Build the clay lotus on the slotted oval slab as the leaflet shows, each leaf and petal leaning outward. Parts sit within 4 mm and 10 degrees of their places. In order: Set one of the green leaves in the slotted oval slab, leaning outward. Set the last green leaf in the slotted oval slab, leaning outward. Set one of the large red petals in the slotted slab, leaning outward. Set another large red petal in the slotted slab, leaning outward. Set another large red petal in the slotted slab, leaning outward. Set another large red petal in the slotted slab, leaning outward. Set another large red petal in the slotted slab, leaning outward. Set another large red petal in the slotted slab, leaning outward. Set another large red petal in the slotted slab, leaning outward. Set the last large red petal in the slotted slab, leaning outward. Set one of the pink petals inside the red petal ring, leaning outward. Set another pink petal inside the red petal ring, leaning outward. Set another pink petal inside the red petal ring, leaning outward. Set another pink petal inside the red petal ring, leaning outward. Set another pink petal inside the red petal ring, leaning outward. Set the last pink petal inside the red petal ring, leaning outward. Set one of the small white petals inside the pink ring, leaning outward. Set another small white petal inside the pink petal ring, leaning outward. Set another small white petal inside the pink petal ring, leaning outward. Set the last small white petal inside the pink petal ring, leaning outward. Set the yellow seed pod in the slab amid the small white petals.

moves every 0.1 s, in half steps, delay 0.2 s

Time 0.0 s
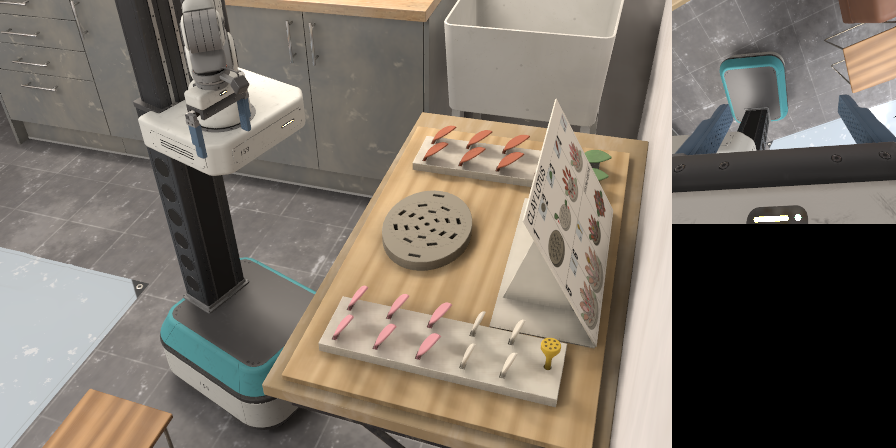C538 R430686561500600500436500423110e414583641

hold
B502500496
B509500487
B518500472
B527499455
R500502497 B535499438
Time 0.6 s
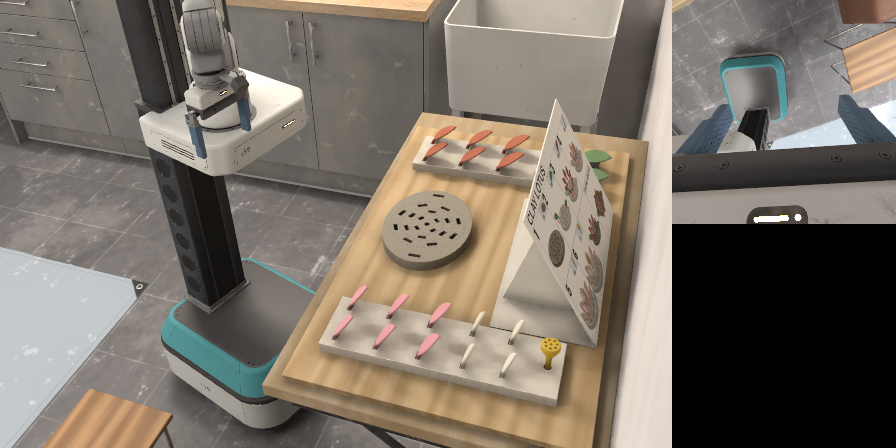C538 R430686558500600500434500425110e416583638

B542498423
B548496411
R501502496 B551496400
B552494392
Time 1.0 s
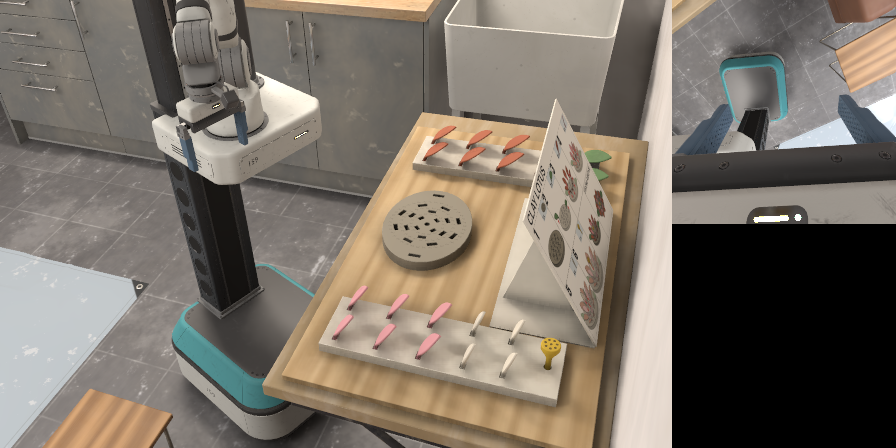C538 R428686544500600500425500434110e424583625

B553492392
R498502496 B551491395
B546492404
B542489416
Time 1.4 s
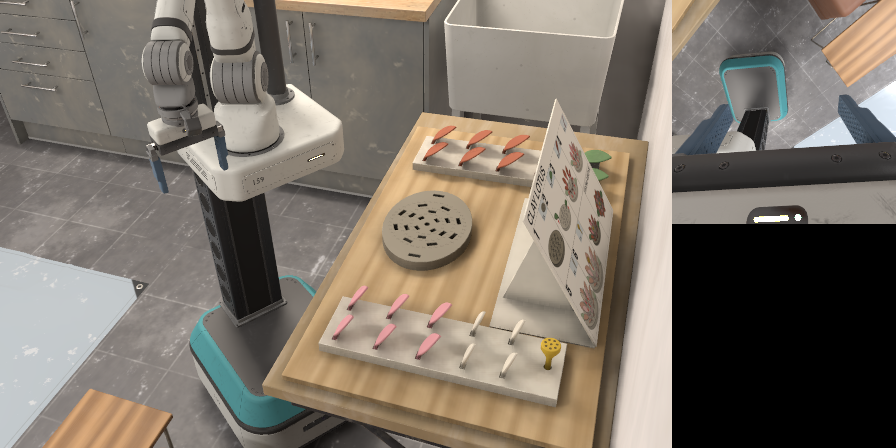C538 R416687526500600500412500452110e431583606

B537486442
R497504490 B526488459
B515488477
R504494508
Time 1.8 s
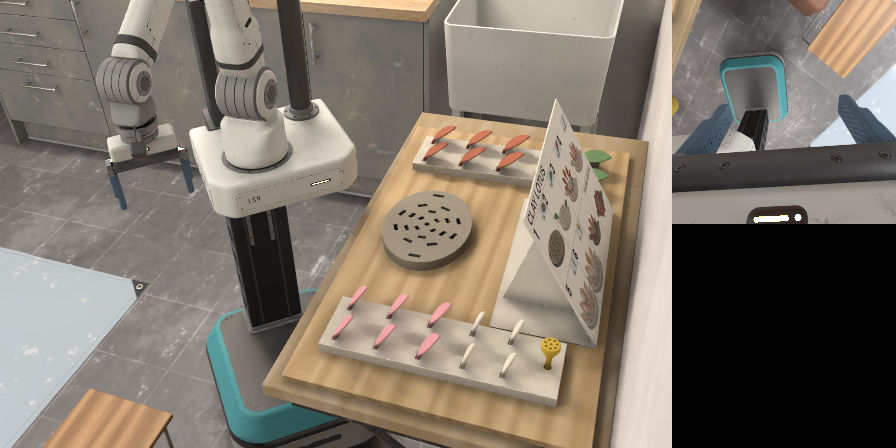C538 R401687517500600501404500472110e433583592

R500500497
hold
hold
hold
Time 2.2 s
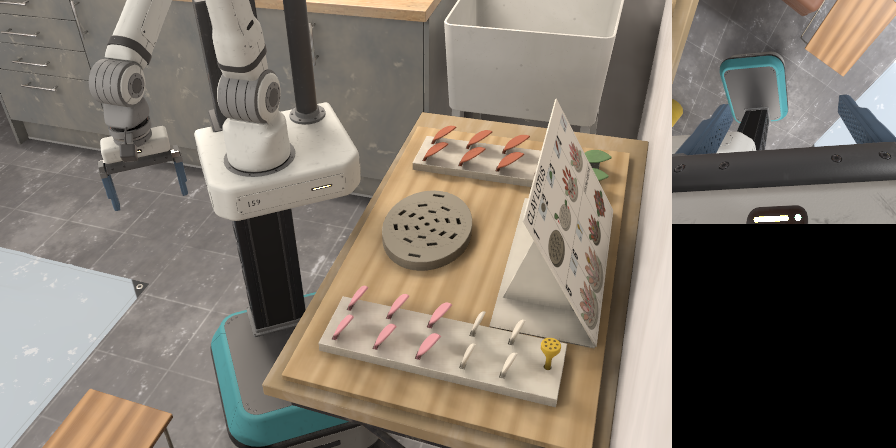C538 R402686516500600500404500472110e434583591

hold
hold
hold
hold
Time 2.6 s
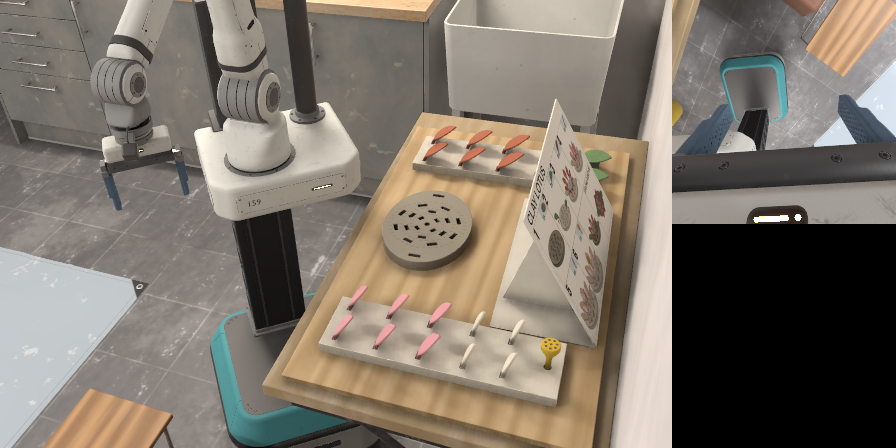C538 R403686516500600500404500472110e434583591

R513498502 B500500500
R531496505
R560490512
R587486520499500502500
R611484525500500503500
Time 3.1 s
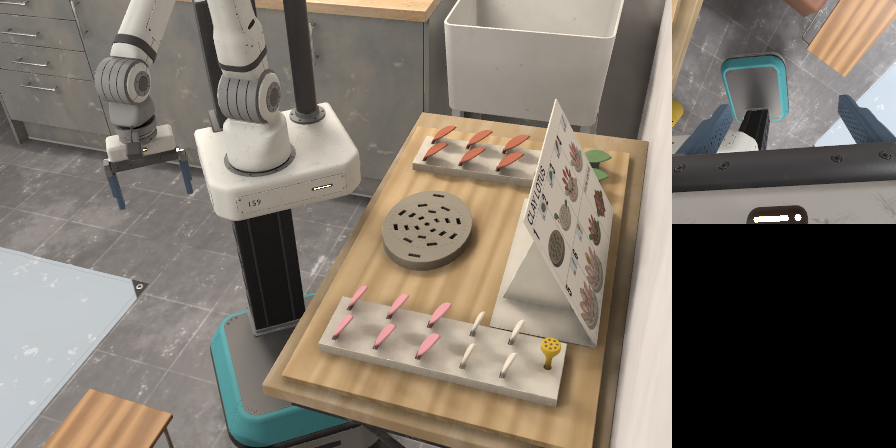C538 R407686516500600500404500472110e436583594

R625484526500500503500
R631486525
R631486527499500502500
R631486527
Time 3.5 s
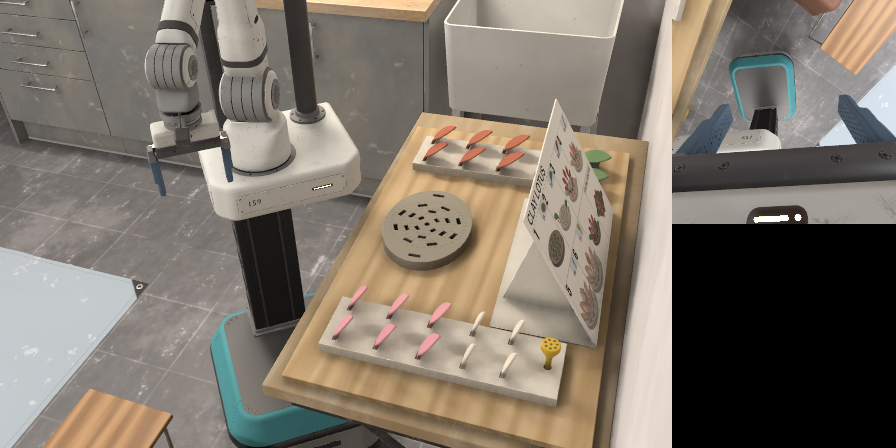C538 R429682521497600500404498472110e439582605

R633486526500500500500
R633488526500498500500
R634490527
R634490527500500500500
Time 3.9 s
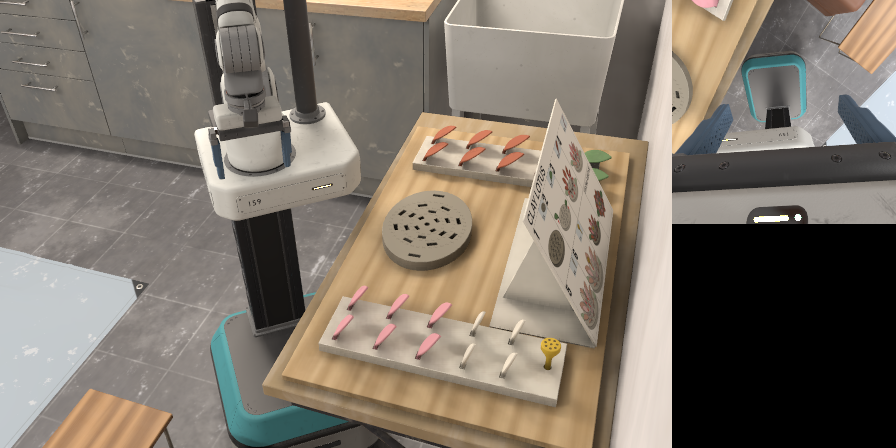C538 R455680527496600499404496472110e437582609

R634490527502500501500
R633492526502500501500
R634494527500500500500
R633494529500500500500
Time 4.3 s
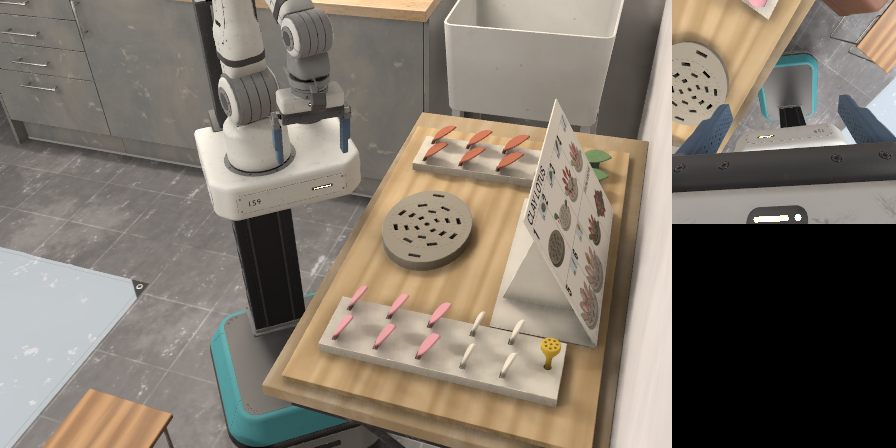C538 R481678533493600499404493472110e439582603

R633494529500500500500
R634496527500500500500
R634498527502500501500
R634498527
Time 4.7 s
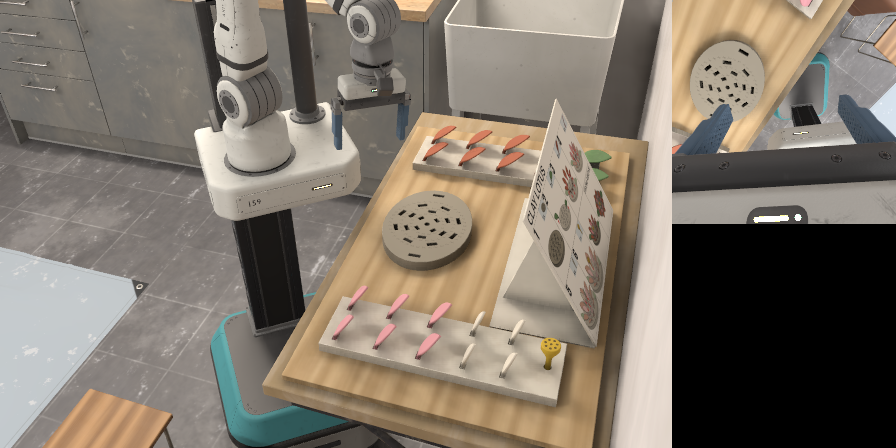C538 R507676538492600499404492472110e449583595

R633498526500500500500
R631500527500500500500
R633502529500500503500
R634502527
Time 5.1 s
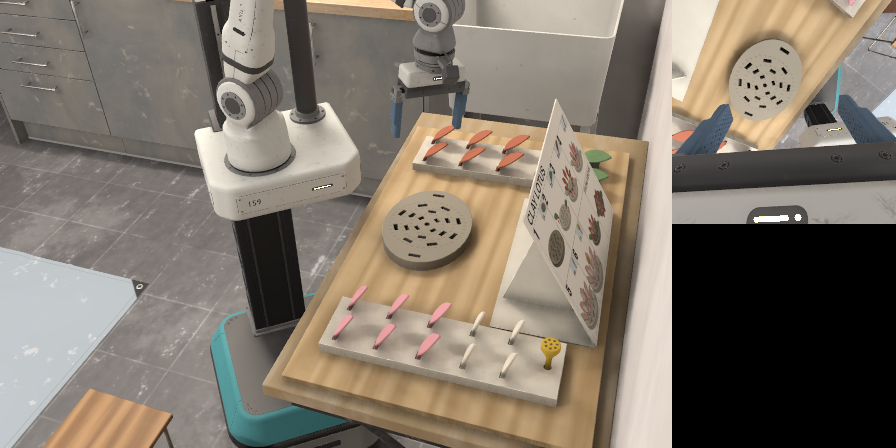C538 R534676544490600498405490472110e466587588

R634504527
R631504527500500500500
R631504527
R633506526499500502500
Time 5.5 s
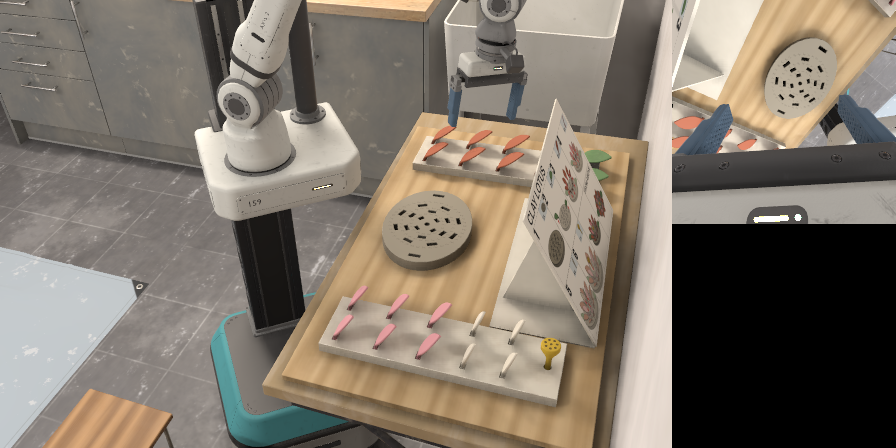C538 R560676550489599499405489472110e487596584

R630506526
R619508524499500502500
R606508521
R577506514500498500500
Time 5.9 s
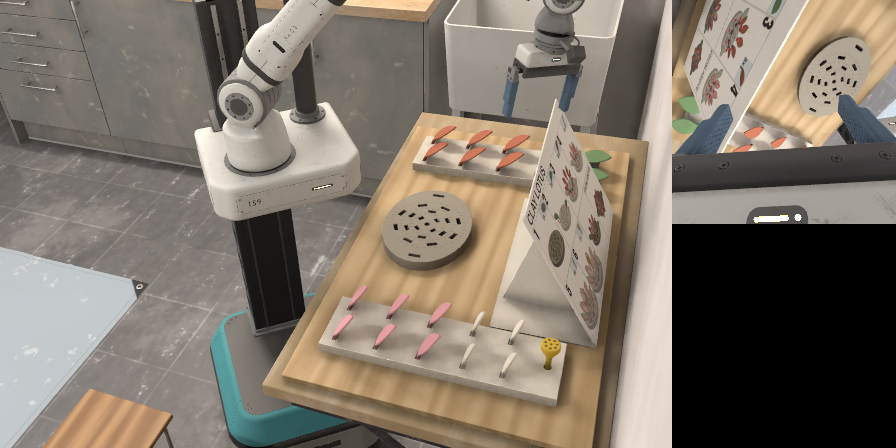C538 R586677555487599498405487472110e508613583

R547504510
R519500504500500500500
hold
R501500498
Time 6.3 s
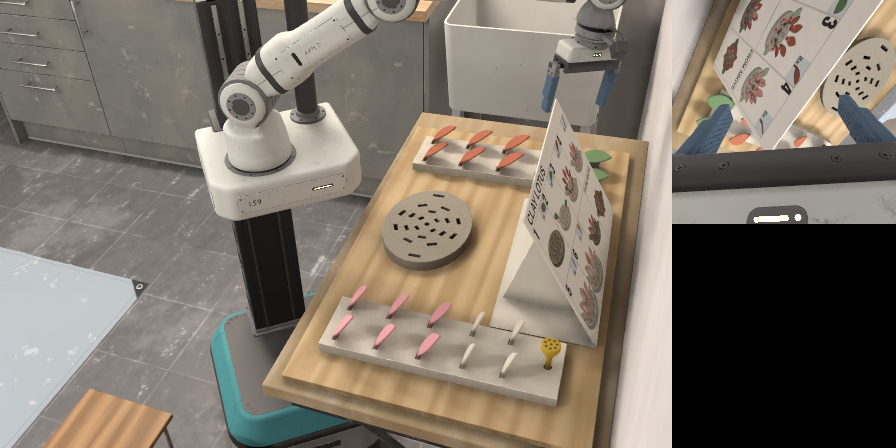C538 R600678558486599498405486471110e519626583

hold
hold
R497504515500500500460
R491508533500498500460
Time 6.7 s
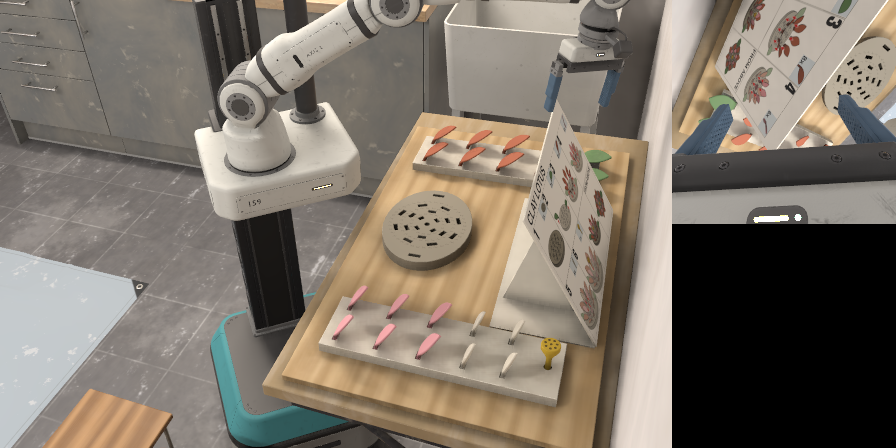C538 R600678558486599498405486472110e519626583

R479516562500494497460
R471524586498488496460
R465530608496476495468
R464534620496464492500
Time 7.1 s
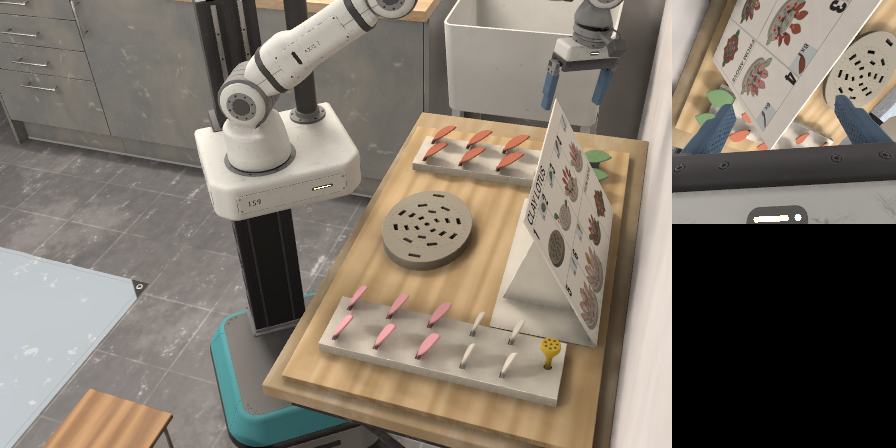C538 R598680566487599497406487469094e514617589

R469540626496456489500
R480542625496454489500
R506546616497456490500
R537550602498456489500
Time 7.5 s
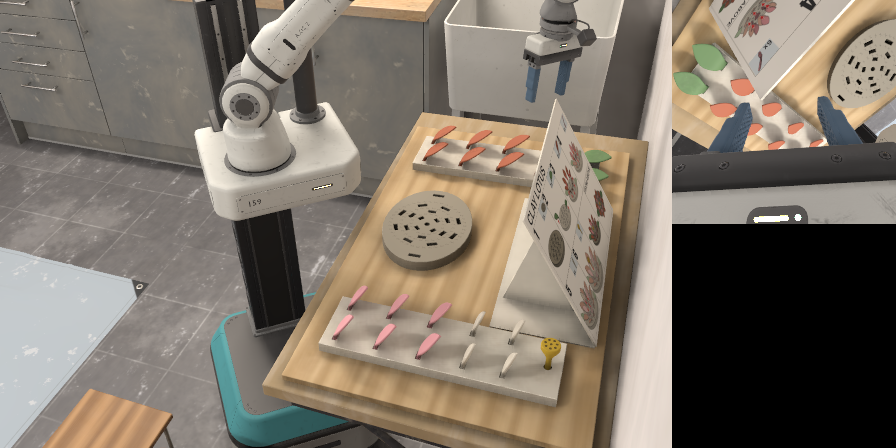C538 R591688590495599491416491447067e504606602

R573554576498456489500
R601552552500456487500
R623550529501454488500
R630546512501456488500
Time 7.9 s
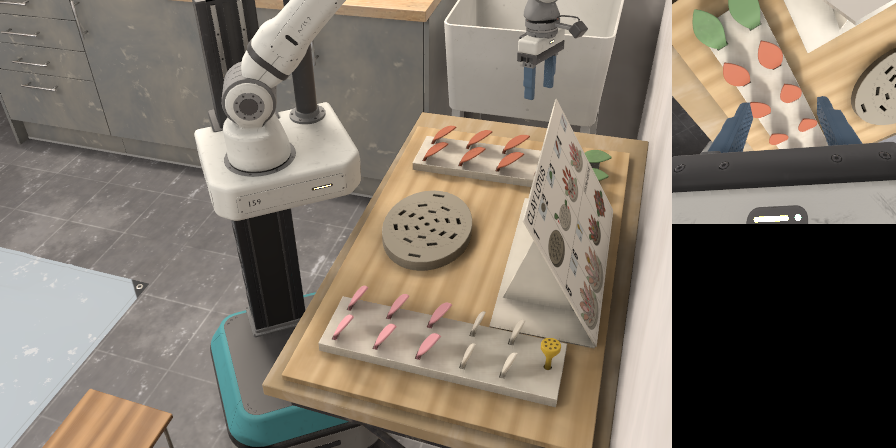C538 R600698609505599489436495423067e511613609

R622548503503464490500
R604556500502474491500
R578582498502484494500
R556608499501492496500
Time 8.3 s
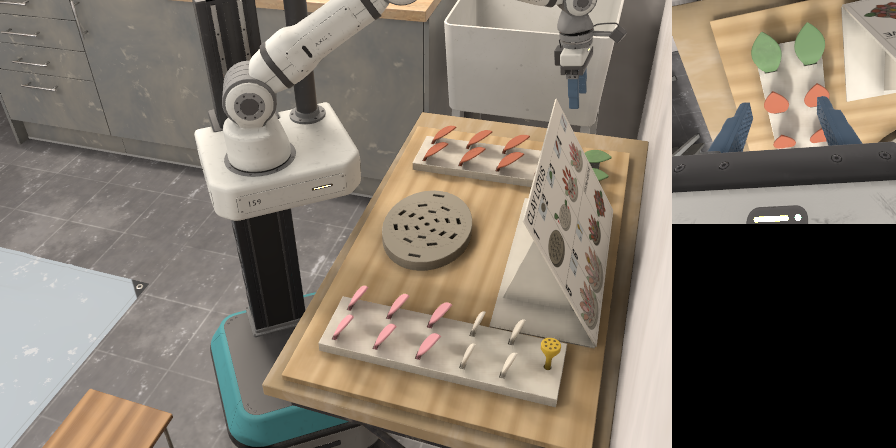C538 R625708613514599493459499409067e527635610

R532620497
R517610497
R507580498
R502552497
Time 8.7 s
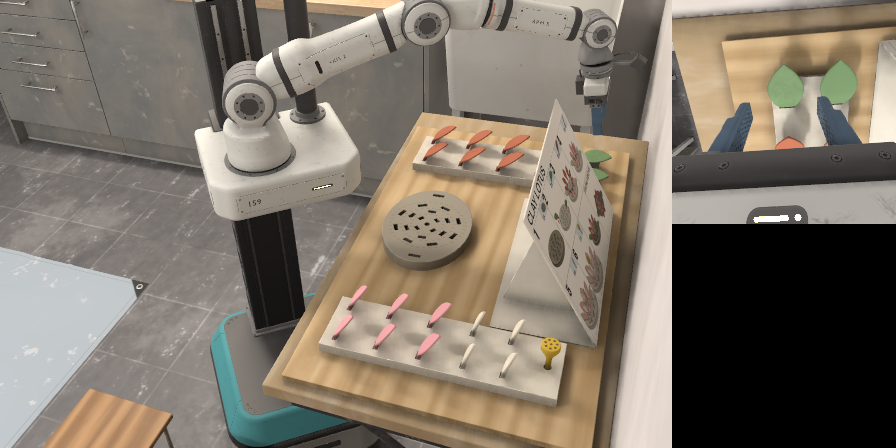C538 R635729613516599494465500406067e535654610

R501524498
hold
hold
hold
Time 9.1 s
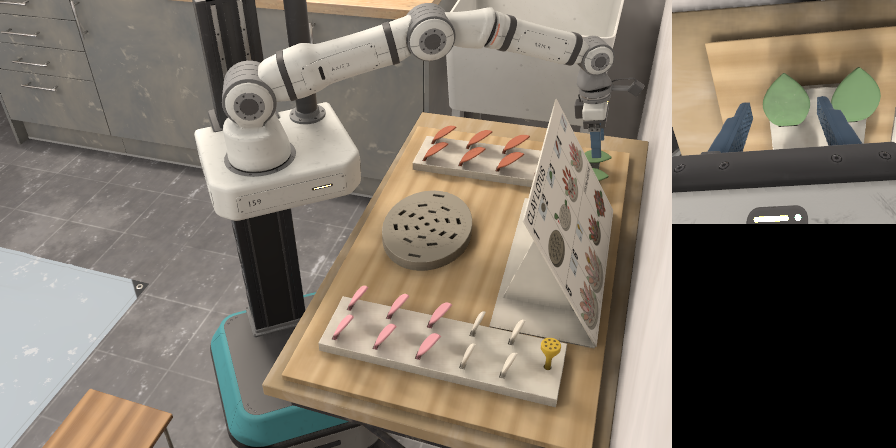C538 R635738613517598494464501407067e536658610

hold
R500508497
R500518497499500502500
R500530497
R498534499
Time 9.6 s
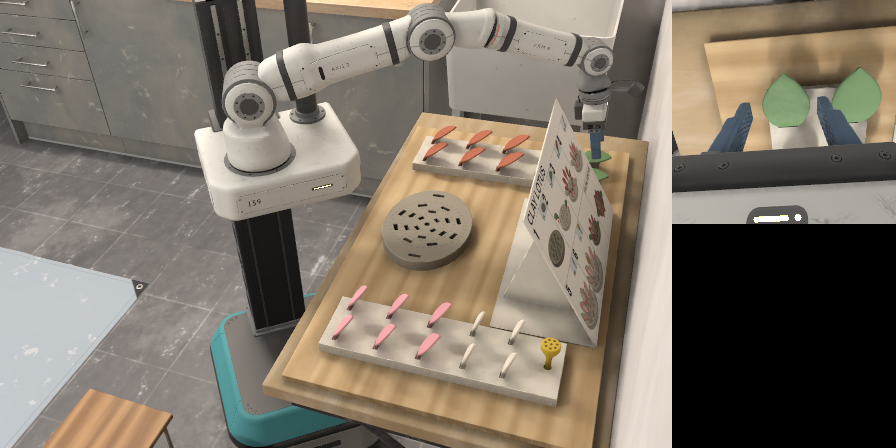C538 R635740612516598494464500407067e536659610

R498530499
R500520500
R500510500500502500500
hold
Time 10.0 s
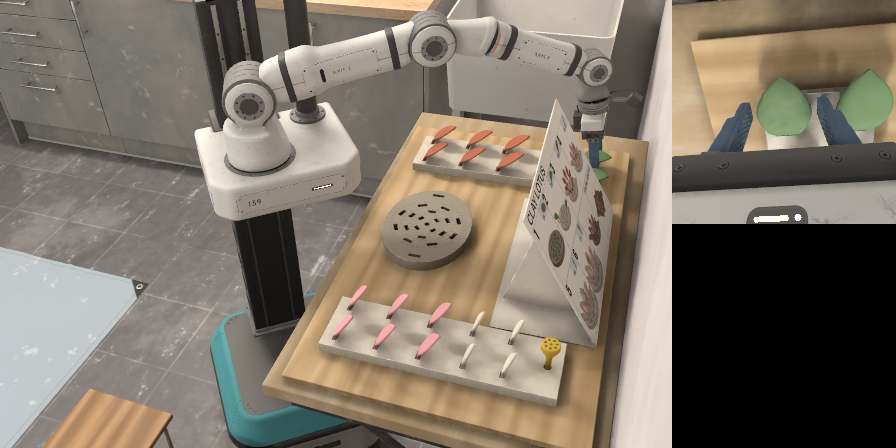C538 R635746612516599494464500407067e537662610

hold
hold
hold
R500500500500500500484
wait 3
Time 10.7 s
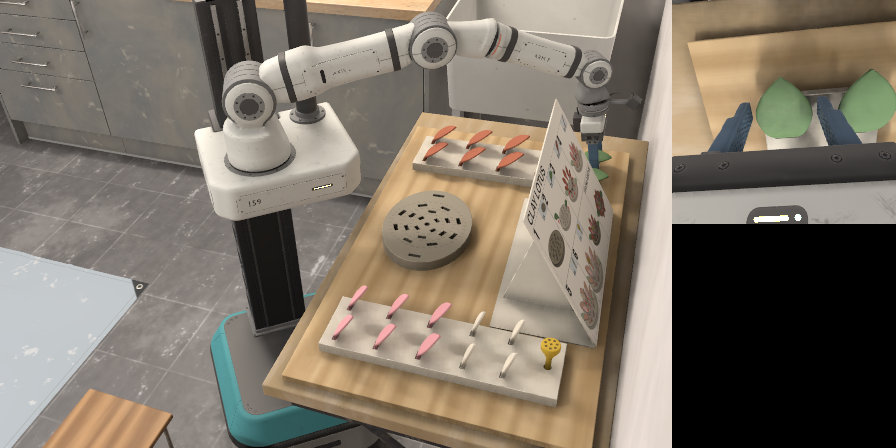C538 R635746612516599494463500407066e537662610

hold
hold
R500492500
R500476500500500500495
R498448499
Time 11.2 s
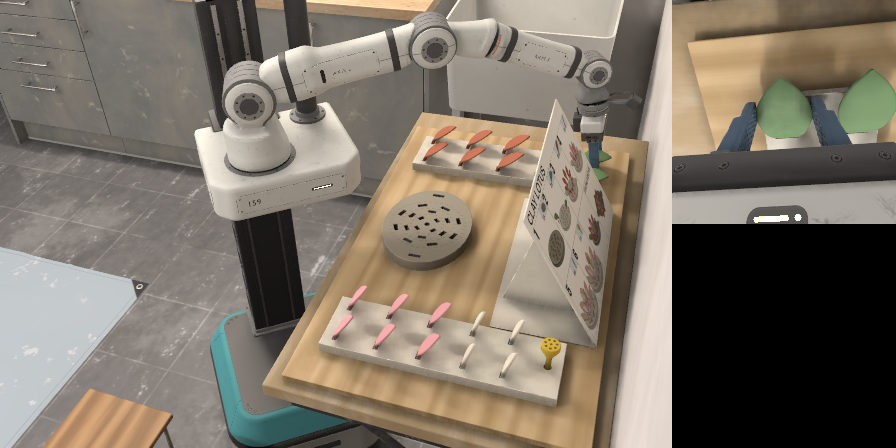C538 R635746612516599494463500407055e537662610

R494414498
R481392496
R458384494
R428402487500502500500
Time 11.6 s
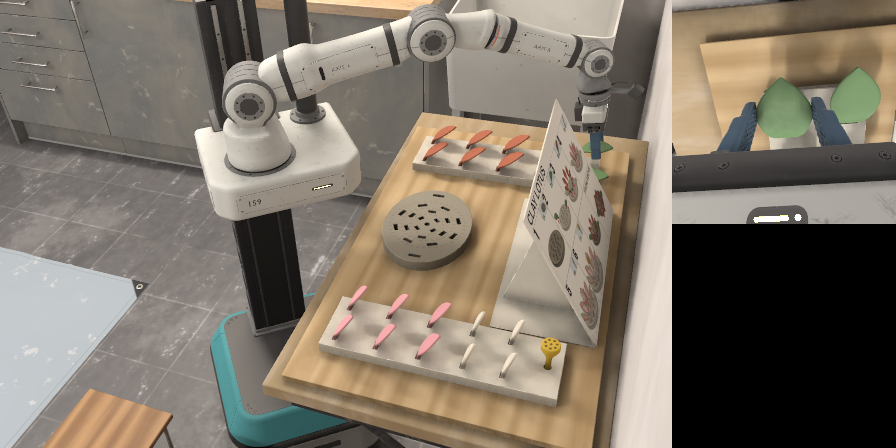C538 R635734612516598494464500407055e534652610

R400430481500506500500
R377464474500516500500
R367492471500528500500
R364508462499540502500
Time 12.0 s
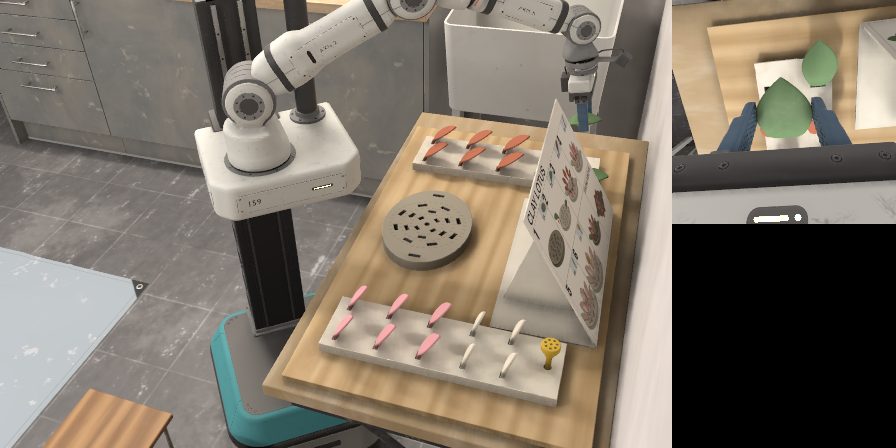C538 R619717609517598493461500408055e520624608

R368516450499550502500
R372518438498556499500
R377518427498558499500
R382516418497560500500
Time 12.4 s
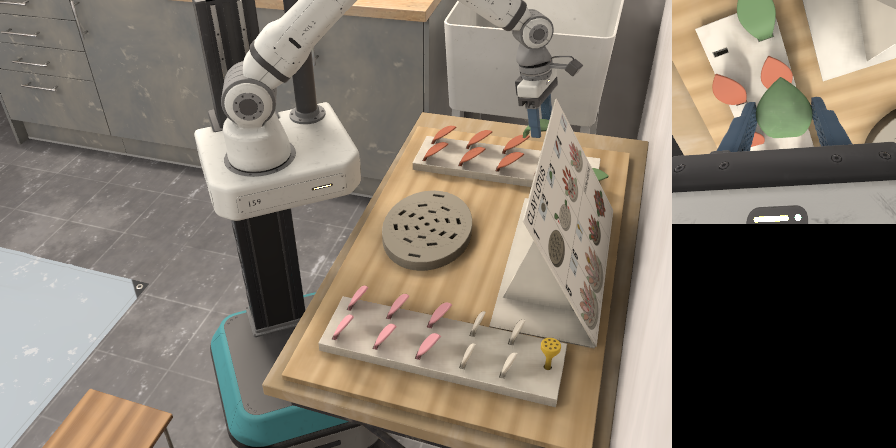C538 R592718600515598488436500423055e505607605

R387514411497560500500
R391514405497560500500
R395512400497560500500
R400512396497560500500
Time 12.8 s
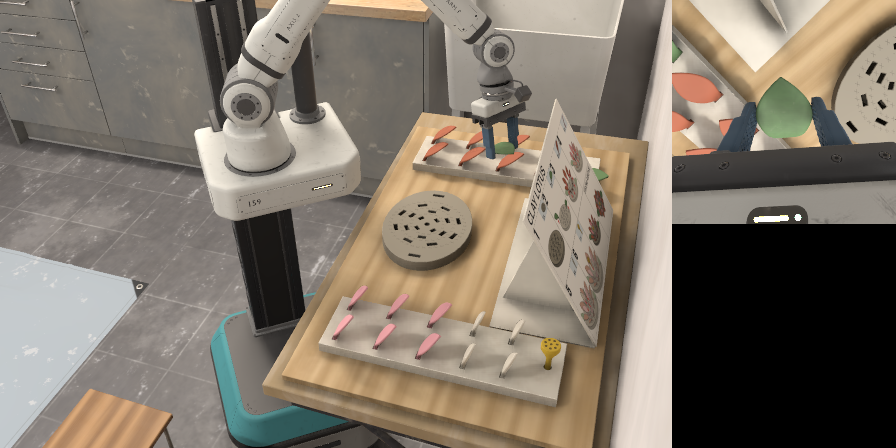C538 R568722584510598482411500455055e495599598

R401512395497560500500
R404512391496560499500
R404514391496558502500
R406516391496552502500
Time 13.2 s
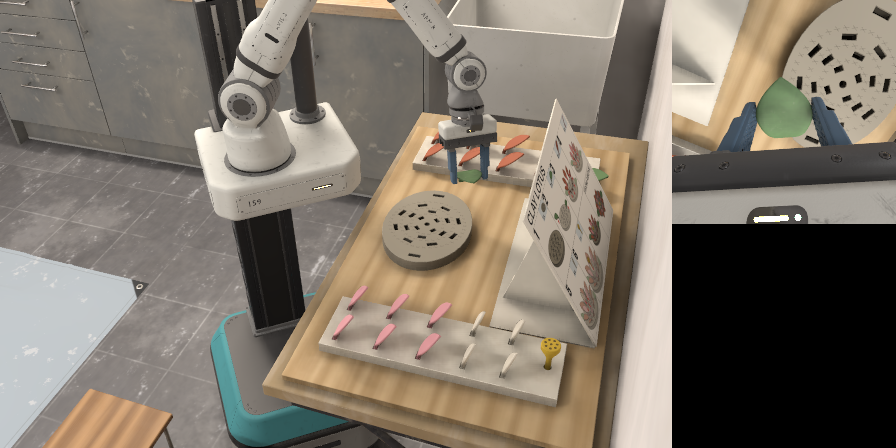C538 R548724563502598478400500495055e488596589

R406520391496542502500
R412528397497530500500
R423536409497518500500
R444540434499508502500
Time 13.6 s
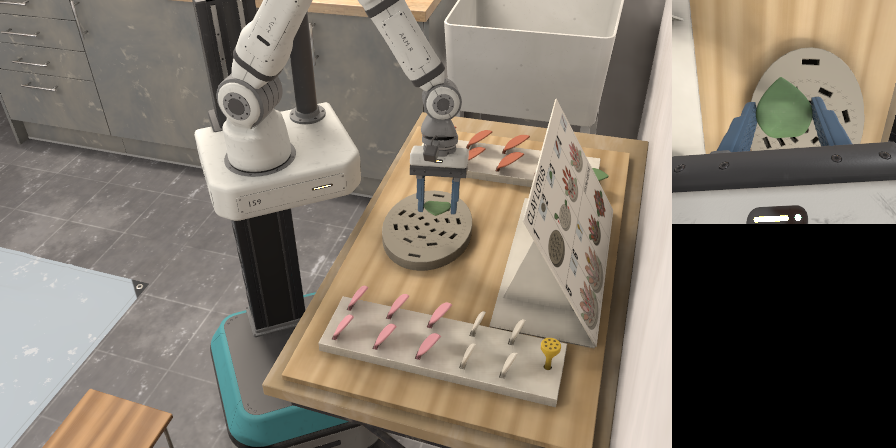C538 R529728541493597477404500528055e484596578

R470540463
R491530486
hold
R501504498
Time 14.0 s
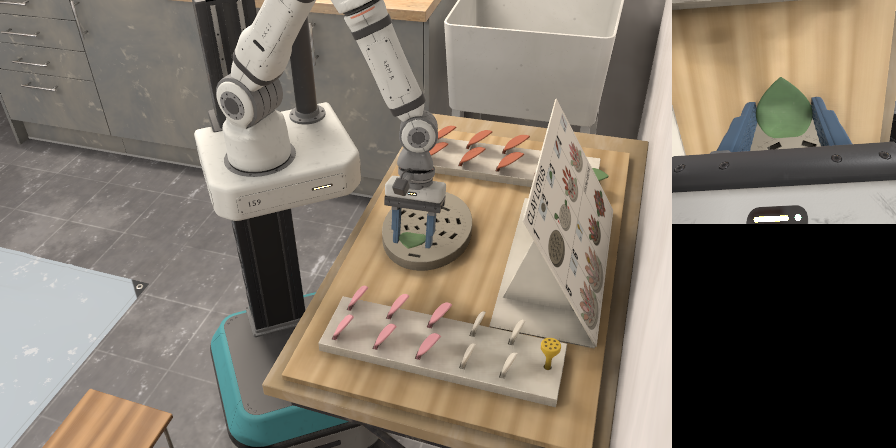C538 R519736530492597478406500534055e485600571

hold
hold
R500500500500500500490
R497502500
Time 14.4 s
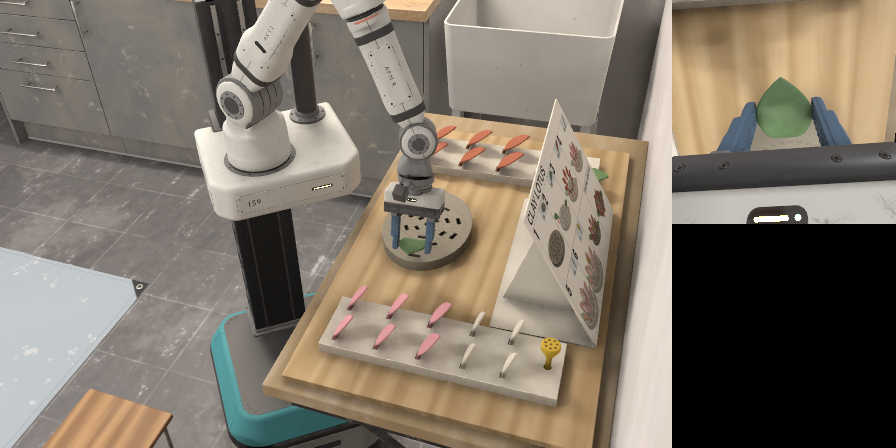C538 R519737530492597477406500534055e486600570

R496508499500502500500
R496510499
R496512499500502500500
R497510500
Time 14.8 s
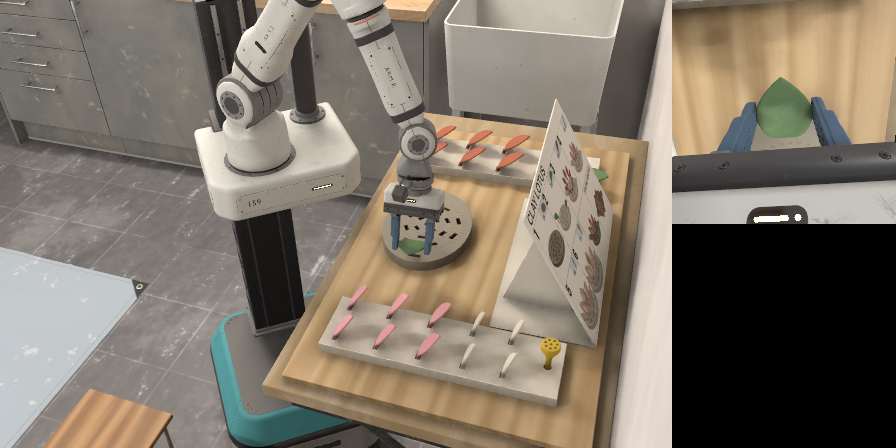C538 R518738530492597477406500534055e486601570

R497512500
R500512500
R499512502
R500512503
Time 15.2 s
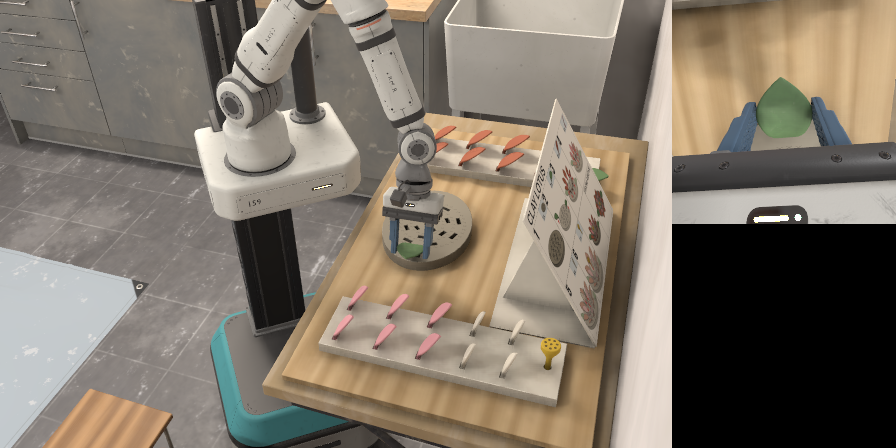C538 R518740530491597477406500535055e488602568

R500512503
R500512500
R501512498
R500512500
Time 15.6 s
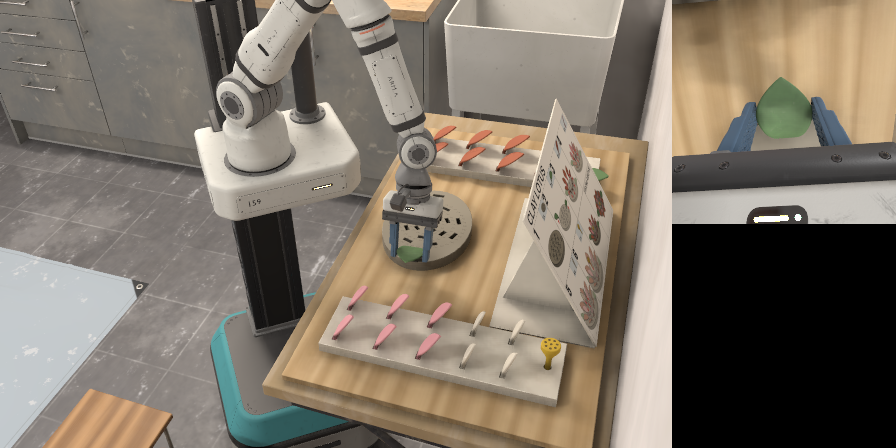C538 R518743530491597477406500535055e489603567

R500510503
hold
R500502500
R500500500
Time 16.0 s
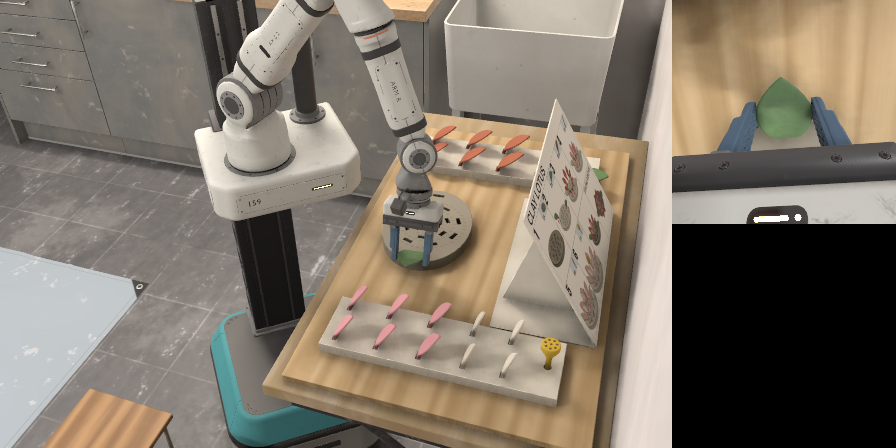C538 R518745530491597477406500535055e491605567

hold
R500500500500500500514
R500500500500500500512
hold
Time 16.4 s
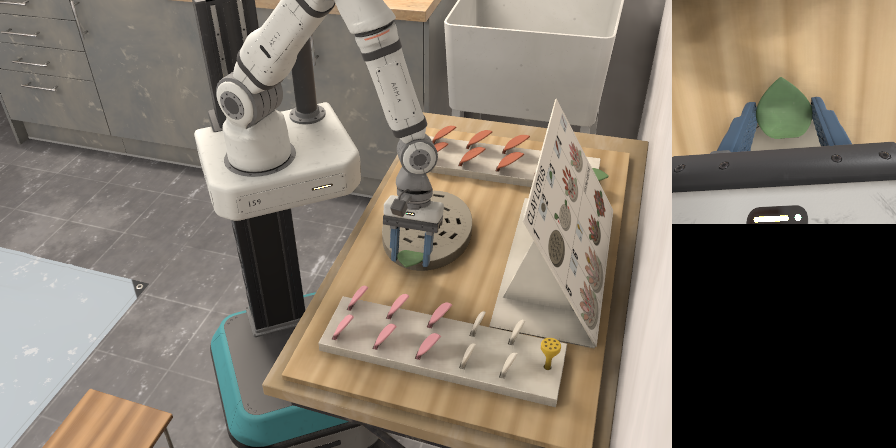C538 R518745530491597477406500535055e491605567

hold
hold
hold
R500486500
R500470500
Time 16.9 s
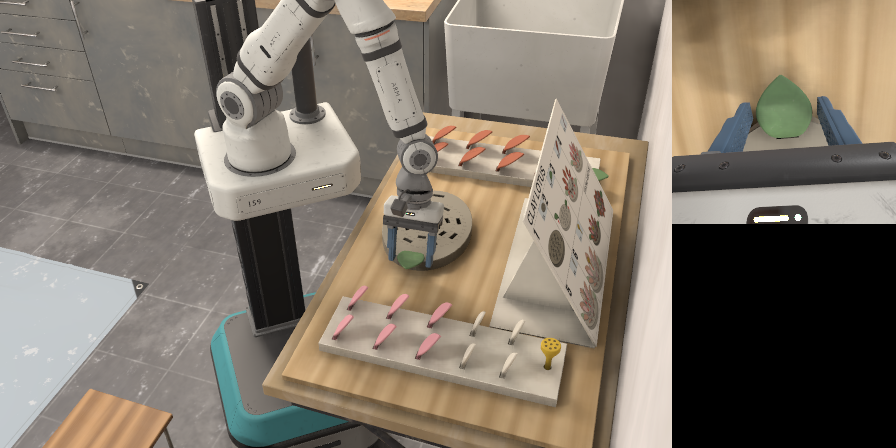C538 R518745530491597477406500535067e491605567

R500448503
R505438506
R524448528500496500500
R545468553500490500500
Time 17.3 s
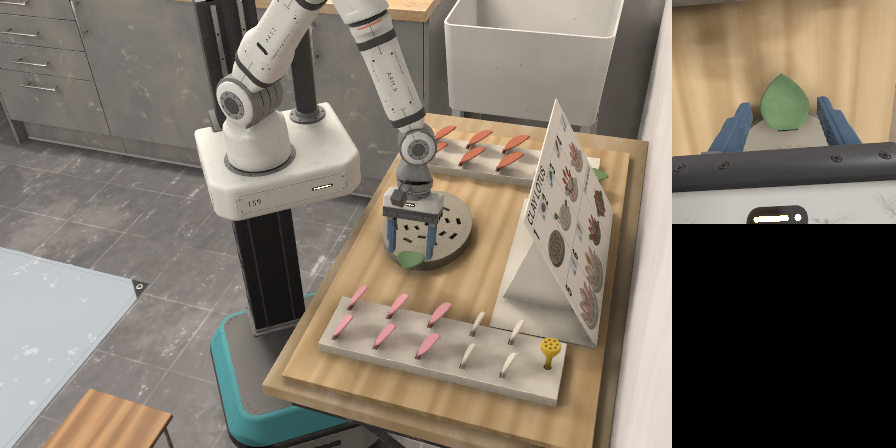C538 R518736531492597477406500535067e485600571

R568484580502478501500
R580490594503466500500
R587494601504450498500
R587496604506438499500
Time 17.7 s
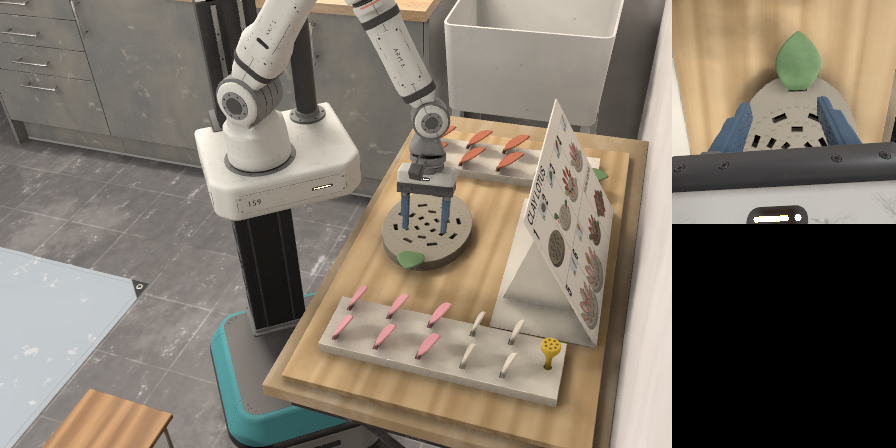C538 R530732545495597477402500521067e487598580

R589498605506432499500
R589500605506430499500
R590500604504430501500
R590500604506430502500
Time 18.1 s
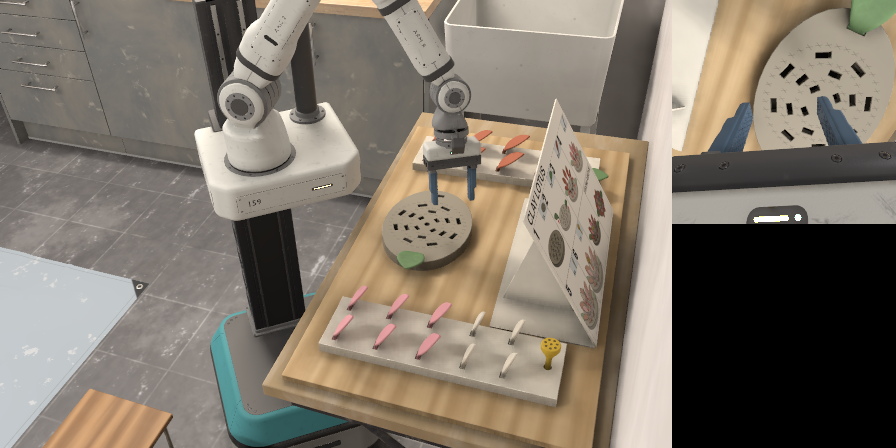C538 R548731566505598480403500477067e492599590

R594500602506428502500
R596500599506428502500
R601500592505430504500
R605500587505434504500
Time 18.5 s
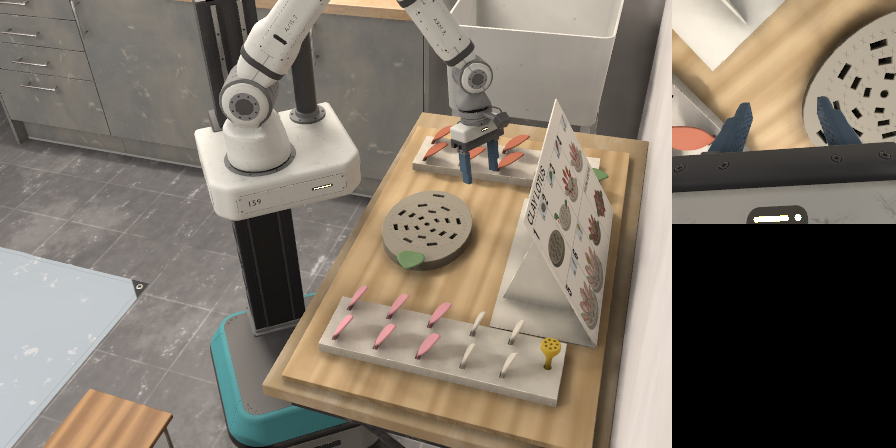C538 R566731586511598487425499433067e500603599

R610500576503442502500
R616500566502454501500
R624500544502472501500
R628500522503486500500
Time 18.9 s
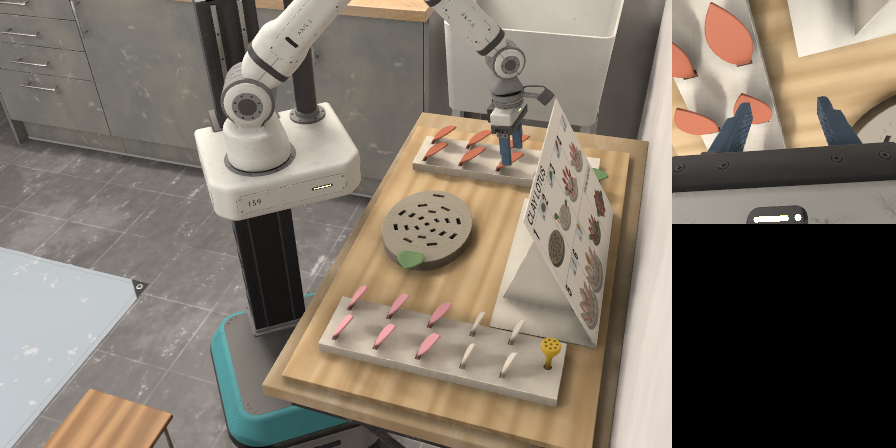C538 R588731602512599493458499409067e511612605

R630500496501494498500
R628502475
R616506461
R598512455
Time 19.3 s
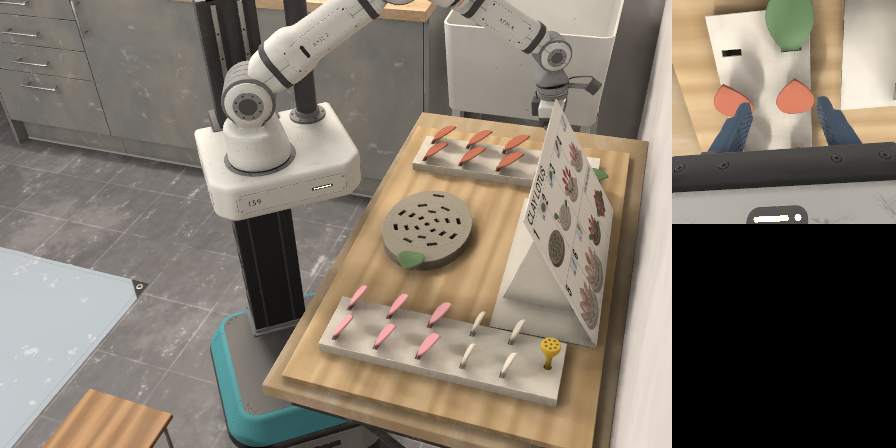C538 R614730604512599495464500407067e524630605

R563522455
R530530460
R507534470
R500530483
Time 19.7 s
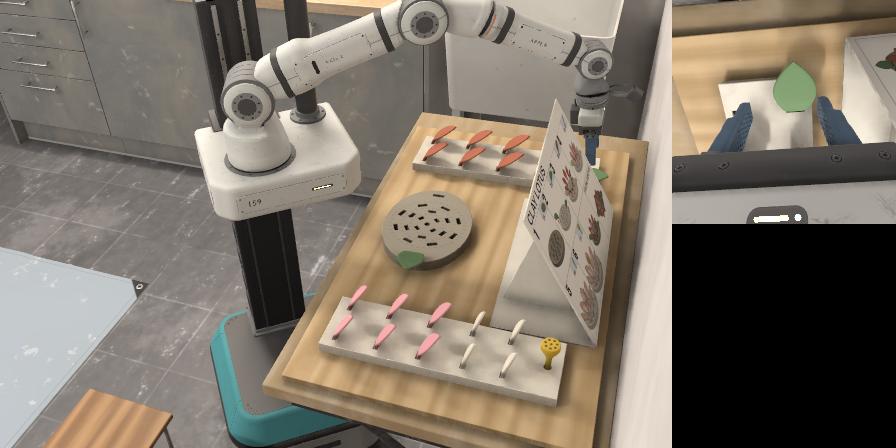C538 R628735596512599495464500407067e533647601

R499520494
hold
R498500499
hold
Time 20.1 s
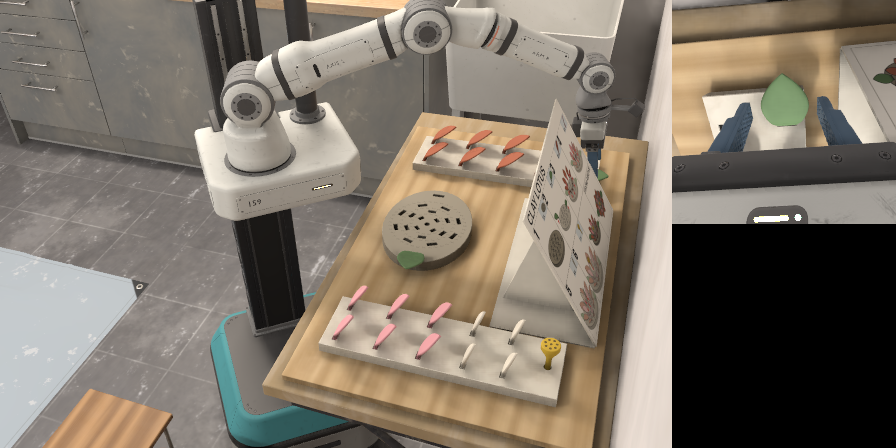C538 R628739594513599495464500407067e533649600

R500500500
R500504500
R500512500
R499524502
R500532500
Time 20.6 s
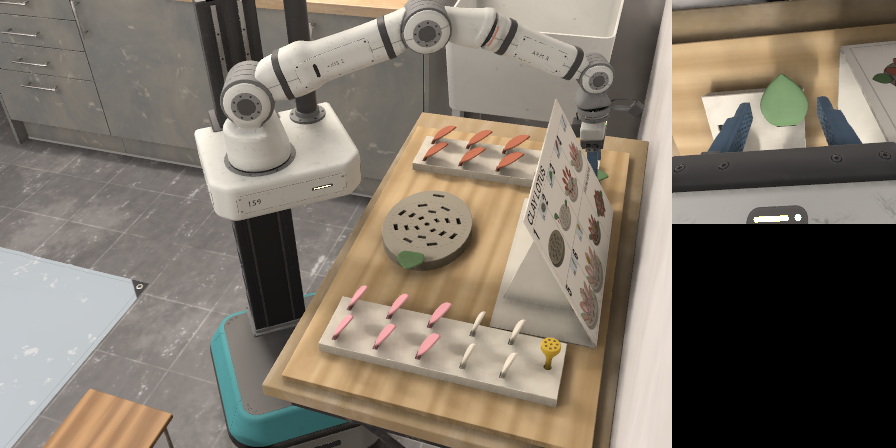C538 R628739593513599495464500407067e533649600

R499532502
R500524500
R500512500
hold
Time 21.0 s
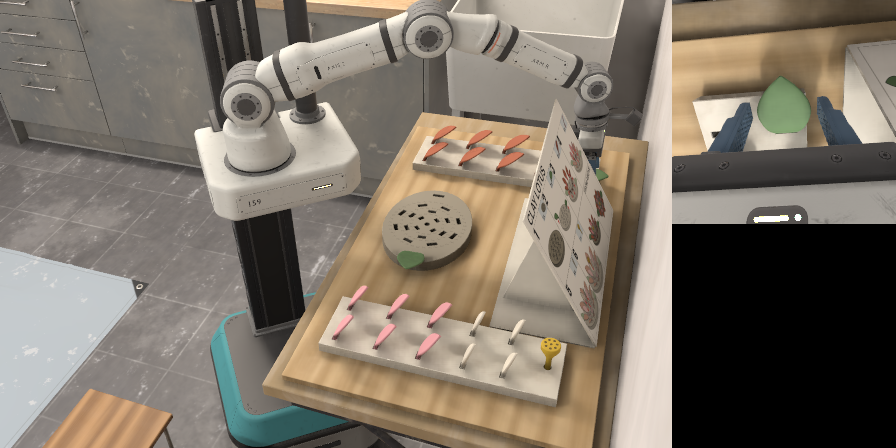C538 R628745594513599495464500407067e535652600

hold
hold
R500500500502500501483
hold
hold
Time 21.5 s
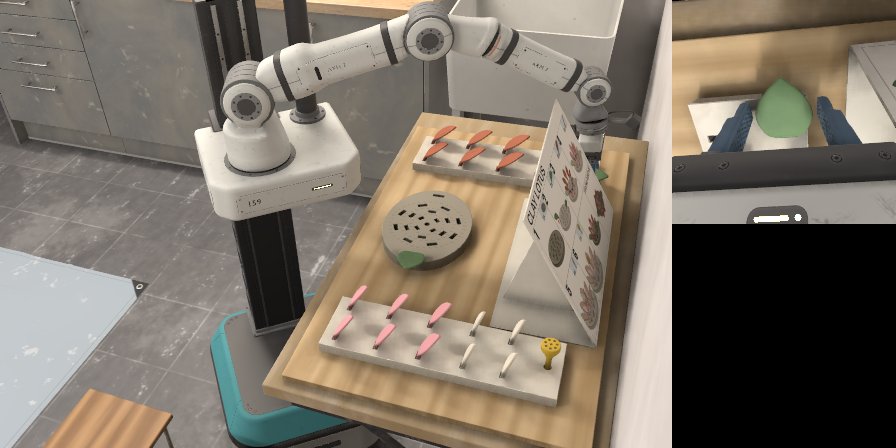C538 R628746594513599495464500407067e535653600

hold
hold
hold
R499494502500500500494
R500480500
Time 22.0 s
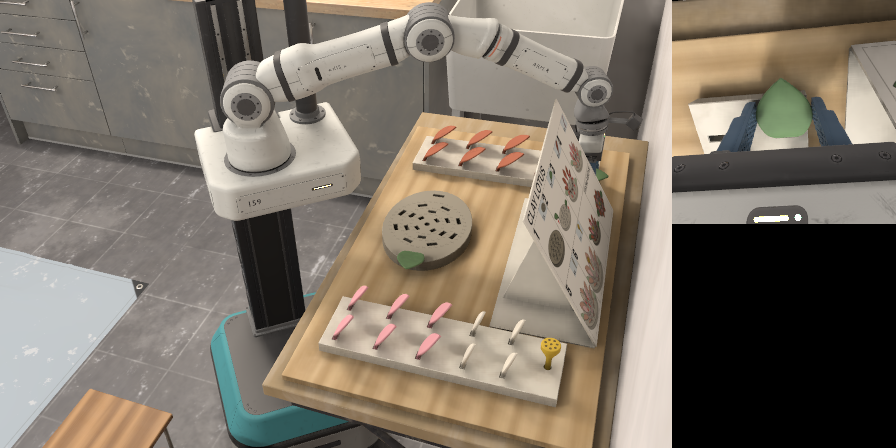C538 R628746594513599495464500407055e535653600

R499454502
R502426504
R500410513500498500500
R498412526498492499500
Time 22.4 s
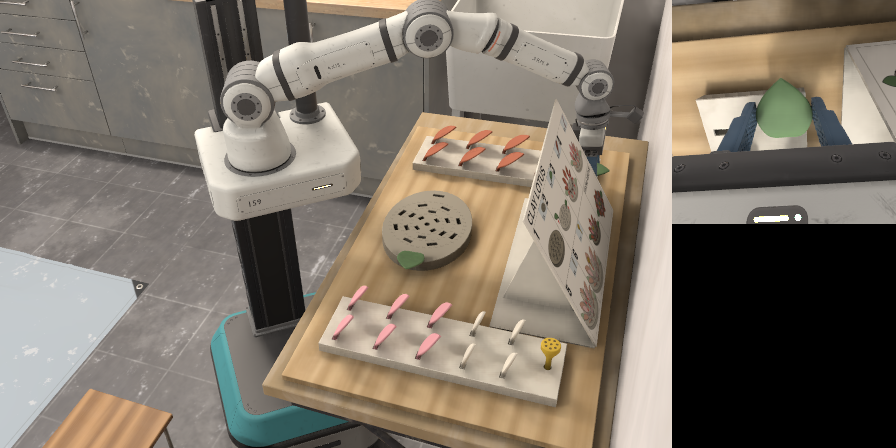C538 R628738594513599496464500407055e533649600

R478426536498482499500
R449446542500472500500
R416466543501458498500
R392486542501442498500
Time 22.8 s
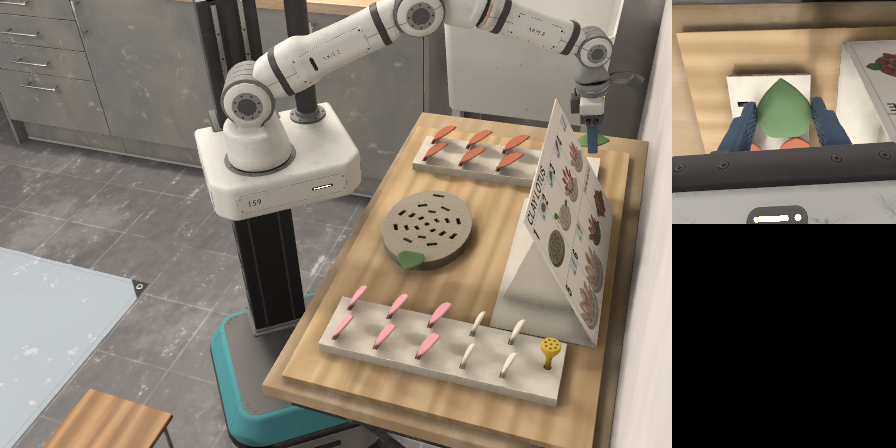C538 R624723600514599496475500403055e528635603

R379498542500430497500
R374506539500426497500
R371508534501426498500
R368510527501426498500
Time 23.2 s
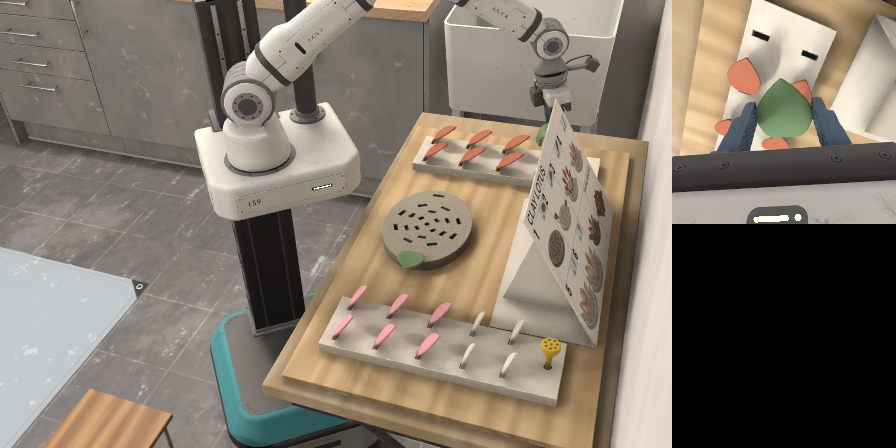C538 R600722609517598503520500402055e513614605

R369510515501424498500
R369512503503424500500
R371514482503426500500
R375516460503430500500
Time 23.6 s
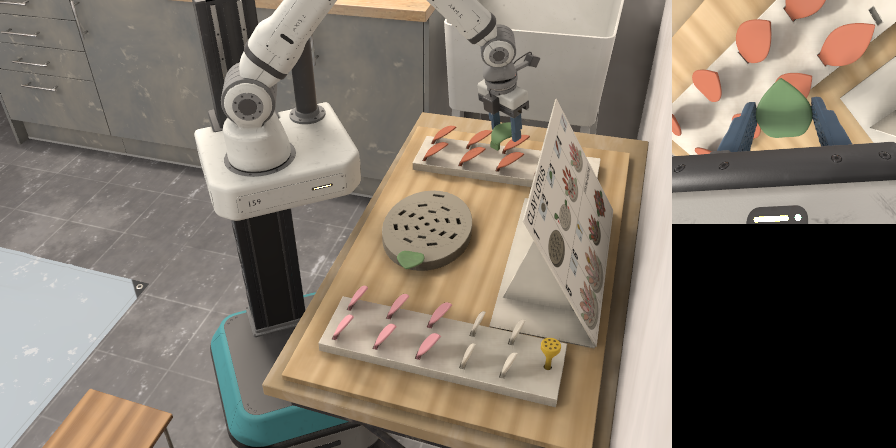C538 R574724612515598513566500425055e499602604

R384518444503440500500
R395522437502454501500
R416530445502468501500
R443540463499482502500
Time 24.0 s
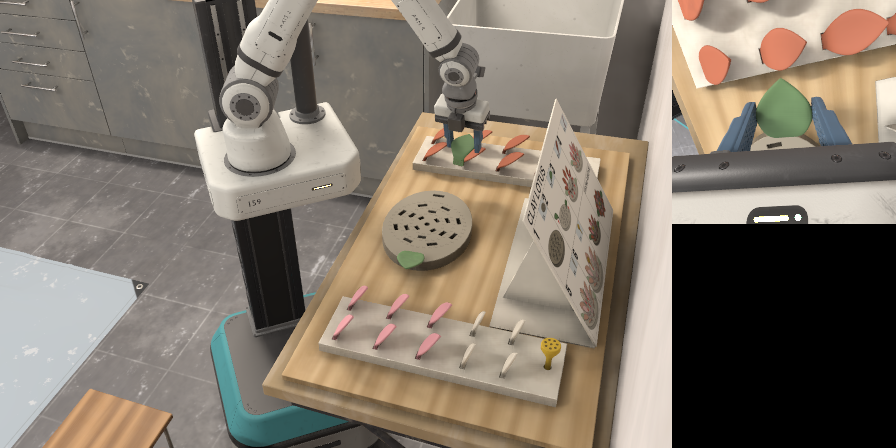C538 R550728602509598520591500458055e490597597

R470542480
R489540492
R498528496500500500500
hold
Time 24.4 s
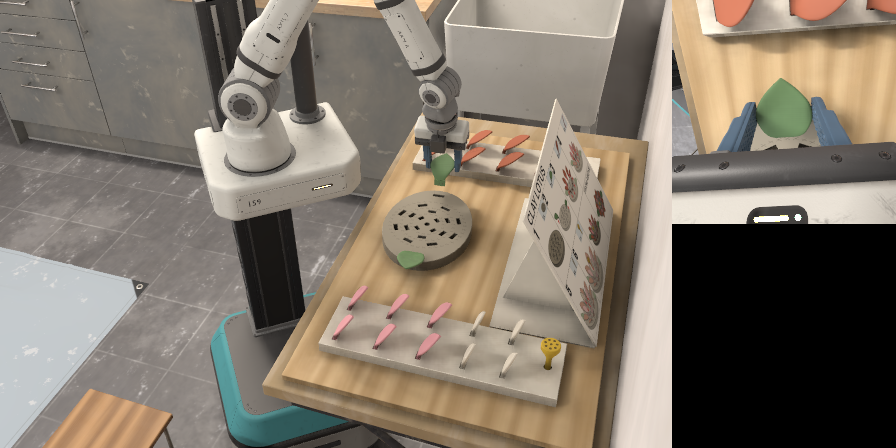C538 R542736597507598520594500466055e493598594

R500502500
hold
hold
R500500500500500500490
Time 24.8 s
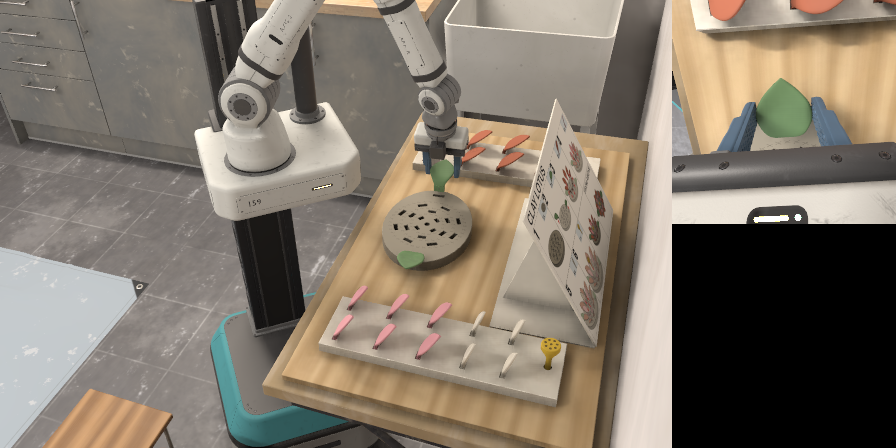C538 R542738597507598520594500466055e494599593

R500504503
R499508504498500499500
R499510504
R499512502
R500512500
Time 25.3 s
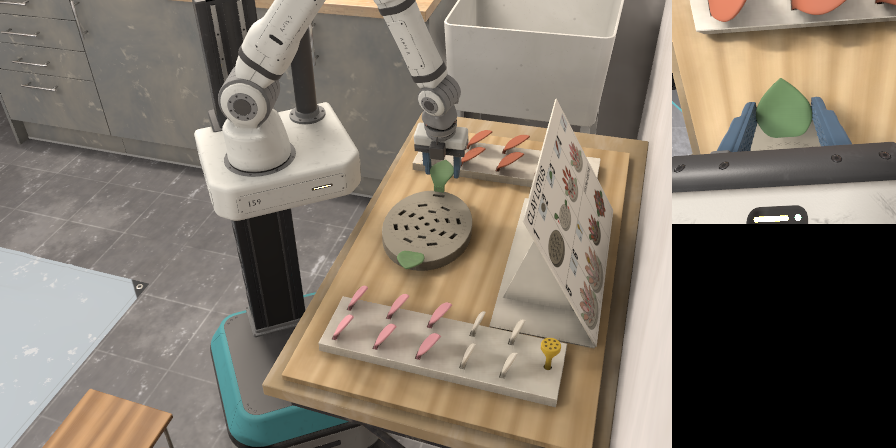C538 R542739597507598519594500466055e495600594

R498512499
R498512499
R498512499
R500512500
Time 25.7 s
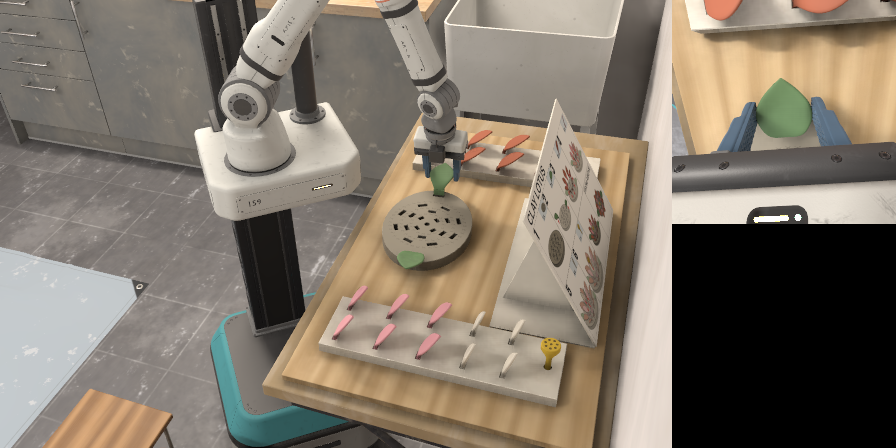C538 R542741597507598519594500466055e497601593

R500512500
R500512500
R498512499
R498508499
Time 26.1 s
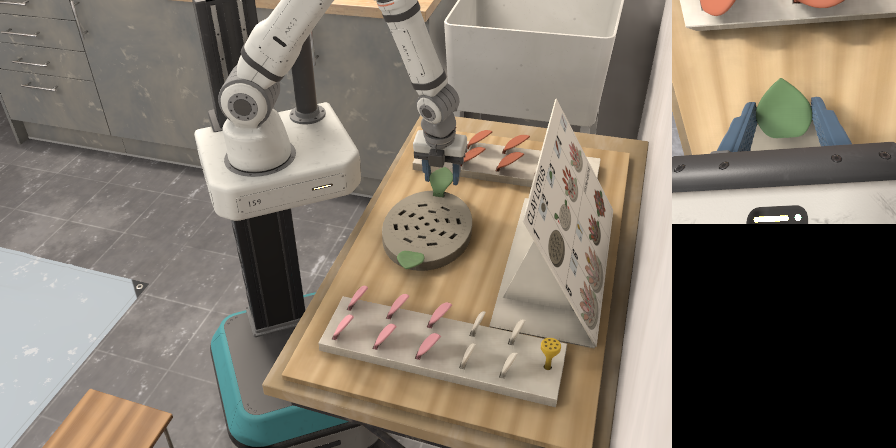C538 R542744597507598519594500466055e499603593

hold
R500500500499500502500
hold
hold
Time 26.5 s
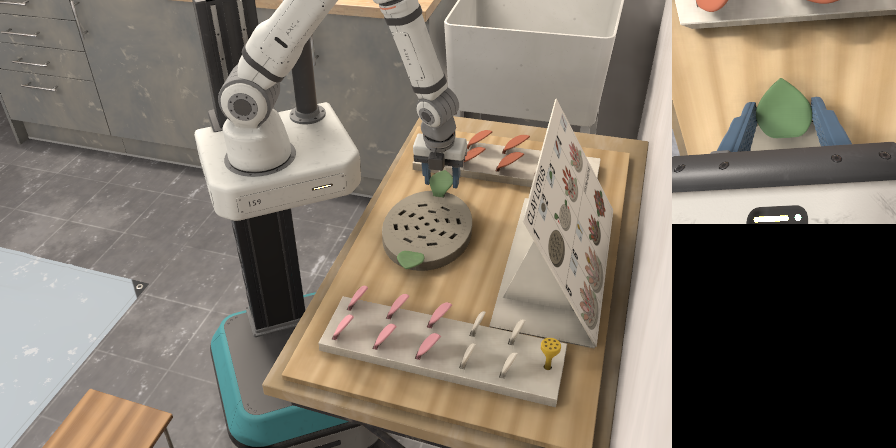C538 R542745597508598519594499466055e500604593

hold
R500500500500500500514
R500500500500500500512
hold
hold
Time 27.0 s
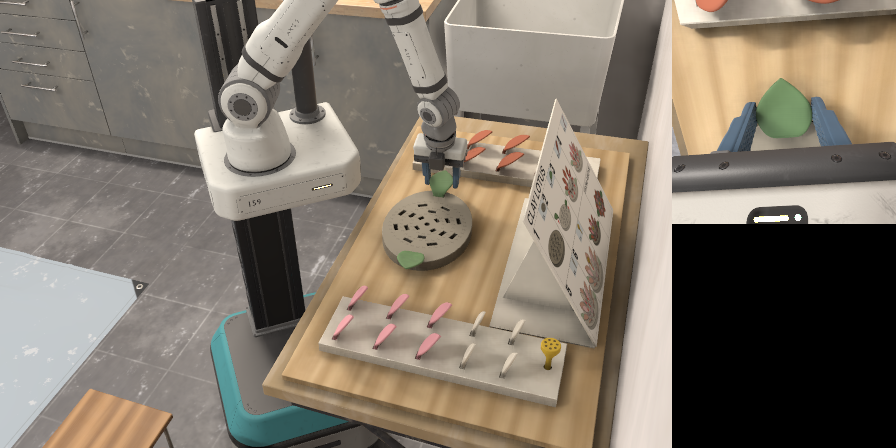C538 R542745597507598519594500466056e500604593

hold
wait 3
R500486500
R500468500
R499444502
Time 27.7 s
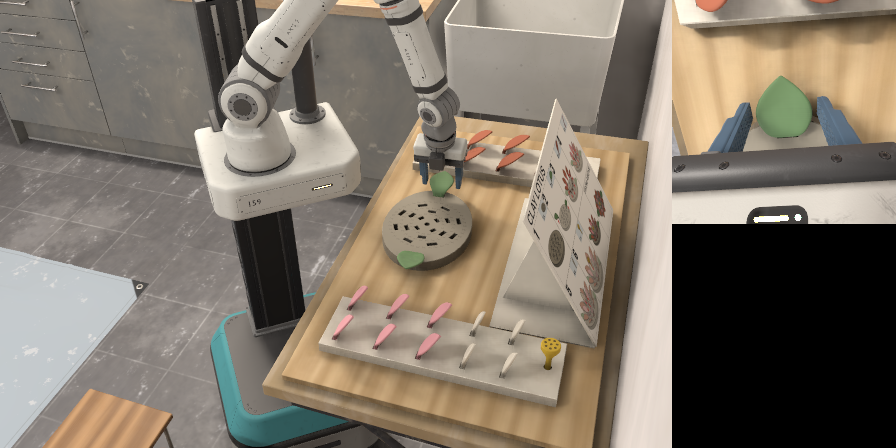C538 R542745597507598519594500466067e500603593

R499426502500504500500
R501420506497516500500
R501424508496532502500
R501430516495550504500
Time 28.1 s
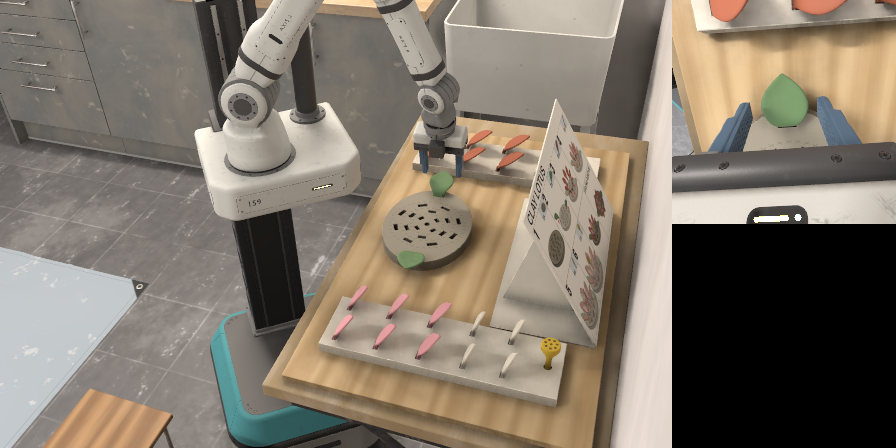C538 R542733597507598518593500464067e489596595

R503434522494566505500
R501444536494576505500
R502458548494580508500
R500478557496582509500
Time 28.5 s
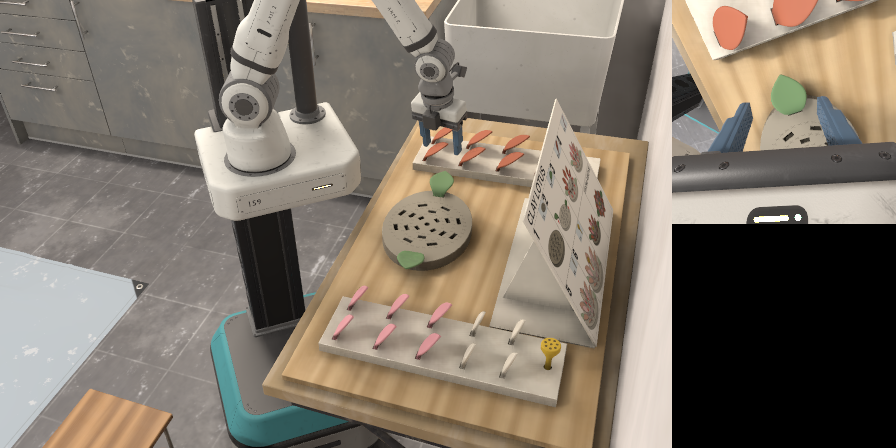C538 R542719601510599511574500432067e476589601

R501496563497582510500
R498514566498582509500
R500524564500580510500
R499536559500578510500
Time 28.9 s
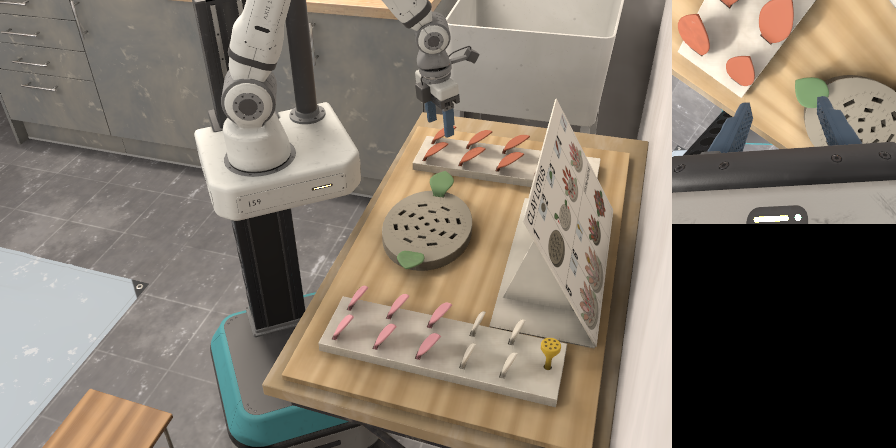C538 R542716612508600502526500404067e476589607

R498546553503572510500
R499558542502554507500
R500562530502536504500
R499554514502518501500
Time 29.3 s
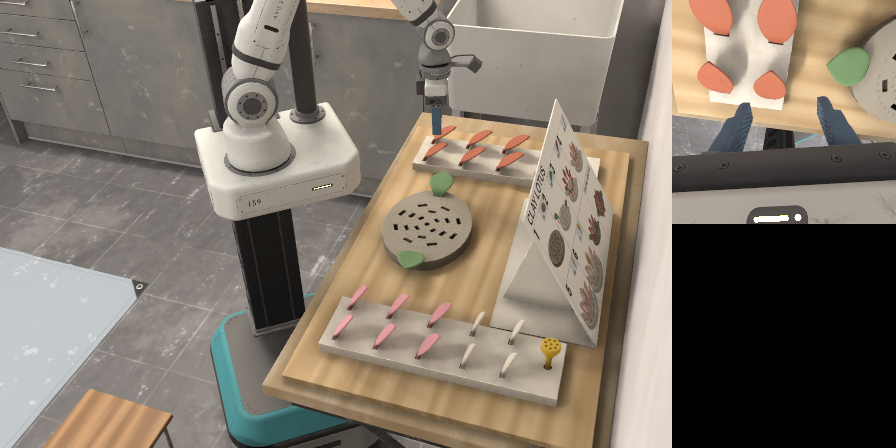C538 R542724624502600500475500403067e485594613

R500540507
R499520502
hold
R500500500
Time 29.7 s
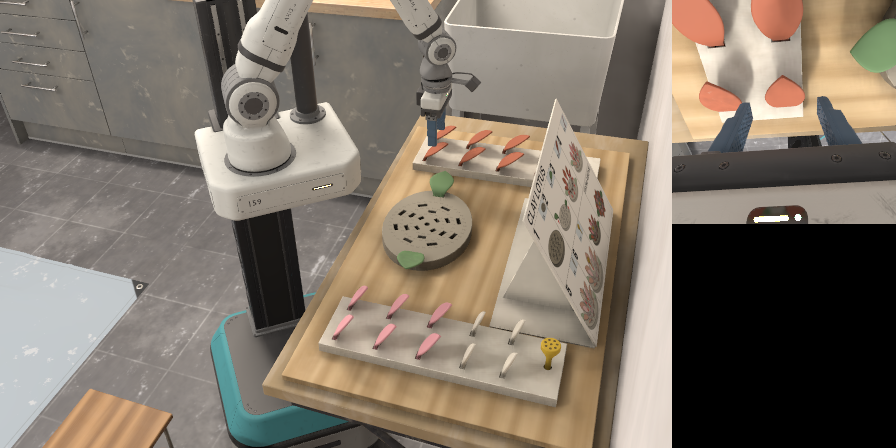C538 R542734627500600500464500407067e492598616

hold
hold
R500502500500502500494
R498506499
R498516499
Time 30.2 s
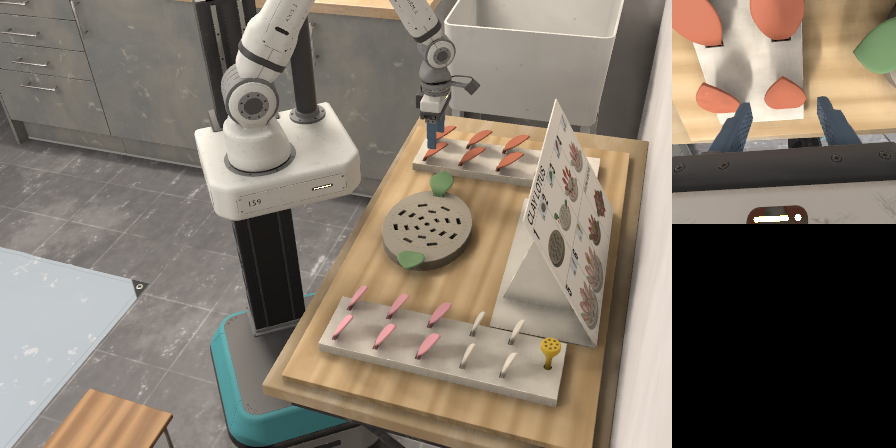C538 R542734627501600500464500407066e492598616

R498524499500500503500
R498534499
R500538500
R498534499
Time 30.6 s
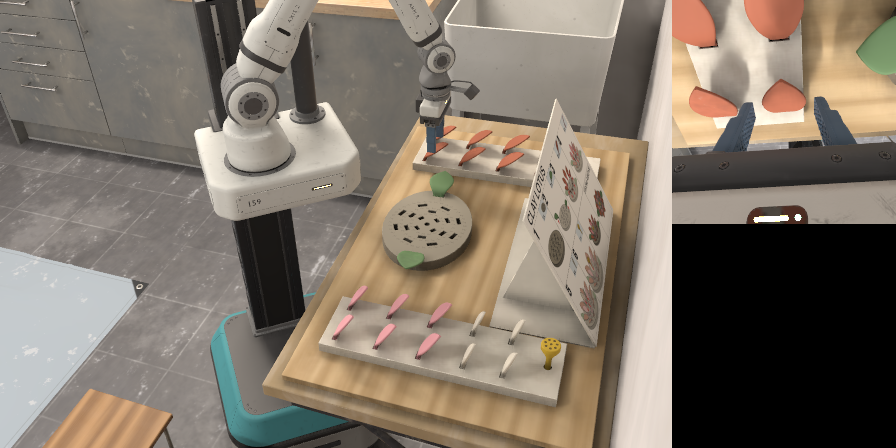C538 R542739627499600500463500407061e495601616

R500522500
R500512500
hold
hold
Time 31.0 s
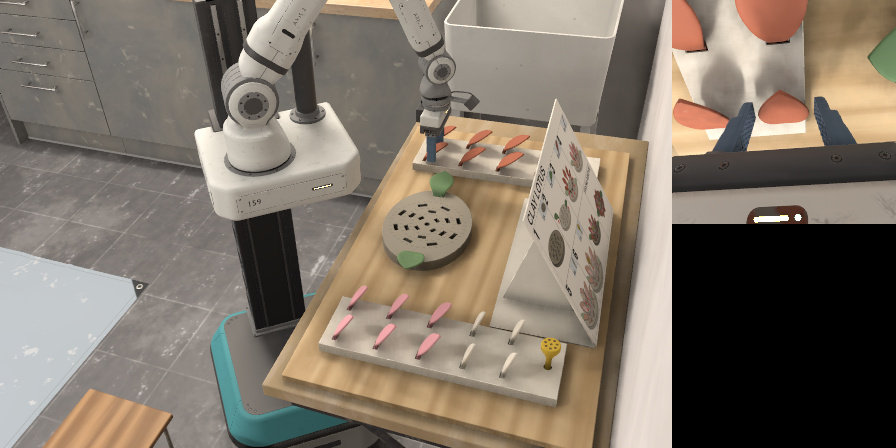C538 R541744627499600500463500407061e499604617

hold
R500498500500500500483
hold
R500500500
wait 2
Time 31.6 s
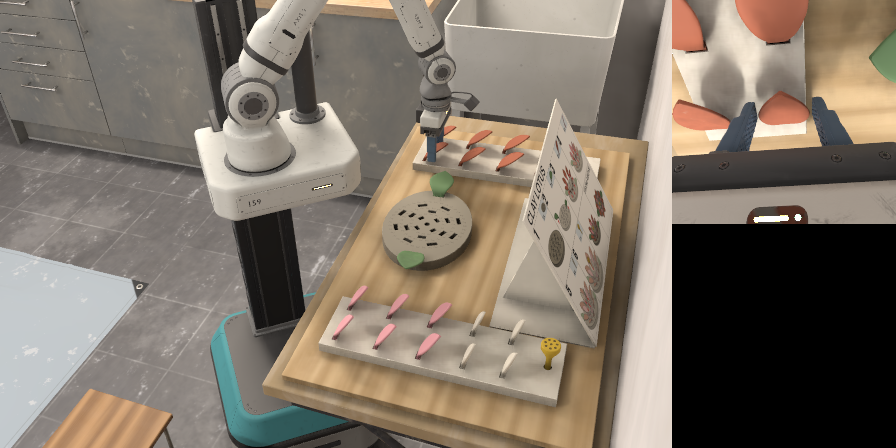C538 R541744627499600500463500407050e499604617

hold
R500492500500500500493
R500480500500500500504
R498456499
R496432495
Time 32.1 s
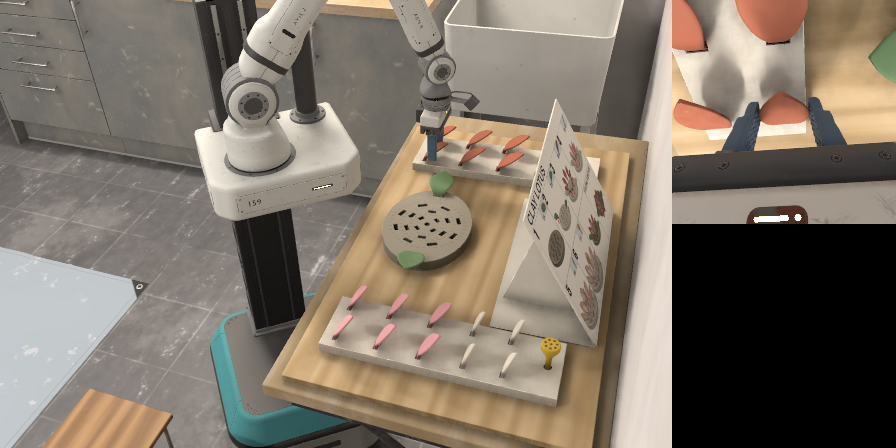C538 R542742627499600500463500407049e498603617

R493420490498490499500
R488422479498476499500
R483434470500456500500
R478446459500438500500
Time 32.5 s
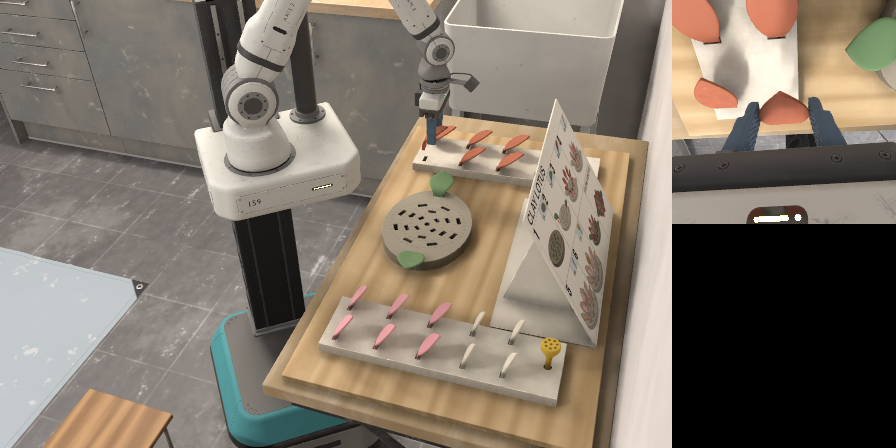C538 R540728625500600500470500405049e486595613

R473460455498426499500
R473470455498420499500
R473478455498418499500
R474482454501418498500
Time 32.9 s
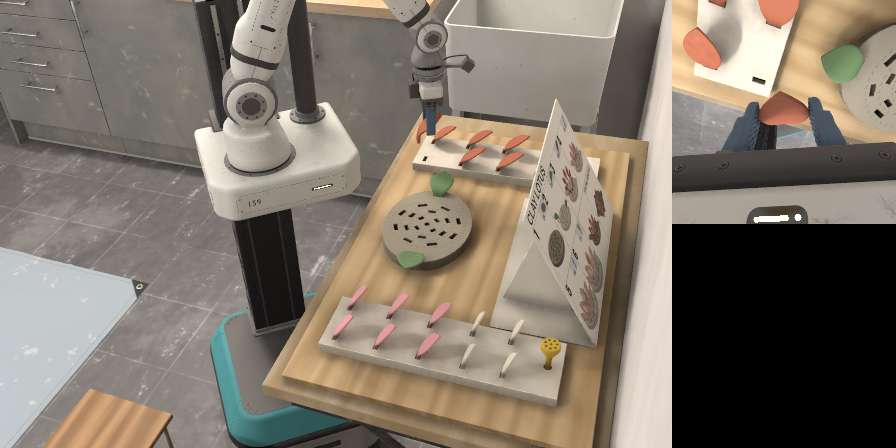C538 R535719616501600500518500402049e476589608

R473486453501418498500
R472490454501418498500
R472494454498418499500
R472494454501418498500
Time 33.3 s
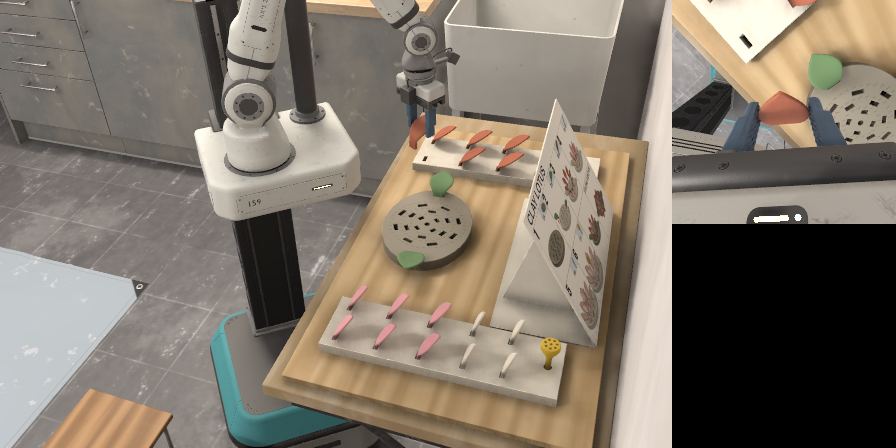C538 R530716607502600502569500427049e469587604

R471496451501418498500
R471500451500418500500
R470504453500418500500
R472508454502416501500
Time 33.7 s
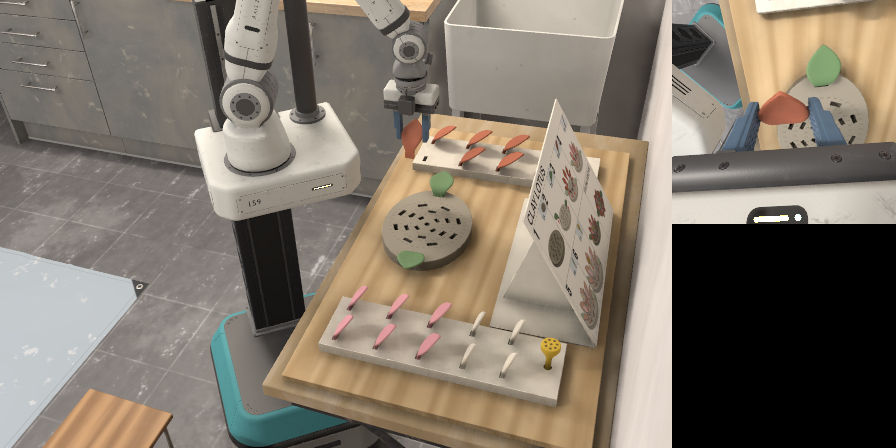C538 R524716597501600504597500476049e465585601

R470512453502416501500
R472516454502418501500
R472526454500420500500
R472540454500424500500
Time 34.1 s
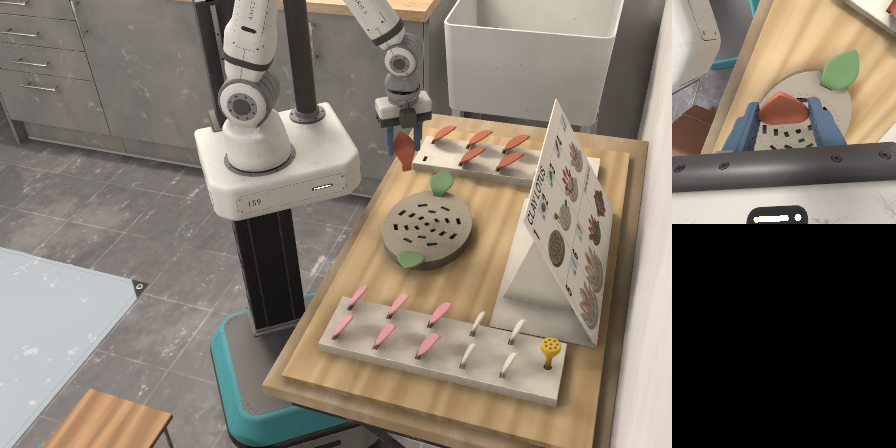C538 R518718588498600506594500533049e465586597

R476554462500436500500
R483566473502456501500
R490564483499474502500
R494550491
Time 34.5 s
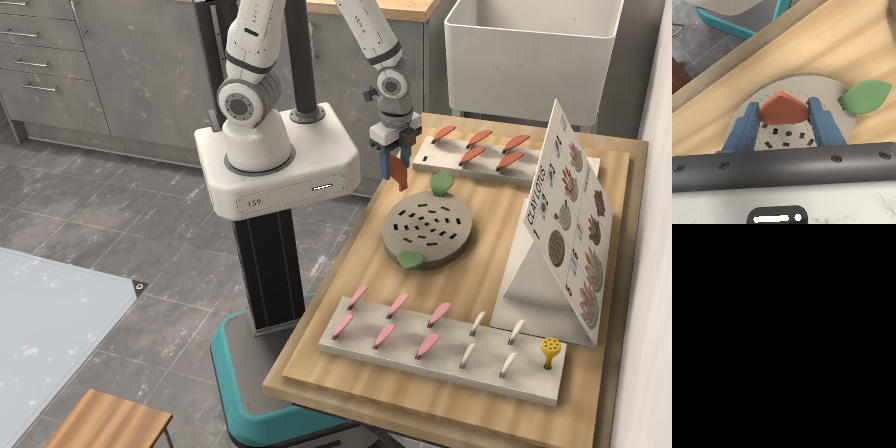C538 R514728580496600505571499570049e473589592

R497530498
hold
hold
hold
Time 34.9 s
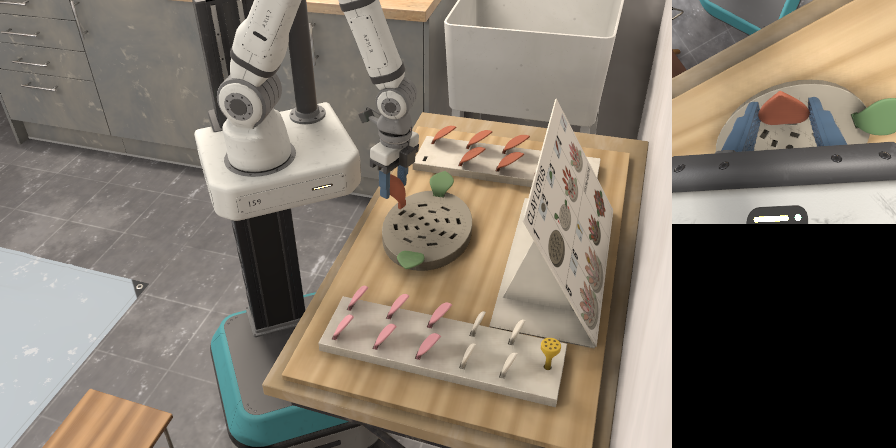C538 R513735579495600504568500573049e480592589

R502502501500500500490
R502508501
R500512500503500500500
R500512500
R500510500
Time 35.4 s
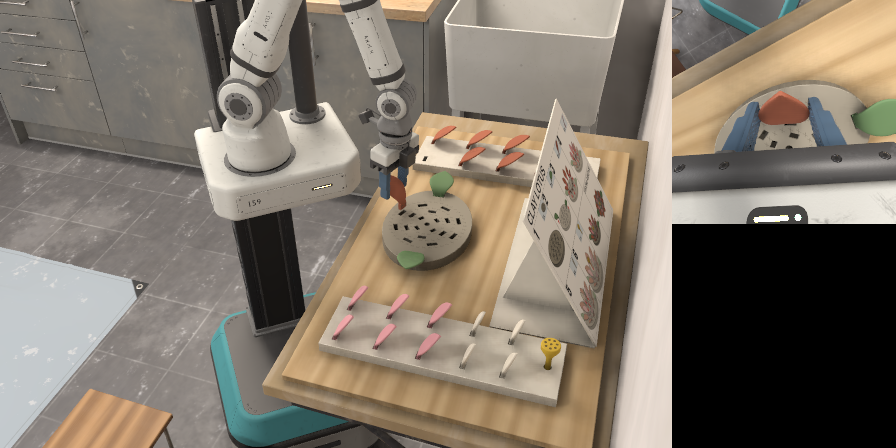C538 R513736579495600504568500573049e482593589

R500510500
R500512500
R500512500
R500512500
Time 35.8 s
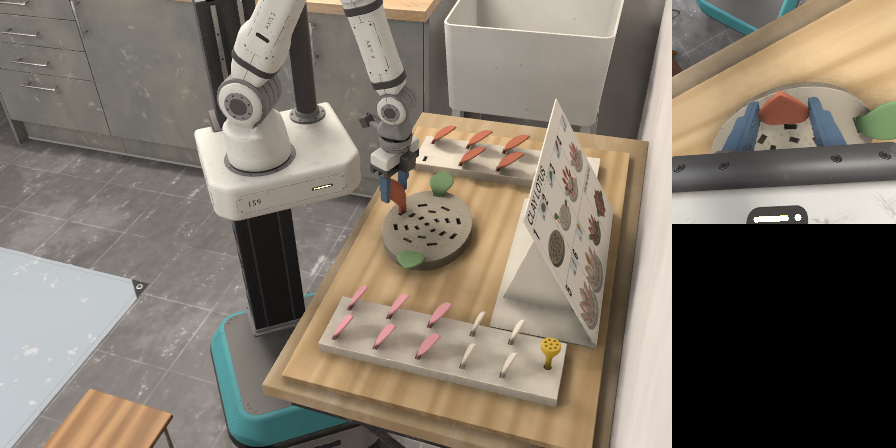C538 R513739579495600505568499573049e484594587

R500512500
R500512500
R500512500
R500508500
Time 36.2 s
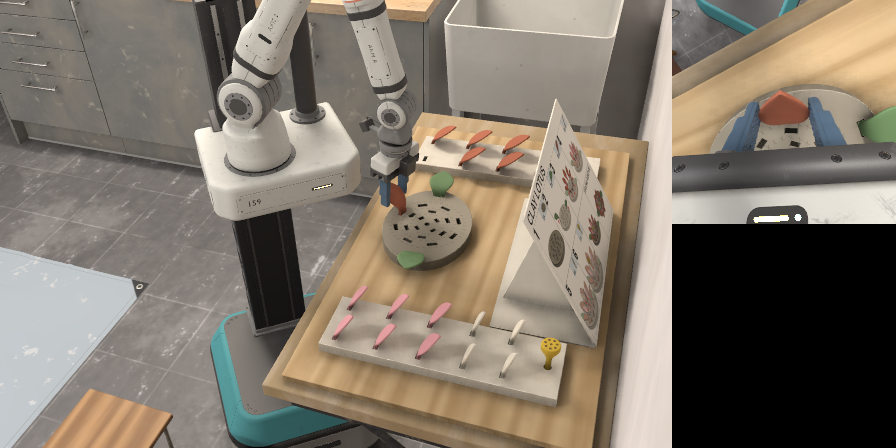C538 R513741579495600505568499573049e486596587

hold
hold
R500500500500500500514
R500500500500500500512
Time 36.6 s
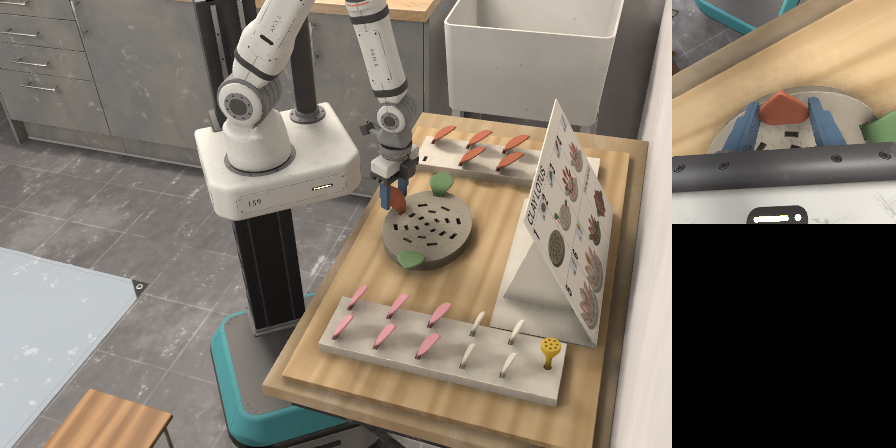C538 R513743579495600505568499573049e488596586

hold
hold
hold
hold
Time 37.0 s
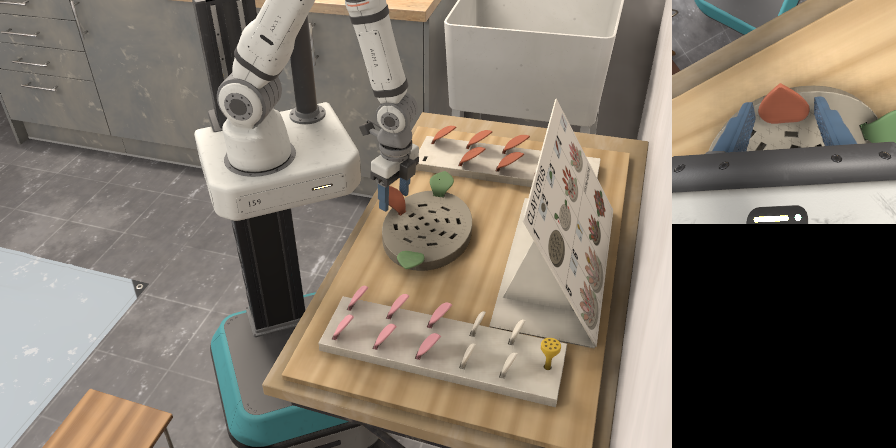C538 R513743579495600505568499573061e488596586

R502486501
R502468501
R502442504500502500500
R504424511500506500500
R515422526500518500500
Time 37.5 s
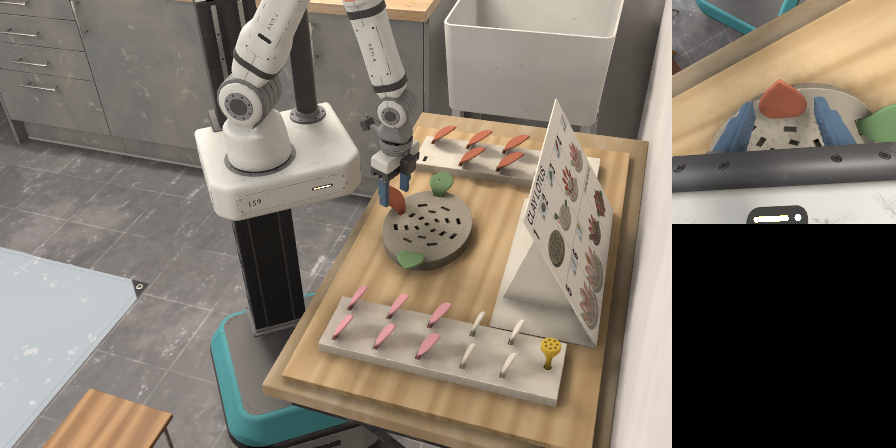C538 R513737580495600505568499573061e482593588

R525432543498532499500
R533452557497552500500
R536468562500568500500
R535482561500578500500
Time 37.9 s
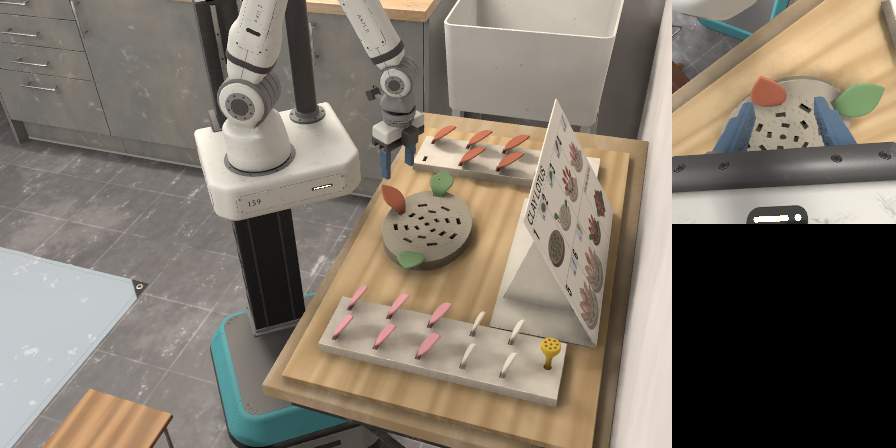C538 R518723587497600505582500557061e470587596

R533490557498582499500
R531494555498582499500
R531498555498582499500
R531502555500582500500
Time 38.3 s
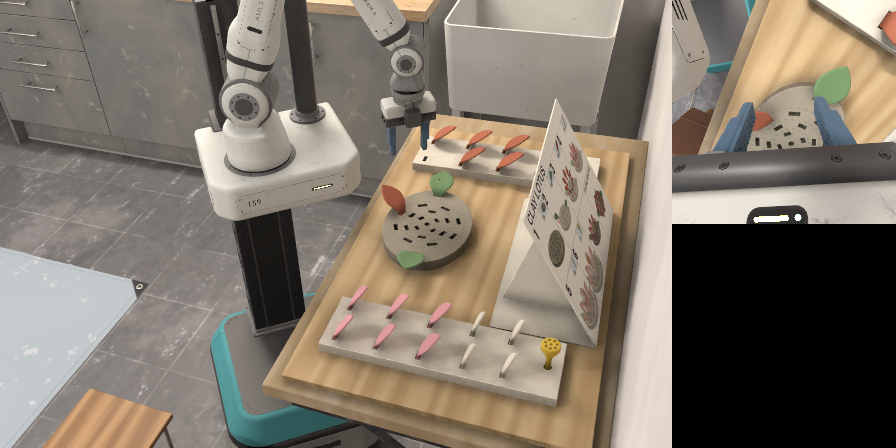C538 R524720599500600504600500505061e470587601

R531504555500582500500
R530506554499582502500
R530506554499582502500
R530508554499582502500
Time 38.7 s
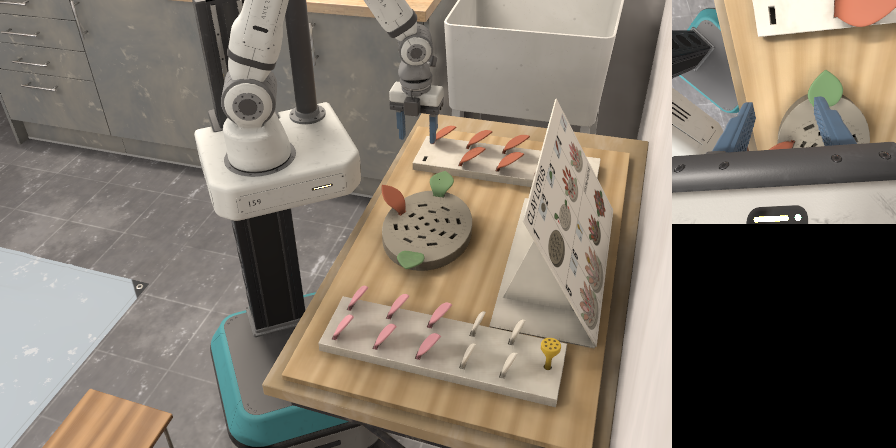C538 R530721610502600502587500450061e474588605

R530508554500582500500
R528510553500582500500
R530510554500582500500
R530512554499584502500
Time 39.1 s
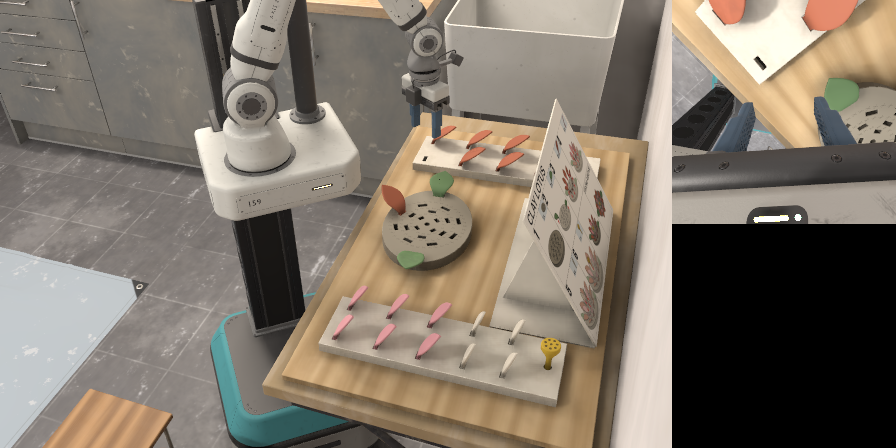C538 R536723621502600500546499411061e479591611

R530514557500582503500
R532518561502578501500
R536522566502570501500
R537530567502554501500
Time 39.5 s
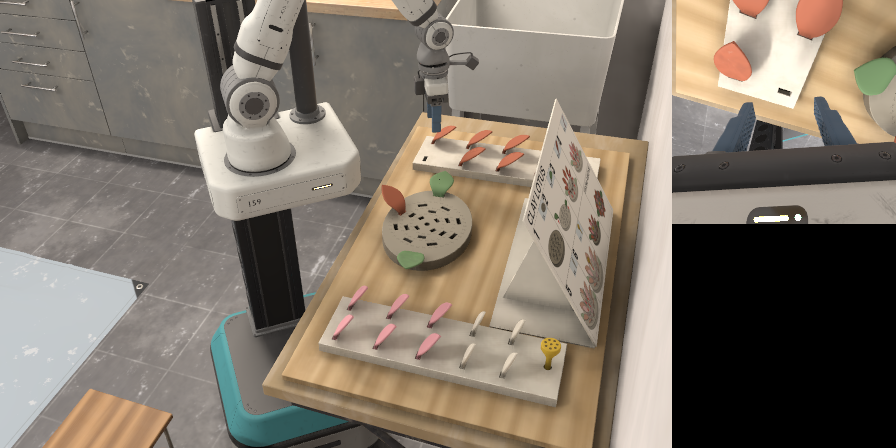C538 R542726633500600499491499400061e486595617

R534536562500536500500
R522536541501518498500
R509530522
R502518504
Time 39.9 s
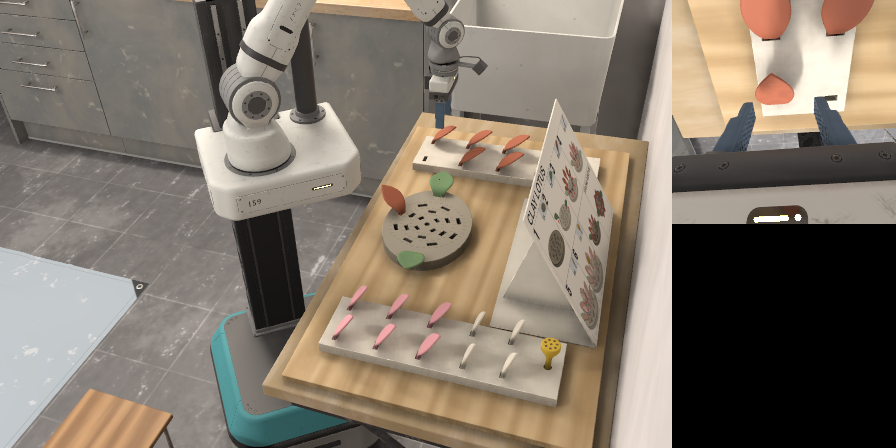C538 R549732645500600499463499407061e495602625

hold
R500500500
hold
hold
R498510499
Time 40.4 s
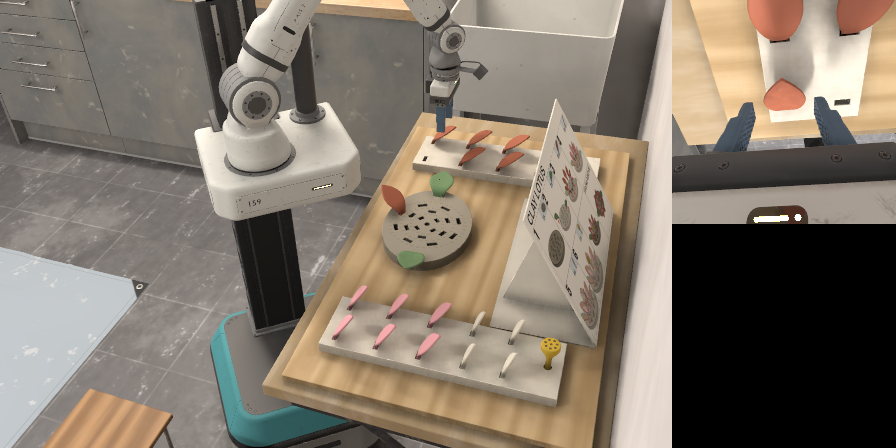C538 R549735645500600500463500407061e496603625

R497522500
R497536500
R499540502
R498534499
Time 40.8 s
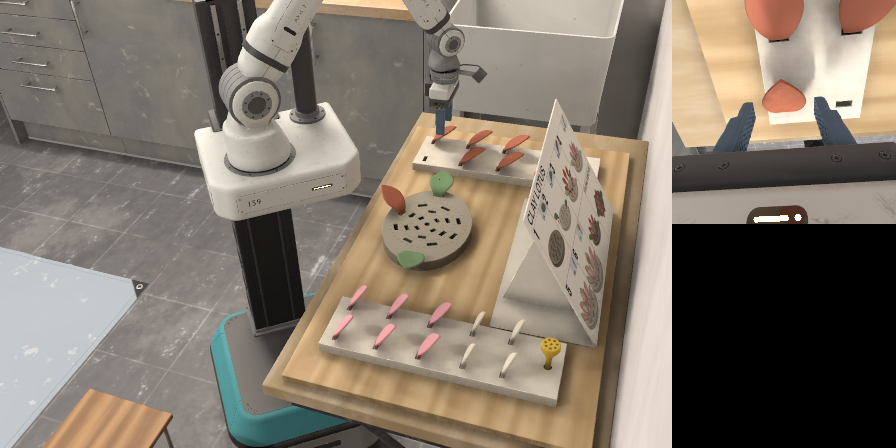C538 R549738645500600500463500407061e498605626

R500522500
R500510500
hold
R500500500
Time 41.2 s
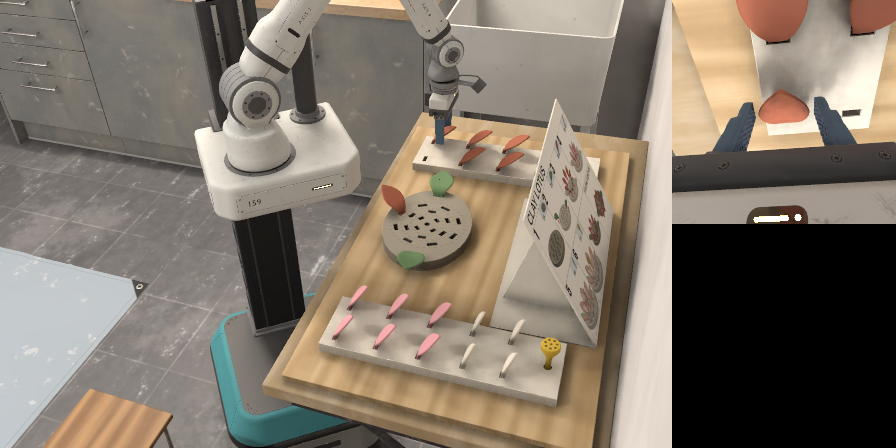C538 R549744645500600500463500407061e501608627

hold
hold
R500500500500500500482
hold
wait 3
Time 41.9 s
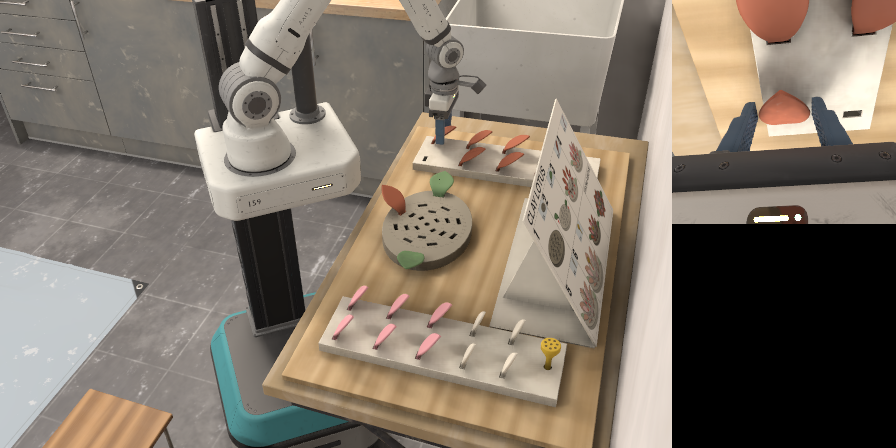C538 R549744645500600500463500407050e501608627

hold
R500492500500500500493
R500478500500500500504
R500454497
R498426493
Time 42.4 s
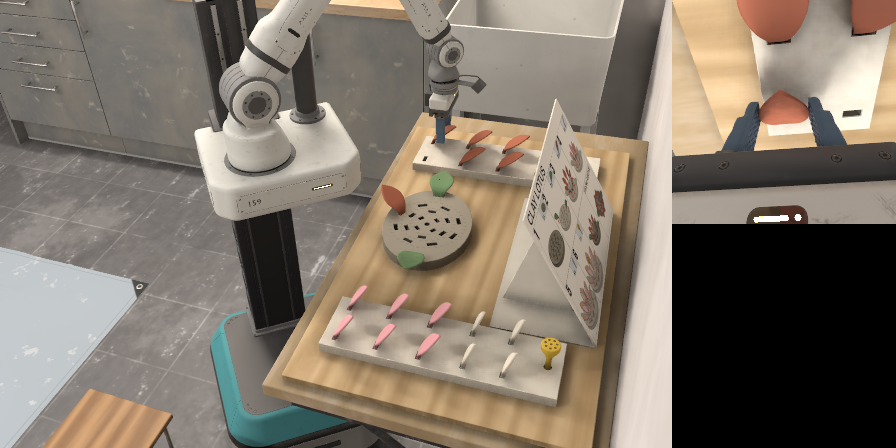C538 R549742646500600500463500407049e500607627

R492408484500510500500
R485402467500524500500
R475414447500544500500
R465436429500562500500
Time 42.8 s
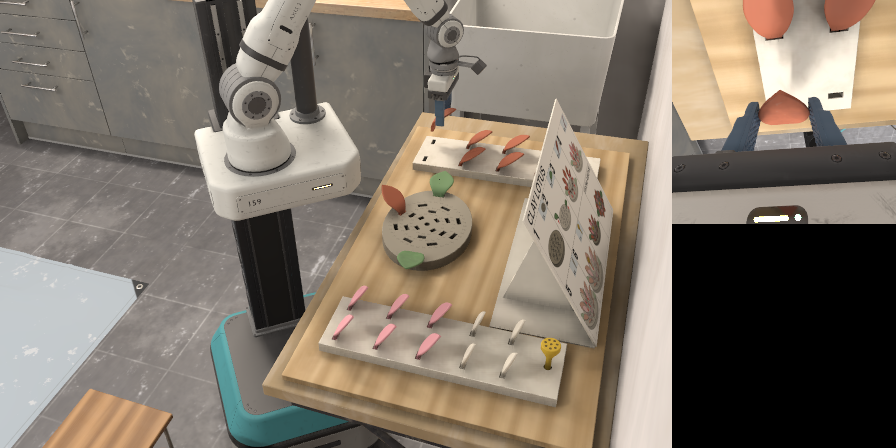C538 R547726642501600500457500410049e489598621

R461460421498574499500
R463478423497580500500
R464490424497580500500
R465498427497582500500
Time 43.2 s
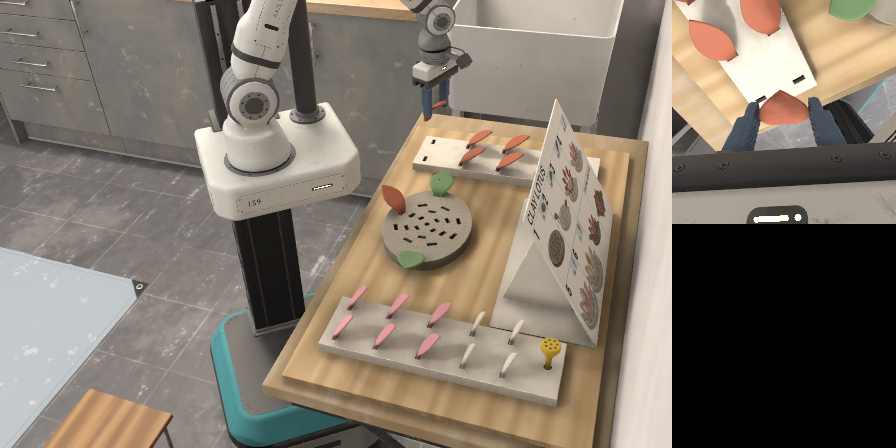C538 R540716627501600499420500441049e478590613

R463504425496582499500
R463508428496582499500
R463512428497580500500
R463512428496580502500
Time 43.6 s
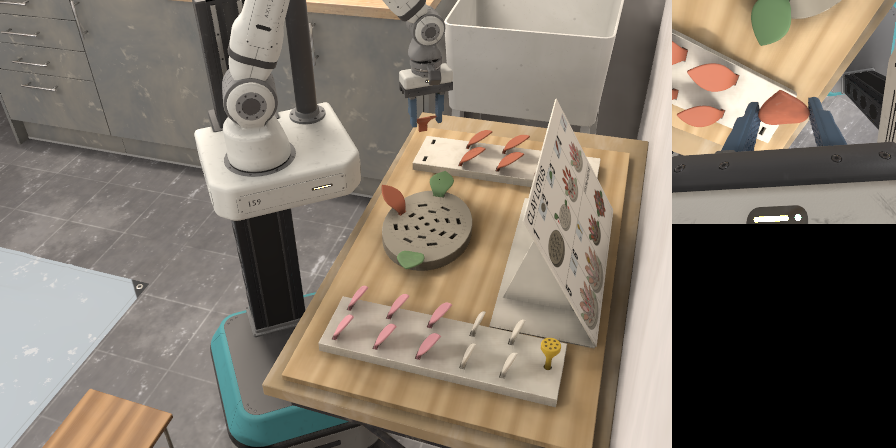C538 R533716613500600497400500494049e473588607

R463514425496582502500
R465514427496582502500
R463516428497582500500
R463514428497580500500
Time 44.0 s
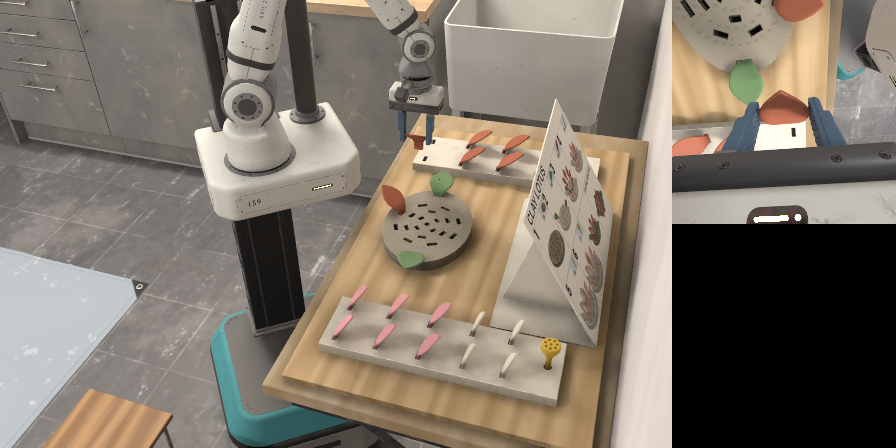C538 R526719598497600496413499549049e471587602

R461516429498580503500
R462518427498582503500
R458522422498578503500
R455528412498572503500
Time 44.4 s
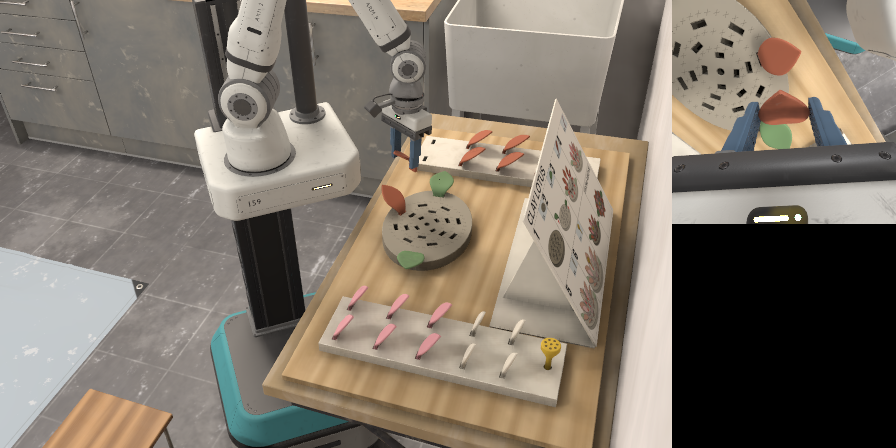C538 R518723583494600498453499588049e471588596

R455534412499556502500
R461544419499536502500
R470544440497518500500
R482540467
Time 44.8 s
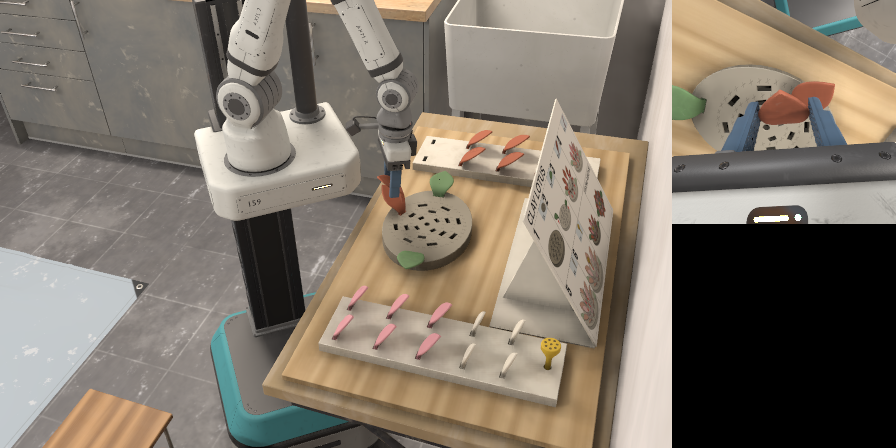C538 R510729566492600501492499600049e474590586

R494528488
R500514497500500500500
hold
hold
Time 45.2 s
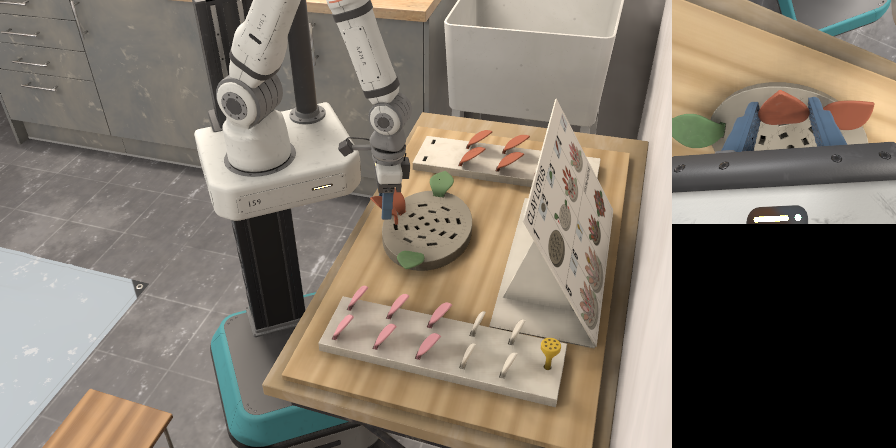C538 R507736562492600500496500600049e478593581

hold
R500500503500500500490
R498502503
R495506506498500499500
R496508505
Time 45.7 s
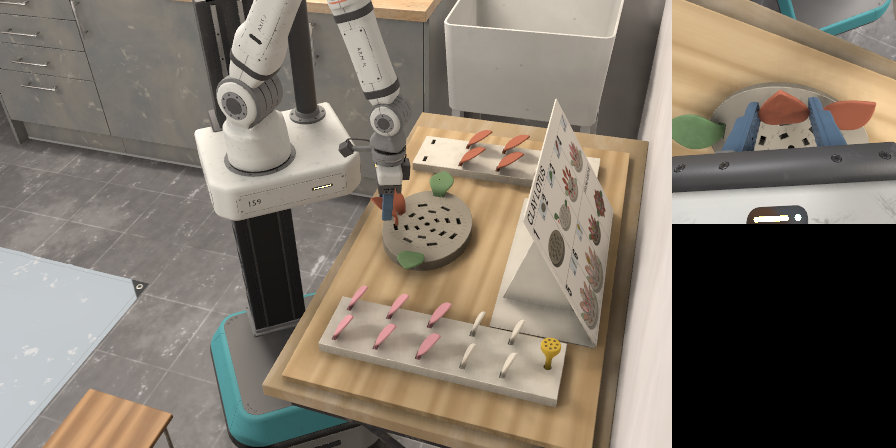C538 R507736562492600500496499600049e478593581

R498510503
R500512500
R500512500
R502512501
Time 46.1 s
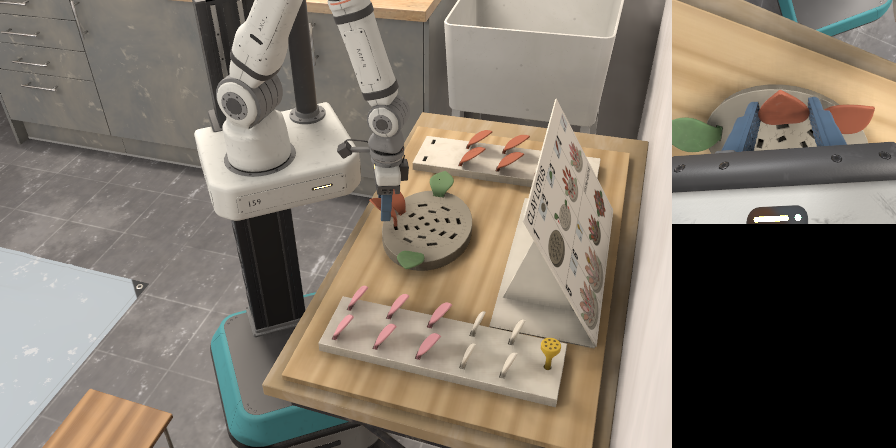C538 R507737563493600500496500600049e480594580

R502512501
R500512500
R500514500
R500512500
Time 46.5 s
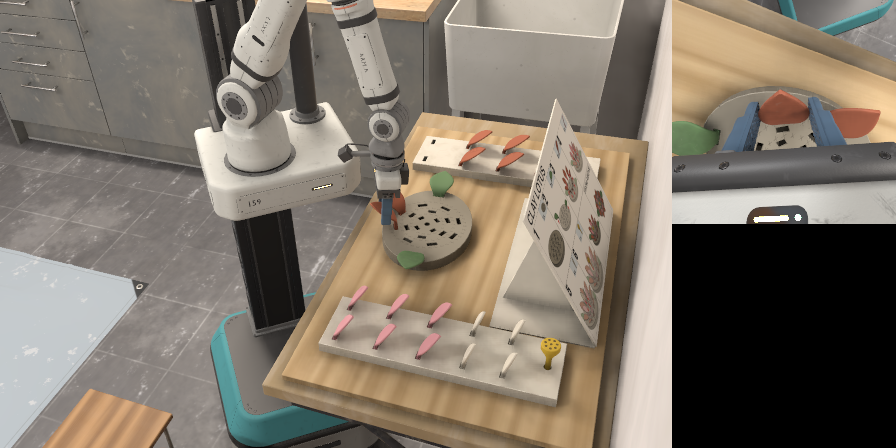C538 R507740563493600499496500600049e482595579

R502512501
hold
hold
R499500502
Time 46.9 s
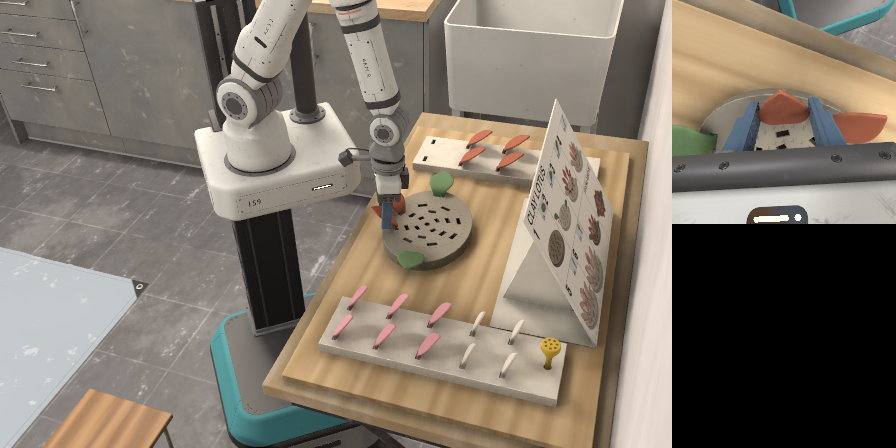C538 R507743563493600499496500600049e484597578

hold
hold
R499500502500500500515
R499500502500500500512
hold
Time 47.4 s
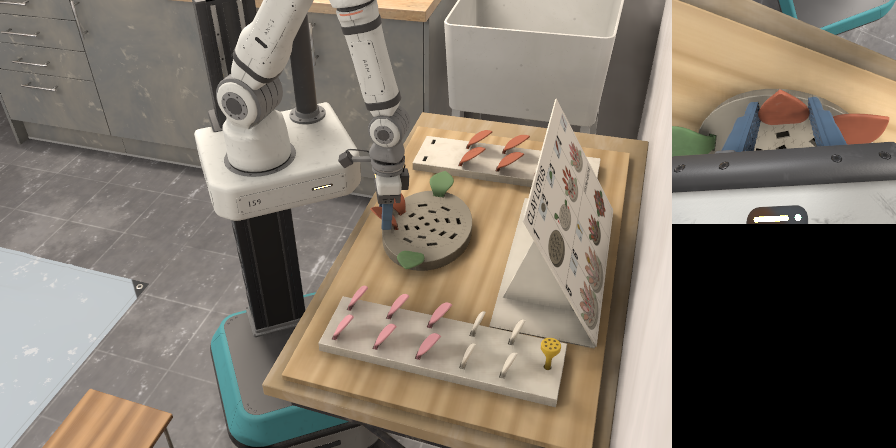C538 R507743563493600499496500600049e484597578

hold
hold
hold
hold
hold
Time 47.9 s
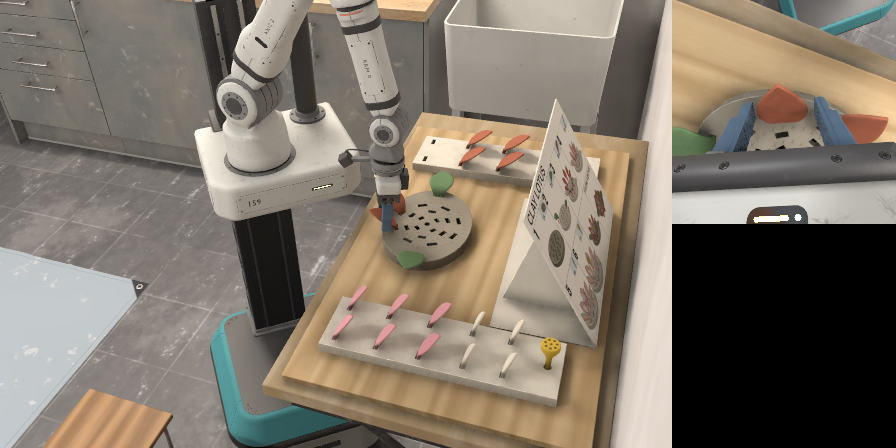C538 R507743563493600499496500600061e484597578

R501486498
R501468498
R503442502
R509424512500496500500
R523422522500484500500
R537432535500468500500
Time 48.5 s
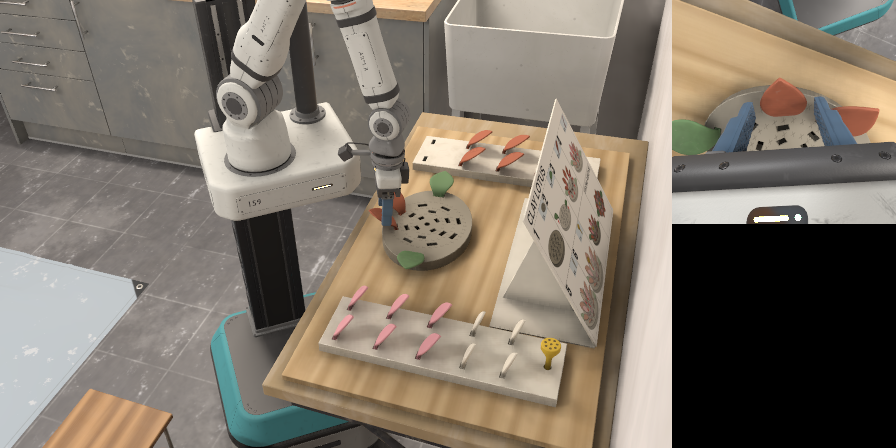C538 R507735563493600499496500600061e476591584

R548450546502448501500
R554466552503432500500
R554482552501422498500
R550490547502420497500
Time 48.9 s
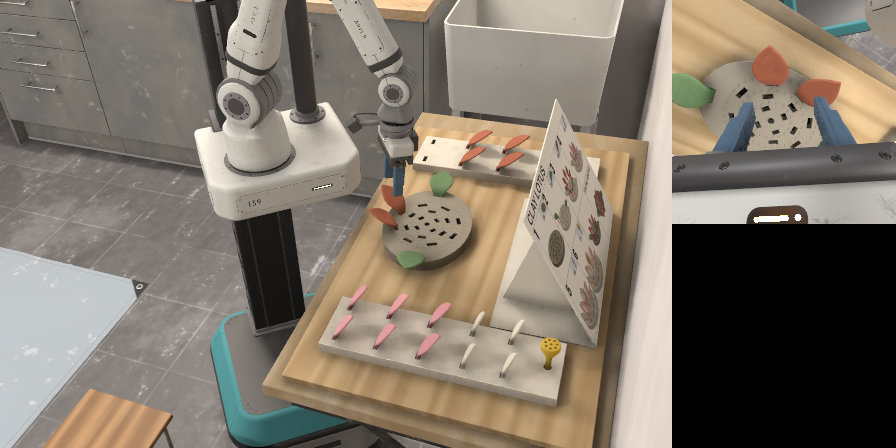C538 R515722571493600498469500595061e470588592

R548496546504420498500
R547498544504420498500
R548502546503420500500
R547504547503420500500
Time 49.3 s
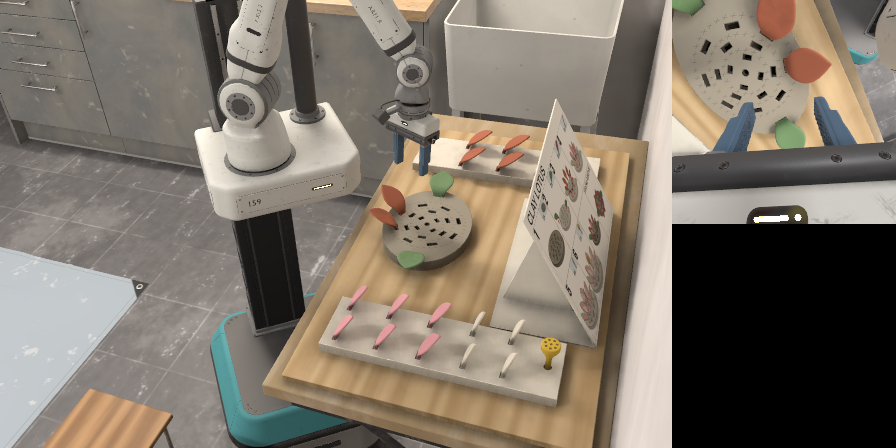C538 R525720580496600496423500564061e473588596

R547506547503420500500
R546506546504420498500
R546508546504420498500
R547508544503420500500
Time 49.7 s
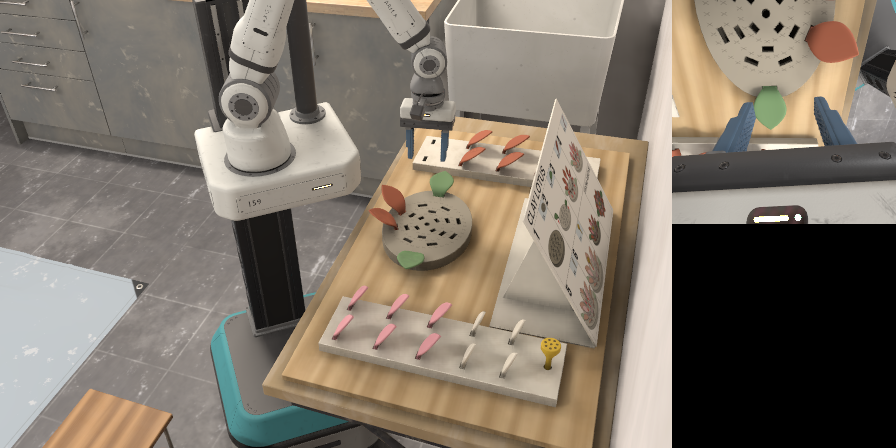C538 R535721590499600496401499513061e479590599

R546510546503418500500
R546510546504418501500
R546512546503420502500
R547512547502420501500
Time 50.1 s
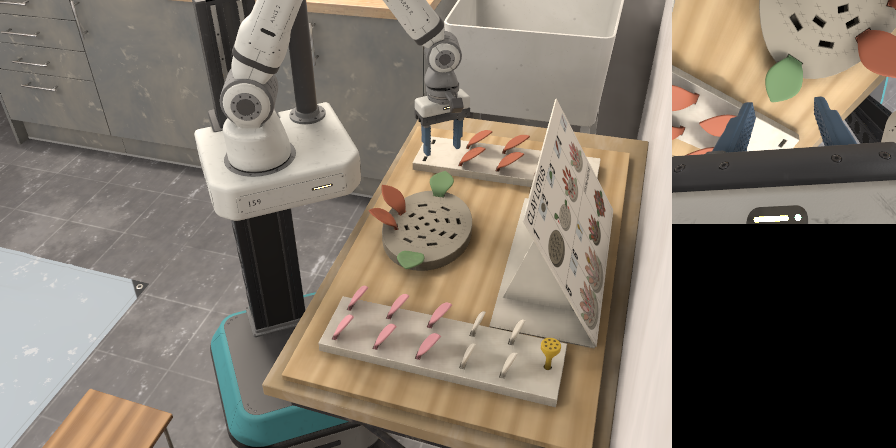C538 R544723599501600498410500457061e485594602

R552516554502424501500
R556522556502432501500
R556530556502448501500
R552536551503466500500
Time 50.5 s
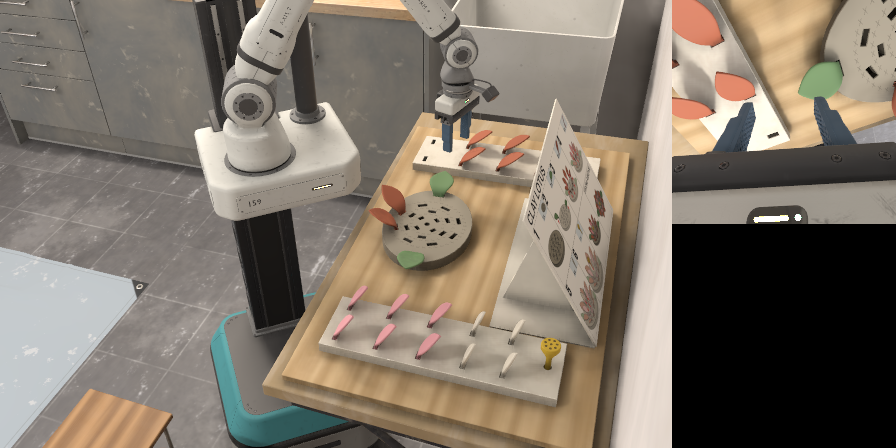C538 R554726609500600499445499417061e494599607

R534536535501484498500
R515532516
R504520505
hold
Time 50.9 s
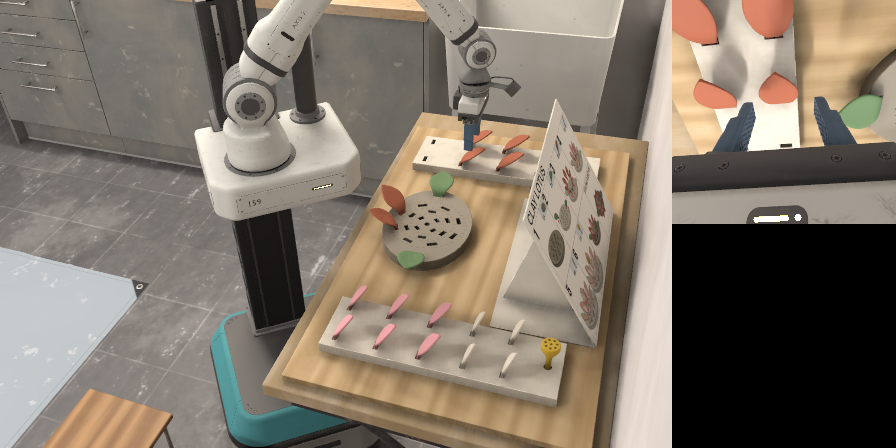C538 R563733618499600500464500407061e502605611

hold
hold
R498510499
R499522502
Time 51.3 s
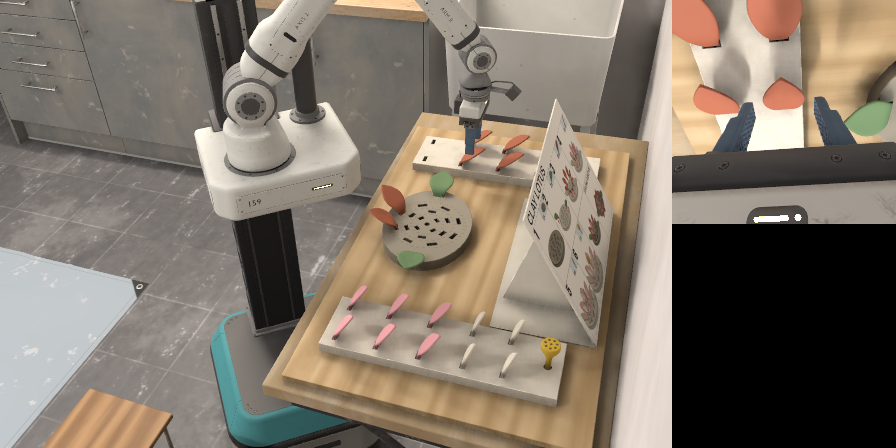C538 R563734618500600500464500407061e503606611

R499536502
R499540502
R500534500
R500522500
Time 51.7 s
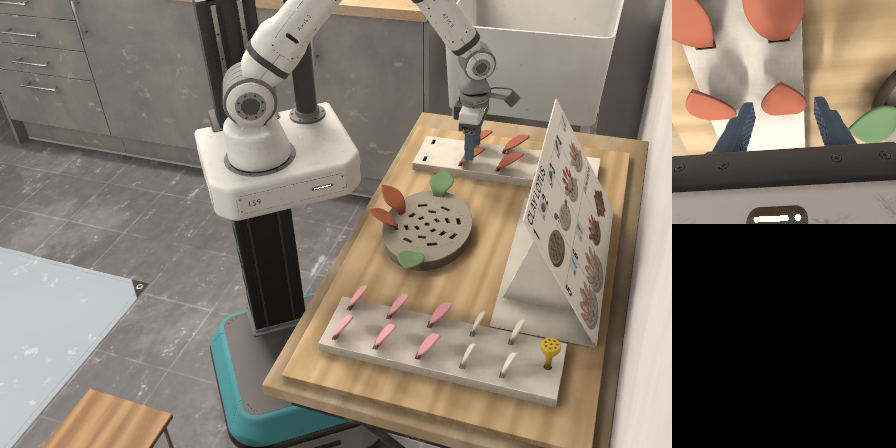C538 R563741619500600500463500407061e506609612

R500510500
hold
hold
hold
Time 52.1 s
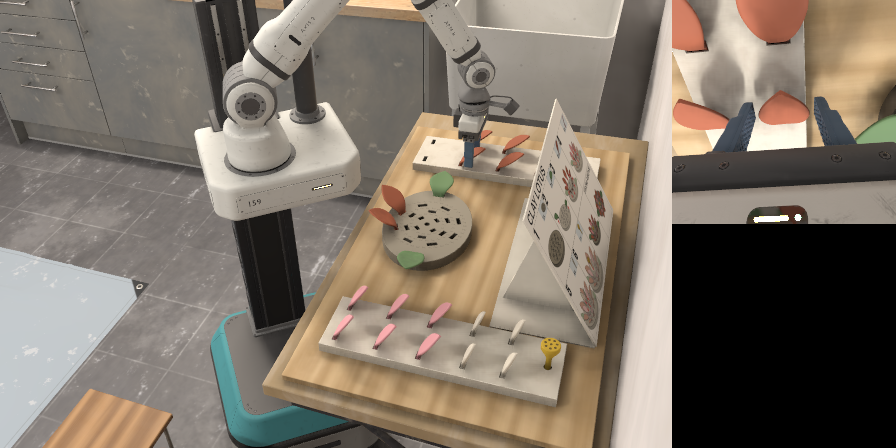C538 R562744619500600500463500407061e508610612

R500500500500500500482
hold
hold
hold
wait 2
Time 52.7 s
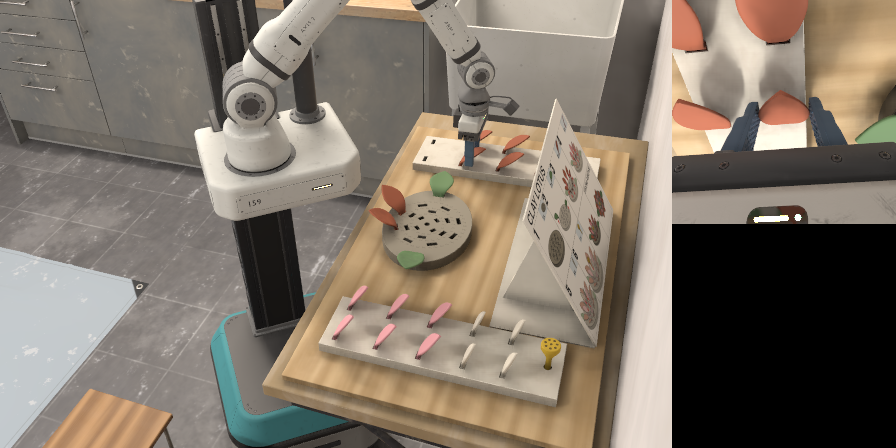C538 R562744619500600500463500407049e508610612

R500492500500500500493
R500478500
R498450499500500500504
R496418495500502500500
R487400480500512500500
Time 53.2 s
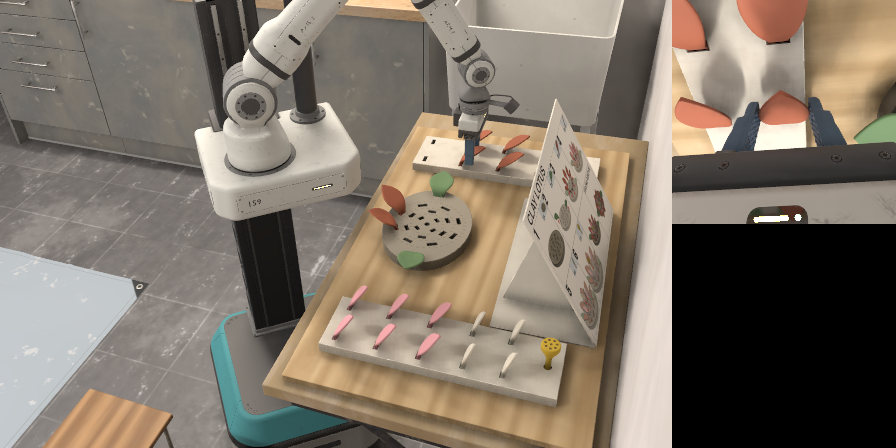C538 R562741619500600500463500407049e506608612

R473398460500526500500
R459416437500546500500
R448440419498564499500
R441466409498578499500
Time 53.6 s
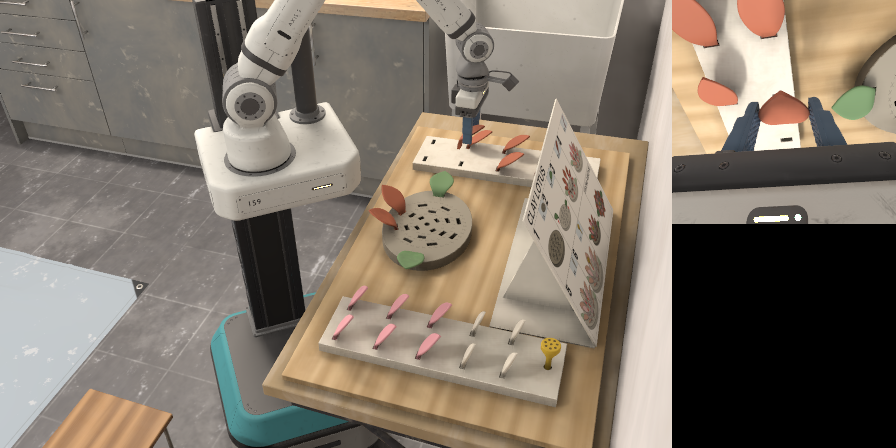C538 R559722613501600500453500412049e491597607

R439486405496582499500
R439502405496584499500
R437512406496584499500
R437518406496586499500
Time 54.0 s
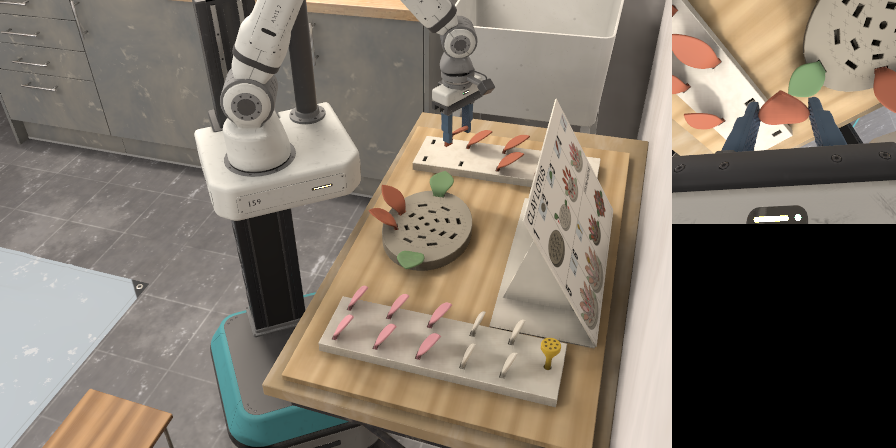C538 R547716595501600498414500449049e481591600

R437520406494584501500
R439522408496584502500
R439524410496584502500
R437528406496582502500
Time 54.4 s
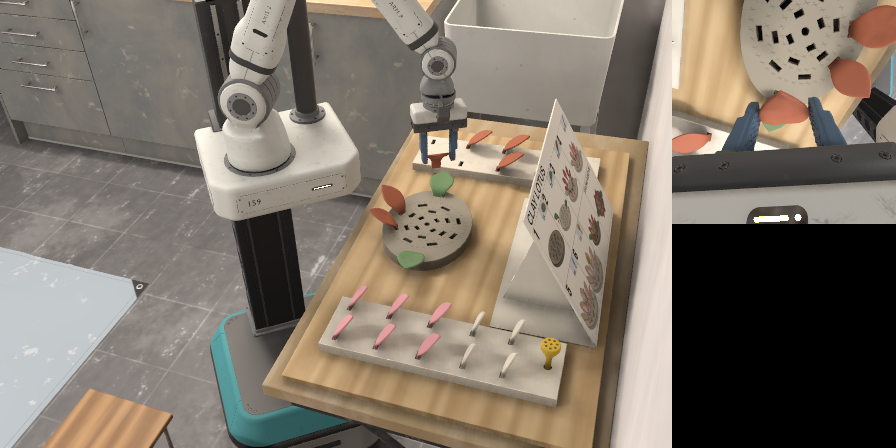C538 R535719577500600496400500506049e477590593

R434534401494576501500
R434540404496560502500
R441548414497538500500
R458548436499520502500
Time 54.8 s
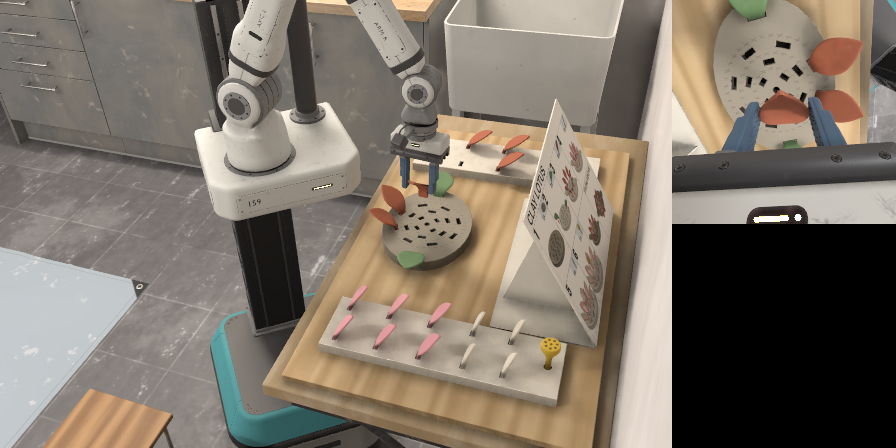C538 R522725558496600495418500558049e476592583

R476544465
R492532487
hold
hold
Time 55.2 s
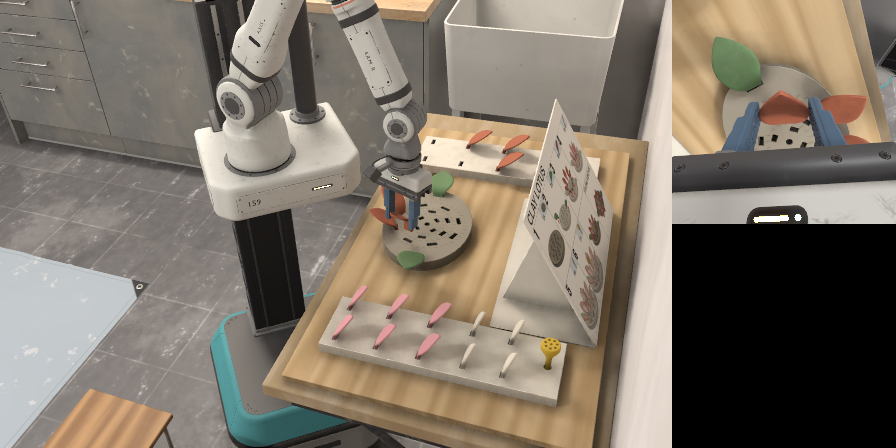C538 R515734547495600495427499568049e480596575

hold
hold
R500500500500500500490
R497504500
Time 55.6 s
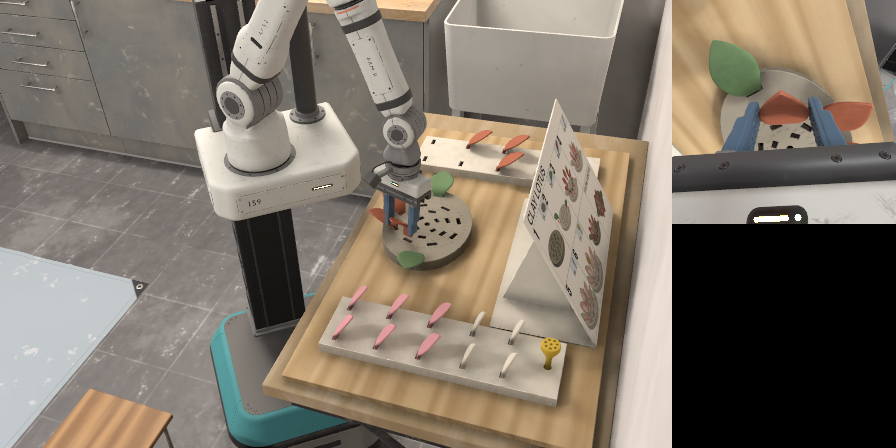C538 R515735546495600495426500568049e481596575

R497508500
R497512500
R500512500
R500512500
R500512500
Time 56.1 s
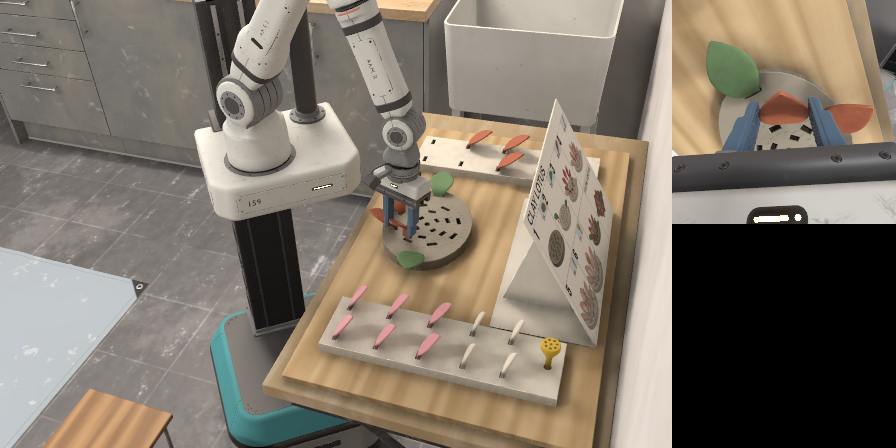C538 R514737547495600495426500568049e482597574

R500512500
R500512500
R500512500
R502512501
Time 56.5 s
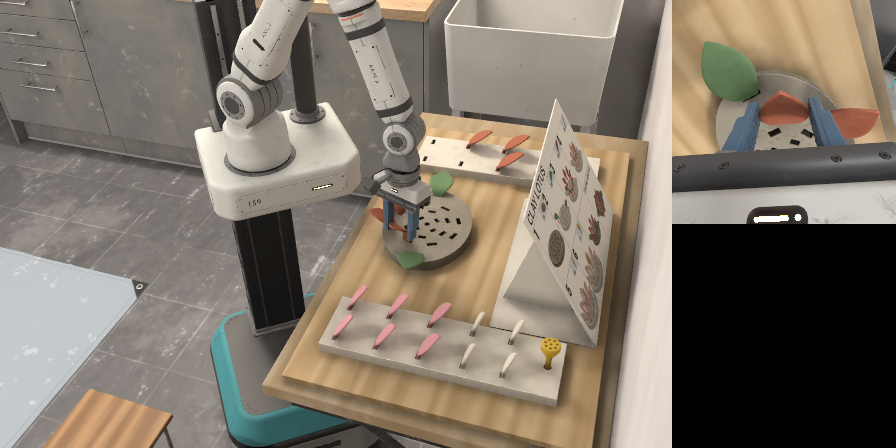C538 R514740546495600495426500568049e484598572

R500512503
R499510502
R500506500
R500502500501500498500
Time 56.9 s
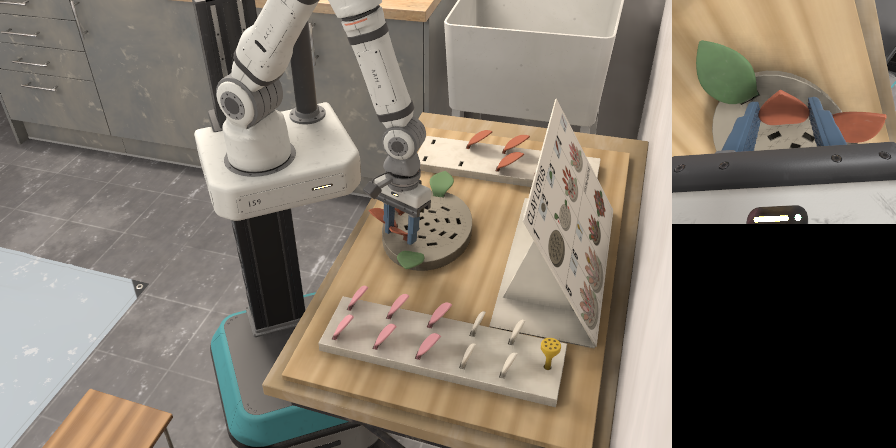C538 R514742547495600495426500568049e486600571

hold
hold
R500500500500500500514
R500500500500500500512
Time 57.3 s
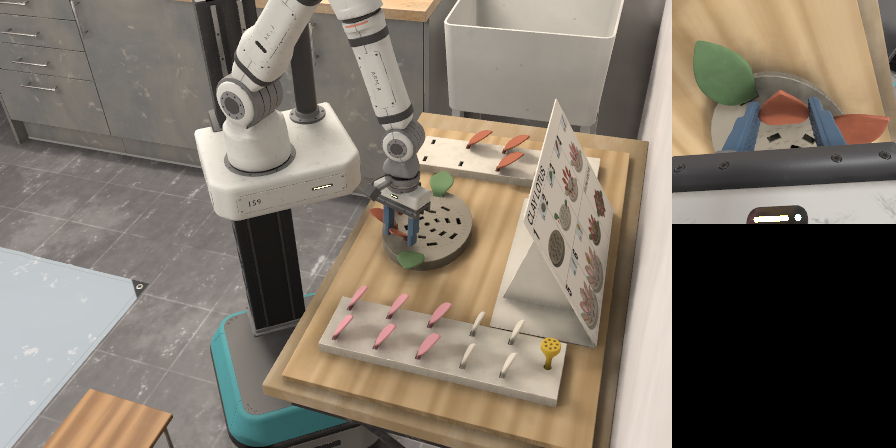C538 R514743547496600495426500568049e486600571

hold
hold
hold
hold
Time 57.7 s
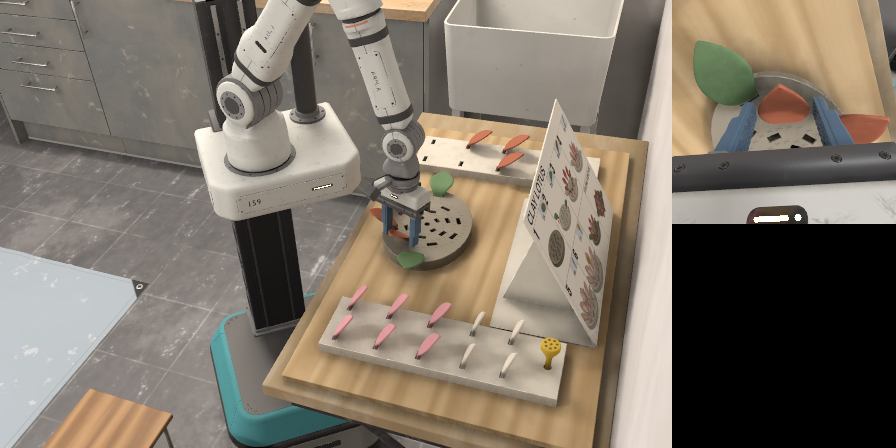C538 R514743547496600495426500568061e486600571

R500484500
R502466501
R506440509
R514428525500496500500
R534430555500486500500
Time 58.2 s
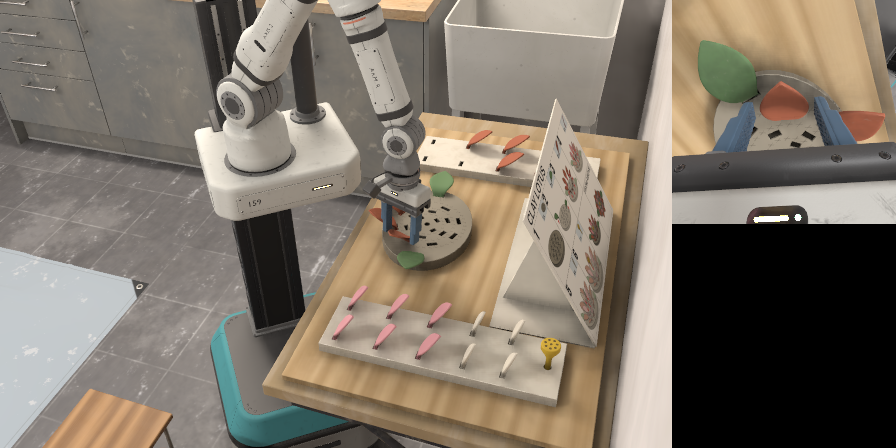C538 R515738547496600495426500568061e481596574

R553444586500472500500
R568464607500450500500
R571480612503430500500
R571494612504418501500
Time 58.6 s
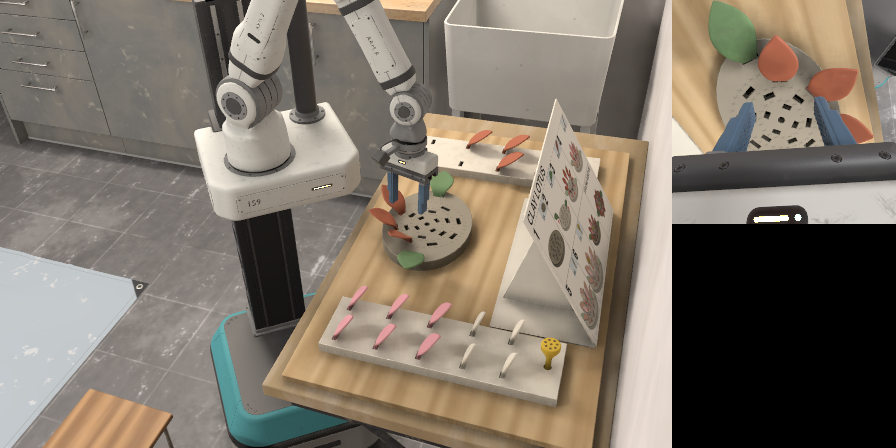C538 R522725559496600494418500557061e477591587

R570500611506414499500
R570504611506412499500
R568504610506412499500
R568506610504412501500
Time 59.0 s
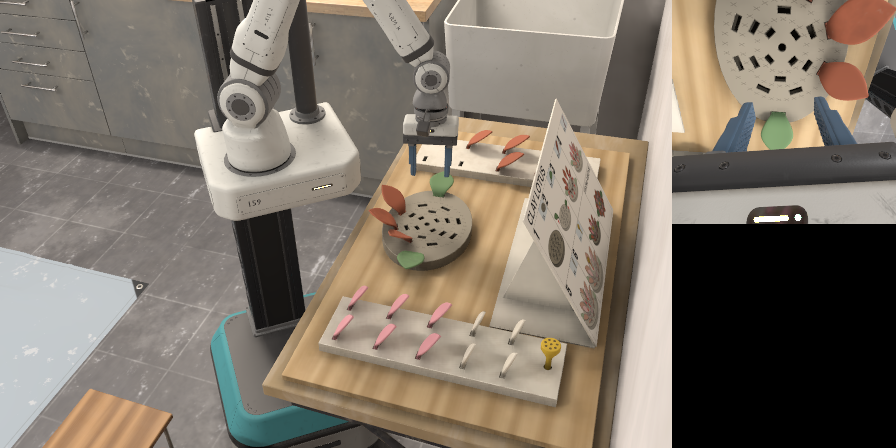C538 R536724582499600495400500504061e482592596

R568506610504412501500
R568508610504412501500
R568508610503412502500
R570514614503418502500
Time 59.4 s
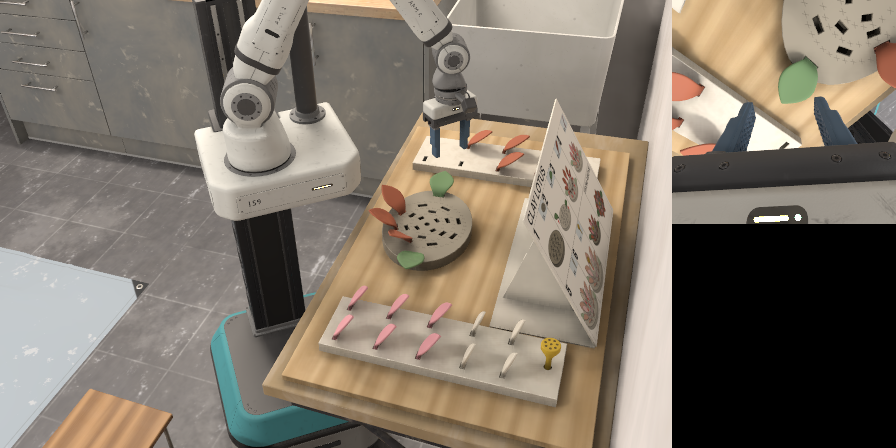C538 R550725604501600498416500446061e490596605

R570518617503428502500
R565528608502450501500
R557534592502470501500
R538538560503486500500
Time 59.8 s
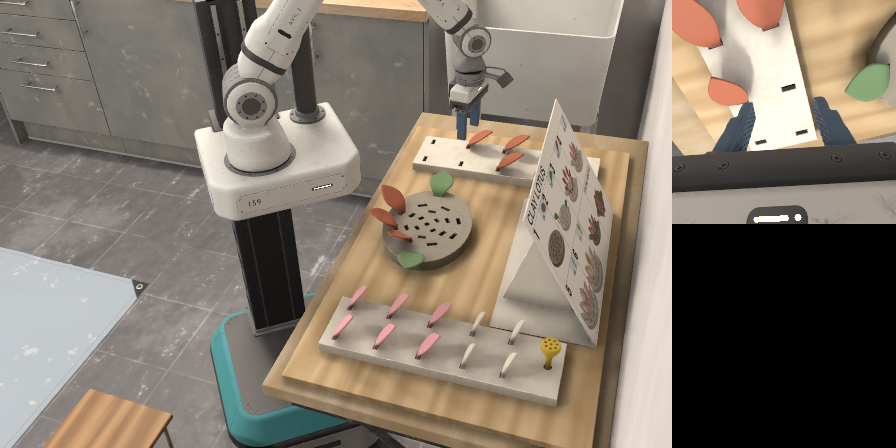C538 R563727627500600499455499411061e501604616

R519534529
R504522508501500498500
R502508501
hold
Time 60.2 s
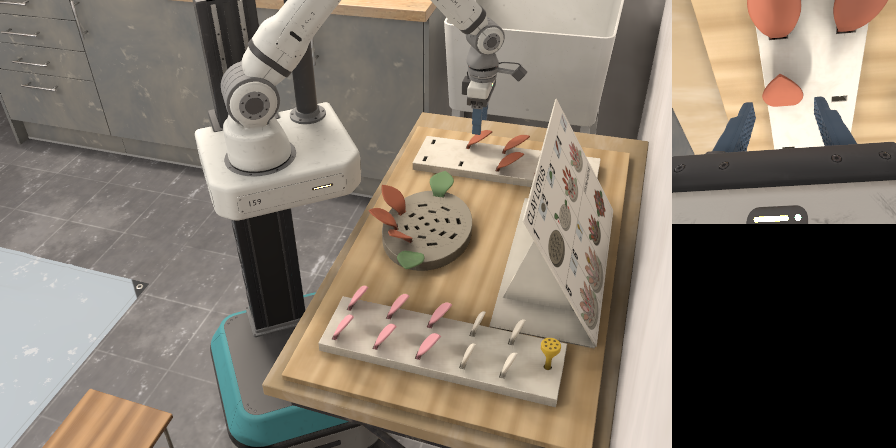C538 R570734637500600500464500407061e507611621

hold
hold
R498510499
R498522499
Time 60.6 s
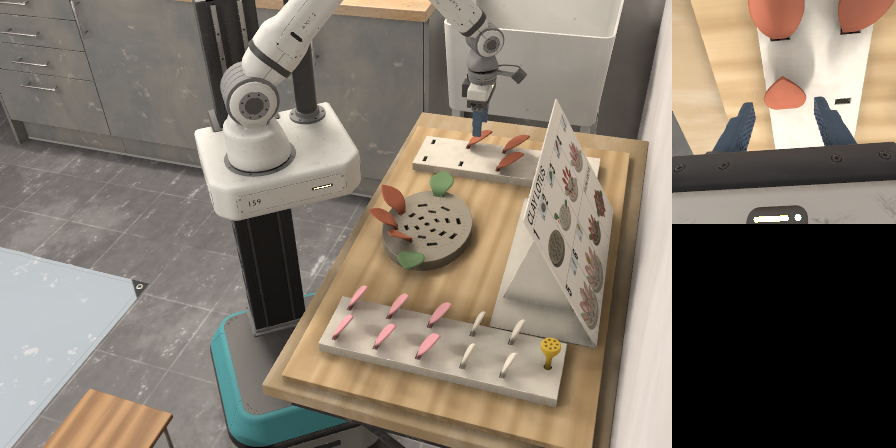C538 R570735637500600500464500407061e507611621

R500536497
R501540498
R500534500
R500522500
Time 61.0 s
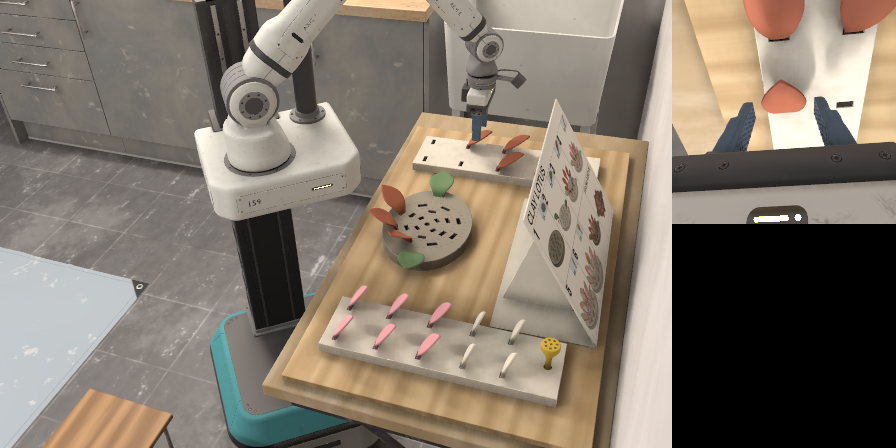C538 R570740637500600500464500407061e510614622

R500510500
hold
hold
hold
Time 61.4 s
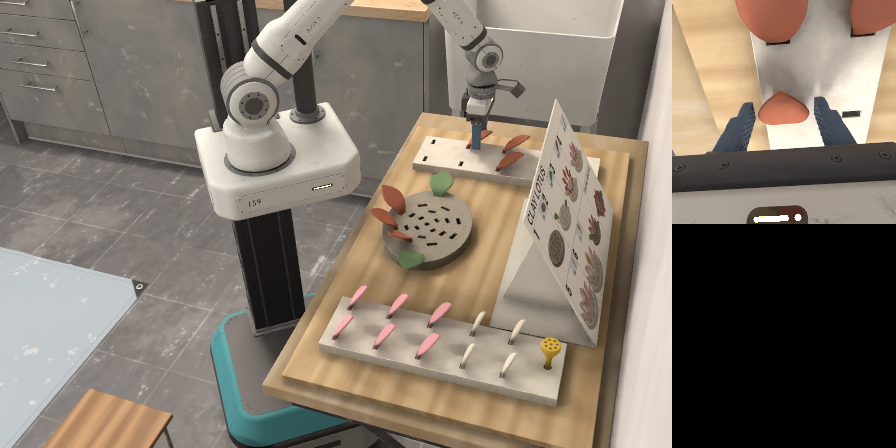C538 R570744637500600500464500407061e511615622

R500500500500500500482
hold
hold
hold
hold
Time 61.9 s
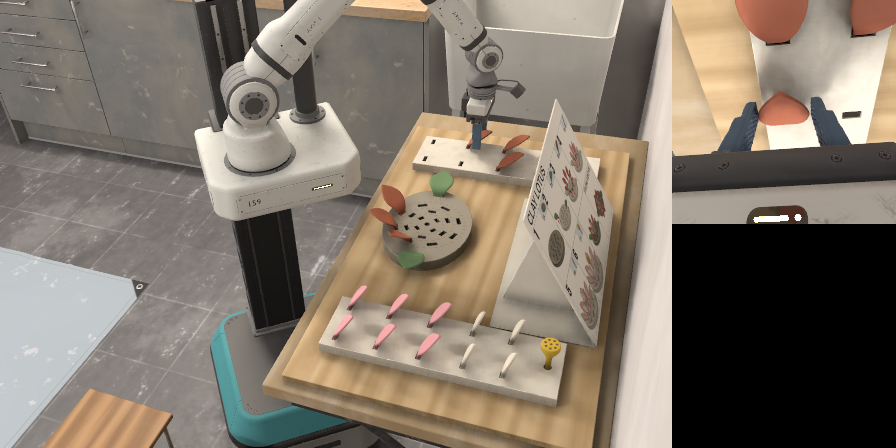C538 R570744637500600500464500407050e511615622

R498498499500500500493
R498492499
R500478500500500500504
R498462496
R494448488
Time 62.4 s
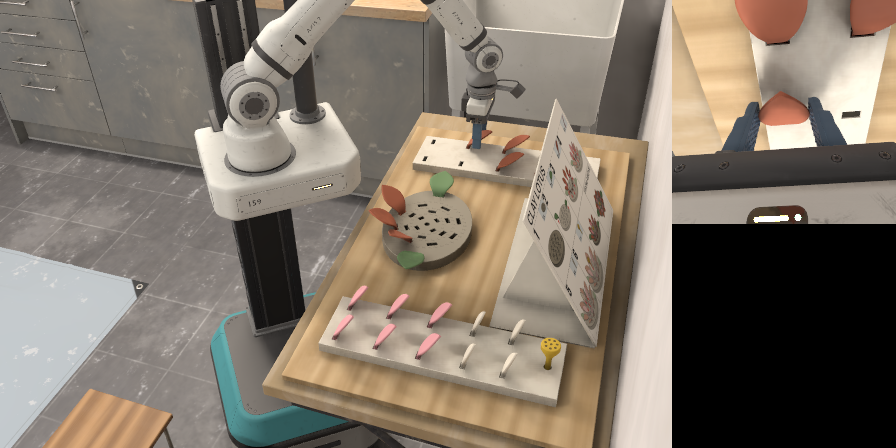C538 R570743637500600500464500407049e510614622

R485446464500504500500
R472454430500508500500
R461468401500518500500
R454478384498530499500
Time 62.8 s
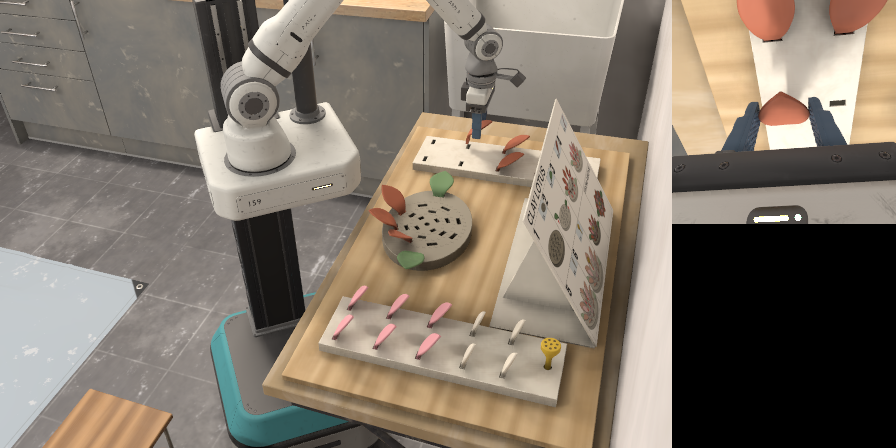C538 R568733632500600500462500407049e504607617

R449484378498542499500
R448488375497550498500
R449492373497556498500
R449496373496558499500
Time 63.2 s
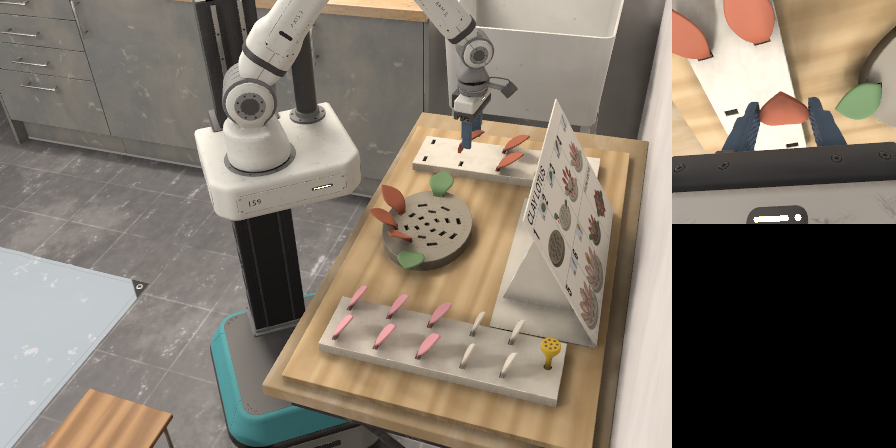C538 R558729609501600500442501418049e496600605

R449496373496558499500
R449496373496558499500
R449496373494558498500
R449498373496558499500
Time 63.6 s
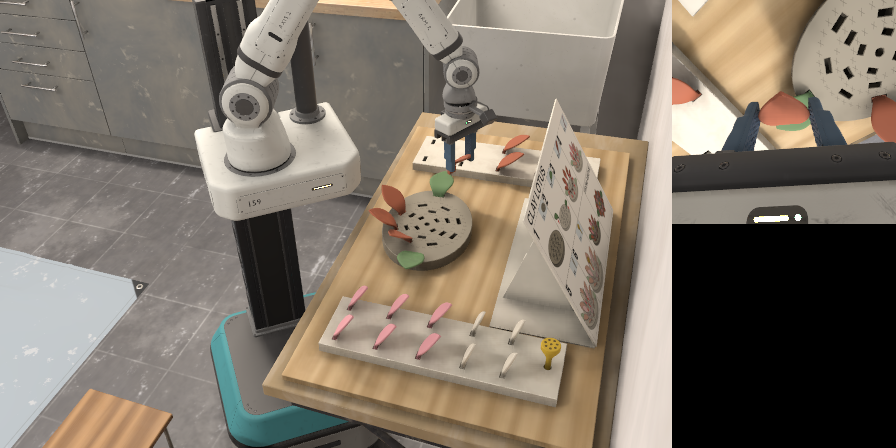C538 R548728584502600497415500447049e490597593

R449502373496554499500
R448506375496546499500
R451516384496532499500
R461524401497518500500
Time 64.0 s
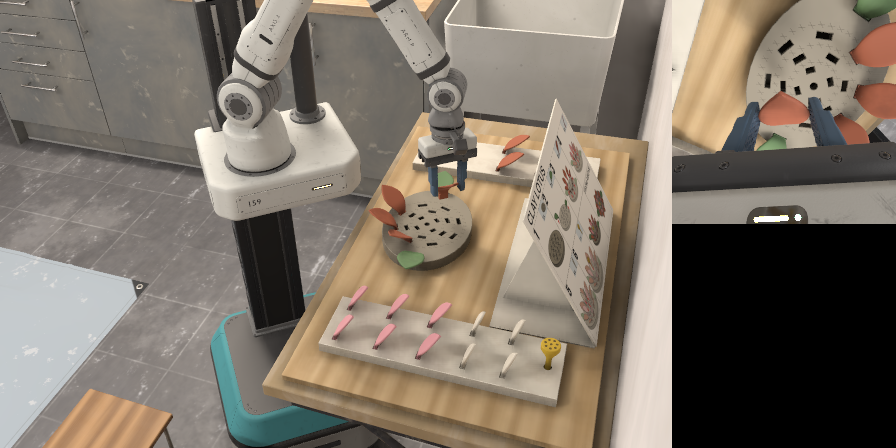C538 R538728559501600495401500483049e485596582

R474532431499508502500
R487534463
R495526486
hold
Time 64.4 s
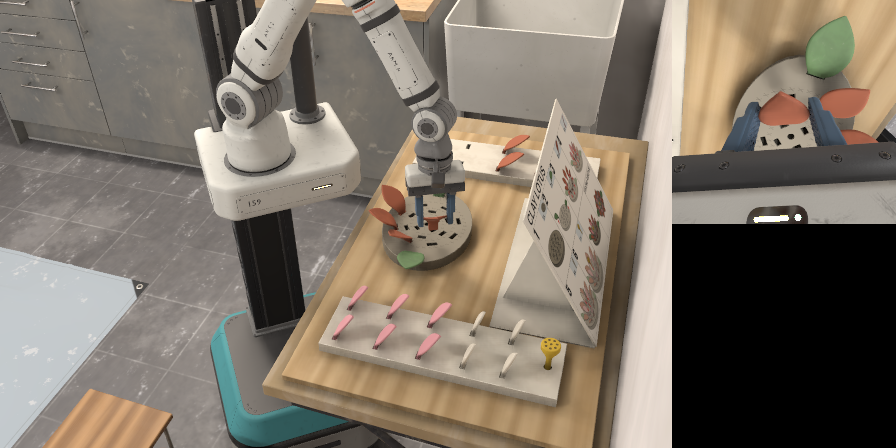C538 R531733541500600494400500496049e486599573

hold
hold
R502502501500500500490
R503508500499502502500
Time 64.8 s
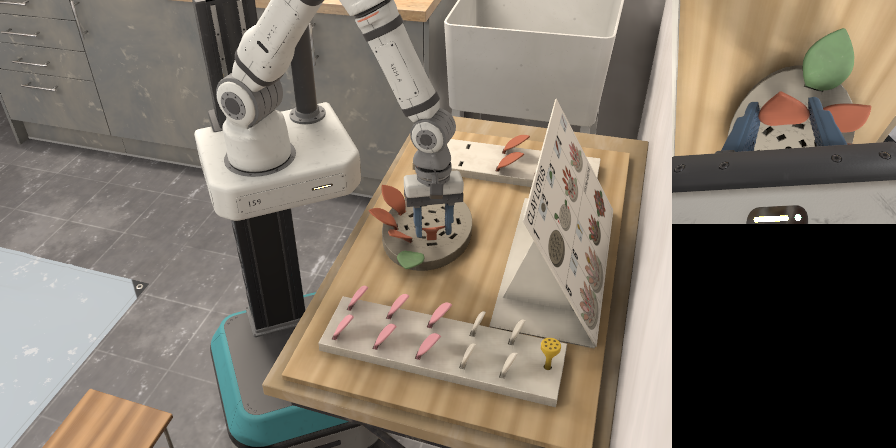C538 R531735540500600493400500495049e487600572

R501510498
R501512498
R500510500
R500512503
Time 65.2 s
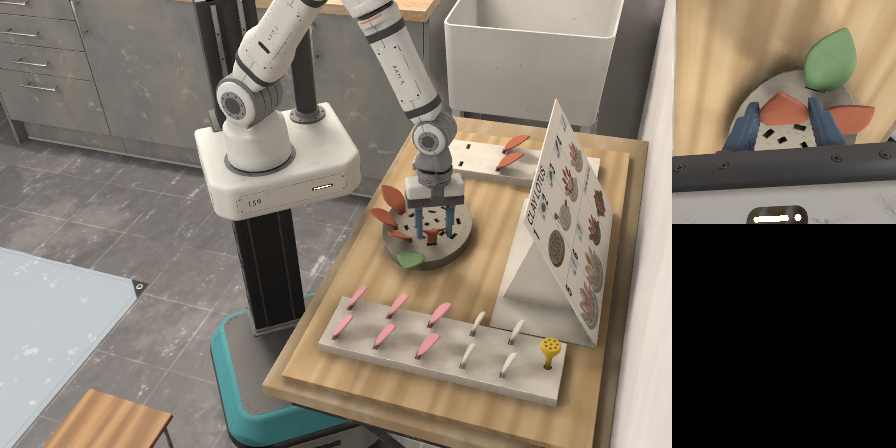C538 R531737540499600493400499496049e489601572

R500512503
R499512502
R500512500
R500512500
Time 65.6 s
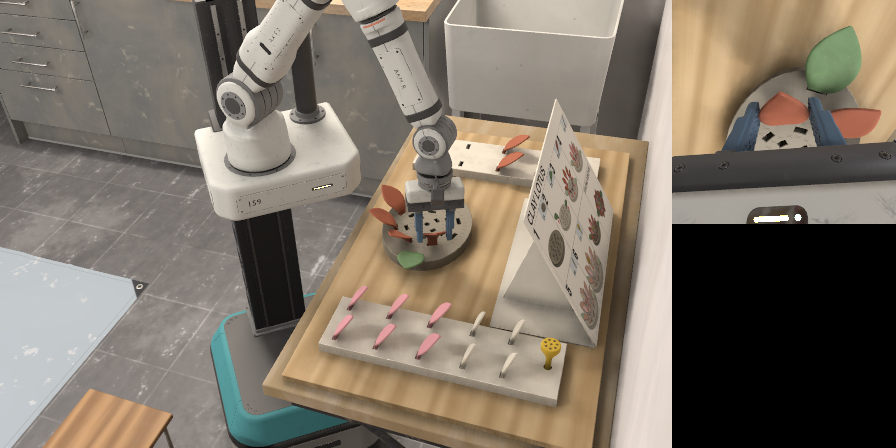C538 R531740540499600493400499496049e490603571

R500512500
R499510502
R499508502
hold
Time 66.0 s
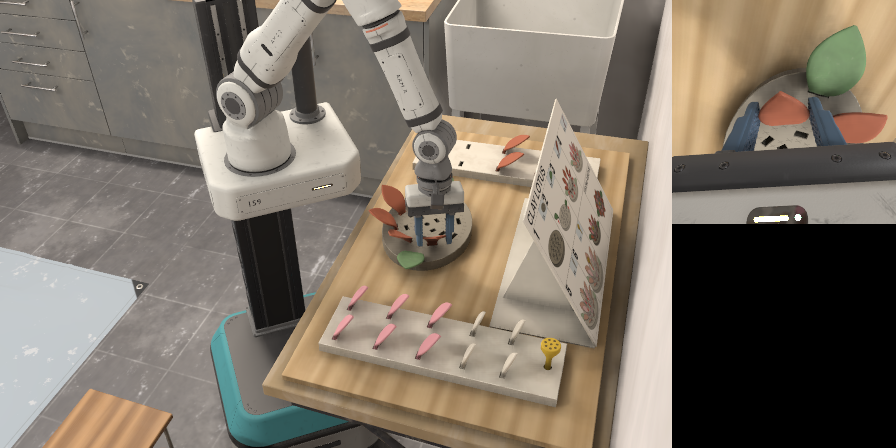C538 R531742540500600493400499496049e492604570

R500500500
hold
hold
R500500500500500500514
R500500500500500500512
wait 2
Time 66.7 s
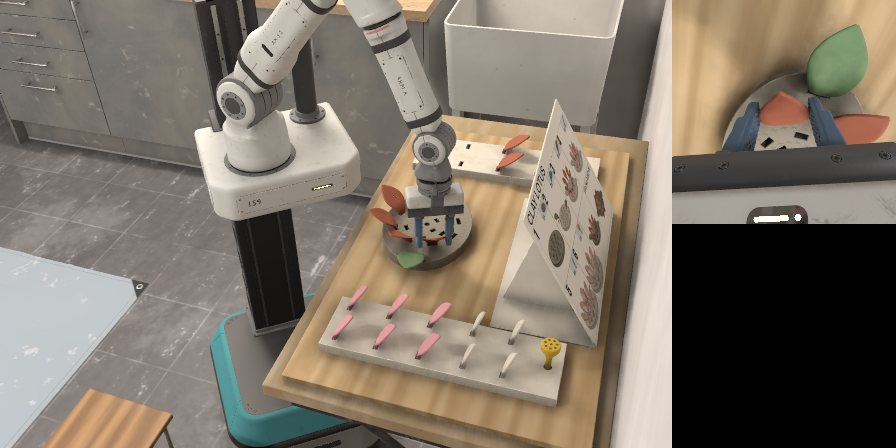C538 R531743540499600493400499496050e492604570

hold
hold
R500486500
R502472501
R505456506
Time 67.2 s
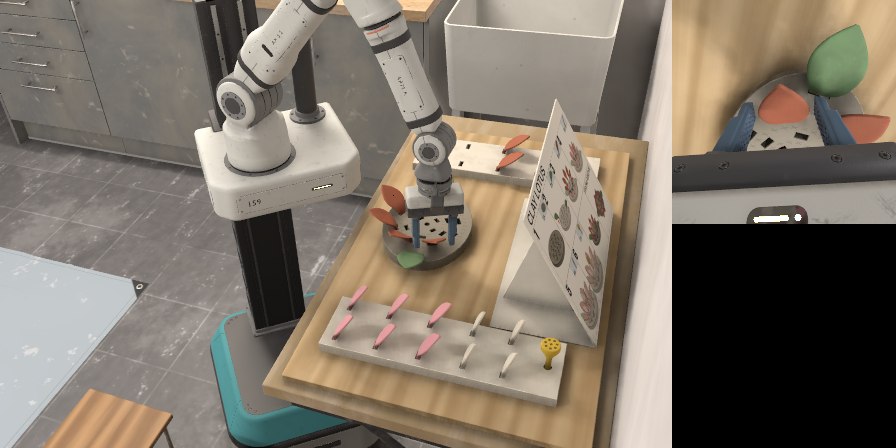C538 R531742540499600493400499496061e492604570

R513448517
R531450543500494500500
R550460567500486500500
R566472589502470501500
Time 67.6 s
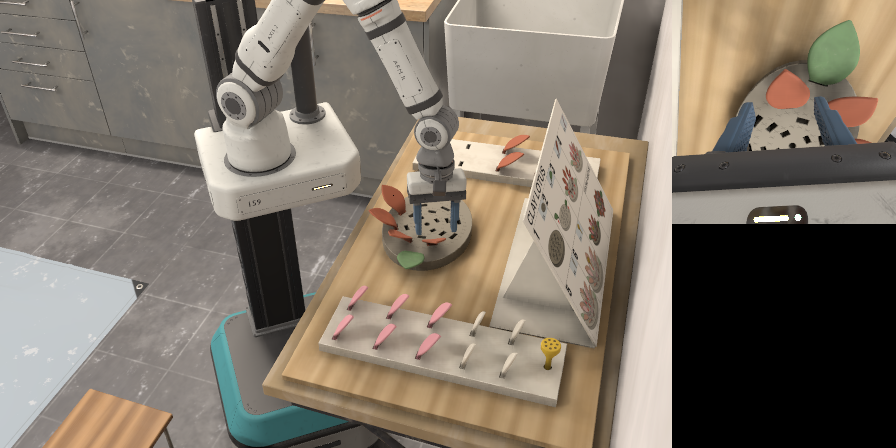C538 R534733544500600493400499495061e487599576

R576482599503454500500
R578488603504442501500
R579490605504436501500
R579494605506434502500
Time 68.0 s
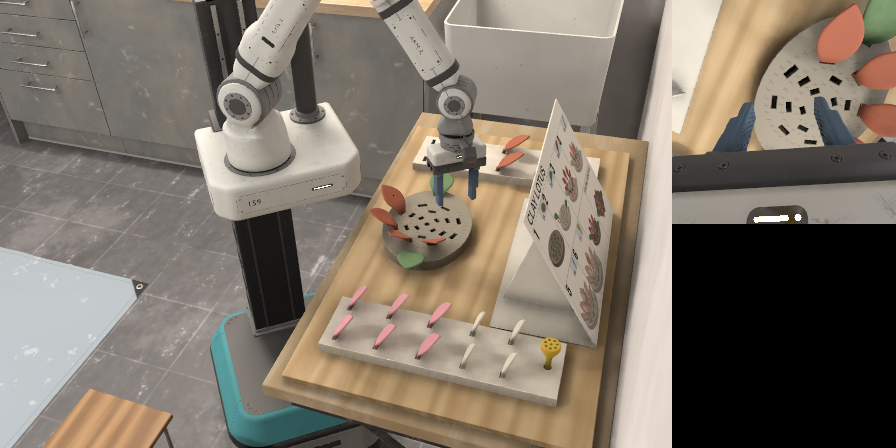C538 R548728563501600494406499467061e491599586

R580496607506432502500
R579498605506432502500
R579500605503434502500
R577504604503440502500
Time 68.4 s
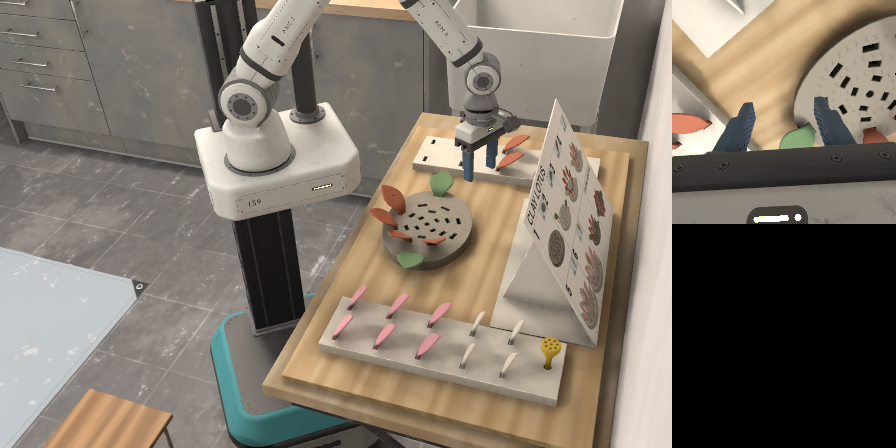C538 R564727585501600498431499428061e499603595

R577510601503448502500
R566518589502464501500
R552526571502480501500
R532530544
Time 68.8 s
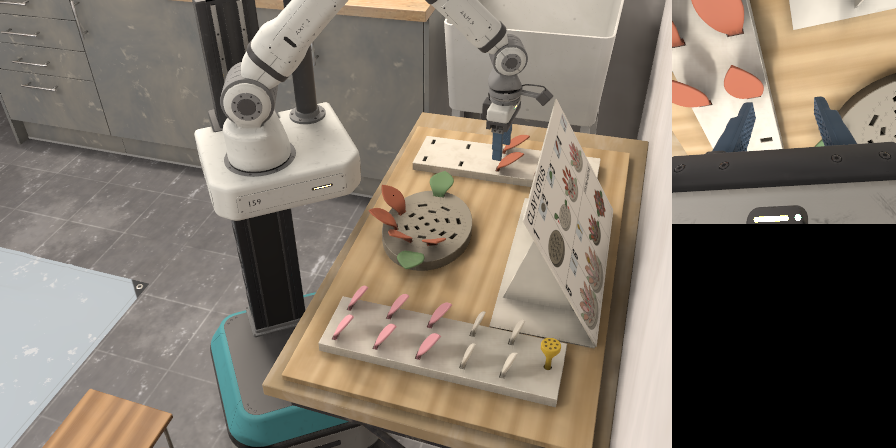C538 R579729605500600499461499408061e509610604

R516530519
R505518504
hold
hold
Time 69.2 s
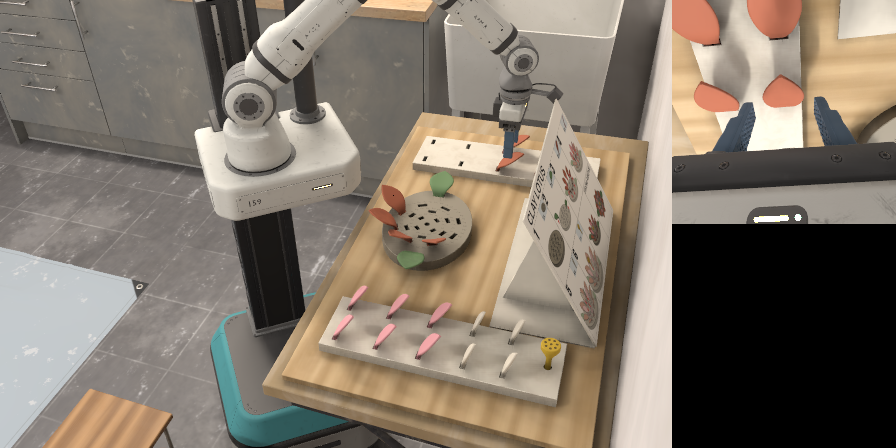C538 R583734611499600500464499407061e514616607

hold
R500512500501500498500
R500524500
R500536500
R501540498
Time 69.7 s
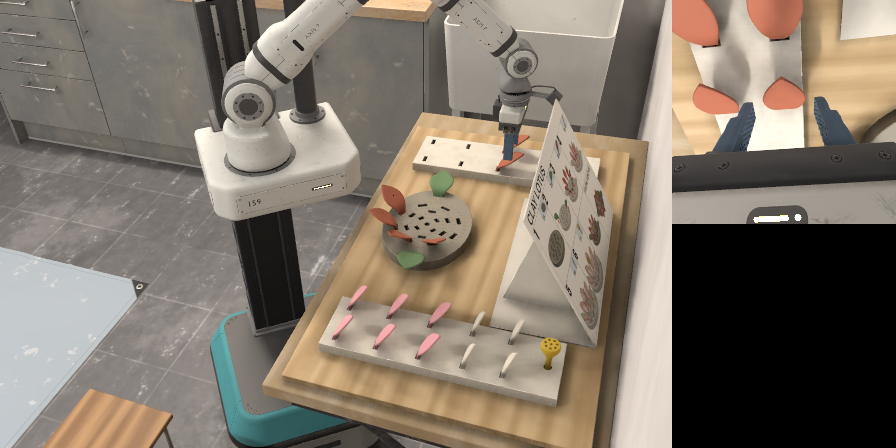C538 R583737611500600500464500407061e514616607

R500536500
R500524500
hold
R500504500
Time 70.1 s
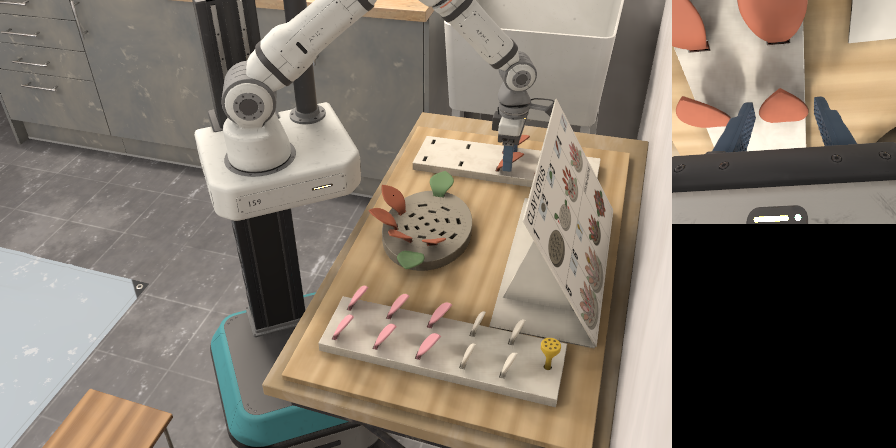C538 R584743611500600500464500407061e517620607

hold
hold
hold
R500498500500500500482
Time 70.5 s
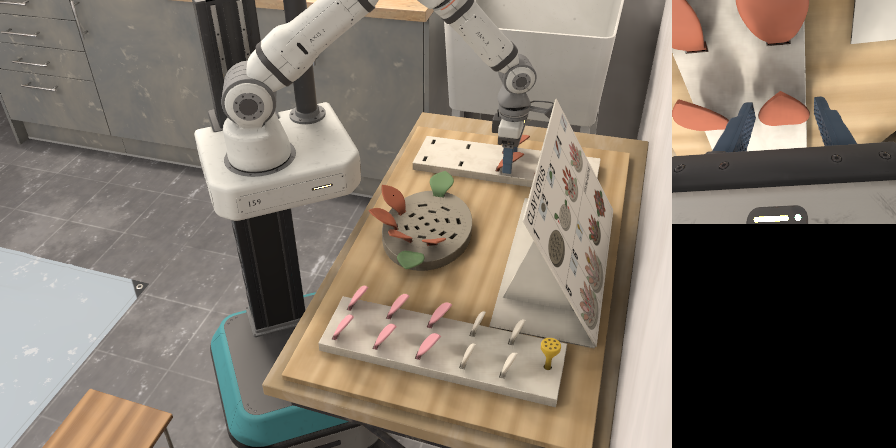C538 R584744611500600500464500407061e518620607

hold
hold
hold
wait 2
R500494500
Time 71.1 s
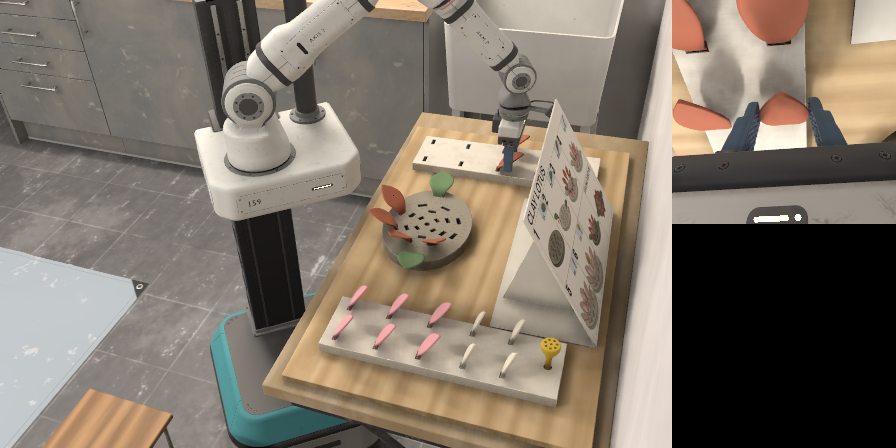C538 R584744611500600500464500407049e518620607

R500480500500500500493
R497464498
R492448491500500500504
R481446471500502500500
R467452443498504499500
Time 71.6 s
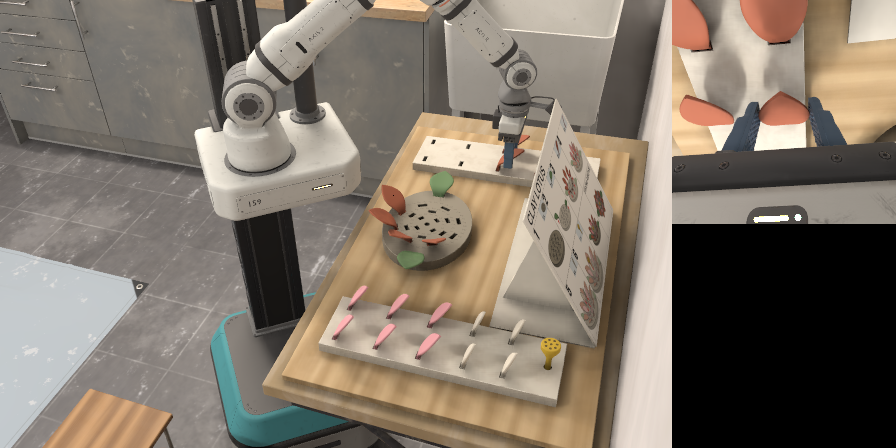C538 R583739610500600500464500407049e514617607

R453466416500510497500
R442474397500516497500
R435482390498522496500
R433488388497524498500
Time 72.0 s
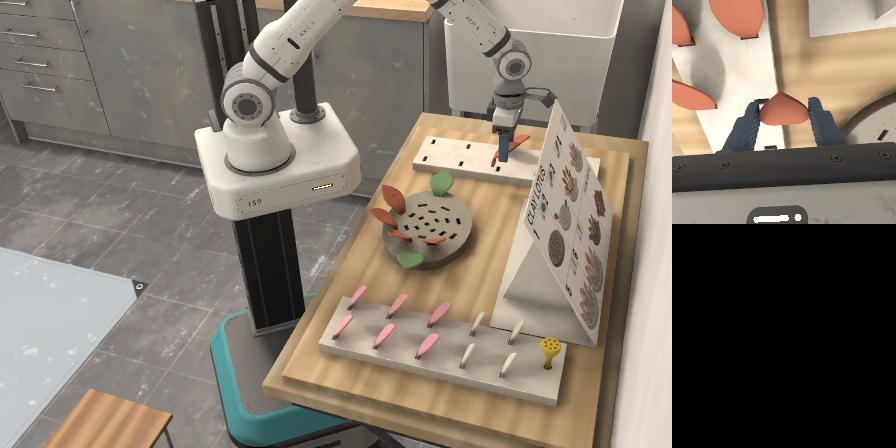C538 R576730598502600500459501409049e506608599

R433492388495526496500
R434494387495526496500
R433500386496524495500
R434506387497522498500
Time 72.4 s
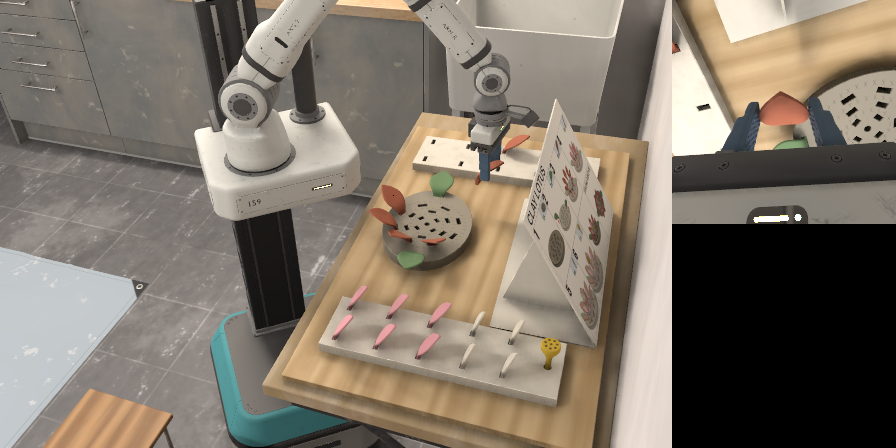C538 R563728575505600498444501417049e497602589

R440514399497518498500
R450524416
R466530442498504499500
R484532471
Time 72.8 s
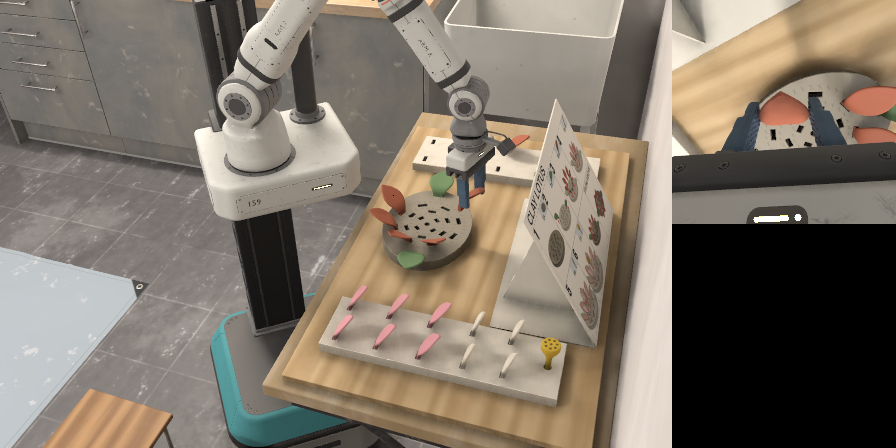C538 R550730554507600496433501426049e492601579

R496524492
R500512500499500502500
hold
hold
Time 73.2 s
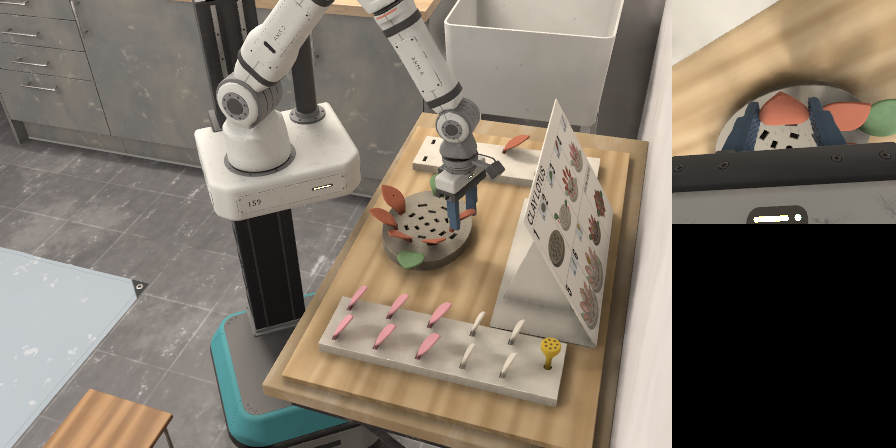C538 R547736548507600495433501426049e494603576

hold
R500502500500500500490
R501506498
R504510498502500501500
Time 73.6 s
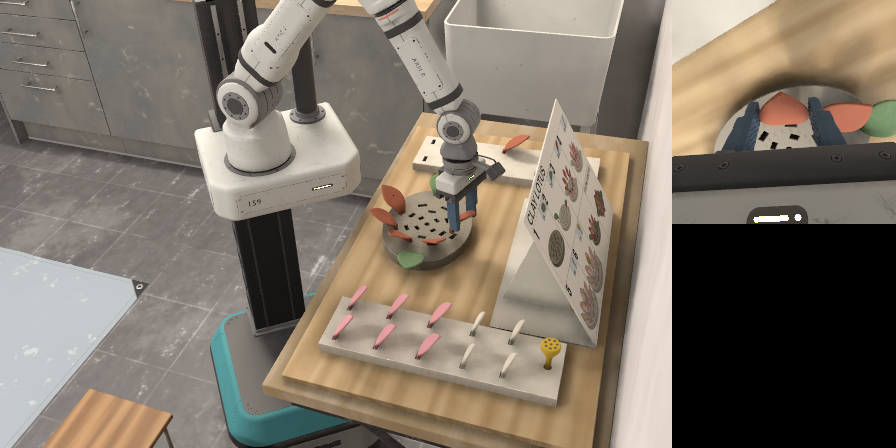C538 R547736548506600495433500426049e494603576

R503512500
R500512500
R499512502
R499512502
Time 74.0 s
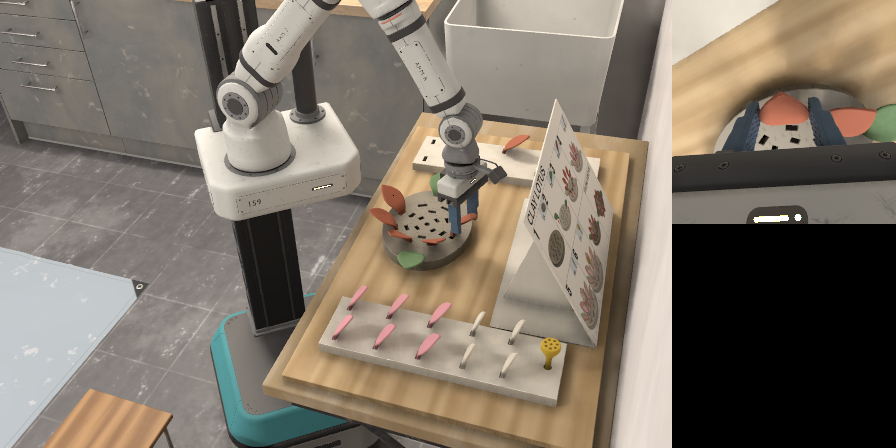C538 R548738548506600495433501426049e496605575

R499512502
R499512502
R499512502
R500512500
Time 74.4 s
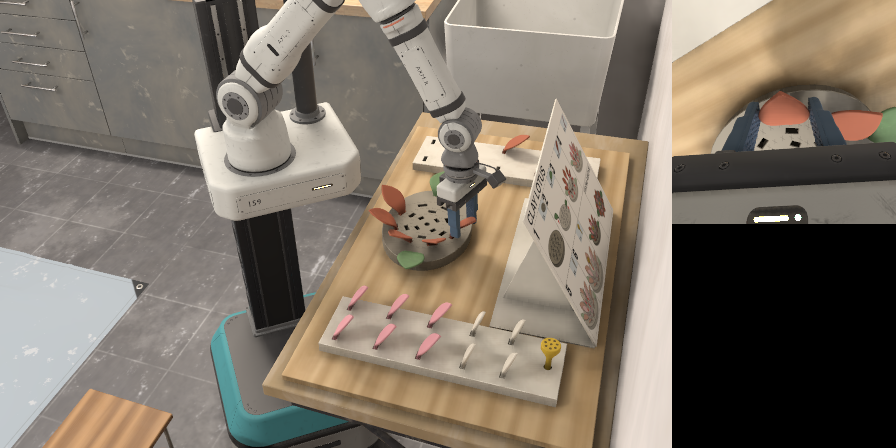C538 R547740548506600495433501426049e497606574

R500510500
R500506500
hold
hold
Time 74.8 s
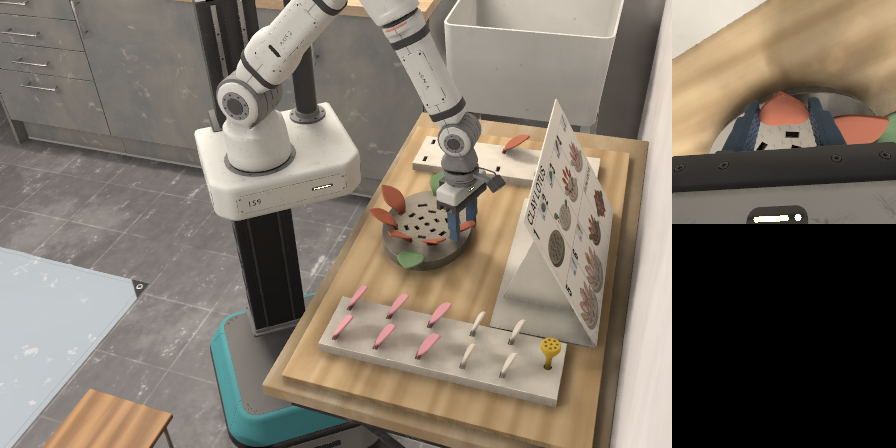C538 R547743548506600496433501426049e498607574

R500500500500500500514
R500500500500500500512
hold
hold
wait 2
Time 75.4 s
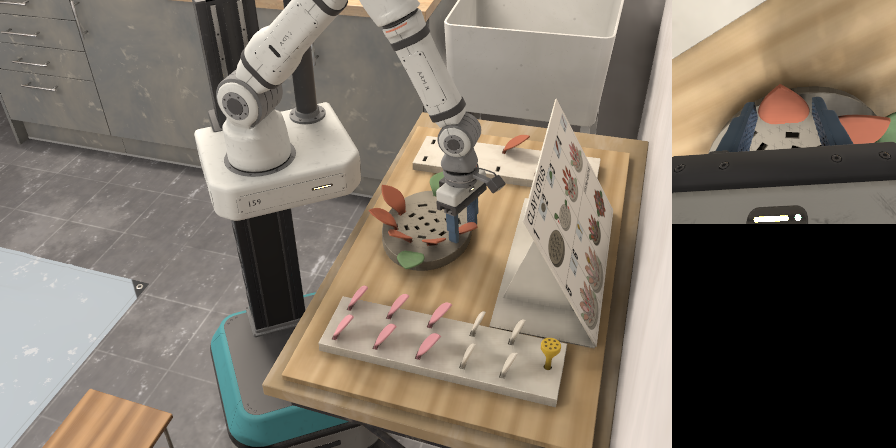C538 R547743548506600495433501426061e498607574

R500486500
R500470500
R504452508
R511446523
R531450553500498500500
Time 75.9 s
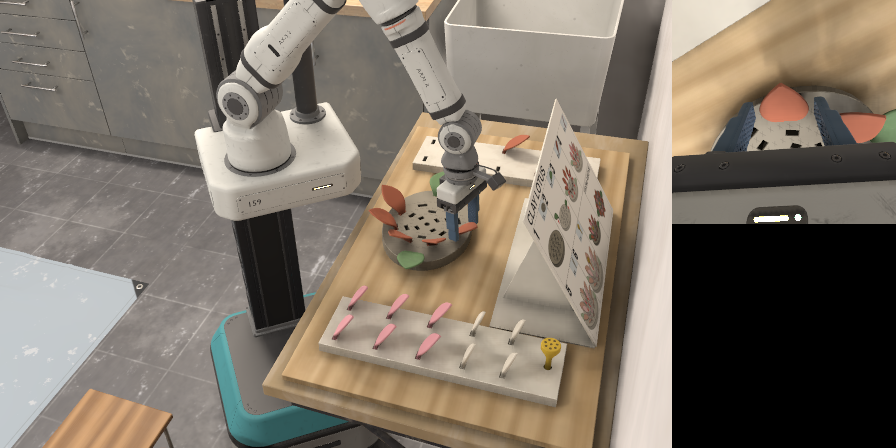C538 R547739548506600495433501426061e495604575

R545462580500496500500
R557476604502490501500
R562482615502486504500
R564488619502482504500
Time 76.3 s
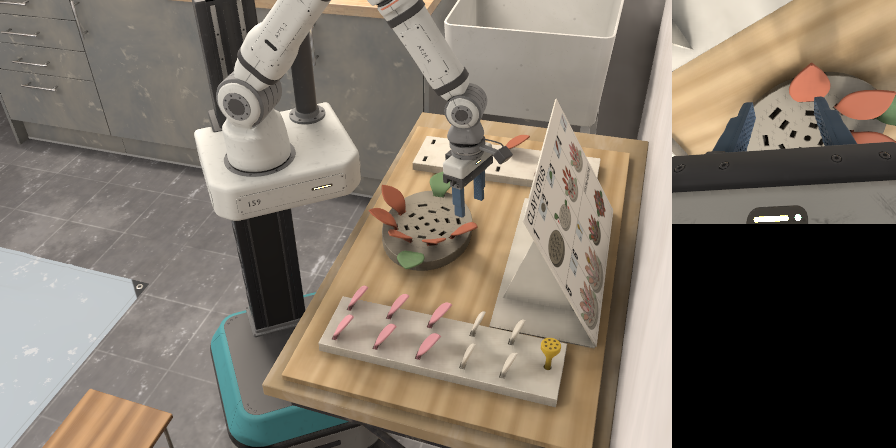C538 R554730560506600495434500425061e495601585

R565492620503480502500
R565494620503478502500
R565496618505478504500
R565498618504480505500
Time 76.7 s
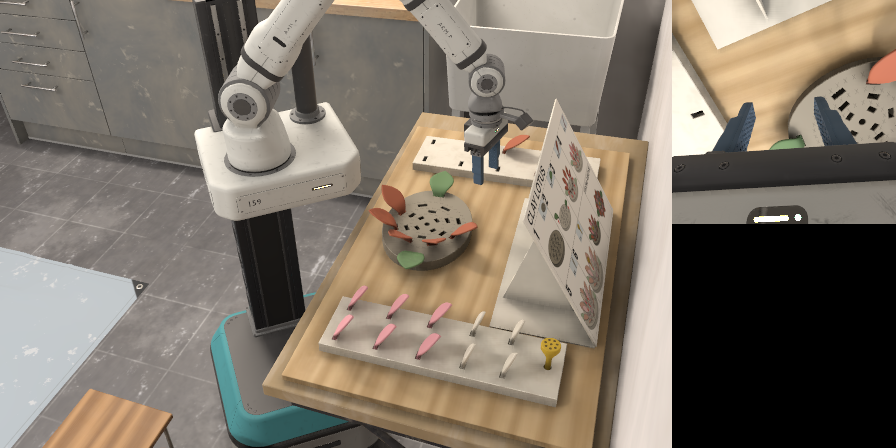C538 R567728584504600497444500417061e501604596

R564500619502480504500
R564504619503480502500
R563508616503484502500
R557518602502490501500
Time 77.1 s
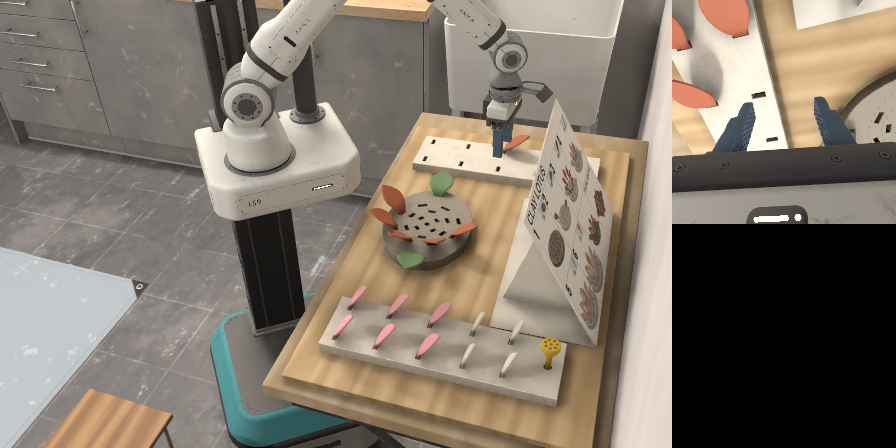C538 R580727608501600499457499410061e509611607

R547526584500494500500
R528532553
R512530524
R504520505
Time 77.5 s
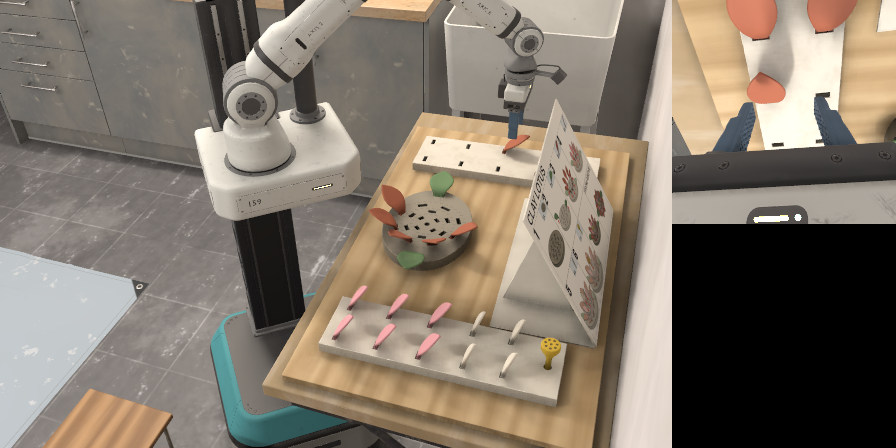C538 R590731628500600499463499407061e516620616

hold
hold
hold
hold
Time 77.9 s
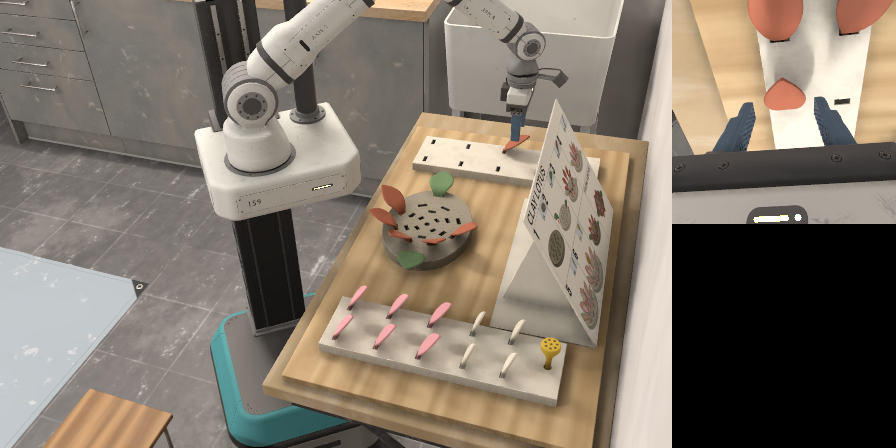C538 R591734629500600500463500407061e517621617

hold
R498510499
R497522498502498501500
R497536500
R500540500
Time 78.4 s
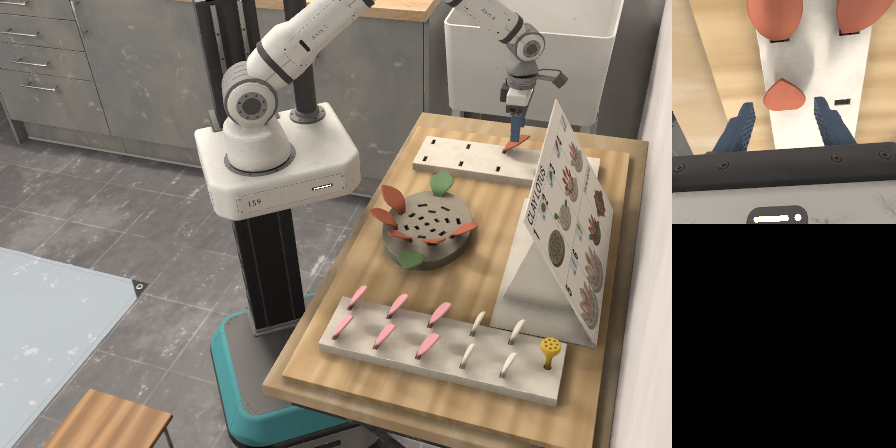C538 R591736629500600500463500407061e518622617

R499534502
R498524499
hold
R500504500
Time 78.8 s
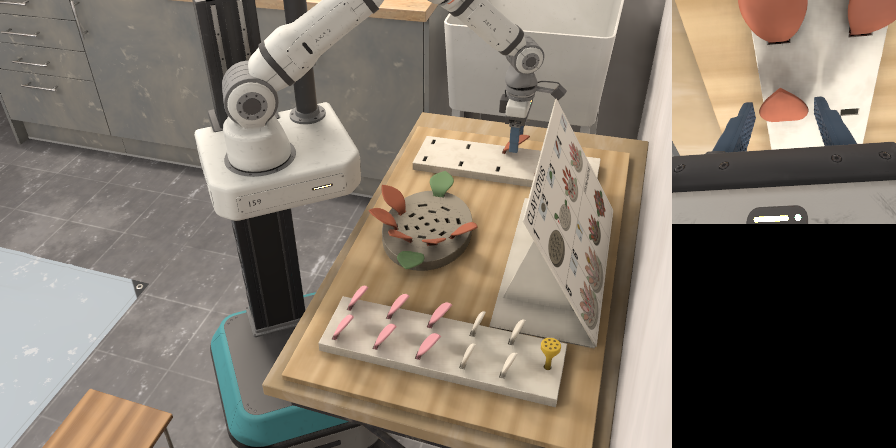C538 R591743629500600500464500407061e521626617

hold
hold
hold
R500498500500500500482
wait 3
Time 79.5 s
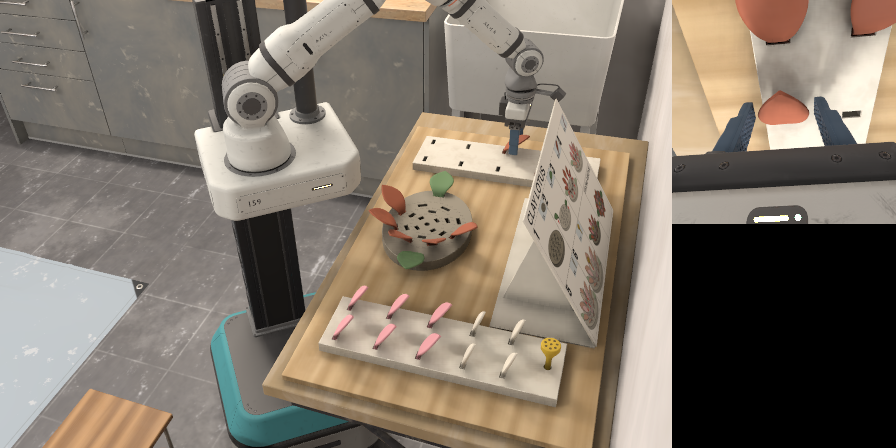C538 R591743629500600500464500407056e521626617

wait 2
R500494500500500500493
R500480500
R498462496500500500504
R493448490
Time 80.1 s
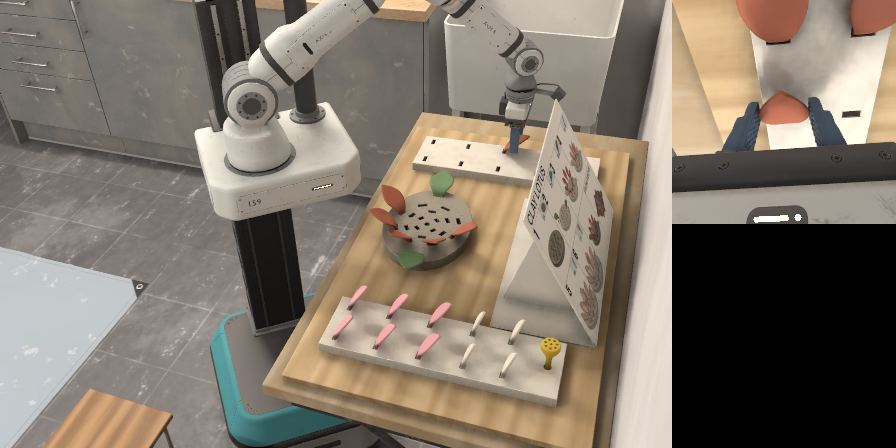C538 R591743629500600500464500407049e520625617

R481446469
R465452439500496500500
R448466412500490497500
R438476395500482497500
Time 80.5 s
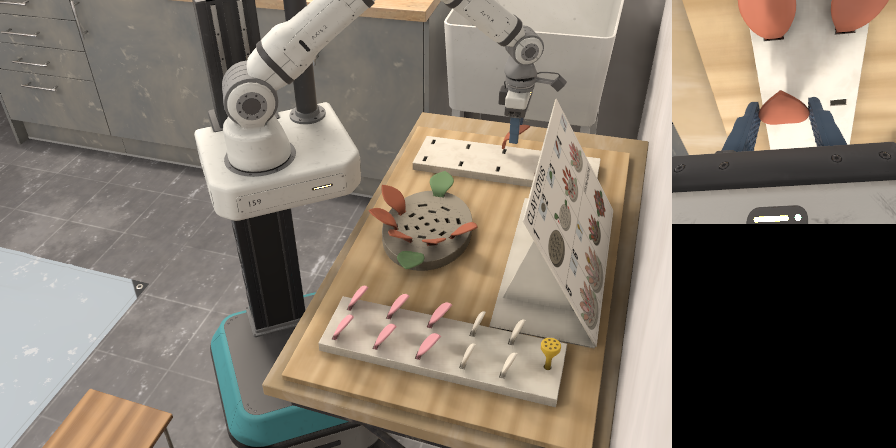C538 R588733625500600500464500407049e514617613

R433482388498476496500
R433488386498472496500
R431492384498472496500
R433496386498472496500
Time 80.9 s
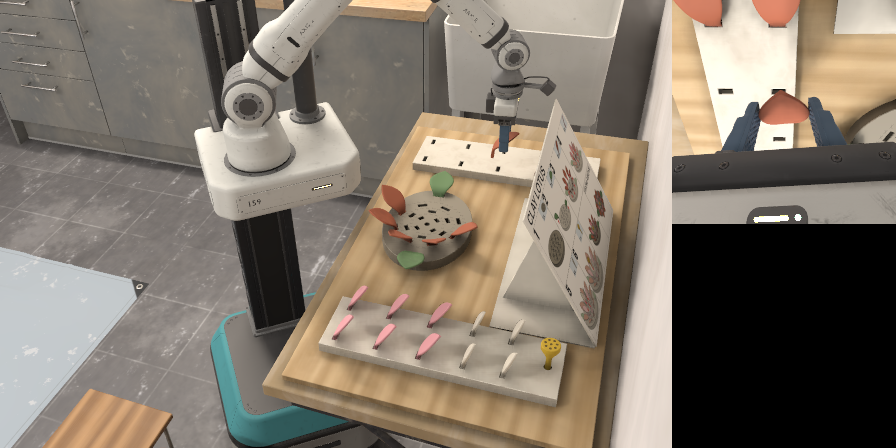C538 R576729604503600500477501403049e505607602

R433500386498472496500
R433504386498474496500
R437512396498480496500
R449524415498488499500
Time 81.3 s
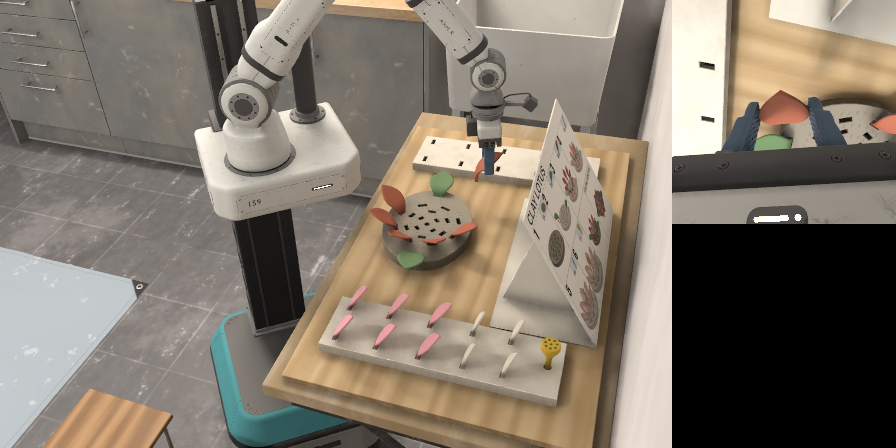C538 R563728581506600501497501400049e496601591

R464532441
R483534470
R496524489
R498512499
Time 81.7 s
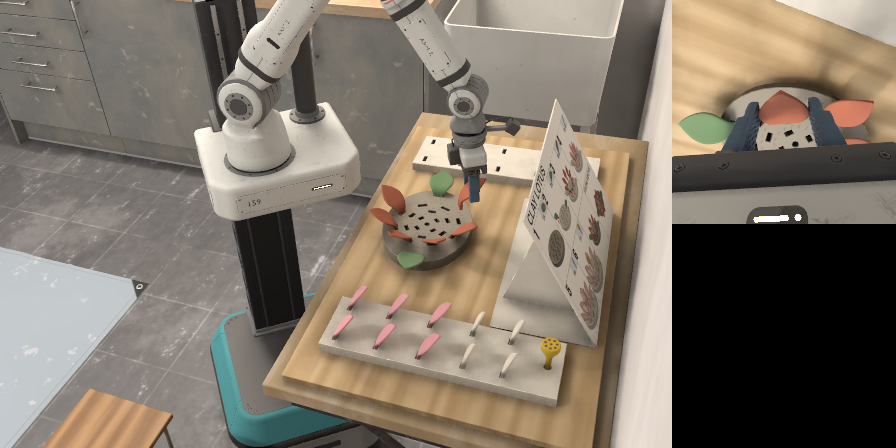C538 R553733565507600501504501400049e496602583

hold
hold
hold
R502500501500500500490
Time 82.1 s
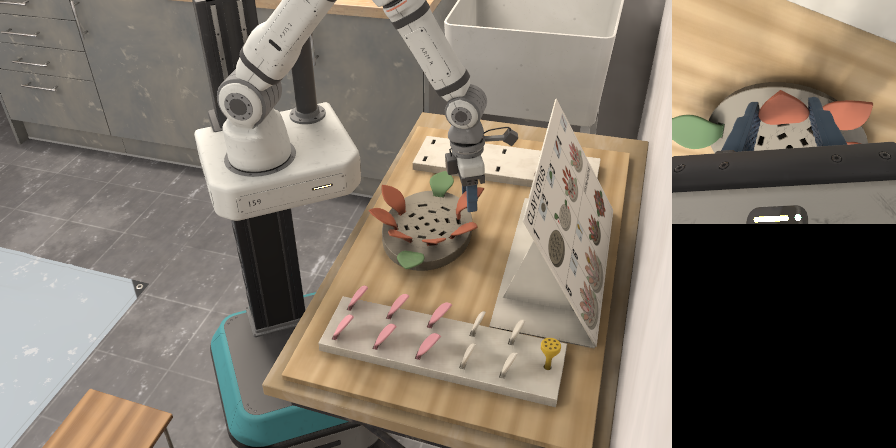C538 R553735565507600500504500400049e497603583

R504502501498498499500
R504506501
R503510500
R500512500
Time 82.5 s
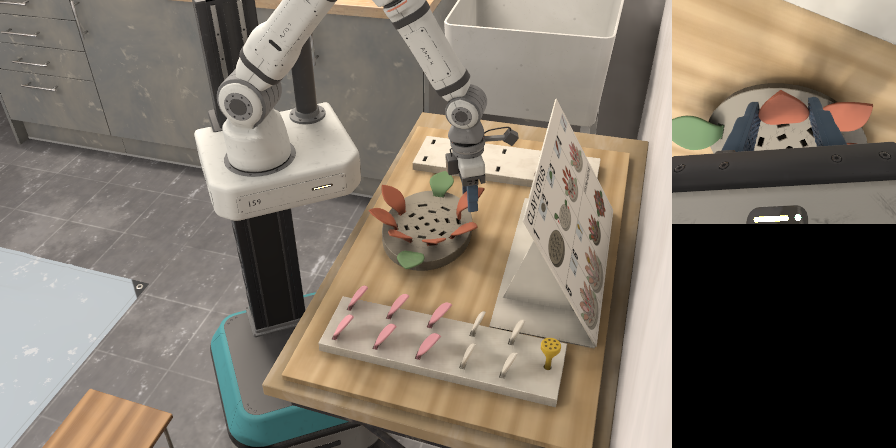C538 R554736565507600500505499400049e497603583

R500512500
R500512500
R500512500
R498512499
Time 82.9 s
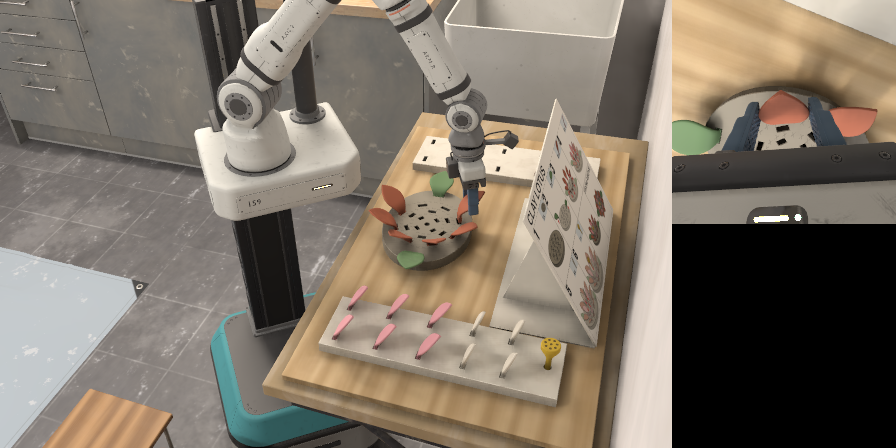C538 R554739565507600500505499400049e499605583

R498512499
R499512502
R499512502
R499508502
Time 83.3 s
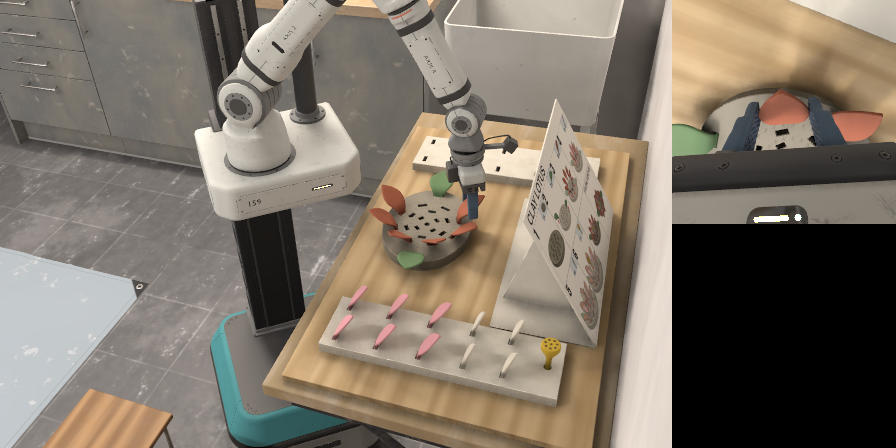C538 R553741565507600500505499400049e500606582

R500504500
hold
hold
R500498500500500500515
R500500500500500500512
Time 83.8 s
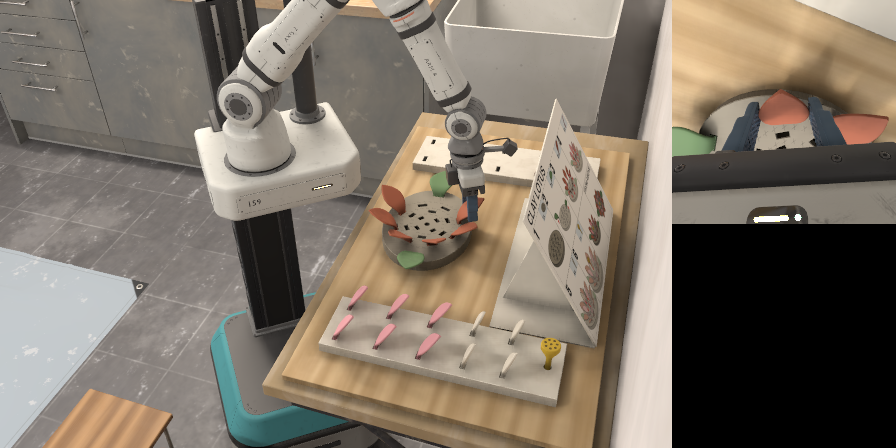C538 R553742565507600500505499400049e501607582

hold
R500500500
hold
hold
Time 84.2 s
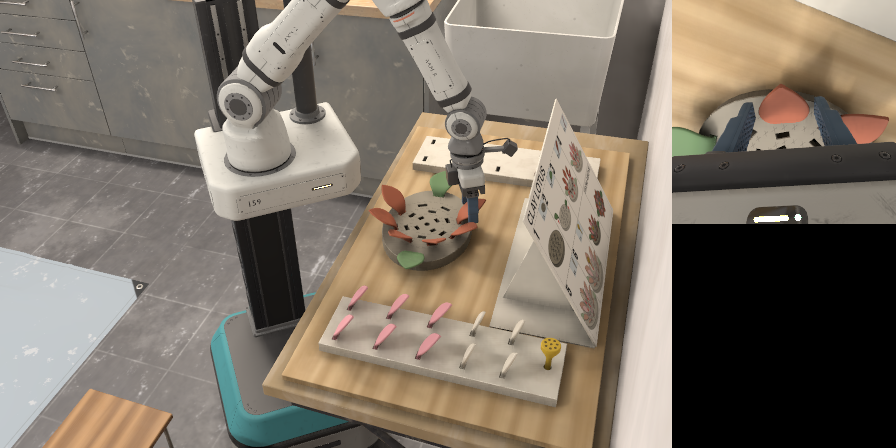C538 R553742565507600500505499400061e501607582

R500496500
R500484500
R502468501
R506450509
R515440523
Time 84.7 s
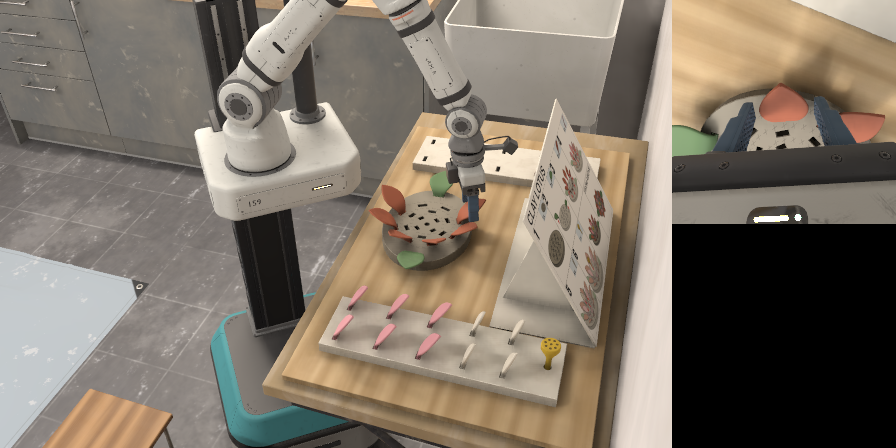C538 R554739565507600500505499400061e499605582

R538448553
R561462582
R577478604500504500500
R584488612502510501500
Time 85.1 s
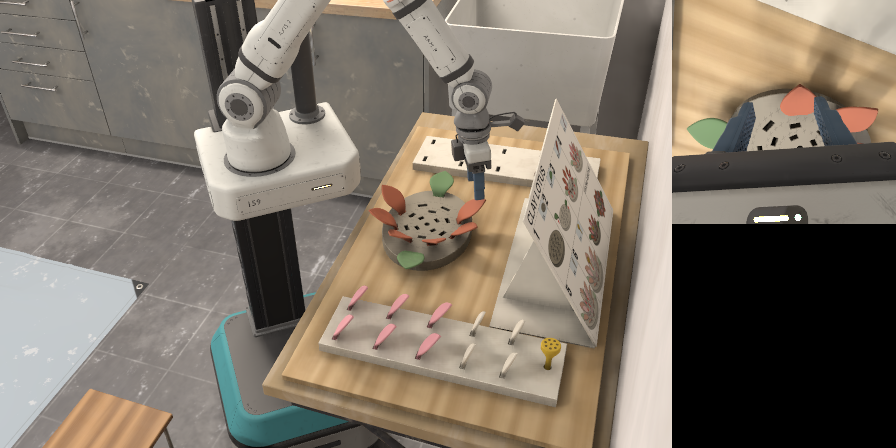C538 R560729574507600500505499400061e497602589

R588494610502518504500
R593496606502528504500
R599496598502534504500
R604494592502534504500
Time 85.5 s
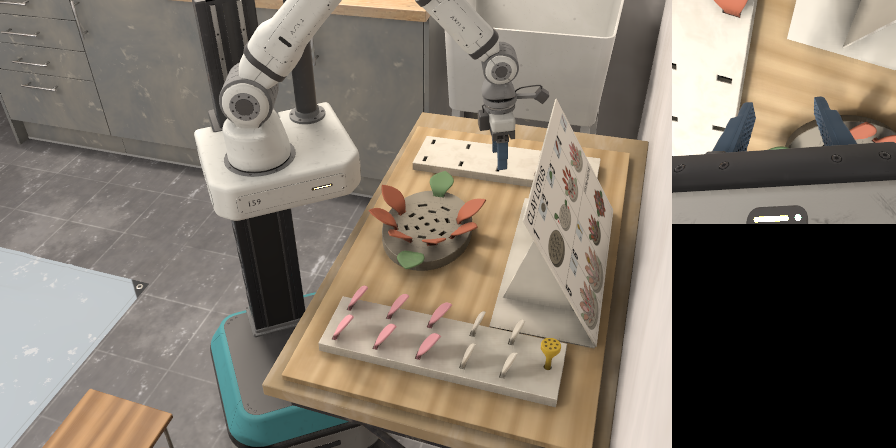C538 R578727596505600499493499400061e506608600

R613496583504534505500
R615502577504532505500
R602516563502524504500
R580530549502514501500
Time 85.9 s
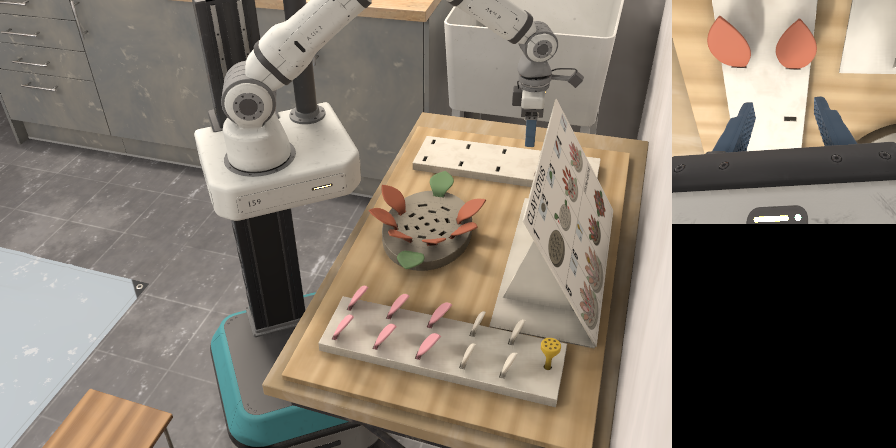C538 R600726614501600500469500405061e519622609

R549538528
R523536512
R506522502
hold
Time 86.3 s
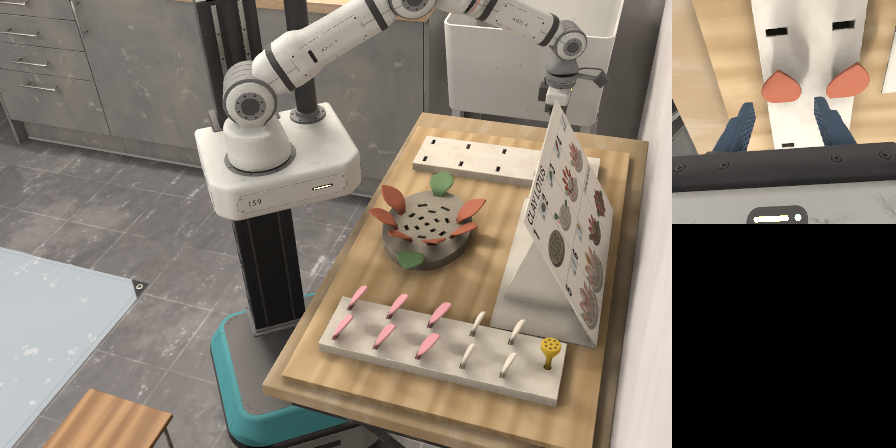C538 R612733621500600500463500407061e528636612

hold
hold
hold
R501510498
R501524498
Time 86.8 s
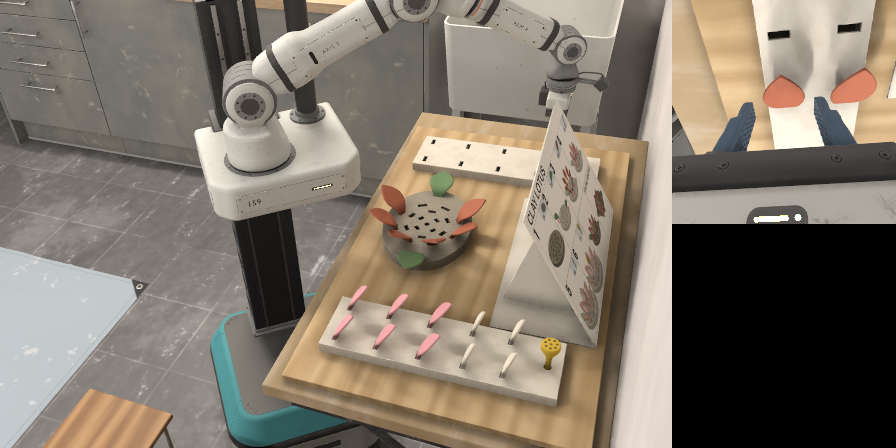C538 R612734621500600500464500407061e528637612

R501538498
R500542500
R500536500
R500524500
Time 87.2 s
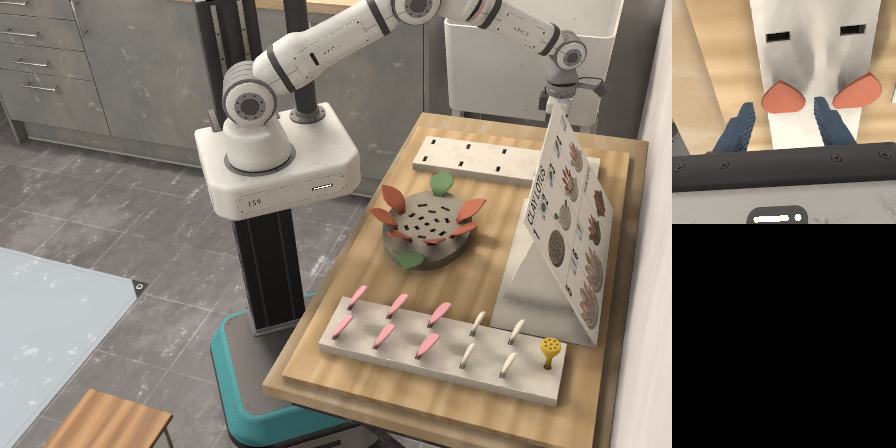C538 R612739621500600500464500407061e529640612

R500512500
hold
hold
R500498500500502500482
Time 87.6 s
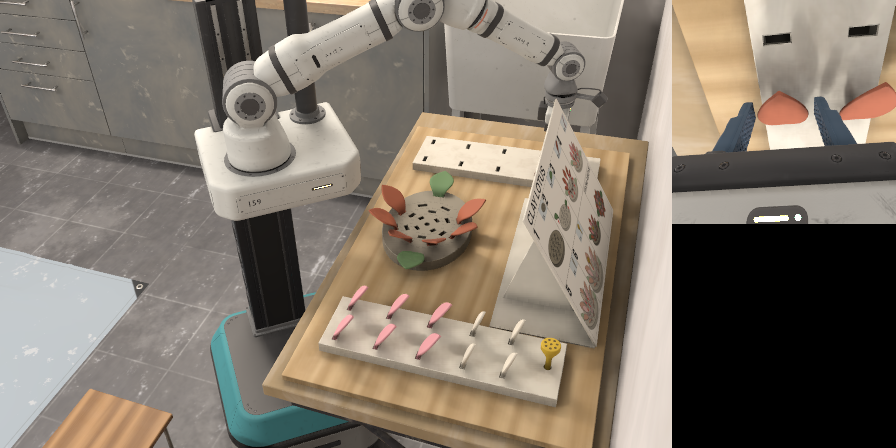C538 R612744621500600500464500407061e530642613

hold
hold
hold
hold
hold
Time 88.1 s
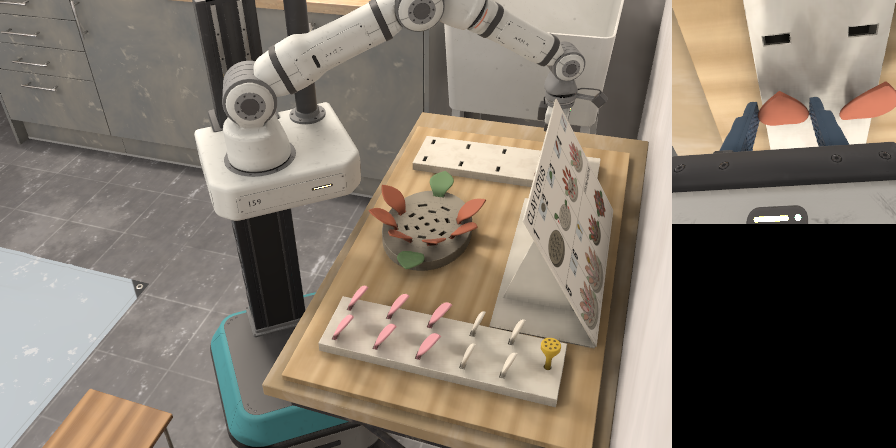C538 R612744621500600500463500407049e530642613

R500498500500500500493
R500486500
R498470499500500500504
R491452496
R477444488500498500500
R450448470498490499500
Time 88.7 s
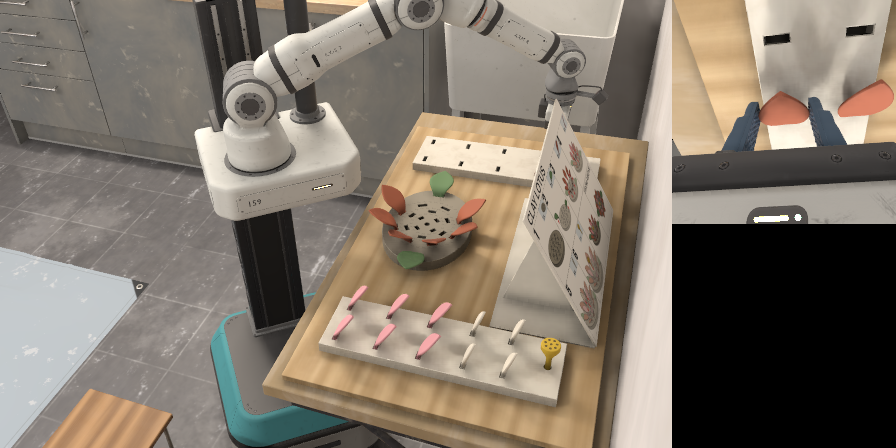C538 R612740621500600500463500407049e529639612

R423458453498478499500
R400470441498458499500
R390478434498438499500
R386486433500424497500
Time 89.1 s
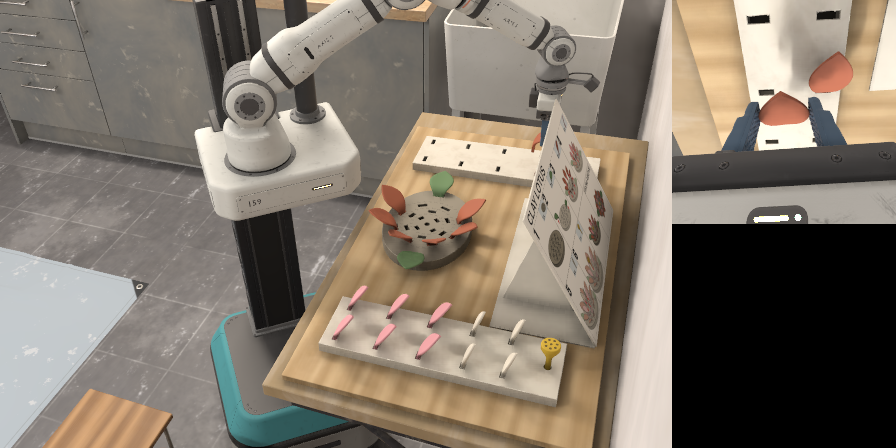C538 R600730614502600500473500404049e519622608

R385490430500420497500
R382494430500418497500
R382496430501418498500
R384500432501424498500
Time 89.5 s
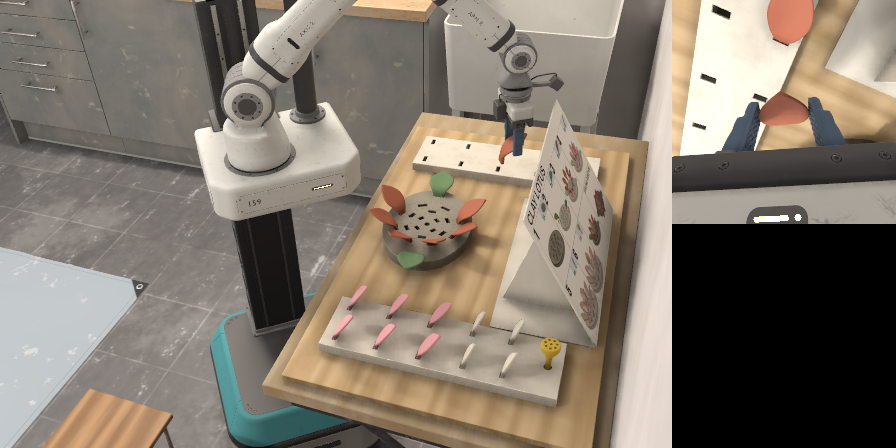C538 R577728600504600501524500403049e504606600

R389506435502434497500
R401518442501454498500
R420528453500474500500
R451534472499488502500
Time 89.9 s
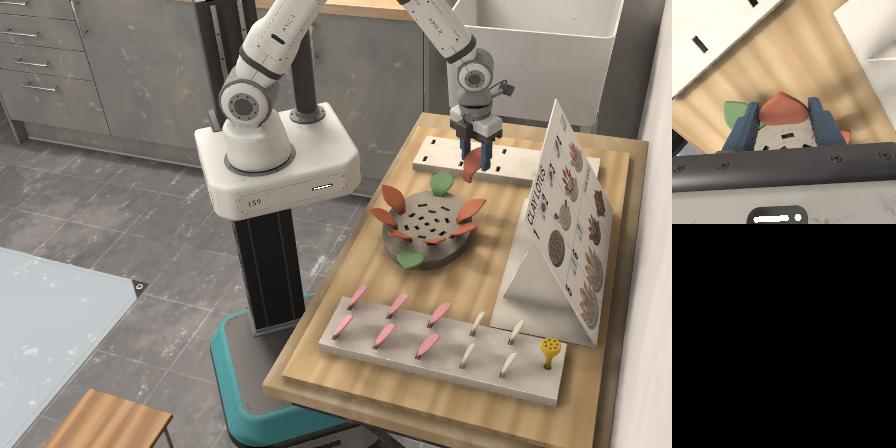C538 R554729587506600505568500427049e492598593

R480530487
R495520496
hold
hold
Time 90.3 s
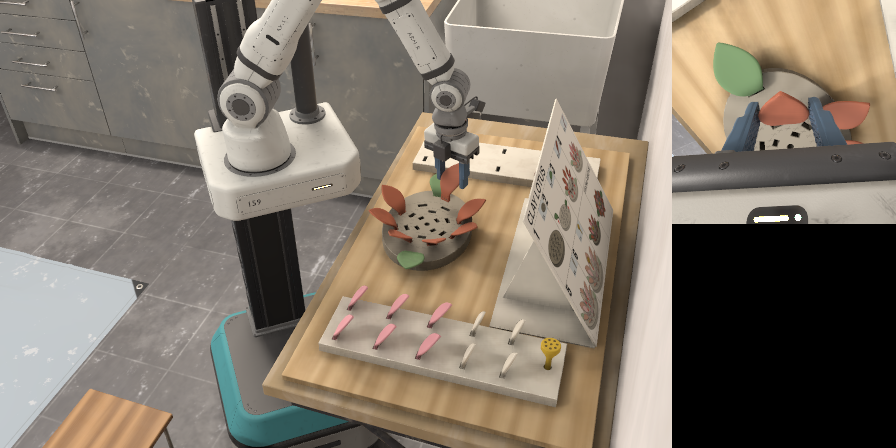C538 R546735581505600505574500432049e493599590

hold
hold
R500500500500500500490
R501504498500502497500
R504508498
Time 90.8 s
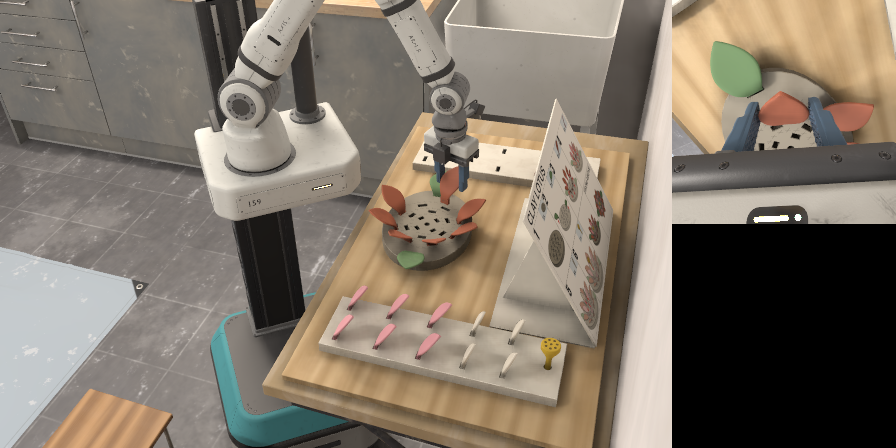C538 R546735581505600505574500432049e494599590

R504510498500502497500
R501512498
R498512499
R497512500
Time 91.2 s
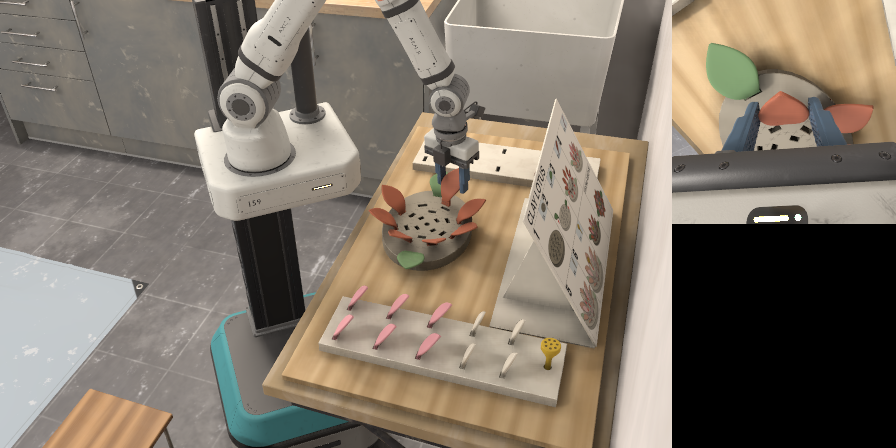C538 R546737581506600505573499431049e495600590

R499512502
R500512500
R500512500
R500512500
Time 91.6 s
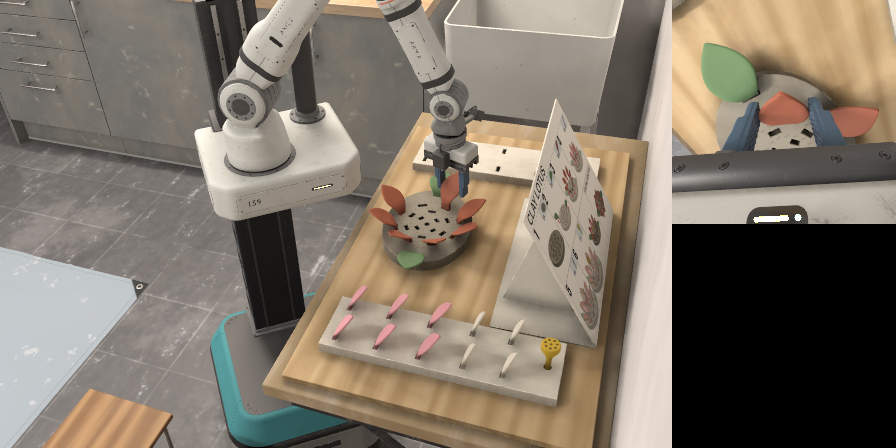C538 R546739581506600505573498431049e497602589

R498512499
R498510499
hold
hold
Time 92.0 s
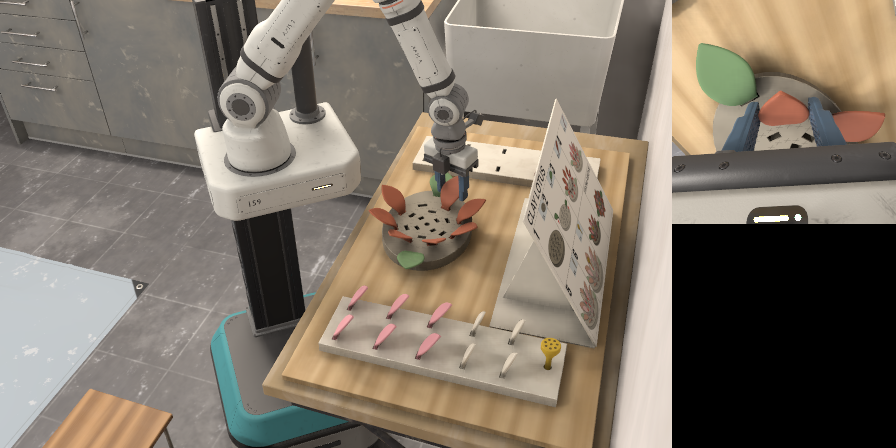C538 R546742581506600505573498431049e498603589

hold
R500500500500500500514
R500500500500500500512
hold
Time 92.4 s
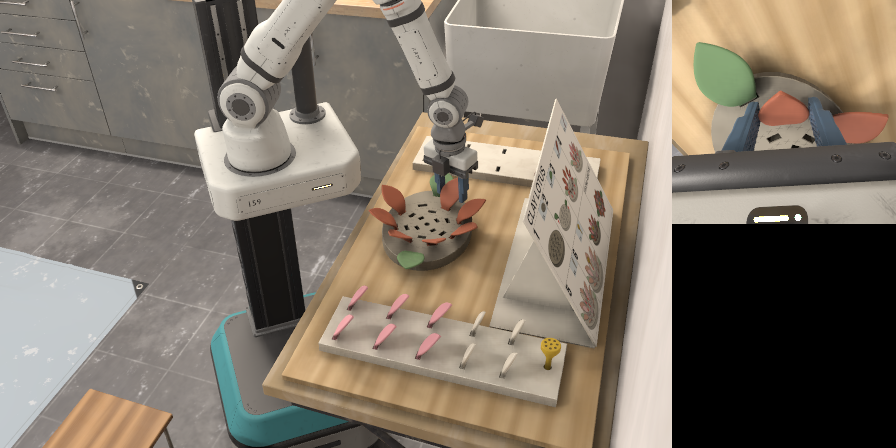C538 R546742581506600505573499431050e498603589

hold
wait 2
R500486500
R502468501
R505442504
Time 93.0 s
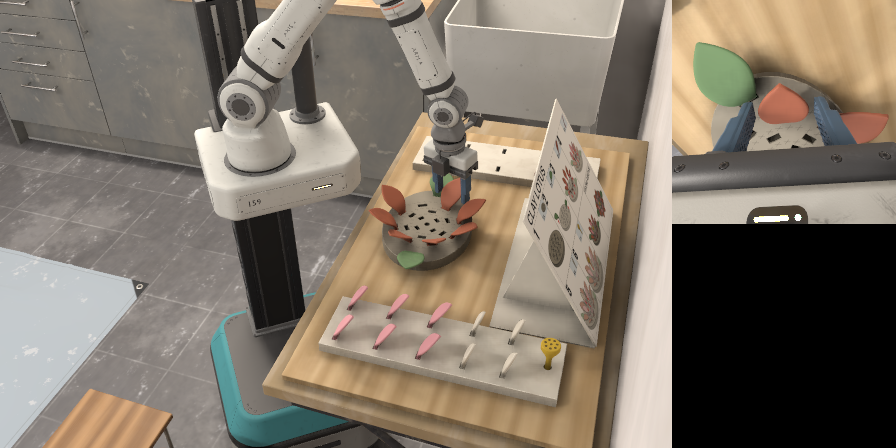C538 R546742581506600505573499431061e498603589

R513426512500502500500
R536426529500512500500
R557440547499526502500
R580462564499546504500
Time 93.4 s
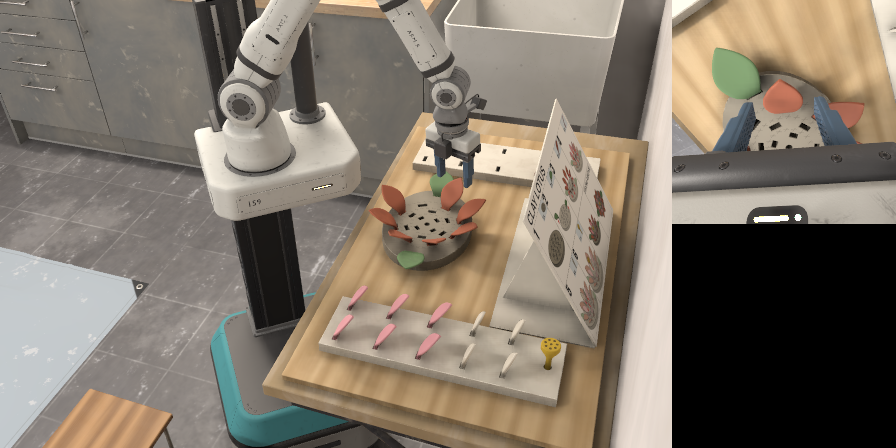C538 R549729583507600504571498429061e490597592

R594480575499564504500
R603496579499576504500
R607502577499580504500
R611506565501582506500
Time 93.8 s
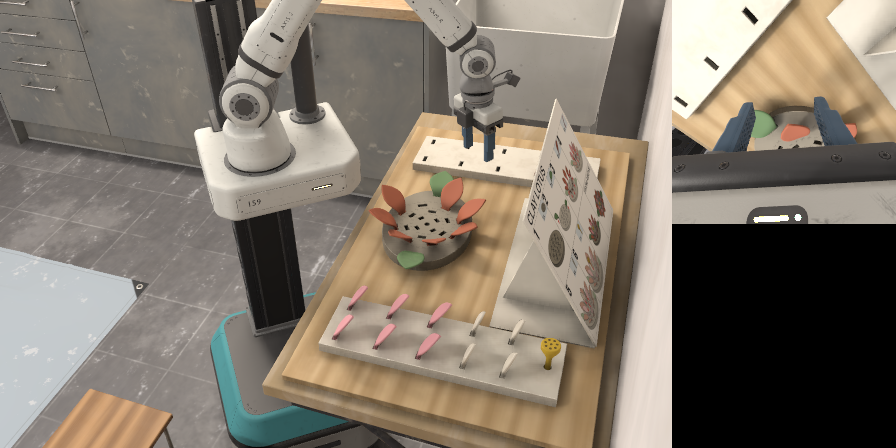C538 R567723597505600501537499407061e497601600

R616506548502580504500
R616510518502572504500
R607514490502560501500
R589528474502542501500
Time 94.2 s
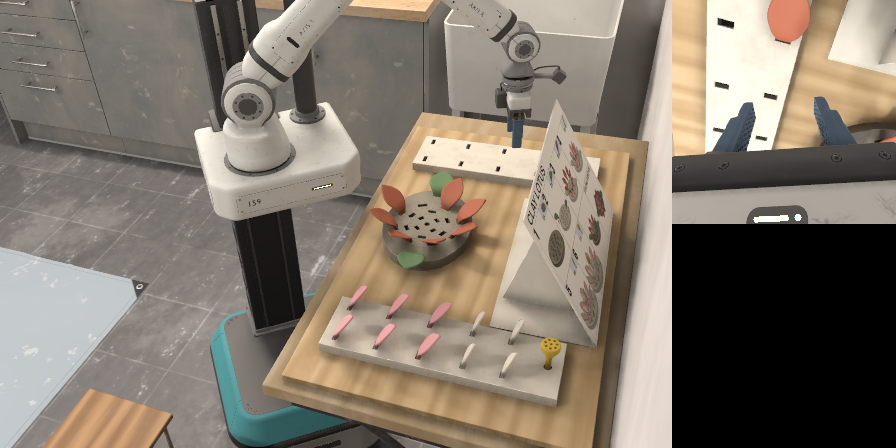C538 R590724608501600499484499401061e512614606

R566540472503524500500
R539544481
R516536492
R503520500
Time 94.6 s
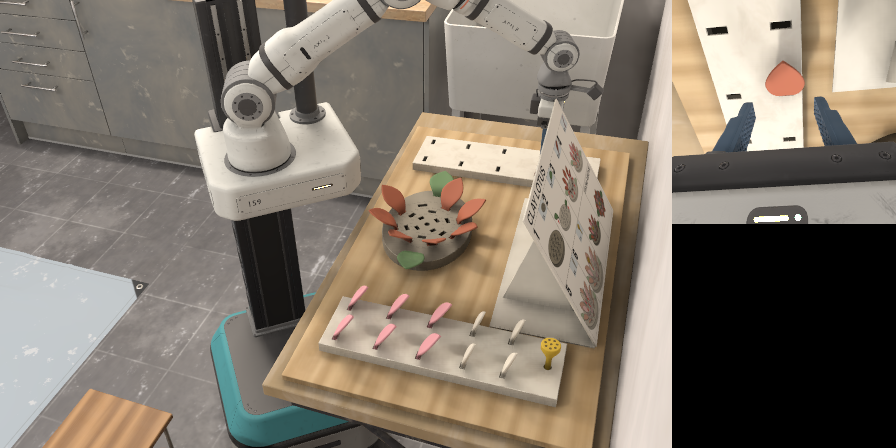C538 R604731603500600500464500407061e523628603

R500506500498500499500
hold
hold
R498512499
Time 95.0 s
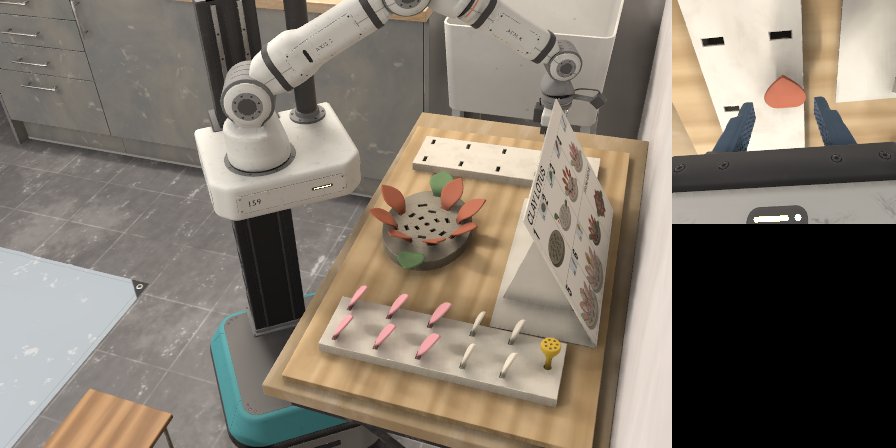C538 R605734603500600500464500407061e524630603

R500524497
R500538497
R501542498
R500536500
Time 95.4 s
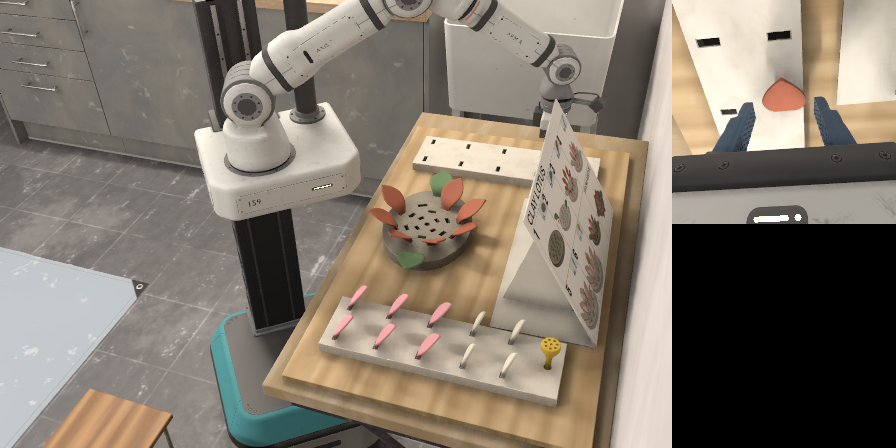C538 R605738603500600500464500407061e525632603

R500524500
R500510500
hold
R500500500
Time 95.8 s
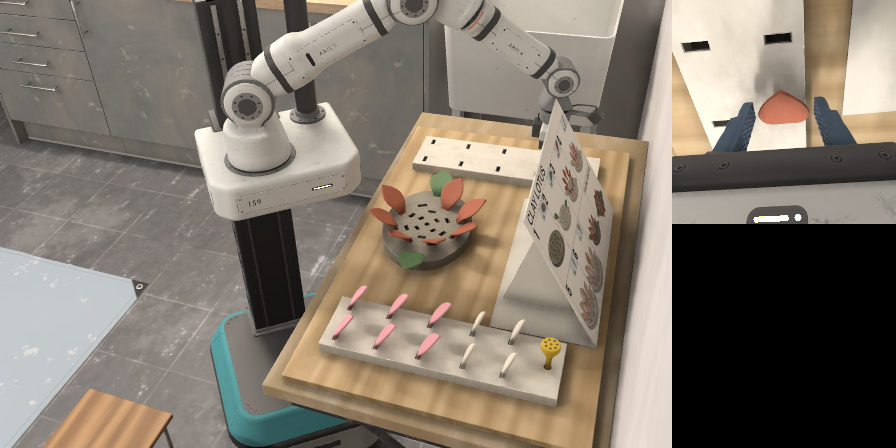C538 R605744602500600500464500407061e527635603

hold
hold
R500500500500502500482
hold
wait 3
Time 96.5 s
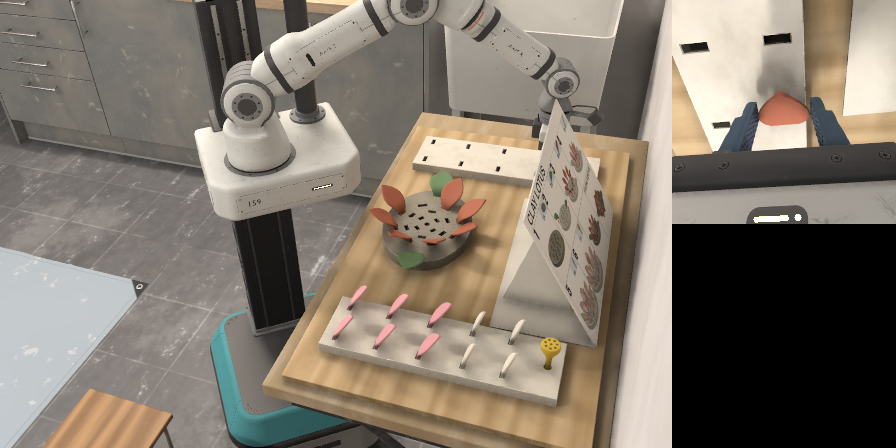C538 R605744602500600500463500407049e527635603

R500498500500500500493
R500490500
R500476500500500500504
R493454502
R485430507500498500500
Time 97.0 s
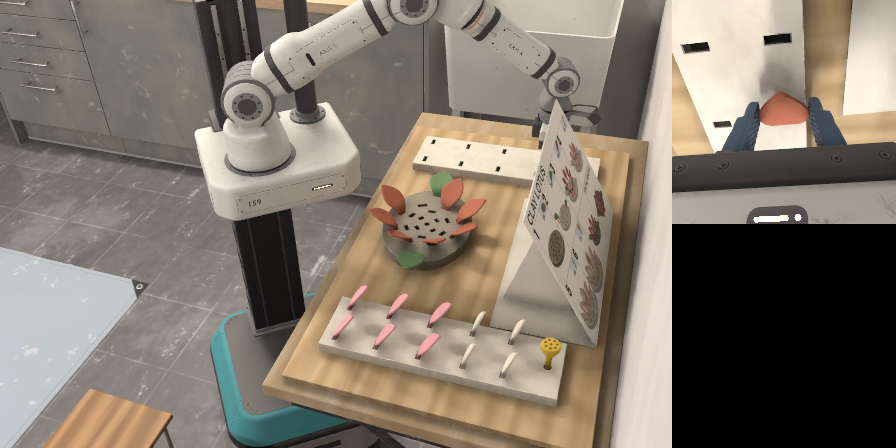C538 R605742602500600500463500407049e526634603

R464422515500490500500
R434430528500476500500
R410446531500456500500
R397458518501434498500
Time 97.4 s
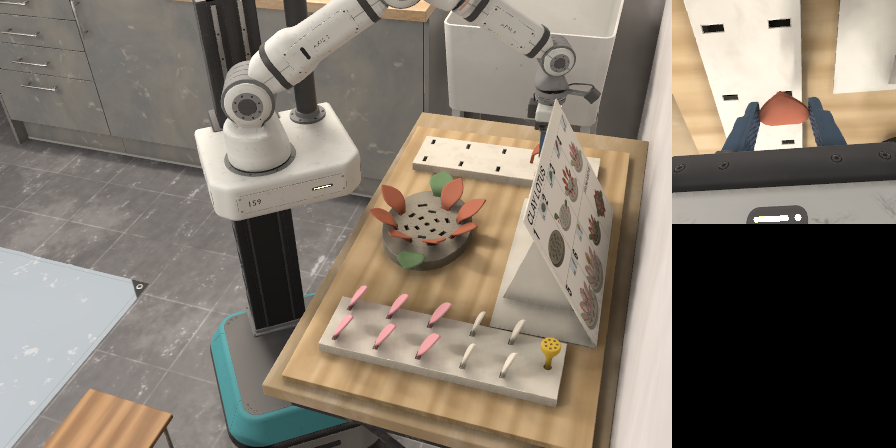C538 R598728605501600500470500405049e518621604

R396468500501420498500
R396476486500414497500
R401480476500414497500
R403482470501414498500
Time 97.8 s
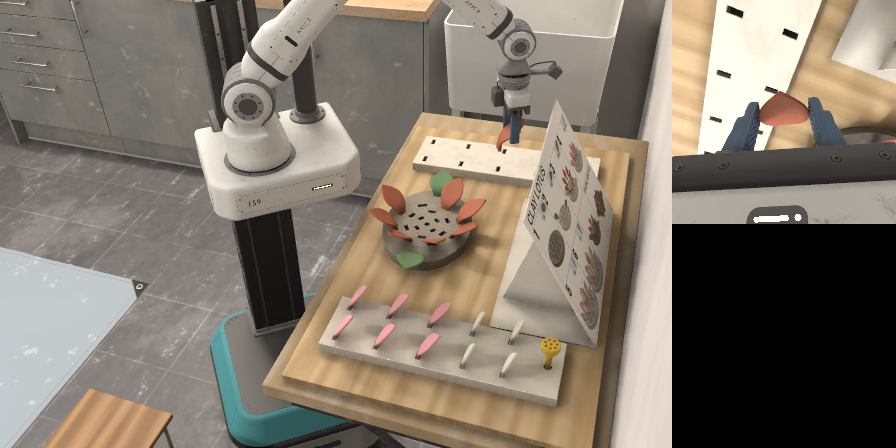C538 R577721607503600501521500402049e503605605

R405484464501414498500
R404486461501412498500
R405490460501412498500
R407494458503414500500
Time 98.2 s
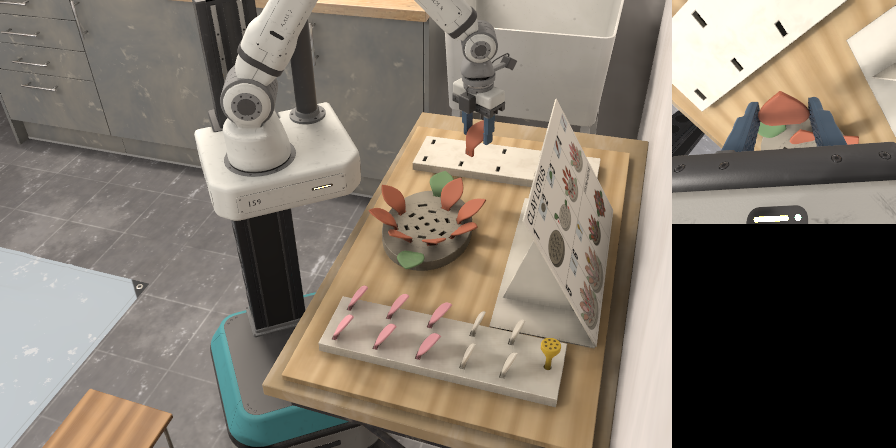C538 R557718600504600504573500432049e489595601

R405508457503416500500
R402526457503422500500
R413550463502436501500
R436574472500456500500
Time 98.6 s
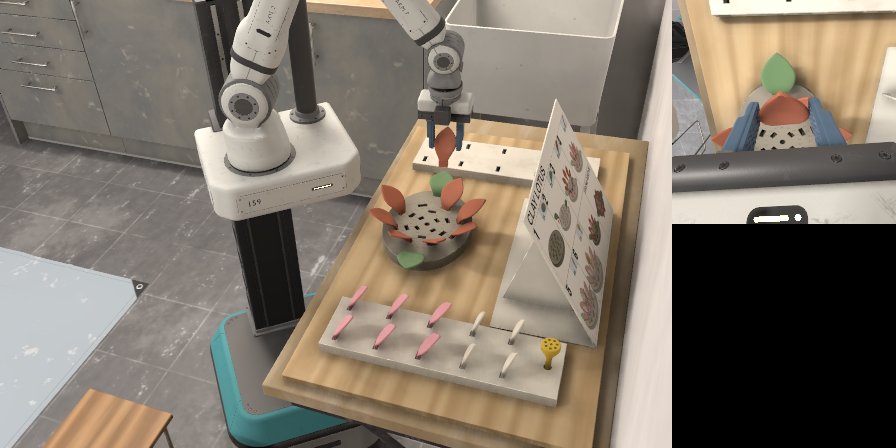C538 R538720591502600508599500483049e478590597

R465578484500476500500
R483562493500490500500
R494534498
R497514500
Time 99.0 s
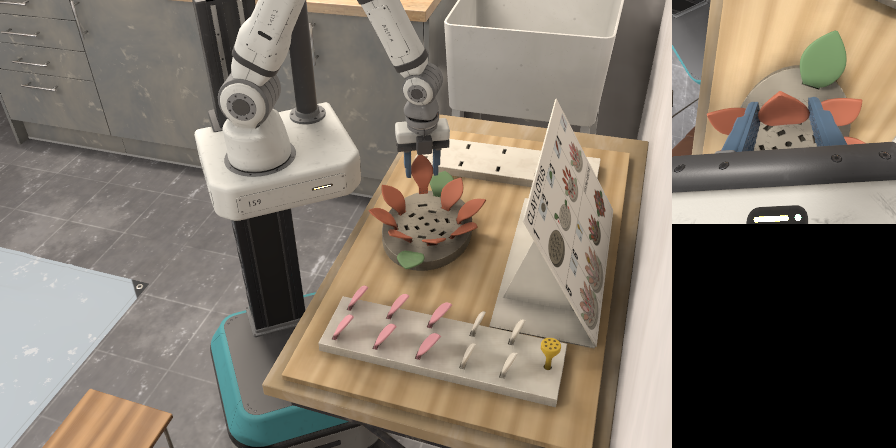C538 R529734587500600509600500504049e485594592

hold
hold
R502500501500500500490
R503504500
R503508500498502499500
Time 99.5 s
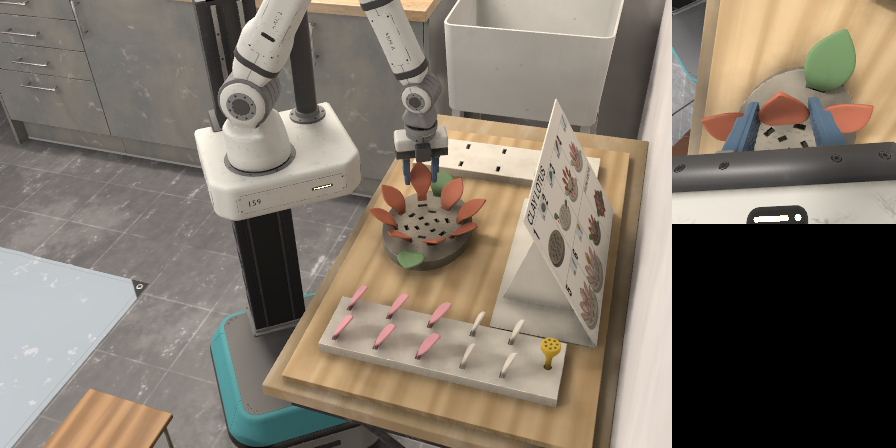C538 R529736587500600508600500504049e487595592

R501512498
R500512500
R500512500
R500512500
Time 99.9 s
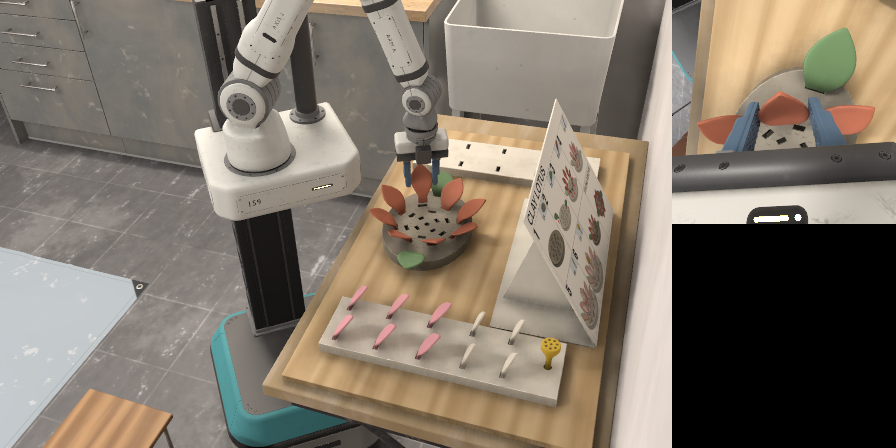C538 R529738587501600508600499503049e489596592

R498512499
R500512500
R500512500
R500512500
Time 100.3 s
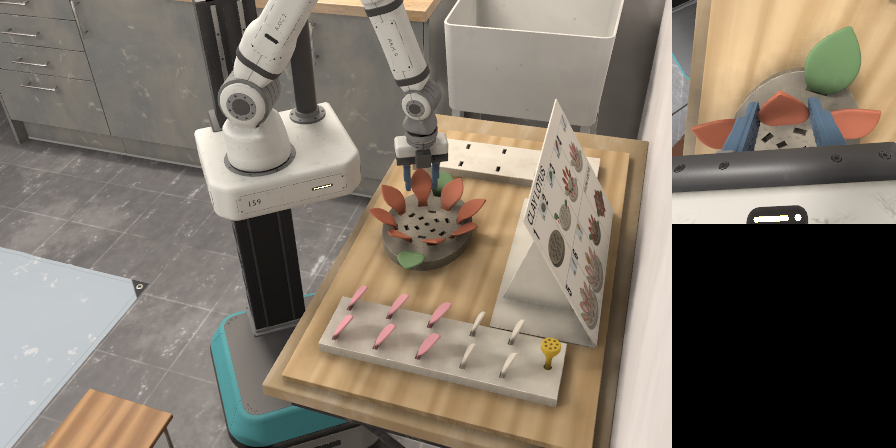C538 R529740587500600508600499503049e491598591

R500512500
R501510498
hold
hold
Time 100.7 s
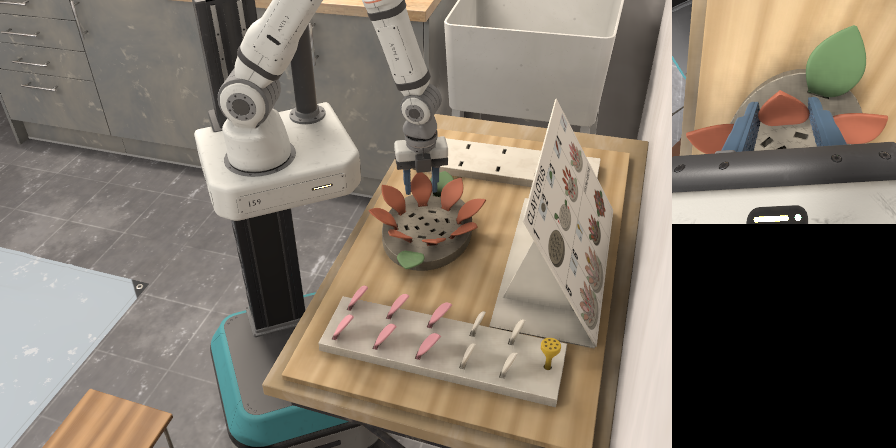C538 R529743587500600508600499503049e493599591

R500500500500500500515
R500500500500500500512
hold
hold
hold
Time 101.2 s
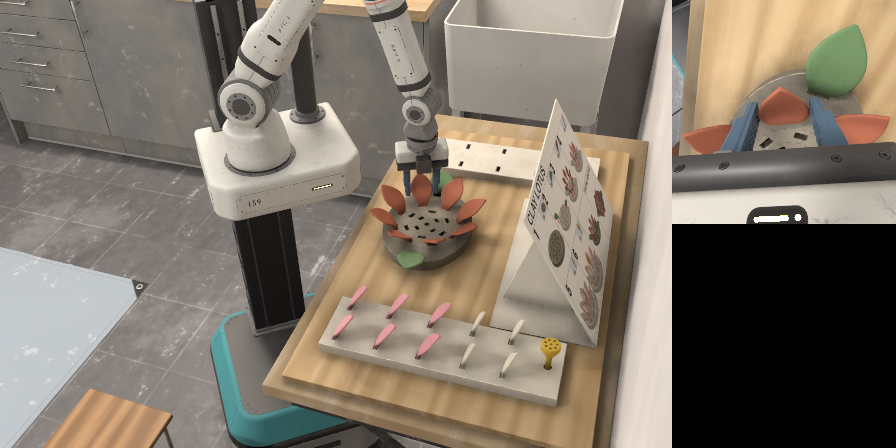C538 R529743587500600508600499503060e494599591

hold
R500484500
R500464500
R498432496
R494406488500504500500
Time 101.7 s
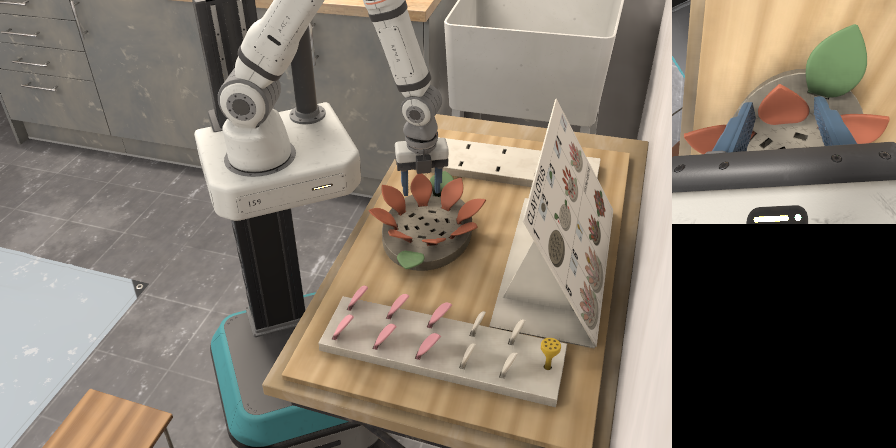C538 R529741587500600508600499503061e491597591

R485394464497518500500
R472402440497536500500
R461426414499558502500
R453452398499574502500
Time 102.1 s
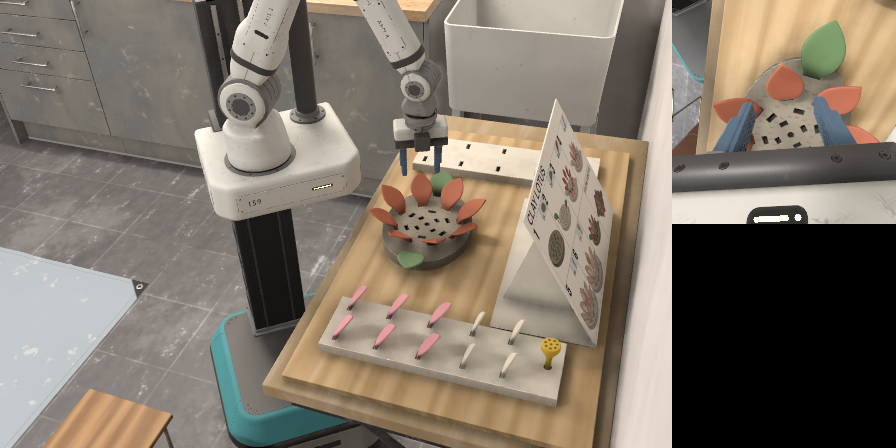C538 R527723582501600507600499495061e472588593

R451478392498582503500
R449494390496586502500
R451506392498586503500
R449514390498588503500
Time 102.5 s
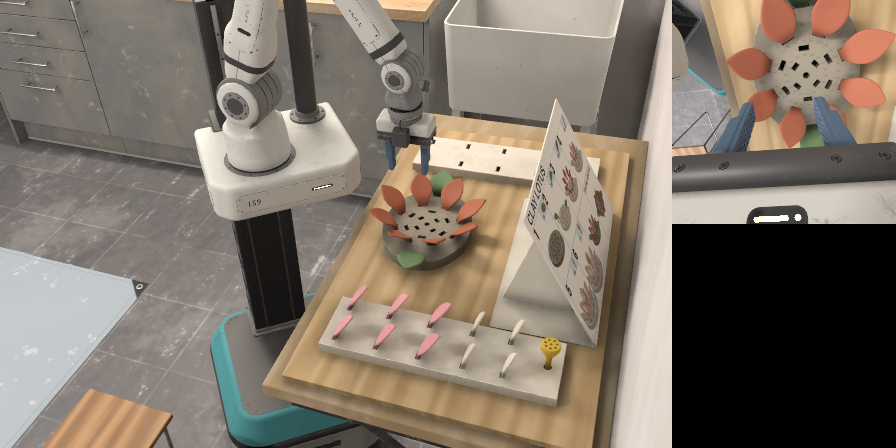C538 R518714562504600505585500448061e463586589

R449518390496586505500
R451520392496586505500
R451520392498586503500
R448522392499586504500
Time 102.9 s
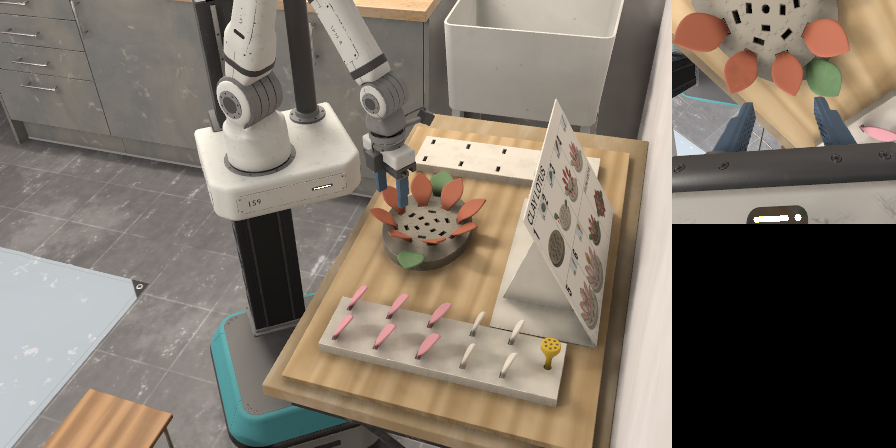C538 R508716541503600501541500409061e463588580

R446526388499582504500
R446532385499574504500
R449542390499554502500
R456548405499532502500
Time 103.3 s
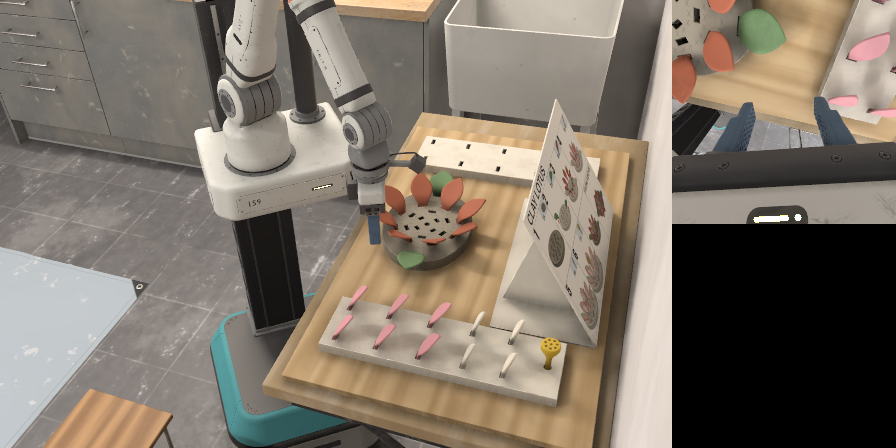C538 R498720519501600500484500401061e463592566

R471546439499514502500
R485540469
R496524492
hold
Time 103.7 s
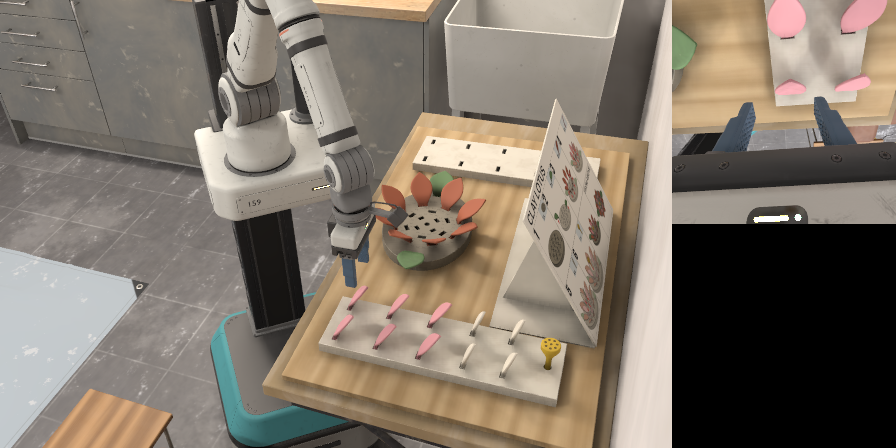C538 R491729503500600500464500407061e464599554

hold
hold
R500504500500502500491
R500510500
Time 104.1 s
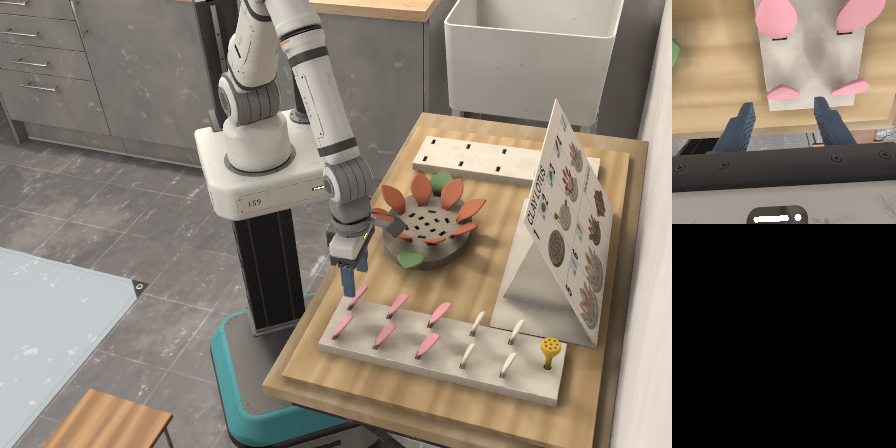C538 R491731502500600500464500407061e465599553

R500518500
R500528503
R500538503
R500544500
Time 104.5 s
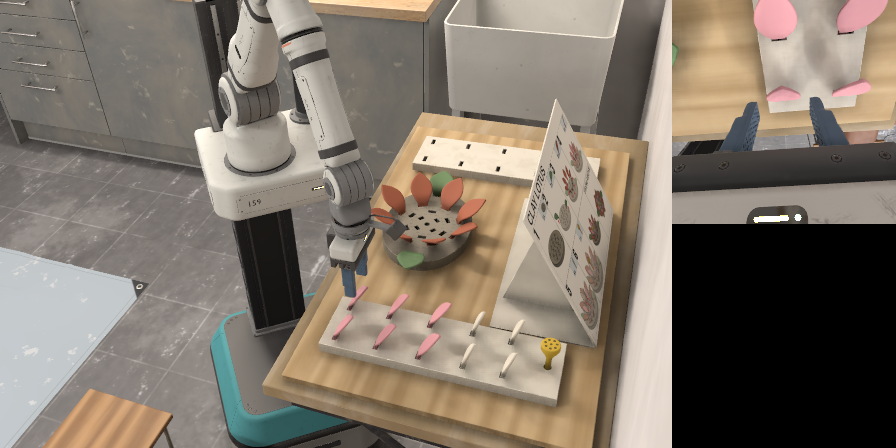C538 R491733502500600500463500407052e466601551

R500540500
R500528500
R499514502
hold
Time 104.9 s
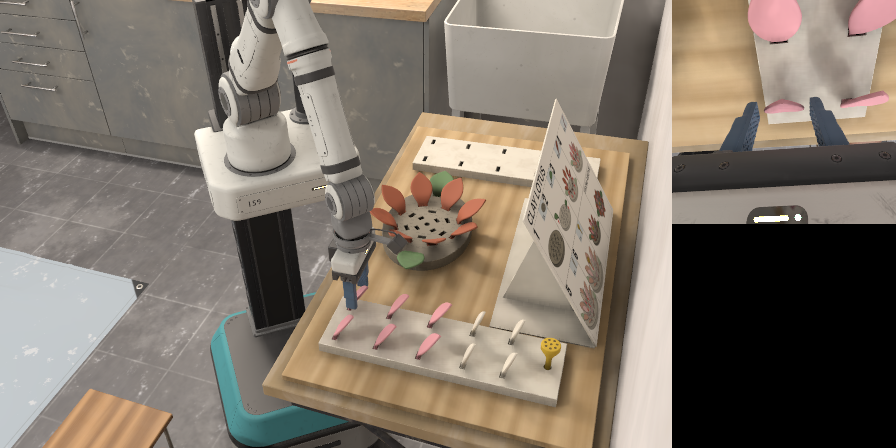C538 R491742502500600500463500407052e468605546

hold
hold
R500500500500500500485
hold
hold
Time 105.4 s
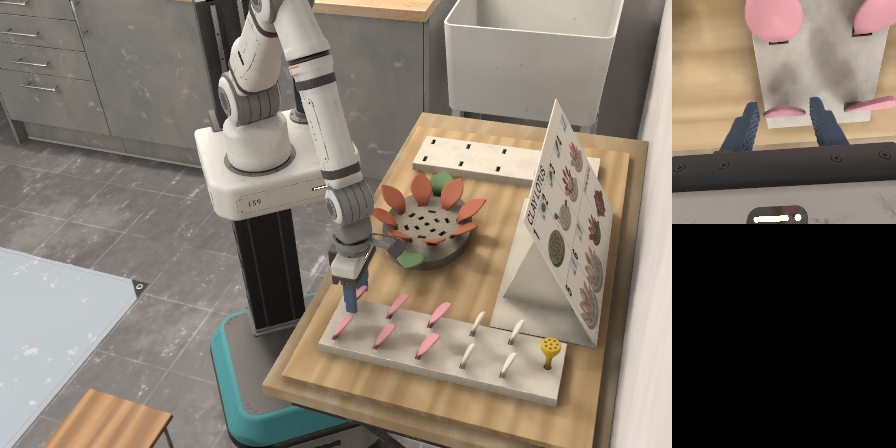C538 R491743502500600500463500407052e468605546

hold
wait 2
R500496500
R500484500
R502468501
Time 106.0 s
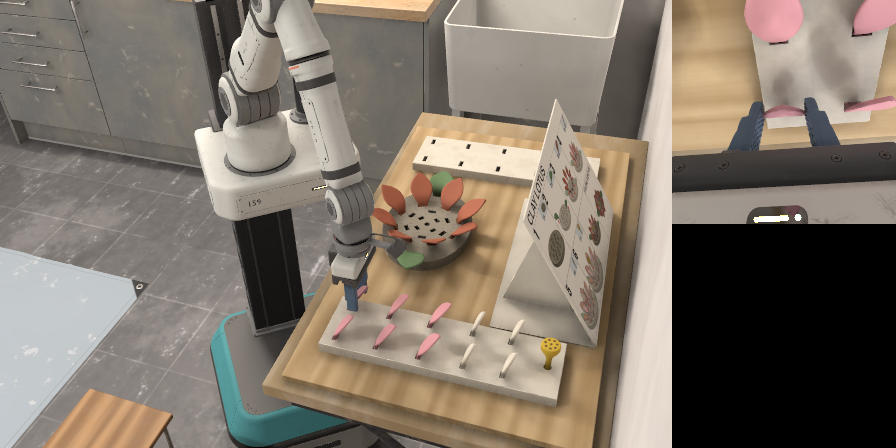C538 R491743502500600500463500407041e468605546

R502442504500502500500
R504422511500506500500
R511416523500520500500
R516426539500536500500
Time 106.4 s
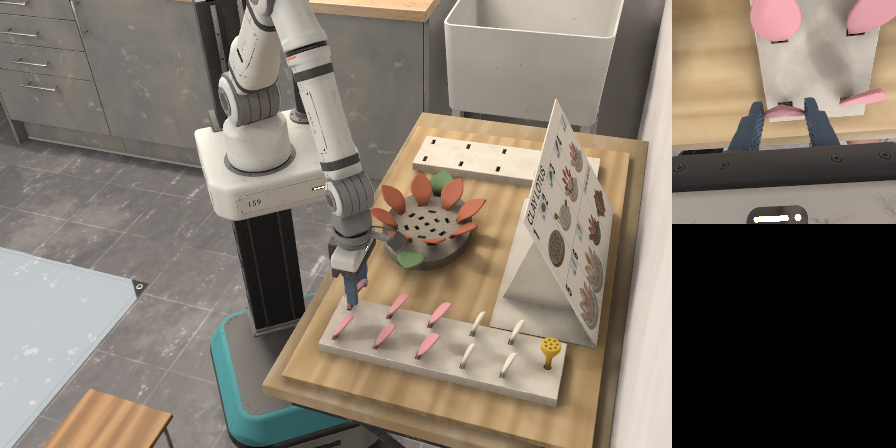C538 R491735503500600500463500407041e465600553

R523444549500556500500
R527460557500572497500
R529474559500582497500
R526482559498584499500
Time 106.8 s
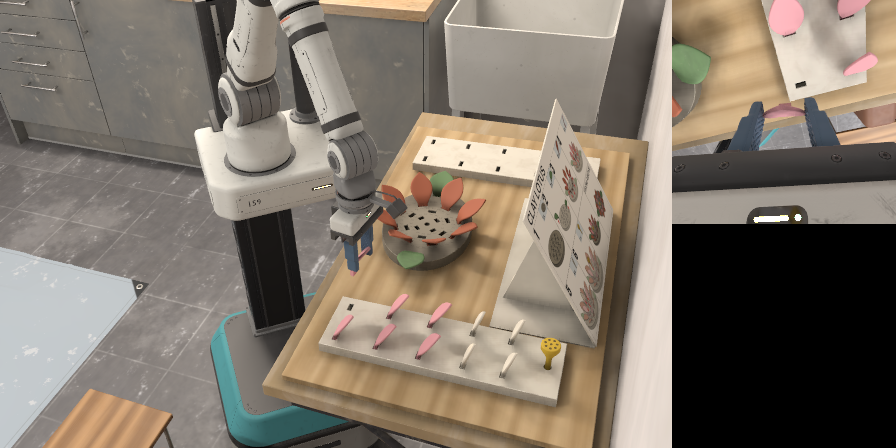C538 R495721511500600499437499422041e463593565

R526488556498584499500
R526494556498586499500
R526496556498586499500
R524500558498584499500
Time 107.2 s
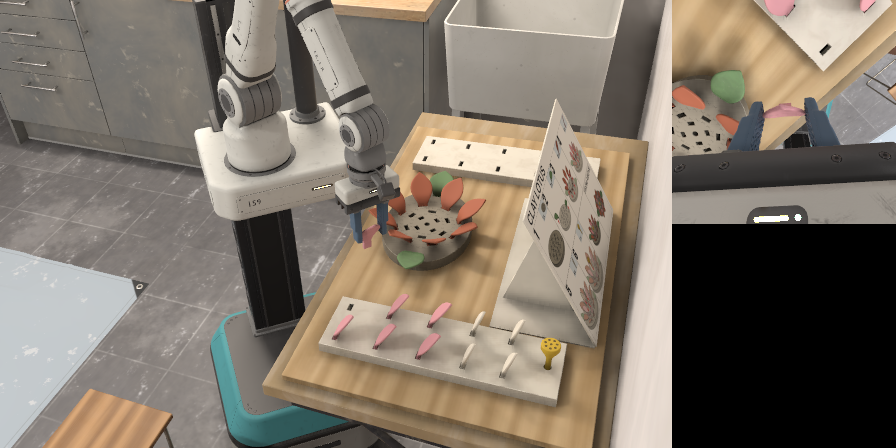C538 R500718523500600497405499470041e462590574

R524502558497584500500
R524502558497586500500
R524506558497586500500
R524508558498586499500
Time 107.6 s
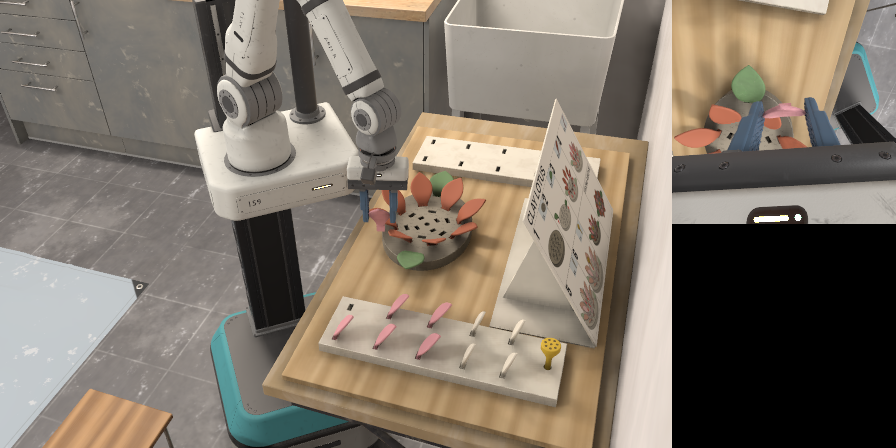C538 R505718534498600495404499528041e464588579

R524510558500584500500
R525512561499584502500
R527520565499582502500
R528530566499574502500
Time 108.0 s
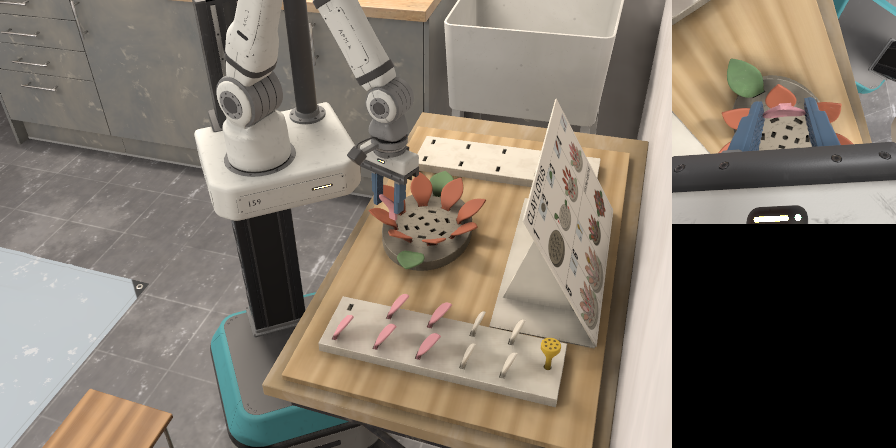C538 R510719546495600496436499577041e467588583

R524546558502556501500
R520558547502538501500
R511556528500520500500
R505542514
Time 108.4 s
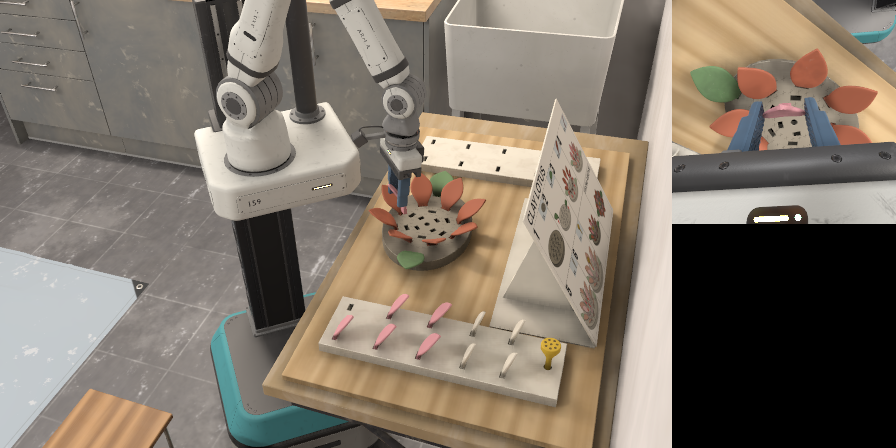C538 R515727558492600499477499597041e477592583

R500522503
hold
hold
hold
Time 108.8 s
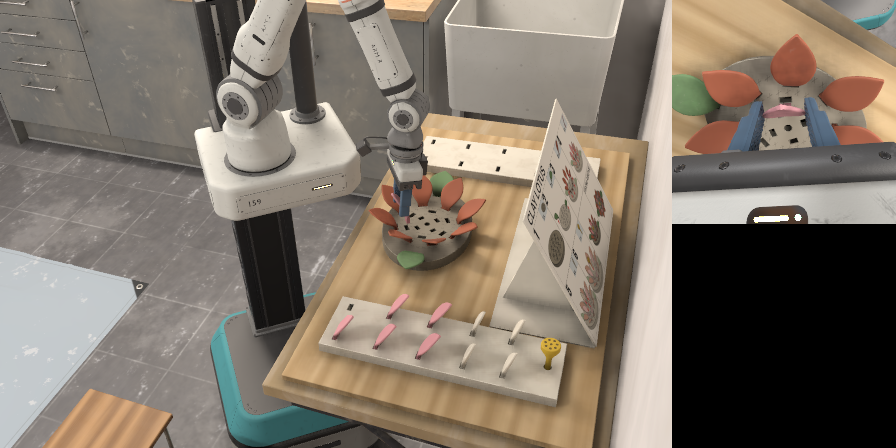C538 R516734561492600499483499599041e482594581

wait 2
R497504500
R496508502
R496510502498500499500
R499510502
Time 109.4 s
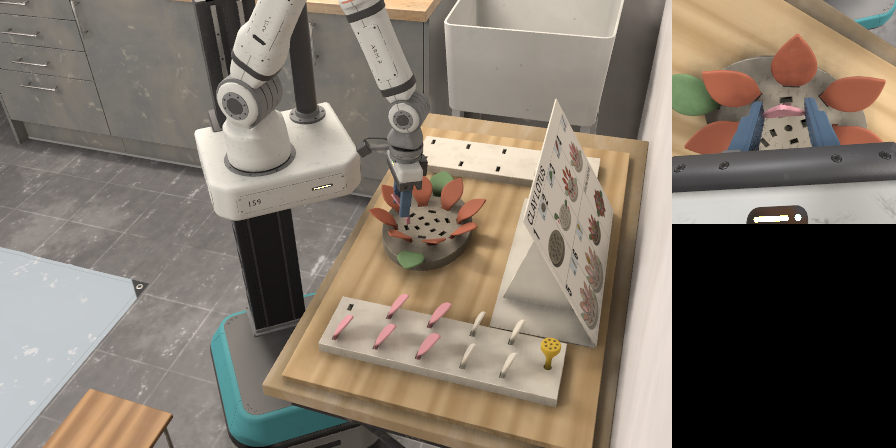C538 R515735561492600499483500599041e482595581

R500512500
R500512500
R500512500
R500512500
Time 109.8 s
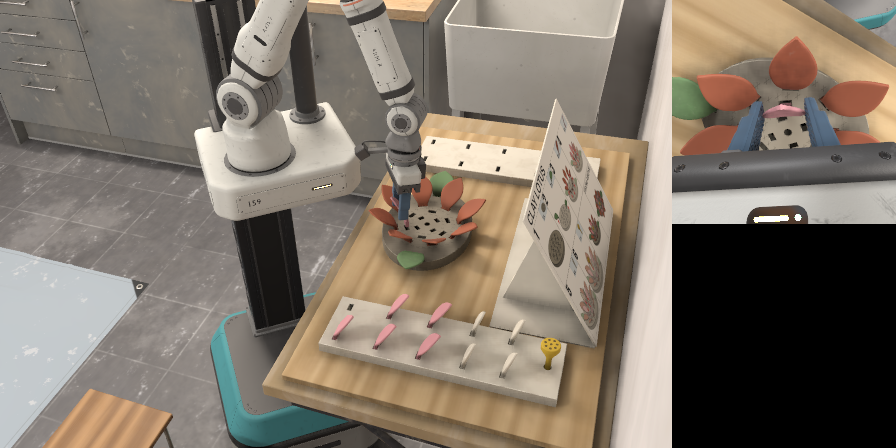C538 R515737561492600498483500599041e484596581

R500512500
R500512500
R500512500
R500512500
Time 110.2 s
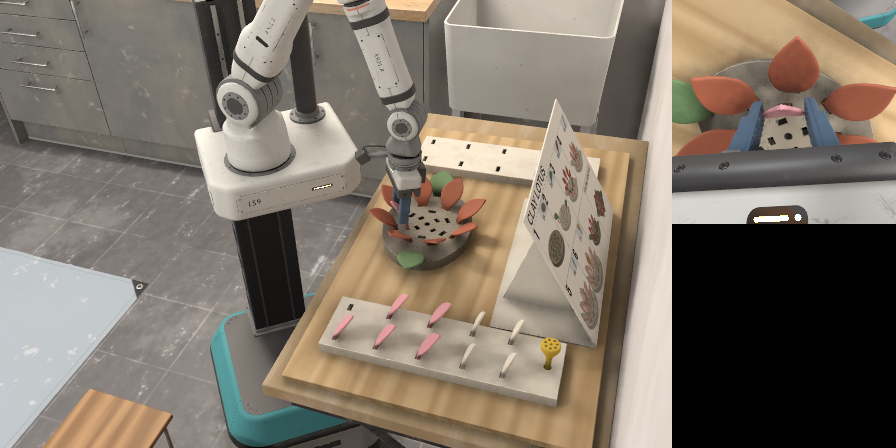C538 R515739561492600498483500599041e486597579

R500510500
hold
hold
hold
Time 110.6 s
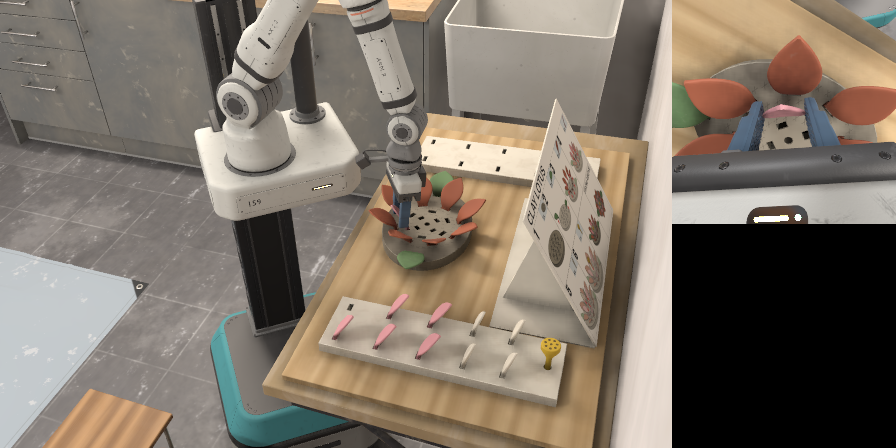C538 R515742561492600498483500599041e487598579

R500500500500500500514
R500500500500500500511
hold
hold
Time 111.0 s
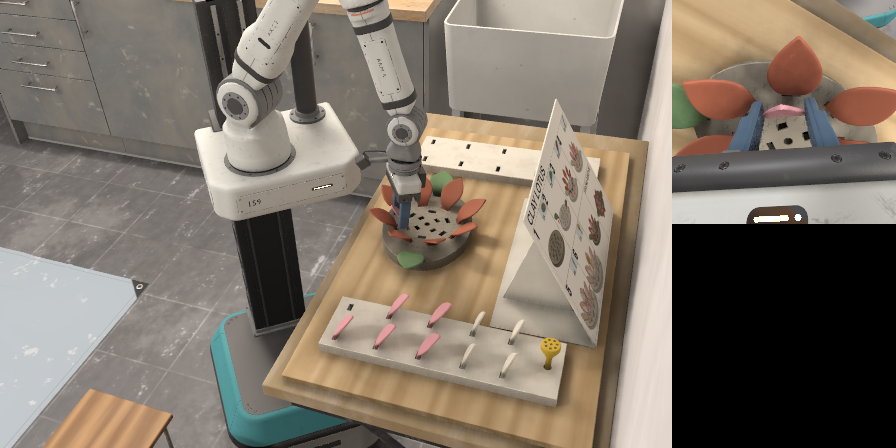C538 R515742561492600498483500599046e487598579

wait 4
R500484500
R498466499
R498436493500498500500
R492418484500494500500
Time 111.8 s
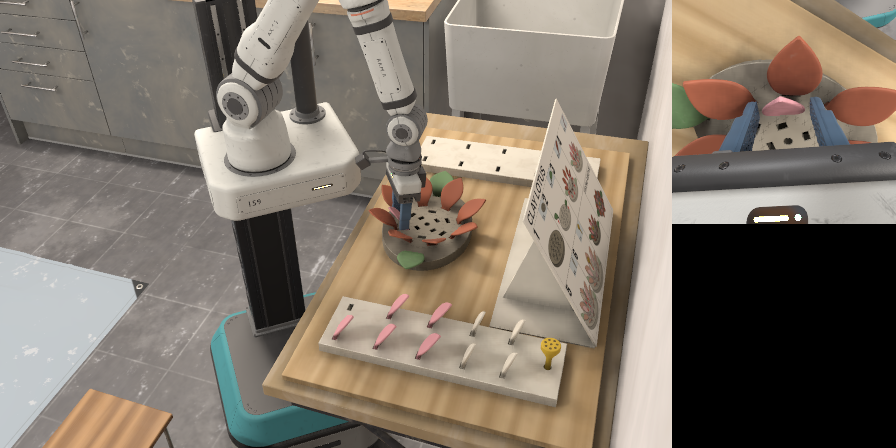C538 R515740561492600498483500599052e485596580

R484416461501480498500
R475430439501462498500
R470452426501442498500
R468470422500426500500
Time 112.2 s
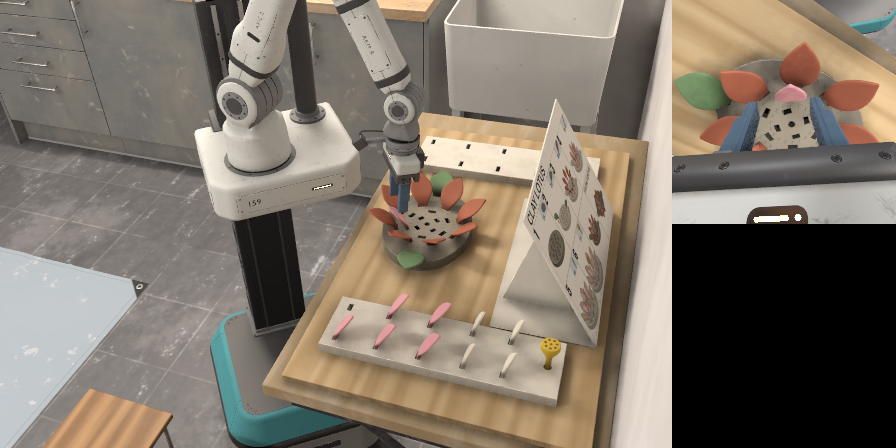C538 R513725556494600498474500596052e471589584

R469484425500418500500
R470490426501416498500
R471496429501416498500
R471500429501414498500
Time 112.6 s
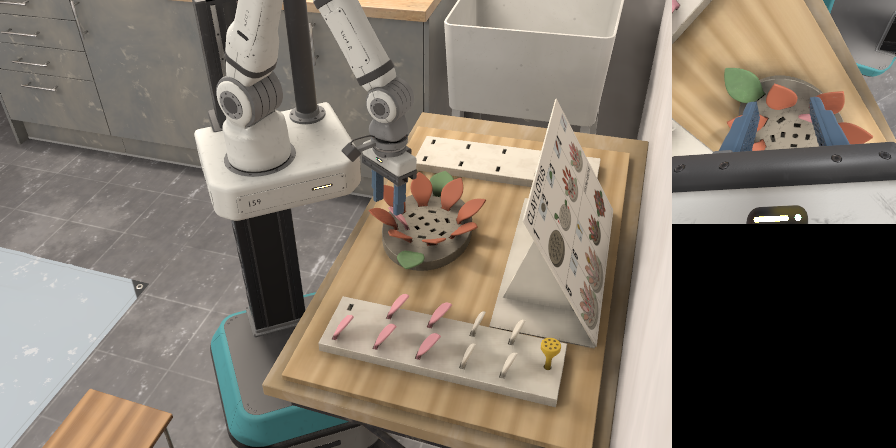C538 R507719541496600496430500571052e465588580

R472504430500414500500
R472504430500414500500
R471506431502416501500
R470508430502416501500
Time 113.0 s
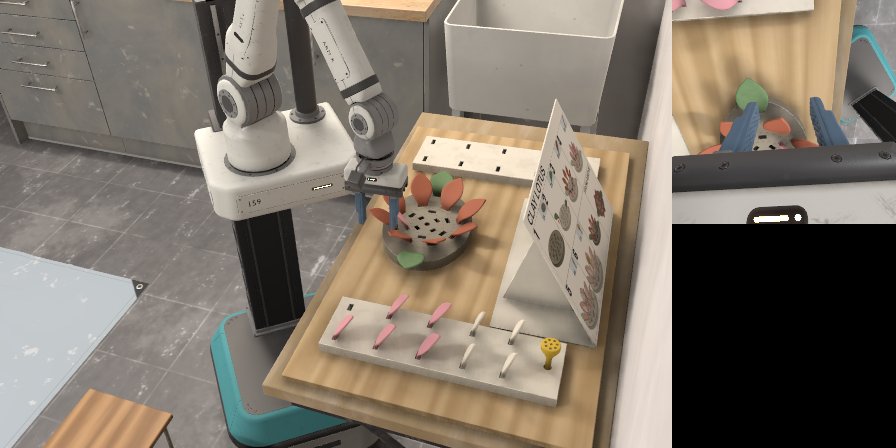C538 R501719526500600496402501520052e463590573

R470508430502414501500
R471508431502414501500
R470510433502416501500
R470512430502416501500
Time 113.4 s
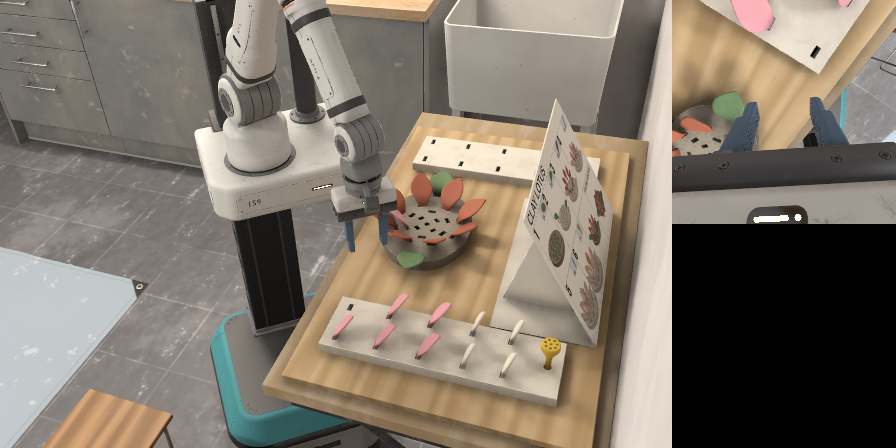C538 R496720512501600498408501461052e462593564

R465516422500418503500
R465520417499426502500
R463528418499444502500
R467534423499464502500
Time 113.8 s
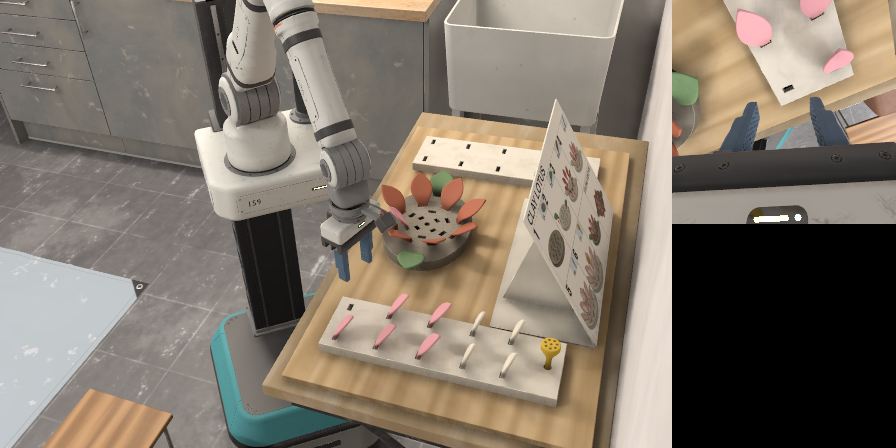C538 R489723497501600500443501418052e461599553

R478536449499482502500
R489534474
R496520495
hold
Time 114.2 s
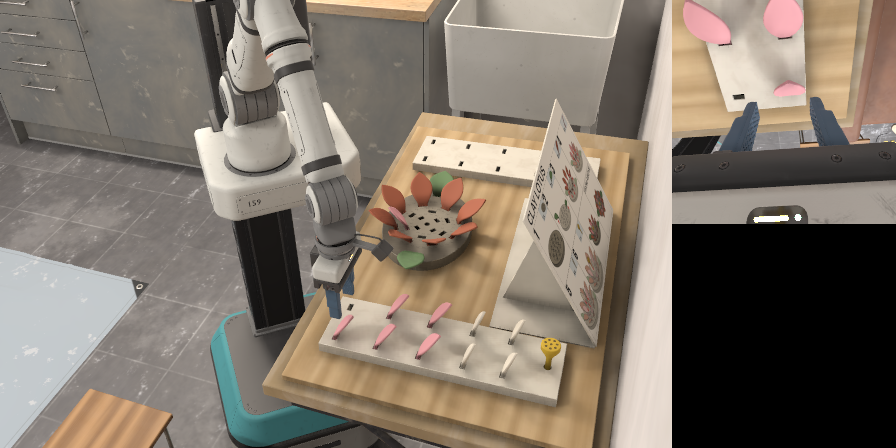C538 R484730484500600501464501407052e461605543

R500500500500500500500
hold
hold
R500512500
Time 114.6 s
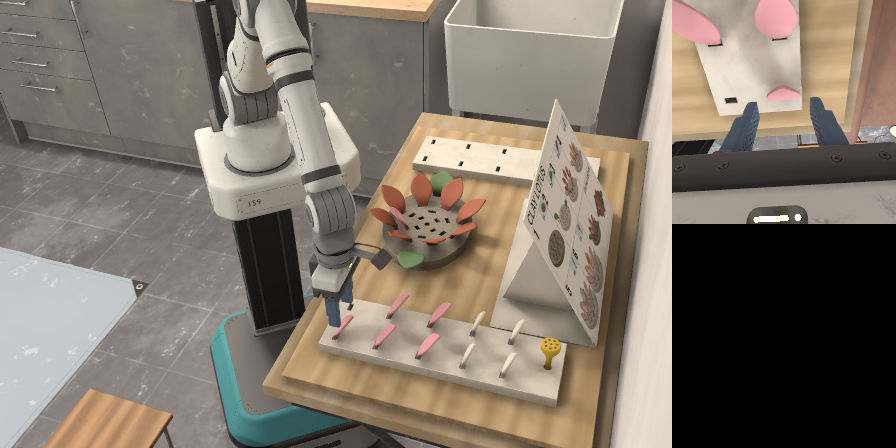C538 R484732484500600500464500407052e461606543

R500526503
R502540501
R502546501
R500540500
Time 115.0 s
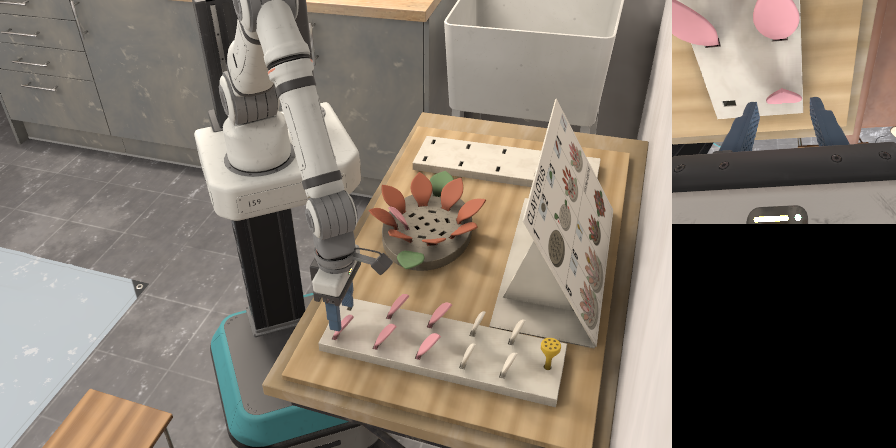C538 R484736484500600500464500407052e462608540

R500528500
R500512500
hold
hold
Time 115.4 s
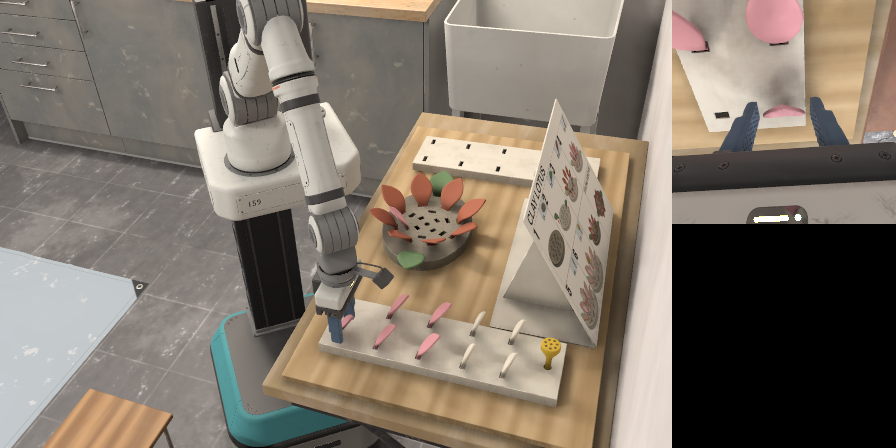C538 R484743484500600501464501407052e464611537

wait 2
R500500500499500502485
hold
R499500502500500500500
hold
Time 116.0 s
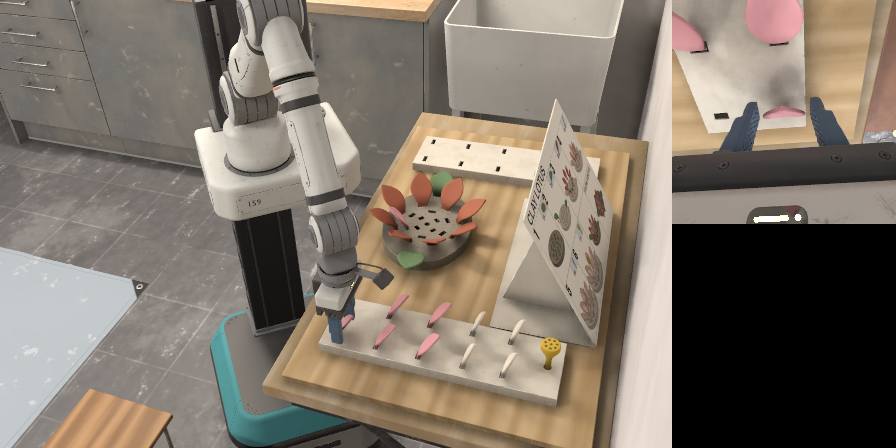C538 R484743484500600500464500407052e464611537

hold
hold
R500492500
R500476500500500500495
R502448501
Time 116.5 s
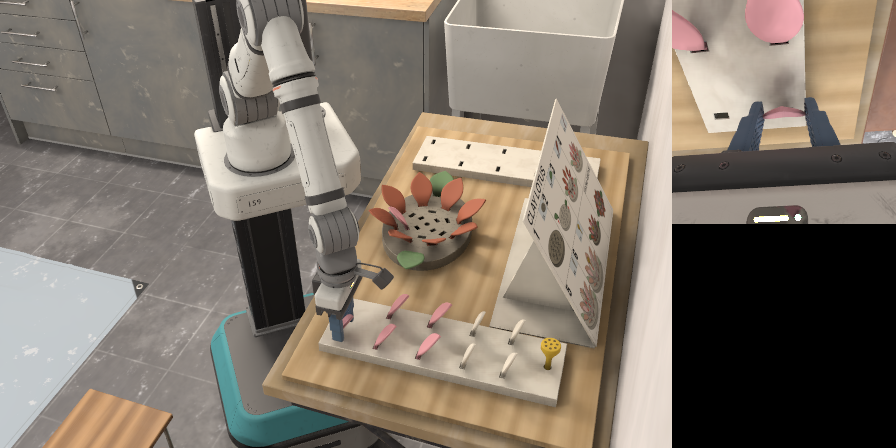C538 R484743484500600500464500407041e464611537

R504416508500498500500
R509396524500486500500
R519392549500470500500
R529410571500450500500
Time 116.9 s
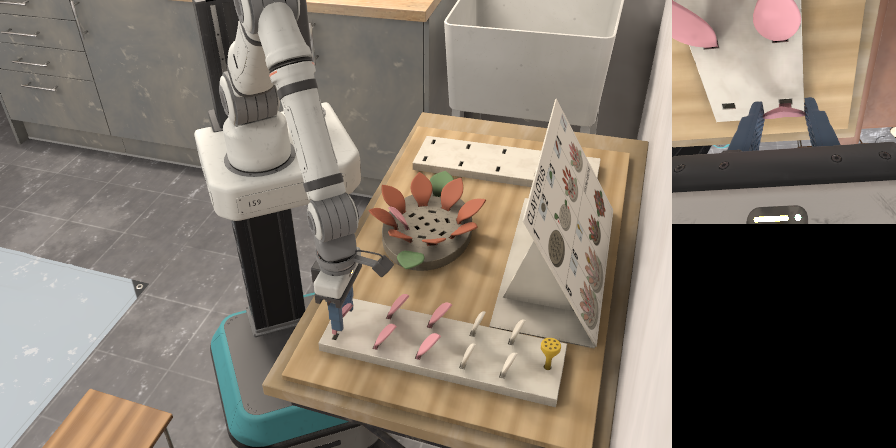C538 R484730485500600500465500406041e461603546

R537436587501430498500
R540462594501418498500
R541480593502414497500
R539492591502414497500
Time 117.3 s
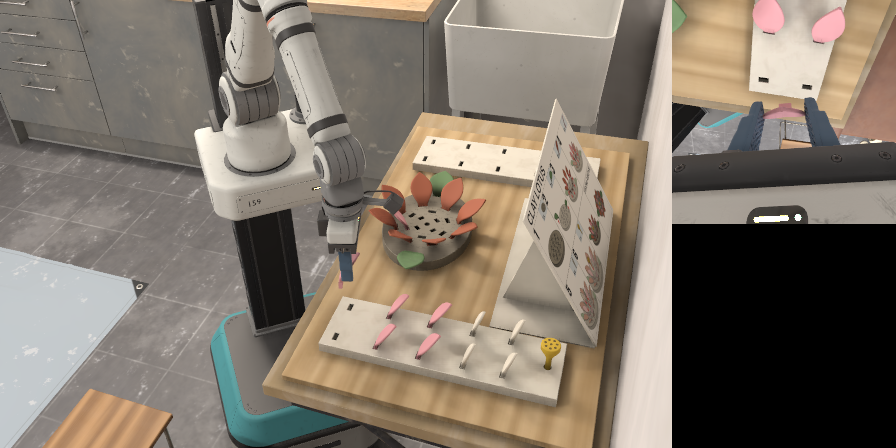C538 R490714500501600500503500400041e459593563

R538500590502412497500
R538504590503412500500
R538508590503414500500
R538510590504414498500
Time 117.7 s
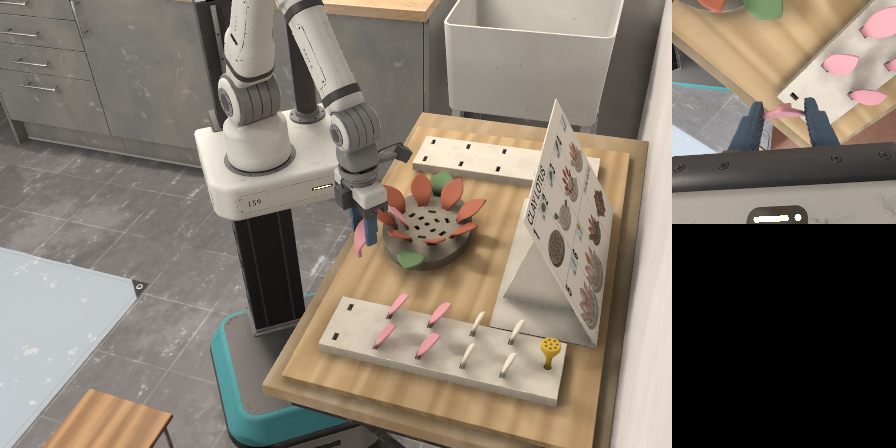C538 R498713518502600501560500420041e460589573

R536510589504414498500
R535510591504414498500
R535512591503414500500
R536514589503414500500
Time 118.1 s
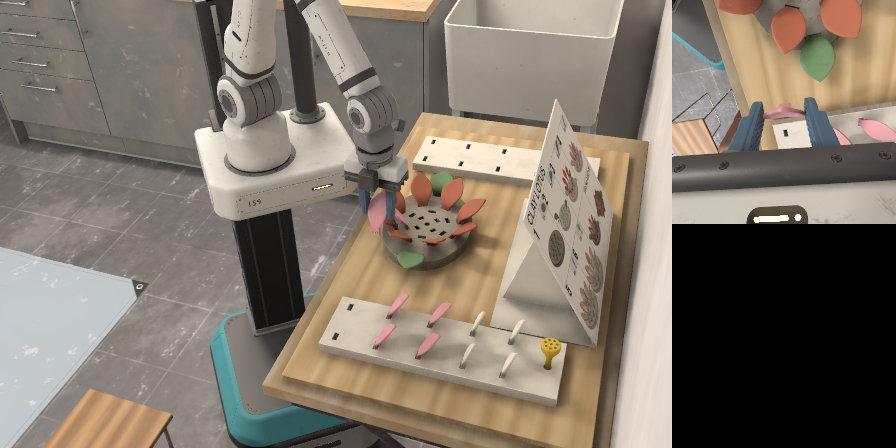C538 R505715536500600504595501468041e462588580

R536516589504414501500
R537524595504416501500
R541534603504422501500
R541548600503438500500
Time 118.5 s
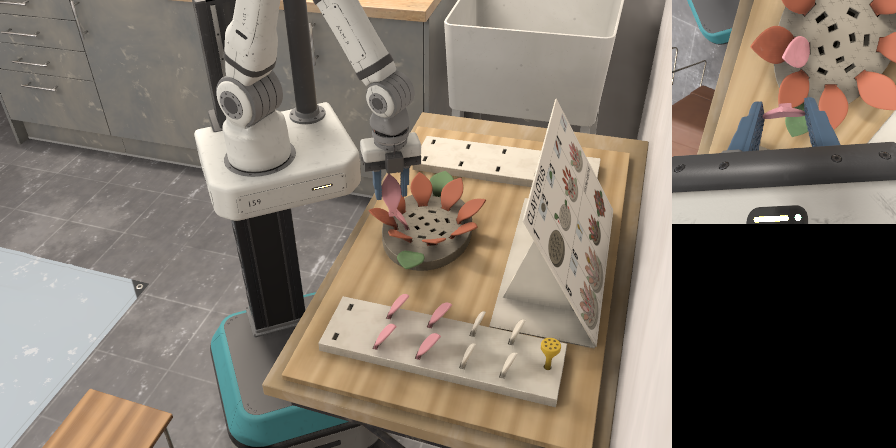C538 R512718554497600505596501528041e467588585

R536564586503458500500
R525568561503478500500
R513556530
R504536508
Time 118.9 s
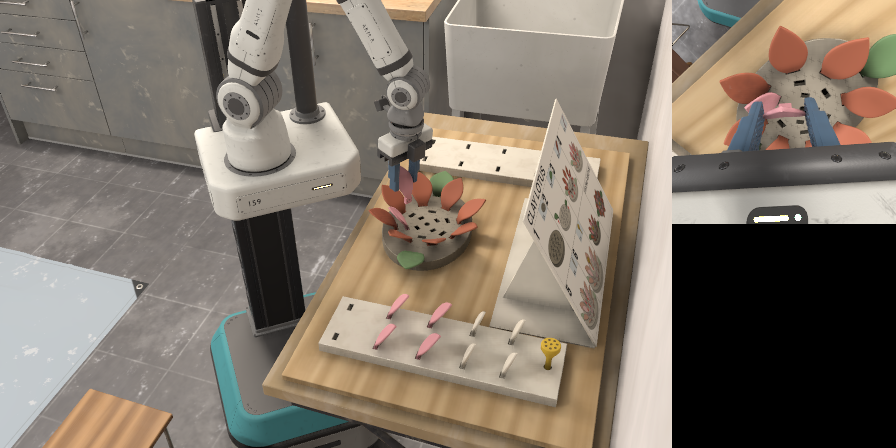C538 R519728573494600505578501563041e479592588

hold
hold
R500500500
hold
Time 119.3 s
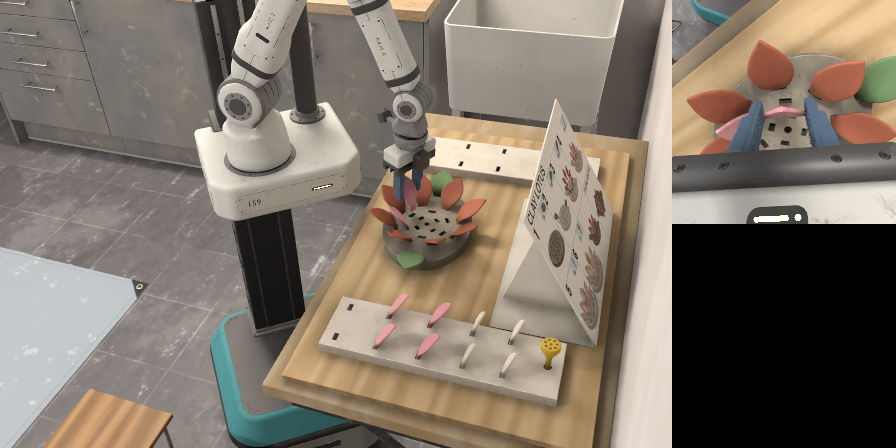C538 R520734575495600505577501564041e483594587

hold
R499504502498500499500
R499508502498500496500
R499512502
R500512500
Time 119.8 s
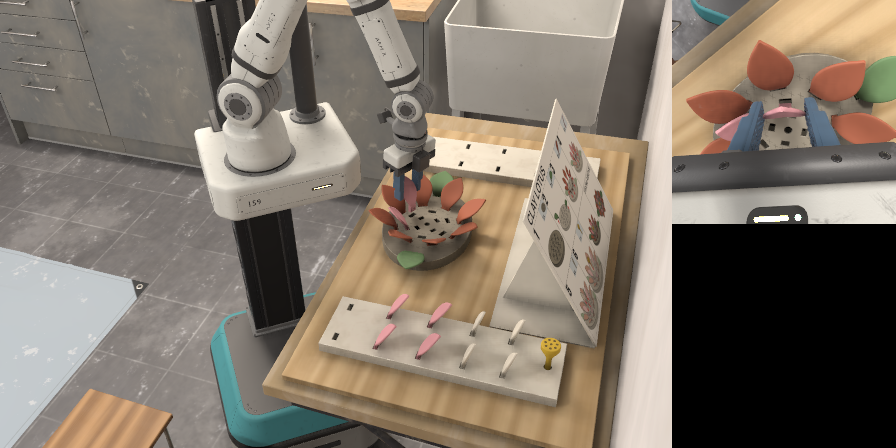C538 R520735575495600505577501564041e484594587

R500512500
R500510500
R500510500
R500512500
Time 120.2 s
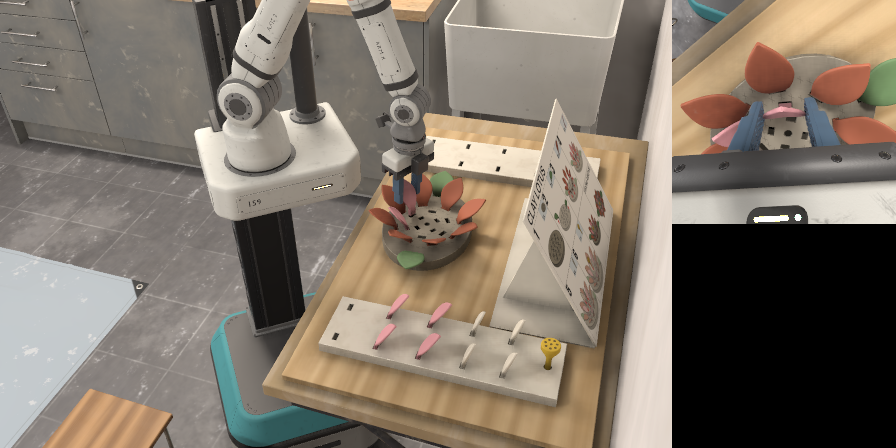C538 R520738575496600504577500564041e486595586

R500512500
R500512500
R500512500
R500510500
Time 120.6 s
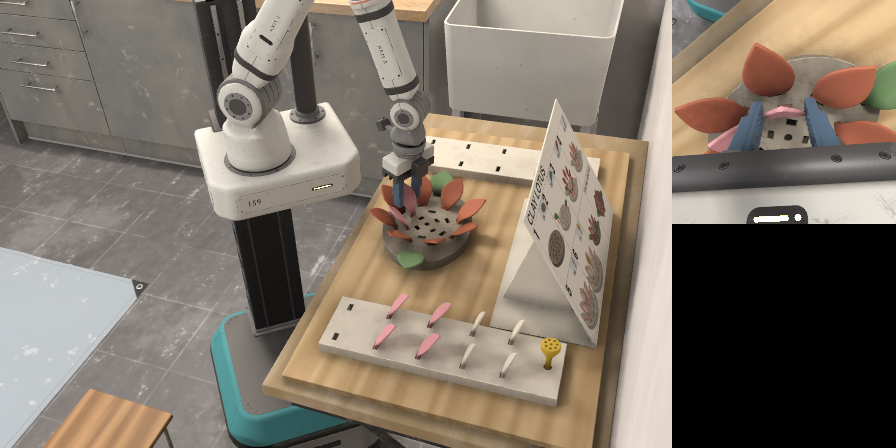C538 R520740575496600504577500564041e488597585

R500506500
hold
hold
R500500500500500500514
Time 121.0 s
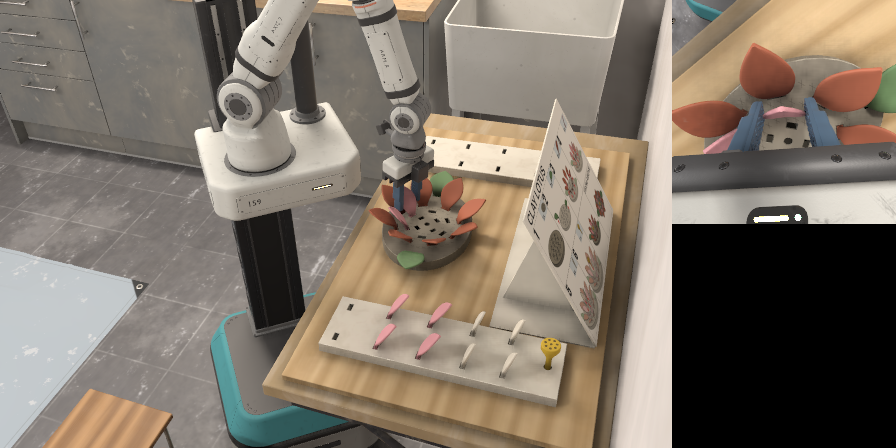C538 R520742575497600504577500564041e489598585

R500500500500500500511
hold
hold
hold
hold
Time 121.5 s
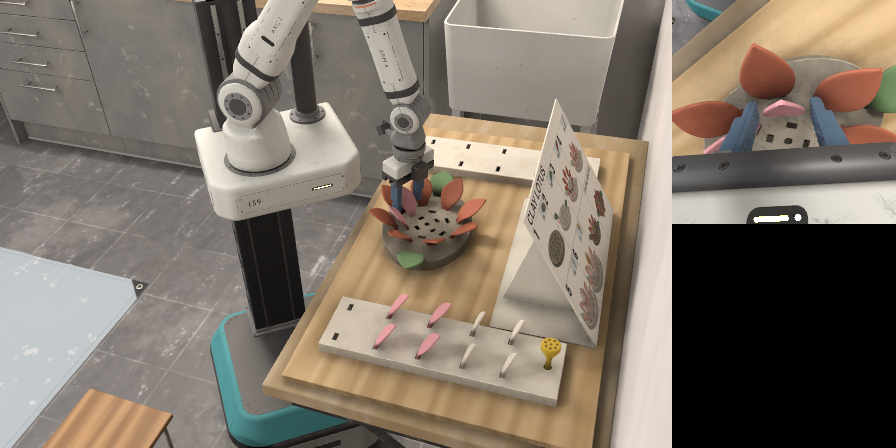C538 R520742575497600504577500564052e489598585

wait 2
R500486500
R500466500
R499438492500502500500
R497418483500506500500
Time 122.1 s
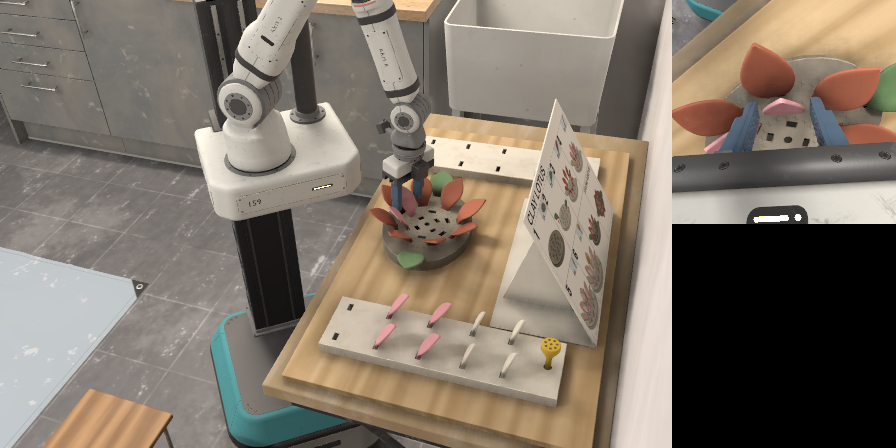C538 R520739575496600504577500564052e486596586

R495416459500522500500
R492430440500540500500
R489454424499560502500
R489470420499574502500
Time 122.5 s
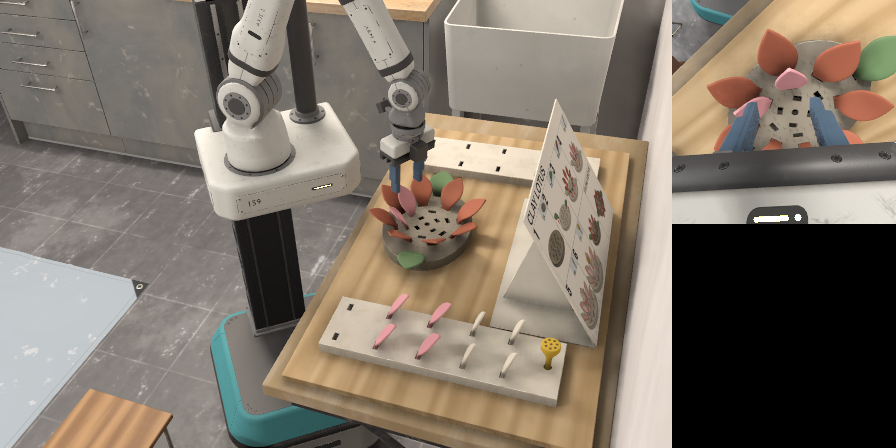C538 R519723568498600505585500552052e472589588

R490482423497582500500
R491490424497584500500
R489496427497586500500
R492500427497586500500
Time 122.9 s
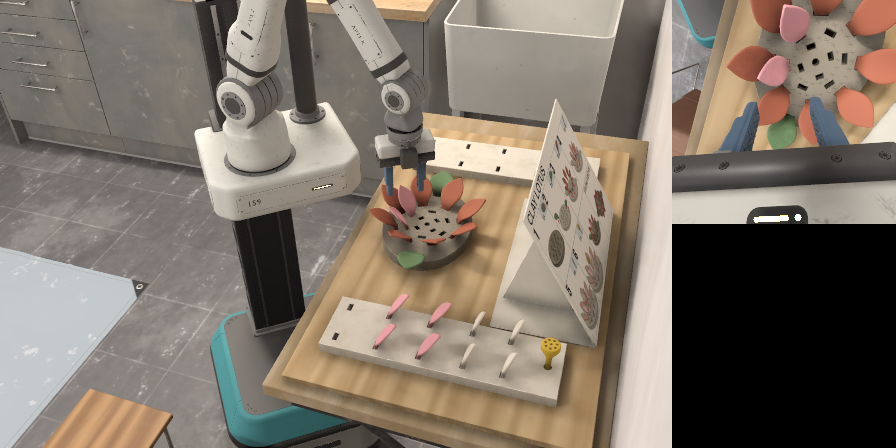C538 R517719553500600505600500500052e469589583

R491502428497584500500
R489504427498584503500
R489506427498584503500
R490508426496584502500
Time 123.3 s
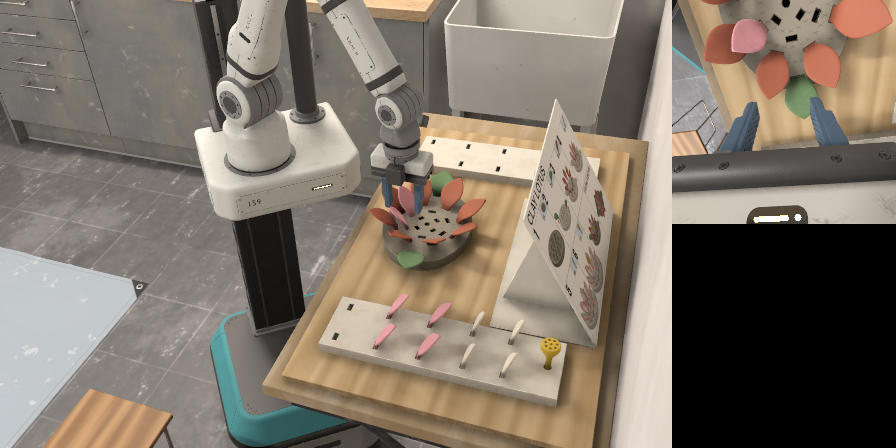C538 R516719538502600503583500444052e469591576

R489508427497584500500
R489508427499586502500
R489510427499586502500
R489512427499584502500
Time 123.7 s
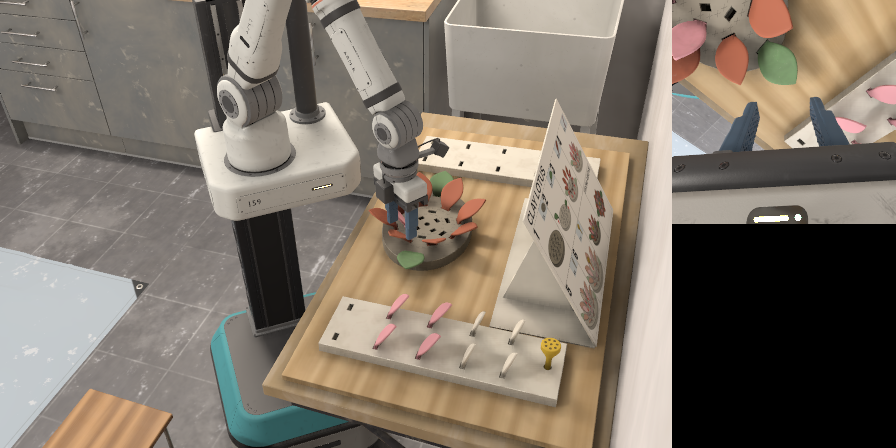C538 R513721523501600501537501407052e471594569

R488514422499582502500
R486518415499576502500
R487528413499558502500
R489536420499536502500
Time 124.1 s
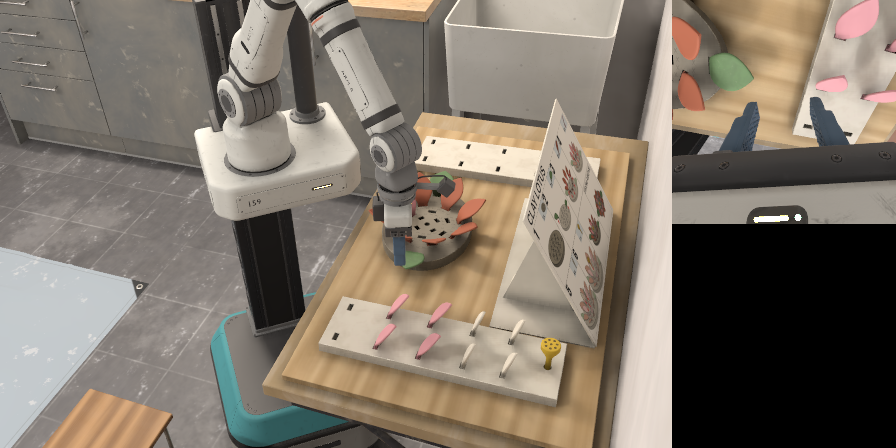C538 R511724507501600500480500402052e472599559

R493538445499518502500
R496532472
R498520493
hold
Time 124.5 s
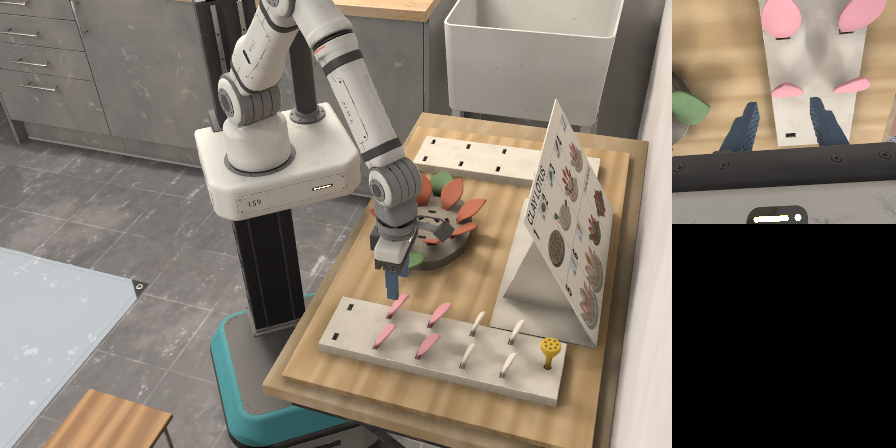C538 R510731495500600500463500407052e474606549

hold
hold
R500512500
R499526502501500498500
R499540502
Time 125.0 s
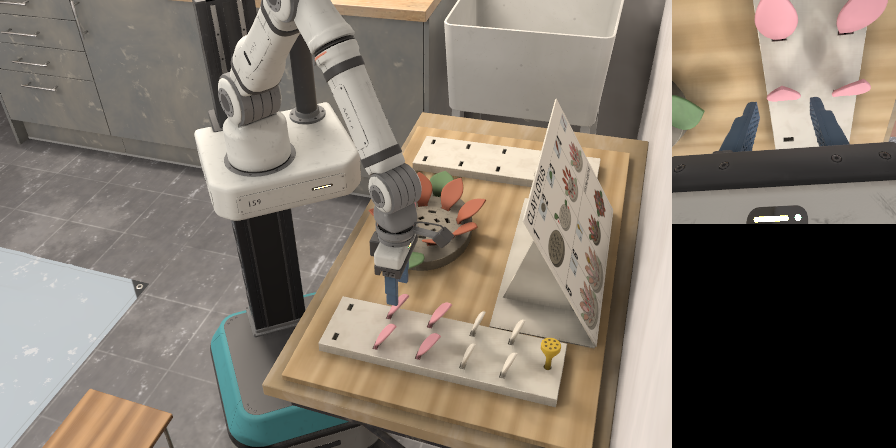C538 R510732495500600500464500407052e475607548

R500544500
R502540501
R502528501
hold
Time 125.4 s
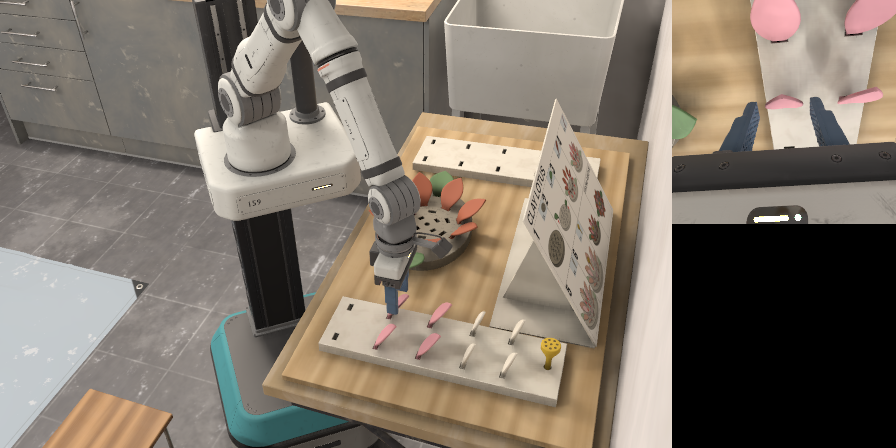C538 R510740495500600500464500407052e477611544

hold
R500500500
hold
hold
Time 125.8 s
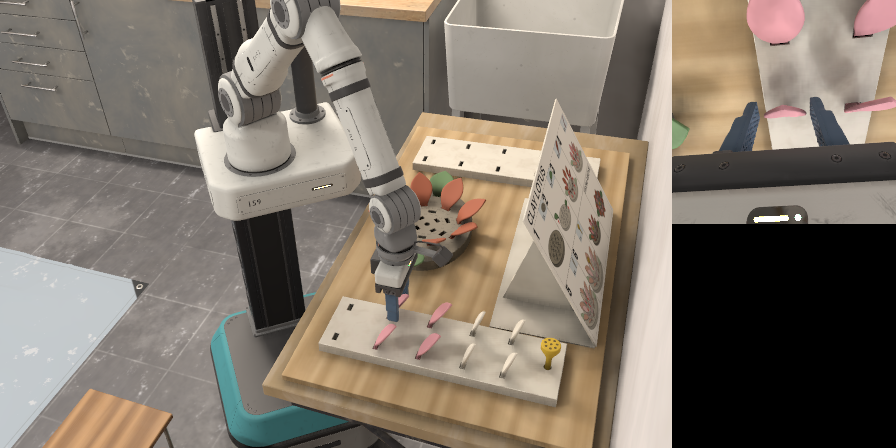C538 R510742495500600500464500407052e478612544

R500498500500500500485
hold
hold
hold
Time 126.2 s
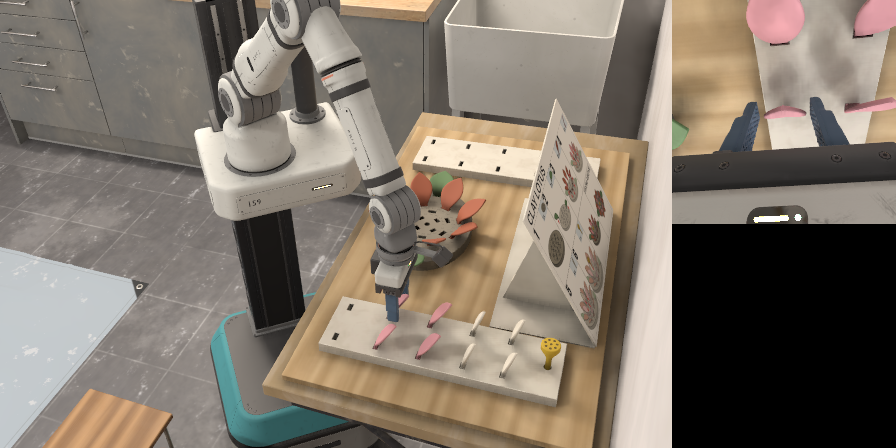C538 R510742495500600500464500407050e478612544

hold
hold
R500492500
R500478500
R500452503
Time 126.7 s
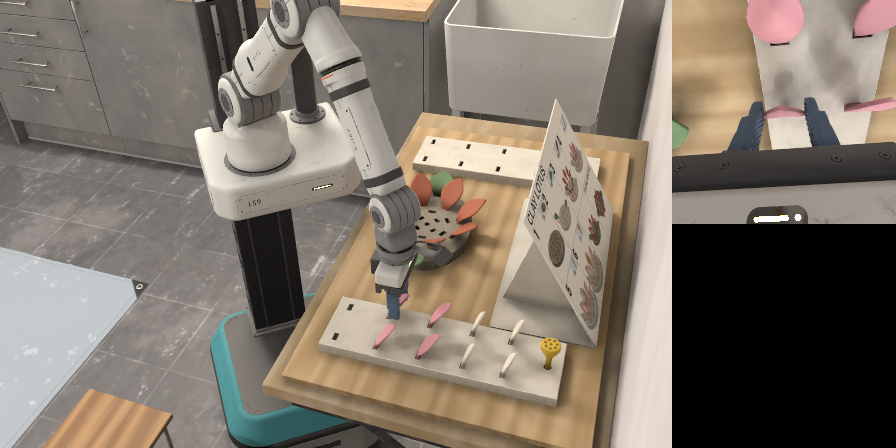C538 R510742495500600500464500407041e478612544

R502424511
R509412532500492500500
R520416560500478500500
R529436589501458498500
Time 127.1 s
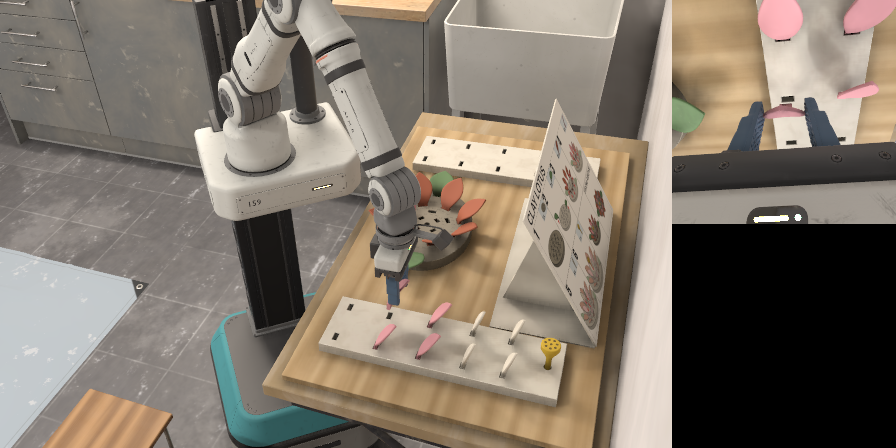C538 R510729498501600500465500406041e474604551

R536458609500438497500
R538480620501426496500
R538494623501418496500
R538504623502416497500
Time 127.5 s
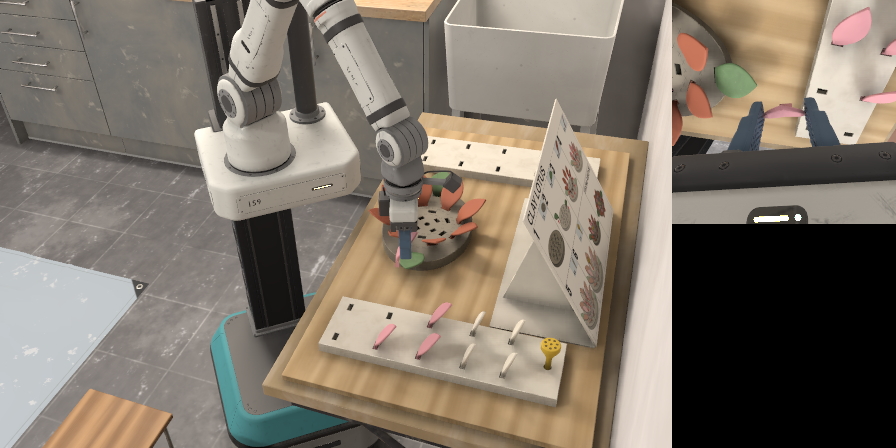C538 R517720518502600500503500400041e472595566

R540510621502414497500
R541514623504414495500
R538516623505416496500
R537518625505420496500
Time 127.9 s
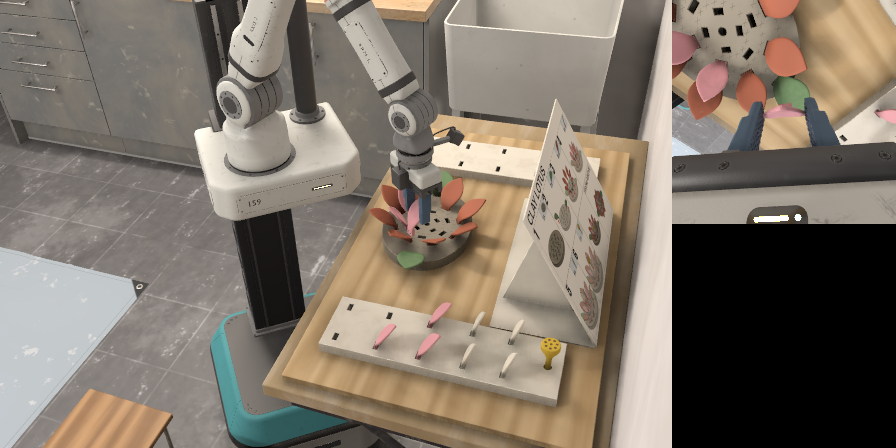C538 R525721543504600503559500419041e474592577

R539524626504426498500
R538532617504440498500
R533540604504462498500
R524542575503482500500
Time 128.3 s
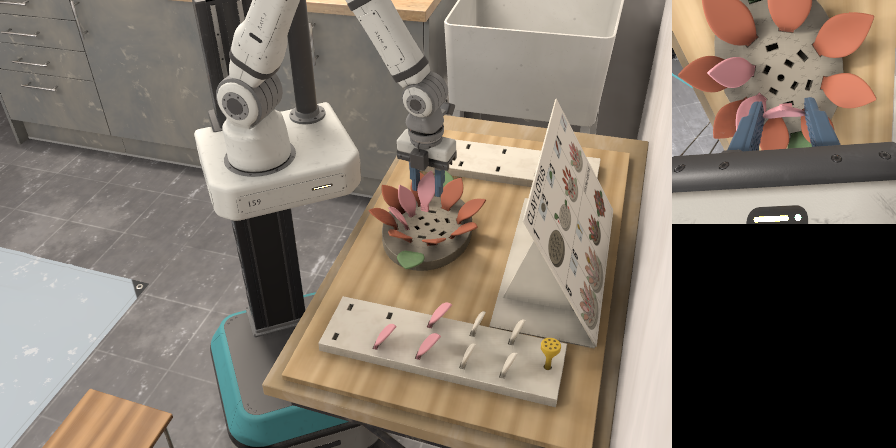C538 R532726567502600506591500458041e480593585

R514540542
R507530515501498498500
hold
hold
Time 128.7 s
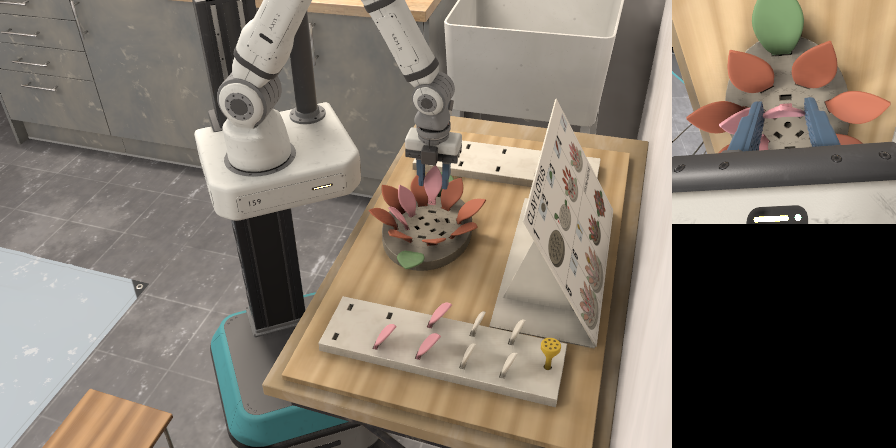C538 R535733578502600508594501466041e487596588

hold
R500500500
hold
R502504501
R500508503500502503500
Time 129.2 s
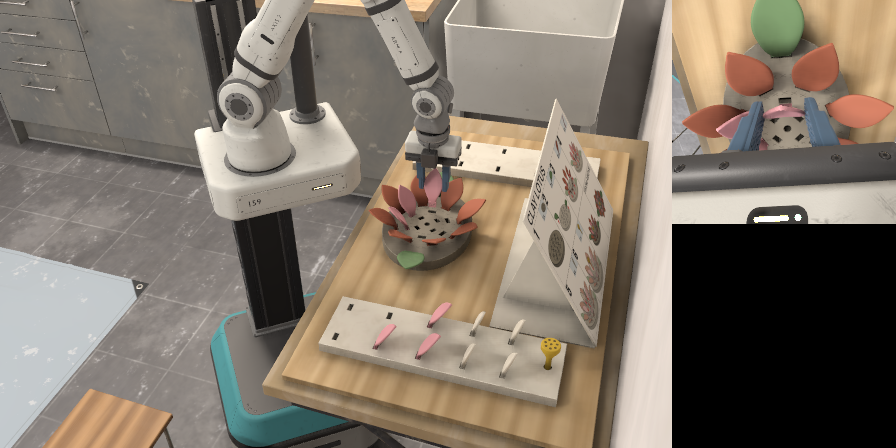C538 R535734578503600508594500466041e488596588

R502512504
R500512503
R500512500
R498512499
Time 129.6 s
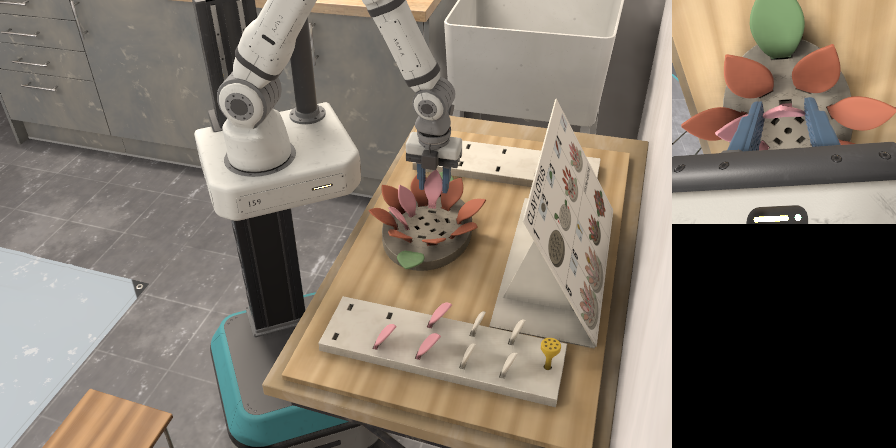C538 R535735578501600508594501465041e490597587

R500512500
R500512500
R500512500
R498512499
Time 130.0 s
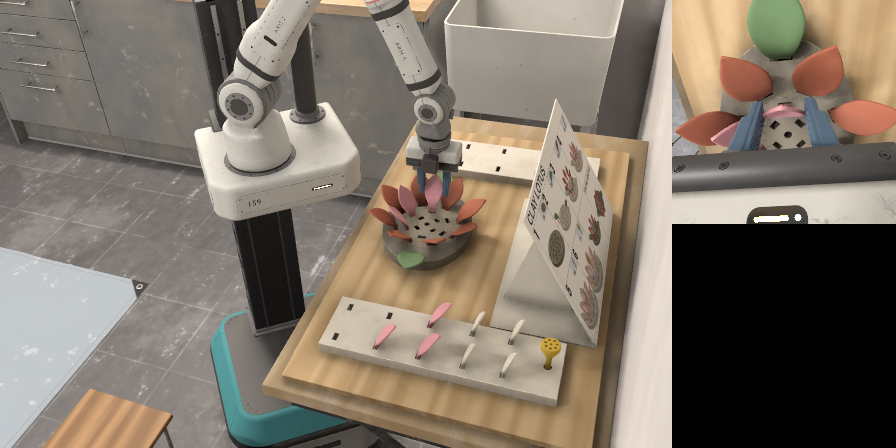C538 R535738578501600508594501465041e492599587

R498512499
R500512500
R500510500
hold
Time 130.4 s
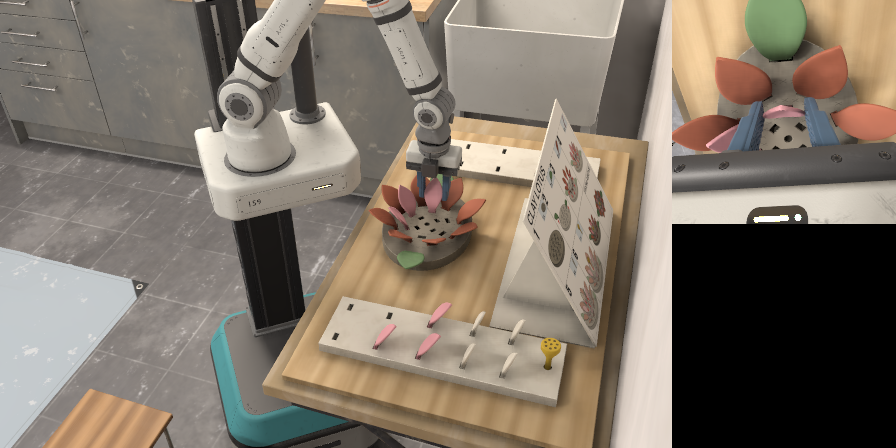C538 R535741578501600508594501465041e494600586

hold
R500500500500500500515
R500500500499500502511
hold
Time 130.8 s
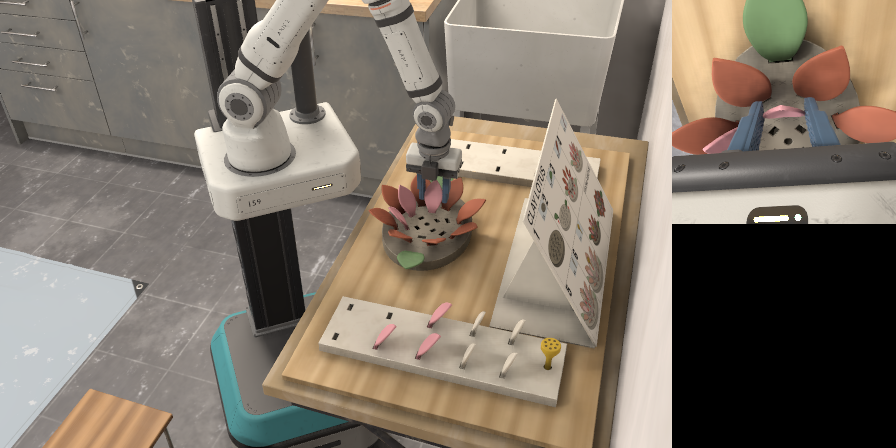C538 R535741578501600508594501465041e494601586

R499500502500500500500
hold
hold
hold
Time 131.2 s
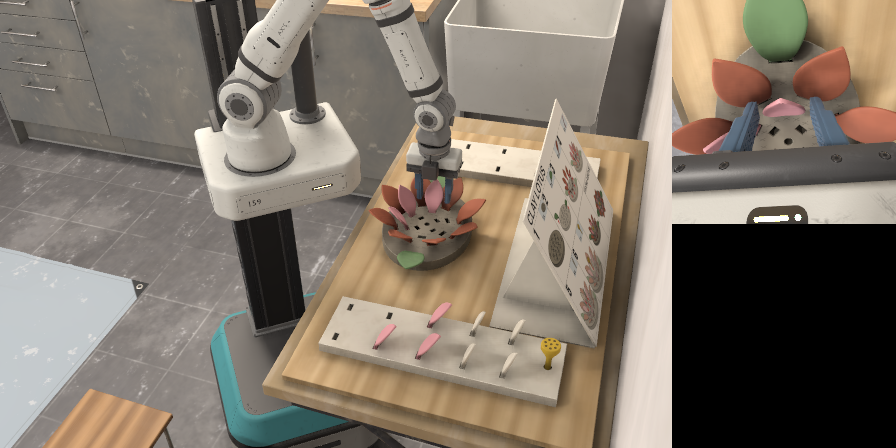C538 R535742578501600508594502465052e494601586

R501486498
R500470497
R497452490
R491446476
R481450441500506500500
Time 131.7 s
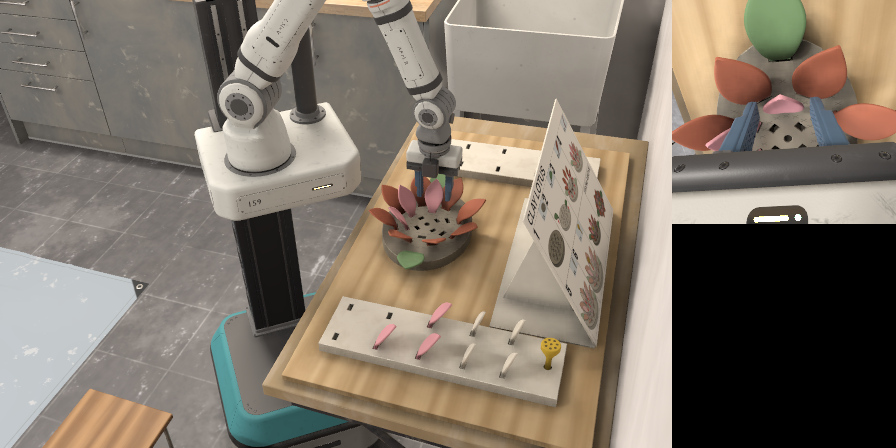C538 R535738578501600508594502465052e490598587

R471462409500516500500
R463474385499534502500
R460480376496550502500
R458486372496564502500
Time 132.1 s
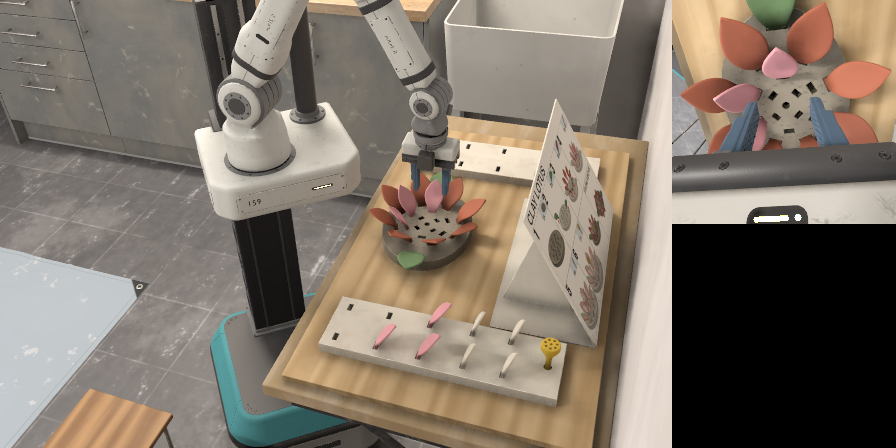C538 R531729564502600508591501458052e481594581

R457490369496574502500
R457494369498578503500
R459494367496580505500
R457496369496580505500
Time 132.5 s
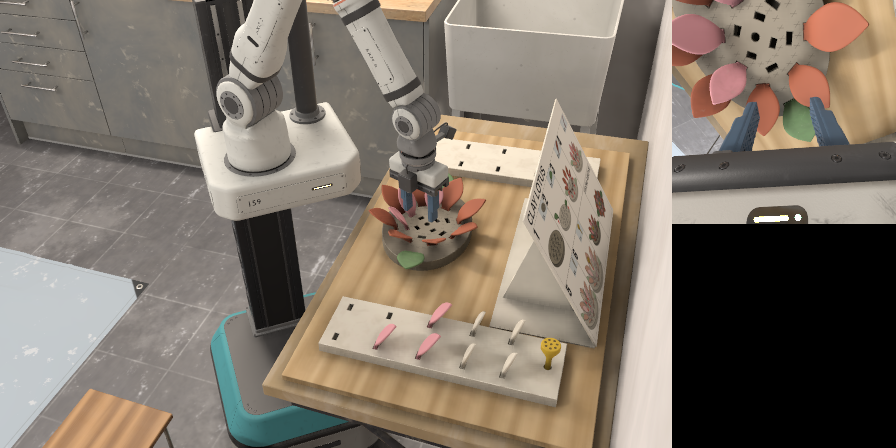C538 R523726539504600505563501423052e476595571

R457496369496580505500
R457498369496578505500
R457498369496576505500
R456504371499568504500
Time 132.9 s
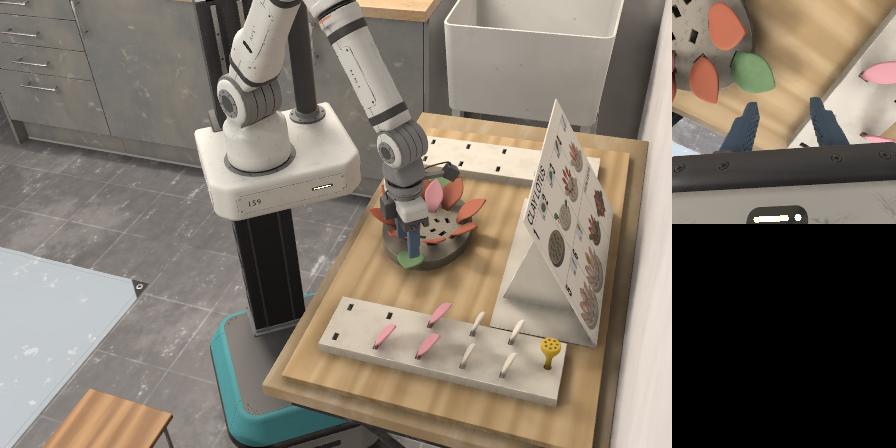C538 R514725512503600502513501401052e473599559

R457508374499556504500
R462518387498538503500
R469526407499522502500
R482530444
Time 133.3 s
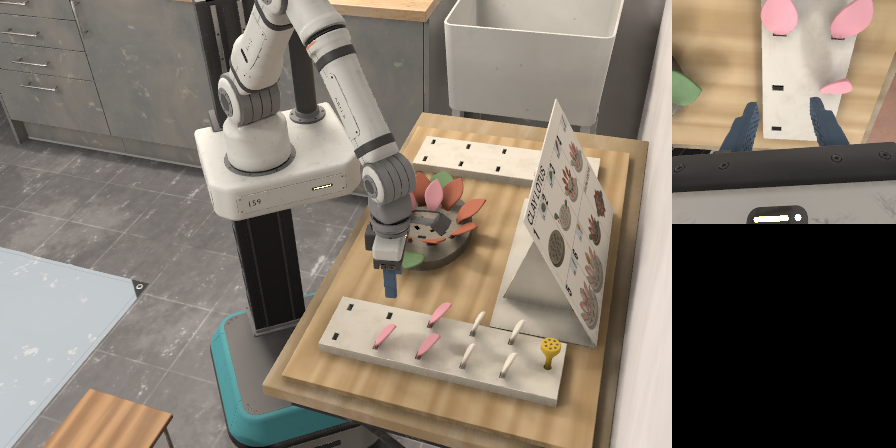C538 R506725487500600501470501405052e471607545

R491530471
R499520492497500500500
R500508500
hold
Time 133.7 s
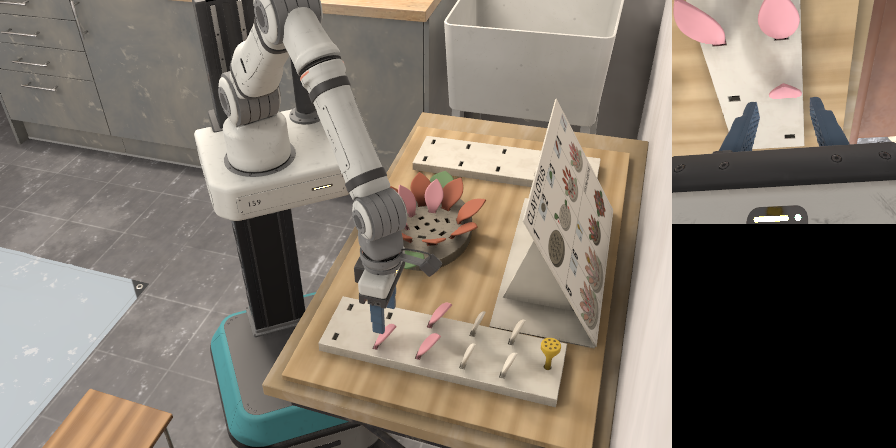C538 R503731476500600501464501407052e471613539

hold
hold
R499512502
R499526502
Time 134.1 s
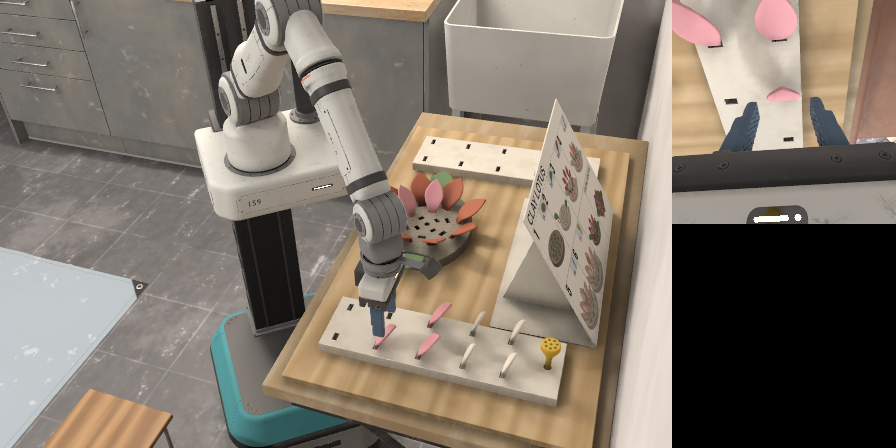C538 R503732476500600500464500407052e471613539

R499542502
R500546500
R499540502
R499526502
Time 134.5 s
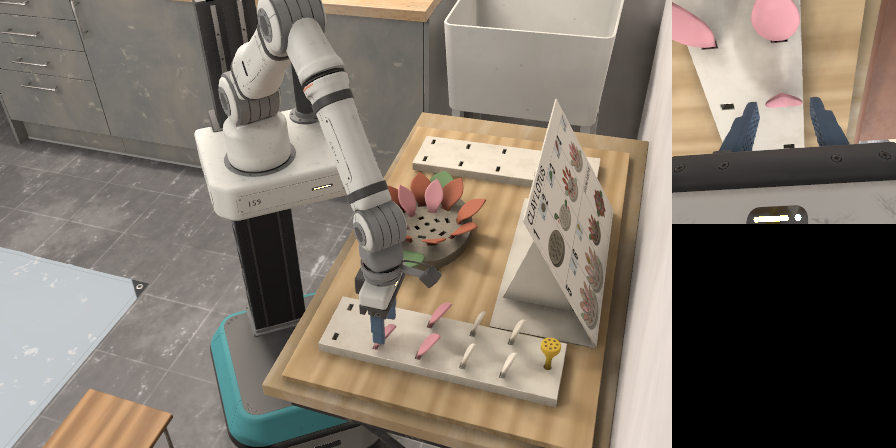C538 R502739476500600500464500407052e473616536

R500512500
R502504501
hold
hold
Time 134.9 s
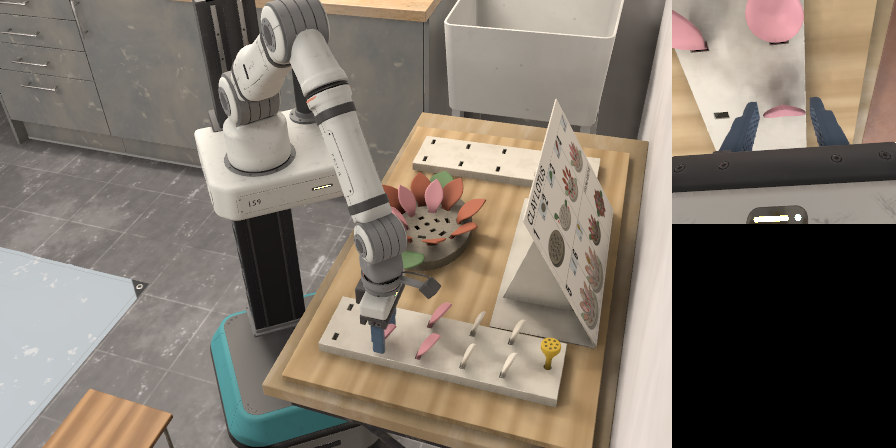C538 R502742476500600500464500407052e473618535

hold
R500500500500500500485
hold
hold
hold
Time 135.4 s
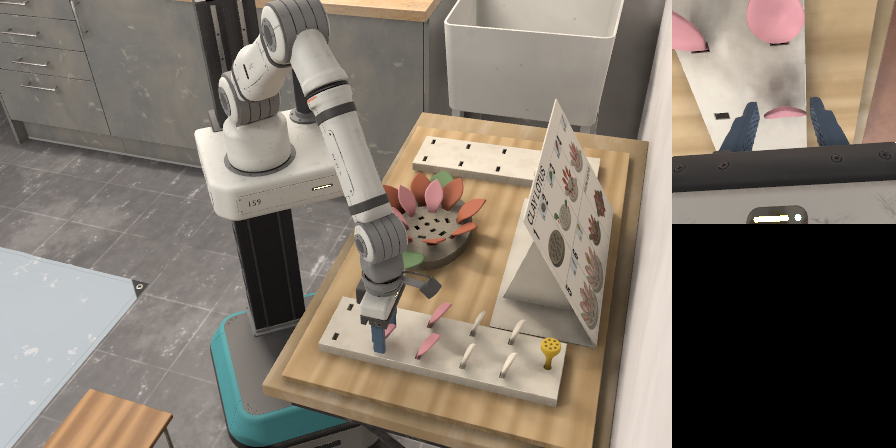C538 R503743477500600500464500407048e473618535

hold
hold
R500492500500500500495
R500478500
R500458503
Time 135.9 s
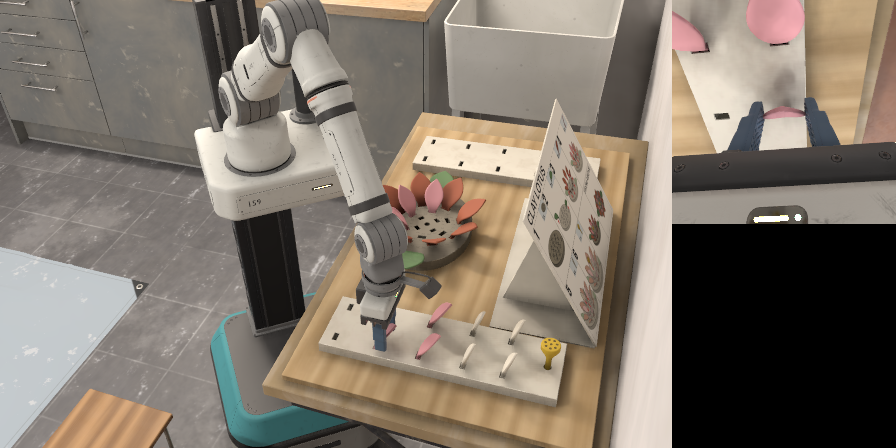C538 R503742477500600500464500407041e473618535

R503436510
R513426532
R528428563
R542444591
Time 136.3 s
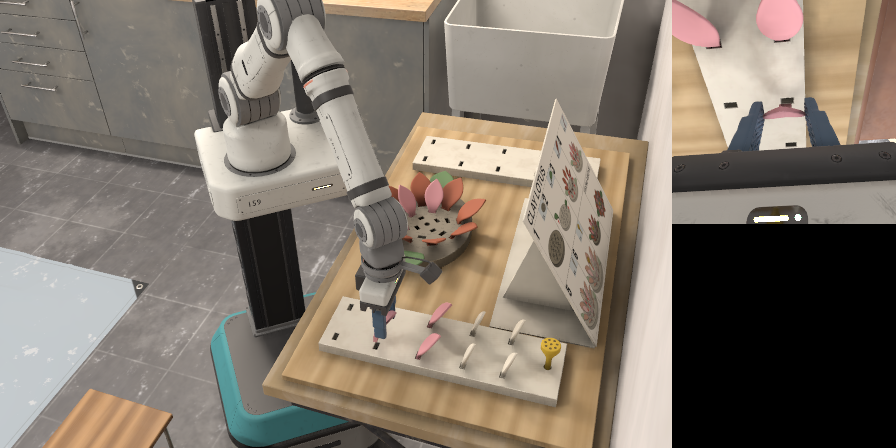C538 R504731479500600500464500407041e472611541

R552460608
R555474618501498498500
R557482622
R557488622501492498500
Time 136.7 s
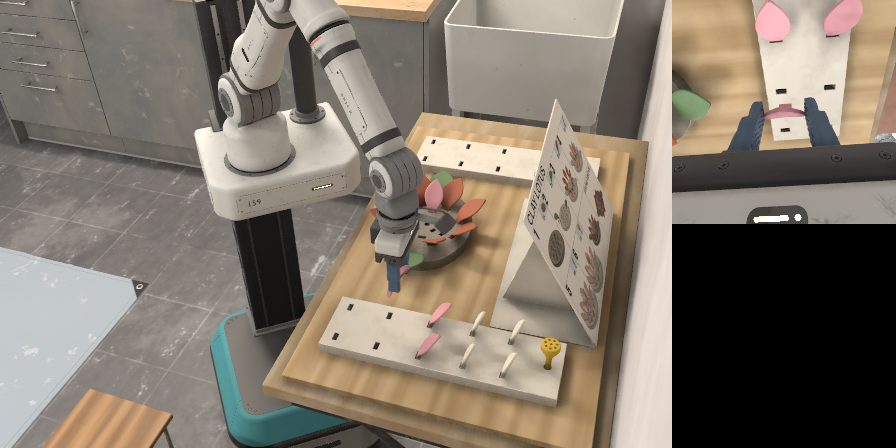C538 R513722499500600499464499407041e473601555

R558492620500482497500
R558496620501470496500
R558496623501464496500
R558498623499460494500
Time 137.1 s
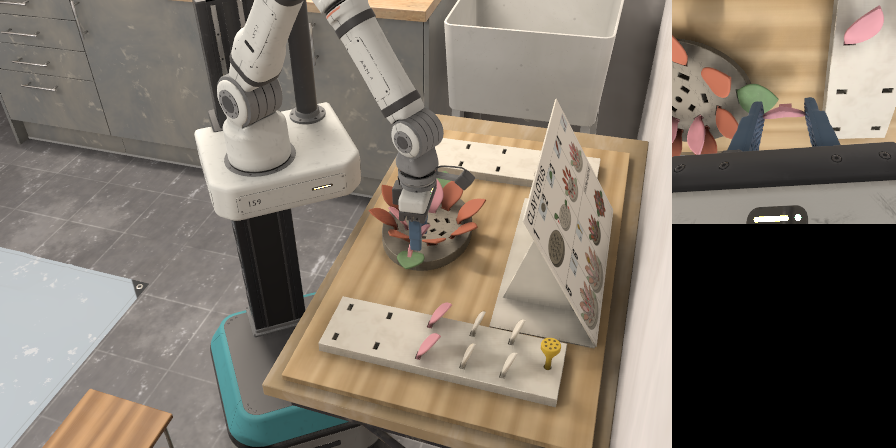C538 R524720524501600499475499403041e476596569

R560502624500460493500
R560510621502460494500
R559522618502462494500
R552538605501470496500
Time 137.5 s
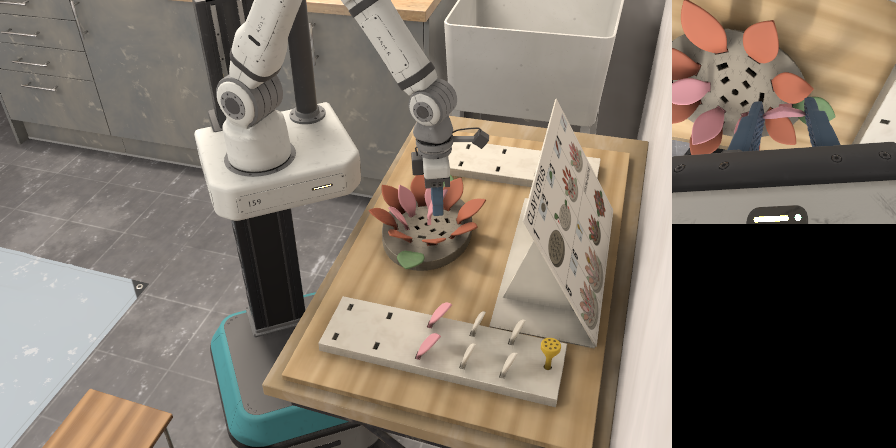C538 R536721548505600499502499400041e479594580

R539552581501480496500
R524556552
R512550524
R505532506
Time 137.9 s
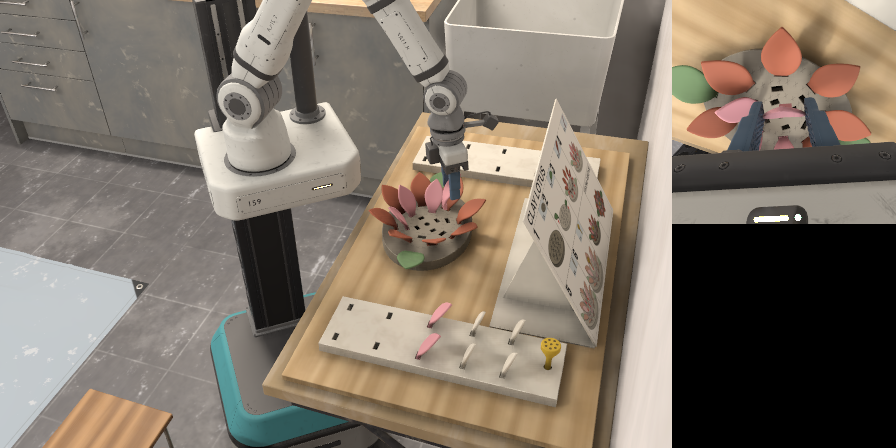C538 R544730566507600500517499401041e488597585

R502514501
hold
hold
hold
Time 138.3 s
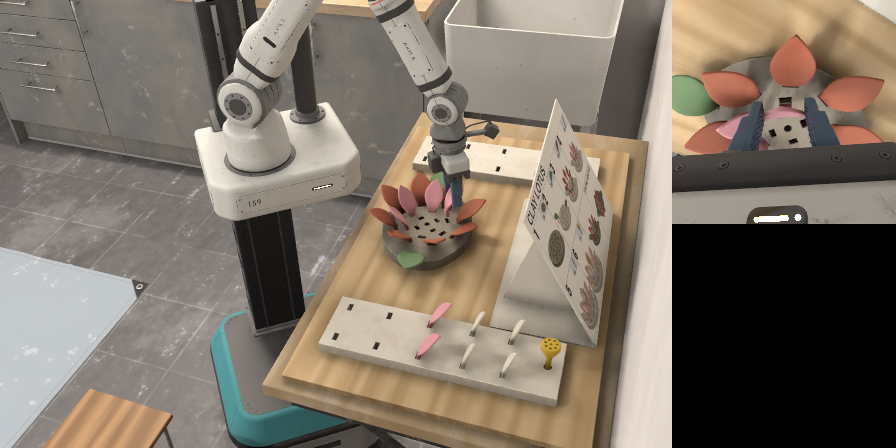C538 R544734567508600501517499401041e491599584

R501500498
R501504498502498501500
R504508498
R506510499503500502500
R503510500
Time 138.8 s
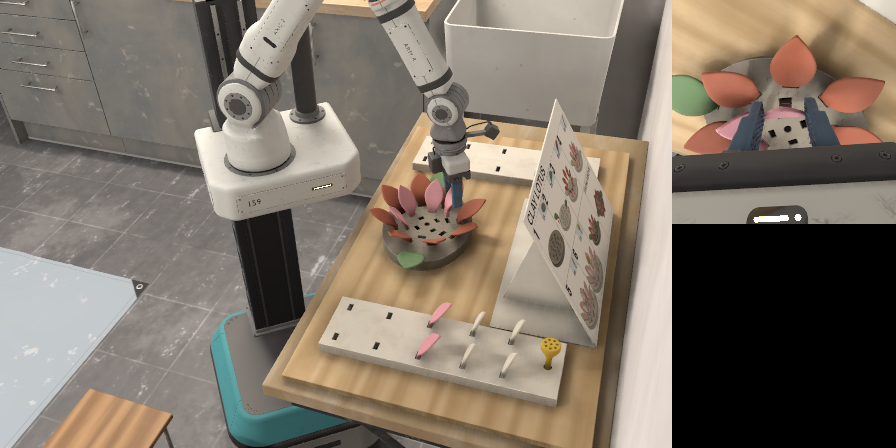C538 R545735566507600501518500402041e492600584

R500510500
R500512500
R500512500
R500512500
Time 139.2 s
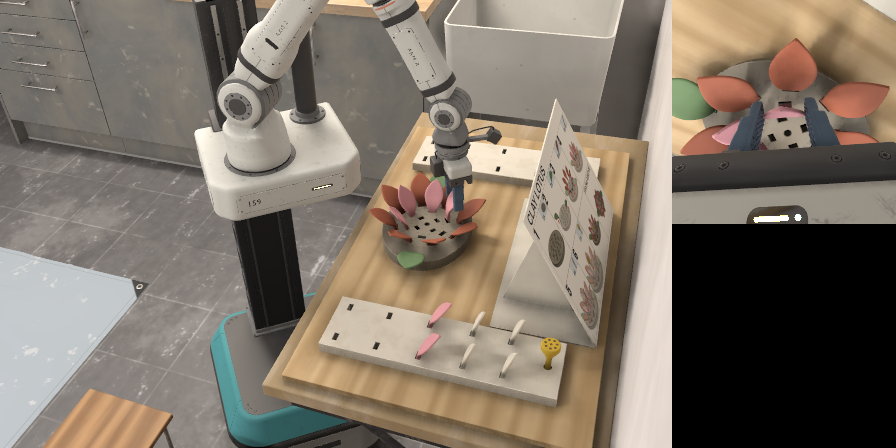C538 R545737566507600503517501402041e494601583

R500512500
R500512500
R500512500
R500512500
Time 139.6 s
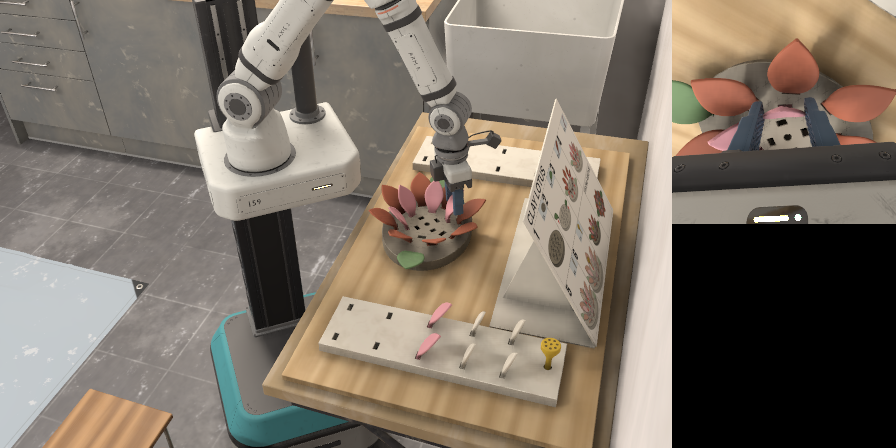C538 R545740566507600502517501402041e496603582

R498510499
hold
hold
R500500500
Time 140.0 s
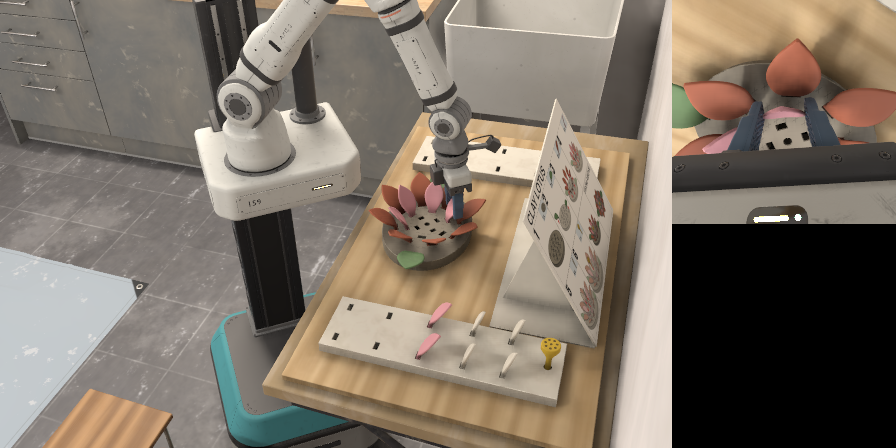C538 R545742566507600503517501402041e497604581

hold
R500500500500500500514
R500500500500500500511
hold
hold
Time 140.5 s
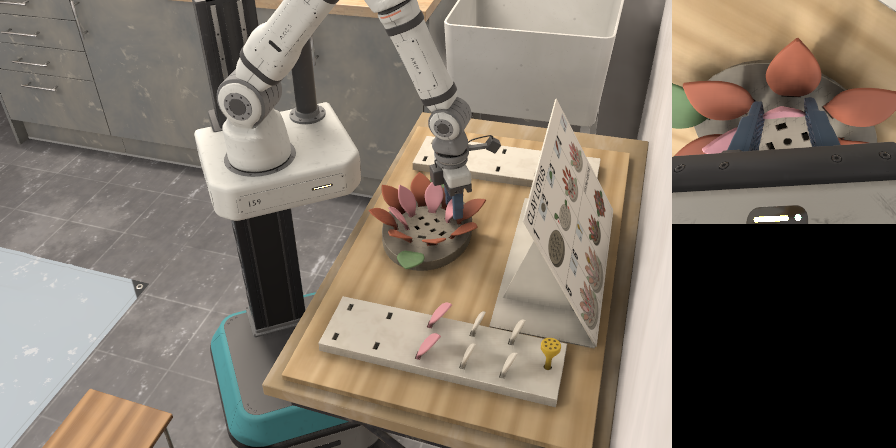C538 R545742566507600503517501402049e497604581

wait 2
R500484500
R501468498
R497452490
R493446475
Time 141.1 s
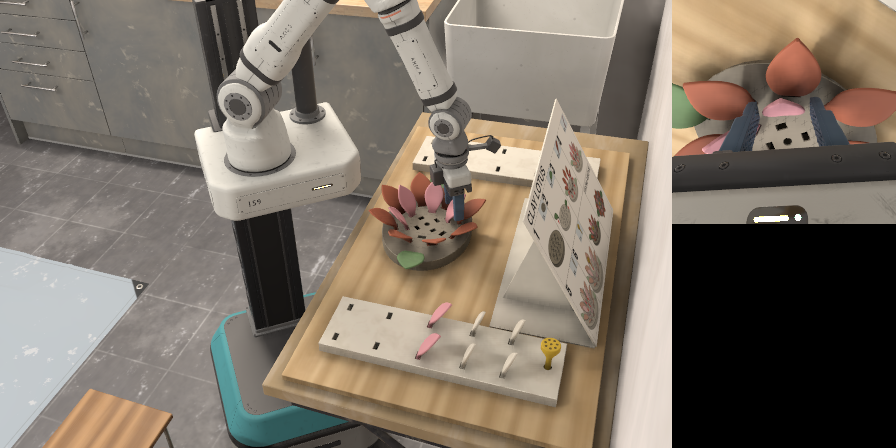C538 R545740566507600503517501402052e495602582

R487450440499504502500
R480460406499510502500
R474472381500520503500
R472478370499528504500
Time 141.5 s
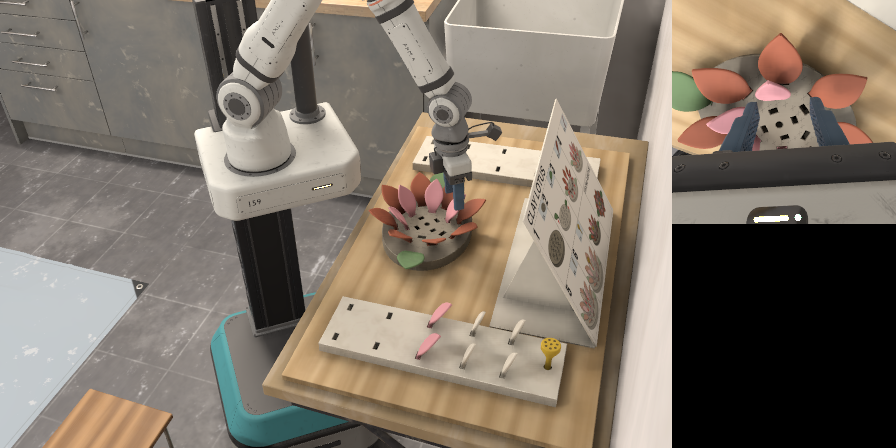C538 R543730558506600502516501401052e488598579

R471484367499534504500
R470488366498536506500
R470492366498536506500
R470496366498536506500
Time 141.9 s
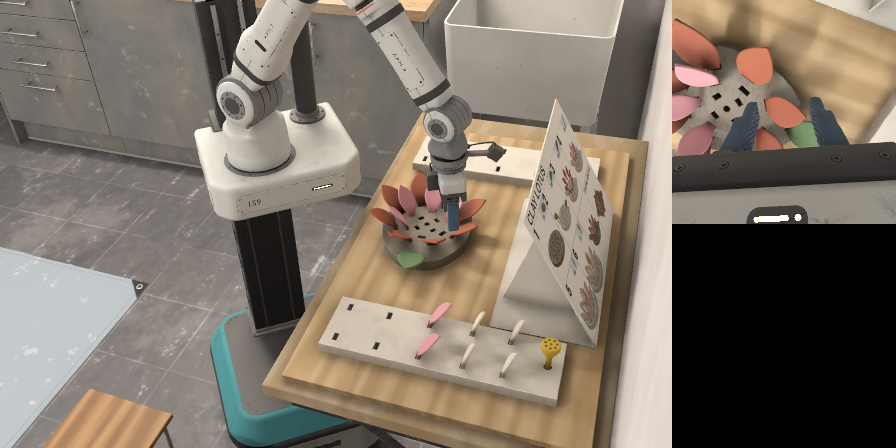C538 R538726532504600501496502400052e484600568

R470500366498534503500
R470506369498532503500
R472514383498522503500
R479524405500512503500
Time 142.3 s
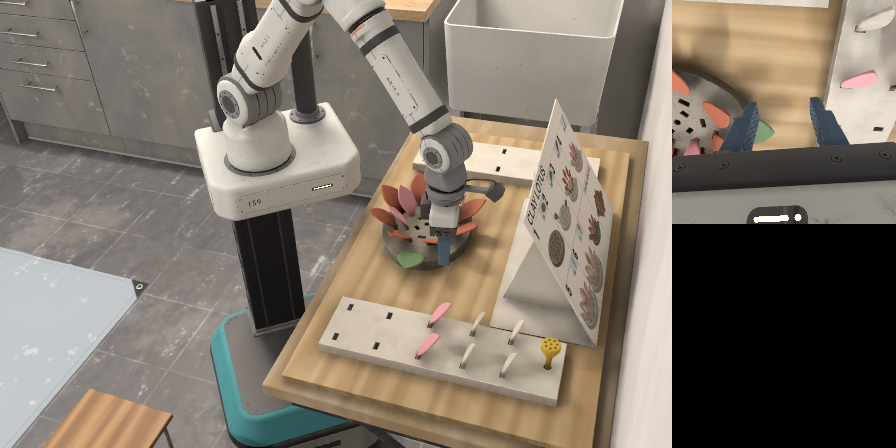C538 R532725505501600500472500404052e483607554

R487530440
R496530472
R500518493497500500500
hold
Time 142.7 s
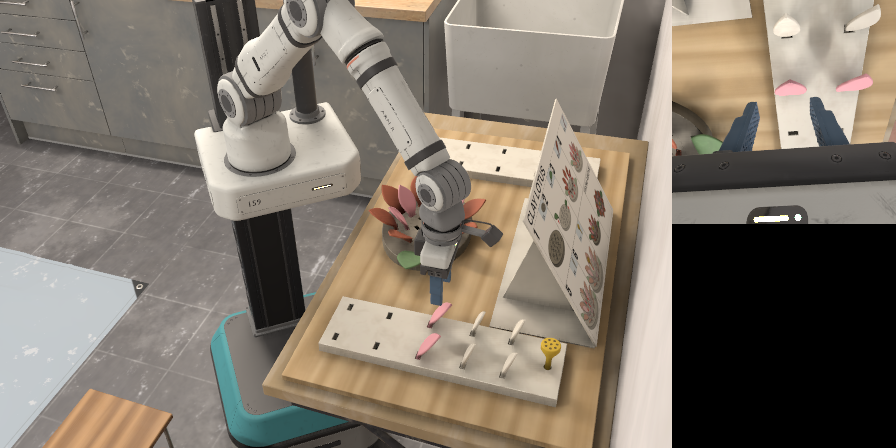C538 R528730488500600501464501407052e484614545

hold
hold
R499514502
R496528502501502498500
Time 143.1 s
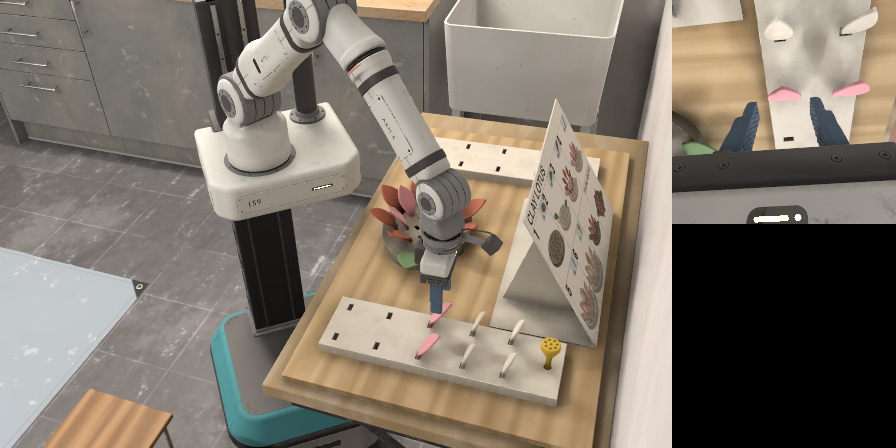C538 R529731488500600500464500407052e484615545

R496544502
R498546499
R500540500
R500528500
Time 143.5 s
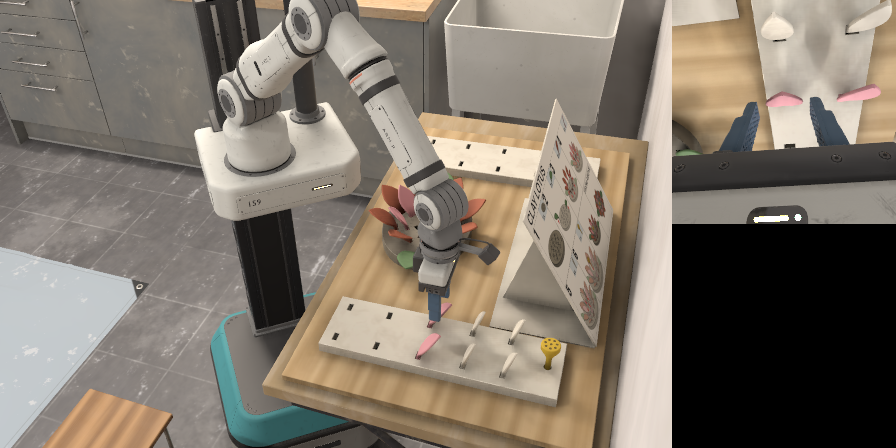C538 R528739488500600500463500407052e486618542

R500514500
hold
hold
hold
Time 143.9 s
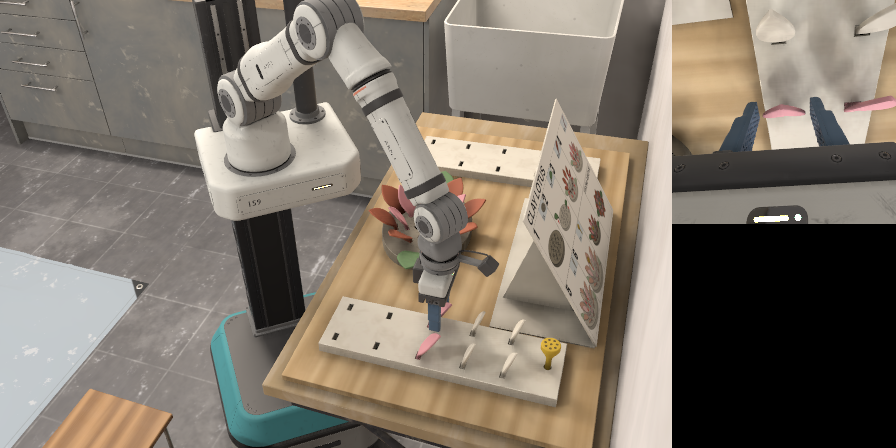C538 R528743488500600500463500407052e487620541

R499498502500500500485
hold
hold
hold
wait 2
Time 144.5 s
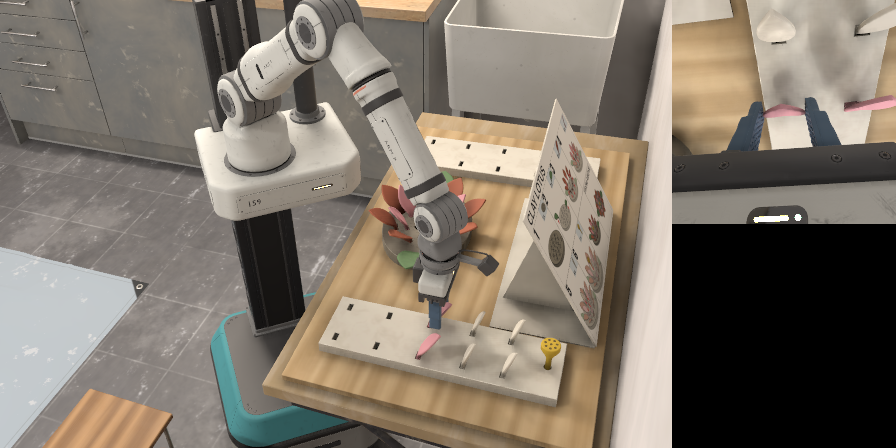C538 R528742488500600500463500407041e487620541

R500498500
R500486500
R502470501
R501442506
R503418512498502499500
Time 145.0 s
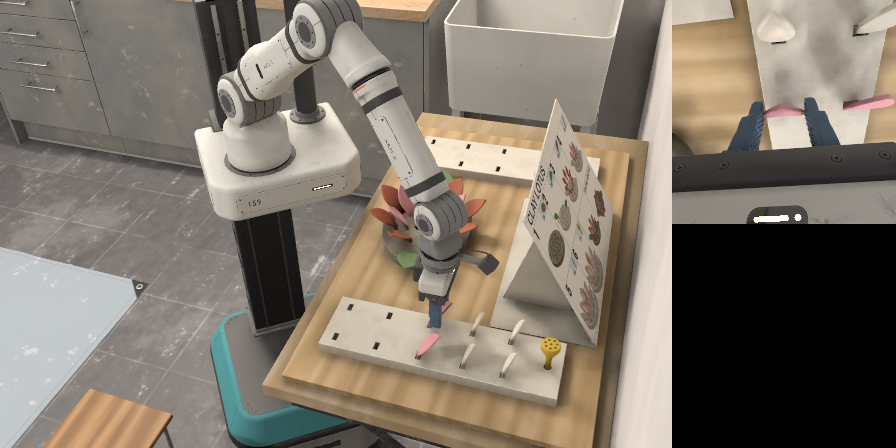C538 R528740488500600500463500407041e486619542

R507408535498510499500
R511416563500518497500
R518438593500528497500
R524456612498536496500
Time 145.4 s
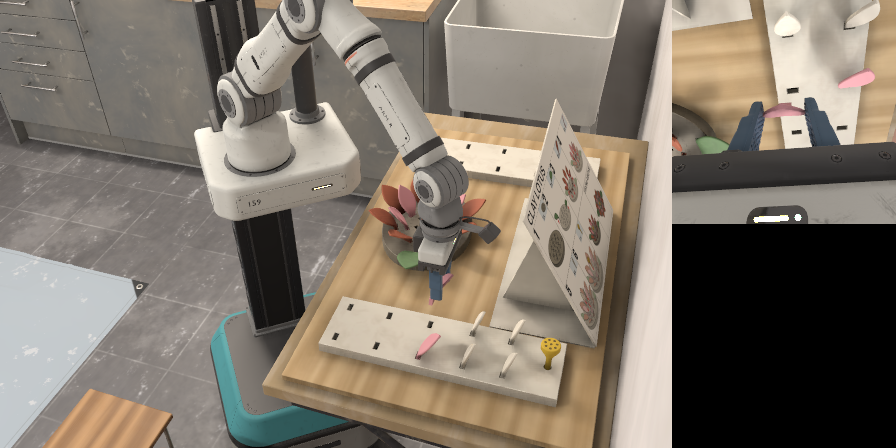C538 R529723495501600499457500410041e482608551

R524478625496542495500
R525490628496542495500
R525504628496538495500
R523512627498532496500
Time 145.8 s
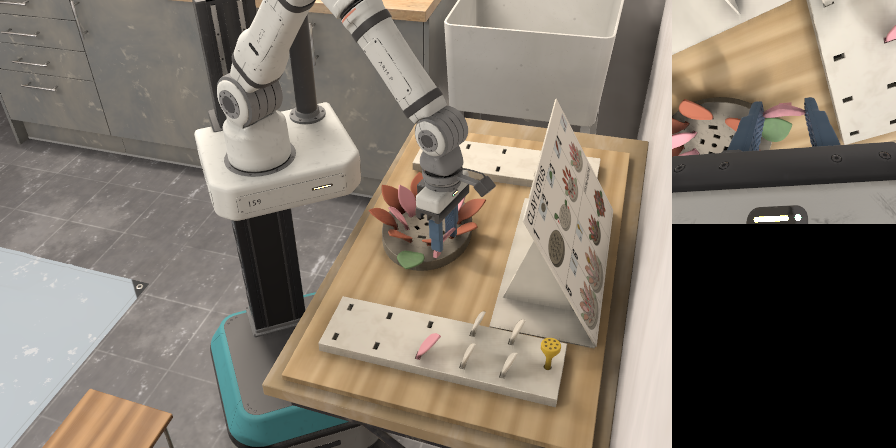C538 R534718519504600496435499424041e480598567

R523526624500520497500
R522538618501510498500
R517554595
R511564566
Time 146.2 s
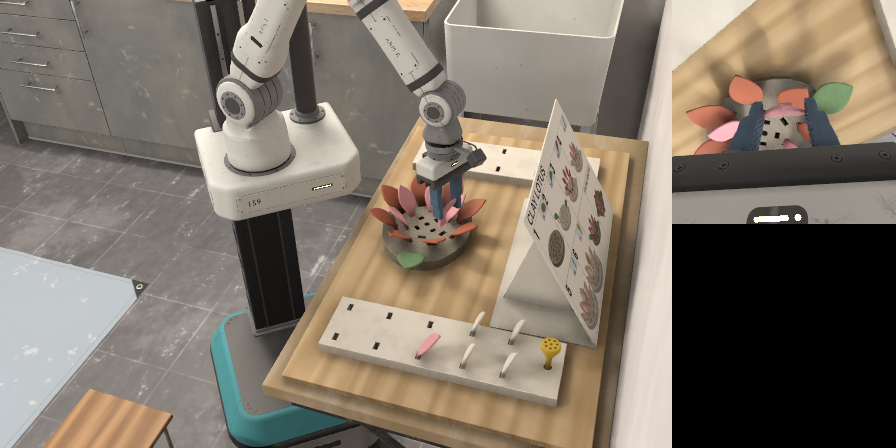C538 R538722543505600493423499436041e482595578

R506558532
R503542512
R500520503
hold
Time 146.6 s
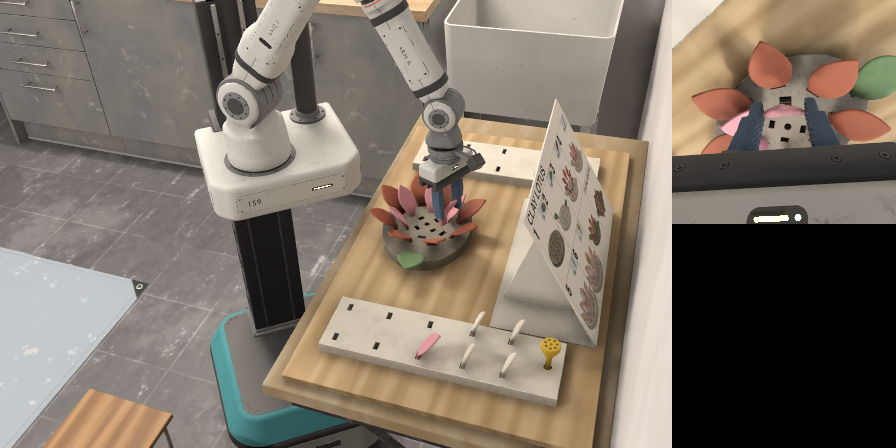C538 R540733552505600494423500436041e489599579

hold
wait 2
R500502497
R500506497501500498500
R500510497
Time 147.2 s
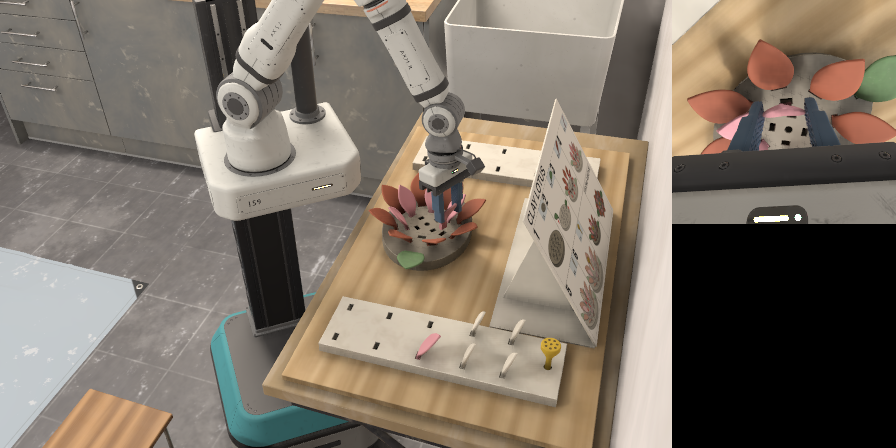C538 R540734552505600494423500436041e490600579

R498512499
R500512500
R499512502
R499512502
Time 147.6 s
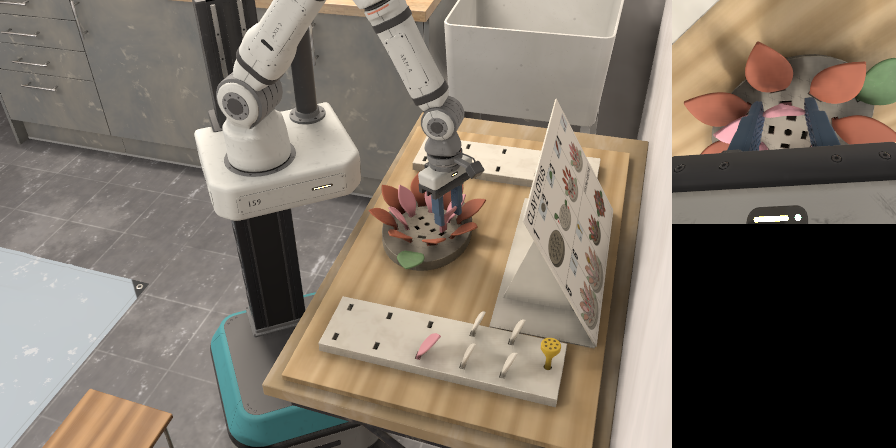C538 R540736552506600494423501436041e491601578

R499512502
R500512500
R500512500
R500512500
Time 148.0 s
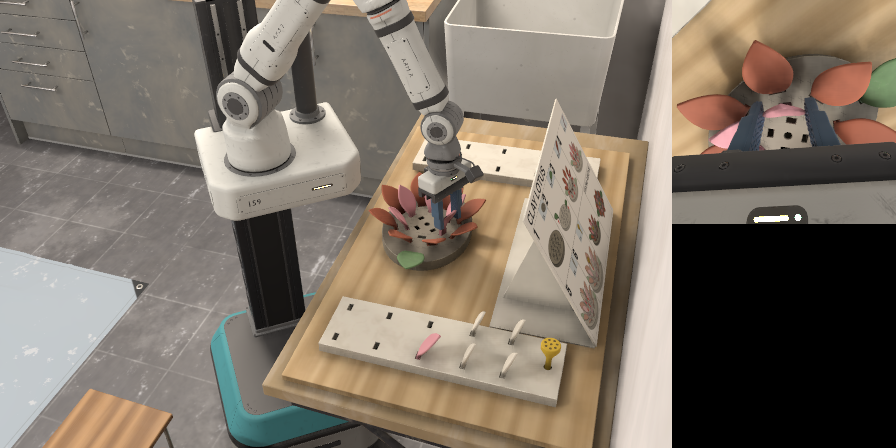C538 R540739552506600494423501436041e493602577

R500512500
R500508500
hold
hold
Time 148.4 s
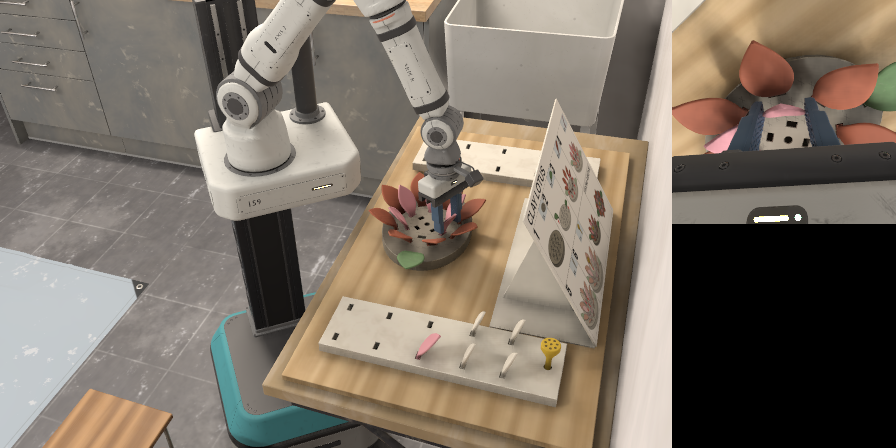C538 R540741552506600494423501436041e494603576

R500500500500500500515
R500500500500500500511
hold
hold
hold
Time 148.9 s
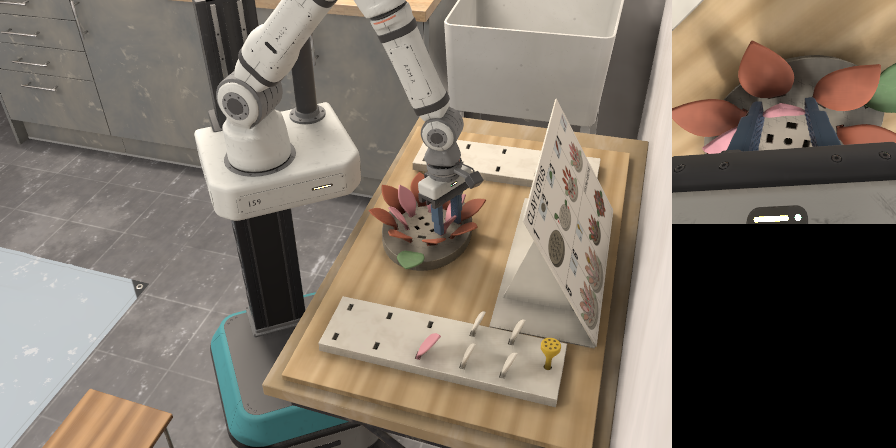C538 R540742552506600494423501436051e494603576

hold
R500486500
R498470499
R498448493
R495434484
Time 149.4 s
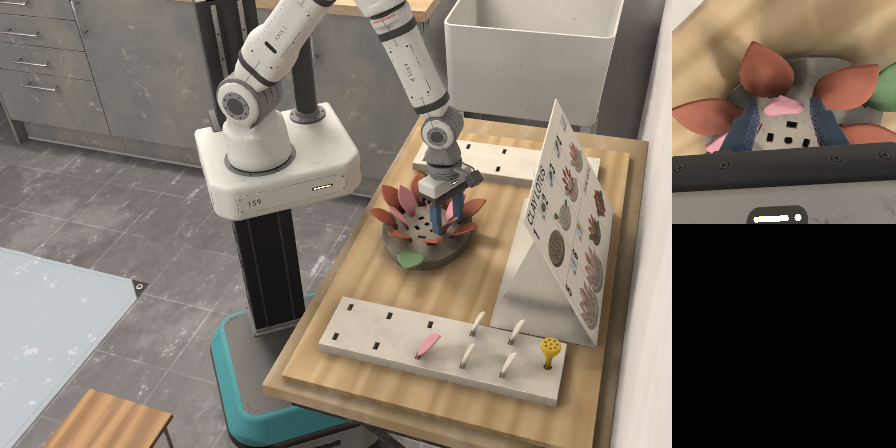C538 R540739552506600494423501436052e492602577

R490432456502496501500
R483442425502490501500
R477458396503480502500
R472472383502472504500
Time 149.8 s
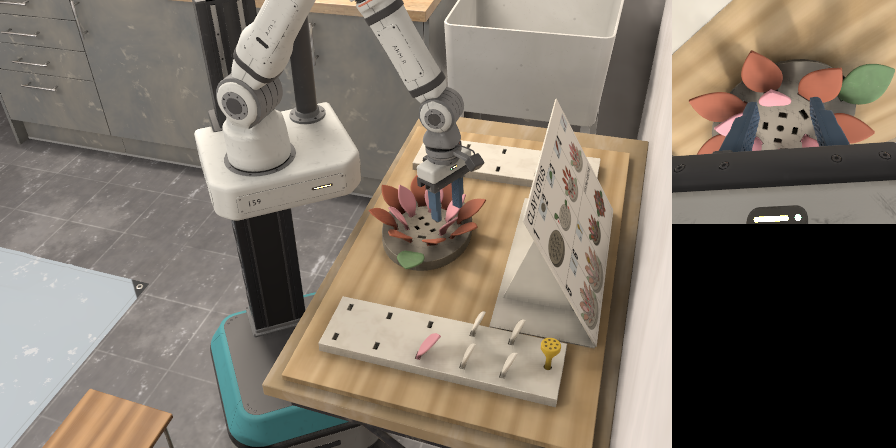C538 R538726544506600495425501433052e484597577

R470486376504466505500
R468494375502464507500
R468498375501464506500
R468502375501466506500
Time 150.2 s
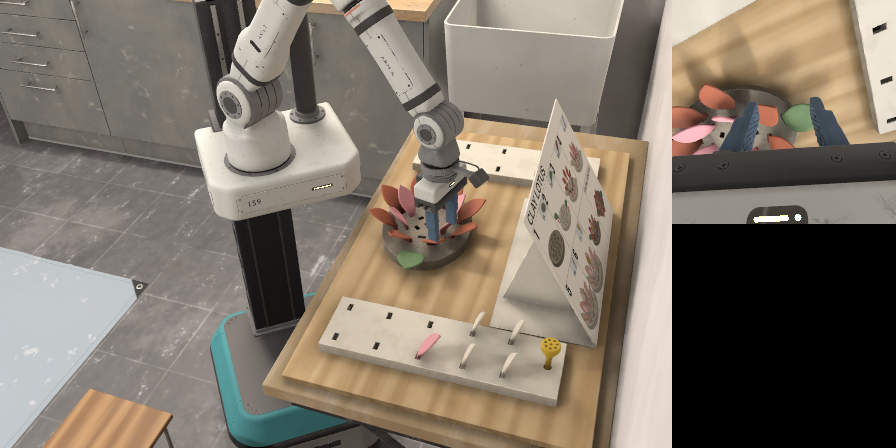C538 R532722520503600499442501419052e481600565

R468504375501470506500
R469508373499474504500
R471512374499484502500
R470516379
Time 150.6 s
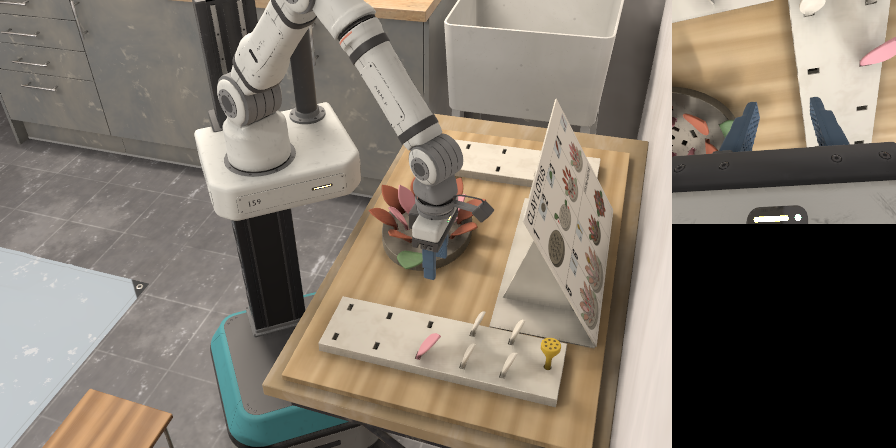C538 R526723494500600501460501408052e480608551

R474524394
R479532415
R488534449
R495530476
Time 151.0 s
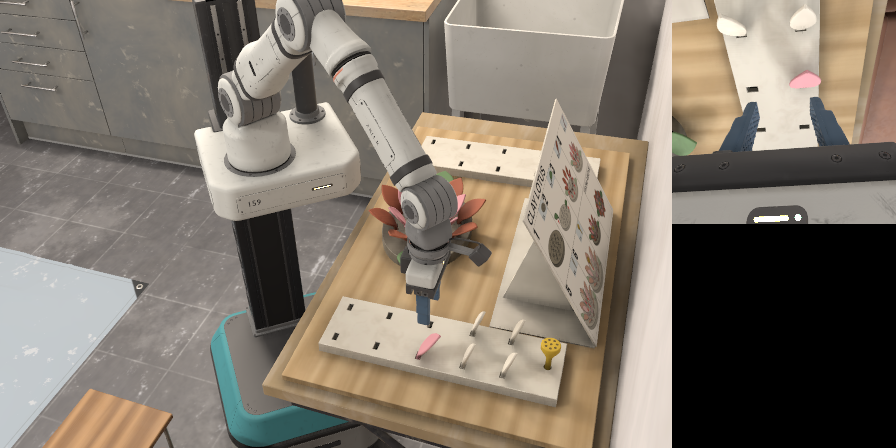C538 R521727472500600501463501407052e480619538

R499518494
hold
hold
hold
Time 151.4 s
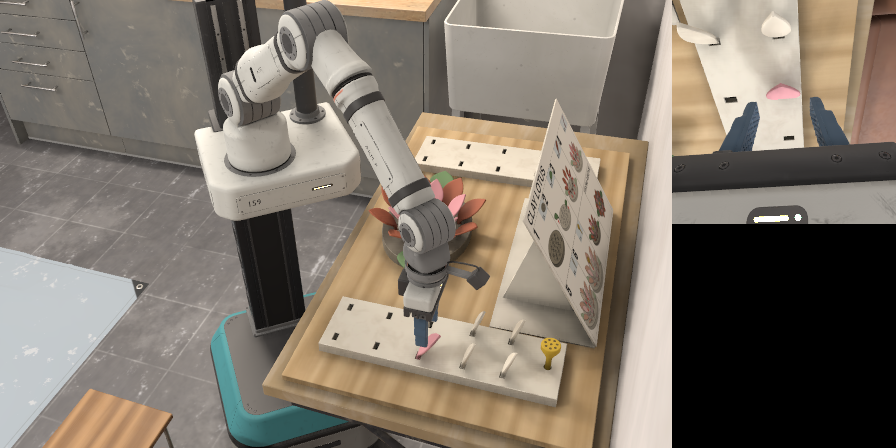C538 R520732469500600500463500407052e480622535

R503512502500498500500
R504526501
R504540501
R503546500
R500540500
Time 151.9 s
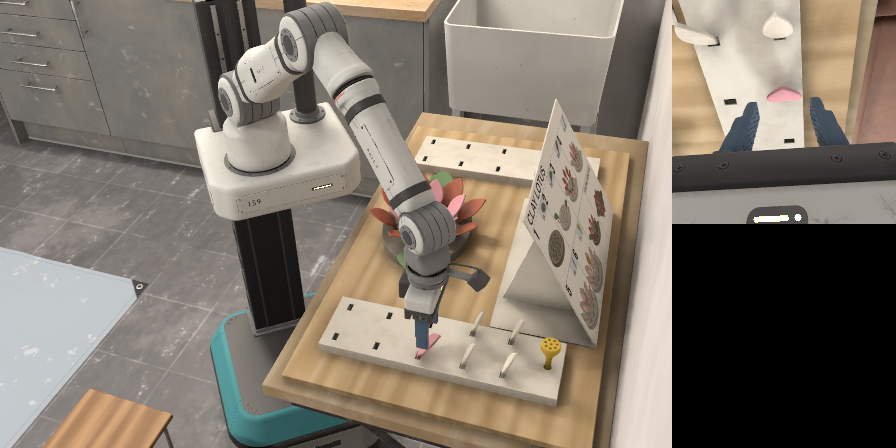C538 R521735469500600500464500407052e482624534

R499528502
R500512500
hold
hold
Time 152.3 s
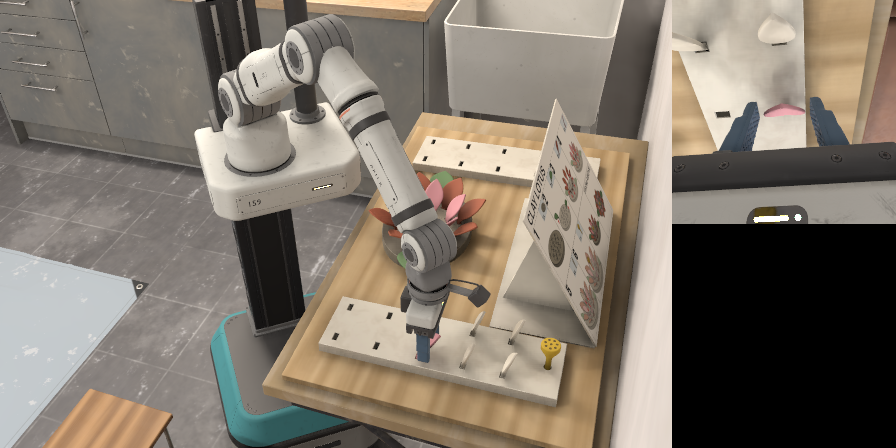C538 R521742469500600500464500407052e483628532

hold
R499498502499500502485
hold
hold
R500500500
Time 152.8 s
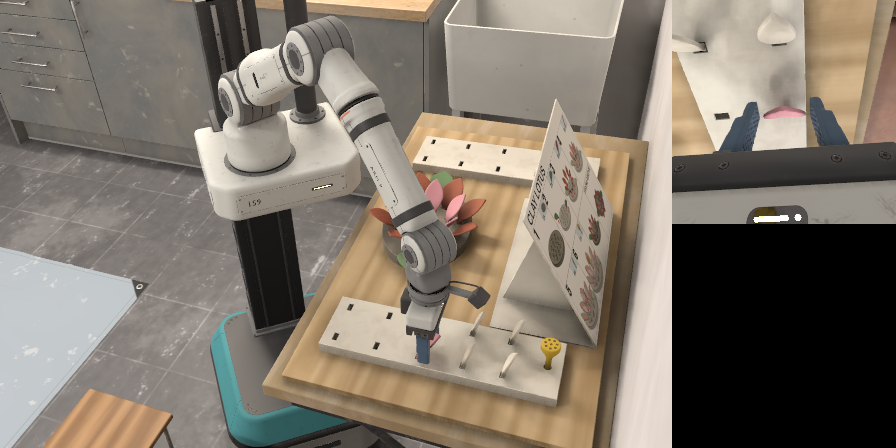C538 R521742469500600500464500407052e483627532

hold
hold
R500492500
R500480500500500500495
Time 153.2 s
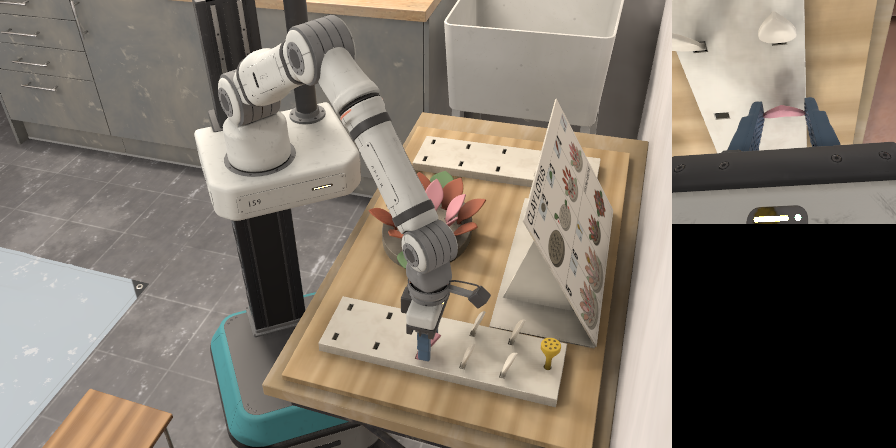C538 R521742469499600500464500407041e483627532

R500454503
R500426510
R503410530501508498500
R503412560500520497500
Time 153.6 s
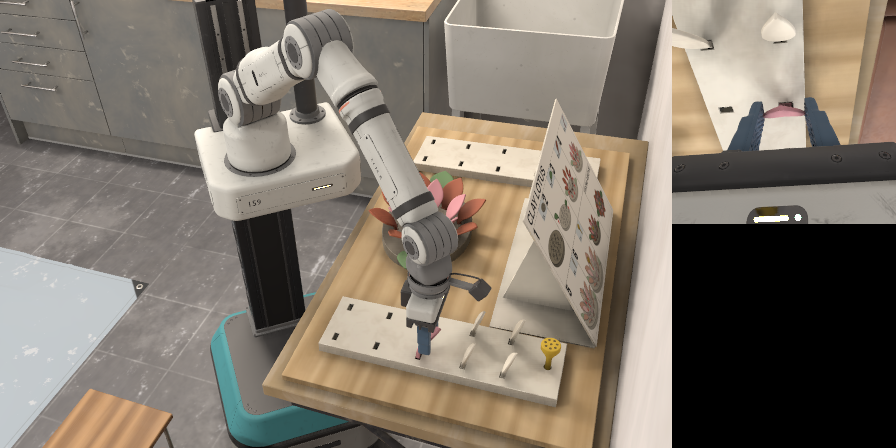C538 R521734470500600500464500407041e481623535

R506428589498538499500
R508448610498558499500
R507468622500574497500
R507484625498580496500
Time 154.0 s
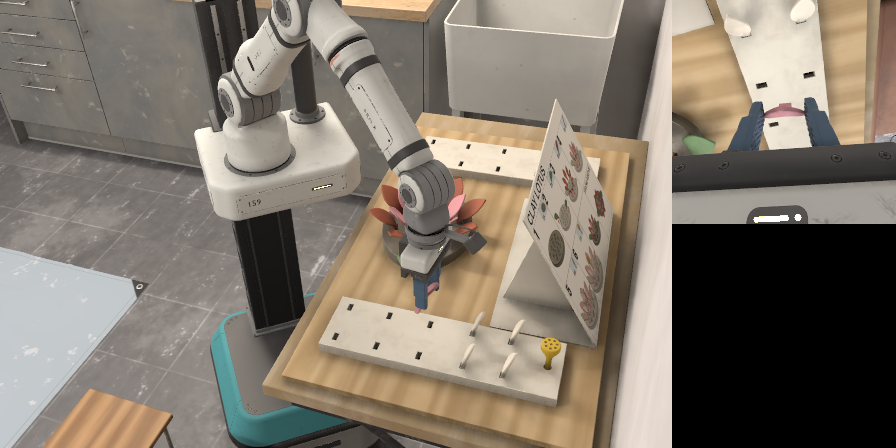C538 R522719486501600498442499419041e478608549

R506494626498582496500
R506500626497584498500
R506506624498584499500
R506512624498584499500
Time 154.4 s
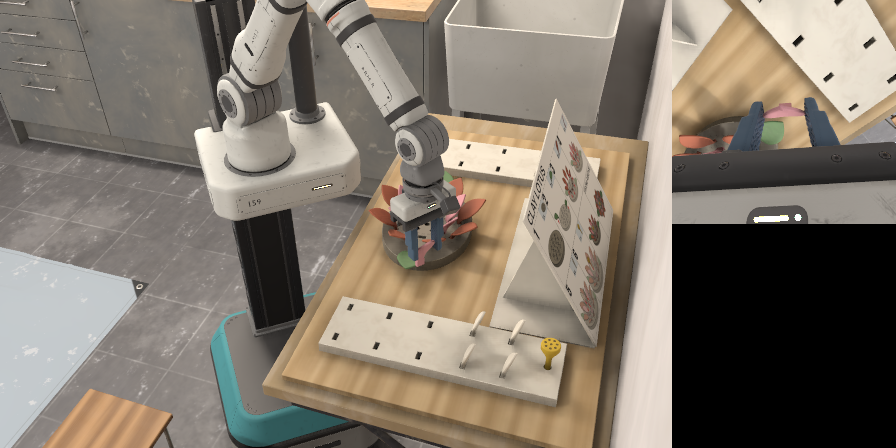C538 R523718511501600495407500463041e475597564

R507520625497578498500
R506528626496572499500
R504542612497556500500
R503558590500536500500
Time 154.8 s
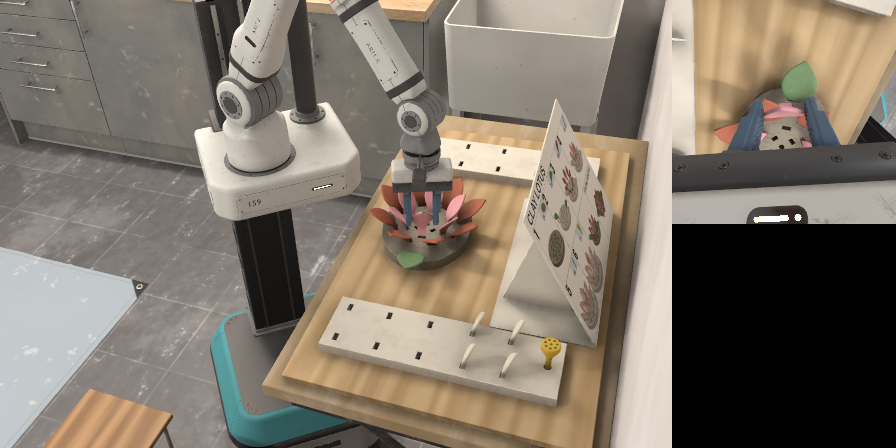C538 R524721536499600492401500517041e476593577

R503562557503518500500
R500550527503508500500
R500530507
R499514502
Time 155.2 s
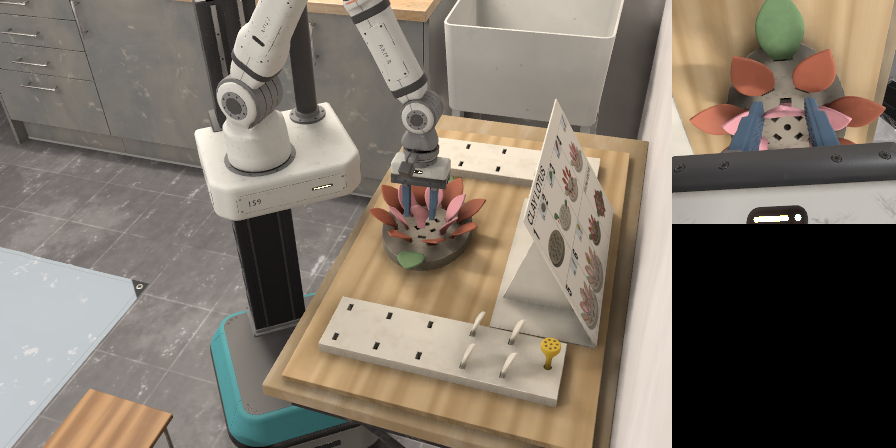C538 R525732549497600492406500534041e483596578

hold
hold
hold
hold
R501504498500500497500
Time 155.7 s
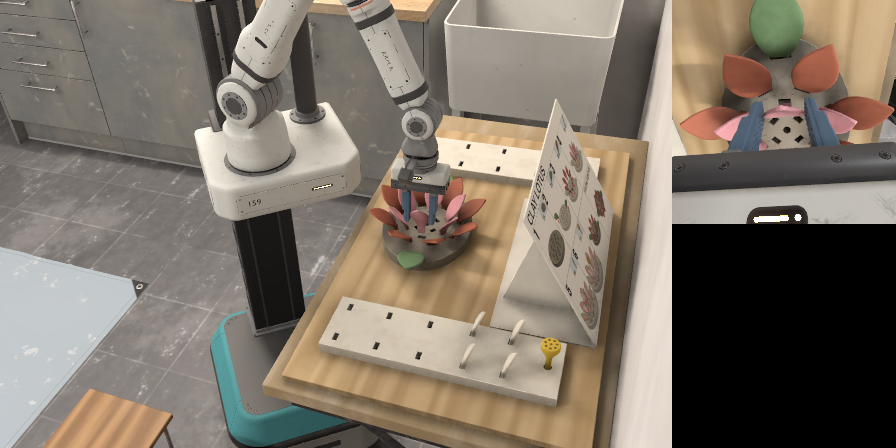C538 R525734550497600493406500534041e484597578

R502508497
R500512497
R501512498
R500512500
R500510500
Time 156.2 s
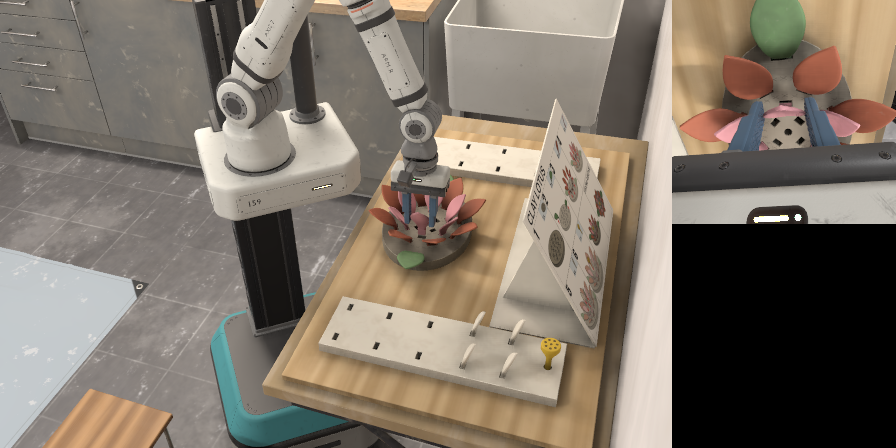C538 R525736549498600493406501534041e486598577

R499512502
R499512502
R500512500
R500512500
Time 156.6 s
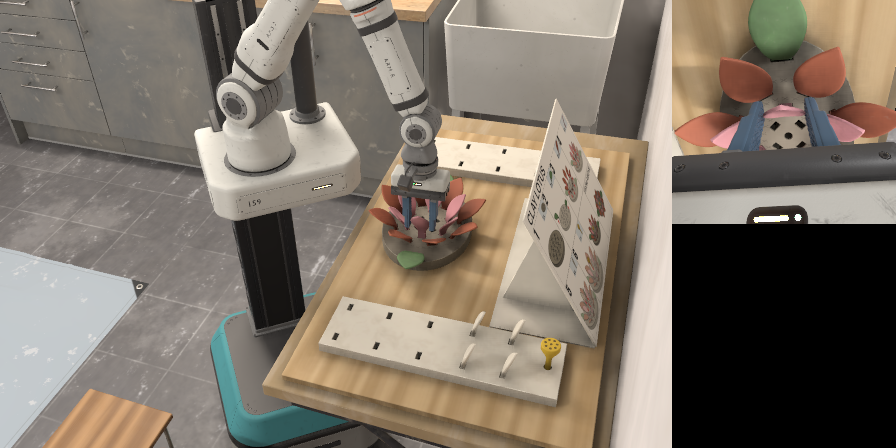C538 R525739549498600493406501534041e487599576

R500512500
R500510500
R500504500
hold
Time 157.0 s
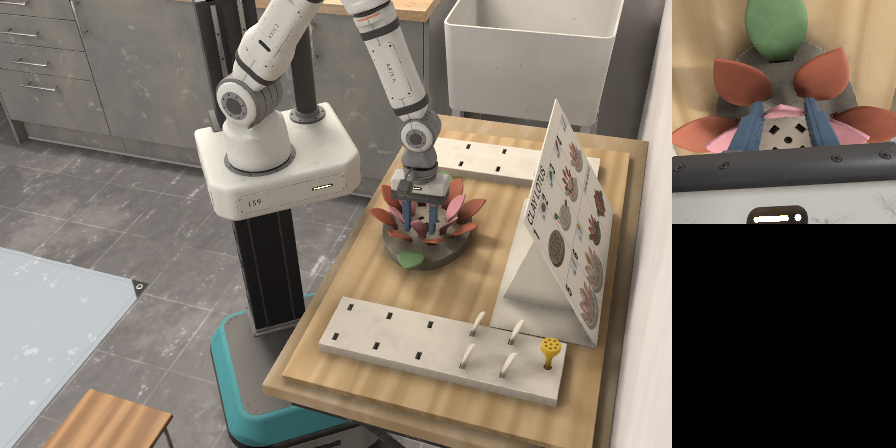C538 R525741549498600493406501534041e489600575

hold
hold
R500500500501500498515
R500500500501500498511
hold
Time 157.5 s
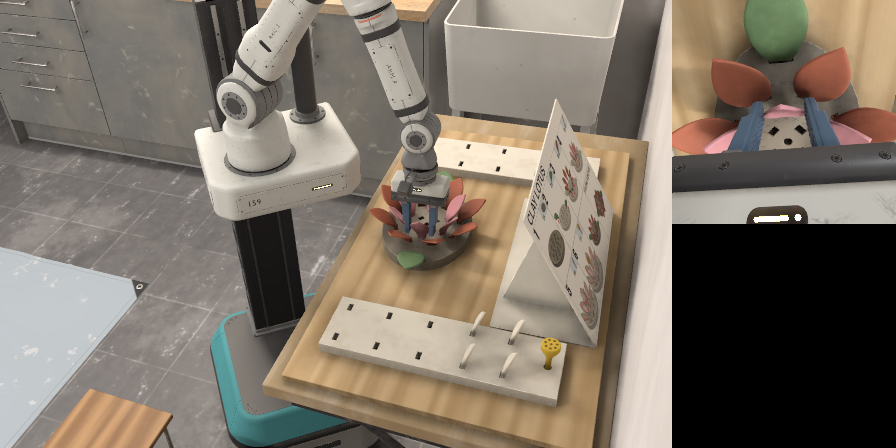C538 R525741549499600493406501534041e489600575

hold
hold
hold
R500486500
R500468500
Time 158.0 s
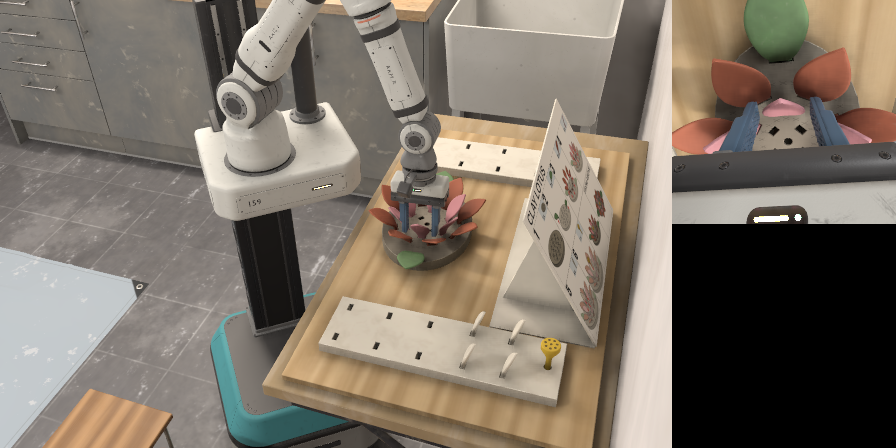C538 R525741549499600493406502534052e489600574

R501440496
R504420488500496500500
R512416464500486500500
R517426440502470501500
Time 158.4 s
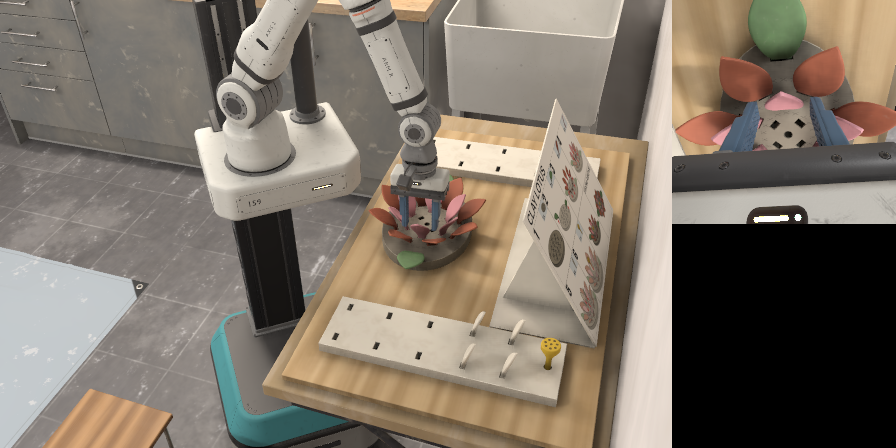C538 R525733549499600493406502534052e482595578

R523448418503450502500
R527466406503434502500
R529484400503424502500
R529496400502420501500
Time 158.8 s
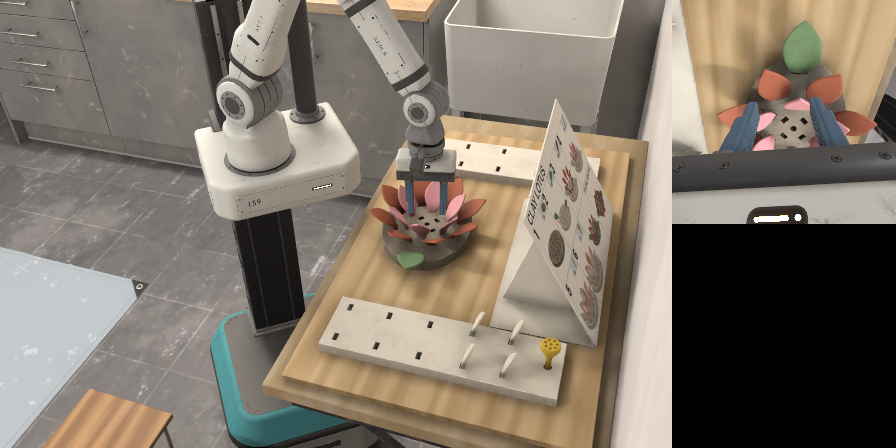C538 R529720536500600494400501509052e477594575

R529506400502418501500
R529510400503420502500
R528512399503420502500
R526516400502420504500
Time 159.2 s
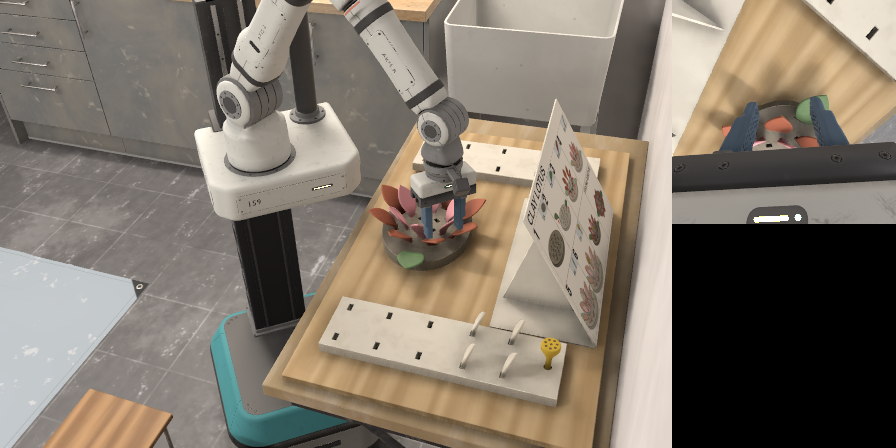C538 R535719516502600497411500455052e483602563

R526520400500424503500
R528526401500432503500
R525534406499452502500
R521540421499470502500
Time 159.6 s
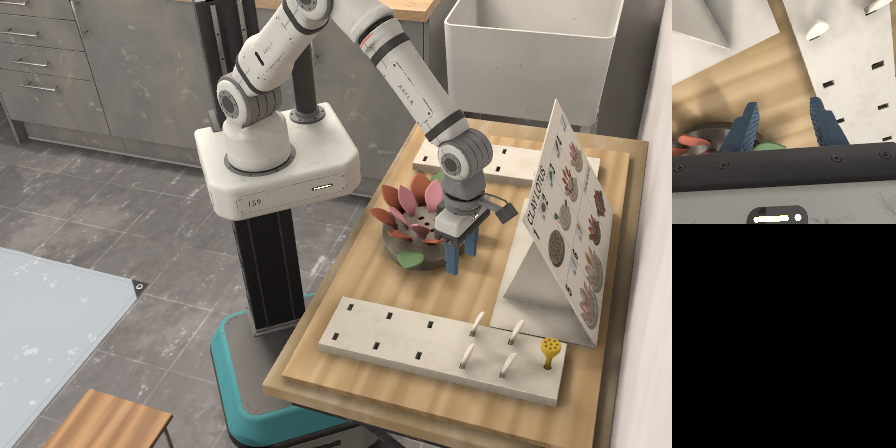C538 R541722495500600500447500415052e489614549

R512538450
R507532478498496499500
R502518494
hold
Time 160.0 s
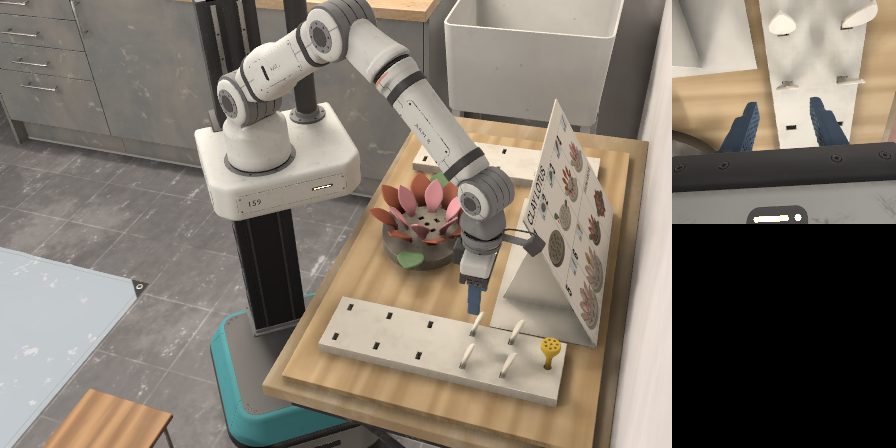C538 R545730482499600500463500407052e493625541

hold
hold
R500502503500500500485
R500508503
R500518500
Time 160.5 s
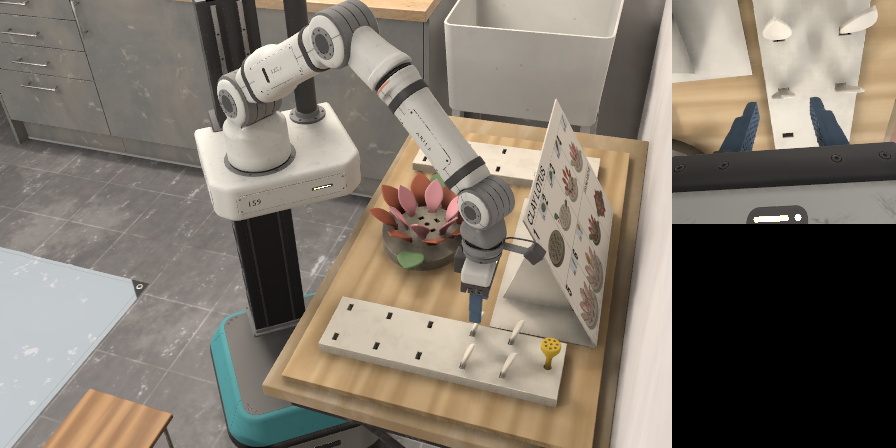C538 R545732481500600500464500407052e493625541

R500528500
R500538500
R499546502
R500540500
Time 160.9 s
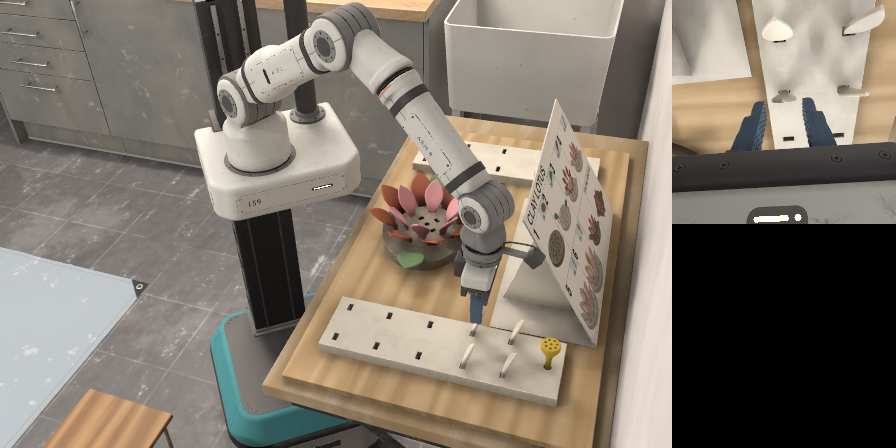C538 R545736481500600500464500407037e494628540

R500528500
R500514500
hold
hold
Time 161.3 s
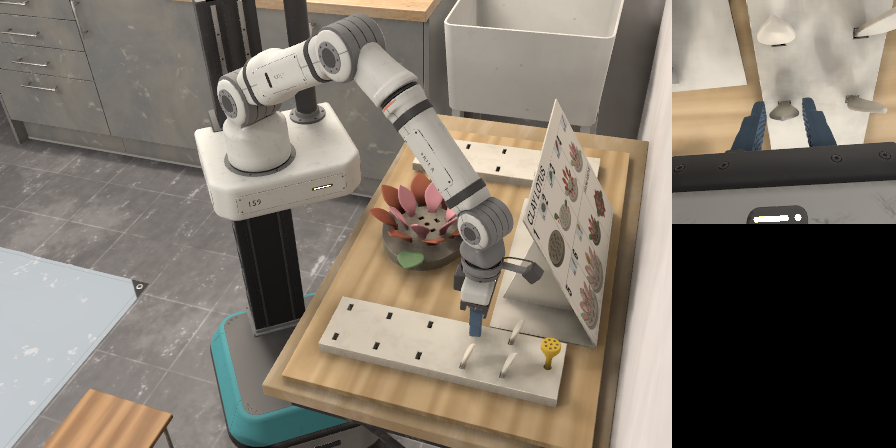C538 R545743481500600500464500407037e496631538

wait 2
R499498502501502498488
hold
R500500500500500500500
hold
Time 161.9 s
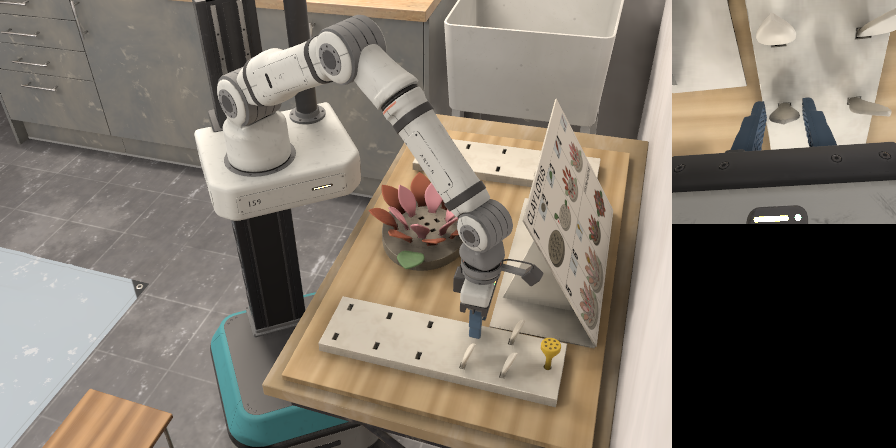C538 R545743481500600500463500407037e495631538

hold
hold
R500498500
R500486500
R500466500
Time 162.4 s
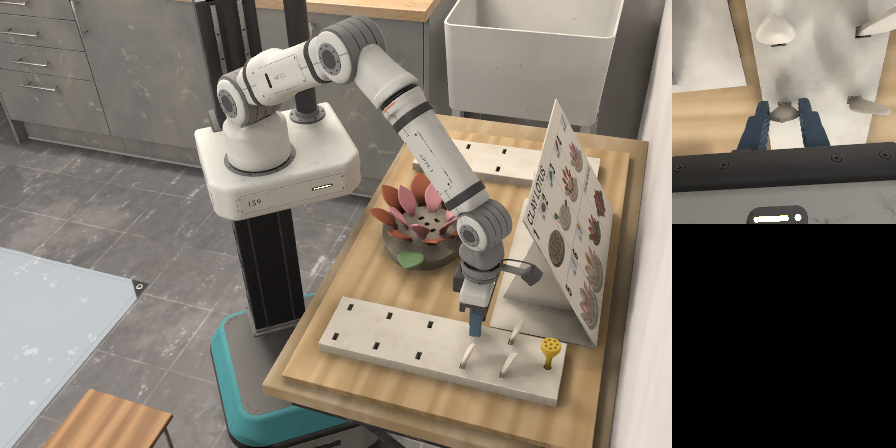C538 R545743481500600500463500407029e495631538

R499432504500502500500
R496408512500506500500
R492396531500522500500
R486402552500540500500
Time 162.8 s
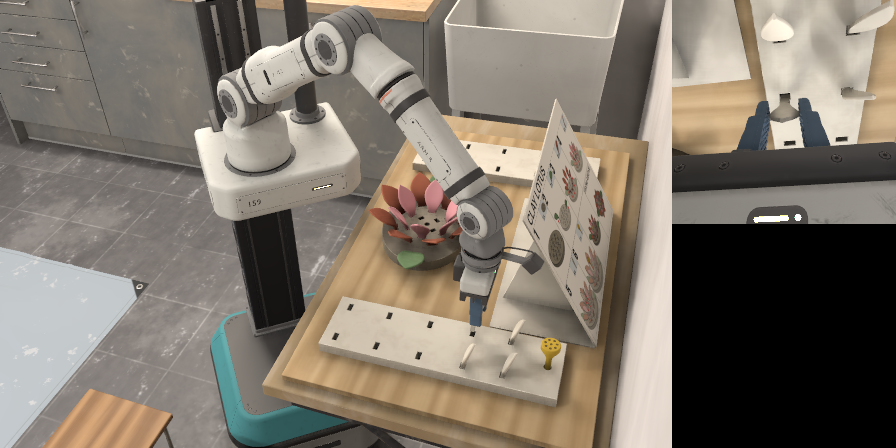C538 R545732482500600500461500408029e493624542

R483422574498560499500
R480444585498574499500
R476466589500584497500
R477480588501586498500
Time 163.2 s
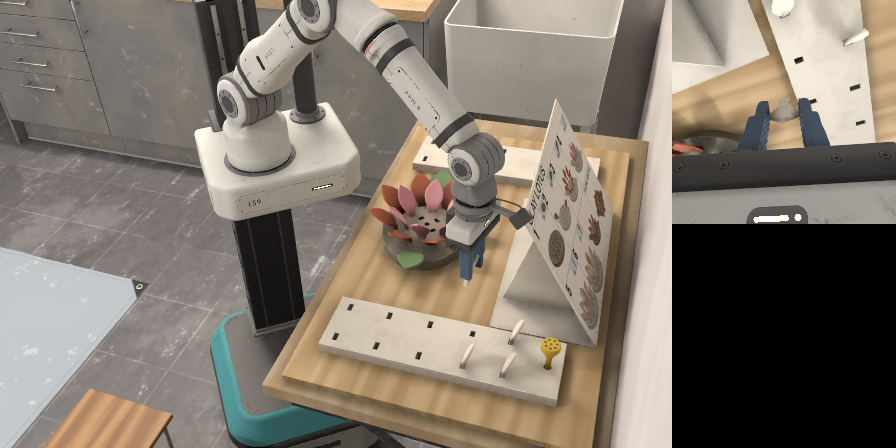C538 R541716495501600498430499429029e486609554

R477492588500586500500
R478498591500586500500
R477504592497586500500
R476506589497586500500
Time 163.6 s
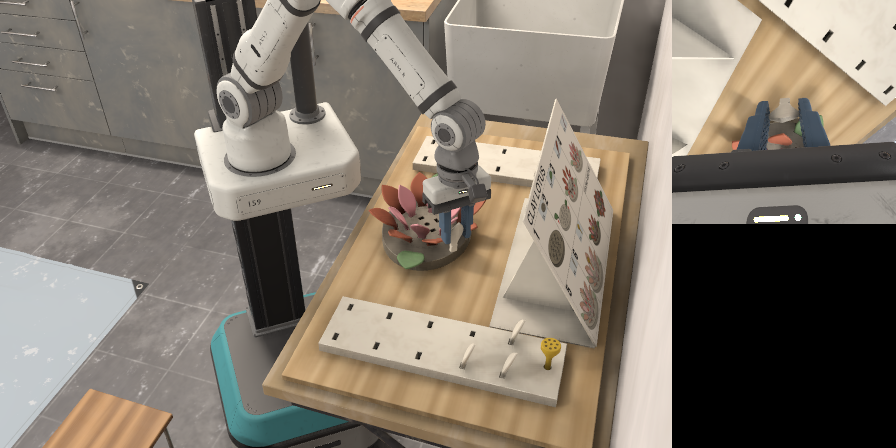C538 R536713513500600497402500481029e481600565

R477510588497586500500
R477512588500586500500
R476516589500586500500
R475520591499586502500
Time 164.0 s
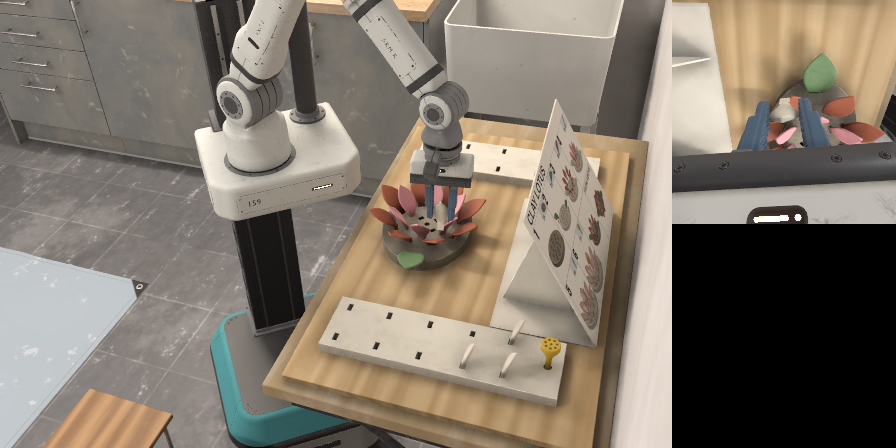C538 R532715531498600496408500540029e478594575

R474528595499582502500
R475536598500574503500
R476552589502556501500
R481564573502536501500
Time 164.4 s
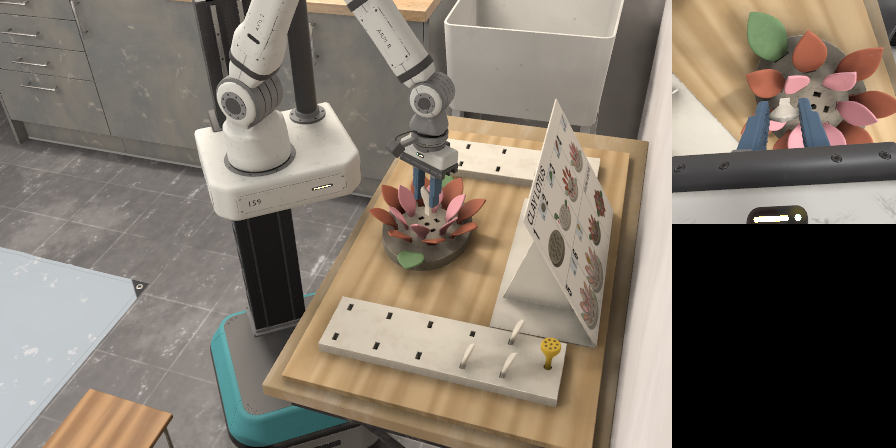C538 R526721550495600497444500583029e477592582

R490560544500516500500
R496546519500506500500
R499524504
hold
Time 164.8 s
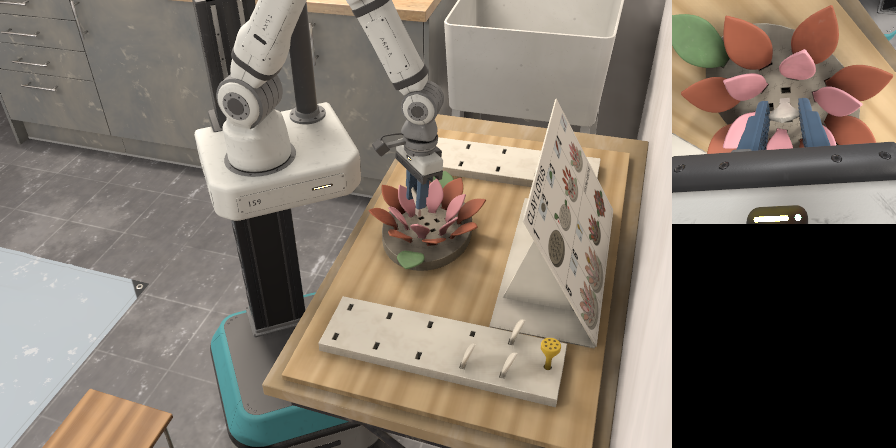C538 R524732561494600498458499591029e483595583

hold
hold
R498502499
R498508499
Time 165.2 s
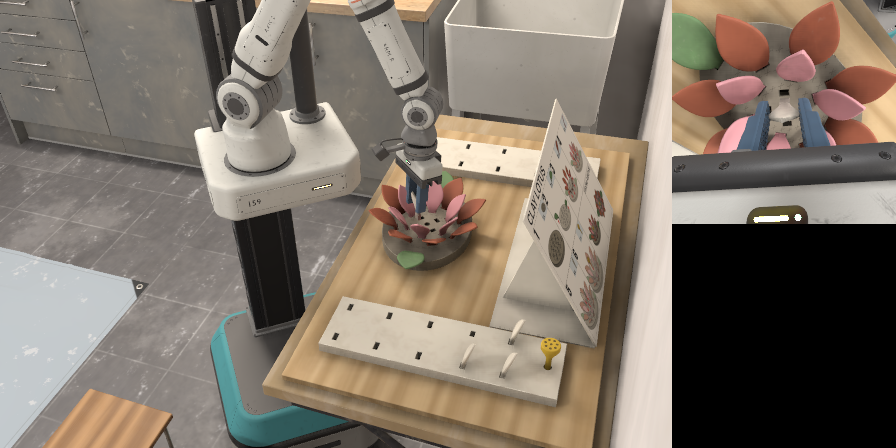C538 R524733561494600498458499591029e484595582

R498512499497500500500
R498512499
R498510499496500502500
R498510499497500500500
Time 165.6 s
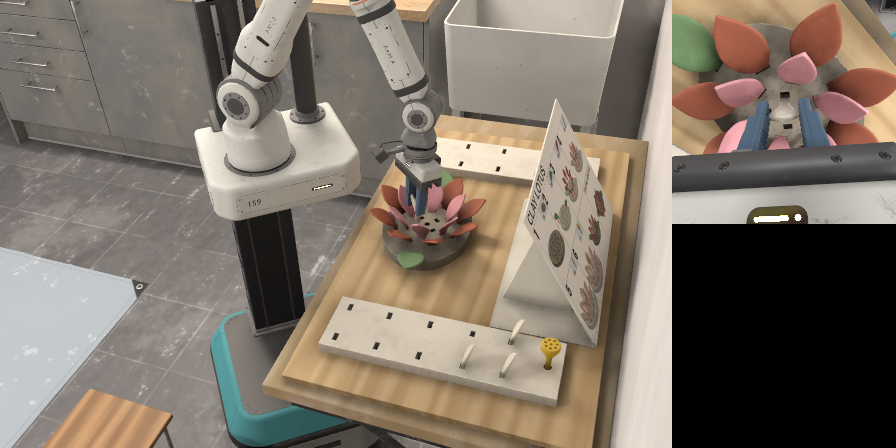C538 R523735560493600497458500591029e486596582

R500512500
R499512502
R500512500
R500512500
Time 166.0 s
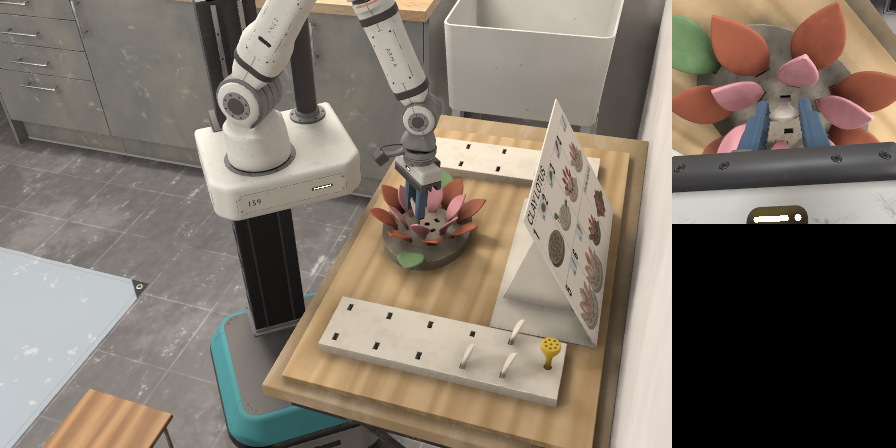C538 R523738560493600496458501591029e487597581

R500512500
R500512500
R500512500
R500512500
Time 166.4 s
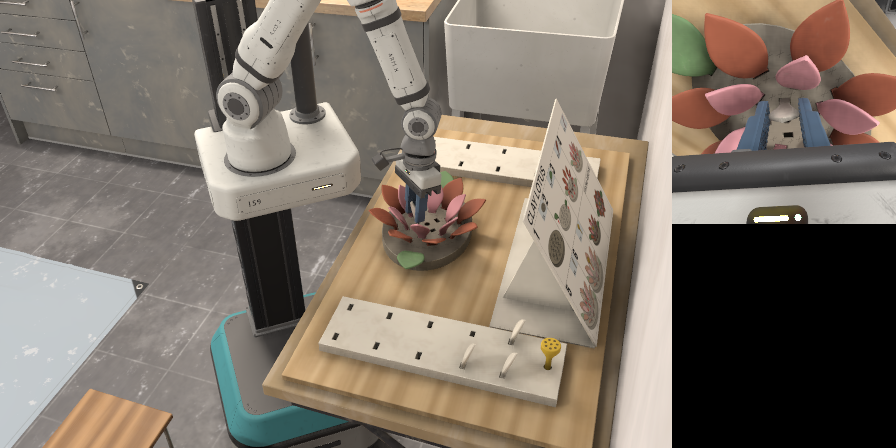C538 R523740560493600496458501591029e489599580

R500512500
R500508500
hold
hold
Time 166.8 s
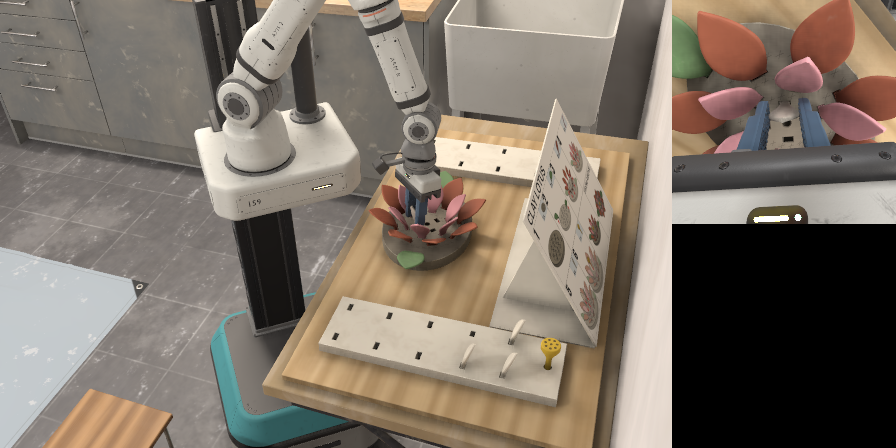C538 R523742560493600496458501591029e491600579

R498500499500500500515
R500500500500500500508
hold
hold
hold
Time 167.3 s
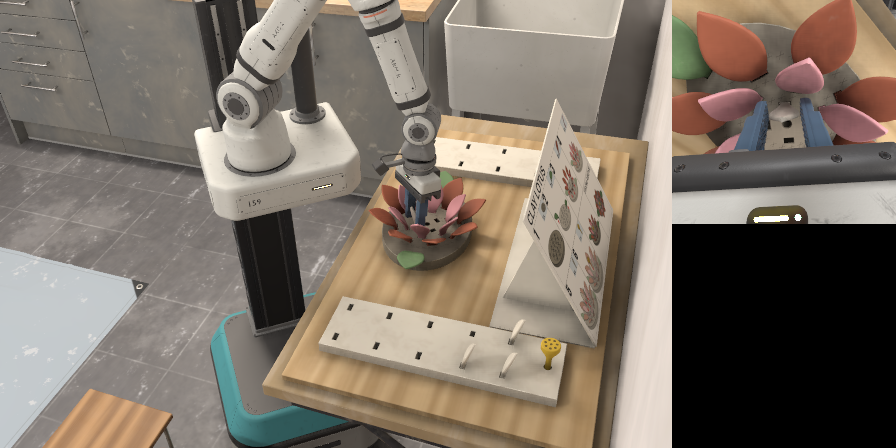C538 R523743560493600496458501591039e491600579

hold
R498484499
R498464499
R499430494500498500500
R503404485500494500500
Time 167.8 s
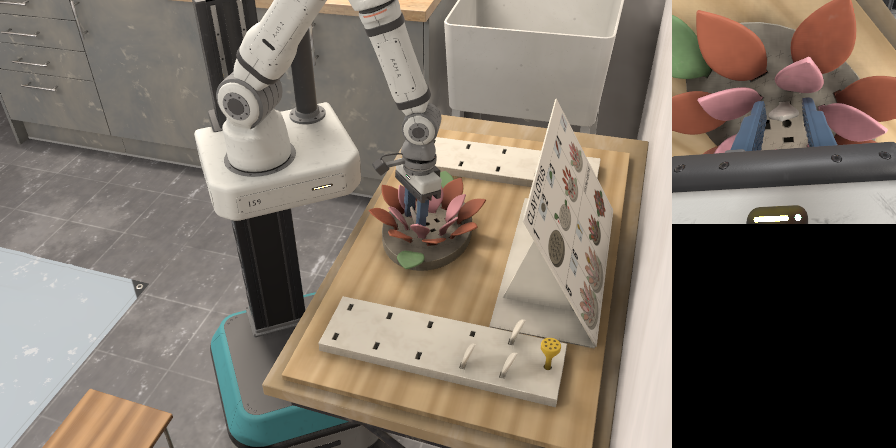C538 R523741560493600496458501591037e489598580

R507394460500480500500
R510402433500462500500
R515428406502440501500
R517454393503424500500
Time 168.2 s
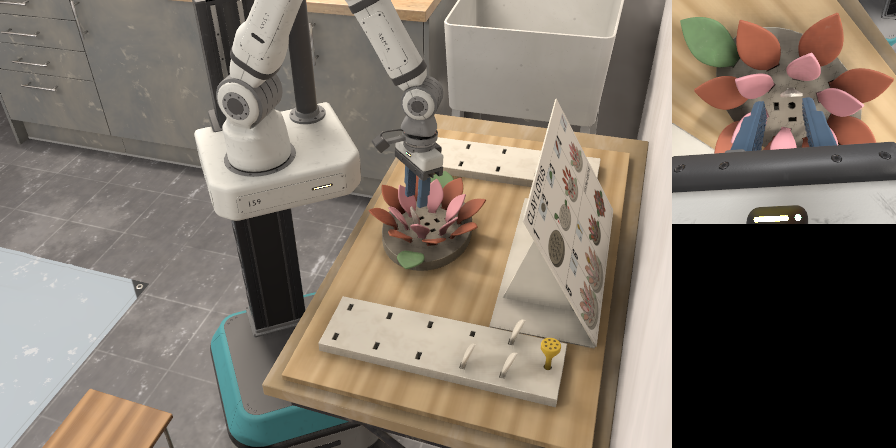C538 R524722555494600495450501587037e475591584

R515480389503416500500
R514494391503414500500
R516506395503412500500
R514512396503412500500
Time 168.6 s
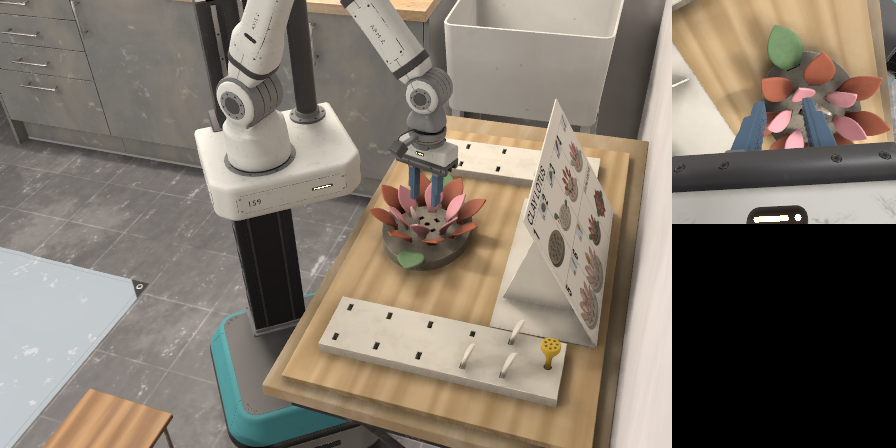C538 R527714534498600495413500550037e475593576

R514516396502412501500
R514516396502412501500
R514516396502412501500
R514516396502414501500
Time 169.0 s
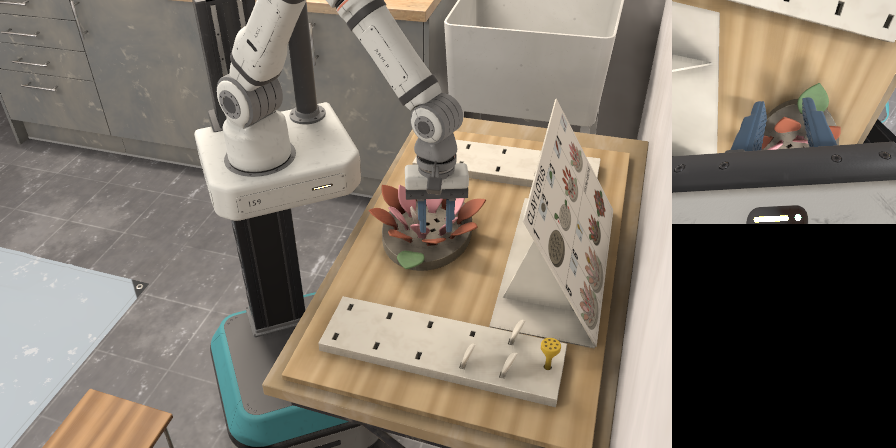C538 R530716513500600497400500491037e479600563

R512516397502414501500
R512520397502414501500
R515524389502418501500
R515530382500426503500
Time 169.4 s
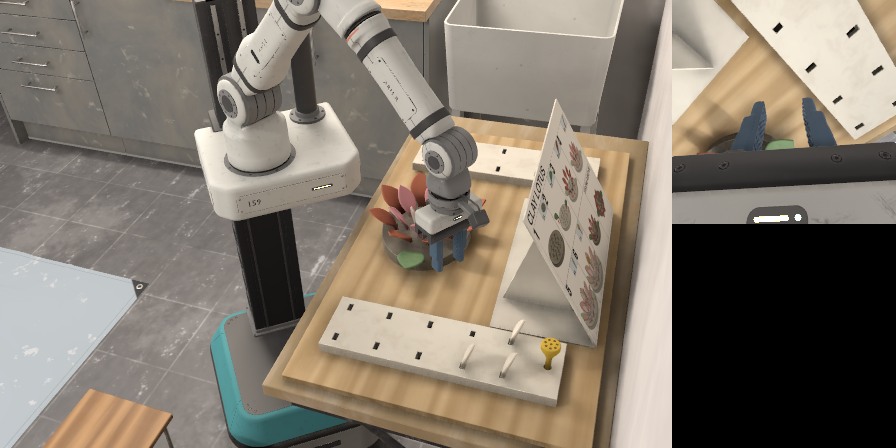C538 R533719492501600499423500436037e484611549

R516538385499444502500
R512546400499466502500
R508544436498484499500
R504538468
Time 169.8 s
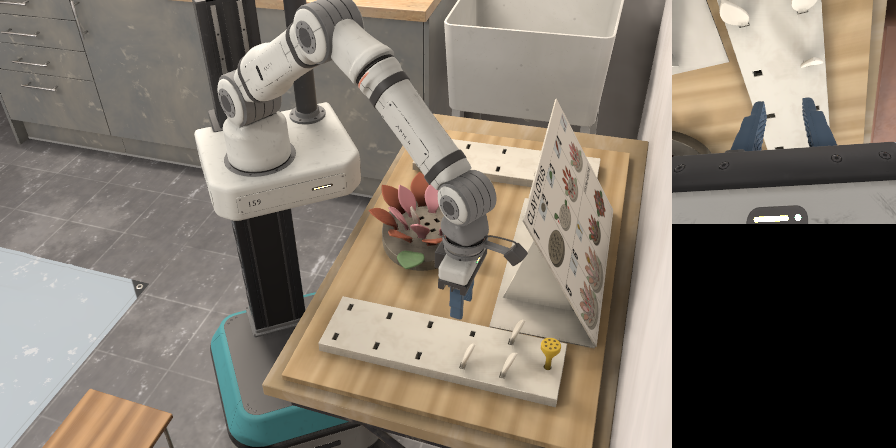C538 R537726469500600500460500408037e488629535

R502520491
hold
hold
hold
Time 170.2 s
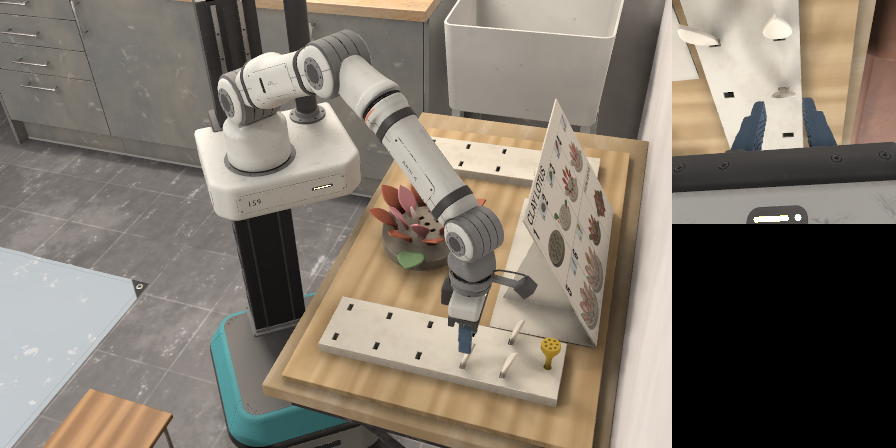C538 R537732462500600500464500407037e489634531

hold
R502512501
R502526501
R502542501502502501500
R502548501
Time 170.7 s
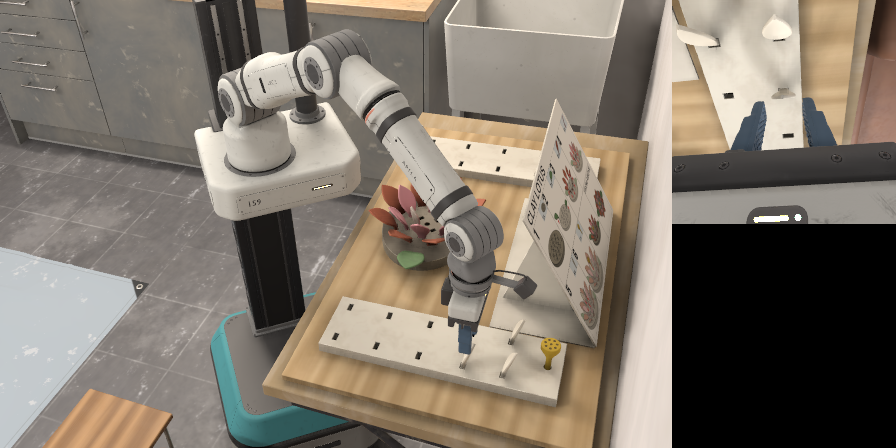C538 R537734463500600500464500407037e490635531

R502544501
R500528500
R500512500
hold
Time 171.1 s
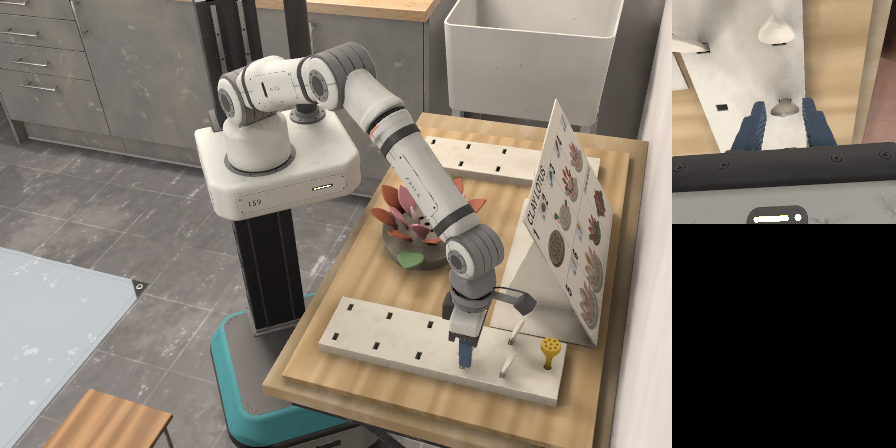C538 R538742463499600500463500407037e491640529

hold
R499500502500500500488
hold
hold
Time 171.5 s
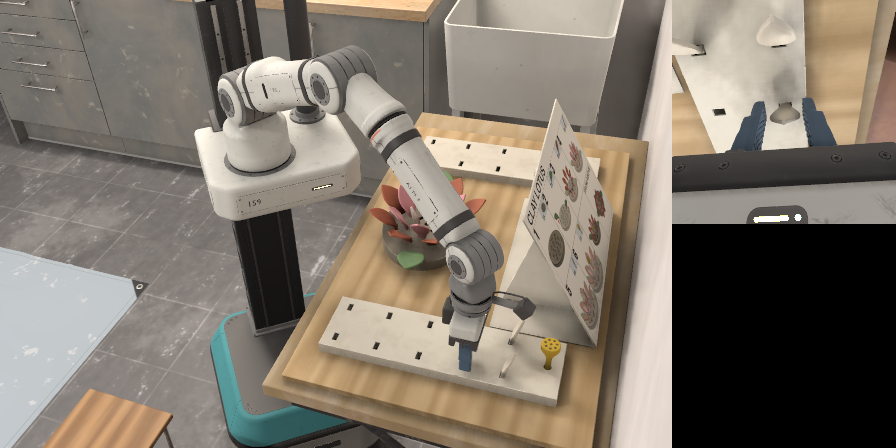C538 R538743463500600500463500407035e491640529

hold
R500498500
R500486500500500500495
R500468500
R498438506
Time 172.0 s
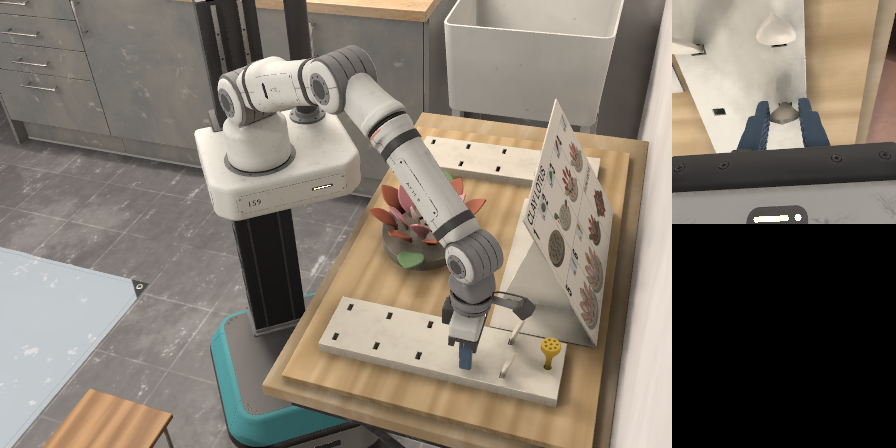C538 R538743463500600500463500407029e491640529

R498416516500496500500
R497408545500486500500
R494416575500472500500
R491436603500452500500
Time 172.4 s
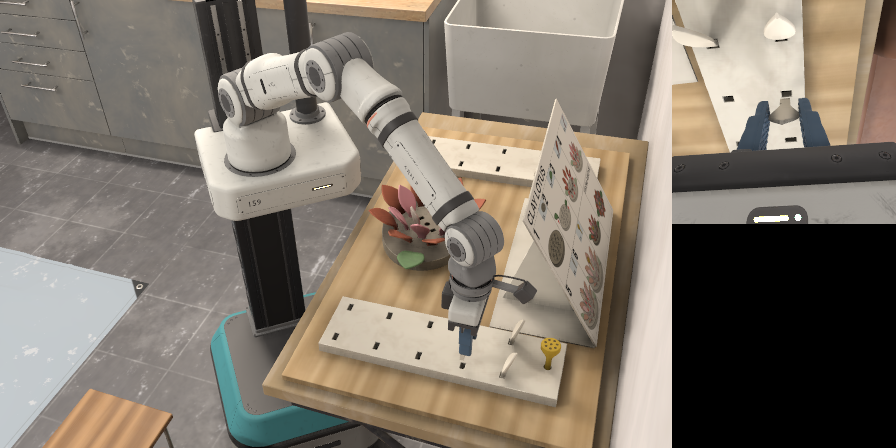C538 R538730465500600500464500407029e489629534

R490456614501434498500
R490476614501424498500
R491486610501420498500
R490494607501418498500
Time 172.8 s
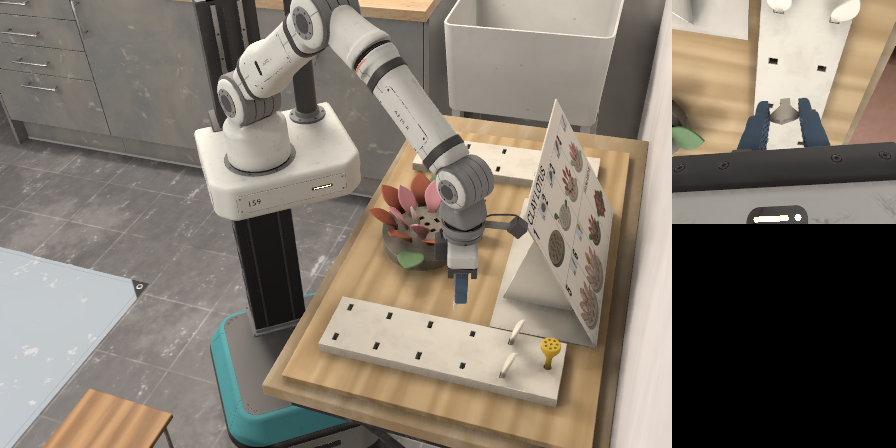C538 R536719485501600500500500400029e484611549

R490496607501416498500
R490500604503416500500
R492500606503418500500
R490502607504418498500
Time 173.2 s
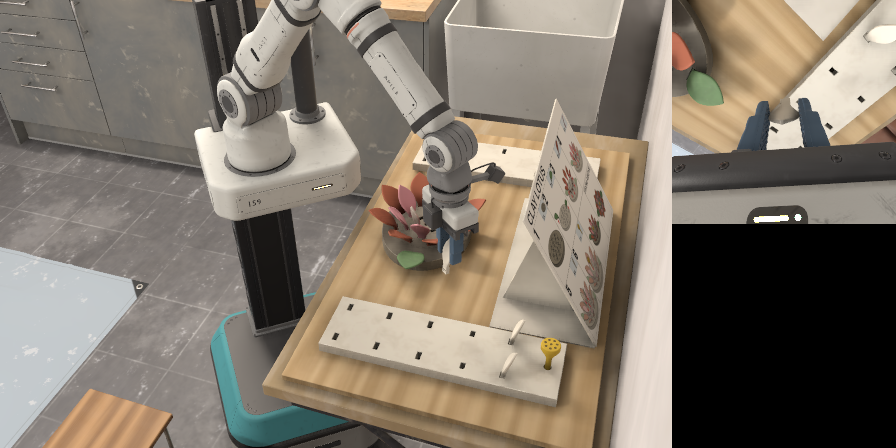C538 R533718507502600500555499416029e481602561

R490500607504418498500
R489500606503418500500
R489502606503418500500
R489506609504416501500
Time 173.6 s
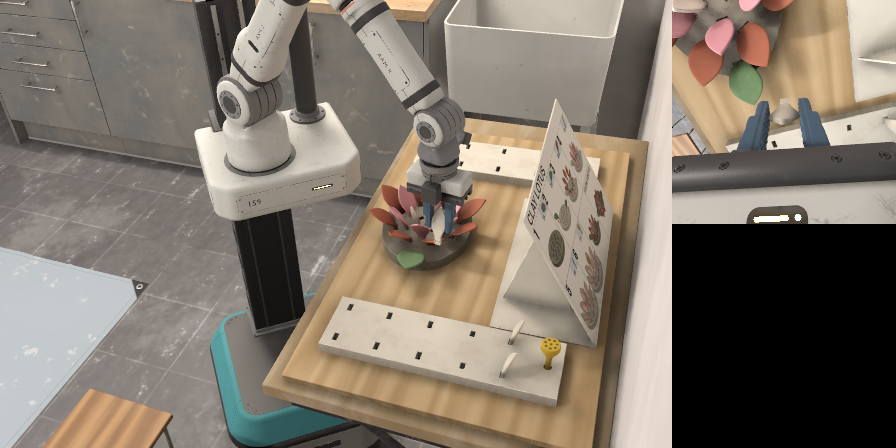C538 R531718529502600503592500460029e478596571

R488510610504418501500
R488520618504426501500
R488532620503438500500
R490550604503458500500
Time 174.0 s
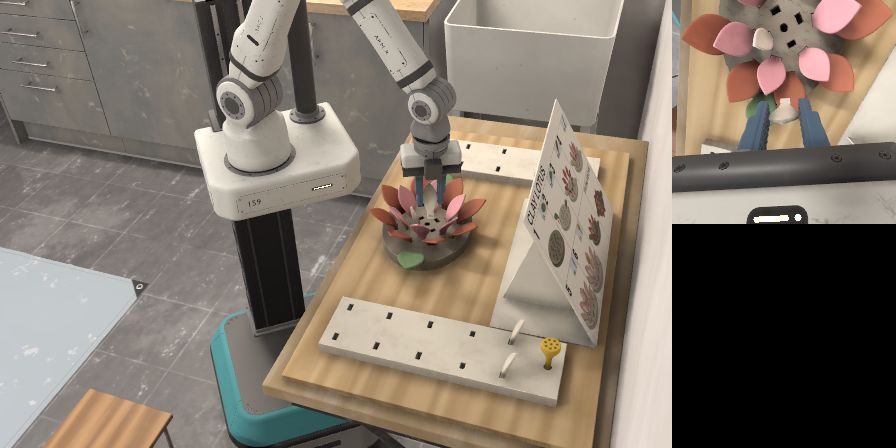C538 R529720550499600505599501516029e477592581

R493560577502476501500
R495556541
R498540516
R499522502
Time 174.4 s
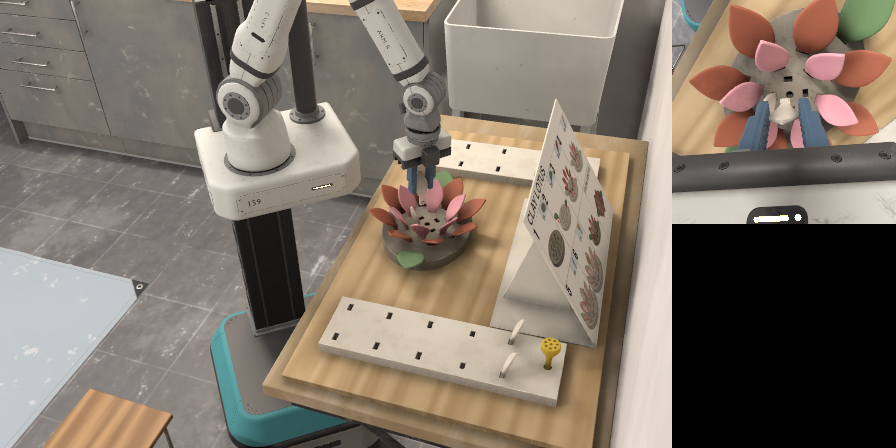C538 R527730570496600505591501542029e483594585

hold
hold
R500498500
hold
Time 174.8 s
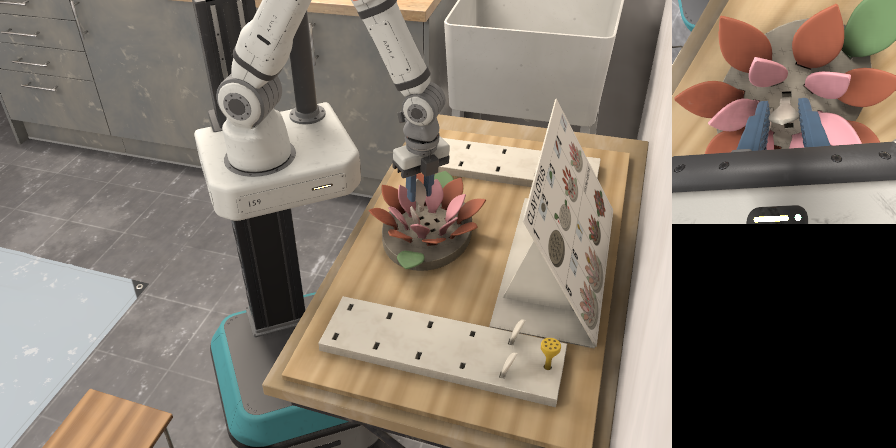C538 R526734570496600506591501542029e485595585

hold
hold
R502504501
R500510503
R500512503
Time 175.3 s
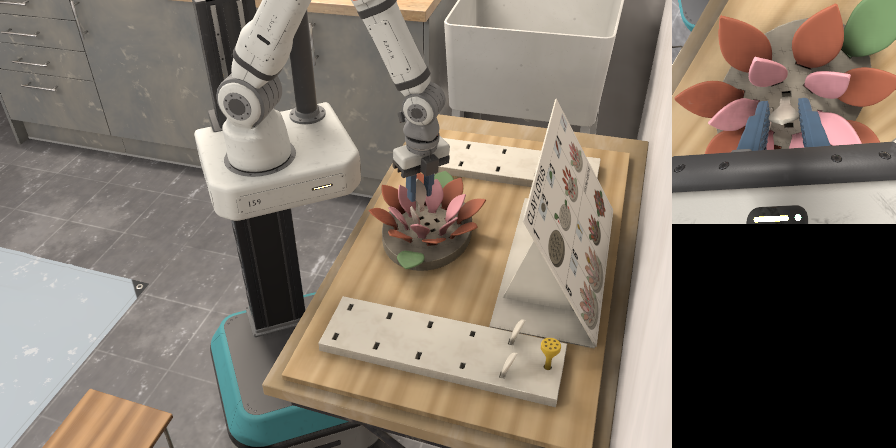C538 R526734570496600506591501542029e485596585

R500512503
R502512501499502502500
R500512500
R500512500
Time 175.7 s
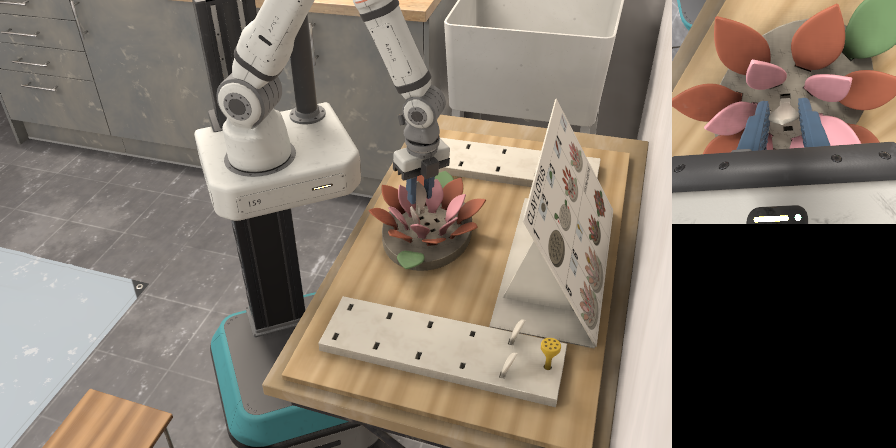C538 R527736571496600506591501542029e488597584

R499512502
R499512502
R500512500
R500512500
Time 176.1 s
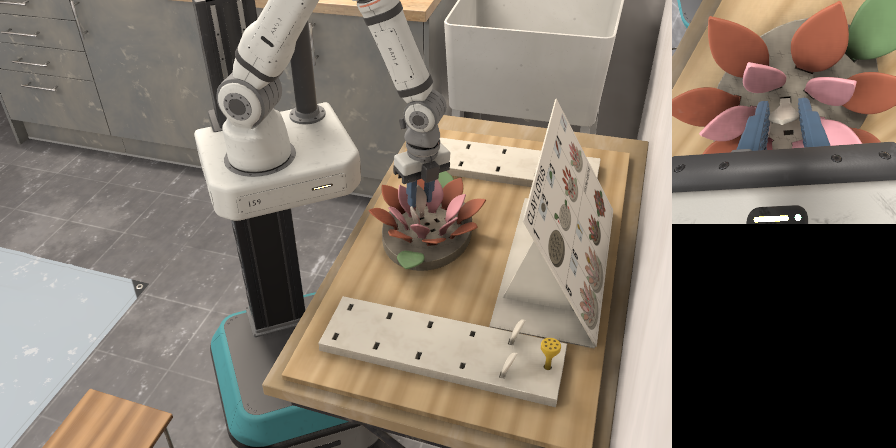C538 R527739571496600505591502541029e490598583

R500512500
R500512500
R500512500
R500510500
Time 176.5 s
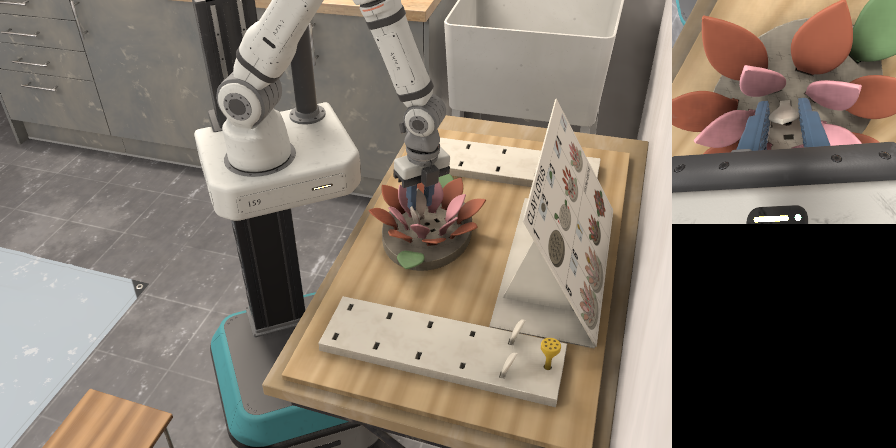C538 R527741571495600505591502541029e492600583

hold
hold
R500500500500500500515
R500500500500500500508
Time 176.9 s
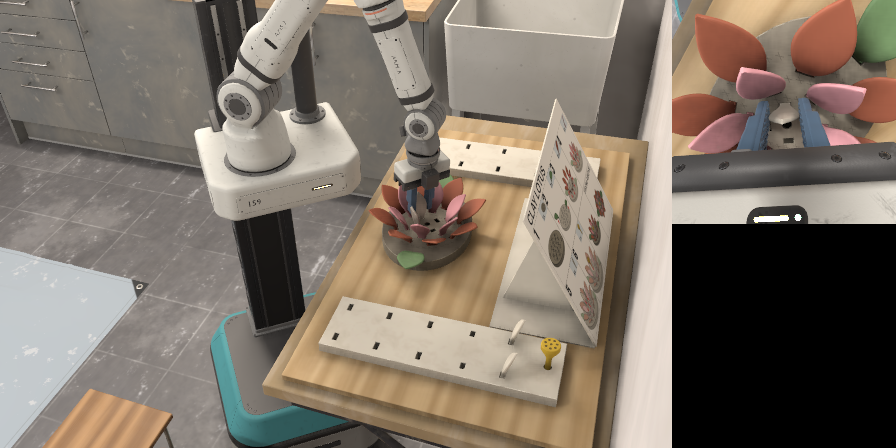C538 R527743571496600505591502541029e493600582

hold
hold
hold
hold
hold
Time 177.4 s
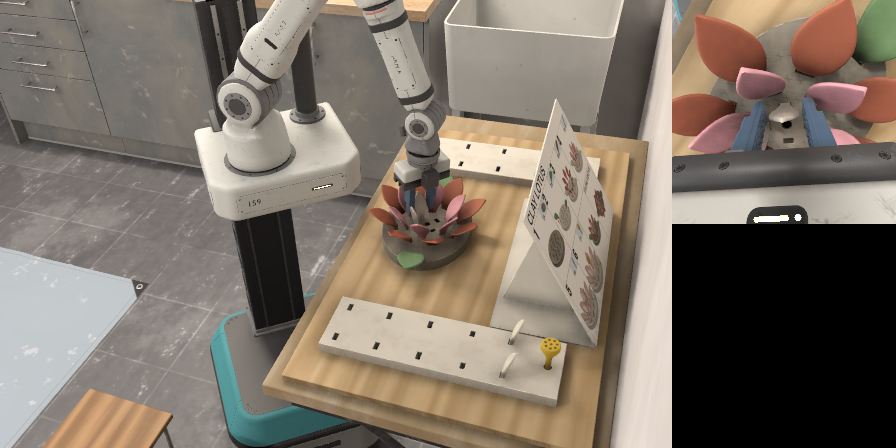C538 R527743571496600505591502541037e493600582

hold
hold
hold
hold
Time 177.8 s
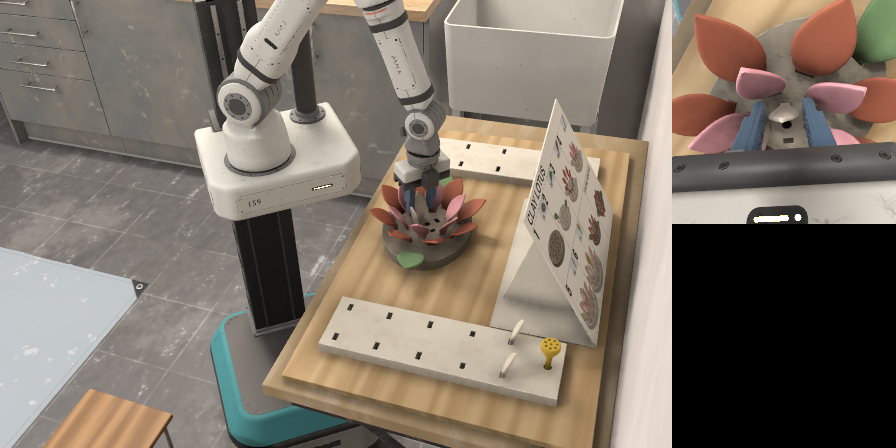C538 R527743571496600505591502541037e493600582

hold
R500486500
R500468497
R500444490
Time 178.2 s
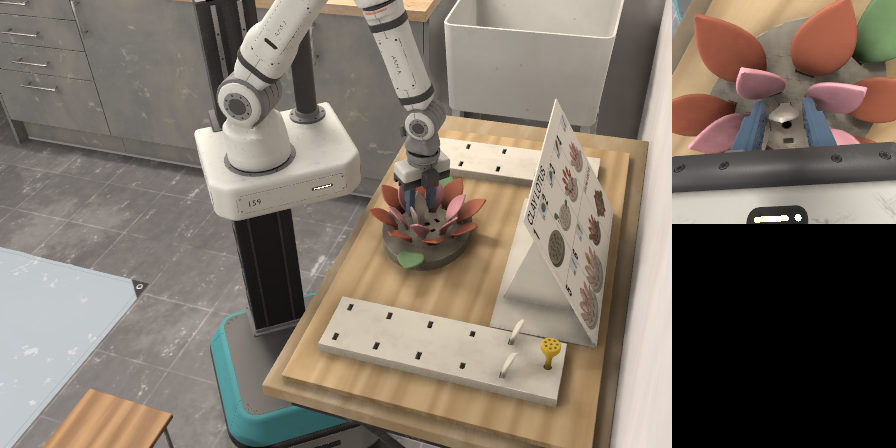C538 R527743571496600505591502541037e492600582

R502428477500502500500
R507430443500510500500
R509442407500524500500
R514460381500544500500
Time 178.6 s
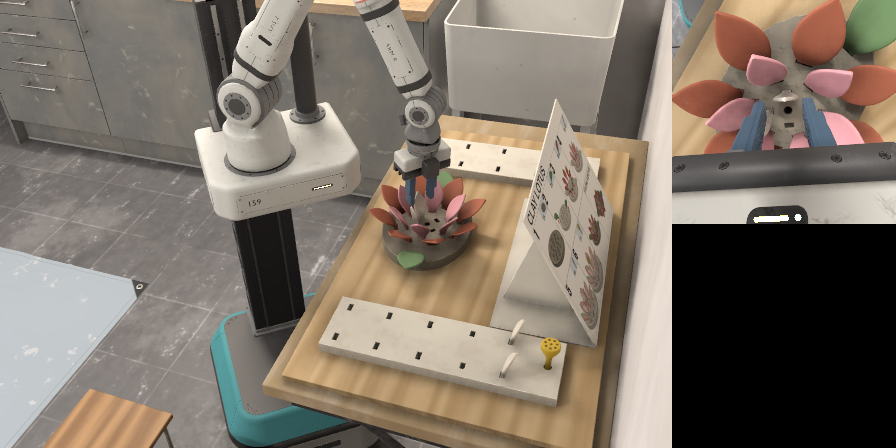C538 R527731568496600505592502540037e483594584

R515476372500562500500
R513488375497576500500
R512496382497582500500
R512500387497584500500
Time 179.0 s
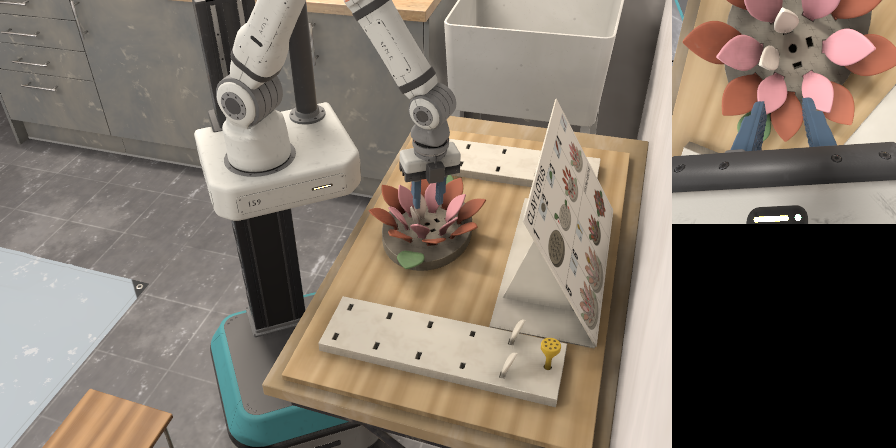C538 R530724544498600507600501508037e481596574

R513502388497584500500
R514502386496584502500
R514502386496584502500
R516502387496584502500
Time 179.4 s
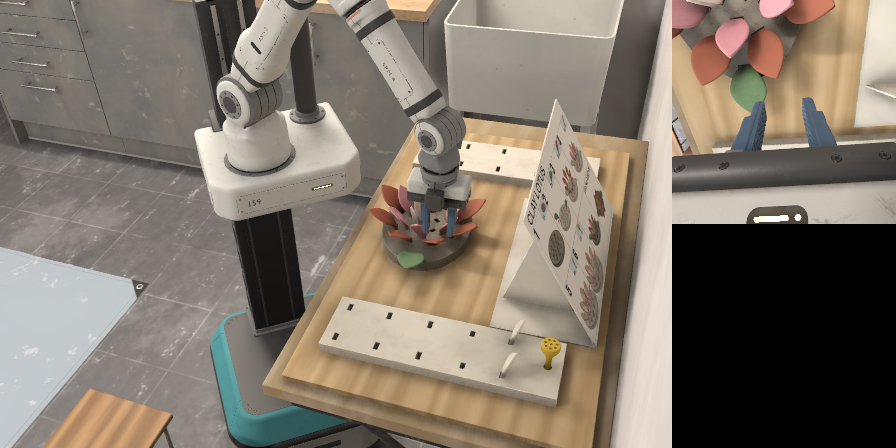C538 R533723521501600505587502451037e483602562

R518502389496584502500
R522502389496584502500
R525502389498582503500
R529502390499582502500
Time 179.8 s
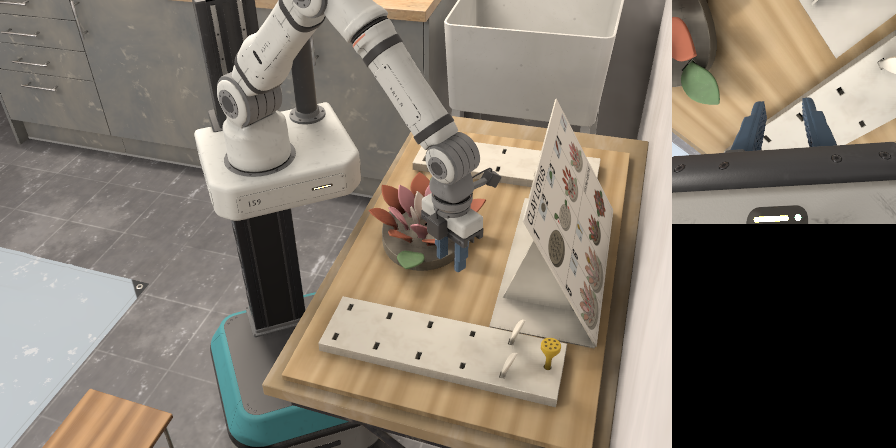C538 R536724498502600503545502411037e486611551

R536502387499582502500
R548504388499574502500
R556508390498560503500
R557522403497540500500
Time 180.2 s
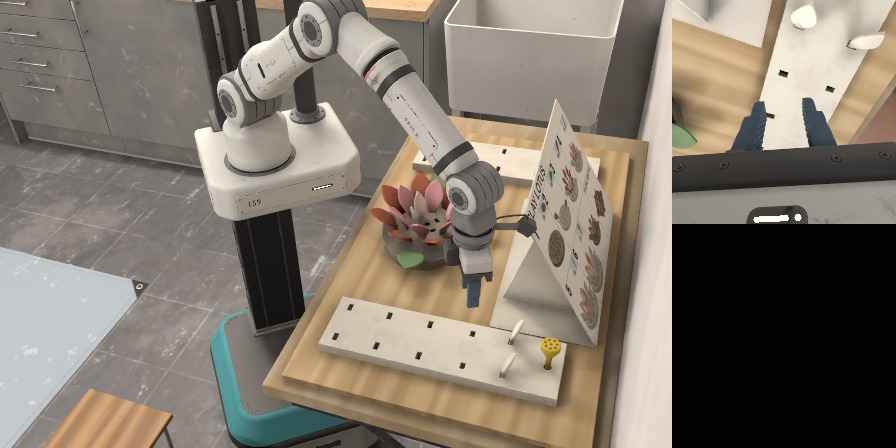C538 R543724476501600502489502401037e491627538

R547536423497524500500
R529540454498510499500
R514538478
R505522494
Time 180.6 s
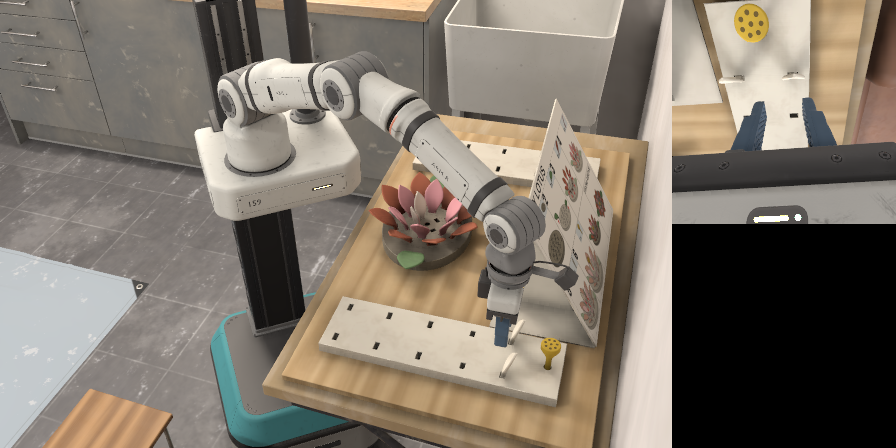C538 R553729458499600501464501407037e498652528

hold
hold
R500498503500500500500
hold
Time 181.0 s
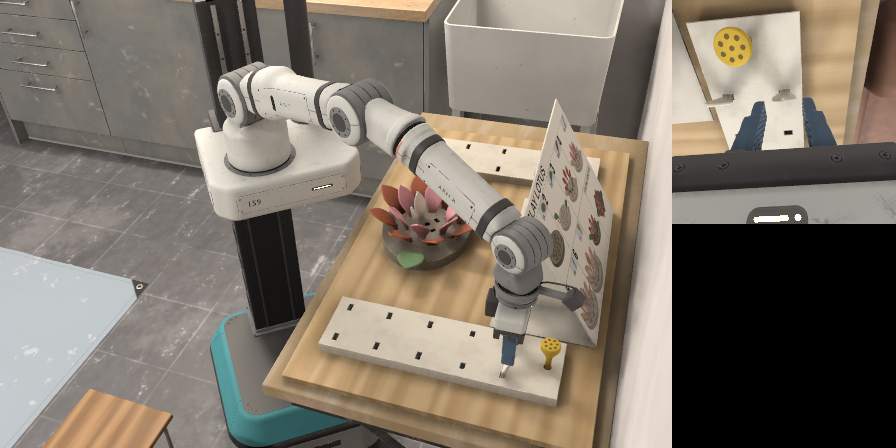C538 R554733456500600501464501407037e498655527

R500504500
R500516500
R499530502500502500500
R499542502
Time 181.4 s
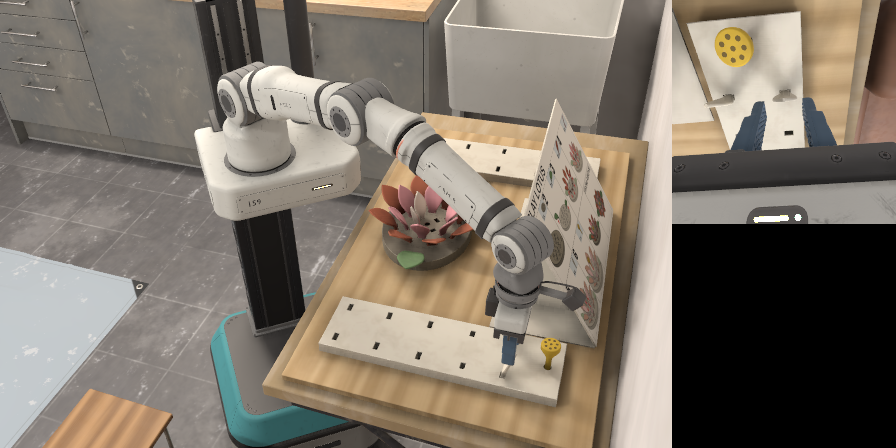C538 R554734456500600501464501407037e498656527

R499544502
R500536500
R500520500
R500508500
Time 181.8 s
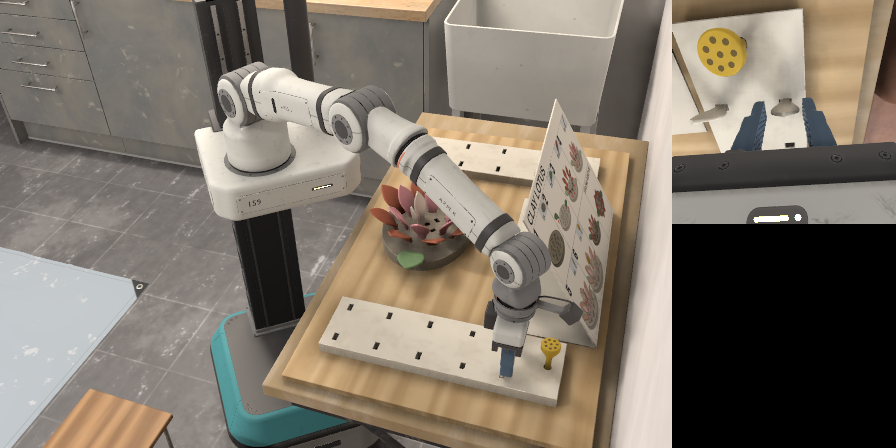C538 R554742456500600501463501407037e499659526

hold
hold
R500500500499500502488
hold
hold
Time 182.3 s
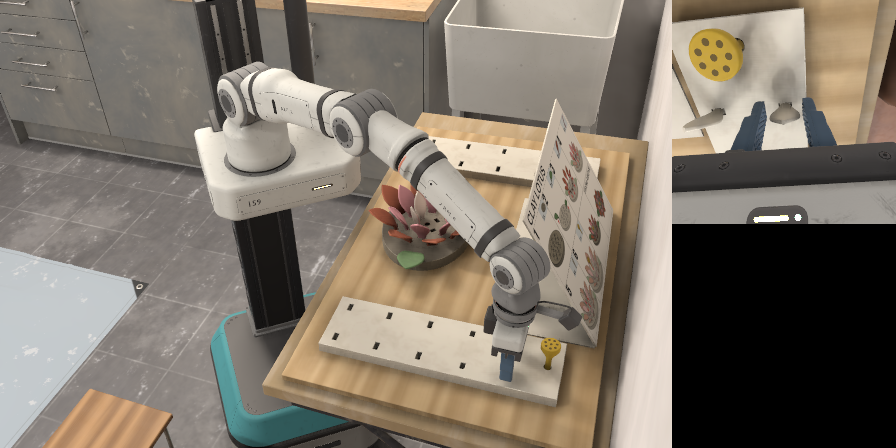C538 R554743456500600501463501407037e499660526

hold
R500496500
R500486500498500499495
R499472502
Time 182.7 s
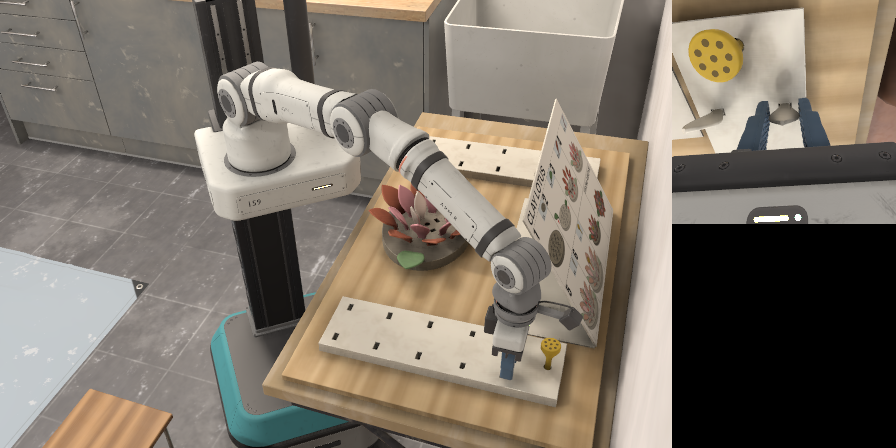C538 R554743456499600500463500407029e499660526

R494450508
R490434517
R475432544
R458444574
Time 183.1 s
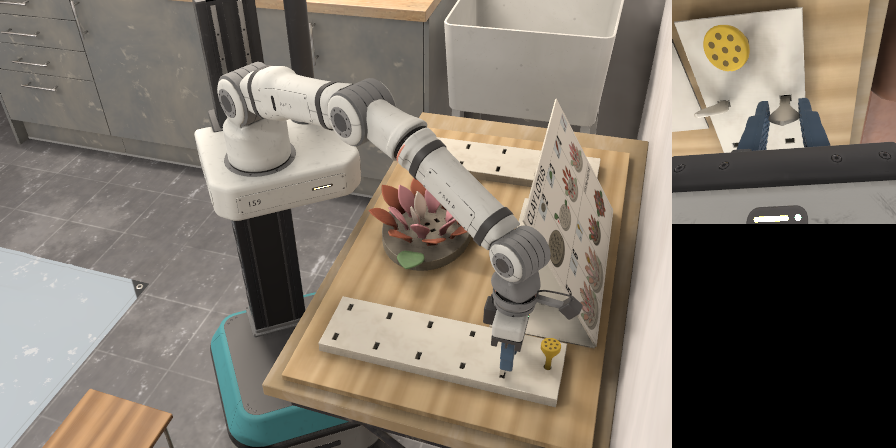C538 R553735458500600499463499407029e498651528

R444458600
R441470613
R451480623
R465484628503496500500
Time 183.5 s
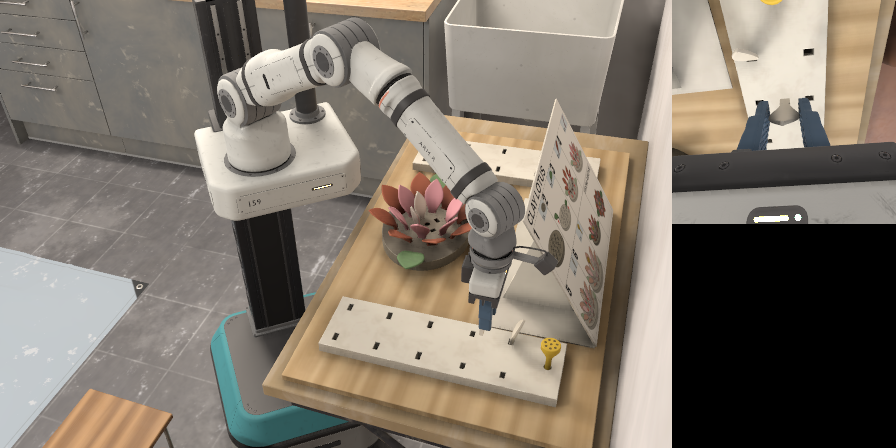C538 R543726475500600499463499407029e491625540

R476486634503486500500
R483486634503476500500
R490488634501464498500
R496488636500454497500
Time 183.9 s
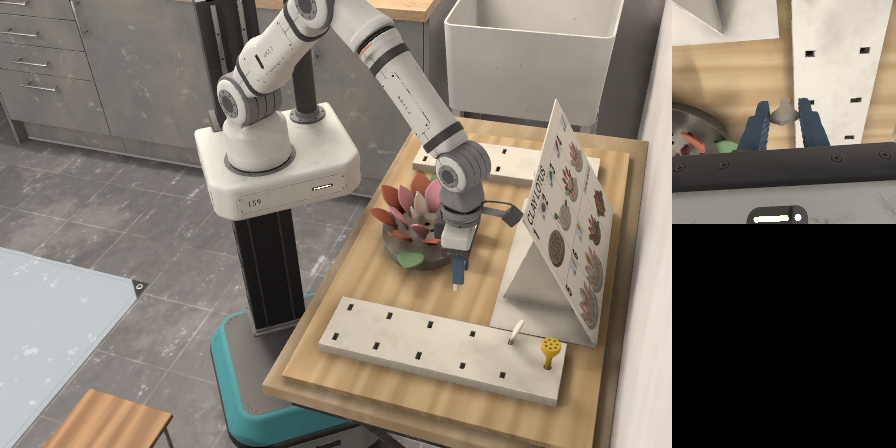C538 R537723502501600499471500404029e486608555

R499490636500450497500
R502492636502450497500
R503496634502450497500
R505500635502450497500
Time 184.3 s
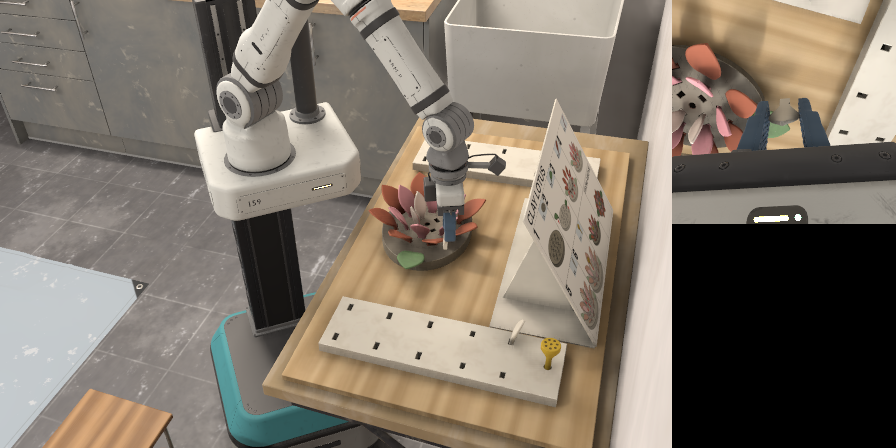C538 R536721529503600499503499400029e482598570

R503510637502452497500
R503522631502458497500
R503540607502472497500
R502552578501484498500
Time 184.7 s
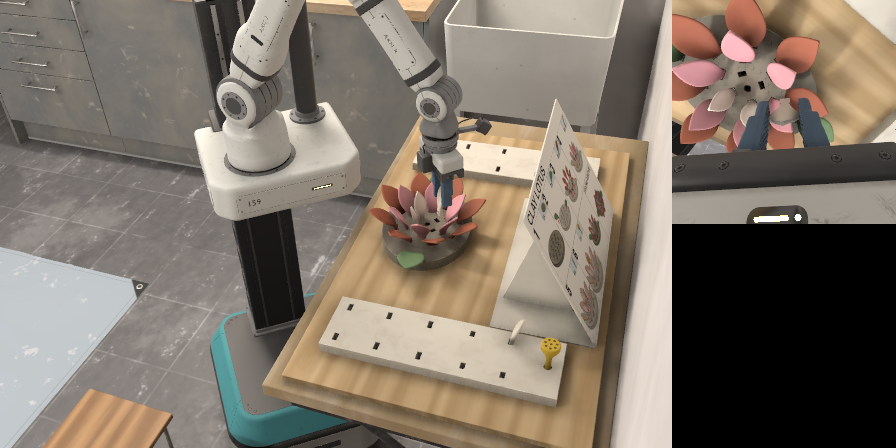C538 R537723556505600501535499406029e480594582

R502554544
R501542518
R500524503
R500508500
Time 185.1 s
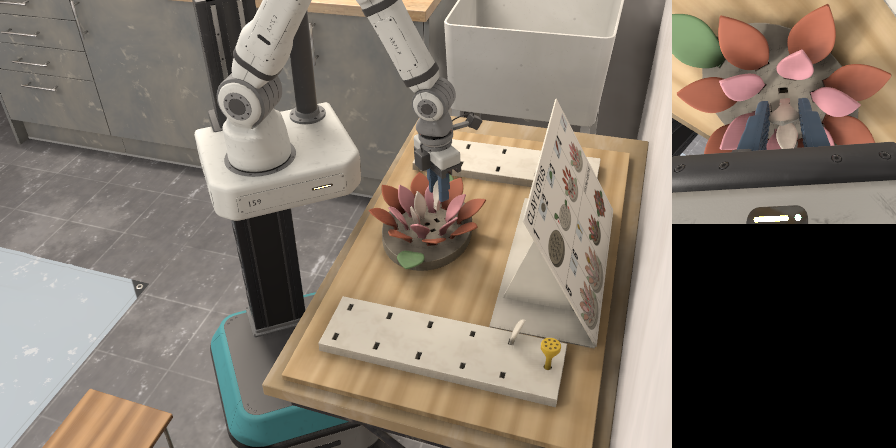C538 R537733567506600502542500409029e487596584

hold
hold
R500502500
R502506501502500501500
R502510501
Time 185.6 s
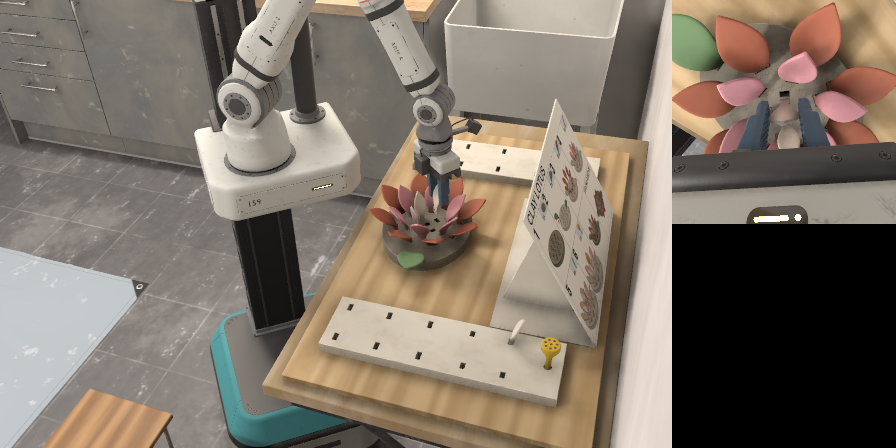C538 R537734567506600502542500409029e488597584

R503512500502500501500
R503512500
R502512501502502501500
R500512503
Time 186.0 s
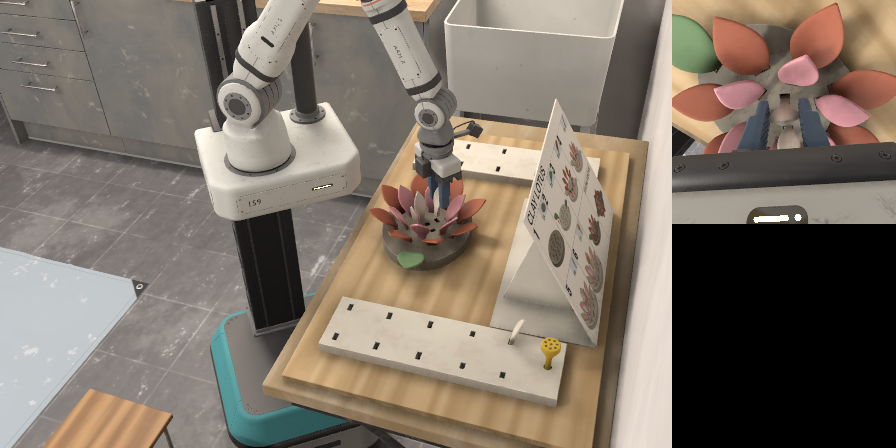C538 R537736567505600503542501409029e490598583

R500512500
R500510500
R498510499
R499512502
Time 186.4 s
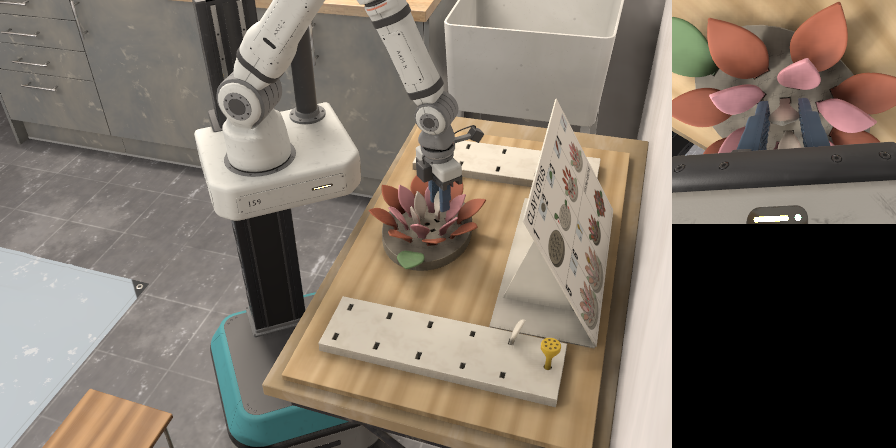C538 R537739567505600504541502409029e492600582

R499512502
R500512500
R500512500
R500512500
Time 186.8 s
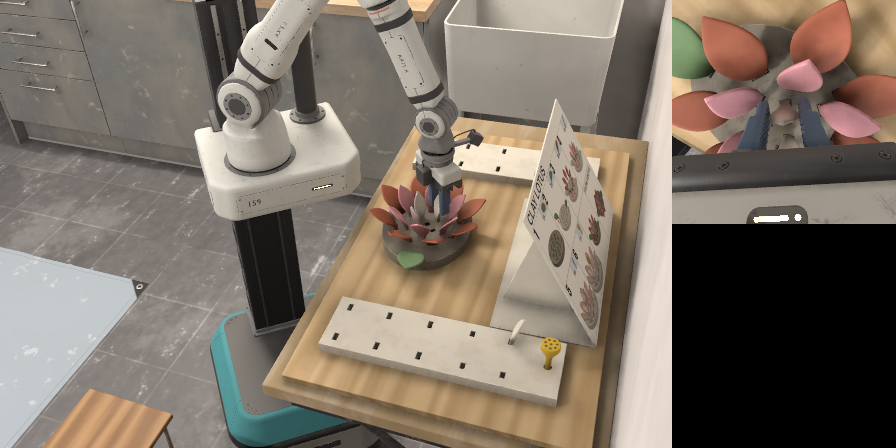C538 R537741567505600504541501409029e493601581

R500508500
hold
hold
R500500500500500500514
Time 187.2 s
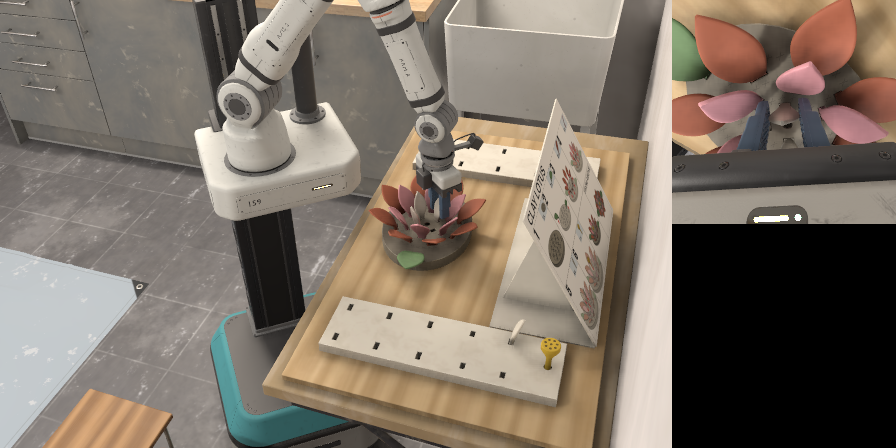C538 R537743567505600504541502409029e495602581

R500500500500500500508
hold
hold
hold
hold
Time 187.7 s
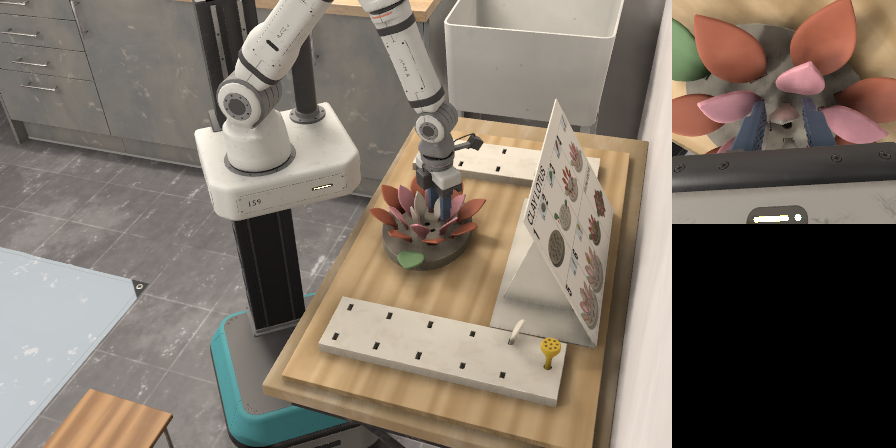C538 R537743567505600504541502409037e495602581

hold
hold
hold
hold
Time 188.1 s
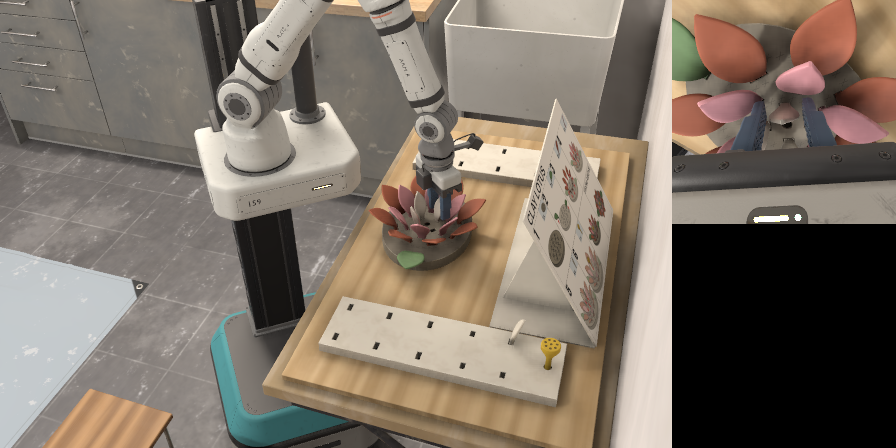C538 R537743567505600504541502409037e495602581

R500486500
R501468498
R502444491
R505428476
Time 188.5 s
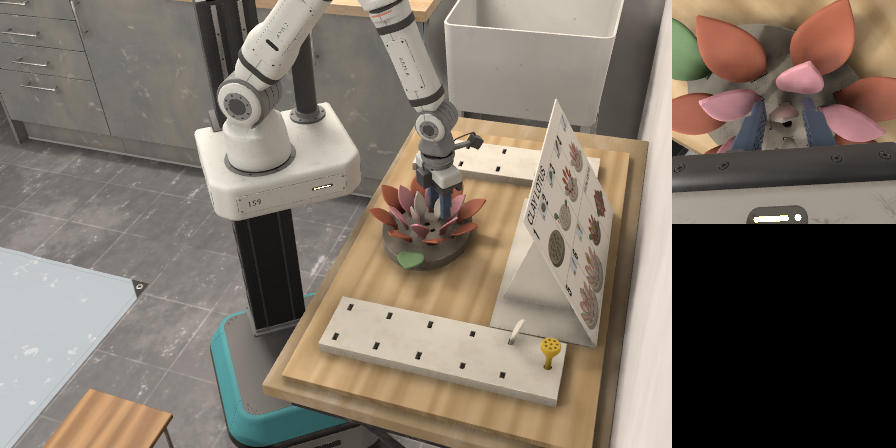C538 R537740567505600504541502409037e493601582

R512430444
R522442409
R530462383501504498500
R533476371501512496500
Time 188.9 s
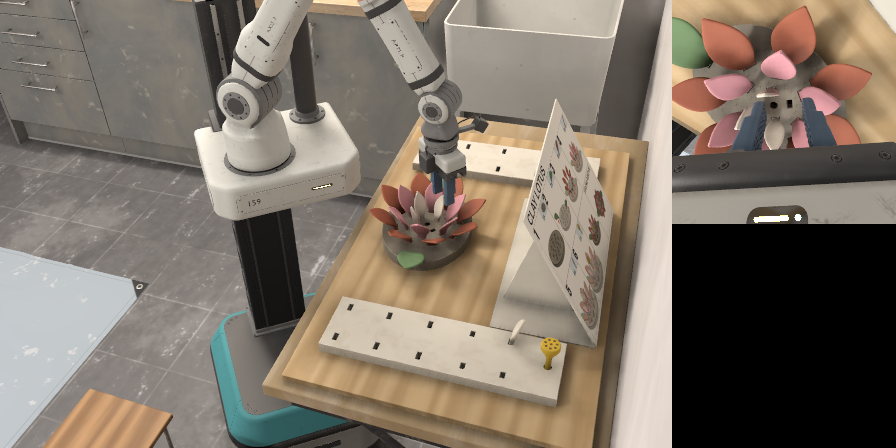C538 R540727557505600504541502409037e485596580

R533488368502526491500
R536494367501540488500
R537500366501550486500
R538502364500554483500
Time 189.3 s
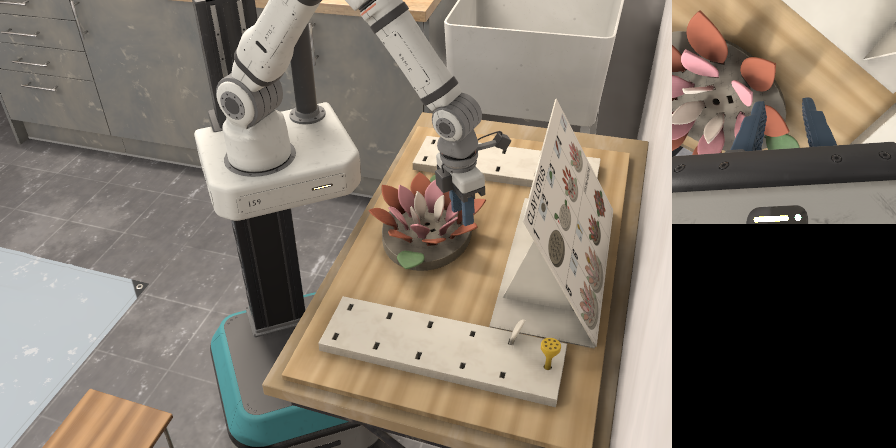C538 R547723531511599504526501403037e487602568

R538502361499554482500
R538504361497554483500
R537508363497552483500
R536514367495548484500
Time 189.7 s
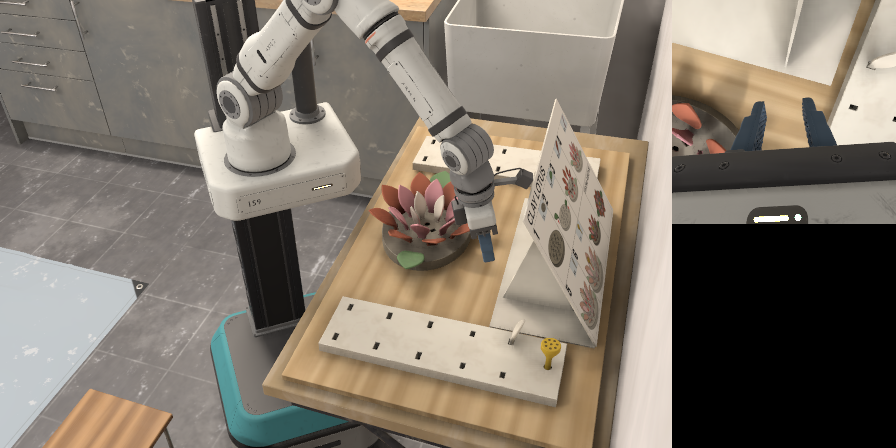C538 R555724503522597498489501401037e489610555

R532524379494534488500
R526532400495520494500
R516536437497510498500
R509532472
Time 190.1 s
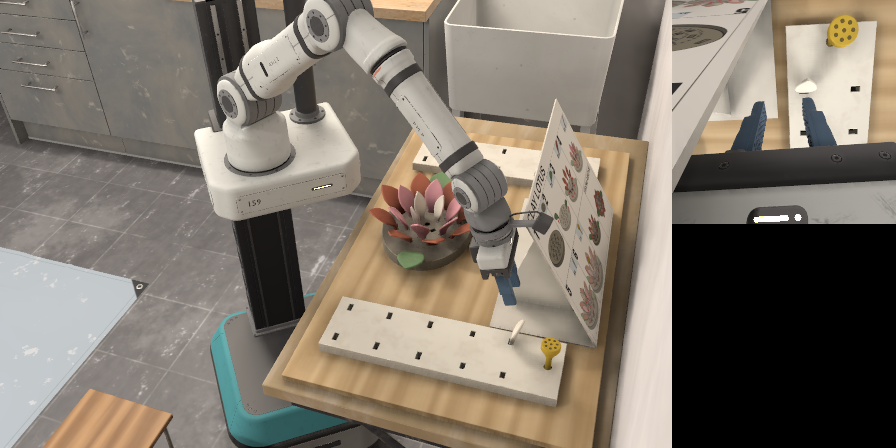C538 R561728478528595490465500406037e492623543

R505518494
R503506500
hold
hold
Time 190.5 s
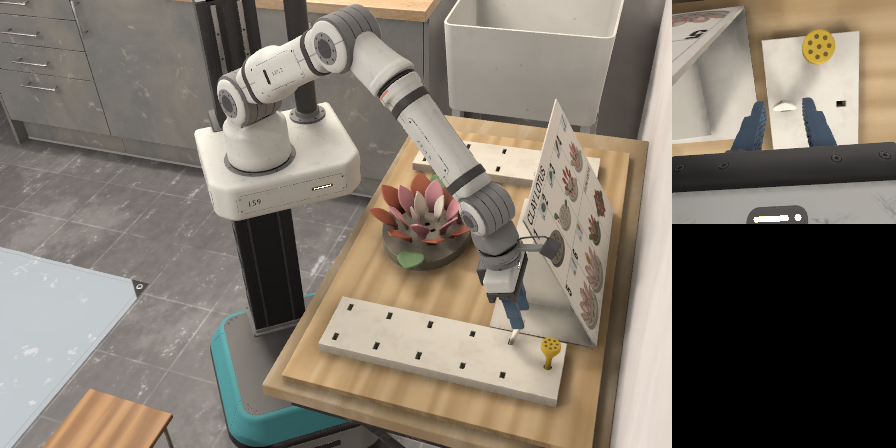C538 R562732474528595489463500407037e494627540

hold
R502512501
R502526501501500498500
R502542501
R500548500
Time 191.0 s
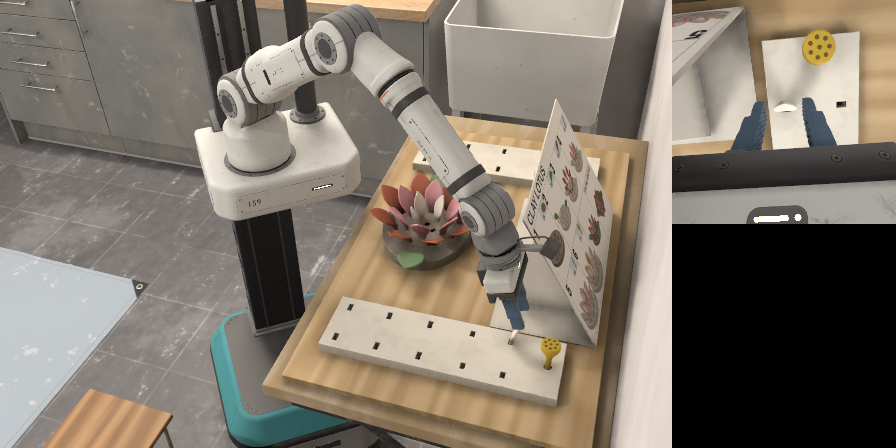C538 R562734475529595489463500407037e494628540

R499540502
R499528502
R500512500
hold
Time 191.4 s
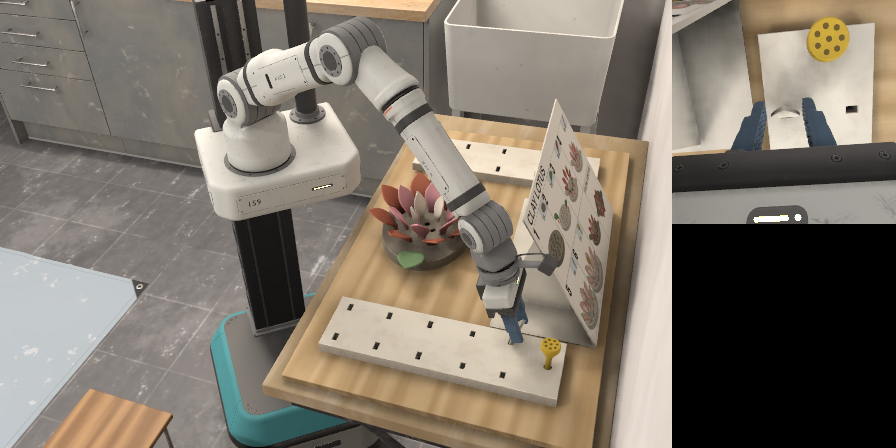C538 R562742475529595489463501407037e496633538

hold
hold
R499498502500500500488
hold
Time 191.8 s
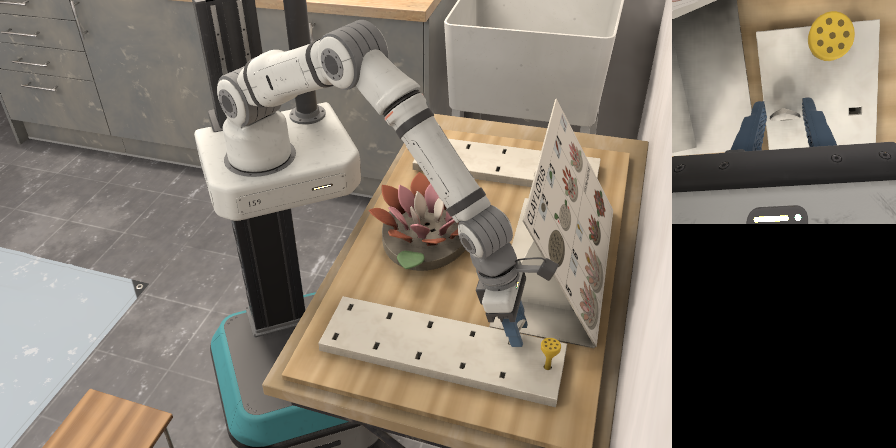C538 R562743475529595489463500407037e496633537

R500500500
hold
R500492500
R500478500
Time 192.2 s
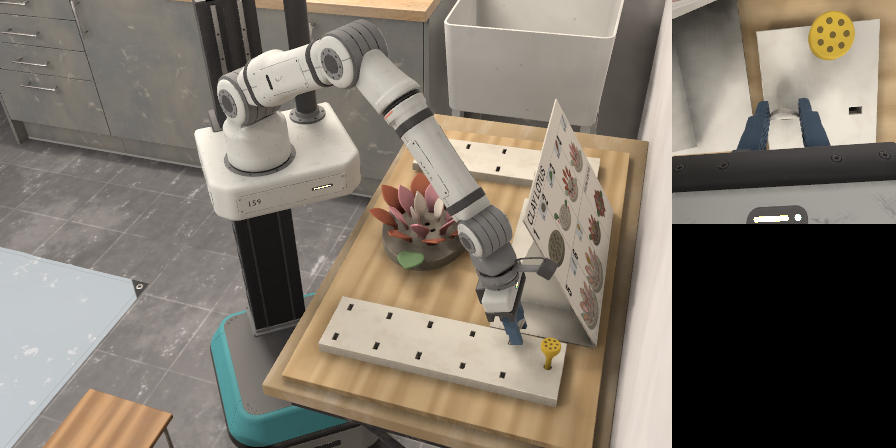C538 R562743475529595489464501407029e496633537

R498458506
R494442518
R485436544500504500500
R475440578500508500500
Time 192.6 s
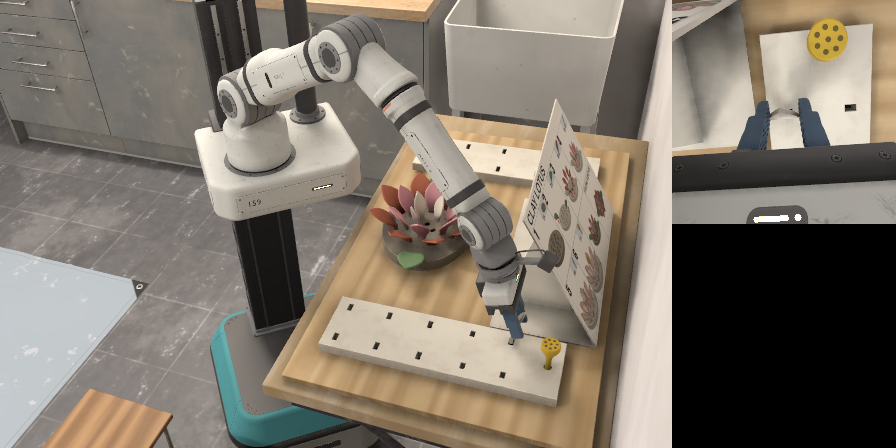C538 R562736476529595489463500407029e494628540

R466450607498516499500
R461456620498528499500
R459464626500536497500
R459468626498540496500
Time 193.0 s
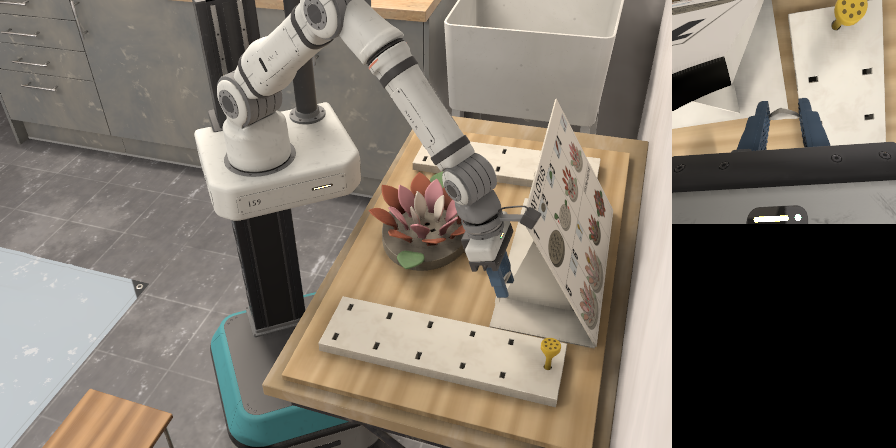C538 R556726495529594484453500412029e489611554

R458472623498540496500
R460474617498540496500
R461478613498538499500
R462484609498538499500
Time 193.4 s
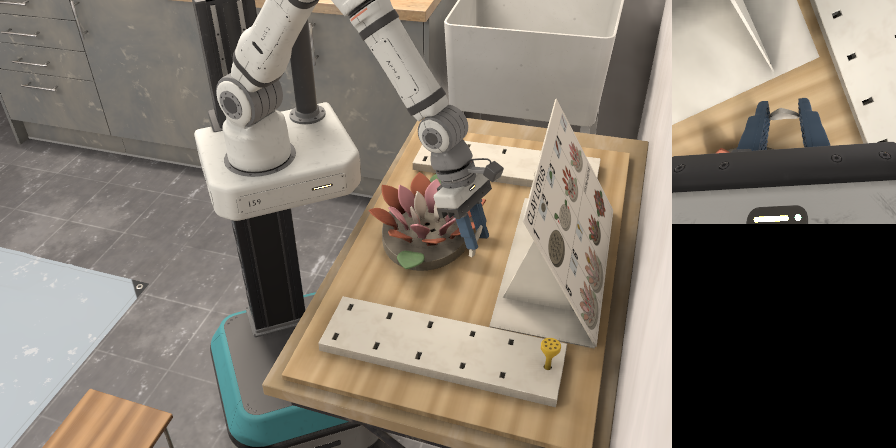C538 R547720520526593475431500428029e481597572

R462492609498536499500
R462508611498534499500
R462526611498532499500
R469550592498524499500
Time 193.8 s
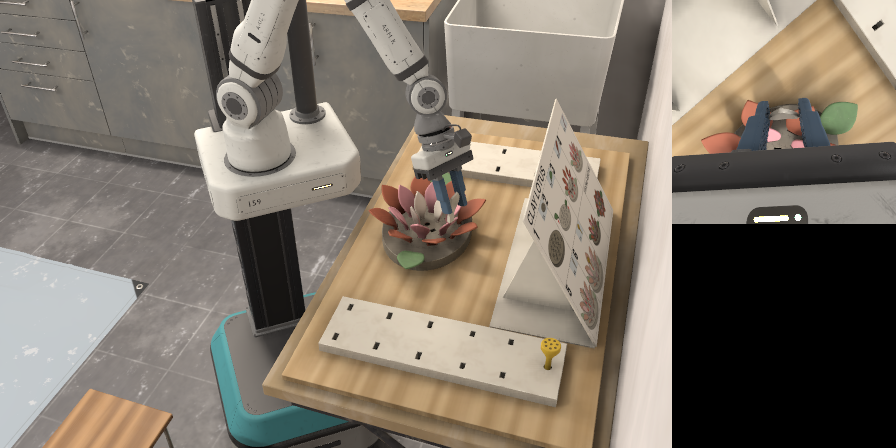C538 R539718542520592468415500447029e476591586

R478568563498514499500
R488568533501506498500
R497552515
R498528503
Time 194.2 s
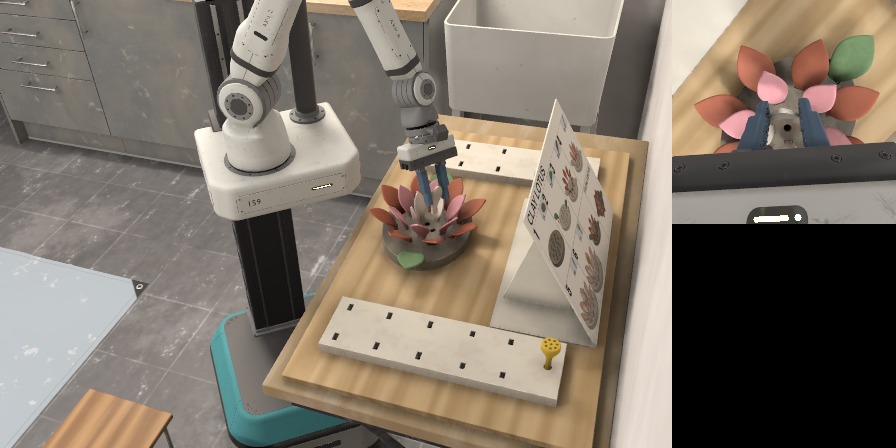C538 R534730556517592464410500457029e483594590

hold
R500502500
hold
hold
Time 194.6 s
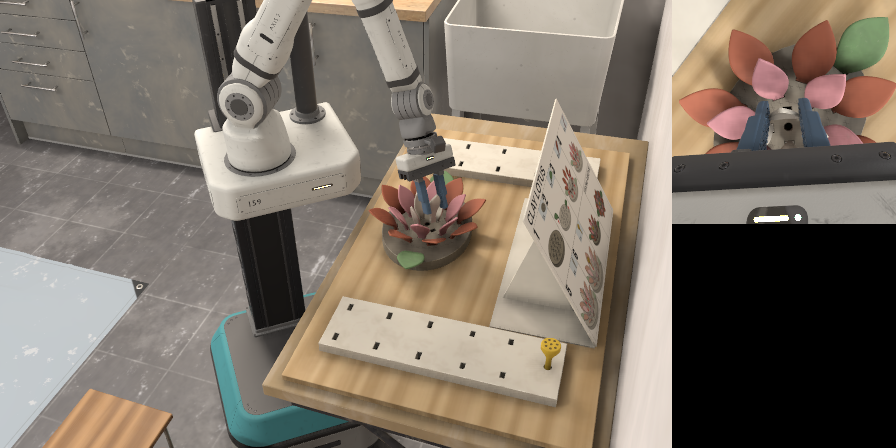C538 R534733557517592465409500457029e487595589

hold
R500504497
R501510496503502500500
R501512496504502498500
R501510496
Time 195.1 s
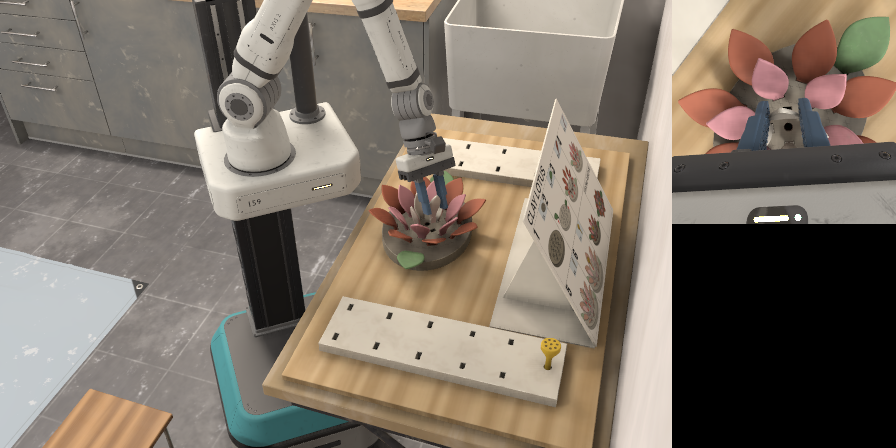C538 R534734556517592465409501458029e488596588

R498510496501500498500
R498512499
R500512500
R500512500
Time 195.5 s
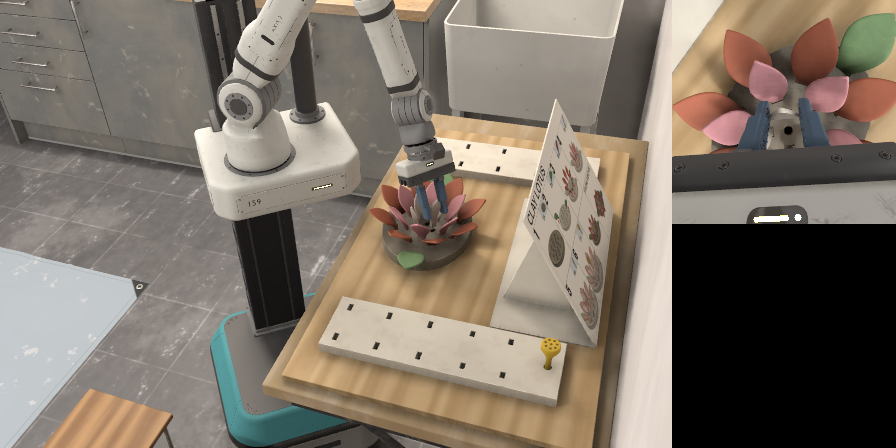C538 R534737555518593466409502458029e489597587

R500512500
R500512500
R500512500
R500512500
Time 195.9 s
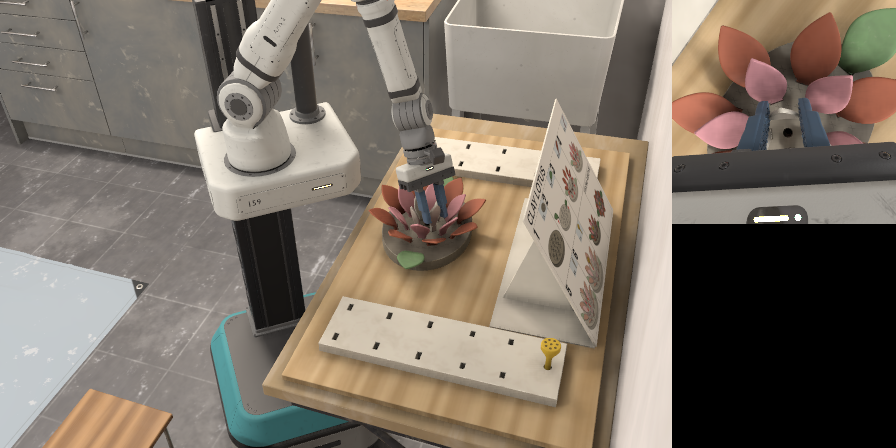C538 R534739555518592466409502458029e491599586

R500512500
R499512502
R499510502
hold
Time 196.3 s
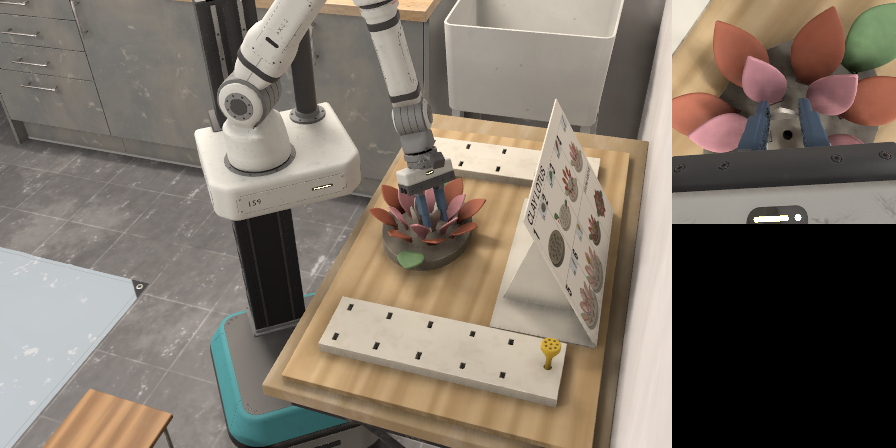C538 R534742555518593466409502458029e494600585

hold
hold
R500500500501500498515
R500500500501500498508
hold
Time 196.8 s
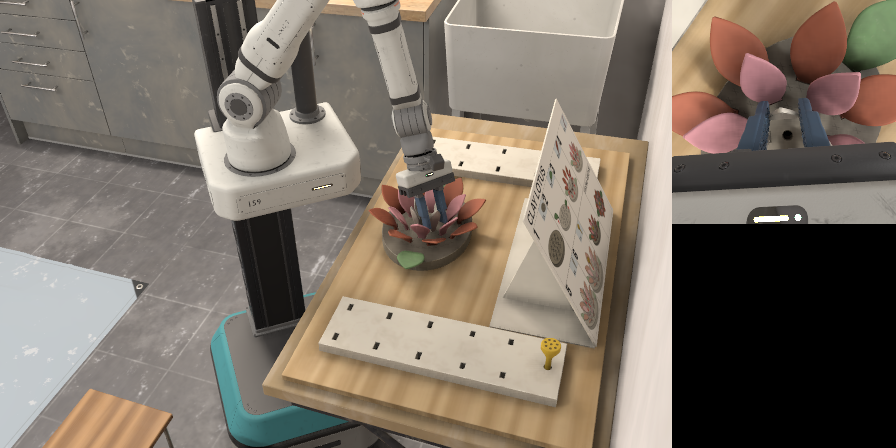C538 R534742556518592466409502458029e494601585

hold
hold
hold
hold
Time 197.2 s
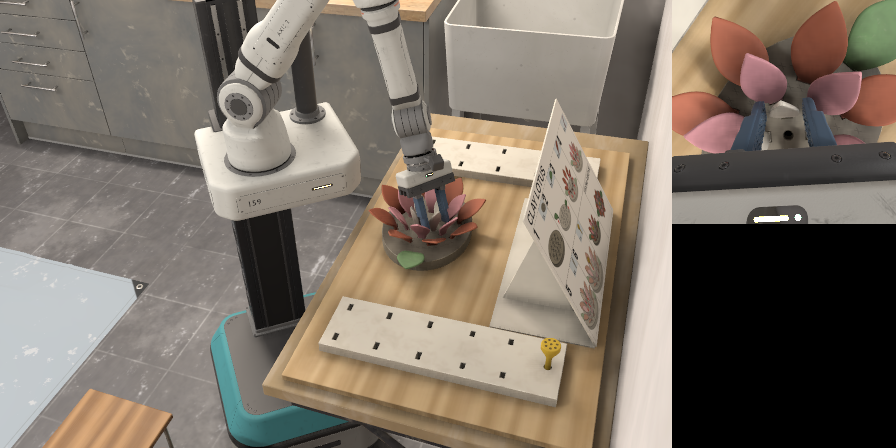C538 R534742556518593467409503458037e494601585

hold
R500484500
R501468498
R500450490
R501442476
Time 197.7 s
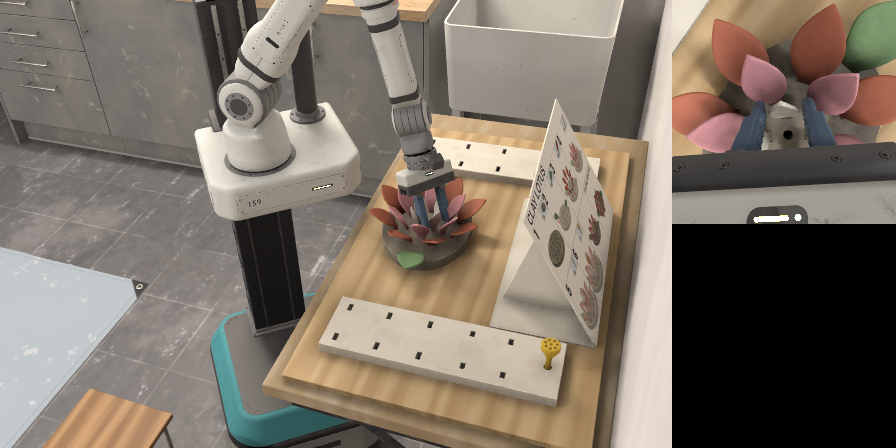C538 R534740555518593467409503458037e492599586

R501446441499500502500
R499458407
R499476380502498501500
R499486373502496501500
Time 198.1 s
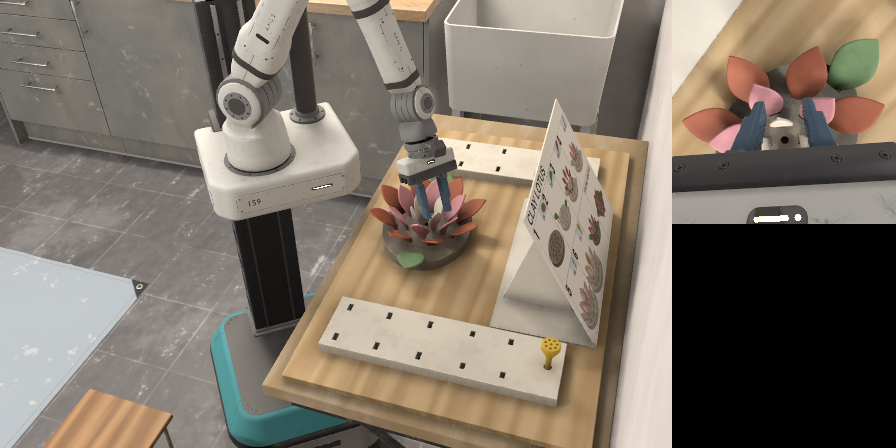C538 R534729545518592467409503458037e483594583

R500492393502492501500
R499494417500488503500
R500494433500486503500
R500496433502486504500
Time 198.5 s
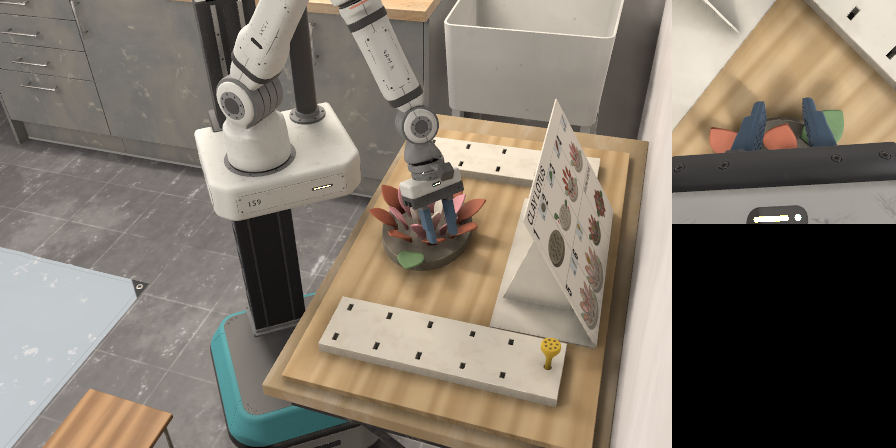C538 R534727523519593469411503454037e481597573

R501498424505482504500
R503496418505476504500
R505496412504472505500
R512494397505468506500
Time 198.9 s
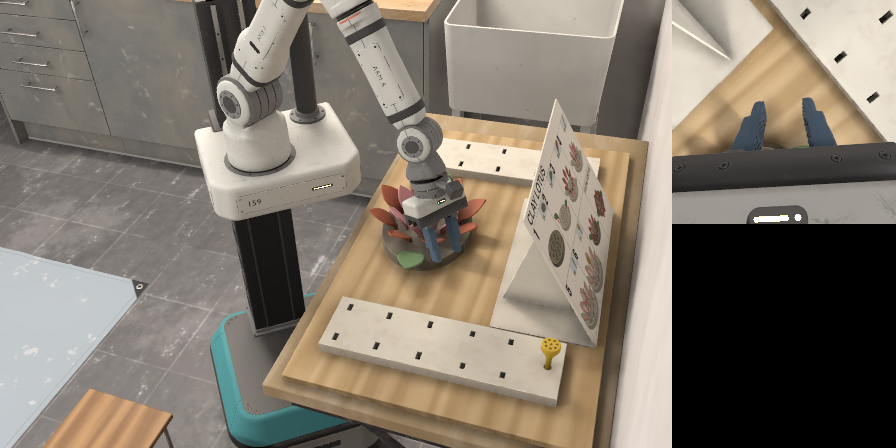C538 R535727508520595474417502444037e480600564

R521494381507464508500
R533494375506460509500
R546494380506460509500
R570492395503460510500
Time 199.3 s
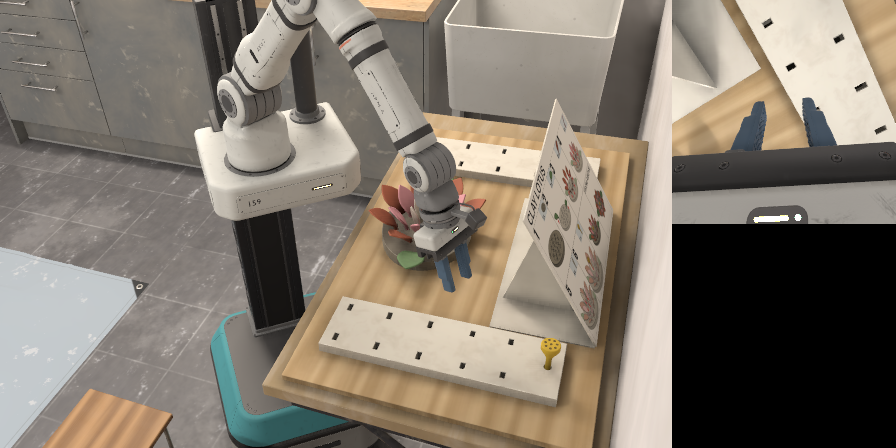C538 R539726486520596483433501426037e482609550

R588492408503462510500
R604494430501468508500
R608498445501474506500
R600508459500482503500
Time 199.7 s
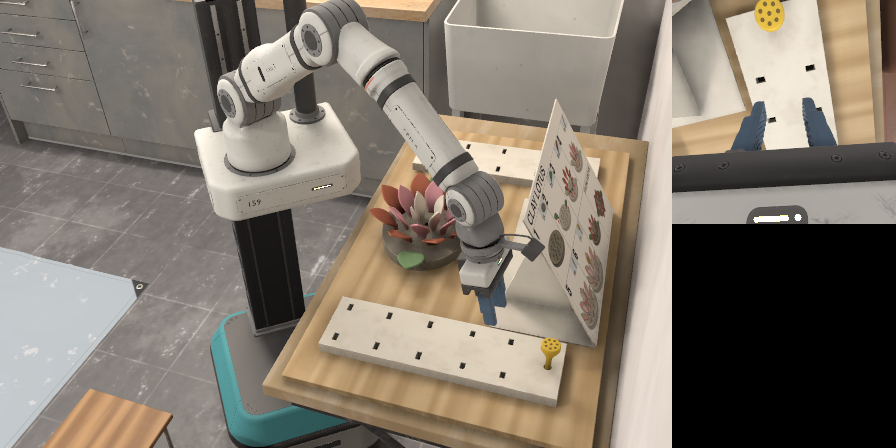C538 R555724467517598492455500411037e492629537

R587522467499490502500
R557532477
R528532489498498499500
R508520496
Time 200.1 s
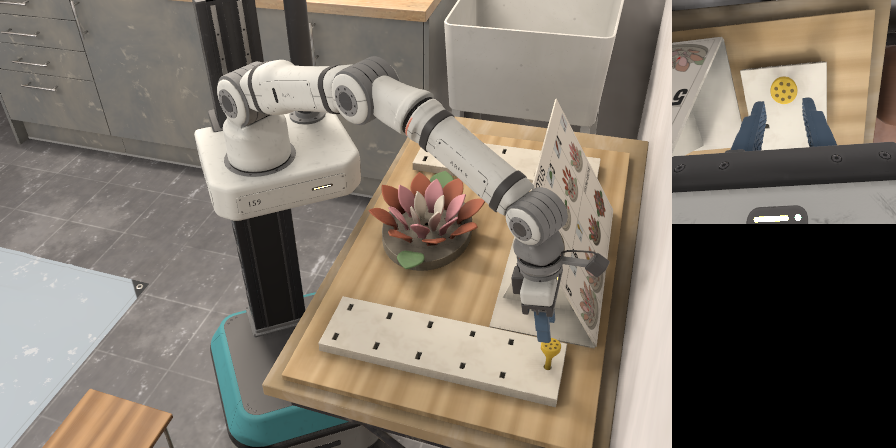C538 R572728460515599494463500407037e503653532

hold
hold
hold
hold
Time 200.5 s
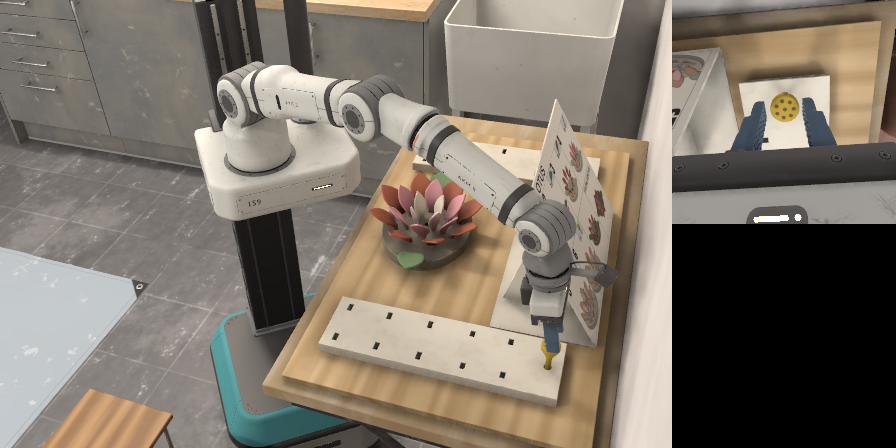C538 R573731459516599494464500407037e503656531

R499502502500500500506
R499504502
R497510500501502498500
R497514500
R497522500
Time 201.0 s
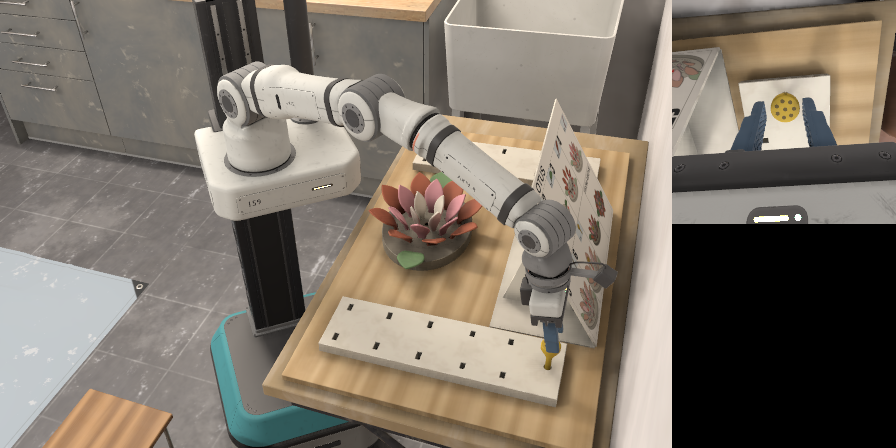C538 R573732460516599494464500407043e503656531

R499526502
R499524502
R500516500
hold
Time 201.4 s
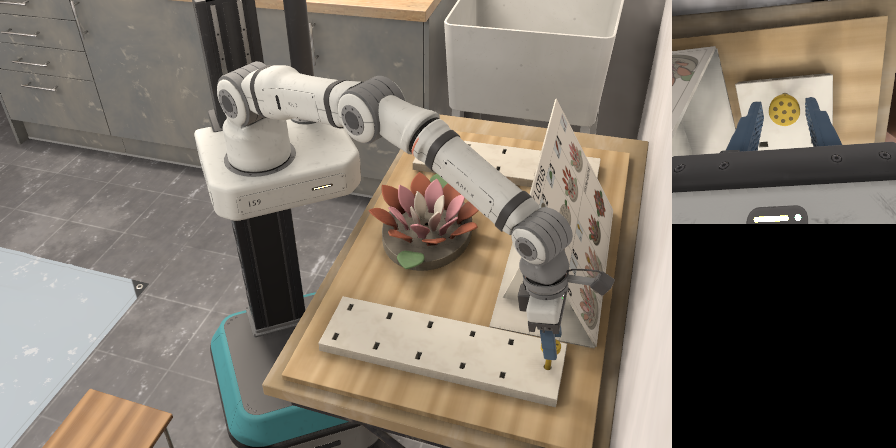C538 R573736460516598494463500407043e503657531

hold
hold
hold
hold
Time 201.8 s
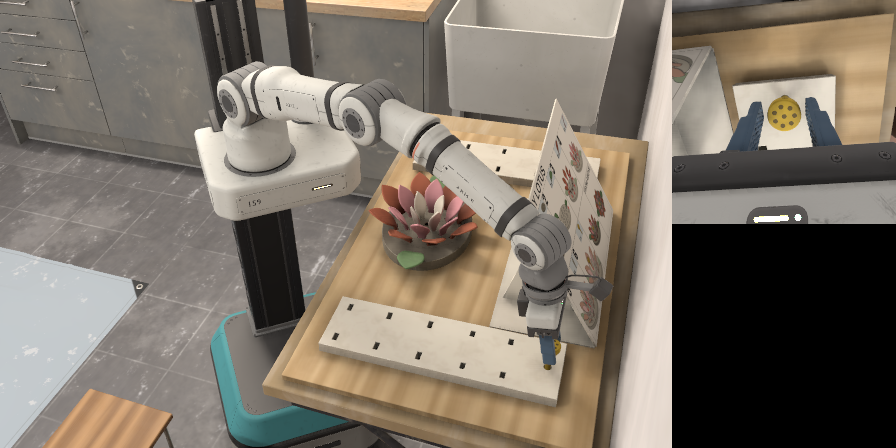C538 R573738460516598494463500407043e503658531

R500500500500500500484
hold
hold
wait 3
R500490500
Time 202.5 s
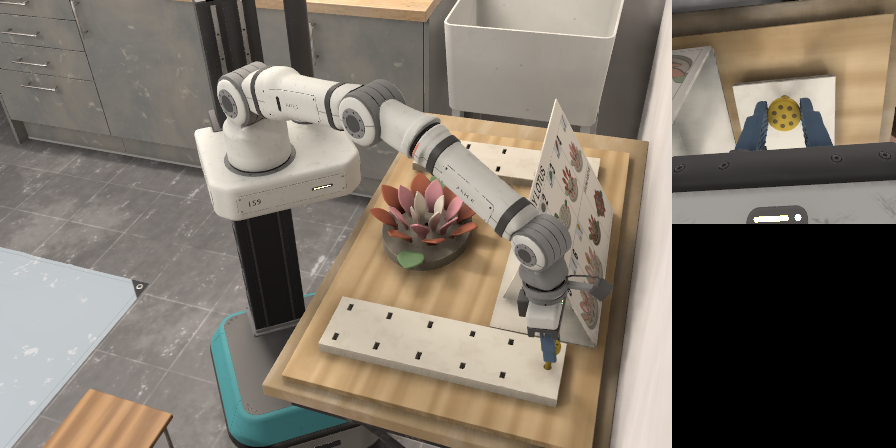C538 R573738460516598494463500407032e503658531

R500476500500500500494
R493456502
R481438509
R454432518
R420438531
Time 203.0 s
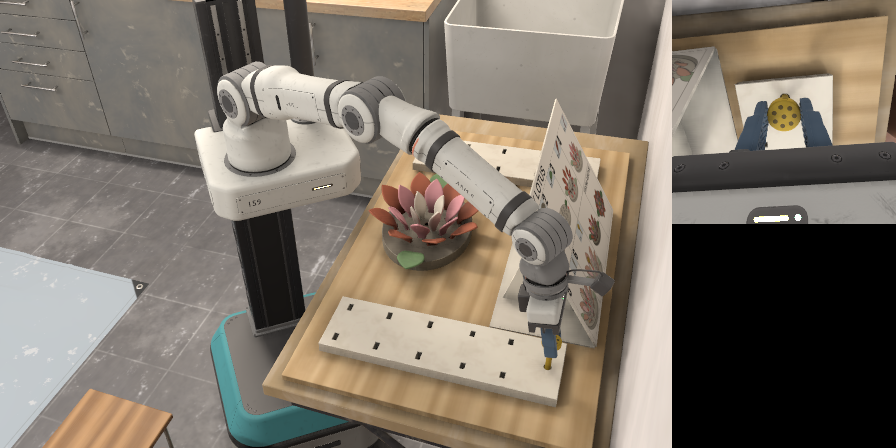C538 R572732460516598494463500407032e502652532

R391454544
R375466552
R375474562
R381476574502504501500
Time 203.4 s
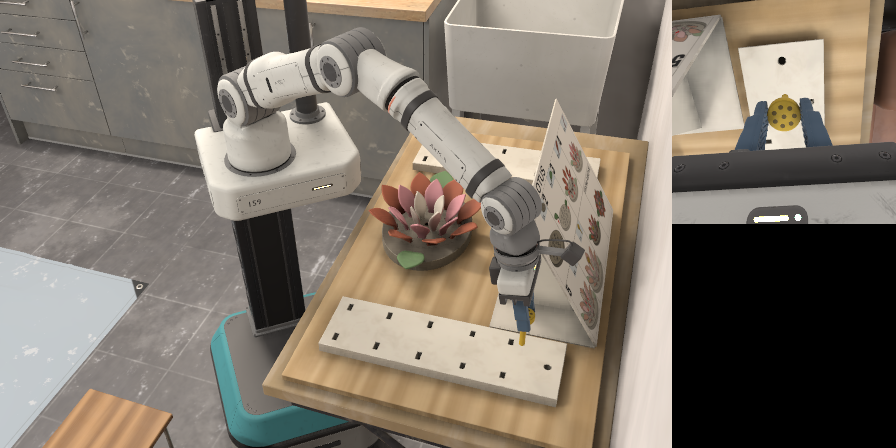C538 R555721466517598493463500407032e490625538

R399476592502518501500
R421476611502534501500
R444478626500552503500
R464480633500568503500
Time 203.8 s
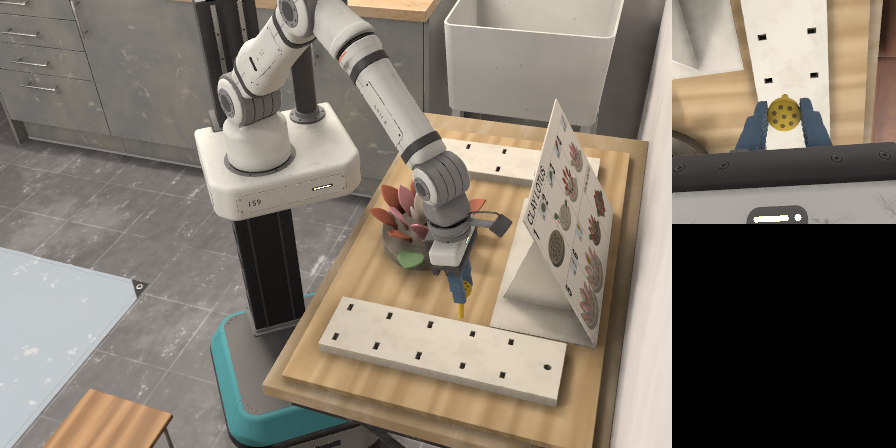C538 R533716482517598492455500411032e477605552

R481482637502576501500
R497484639502580501500
R505486641502580501500
R513486641502580501500
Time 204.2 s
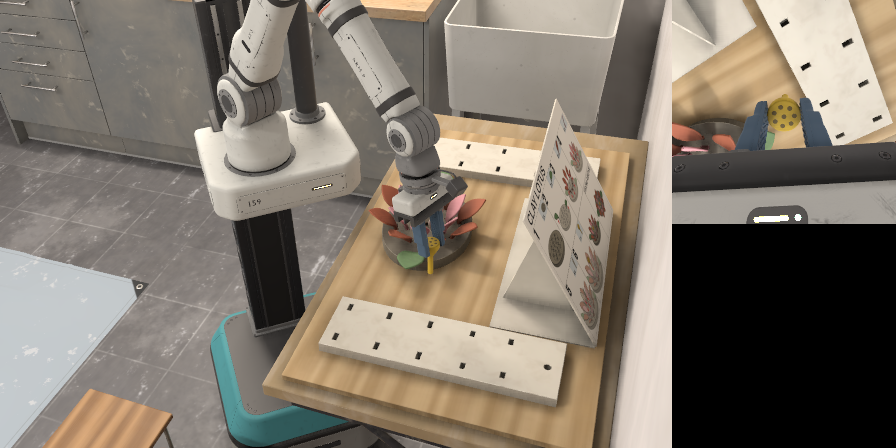C538 R525713509511598486420500440032e471593571

R515488641501580498500
R515490641500582500500
R515504635502574501500
R514528622502562501500
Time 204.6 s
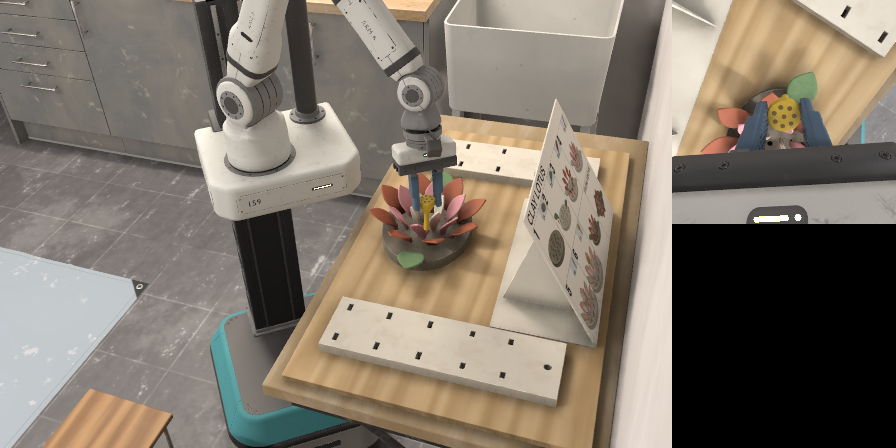C538 R527710537502598482400500492032e469589585

R512558598503544500500
R510582567501528498500
R507584538501516498500
R504564515
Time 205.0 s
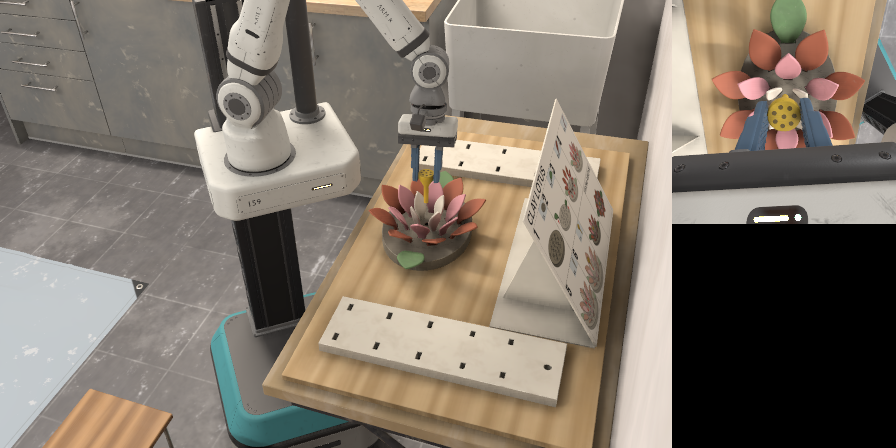C538 R529717560494598483405500530032e477591590

R502538504
hold
hold
hold
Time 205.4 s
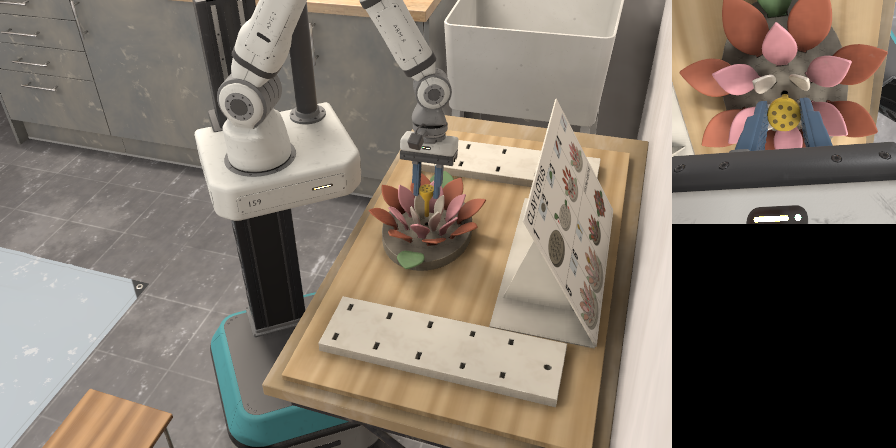C538 R530729563494598484406500535032e484594588

hold
R500502500
R500506500
R500510500
R500512500
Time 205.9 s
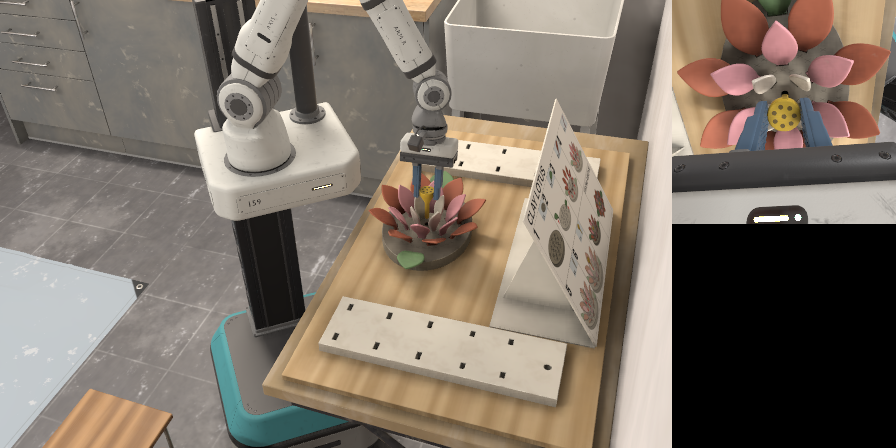C538 R530729563494598484406500535032e485594588

R500512500
R500512500
R500512500
R500512500
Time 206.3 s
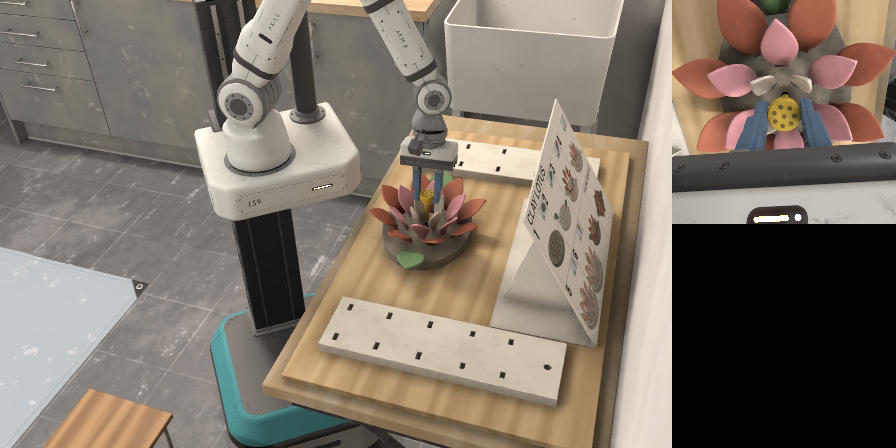C538 R530732563494598484406500535032e487596588

R500512500
R500512500
R500512500
R499512502
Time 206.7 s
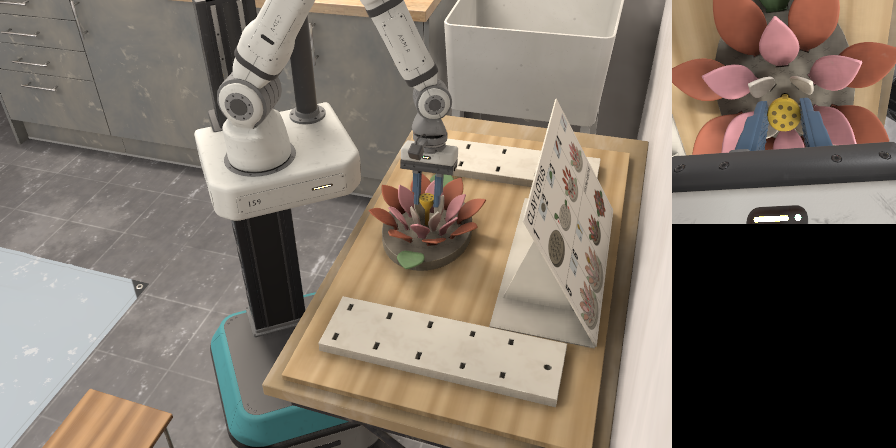C538 R530734563494598484406500535032e489597587

R499512502
R500510500
R500506500
hold
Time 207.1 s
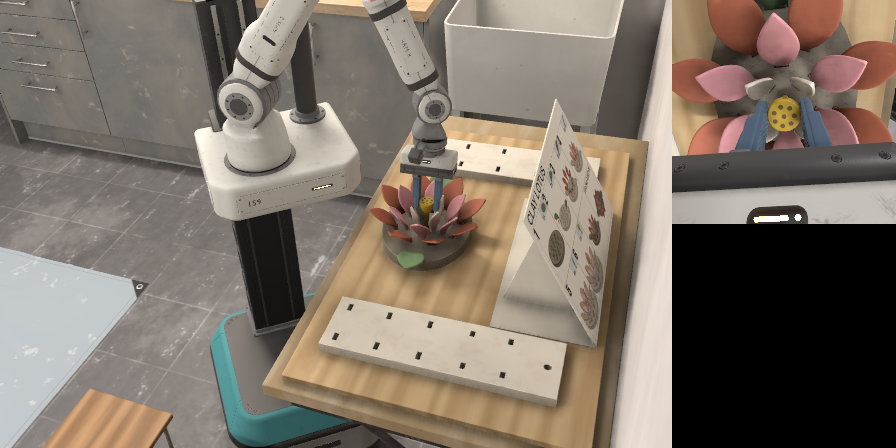C538 R530737563494598484406500535032e491598586

hold
R500500500500500500514
R500500500500500500511
hold
hold
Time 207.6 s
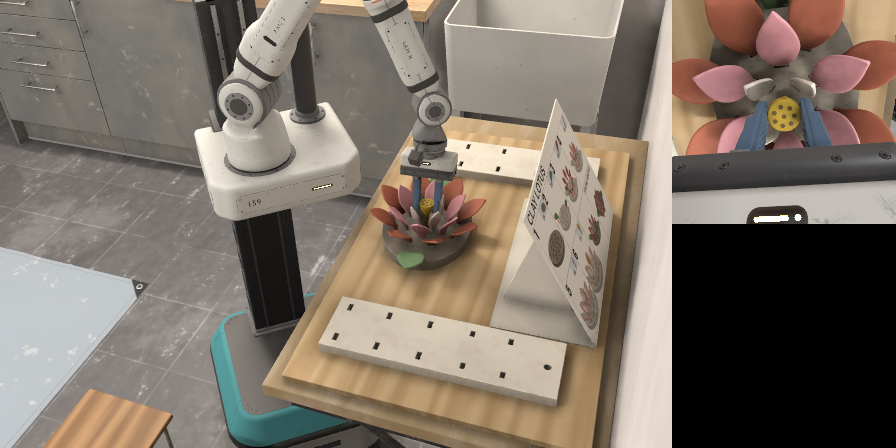C538 R530737563494598484406500535035e491598586

hold
hold
hold
hold
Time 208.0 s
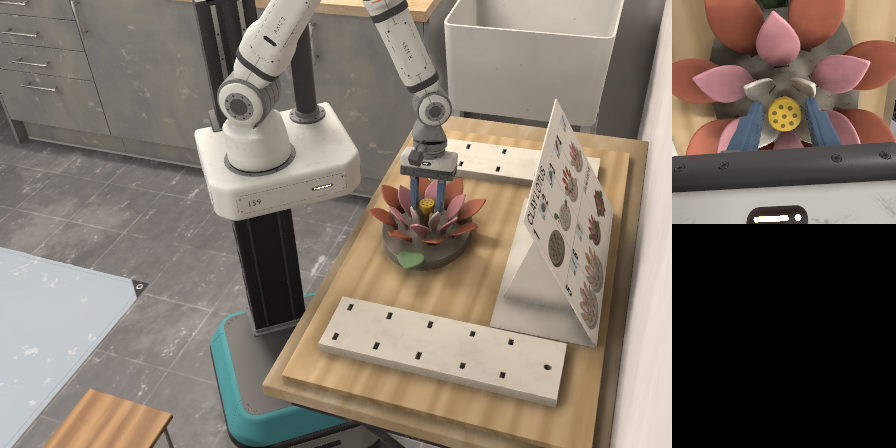C538 R530737563494598484406500535043e491598586

hold
R500484500
R500464500
R498430499
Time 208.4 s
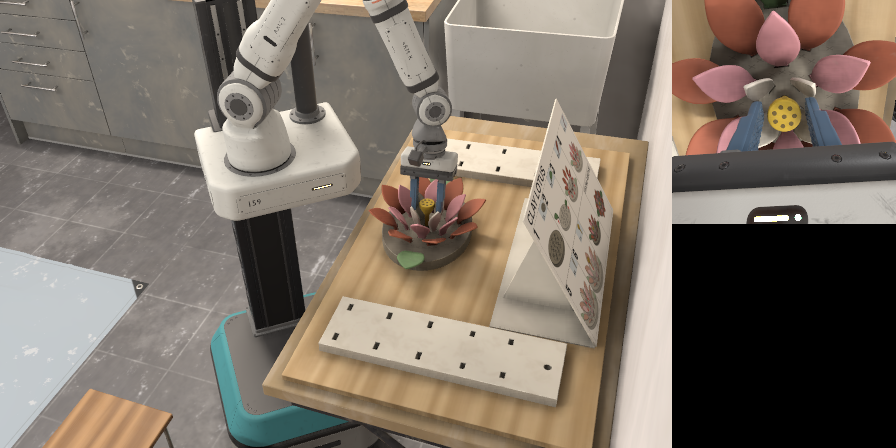C538 R530737563494598484406500535043e490598587

R493404502
R483382510
R469374519
R453386527
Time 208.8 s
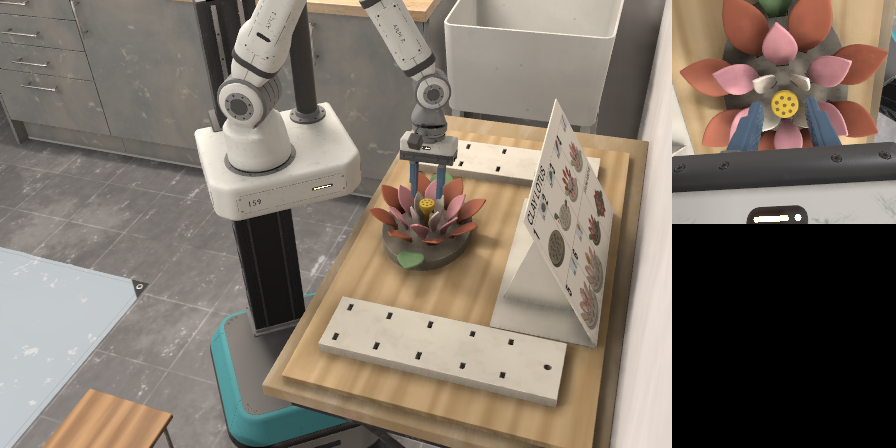C538 R529722563494599484406500535043e475590591

R445406531
R453436527
R469460519
R484484508
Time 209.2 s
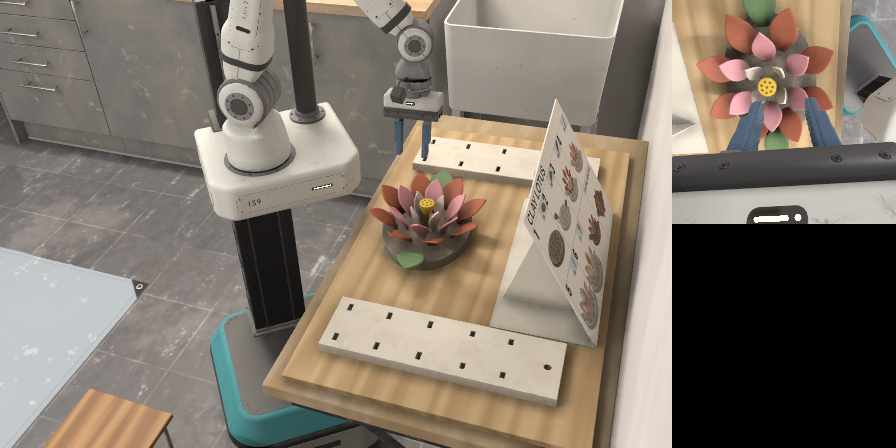C538 R520701568495599484406501534043e453583599

hold
hold
R500500500
hold
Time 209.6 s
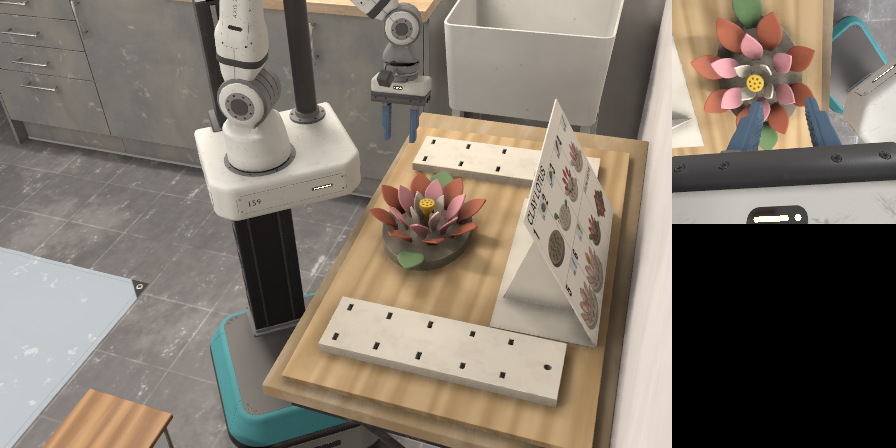C538 R517697570494599484406500535043e450583600

hold
hold
hold
hold
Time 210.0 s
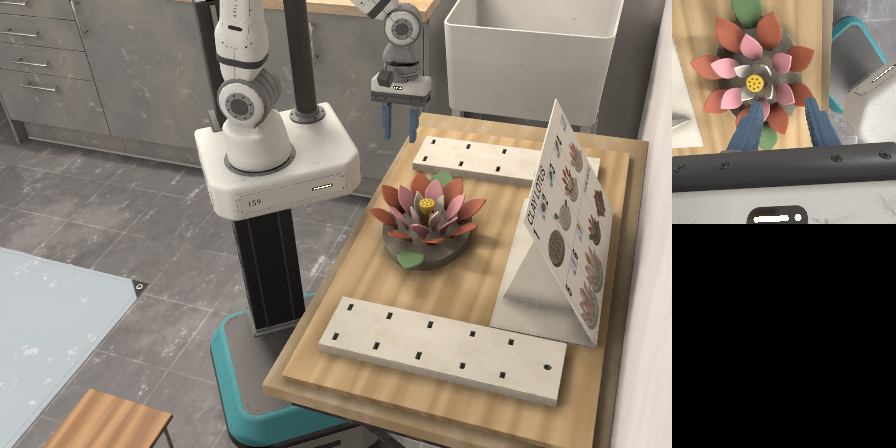C538 R517697570494599484406500535043e450583600

hold
hold
hold
hold
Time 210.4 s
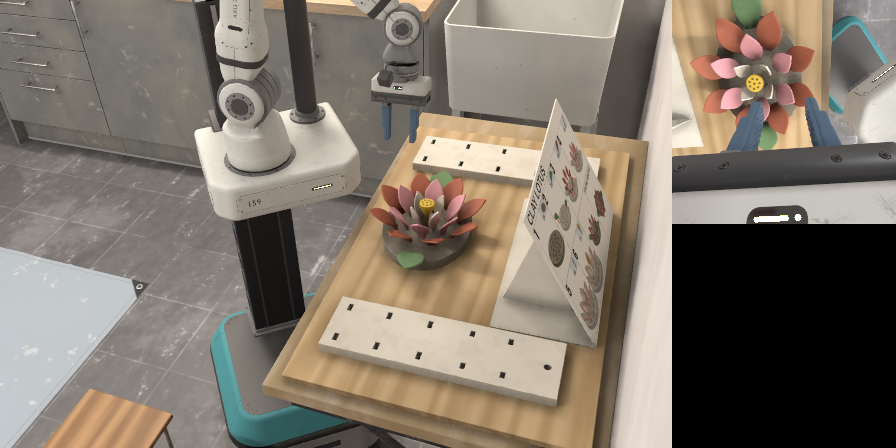C538 R517697570494599484406500535043e450583600

done
